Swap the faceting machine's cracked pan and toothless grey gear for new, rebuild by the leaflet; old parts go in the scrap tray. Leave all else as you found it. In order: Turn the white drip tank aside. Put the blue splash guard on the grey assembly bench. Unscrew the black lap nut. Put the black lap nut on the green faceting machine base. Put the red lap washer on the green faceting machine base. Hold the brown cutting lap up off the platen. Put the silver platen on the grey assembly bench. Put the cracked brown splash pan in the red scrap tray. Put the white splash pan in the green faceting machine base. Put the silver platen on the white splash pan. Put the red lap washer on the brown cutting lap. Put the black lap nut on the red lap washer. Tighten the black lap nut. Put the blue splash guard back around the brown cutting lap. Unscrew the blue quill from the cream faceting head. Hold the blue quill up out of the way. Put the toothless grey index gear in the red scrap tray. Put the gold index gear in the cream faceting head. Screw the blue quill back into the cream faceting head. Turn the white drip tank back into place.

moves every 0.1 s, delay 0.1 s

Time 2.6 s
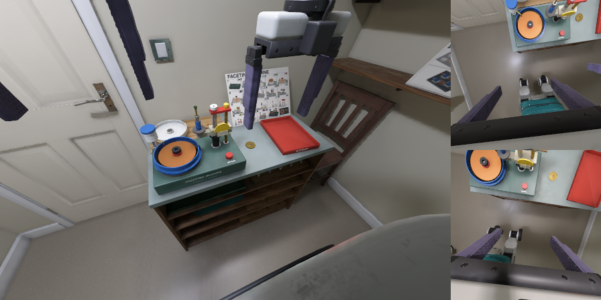C545 R529549321499600501594500535128e598490293 L459525293501600500593499536128e407492251 E479545

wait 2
R502499501
R504499502
R507498503501501500500
R509497503502501501500e507498492
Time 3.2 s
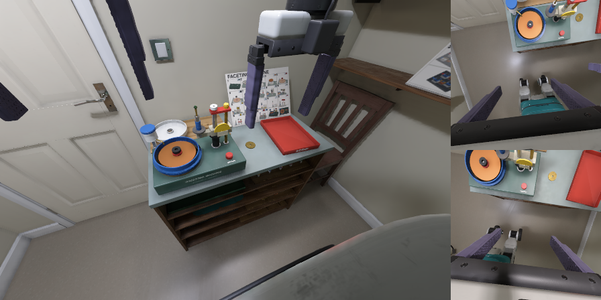C545 R530549322499600501594500535128e598491293 L459524293501600500593499536128e407492251 E479545

R512496504502501501500e509498489
R515495505501502501500e510500490
R517495506501502501500e511501489
R519495506502502501500e513501487
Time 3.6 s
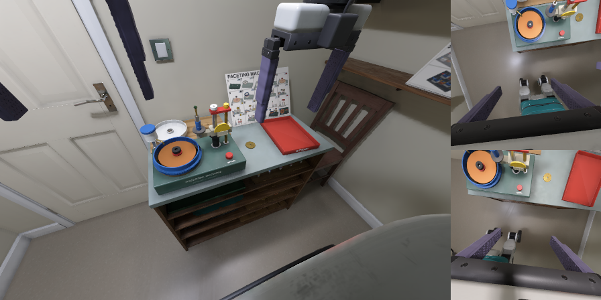C545 R537547324497600504595501533128e604491287 L459524293501600500593499536128e407492251 E479545

R521495505502502502500e515503486
R523495505502502502500e516504484
R524495505502502503500e517506484
R525496504502502503500e518508483
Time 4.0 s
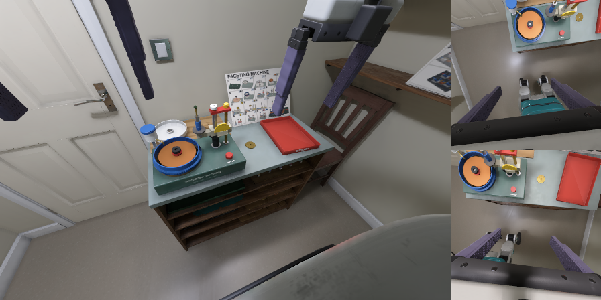C545 R547544327493600507595505530128e611493281 L459524293501600500593499536128e407492251 E479545

R526498503501501504500e518509483
R525499502501500504500e518512483
R524501501501500505500e518514484
R523503500501499506500e518517484
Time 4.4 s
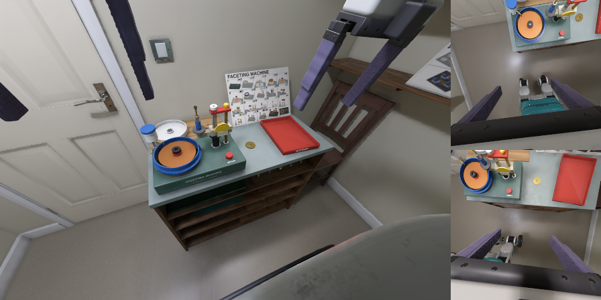C545 R557544328487599509595510529128e618497275 L459525293501600500593499536128e407492251 E479545

R521505499501498506500e517519486
R518507499500497506500e515521489
R514509499500496507500e514523491
R511511498500494507500e513525493
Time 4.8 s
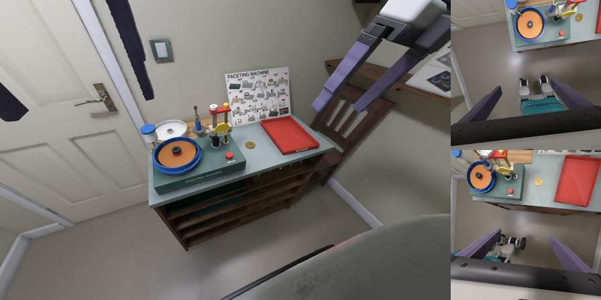C545 R566547327474596508592522534128e628509268 L459525293501600500593499536128e407492251 E479545

R507512498501492507500e511526496
R502513498501491508500e509526499
R497513498501490508500
R493513498501488507500e504526506
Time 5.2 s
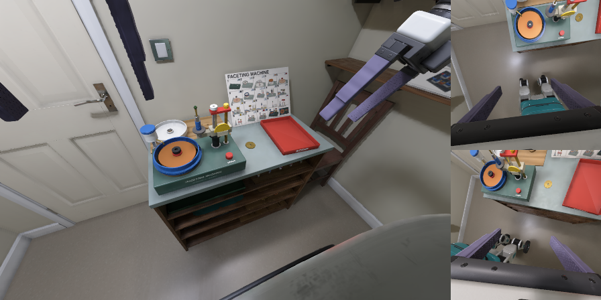C545 R567552327462592506584532545128e631519267 L459525293501600500593499536128e407492251 E479545

R489513498501486507500e501526511
R485512499502485506500e500525514
R481510499503485506500e497522517
R478509498503484505500
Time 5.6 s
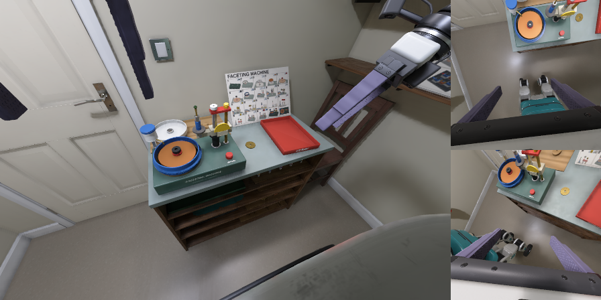C545 R560557326451587498566538565128e632532273 L459524293501600500593499536128e407492251 E479545

R477508498504482504500e492517522
R476505498504482503500e491512523 Le499499499
R475504497504482502500e489507523
R472502496506480501500e486504527
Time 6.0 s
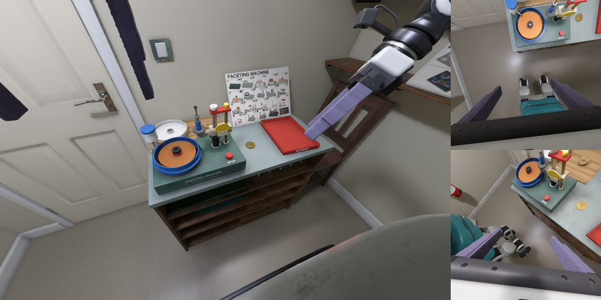C545 R550561325448585489544537582128e628538283 L459525293500600500593499536128e407492251 E479545

R475501497506481499500e485500525 Le500498500
R479501496505483498500e486495522 Le501500499
R481499496506484497500e485491521 Le502500499
R483498496506484496500e484488519
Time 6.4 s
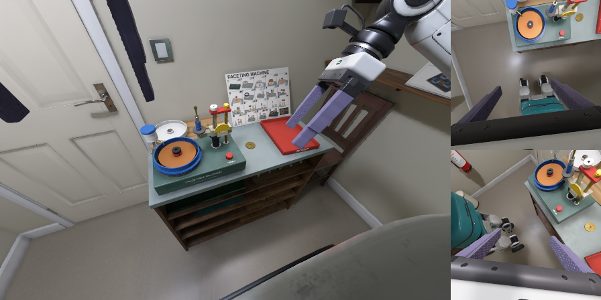C545 R541561323454587484523529593128e623538291 L459525293500600500593500536128e407491251 E479545

R485497497506485495500e484486518
R487497498507486494500e485483515
R490497498507486493500e486481513
R492497498507487493500e487481510
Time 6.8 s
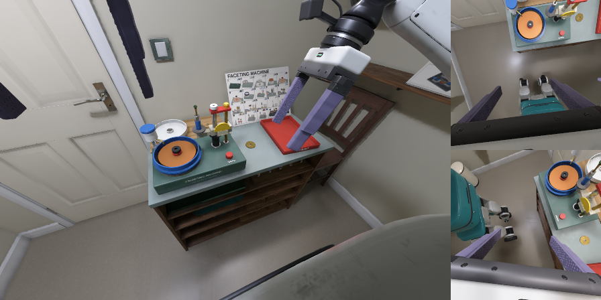C545 R535559322466593483502519598128e616531299 L459524293501600500593499536128e407491251 E479545

R494497499506489493500e488480507
R497496500506491493500e489480505
R498495501506491493500e490480504
R500496501506492493500e490481503
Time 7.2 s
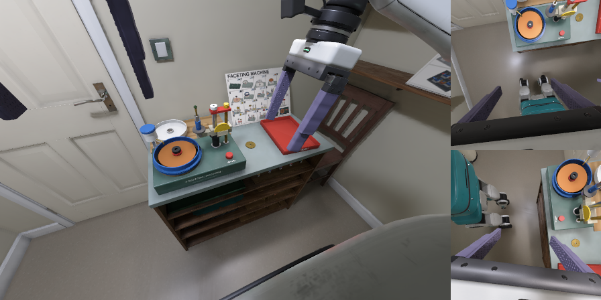C545 R533558322481597489485509599128e609520303 L459525293500600500593499536128e407491251 E479545

R501496502505494493500e491482501
R502496502505495494500e492483499
R502495502504495494500e493484499
R503495502504496494500e494486499
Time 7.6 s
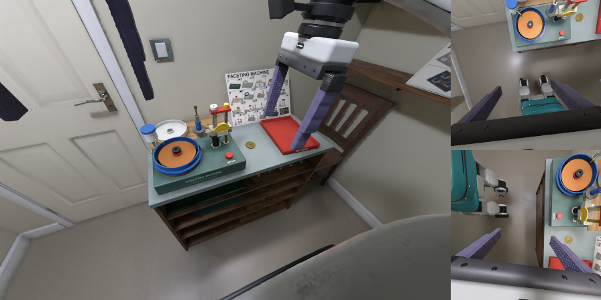C545 R533556323492599495477503597128e606513303 L459525293500600500593499536128e407491251 E479545

R503496502503497495500e495488498
R502497501503497496500e497491497
R502497501502498497500e498493498
R502498501501499498500e499495499
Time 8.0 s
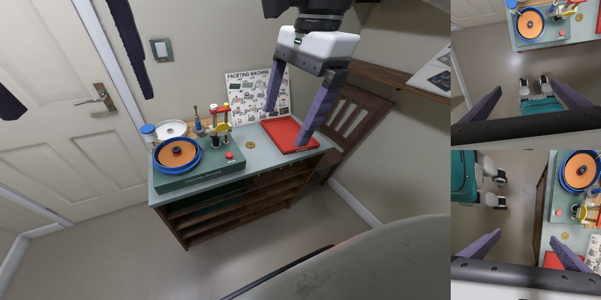C545 R535554323498600499473501596128e604508302 L459524293501600500593499536128e407491251 E479545

Re499496499
hold
R500500500501500500500
hold
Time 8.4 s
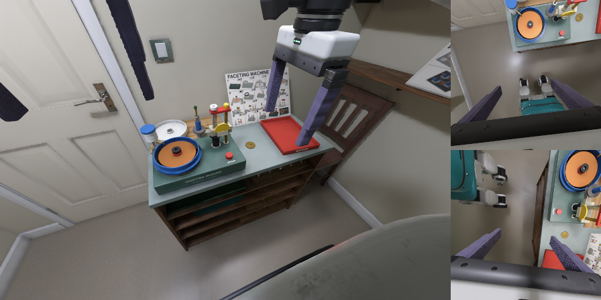C545 R535554324499600500473500596128e604507302 L459525293500600500593499536128e407491251 E479545

R500499500500500500500
hold
B505500501
B515500503
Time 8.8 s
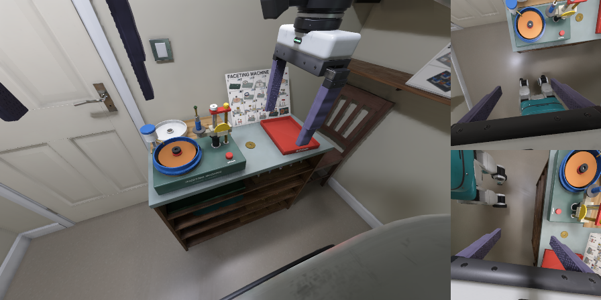C545 R535554324499600500473500596128e604507302 L459525293500600500593499536128e407491251 E479545

R499501502 B529500506
B541500509
B551501511
B557501512
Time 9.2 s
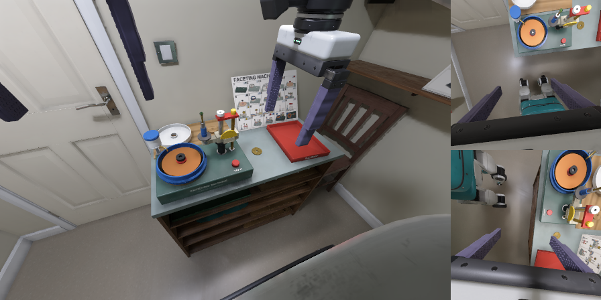C545 R535554324499600500473500596128e605507299 L459525293500600501593499536128e408491249 E479544

B560501512
B560500512
B556500512
B550501511
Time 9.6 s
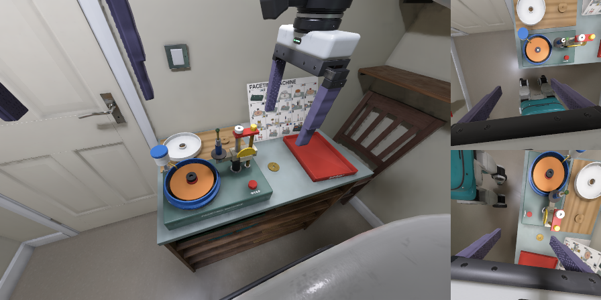C545 R535554324499600499473500596128e605507298 L459525293501600500593499536128e408491248 E479545

B540501509
B529500506
B516500503
hold
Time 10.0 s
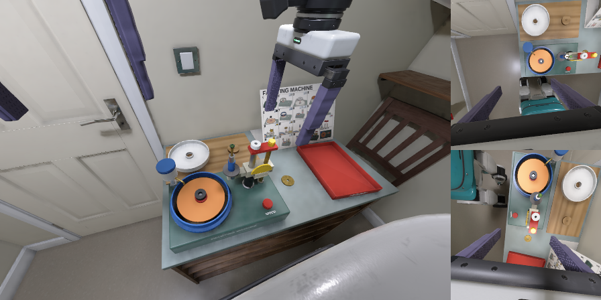C545 R535554324499600499473501596128e604507300 L459525293501600500593499536128e408491250 E479545

hold
B494500499
B488500497
hold
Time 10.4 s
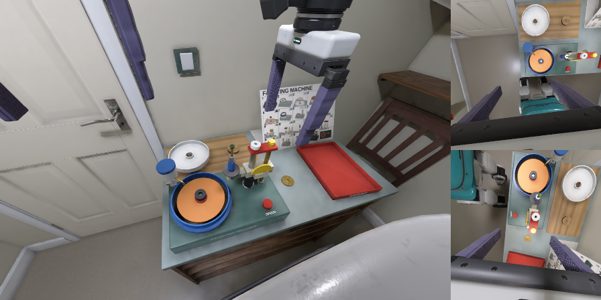C545 R535554324499600499473501596128e604507301 L459525293501600500593499536128e407491250 E479545

hold
hold
hold
hold
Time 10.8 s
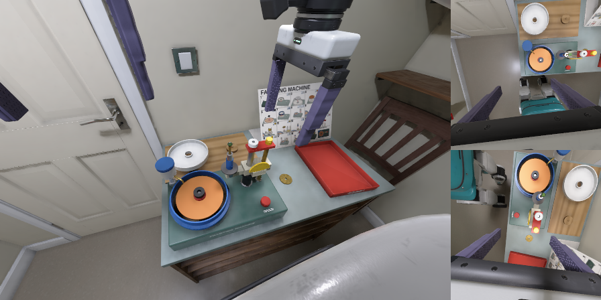C545 R535554324499600499473500596128e604507301 L459525293501600500593499536128e407491250 E479545

hold
hold
hold
hold
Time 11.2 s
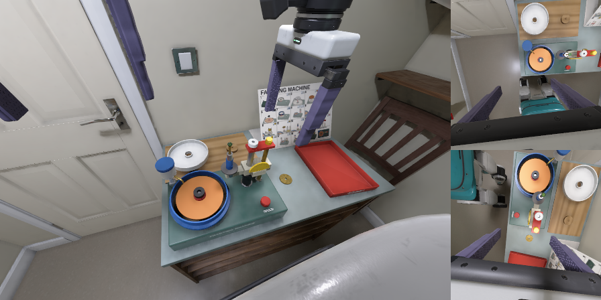C545 R535554324499600500473500596128e603507302 L459525293501600500593499536128e407491251 E479545

hold
hold
hold
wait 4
B497500499
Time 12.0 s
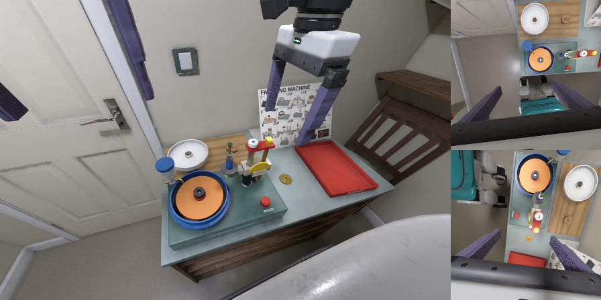C545 R535554324499600500473500596128e603507302 L459525293500600500593499536128e407491251 E479545

B495500499
B495500499
B496500499
B502500500 E505508
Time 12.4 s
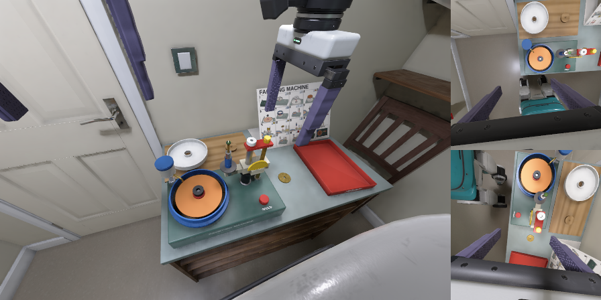C545 R535554324499600500473500596128e603507302 L459525293500600500593499536128e407491251 E479545

E517527
E531547
E535554
E526541
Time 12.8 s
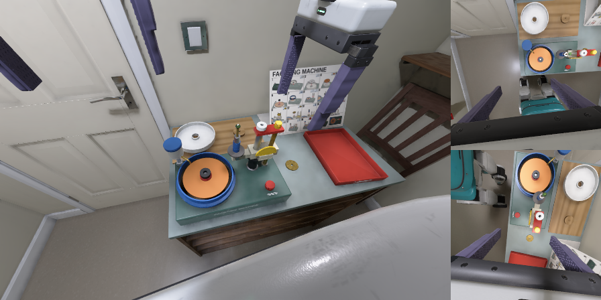C552 R542552322499600500481500598128e609505294 L464522298501600500596499528128e409489260 E484552

hold
hold
hold
hold
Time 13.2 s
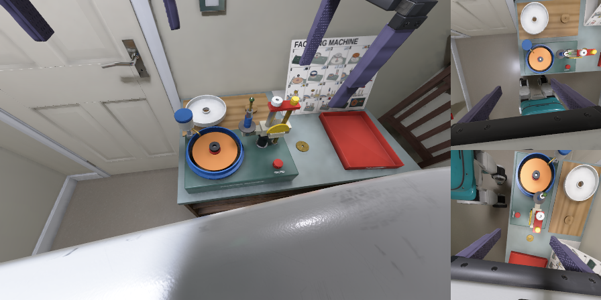C558 R549550320499600500488500599128e613503288 L469520302501600500598499521128e411487267 E488558

hold
hold
L500505502502500501460
L501511504504499501460e496497495
L501518507506498502460e494494491
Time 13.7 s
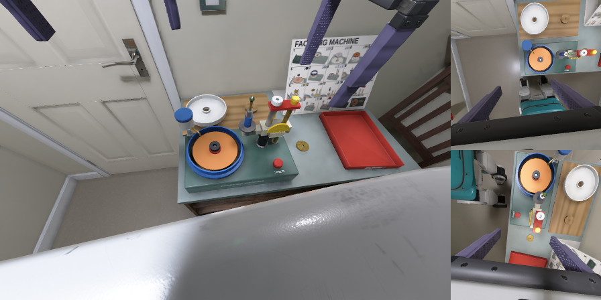C559 R549550320499600500488500599128e613503288 L469522302500600502598500521128e410486267 E488558

L501524510509497503500e494493489
L502532513512497504461e495494490
L502537514514496505500e495498494
L501539515515496505500e497502500
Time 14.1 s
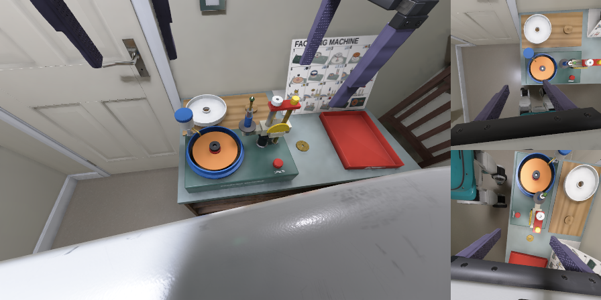C558 R549550320499600500488500599128e613503288 L470534307494598517597502526078e408484263 E488558

L501540516515496505500e501503503
L501541515515496505500e505506509
L502541515515496505500e509507514
L503541515515496505500
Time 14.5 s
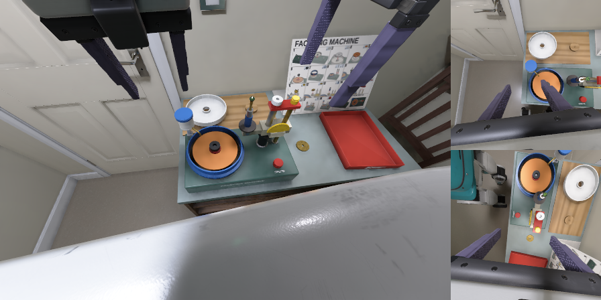C558 R549549320499600500488500599128e613503288 L470550313485592536595503532078e409486265 E488558

L503540515515496505500
L502540515516496505500
L502540515516496505500
L502539514515496505500
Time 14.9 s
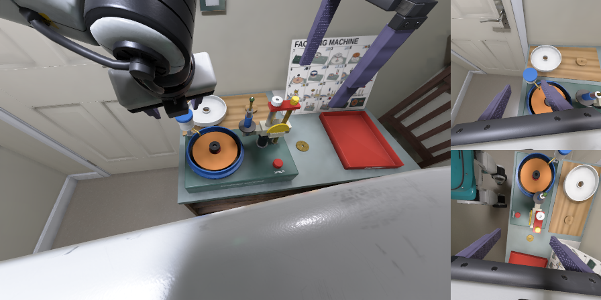C558 R549550320499600500488500599128e613503288 L471569320475579555592502539078e419489273 E488558

L502535513514496505500
L502529511512497505500
L501523509510498503500
L501517506507498502500
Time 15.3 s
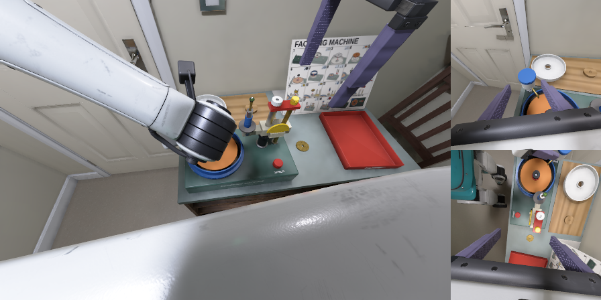C559 R549550320499600500488500599128e613503288 L472586326465562570590501544078e438498284 E488558

L501511504504499502500
L501505502502500501500
hold
hold
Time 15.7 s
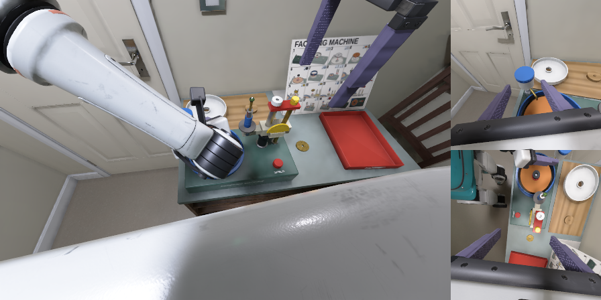C559 R549550320499600500488500599128e613503288 L472590328463557573589500546078e442501285 E488558

hold
L498502504
L496505507
L495508509500499500500
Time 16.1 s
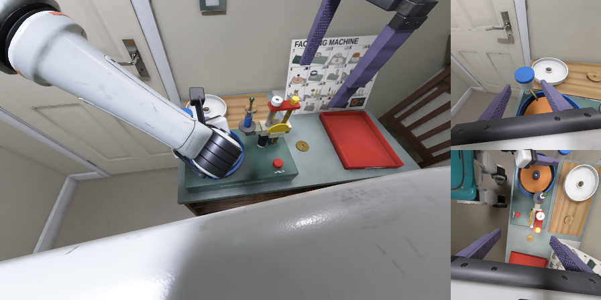C558 R549550320499600500488500599128e613503288 L472590329463557573589500546078e442501285 E488558

L495509511
L495509511
L495509511
L495509511
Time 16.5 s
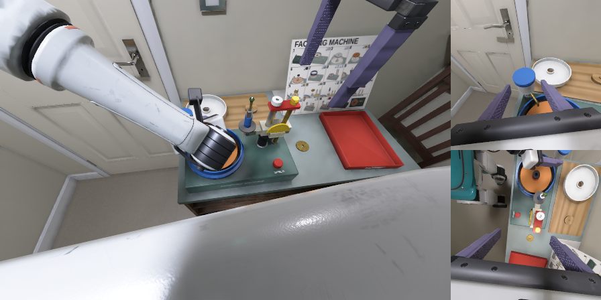C558 R549550320499600500488500599128e613503288 L469595334462557573589500546078e441505287 E488558

L494509511
L495507509
L497505507
L499503504
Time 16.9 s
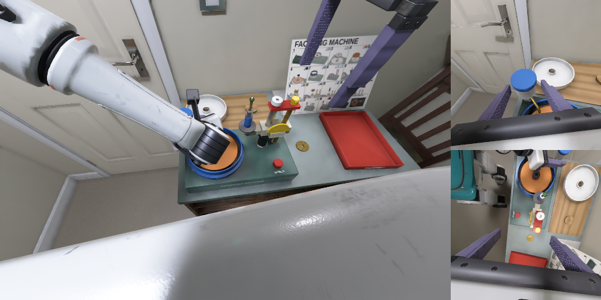C559 R549550320499600500488500599128e613503288 L467598338462557573589500546078e440507288 E488558

hold
L500500500
hold
L500500500500500500460
L500500500500500500460
L500500500500500500460
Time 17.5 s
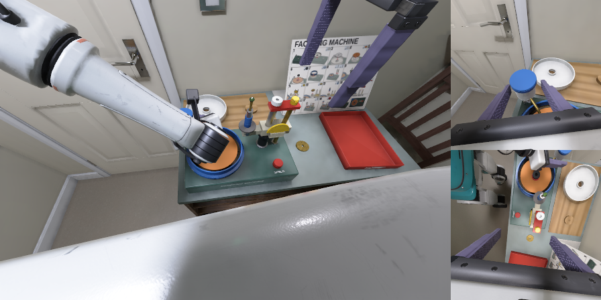C559 R549550320499600500488500599128e613503288 L467598339462557573589500546078e440507288 E488558

hold
L500500500500500500460
L500500500500500500490
L500500500500500500490
L500500500500500500490
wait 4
L500498500
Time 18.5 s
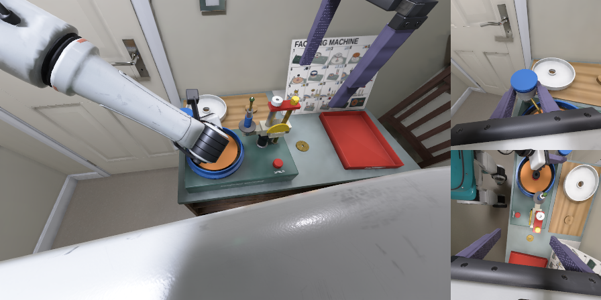C558 R549550320499600500488500599128e613503288 L467598339462557573589500546049e440507288 E488558

L500497500
L500497500
L500498499
L500498500
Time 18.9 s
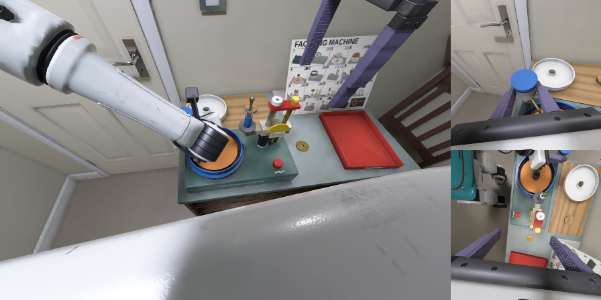C559 R549550320499600500488500599128e613503288 L467597339462557573589500546049e439506288 E488558

hold
hold
hold
L500497500
L500493499
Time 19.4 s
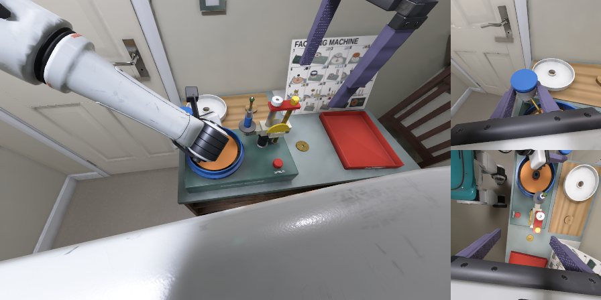C559 R549550320499600500488500599128e613503288 L467597339462557573589500546049e439506287 E488558

L500491499
L500491500
L500491500
L500491500
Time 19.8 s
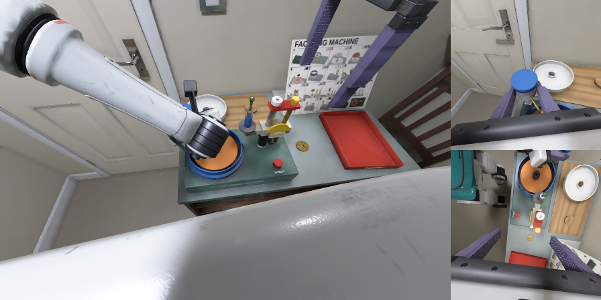C559 R549550320499600500488500599128e613503288 L467593338462557573589500546049e438504286 E488558

L500491500
L500491500
L500491500
L500493500
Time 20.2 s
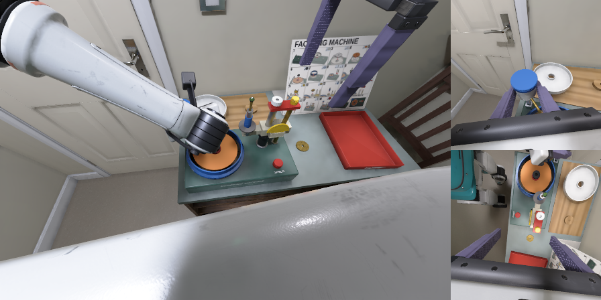C558 R549550320499600500488500599128e613503288 L467589339462557573589500546049e437501285 E488558

L500496500
hold
hold
L500500500500502500500
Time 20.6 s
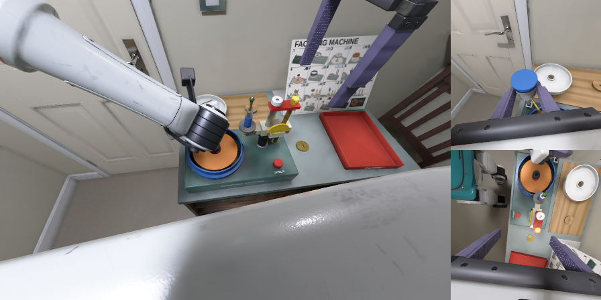C559 R549550320499600500488500599128e613503288 L467588338462557573589500546049e437500284 E488558

L501500500500504500500
L501500500500507500500
L501500500500510500500
L501500501500513500500
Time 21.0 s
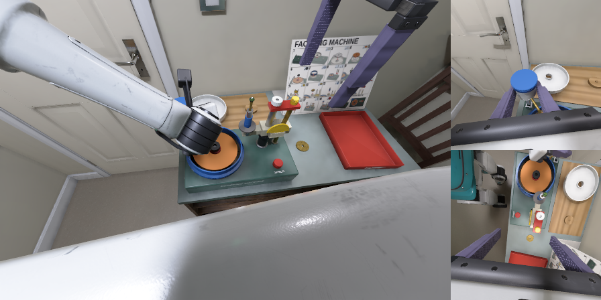C559 R549550320499600500488500599128e613503288 L468588339470557576593500537049e433498283 E488558

L500500501500515500500
L501500501500516499500
L502500500500517500500e476493489
L502500500500517500500
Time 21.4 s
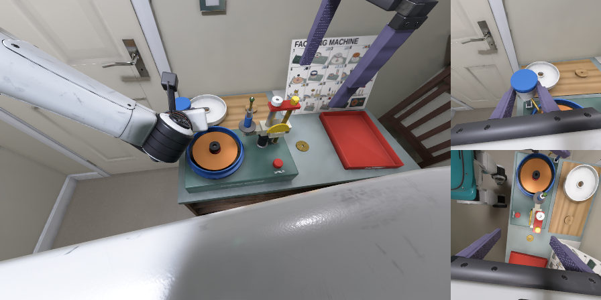C558 R549550320499600500488500599128e613503288 L468588339487557581599499516049e425497281 E488558

L502500500500517500500e467502488
L502501500500518500500e459510488
L502501499500518500500e457514486
L502501499500518500500e459516484
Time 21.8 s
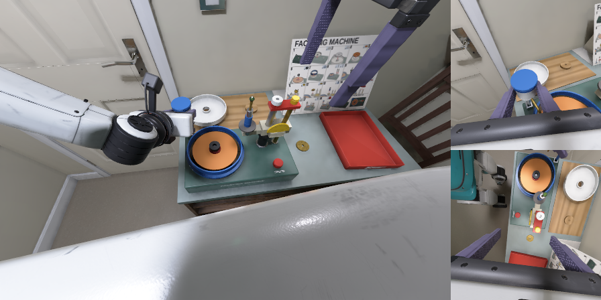C559 R549549320499600500488500599128e613503288 L469588339512557581599500485049e407499274 E488558

L502501500500517500500e461516481
L501501500500517499500e464517480
L501501499500518499500e465521478
L501501499500518500500e470520479
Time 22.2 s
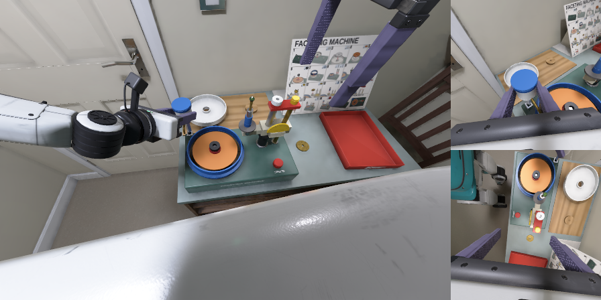C558 R549550320499600500488500599128e613503288 L470589339534557574591499459049e390507265 E488558

L501501499500517500500e478514482
L502501499500517500500e486508486
L502501499500518500500e491503490
L501501499500518500500
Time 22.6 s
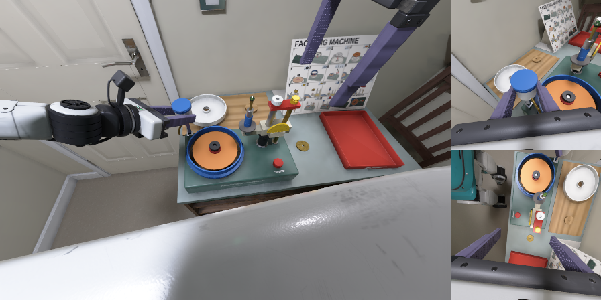C559 R549549320499600500488500599128e613503288 L470589338553558562577499436049e383511259 E488558

L501501498500517500500
L502502498500516500500
L502501499500515500500e509492507
L501501499500513500500e511490508
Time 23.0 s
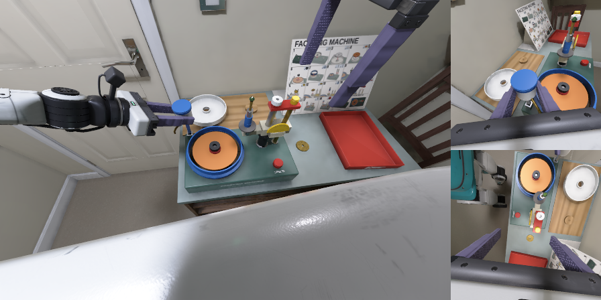C559 R549550320499600500488500599128e613503288 L471590338567557547558499418049e385508260 E488558

L501501499500511500500e511491508
L501500499500507500500e508495506
L500500499500504500500e504497504
L499500500500502500500e502499502
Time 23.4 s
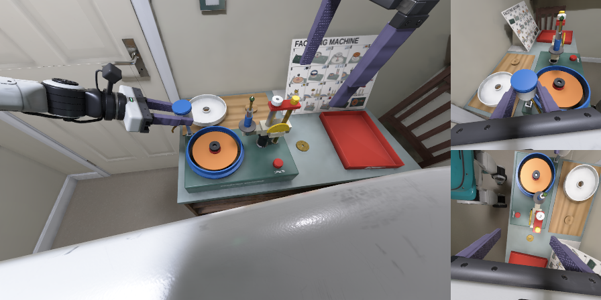C559 R549550320499600500488500599128e613503288 L471590337572557539548499412049e388505262 E488558

L500501500500501500500
hold
hold
hold
L499502499
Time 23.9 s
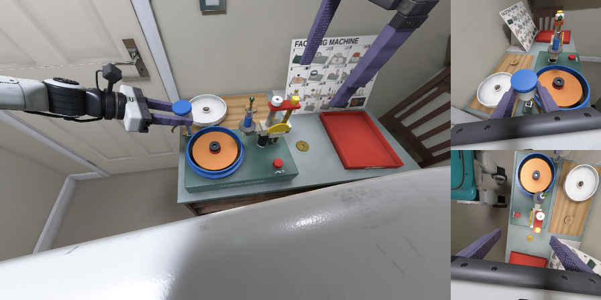C558 R549550320499600500488500599128e613503288 L471590337573557538547500412049e389505263 E488558

L499503500
L500503500
L500502500
L500502500
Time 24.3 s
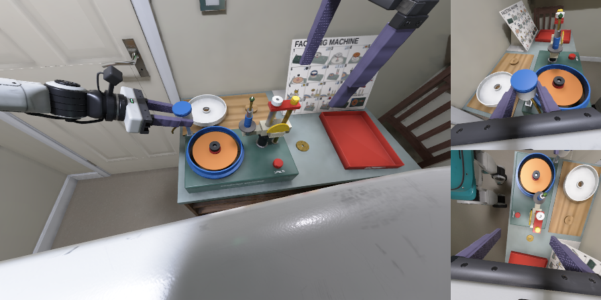C558 R549550320499600500488500599128e613503288 L471591337573557538547500412049e389506263 E488558

L500503500
L500503500
hold
hold
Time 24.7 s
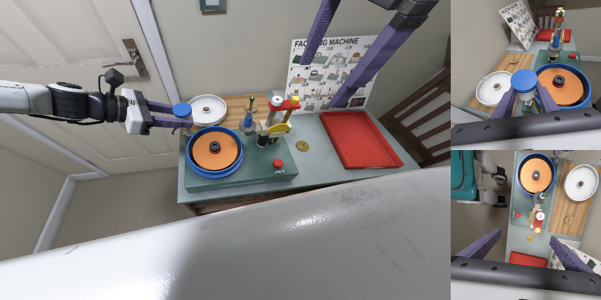C559 R549550320499600500488500599128e613503288 L471593337573557538547500412049e388507263 E488558

hold
L501503500
L501506500
L501508500
L500508500
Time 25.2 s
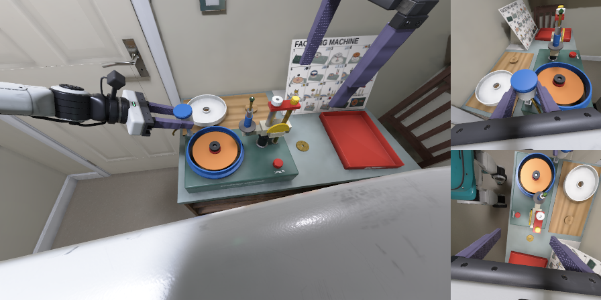C559 R549550320499600500488500599128e613503288 L471594337572558538547500412049e388509264 E488558

L501508500
L501507500
hold
hold
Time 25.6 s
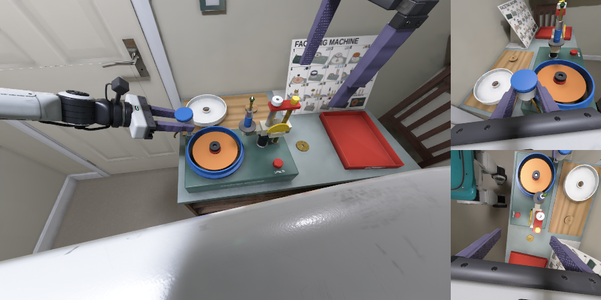C558 R549550320499600500488500599128e613503288 L471598337572558538547500412049e388511265 E488558

hold
L501500500500500499527
hold
hold
hold
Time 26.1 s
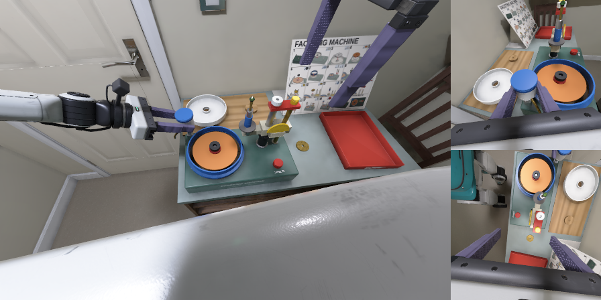C558 R549550320499600500488500599128e613503288 L471598337573557538547500412053e388511265 E488558

L499500500500500500500
hold
L500500500
hold
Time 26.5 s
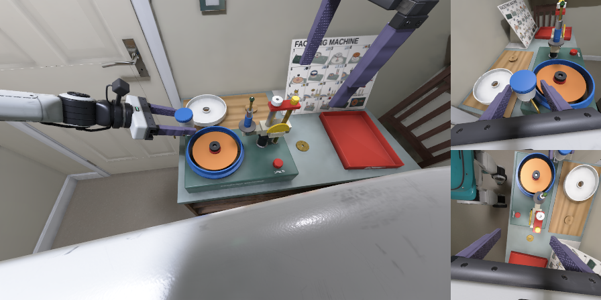C558 R549550320499600500488500599128e613503288 L471598337573557538547499412076e388512265 E488558

hold
hold
L498499499500500499500
L496497498501500498500
L494496497502500496500
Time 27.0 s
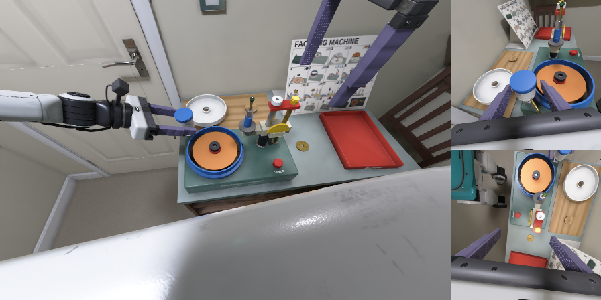C559 R549550320499600500488500599128e613503288 L471598337573557538547499412076e387512264 E488558

L493496496503501495500
L492496496503501495500
L492495497503500495500
L492496496503500494500
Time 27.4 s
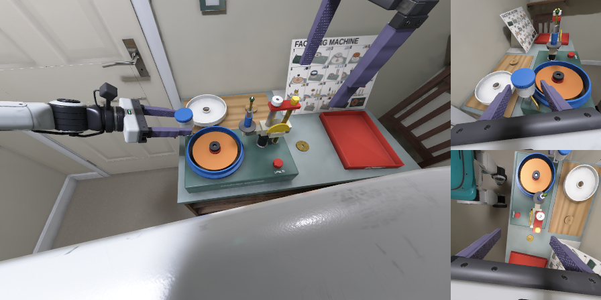C559 R549550320499600500488500599128e613503288 L468596335577550539546500411076e382516260 E488558

L491497495503500492500
L489498495504500491500
L488498494505500490500
L488498493506500490500
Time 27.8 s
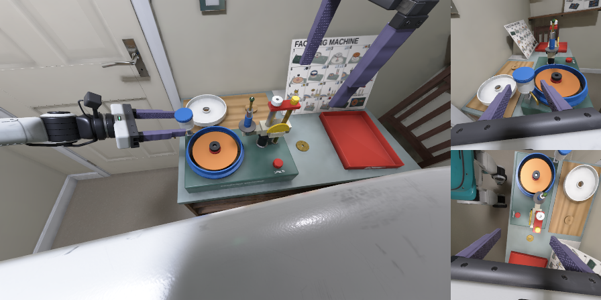C559 R549550320499600500488500599128e613503288 L464594333582539542546499411076e376524253 E488558

L488498493505499490500
L488498492503499489500
L487499492500499488500
L486500491497498488500
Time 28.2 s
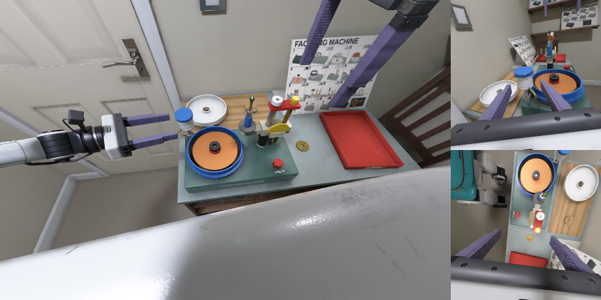C558 R549550320499600500488500599128e613503288 L457593330587521545547497412076e371536245 E488558

L486500489495497487500
L487500488493497487500
L488501488492497487500
L492502488491497488500
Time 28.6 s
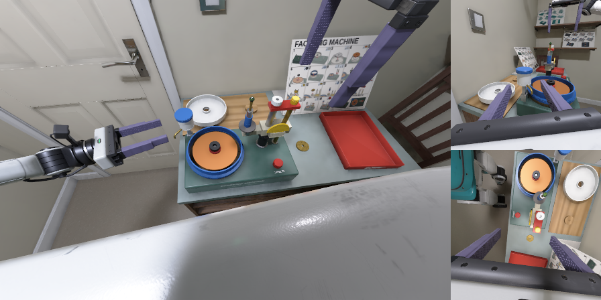C558 R549550320499600500488500599128e613503288 L451594325588508547548480415076e369540240 E488558

L496502487489498489500
L500502486488498490500
L502503485486498490500
L503504485485499490500
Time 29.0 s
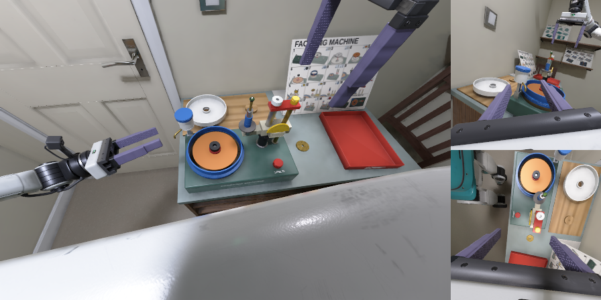C559 R549550320499600500488500599128e613503288 L450595319586502550546457422076e368541235 E488558

L503504485486499490500
L503503485486499490500
L503502485486499491500e497503486
L503502484486499491500e497504485
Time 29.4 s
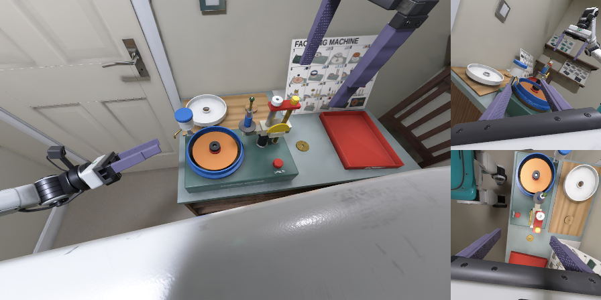C559 R549550320499600500488500599128e613503288 L451596313586500552540437434076e367542233 E488558

L503503484486499490500e498504487
L503503485486499490500e499504489
L503503485486499490500e499503488
L502503485485499490500e499503488
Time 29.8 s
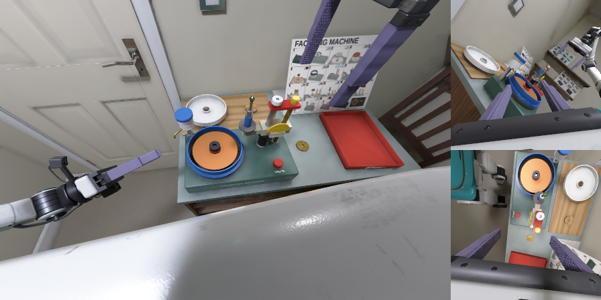C559 R549550320499600500488500599128e613503288 L452597305584499554529417453076e366544225 E488558

L502504485485499491500
L503503485486498491500
L503503485486498490500
L502503485486499490500
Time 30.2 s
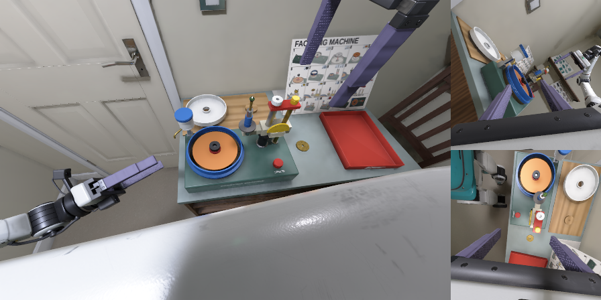C559 R549550320499600500488500599128e613503288 L453599299583499556518406471076e366544221 E488558

L502503486487499491500
L503503488489499492500e500502490
L502503490491500493500e500504490
L501502492493500495500
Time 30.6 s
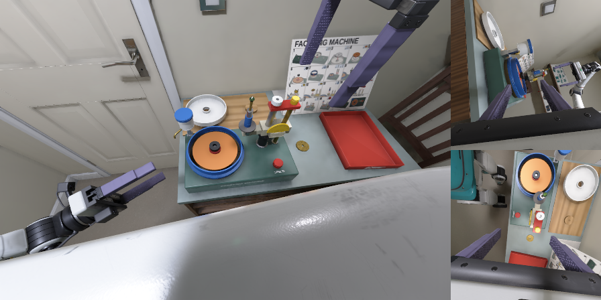C559 R549550320499600500488500599128e613503288 L454600293581499558505401491076e366545217 E488558

L501501495495500497500
L501501497497500498500
hold
hold
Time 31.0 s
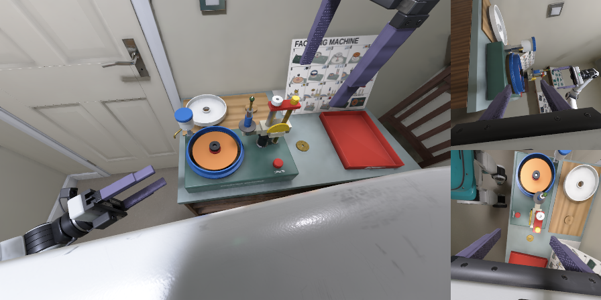C558 R549550320499600500488500599128e613503288 L455601291581499558499400500076e366545215 E488558

hold
R496501497500500500460
R491502494500500500460
R484503490500500500460
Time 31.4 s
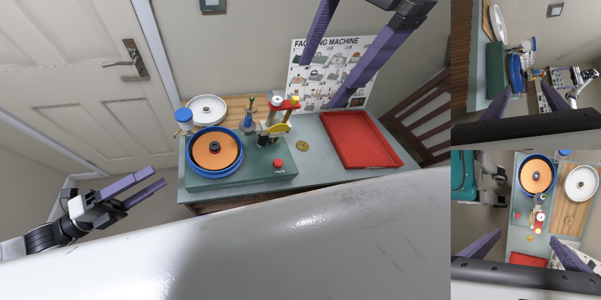C559 R547550319499600500488500599128e613503288 L455601290581499558499400500076e366545215 E488558

R479503486
R472504483500499500460
R467506480500499500460e481487508
R464508479500500501460e478485509
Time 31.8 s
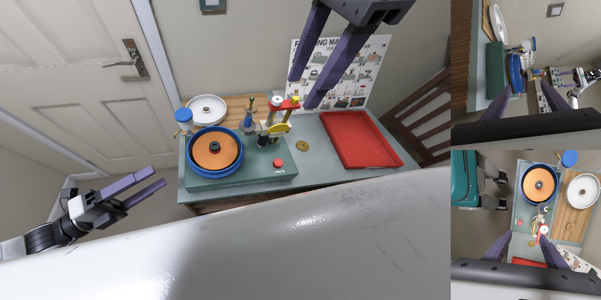C559 R535552312500600500487500599050e606498292 L455601290581499558499400500076e366545215 E488558

R463510478499500501468e476487510
R464514480 L500500500
R466518482
R468521485
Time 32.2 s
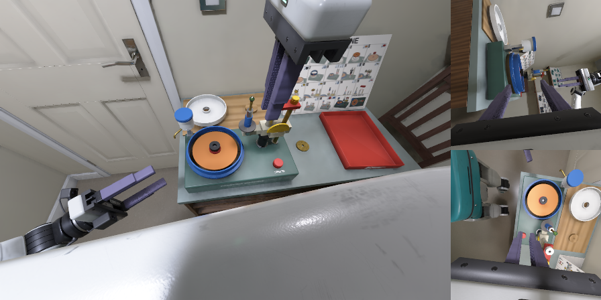C559 R519558303500600500487500599018e593493297 L455601290581499558499400500076e366545215 E488558

R470526488
R471531490e471500512
R472535492e470502512
R473536494
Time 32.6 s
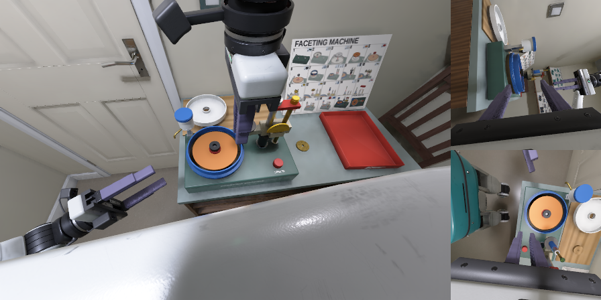C558 R506572298500600499487501599018e580493303 L455601291581499558499400500076e366545215 E488558

R475536495
R480535496
R485532497
R490531498e483509507
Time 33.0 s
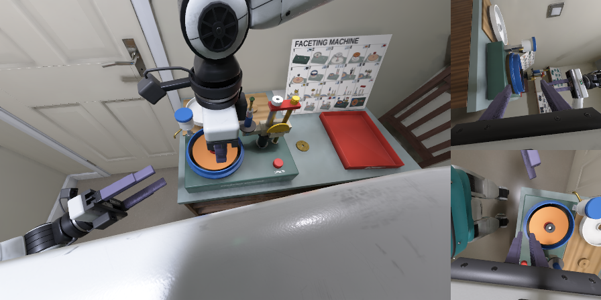C559 R497587296499600499487501599018e568498309 L455601291581499558499400500076e366545215 E488558

R494531499
R498529499
R500525500
R500519500
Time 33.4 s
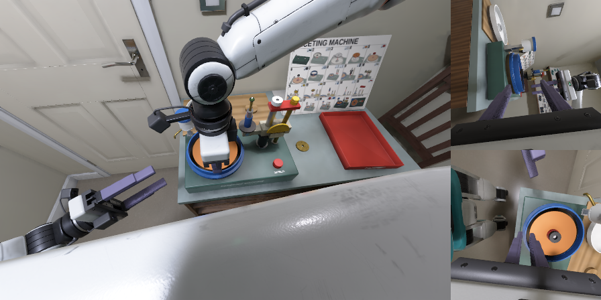C559 R495600296499600499487501599018e563504311 L455601290581499558499400500076e366545215 E488558

R500512500
R500506501
hold
R500500500
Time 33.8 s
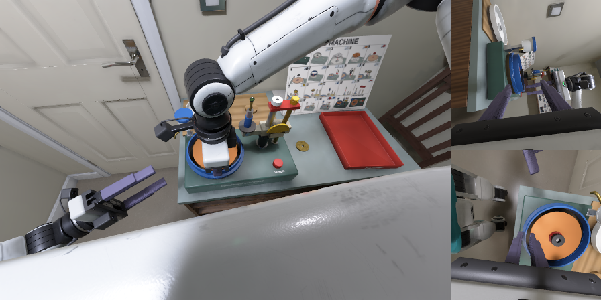C559 R495604296499600499487501599018e562506312 L455601290581499558499400500076e366545215 E488558

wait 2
R501503499501499500500
R502507498
R502509498
R502508499
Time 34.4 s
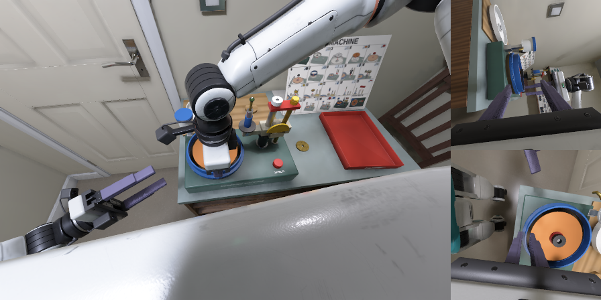C558 R495605295499600500486500599018e562506312 L455601291581499558499400500076e366545215 E488558

R501507500e497501500
R500507500e497500500
hold
hold
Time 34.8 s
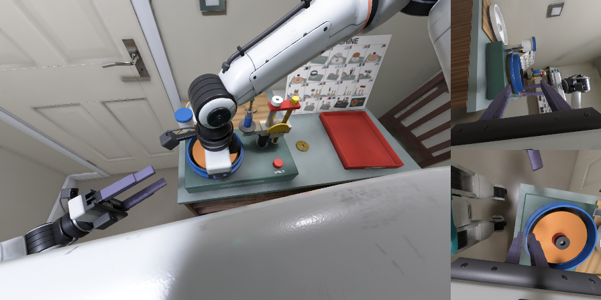C558 R496609295499600500486500599018e561507313 L455601291581499558499400500076e366545215 E488558

hold
R500500500500500500482
hold
hold
R500500500
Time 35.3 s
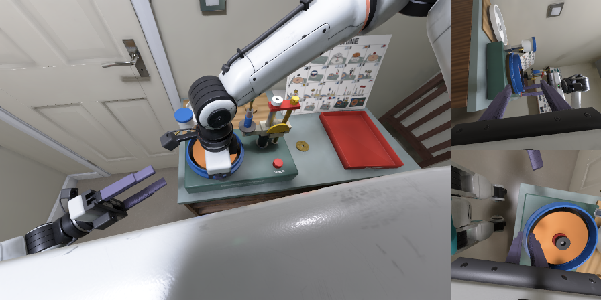C558 R496609295499600500486500599008e561507313 L455601291581499558499400500076e366545215 E488558

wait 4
R500499499
R500497499
R501496499
R501496499
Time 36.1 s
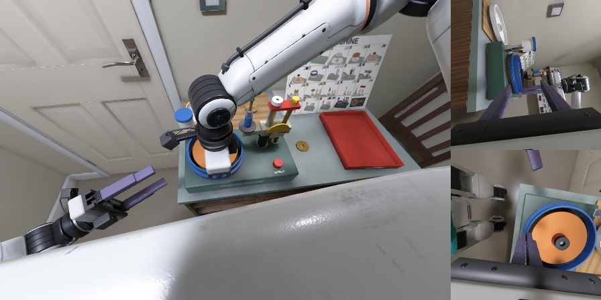C559 R496608295499600500486500599004e561507313 L455601290581499558499400500076e366545215 E488558

hold
hold
hold
R500496499
R500492499
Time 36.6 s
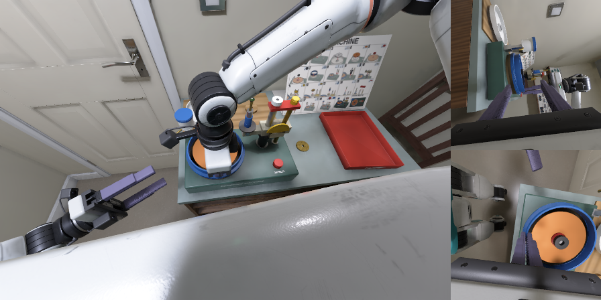C559 R496608295499600500486500599004e561506312 L455601290581499558499400500076e366545215 E488558

R501491498
R500491498
R499491497
R499490495
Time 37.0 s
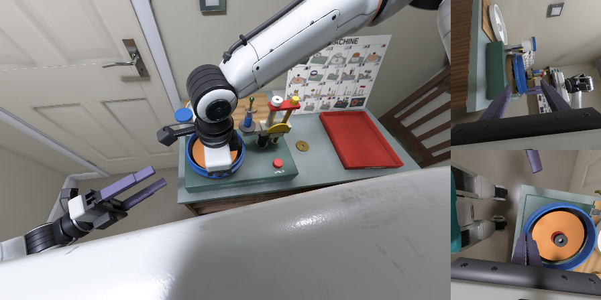C558 R496604294499600500486500599004e562505312 L455601291581499558499400500076e366545215 E488558

R498489493
R498489491
R498489490
R498487489
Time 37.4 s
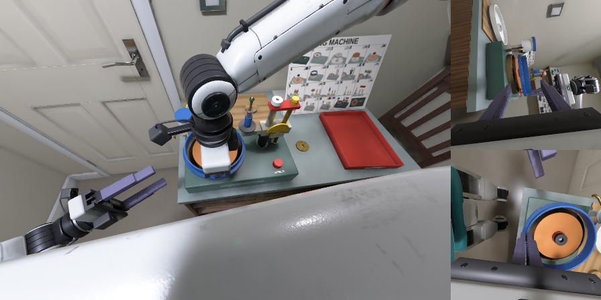C559 R495599291499600500486500599004e561502311 L455601291581499558499400500076e366545215 E488558

R498486487
R498487486
R499489487e496490494
R499492491
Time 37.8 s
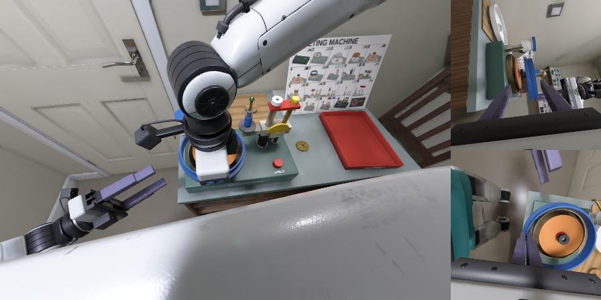C558 R494593285499600500486500599004e560498308 L455601291581499558499400500076e366545215 E488558

R499496495
hold
hold
R500494500
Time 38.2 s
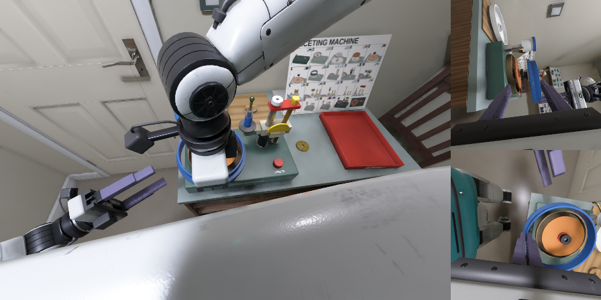C559 R494592283499600500486500599004e560497308 L455601290581499558499400500076e366545215 E488558

R500488500
R501481500
R502475499
R501467499
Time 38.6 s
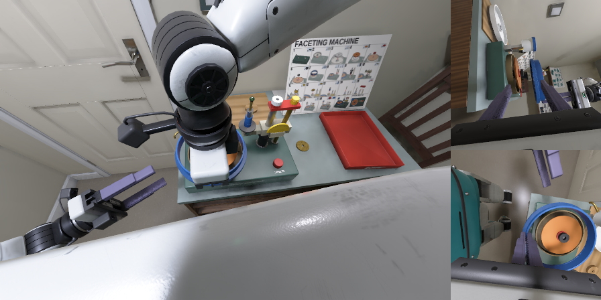C559 R494587283499600500486500599004e561495307 L455601291581499558499400500076e366545215 E488558

R501461499e509484489
R501457499e509482487
R502456498e509485488
R504457499e510487489
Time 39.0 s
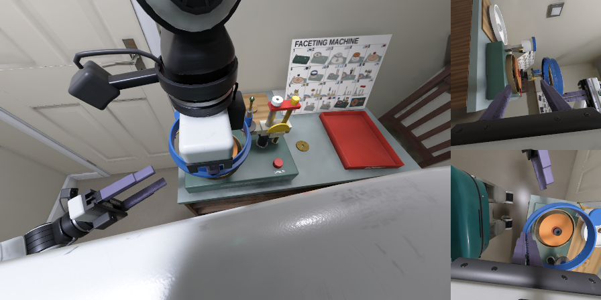C559 R495570282499600500486500599004e566489303 L455601291581499558499400500076e366545215 E488558

R507460501e511489490
R514468505e517494492
R522478509
R530488514
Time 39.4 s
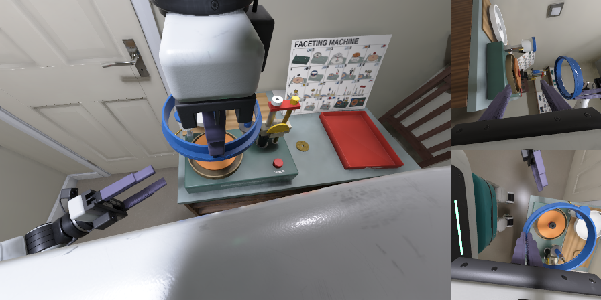C558 R500552284498600500486500599004e576485298 L455601291581499558499400500076e366545215 E488558

R537495517
R540498518e540514495
R541499519e539514492
R541500520e538517491
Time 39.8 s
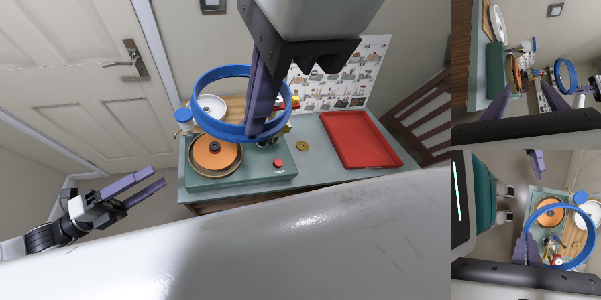C559 R516549291498600500486500599004e593491296 L455601290581499558499400500076e366545215 E488558

R541501520e536519489
R542500519e534520487
R543499519e532520486
R542499519e530520485
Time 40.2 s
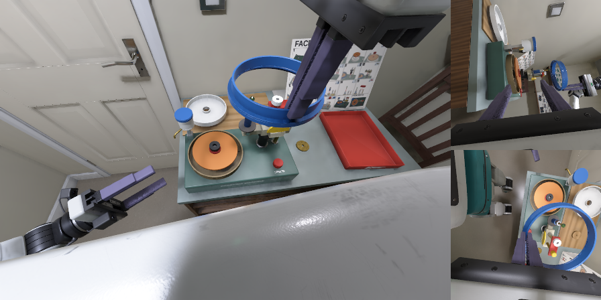C559 R532549299498600499486500599004e606498292 L455601290581499558499400500076e366545215 E488558

R542500520e526520484
R542500519e524520484
R542499519e521519484
R542499520e518517484
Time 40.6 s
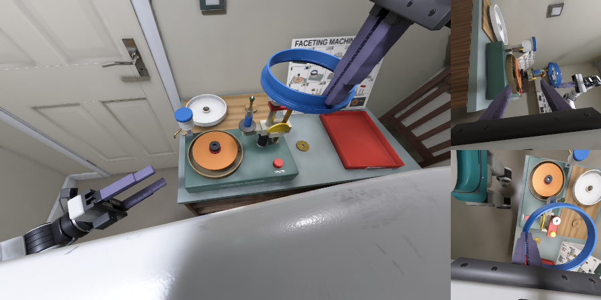C559 R554549308498600499486500599004e621510283 L455601290581499558499400500076e366545215 E488558

R542499520e516516485
R542499520e514511484
R542500520e512505482
R540502519e510503483
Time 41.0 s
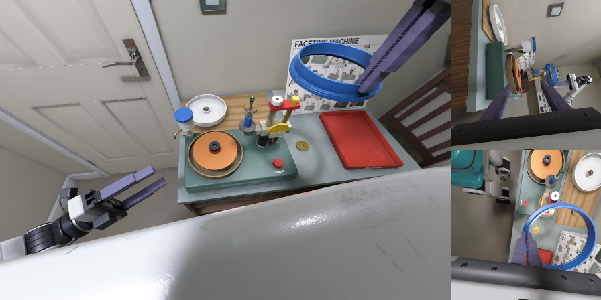C559 R573550316498600499486501599004e627516275 L455601291581499558499400500076e366545215 E488558

R536505518e508504487
R528513516e506508491
R520523513
R512532509
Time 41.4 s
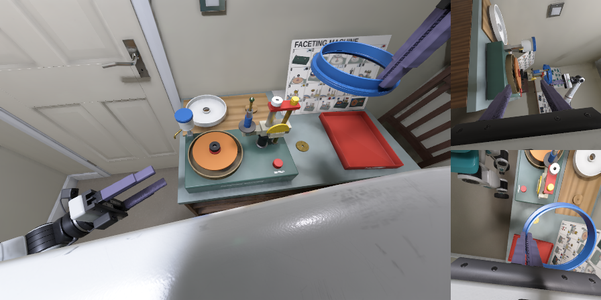C558 R587554323498600499486500599004e631520271 L455601290581499558499400500076e366545215 E488558

R505539505
R501543503
R500544504
R499545504
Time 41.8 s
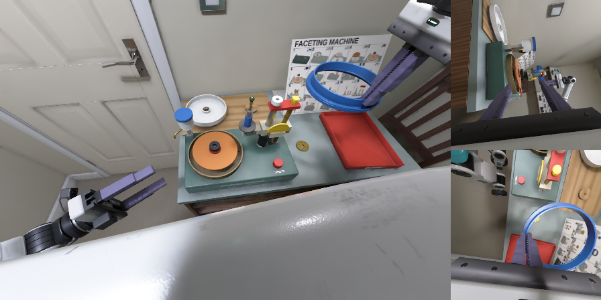C559 R589572326499600500486500599004e633526268 L455601291581499558499400500076e366545215 E488558

R499545503
R498545502
R498545502
R499545502
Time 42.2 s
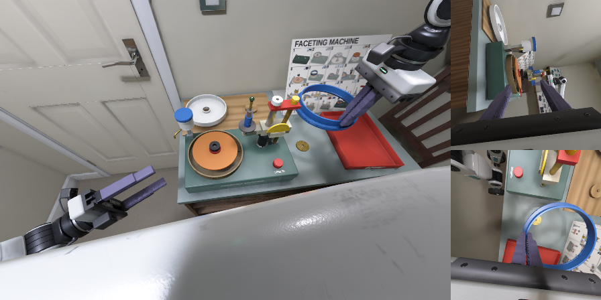C559 R589590327499600499486500599004e634530267 L455601291581499558499400500076e366545215 E488558

R500544503
R501542503
R501539503
R500533502
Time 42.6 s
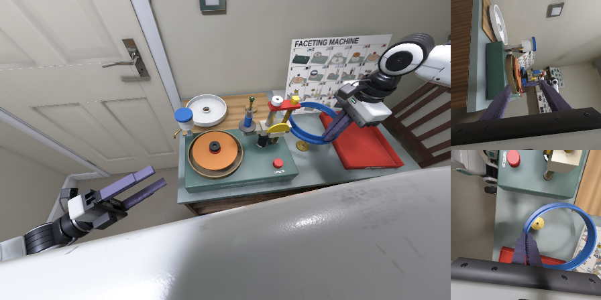C559 R589613328499600499486501599004e633532269 L455601290581499558499400500076e366545215 E488558

R500526501
R500518501
R500512501
R500506500
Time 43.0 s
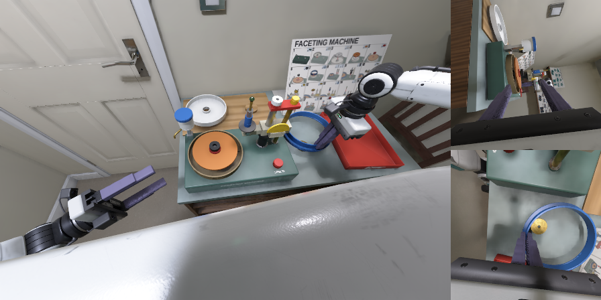C559 R589623328499600500486500599004e632533271 L455601290581499558499400500076e366545215 E488558

hold
hold
hold
R500503501
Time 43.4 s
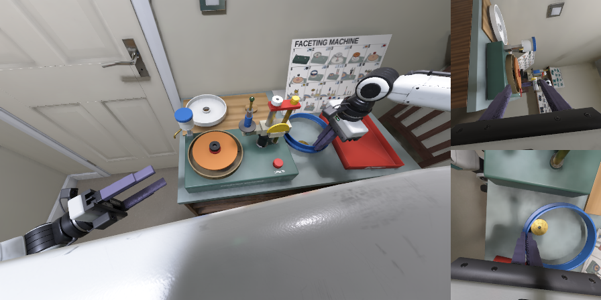C559 R589624328499600500486500599004e632533271 L455601290581499558499400500076e366545215 E488558

R500506501
R500508500
R500508499
R499507500501500500500
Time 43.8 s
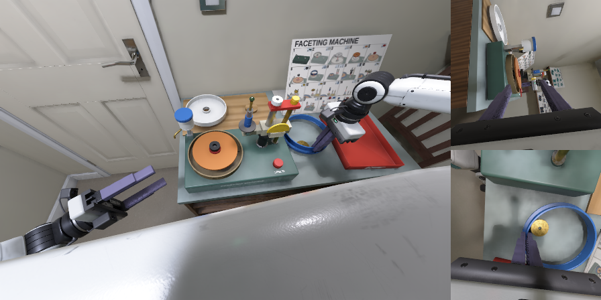C559 R589628328499600500486500599004e632533272 L455601290581499558499400500076e366545215 E488558

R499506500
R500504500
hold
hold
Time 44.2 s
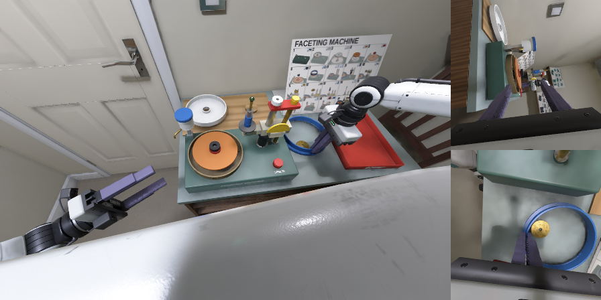C559 R589630328499600500486500599004e631534273 L455601290581499558499400500076e366545215 E488558

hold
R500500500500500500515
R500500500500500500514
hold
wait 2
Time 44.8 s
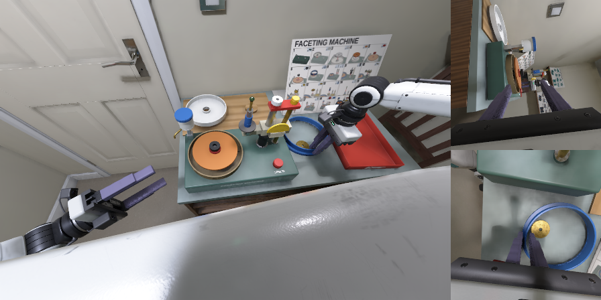C558 R589630328499600500486500599018e631534273 L455601291581499558499400500076e366545215 E488558

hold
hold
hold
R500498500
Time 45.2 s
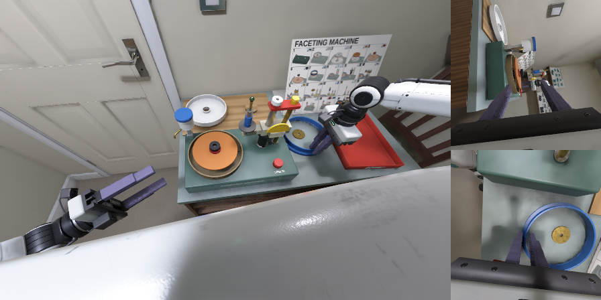C558 R589630328499600500486500599018e631534273 L455601291581499558499400500076e366545215 E488558

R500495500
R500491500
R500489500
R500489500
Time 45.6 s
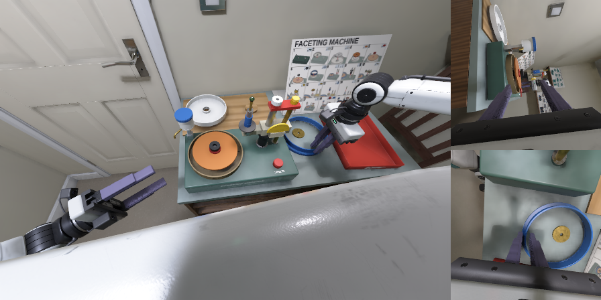C558 R589626329499600500486500599018e632533271 L455601291581499558499400500076e366545215 E488558

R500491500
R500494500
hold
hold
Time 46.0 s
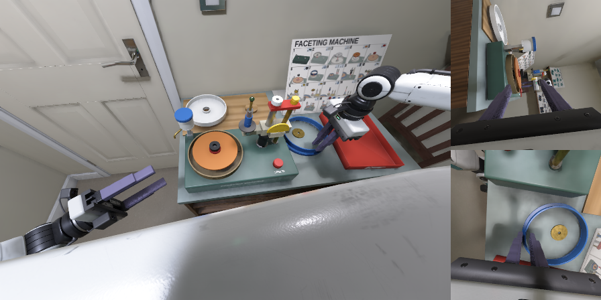C558 R589623329499600500486500599018e632533271 L455601291581499558499400500076e366545215 E488558

hold
R500495498500501500534
R498490497
R497483495500502500500
R496477492500503500500
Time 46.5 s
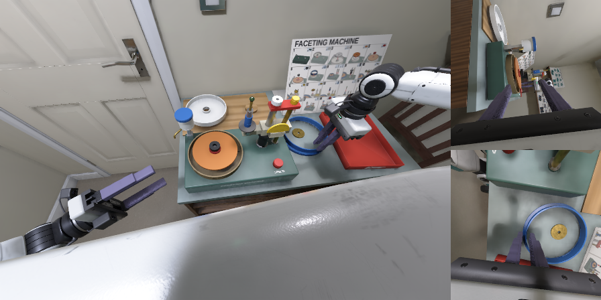C558 R588620328499600500488500599028e633533269 L455601291581499558499400500076e366545215 E488558

R494470490500503500500
R492466488499504500500
R486468486499506500500
R479473483499507500500
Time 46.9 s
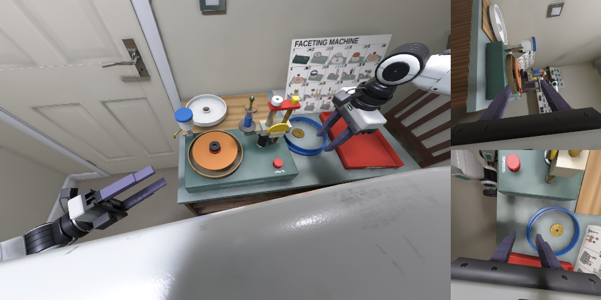C558 R586608324499600501492499600052e634533266 L455601291581499558499400500076e366545215 E488558

R472480481499509500500
R466487479500510500500
R462491478500510500500
R460493480499510500500
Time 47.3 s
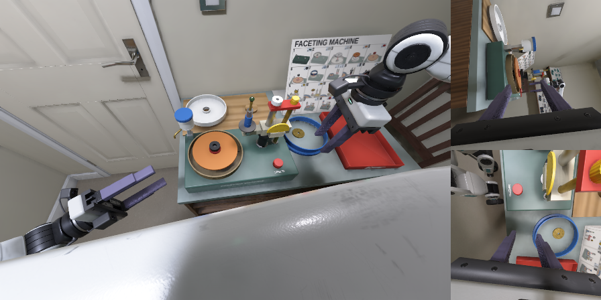C558 R574599315499600501506499600052e633531268 L455601291581499558499400500076e366545215 E488558

R459494483499510501500e484483529
R459496485499510501500e480481531
R457498489499510501500e474481535
R456499492499509501500
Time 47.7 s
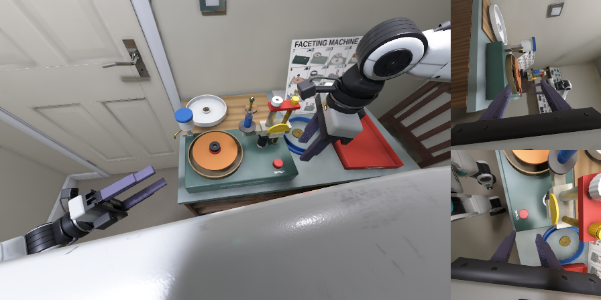C558 R556596307500600501521499598052e626524281 L455601291581499558499400500076e366545215 E488558

R455499494500508501500
R454500495500507501500
R453500495500507501500
R454500497500508501500e455488528
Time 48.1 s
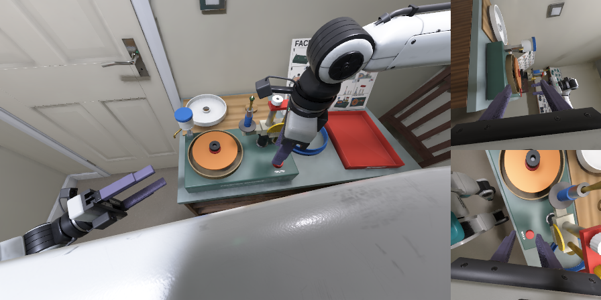C558 R533596304500600501535499594052e604516302 L455600291581499558499400500076e366544215 E488558

R456500499500507501500e456490523
R457501502500506501500e458494519
R461501507500504501500e462498515
R466501513500503501500e468500511
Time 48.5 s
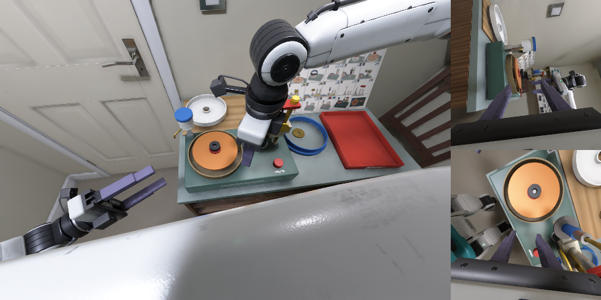C558 R516596304500600501543499590052e589513309 L455600291581499558499400500076e366545215 E488558

R469501517e472501509
R470501520e473503507
R472502520e475504506
R475502518e477504504
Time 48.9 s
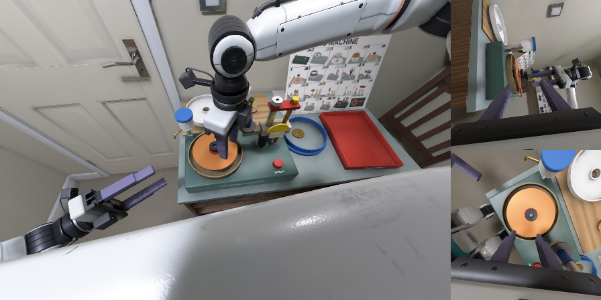C559 R500597312500600500546500589052e572514314 L455601290581499558499400500076e366545215 E488558

R482504514
R489507509
R495508505
R499509501
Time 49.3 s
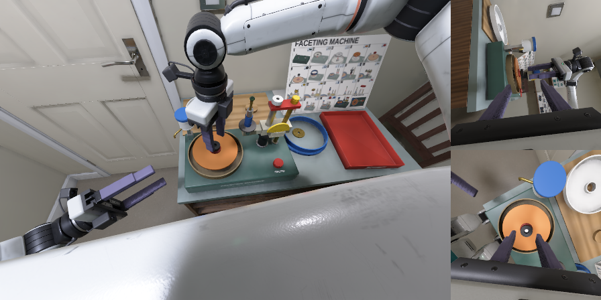C559 R493598317499600500546500589052e567515315 L455600291581499558499400500076e366544215 E488558

R500506500
hold
hold
R500503500
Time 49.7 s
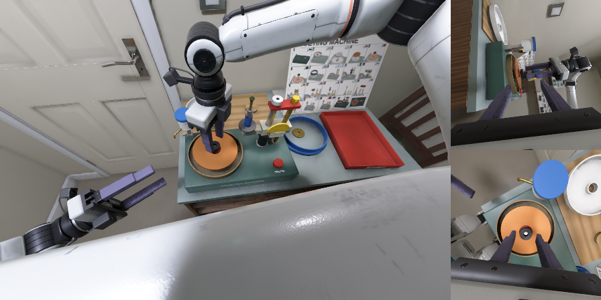C558 R493601317499600501546500589052e566516316 L455600291581499558499400500076e366544215 E488558

R500507500
R500509500
R499509500
R499509500
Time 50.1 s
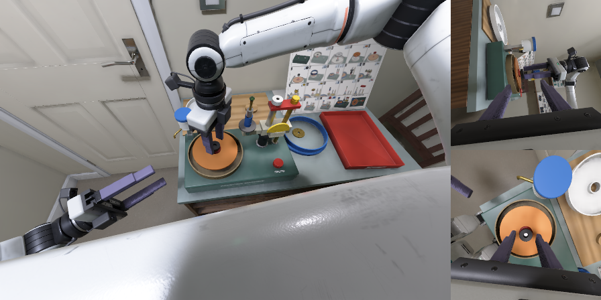C559 R493604317499600501546500589052e566518316 L455600291581499558499400500076e366545215 E488558

R500508500
hold
R500501500
hold
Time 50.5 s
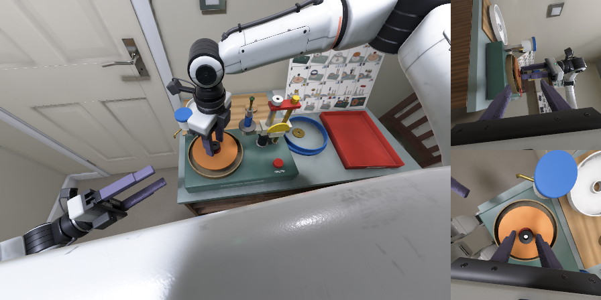C559 R492606317499600501546500589052e565519316 L455600291581499558499400500076e366545215 E488558

hold
R500500500500500500460
R500500500500500500460
R500500500500500500460
R500500500500500500460
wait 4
R500499500
R500497500
R500496500
R501495500
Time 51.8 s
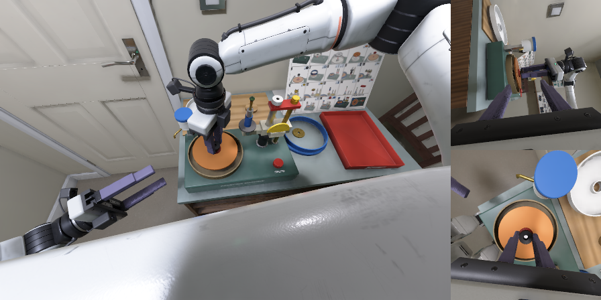C559 R493606317499600501546500589034e565519316 L455600290581499558499400500076e366544215 E488558

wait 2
R500495500500498500500
R500495500500496500500
R500496500500494500500
R500497500500492500500
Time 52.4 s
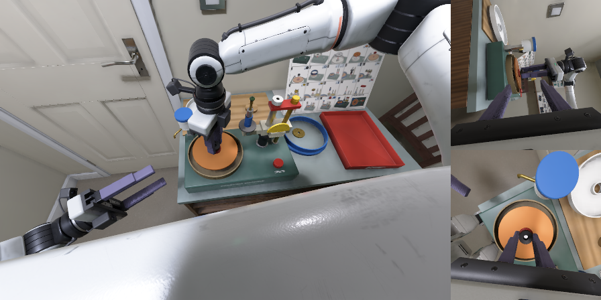C559 R493606317499600501542500591034e565520316 L455600290581499558499400500076e366544215 E488558

R501497500500492500500
R501497500500492500500
R501498500500491500500e500497500
R500498500500491500500
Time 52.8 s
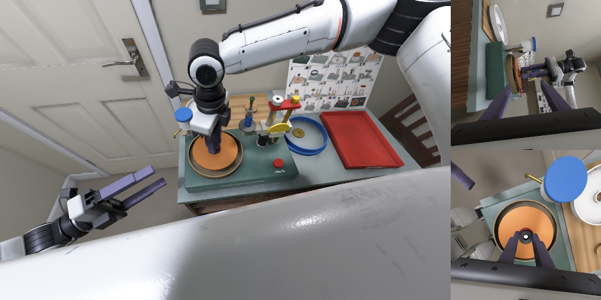C559 R493606317499600501531500595034e566520316 L455601290581499558499400500076e366544215 E488558

R501498500500490500500
R501498500500488500500
R501498500500488500500
R500498500500488500500
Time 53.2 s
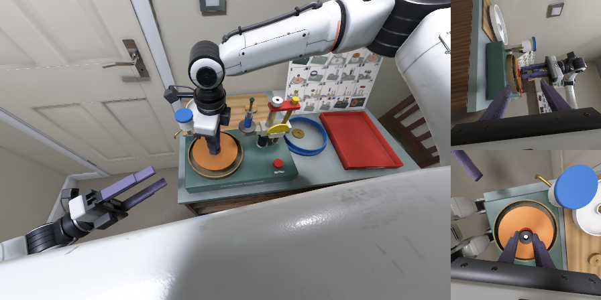C559 R493607317499600500515500599034e566521316 L455601290581499558499400500076e366545215 E488558

R500498500500488500500
R500498500500488500500
R500498500500488500500
R500498500500489500500
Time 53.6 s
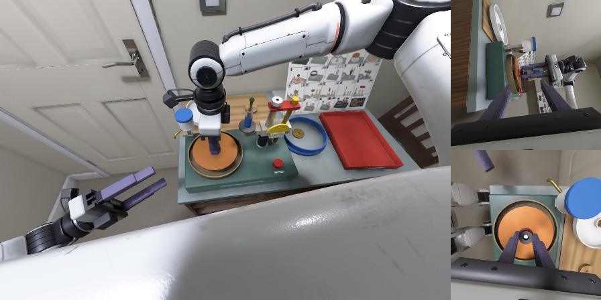C559 R492607317499600500498500600034e566522317 L455601290581499558499400500076e366545215 E488558

R500498499500489500500
R500498499500488500500
R500498499500489500500e499497499
R500498500500491500500
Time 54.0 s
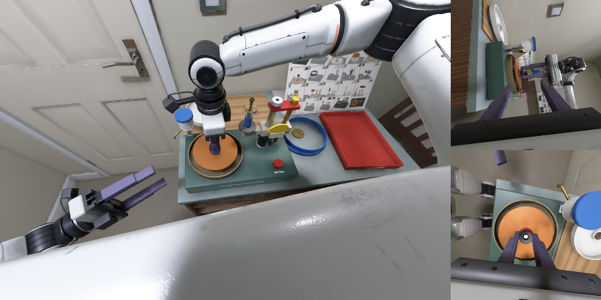C559 R492607317499600500481500598034e566522317 L455601290581499558499400500076e366545215 E488558

R500498499500493500500
R500498499500495500500
hold
hold
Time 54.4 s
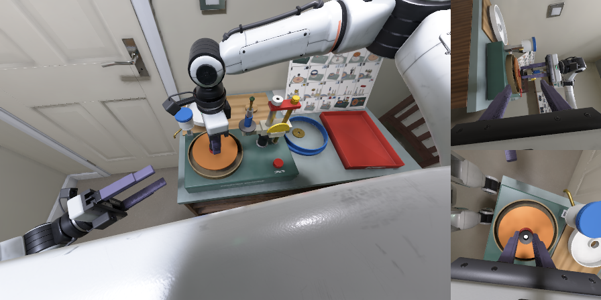C559 R492606317499600500469500595034e566521316 L455600290581499558499400500076e366544215 E488558

R500498499500492500500
R500498500500482500500
R500498500500473500500
R500498499500466500500e500500500
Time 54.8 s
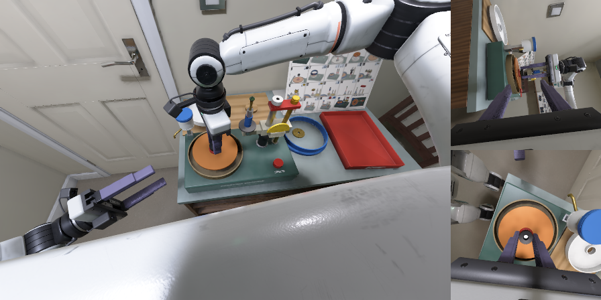C559 R492606317499600500452500588034e566522317 L455600290581499558499400500076e366545215 E488558

R500498499500463499500e499499500
R500498499500462499500e500501500
R500498499500462500500e501501500
R501498499500462500500
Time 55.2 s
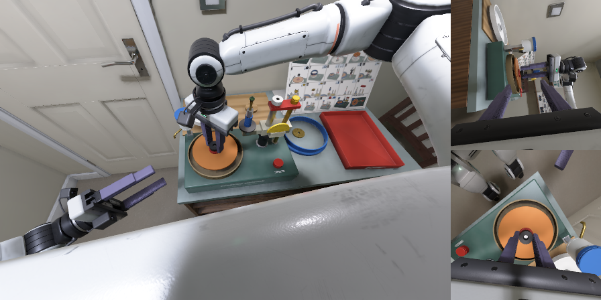C559 R492606317499600499412500548034e566523317 L455600290581499558499400500076e366544215 E488558

R501498499500461500500
R501498499500462500500
R501498499500462500500e500500500
R501498499500462500500e500499500
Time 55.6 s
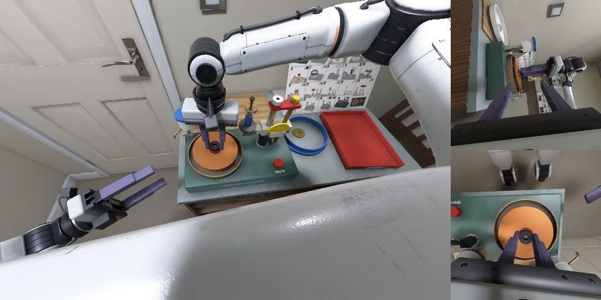C559 R492606317500600499400500498034e567524317 L455600290581499558499400500076e366544215 E488558

R501498499501462500500
R501498499501462500500
R501498499500462499500
R501498499500463499500e500499500
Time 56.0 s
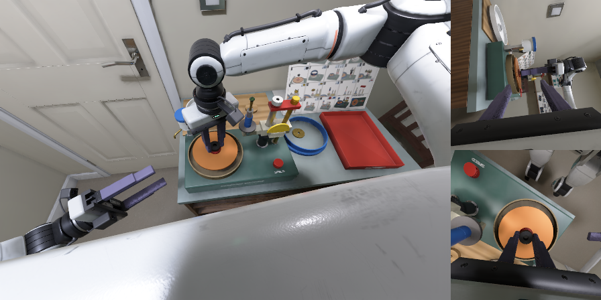C559 R492606317500600500422500437034e567526317 L455601290581499558499400500076e366545215 E488558

R501498499500470499500e500498500
R502498499500478499500e500499500
R502498499500488499500
hold
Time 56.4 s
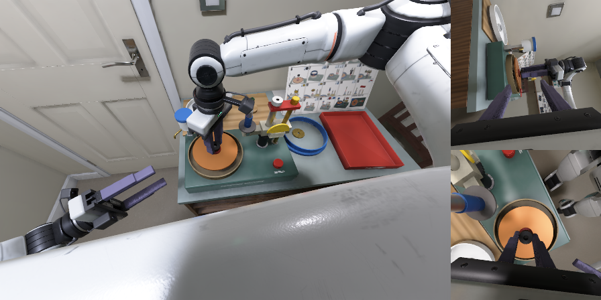C559 R492607317500600500452500412034e567526317 L455601290581499558499400500076e366545215 E488558

hold
R502498499500501499514
hold
hold
hold
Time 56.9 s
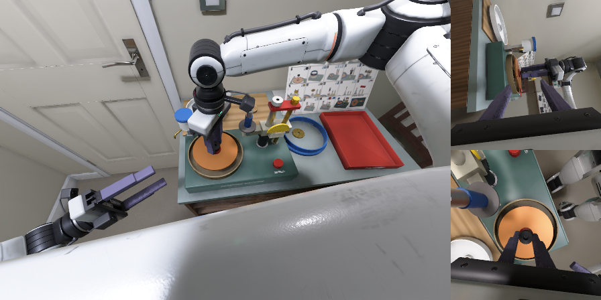C559 R492607317500600500455500411038e567526317 L455601290581499558499400500076e366545215 E488558

hold
R500501501500500500500
R500501501500502500500
R500500500500510500500
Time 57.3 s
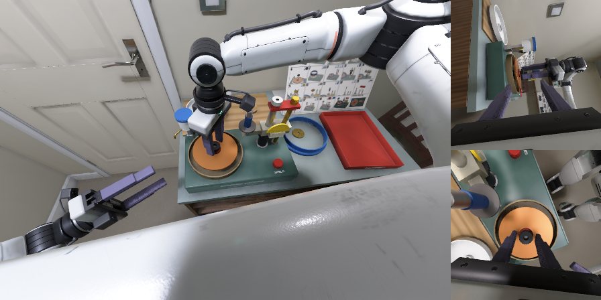C559 R493606317501600500453500412048e567526317 L455601291581499558499400500076e366545215 E488558

R500500500500520500500
R500500500500533500500
R500500500500543500500e499497500
R500500500500546500500e499494499
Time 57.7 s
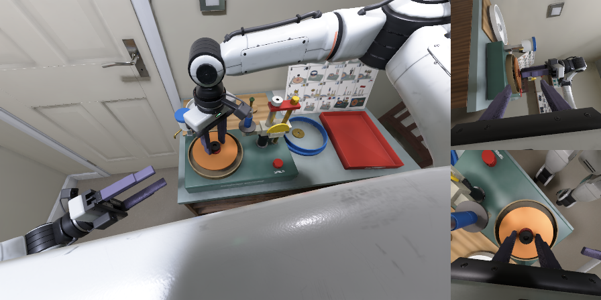C559 R493607317500600500418500443048e567526317 L455601291581499558499400500076e366545215 E488558

R500500500500546500500e499495499
R500500499500546500500e499497500
R500500500500547500500e499496500
R500501500500547500500e499498500
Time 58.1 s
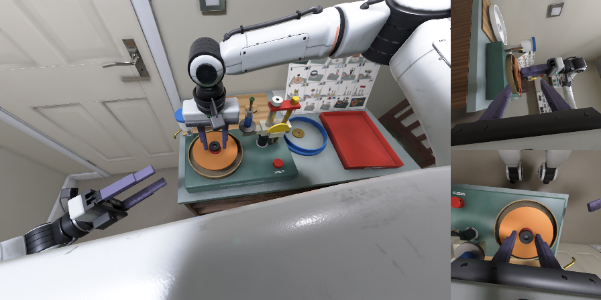C558 R493606317500600499400500501048e567524317 L455601291581499558499400499076e366545215 E488558

R500500500500547500500e499497499
R500500500500546500500e499496499
R500500500500546500500e499497500
R499499500500547500500e499496500
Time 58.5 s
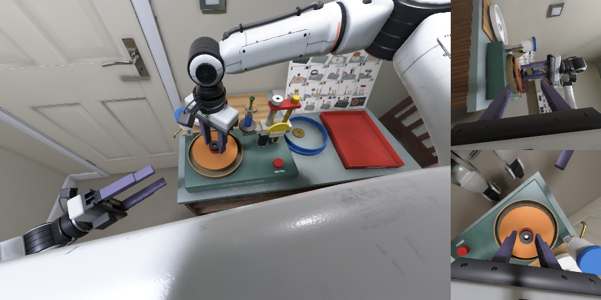C559 R493606317499600500432500574048e566522317 L455601291581499558499400500076e366545215 E488558

R500501500500547500500e499496499
R500500500500547500500e500496499
R500499500500547500500e500496499
R500500500500546501500e500496500
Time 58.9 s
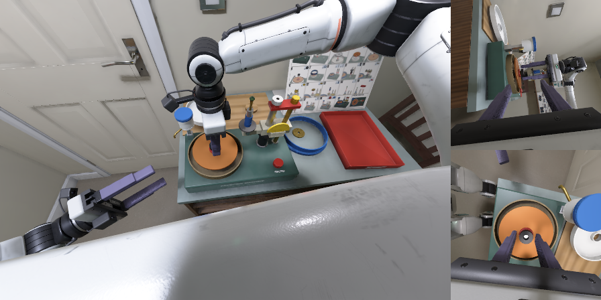C558 R493606317499600500498500600048e565520316 L455600291581499558499400500076e366544215 E488558

R500500500500546501500e500496500
R500500500500547500500e498496499
R500501500500547500500e498496499
R500500500499547500500e499495499
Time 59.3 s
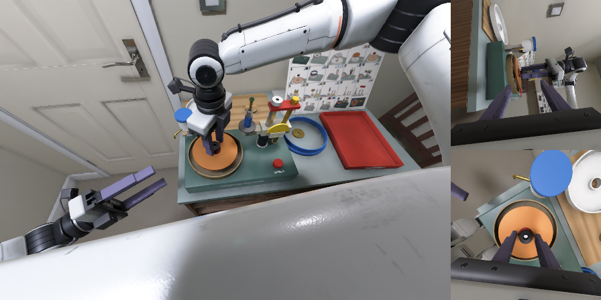C559 R493606317499600501565500576048e565519316 L455601290581499558499400500076e366545215 E488558

R500500500499546500500e499495499
R500500500500546500500e499495499
R500499500500547500500e499494499
R500500499500547500500e499495499
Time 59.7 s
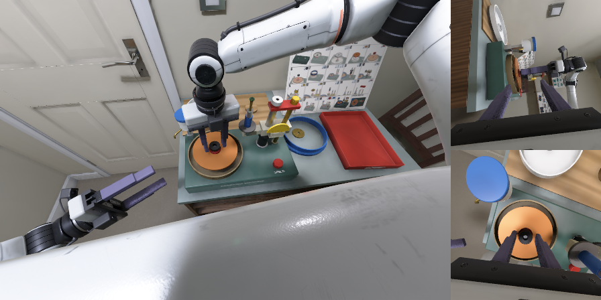C558 R493606317500600501599500515048e564516316 L455601291581499558499400500076e366545215 E488558

R500501500500546500500e499495498
R500500500500546501500e499494498
R500499500500547501500e499493498
R500500500500547500500
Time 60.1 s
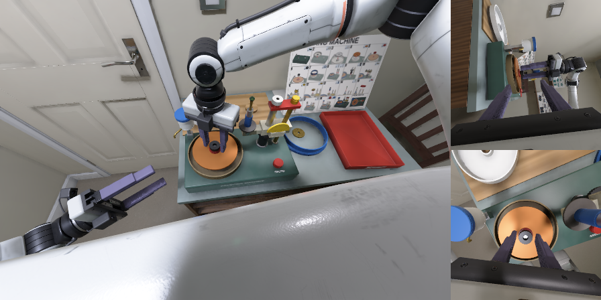C559 R493606317500600501589501454048e564514315 L455600291581499558499400500076e366545215 E488558

R500500500500545500500
R500500500500537500500
R500500500500526500500
R500500500500513500500
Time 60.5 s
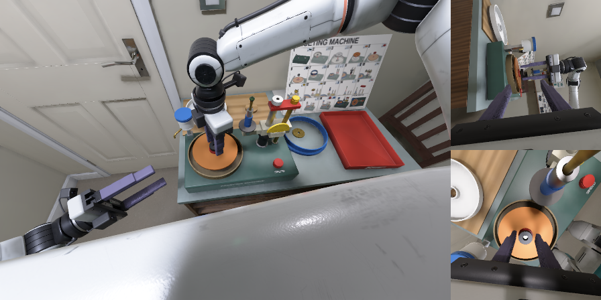C558 R493606317501600501545500411048e563512314 L455600291581499558499400500076e366545215 E488558

R500500500500504500500
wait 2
R500500500500500500460
R500500500500500500460
R500500500500500500460
hold
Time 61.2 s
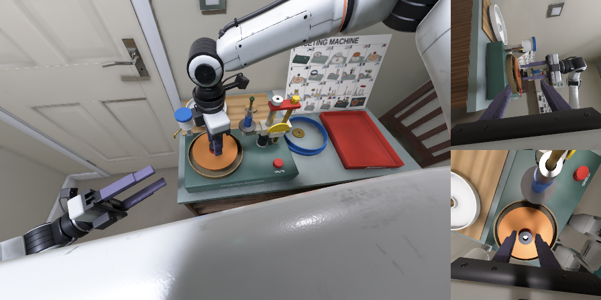C559 R493606317501600501538500408048e563512314 L455600291581499558499400500076e366545215 E488558

R500500500500500500460
R500500499500500500490
R500500499500494500490
R500500499500485500490e500499500
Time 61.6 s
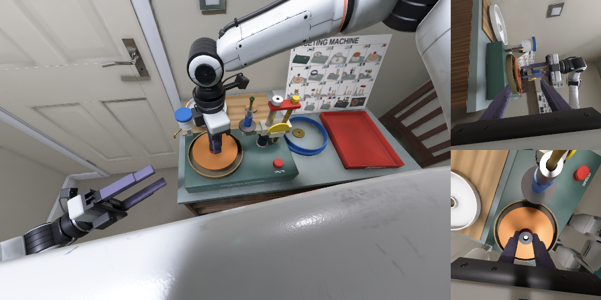C559 R492606317501600501540501408034e563512314 L455600290581499558499400500076e366545215 E488558

R500500499500473500500e501501501
R500500499500462500500e503505501
R500499499500455500500e503506501
R500499499500453500500e503506502
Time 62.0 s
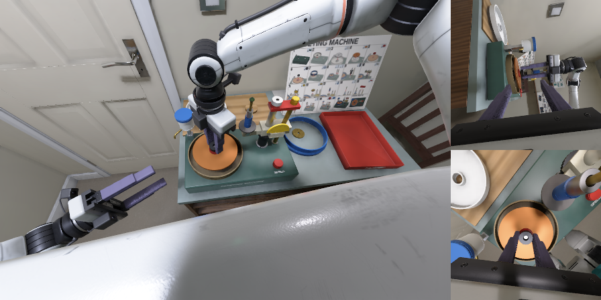C559 R492606317500600501571501429034e563513315 L455601290581499558499400500076e366545215 E488558

R501499499500453500500e503506502
R501499499500453500500e502506501
R501499499500453499500e502506501
R501498499500452499500e502505501
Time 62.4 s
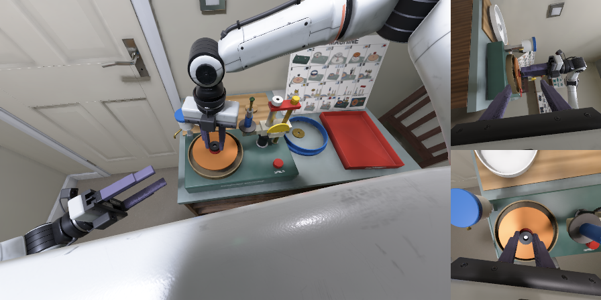C559 R492606317499600501600501493034e564515315 L455601290581499558499400500076e366545215 E488558

R501498499500452499500e501504501
R501498499500453499500e501504501
R501498499500453499500e501504501
R502498499501453499500e501504501
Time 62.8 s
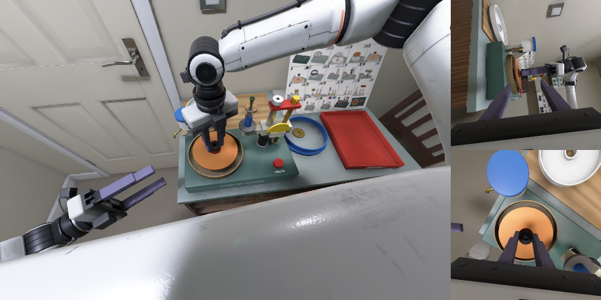C559 R492606317499600501573501568034e565518316 L455600290581499558499400500076e366544215 E488558

R502498499501453499500e501503501
R502498499501453499500e501503501
R502498499501453499500e501503500
R502498499501453499500e501502500
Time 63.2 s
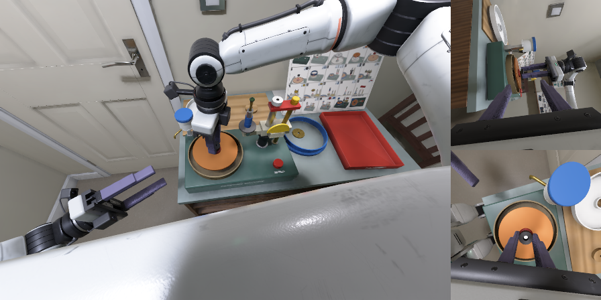C559 R492606317498600500510500599034e566521316 L455601290581499558499400500076e366545215 E488558

R502498500501453499500e501502500
R502498500501453500500e501503501
R502498500501453500500e501503501
R502498500501453500500e501501500
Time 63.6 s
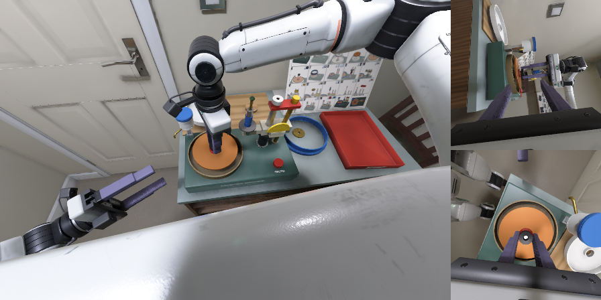C559 R492606317499600499449500586034e566522317 L455601290581499558499400500076e366545215 E488558

R502498500501453500500e501502500
R501498501501453500500e502502500
R501498501501453500500e502502500
R501498501501453500500e502502500
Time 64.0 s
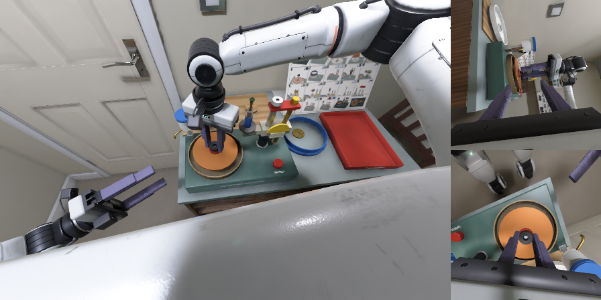C559 R492606317500600498403500523034e566524317 L455601290581499558499400500076e366545215 E488558

R501498501501453500500e502502500
R501498501501453500500e502502500
R501498501501453501500e502501500
R500498500501453501500e502501500
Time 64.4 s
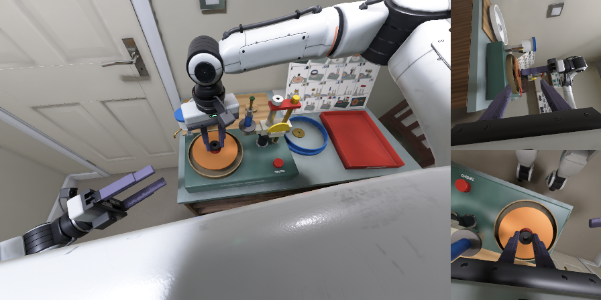C559 R492606317501600499412500452034e567525317 L455600291581499558499400500076e366544215 E488558

R500498500500459500500e501501500
R500498500500468500500
R500498500500480500500
R500498500500492500500
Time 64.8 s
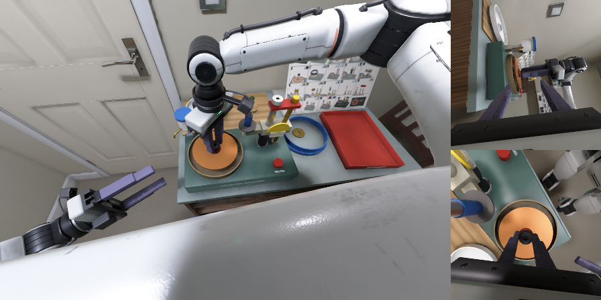C559 R492605317501600500451500413034e567525317 L455600290581499558499400500076e366544215 E488558

hold
hold
R500498500500500500514
hold
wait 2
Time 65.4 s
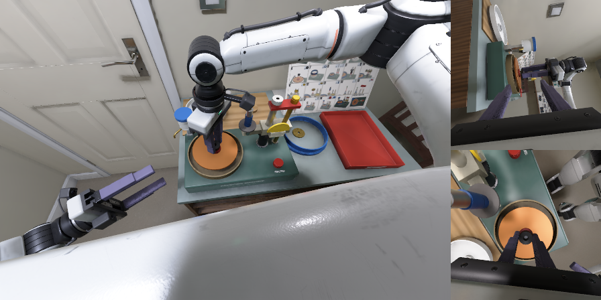C559 R492605317501600500454500411040e567526317 L455600290581499558499400500076e366544215 E488558

hold
hold
R500501500500505500500
R500501500500515500500
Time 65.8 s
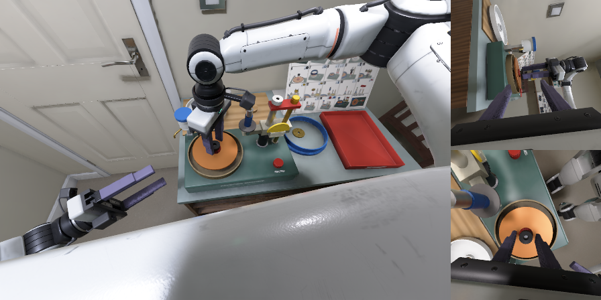C559 R492605317501600500453500412048e567525317 L455600291581499558499400500076e366544215 E488558

R500500500500527500500
R500500500500538500500e500496500
R500500500500544500500e500495500
R500500500500546500500e500497500
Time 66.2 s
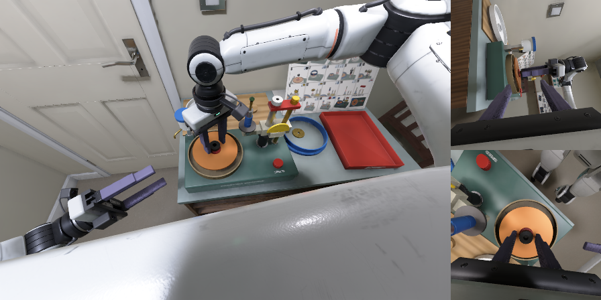C558 R492606318501600500414500450048e567525317 L455601291581499558499400500076e366545216 E488558

R500501500500547500500e500497499
R500500500500547500500e500496499
R500499499500547500500e500497500
R500500500500547500500e500496500
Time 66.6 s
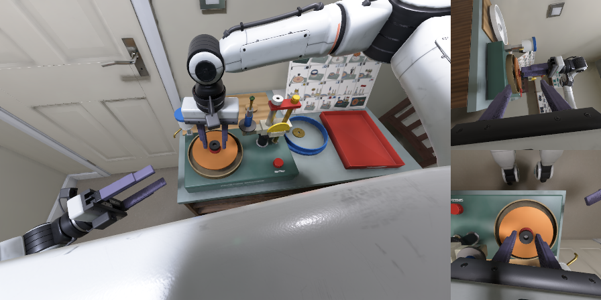C559 R492605317500600499401500511048e566524317 L455600291581499558499400500076e366545215 E488558

R500501500500546500500e499496499
R500500500500546500500e500497499
R500499500500547500500e500497500
R500500500500547500500e500496500
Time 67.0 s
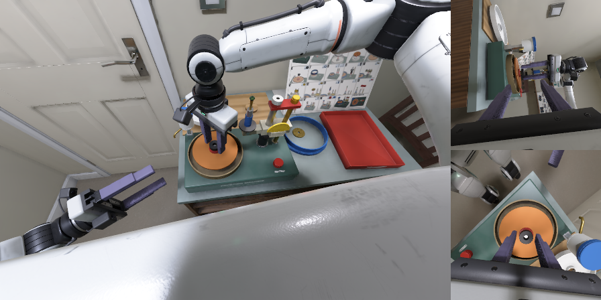C559 R493605317499600500432500574048e566522317 L455600291581499558499400500076e366545215 E488558

R500501500500547500500e499496499
R500500500500547500500e500496499
R500500500500546500500e500496499
R500500500500546500500e499496500
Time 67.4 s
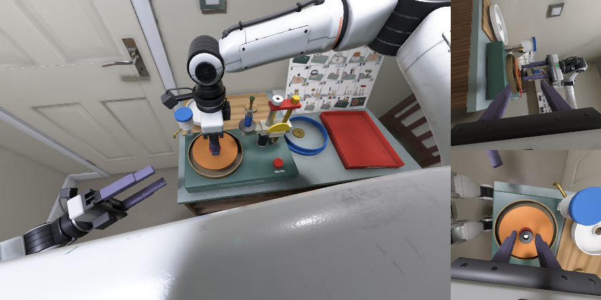C558 R493605317499600501507500600048e566520316 L455600291581499558499400500076e366544215 E488558

R500500500500547500500e499496500
R500500500500547501500e499495499
R500501500500547501500e500496499
R500500500499546500500e499496499
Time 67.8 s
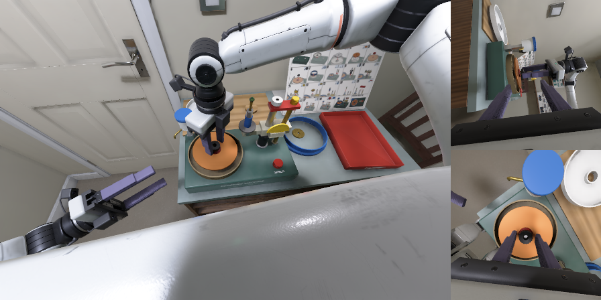C559 R493606317499600501571500570048e565518316 L455601290581499558499400500076e366545215 E488558

R500499500499546500500e498495499
R500500500500547500500e499495499
R500500499500547500500e499494499
R500500500500546500500e499494498
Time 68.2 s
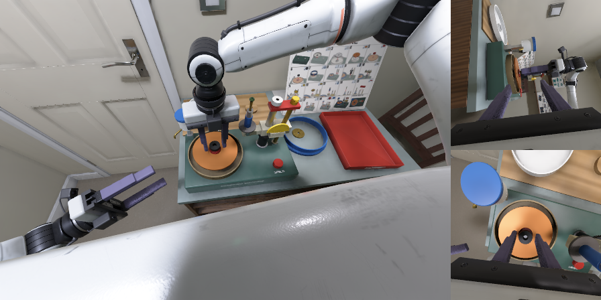C558 R493606317500600501600500506048e564516316 L455601291581499558499400500076e366545215 E488558

R500500500500546500500e499494498
R500500500500547500500e499494499
R500500500500547500500e499493499
R500500500500547501500e499493498
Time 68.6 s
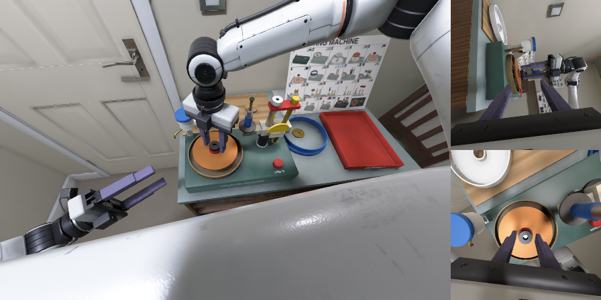C558 R493606317501600501579500438048e563514315 L455601291581499558499400499076e366545215 E488558

R500500500500541501500
R500500500500531500500
R500500500500520500500
R500500500500509500500
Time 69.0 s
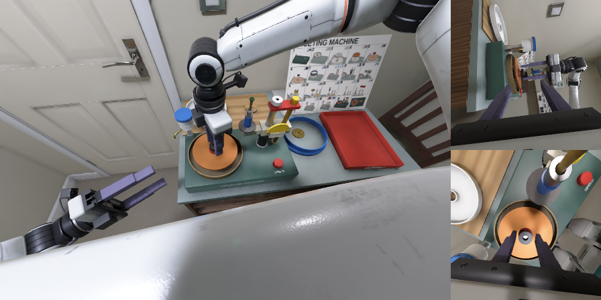C558 R492606317501600501542501409048e563512314 L455601290581499558499400500076e366545215 E488558

hold
hold
R500500500500499500460
R500500500500499500460
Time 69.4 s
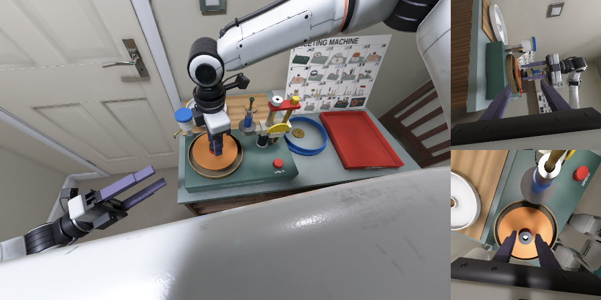C559 R493606317501600501538500408048e563512314 L455601291581499558499400500076e366545215 E488558

R500500500500500500460
hold
R500500499500500500490
R500500499500500500490
R500500499500498500490
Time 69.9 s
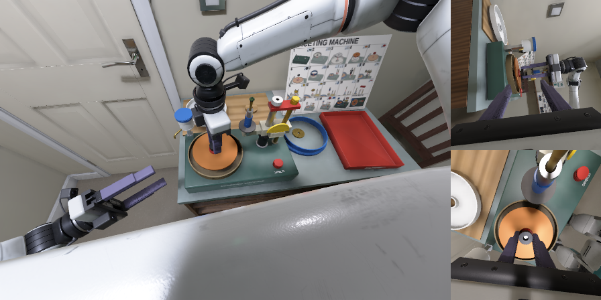C559 R493606317501600501539501408034e563512314 L455601290581499558499400500076e366545215 E488558

R500500499500490500500
R500500499500479500500
R500499499500467500500e501503501
R500499499500458500500e501503501
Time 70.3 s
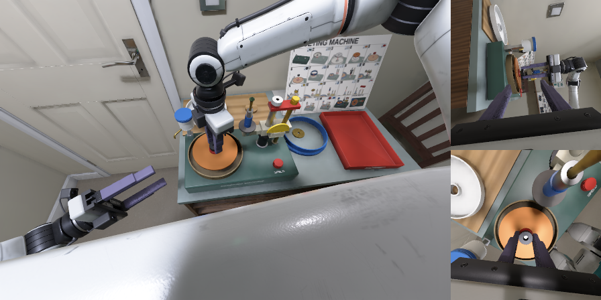C559 R492606317500600501558501419034e563513315 L455601290581499558499400500076e366545215 E488558

R500499499500453500500e502505501
R500499499500452499500
R500499499500453499500
R501498499500453500500
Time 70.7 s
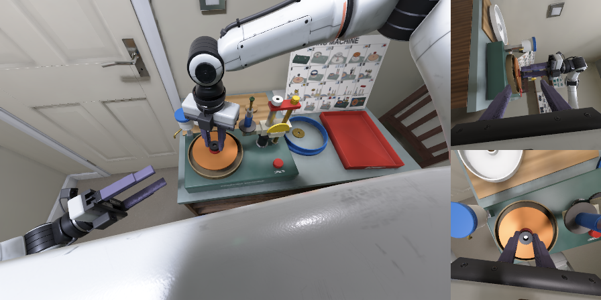C559 R492606318500600501597501476034e564514315 L455601290581499558499400500076e366545215 E488558

R501498499500452500500e502504501
R501498499500452499500e500502501
R501498499500453499500e501503501
R501498499500453499500e501504500
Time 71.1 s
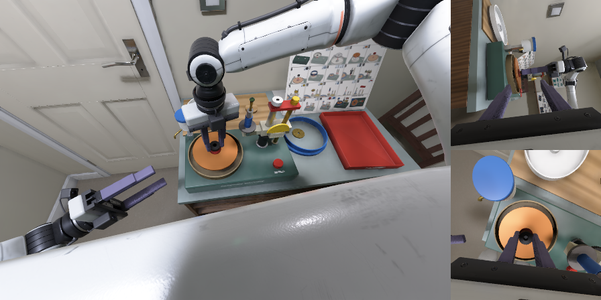C559 R492606317499600501584501554034e565518316 L455601290581499558499400500076e366545215 E488558

R502498499500453499500e501504500
R502498499501453499500e502503501
R502498499501452499500e501503501
R502498499501452499500e501503501
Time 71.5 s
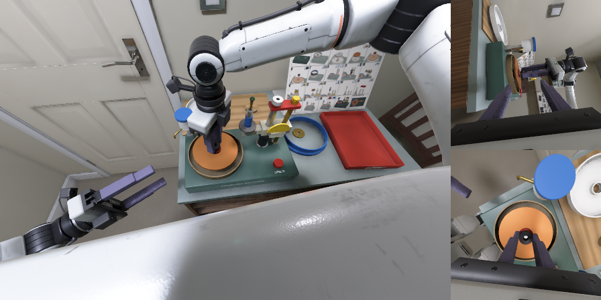C559 R492606317498600500528500596034e566520316 L455601290581499558499400500076e366545215 E488558

R502498499501453499500e501503500
R502498500501453499500e501502500
R502498500501452499500e501502500
R502498500501452500500e502501500
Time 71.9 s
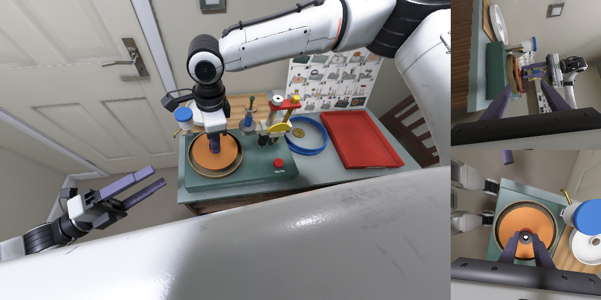C559 R492605317499600499457500590034e566521316 L455600290581499558499400500076e366544215 E488558

R502498500501453500500e502503501
R502498500501453500500e502502501
R502498501501453500500e502501500
R502498501501453500500e502502500
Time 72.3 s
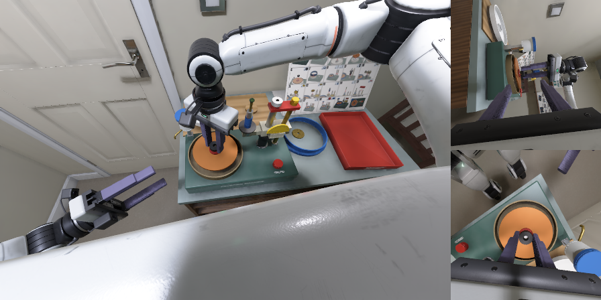C559 R492606317500600498412500548034e566524317 L455601290581499558499400500076e366545215 E488558

R501498501501453500500e503503500
R501498501501452500500e502502500
R501498501501452501500e503502500
R501498501501453501500e503502500
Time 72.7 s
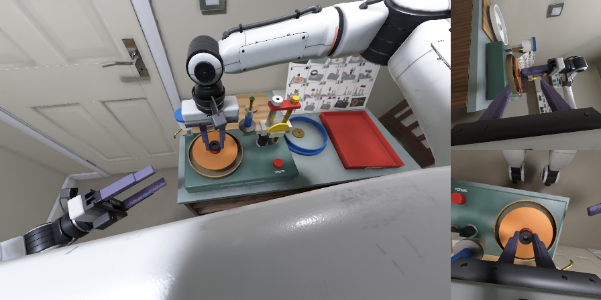C559 R492606317501600499405500469034e566525317 L455601290581499558499400500076e366545215 E488558

R501498501501453500500e502502500
R500498501500455500500e502502500
R500498501500464500500e502501500
R500498500500474500500e501500500
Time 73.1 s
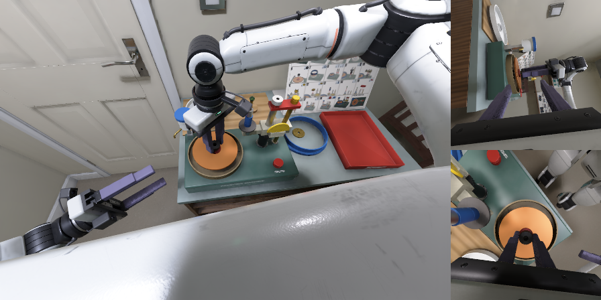C559 R492605317501600500439500421034e567525317 L455600291581499558499400500076e366544215 E488558

R500498500500486500500
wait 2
R500498500500500500515
R500498500500500500514
hold
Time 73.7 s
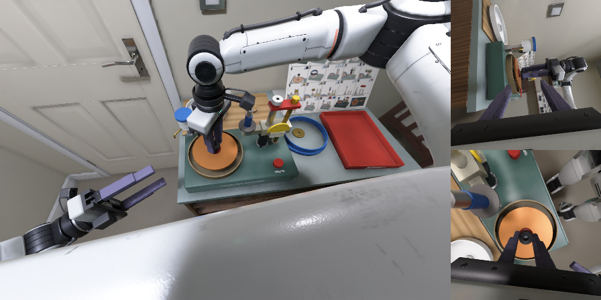C559 R493605317501600500454500411034e567526317 L455600290581499558499400500076e366544215 E488558

hold
hold
hold
R500500500500501500500
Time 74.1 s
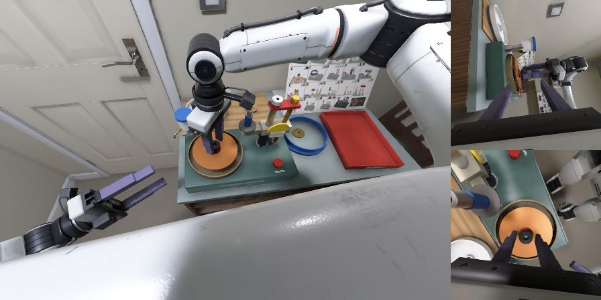C559 R492605317501600500454500411048e567525317 L455600290581499558499400500076e366545215 E488558

R500500500500510500500
R500500500500521500500
R500501500500534500500
R500501500500544501500e500497500
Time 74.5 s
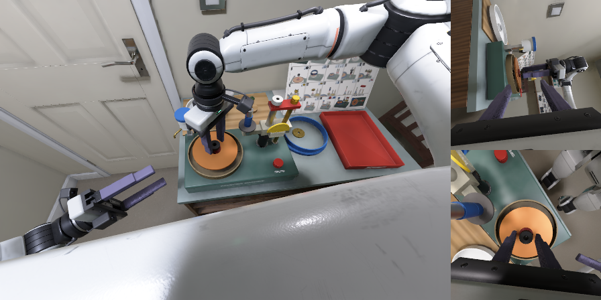C559 R492605317501600500429500430048e567526317 L455600290581499558499400500076e366545215 E488558

R500500500500547501500e500495499
R500500500500548500500e499495499
R500500499500548500500
R500499500500548500500
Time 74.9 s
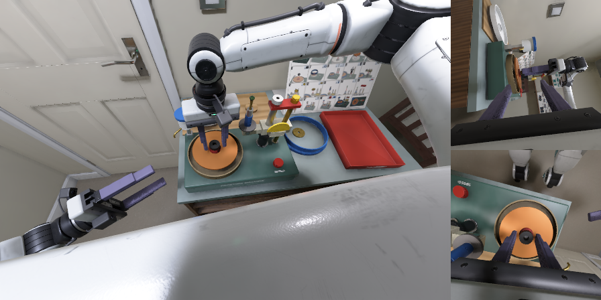C559 R492604317500600499401500487048e567524317 L455600291581499558499400500076e366544215 E488558

R501501500500548500500
R500501500500548500500e498496500
R500500500500548500500e498494500
R500500500500548500500e499495499
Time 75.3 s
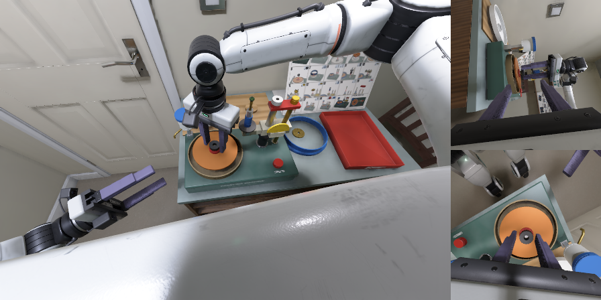C558 R493606317499600500424500565048e566523317 L455601291581499558499400500076e366545216 E488558

R500501500500548500500e499497499
R500500500500548500500e499496499
R500499500500549500500e499495500
R500500500500549500500e499496500
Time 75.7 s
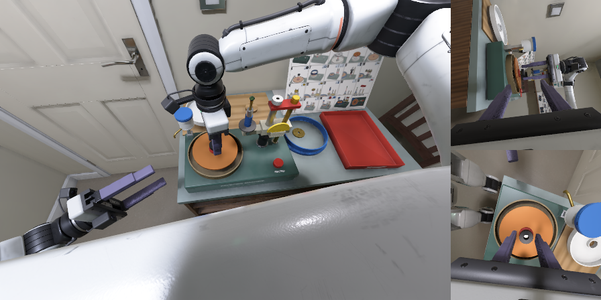C559 R493605317499600500478499598048e566521316 L455600291581499558499400500076e366544215 E488558

R500501500500548501500e500496499
R500501500500548501500e500496499
R500499500499548500500e499495499
R500500500499548500500e498495499
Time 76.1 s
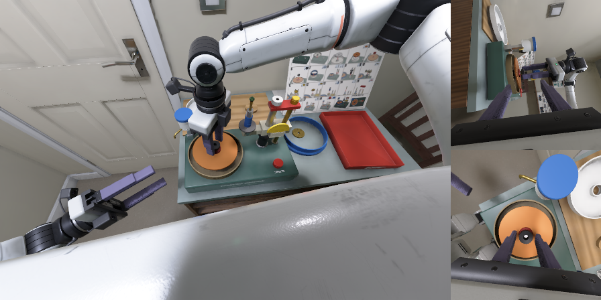C558 R492605317499600501558500581048e565519316 L455601291581499558499400500076e366545215 E488558

R500500500500548500500e499496499
R500499500500548500500e499495499
R500500500500548500500e499495499
R500501500500548500500e499495499
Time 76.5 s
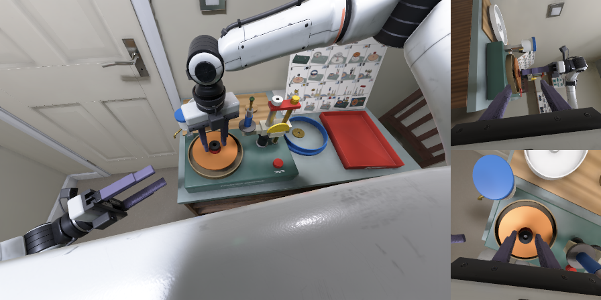C558 R493605317500600501598500520048e565517316 L455601291581499558499400500076e366545215 E488558

R500501500500548501500e499494499
R500500500500548501500e499493499
R500500500500548500500e498494498
R500500500500548500500e497494498
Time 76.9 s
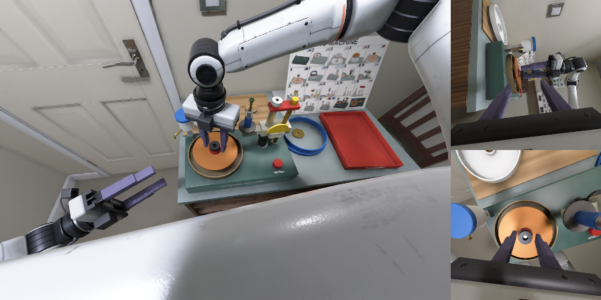C558 R493606317500600501590501457048e564515315 L455601291581499558499400500076e366545216 E488558

R500500500500548500500e498494498
R500500500500547501500e498493498
R500500500500538501500
R500500500500527500500
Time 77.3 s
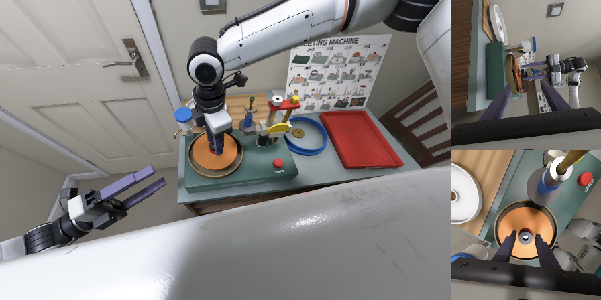C559 R493606317501600501540501408048e563512314 L455601291581499558499400500076e366545215 E488558

R500500499500514500500
R499500500500504500500
hold
R500500500
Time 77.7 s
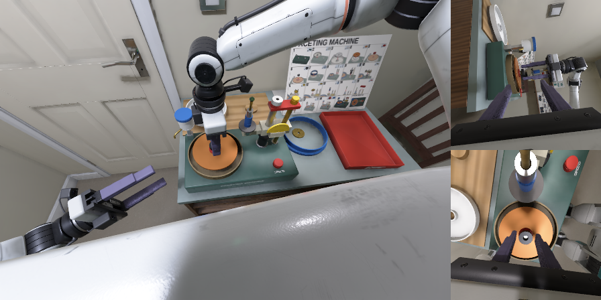C558 R492606317501600501522501402048e563511314 L455601291581499558499400500076e366545215 E488558

R500500500500500500460
R500500500500500500460
R500500500500500500460
R500500500500500500460
R500500500500498500500
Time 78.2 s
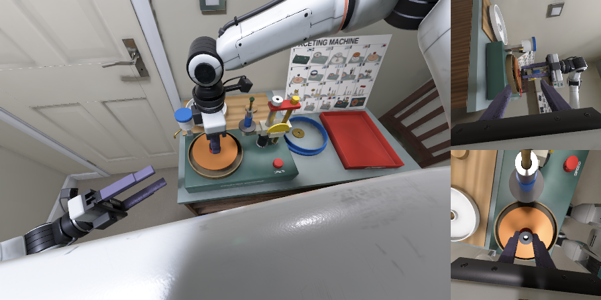C559 R492606317501600501522501402034e563511314 L455601290581499558499400500076e366545215 E488558

R500500499500489500500
R500500499500478500500
R500500500500466500500
R500499500500456500500e502504501
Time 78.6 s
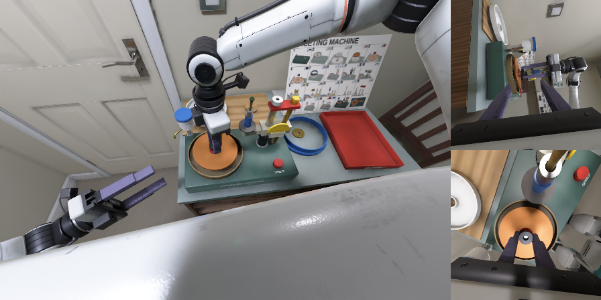C559 R492606317501600501552501415034e563513315 L455601290581499558499400500076e366545215 E488558

R500499500500452500500e502504501
R501499500500451500500e502505502
R501498500500451500500e502506502
R501498499500451499500e502506501
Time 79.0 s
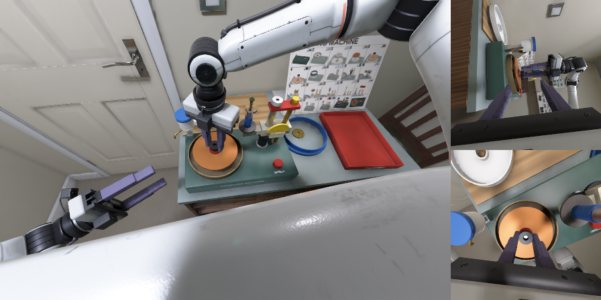C559 R492606317500600501596501473034e565516315 L455601290581499558499400500076e366545215 E488558

R501498499500451499500e502505501
R501498499500451500500e502504501
R501498499500451500500e501504501
R501497499501451499500e501505501
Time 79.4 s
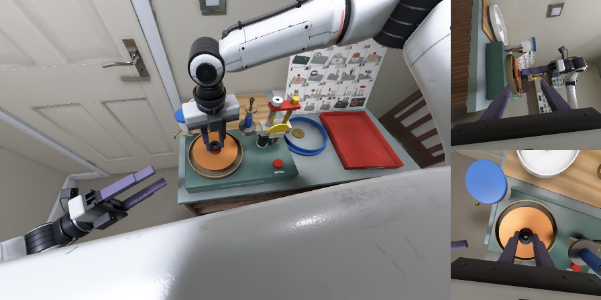C559 R492606317499600501593501538034e565517316 L455601290581499558499400500076e366545215 E488558

R501498499501451499500e501504501
R501498499500451499500e501503500
R501498499500451499500e501503500
R501498499501451499500e501503501
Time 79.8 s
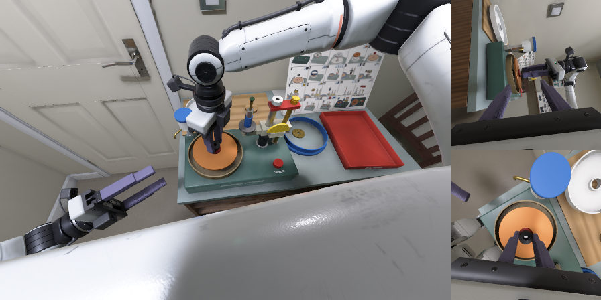C559 R492605317499600500541500591034e566519316 L455600290581499558499400500076e366544215 E488558

R501498500501451500500e501502501
R501498500501451500500e501502500
R502498500501451499500e501503500
R502498500501451500500e502503500
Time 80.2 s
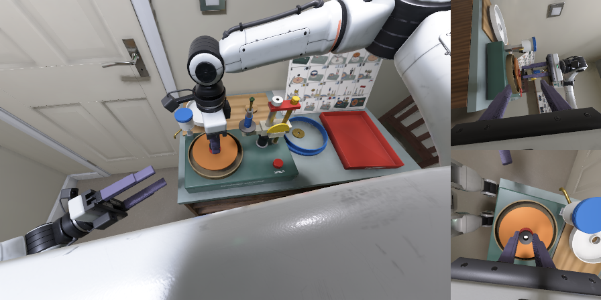C559 R492605317499600499459500591034e566522317 L455601290581499558499400500076e366545215 E488558

R502498500501451500500e501502500
R501498500501451500500e501502500
R501498500501451500500e501501500
R501498500501451500500
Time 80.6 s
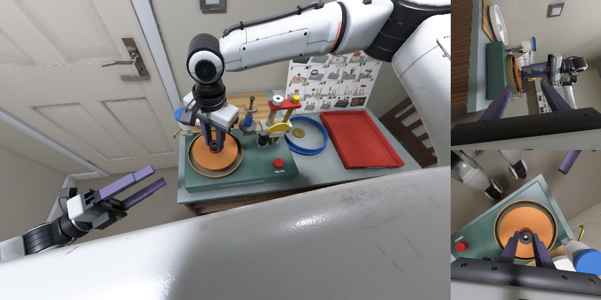C559 R492605317500600499407500538034e566523317 L455600290581499558499400500076e366544215 E488558

R501498500501451500500
R501498500501451500500
R501498500501451500500e501500500
R501498500500451500500e501498500
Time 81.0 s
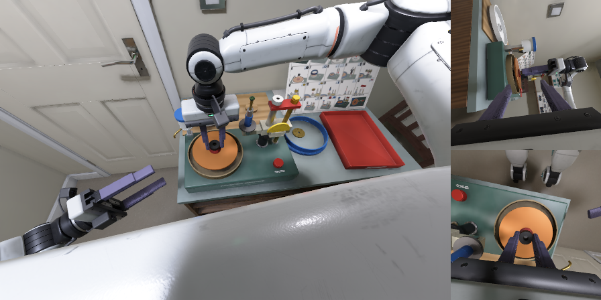C559 R492605317501600499407500464034e567525317 L455600290581499558499400500076e366544215 E488558

R501498500500451500500e501500500
R501498500500453500500e502502500
R500500500500461500500e501502500
R500500500500472500500
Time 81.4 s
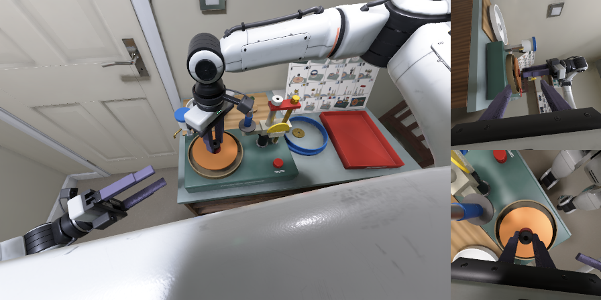C559 R493604317501600500446500416034e567525317 L455600290581499558499400500076e366544215 E488558

R500500500500486500500
R500500500500496500500
hold
hold
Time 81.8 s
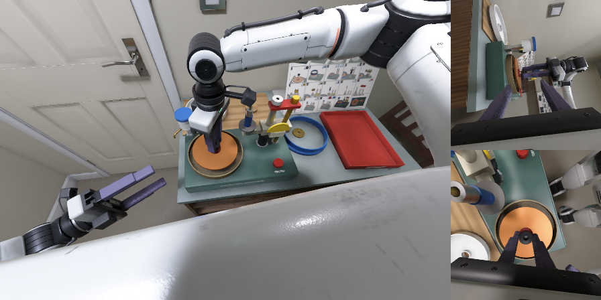C559 R493604317501600500463500407034e567526317 L455600291581499558499400500076e366544215 E488558

R500496500
R500492499
R500491499
R501491500
R505493498
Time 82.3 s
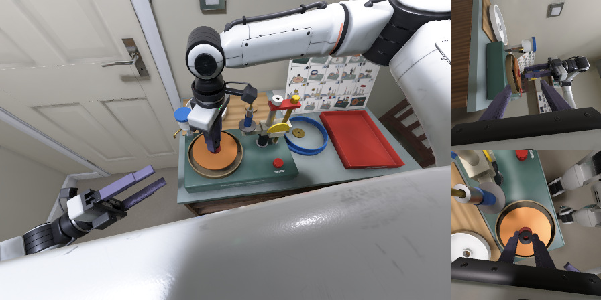C558 R493601317501600500462500407034e567524317 L455600291581499558499400500076e366544215 E488558

R509496495500501500500
R516499491500503500500
R522501487500503500500
R527502484500504500500
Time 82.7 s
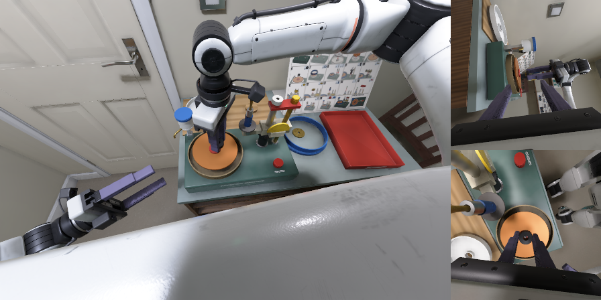C559 R497600315501600500460501408034e572523316 L455600290581499558499400500076e366544215 E488558

R530502482499504499500
R532503480499504499500e529497492
R533503480499505500500
R530503482500504500500
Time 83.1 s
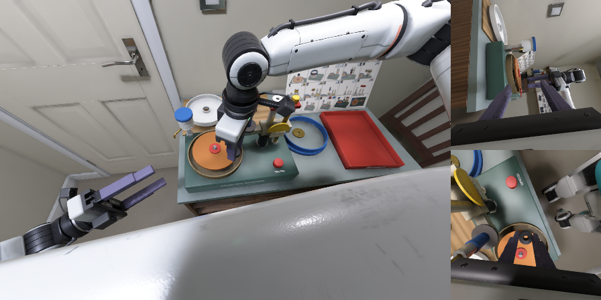C559 R512601306500600500454501411034e588523312 L455600290581499558499400500076e366545215 E488558

R524505485500503499500
R516509490499502499500
R509513494499501499500
R505517498
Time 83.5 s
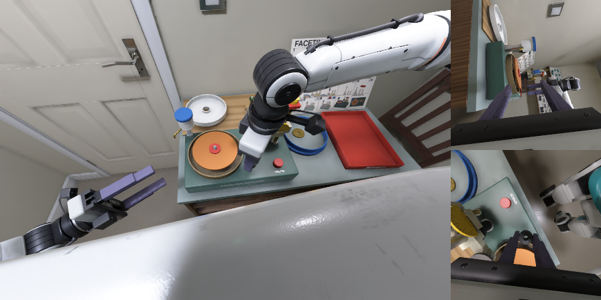C558 R521604300501600500450500413034e595526309 L455600291581499558499400500076e366545215 E488558

R502519499
R500519500
R499517500
R500512501
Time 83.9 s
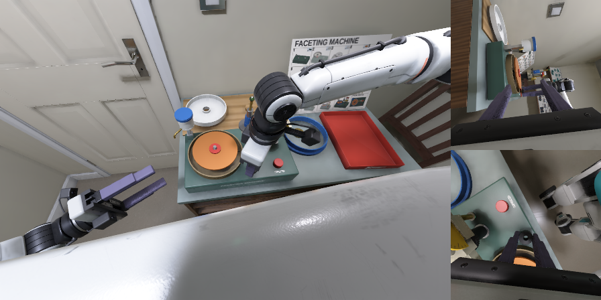C559 R522612300501600500450500413034e595529310 L455600291581499558499400500076e366545215 E488558

R500507501
R500505500
R500504500
R500503500
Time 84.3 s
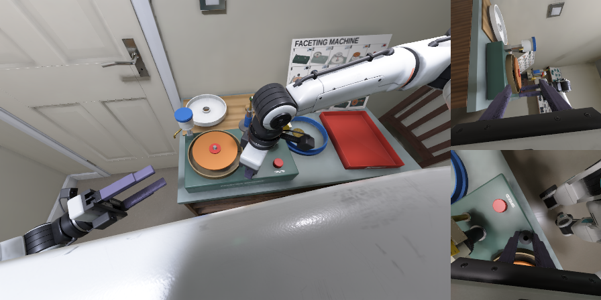C558 R522616300501600500450500413034e594531310 L455600291581499558499400500076e366545215 E488558

R500501500
hold
hold
R500500500
R500501500
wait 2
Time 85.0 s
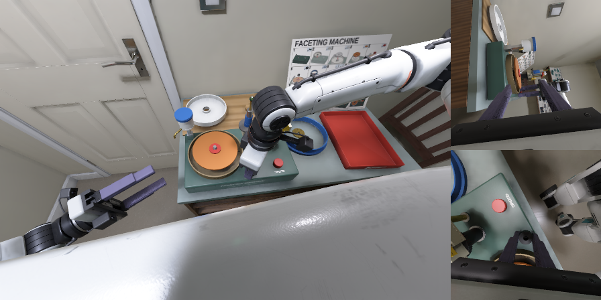C558 R522617300501600500450500413034e594532310 L455600291581499558499400500076e366545215 E488558

R500500500500501500520
hold
hold
hold
hold
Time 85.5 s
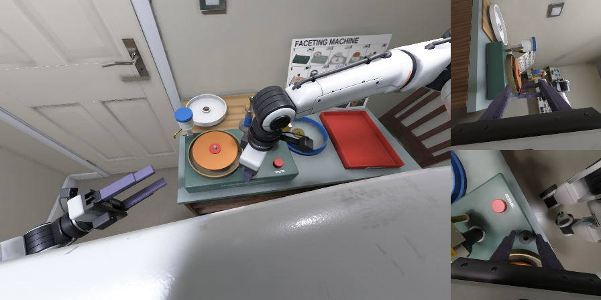C559 R522617300501600500450500414054e594532310 L455600291581499558499400500076e366545215 E488558

hold
R500495500
R500489500
R500482501e503487498
R499478501e502484499
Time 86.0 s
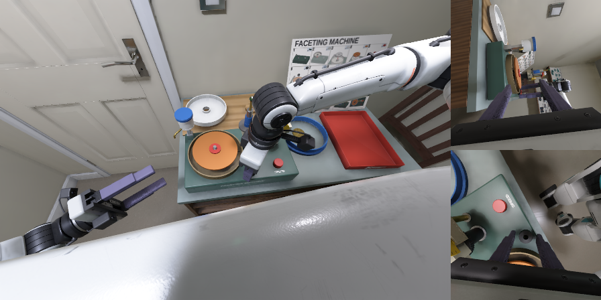C558 R522613300501600500450500414054e595529310 L455600290581499558499400500076e366545215 E488558

R498477500500501500500
R497481500500503500500
R493488502500506500500
R488492503500510500500
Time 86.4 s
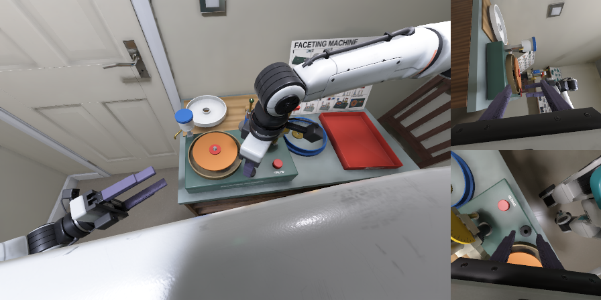C558 R521605300501600500447501415054e594526310 L455602290581499558499400500076e366545216 E488558

R485496504500515500500
R483497504500517500500
R483497504500517500500
R483498504500517500500
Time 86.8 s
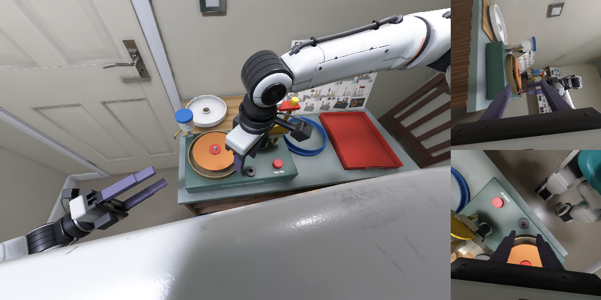C559 R514603302501600500429501430054e586525313 L455602290581499558499400500076e366545216 E488558

R482498504500517500500e483496505
R482497505500518501500e483495503
R483497506500518501500e484496503
R483498506500517500500
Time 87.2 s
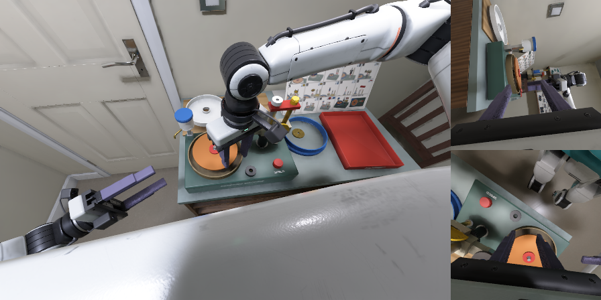C559 R507601304501600500414500449054e580522314 L455601290581499558499400500076e366545215 E488558

R486500509500517500500
R489501511500517500500
R490501512500517501500
R490501512501517501500
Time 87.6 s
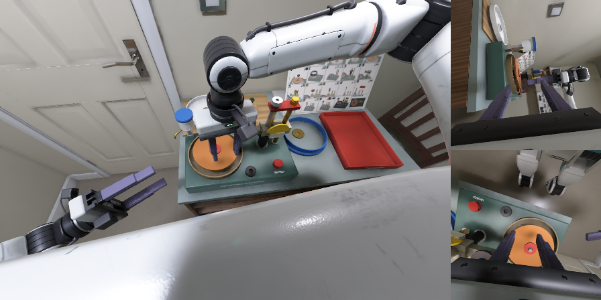C559 R500602308501600499403501477054e573523316 L455601290581499558499400500076e366545216 E488558

R490501512501517500500
R490501512500517500500
R490501512500516500500
R492501511500515500500e492498500
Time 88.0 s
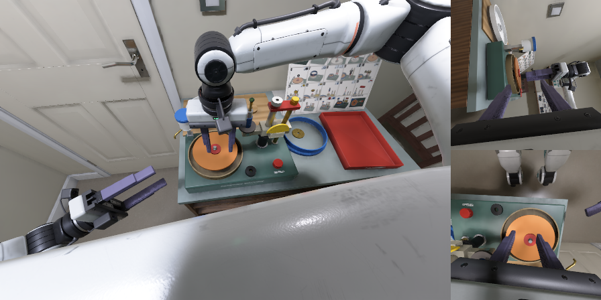C558 R495602314500600499400500503054e569524317 L455601291581499558499400500076e366545215 E488558

R494502508500512500500
R495502506501508501500
R496505504501505501500
R498508502
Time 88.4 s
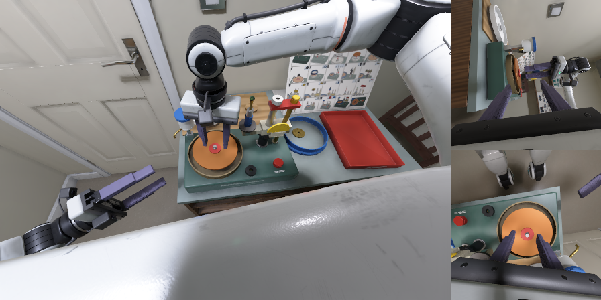C558 R493602317500600500402500520054e567523317 L455600291581499558499400500076e366544215 E488558

R500510501500501500500
R500510500
hold
R500501500
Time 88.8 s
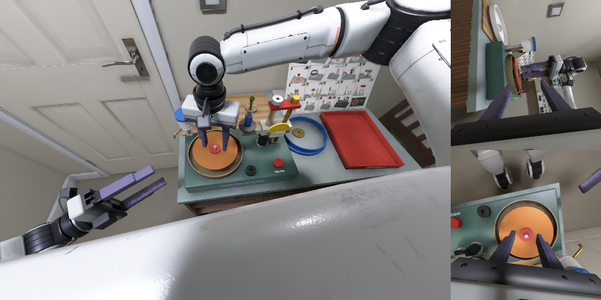C559 R493606317500600499402500521054e567525317 L455600291581499558499400500076e366544215 E488558

hold
hold
R500502500
R500503500
R500504500
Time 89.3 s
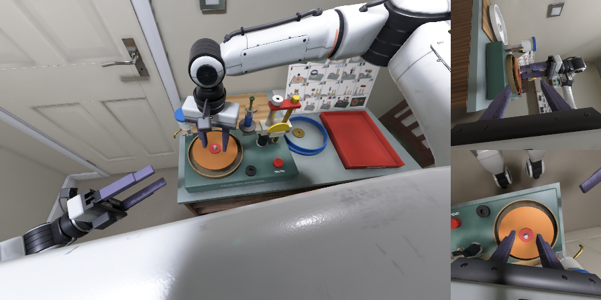C558 R493607317500600500402500521054e567525317 L455600291581499558499400500076e366544215 E488558

R500504500
R500504500
R500504500
hold
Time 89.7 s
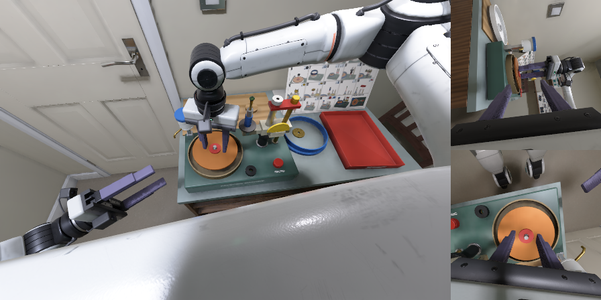C558 R492609317500600500402500521054e567526317 L455600291581499558499400500076e366544215 E488558

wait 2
R500500500500500500460
R500500500500500500460
R500500500500500500460
hold
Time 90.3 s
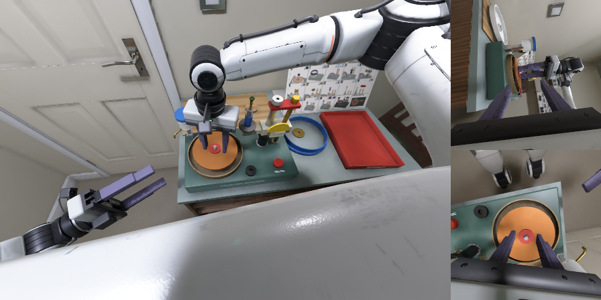C559 R492609317500600500402500521050e567526317 L455600291581499558499400500076e366544215 E488558

R500500500500500500460
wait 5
R501497500
R501495500
R501494499
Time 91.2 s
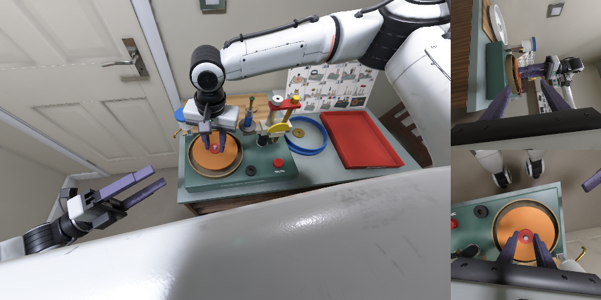C559 R492608317499600500402499521038e567526317 L455600290581499558499400500076e366544215 E488558

R501493499
R501493500
R501493500
R500492500
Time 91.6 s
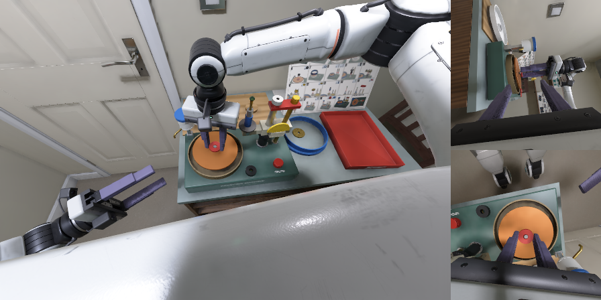C559 R493606317499600500402499521038e567525317 L455600290581499558499400500076e366544215 E488558

R499491500500502500500
R501491499500503500500
R502492498500504500500
R505495495500507500500e503493499
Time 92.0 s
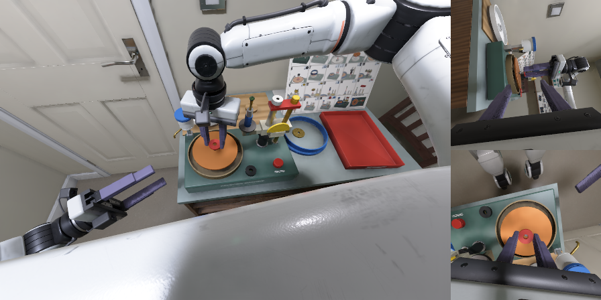C559 R493602317499600500403500524038e568523317 L455600291581499558499400500076e366544215 E488558

R508499493500509500500
R511500490500512500500
R513500488499514500500
R514500487499515500500
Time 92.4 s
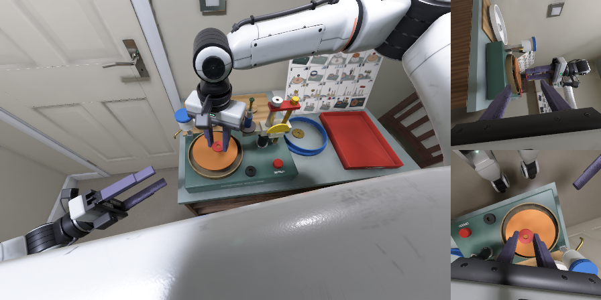C559 R497602313499600500408499540038e572522316 L455601290581499558499400500076e366545215 E488558

R515500485499516499500
R516500485500517499500
R516500486500517500500
R517500487500517500500e515495495
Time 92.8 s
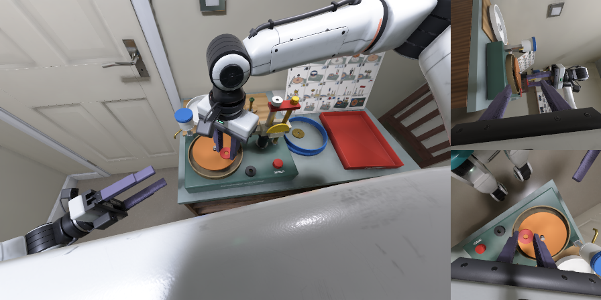C558 R504602307499600500421499561038e578521315 L455601290581499558499400500076e366545215 E488558

R518501489499517500500e515495495
R520503493499516500500
R523504497500516499500
R525505498500517499500
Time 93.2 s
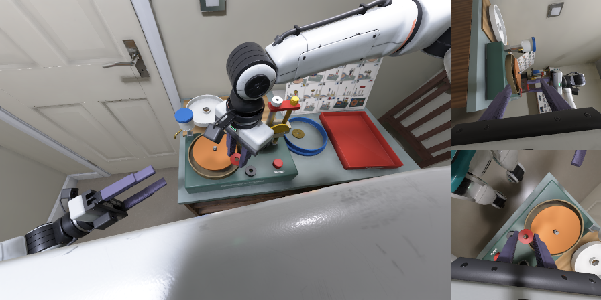C558 R511602303499600500437499578038e585520313 L455601291581499558499400499076e366545216 E488558

R525504499500517500500
R525505500499517500500
R525505500499517500500
R524504499500516499500
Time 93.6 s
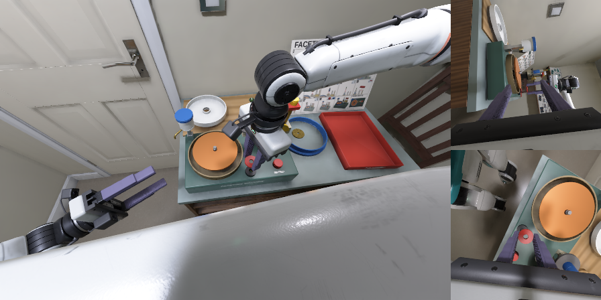C558 R522605303499600500460500592038e596522308 L455601291581499558499400500076e366545216 E488558

R522504499500515499500
R518506499500512500500
R513509500500508500500
R507512501500505499500
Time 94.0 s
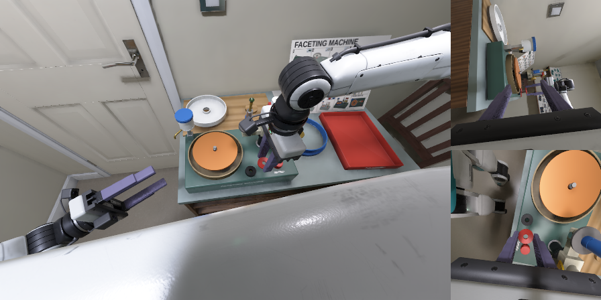C558 R532607302498600500483500599038e607525302 L455601291581499558499400500076e366545216 E488558

R503516500e500504501
R501518500e499505502
R501516500e499506502
R500512500
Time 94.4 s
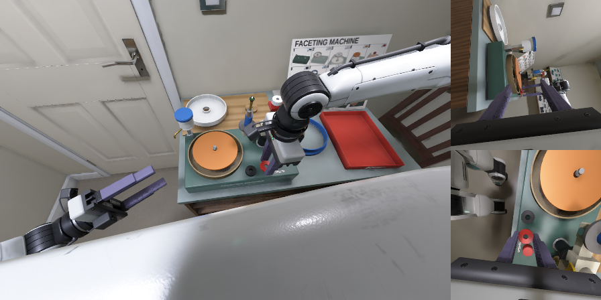C559 R534614302499600500486500599038e606527303 L455601291581499558499400500076e366545215 E488558

R499509500
R500506500
R500504500
R500502500
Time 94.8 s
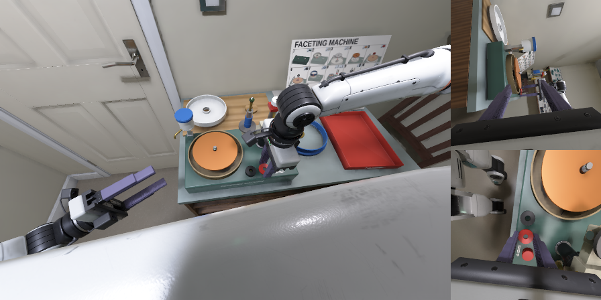C559 R534618302499600500486500599038e606529303 L455601291581499558499400500076e366545215 E488558

hold
hold
R500501500
R500503500
hold
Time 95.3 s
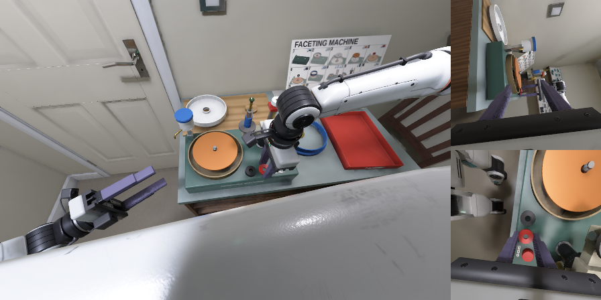C558 R534618302499600500486500599038e606529303 L455601291581499558499400500076e366545216 E488558

hold
R500501500500500501516
hold
hold
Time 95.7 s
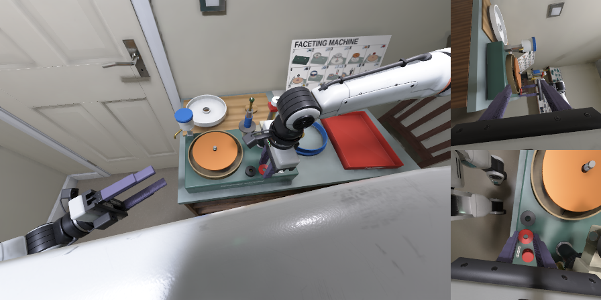C558 R534619302499600500486500599042e606529303 L455601291581499558499400500076e366545216 E488558

hold
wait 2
R500499500
R500495500
R500489500
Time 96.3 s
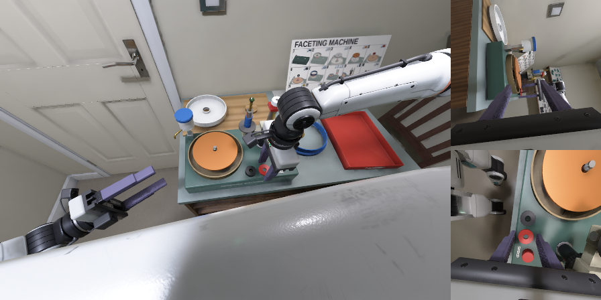C559 R534619302499600500486500599054e606529303 L455601290581499558499400500076e366545215 E488558

R500483500
R500480500500501500500
R499480501500502499500
R496482501500504499500
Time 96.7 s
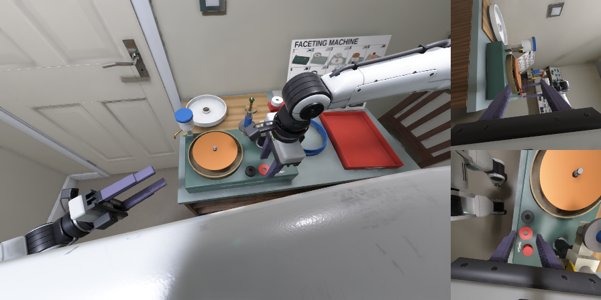C558 R534611302498600500487500599054e607526302 L455601291581499558499400500076e366545215 E488558

R493485500500508500500
R491488500500511500500
R490490500500513500500e490490505
R489490500500514500500
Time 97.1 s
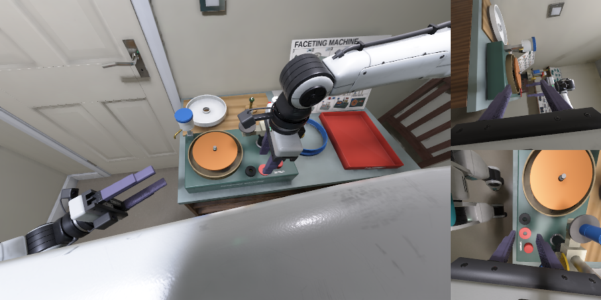C558 R530605302499600500500500600054e605523303 L455601291581499558499400500076e366545216 E488558

R490491500500512500500
R492492500500510500500
R494494500500507500500
R496497500499505500500
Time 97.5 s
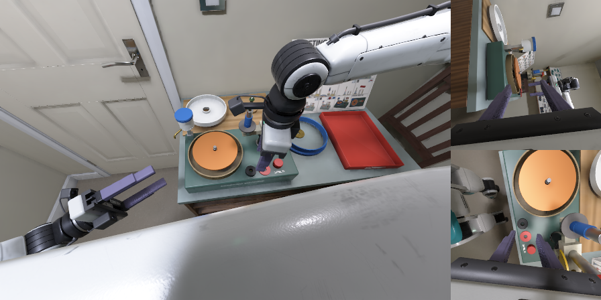C559 R527600302499600501518499598054e601519305 L455601291581499558499400500076e366545215 E488558

R498499500
hold
R500500500
hold
L500500500499500500460
L501500501499500502460
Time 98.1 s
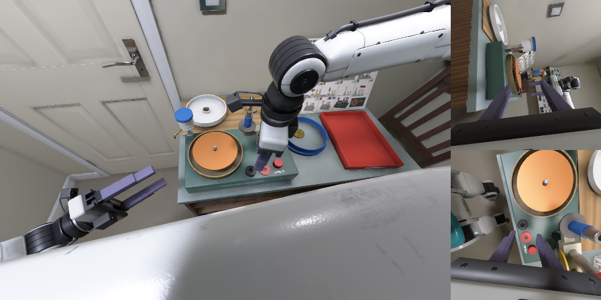C558 R526600302499600500521500598054e600519306 L455601291581499558499400500076e366545215 E488558

L503500503498500503460
L506499505496501505500
L508499507495501507460
L509499509494501509480
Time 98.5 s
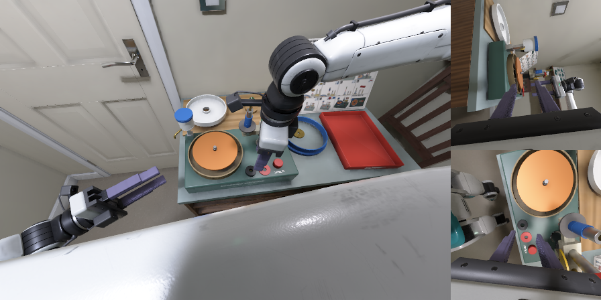C559 R526600302499600500521500598054e600519306 L456601292582505557504400503037e366543214 E488558

L511499510493502510500
L512500510493501511500
L512501510493501511500
L511502510493501510500
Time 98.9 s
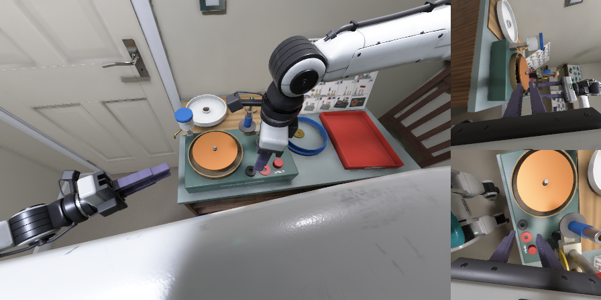C559 R526600302499600500521500598054e600519306 L461601296581523555519403513017e365541214 E488558

L510503509493500510500
L511504508494500510500
L512504508494500509500
L511505508494500509500
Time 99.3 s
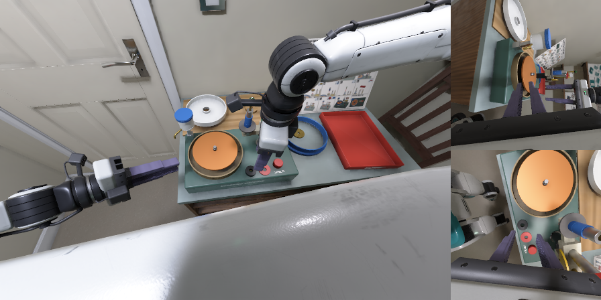C558 R526600303499600500521500598054e599519306 L467602301575542550535409524017e366535227 E488558

L510505507494500509500e506486530
L509505505495500507500e506494523
L508504504497500505500
L507504504
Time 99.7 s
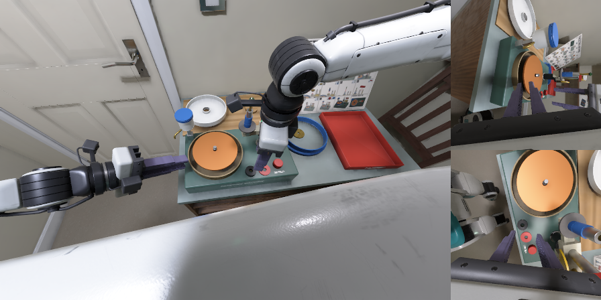C559 R526600302499600500521500598054e599519306 L471604303569555546546417531017e368531237 E488558

L507504504499500501500
L506505504
Re500500500 L505505504e501511503
hold
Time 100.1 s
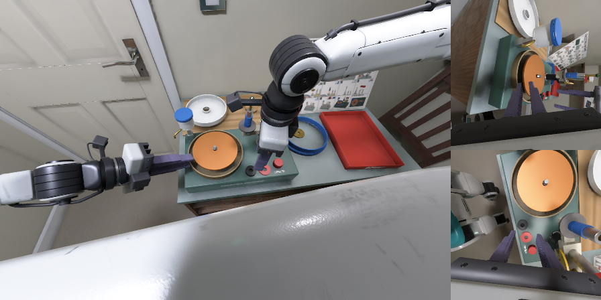C559 R526600302499600500521500598054e599519306 L474606305568557545547418532017e370535241 E488558

hold
hold
L501500500
hold
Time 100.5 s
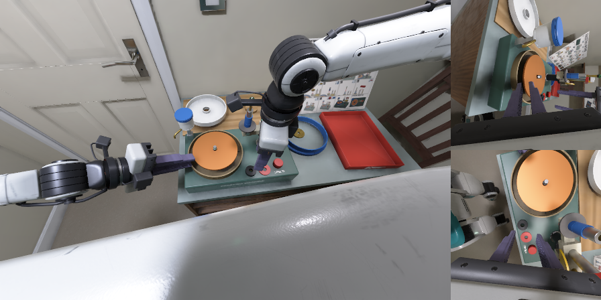C558 R526600302499600500521500598054e600519306 L474606306568557546547418532017e370536241 E488558

hold
L501501501
L502503501
L503503502
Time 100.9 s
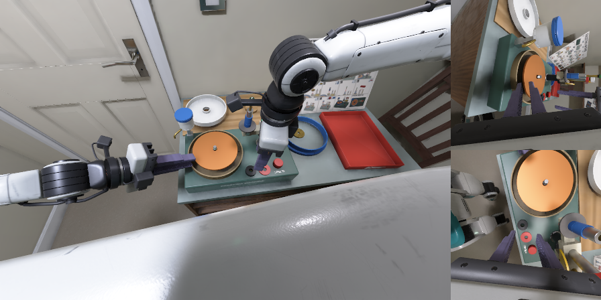C558 R526600302499600500521500598054e600519306 L475607306568557545547418532017e370537241 E488558

L503502503e501509501
L502503502e501509500
L502503502e501505502
L503502502
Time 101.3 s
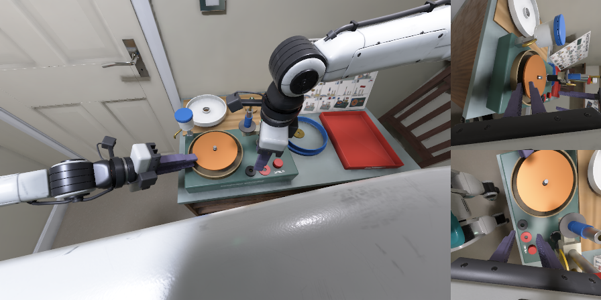C558 R526600303499600500521500598054e600519306 L476608307569557546547418532017e370540242 E488558

L503502502
hold
hold
L500500500
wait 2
L501501500
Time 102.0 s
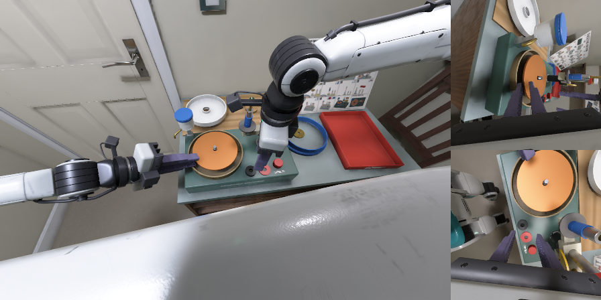C559 R526600302499600500521500598054e600519306 L477609307568557546547418532017e371540243 E488558

L502502501
L502502502
L502502502
L502502501e501507500
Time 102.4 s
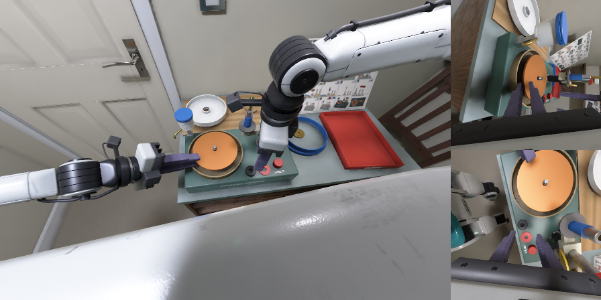C559 R526600302499600500521500598054e600519306 L478610308569557546547418532017e371542244 E488558

L502502501e500507499
Le500504499
hold
R500500500
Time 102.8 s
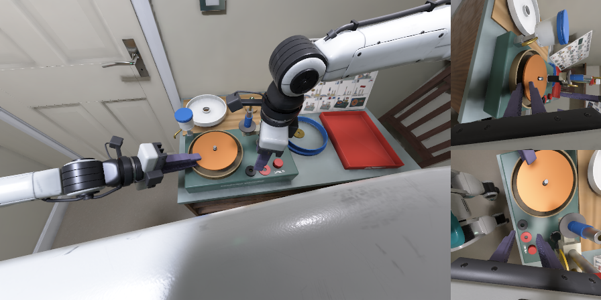C558 R526600303499600500521500598054e600519306 L478610308568557546547418532017e371544244 E488558

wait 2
L500500500501500498500
L501499500503500496500
L501499501504500495500
L501498501504500493500
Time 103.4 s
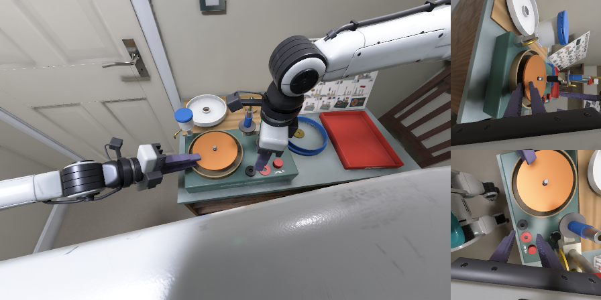C559 R526600303499600500521500598054e600519306 L478610308570554547545416530017e371546242 E488558

L501498501505500492500
L501498501506500493500
L501498501505500493500
L501498501505500492500
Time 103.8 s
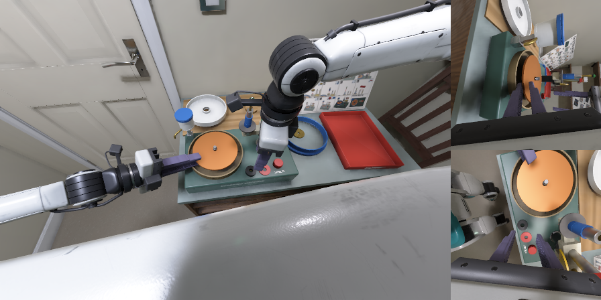C558 R526600303499600500521500598054e600519306 L479610309575543550535410524017e370553236 E488558

L501498501505500492500
L501498500505500492500e502515489
L501498500506500492500e502512493
L501497501506500492500e503511495
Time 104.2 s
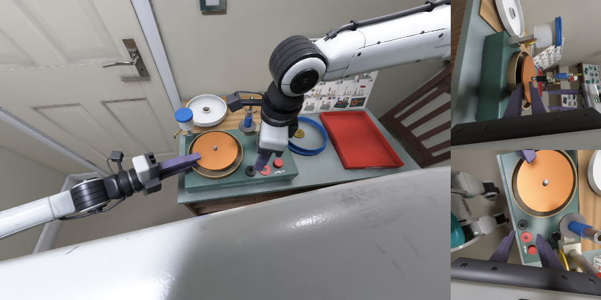C558 R526600303499600500521500598054e600519306 L479609309580528553523404516017e371561230 E488558

L501497501505500493500e504510496
L502497501505500493500e504510498
L502497501505500492500
L501498501504500493500
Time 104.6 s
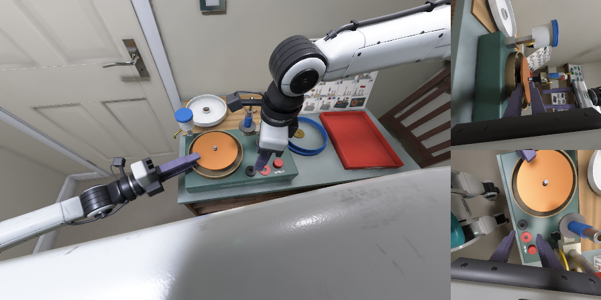C558 R526600303499600500521500598054e600519306 L479608309582516555513401509017e372564229 E488558

L501498501503500494500
L501499501503500496500
hold
L500499500
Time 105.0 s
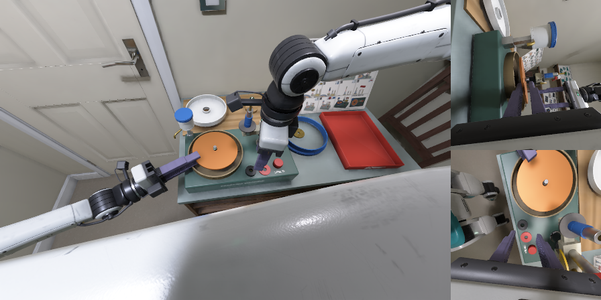C559 R526600303499600500521500598054e600519306 L480607309583505555504400503017e374567229 E488558

hold
hold
L500500500500500499483
hold
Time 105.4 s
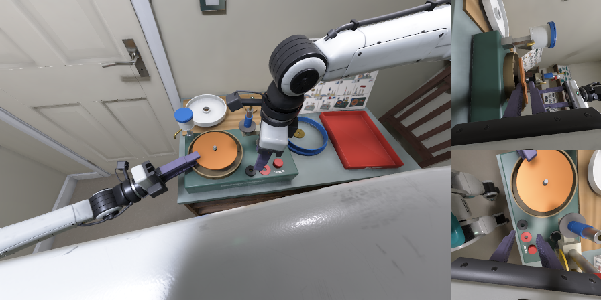C559 R526600303499600500521500598054e600519306 L480607309583505555504400503017e374567229 E488558

hold
hold
hold
hold
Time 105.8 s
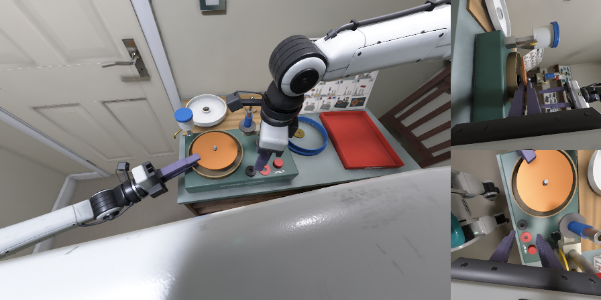C559 R526600302499600500521500598054e600519305 L480608309583506555505400504006e374567229 E488558

hold
hold
hold
hold
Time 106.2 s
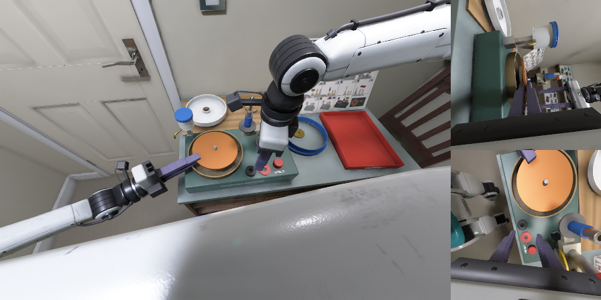C559 R526600302499600500521500598054e600519305 L480608309583507555505400504006e374567229 E488558

hold
hold
L501496500502500497500
L501496500503500496500
L501496500503500495500
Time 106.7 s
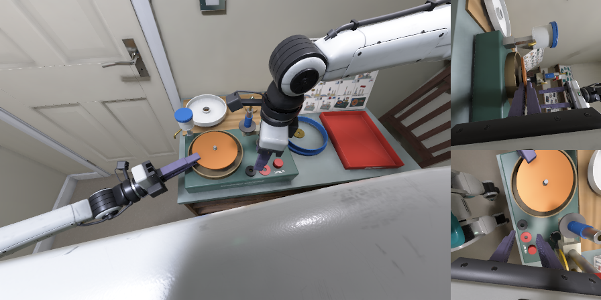C559 R526600302499600500521500598054e600519305 L480608309583506555505400504006e374567229 E488558

L500495500503500495500
L501493500
L501491499503500497500
L500490500
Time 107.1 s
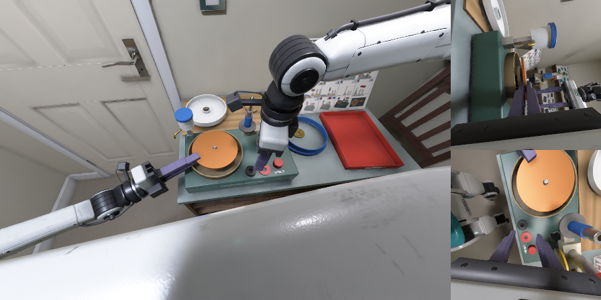C559 R526600302499600500521500598054e600519305 L480607309583503555502400502006e374568229 E488558

L500490500
L500491500502500497500
L500490499503500496500
L500492499503500495500
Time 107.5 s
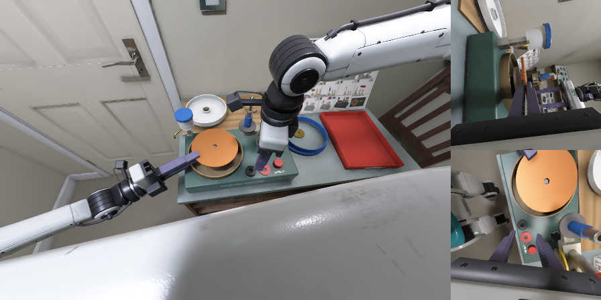C559 R526600302499600500521500598054e600519305 L480604309583502555502400501006e374567229 E488558

hold
hold
hold
L501496499502500497500
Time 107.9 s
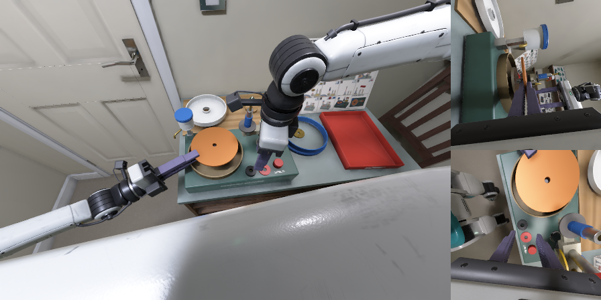C559 R526600302499600500521500598054e600519305 L480603309583500555500400501006e374567228 E488558

hold
L499497499
L497497498
L495497497
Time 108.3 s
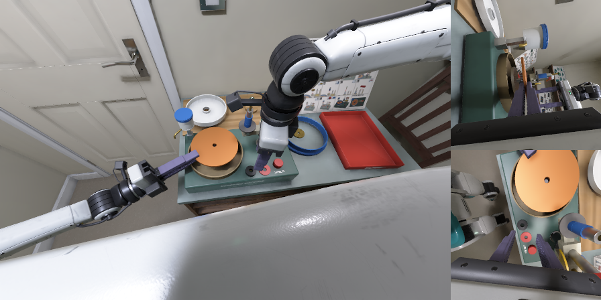C559 R526600302499600500521500598054e600519305 L479603309583500555499400500006e374567228 E488558

L495496495
L493496495
L492496494
L490496493
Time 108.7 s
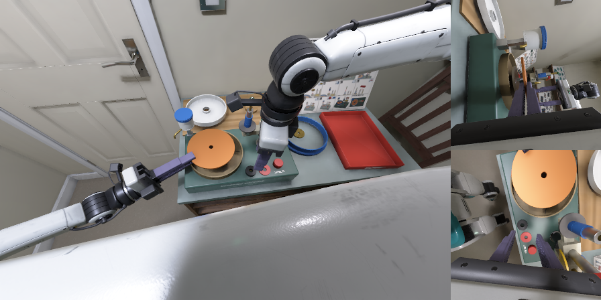C559 R526600302499600500521500598054e600519305 L476603307583500555500400500006e372565226 E488558

L489495491
L488496491
L487496491
L486496490
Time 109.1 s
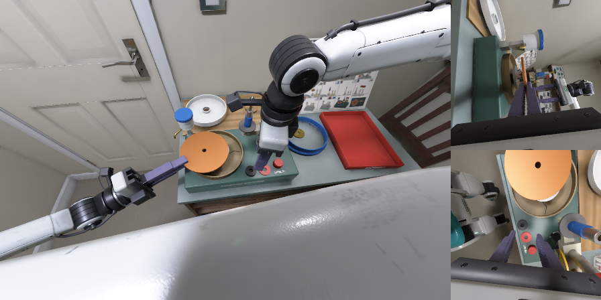C559 R526600302499600500521500598054e600519305 L470603303583500555499400500006e370560222 E488558

L484496489
L484495489
L484497489
L484496489
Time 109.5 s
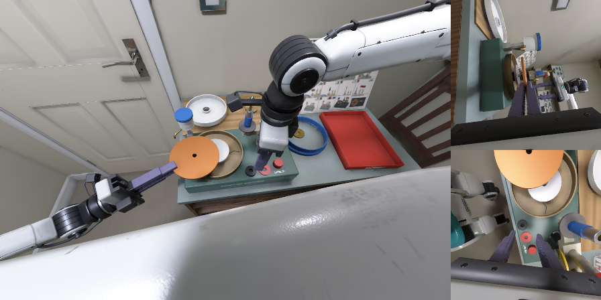C559 R526600302499600500521500598054e600519305 L464602299583500555500400500006e368556218 E488558

L483496488
L483495488
L483496488
L483496488
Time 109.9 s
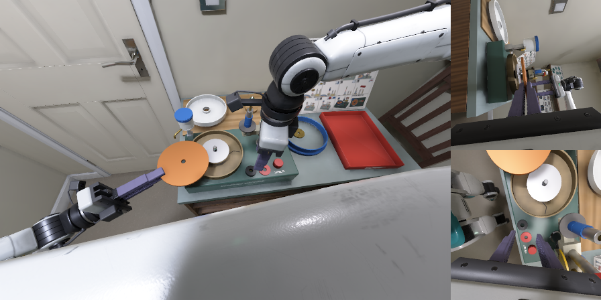C559 R526600302499600500521500598054e600519305 L455602293583500555500400500006e367550211 E488558

L483496488
L483496488
L483496488
L484496489
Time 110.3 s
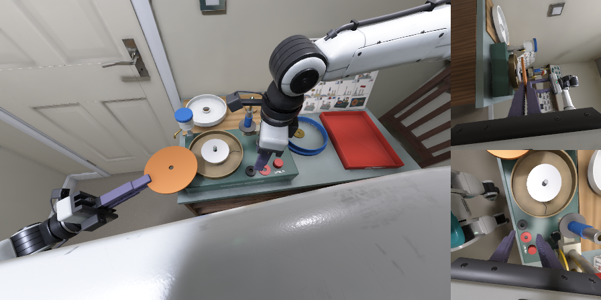C559 R526600302499600500521500598054e600519305 L448602288583500555500400500006e366546208 E488558

L485495490
L485495490
L486495490
L488495491
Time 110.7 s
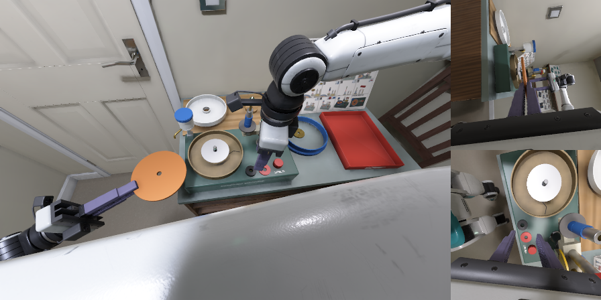C559 R526600302499600500521500598054e600519305 L441602283583500555500400500006e366542204 E488558

L489496492
L489496492
L490496493
L492496494
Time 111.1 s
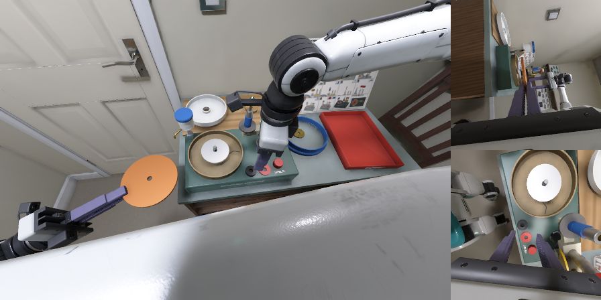C559 R526600302499600500521500598054e600519305 L435601280583500555499400500006e367539202 E488558

L494496495
L495497496
L496497497
L497497498
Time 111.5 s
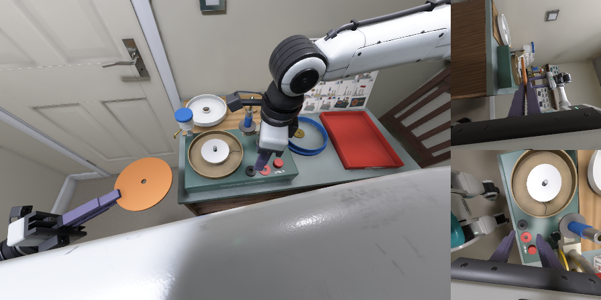C559 R526600302499600500521500598054e600519306 L432601277583500555499400500006e367537201 E488558

hold
L501496500502500497500
L501496500
hold
hold
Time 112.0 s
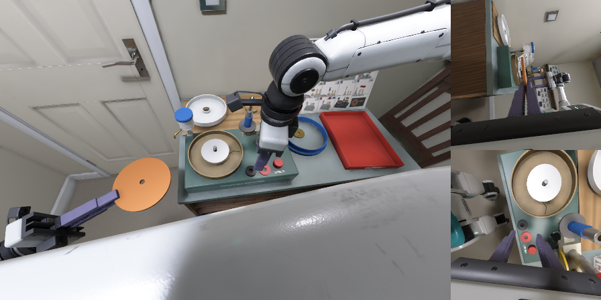C559 R526600302499600500521500598054e600519306 L432601277583499555499400500006e367537200 E488558

hold
L501496499
L501495499
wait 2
L501497500
R499500500501500500530
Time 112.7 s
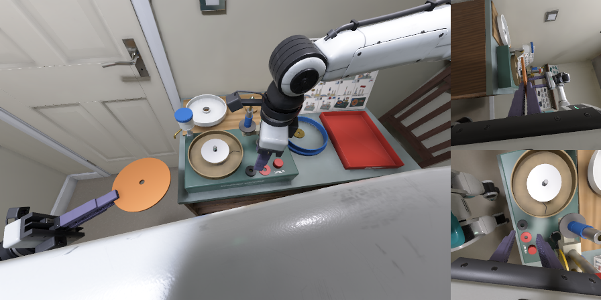C559 R526600302499600500521500598054e600519305 L432600277583499555499400500006e367537200 E488558

R495500499501501500500
R490499499500503501500
R482499499500504501500
R475499499500505500500
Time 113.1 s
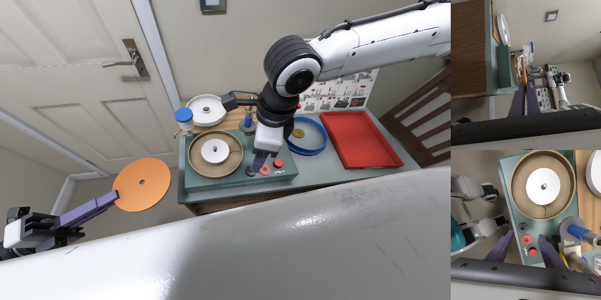C559 R522600302499600501524500597075e597518307 L432600277583499555499400500006e367537200 E488558

R469499500500507500500
R465499502500508500500e464494512
R468500507500507500500
R473500513500506500500
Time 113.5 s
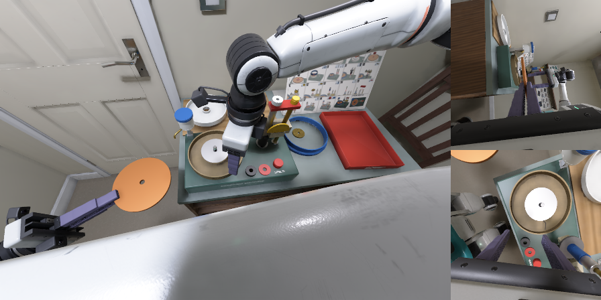C559 R508599303500600501533499594084e583517312 L432600277583499555499400500006e367537200 E488558

R476502519500506501500
R478503523500505501500
R480503522500505501500
R483502519501504501500
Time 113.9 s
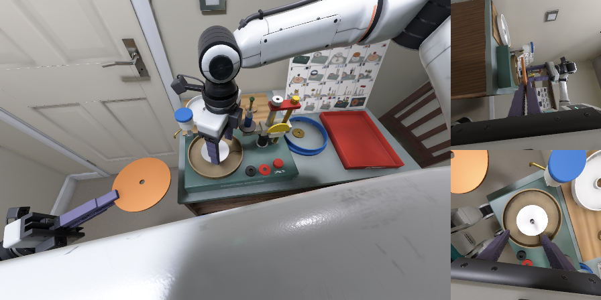C559 R498600312500600500542500591084e572518315 L432600277583499555499400500006e367537200 E488558

R488501514501503501500
R492501509
R496501505501501500500
hold
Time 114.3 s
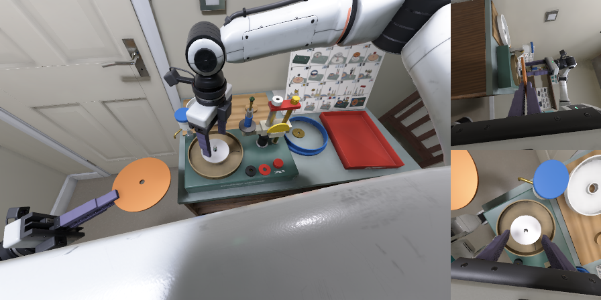C559 R493601317499600500545500589084e567520316 L432600277583499555499400500006e367537200 E488558

hold
hold
R500503500500500500526
R500507500
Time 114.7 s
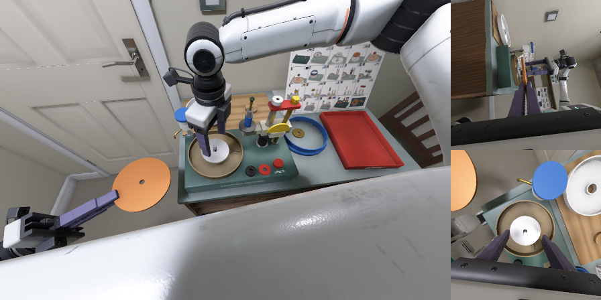C559 R493601318499600501546499589084e566519316 L432600277583499555499400500006e367537200 E488558

R500509499e499501500
R500509499
R500509500
R501510500
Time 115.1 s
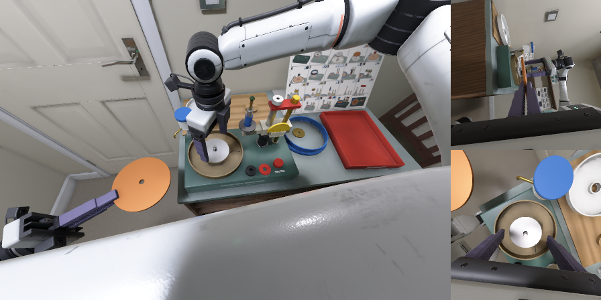C559 R492605317499600501545500589110e566520316 L432600277583499555499400500006e367537200 E488558

R501510500
R500510499
R500509499
R500509500
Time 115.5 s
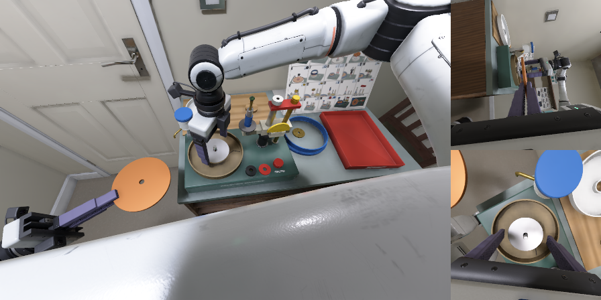C559 R493609317499600501545500589110e565523317 L432600277583499555499400500006e367537200 E488558

R500509500
R500508500
hold
hold
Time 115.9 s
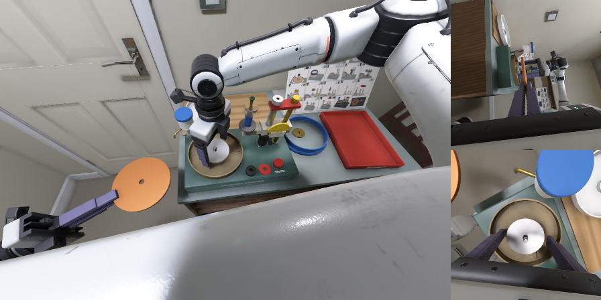C559 R493613317499600501546500589110e565525317 L432600277583499555499400500006e367537200 E488558

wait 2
R500500499500500500460
R500499499500500500460
R500499499500500500460
R500499499500500500460
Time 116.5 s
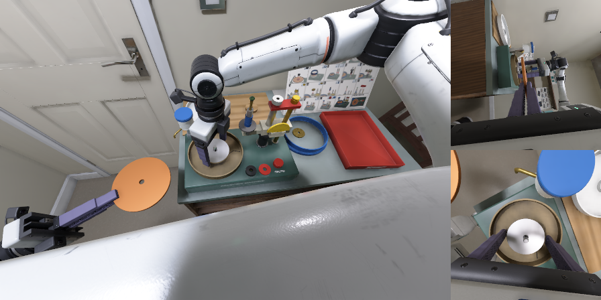C559 R492613317499600501545500589095e565525317 L432600277583499555499400500006e367537200 E488558

R500500500500500500490
R500500500500500501490
R501500500500500501490
R501500500500500500500
hold
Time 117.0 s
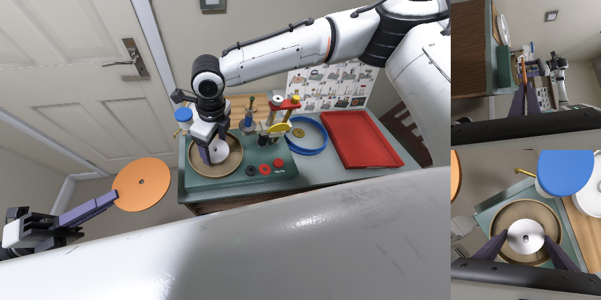C559 R492613317498600501546500589095e565525317 L432600277583499555499400500006e367537200 E488558

hold
hold
hold
R500497499
R500493499
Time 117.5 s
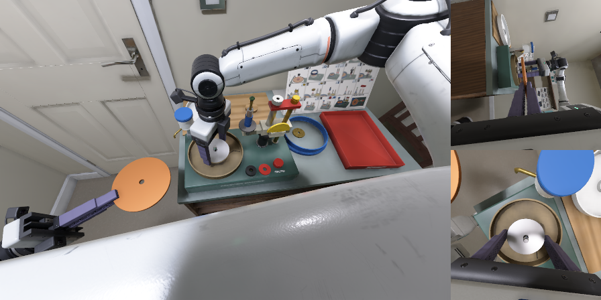C559 R493612317499600501546500589095e565525317 L432600277583499555499400500006e367537200 E488558

R500491500
R500492500
R500491499
R500491499
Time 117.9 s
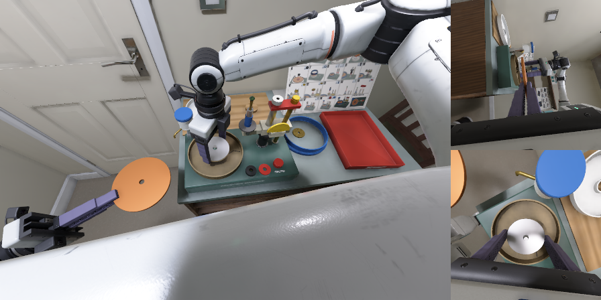C559 R492609317499600501546500589095e566523317 L432600277583499555499400500006e367537200 E488558

R500491500
R500491500e500492499
R500491500
R500492499
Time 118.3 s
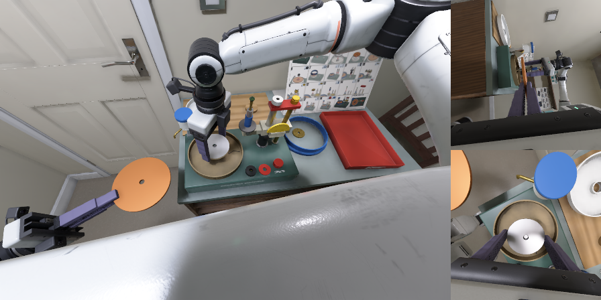C559 R492606317499600501546500589095e566522316 L432600277583499555499400500006e367537200 E488558

R501492499
R501492500
hold
hold
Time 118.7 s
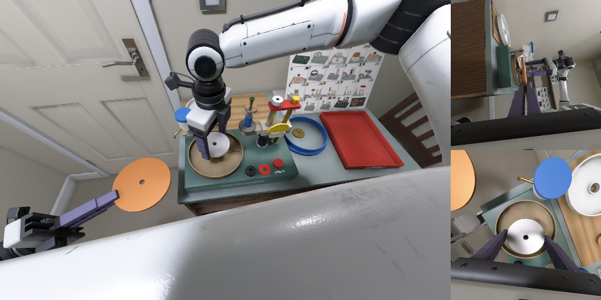C559 R492603317499600501545500589095e566520316 L432600277583499555499400500006e367537200 E488558

hold
R503499495500502500500
R507498491500504500500
R512498486500505500500
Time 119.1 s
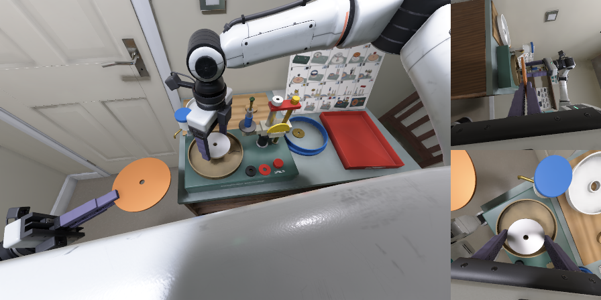C559 R493603316499600501547500588095e567520316 L432600277583499555499400500006e367537200 E488558

R516498481500507500500
R521498477500510500500
R525498475499512500500
R530498479499512500500e526494493
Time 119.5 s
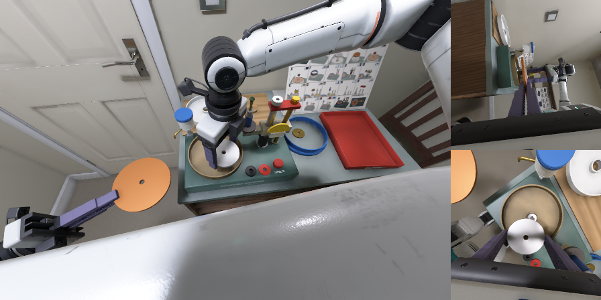C559 R503602306498600501560500580095e576518314 L432600277583499555499400500006e367537200 E488558

R535499486499512499500e531494491
R540499494499512499500e539498487
R544500501500513500500e545502482
R546500504500513500500
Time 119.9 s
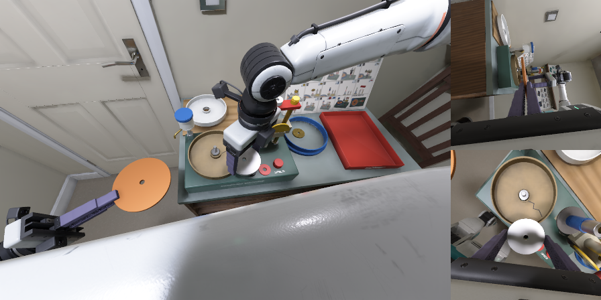C559 R518602302499600501573500569095e588516311 L432600277583499555499400500006e367537200 E488558

R546499504500513499500
R546500504500513499500
R545500505500513499500
R546500505500512499500
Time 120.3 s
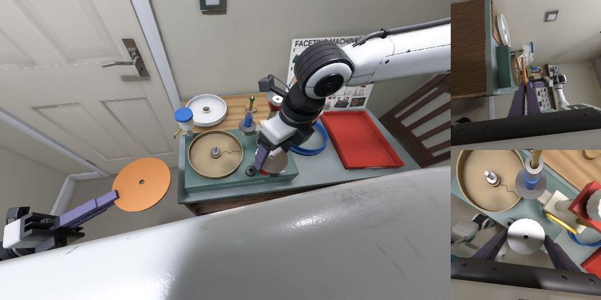C559 R540602305499600501587501550095e614521295 L432600277583499555499400500006e367537200 E488558

R545500505500512499500
R545501505500512499500
R545503506500512499500
R545504507500512499500
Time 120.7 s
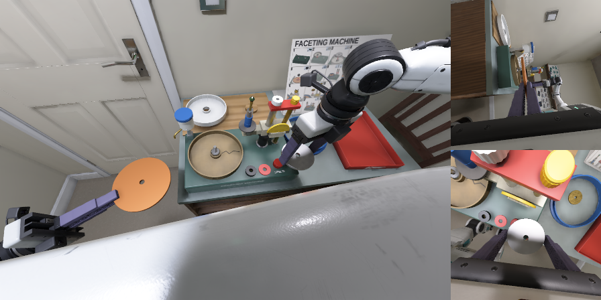C559 R560603307499600501594501533095e629529276 L432600277583499555499400500006e367537200 E488558

R544504507500511499500
R541505506500510499500
R537508505500510500500
R526513503500507500500
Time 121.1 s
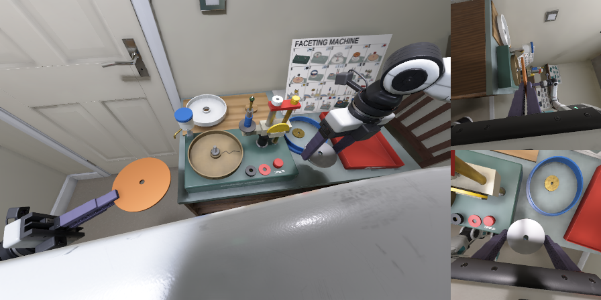C559 R577605309499600501598501519095e635534264 L432600277583499555499400500006e367537200 E488558

R515519502500503499500
R506525501500501499500
R501529500
R500531500
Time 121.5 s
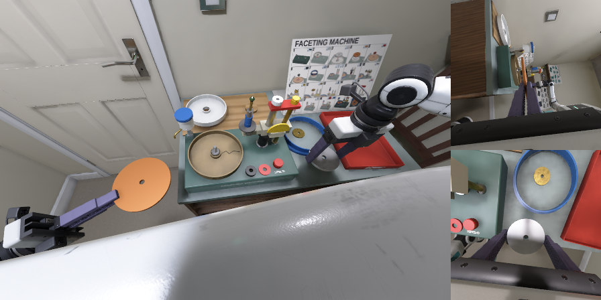C559 R583615310500600501599500514095e636536258 L432600277583499555499400500006e367537200 E488558

R500531500
R500528500
R500523500
R500517500
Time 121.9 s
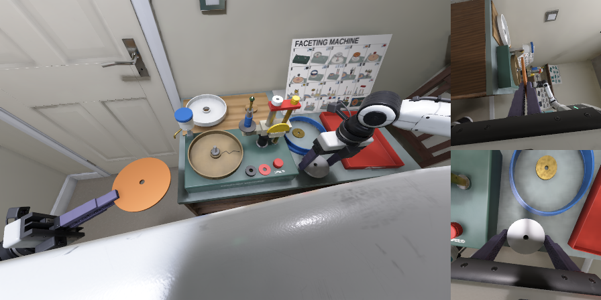C559 R583629310500600501599500514095e635536263 L432600277583499555499400500006e367537200 E488558

R500512500
R500508500
R501505500
R500505500
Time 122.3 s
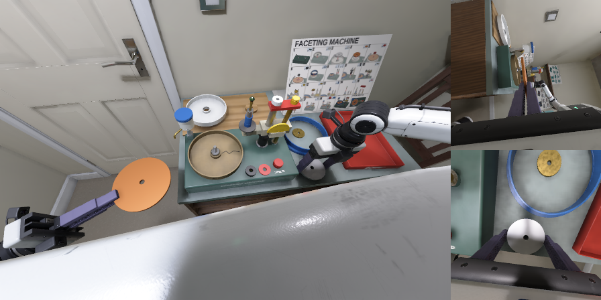C559 R583634310500600501599500514095e635536264 L432600277583499555499400500006e367537200 E488558

R500505499
R500503499
hold
hold
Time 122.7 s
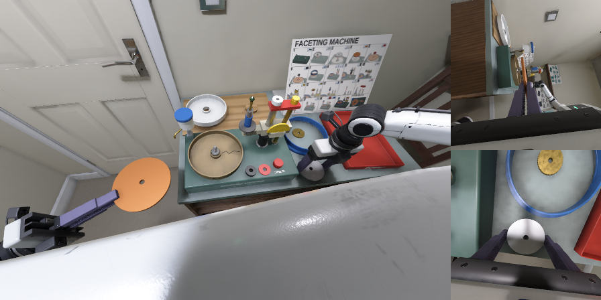C559 R583635310500600501599500514095e634537265 L432600277583499555499400500006e367537200 E488558

R500500500
R500501500
R500501500
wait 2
R500500500500500500514
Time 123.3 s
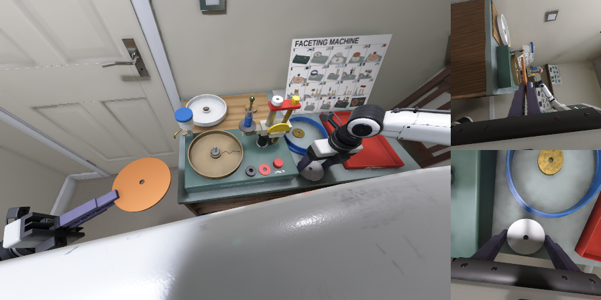C559 R583636310500600501599500514095e634537265 L432600277583499555499400500006e367537200 E488558

R500500500500500500513
hold
hold
hold
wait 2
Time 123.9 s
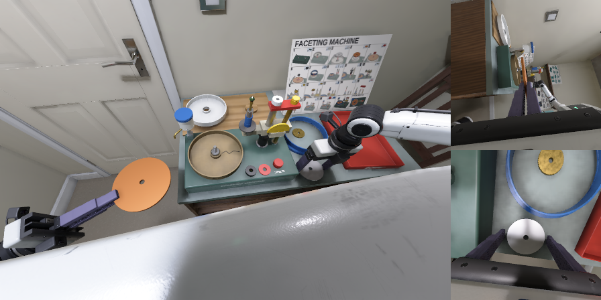C559 R583636310500600501599500514108e634537266 L432600277583499555499400500006e367537200 E488558

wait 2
R501496499
R501491499
R500488500
R500486500
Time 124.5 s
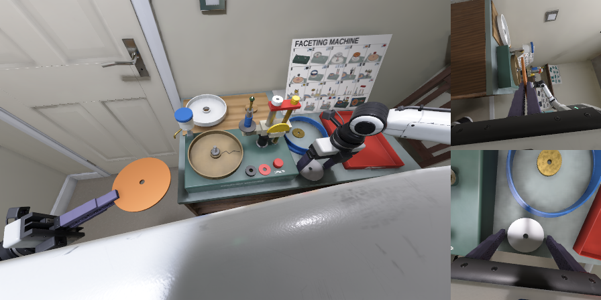C559 R583633310500600501599500514108e635537264 L432600277583499555499400500006e367537200 E488558

R500487500
R500491499
R500495499
hold
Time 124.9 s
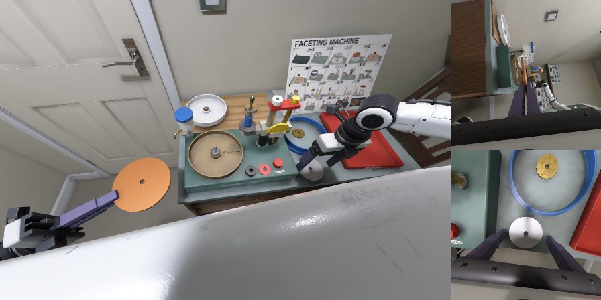C559 R583628310500600501599500514108e635536262 L432600277583499555499400500006e367537200 E488558

R500500500
hold
R500500500500500500460
R500496500500500500460
R500490500501499500460
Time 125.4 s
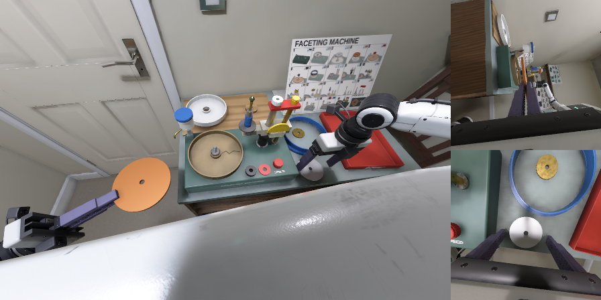C559 R583628310500600501599500514108e635536262 L432600277583499555499400500006e367537200 E488558

R501482499500498500500
R501475500500498500460
R500468501500497500460
R499464500500495500460
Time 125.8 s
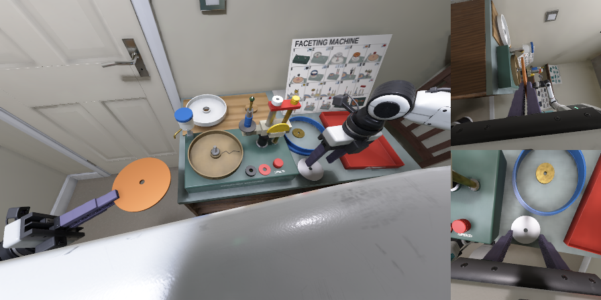C559 R583617310499600502598500518059e636536259 L432600277583499555499400500006e367537200 E488558

R494467498500493500460
R489473497499491500480
R481483496499488500500
R474491495500485500500
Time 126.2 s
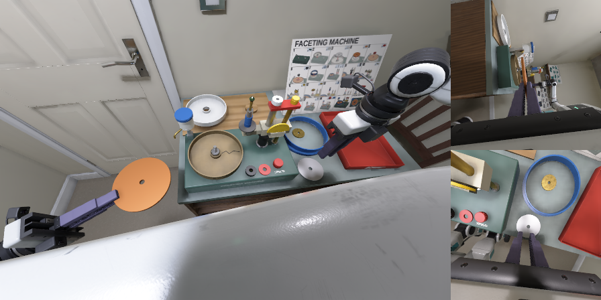C559 R578605309499600501595500532017e636535261 L432600277583499555499400500006e367537200 E488558

R470496493500483500500
R469498493500483500500e489489528 Le499503502
R469498494500483500500
R469498494500483500500
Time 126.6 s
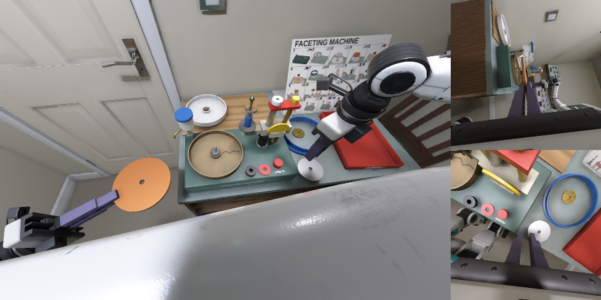C559 R566604307500600501585500552017e633532270 L432600277583499555499400500006e367537200 E488558

R469499493499483500500
R469498494500483501500
R468498494500483501500
R467498493500483500500
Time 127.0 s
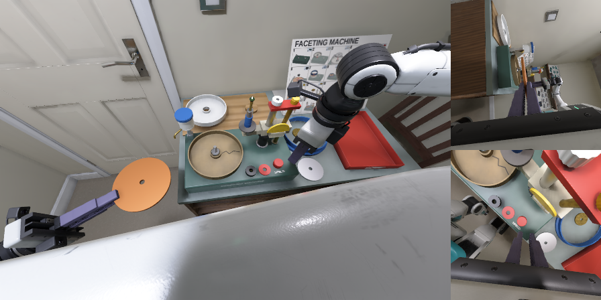C559 R550603304499600501566500575017e622527287 L432600277583499555499400500006e367537200 E488558

R465499493500484500500
R464499493500484501500e469490529
R464499493500483501500e467490527
R464499493500483501500e464493526
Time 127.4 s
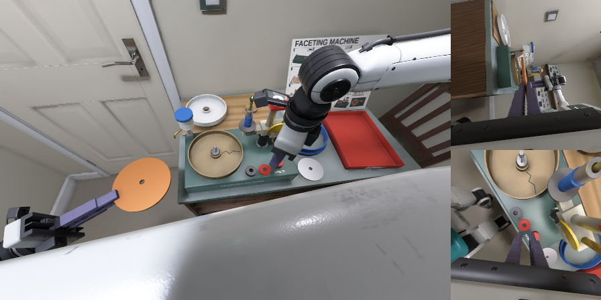C559 R536602301500600501547499588017e612523298 L432600277583499555499400500006e367537200 E488558

R463500493500483501500e462495524
R463500493500483501500
R463500493500483500500
R463499493500483500500
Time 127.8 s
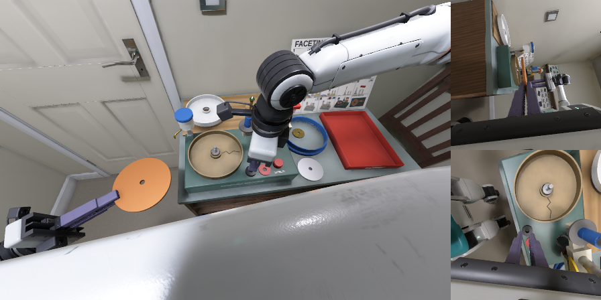C559 R517602298500600501519499598017e589521311 L432601277583499555499400500006e367537200 E488558

R463499493500484501500
R465500493500484501500
R470501494500486501500
R475502495500489501500e474499504
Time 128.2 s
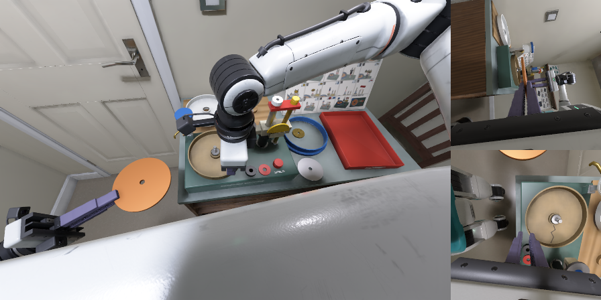C559 R502602295500600500495500600017e573521316 L432601277583499555499400500006e367537200 E488558

R483504496500492501500
R490508498500495501500
R496512499
R499515500500499500500
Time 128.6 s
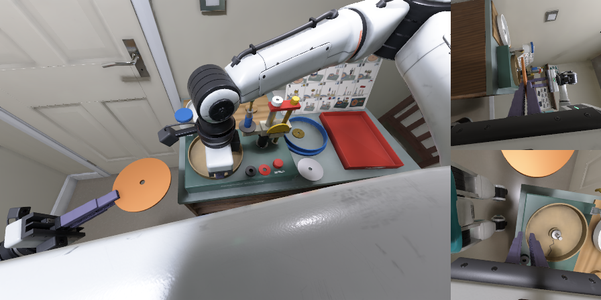C559 R496606294499600500487500599017e567523317 L432601277583499555499400500006e367537200 E488558

R499513500
R499510500
R500506500
R501502500
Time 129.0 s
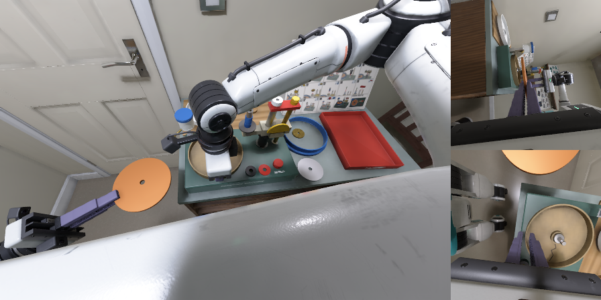C559 R496611294499600500486500599017e566525317 L432601277583499555499400500006e367537200 E488558

hold
hold
R500501500
R499504501
R499506501
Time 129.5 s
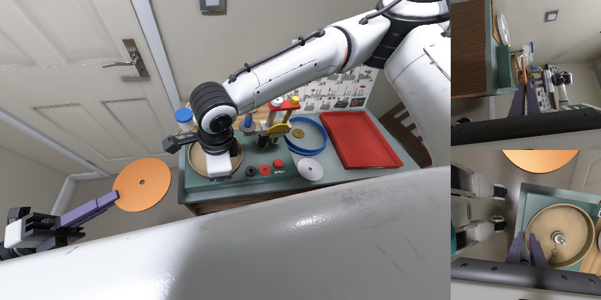C559 R496611294499600500486500599017e565526317 L432601277583499555499400500006e367537200 E488558

R500507500
R500507500
R500508500
R500508500
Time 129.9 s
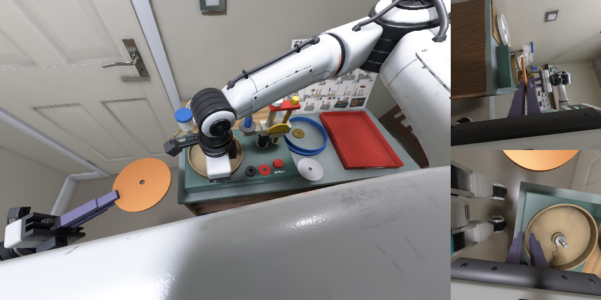C559 R496615295499600500486500599017e565528317 L432601277583499555499400500006e367537200 E488558

R500506500
R500503500
R501501499
hold
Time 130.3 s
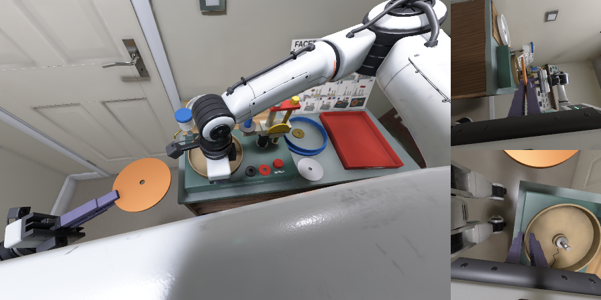C559 R496617295499600500486500599017e565529317 L432601277583499555499400500006e367537200 E488558

hold
R500500500500500500482
hold
hold
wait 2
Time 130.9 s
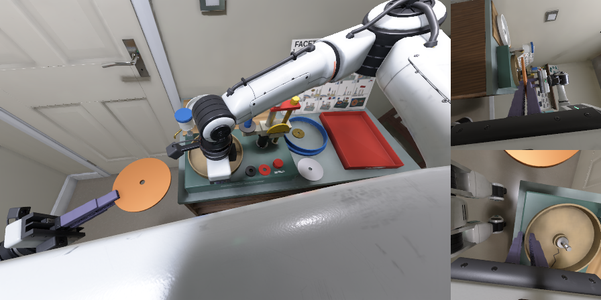C559 R496617295499600500486500599011e565529317 L432601277583499555499400500006e367537200 E488558

hold
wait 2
R501496500
R501493500
R500492500
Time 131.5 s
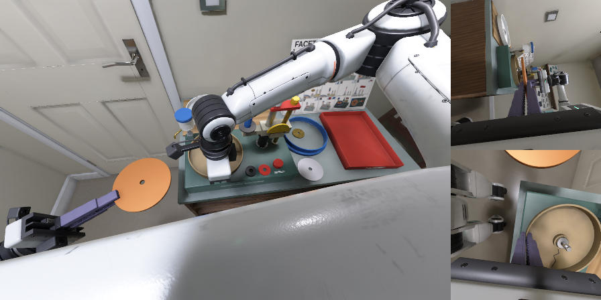C559 R496617294499600499486500599004e565529317 L432601277583499555499400500006e367537200 E488558

R500492500
R500491500
R500491500
R501491500
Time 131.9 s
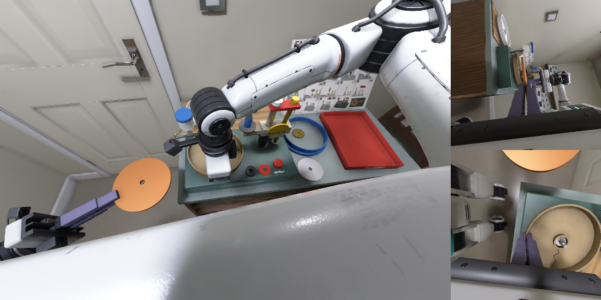C559 R496613294499600499486501599004e565527317 L432601277583499555499400500006e367537200 E488558

R501492500
hold
R500498500501500500500
hold
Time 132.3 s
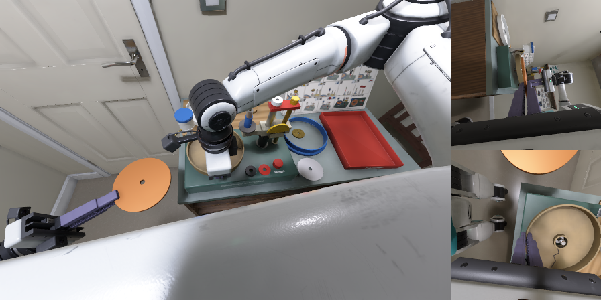C559 R496610294499600499486501599004e566526317 L432601277583499555499400500006e367537200 E488558

hold
R499498499
R498495497e497494499
R497493496e496493499
R497493496e497495500
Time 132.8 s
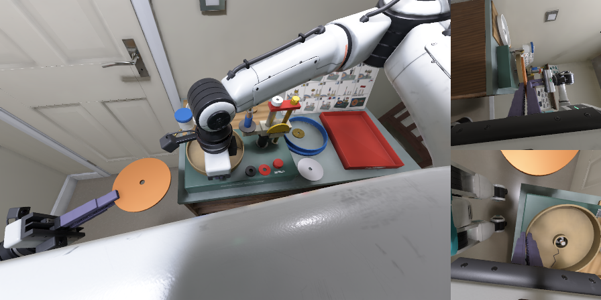C559 R495608294499600500486500599004e565523317 L432600277583499555499400500006e367537200 E488558

R498494497e498496500
R499494498e499496500
R499493498e499496499
R499492499e500495499
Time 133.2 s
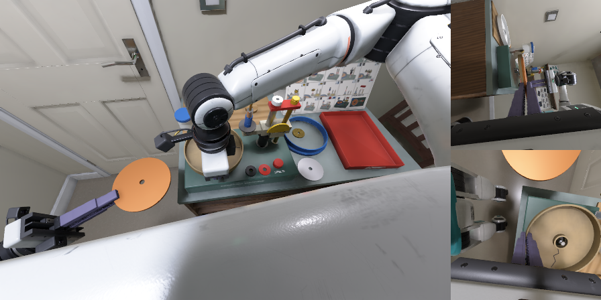C559 R495606293499600500486500599004e564523317 L432601277583499555499400500006e367537200 E488558

R500492500
R500492499
R500494495
R499495492
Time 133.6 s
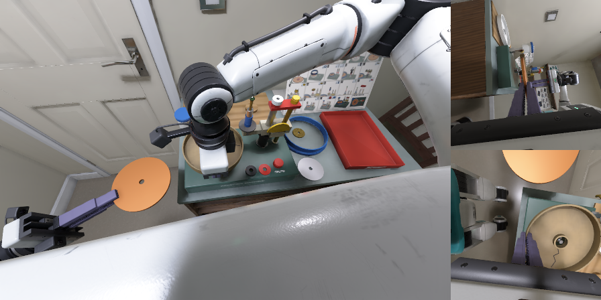C559 R494603292499600500486500599004e564520316 L432600277583499555499400500006e367537200 E488558

R499495489
R499494487
R499492486
R499491486
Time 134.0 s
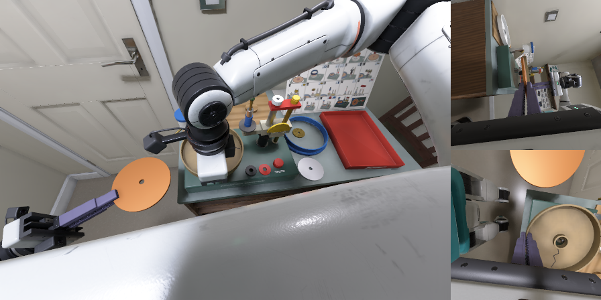C559 R494601288499600500486500599004e562519316 L432600277583499555499400500006e367537200 E488558

R500492488
R500494491
R500496495
hold
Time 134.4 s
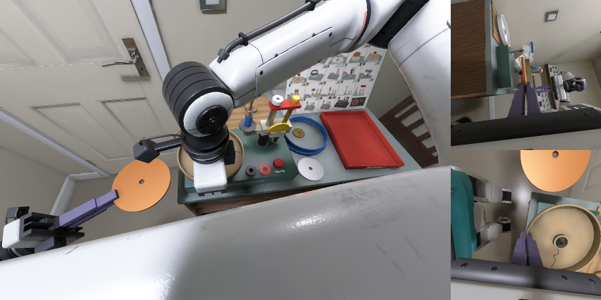C559 R494598282499600500486500599004e560517316 L432600277583499555499400500006e367537200 E488558

hold
hold
R500494500
R501488500
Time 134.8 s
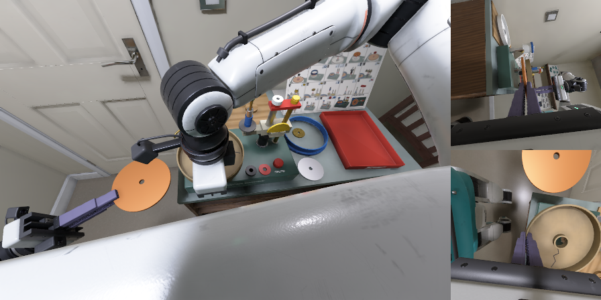C559 R494596282499600499486500599004e560517316 L432600277583499555499400500006e367537200 E488558

R501481500
R501474499
R502466499501500500500e505480495
R502461499e506477493
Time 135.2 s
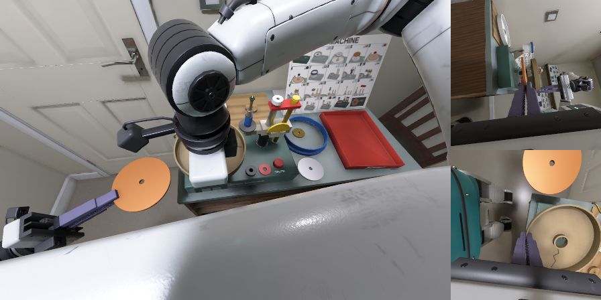C559 R494587282499600500486500599004e561513315 L432600277583499555499400500006e367537200 E488558

R501457498e505478492
R501455498e504479492
R502455498e505479491
R505458499e507482491
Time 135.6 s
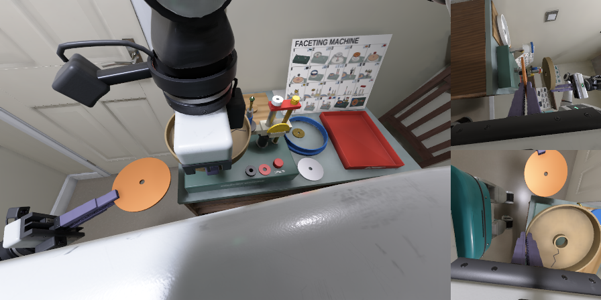C559 R495566281499600500486500599004e564502310 L432600277583499555499400500006e367537200 E488558

R511466502e513487493
R519474506
R529484511
R536492515501501500500
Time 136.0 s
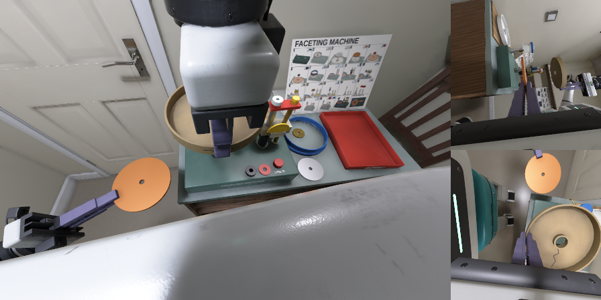C559 R501555283499600500486500599004e569498308 L432600277583499555499400500006e367537200 E488558

R540497517
R542499518
R542500517500501499500e543513489
R542500517e542513485
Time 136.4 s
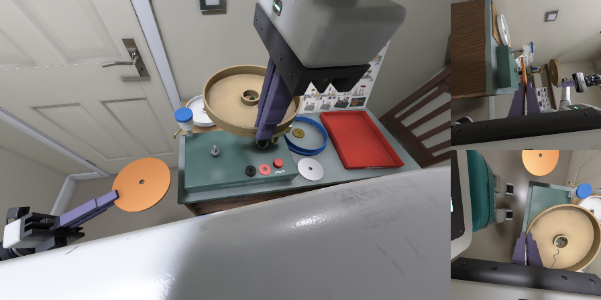C559 R519553291498600500487500599004e588504306 L432600277583499555499400500006e367537200 E488558

R542500517501501499500e540514482
R543499517e540509476
R543499517501501499500e538509474
R543499517501501500500e534514475
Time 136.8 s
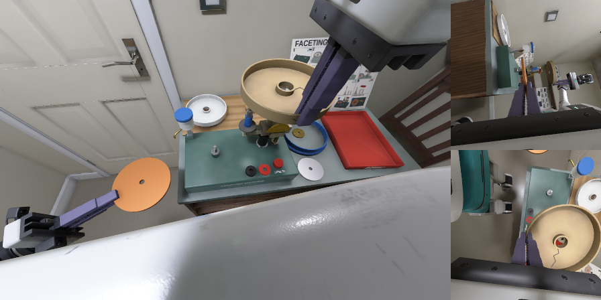C559 R538554298499600499489500599004e607510297 L432600277583499555499400500006e367537200 E488558

R543500517501501500500
R543500517501501499500
R542499517501501499500
R541499518e519510476
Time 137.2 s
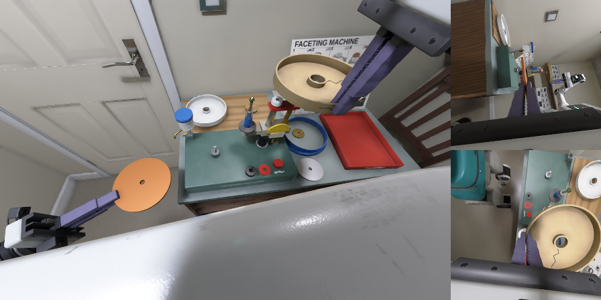C559 R557554306498600499490500600004e621518286 L432601277583499555499400500006e367537200 E488558

R542499518501501499500e518502472
R542498517e515498472
R542498517502501500500e513498474
R543499518e510499477
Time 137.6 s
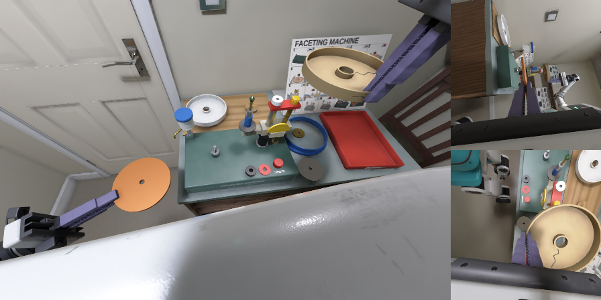C559 R576554313498600499491501600004e629520275 L432600277583499555499400500006e367537200 E488558

R543501518502501499500e507499481
R542503517501502499500e505501486
R541506515e505505488
R540512512502501499500e506510489
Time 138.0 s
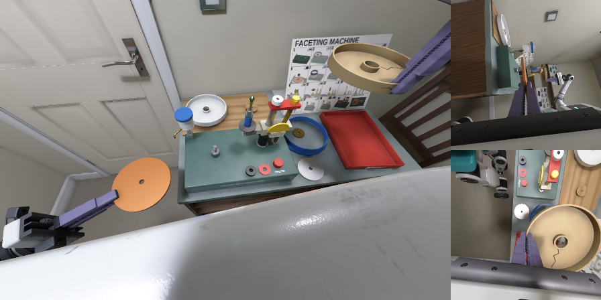C559 R597555321498600499493501600004e633521264 L432600277583499555499400500006e367537200 E488558

R540517510e506516490
R539521510501501499500e505520493
R538523510
R538524509501501499500
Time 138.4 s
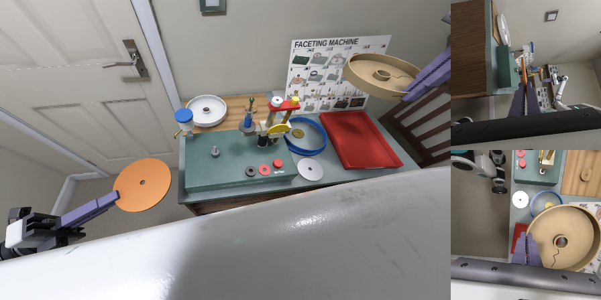C559 R612565325498600499494501600004e635528261 L432601277583499555499400500006e367538200 E488558

R538524508502502499500
R539523508
R538524508
R535526508501501498500
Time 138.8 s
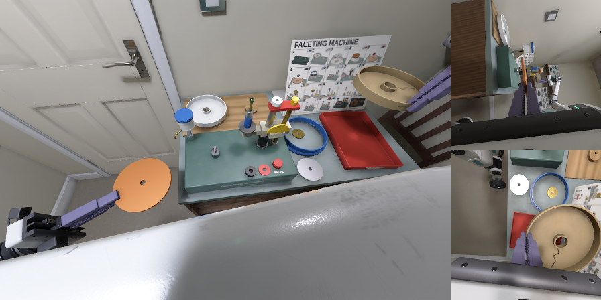C559 R629576328497600500495500600004e636537259 L432601277583499555499400500006e367538201 E488558

R529528507e501502496 Le500503501
R523532506e502500495
R516536504e502502494
R509539503
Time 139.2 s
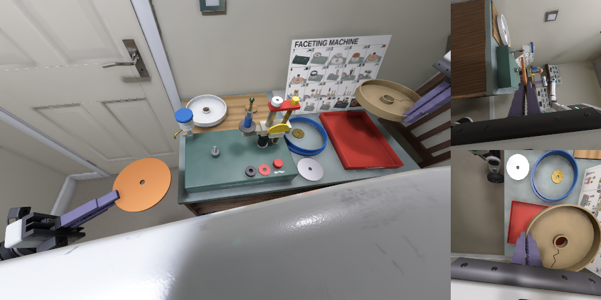C559 R640590330499600499496501600004e636538258 L432601277583499555499400500006e367537200 E488558

R504543502
R501543501
R500542501
R499539501
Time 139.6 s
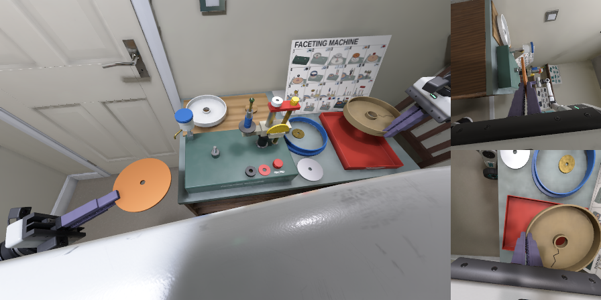C559 R642610331499600499496501600004e637539256 L432601277583499555499400500006e367538200 E488558

R500532501
R500525500
R500517500
R500511501
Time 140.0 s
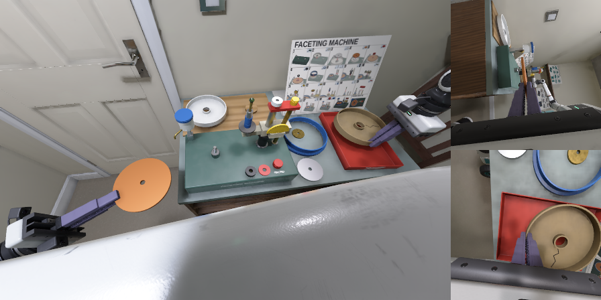C559 R642624331499600500496500600004e636538258 L432601277583499555499400500006e367538200 E488558

R500505501
R500501500
hold
hold
R500503500
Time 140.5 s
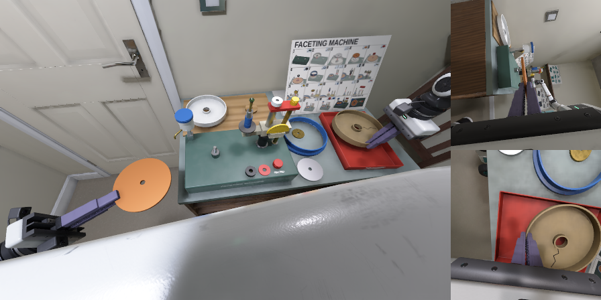C559 R642626331499600500496500600004e636537259 L432601277583499555499400500006e367538200 E488558

R500507500
R500509500
R501509501
R501508500
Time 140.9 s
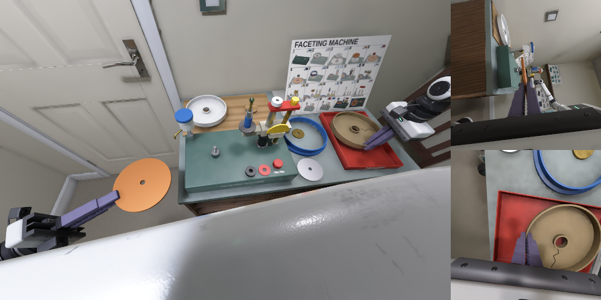C559 R642630331499600500496500600004e636536260 L432601277583499555499400500006e367538200 E488558

R500507500
R500506500
R500505500
R500504500
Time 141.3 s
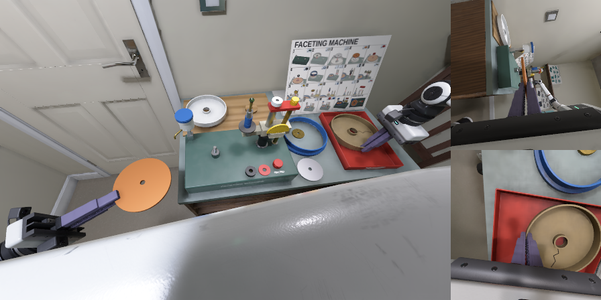C559 R642633331499600500496500600004e635536262 L432601277583499555499400500006e367538200 E488558

R500504501
hold
hold
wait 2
R501501499500501500515
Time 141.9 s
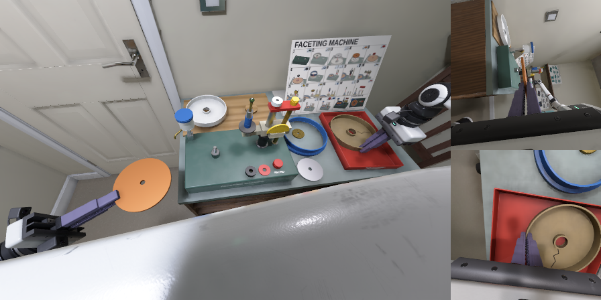C559 R642634331499600500496500600004e635536262 L432601277583499555499400500006e367538200 E488558

R501501499500501500514
R500501499500500500500
hold
hold
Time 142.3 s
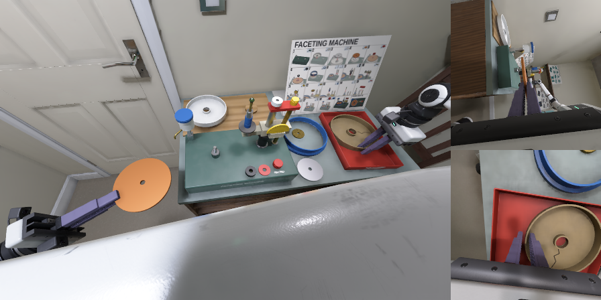C559 R642634331499600500497500600018e635536262 L432601277583499555499400500006e367538201 E488558

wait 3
R500498500
R500493500
R501488500
R500486500
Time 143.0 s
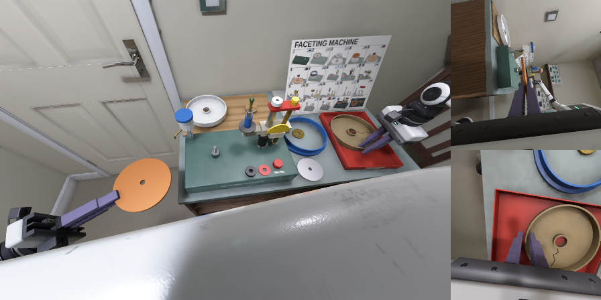C559 R642632331499600500497500600018e636536261 L432601277583499555499400500006e367538200 E488558

R500486500
R500488500
R500492499
hold
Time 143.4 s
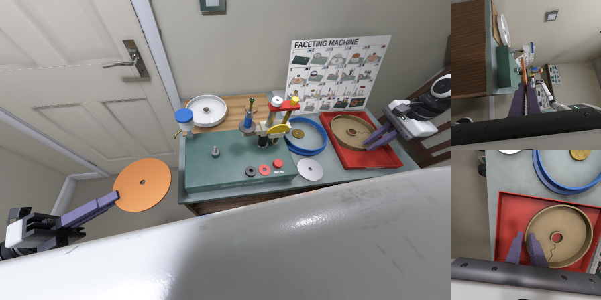C559 R642626331499600501497499600018e636537259 L432601277583499555499400500006e367538201 E488558

hold
R500500500
hold
R500497500
R499492501
R497485501500499500500
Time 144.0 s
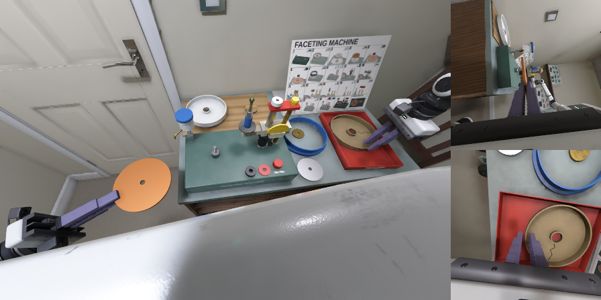C559 R642625331499600500497500600018e636537258 L432601277583499555499400500006e367538200 E488558

R496479501
R495472502500499500500
R493465504500498500500
R488464507500498500500
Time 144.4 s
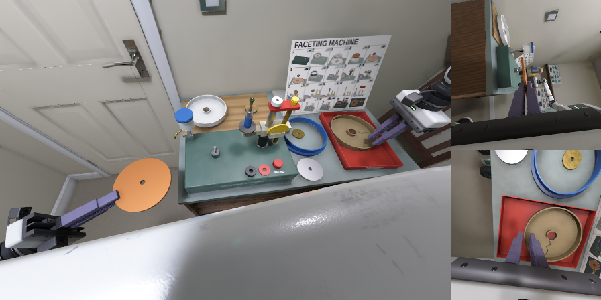C559 R640616332499600501495499600018e637538257 L432601277583499555499400500006e367538201 E488558

R482468509499498500500
R475477513499497500500
R468487516500497500500
R463494518500497500500
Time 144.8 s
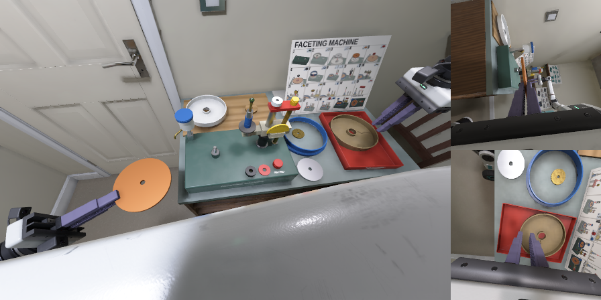C559 R632602336499600500492500600018e636535261 L432601277583499555499400500006e367538201 E488558

R461496519500496501500
R459496520500496501500
R458497520500496500500
R458497520500496500500
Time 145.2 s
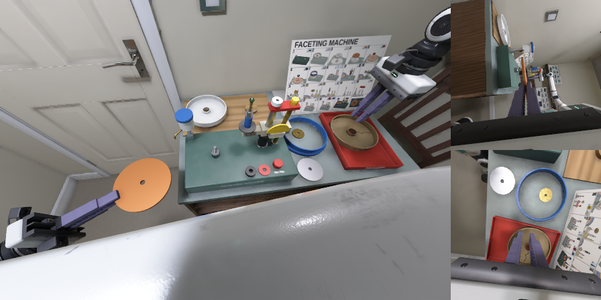C559 R612600346499600500485500599018e630527275 L432601277583499555499400500006e367538201 E488558

R458497519500497501500
R458497519501497501500
R458498519501496501500
R457498517500496501500
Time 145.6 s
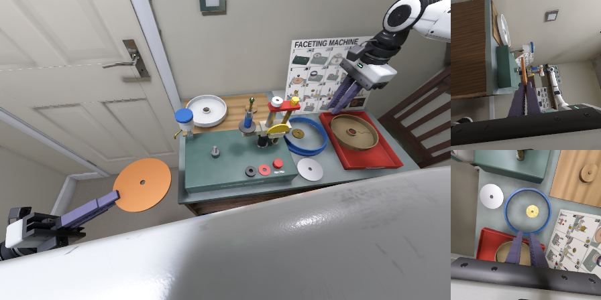C559 R596599354499600500481500598018e624523284 L432601277583499555499400500006e367538201 E488558

R456497514500496500500
R456497511501496500500
R455499508501496500500
R455499505500496501500e476494519
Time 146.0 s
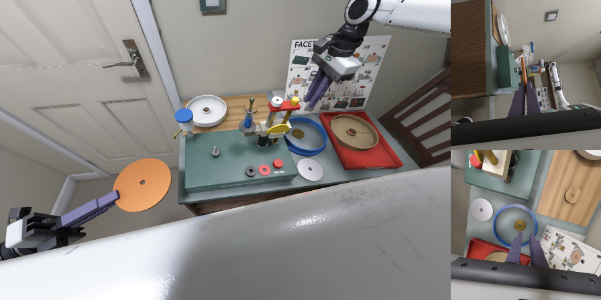C559 R576598360499600500475500597018e613520296 L432601277583499555499400500006e367538200 E488558

R455499502500496501500e476493517
R455499501501496500500e475495516
R454500501500495500500e473497516
R453500501500495501500e471498516
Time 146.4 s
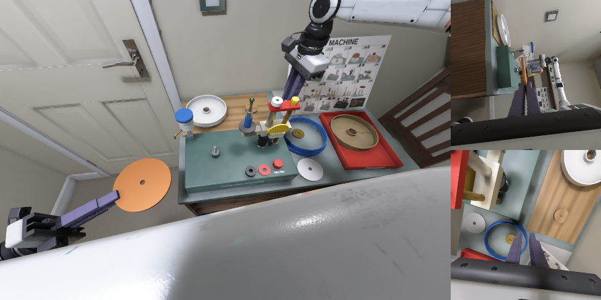C559 R553598362500600500468500595018e599517306 L432601277583499555499400500006e367537200 E488558

R453500501500496501500e469499515
R454500501500496500500e468500514
R454500501501496500500e466500513
R455500502501496501500e465501511
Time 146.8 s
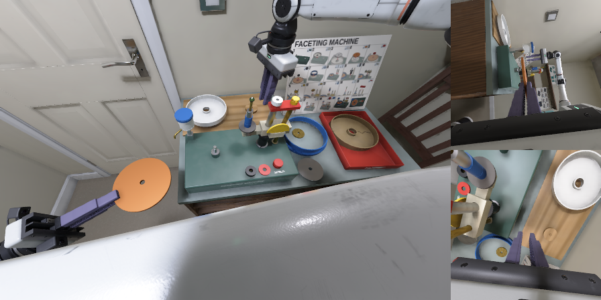C559 R532598362500600499461500592018e584517312 L432601277583499555499400500006e367538200 E488558

R456502502500496501500e464503510
R457503502500496500500
R459506501501496500500
R462510501501497501500
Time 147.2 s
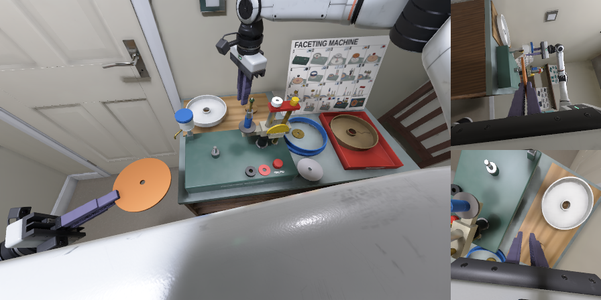C559 R514599363500600499456501590018e571519315 L432601277583499555499400500006e367538201 E488558

R463511501500497501500
R466510501500497500500
R471509500501498500500e471506499
R478507500501498501500
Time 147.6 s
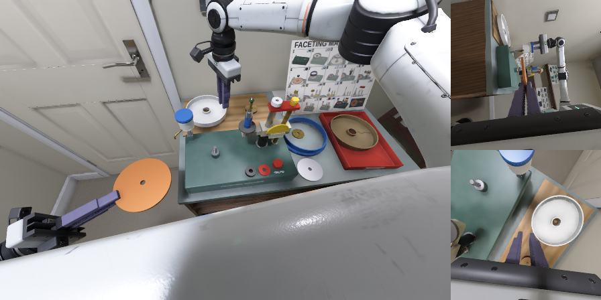C559 R496604364500600499452501588018e552525317 L432601277583499555499400500006e367538201 E488558

R485505500
R492503500
R497501500
hold
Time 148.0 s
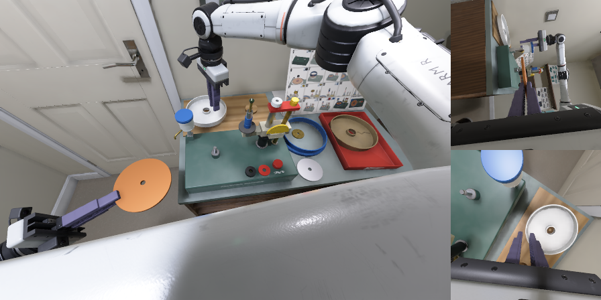C559 R491606364499600499451500587018e548526316 L432602277583499555499400500006e367538201 E488558

hold
R501504500
R501508500
R500513500
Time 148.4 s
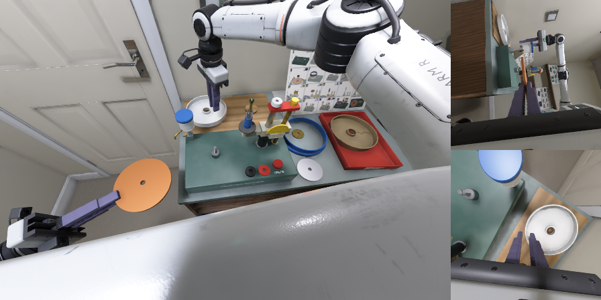C559 R491608364499600500451500587018e548527316 L432602277583499555499400500006e367538201 E488558

R500517500
R500520499
R500521500
R500520500
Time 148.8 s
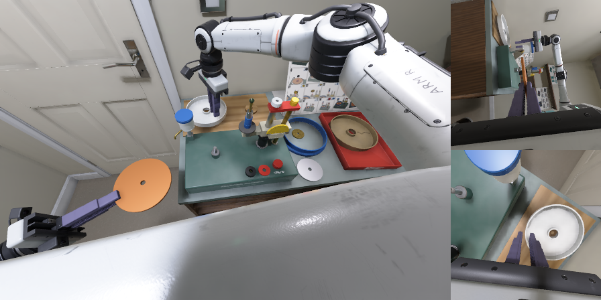C559 R490615364499600500451500587018e547531316 L432602277583499555499400500006e367538201 E488558

R500518500
R500514500
R500509500
R500504500e497498500
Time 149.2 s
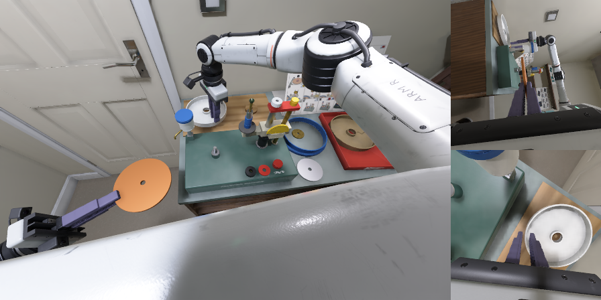C559 R490623364499600499451500587018e546537316 L432602277583499555499400500006e367538201 E488558

Re498497500
R500499500
hold
hold
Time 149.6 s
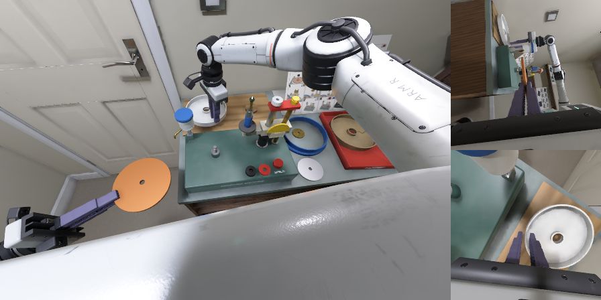C559 R490623364499600500451500587018e546535316 L432601277583499555499400500006e367537200 E488558

hold
R501503500
R501506500
R500507500
R500507500
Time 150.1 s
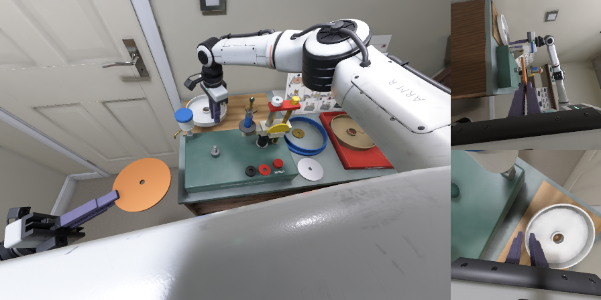C559 R491624364499600500451500587018e546536316 L432601277583499555499400500006e367537200 E488558

R500508499
R500508499
R500507500
R500506500
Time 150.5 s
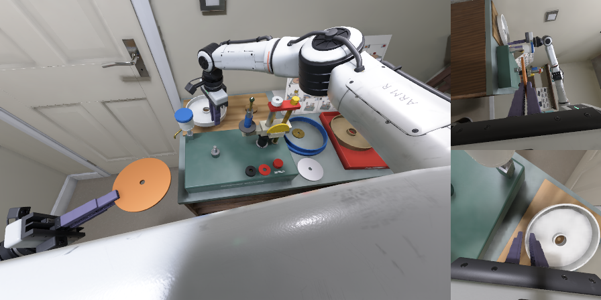C559 R490628364499600500451500587018e545538316 L432601277583499555499400500006e367537200 E488558

R500504500
hold
hold
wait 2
R500499500500499500482
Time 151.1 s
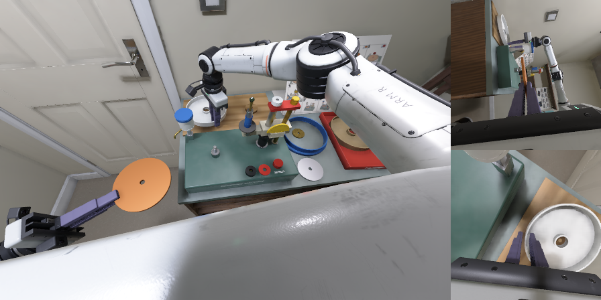C559 R490629364499600500451500587018e544539316 L432601277583499555499400500006e367537200 E488558

hold
hold
hold
hold
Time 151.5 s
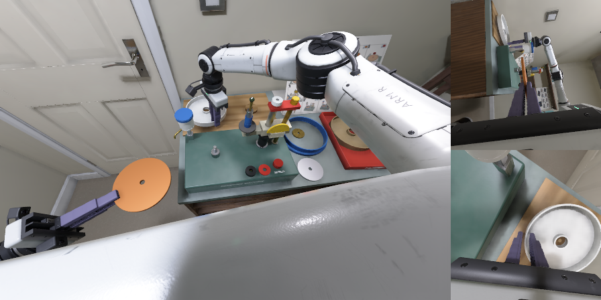C559 R490629364499600499450500586003e544539316 L432601277583499555499400500006e367537200 E488558

hold
hold
R501500500
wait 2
R500496500
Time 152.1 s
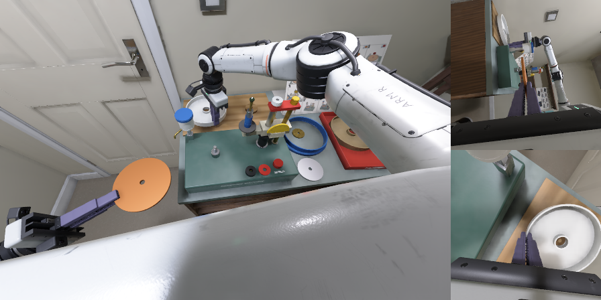C559 R490629364499600500450500586003e545539316 L432601277583499555499400500006e367537200 E488558

R500493500
R499490500
R500489500
R500488500
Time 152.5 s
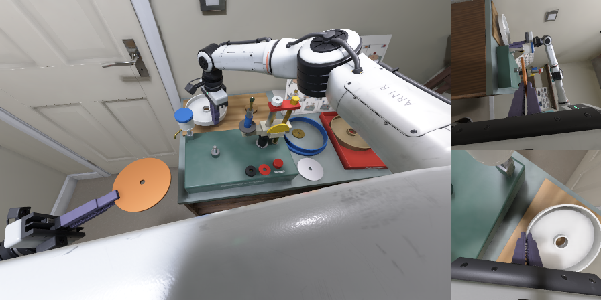C559 R491627364499600499450500586003e545538316 L432601277583499555499400500006e367537200 E488558

R500487500
R500484499
R500480499
R500473499e503481501
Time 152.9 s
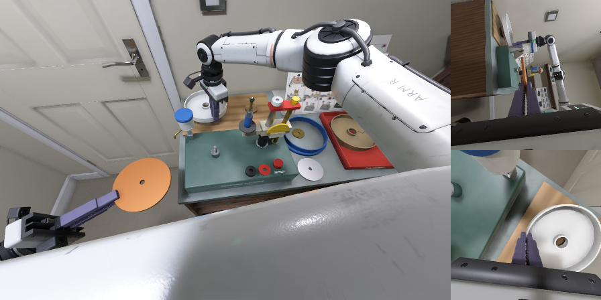C559 R490620363499600499450500586003e547534316 L432601277583499555499400500006e367537200 E488558

R499467498
R499462497
R500461496
R500459497
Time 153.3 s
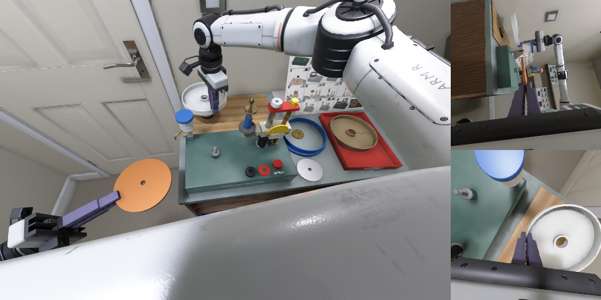C559 R490609363499600499450500586003e548528316 L432602277583499555499400500006e367538201 E488558

R500459497e501478496
R500461497e500478495
R500464497501500500500e500482496
R499470498e500485497
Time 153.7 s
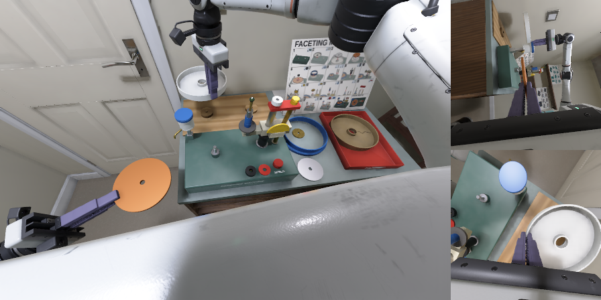C559 R490590361499600499450500586003e549517315 L432601277583500555499400500006e367537200 E488558

R500477498
R500483499
R500488500
hold
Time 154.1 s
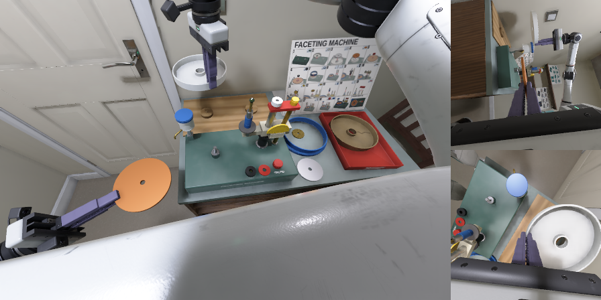C559 R490580361499600500450500587003e549513314 L432601277583499555499400500006e367538201 E488558

hold
hold
R501499495
R501499489
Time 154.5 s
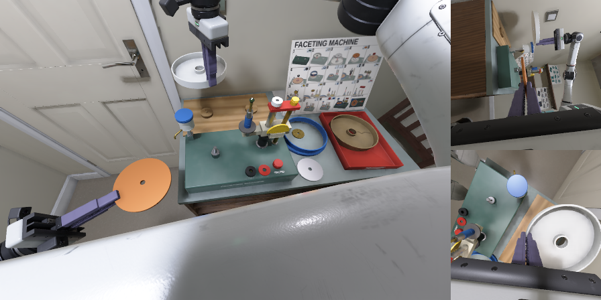C559 R490579360499600499450500587003e550512313 L432601277583499555499400500006e367538200 E488558

R502498483
R503499477
R504499470e520489498
R504499464e520487496
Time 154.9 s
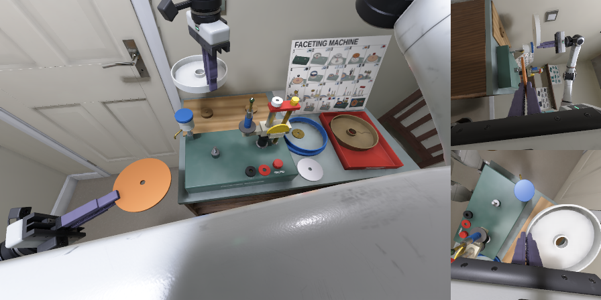C559 R491579352499600500450499587003e557508313 L432601277583499555499400500006e367538200 E488558

R505499460e520489496
R505500458e518491496
R505499458e516491496
R505499458e514491496
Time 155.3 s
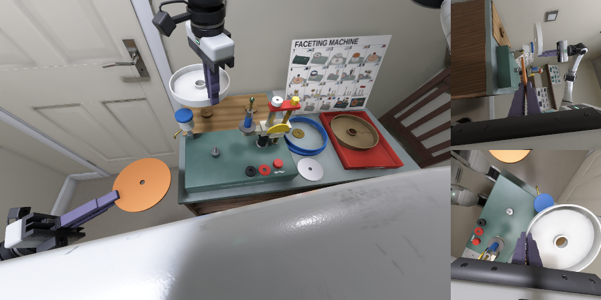C559 R493578336499600501450499587003e564504312 L432601277583499555499400500006e367537200 E488558

R505498458e511491495
R505499458e509491495
R506499459e508491495
R507499459e507491495
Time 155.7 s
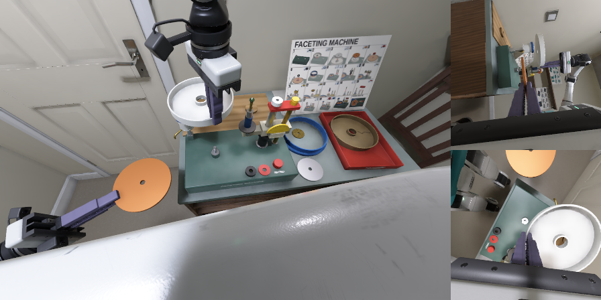C559 R495579318499600500450499587003e569501309 L432601277583499555499400500006e367538200 E488558

R508499459e506492494
R508499459e504491494
R508499460e502491494
R508501462e500491495
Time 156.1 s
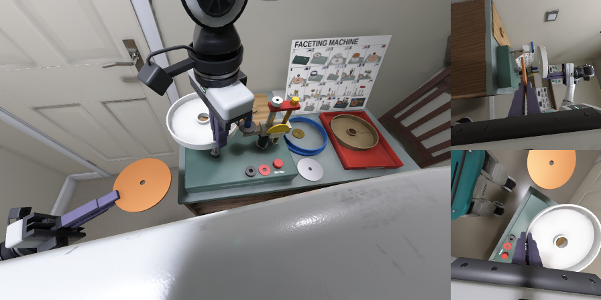C559 R498578299499600500450499587003e572496307 L432601277583499555499400500006e367538200 E488558

R507507469e498495498
R505512479e497499500
R504520488e495505503
R502525495e494509506
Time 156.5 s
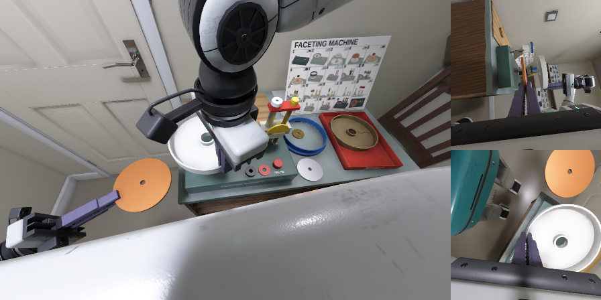C559 R501583285499600500450500587003e570495306 L432601277583499555499400500006e367538201 E488558

R501527500e494511507
R502527502e494511506
R502522503e496509505
R502516505e499507504
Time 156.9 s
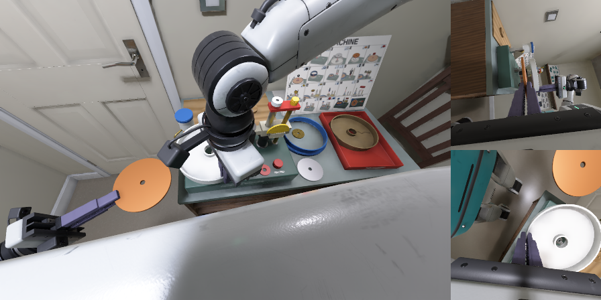C559 R502595285499600499450500586003e568500309 L432601277583499555499400500006e367537200 E488558

R502512508e501506503
R502509509
R502507508
R501506507
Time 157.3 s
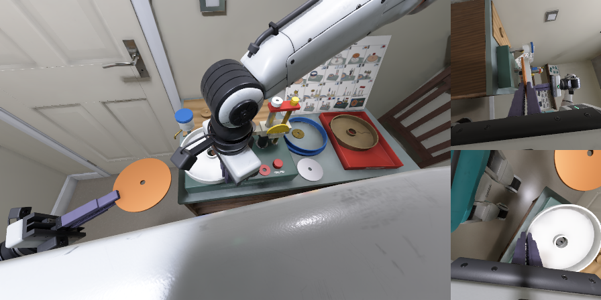C559 R503601288499600499450500587003e569503311 L432601277583499555499400500006e367538201 E488558

R501503504
hold
R500499500
hold
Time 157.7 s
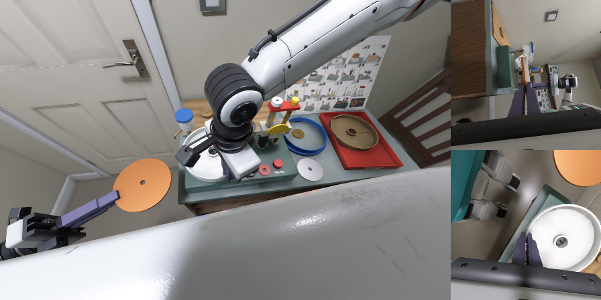C559 R503602290499600500450500587003e569504311 L432601277583499555499400500006e367538201 E488558

hold
R500500503
R500501506
R500502508
R499502509
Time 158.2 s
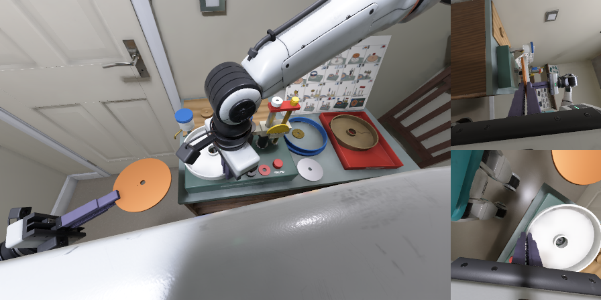C559 R503603292499600499450500586003e569504311 L432601277583499555499400500006e367538201 E488558

R500502508
R500503507
R500504505
R500505502
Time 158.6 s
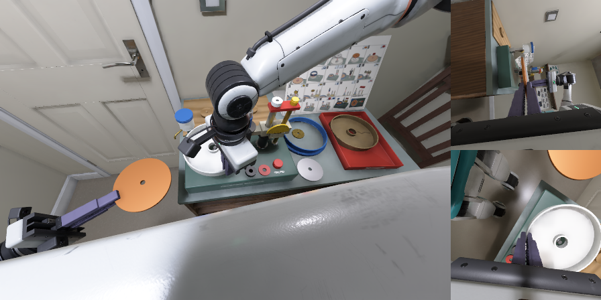C559 R503605295499600499450500587003e570506312 L432601277583499555499400500006e367538201 E488558

R500505500
R500505500
R501505501
R501505502
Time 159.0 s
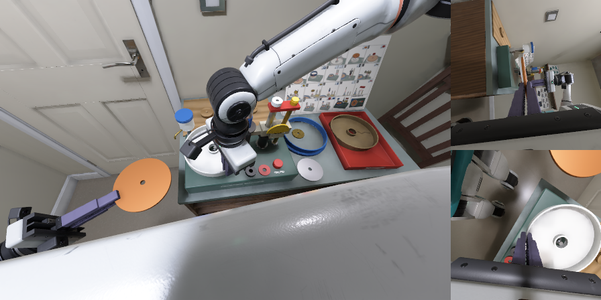C559 R503607296499600500450500586003e569507312 L432601277583499555499400500006e367538201 E488558

R501505503
R501505503
R501505503
R501504502
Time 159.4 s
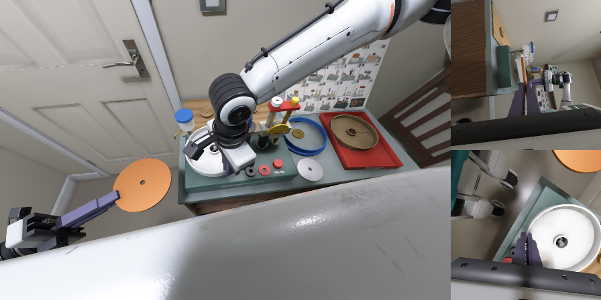C559 R503610297499600499450500586003e569509313 L432601277583499555499400500006e367538201 E488558

R500504500
R500503500
R500501500e498498499
R500500500e498497499
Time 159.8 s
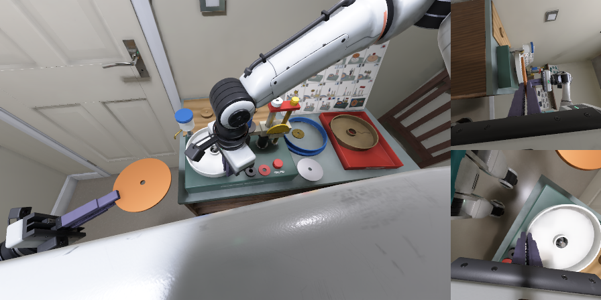C559 R504611297499600500450500587003e569510313 L432601277583499555499400500006e367538200 E488558

Re499498499
hold
hold
R501499500
R501500500
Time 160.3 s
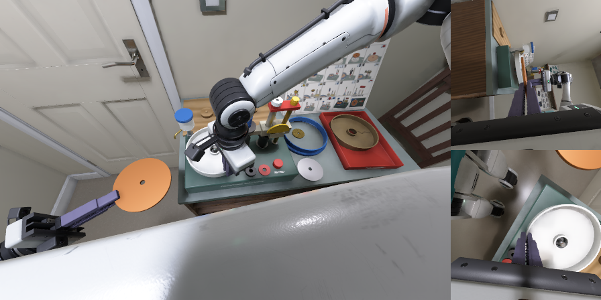C559 R504611297499600500450500586003e569509313 L432601277583499555499400500006e367537200 E488558

R501501500
R501502500
R500502500
R500502500
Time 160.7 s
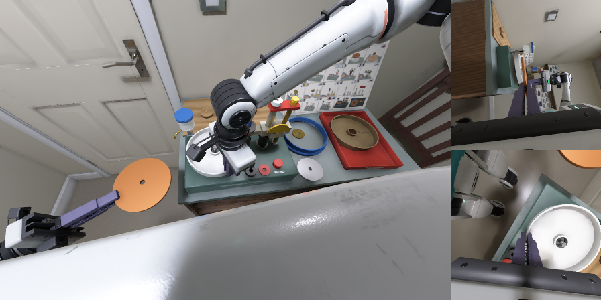C559 R504612297499600499450500586003e569510313 L432601277583499555499400500006e367537200 E488558

R500502500
R500502500
hold
hold
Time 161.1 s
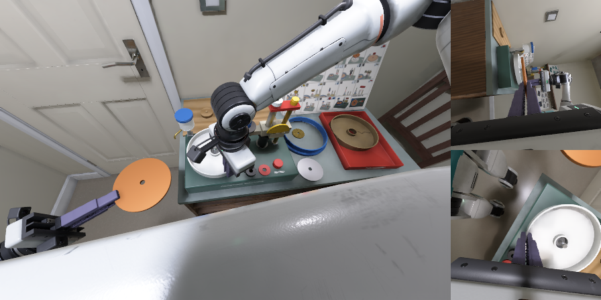C559 R504613297499600500450500586003e569511314 L432601277583499555499400500006e367537200 E488558

hold
R500501499
R500504499
R500505500
R500504500
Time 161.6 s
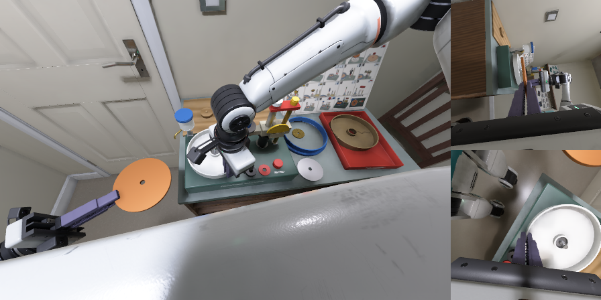C559 R504614297499600500450500587003e568511314 L432601277583499555499400500006e367537200 E488558

R500503500
R500503500
R500504500
R500504500
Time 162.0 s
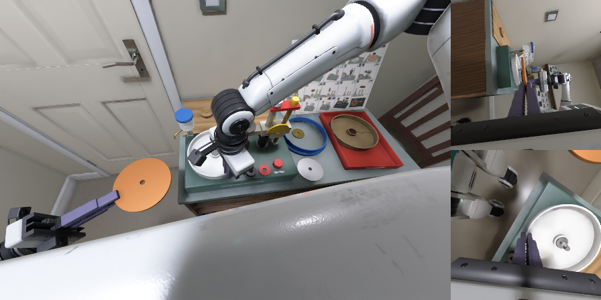C559 R504617297499600500450500587003e568513314 L432601277583499555499400500006e367537200 E488558

hold
hold
R501501500
R501502500
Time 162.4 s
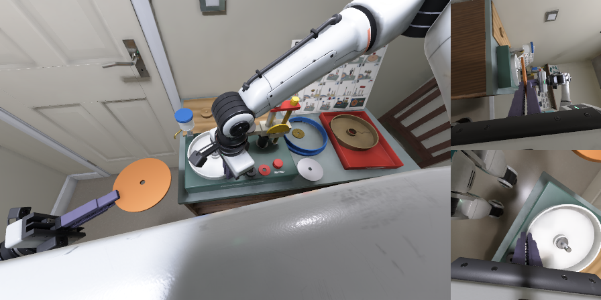C559 R504618297499600500450500587003e568513315 L432601277583499555499400500006e367537201 E488558

hold
hold
R501502500500500500515
hold
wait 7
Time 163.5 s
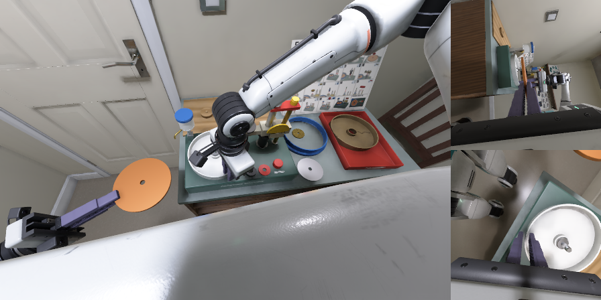C559 R504618297499600500450500587018e568513314 L432601277583499555499400500006e367537200 E488558

R500500499
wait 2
R500498500
R500493500
R500488500
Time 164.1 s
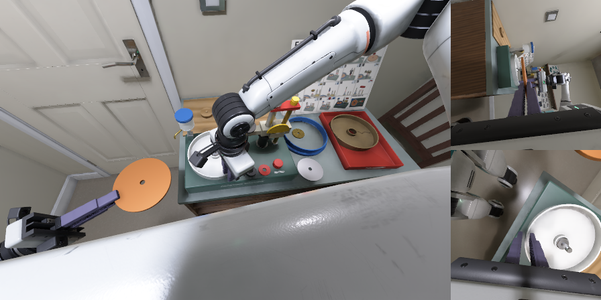C559 R504618297499600500450500587018e568513314 L432601277583499555499400500006e367537200 E488558

R500485499
R500485499
R501488500
R501492500
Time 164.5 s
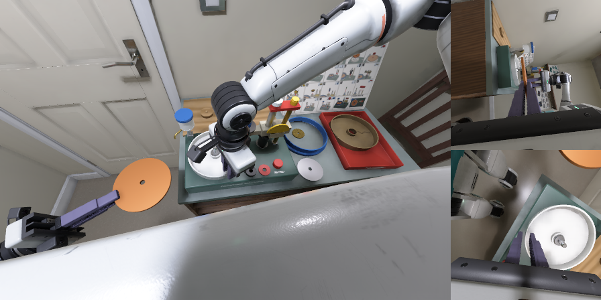C559 R504611297499600500450500586018e570510313 L432601277583499555499400500006e367537200 E488558

hold
hold
hold
R503498500500502500532e500495498
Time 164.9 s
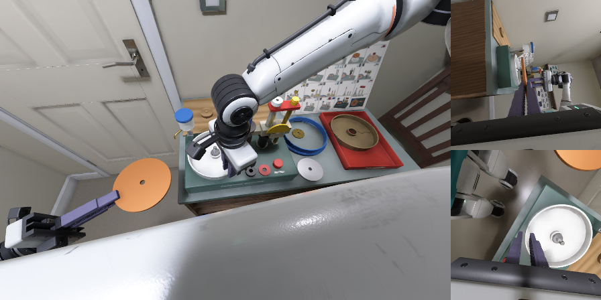C559 R504610297499600500450500587018e570509313 L432601277583499555499400500006e367537200 E488558

R506495500500505500500
R509492500500507500500
R512489500500509500500
R516488500500513500500
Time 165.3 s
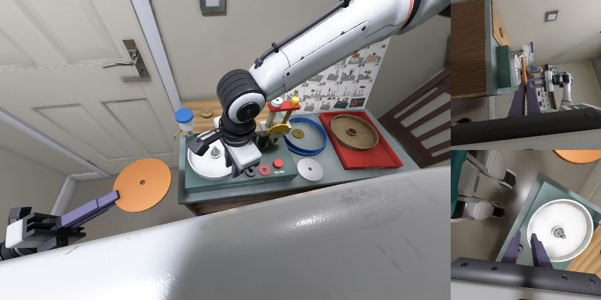C559 R508607297499600500459500591048e575506311 L432601277583499555499400500006e367538201 E488558

R521488501500515500500
R525492503500516499500
R528497504500517499500
R528499505500517500500
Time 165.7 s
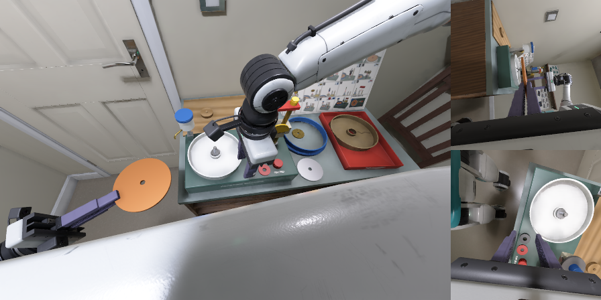C559 R518603298499600500483500599050e587505307 L432601277583499555499400500006e367538201 E488558

R528499505500517500500e530500486
R529500504500518500500e529500485
R529500504500518499500e530503484
R529500505500517499500e531509484
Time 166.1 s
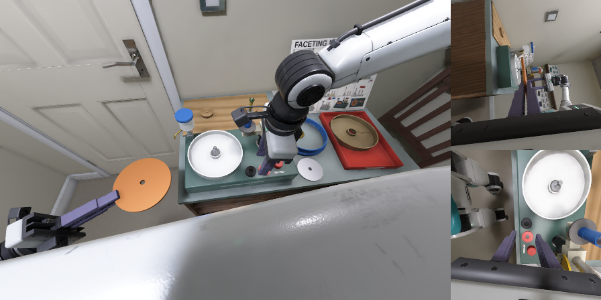C559 R531603301498600501510500599050e601506300 L432601277583499555499400500006e367537200 E488558

R529500504500517500500e533517483
R529500504500517500500e533520482
R528501504500517499500e530523480
R528502506500517499500e526521479
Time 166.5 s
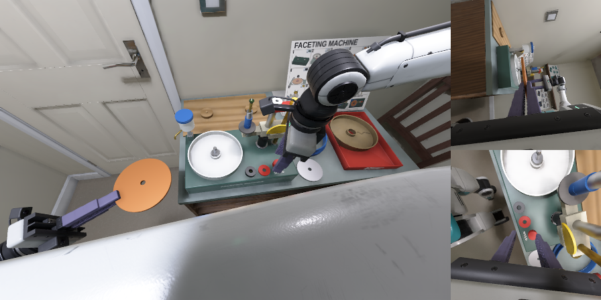C559 R542603302498600501533500594050e612513294 L432602277583499555499400500006e367538201 E488558

R528503506500517499500
R529504506500517500500e523519476
R529506506500518500500e522522474
R528507506500518499500
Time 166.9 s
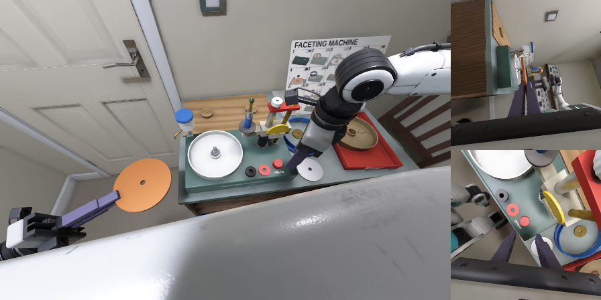C559 R555605305498600501557500582050e624522283 L432601277583499555499400500006e367538201 E488558

R527507505500517499500
R527506506500517500500
R528506506500517500500
R528507505500517499500
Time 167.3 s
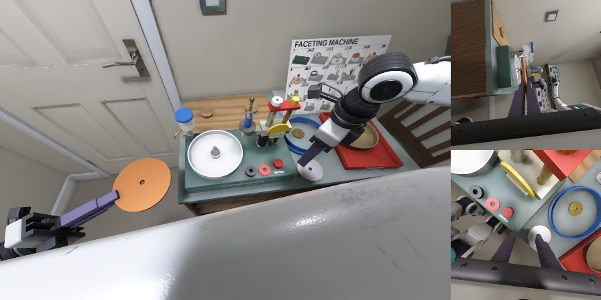C559 R567607308498600501577501564050e632529272 L432601277583499555499400500006e367537200 E488558

R527507505500517499500
R526509506500517500500
R525511505500517500500
R518517503500517499500
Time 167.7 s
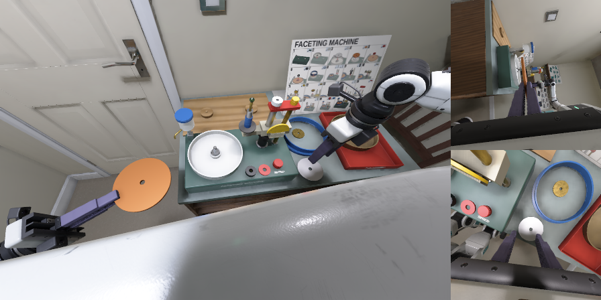C559 R579611310499600501591501541050e635535262 L432601277583499555499400500006e367537200 E488558

R510521502501515499500
R504522502501512500500
R500520501500510500500
R499515500500508500500
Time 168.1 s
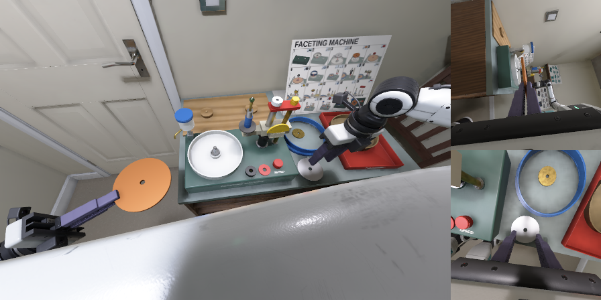C559 R583621311499600501598500519050e636536261 L432601277583499555499400500006e367537200 E488558

R500509500500505500500
R500504500
hold
R500500499
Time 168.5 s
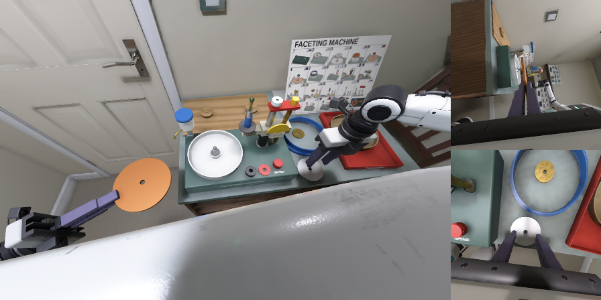C559 R583624311500600501599500514050e636536262 L432601277583499555499400500006e367537200 E488558

hold
hold
hold
R500505500501500500540
R501510500501500500540
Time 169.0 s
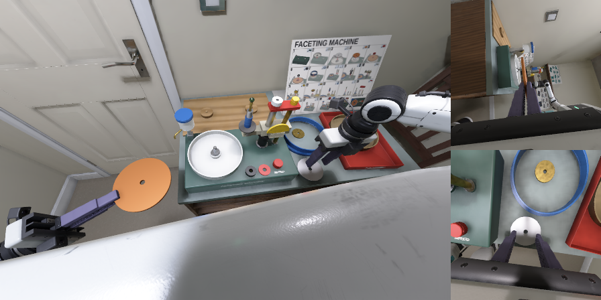C559 R583624311500600501599500514050e636536261 L432601277583499555499400500006e367537200 E488558

R501514500500500500540
R500515500500500500540
R500513500500500500540
R500511500500500500525
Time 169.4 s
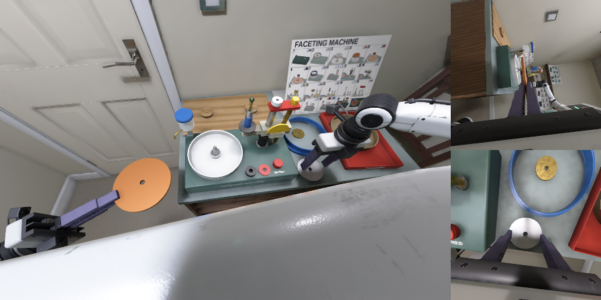C559 R583630311500600501599500514082e635536263 L432601277583499555499400500006e367537200 E488558

R500506500
hold
hold
hold
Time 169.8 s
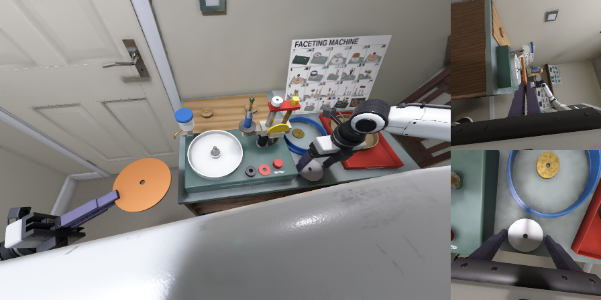C559 R583633311500600501599500514107e635536265 L432601277583499555499400500006e367537200 E488558

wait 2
R500502499
R500505499
R500506499
R500506499
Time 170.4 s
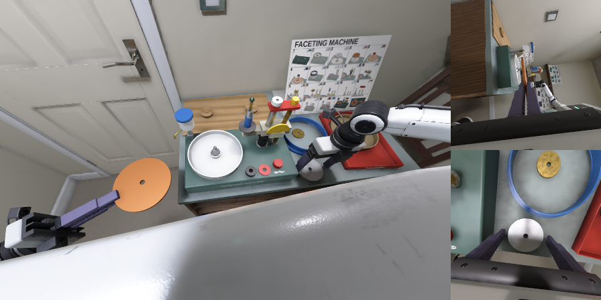C559 R583634311500600501599500514107e634536265 L432601277583499555499400500006e367537200 E488558

R500505499
R500504499
R500503499
hold
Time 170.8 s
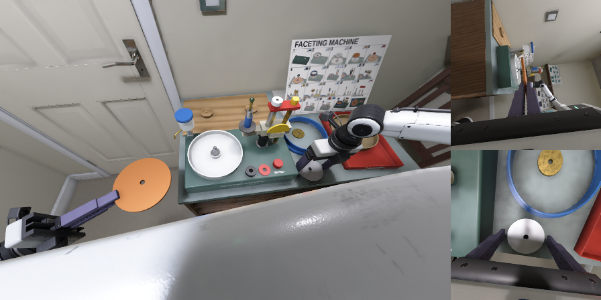C559 R582636310500600501599500514107e634536266 L432601277583499555499400500006e367537200 E488558

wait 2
R501500500500500500460
R500500500500500500460
R500500500500500500460
hold
R500500500500500500460
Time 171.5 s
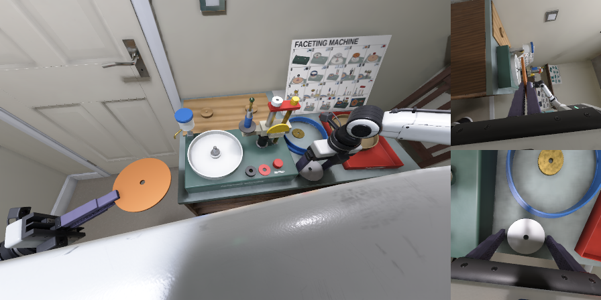C559 R582636310500600501599500514099e634536266 L432601277583499555499400500006e367537200 E488558

R500500499500500500490
R500500499500500500490
R500500500500500500490
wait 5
R501495500
R501489499
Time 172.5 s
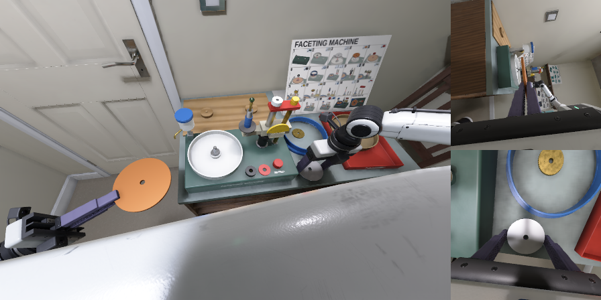C559 R582636310500600501599500514095e634536266 L432601277583499555499400500006e367537200 E488558

R500485499
R499483500
R499478500
R499473499
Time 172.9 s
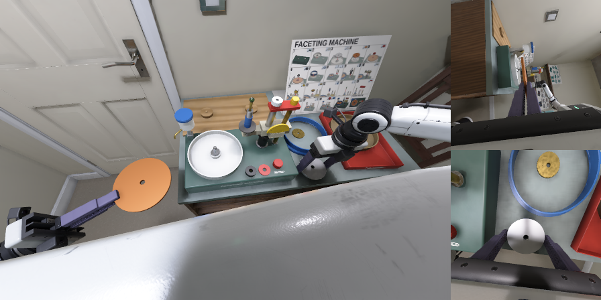C559 R582629310500600501599500514095e635536262 L432601277583499555499400500006e367537200 E488558

R499466499
R499461499
R495461499500499500500
R488466498500498500500
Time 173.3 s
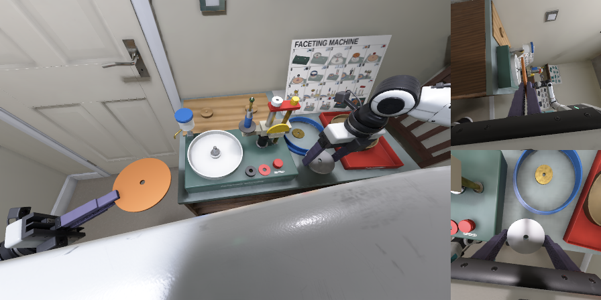C559 R582614310500600502599500514095e636536259 L432601277583499555499400500006e367537200 E488558

R477476496499494500500
R466485495499491500500
R459491494500489500500e486489537
R456494493500488500500
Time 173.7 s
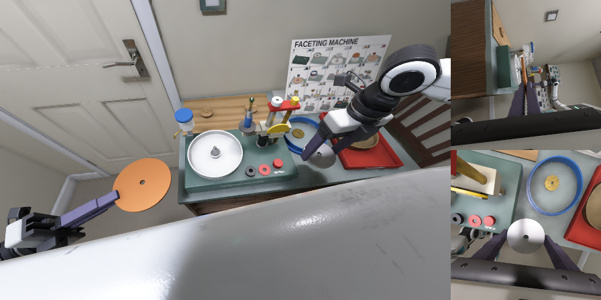C559 R570604308500600501597500524095e632531271 L432601277583499555499400500006e367537200 E488558

R456496493500488501500
R456496494500488501500
R456497494500488501500
R455498495500488501500
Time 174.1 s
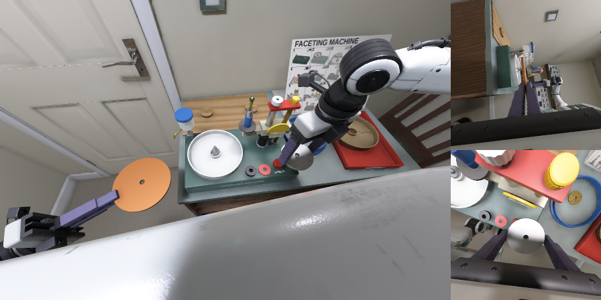C559 R550602305500600501591499542095e620526289 L432600277583499555499400500006e367537200 E488558

R455499496500487501500
R454500496500487501500e458491534
R455500495500487501500e456491530
R456499496500487501500
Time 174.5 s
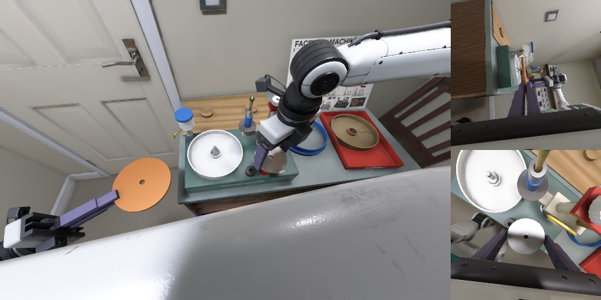C559 R532602304500600501582500557095e606523302 L432600277583499555499400500006e367537200 E488558

R455499496500487501500
R457499498500488501500
R463500502500489501500
R469500508500489501500
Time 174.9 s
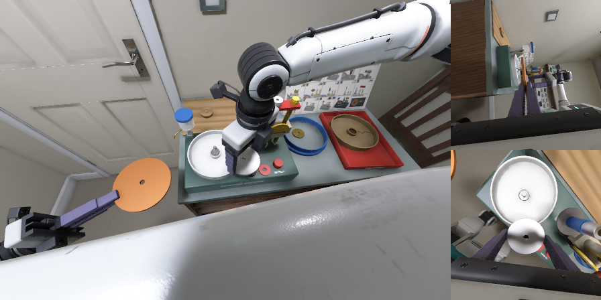C559 R512602302500600501569500572095e586522313 L432601277583499555499400500006e367537200 E488558

R474500515501489500500
R478499520501490500500e480499504
R480499522500491501500e483499503
R482500522501491501500
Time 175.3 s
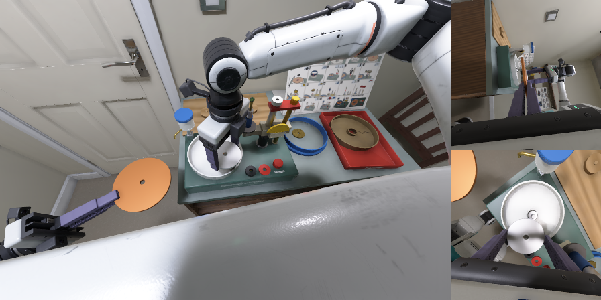C559 R499602310500600500555500584095e572522316 L432601277583499555499400500006e367537200 E488558

R486501518501493501500
R490501513501495500500
R494501507501497500500
R497503503
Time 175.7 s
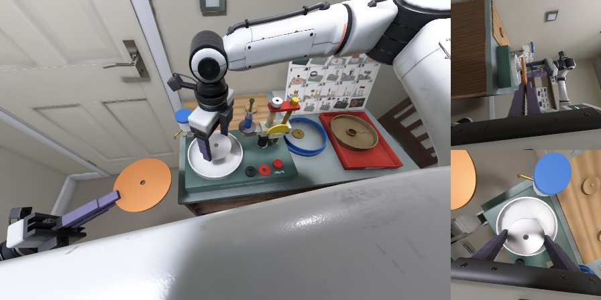C559 R493603316499600500546500589095e568524317 L432602277583499555499400500006e367538201 E488558

R499505501
R501505500
hold
hold
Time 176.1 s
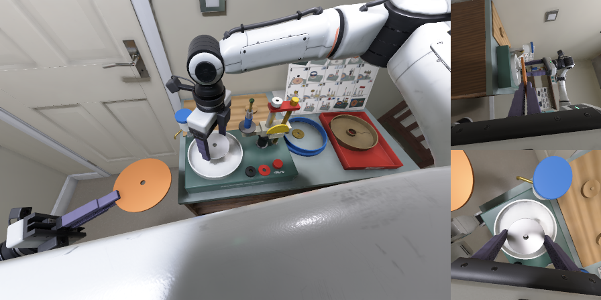C559 R493605317499600501546500589095e567525317 L432601277583499555499400500006e367538201 E488558

hold
R500500499
R499501499
R499502499
hold
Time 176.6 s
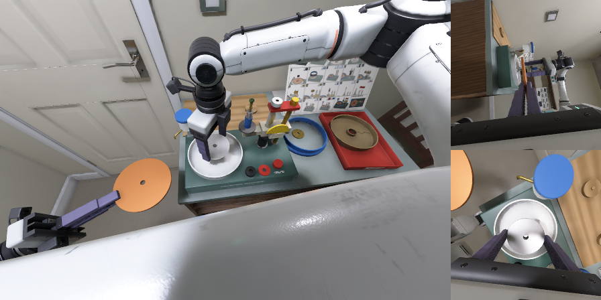C559 R492606317499600501546500589095e567526317 L432601277583499555499400500006e367538201 E488558

R500501500
R500502500
R500502499
R500502499
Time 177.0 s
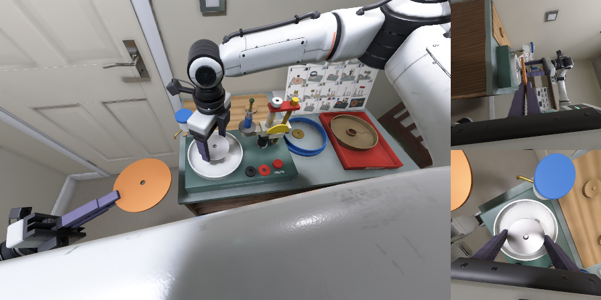C559 R492607317499600501546500589095e566526317 L432601277583499555499400500006e367538201 E488558

R500502500
R500502500
hold
hold
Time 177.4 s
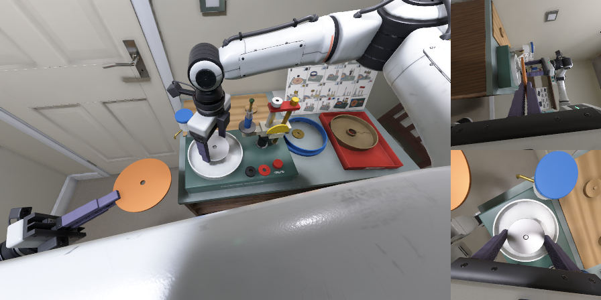C559 R492608317499600501546499589095e566527317 L432601277583499555499400500006e367538201 E488558

hold
R501502500
R501505500
R500507500
R500506500
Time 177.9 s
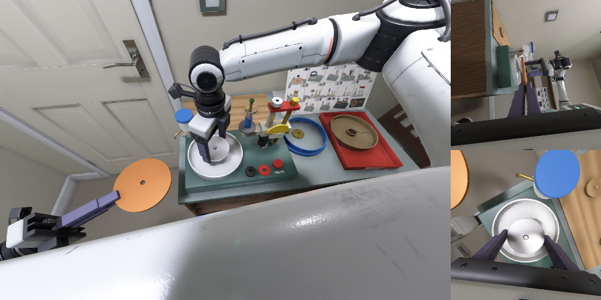C559 R492610317499600501546500589095e566528317 L432601277583499555499400500006e367538201 E488558

R500506499
R501506499
R501505500
R500504500
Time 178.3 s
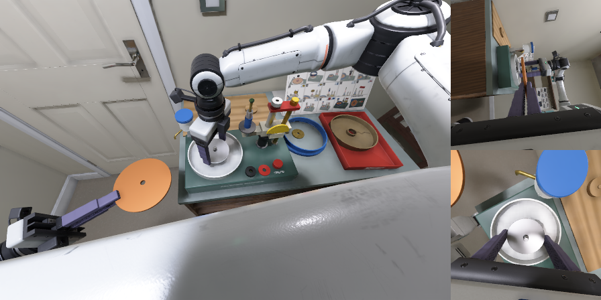C559 R493613317499600501546500589095e566530317 L432601277583499555499400500006e367538201 E488558

R500503500
R500502500
hold
hold
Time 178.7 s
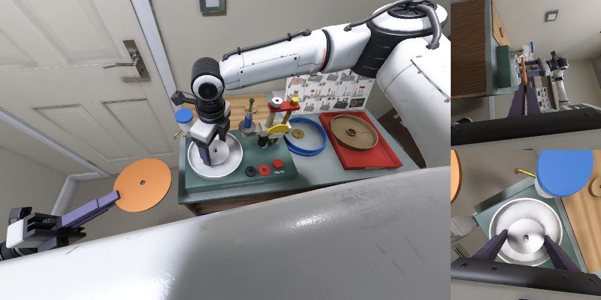C559 R492614317499600501546500589095e566530318 L432601277583499555499400500006e367538201 E488558

R500502500500500500514
hold
hold
hold
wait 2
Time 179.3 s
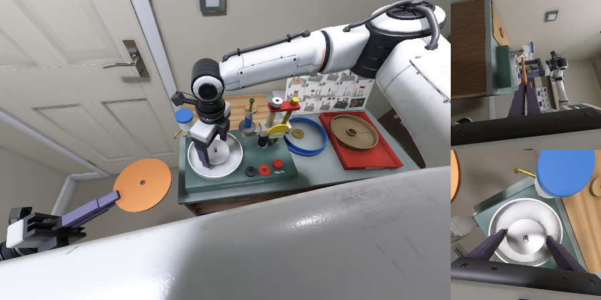C559 R492614317499600501546500589109e566530317 L432601277583499555499400500006e367538201 E488558

R500497500
R500493500
R501489500
R501485499
R500482499e501489499
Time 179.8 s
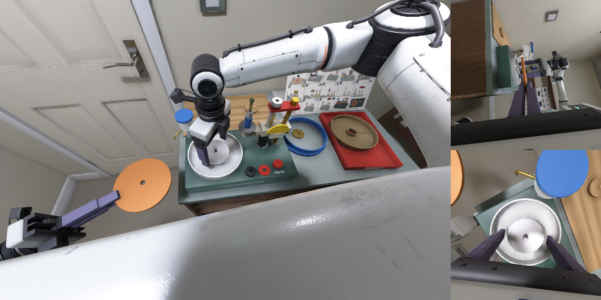C559 R493611317499600501546500589109e567528317 L432601277583499555499400500006e367538201 E488558

R500482500e501487498
R500485500
R500488499
R501492499
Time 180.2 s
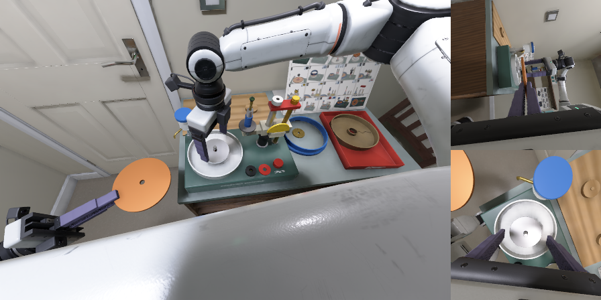C559 R492603317499600501546500589109e567523317 L432600277583500555499400500006e367537200 E488558

hold
hold
hold
R503500497500499500460
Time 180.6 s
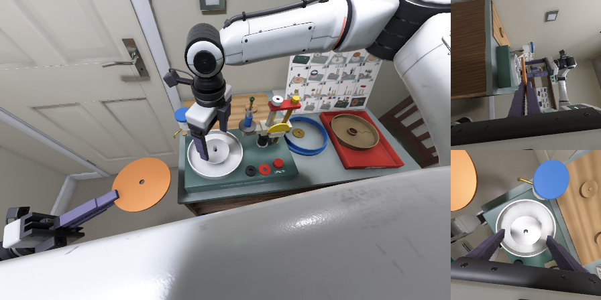C559 R493601317499600501546500589109e567522317 L432600277583499555499400500006e367537200 E488558

R507500492500497500460
R512499487500495500460
R516499483500494500500
R521500479500492500463
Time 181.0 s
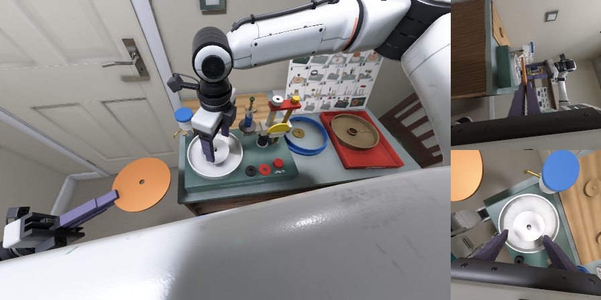C559 R497601312499600501539499592070e572522316 L432600277583499555499400500006e367537200 E488558

R525501477500491500500
R527501479499490500500
R529502484499488499500
R533503491500486499500e531499491
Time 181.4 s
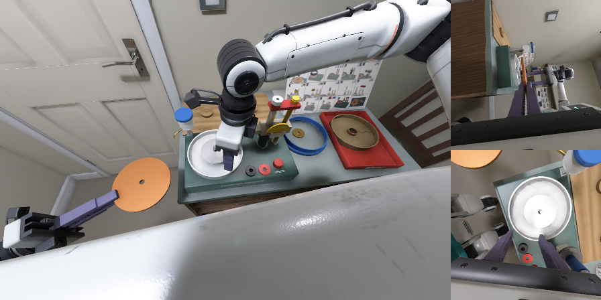C559 R509602303498600501524500597054e583523314 L432600277583499555499400500006e367537200 E488558

R536504497500484499500
R537504500499484499500
R537505500499484499500
R532505500500486500500
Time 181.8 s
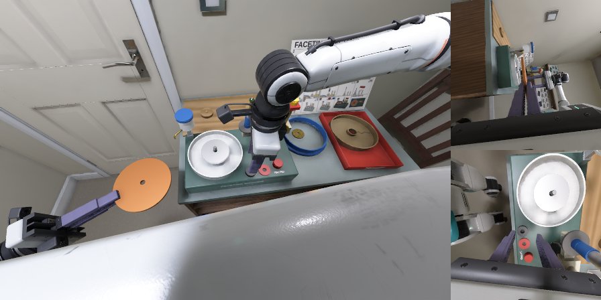C559 R525604303499600500499500600054e600525307 L432601277583499555499400500006e367538200 E488558

R525507499500489500500
R517510500500492499500
R510512500500495499500
R505516500
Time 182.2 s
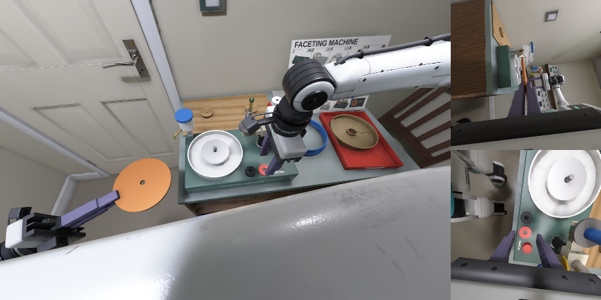C559 R533609302499600500486500599054e608528302 L432601277583499555499400500006e367538200 E488558

R502518500
R500515500
R500510500
R500505499
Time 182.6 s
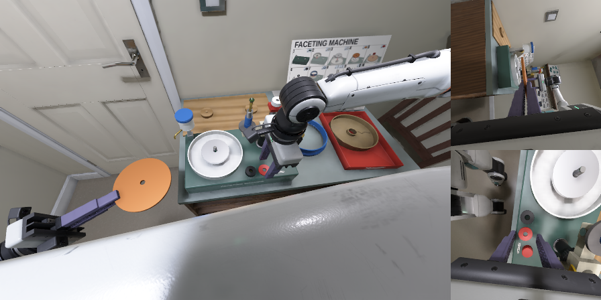C559 R534615302499600500486500599054e607531302 L432601277583499555499400500006e367538200 E488558

hold
R500500500
hold
L501497500
L503497501
L505497503
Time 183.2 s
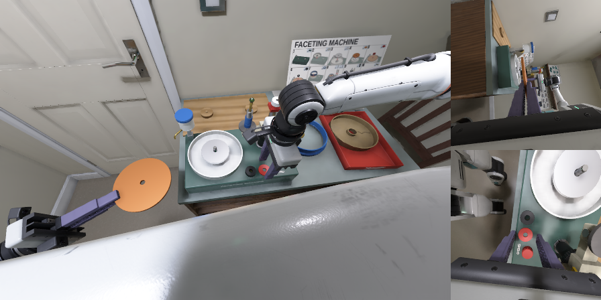C559 R534616302499600500486500599054e607532302 L432601277583499555499400500006e367538200 E488558

L507497505
L508497505
L509496506
L510497507
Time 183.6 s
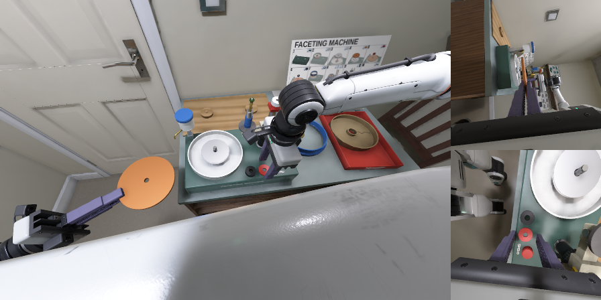C559 R534616302499600500486500599054e607532302 L435601279583499555499400500006e367539202 E488558

L512497507
L513497507
L514496509
L515497510
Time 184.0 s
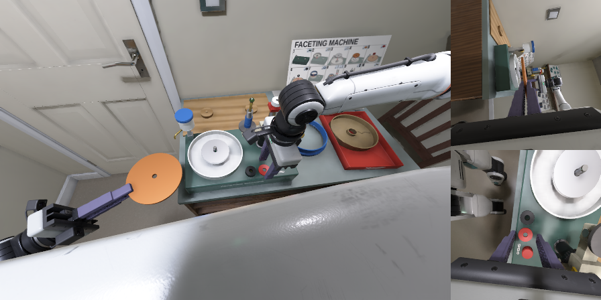C559 R534616302499600500486500599054e607532302 L440601283583499556499400500006e366542204 E488558

L517497510
L518497511
L518497512
L518497512
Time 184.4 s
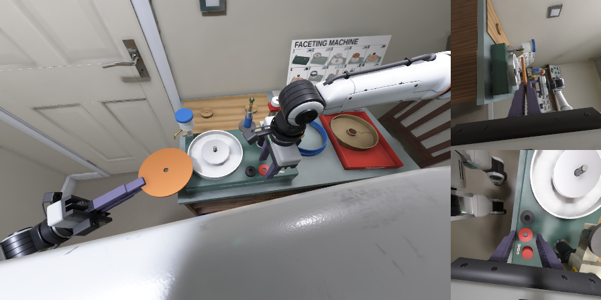C559 R534616302499600500486500599054e607532302 L447601287583500556499400500006e366545206 E488558

L518497511
L518497511
L518497511
L518496511
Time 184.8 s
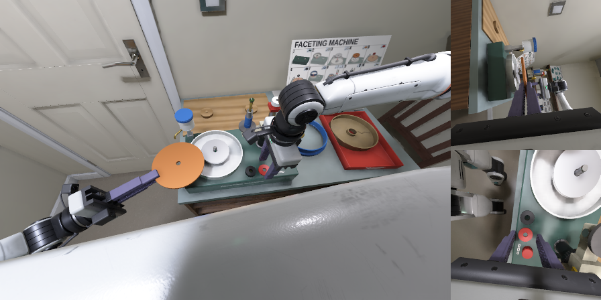C559 R534616302499600500486500599054e607532302 L456602293583499556499400500006e367551212 E488558

L517496511
L517497511
L518498511
L518497511
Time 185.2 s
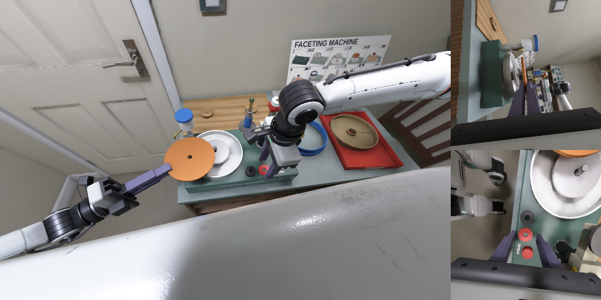C559 R534616302499600500486500599054e607532302 L463602298583499555499400500006e368556217 E488558

L517496511
L515496510
L514497509
L513498508
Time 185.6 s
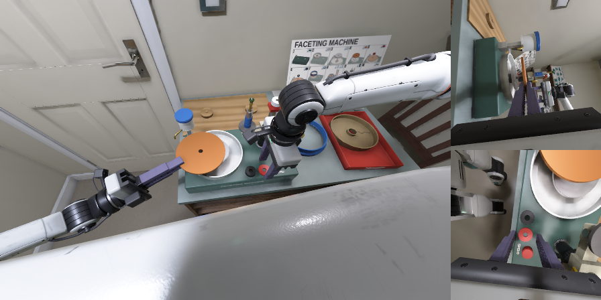C559 R534616302499600500486500599054e607532302 L471602303583499555499400500006e370561222 E488558

L512497507
L510498506
L509499505
L509499505
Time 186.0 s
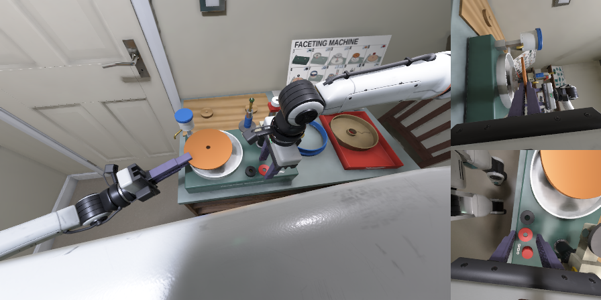C559 R534616302499600500486500599054e607532302 L476602307583499555499400500006e372565225 E488558

L508499504
L507499504
L505499503
L504498502
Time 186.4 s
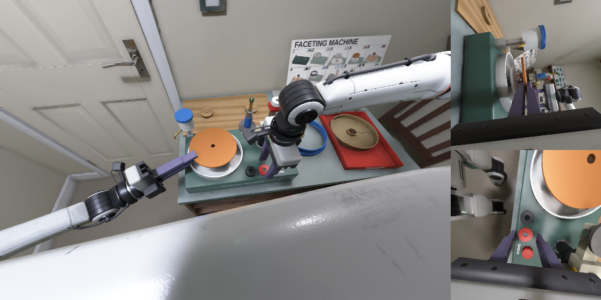C559 R534616302499600500486500599054e607532302 L479603308583499555499400500006e373567227 E488558

hold
L501497500
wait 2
L500498500
L500499500
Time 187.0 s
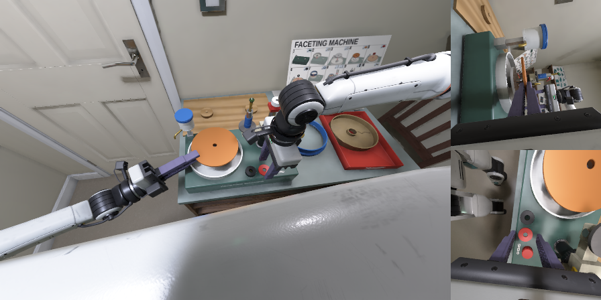C559 R534616302499600500486500599054e607532302 L480603309583499555499400500006e374568228 E488558

L500500499
L501499499
L501499499
L501499500
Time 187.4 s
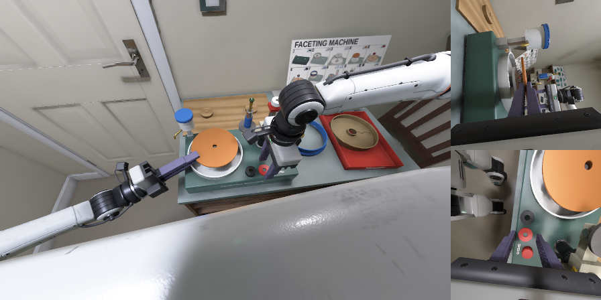C559 R534616302499600500486500599054e607532302 L480605309583499555499400500006e374569228 E488558

L500500500
L500500500
L500499500
L500499500
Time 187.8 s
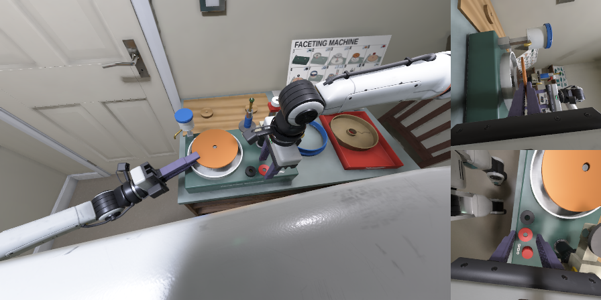C559 R534616302499600500486500599054e607532302 L480606309583499555499400500006e375569228 E488558

hold
hold
hold
hold
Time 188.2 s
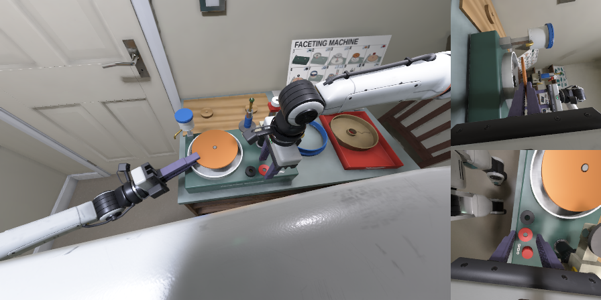C559 R534616302499600500486500599054e607532302 L480607309583499555499400500006e375569228 E488558

L501497500502500498500
L501498499501500499500
L501498499
L500498500501500498500
L500498500501500499500
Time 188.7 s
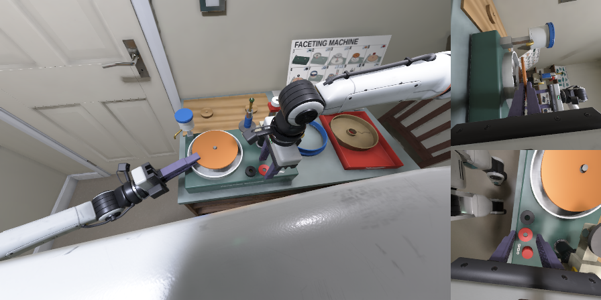C559 R534616302499600500486500599054e607532302 L480607309583501555501400501006e375569228 E488558

L500498500501500499500
L501498500501500498500
L501499500501500498500
hold
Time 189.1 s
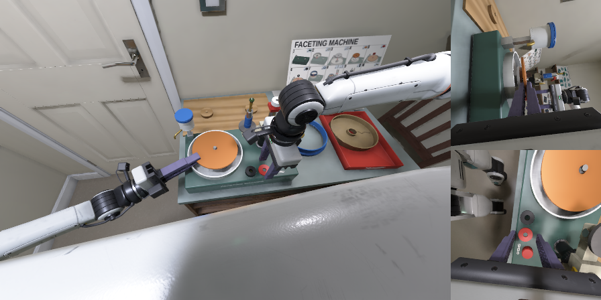C559 R534616302499600500486500599054e607532302 L480608309583504555503400503006e374569228 E488558

hold
L501497500502500498500
hold
L501497500501500498500
hold
L501498500501500499500
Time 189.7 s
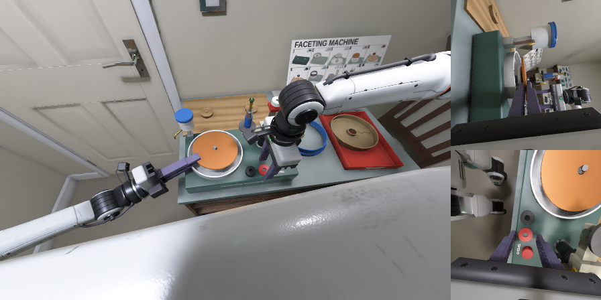C559 R534616302499600500486500599054e607532302 L480608309583505555504400503006e374568228 E488558

hold
hold
L501497500501500498500
hold
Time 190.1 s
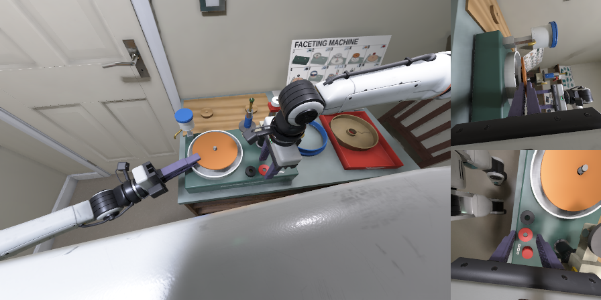C559 R534616302499600500486500599054e607532302 L480608309583506555505400504006e374568228 E488558

hold
L501498500500500500515
L501497500500500500511
hold
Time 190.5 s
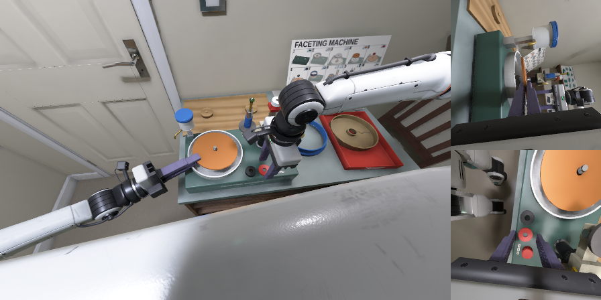C559 R534616302499600500486500599054e607532302 L480609309583509556507400506006e374568228 E488558

L501496500
hold
hold
hold
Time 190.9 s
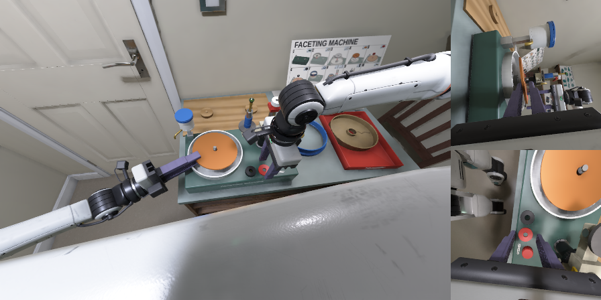C559 R534616303499600500486500599054e607532302 L480607309583507555506400504017e374568228 E488558

hold
hold
hold
hold
L499500499500500501500
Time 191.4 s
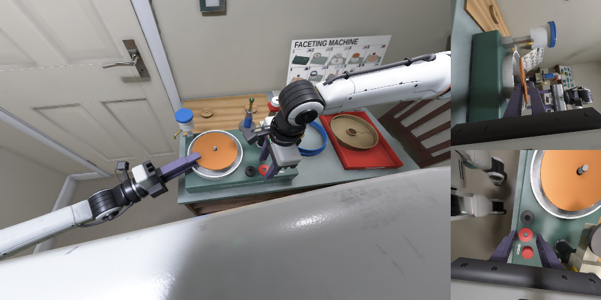C559 R534616302499600500486500599054e607532302 L480608309583507556505400504017e374568228 E488558

L499500499499500502500
L499500500498500503500
L499501500498500503500
L499501500498500503500
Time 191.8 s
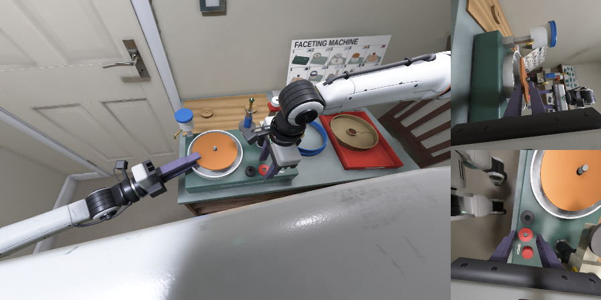C559 R534616303499600500486500599054e607532302 L480608309583511555509401507017e373566228 E488558

L500501499497500504500
L500501499497500505500
L499501499496500506500
L499502500495500506500
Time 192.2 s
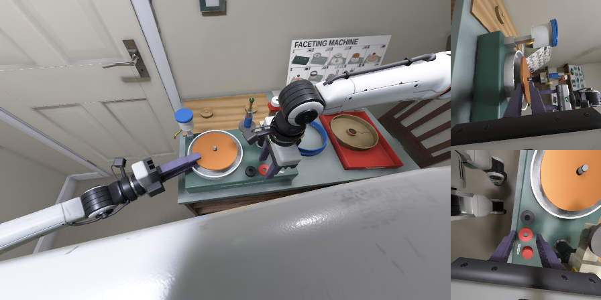C559 R534616303499600500486500599054e607532302 L480609309581519555516402511017e372565228 E488558

L500502500496501506500
L500501499496501507500
L499501499495500507500
L499501499495500507500
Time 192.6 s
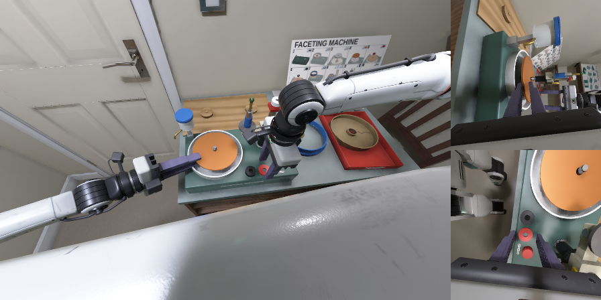C559 R534616303499600500486500599054e607532302 L479609309579533552527406519017e371559232 E488558

L499501499495500507500
L500500500495500507500e499493507
Re500496500 L500500500496500507500e500495506
L500501499496500506500e500494507
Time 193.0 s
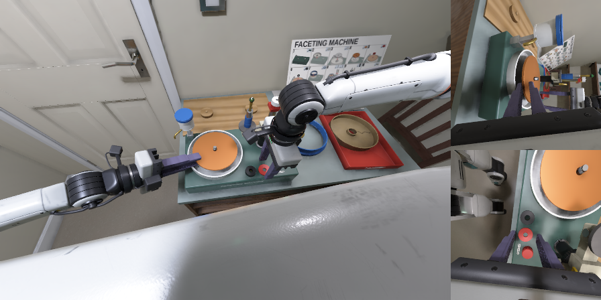C559 R534615303499600500486500599054e607532302 L479610309575544550536410525017e370555234 E488558

L499501499496500505500e500493507
L499501499497500505500
L499500499498500504500
L499499499498500503500
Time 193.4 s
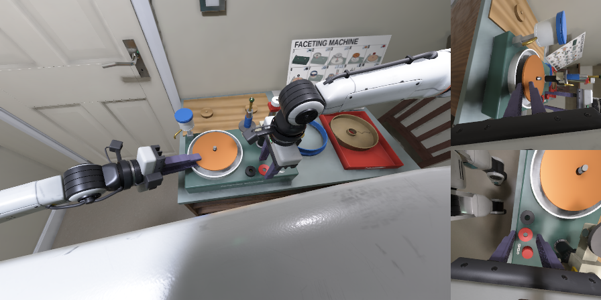C559 R534615303499600500486500599054e607531302 L479610308571553547544415529017e371553237 E488558

L499499500498500503500
L499499499498500502500
L498498498
L496497498
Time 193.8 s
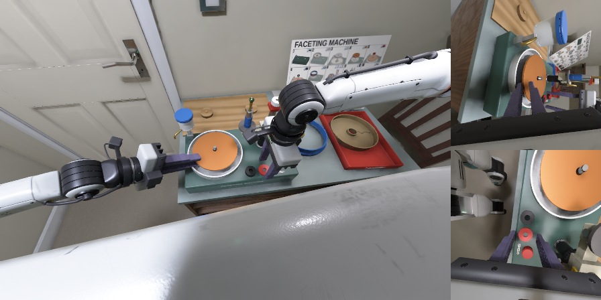C559 R534616302499600500486500599054e607531302 L478610308569557546547418532017e371551238 E488558

L496497498
hold
hold
hold
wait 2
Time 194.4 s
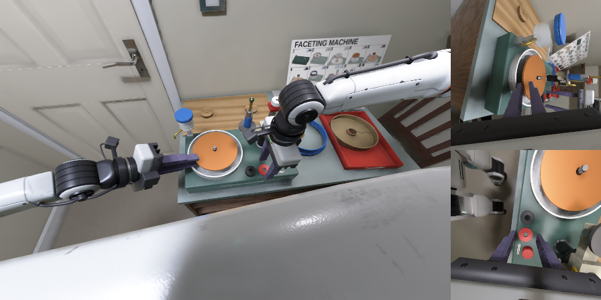C559 R534616303499600500486500599054e607531302 L477609307569556546547417532017e370550237 E488558

L499501500
L499502500
hold
hold
hold
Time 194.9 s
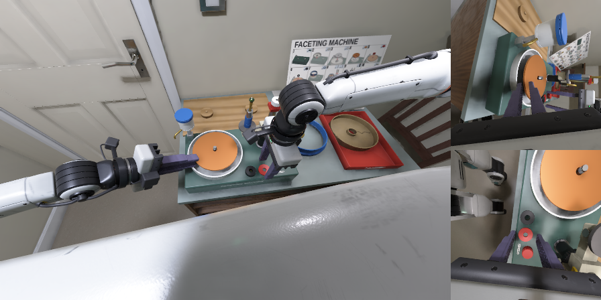C558 R534616303499600500486500599054e607531302 L477610307569556546547417532017e370550237 E488558

Le500495504
Le500489507
Le501486508
Le501485509
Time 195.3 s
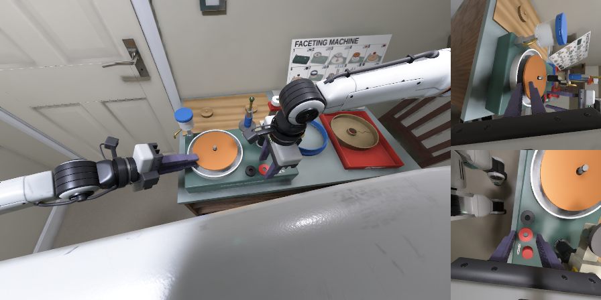C559 R534615303499600500486500599054e607531302 L477609307569556546546417532017e370548239 E488558

Le501486509
Le501487508
hold
L498498499e501491503
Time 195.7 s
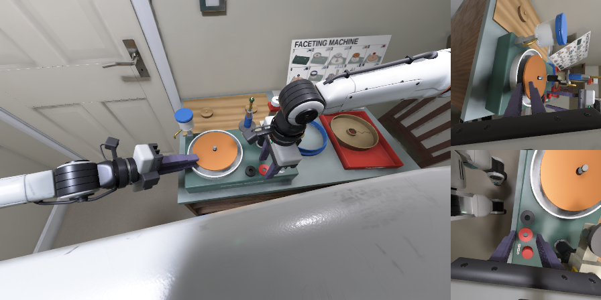C559 R534615303499600500486500599054e607531302 L477609307569556546546417532017e370542242 E488558

L496496497e499489499
L494494496e496490493
L492493494e497490491
L492493494e496489490
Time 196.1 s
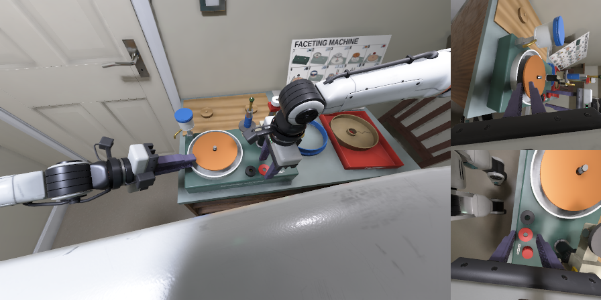C559 R534615303499600500486500599054e607530302 L474607306569556546546417532017e370537241 E488558

L492494496
L493495495501501499500
L493494495502501497500
L492494495503500495500
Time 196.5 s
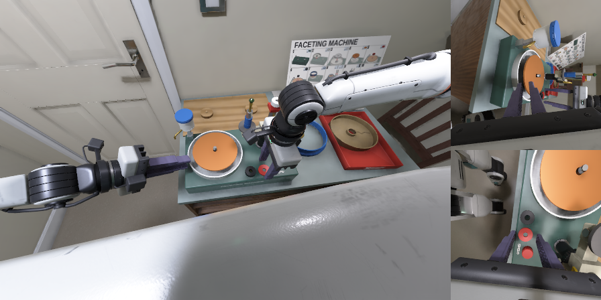C559 R534616303499600500486500599054e607531302 L471605303570555546546416531017e368534237 E488558

L491495494504500494500
L491496494505500493500
L491496495505500493500
L492497494505500493500
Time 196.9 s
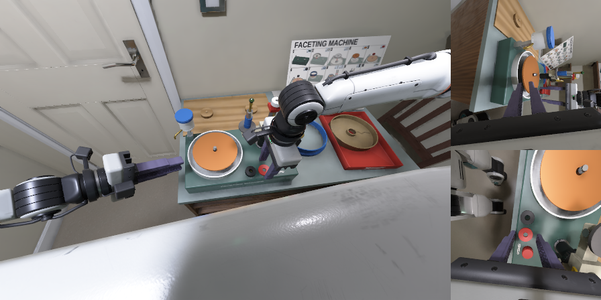C558 R534616303499600500486500599054e607531303 L466603301575543550536410524017e366534226 E488558

L492496494505500493500
L491497494504500493500
L492497494505500492500
L492499494505500492500
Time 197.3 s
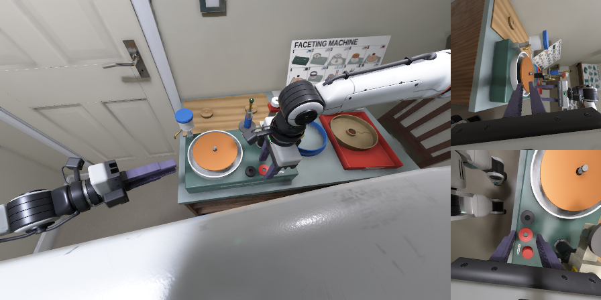C558 R534616303499600500486500599054e607531303 L463601298579533552527405518017e365536221 E488558

L492499494505499493500e500509487
L493500493505499493500e500510489
L493501493504499493500e501508493
L492501493504499493500
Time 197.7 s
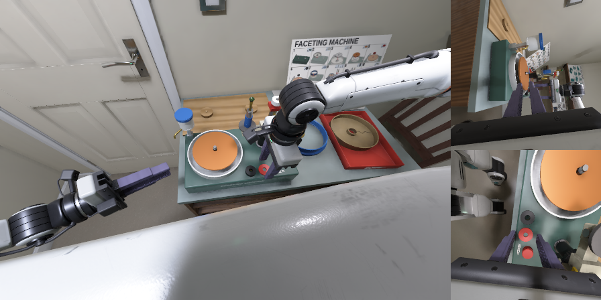C559 R534615302499600500486500599054e607531302 L459601295581518556514402510017e365540215 E488558

L492501493505499493500
L493501494505499493500
L494501494505499493500
L494500494504499494500e501508500
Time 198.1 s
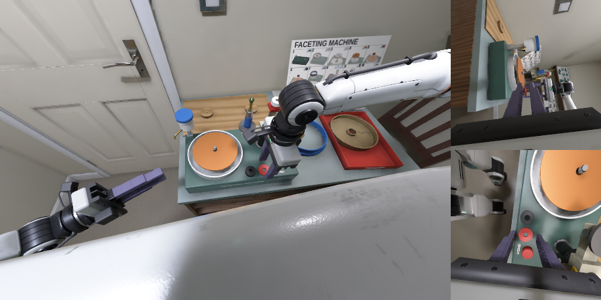C559 R534616303499600500486500599054e607531302 L456601292582506558505400504017e366542216 E488558

L495500495503500496500e501507497
L497500497502500498500
L499500499
hold
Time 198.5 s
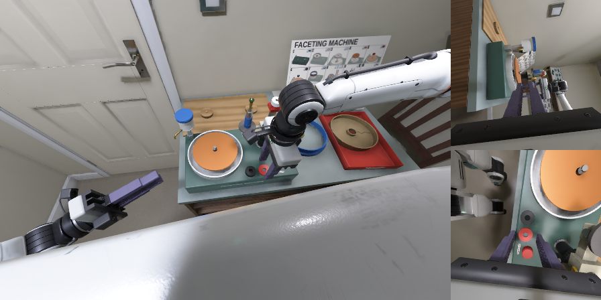C559 R534616303499600500486500599054e607531302 L455601290581499558499400500017e366545215 E488558

hold
R500502500500500500496
R500504500
R501505500
R501505500
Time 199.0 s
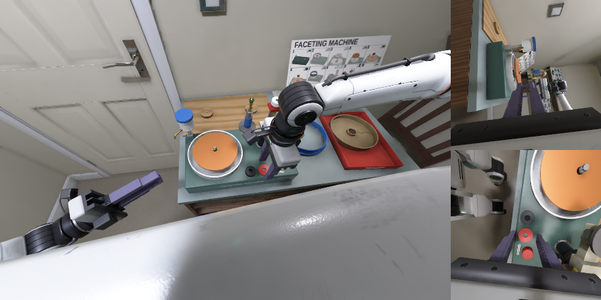C559 R534617302499600500486500599050e607531303 L455601290581499558499400500017e366545215 E488558

R501505500
R500505499
R500503500
R500501500
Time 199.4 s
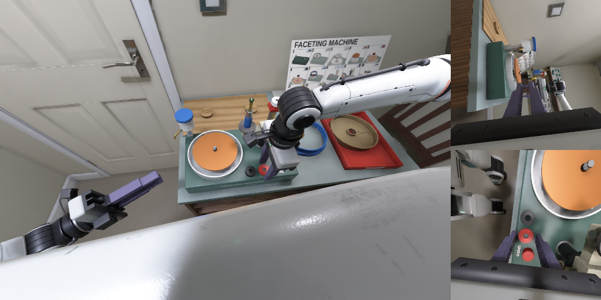C559 R534619302499600500486500599050e607532303 L455601290581499558499400500017e366545215 E488558

hold
hold
R500500500500500500483
hold
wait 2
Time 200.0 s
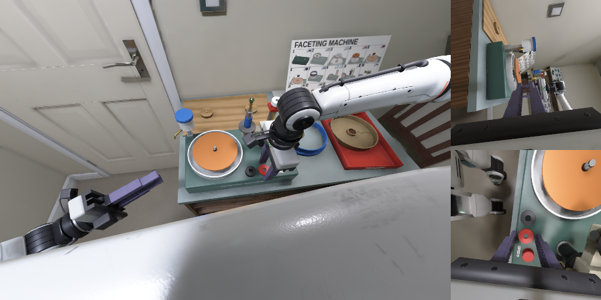C559 R534619302499600500486500599040e607533303 L455601290581499558499400500017e366545215 E488558

hold
hold
hold
hold
R500500500500500500490
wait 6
R500495499500501500500
R500491497
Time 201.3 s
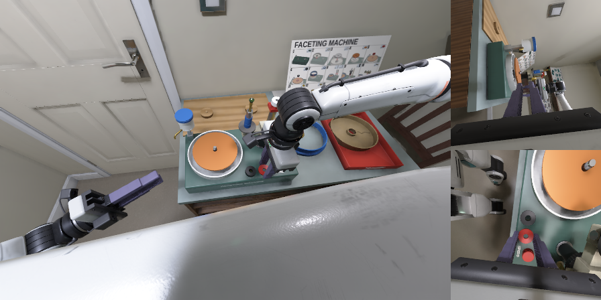C559 R534618302499600500487500599038e607532302 L455601290581499558499400500017e366545215 E488558

R499489496500502500500
R497489497500503500500
R494489498500505500500
R490489497500506500500
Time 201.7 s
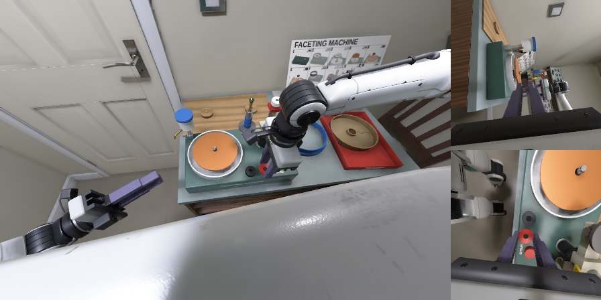C558 R533613301499600500492500600038e606530303 L455601290581499558499400500017e366545215 E488558

R485488497500509500500
R481487497499511500500
R479486497499512500500
R478486498500512500500
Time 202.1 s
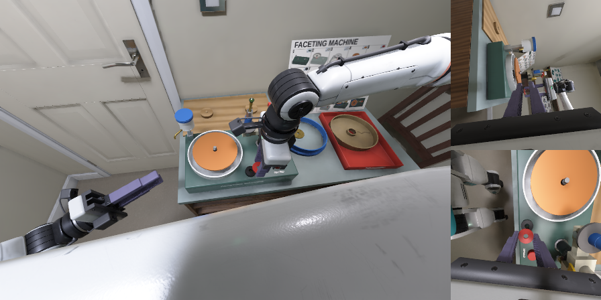C559 R525608299499600500508500600038e598527308 L455601290581499558499400500017e366545215 E488558

R475488499500512500500e474490512
R471491500500513501500e470490511
R466494501500513501500
R464495503500513501500
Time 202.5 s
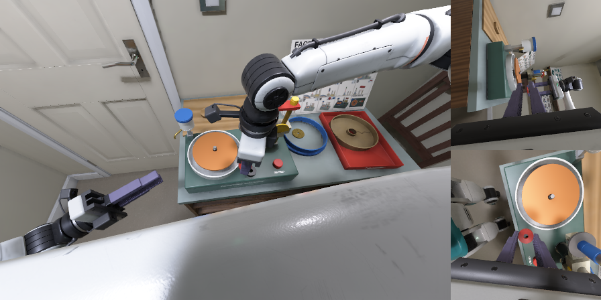C558 R514603299499600500525500597038e589524312 L455601290581500558500400500017e366544215 E488558

R466497506500512500500
R469498510500510501500
R476499514500507501500
R483500518500505501500
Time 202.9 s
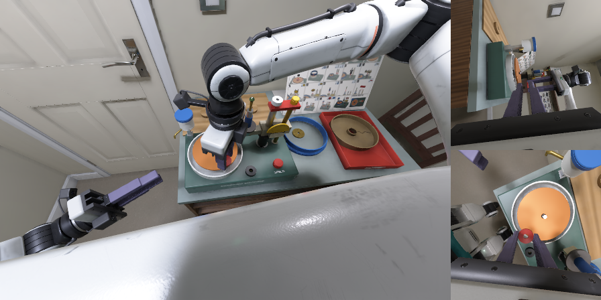C559 R500602303499600500541500591038e574523316 L455601290581499558499400500017e366544215 E488558

R487501522
R489501523501502500500
R492502519
R495502514
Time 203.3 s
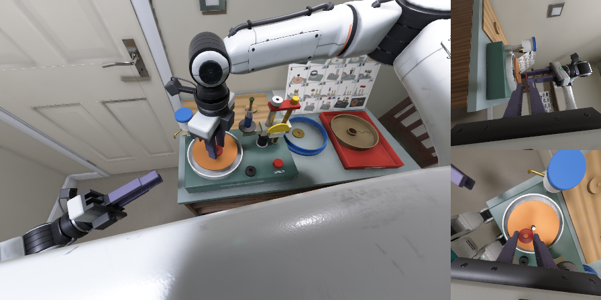C559 R494602312499600500545500589038e569524317 L455601290581499558500400500017e366544215 E488558

R497503510
R498504508
R499505506
R499505505e499499500
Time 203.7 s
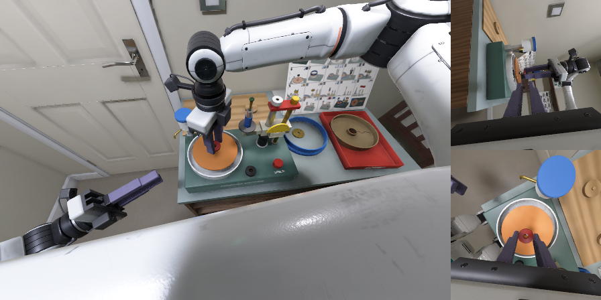C559 R493604317499600501545500589038e567526317 L455601290581499558499400500017e366544215 E488558

hold
R500500501
hold
hold
R500502500500501500500
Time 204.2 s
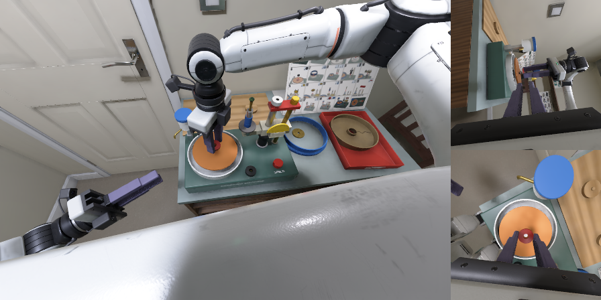C559 R493605317499600501545500589038e567525317 L455601290581499558499400500017e366544215 E488558

R500503500
R500504500
R500505500
R501505500
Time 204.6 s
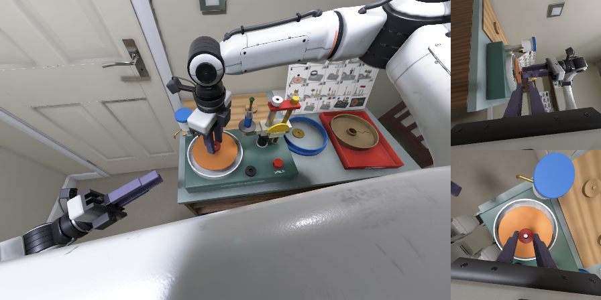C558 R493606317499600501546500589038e567526317 L455601290581499558499400500017e366544215 E488558

R501505500
R500504500
R500504500
R500505500
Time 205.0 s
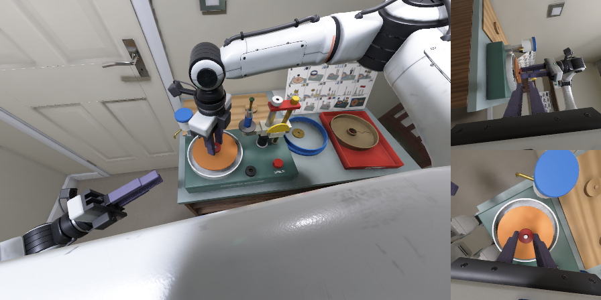C558 R493608317499600501546500589038e567527317 L455601290581499558499400500017e366544215 E488558

R500505500
hold
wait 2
R500500500500500500514
R500500500500500500512
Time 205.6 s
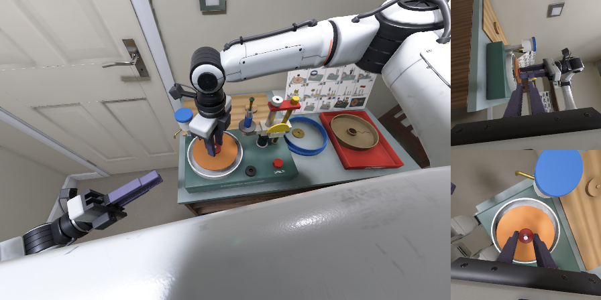C558 R493610317499600501546500589038e567528317 L455601290581499558499400500017e366544215 E488558

hold
hold
hold
hold
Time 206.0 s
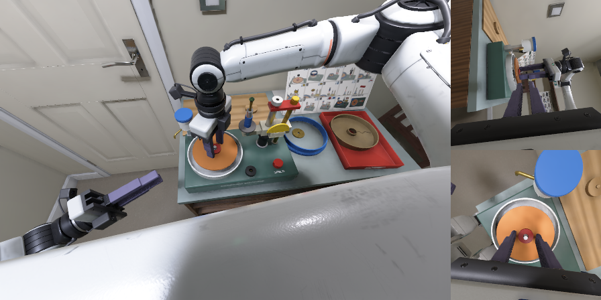C559 R493610317499600501546500589050e567528317 L455601290581499558499400500017e366544215 E488558

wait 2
R500497500500498500500
R500494500500496500500
R500492500500495500500
R500492500500494500500
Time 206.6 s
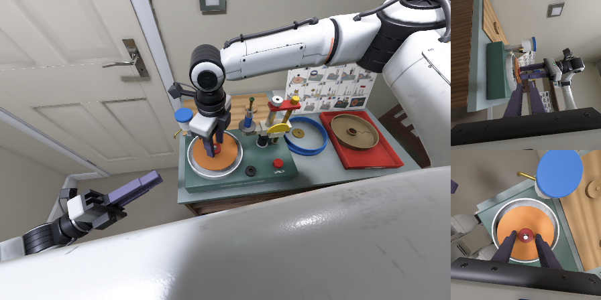C558 R493608317499600501542500591050e567527317 L455601290581499558499400500017e366544215 E488558

R500492500500494500500
R500493500500494500500
R500495499500493500500
R501496498500492500500
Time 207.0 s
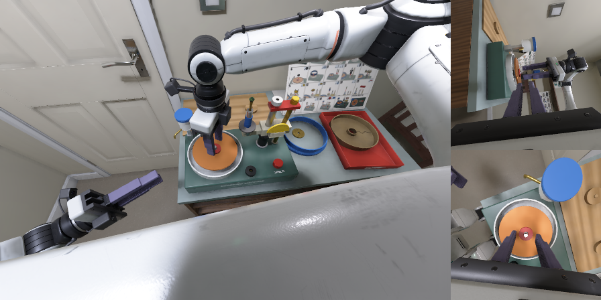C558 R493605317499600501534500594050e567526317 L455601290581499558499400500017e366544215 E488558

R501497497500490500500
R501498496500487500500
R501498495500484500500
R501497495500483500500e500497500
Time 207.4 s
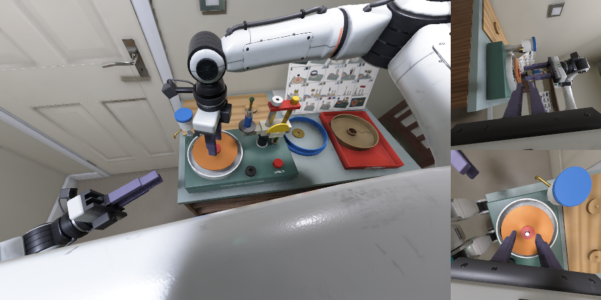C558 R493603316499600500516500599050e568526317 L455601290581499558499400500017e366544215 E488558

R501497495500482499500e500496500
R501498495500482500500e500499500
R501498494500482500500e501498499
R501497495500482500500
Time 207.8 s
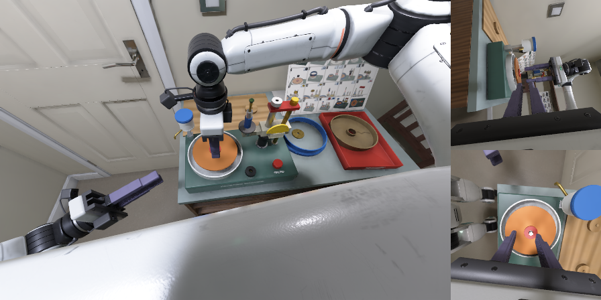C559 R493603314499600500491500600050e568526317 L455602290581499558499400500017e366545216 E488558

R501497494500481500500
R502496495500481500500
R502498495500482500500
R501498494500482500500
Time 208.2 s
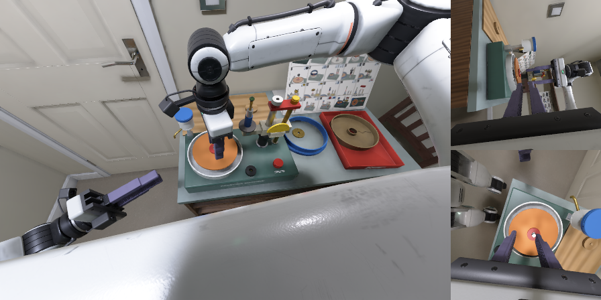C558 R494601311499600500463499593050e569524317 L455600290581499558500400500017e366544215 E488558

R502498494500482499500
R503498495500482499500
R504499495500482500500
R506499495500482500500
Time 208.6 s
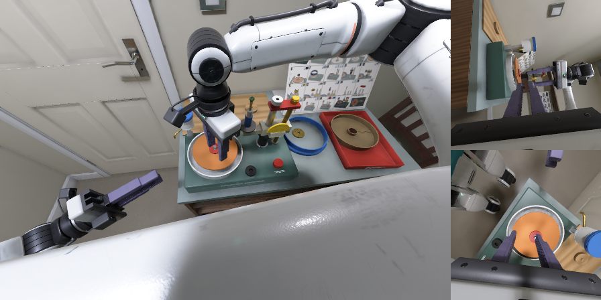C558 R495600309499600500436500577050e570525317 L455600290581499558499400500017e366544215 E488558

R508499495500482500500e508498499
R509500495500482500500e508498499
R508500495500482500500e508500499
R508500496500482500500e508501499
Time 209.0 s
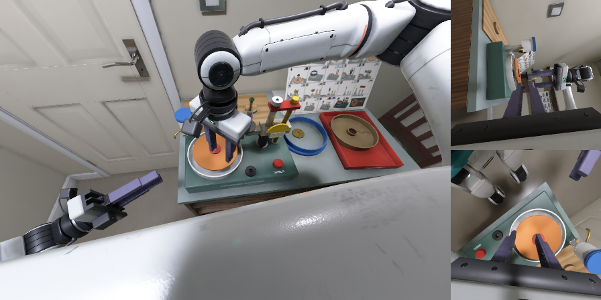C558 R498600307499600500419499558050e572525316 L455601290581499558499400500017e366544215 E488558

R508500496500482500500e507500498
R508500495500482500500
R508500495500482499500
R508499495500482499500
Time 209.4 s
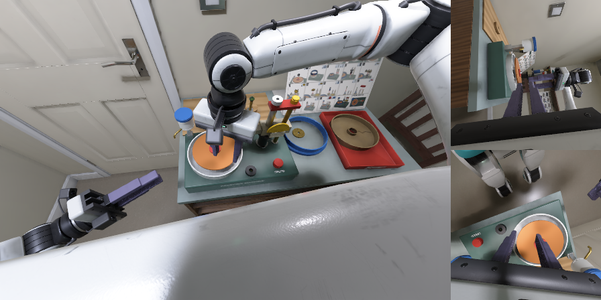C559 R502599305499600500406499533050e576524316 L455600290581500558500400500017e366544215 E488558

R508501495499482500500
R508501496499482500500
R508500495500482500500
R508500495500482500500
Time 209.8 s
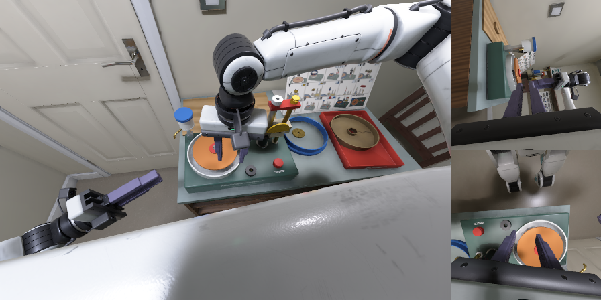C559 R505599303500600499400500505050e579525315 L455600290581499558500400500017e366544215 E488558

R508500495500482500500
R508500496500482500500e506498498
R508501497500482500500
R509503498500483500500
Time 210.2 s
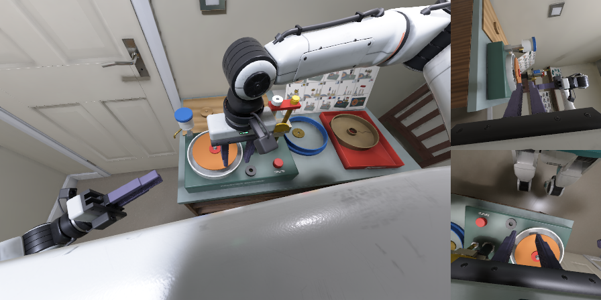C559 R509600300500600499403500477050e583526314 L455601290581499558499400500017e366544215 E488558

R509504498500484499500
R509504500500484499500
R510505501500484500500
R510505501500484500500
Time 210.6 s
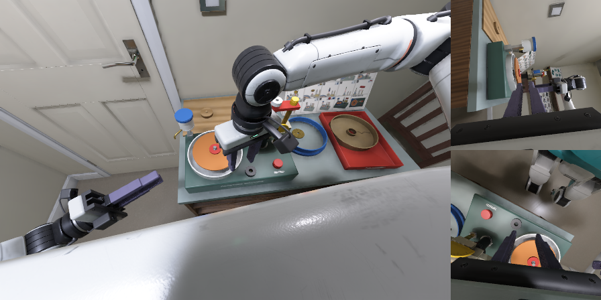C558 R513602300501600500414500450050e588528313 L455601290581499558499400500017e366545215 E488558

R510505500500484500500
R510505500500484500500
R510505500500484500500
R509504500500484500500
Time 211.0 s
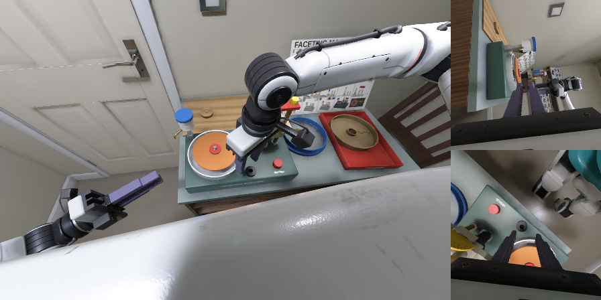C558 R517604300500600500427500432050e592529311 L455601290581499558499400500017e366545215 E488558

R508504500500486500500
R507504500500489500500
R505506500500492500500
R503508500500494499500
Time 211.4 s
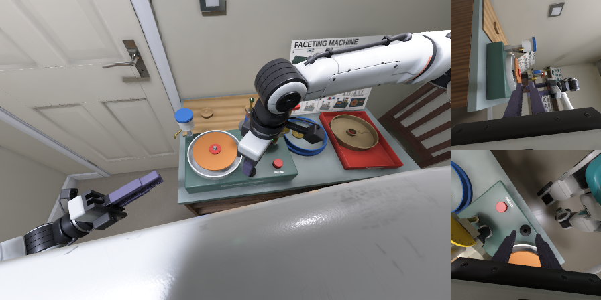C558 R521606300500600500443500418050e596531309 L455601290581499558499400500017e366545215 E488558

R502511500500496499500e498502501
R501513500500498500500e499503500
R500512500500499500500
R500510500500499500500
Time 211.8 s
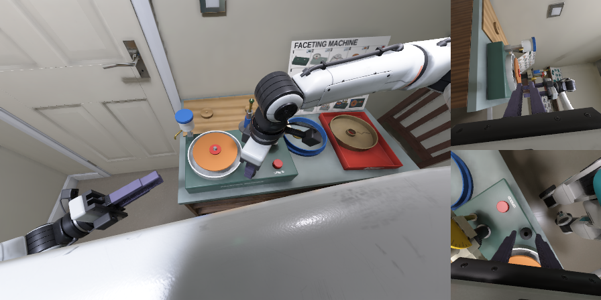C558 R522611300501600500449500414050e596532309 L455601290581499558499400500017e366545215 E488558

hold
R500502500
hold
R500500500
R500500500500500500496
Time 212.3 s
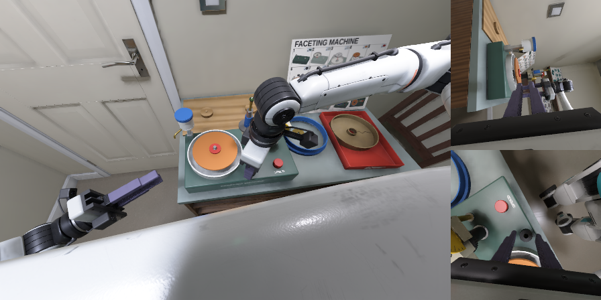C559 R522613300501600500450500414050e596533310 L455601290581499558499400500017e366544215 E488558

R500502500
R500505500
R499507500
R499507501
R499506501
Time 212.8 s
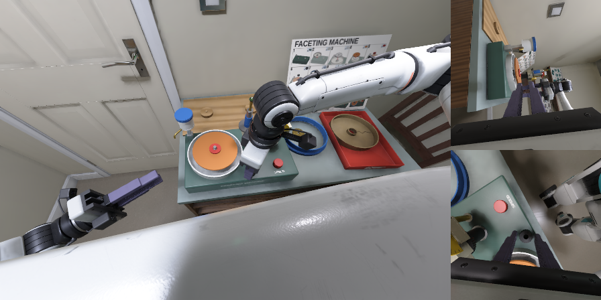C558 R522615300501600500450500414046e595534310 L455601290581499558499400500017e366544215 E488558

R499506500
hold
hold
hold
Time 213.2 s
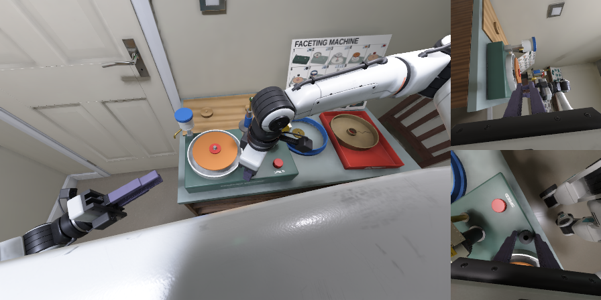C559 R521617300501600500450500414046e595536310 L455601290581499558499400500017e366544215 E488558

R500500500500500500480
hold
hold
hold
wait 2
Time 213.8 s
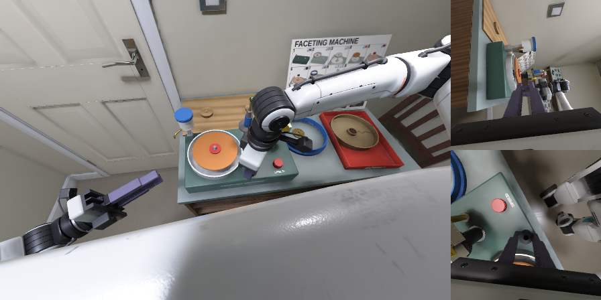C559 R521617300501600500450500414034e595536310 L455601290581499558499400500017e366544215 E488558

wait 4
R500495500
R500490499
R499487499
R497486500500499500500
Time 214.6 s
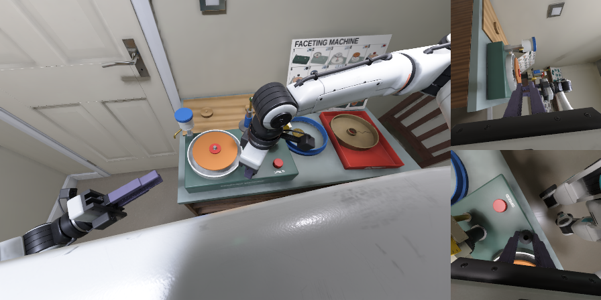C558 R521613300501600500450500414034e595534310 L455601290581499558499400500017e366544215 E488558

R493485500
R487484500500499500500
R481481502500498500500
R476481504500497500500
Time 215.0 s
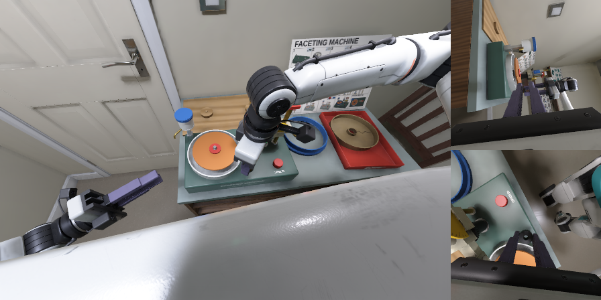C558 R517607300501600500451501413034e592531311 L455601290581499558499400500017e366544215 E488558

R474485509500497500500
R473490514500497500500
R473494518500497500500e476494506
R473497521500497501500
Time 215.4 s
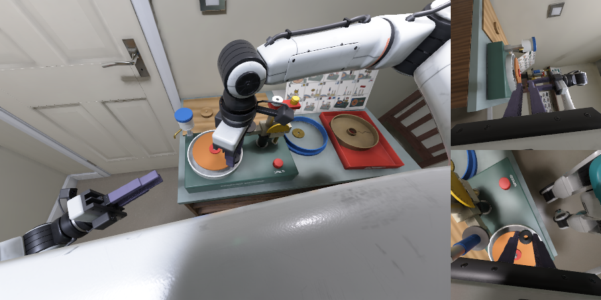C559 R504601306502600500456500410034e578527316 L455601290581499558499400500017e366544215 E488558

R476499519500497501500
R480499516
R486500512501498500500
R492502509501498500500
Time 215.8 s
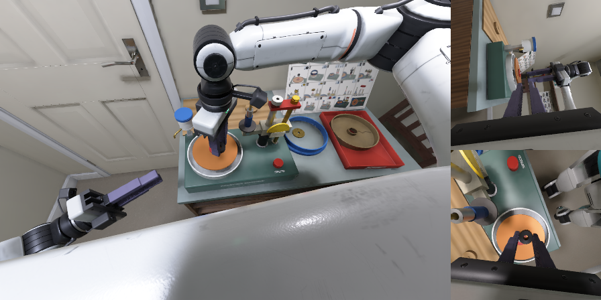C559 R495600313501600499459500409034e570527317 L455600290581499558499400500017e366544215 E488558

R495504508501498501500
R495505508
R496505507500498500500
R497504506
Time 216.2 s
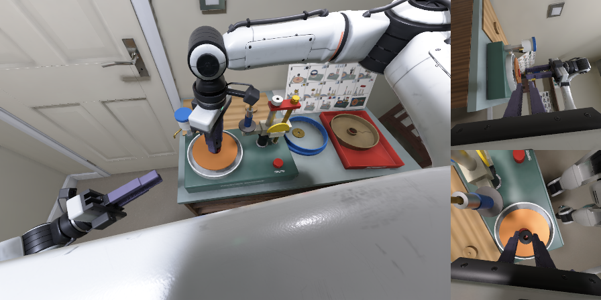C559 R493602316501600500461500408034e568528317 L455600290581499558500400500017e366544215 E488558

R498502503
R499501501
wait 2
R500501500
R500502500
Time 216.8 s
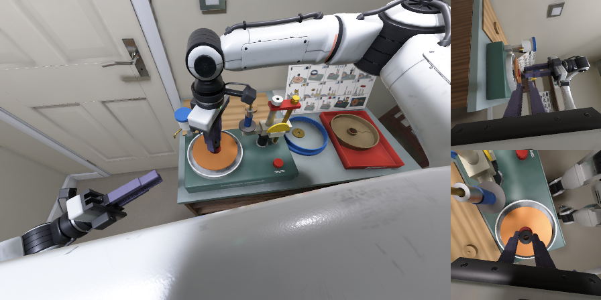C559 R492603317501600500462500407034e567529317 L455600290581499558499400500017e366544215 E488558

R500503500
R500503500
R500503500
R500503500
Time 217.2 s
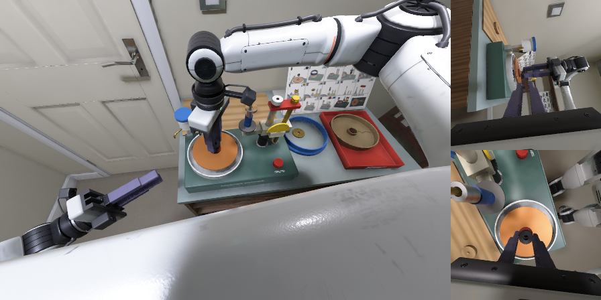C559 R492604317501600500462500407034e567530317 L455600290581499558499400500017e366544215 E488558

R500503500
R500503500
R500502500
hold
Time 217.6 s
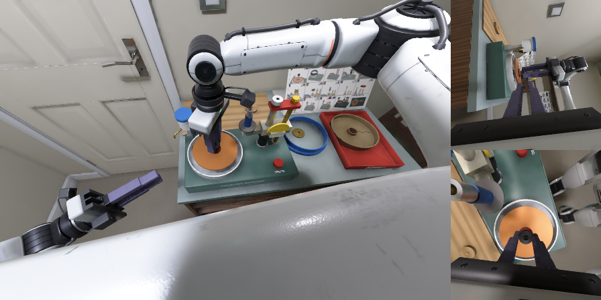C559 R492605317501600500462500407034e567530317 L455600290581499558499400500017e366544215 E488558

hold
R501501500500510500500
R501501500500522500500e500497500
R501501500500534500500e500497500
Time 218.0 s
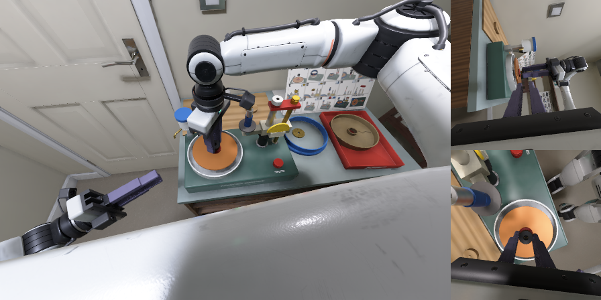C559 R492606318501600500448500415034e567530318 L455601290581499558499400500017e366544215 E488558

R501501500500544500500e500499500
R501501500500548500500e500499500
R501501499500548500500e500499500
R501501499500548500500e500499500
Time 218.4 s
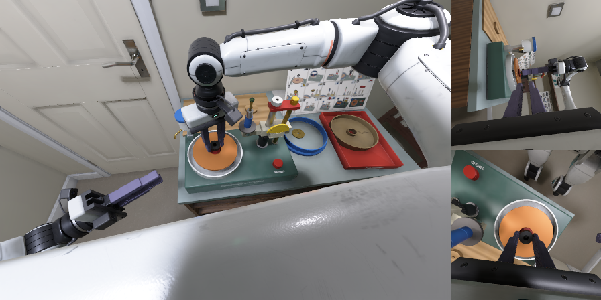C558 R492606318500600500405500469034e567530317 L455601290581499558499400500017e366544215 E488558

R500501499500548500500e500499500
R500501499500548500500
R500501500500548501500
R500501500500548501500e501500500
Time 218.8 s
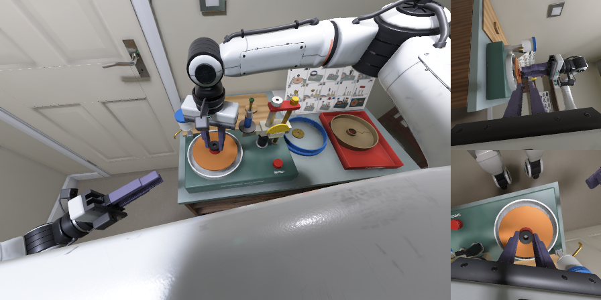C559 R492606318500600500405500533034e567530317 L455601290581499558499400500017e366545215 E488558

R500501500500549500500e500497500
R500501500500549501500e500499500
R499501500500548501500e501500500
R499501500500548500500e500499500
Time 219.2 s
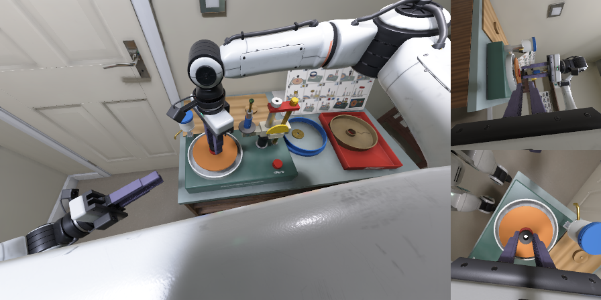C558 R492607318499600500461500592034e567530318 L455602290581499558499400500017e366545216 E488558

R499501500500548501500e500498499
R499501500500548501500e501498500 Le500501499
R499501500500548500500e500499500
R499501500500548500500e500498500
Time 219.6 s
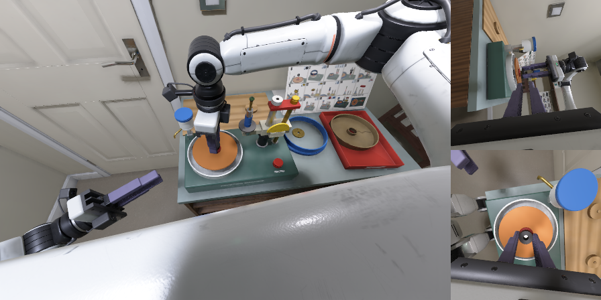C558 R492606317499600500534500594034e567528317 L454601290581499558499400500017e366544215 E488558

R499501500500549500500e500499500
R499501500500549500500e500499500
R499501500500548500500e500499500
R500501500500548500500e500498500
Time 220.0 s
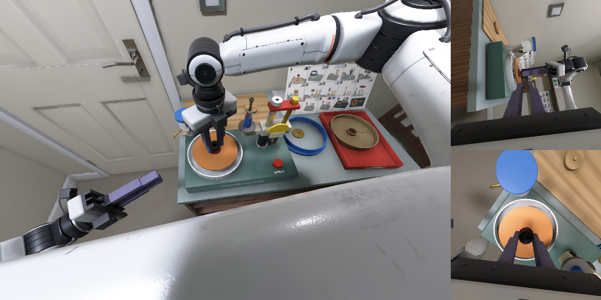C558 R492606317500600501584500554034e567527317 L455601290581499558500400500017e366544215 E488558

R500501500501548500500e500498500
R500501501500548500500e500498500
R500501501500548500500e500498500
R500501501500549500500e500499500
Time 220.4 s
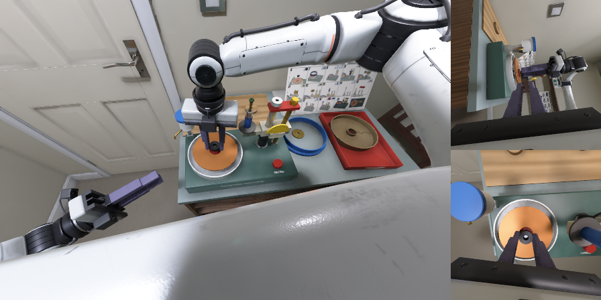C558 R492607317500600501599500483034e567527317 L455602290581499558499400500017e366545216 E488558

R500501501500549500500e501499500
R501501501500548500500e500496499
R501501501500546500500e501497499
R501501500501538500500
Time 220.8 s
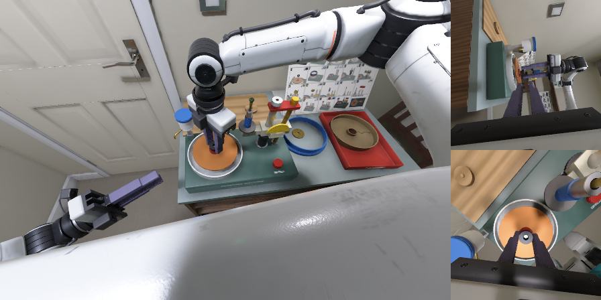C558 R492606317501600501562500421034e566525317 L455601290581500558500400500017e366544215 E488558

R501501500501528500500
R501501500500515500500
hold
hold
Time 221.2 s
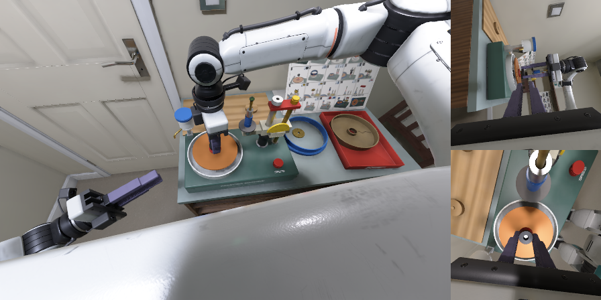C558 R492606317501600501531500405034e566525317 L455600290581499558499400500017e366544215 E488558

R501501500500500500514
hold
hold
hold
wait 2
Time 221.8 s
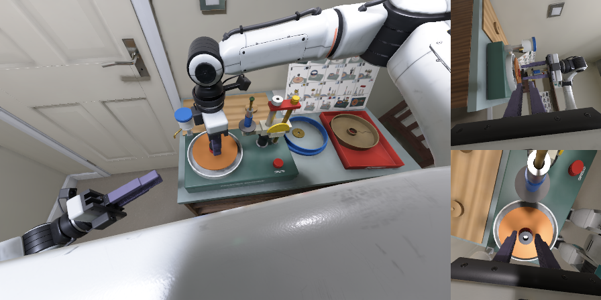C558 R492606317501600500530500405048e566525317 L455600290581499558499400500017e366544215 E488558

R499500500500498500500
R500500500500489500500
R500500500500478500500
R500500500500466500500
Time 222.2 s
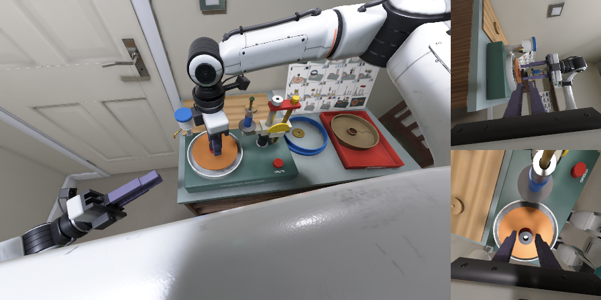C559 R492606317501600501542500409048e567526317 L455600290581499558499400500017e366544215 E488558

R500500500500457500500e500500500
R500500500500453500500e500499500
R500500500500452500500e500500500
R500500500500452500500
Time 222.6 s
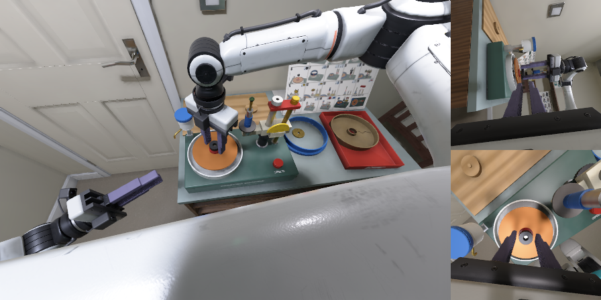C559 R492606317500600501584500446048e567526317 L455601290581499558499400500017e366544215 E488558

R500500500500452500500
R500500500501451500500
R500500501501451500500e499500500
R500500500500452499500e499499500
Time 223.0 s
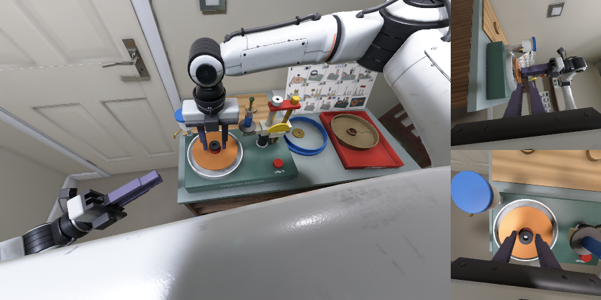C559 R492606317499600502596501527048e567527317 L455601290581499558499400500017e366544215 E488558

R500500500500452499500e499500500
R500500500500452500500
R500500500500452500500
R500500500500452500500
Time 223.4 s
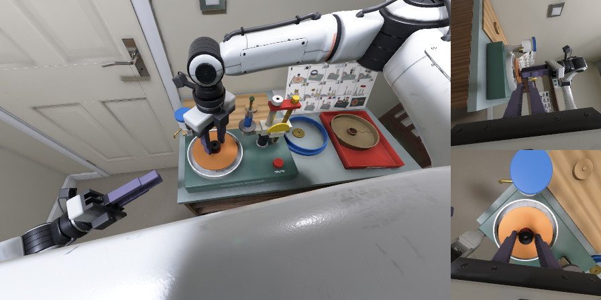C558 R492606318499600501553500585048e567528317 L455600290581499558499400500017e366544215 E488558

R500500500500452500500e499500500
R500500500500452500500e499498500
R500500500501452500500
R500500500501452500500
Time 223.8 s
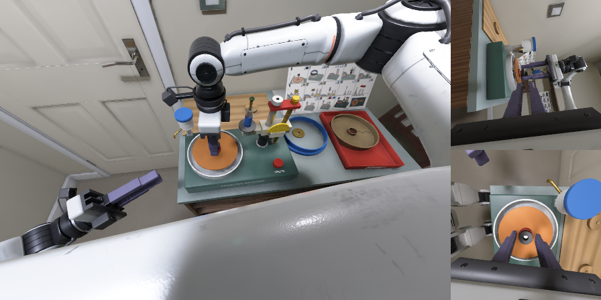C559 R492606317499600500491500600048e567528317 L455601290581499558499400500017e366544215 E488558

R500500500500452499500
R500500500500452499500e499499500
R500500500500452500500e500499500
R500500500500452500500e501500500
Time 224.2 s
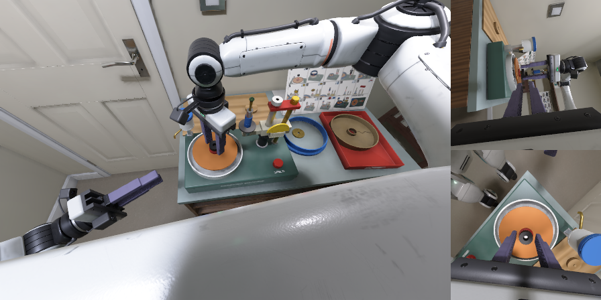C559 R492606317500600499426500567048e567529317 L455601290581499558499400500017e366544215 E488558

R500500501500452500500e501501500
R500500500500451500500e501502500
R500500500500452500500e501501500
R500501500500452500500e501501500
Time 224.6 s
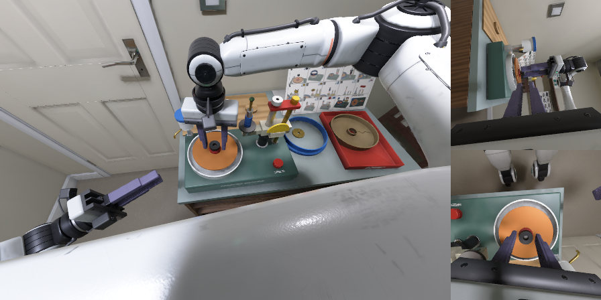C559 R492606317500600499400500499048e567530317 L455601290581499558499400500017e366544215 E488558

R500500500500452500500e501501500
R500500500500452500500e501501500
R500500500500453500500e501500500
R500500500500462500500
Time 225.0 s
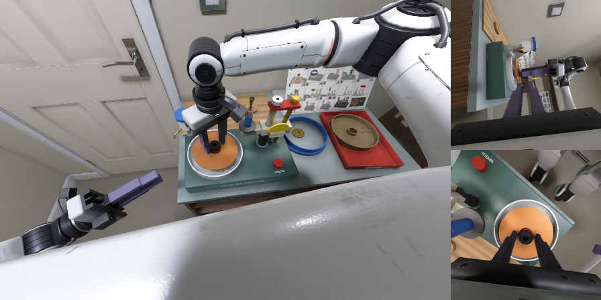C558 R492606317501600500433500425048e567530317 L455600290581499558499400500017e366544215 E488558

R500500500500473500500
R500500500500486500500
R500500500500496500500
hold
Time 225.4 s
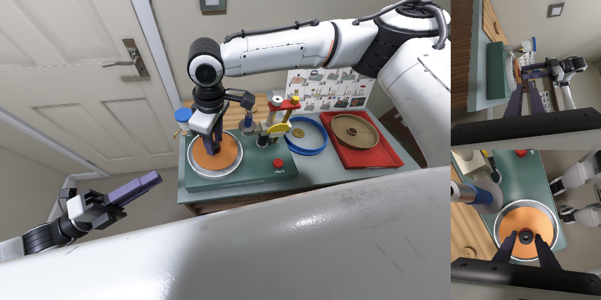C559 R492606317501600500462500407048e567530317 L455601290581499558499400500017e366544215 E488558

hold
R500500500500500500478
hold
hold
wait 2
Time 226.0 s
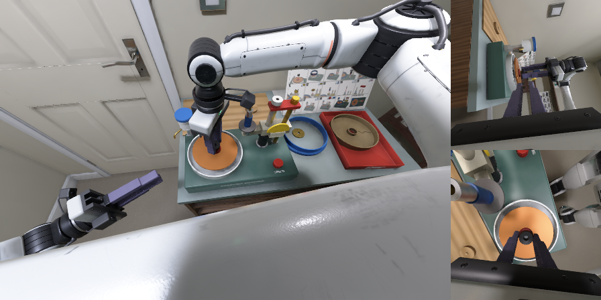C558 R492606317501600500463500407034e567530318 L455601290581499558499400500017e366544215 E488558

hold
R500500500500506500500
R500500500500516500500
R500500500500528500500
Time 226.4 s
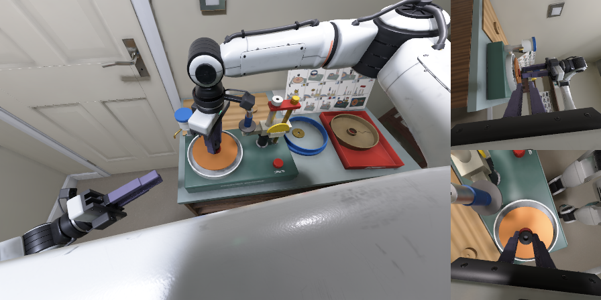C558 R492606317501600500452500412034e567530317 L455601290581499558499400500017e366544215 E488558

R500500500500539500500
R500500500500546500500e500497500
R500500500500548500500e500496500
R500500500500548500500e501497500
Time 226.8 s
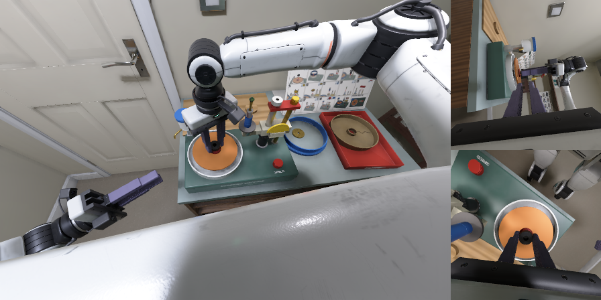C558 R492607317501600499408500460034e567531318 L455601290581499558499400500017e366544215 E488558

R500500500500548501500e501500500
R500500500500548501500e502499500
R500500500500548500500e501499500
R500500500500548501500e501500500
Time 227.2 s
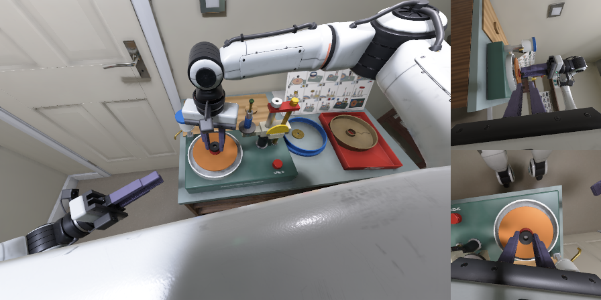C558 R492608317500600499403500524034e567531318 L455602290581499558499400500017e366545216 E488558

R500500500500549501500e501499500 Le500502499
R500500500500549500500e500499500
R500500500500548500500e501499500 Le500501498
R500500500500548501500e501497499
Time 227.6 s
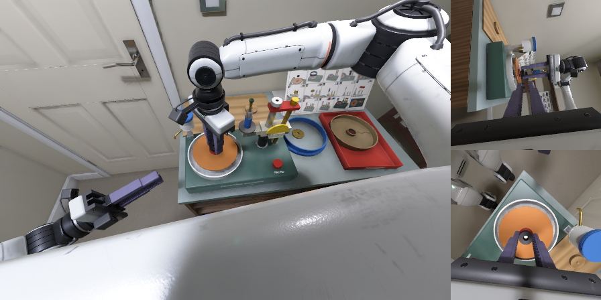C559 R492608317500600499445500583034e567531317 L455602290581499558499400500017e366545216 E488558

R500500500500548500500 Le500502499
R500500500500548500500
R500500500501548500500
R500500500501549500500
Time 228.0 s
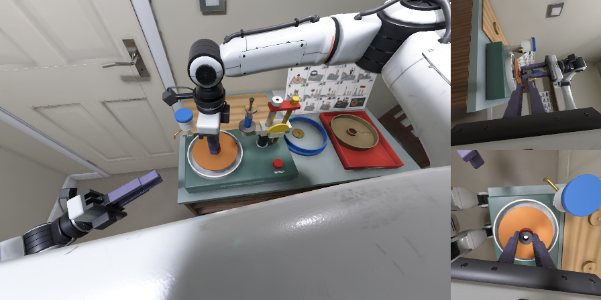C559 R492607317499600500525500597034e567528317 L455601290581499558499400500017e366544215 E488558

R500500500500549500500
R500500500500548500500
R500500500501548500500
R500500500500548500500e500497500
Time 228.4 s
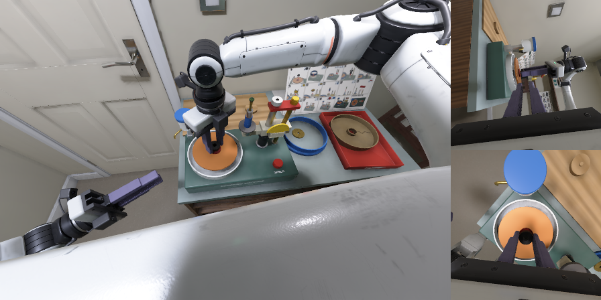C558 R492607317499600501579500562034e567528317 L455601290581499558499400500017e366544215 E488558

R500500500500548500500e499495500
R500500500500548500500e500497500
R500500500500549500500e500499500
R500500500500549500500e500499500
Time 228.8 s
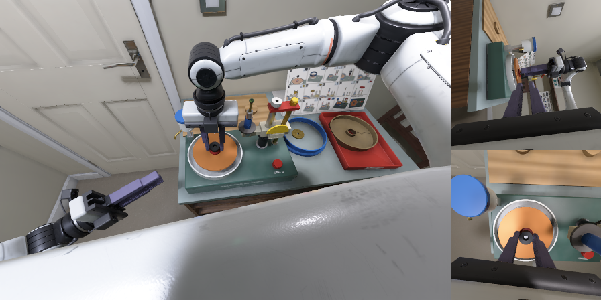C559 R492608317500600501599500483034e567528317 L455602290581499558499400500017e366545216 E488558

R500500500500548500500e500497499 Le500502497
R500500500500548500500e500496499
R500500500500548500500
R500500500500543500500
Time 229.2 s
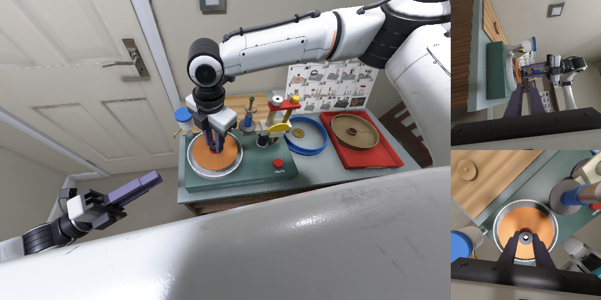C559 R492606317501600501568500427034e566526317 L455600290581500558500400500017e366544215 E488558

R500500500500533500500
R500500500500521500500
hold
hold
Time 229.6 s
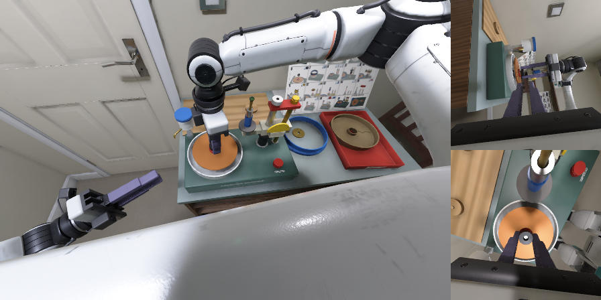C559 R492606317501600501531500405034e566526317 L455600290581499558499400500017e366544215 E488558

hold
R500500500500500500514
hold
hold
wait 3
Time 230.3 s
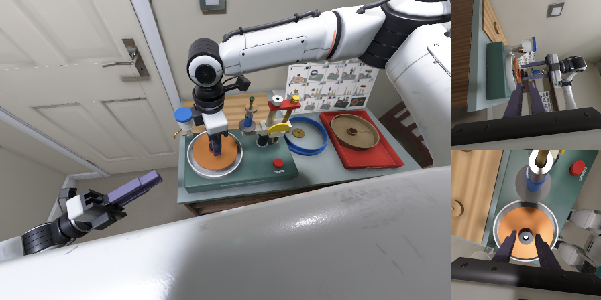C559 R492606317501600501531500405048e566526317 L455600290581499558499400500017e366544215 E488558

R500500500500495500500
R500500500500485500500
R500500500500472500500e501499500
R500500500500460500500e500499500
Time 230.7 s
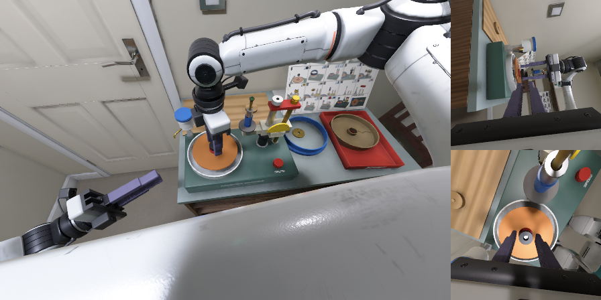C559 R492606317501600501552500415048e566526317 L455600290581499558499400500017e366544215 E488558

R500500500500454500500e501500500
R500500500500452500500
R500500500500452500500
R500500500500452500500
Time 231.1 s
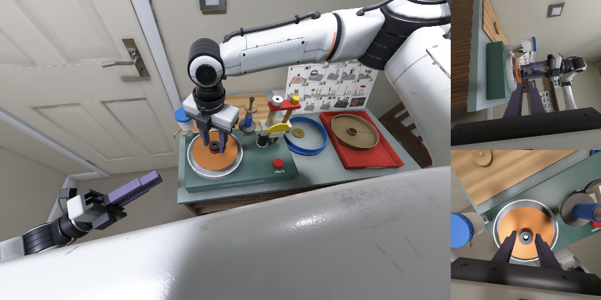C558 R492607317500600501596500471048e567527317 L455601290581499558499400500017e366544215 E488558

R500500500500452500500e500500500
R500500500500452500500
R500500500501452500500
R500500500501452500500
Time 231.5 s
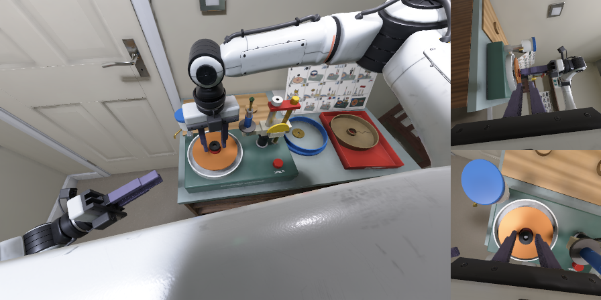C558 R492607317499600501594501535048e567528317 L455601290581499558499400500017e366544215 E488558

R500500500500452499500e499499500
R500500500500452499500e499499500
R500500500500452500500e500501500
R500500500500452500500e500501500
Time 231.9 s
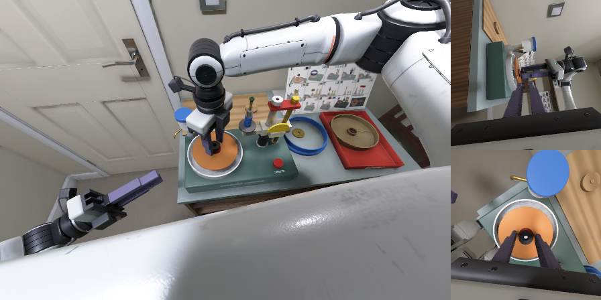C558 R492606317499600501545500589048e567528317 L455601290581499558499400500017e366544215 E488558

R500500500500451500500e500500500
R500500500500451500500
R500500500500452500500
R500500500501452500500
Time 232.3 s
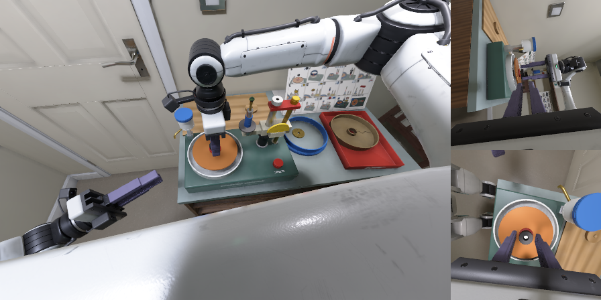C558 R492607317499600499472500596048e567529317 L455601290581499558499400500017e366544215 E488558

R500500500501452500500
R500500500500452500500e499499500
R500500500500452500500e499497500
R500500500501452500500
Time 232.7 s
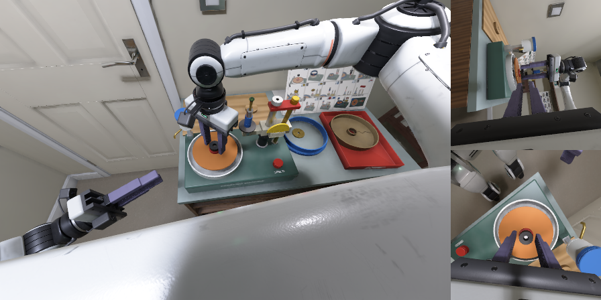C559 R492607317499600499415500552048e567530317 L455601290581499558499400500017e366544215 E488558

R500500500501452500500
R500500500500452500500
R500500500500452499500e499500500
R500500501500452499500e499498500
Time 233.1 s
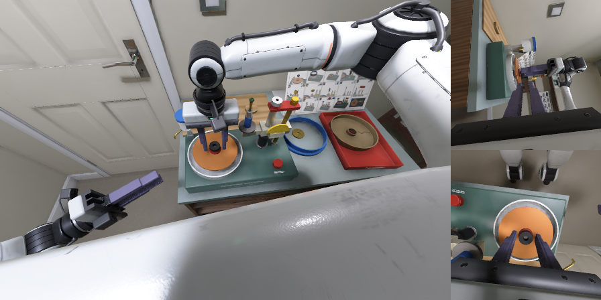C559 R492607317500600500404500472048e567531317 L455601290581499558499400500017e366544216 E488558

R500500500500452500500
R500500500500452500500
R500500500500457500500
R500500500500467500500e500499500
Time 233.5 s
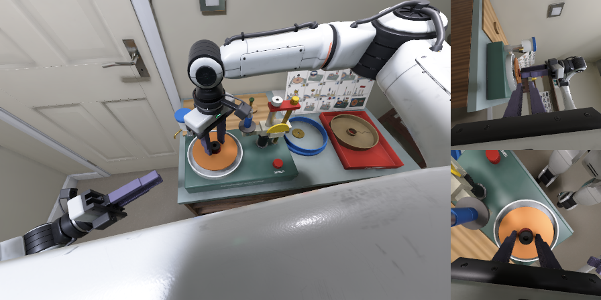C559 R492607317501600500446500416048e567531318 L455601290581499558499400500017e366544215 E488558

R500500500500480500500e500497500
R500500500500491500500
hold
hold
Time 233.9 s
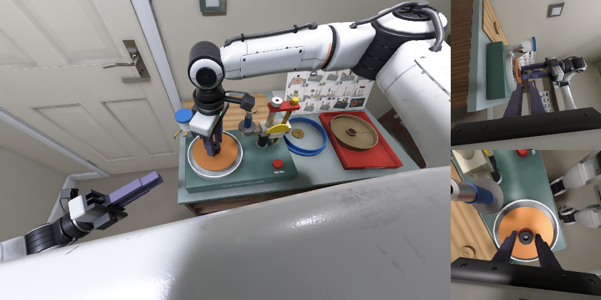C559 R492607317501600500463500407048e567531318 L455602290581499558499400500017e366544216 E488558

hold
R500500500500501500478
hold
hold
hold
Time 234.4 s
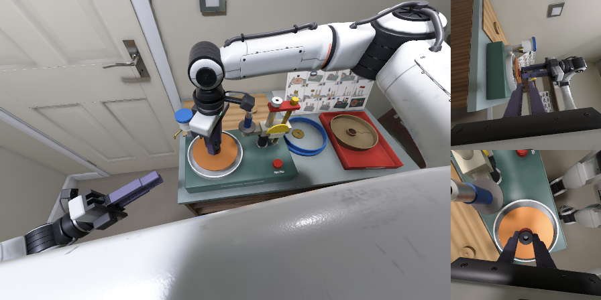C558 R492607317501600500462500407034e567531318 L455601290581499558499400500017e366544216 E488558

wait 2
R500500500500505500500
R500500500500515500500
R500500500500528500500
R500500500500540500500
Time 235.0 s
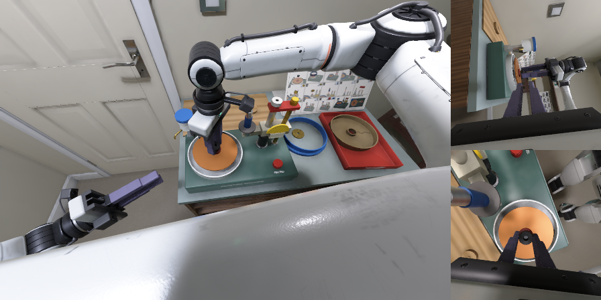C559 R492607317501600500453500412034e567531318 L455601290581499558499400500017e366544216 E488558

R500500500500546500500e500498500
R500500500500548500500e500497500
R500500500500548501500e500499500
R500500500500548501500e501499500 Le500503498
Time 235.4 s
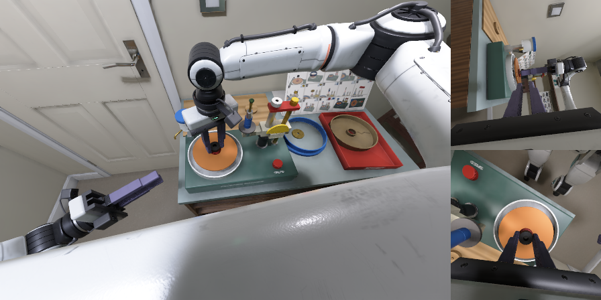C558 R492608317501600499408500460034e567531318 L455602290581499558500400500017e366545216 E488558

R500500500500548501500e500499500
R500500500500548501500e501499500 Le500502498
R500500500500548501500e501499500
R500500500500549501500e501500500 Le500502498
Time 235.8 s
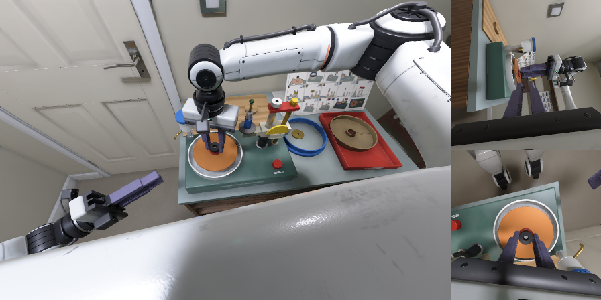C559 R492607317500600499409500541034e567530318 L455601290581499558499400500017e366544216 E488558

R500500501500549501500e501499500
R500500501500548500500e501499500 Le500502498
R500500500501548500500e501499500
R500500500501549500500e501500500
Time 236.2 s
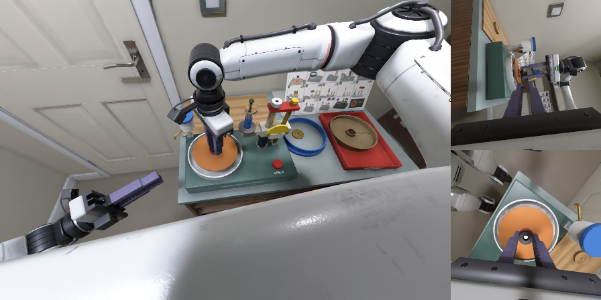C558 R492608317499600499453500588034e567530318 L455602290581499558499400500017e366545216 E488558

R500500500500548500500e501498500
R500500500500548500500e500498500
R500500500501548500500e501497500 Le500502498
R500500500501548500500e501498500
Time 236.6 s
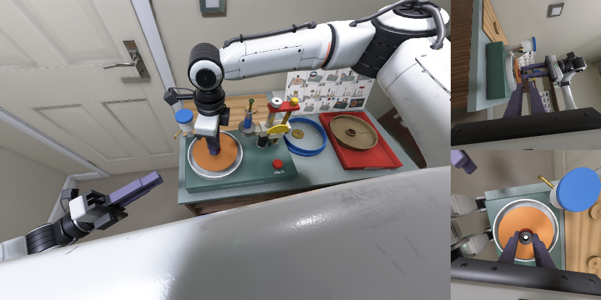C558 R492608317499600500525500597034e567530318 L455602290581499558499400500017e366545216 E488558

R500500500500549500500e499498500
R500500500500549500500e500498500
R500500500500548500500e500499500
R500500500500548500500e500497499
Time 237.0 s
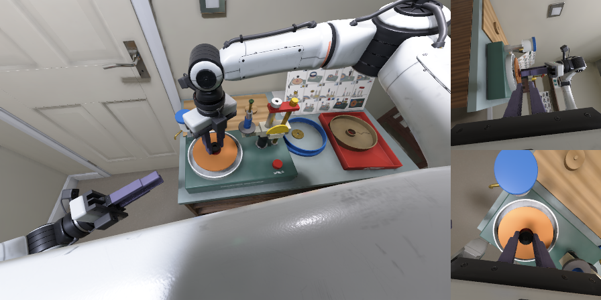C558 R492609317499600501584500554034e567530318 L455602290581499558499400500017e366545216 E488558

R500500500500548500500 Le500503498
R500500500500548500500
R500500500500548500500
R500500500500549500500
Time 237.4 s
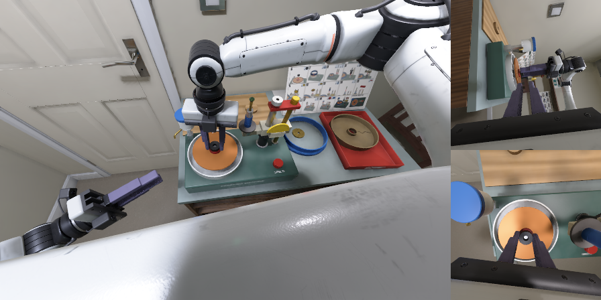C559 R492607317500600501597500474034e566527317 L455601290581499558499400500017e366544215 E488558

R500499500500549500500
R500499500500548500500
R500499500500542500500
R500499500500533500500e499496500
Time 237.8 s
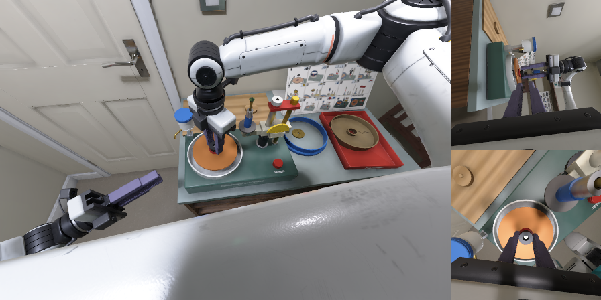C559 R492607317501600501554500416034e567527317 L455601290581499558499400500017e366544215 E488558

R500499500500521500500
R500499500500509500500
hold
hold
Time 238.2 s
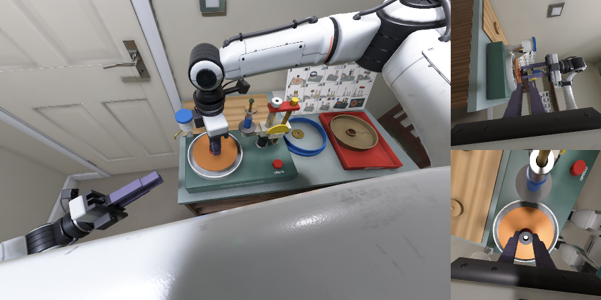C558 R492608317501600501531500405034e566527317 L455602290581499558499400500017e366545216 E488558

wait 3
R499498500
hold
hold
R500498500500500500514
hold
hold
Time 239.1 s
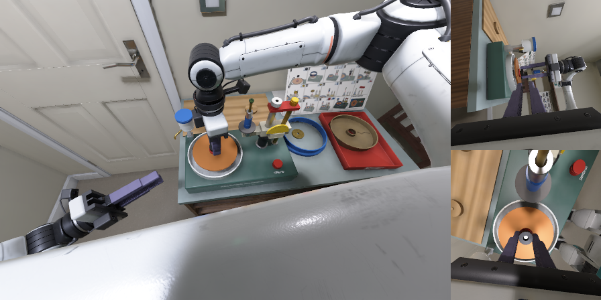C559 R492608317501600501531500405035e566527317 L455602290581499558499400500017e366545216 E488558

hold
R500501500500494500500
R500501500500484500500
R500501499500472500500
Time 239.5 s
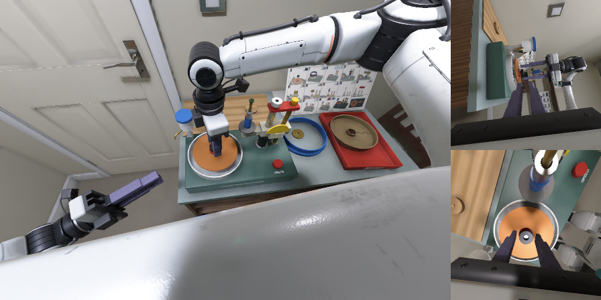C559 R492608318501600501538501407048e566527317 L455602290581499558499400500017e366545216 E488558

R501501499500461500500
R501500500500454500500e500501500
R500500500500452500500e499500500
R499500500500452500500e499500500
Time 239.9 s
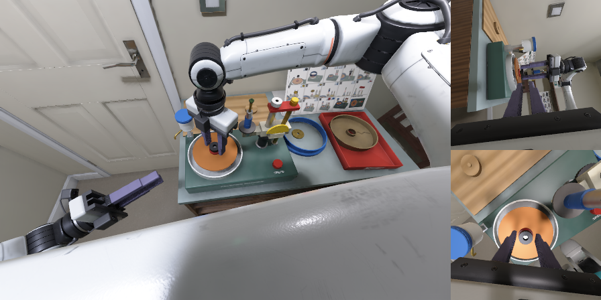C559 R492608317500600501584501446048e567528317 L455602290581499558499400500017e366545216 E488558

R500500500500451500500
R500500500501451499500
R500500500501452499500
R500500500500452500500
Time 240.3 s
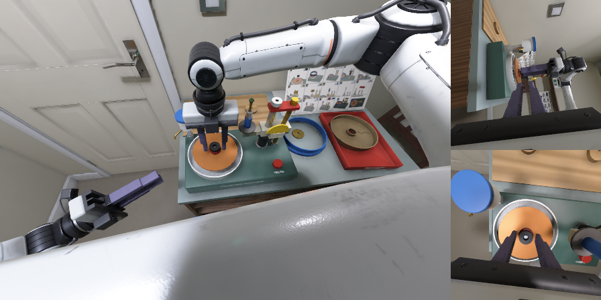C558 R492608317500600502596500527048e567529317 L455602290581499558499400500017e366544216 E488558

R501500500500452500500e501501500
R501500500500452500500e500499500
R500500500500451500500e499499500 Le500502498
R500500500500451499500e499501500
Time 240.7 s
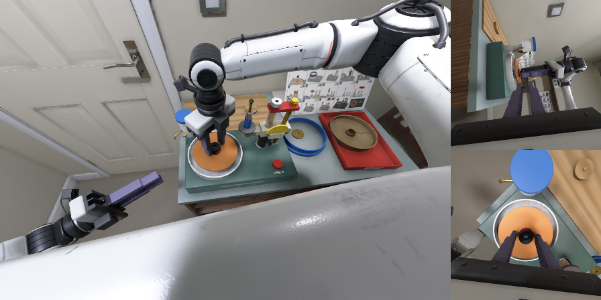C558 R492608317499600501552500585048e567529317 L455602290581499558499400500017e366545216 E488558

R500500500500452499500e499501500
R499500500500452500500e500501500
R500500500500452500500e500501500
R500500500501451500500e501501500
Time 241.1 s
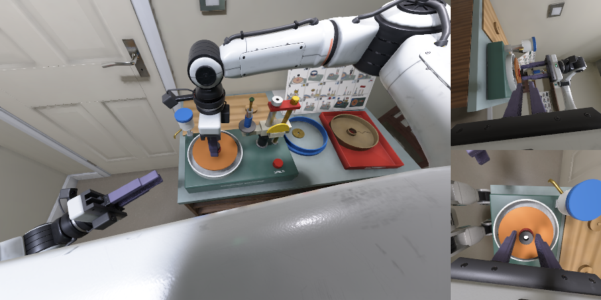C559 R492607317499600500490500599048e567529317 L455601290581499558500400500017e366544215 E488558

R500500500500451500500e501501500
R500500500500452500500e500501500
R500500500500452500500e500501500
R500500500500452500500e500501500
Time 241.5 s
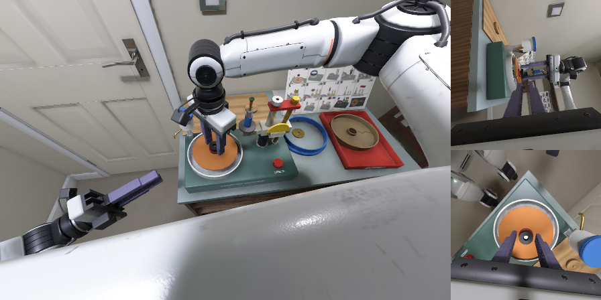C558 R492607317499600499419500559048e567529317 L455601290581499558499400500017e366544215 E488558

R500500500500452500500e500501500
R500500500500451500500e500501500
R500500500500451500500e500501500
R500500501501452500500e500500500
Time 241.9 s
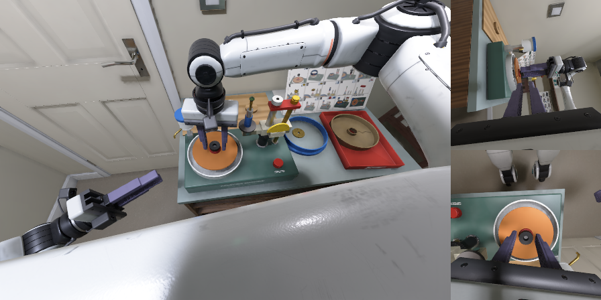C559 R492606317500600499401500487048e567530317 L455600290581499558500400500017e366544215 E488558

R500500500501452500500
R500500500500457500500
R500500500499467500500
R500500500500480500500
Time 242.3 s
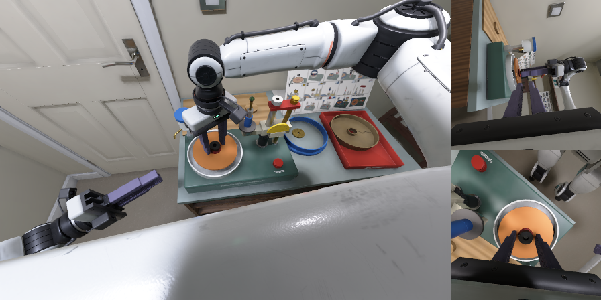C558 R492607317501600500424500435048e567530317 L455600290581499558499400500017e366544215 E488558

R500500500500492500500
R500500500500498500500
hold
hold
hold
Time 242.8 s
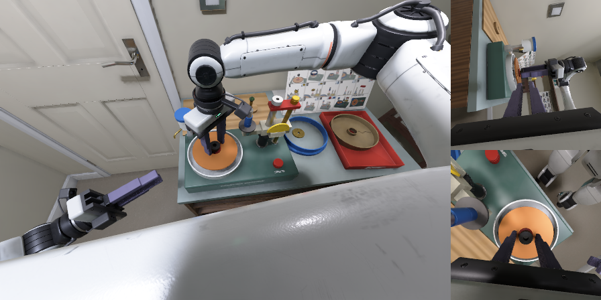C558 R492607317501600500433500426048e567531318 L455600290581499558499400500017e366544215 E488558

hold
R500501500
hold
hold
hold
R500500500500500500472
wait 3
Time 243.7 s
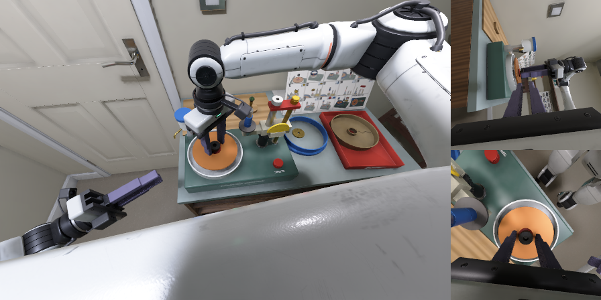C559 R492607317501600500433500426048e567531318 L455600290581499558499400500017e366544215 E488558

hold
hold
R500500500500505500500
R500500500500514500500
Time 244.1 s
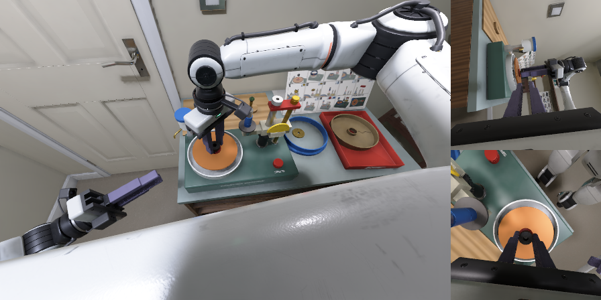C559 R492607317501600500432500426034e567531318 L455600290581499558499400500017e366544215 E488558

R500500500500525500500e499497500
R500500500500535500500e499496500
R500500500500541500500e500498500
R500500500500543500500e500499500
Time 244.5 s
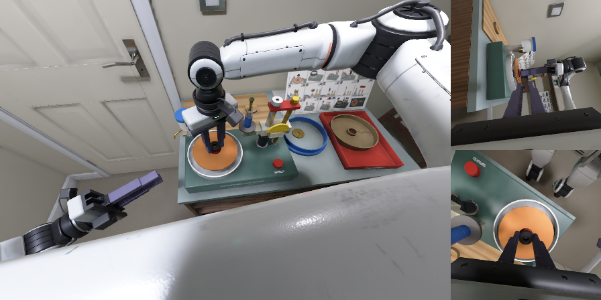C558 R492608317501600500408500462034e567531318 L455601290581499558499400500017e366544215 E488558

R500500500500543500500e500499500
R500500500500543501500e501500500
R500500500500544501500e501500500
R500500500500544501500e501500500
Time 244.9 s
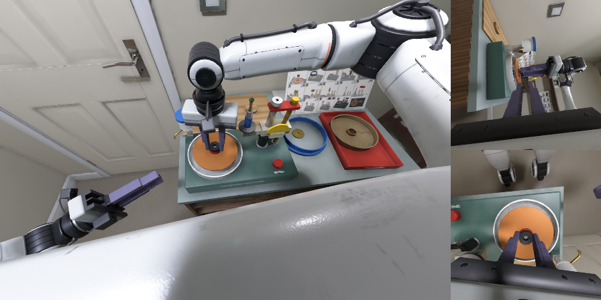C559 R492608317500600499402500519034e567531318 L455601290581499558499400500017e366544216 E488558

R500500500500543501500e501500500
R500500500500543501500e501498500 Le500502498
R500500500500538501500
R500500500500530501500
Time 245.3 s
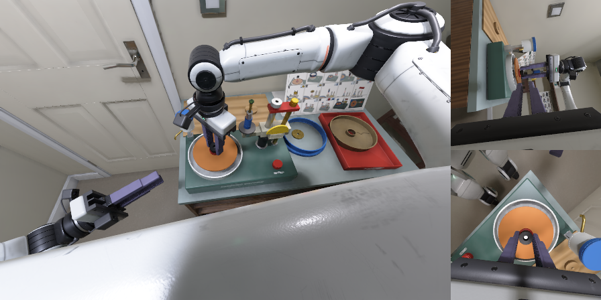C558 R492608317500600499435500576034e567531318 L455602290581499558499400500017e366545216 E488558

R500500500500519501500
R500500500501508500500
hold
hold
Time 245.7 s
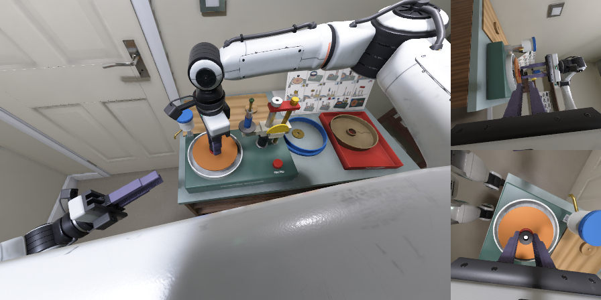C559 R492608317499600499461500592034e567531317 L455601290581499558499400500017e366545215 E488558

R500500500501505500500
R500500500500510500500
R500499500500516500500
R500499500501520500500
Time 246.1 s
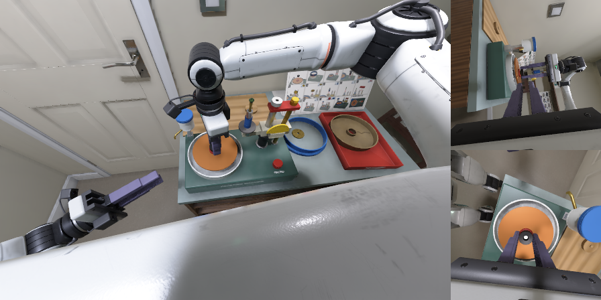C559 R492608317499600499468500595034e567531318 L455601290581499558499400500017e366545215 E488558

R500499500501518500500
R500499500500513500500
R500499500501507500500
hold
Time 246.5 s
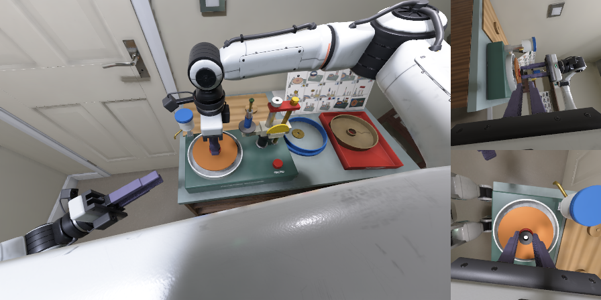C559 R492608317499600500493500600034e567531317 L455601290581499558499400500017e366545215 E488558

hold
hold
hold
R500499500501506500500
R500499500501511500500e500497500
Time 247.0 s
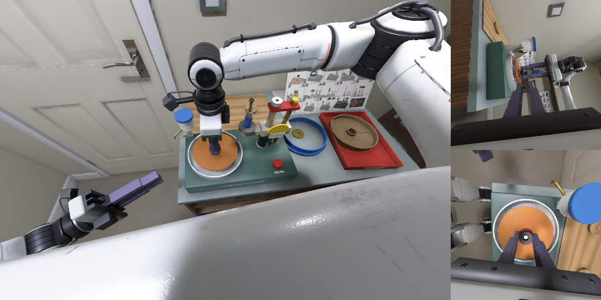C559 R492608317499600500497500600034e567531317 L455601290581499558499400500017e366545215 E488558

R500499500501517500500e500496500
R500499500501521500500e500498500
R500499500501519500500e500499500
R500499500501514500500e500498499
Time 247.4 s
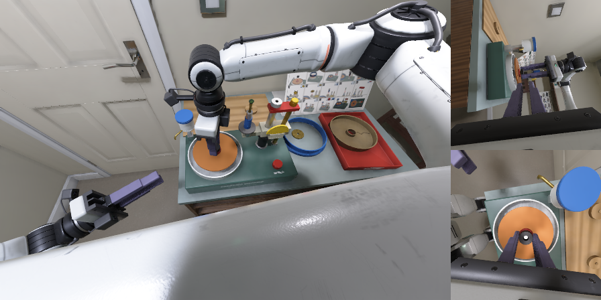C559 R492609317499600500519500598034e567531317 L455602290581499558499400500017e366545216 E488558

R500499500500509500500e500498500 Le500502498
hold
hold
hold
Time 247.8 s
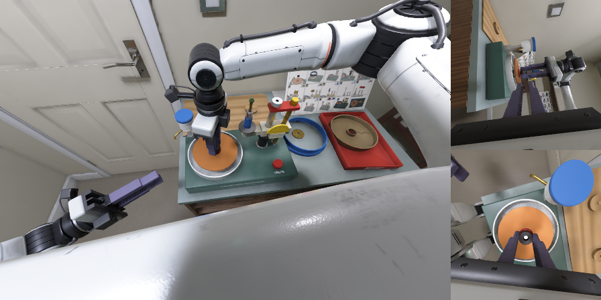C559 R492608317499600500527500596034e567530317 L455602290581499558499400500017e366545216 E488558

hold
hold
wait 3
R500499500500505500500
R500498500500509500500
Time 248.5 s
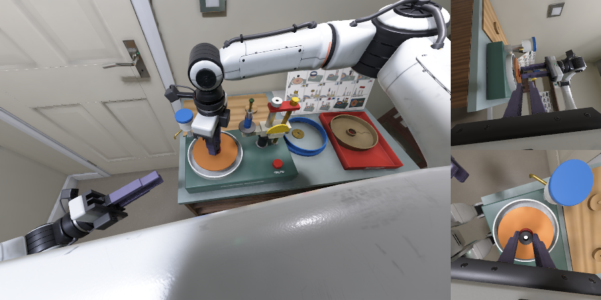C559 R492608317499600500529500596034e567530317 L455602290581499558499400500017e366545215 E488558

R500499500500515500500
R500499500500518500500
R500499500500516500500
R500499500500512500500
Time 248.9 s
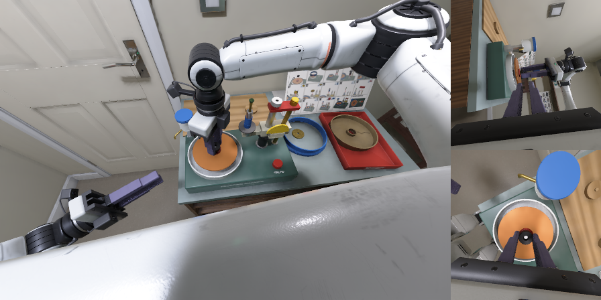C559 R492608317499600500546500589035e567530317 L455602290581499558499400500017e366545215 E488558

R500499500500507500500
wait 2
R500498500
R500497500
R500496500
R500495500
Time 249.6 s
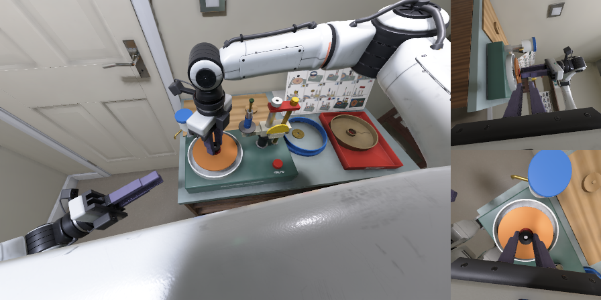C559 R492608317499600500552500585034e567530317 L455602290581499558499400500017e366545215 E488558

hold
hold
R500496500500501500514
R500497500500501500511
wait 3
R501500499500501500500
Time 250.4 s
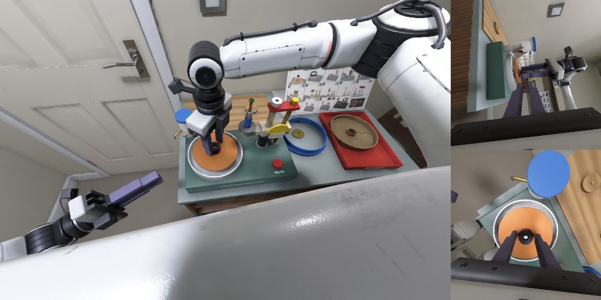C558 R492607318499600501553500585045e567530318 L455602290581499558499400500017e366545216 E488558

hold
hold
hold
hold
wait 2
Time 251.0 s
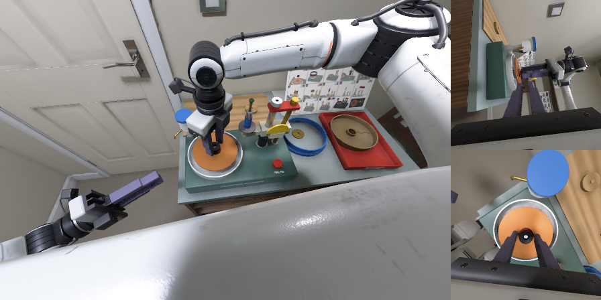C559 R492607317499600501553500585045e567530317 L455602290581499558499400500017e366545216 E488558

R500501500
R500502500
hold
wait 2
R500494499500499500503
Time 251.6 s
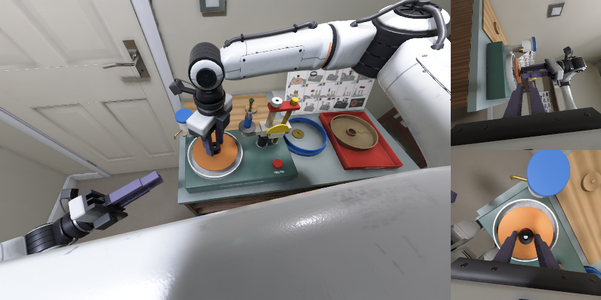C559 R492608317499600501553500585045e567530317 L455602290581499558499400500017e366545216 E488558

R500489499500498500500
R501488497500497500500
R502489494500496500496
R506490487500495500500e505490498
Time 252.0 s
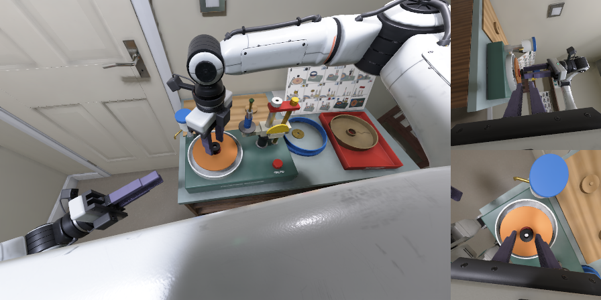C558 R492604317499600501551500586048e567529317 L455602290581499558499400500017e366545215 E488558

R509490479500494500500
R514489473500492500505
R519489471500490499500
R528492476500488499500
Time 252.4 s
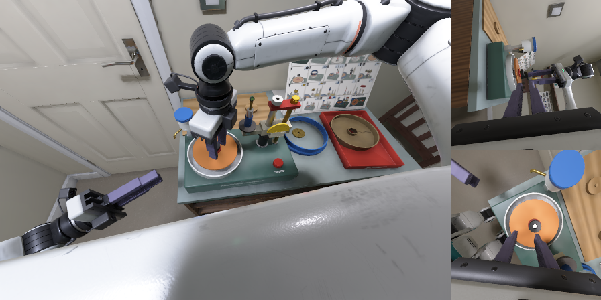C558 R496598308498600501542500591043e571524316 L455600290581499558500400500017e366544215 E488558

R536494483499485500500
R543496489499482500500
R546497493499482499500
R547499496499484499500e548501479
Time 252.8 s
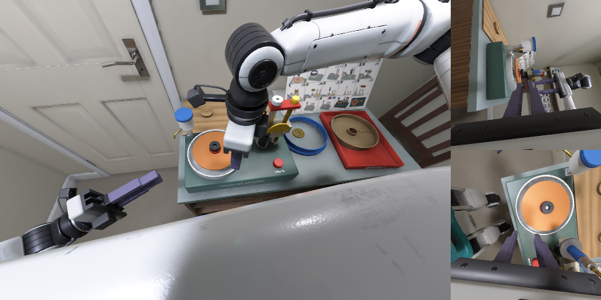C559 R512595300498600501520499598043e586523313 L455600290581499558499400500017e366544215 E488558

R547501499499487499500
R547503504500490499500
R547504507500492499500
R547505508500494499500
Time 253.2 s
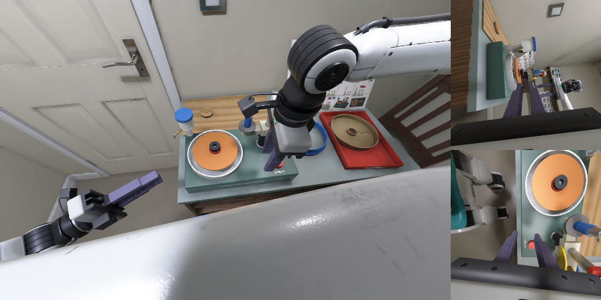C559 R535596300498600500498500600043e613527297 L455601290581499558499400500017e366544215 E488558

R548506509500494499500
R548506510500494499500
R546508512500495499500
R541512517500496499500
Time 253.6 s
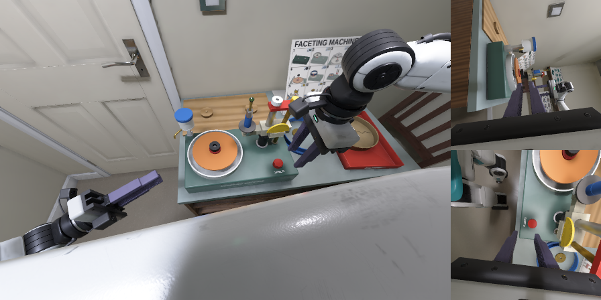C558 R556599304498600500489500599043e629532277 L455601290581499558499400500017e366544215 E488558

R537516522
R535519526
R534521528
R532521527
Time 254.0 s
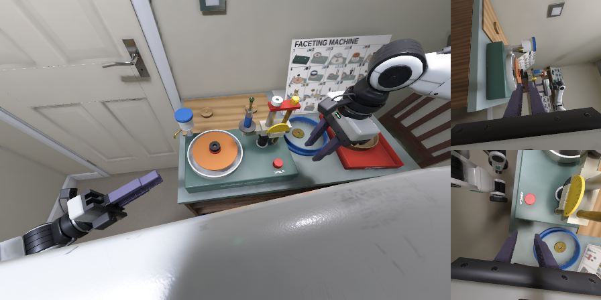C558 R573606314499600499486500599043e633535268 L455601290581499558499400500017e366544215 E488558

R529519525
R525516521
R520514516
R513512512
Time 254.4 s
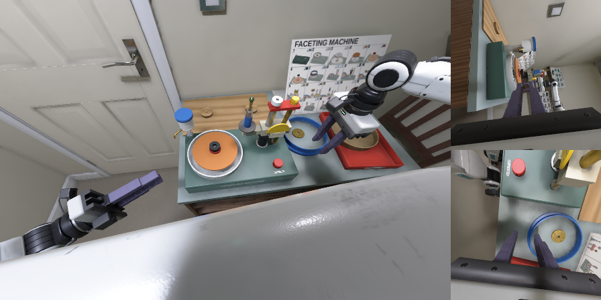C559 R584614323499600499486501599043e633535267 L455601290581499558500400500017e366544215 E488558

R507511508
R504510505
R502510504
R501512503
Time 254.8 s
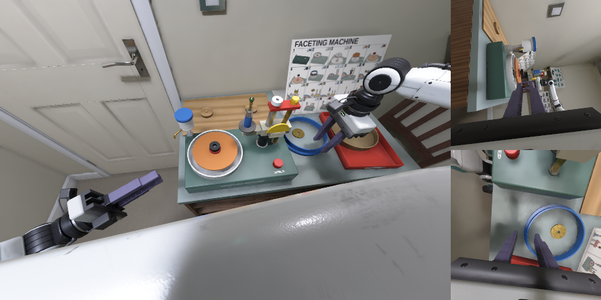C559 R589620328499600500486500599043e633536269 L455601290581499558499400500017e366544215 E488558

R500512502e499498504
R500511502
R500509502
hold
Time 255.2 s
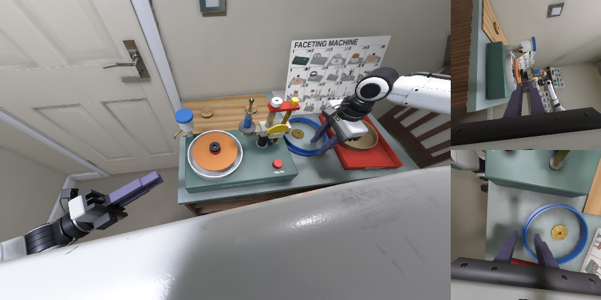C558 R589626328499600500486500599043e632537271 L455602290581499558499400500017e366545216 E488558

R500501500
hold
hold
R500503500500500500476
R500506500
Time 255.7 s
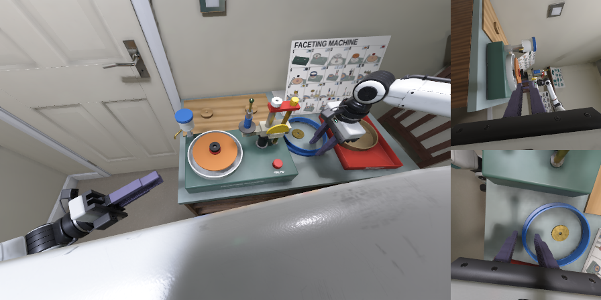C559 R589626329499600500486500599043e632537271 L455602290581499558499400500017e366545216 E488558

R500507500
R500506499
R500506500
R500506500
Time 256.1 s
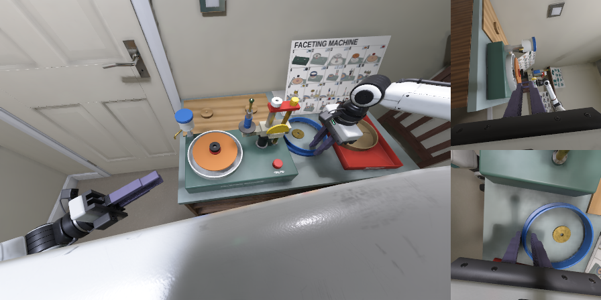C559 R589629328499600500486500599019e632538272 L455602290581499558499400500017e366545216 E488558

hold
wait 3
R500500500500500500480
hold
hold
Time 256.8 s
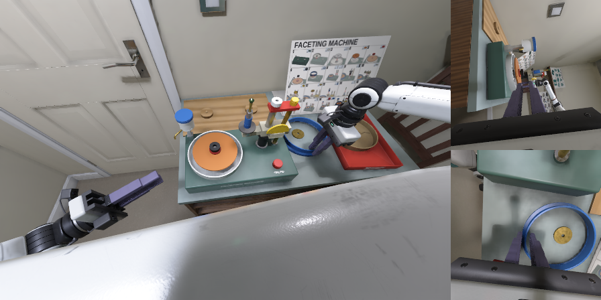C559 R589631328499600500486500599019e632538272 L455602290581499558499400500017e366545216 E488558

hold
hold
hold
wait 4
R500495500
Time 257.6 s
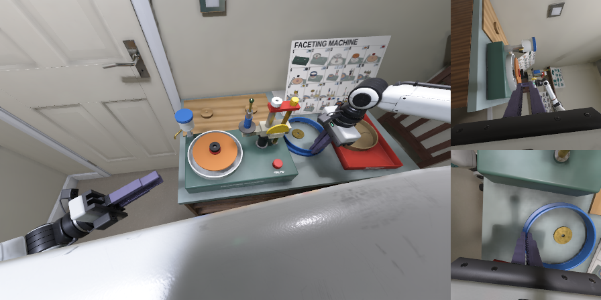C558 R589631328499600500486500599004e632538272 L455602290581499558499400500017e366545216 E488558

R500490500
R501484500
R501479499
R500477500
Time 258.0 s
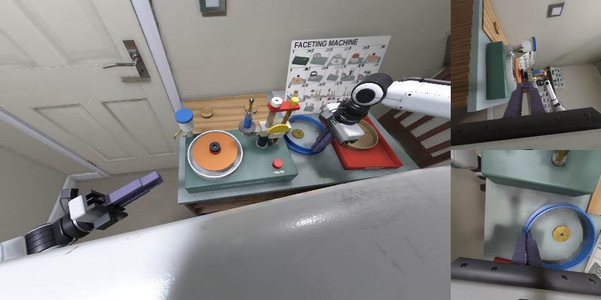C559 R589627328499600500486500599004e632537271 L455602290581499558499400500017e366545215 E488558

R500476500
R500470499
R500463498
R500457498
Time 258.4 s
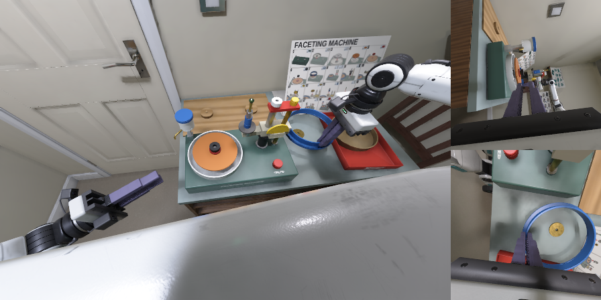C559 R589613328499600500486500599004e634535267 L455602290581499558499400500017e366545215 E488558

R500453497
R500451497
R500449498
R500449498
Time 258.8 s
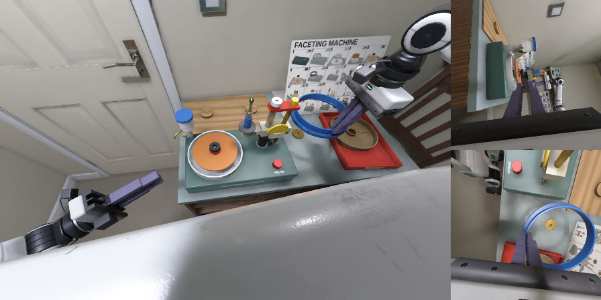C559 R589594327499600500486500599004e634534266 L455602290581499558499400500017e366545216 E488558

R501449498
R500449498e495489509
R499451498e494486511
R496461497e494486510
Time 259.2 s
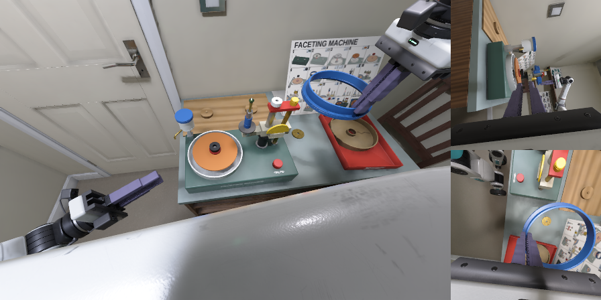C559 R589569326499600500486500599004e632528271 L455602290581499558499400500017e366545215 E488558

R492471496e496483505
R490476494e496479501
R483478491e495480501
R474480487e494482505
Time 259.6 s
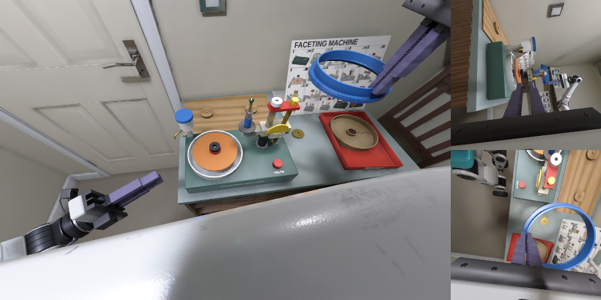C559 R586555323499600500486500599004e629519273 L455601290581500558500400500017e366545215 E488558

R465486483e492483508
R458494481e490484510
R455497480e488484512
R453498479e485481513
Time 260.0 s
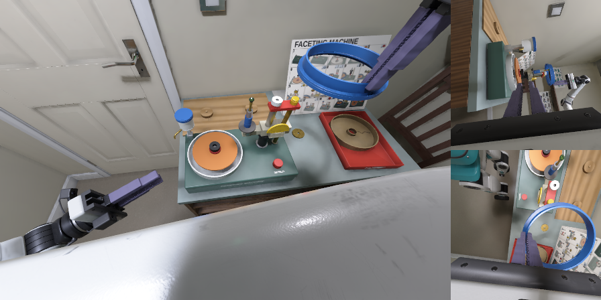C559 R569550315500600500486500599004e625511278 L455601290581499558499400500017e366544215 E488558

R452499478e483479514
R452499478e479478516
R451500479e476477516
R451501479e472476516
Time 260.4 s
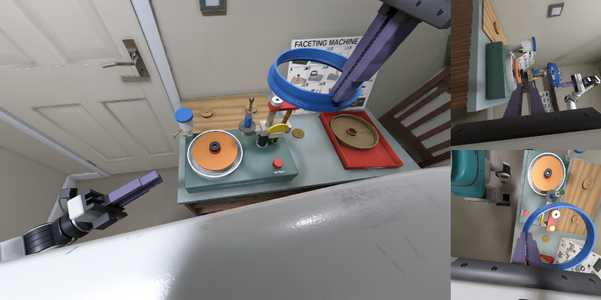C558 R548550306500600500486500599004e615501285 L455601290581499558499400500017e366545215 E488558

R451500479e468475515
R451499478e465476514
R452499478e462477512
R452499479e459478510
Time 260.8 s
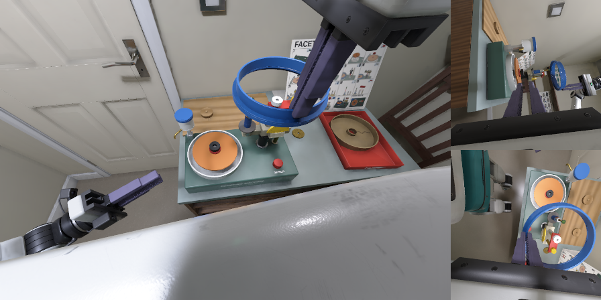C559 R527550296500600500486500599004e598489291 L455601290581499558499400500017e366544215 E488558

R452500480e457479508
R453502480e457482506
R458507482e460487505
R464513485e465493505
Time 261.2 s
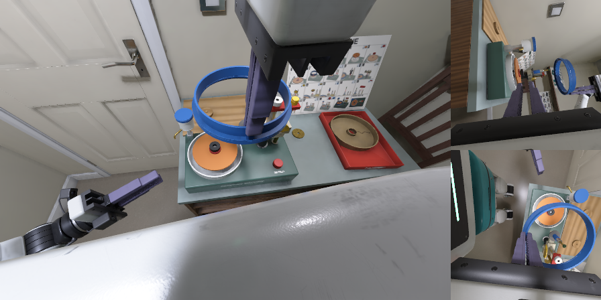C559 R507551287500600500486500599004e579481294 L455601290581499558499400500017e366544215 E488558

R472519490e473498506
R480525493e479502506
R487531496e484506508
R491535498e487508509
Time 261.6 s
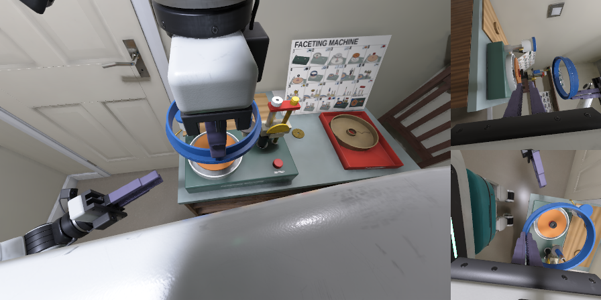C559 R496561283500600500486500599004e568482297 L455601290581499558499400500017e366544215 E488558

R495539500e488509510
R497541501e489511510
R498541501e488511510
R499539501e487511509
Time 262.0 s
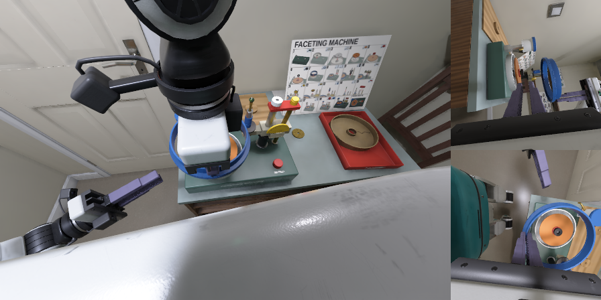C558 R494576283499600500486500599004e563485300 L455601290581499558500400500017e366544215 E488558

R499533503e489510508
R500527505e492510507
R500520509e496509506
R501515513e500508505
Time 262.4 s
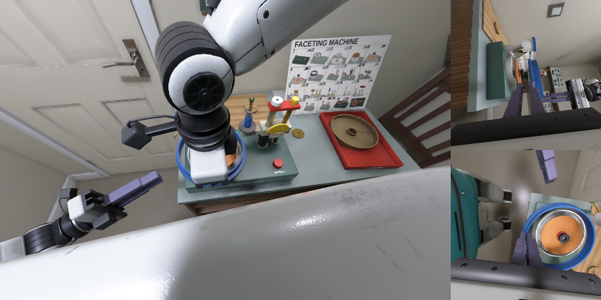C559 R494593284499600499486500599004e558492305 L455601290581499558500400500017e366544215 E488558

R501513514e501507505
R501513513
R502512512
R502511510
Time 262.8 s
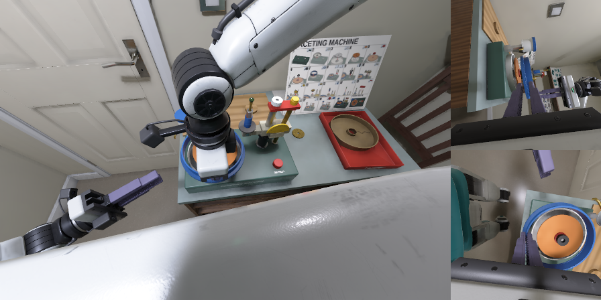C559 R494599290499600500486500599004e558496307 L455601290581499558499400500017e366544215 E488558

R502509508
R501508507
R501507507
R501506506
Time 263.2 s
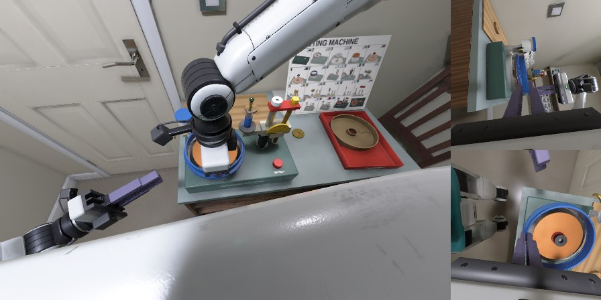C559 R495603293499600500486500599004e559498309 L455601290581499558499400500017e366544215 E488558

R500503503
hold
R500500500
hold
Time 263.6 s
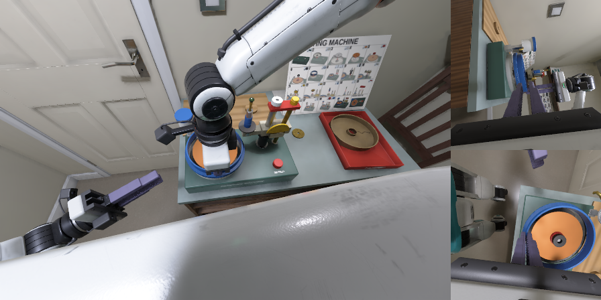C558 R495605295499600500486500599004e559499309 L455601290581499558499400500017e366544215 E488558

hold
R500501501
R500503502
R499504502
R499503502
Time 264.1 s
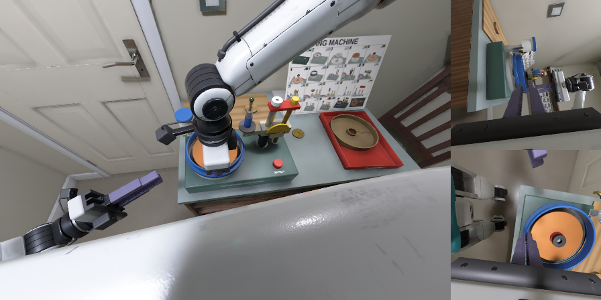C559 R495606295499600500486500599004e558500310 L455601290581499558499400500017e366544215 E488558

R500501501
hold
hold
R501501500
R501502500
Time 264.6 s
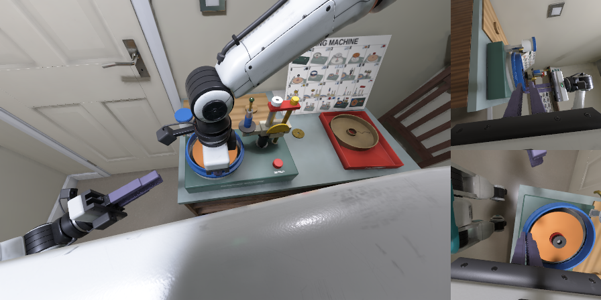C559 R495606296499600500486500599004e558500310 L455601290581499558499400500017e366544215 E488558

R501503500
R501503500
R500502500
R500502500
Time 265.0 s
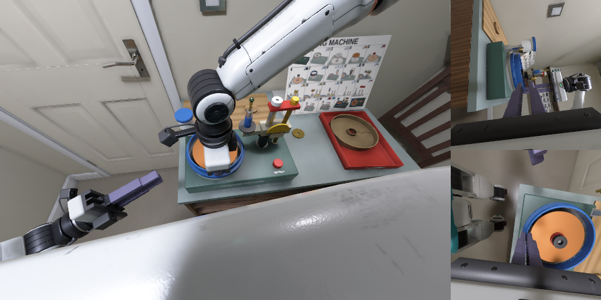C559 R496608296499600500486500599004e558501310 L455601290581499558499400500017e366544215 E488558

R500502500
R500502500
R500503500
R500503500
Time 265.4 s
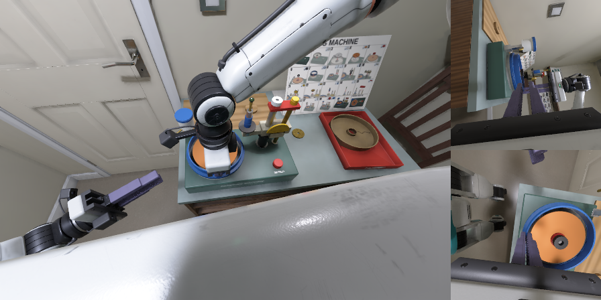C558 R496609296499600500486500599004e558501310 L455601290581499558499400500017e366544215 E488558

hold
hold
R500503500500500500514
hold
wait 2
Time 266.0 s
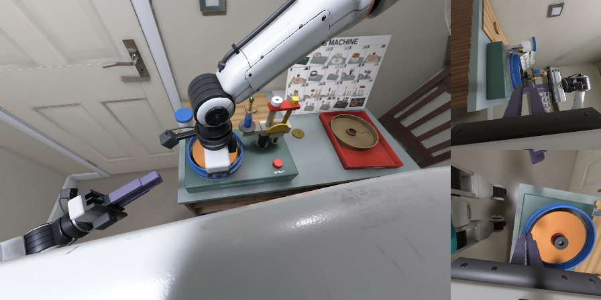C558 R496609296499600500486500599018e557502310 L455601290581499558499400500017e366544215 E488558

hold
hold
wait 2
R500495500e501495497
R501490500e503492496
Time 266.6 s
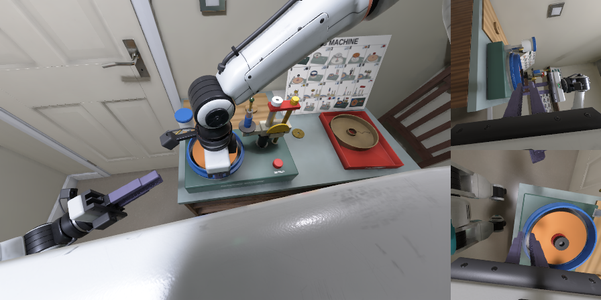C559 R496609296499600500486500599018e558501310 L455601290581499558499400500017e366544215 E488558

R501486500
R502485500
R505485500
R508485500
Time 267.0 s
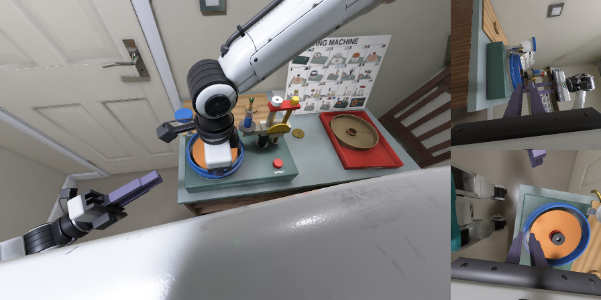C559 R496603296499600500486500599018e560498309 L455601290581499558499400500017e366544215 E488558

R514484501
R522482502
R529478502e537490489
R534476502e542490485
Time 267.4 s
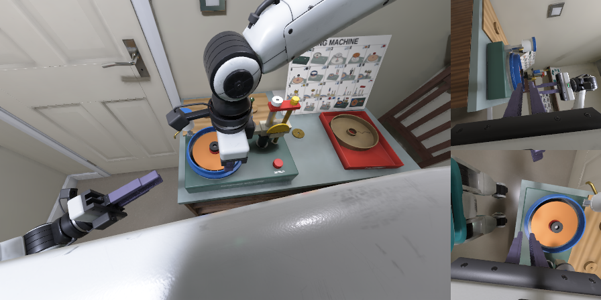C559 R504595296499600500486500599018e569495306 L455601290581499558499400500017e366544215 E488558

R537477504e545495483
R537479506e546500482
R536482507e542504482
R533485507e537506483
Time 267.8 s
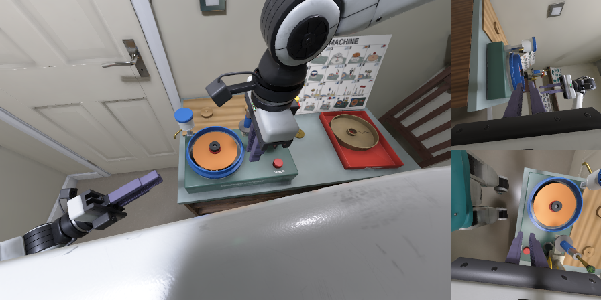C559 R520585298498600500486499599018e590493299 L455601290581499558499400500017e366544215 E488558

R528488507e529506485
R522491506e522505488
R515494504
R510496503
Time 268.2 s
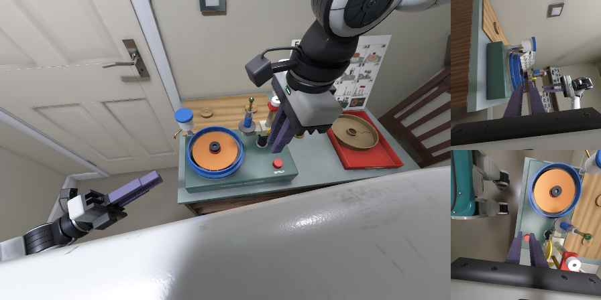C558 R532580301498600500486500599018e604496292 L455601290581499558499400500017e366544215 E488558

R505498502
hold
R500500500
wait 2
L500499501500499499500
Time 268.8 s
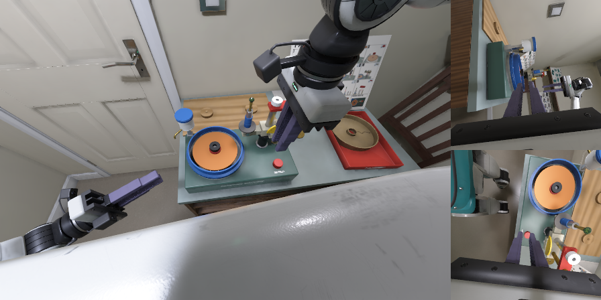C559 R534579301499600500486500599018e607497290 L455601290581499558499400500017e366544215 E488558

L499498503499499498500
L499496506497498497500
L498493509496497495500
L497491511495496493500
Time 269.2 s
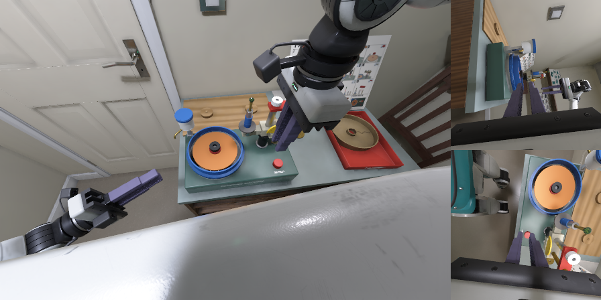C559 R533579301499600500486500599018e606497290 L454600292580498560496400503017e366545215 E488558

L497489514495496491500
L496486517493495489500
L494484519492494487500
L492483520491493485500
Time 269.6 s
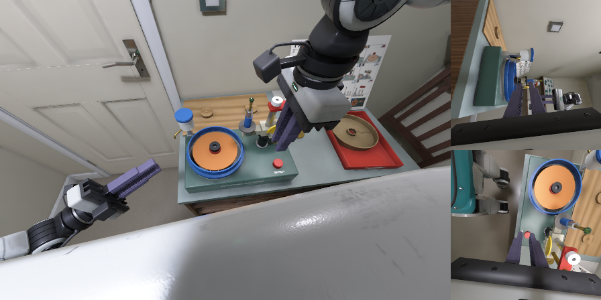C559 R533579301499600500486500599018e606497290 L452594299575493566480403512017e366545217 E488558

L491482522490492483500
L490481525489492482500e500499507
L488481526488492480500e500498508
L486481526487492477500
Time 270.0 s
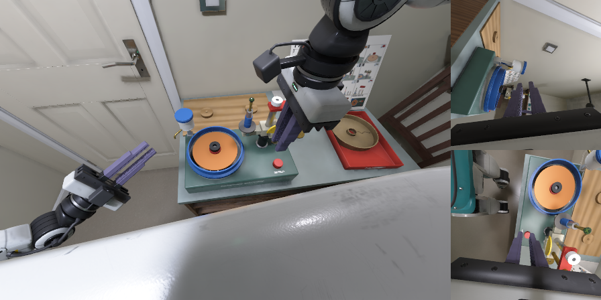C558 R533579301499600500486500599018e606497290 L448586310564486576453415523017e366545219 E488558

L485481526487492475500
L484483526486492474500
L483484525486492472500
L482486525485492470500
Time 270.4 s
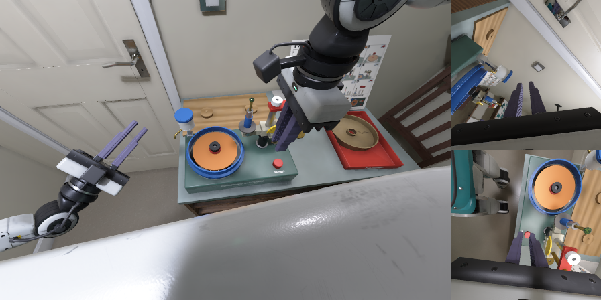C558 R533579301499600500486500599018e606497290 L443579320550482585426440531017e366545221 E488558

L481489524485492468500e501499509
L482491522485492467500e501498511
L483495520484492466500
L484499518484492465500
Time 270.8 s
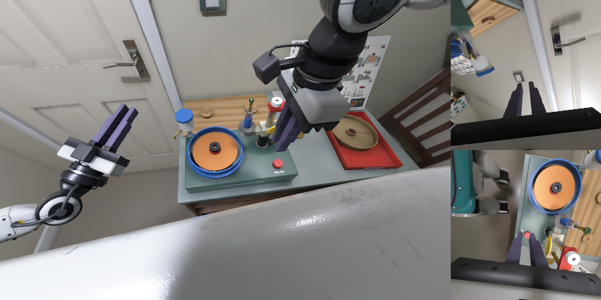C558 R533579301499600500486500599018e606497290 L435574330530483594405490529017e367545225 E488558

L487502516484492464500
L490507513484492463500
L492510510483492463500e502497510
L495513507483492464500e502496511
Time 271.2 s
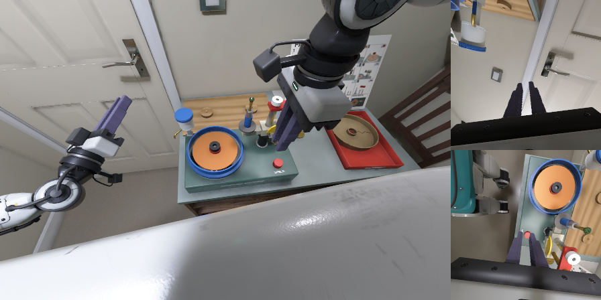C559 R533579301499600500486500599018e606496290 L429575338511499599417555510017e367544229 E488558

L498515504483491465500
L502517501483491466500
L506518499483491468500
L509519496482492470500
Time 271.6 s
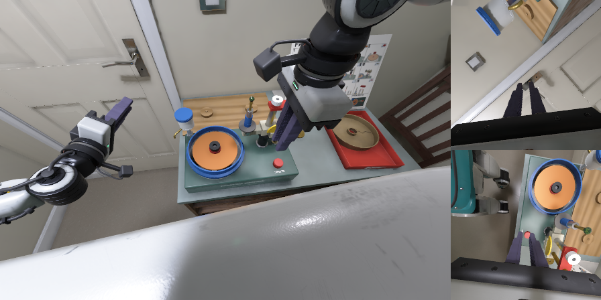C559 R533579301499600500486500599018e606497290 L428580340503518598452587486017e368544232 E488558

L512517493482493472500
L514515491483494475500
L517513490483495477500e501500504
L520509489483496478500e501501503
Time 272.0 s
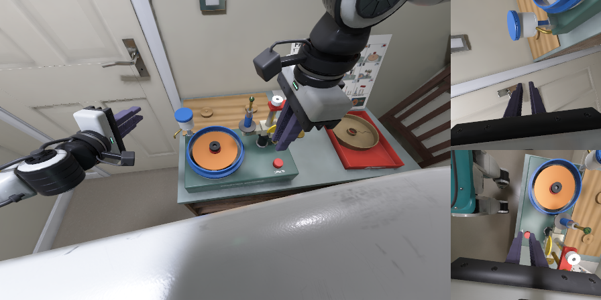C558 R533579301499600500486500599018e606497290 L433587337506542591495591458017e368543235 E488558

L522506487484498480500e501500502
L524502487485499481500e501499502
L525499486486500482500e501500502
L526495486487501482500e500500501
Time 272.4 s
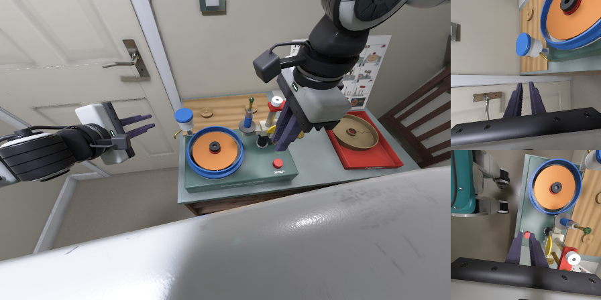C559 R533579301499600500486500599018e606497291 L443591332518559578525575438017e369544237 E488558

L527491485488501482500e500500500
L527488484488501483500e501499502
L528486484489502484500e501500502
L527483485490503484500e500500501
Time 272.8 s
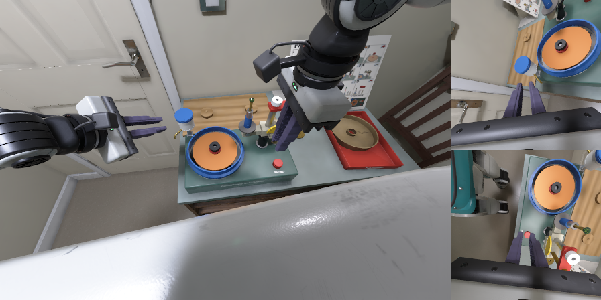C558 R533579301499600500486500599018e606496291 L456586324538566565543549424017e369544238 E488558

L525482485490503485500
L523481485491503486500
L522480485492503487500e499502499
L519481485493503488500
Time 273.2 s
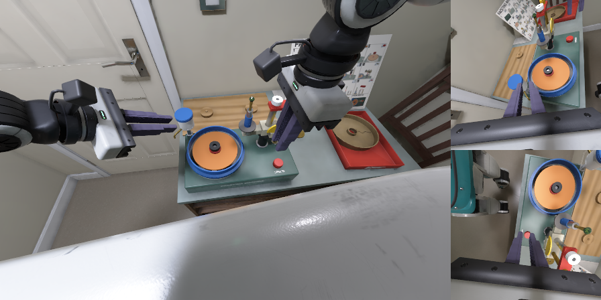C559 R533579301499600500486500599018e606497290 L466578318554564554548530417017e369542238 E488558

L518482486493503488500
L516482488494502489500
L513483489495502491500
L511484490496502492500
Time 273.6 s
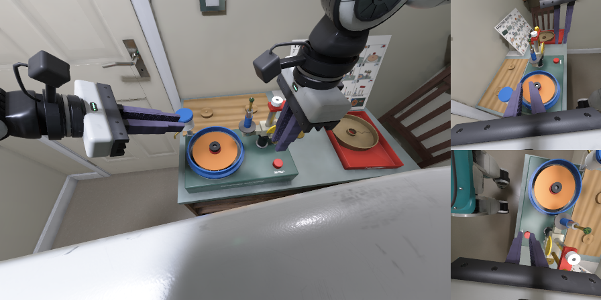C559 R533579301499600500486500599018e606497290 L475569311568558545548511413017e369543238 E488558

L510486492496502493500
L508489493497502495500
L506491495498502496500
L504494496498501497500
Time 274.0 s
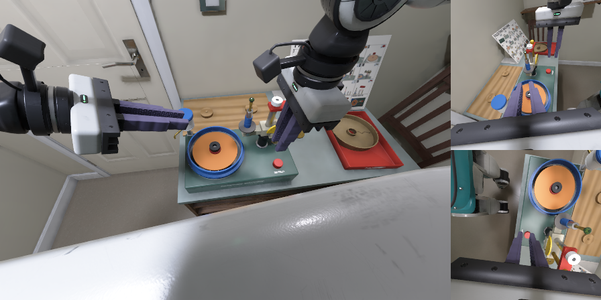C559 R533579301499600500486500599018e606497290 L478564308573555541547502412017e369543238 E488558

L502497498
hold
hold
L504503502500500499523
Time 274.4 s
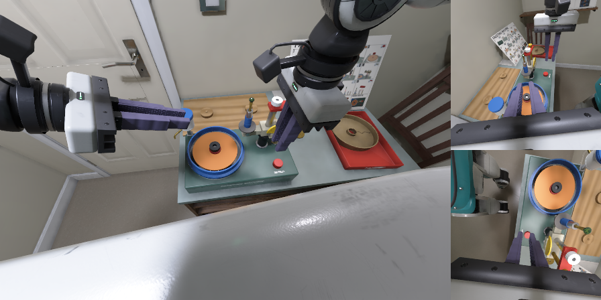C559 R533579301499600500486500599018e606497290 L479562307575553539546500411017e369543238 E488558

L509506504
L515510507
L520515510
L525519513
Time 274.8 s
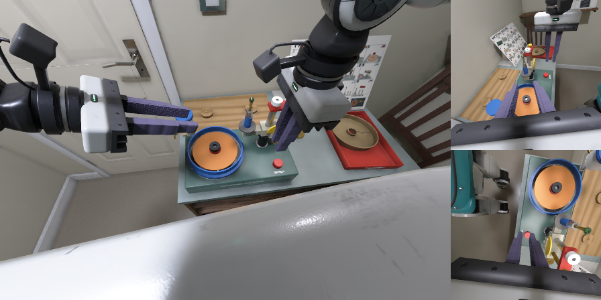C558 R533579301499600500486500599018e606497290 L485566310576553539546499411040e372546245 E488558

L528522515
L530523516
L531523516
L529521515
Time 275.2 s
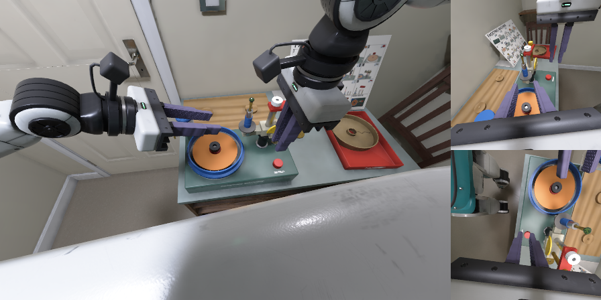C559 R533579301499600500486500599018e606497290 L496574315576553539546499411040e379551256 E488558

L525519513
L522514512
L520511511
L518508510
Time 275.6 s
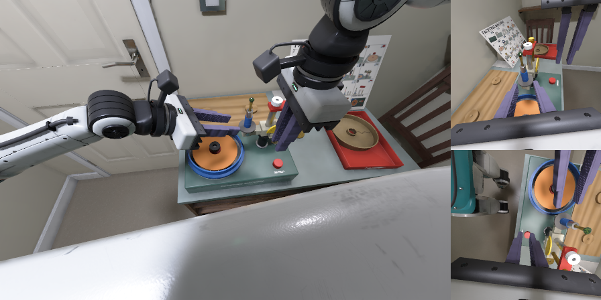C559 R533579301499600500486500599018e606497290 L508582321576553539546499411040e388558265 E488558

L517506509
L515504508
L513502507
L511501507
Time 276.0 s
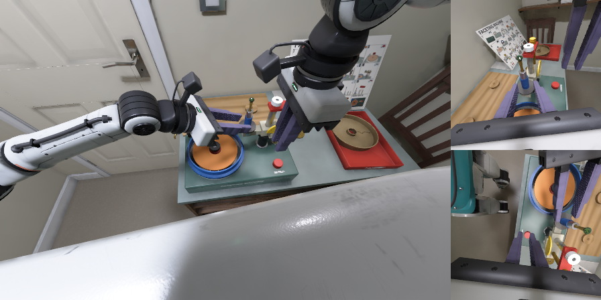C559 R533579301499600500486500599018e606497290 L515585325576553539546499411040e396561271 E488558

L511500507
L510500505
L509500504
L505500503
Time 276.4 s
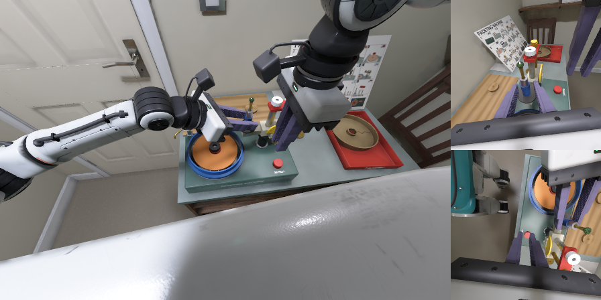C559 R533579301499600500486500599018e606497290 L520585328576553539546499411040e400562274 E488558

hold
L500500500
hold
L500500500500500500470
L500501500
hold
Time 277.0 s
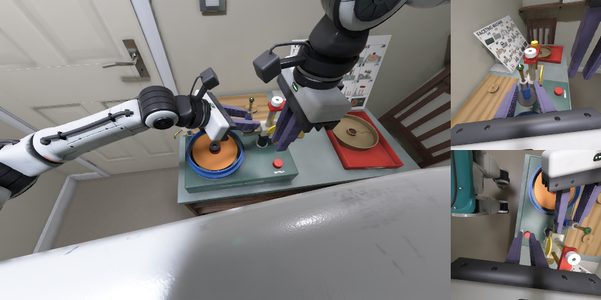C559 R533579301499600500486500599018e606497290 L522586329576553539546499411040e402562275 E488558

L500501499
hold
hold
hold
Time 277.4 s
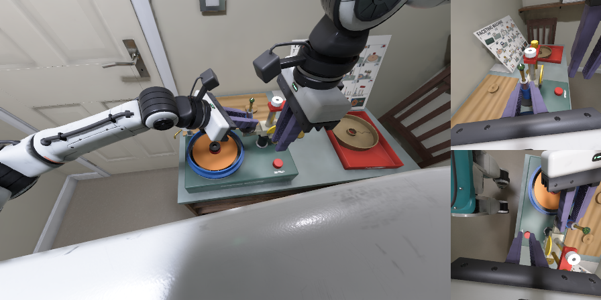C559 R533579301499600500486500599018e606497290 L522586329575553539546499411021e402562275 E488558

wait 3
L500500500
L500499500
L500498500
L500497500
L500496500
L500495499
hold
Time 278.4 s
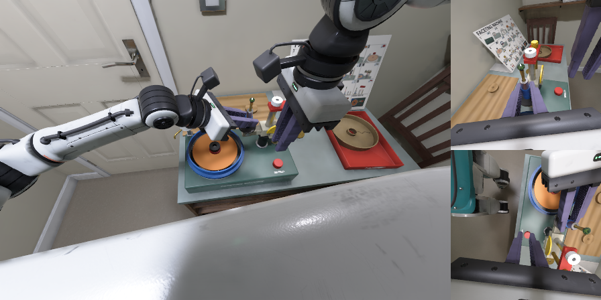C559 R533579301499600500486500599018e606497290 L522586329575554539546499411021e402561275 E488558

hold
L500495500
L500494500
L499494500
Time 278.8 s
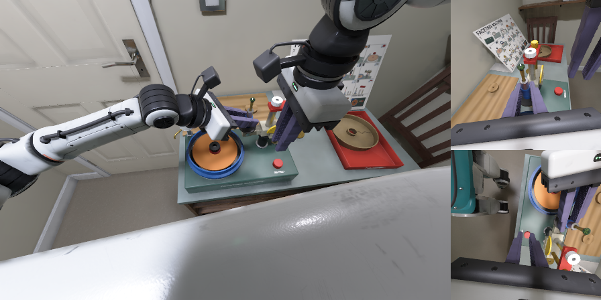C559 R533579301499600500486500599018e606497290 L522585329575554539546499411021e402561276 E488558

L499496500
L499495500
hold
L500495499
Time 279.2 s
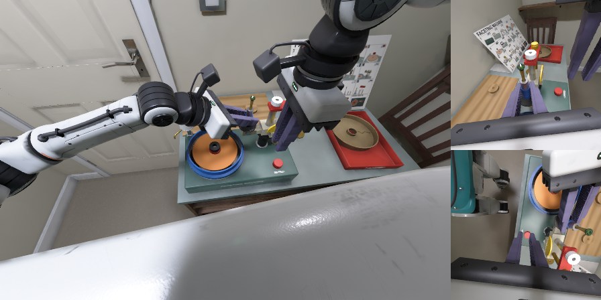C559 R533579301499600500486500599018e606497290 L522584329575554539546499411021e402561276 E488558

L500496499
hold
hold
L499499500
L499500500
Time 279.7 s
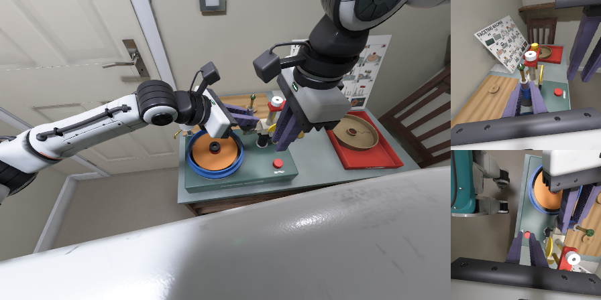C559 R533579301499600500486500599018e606497290 L522583329575554539546500411021e402560276 E488558

L500501500
L500502500
L500501499
L500501499
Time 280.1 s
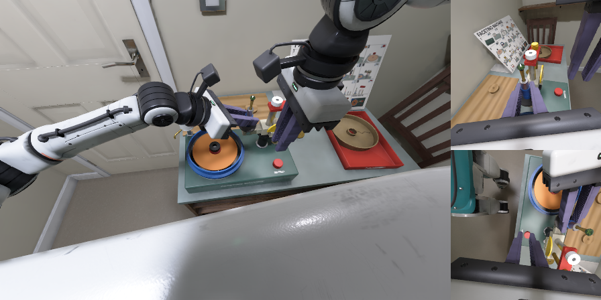C559 R533579301499600500486500599018e606497290 L522584329575554539546499411021e402561276 E488558

L500501499
L500501500
L500501500
L500501499
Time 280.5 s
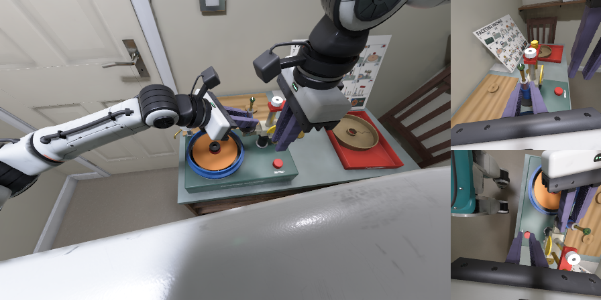C559 R533579301499600500486500599018e606497290 L522586329575553539546499411021e402562275 E488558

L499502499
L500503499
L500505499
L500506499
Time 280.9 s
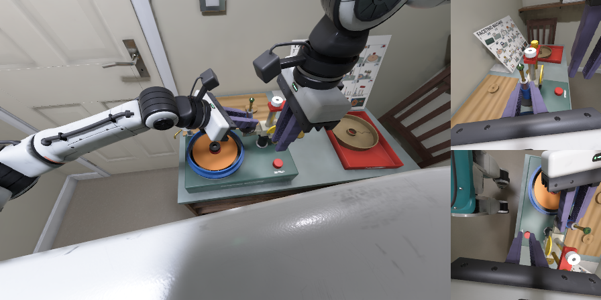C558 R533579301499600500486500599018e606497290 L522586329576552539546499411021e402562275 E488558

hold
hold
R499495502500499500520 L500506499499501501514
R498490504500498500500 L500506499499501502507
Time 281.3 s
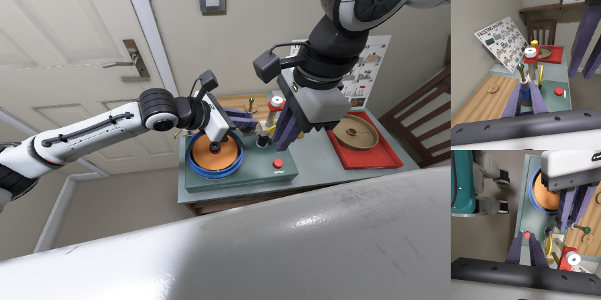C558 R533579301499600500486500599018e607497291 L522586329576552539546499411021e402563275 E488558

R496484506500497500500
R495479507500495500500
R493473509500494500500 L499499500500500500500
R492471513500493500500e491489499 L499497500
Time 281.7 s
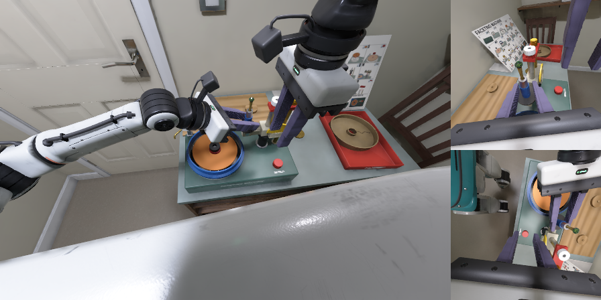C559 R531571304499600500480500598038e604494290 L522587329576553538546499411028e402562275 E488558

R490477516500493500500 L498497500
R489484519500493500500 L497499499
R487490522500492500500 L496500498
R486494524500492500500 L496501498
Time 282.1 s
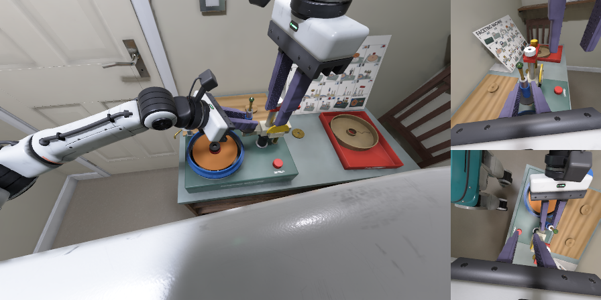C558 R528562311499600500471500596038e600492292 L521586329576553539546499411028e401562275 E488558

R485496524500492500500 L497502498
R486496524501492500500e481498509 L499503499
R487498522501493500500e483498508 L499503500
R489500518501494500500e487501508 L500503500
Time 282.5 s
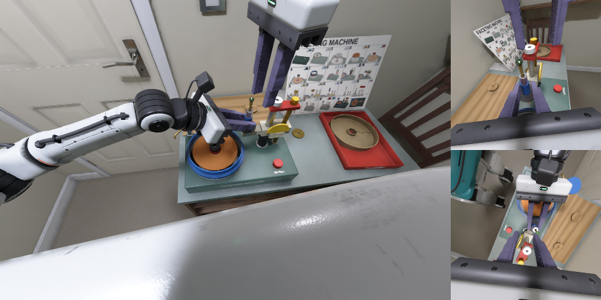C559 R521559321499600499459500591038e592491297 L520587328576553538546499411028e400562274 E488558

R493506512e493503506 L500502500
R497513506500498501500e498505504
R500517502
R500518500
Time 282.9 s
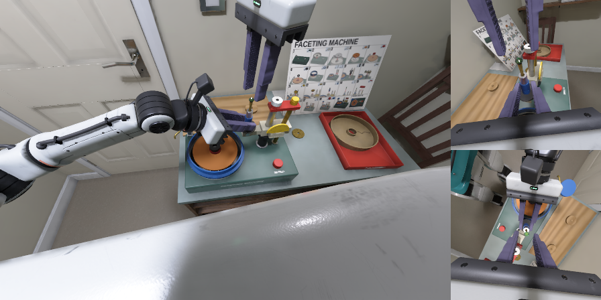C558 R518563327499600499453500588038e588493300 L520587328576553539546499411028e400563273 E488558

R500519500
R500518500
R500515500
R500511500
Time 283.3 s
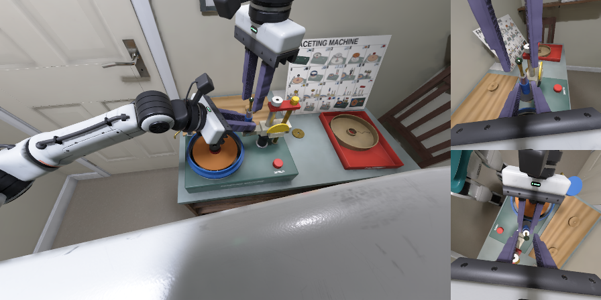C558 R518570327499600499453500588038e589496302 L520587328576553538546499411028e400563273 E488558

hold
R500502500
hold
hold
R500504500500500500488 L500502500
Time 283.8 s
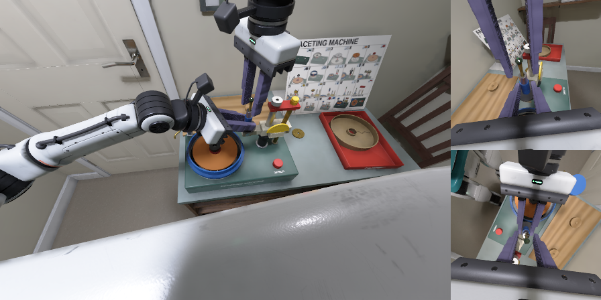C558 R518573327499600499453500588038e589497302 L520587328576553539546499411028e400563273 E488558

R500508501 L500503500
R500510501 L500504500
R500510501e498500501 L499505500
R501510501 L499506500
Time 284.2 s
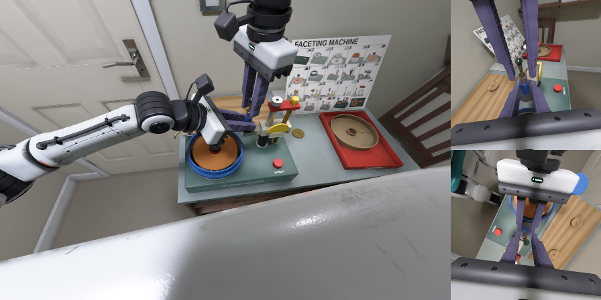C558 R518576327499600499453500588026e589498303 L520587328576552539546499411028e400563273 E488558

R500508501 L500507500
R500505500 L500508500
R500502500 L499509500
L499509500
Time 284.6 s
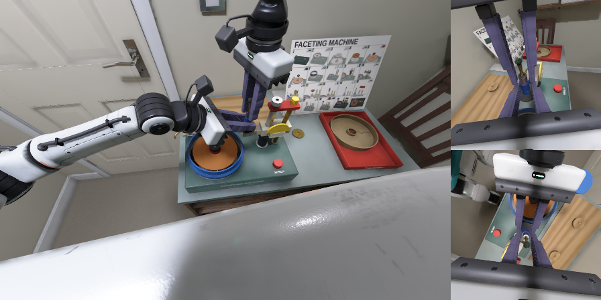C558 R518580327499600499453500588026e588499304 L520588328577551539545500411028e400563273 E488558

hold
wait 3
R500500502
hold
hold
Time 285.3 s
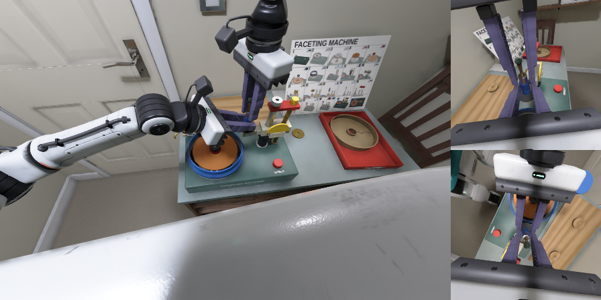C558 R518580327499600500453500588026e588499304 L520588328577551539545500411028e400564273 E488558

hold
R501500501500500500482 L499510500
L499511500
L499513500
hold
L499514500
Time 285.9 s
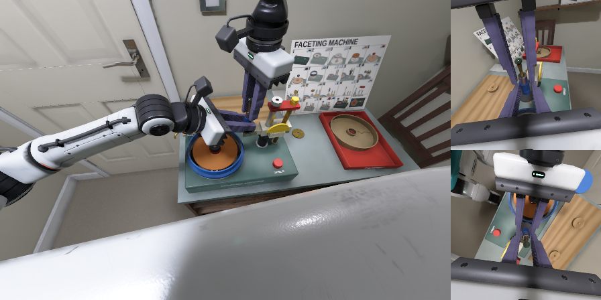C558 R518580328499600500453500588017e589499304 L520588328577550539545500411028e399564273 E488558

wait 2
R500500501
R500499501
R500498501
R500497501
R500496501
R500495501
R500494501
hold
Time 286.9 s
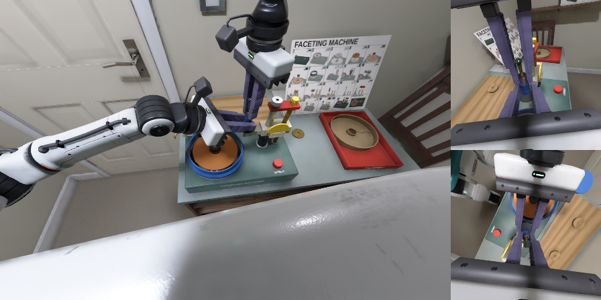C558 R518580327499600499453500588016e589499304 L520587328577550539545500411028e399564272 E488558

R500493501
R500492501
R500491501
R499491501
hold
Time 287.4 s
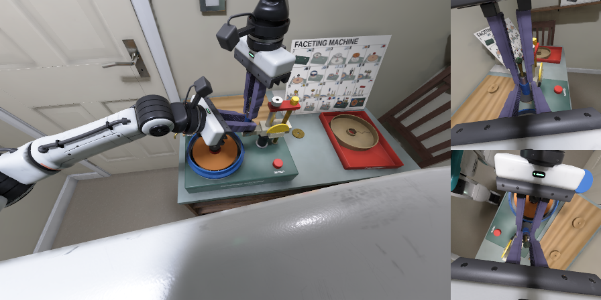C559 R518579327499600499453500588016e589499303 L520587328577550539545500411028e399564272 E488558

hold
R499493501501500500500
R499495501
R499497500
R499498500
hold
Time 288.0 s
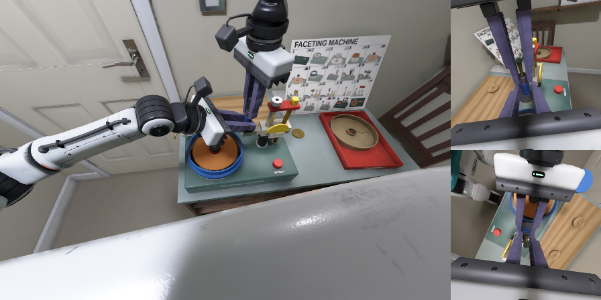C558 R518580328499600500453500588016e588499304 L520587328577550539545500411028e399564272 E488558

R499499501
hold
hold
R499498500500496501500
R499499500500491501500
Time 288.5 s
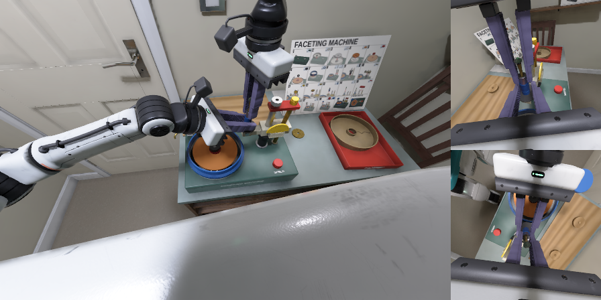C558 R518580328500600500452500588016e588499304 L520587328577550539545500411028e399564273 E488558

R499499500500486501500
R499499500500483501500
R499498500500481501500e502501499
R500498500500481501500e502500499
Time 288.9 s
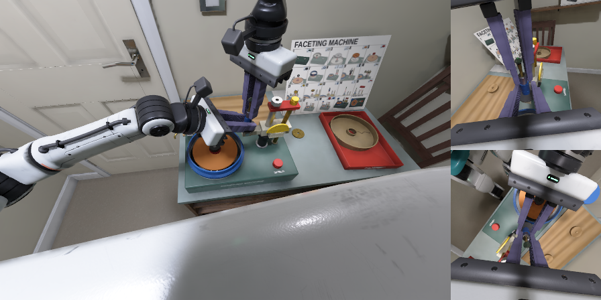C558 R518579328500600500432500573016e588500304 L520587328577550539545500411028e399564273 E488558

R500498500500485501500
R500498500500489501500
hold
hold
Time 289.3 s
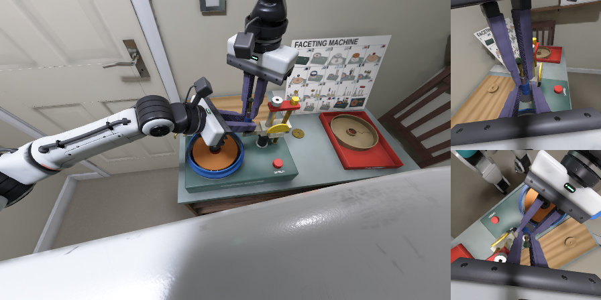C558 R518580328500600499420500560016e589501305 L520587328577550539545500411028e399564273 E488558

hold
R500498500500492501500
R500498500500483501500
R500498500500475501500
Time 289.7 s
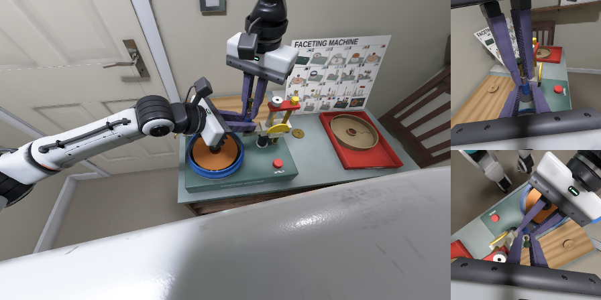C558 R518579328500600500415500553016e589502305 L520587328577550539545500411028e399564273 E488558

R500498500500468501500e503504501
R500498501500465501500e502503500
R500499501500464501500e503505501
R501499501500464501500e503506501
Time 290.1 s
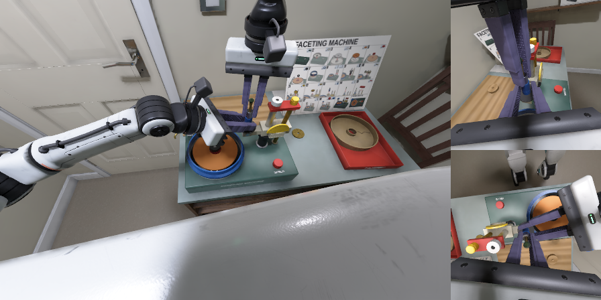C558 R518579328501600499400501500016e589504306 L520587328577550539545500411028e400564273 E488558

R501499501500464501500
R501499501500465501500
R501499501500465501500
R501499501500464501500e503504500
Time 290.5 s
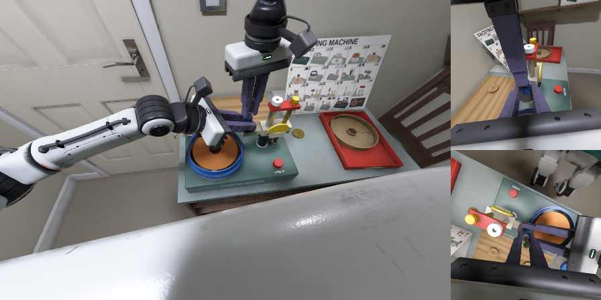C558 R518579328501600499411501454016e590507307 L520587328577550539545500411028e400564273 E488558

R502499501500465501500e503502500
R502499501500472500500
R502499501500480500500
R502499501500490500500
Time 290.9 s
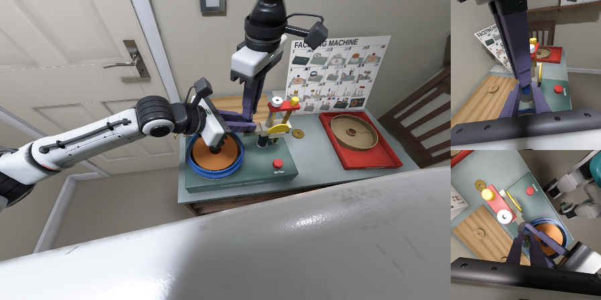C558 R518580327501600500445500416016e590509308 L520588328577550539545500411028e400564273 E488558

hold
hold
R502500501 L498512499
R502501501 L498508499
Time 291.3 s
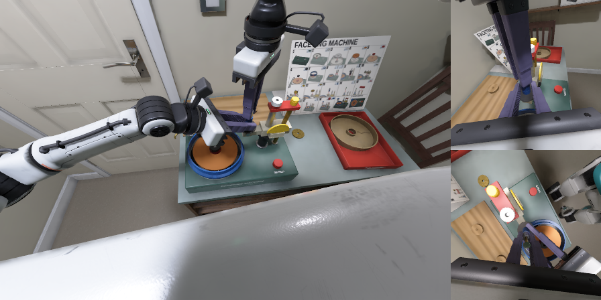C558 R518580327501600500447500415016e590509308 L520588328577550539545500411028e399564273 E488558

L499505500
L499501500
L497499499
L495498497
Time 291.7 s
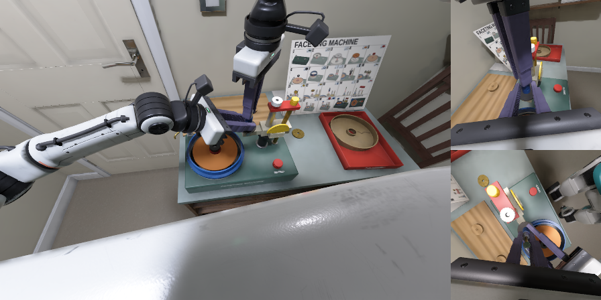C558 R518579327501600499447500415016e590509308 L519587328576552539546500411028e399563273 E488558

R502502500501500500500 L492496495
R502502500 L490496495
L491498496
L493499496
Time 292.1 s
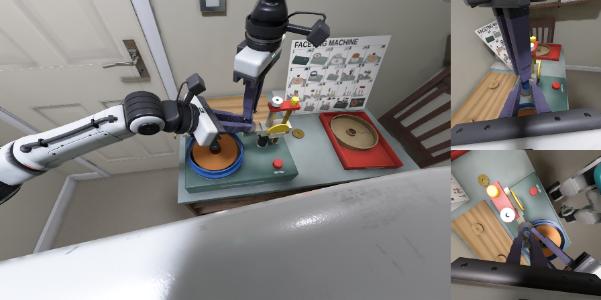C558 R518579327500600500447500415016e591510307 L515586326576553539546499411028e397562271 E488558

L495499498
hold
hold
hold
R502502500500501500514
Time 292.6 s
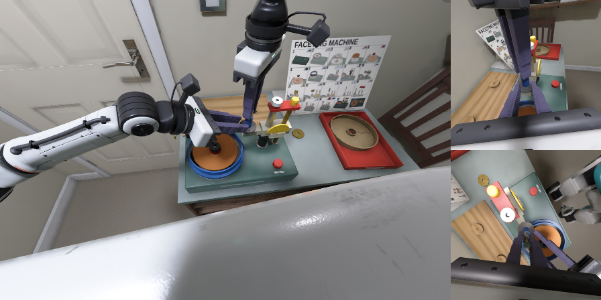C558 R518579327500600500447500415016e591510307 L514586325576553538546499411028e394561270 E488558

R502502500500501500512
hold
R502502500500500499500
hold
hold
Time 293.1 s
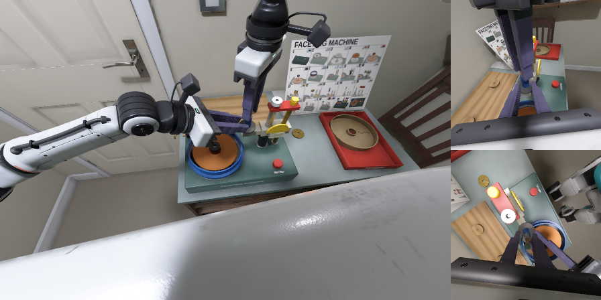C559 R518580327501600500447500415028e590510307 L514586325576553538546499411028e394561270 E488558

R500501500500506500500
R500501500500516500500
R500500500500528500500e499494498
R500500500500539500500e499492497
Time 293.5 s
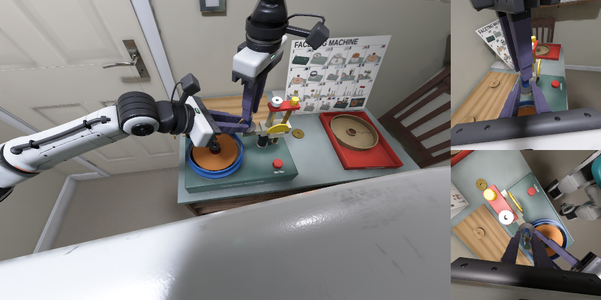C559 R518580327501600500438500422028e590510307 L514586325576553538546499411028e394561270 E488558

R500500500500546500500e499492497
R500500500500548500500e499492497
R499499501500548501500e499492497
R500500500500548500500e499492497
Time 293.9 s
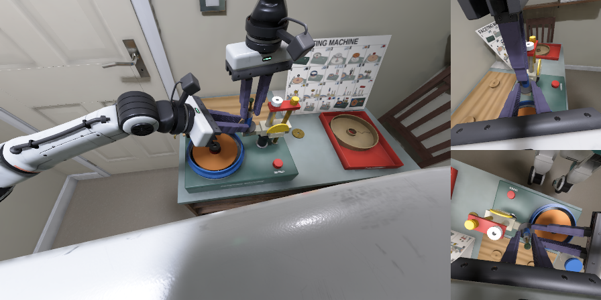C559 R518580327500600499403500477028e590506306 L514586325576553538546499411028e394561270 E488558

R501500500500548500500e498492497
R500500500500548500500e498492497
R500500500500548500500e498491496
R500500500500548500500e498491496
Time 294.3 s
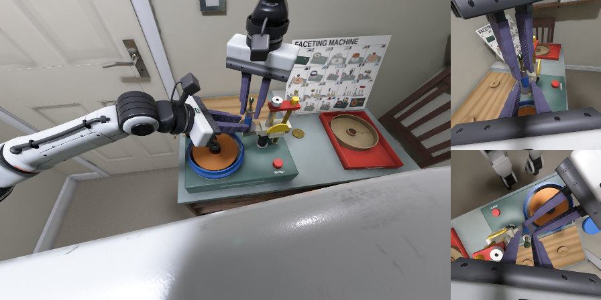C559 R518580328500600499413500549028e589502305 L514586325576553538546499411028e394561270 E488558

R500500500500548500500e498491496
R500500499500548500500e497491496
R500500499500548500500e497490496
R500500500500548500500e496490496
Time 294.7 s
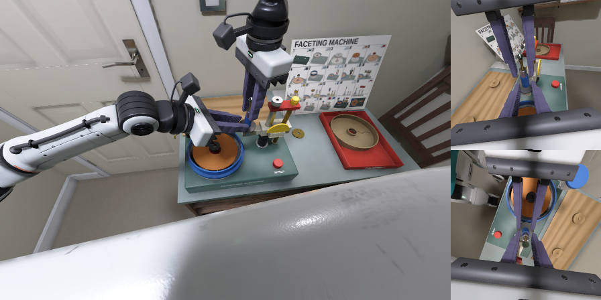C558 R518579327499600500469500595028e588498303 L514585325576553538546499411028e394561270 E488558

R500500500500548500500e495489495
R500500501500548500500e495489495
R500500500500548500500e495489495
R500500500500548501500e496490495
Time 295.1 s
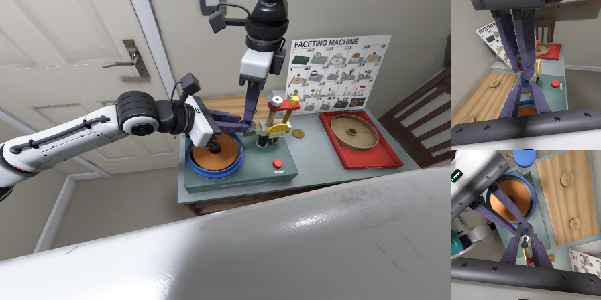C559 R518580327499600501541500591028e586493301 L514586325576553538546499411028e394561270 E488558

R500500500500549501500e499498498
R500500500500548500500
R500500500499548500500e500500500 L500500500
R500500500500548501500e500499500
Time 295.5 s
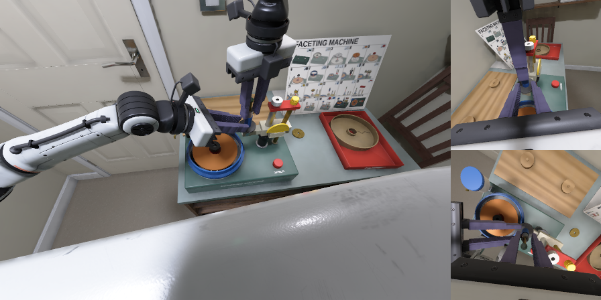C559 R518579327500600502595500530028e585490299 L514585325576553538546499411028e394561270 E488558

R500500500500548500500e501501501
R500500500500548500500e499500500
R500500500500548500500e501502500
R500500499500548501500
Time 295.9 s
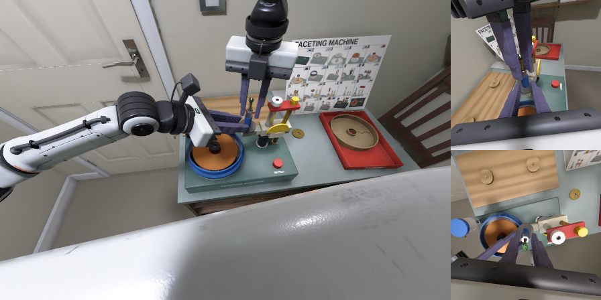C558 R518580328500600502594500466028e585491300 L514586325576553538546499411028e394561270 E488558

R500500500500549501500e501501501
R499500500500548500500e500500501
R500500500500542500500e497496498
R500500500500533500500e497493496
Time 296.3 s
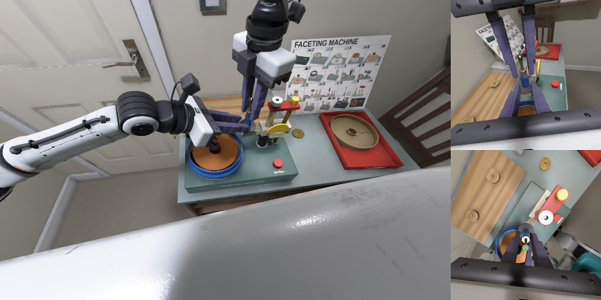C558 R518580327501600501546501411028e585491300 L514586325576553538546499411028e394561270 E488558

R500500500500521500500e498495497
R500500500500509500500e499498499
Re500499500
hold
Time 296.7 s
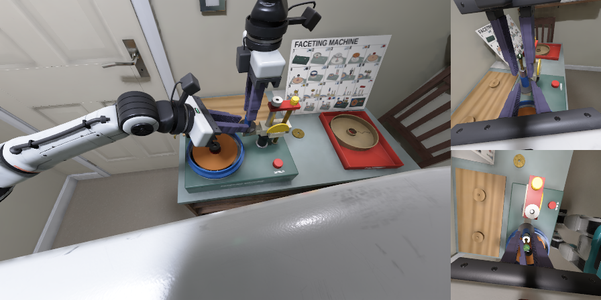C559 R518579327501600501513501401028e584489299 L514586325576553538546499411028e394561270 E488558

hold
hold
R500500500500500500479
hold
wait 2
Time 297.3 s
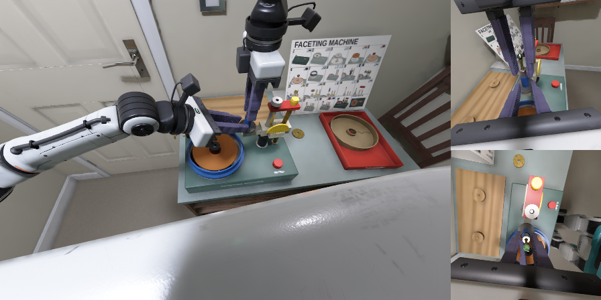C558 R518580327501600501514501401027e584489299 L514586325576553538546499411028e394561270 E488558

hold
hold
R500500500500498500500
R500500500500489500500
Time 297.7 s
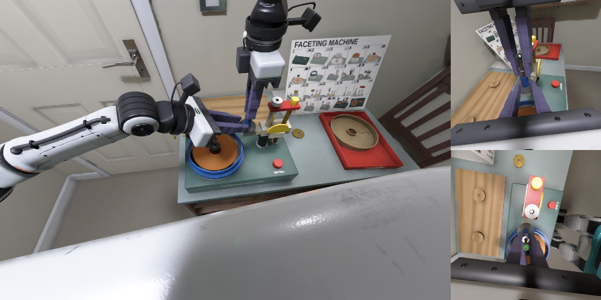C559 R518580327501600501514501401016e584489299 L514586325576553538546499411028e394561270 E488558

R500500500500479500500
R500500500500466500500
R500500501500456500500e505510505
R500500501500453500500e504509504
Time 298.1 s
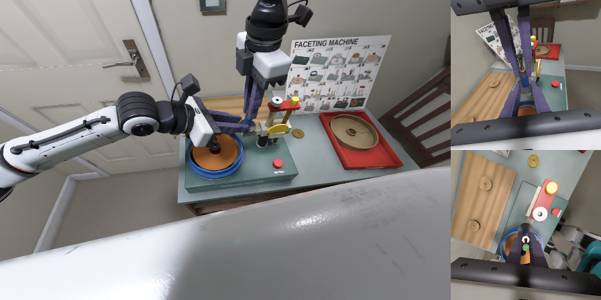C558 R518580327501600501544501410016e585492300 L514586325576553538546499411028e394561270 E488558

R500500500500452500500e505510504
R500500500500452500500e505511505
R500500500500452500500e504511505
R500500500500452500500e504510504
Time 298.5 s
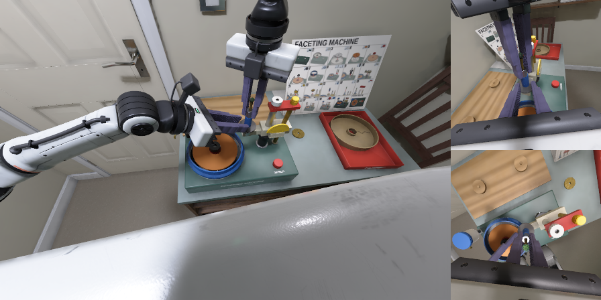C559 R518579327500600501596500472016e588497303 L514586325576553538546499411028e394561270 E488558

R500500500500452500500e504510504
R500500500501452500500e503509504
R500500500501452500500e503509504
R501501500500452500500e502509503
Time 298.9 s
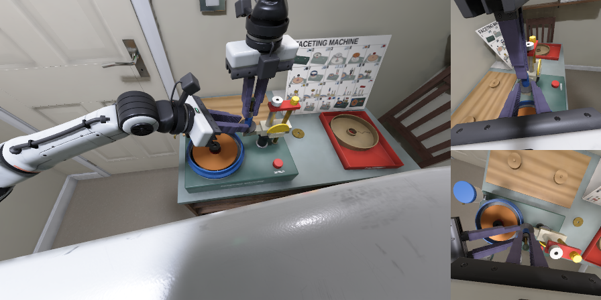C559 R518579327499600501590500544016e589501305 L514586325576553538546499411028e394561270 E488558

R501501501500451500500e503508503
R501501501501451500500e503508503
R501501501501452500500e503508503
R501501501501452500500e502509502
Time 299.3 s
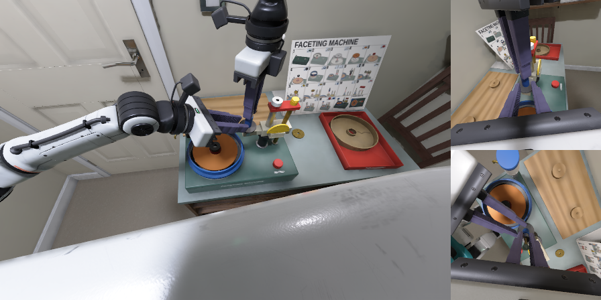C558 R518579327499600500544500590016e590504306 L514586325576553538546499411028e394561270 E488558

R501500501500452500500e502508502
R501500501500452500500e502508502
R501500501501452500500e502507502
R501501500501452500500e502507502
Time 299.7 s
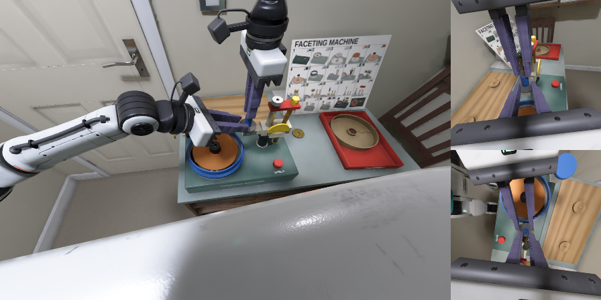C558 R518579327499600499471500596016e590507307 L514585325576553538546499411028e394561270 E488558

R501500501500452500500e502507502
R501500501500452500500e502507502
R501500501501452500500e502506502
R501500501501452500500e501506502
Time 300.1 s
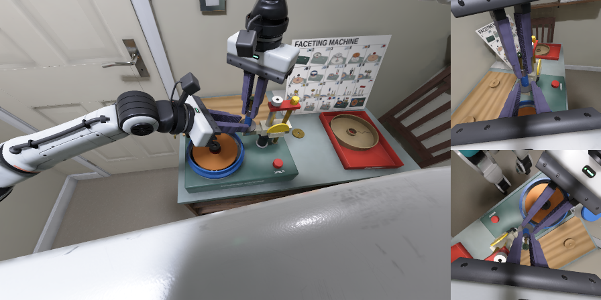C558 R518579327500600499410500543016e591512308 L514586325576553538546499411028e394561270 E488558

R501500501500452500500e501506501
R500500501500452500500e501506501
R500500501501451500500e500506502
R500500501501451500500e500505502
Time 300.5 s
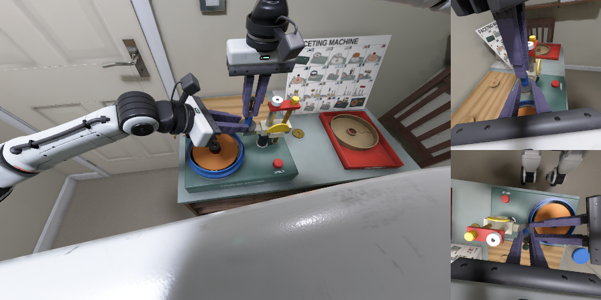C558 R518579327500600499402500480016e591513309 L514586325576553538546499411028e394561270 E488558

R500500501500454500500e500505501
R500500501500462500500e500504501
R499500500500473500500
R499500500500486500500
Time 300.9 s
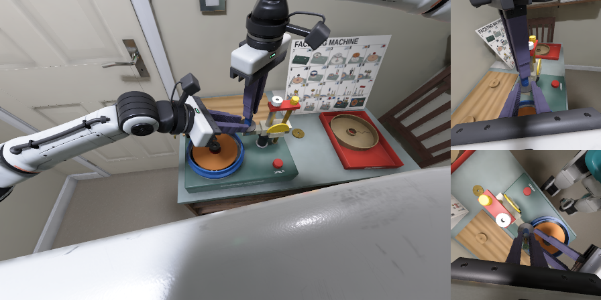C558 R518579327501600500440500420016e591516309 L514586325576553538546499411028e394561270 E488558

hold
hold
R499500500500500500515
R499500500500501500512
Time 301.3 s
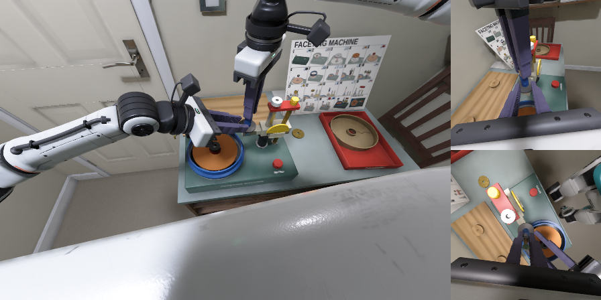C558 R518579327501600500447500415016e591517310 L514586325576553538546499411028e394561270 E488558

R499500500500510501500
R499500500500522501500
R500500500500535500500
R500500500500544500500e499492498
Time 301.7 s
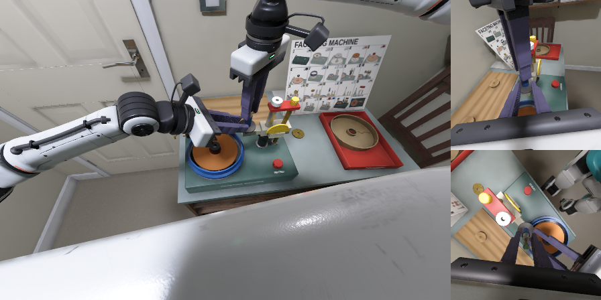C558 R518579327500600500428500430028e591516309 L514586325576553538546499411028e394561270 E488558

R500500500500548500500e499491497
R500500500500549500500e499493498
R500500500500549500500e499494499
R500500500500549500500e500493498
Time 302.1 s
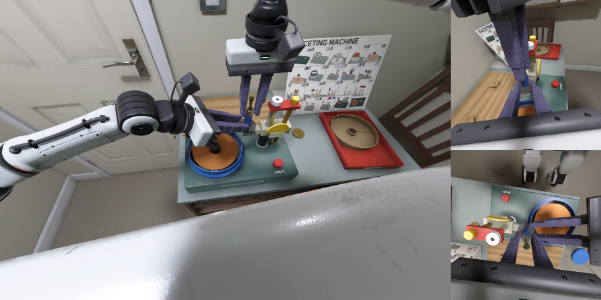C559 R518579327500600499400500497028e591513309 L514585325576553538546499411028e394561270 E488558

R500500500500549500500e500494498
R500500500500549500500e500494498
R500500500500549500500e500493498
R500500500500549500500e499493498
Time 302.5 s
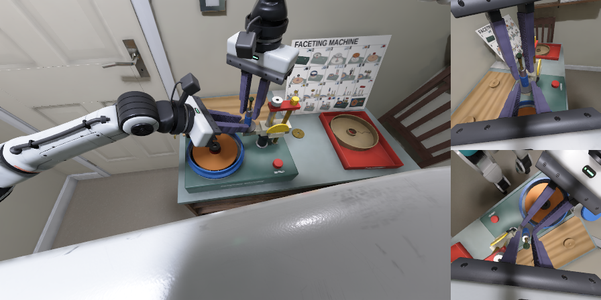C559 R518579327499600500425500566028e590510308 L514586325576553538546499411028e394561270 E488558

R500500499500549500500e499493497
R500500500500549500500e499493497
R500500500500549501500e499492497
R500500500500549500500e499492497
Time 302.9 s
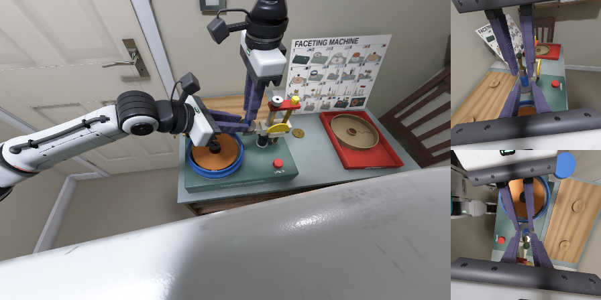C559 R518579327499600500491500600028e590507307 L514585325576553538546499411028e394561270 E488558

R500500500500548500500e498492498
R500500500500548500500e499492497 L500500500
R500500500500549501500e499492497
R500500500500549501500e498492497
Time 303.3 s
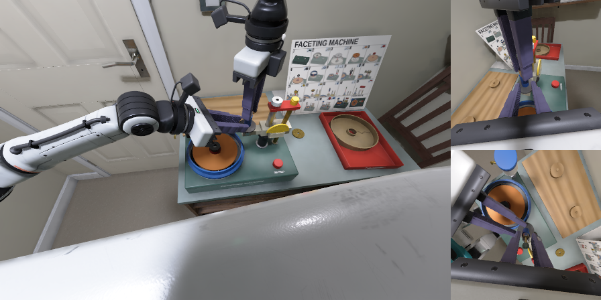C559 R518579327499600501569500573028e589503305 L514586325576553538546499411028e394561270 E488558

R500500500499549500500e497491496
R500500500499549500500e496491496
R500499500500549500500e497490496
R500499500500549500500e497490496
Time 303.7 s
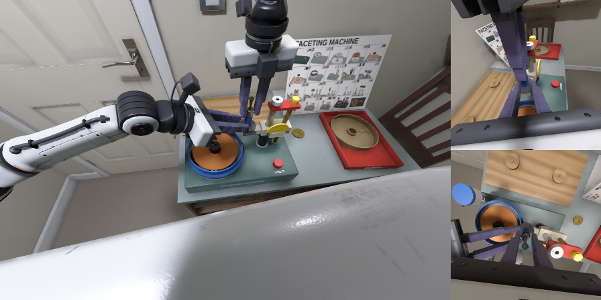C559 R518579327500600501599500515028e588499304 L514585325576553538546499411028e394561270 E488558

R500500500500549500500e497490496
R499500500500549501500e497490495
R500500500500549500500e496489495
R500500500500549500500e495489495
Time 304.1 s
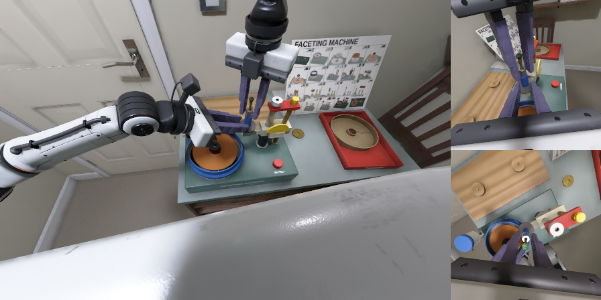C559 R518579327501600501576500435028e586494301 L514586325576553538546499411028e394561270 E488558

R500500500500549500500e495489494
R500500500500547500500e495489493
R500499500500538500500e496490494
R500500500500527501500
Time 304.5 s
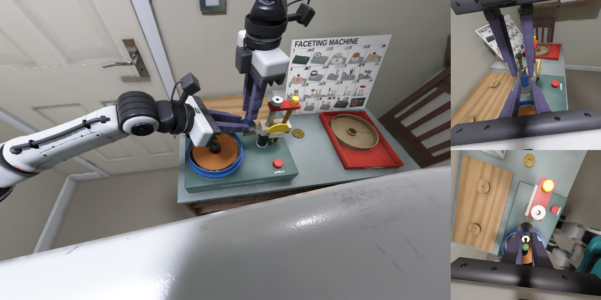C559 R518579327501600500524500403028e584490299 L514585325576553538546499411028e394561270 E488558

R500500500500514500500
R500500500500504500500
hold
hold
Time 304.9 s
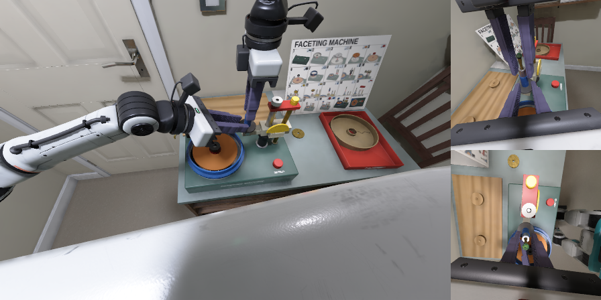C558 R518579327501600500505500400028e583488298 L514586325576553538546499411028e394561270 E488558

hold
hold
hold
R500500499
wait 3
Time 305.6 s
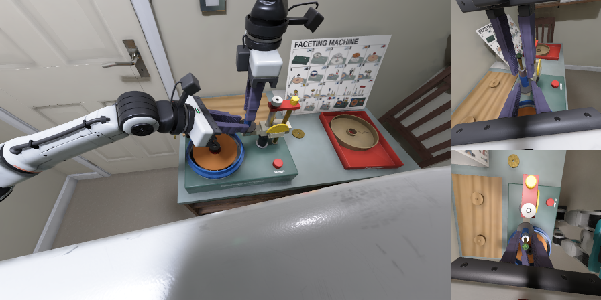C559 R518579327501600500505500400028e583488298 L514586325576553538546499411028e394561270 E488558

R500500500500500500479
hold
hold
hold
hold
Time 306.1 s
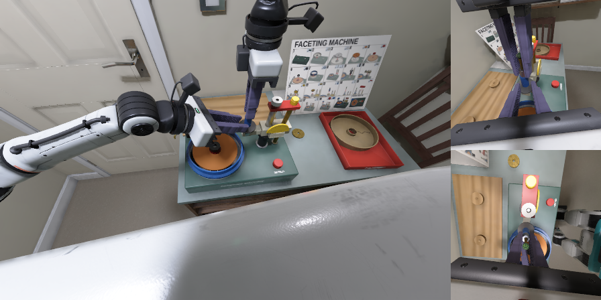C559 R518579327501600500505500400017e583488298 L514586325576553538546499411028e394561270 E488558

hold
R500500500500495500500
R500500500500485500500
R500500500500472500500
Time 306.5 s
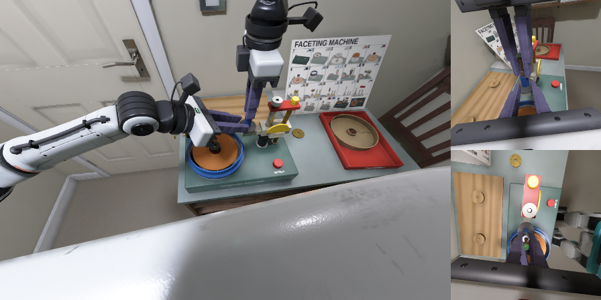C558 R518579327501600500512500401016e584488298 L514586325576553538546499411028e394561270 E488558

R500500500500460500500e505509505
R500500501500453500500e505509505
R500500501501451500500e505510505
R500500501501451500500e506511505
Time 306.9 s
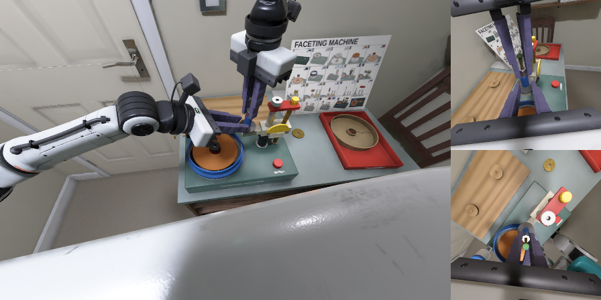C558 R518579327501600501575500433016e586494301 L514586325576553538546499411028e394561270 E488558

R500500500501451500500e505511505
R500500500500451500500e505511504
R500500501500451500500e504510504
R500500501500451500500e504510504
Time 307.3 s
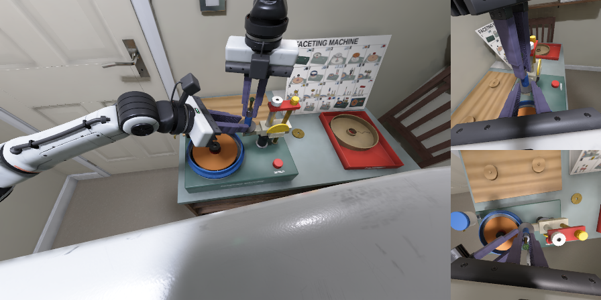C559 R518579327500600501600500503017e588498303 L514586325576553538546499411028e394561270 E488558

R499500500501451501500e504509504
R499500500501451501500e504509503
R499500500500451500500e503509503
R499500500500451500500e503510503
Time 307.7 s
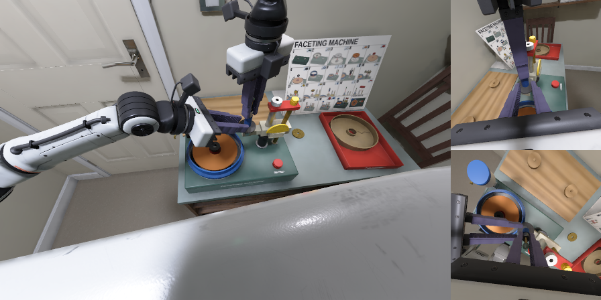C558 R518579327500600501577500564017e589501305 L514586325576553538546499411028e394561270 E488558

R500500500500451501500e504509503
R500500500500451501500e503508503
R499500500500451500500e502508503
R499500500500451500500e502508502
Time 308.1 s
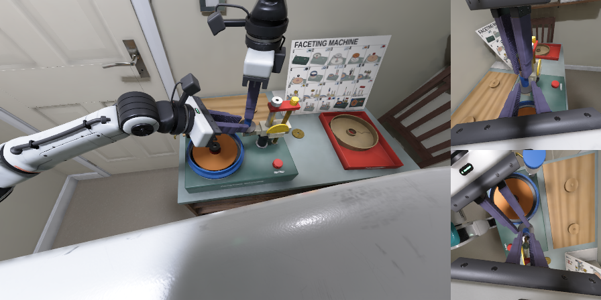C558 R518579327499600500512500599017e590505306 L514586325576553538546499411028e394561270 E488558

R500500500500451500500e502508502
R500500500500451500500e502508502
R500500500500451501500e502507502
R500500500500451501500e502507502
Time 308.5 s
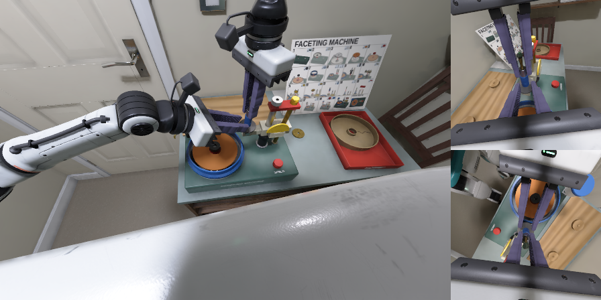C559 R518579327500600499441500581017e590509307 L514585325576553538546499411028e394561270 E488558

R499500500500451500500e501507502
R499500500500451500500e501507502
R500500500500451501500e502507502
R500500500500451501500e502506501
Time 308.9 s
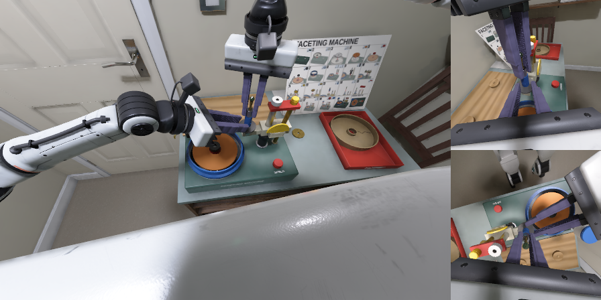C559 R518579327500600499400500509017e591513308 L514586325576553538546499411028e394561270 E488558

R499500500500451500500e501506501
R499500500500451500500e501507502
R500500500500451501500e502507501
R500500500500457501500e502505501
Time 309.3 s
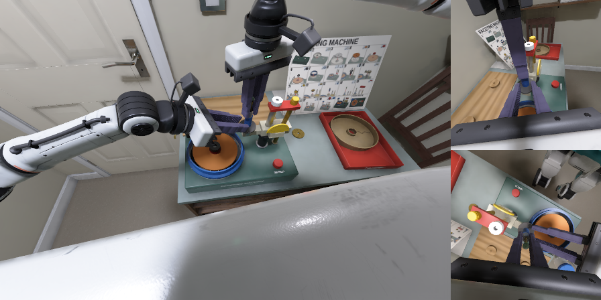C559 R518579327501600499416501446017e590515309 L514586325576553538546499411028e394561270 E488558

R500500500500467500500
R500500500500479500500
R500500500500491501500
hold
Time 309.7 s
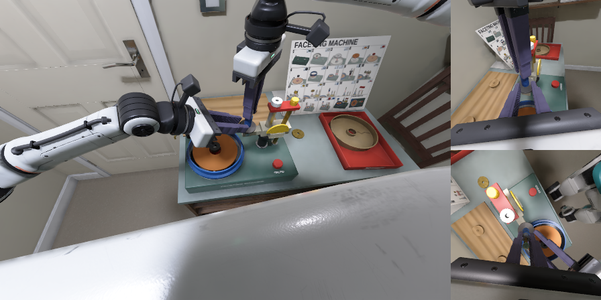C558 R518579327501600500447500415017e591517310 L514586325576553538546499411028e394561270 E488558

hold
R499500500500500500514
R499500500500500500511
hold
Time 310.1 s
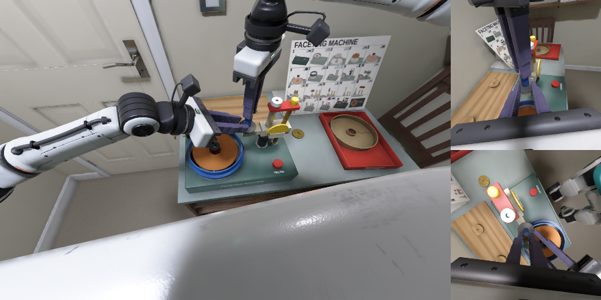C559 R518579327501600500447501415017e591517310 L514586325576553538546499411028e394561270 E488558

R500500500
R500500500500502500500
R500500500500511500500
R500500500500522500500
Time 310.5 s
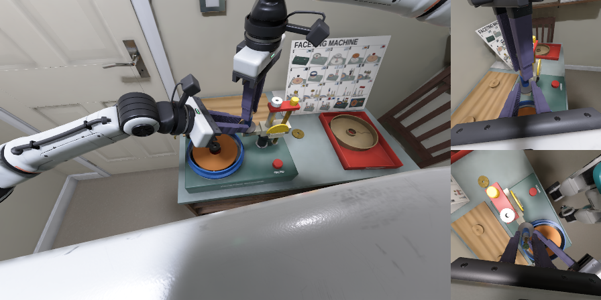C558 R518579327501600500444500417031e590517310 L514586325576553538546499411028e394561270 E488558

R500500500500534501507e501495498
R500500500500544500500e501493497
R501500500500548500500e500493498
R500500500500549500500e500494498
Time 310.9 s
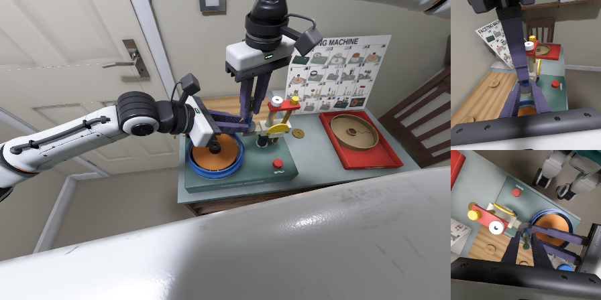C559 R518579327500600499405500469028e591514309 L514586325576553538546499411028e394561270 E488558

R500500500500549500500e500494498
R500500500500549500500e500494498
R500500500500549500500e500493498
R500500500500549500500e499493498
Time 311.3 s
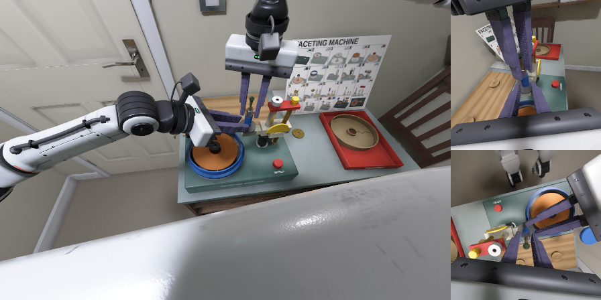C559 R518579327500600499410500543028e591511308 L514585325576553538546499411028e394561270 E488558

R500500500500549500500e499493498
R499499500500549500500e499493498
R500500500500549500500e499493498
R500500500500549500500e500493497
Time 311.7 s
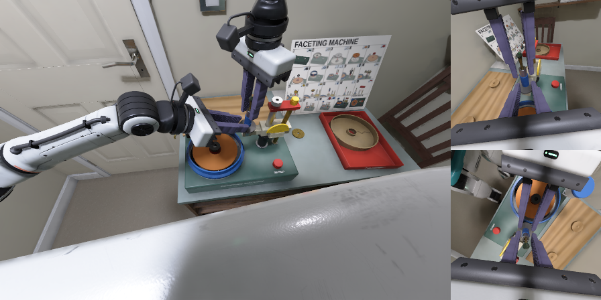C558 R518579327499600500455500589028e590509307 L514586325576553538546499411028e394561270 E488558

R500500500500548500500e499493497
R500500500500548500500e499492497
R500500500500549500500e499492497
R500500499500549501500e499492497
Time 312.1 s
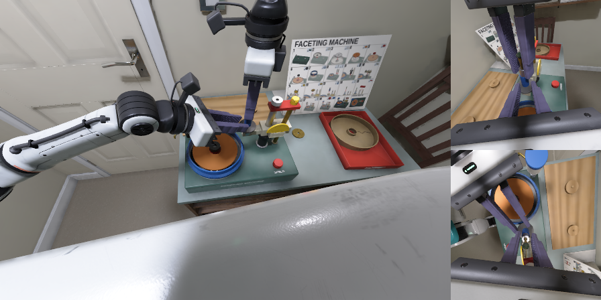C558 R518579327499600501537500593028e590504306 L514585325576553538546499411028e394561270 E488558

R500500500500549501500e499491497
R500500500500549500500e498491497
R500500500500549500500e497492497
R500500500500549500500e498491496
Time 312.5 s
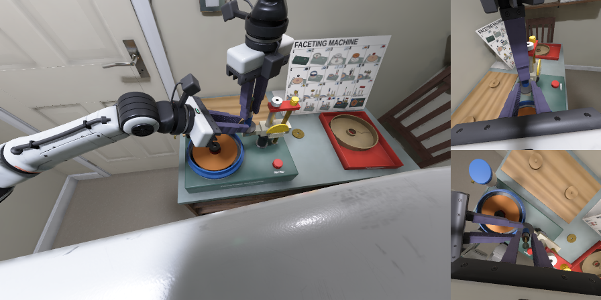C558 R518579327500600502591500542028e589501304 L514586325576553538546499411028e394561270 E488558

R500500500499549501500e497490496
R500500500500549501500e497490495
R500500500500549500500e497490495
R500500500500549500500e496490495
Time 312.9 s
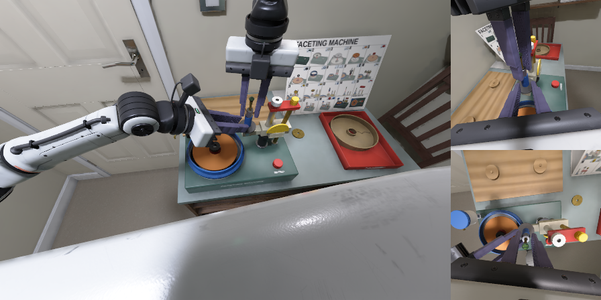C559 R518579327500600502595500468028e587496302 L514586325576553538546499411028e394561270 E488558

R500499500500549500500e496490495
R500499500500549501500e496489495
R500500500500549501500e495488494
R500500500500547500500e494489494
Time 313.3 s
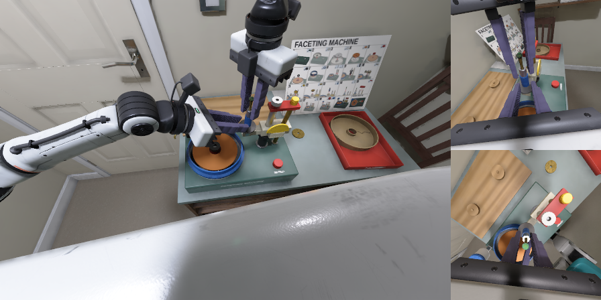C558 R518579327501600501547501412028e585491300 L514586325576553538546499411028e394561270 E488558

R500500500500538500500e495491495
R499500500500527500500
R500500500500514500500
hold
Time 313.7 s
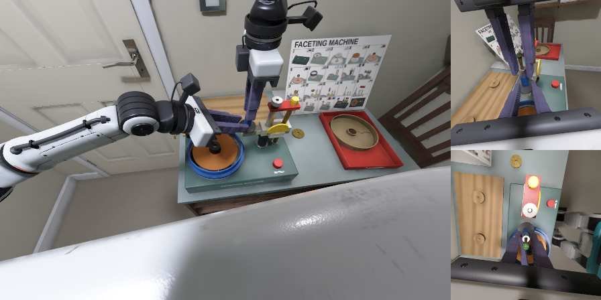C558 R518579327501600501506501400028e583488298 L514586325576553538546499411028e394561270 E488558

hold
R500500500500500500480
hold
hold
hold
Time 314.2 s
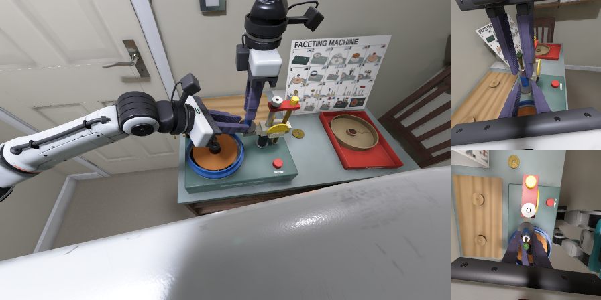C558 R518579327501600501505501400017e583488298 L514586325576553538546499411028e394561270 E488558

R500500500500498500500
R500500500500490500500
R500500500500479500500
R500500500500467500500
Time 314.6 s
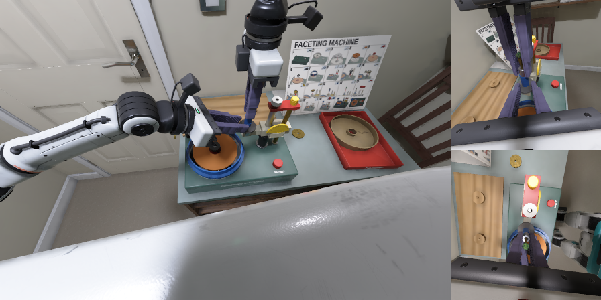C558 R518579327501600501516501401017e584490299 L514586325576553538546499411028e394561270 E488558

R500500500500458500500e506509504
R500500500500454500500e505509504
R500500500500453500500e505510505
R500499500500453500500e505510505
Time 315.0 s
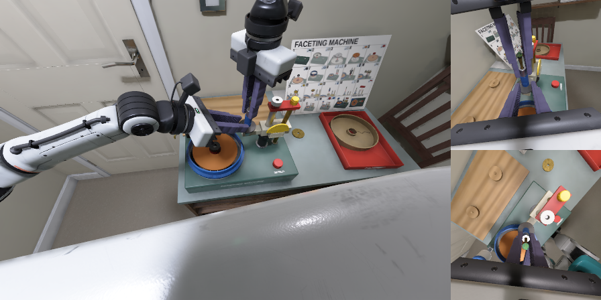C558 R518579327501600501572500431017e586494301 L514586325576553538546499411028e394561270 E488558

R500499501500453500500e505510505
R500499501500453500500e504510504
R500499500501454500500e504510503
R500499500501454500500e503509503
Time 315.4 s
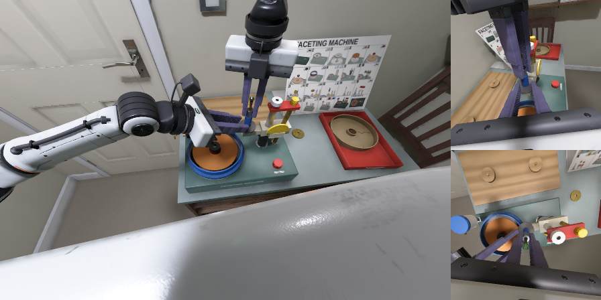C558 R518579327500600501600500496017e588499303 L514586325576553538546499411028e394561270 E488558

R499499500500453500500e503508504
R499499500500453500500e502508504
R500499500501453500500e503508503
R499499500501453500500e503508503
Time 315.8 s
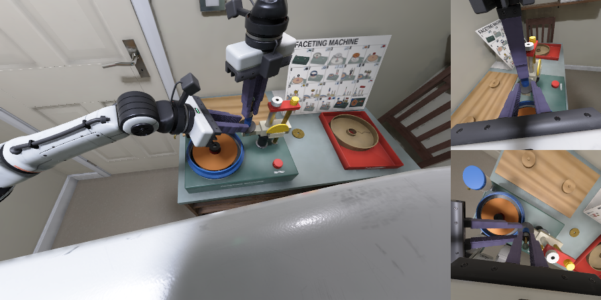C559 R518579327500600501583500556017e589502305 L514586325576553538546499411028e394561270 E488558

R499499500500453500500e502508503
R499499501500453500500e502507502
R499499500500453501500e502507502
R499499500500453501500e502507502
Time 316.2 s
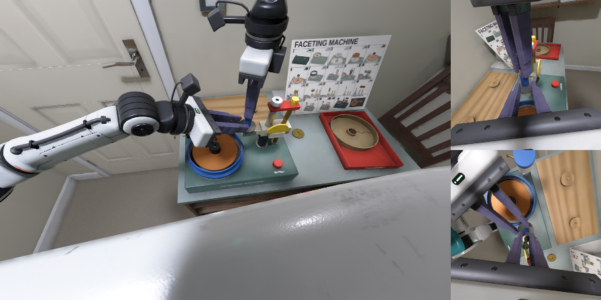C559 R518578327500600500516500599017e590506306 L514586325576553538546499411028e394561270 E488558

R499499500500453501500e502507502
R499499500500453501500e502507502
R499499500500453501500e502507502
R499499499500453501500e502507502
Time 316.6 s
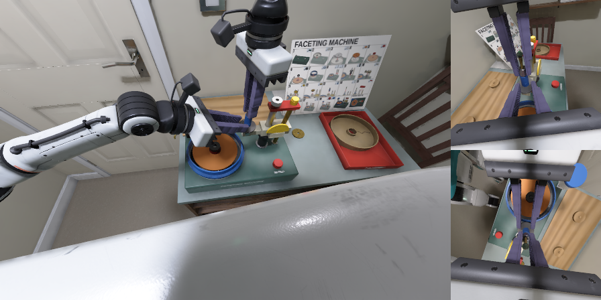C559 R518579327500600499454500589017e590508307 L514586325576553538546499411028e394561270 E488558

R499499499500453501500e502507502
R499499499500453500500e501507502
R499499500500453500500e501507501
R499499500500453500500e501506501
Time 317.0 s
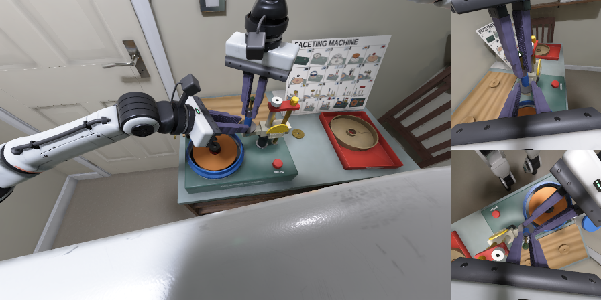C559 R518579327500600499404501528017e590512308 L514586325576553538546499411028e394561270 E488558

R499498500500454500500e501506502
R499498500500453500500e501505502
R500499500500453500500e501505501
R500499500500453500500e501505501
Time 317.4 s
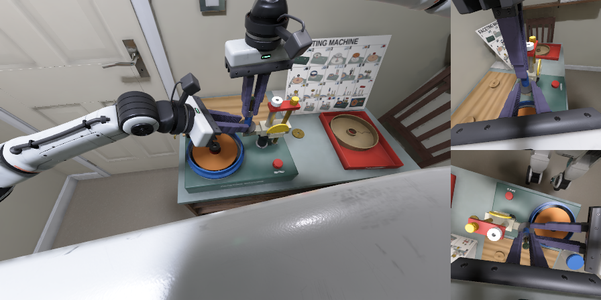C559 R518579327501600500406500466017e590514309 L514586325576553538546499411028e394561270 E488558

R500498500500455500500e500505501
R500498500500463500500e500504501
R500499500500474500500e500502501
R500499500500486500500
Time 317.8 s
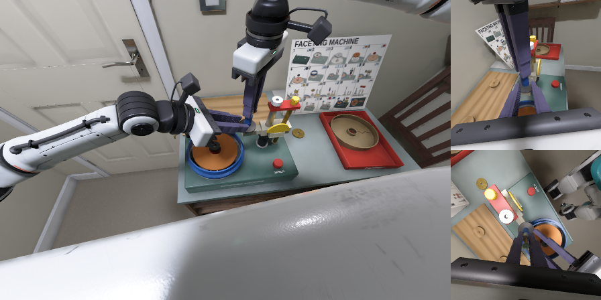C559 R518578327500600500447500415017e591516309 L514586325576553538546499411028e394561270 E488558

hold
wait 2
R500498499
R499497499
hold
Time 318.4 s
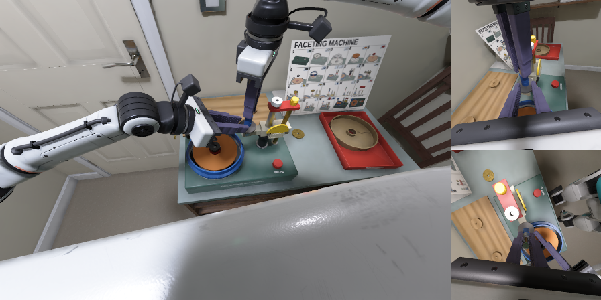C559 R518579327500600500458500409017e591517310 L514586325576553538546499411028e394561270 E488558

R499496500
hold
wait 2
R499498500
R499499500
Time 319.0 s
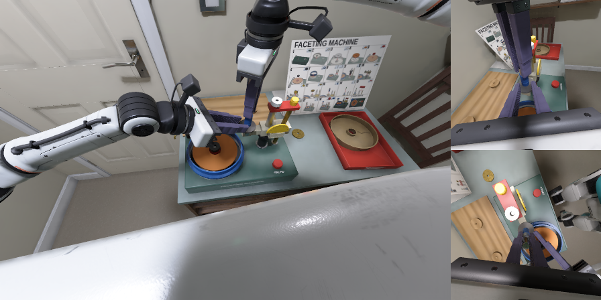C559 R518578327500600500457500410017e591517309 L514586325576553538546499411028e394561269 E488558

R499501500
hold
R500501499
hold
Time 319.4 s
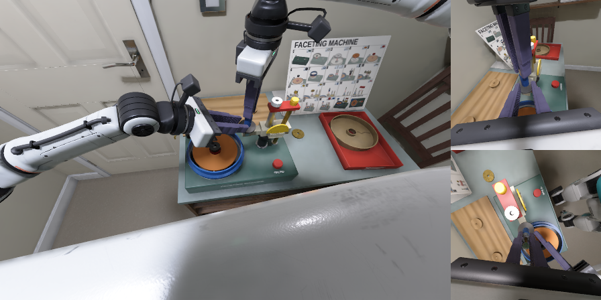C559 R518579327501600500457500410017e591517310 L514586325576553538546499411028e394561270 E488558

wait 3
R500501500500500500514
R500501500500500500511
hold
hold
R500500500
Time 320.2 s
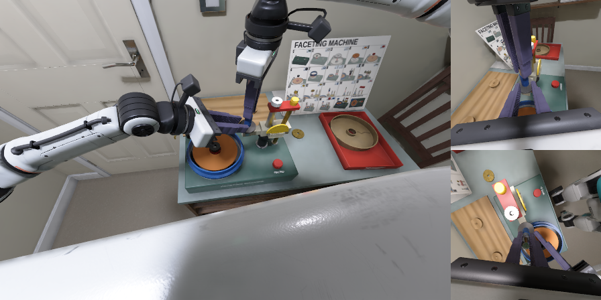C558 R518579327501600500458501409027e591517310 L514586325576553538546499411028e394561270 E488558

hold
R500499500500506500500
R500500500500516500500
R500500500500528500500
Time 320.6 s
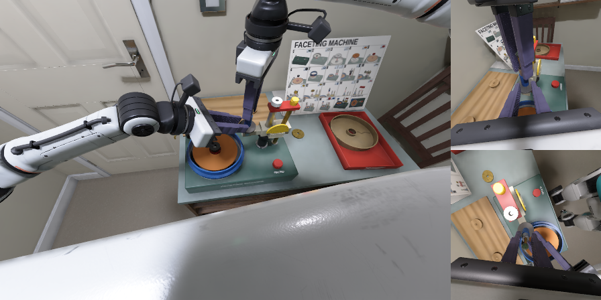C558 R518579327501600500451500413028e591517310 L514586325576553538546499411028e394561270 E488558

R500500500500540500500e500494498
R500500500500547500500e500492498
R500499500500550500500e500493498
R500500500500550500500e500494498
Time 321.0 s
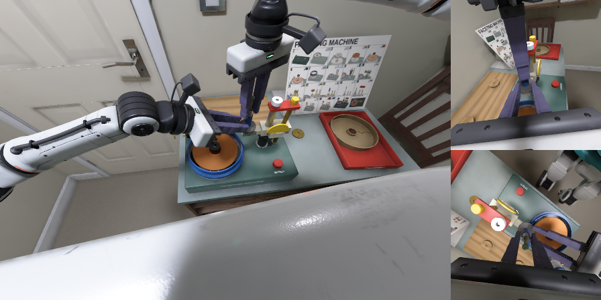C559 R518579327501600500409500458028e591514309 L514586325576553538546499411028e394561270 E488558

R500500500500550500500e500495498
R500500500500550500500e500494498
R499500500500549501500e500493498
R499500500500549501500e500493498
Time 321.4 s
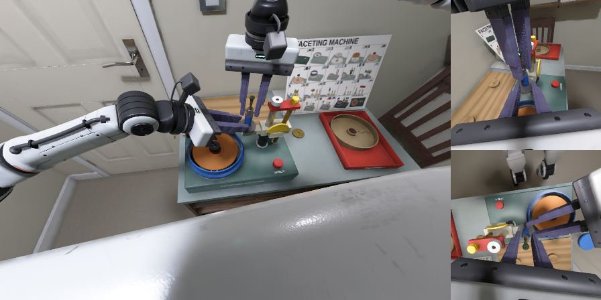C559 R518578327500600499406500534028e591511308 L514585325576553538546499411028e394561270 E488558

R501500500500550500500e500493498
R501500500500550500500e499493498
R500500500500550500500e499493497
R500500499499550500500e498493497
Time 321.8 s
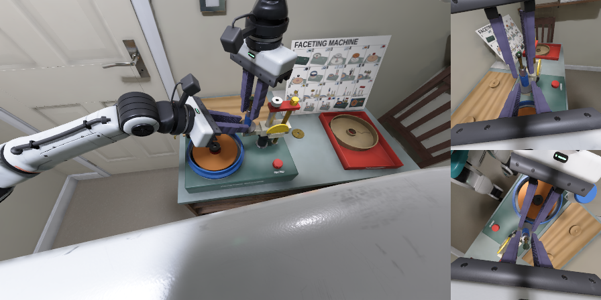C558 R518579327499600500455499590028e590509307 L514586325576553538546499411028e394562270 E488558

R500499500500549500500e499492498
R500500500500549500500e499492498
R500501500500550500500e499492497
R500500500500550501500e499492497
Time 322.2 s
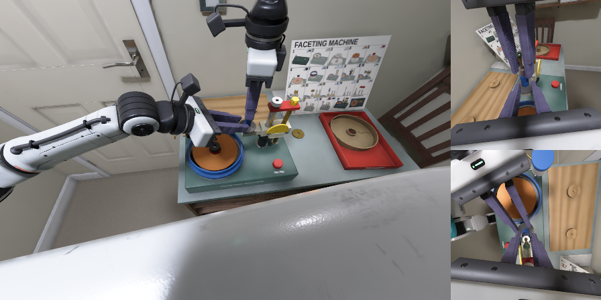C558 R518579327499600501521500598028e590506306 L514586325576553538546499411028e394561270 E488558

R500499500500550500500e499491496
R500500500500550500500e497492496
R500500500500549500500e498492496
R500499500499549501500e498490496
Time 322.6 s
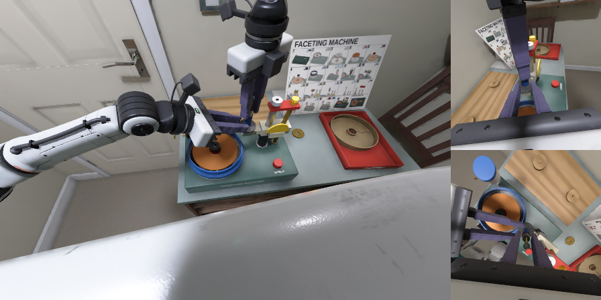C558 R518578327500600502583500556028e589502305 L514585325576553538546499411028e394561270 E488558

R500500500500550501500
R500500500500550500500
R499500500500549500500e496490496
R500500500500549500500e495488495
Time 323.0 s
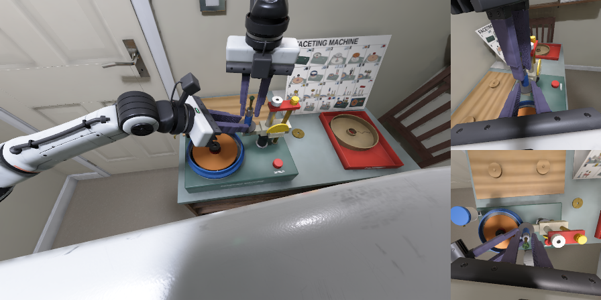C558 R518578327500600501596500473028e587496303 L514585325576553538546499411028e394561270 E488558

R500500500500550501500e496488494
R500500500500550501500e496489494
R500500500500550500500e495489494
R500500500500544500500e495490495
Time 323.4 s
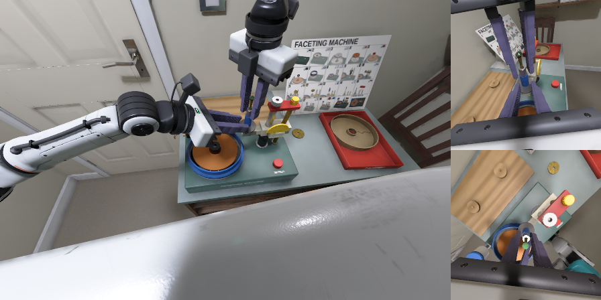C558 R518579327500600501559501419028e586493301 L514586325576553538546499411028e394561270 E488558

R500499500500533500500e496492496
R500500500500521500500e497494497
R500500500500509500500
hold
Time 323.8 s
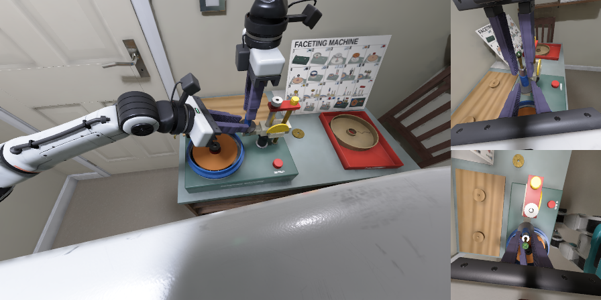C558 R518579327501600501510501401028e584489299 L514586325576553538546499411028e394561270 E488558

hold
R500500500500500500480
hold
hold
hold
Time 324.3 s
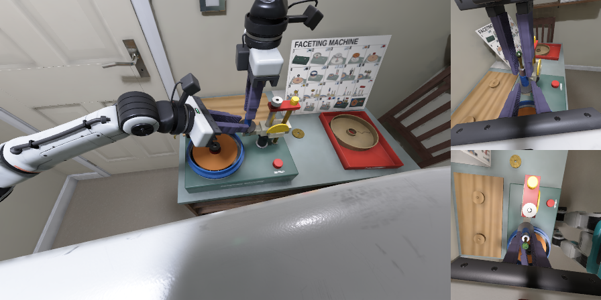C559 R518579327501600500508500400016e584489299 L514586325576553538546499411028e394561270 E488558

hold
hold
R500500500500498500500
R500500500500489500500
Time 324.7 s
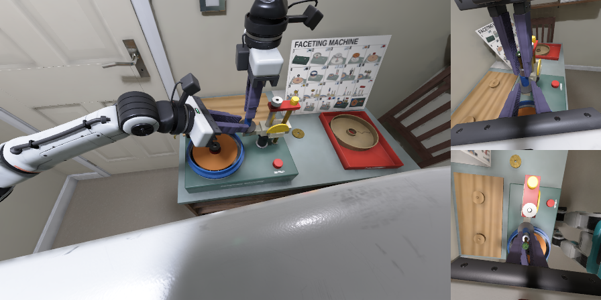C559 R518579327501600500509500400016e584489299 L514586325576553538546499411028e394561270 E488558

R500500500500478500500
R500500500500466500500
R500500500500456500500e506510505
R500499500500452500500e505510504
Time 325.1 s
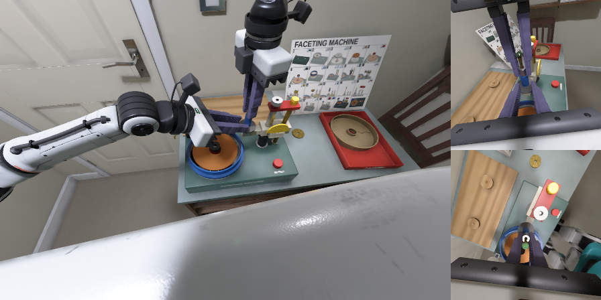C559 R518579327501600501556500417016e586493301 L514586325576553538546499411028e394561270 E488558

R500499500500451500500e505510505
R500499501500451500500e505510505
R499499500500451500500e504510504
R499499500500451500500e504510504
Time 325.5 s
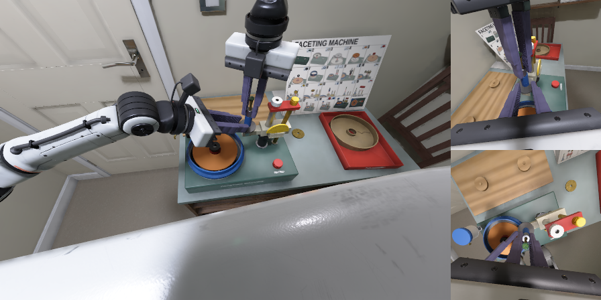C558 R518579327500600501595500469016e587496302 L514586325576553538546499411028e394561270 E488558

R499499500500451500500e504509504
R499499500500451500500e503509504
R499499500500451500500e503509503
R499498500500451500500e502509503
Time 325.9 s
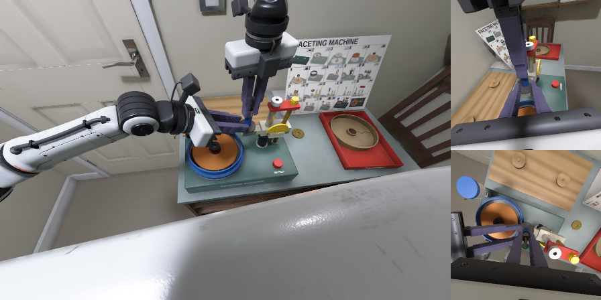C559 R518578327500600501590500543016e589501304 L514586325576553538546499411028e394561270 E488558

R499498500500451500500e502508503
R499498500500451500500e502507503
R499498500500451500500e501507503
R498498500500451500500e501507503
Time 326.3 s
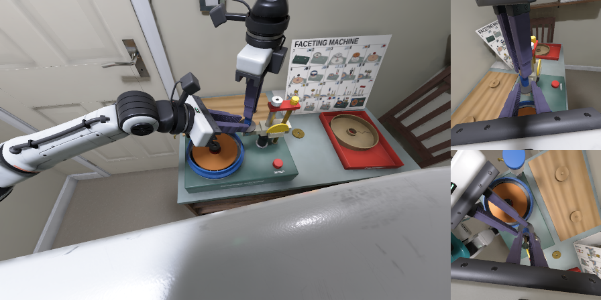C559 R518578327499600500528500596016e590505306 L514585325576553538546499411028e394561270 E488558

R498498500500451500500e501507503
R499498500500451500500e501507502
R499498499500451500500e501507502
R499498499500451500500e501506502
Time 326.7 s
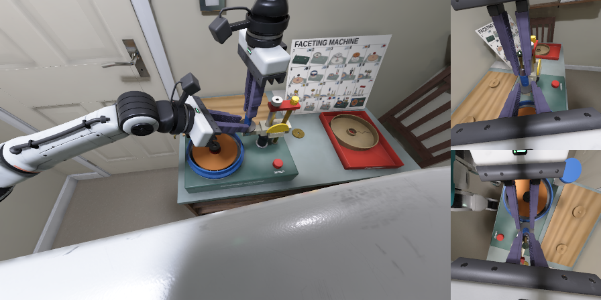C559 R518578327499600499454500589016e590509307 L514585325576553538546499411028e394561270 E488558

R499498499500451500500e501505502
R499497500500451500500e500506502
R499497500500451500500e500506502
R499497500500451500500e500505502
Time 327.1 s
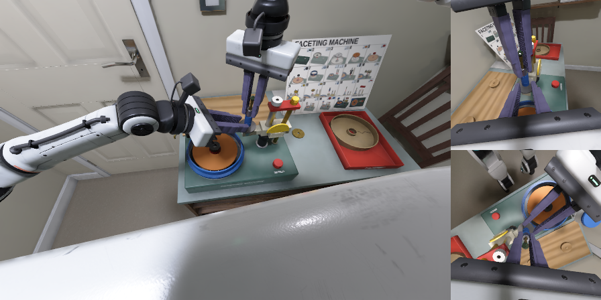C559 R518578327500600499409500542016e590511308 L514585325576553538546499411028e394561270 E488558

R499497499501451500500e500505502
R499497499501451500500e500505502
R499497500500451500500e499505502
R499497500500451500500e499505501
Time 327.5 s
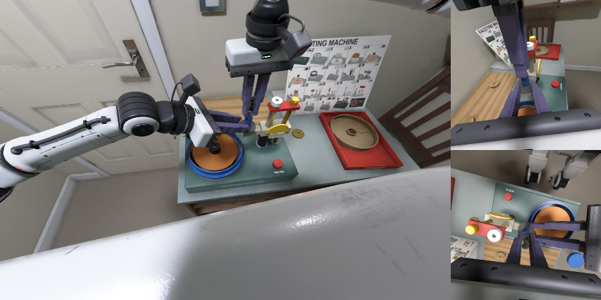C559 R518578327500600499409500460016e591515309 L514586325576553538546499411028e394561270 E488558

R499498500500453500500e499504501
R499498500500461500500
R500498500500472500500
R500498500501486500500
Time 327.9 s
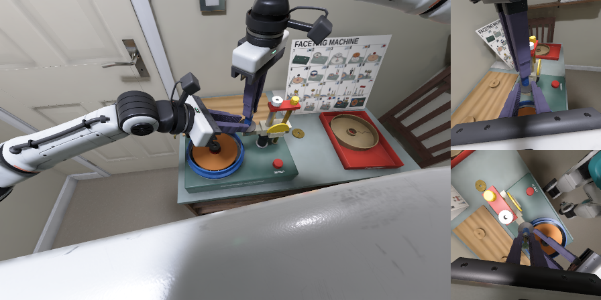C559 R518578327500600499443500418016e591516309 L514585325576553538546499411028e394561270 E488558

R500498499501496500500
hold
R499498500500500499500
hold
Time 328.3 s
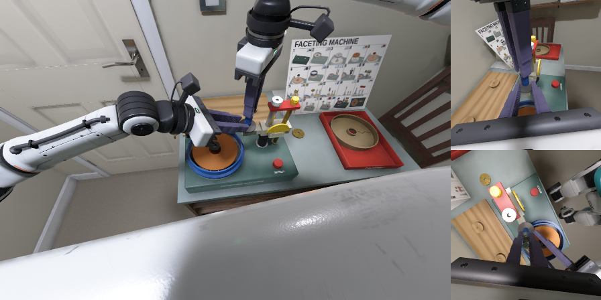C559 R518578327500600500450500413016e591517309 L514585325576553538546499411028e394561270 E488558

hold
R500499499500500500514
R500501499500502500512
R500501500500510500500
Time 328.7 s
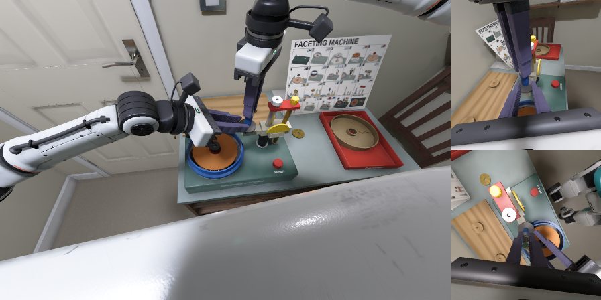C559 R518578327500600500449500414016e591517310 L514585325576553538546499411028e394561270 E488558

R500500500500521500500
R500500500500534500500e500494499
R500500500500544500500e500492498
R500501499500548500500e500494498
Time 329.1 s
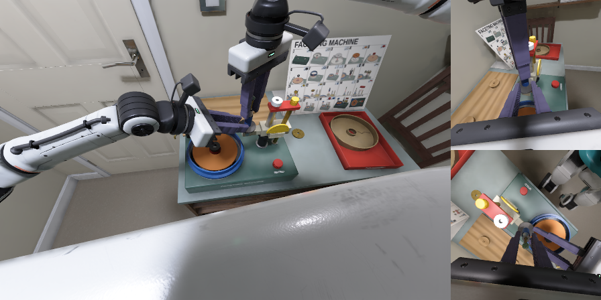C559 R518578327501600500420500440028e591516309 L514586325576553538546499411028e394562270 E488558

R500501500500549500500e500495498
R500500500500549500500e500494498
R500500500500549500500e500494498
R500500500500549500500e500493498
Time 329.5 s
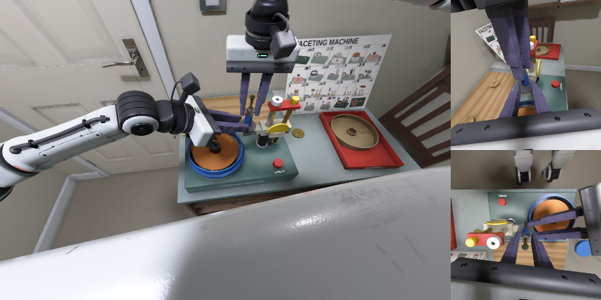C558 R518578327500600499402500521028e590512308 L514585325576553538546499411028e394561270 E488558

R500500500500549500500e500493498
R500500500500549501500e500493498
R500500500500549500500e500494498
R500499500500549500500e499493498
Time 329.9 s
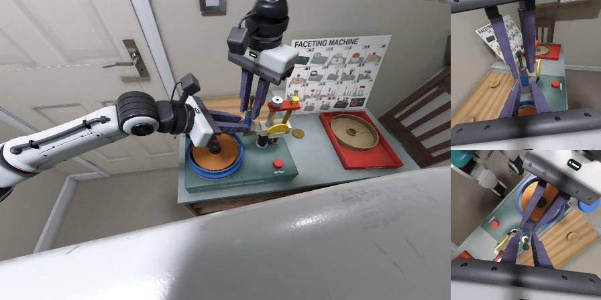C558 R518579327499600500436500577028e591510308 L514586325576553538546499411028e394561270 E488558

R500500500500549500500e499493498
R500500500500549500500e499493497
R500500500500549500500e499493497
R500500500500549501500e499492497
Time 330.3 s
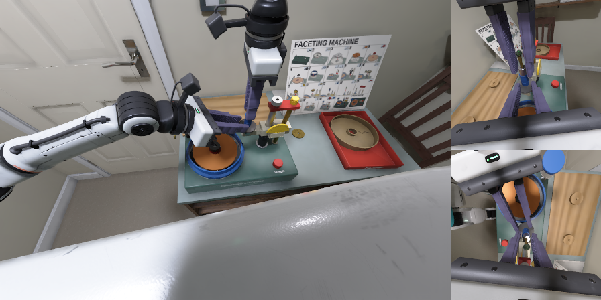C559 R518578327499600501516500599028e590506306 L514585325576553538546499411028e394561270 E488558

R500500500500549501500e499491497
R500500500500549500500e498492497
R500500500499549500500e498492497
R500500500499549500500e498492497
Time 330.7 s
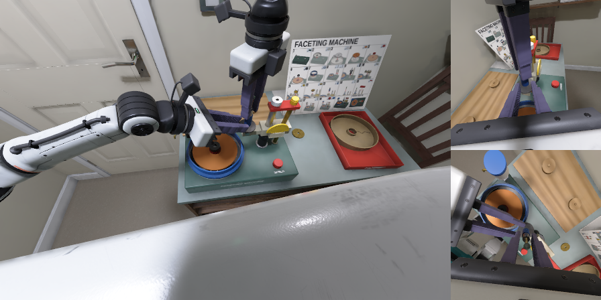C558 R518578327499600501573500568028e589503305 L514586325576553538546499411028e394561270 E488558

R500499500500549500500e498491497
R500499500500549500500e498491496
R500500500500549501500e498490495
R500500500500549500500
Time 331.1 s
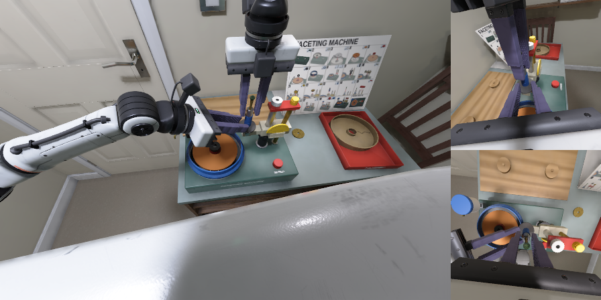C559 R518578327500600501599500490028e588498303 L514586325576553538546499411028e394561270 E488558

R500500500500549500500
R500500500500549500500e497490495
R500500500500548500500e496488494
R499499500500548501500e496488494
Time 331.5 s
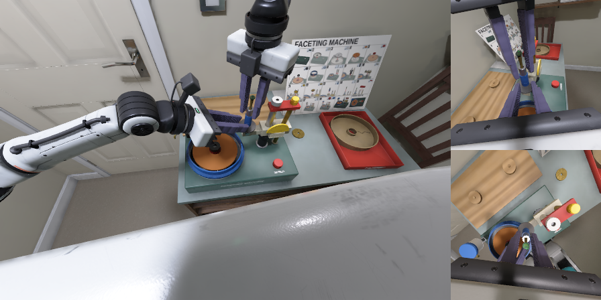C559 R518578327501600501572500431028e587495302 L514586325576553538546499411028e394561270 E488558

R499500500500547501500e496489494
R500500500500539500500
R501500500500528500500
R501500500500514500500
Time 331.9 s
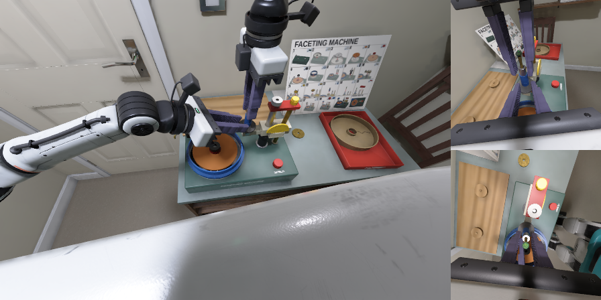C559 R518578327501600500512500401028e585490299 L514586325576553538546499411028e394561270 E488558

R500500500500504500500
hold
hold
R500500500500500500479
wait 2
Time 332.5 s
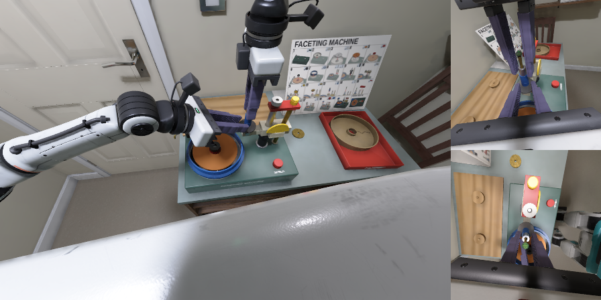C558 R518578327501600500508500400028e585490299 L514585325576553538546499411028e394561270 E488558

hold
hold
hold
R500500500500498500500
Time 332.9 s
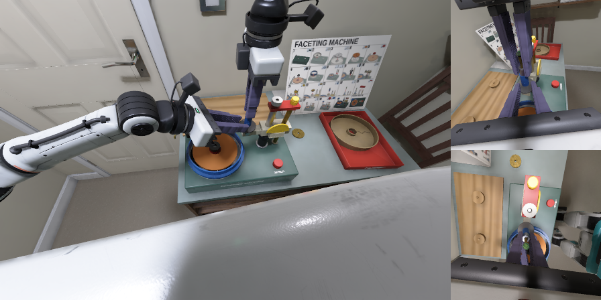C559 R518578327501600500508500400016e585490299 L514585325576553538546499411028e394561270 E488558

R500500500500489500500
R500500500500478500500
R500500500500466500500e504506503
R500499500500456500500e504508504
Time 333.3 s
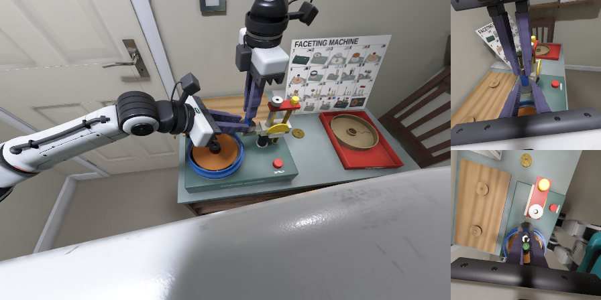C559 R518578327501600500540500408016e586492300 L514585325576553538546499411028e394561270 E488558

R500499500501452500500e505510505
R500499500501451500500e505511505
R500500500500451500500e504511505
R500500500500451500500e503510505
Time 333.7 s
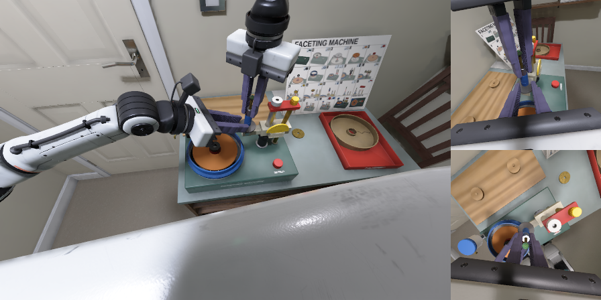C558 R518578327500600502588501452016e587495302 L514586325576553538546499411028e394561270 E488558

R500499500500451500500e503510505
R500499500500451500500e502510504
R499500500500451500500e502509504
R499500500500451500500e502509504
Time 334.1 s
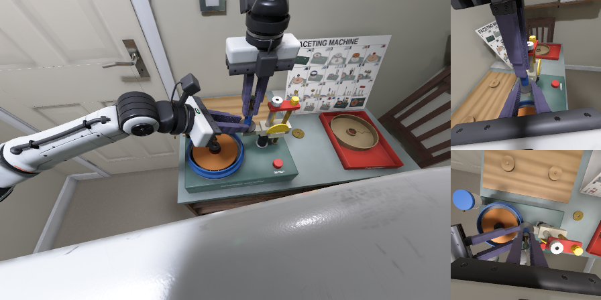C558 R518578327499600501597500525016e589500304 L514586325576553538546499411028e394561270 E488558

R499500500500451500500e502509504
R499499500500451500500e502509503
R499499500500451500500e502508503
R499500500500451501500e502508503
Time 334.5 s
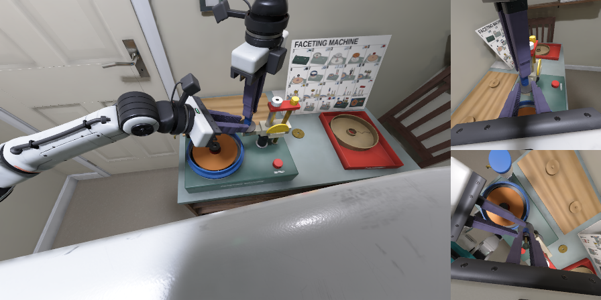C559 R518578327500600501553500585016e589504306 L514586325576553538546499411028e394561270 E488558

R499500500500452501500e502508502
R499499500500451500500e502508502
R499499500500451500500e501508502
R499499500500451500500e502507502
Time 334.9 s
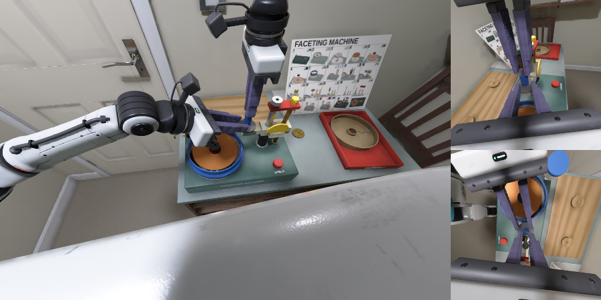C559 R518577327499600500481500598016e590507307 L514585325576553538546499411028e394561270 E488558

R500500500500451501500e502507502
R500500500500451500500e502507502
R501500500500451500500e501507502
R500500500500451500500e501506502
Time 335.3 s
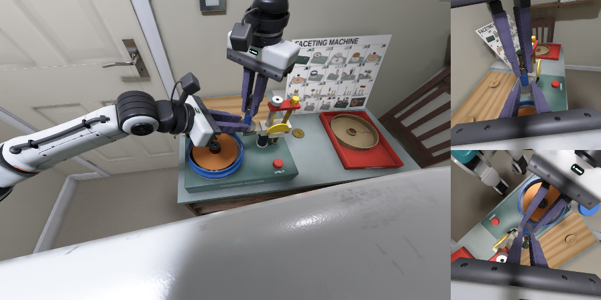C559 R518577327500600499413500550016e590511308 L514585325576553538546499411028e394561270 E488558

R500500500500451500500e501506502
R500500500500451500500e500506502
R500499500500451500500e501506502
R500499500500451500500e500506502
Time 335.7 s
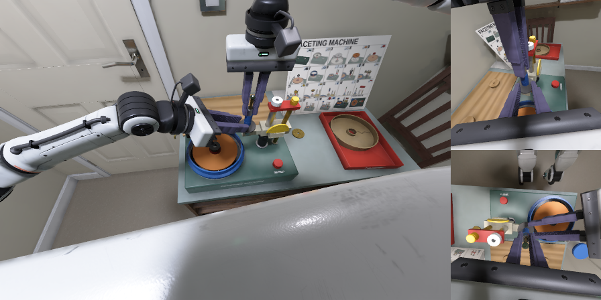C559 R518578327500600499401500486016e590514309 L514586325576553538546499411028e394561270 E488558

R500499499500451500500e500506501
R500500500500453500500e500506501
R500499501500462500500e500504501
R500500500500473500500e500502501
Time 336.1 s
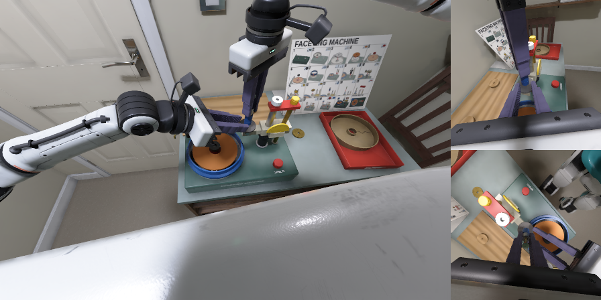C559 R518577327501600500439500421016e590516310 L514585325576553538546499411028e394561270 E488558

R500500499500485500500
hold
hold
hold
R500498500 L500500500500500500505
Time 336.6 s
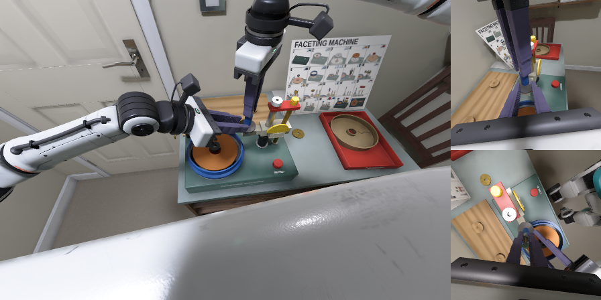C559 R518577327501600500450500413016e591517310 L514586325576553538546499411028e394561270 E488558

R500496500500502500500
R500496500500508500500
R500496500500516500500 L500500500500500500497
R500498500500527500500
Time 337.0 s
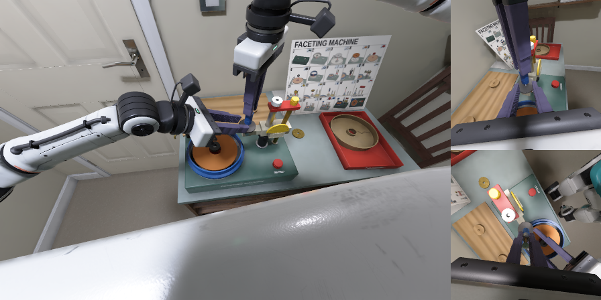C559 R518576327501600500439500420016e590516310 L514586325576553538546499411033e394561270 E488558

R500499500500537500500
R499500500500544500500e500493498 L501498500500500500507
R499500500500547500500e500491497 L502496501
R500499500500549500500e500492497 L503495501
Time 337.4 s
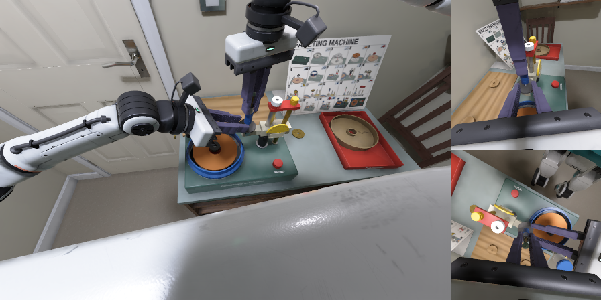C559 R518575327500600499407500464016e590514309 L514585325576553538546499411030e394561270 E488558

R500499500500550500500e500493498 L504495502
R500500500500550500500e500493498 L505496502
R500500500500549500500e500493498 L505498503
R500500500500545500500e500494498 L505499503
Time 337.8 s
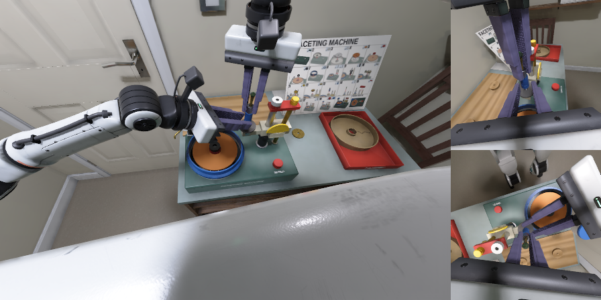C559 R518575327499600499408500539016e590511308 L516583326576553538546499411030e396560272 E488558

R501500500500541500500e500494498 L506499503
R500499500500535500500e500495498 L507500504
R500500500500528500500e500496498 L507500504
R500500500500516500500 L506500503
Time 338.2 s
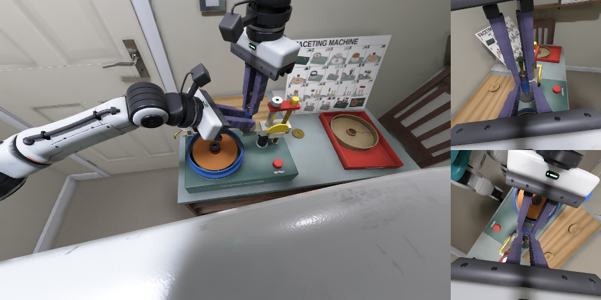C558 R518575327499600500449500586016e590508307 L519583328576553538546499411030e399560274 E488558

L505499503
L503500502
R500500500500500500500
hold
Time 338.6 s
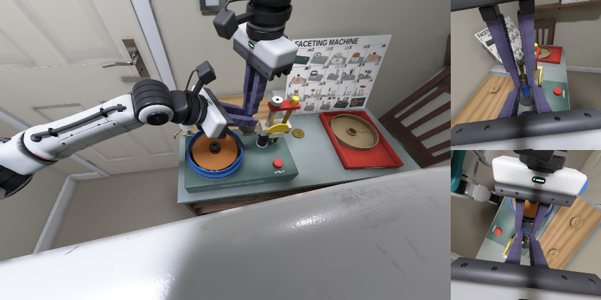C559 R518575327499600500453500588016e590508307 L520583328576553538546499411030e401560275 E488558

hold
L500500500500500500480
hold
hold
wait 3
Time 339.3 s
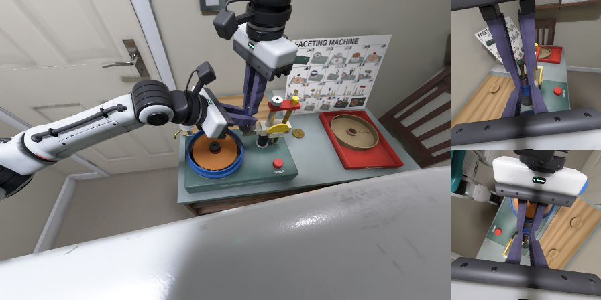C559 R518575327499600500453500588016e590508307 L520583329576553538546499411021e401560275 E488558

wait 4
R500500500500500500540
R500500500500500500540
R500500501500500500540
R500500501500500500540
R500500500500500500530
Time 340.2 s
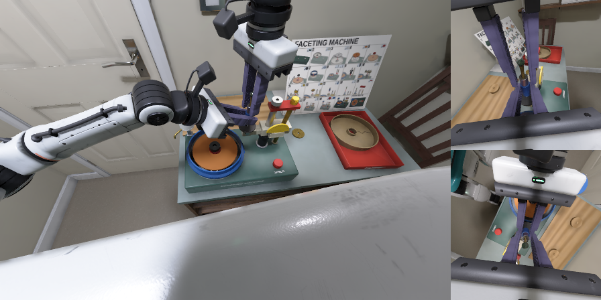C559 R518575327499600500453500588038e590508307 L521583328576553538546499411021e401560275 E488558

R500500499
hold
hold
hold
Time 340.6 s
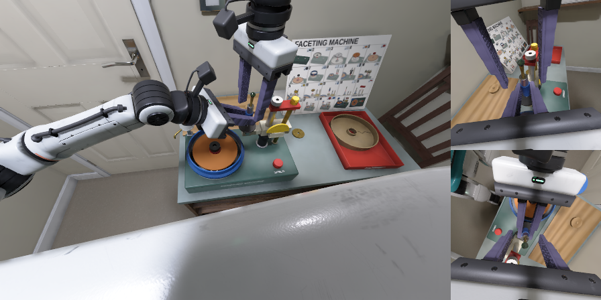C559 R518575327499600500453500588068e590508307 L521583328576553538546499411021e401560275 E488558

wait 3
L497499498
L494498496
L491497495
L488497494
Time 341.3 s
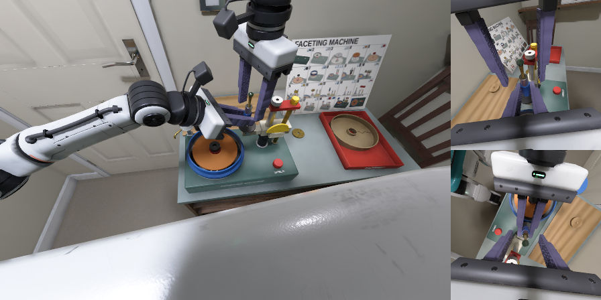C559 R518575327499600500453500588068e590508307 L518582327576553539546499411021e398560274 E488558

L486496492
L484496492
L484495491e485492489
L484493491
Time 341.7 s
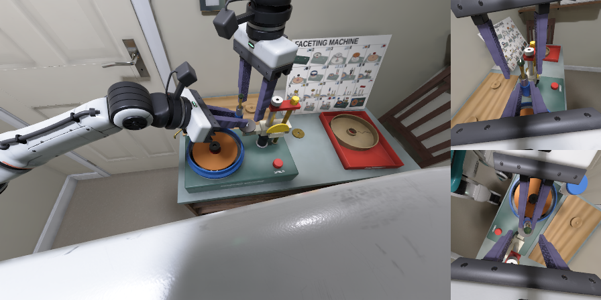C559 R518575327499600500453500588068e590508307 L512581324576553539546499411021e394559270 E488558

L482491491
R500501500 L480490489
R500504500500502500500 L479489488
R500508500500504500500 L479489488
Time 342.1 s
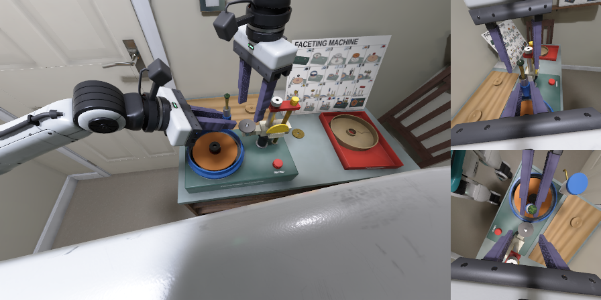C559 R518576327499600500454500589068e590508307 L502576319576553539546500411021e384555262 E488558

R500513500500506500500 L480489490
R500516500500507500500 L482490492
R500517500500507500500 L486492493
R500516500500507500500 L489494494
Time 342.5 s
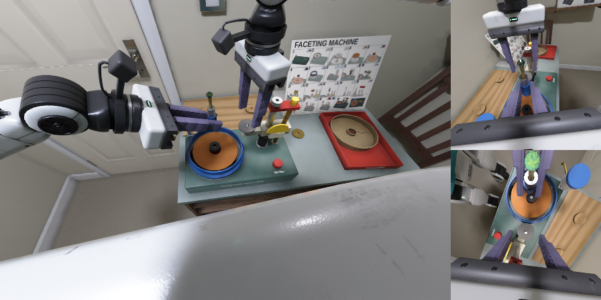C558 R518583327499600500463500593068e590511308 L494572315576553539546500411021e378551255 E488558

R500513501500506500500 L492496495
R500509500500504500500 L494497497
R500504500
R500501500
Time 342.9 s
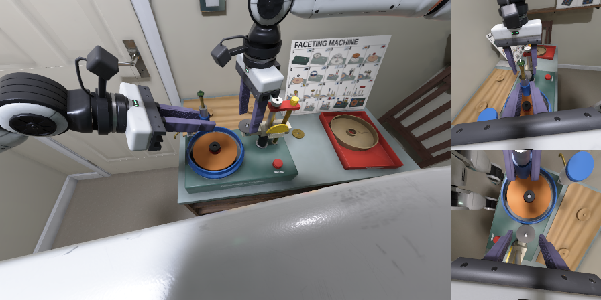C559 R518587327499600500469500595068e590513309 L492571313576553538546499411021e376550252 E488558

L500500500
hold
R500501500500500500496
R500504500
R501507500
R501508500500500500506
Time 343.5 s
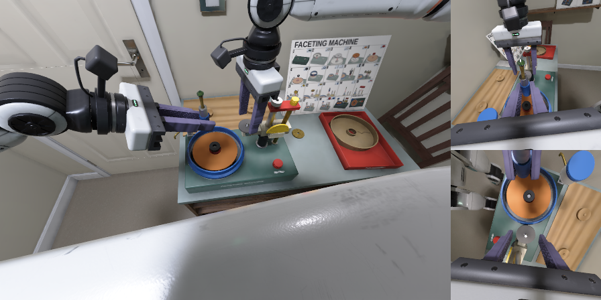C558 R518588327499600500469500595066e590513309 L492571313576553538546499411021e376550252 E488558

R500509500
R500509500
R500507500
R501504500
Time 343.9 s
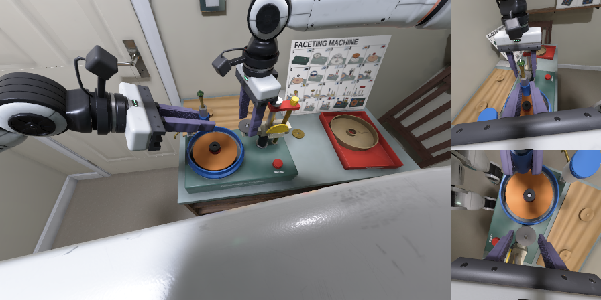C559 R518592327499600500469500595064e590515309 L492571313576553538546499411021e376550252 E488558

hold
hold
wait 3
R499500500500500500480
hold
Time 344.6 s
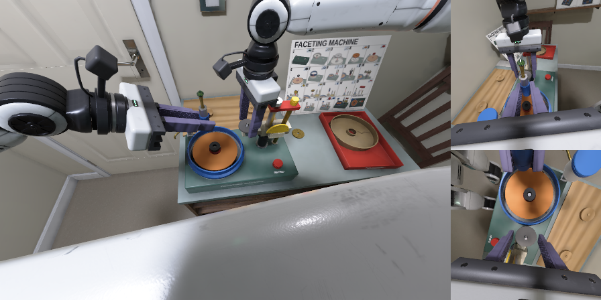C559 R518593327499600500469500595064e590515309 L492571313576553538546499411021e376550252 E488558

R500500500
hold
hold
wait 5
R500497500
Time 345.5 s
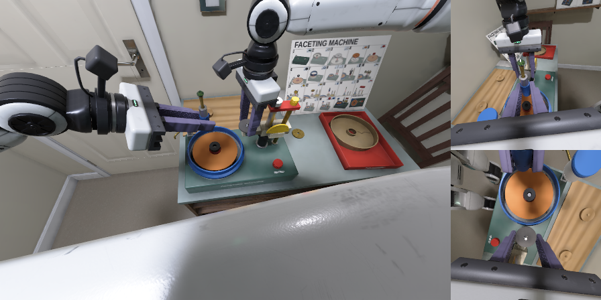C559 R518593327499600500469500595053e590515309 L492571313576553538546499411021e376550252 E488558

R500494500
R500492500e501493498
R500493500
R500493500
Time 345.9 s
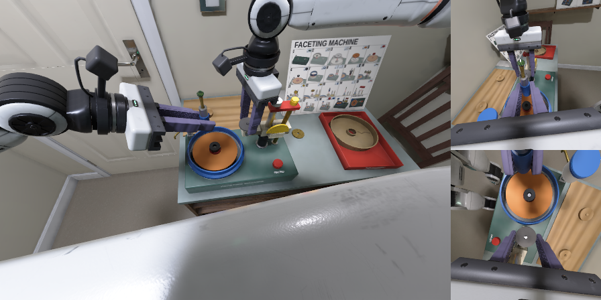C559 R518591327499600500469500595053e591514309 L492571313576553538546499411021e376550252 E488558

R500493500
R500493500
R500493500
hold
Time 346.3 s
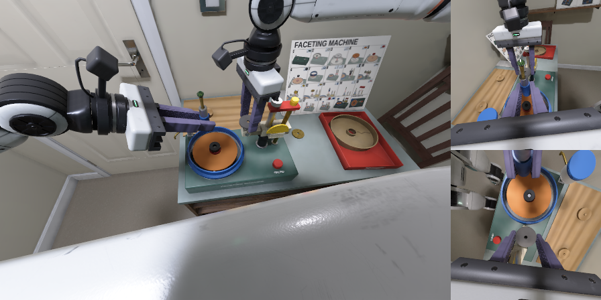C559 R518587327499600500469500595053e591513308 L492571313576553538546499411021e376550252 E488558

hold
hold
R502499495500501500500
R504498489500503500500
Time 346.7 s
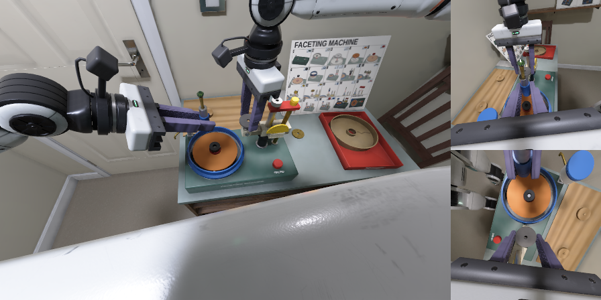C559 R519587326499600500470500595053e591512308 L492571313576553538546499411021e376550252 E488558

R506496483500504500500
R508495478500505500500
R510494472500507500500
R512494469500508500500e514493489
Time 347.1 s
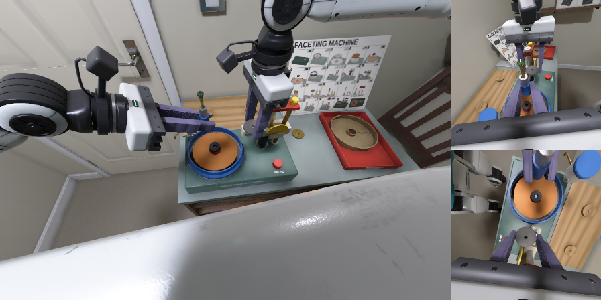C559 R522585317499600501478499598053e596511305 L492571313576553538546499411021e376550252 E488558

R516496472499509500500e517494487
R522498478499511500500
R531502488499514500500
R539506496499516500500
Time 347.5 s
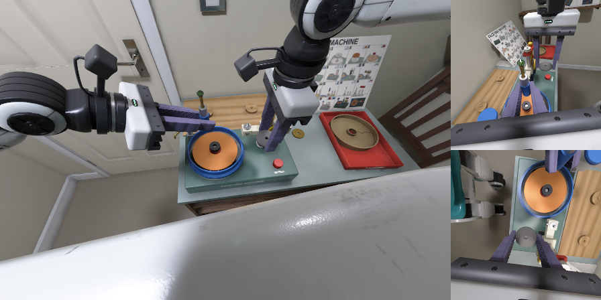C559 R530584308498600501492499600053e603510300 L492570313576553538546499411021e376550252 E488558

R543507501499517499500
R544506503500517499500
R544506502500517499500
R544506502500517499500
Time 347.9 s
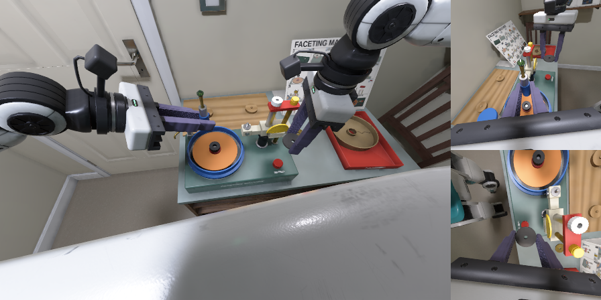C559 R551587308498600500522500598053e623520284 L492570313576553538546499411021e376550252 E488558

R544507502500517499500
R544508502500517499500
R544511504500516499500
R543515507500515499500
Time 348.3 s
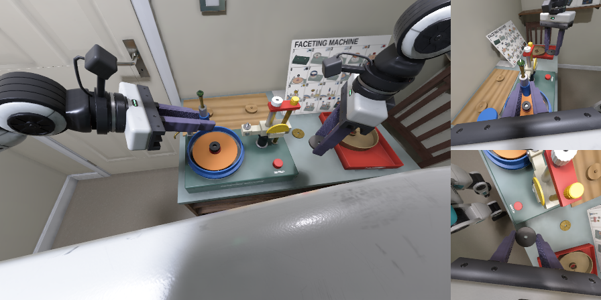C558 R571591309499600501546500589053e633530267 L492570313576553538546499411021e376550252 E488558

R541518508500515500500
R540519508500515500500
R540520509500515499500
R541520510500514499500e503513480
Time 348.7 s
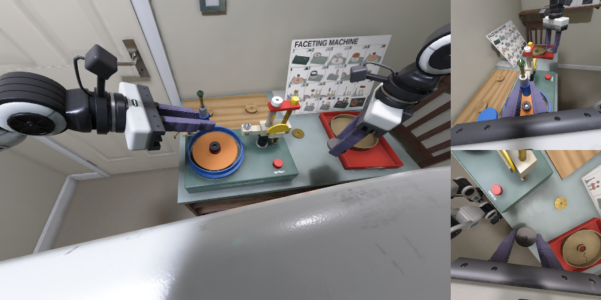C559 R587599312498600500563501577053e637536257 L492570313576553538546499411021e376550252 E488558

R541519510500514499500e502513482 Le499497500
R540519509501514499500
R540519509501514499500
R540520509500515500500
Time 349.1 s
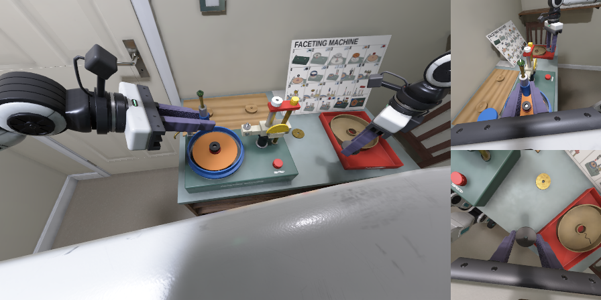C558 R607609317499600501580500560053e638541248 L492570313576553538546499411021e376549252 E488558

R540519509500515500500
R539519508500514499500
R534517507501512499500
R527515506501509499500
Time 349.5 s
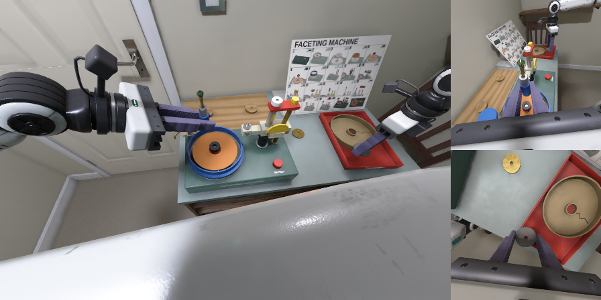C559 R624617320499600501591501541053e638541247 L492570313576553538546499411021e376549252 E488558

R519514505500507499500
R512514504500505500500
R507516503501503500500
R504517501501502499500
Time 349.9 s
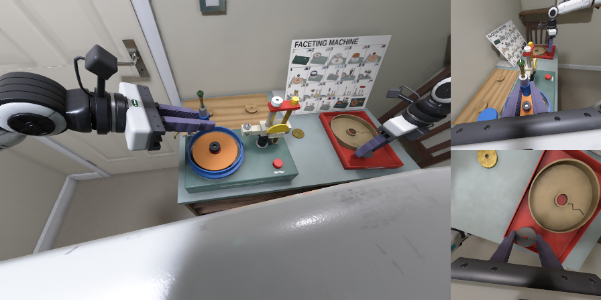C559 R630623322499600501594501534053e638540248 L492570313576553538546499411021e376549252 E488558

R503517501500502499500
R503517501
R502514501500501500500
R501510501
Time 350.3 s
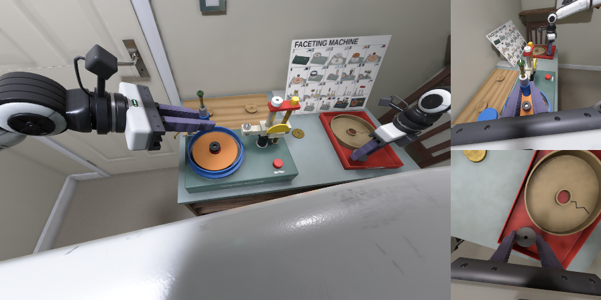C559 R632632322500600501595500531053e637539252 L492570313576553538546499411021e376549252 E488558

R500505500
hold
hold
hold
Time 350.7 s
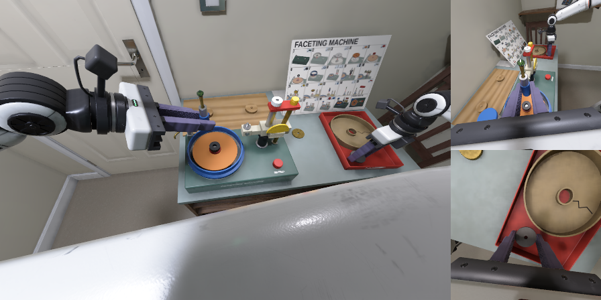C559 R632633322500600501595500531053e637539252 L492570313576553538546499411021e376549252 E488558

R500501501
R500503501
R500503500
R500503500
R500503500
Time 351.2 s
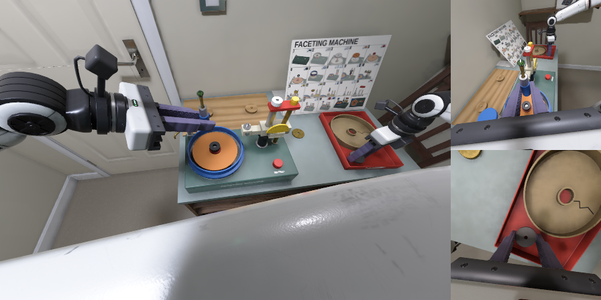C559 R632635322500600501595500531053e637539253 L492570313576553538546499411021e376549252 E488558

R500503500
hold
hold
R500500500500500500515
R500500500500500500513
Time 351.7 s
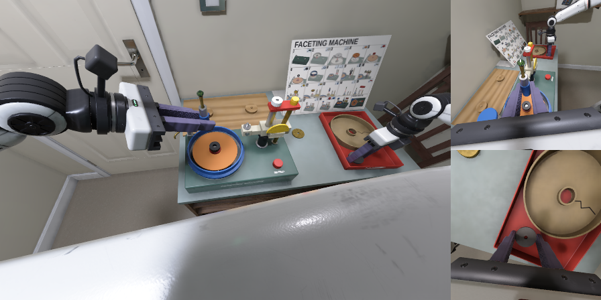C559 R632636323500600501595500531053e637538253 L492570313576553538546499411021e376549252 E488558

hold
hold
hold
hold
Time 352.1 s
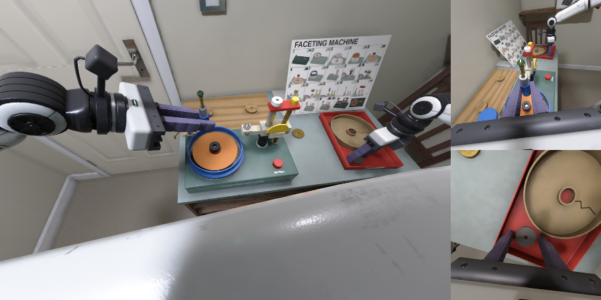C559 R632636323500600501595500531066e637538253 L492570313576553538546499411021e376549252 E488558

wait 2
R500495499
R500489499
R499483500
R499480501
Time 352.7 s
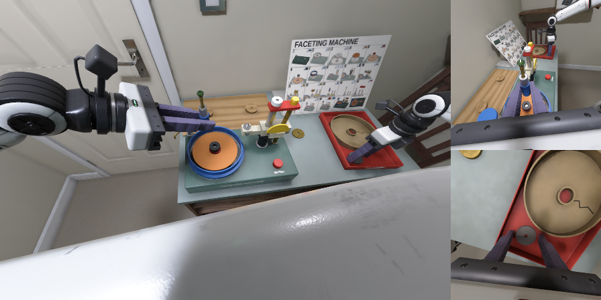C559 R632633322500600501595500531066e637539252 L492570313576553538546499411021e376549252 E488558

R497481502500499500500
R494484504500497500500
R488488508500493500500
R481493513500490500500
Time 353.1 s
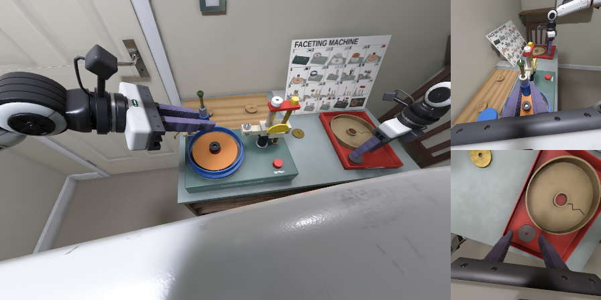C558 R630624324500600502594500535066e638539251 L492570313576553538546499411021e376549252 E488558

R474496517500487500500
R470498519500484500500
R468498521500482500500
R468498522500482500500
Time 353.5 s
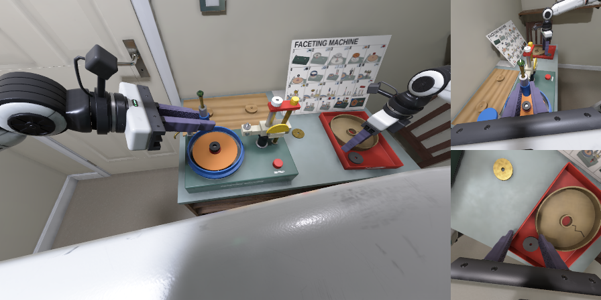C559 R618623331500600501584500554066e635535262 L492570313576553538546499411021e376549252 E488558

R468497522500483501500
R469498521500483501500
R468498521500483500500
R468498522500483500500
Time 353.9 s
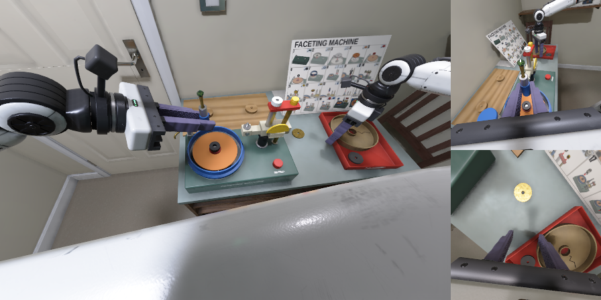C559 R605622340499600501569500573066e631533272 L492570313576553538546499411021e376549252 E488558

R468498521500483500500
R470498519501484500500
R475501516501487500500
R481505512500490500500
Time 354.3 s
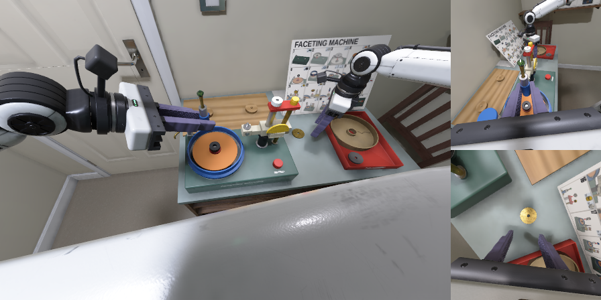C559 R590621350499600501545500589066e622531287 L492570313576553538546499411021e376549252 E488558

R487509509500493501500
R491513506501495501500
R494517504501497500500
R495519503500498500500
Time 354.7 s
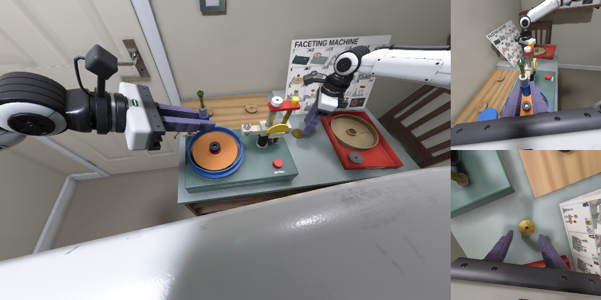C559 R585625353499600500537500593066e619532291 L492570313576553538546499411021e376549252 E488558

R497516502500499500500e493502507
R498511502501499500500
R499505501
R500502499500500500500
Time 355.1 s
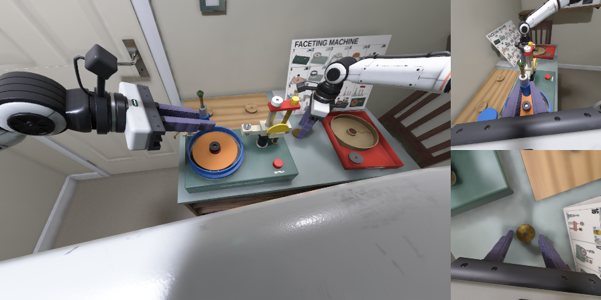C559 R583632355499600501534500594066e617533294 L492570313576553538546499411021e376549252 E488558

R500500500
hold
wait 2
R500502500500500500496
R500505500
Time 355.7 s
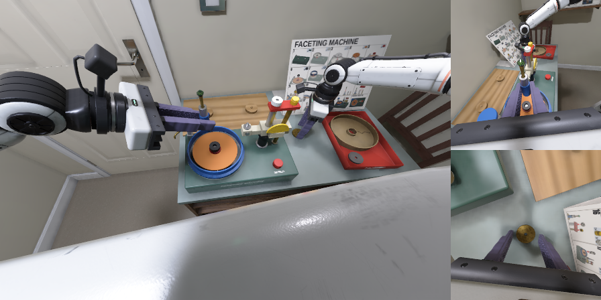C559 R583632355499600501534500594066e616534294 L492570313576553538546499411021e376549252 E488558

R500506500
R500506500500500500506
R500506500
R500505500
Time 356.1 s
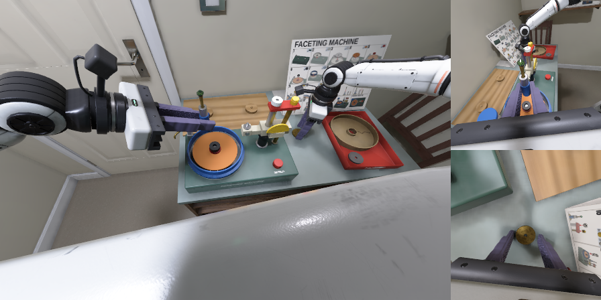C559 R583635355499600501534500594062e616535295 L492570313576553538546499411021e376549252 E488558

R500503500
hold
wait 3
R500500499500500500482
R500501499
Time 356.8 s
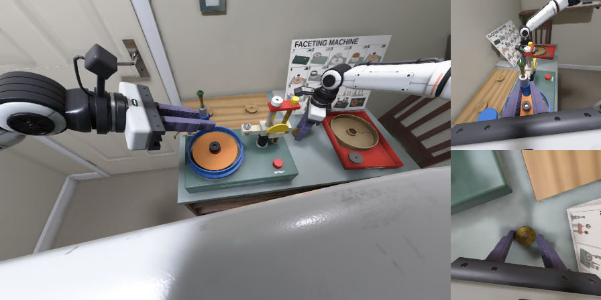C559 R583636355499600501534500594062e616535295 L492570313576553538546499411021e376549252 E488558

hold
hold
hold
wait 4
R500495500
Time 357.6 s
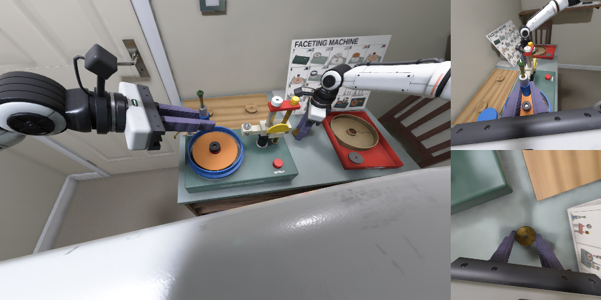C559 R583636354499600501534500594052e616535295 L492570313576553538546499411021e376549252 E488558

R500490500500499500500
R499484501
R498481501500499500500
R496480501500498500500
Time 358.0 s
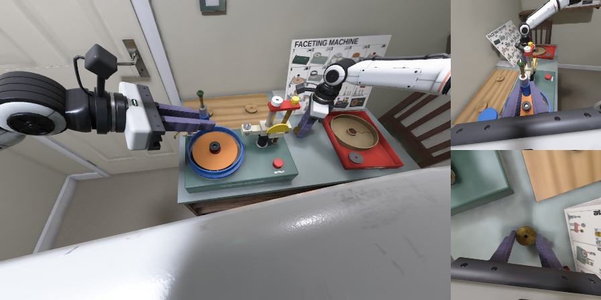C559 R583631355499600501533500594052e617534294 L492570313576553538546499411021e376549252 E488558

R494479501500497500500
R491475501500495500500
R487471502500493500500e497488502
R482466502499491500500e494485505
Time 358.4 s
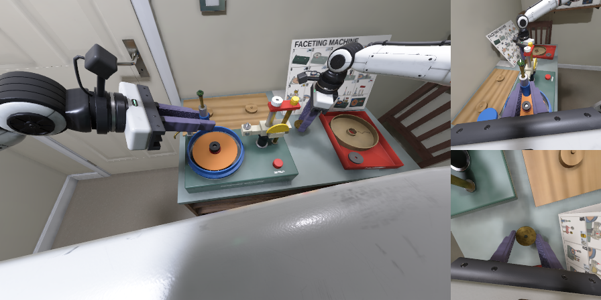C559 R579621355499600501527499596052e617531293 L492570313576553538546499411021e376549252 E488558

R480462503499490500500e493486505
R479461503500490500500e492486506
R480461502500490500500e491487506
R479460503500490500500e489485507
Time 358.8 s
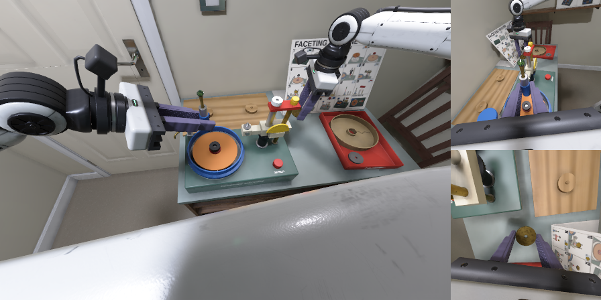C559 R571604356499600500512500599052e615525295 L492570313576553538546499411021e376549252 E488558

R479461502500490500500e488485507
R477464502500490500500
R474470500500491500500
R466481497500492500500
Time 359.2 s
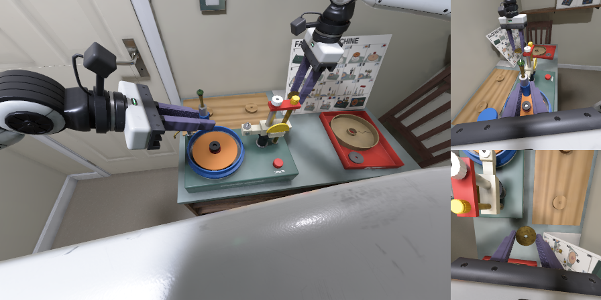C558 R561587357499600500497500600052e609518298 L492570313576553538546499411021e376549252 E488558

R460491495500493500500
R456496493500494500500
R455497493500494500500e475492514
R456498492500494500500e473492513
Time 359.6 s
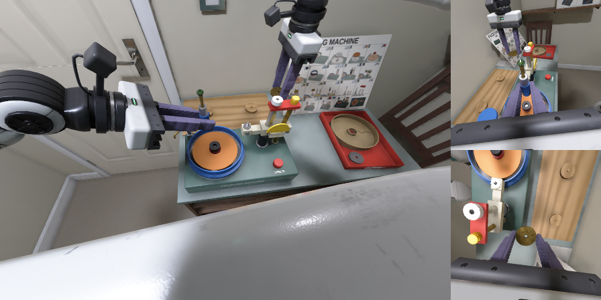C559 R543583355499600500486500599052e600515304 L492570313576553538546499411021e376549252 E488558

R457498491500494501500e473494511
R461498490500495501500
R467497488500495500500
R478499482500495500500
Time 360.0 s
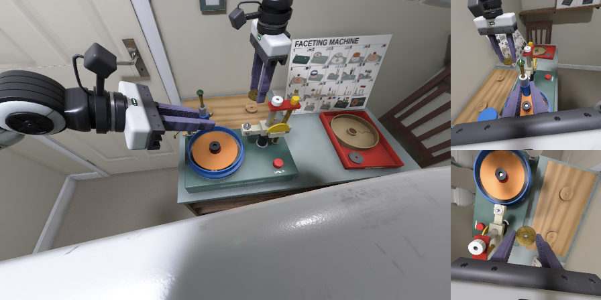C559 R523582350499600500477500597052e586511310 L492570313576553538546499411021e376549252 E488558

R487500476500497501500
R493500471500497501500
R495500469499497500500e506495496
R497501472499497500500e505494496
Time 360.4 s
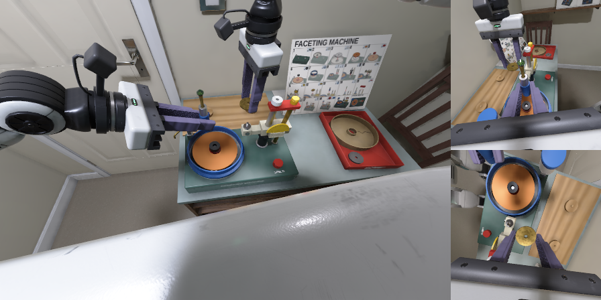C559 R518582338499600500472499596052e588510309 L492570313576553538546499411021e376549252 E488558

R498501476
R499502482499499500500
R499503489
R499505493500499500500
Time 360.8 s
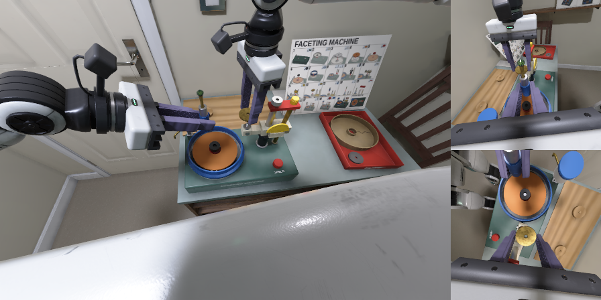C558 R518584330499600500470500595052e590509308 L492570313576553538546499411021e376549252 E488558

R500506494
R501506495
R501506496
hold
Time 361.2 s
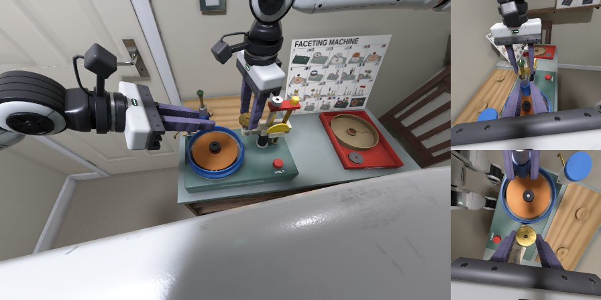C559 R518586327499600500469499595052e590510308 L492570313576553538546499411021e376549252 E488558

hold
hold
R501501500
R501502500
R501503500
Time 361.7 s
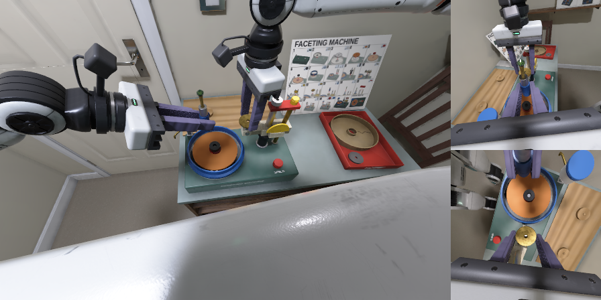C559 R518587327499600500469500595052e591511308 L492570313576553538546499411021e376549252 E488558

R501503500
R500502500
R500502500
R500503500
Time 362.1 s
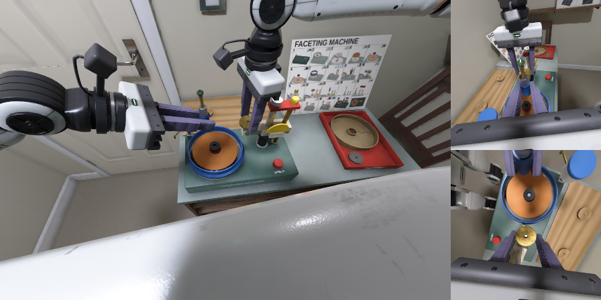C559 R518588327499600500469500595052e591511308 L492570313576553538546499411021e376549252 E488558

hold
R500501500
hold
hold
hold
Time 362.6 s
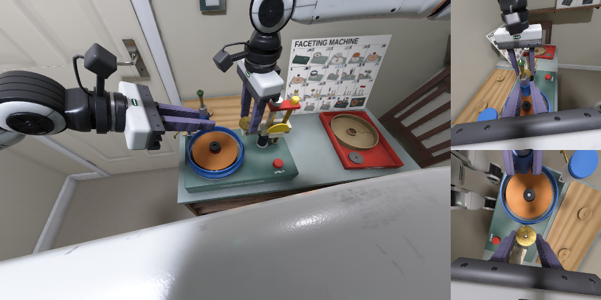C559 R518589327499600500469500595052e591512308 L492570313576553538546499411021e376549252 E488558

R500502500
R500503500
R500504500
R500504500
R500503499
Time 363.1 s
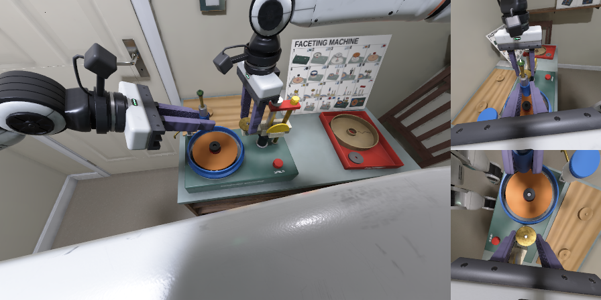C559 R518591327499600500469500595052e591513308 L492570313576553538546499411021e376549252 E488558

R500502499
R500502500
hold
hold
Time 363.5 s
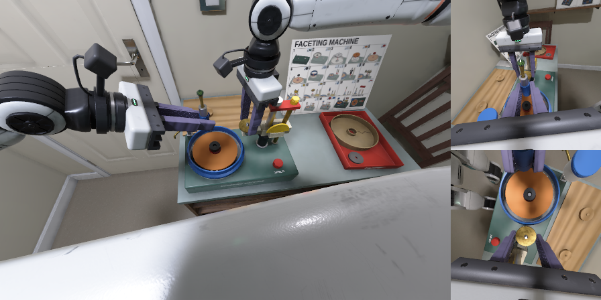C558 R518592327499600500469500595052e591513309 L492570313576553538546499411021e376549252 E488558

R500501500500500500515
hold
hold
hold
hold
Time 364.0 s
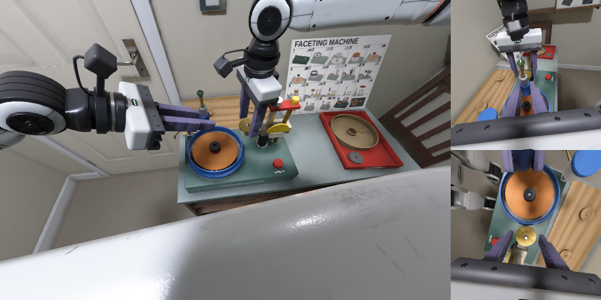C559 R518592327499600500469500595067e591513309 L492570313576553538546499411021e376549252 E488558

hold
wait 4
R500495500
R500490500500499500500
R500488500500498500500 L503501501
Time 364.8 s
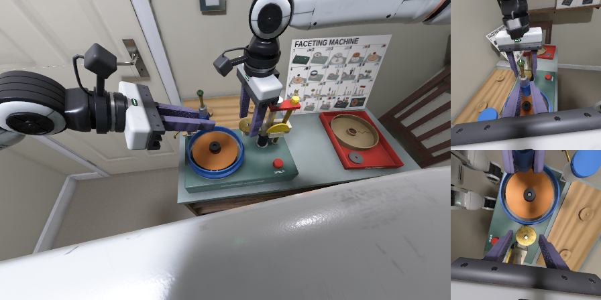C559 R518590327499600500468500595067e591512308 L492570313576553538546499411021e376549252 E488558

R500487500500498500500 L506503503
R500485500500496500500e499491498 L510505506
R499481500500493500500 L514507507
R499479500500492500500 L517508509
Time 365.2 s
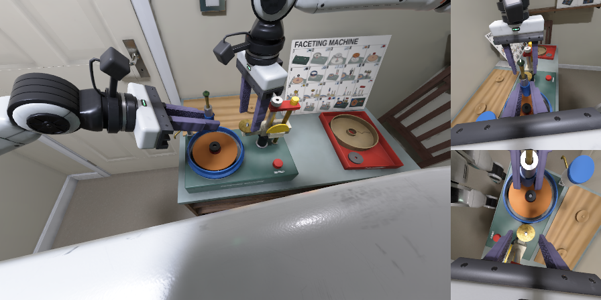C558 R518583327499600500462499592067e591510307 L496573315576553538545499411021e379551256 E488558

R500480500500493500500 L520510511
R500483500500494500500 L522511512
R499488500500496500500 L522511512
L520510511
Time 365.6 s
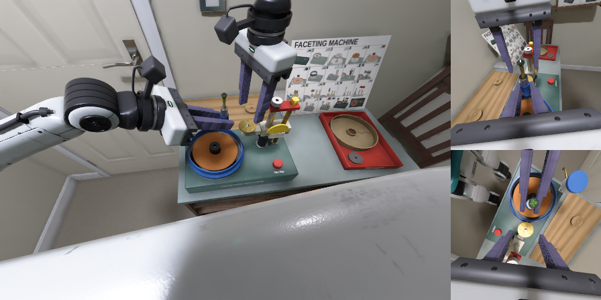C559 R518576327499600500454499589067e591508307 L504577320576553538545499411021e385554263 E488558

R500499500 L518508510
L516506509
L514505507
L512505507
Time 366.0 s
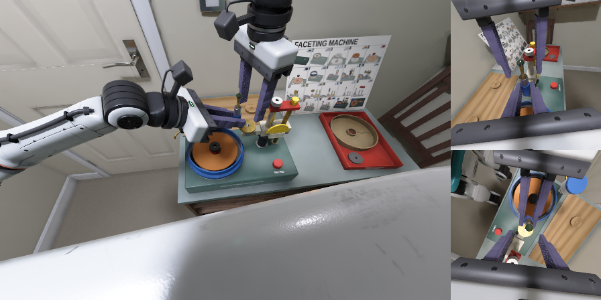C559 R518576327499600500454499589067e591507307 L512581324576553538546499411021e392558269 E488558

R500500500500499500500 L512504506
L513504506
L512504506
L509503505
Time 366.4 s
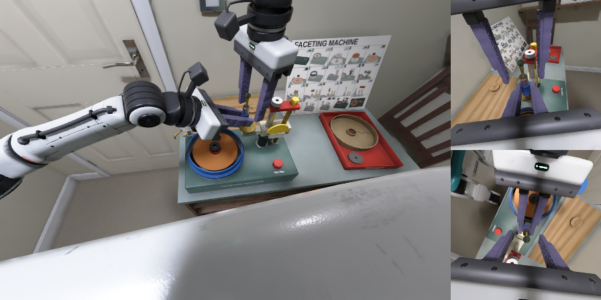C559 R518575327499600500453499588067e591507307 L519583327576553538546499411021e399560274 E488558

L507501504
L504500502
hold
L500500500
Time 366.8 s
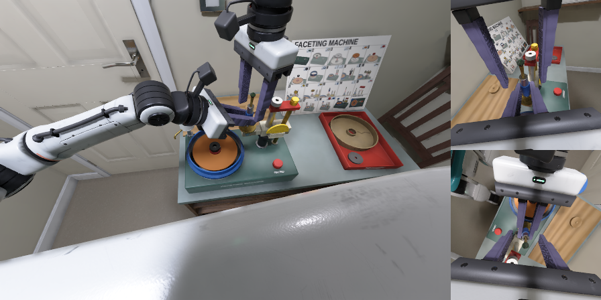C559 R518576327499600500453499588067e591507307 L521583328576553538546499411021e401561275 E488558

hold
R500500500500500500460
R500500500500500500460
R500500500500500500460
hold
R500500500500500500460
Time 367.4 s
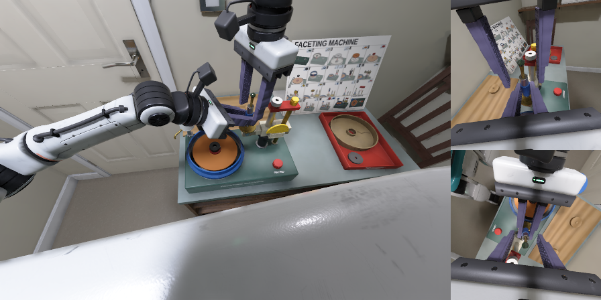C559 R518576327499600500453499588037e591507307 L521583329576553538546499411021e401561275 E488558

R500500500500500500479
hold
hold
hold
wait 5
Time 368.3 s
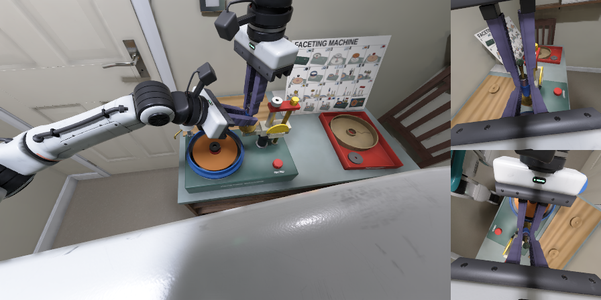C559 R518576327499600500453500588016e591507307 L521583329576553538546499411021e401561275 E488558

L500500500500500500514
hold
hold
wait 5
L498500499
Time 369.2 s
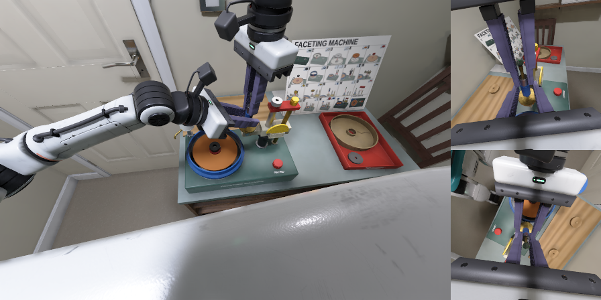C559 R518576327499600500453499588016e591507307 L521583329576553538546499411035e401561275 E488558

L494500497
L492501495
L491502495
L491503495
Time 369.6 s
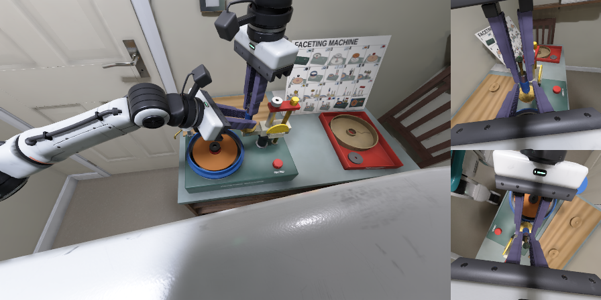C558 R518576327499600500453499588016e591507307 L518584327575553539546499411035e398561273 E488558

L492504495
L492504496
L493505496
L495504497
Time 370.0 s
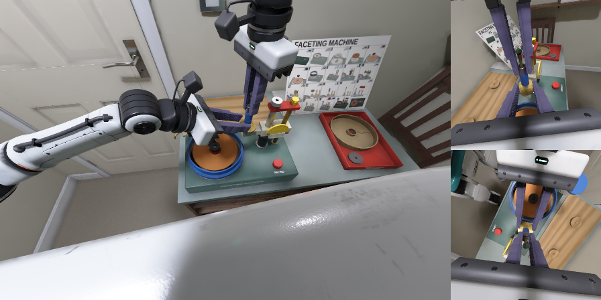C559 R518576327499600500453499588016e591507307 L514585325576553539546499411035e395561271 E488558

hold
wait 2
R499501500
R499502500
R500503500
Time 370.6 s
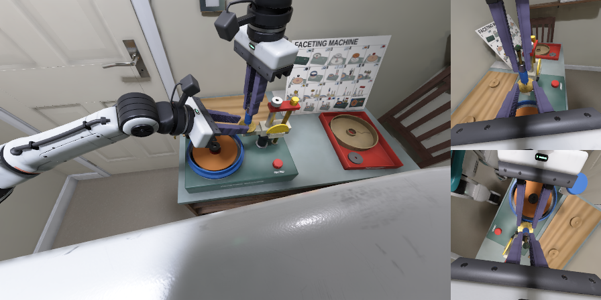C558 R518576327499600500453499588016e590508307 L514586325576553538546499411035e394562269 E488558

R501503500
R501502500
R500502500
R500502499
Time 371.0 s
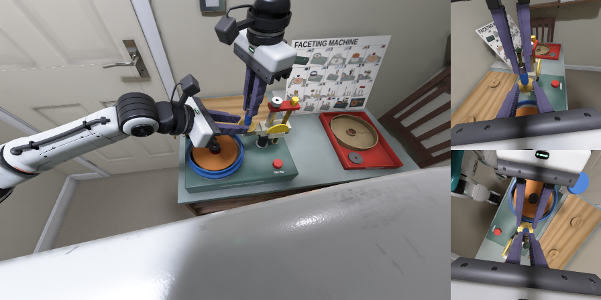C559 R518577327499600500453499588016e591508307 L514586325576553538546499411035e394562269 E488558

R500502499
R500503500
R500503500
hold
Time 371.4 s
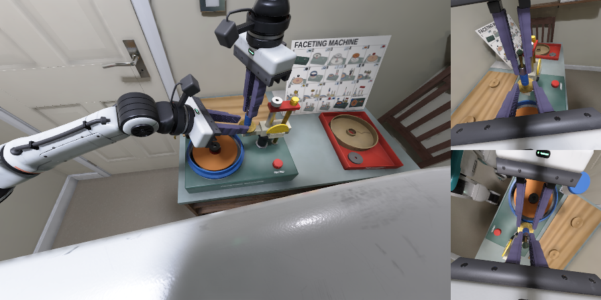C558 R518578327499600500453499588016e591509307 L514586325576553538546499411035e394562269 E488558

hold
R500500500500490500500
R500500500500479500500e499501500
R500500501500467500500e500502500 Le499497501
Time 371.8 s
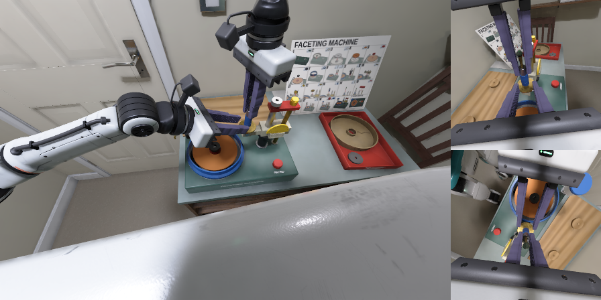C558 R518578327499600500444500583016e591509307 L514586325576553538546499411035e394562270 E488558

R499500501500457500500e500505502
R499500501500453500500e500507502
R500500500501452500500e501507502
R500500500501453500500e501506502
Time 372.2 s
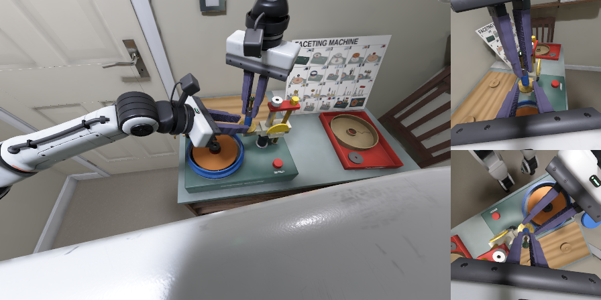C558 R518578327500600499409500541017e590510308 L513585325576553538546499411035e394560270 E488558

R500500500500453500500e501506502
R500500500500452500500e500506502
R500500500500452500500e501506501
R501500500500452500500e500506501
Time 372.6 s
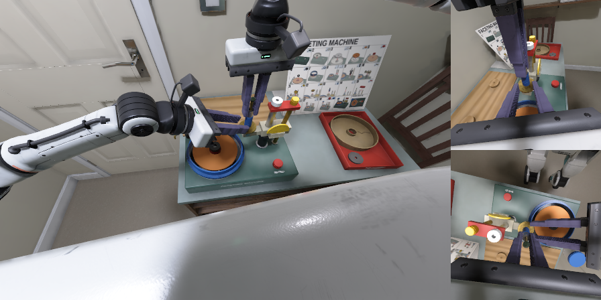C559 R518578327500600500404500471017e591513309 L514586325576553538546499411035e394561270 E488558

R501500500500454500500e500506502
R501500501500463500500e500504502
R501501501500473499500e499503501
R501501501500485499500
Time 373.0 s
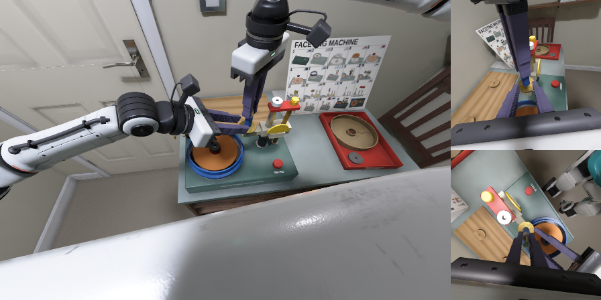C558 R518579327500600500442500419017e591516309 L514586325576553538546499411035e394561270 E488558

hold
hold
hold
R501500501501510500500
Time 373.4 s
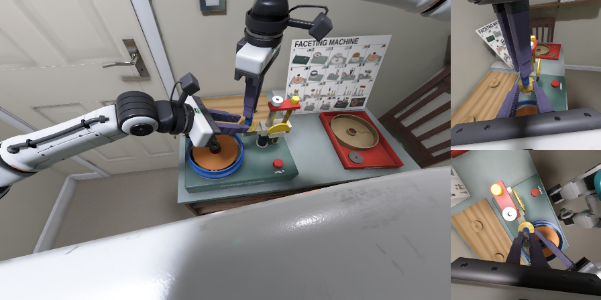C558 R518578327501600500453500412016e591516310 L514585325576553538546499411035e394560270 E488558

R501500501500523500500
R501500500500536500500
R501500500500545500500e500492498
R501500500500548500500e500491497
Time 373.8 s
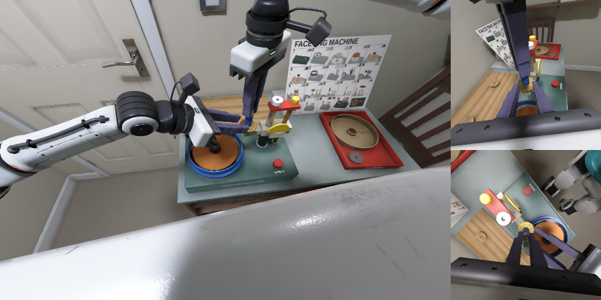C559 R518578327501600500427500432016e591515309 L514585325576553538546499411035e394560270 E488558

R500500500500549500500e500493498
R500500500500550500500e500494498
R500500500500550500500e500493498
R499500500500549500500e500493498
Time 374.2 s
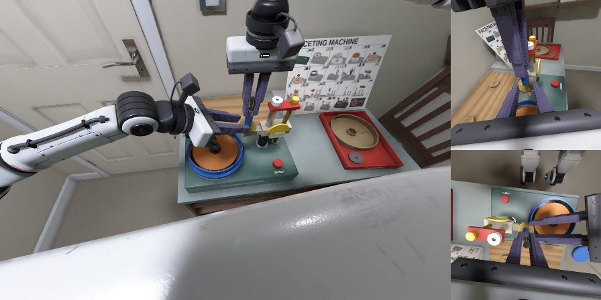C559 R518578327500600499400500500016e591512308 L514585325576553538546499411035e394560270 E488558

R499500500500549501500e500493498
R499500500500549501500e501494497
R499500500500550501500e501494497
R499500500500550501500e500493497
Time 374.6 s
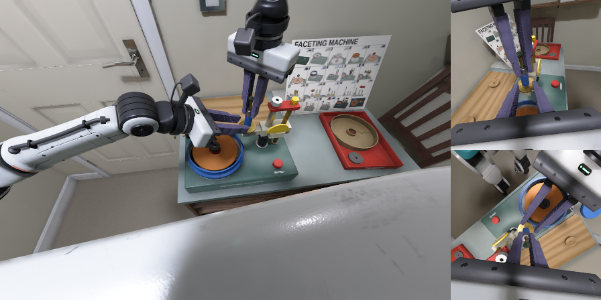C558 R518578327500600499435500576016e590508307 L513586325576553538546499411035e394560270 E488558

R499500500500549501500e500493497
R499500500500549501500e500493497
R499500500500550501500e500492497
R499500500501550501500e499492497
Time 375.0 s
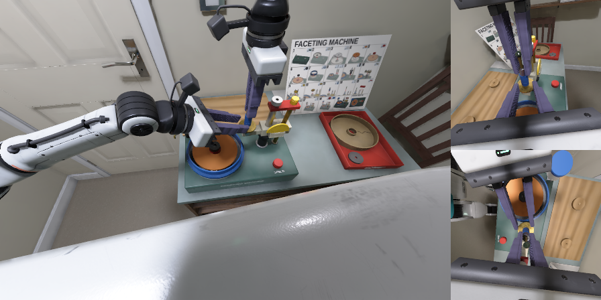C558 R518578327499600500505500600016e590505306 L514585325576553538546499411035e394560270 E488558

R499500500501549501500e499492497
R499500501500549501500e499492497
R499500501500549501500e498492496
R499500500500549500500e498492496
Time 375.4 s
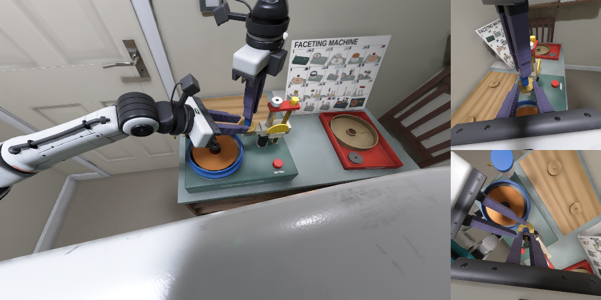C558 R518579327499600501566500575016e589502305 L514586325576553538546499411035e394561270 E488558

R499500500500550501500e498491496
R500500501500550501500e498490495
R500500501500549501500e498490495
R500500501500549500500
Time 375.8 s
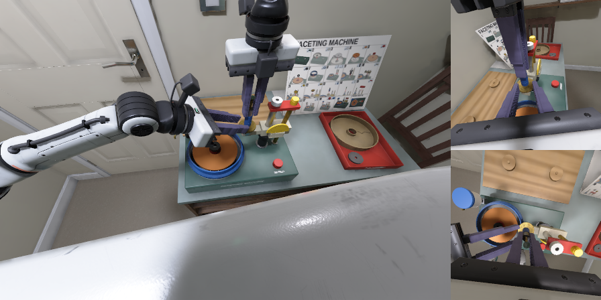C558 R518578327500600501600500499016e587496303 L514586325576553538546499411035e394560270 E488558

R501500500500550500500
R501500500500550501500e497489494
R501501500500549500500e496487493
R501501500500549500500e494488494
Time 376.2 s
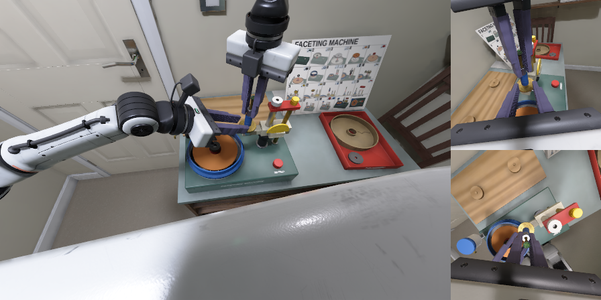C558 R518578327500600501572500430016e585492300 L514586325576553538546499411035e394561270 E488558

R501501500500548500500e495489494
R501501500500539500500e495491494
R501501500500528500500
R501501500500515500500
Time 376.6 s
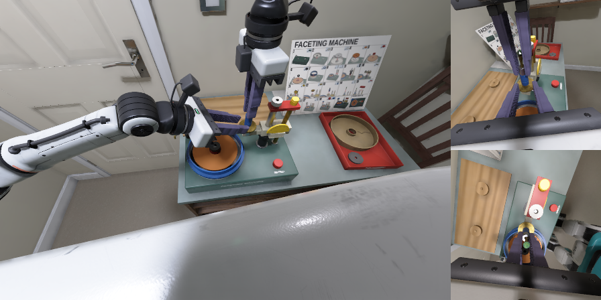C558 R518578327501600501515500401016e583487298 L514586325576553538546499411035e394560270 E488558

hold
hold
R501501500500499500515
R501501500500499500511
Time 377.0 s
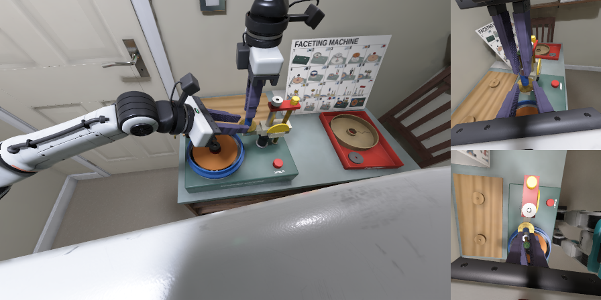C558 R518578327501600500506500400016e583487298 L514585325576553538546499411035e394560270 E488558

hold
R500501499
R499500499500498500500
R499500500500489500500
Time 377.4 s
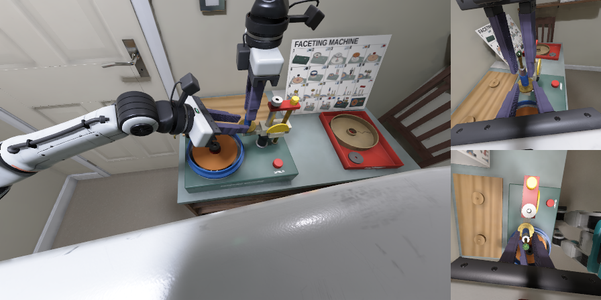C559 R518578327501600500507500400028e583487298 L514585325576553538546499411035e394560270 E488558

R500500500500478500500
R501500501500466500500
R500500500500456500500e506510506
R500500500500451500500e505509505
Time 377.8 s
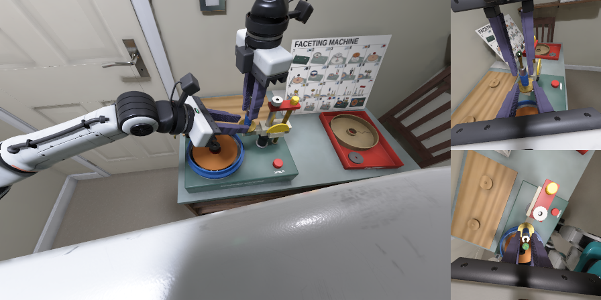C558 R518578327501600501546500411027e585490299 L514585325576553538546499411035e394560270 E488558

R500501500500450500500e505511505
R500501500500451500500e505512506
R500500500500451500500e504511506
R500500500500450500500e503510505
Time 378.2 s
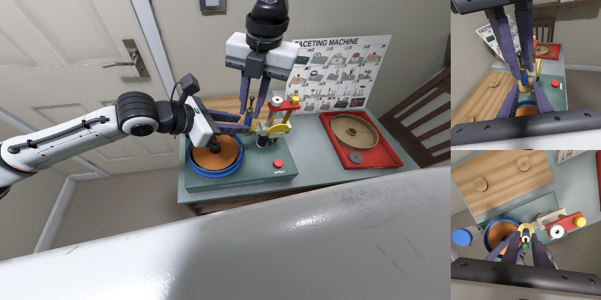C559 R518579327500600501595501468027e587495302 L514586325576553538546499411035e394561270 E488558

R500500500500450500500e503510504
R500500500500451500500e503510504
R500500500501451499500e502510504
R500500500501451500500e502509504
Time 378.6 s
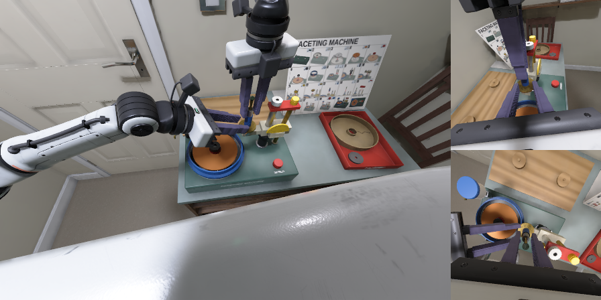C559 R518579327499600501590500543027e589500304 L514586325576553538546499411035e394560270 E488558

R500500500500451500500e502509504
R500500500500451499500e501508504
R500500500500450499500e501508504
R500500500500450500500e502508503
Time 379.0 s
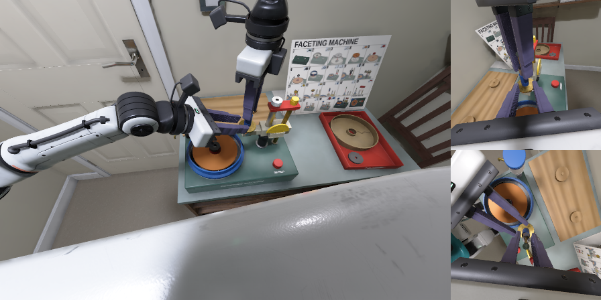C559 R518579327499600501527500596027e590505306 L514586325576553538546499411035e394561270 E488558

R500500500500451500500e502508502
R500500500500451500500e501508502
R500500500500451500500e501508503
R500500500500451500500e501507503
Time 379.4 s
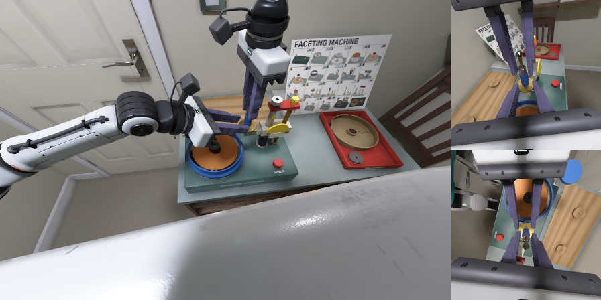C559 R518578327499600499453500588027e590508307 L514586325576553538546499411035e394560270 E488558

R500500500500450500500e500507503
R500500500501450500500e500507502
R500501500501451500500e500507502
R500500500500451500500e500506502
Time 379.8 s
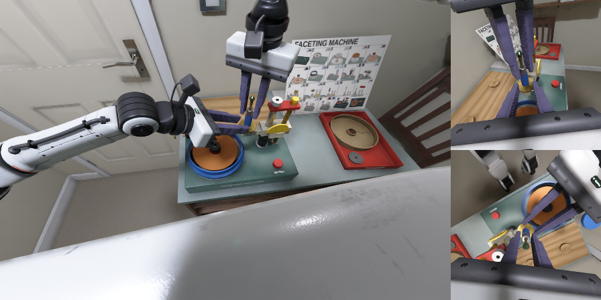C559 R518579327500600500408500540027e591511308 L514586325576553538546499411035e394560270 E488558

R500500500500451500500e500506502
R500500500500451500500e500507502
R500500500500450500500e500506502
R500500500500450500500e500506502
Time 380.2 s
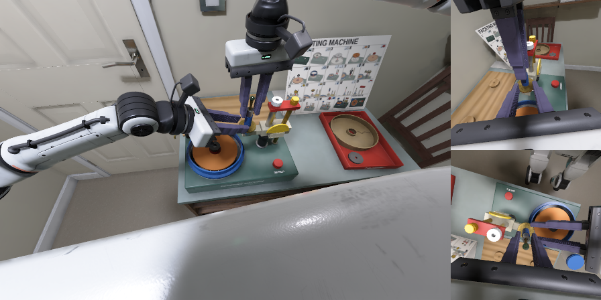C559 R518579327500600499406500466027e591514309 L514586325576553538546499411035e394560270 E488558

R500500500500452500500e500506501
R500500500500461500500e500505501
R500500500500473500500e500503501
R500500500500486500500
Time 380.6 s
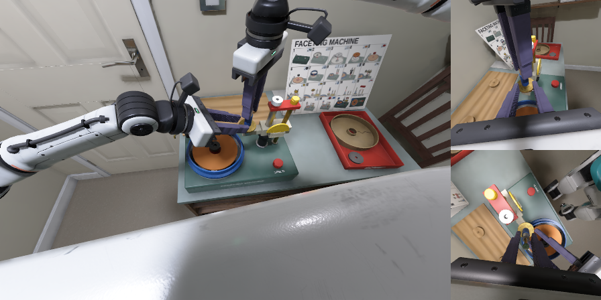C559 R518579327501600500450500414027e591516309 L514585325576553538546499411035e394560270 E488558

hold
hold
R500500500500500500480
hold
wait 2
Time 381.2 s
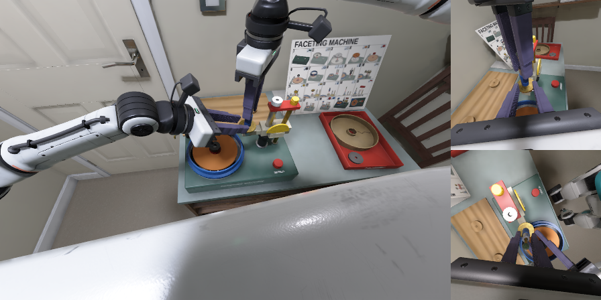C558 R518579327501600500453500412018e591516309 L514586325576553538546499411035e394560270 E488558

hold
hold
R500500500500502500500
R500500500500511500500
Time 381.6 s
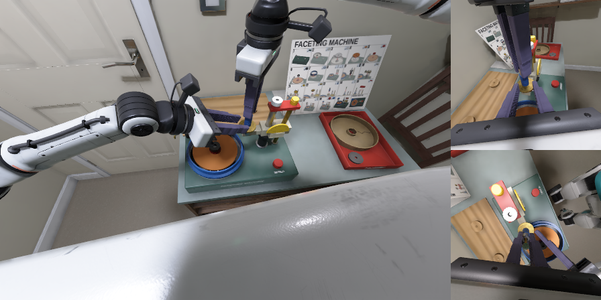C558 R518579327501600500452500412016e591516309 L514586325576553538546499411035e394560270 E488558

R500500500500522500500
R500500500500534500500
R500500500500544500500e500493498
R500500500500549500500e500491498
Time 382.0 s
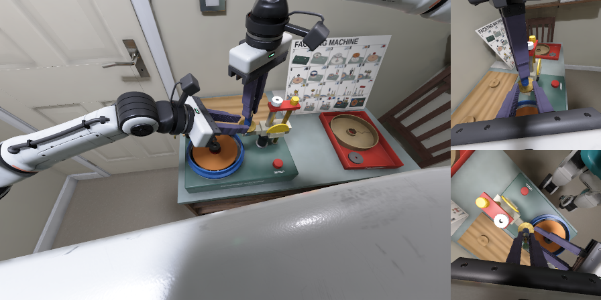C559 R518579327501600499416500446016e591515309 L514586325576553538546499411035e394560270 E488558

R499500500500549500500e500493498
R500501500500549500500e499494498
R500500500500550500500e500494498
R500501500500550501500e500494498
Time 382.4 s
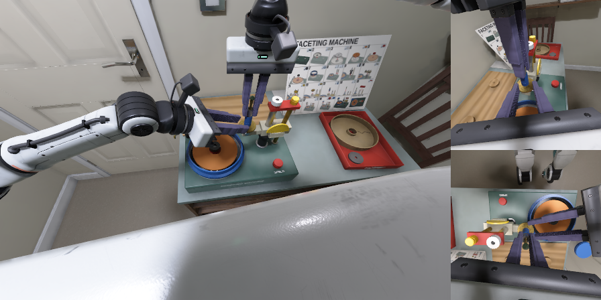C559 R518578327500600499400500510016e591512308 L514586325576553538546499411035e394560270 E488558

R500501500500549501500e500494498
R500501500500549501500e500494498
R500501500500550501500e500494498
R500501500500550501500e500494497
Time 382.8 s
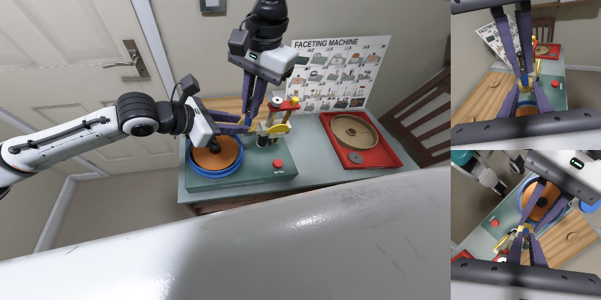C558 R518579327500600500435500576016e590510308 L514586325576553538546499411035e394561270 E488558

R500501500500549501500e500494497
R500501500500549501500e500493497
R500501500500550501500e500493497
R500501500500550501500e500493497
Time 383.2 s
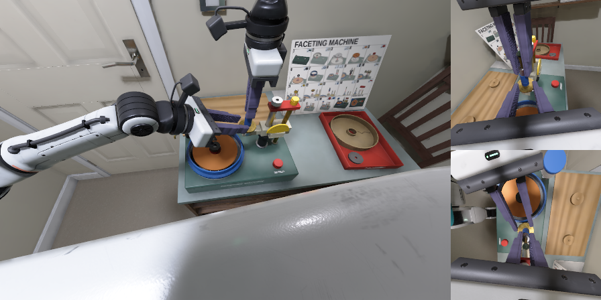C558 R518579327499600500515500599016e590505306 L514586325576553538546499411035e394560270 E488558

R500501500500549501500e499493497
R500501500500549501500e499492497
R500501500500549501500e499492496
R500501500500549501500e499492496
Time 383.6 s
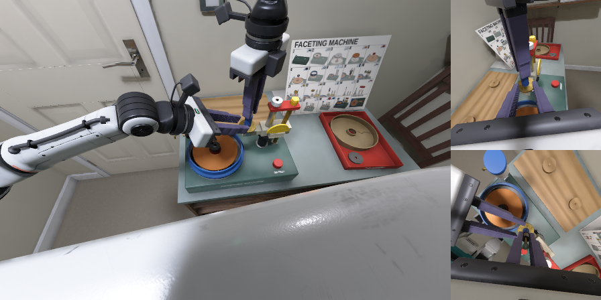C558 R518579327500600501573500569016e589503305 L514586325576553538546499411035e394561270 E488558

R500501500500550501500e498492496
R500501501500550501500e498491496
R500501500500549501500e498491496
R500501500500549500500e497491496
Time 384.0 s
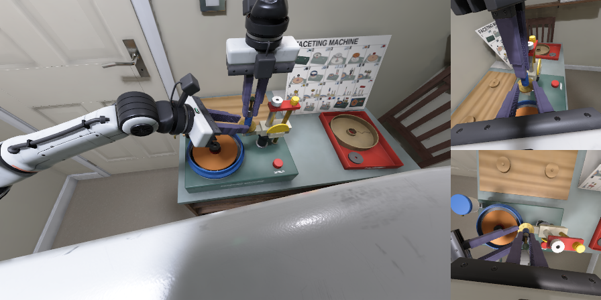C558 R518579327500600501600500499016e588498303 L514586325576553538546499411035e394561270 E488558

R500501500500550500500e497490495
R500501501500550501500e497490495
R500501500500549501500e496489494
R500501500500549500500
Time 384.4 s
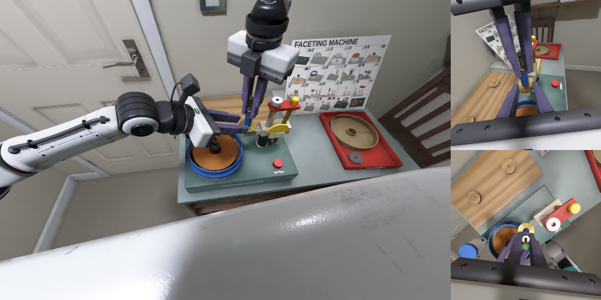C558 R518579327501600501572500430016e586494301 L514586325576553538546499411035e394561270 E488558

R500501500500548500500
R500501500500539500500
R500501500500528500500
R500501500500515500500e498494497
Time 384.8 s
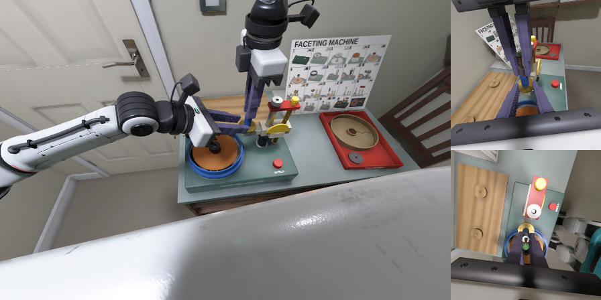C558 R518579327501600500511500401016e584489299 L514586325576553538546499411035e394560270 E488558

hold
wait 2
R500501500500500500514
R500501500500500500512
hold
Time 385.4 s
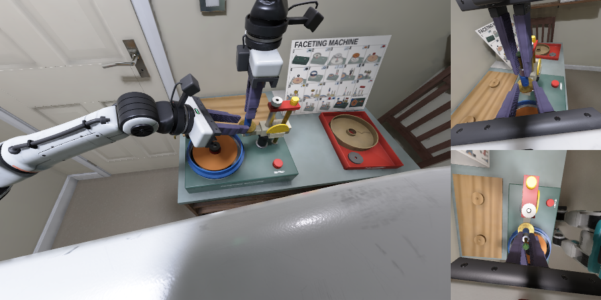C558 R518579327501600500506500400016e583488298 L514586325576553538546499411035e394561270 E488558

hold
hold
hold
R500499500500498500500
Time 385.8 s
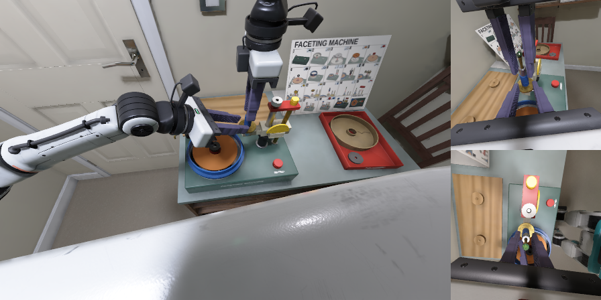C559 R518579327501600500506500400028e583488298 L514586325576553538546499411035e394561270 E488558

R500499500500489500500
R500500500500478500500
R500500500500465500500
R500500500500455500500e506510505
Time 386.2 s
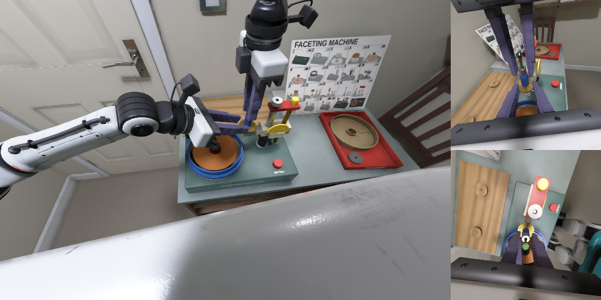C558 R518579327501600501539500408028e585491300 L514586325576553538546499411035e394561270 E488558

R500500500500451500500e505510504
R500500500500451500500e505511505
R500501500500451500500e504511506
R500500501500451500500e503510505
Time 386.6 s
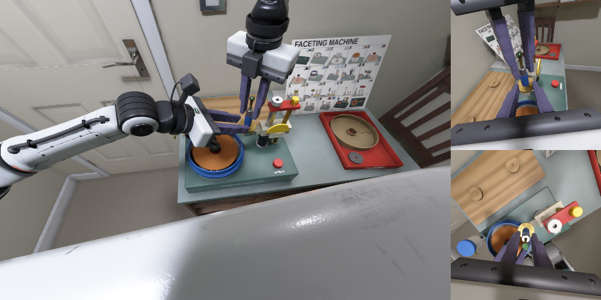C559 R518579327500600501591501459028e587496302 L514586325576553538546499411035e394560270 E488558

R500500500500451500500e503511505
R500500500500450500500e503511505
R500500500500450500500e502510505
R500500500500451499500e502509504
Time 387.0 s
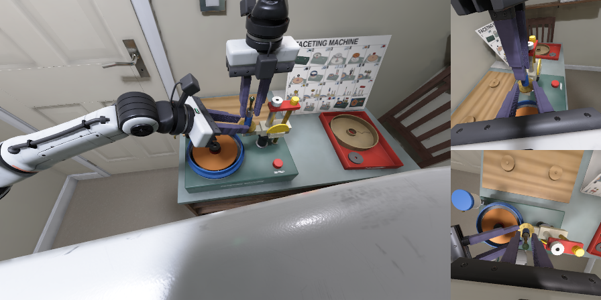C558 R518579327499600501597501525028e589499304 L514586325576553538546499411035e394561270 E488558

R500500500501451499500e501509504
R500500500501451500500e502509503
R500500500500451500500e502508503
R500500500500450500500e501508503
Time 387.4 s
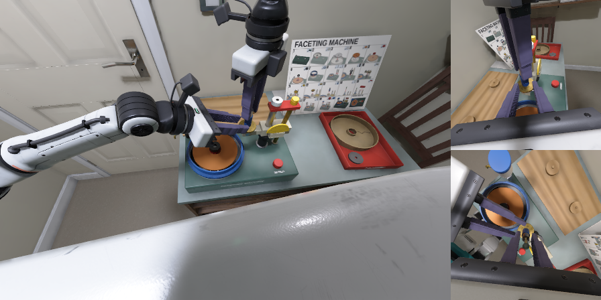C558 R518579327499600501553500585028e590503305 L514586325576553538546499411035e394560270 E488558

R500500500500450500500e501508503
R500500500500451499500e501508503
R500501500500451500500e501508503
R500501500500451500500e501507503
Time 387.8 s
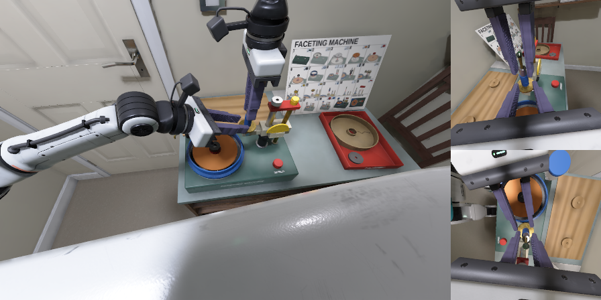C559 R518579327499600500470500596028e590508307 L514586325576553538546499411035e394560270 E488558

R500500500500451500500e501507502
R500500500500450500500e500507502
R500500500501450500500e501507502
R500500500501451500500e501506502
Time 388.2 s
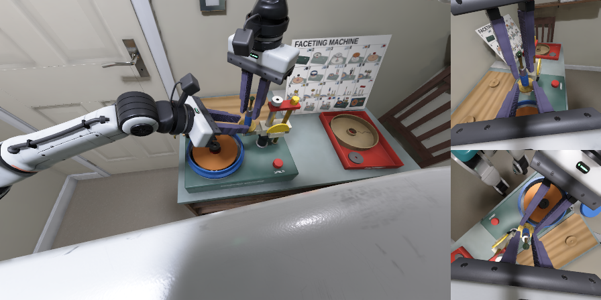C559 R518579327499600499412500548028e591511308 L514586325576553538546499411035e394560270 E488558

R500500500500451500500e500506502
R500500500500451499500e500507502
R500500500500451500500e500507502
R500500500500450500500e500506502
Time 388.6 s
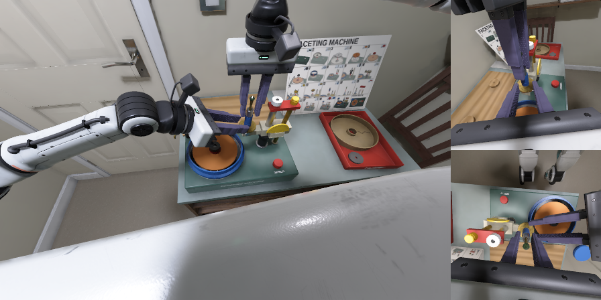C559 R518579327500600500401500484028e591513308 L514586325576553538546499411035e394560270 E488558

R500500500500450500500e500505502
R500500500500452500500e500506502
R500500500500461500500e500505501
R500501500500473500500e500503500
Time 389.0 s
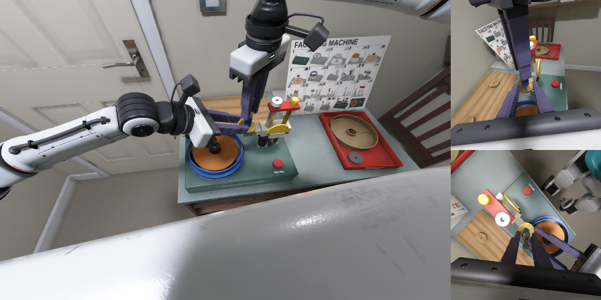C558 R518579327501600500442500418028e591516309 L514586325576553538546499411035e394561270 E488558

R500500500500486500500
hold
hold
R500500500500500500500
hold
R500500500500500500479
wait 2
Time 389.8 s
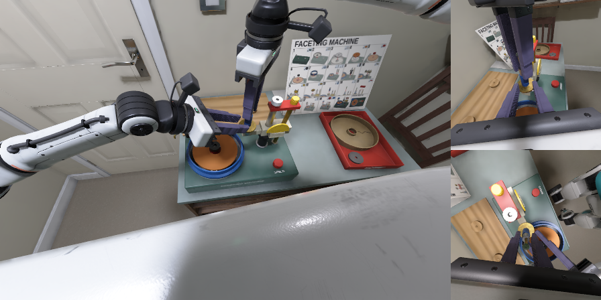C558 R518579327501600500453500412028e591516309 L514585325576553538546499411035e394560270 E488558

hold
hold
hold
R500500500500502500500
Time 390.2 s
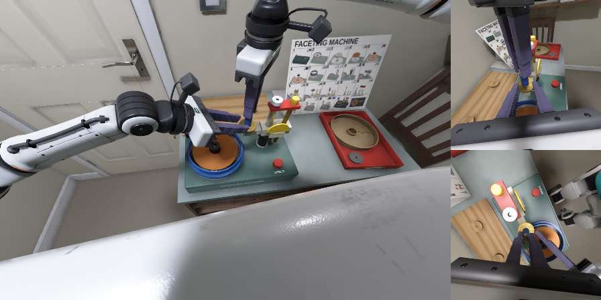C558 R518579327501600500453500412017e591516309 L514585325576553538546499411035e394560270 E488558

R500500500500511500500
R500500500500522500500
R500501500500534500500
R500501499500544500500e500494499
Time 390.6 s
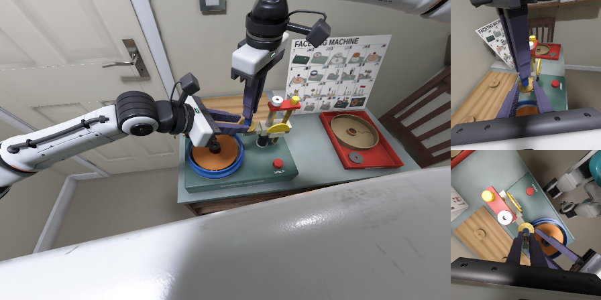C558 R518579327501600500427500432016e591516309 L514585325576553538546499411035e394560270 E488558

R500500500500548500500e500492498
R500500500500549501500e500493498
R500500500500550501500e500494498
R500500500500550501500e500494498
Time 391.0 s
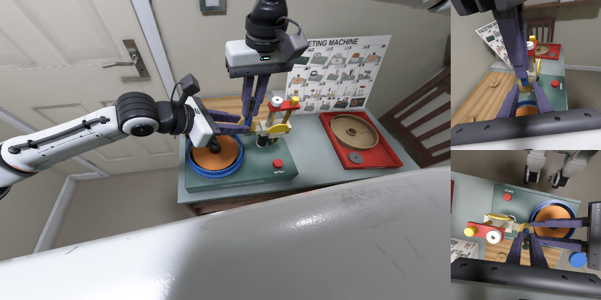C558 R518579327500600500400500500016e591513309 L514586325576553538546499411035e394561270 E488558

R499501500500549500500e499494498
R499501500500549500500e499494498
R500500500500550501500e501494498
R500500500500550501500e501494498
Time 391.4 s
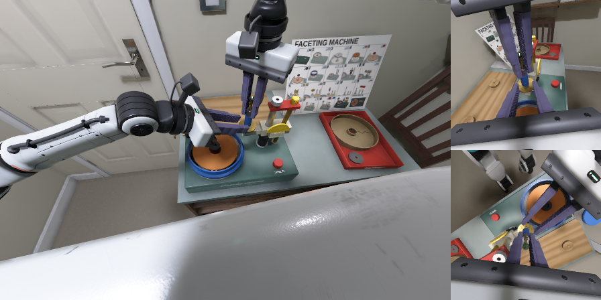C559 R518579327500600500421500562016e590510308 L514585325576553538546499411035e394560270 E488558

R500500500500549501500e500493497
R499501500500549501500e500493497
R500501500500550501500e500493497
R500500500500550501500e500493497
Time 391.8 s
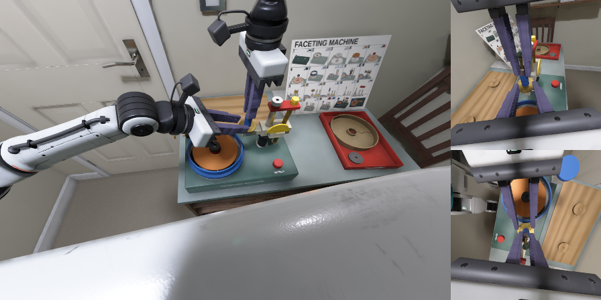C558 R518579327499600500486500599016e590507307 L514586325576553538546499411035e394561270 E488558

R500500500500549501500e499493497
R500500500500549500500e498492497
R500500500500550500500e498492497
R500500500500550500500e498492497
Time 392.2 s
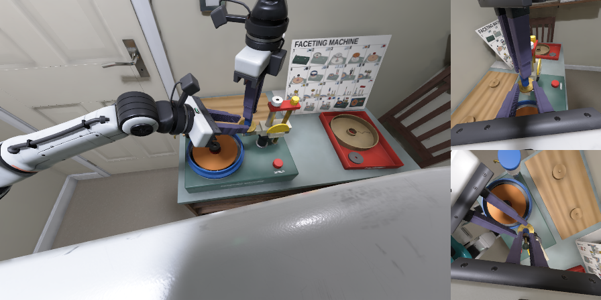C559 R518579327499600501566500575016e589503305 L514586325576553538546499411035e394560270 E488558

R500500500500549500500e498491497
R500501500500549501500e498491496
R500500500500549501500e498491496
R500500500500550501500e497491496
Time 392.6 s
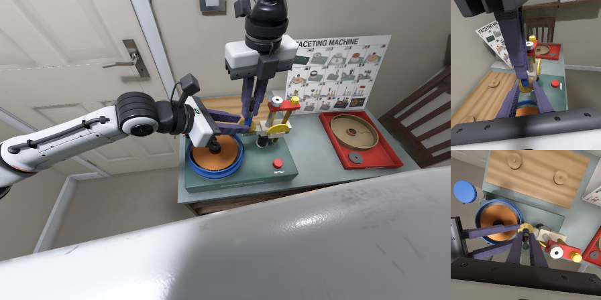C558 R518579327500600502598500518016e588500304 L514586325576553538546499411035e394560270 E488558

R500500500500550501500e497490496
R500501500500549501500e496490495
R499501500500549501500e496490495
R500500500500549501500e496490495
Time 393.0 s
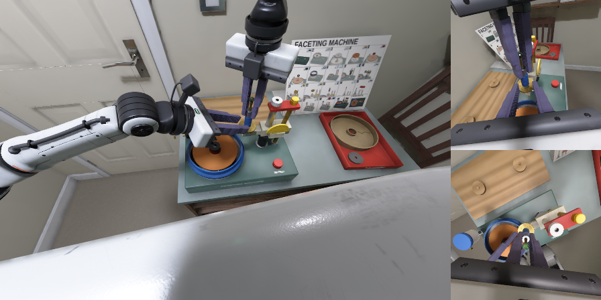C558 R518579327501600502584500445016e587495302 L514586325576553538546499411035e394560270 E488558

R500500500500549501500e496489494
R500500500500548501500e495490494
R499500500500539500500e495491495
R499500500500528500500e496493497
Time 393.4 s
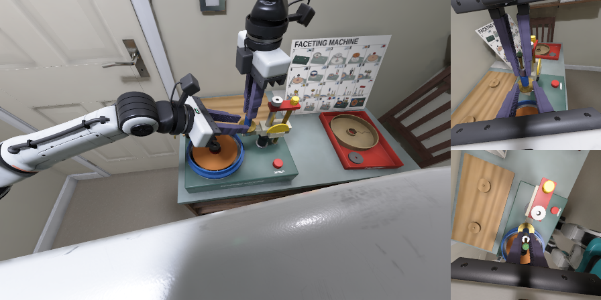C558 R518579327501600501520500402016e584489299 L514586325576553538546499411035e394560270 E488558

R500500500500515501500e499496498
Re500499499
hold
hold
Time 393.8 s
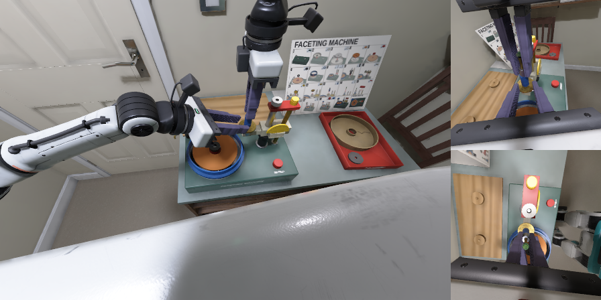C558 R518579327501600501507500400016e584488298 L514586325576553538546499411035e394561270 E488558

R500500500500500500515
R500500500500500500511
hold
hold
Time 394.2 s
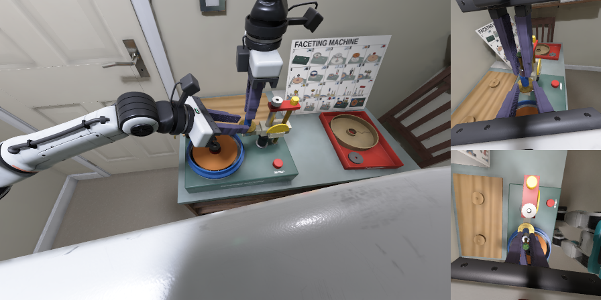C559 R518579327501600501507500400029e584488298 L514586325576553538546499411035e394560270 E488558

R500500500500498500500
R500501500500489500500
R500501500500478500500
R500500500500466500500
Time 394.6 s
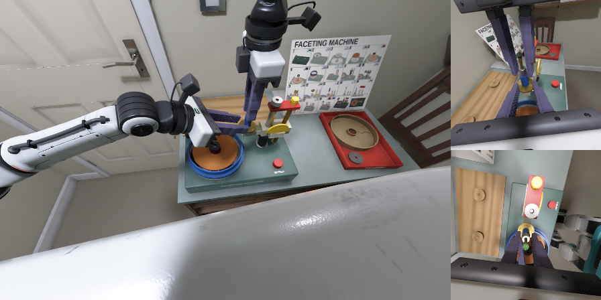C558 R518579327501600501524500403027e584490299 L514586325576553538546499411035e394560270 E488558

R500500500500456500500e505510505
R500500500500451500500e505510505
R500499500500450500500e505511505
R500500500500451500500e504511506
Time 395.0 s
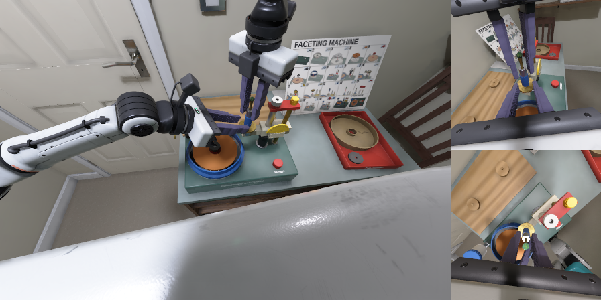C558 R518579327500600501576501435027e586494301 L514586325576553538546499411035e394561270 E488558

R500500500500451499500e503511505
R500500500500451499500e503510505
R500501500500451500500e503510504
R500500501500450500500e503509504
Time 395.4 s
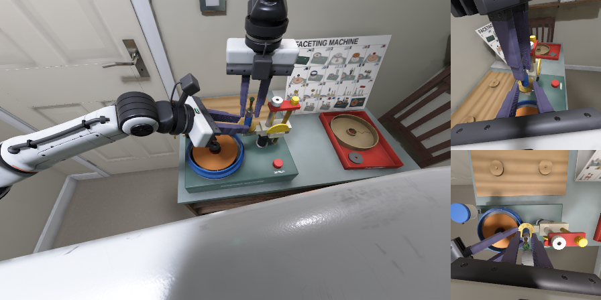C558 R518579327500600501599500515027e589500304 L514586325576553538546499411035e394560270 E488558

R500500500500450500500e503510504
R500500500500451500500e502509504
R500500499500451500500e502509503
R500500500500451500500e501508503
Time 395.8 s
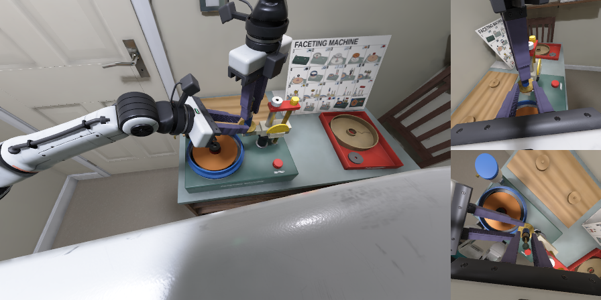C558 R518579327499600501568501573027e589503305 L514586325576553538546499411035e394561270 E488558

R500500500501451499500e501508503
R500501500501451500500e501508503
R500500500500450500500e501508503
R500500500500450500500e500507503
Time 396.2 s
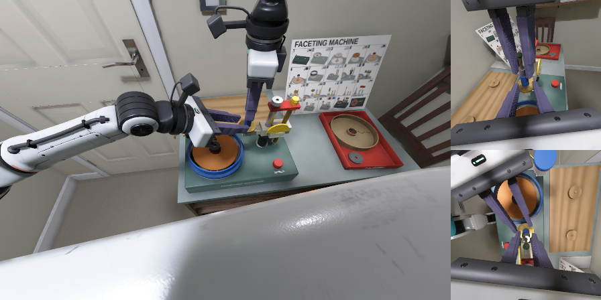C558 R518579327499600500489500599027e590507307 L514586325576553538546499411035e394560270 E488558

R500500500500451500500e500507503
R500500500500451500500e500507503
R500500501501451500500e500507502
R500500500501450500500e500507502
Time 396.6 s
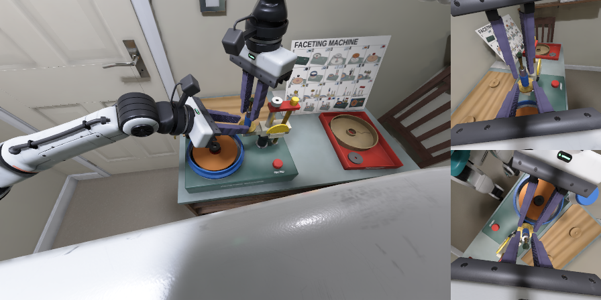C558 R518580327499600499430500571027e591510308 L514586325576553538546499411035e394561270 E488558

R500500500500450499500e500507502
R500500500500451500500e500506502
R500501500500451500500e501506502
R500500500500451500500e501506502
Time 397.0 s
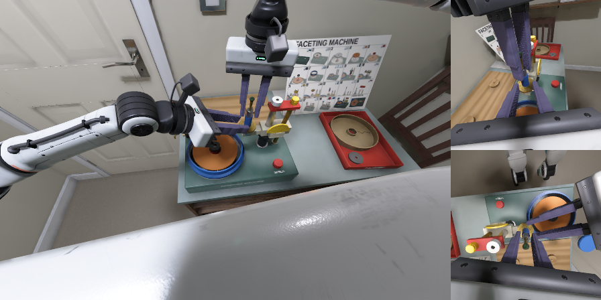C559 R518580327500600499400500494027e591514309 L514586325576553538546499411035e394561270 E488558

R500501500500451500500e500506502
R500500500500450500500e500506501
R500500500500452500500e500506501
R500500500500461500500e500505501
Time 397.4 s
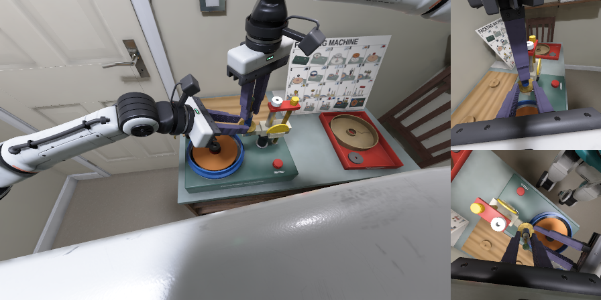C558 R518579327501600499426500433027e591515309 L514586325576553538546499411035e394560270 E488558

R500500500500472500500e500503501
R500500500500486500500
R500500500500496500500
hold
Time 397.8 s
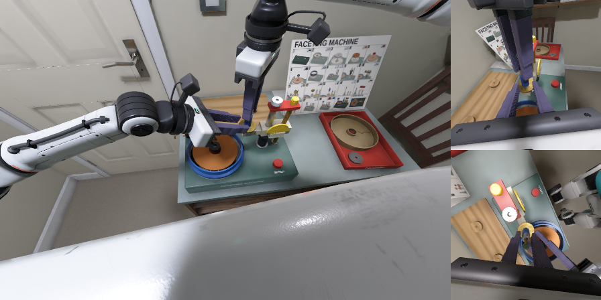C558 R518579327501600500453500412027e591517310 L514586325576553538546499411035e394560270 E488558

hold
R500500500500500500480
hold
hold
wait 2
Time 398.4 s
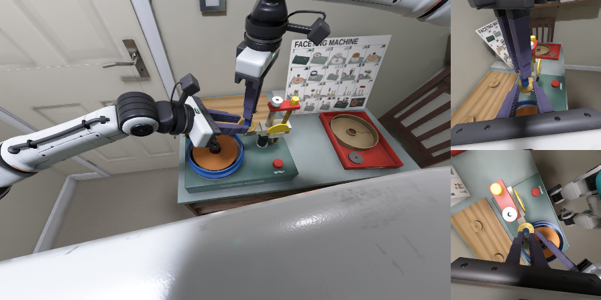C558 R518579327501600500453500412017e591517310 L514586325576553538546499411035e394560270 E488558

hold
R500500500500506500500
R500500500500516500500
R500500500500528500500
R500500500500540500500e500494498
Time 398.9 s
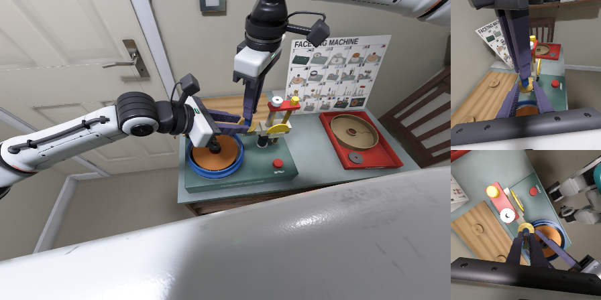C559 R518579327501600500443500418017e591517310 L514586325576553538546499411035e394560270 E488558

R500500500500547500500e500492498
R500500500500550500500e500493498
R500500500500550500500e500494498
R500500500500549500500e500494498
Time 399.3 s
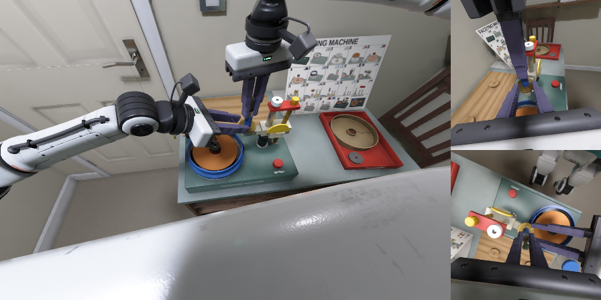C558 R518579327500600500402500481017e591513309 L514586325576553538546499411035e394560270 E488558

R500500500500549500500e500494498
R500500499500550500500e500494498
R500500499500550501500e500494498
R500500500500549501500e500493498
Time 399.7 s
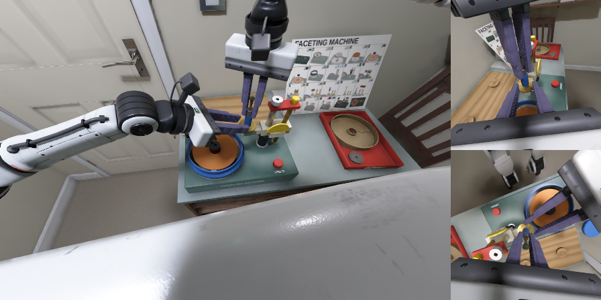C559 R518579327500600500416500554017e591510308 L514585325576553538546499411035e394560270 E488558

R499500500500549501500e499493498
R499500500500550501500e499494498
R499500500500550501500e500494498
R500500500500549501500e500493497
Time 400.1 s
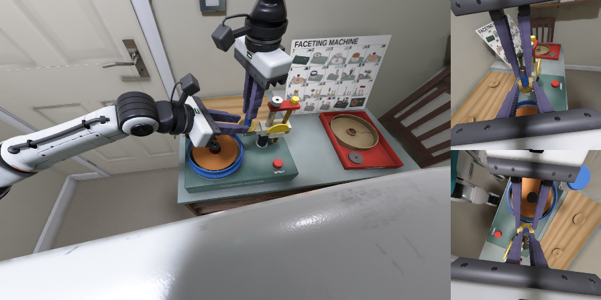C559 R518579327500600500477500597017e590508307 L514586325576553538546499411035e394560270 E488558

R500500500500549501500e500492497
R500500500500550501500e500493497
R499500500500549501500e499492497
R499500500500549501500e499492496
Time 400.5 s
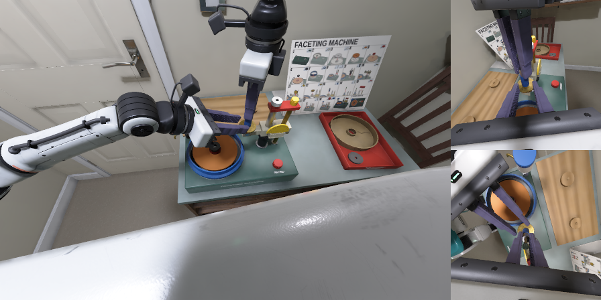C558 R518580327499600501551500586017e589504306 L514586325576553538546499411035e394561270 E488558

R499500500500550501500e499492496
R500500500500550501500e499492496
R500500500500549501500e499491496
R500500500500549501500e498491496
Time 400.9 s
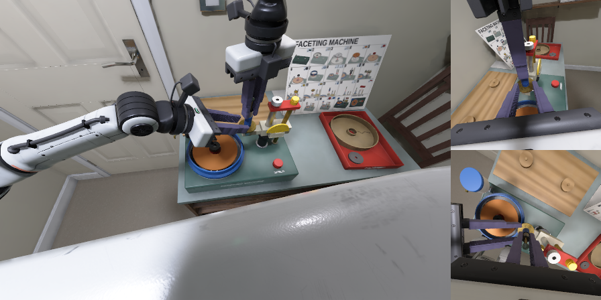C559 R518579327500600501596500527016e588500304 L514586325576553538546499411035e394560270 E488558

R500500500500549500500e497491496
R500500500500549500500e497491496
R500500500500550501500e497490495
R500500500500550501500e496489495
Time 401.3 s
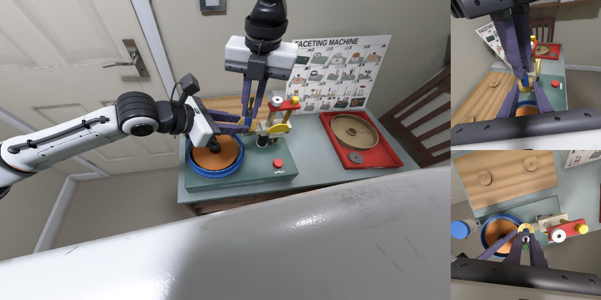C559 R518580327501600501589500454016e587495302 L514586325576553538546499411035e394560270 E488558

R500500500500549500500e496489495
R500500500500549500500e495489494
R500500500500544500500e496490494
R500500500500534500500e497492496
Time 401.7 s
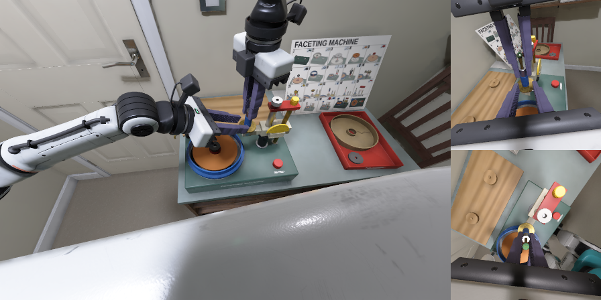C558 R518580327501600501541500409016e585492300 L514586325576553538546499411035e394560270 E488558

R500500500500521500500e498494497
R500500500500509500500
hold
hold
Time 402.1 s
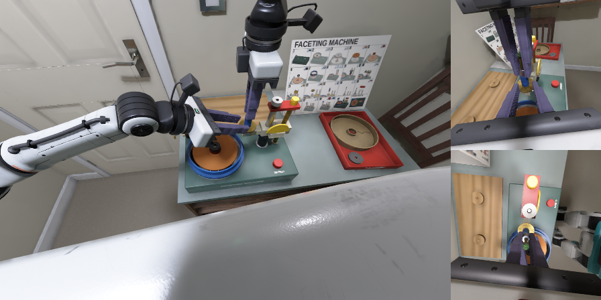C558 R518580327501600500506500400016e584489299 L514586325576553538546499411035e394560270 E488558

R500500500500500500515
R500500500500500500511
hold
hold
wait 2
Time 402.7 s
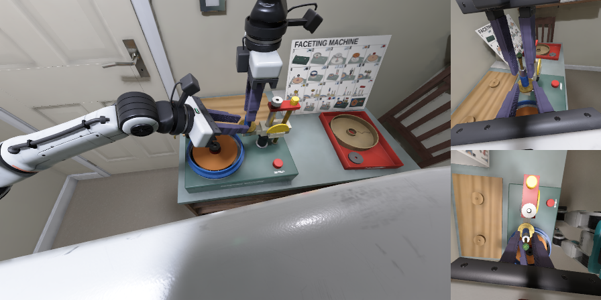C559 R518580327501600500506500400028e584489299 L514586325576553538546499411035e394560270 E488558

R500500500500498500500
R500500500500489500500
R500500500500478500500
R500500500500466500500
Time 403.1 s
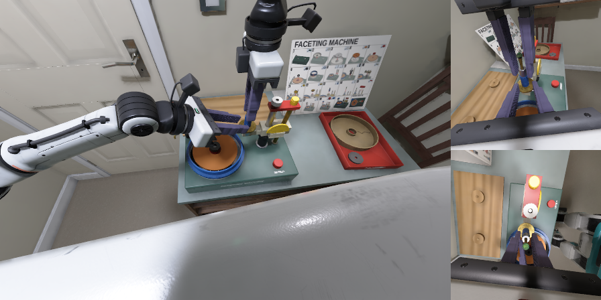C558 R518580327501600501519500402027e585491300 L514586325576553538546499411035e394560270 E488558

R500501500500456500500e506510505
R500501500500451500500e505510504
R500500500500451500500e505510505
R500499500500451500500e504510505
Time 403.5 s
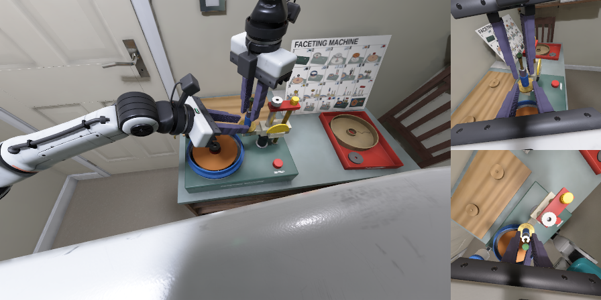C558 R518580327500600501570500428027e586494301 L514586325576553538546499411035e394560270 E488558

R500500500500451500500e503510505
R500501500500451500500e503511505
R500500500500451499500e502510504
R500500500500451499500e502510504
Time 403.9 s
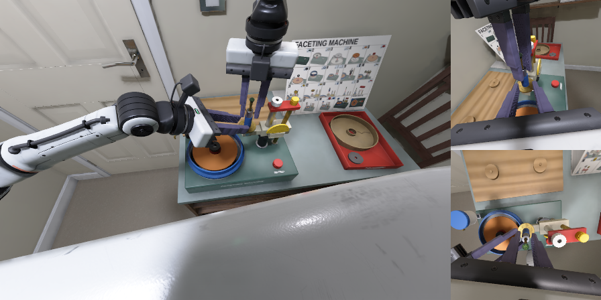C559 R518580327499600501600501496027e588499304 L514586325576553538546499411035e394561270 E488558

R500500500500451500500e503509504
R500500500500450500500e503508503
R500500500500450500500e502508503
R500500500500451500500e502508503
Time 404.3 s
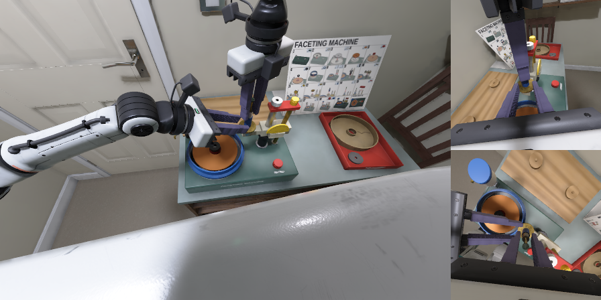C558 R518580327499600501575500566027e589503305 L514586325576553538546499411035e394561270 E488558

R500500500500451500500e501508503
R500500500501451500500e501508503
R500500500501451500500e501508503
R500500500500451500500e500507503
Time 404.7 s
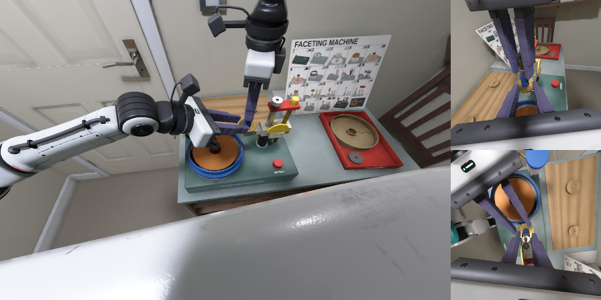C559 R518580327499600500509500600027e590507307 L514586325576553538546499411035e394561270 E488558

R500501500500451499500e500507502
R500500501501451500500e500507502
R500500500500451500500e501507502
R500500499500451500500e501507502
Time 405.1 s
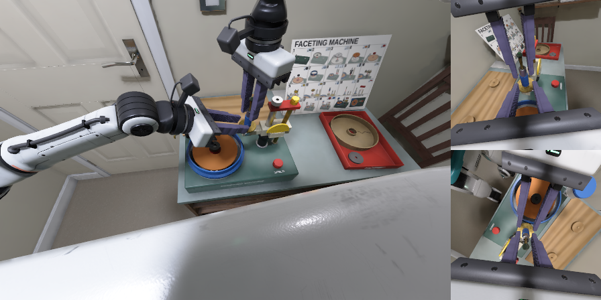C559 R518580327499600500438500579027e591510308 L514586325576553538546499411035e394560270 E488558

R500500500500450500500e500507502
R500500500500450500500e500506502
R500500500500451500500e500506502
R500500500501451500500e500506502
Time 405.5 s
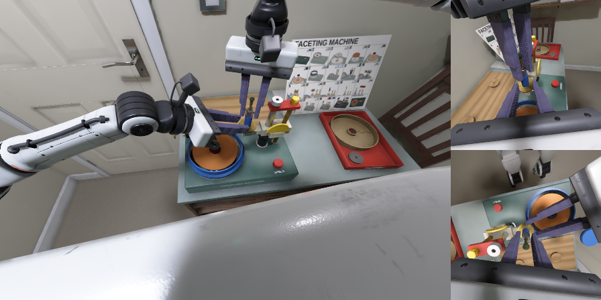C559 R518579327500600499401500514027e591513308 L514585325576553538546499411035e394560270 E488558

R500500500501453500500e500506502
R500500500500461500500e500504501
R500501500500472500500
R500500500500486500500
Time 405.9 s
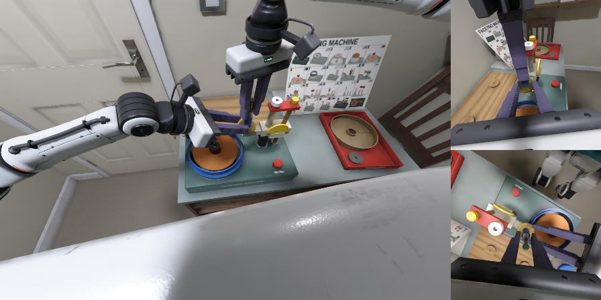C558 R518580327500600500415500448027e591516309 L514586325576553538546499411035e394561270 E488558

R500500500500496500500
R500500500
hold
R500500500500500500480
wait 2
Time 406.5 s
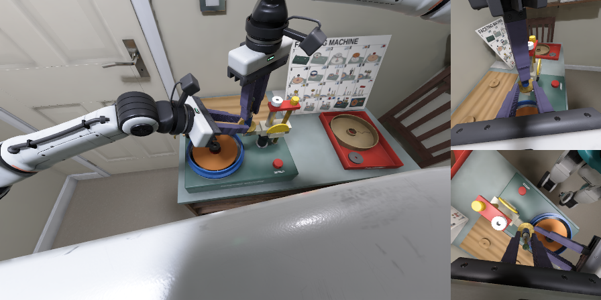C558 R518580327500600500423500437027e591516309 L514586325576553538546499411035e394560270 E488558

hold
hold
hold
R500500500500502500500
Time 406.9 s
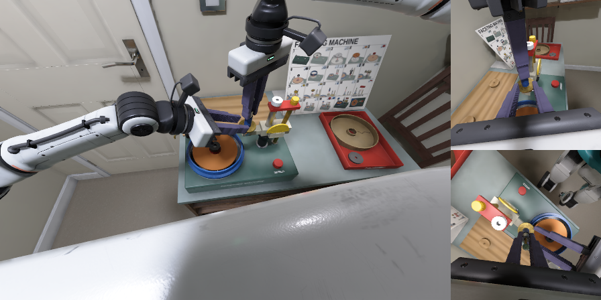C558 R518580327500600500422500437017e591516309 L514586325576553538546499411035e394560270 E488558

R500500500500510500500
R500500500500520500500
R500500500500532500500
R500500500500541500500e499493498
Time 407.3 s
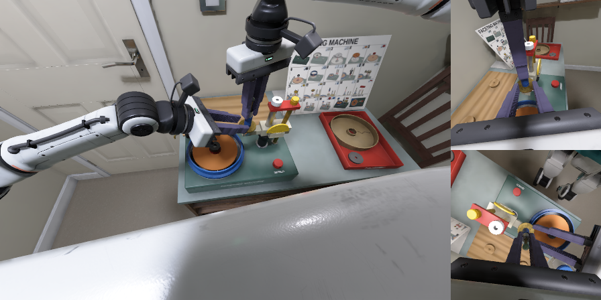C558 R518580327500600500410500456017e591516309 L514586325576553538546499411035e394560270 E488558

R500500500500544500500e499492498
R500500500500545500500e500494499
R500500500500545501500e500494499
R500500500500545501500e500494498
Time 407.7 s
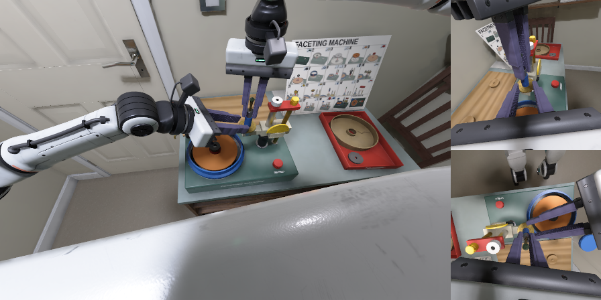C559 R518580327500600500405500531017e591513308 L514586325576553538546499411035e394561270 E488558

R499500500500545501500e499494498
R499500500499544501500e500495498
R499500500500536501500e500496498
R500500500500525501500e501497498
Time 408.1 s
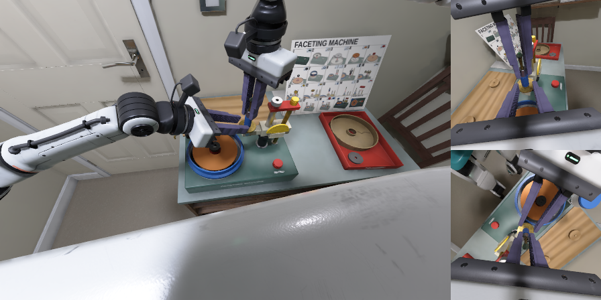C558 R518580327500600500442500581017e590510308 L514586325576553538546499411035e394560270 E488558

R500500500500513501500
hold
hold
R499500500500506500500
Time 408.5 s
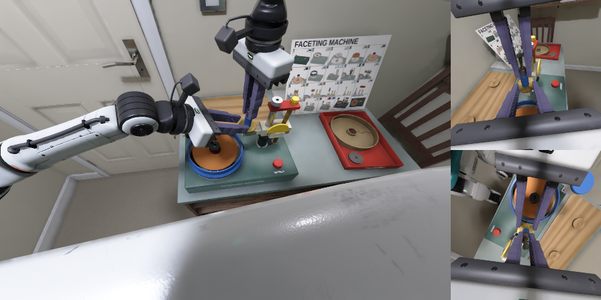C559 R518580327499600500451500587017e590509307 L514586325576553538546499411035e394560270 E488558

R500500500500512500500
R500500500500518501500
R500500500500524501500
R500500500500526501500
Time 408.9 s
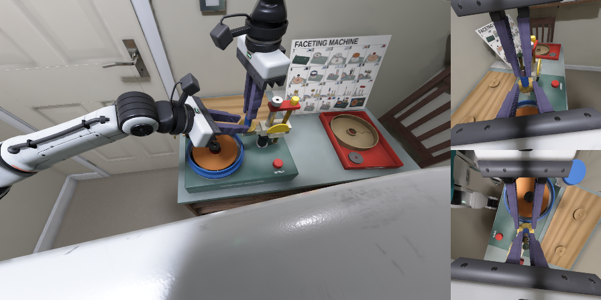C558 R518580327499600500472500596017e590509307 L514586325576553538546499411035e394560270 E488558

R500500500500525500500e500494498
R499500500500521500500
R500500500500515500500
R500500500500508501500
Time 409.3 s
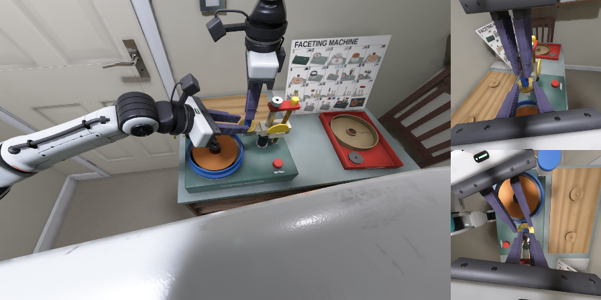C558 R518580327499600500506500600017e590507307 L514586325576553538546499411035e394561270 E488558

hold
hold
R500500500500505500500
R500500500500511500500
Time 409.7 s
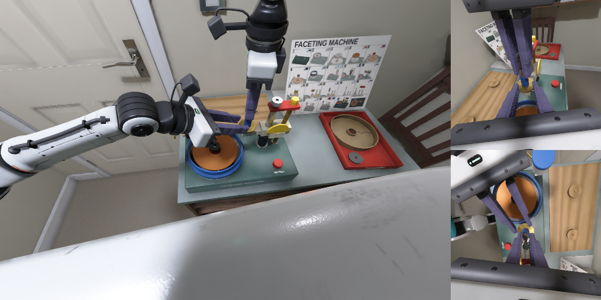C559 R518580327499600500512500599016e590507307 L514586325576553538546499411035e394561270 E488558

R500500500500518500500
R500500500500522500500
R500500500500520500500e498494498
R500500500500514500500
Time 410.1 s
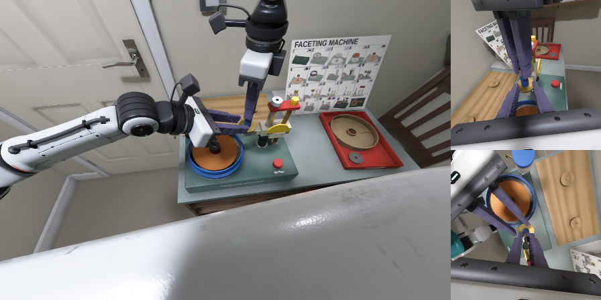C559 R518580327499600500541500591016e590506306 L514586325576553538546499411035e394561270 E488558

R500500500500508500500
hold
hold
R500499499
R500498500
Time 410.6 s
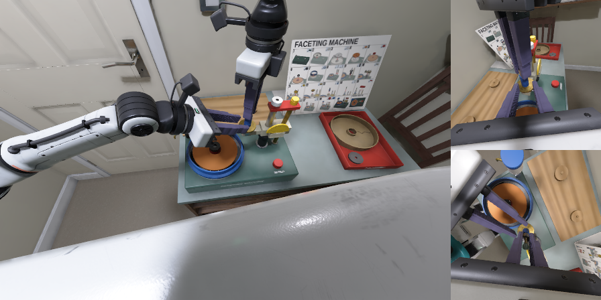C559 R518580327499600501547500588016e590505306 L514586325576553538546499411035e394560270 E488558

R500497500
hold
R500496499
hold
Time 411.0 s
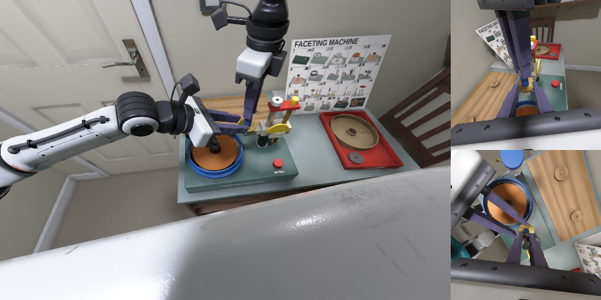C559 R518580327498600501547500588016e590505306 L514586325576553538546499411035e394560270 E488558

hold
hold
R499499500
R499500500
R499502499
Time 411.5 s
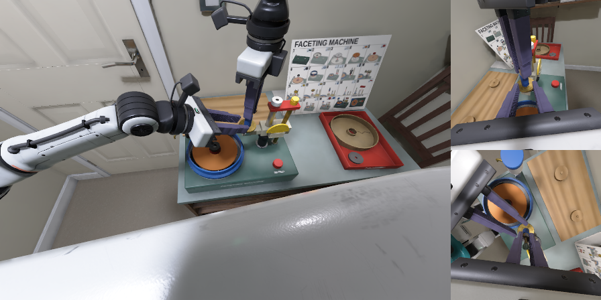C559 R518580327499600500547500588016e590505306 L513586325576553538546499411035e394560270 E488558

R499502499
R500502500
hold
hold
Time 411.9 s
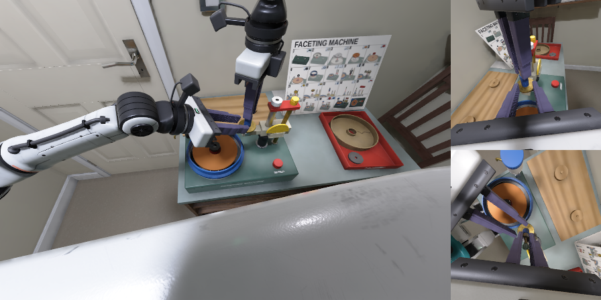C558 R518580327499600501547500588016e590505306 L514586325576553538546499411035e394561270 E488558

R500501500500500500526
R500499500
hold
hold
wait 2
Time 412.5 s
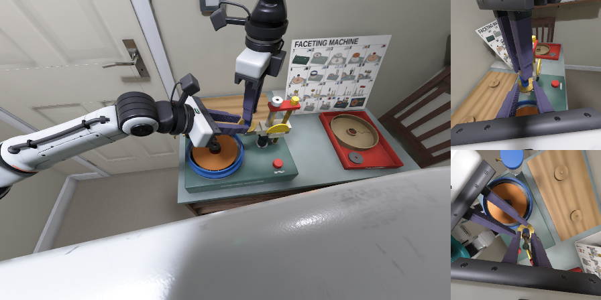C558 R518580327499600501547500588042e590505306 L514586325576553538546499411035e394560270 E488558

hold
R500495500500499500500 L496498498500500500540
R500489499500498500500 L491496495500500500540
R500483499500496500500 L486493493500500500540
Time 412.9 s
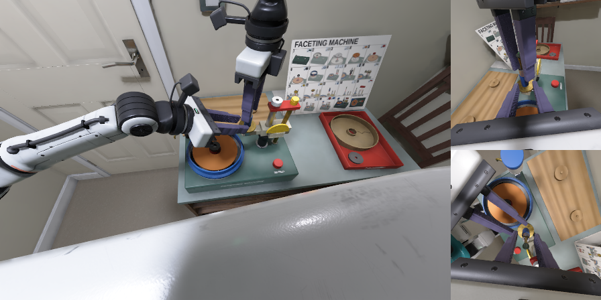C559 R518578327499600501546500589042e590504306 L512585324576553539546499411035e392560268 E488558

R500479500500495500500 L483491491500500500540
R501477501500496500500 L481490491500500500528
R500476500500496500500e499490495 L479490491
R500476499500495500500e498489495 L476491494
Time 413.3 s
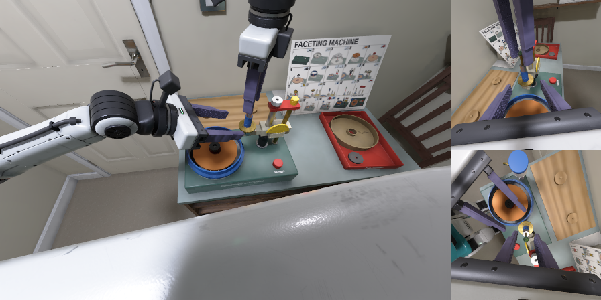C559 R518568327499600501540500592042e590501304 L504581320575553539546500411075e385556262 E488558

R502478497500495499500 L472491497500500501500
R507484493500497500500 L467492500499500501500
R514490487500498500500 L463493502499500502500
R521494481 L460492503499500502500
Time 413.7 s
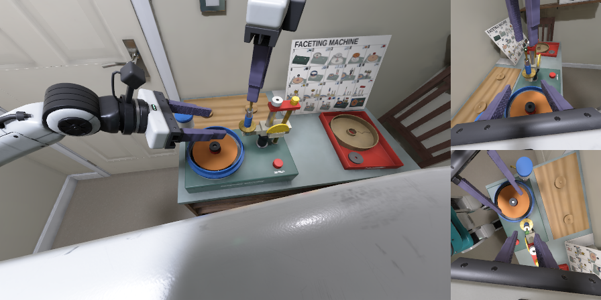C559 R520560325499600501535500594042e593499301 L491578319575554539546499411078e376551252 E488558

R525497476 L459493503
R528500476 L461496504499500502500
R532503480e530507482 L465499505
R537509485499501500500e533512479 L471505509
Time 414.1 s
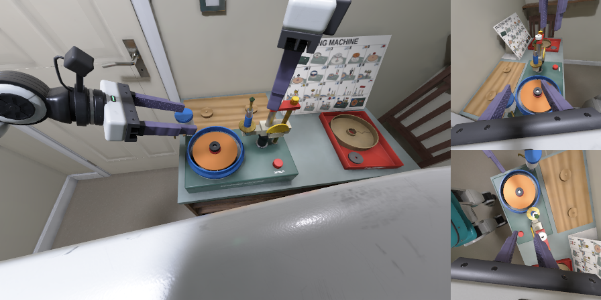C558 R530559316499600501534499594042e602501296 L475575321573556538546500411078e372548243 E488558

R540514487 L476511512
R542516490499501499500 L480516514
R542516491 L482518515
R542516491500501499500 L486519513
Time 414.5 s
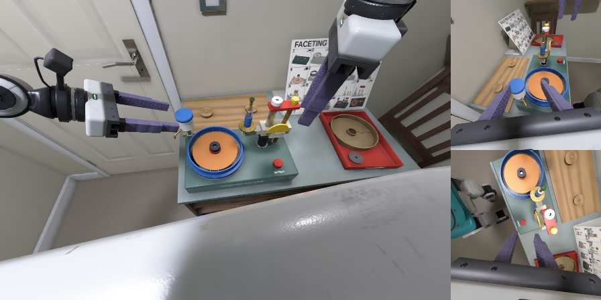C559 R547564310498600501535500594042e618509286 L463579325573557538546500411078e370549239 E488558

R542516490 L491517512
R542516490 L498515510e503502506
R542516491499501500500 L503514508e503502508
R540518491 L507513507
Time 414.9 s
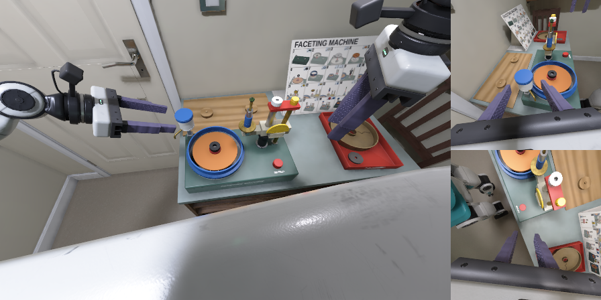C558 R569573305498600501536500593042e633527267 L460588331573557538546500411078e372553241 E488558

R539520492500501499500 L510512506
R537524495500502498500 L509509505
R535528496500502499500 L507507503
R533528498 L504504502
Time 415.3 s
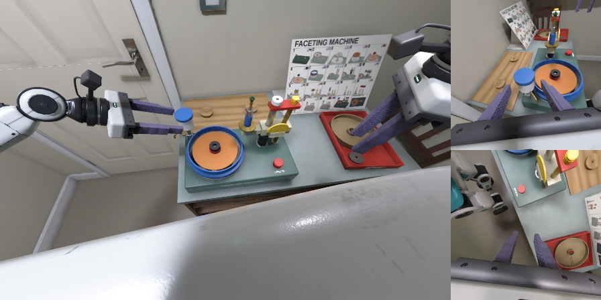C558 R586582302498600500539500592042e638540251 L463592334573557538546500411078e374554245 E488558

R531526499500501499500
R526522499
R520517499500501499500
R515512499e500500485
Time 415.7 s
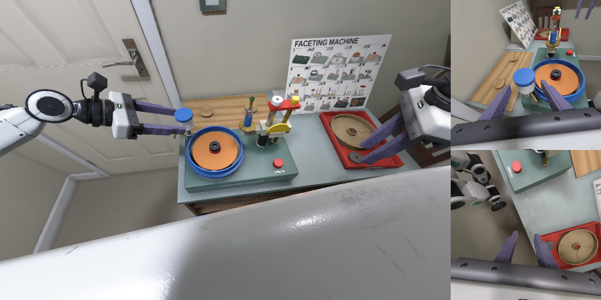C559 R598593301498600500540500592042e638546240 L464592334573557538546500411078e374554245 E488558

R510508498e500497488
R505504499e500498494
L500501500
hold
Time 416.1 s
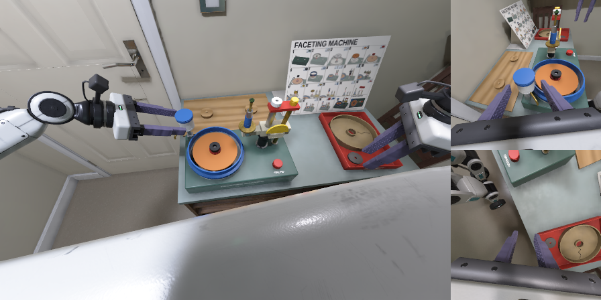C558 R602597301499600500540500592042e638546237 L464593334573557538546500411078e374555245 E488558

hold
hold
hold
L503502502500500500488
L506505503
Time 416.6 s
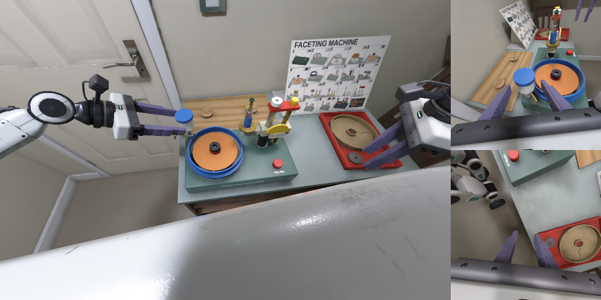C559 R602597301499600500540500592042e638546237 L464593334573557538546500411078e374555245 E488558

R500500500500501500500 L507507504
L508507505
L509506505
L508506504
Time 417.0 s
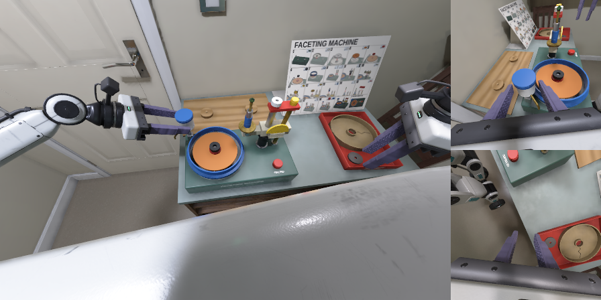C558 R602597301499600500541500591042e638546237 L468596336573557538546500411066e376556248 E488558

L508506503
L506505503
L503503502
L501501501
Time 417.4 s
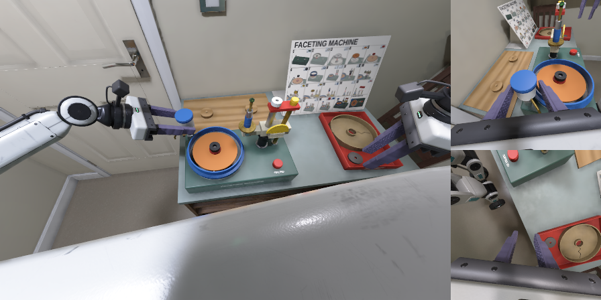C559 R602597301499600500541500591042e638546237 L471599337573557538546500411066e378558250 E488558

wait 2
L500500500500500500460
L500500500500500500460
L500500500500500500460
L500500500500500500460
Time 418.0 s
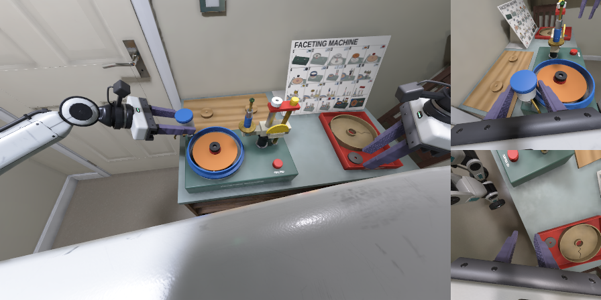C558 R602597301499600500541500591042e638546237 L471599337573557538546500411049e378558251 E488558

L500500500500500500490
L500500500500500500490
L500500500500500500490
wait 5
L500497500
L500494500
L500492500
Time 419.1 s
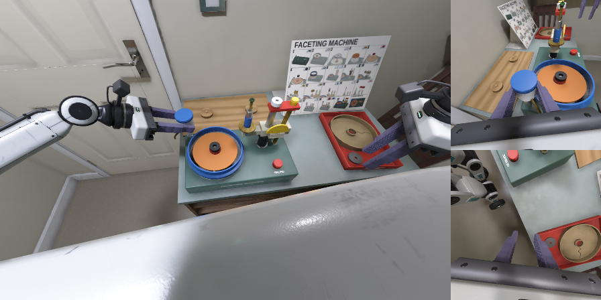C559 R602597301499600500541500591042e638546237 L471598337573557538546500411049e378558251 E488558

L500492500
L500492500
L500493500
L501493500
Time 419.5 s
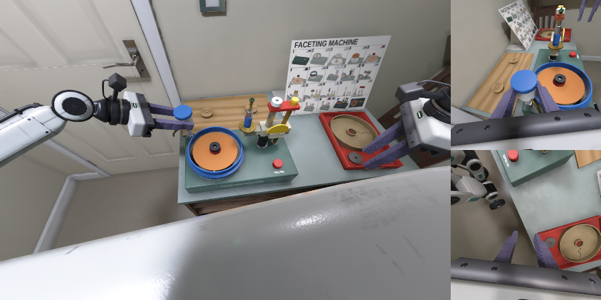C559 R602597301499600500541500591042e638546237 L471595337573557538546500411049e378557251 E488558

L501493500
L500493500
L500493499
L500493499
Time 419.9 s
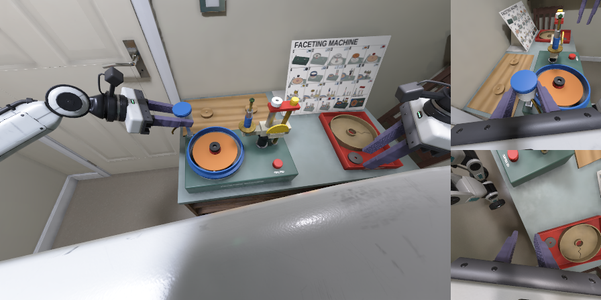C559 R602597301499600500541500591042e638546237 L471591337573557538546500411049e377555251 E488558

L500494500
L500496501
hold
hold
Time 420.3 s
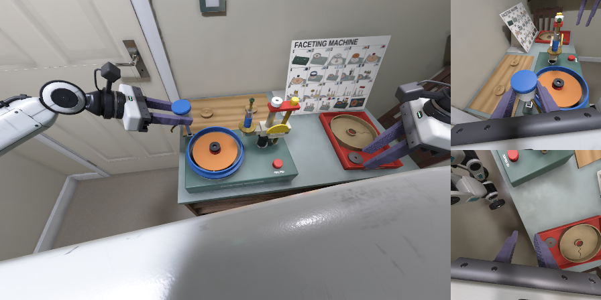C559 R602597301499600500541500591042e638546237 L471589337573557538546500411049e377555251 E488558

hold
L500500500500498500500
L500500500500496500500
L499500501500493500500
L499500501500491500500
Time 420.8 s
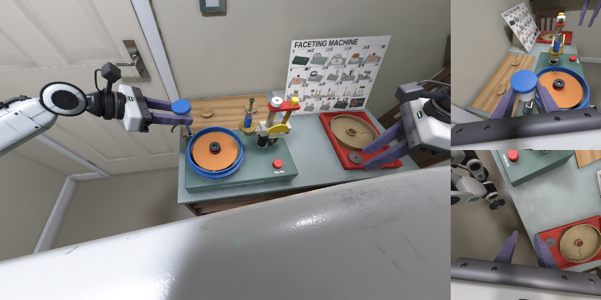C559 R602597301499600500541500591042e638546237 L471589338572557540549500413049e377554251 E488558

L499499501500490500500
L499499501500489500500
L500500500500488500500
L500499500500488500500
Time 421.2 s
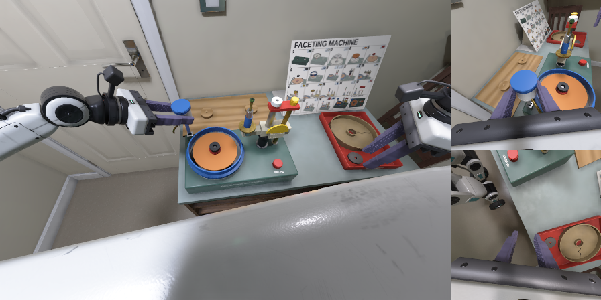C559 R602597301499600500541500591042e638546237 L471589338563557552564500423049e375553249 E488558

L499500500499488500500
L499499501499488500500
L500499501500488500500
L500500501500488500500
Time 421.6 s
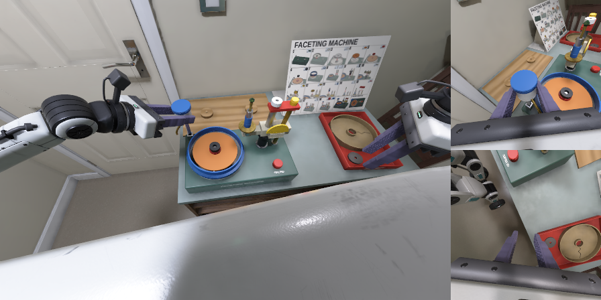C559 R602597301499600500541500591042e638546237 L470589338554558562575500434049e376555249 E488558

L499499501500487500500e506508507
L499500501500487500500
L499500501500488500500
L499500501500488500500
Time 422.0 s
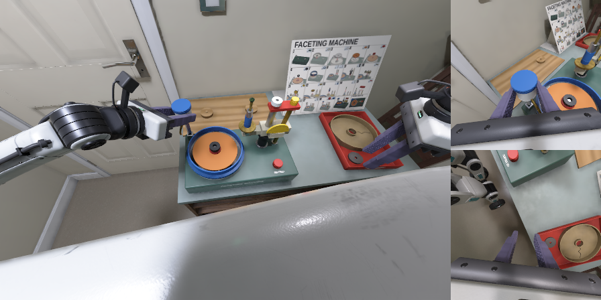C559 R602597301499600500541500591042e638546237 L470589339539557572588500452049e380560253 E488558

L498500501500488500500
L499499500500488500500
L499500500500488500500
L499500500501488500500
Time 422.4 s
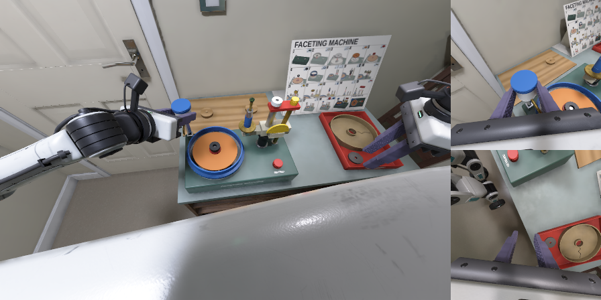C559 R602597301499600500541500591042e638546237 L469589339527558577594499467049e384564257 E488558

L499500500500488500500
L499500500500488500500
L499501501500488500500
L499501500500488500500e519505516
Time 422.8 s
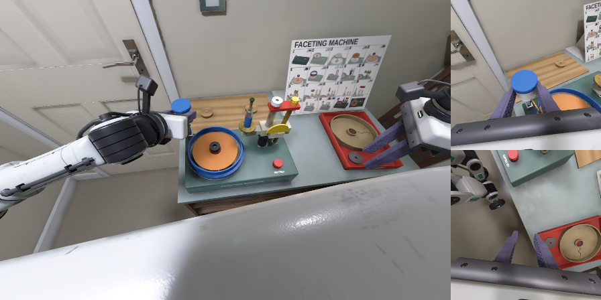C559 R602597301499600500541500591042e638546237 L469589339512557581599499485049e391568262 E488558

L499501500500488501500
L499500500500488501500
L499501500500488500500
L499501500500488500500
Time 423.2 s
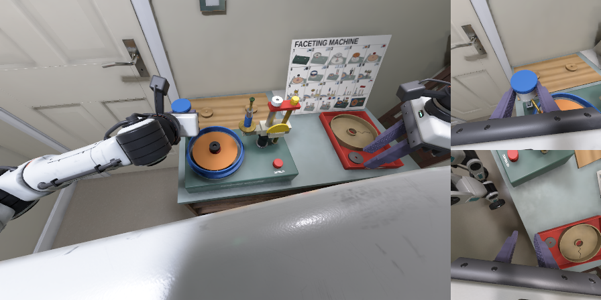C559 R602596301499600500541500591042e638546237 L468589339495557582600500506049e402571270 E488558

L499501500500488500500
L499501500500488500500
L499502499500488500500
L499502499500488500500
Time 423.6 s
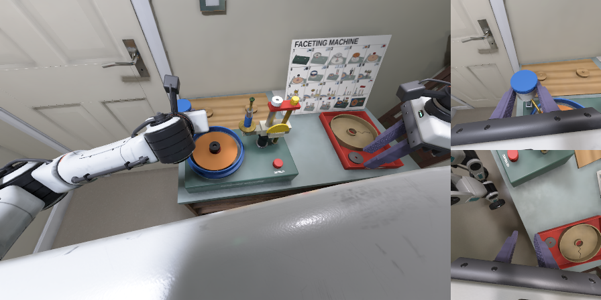C559 R602596301499600500541500591042e638546237 L468589339480557579597500525049e412574275 E488558

L499501500500489500500e518499509
L502501500500492500500e507471520
L500501499500493500500e500447526
L497500500499492500500e502454520
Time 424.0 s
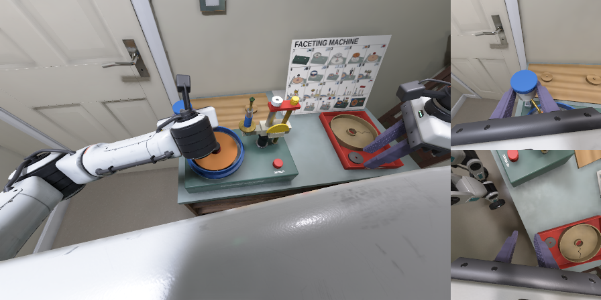C558 R602596301499600500541500591042e638546237 L468590339469557576592499538049e417569280 E488558

R500500500 L498501500499494500500e505472511
L499502499499497500500e503486506
L500502499e500493503
L500501500
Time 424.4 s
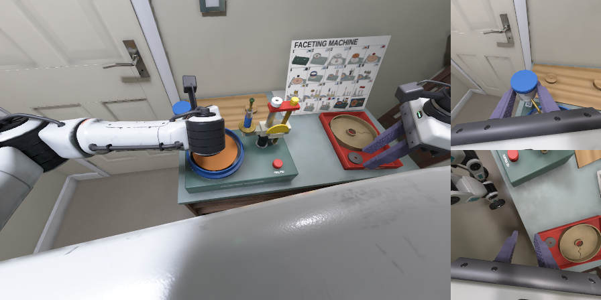C558 R602596301499600500541500591042e638546237 L467591339462557573589500546049e418554286 E488558

hold
hold
L500501500
L499501500
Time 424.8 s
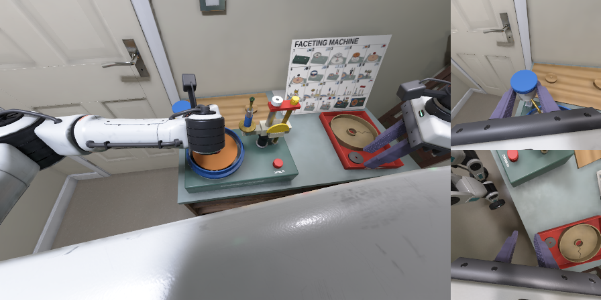C559 R602596301499600500541500591042e638546237 L467591339462557573589500546049e418554286 E488558

L499502500
L500503500
L500503500
L501502500
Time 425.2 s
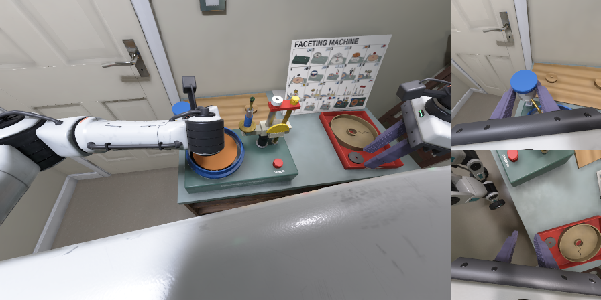C559 R602596301499600500541500591042e638546237 L467592339462557573589500546049e418554286 E488558

L500503500
L500503500
hold
hold
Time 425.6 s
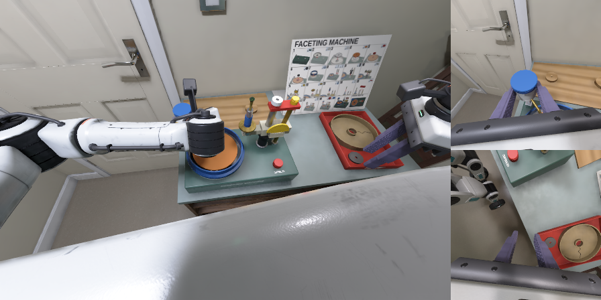C559 R602596301499600500541500591042e638546237 L467593339462557573589500546049e418555286 E488558

L500502500
L500504500
L500505500
L500505500
L500505500
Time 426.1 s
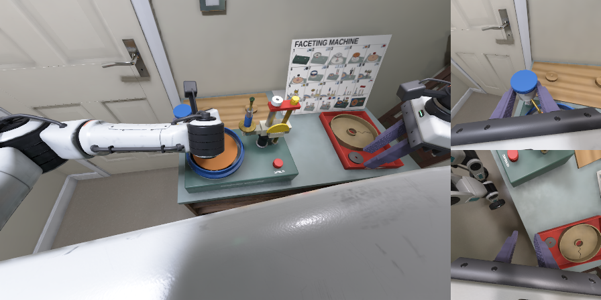C559 R602596301499600500541500591042e638546237 L467595339462557573589500546049e418556285 E488558

L500505500
L500504500
L500504500
L500505500
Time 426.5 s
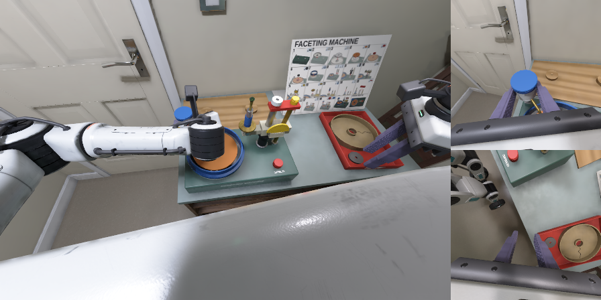C559 R602596301499600500541500591042e638546237 L467597339462557573589500546049e418557285 E488558

L500505499
hold
hold
hold
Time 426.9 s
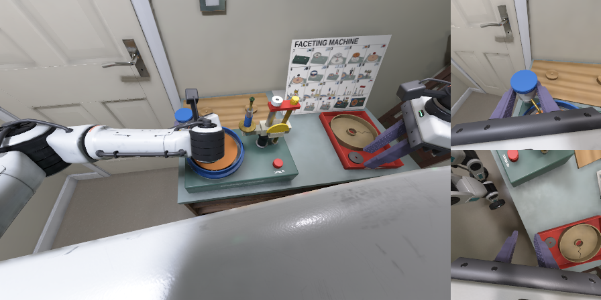C558 R602596301499600500541500591042e638546237 L467598339462557573589500546049e418558285 E488558

L500503500
L500505500
L500506500
L500507500
L500508500
L500510500
L500511500
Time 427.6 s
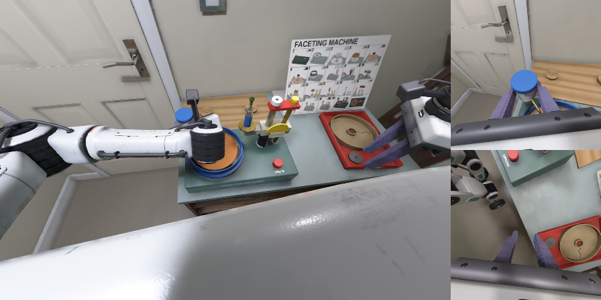C558 R602596301499600500541500591042e638546238 L467598339462556573589500546049e418558285 E488558

L500512501
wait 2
L500510501
L500508501
L500506501
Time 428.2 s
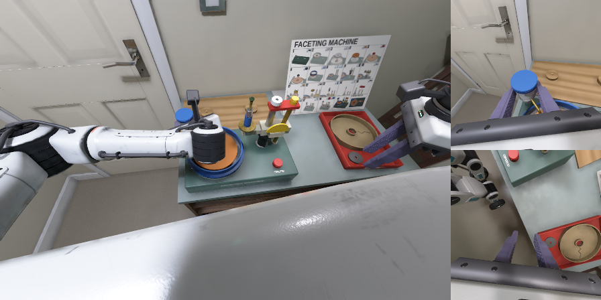C558 R602596301499600500541500591042e638546238 L467598339461556573588500547049e418558285 E488558

L500504500
L500503500
L500501500e499496500
L500499500
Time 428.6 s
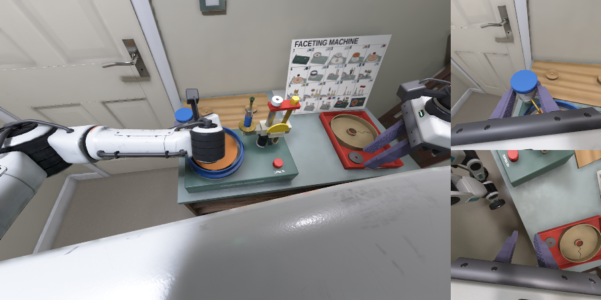C558 R602596301499600500541500591042e638546237 L467598339462557573589500546049e418558285 E488558

L500497500
hold
hold
hold
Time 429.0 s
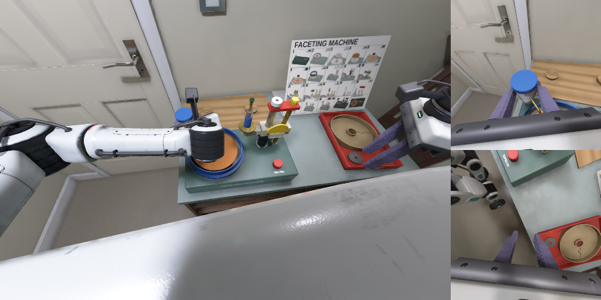C559 R602597301499600500541500591042e638546237 L467598339462557573589500546049e418557285 E488558

L500501500
L500502500
L500503500
L501503500
L501503500
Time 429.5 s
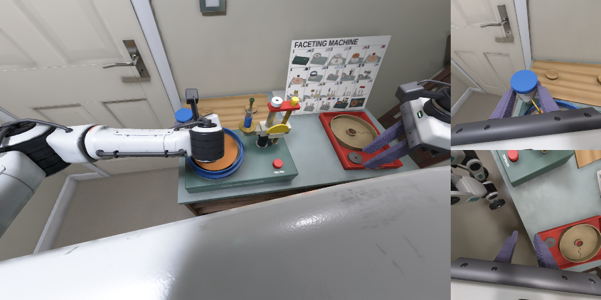C559 R602597301499600500541500591042e638546237 L467599339462557573589500546049e418558285 E488558

L501505500
hold
hold
L500504500499500499531
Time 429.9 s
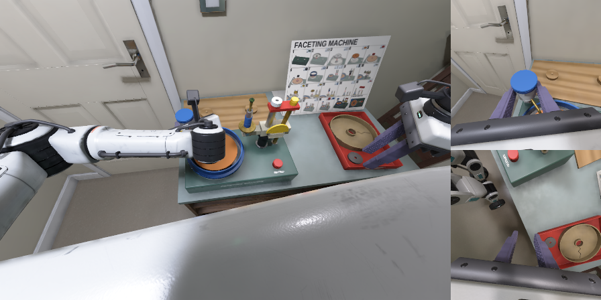C558 R602597301499600500541500591042e638546237 L467599339462557573589500546049e418558285 E488558

L500503500
hold
hold
L500500500
hold
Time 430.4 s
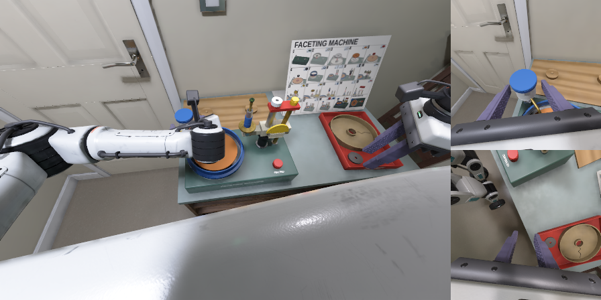C559 R602597301499600500541500591042e638546237 L467599339462557573589500546080e418558285 E488558

hold
hold
hold
L502497497
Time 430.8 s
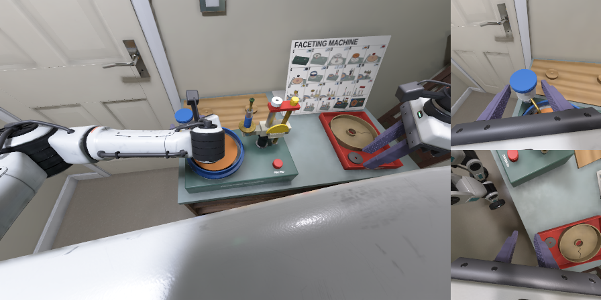C559 R602597301499600500541500591042e638546237 L467599339462557573589500546080e418558285 E488558

L503494493
L505491491e503495503
L505491491e504486506
L505491490500501500500e503480507
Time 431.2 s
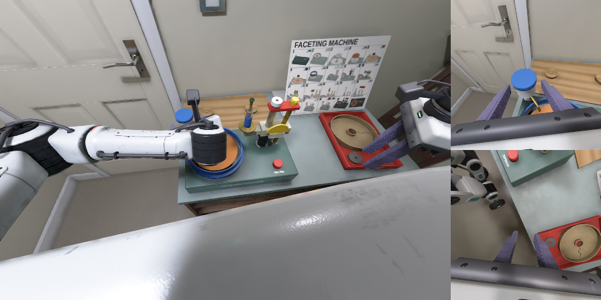C558 R602597301499600500541500591042e638546237 L469596336462558573589500546080e419555286 E488558

L505490490499502499500e501479506
L507488488497504498500e499482504
L508486487495506498500e496482502
L506485488495507498500e491484500
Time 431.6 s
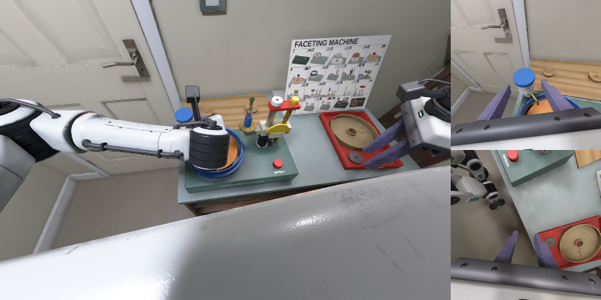C559 R602596301499600500541500591042e638545237 L471591331467560573591499542080e419546288 E488558

Re500498499 L502486490495509498500
L497488492495511499500
L492489494495512500500
L489490495496513500500
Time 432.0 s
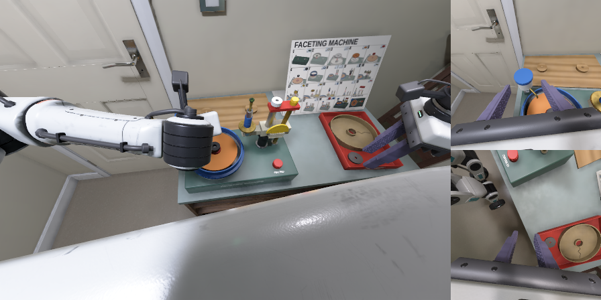C558 R602597301499600500541500591042e638546237 L472586327478565572596500530080e412542286 E488558

L489489495496513499500
L489489494496513499500
L489489494496513500500
L489490494496513500500
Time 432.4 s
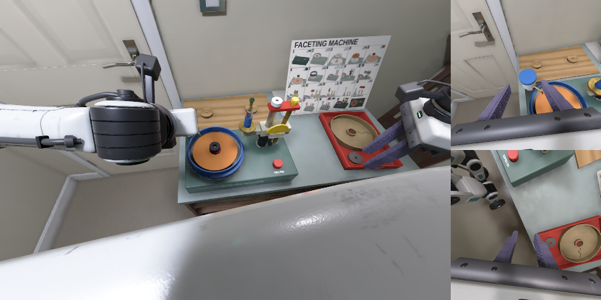C558 R602597301499600500541500591042e638546237 L467581324493570571600500510080e397538278 E488558

L488490494496514499500
L484493492498514499500
L481497490500514499500
L478500489501515499500
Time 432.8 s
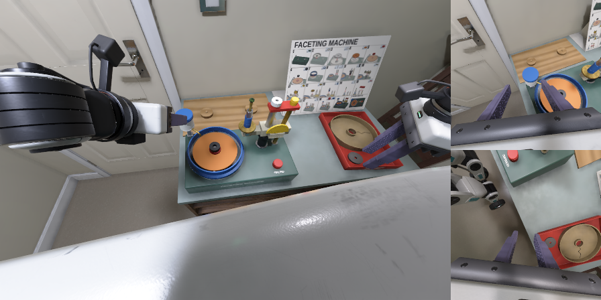C559 R602597301499600500541500591042e638546237 L460577321510573567599499485080e378536258 E488558

L476502488501516499500
L474503487502516499500
L474502487502516499500
L474502487502516499500
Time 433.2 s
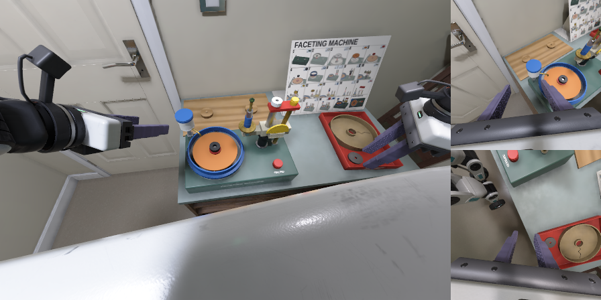C559 R602597301499600500541500591042e638546237 L451577316526572565594499465080e368537236 E488558

L474502488502516499500
L475503488503515499500
L477503488503514499500
L481502489502512500500
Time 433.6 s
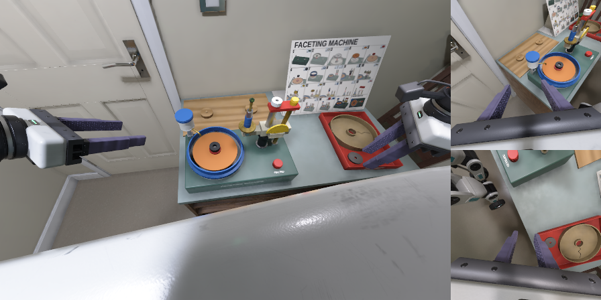C558 R602597301499600500541500591042e638546237 L439578310542569559582498443080e365535211 E488558

L485502492501510500500
L489502494501508500500
L493501496501505500500
L497500498
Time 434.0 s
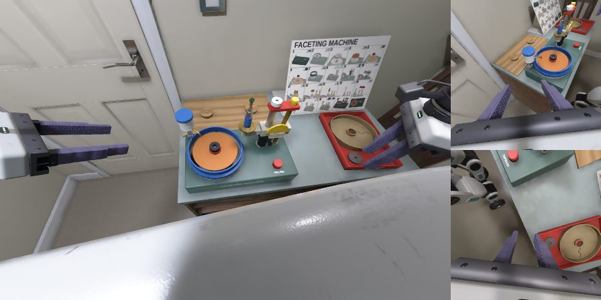C559 R602597301499600500541500591042e638546237 L432579306552567553572500431080e367534201 E488558

L499500499500501500500
L500500500
hold
hold
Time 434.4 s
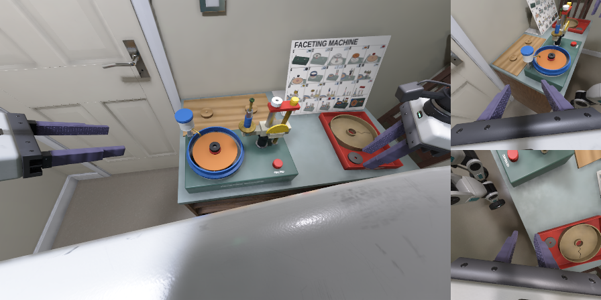C559 R602597301499600500541500591042e638546237 L431579306553567553571500430080e367534201 E488558

hold
hold
hold
hold
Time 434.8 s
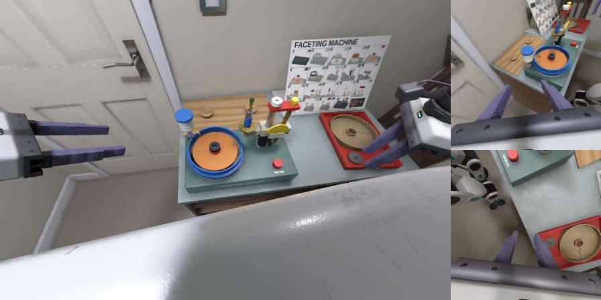C559 R602597301499600500541500591042e638546237 L431579306553567553571500430080e366534201 E488558

hold
hold
hold
hold
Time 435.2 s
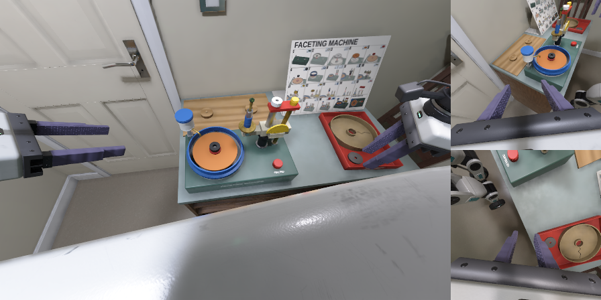C559 R602597301499600500541500591042e638546237 L431579306553567553571500430080e367534201 E488558

done
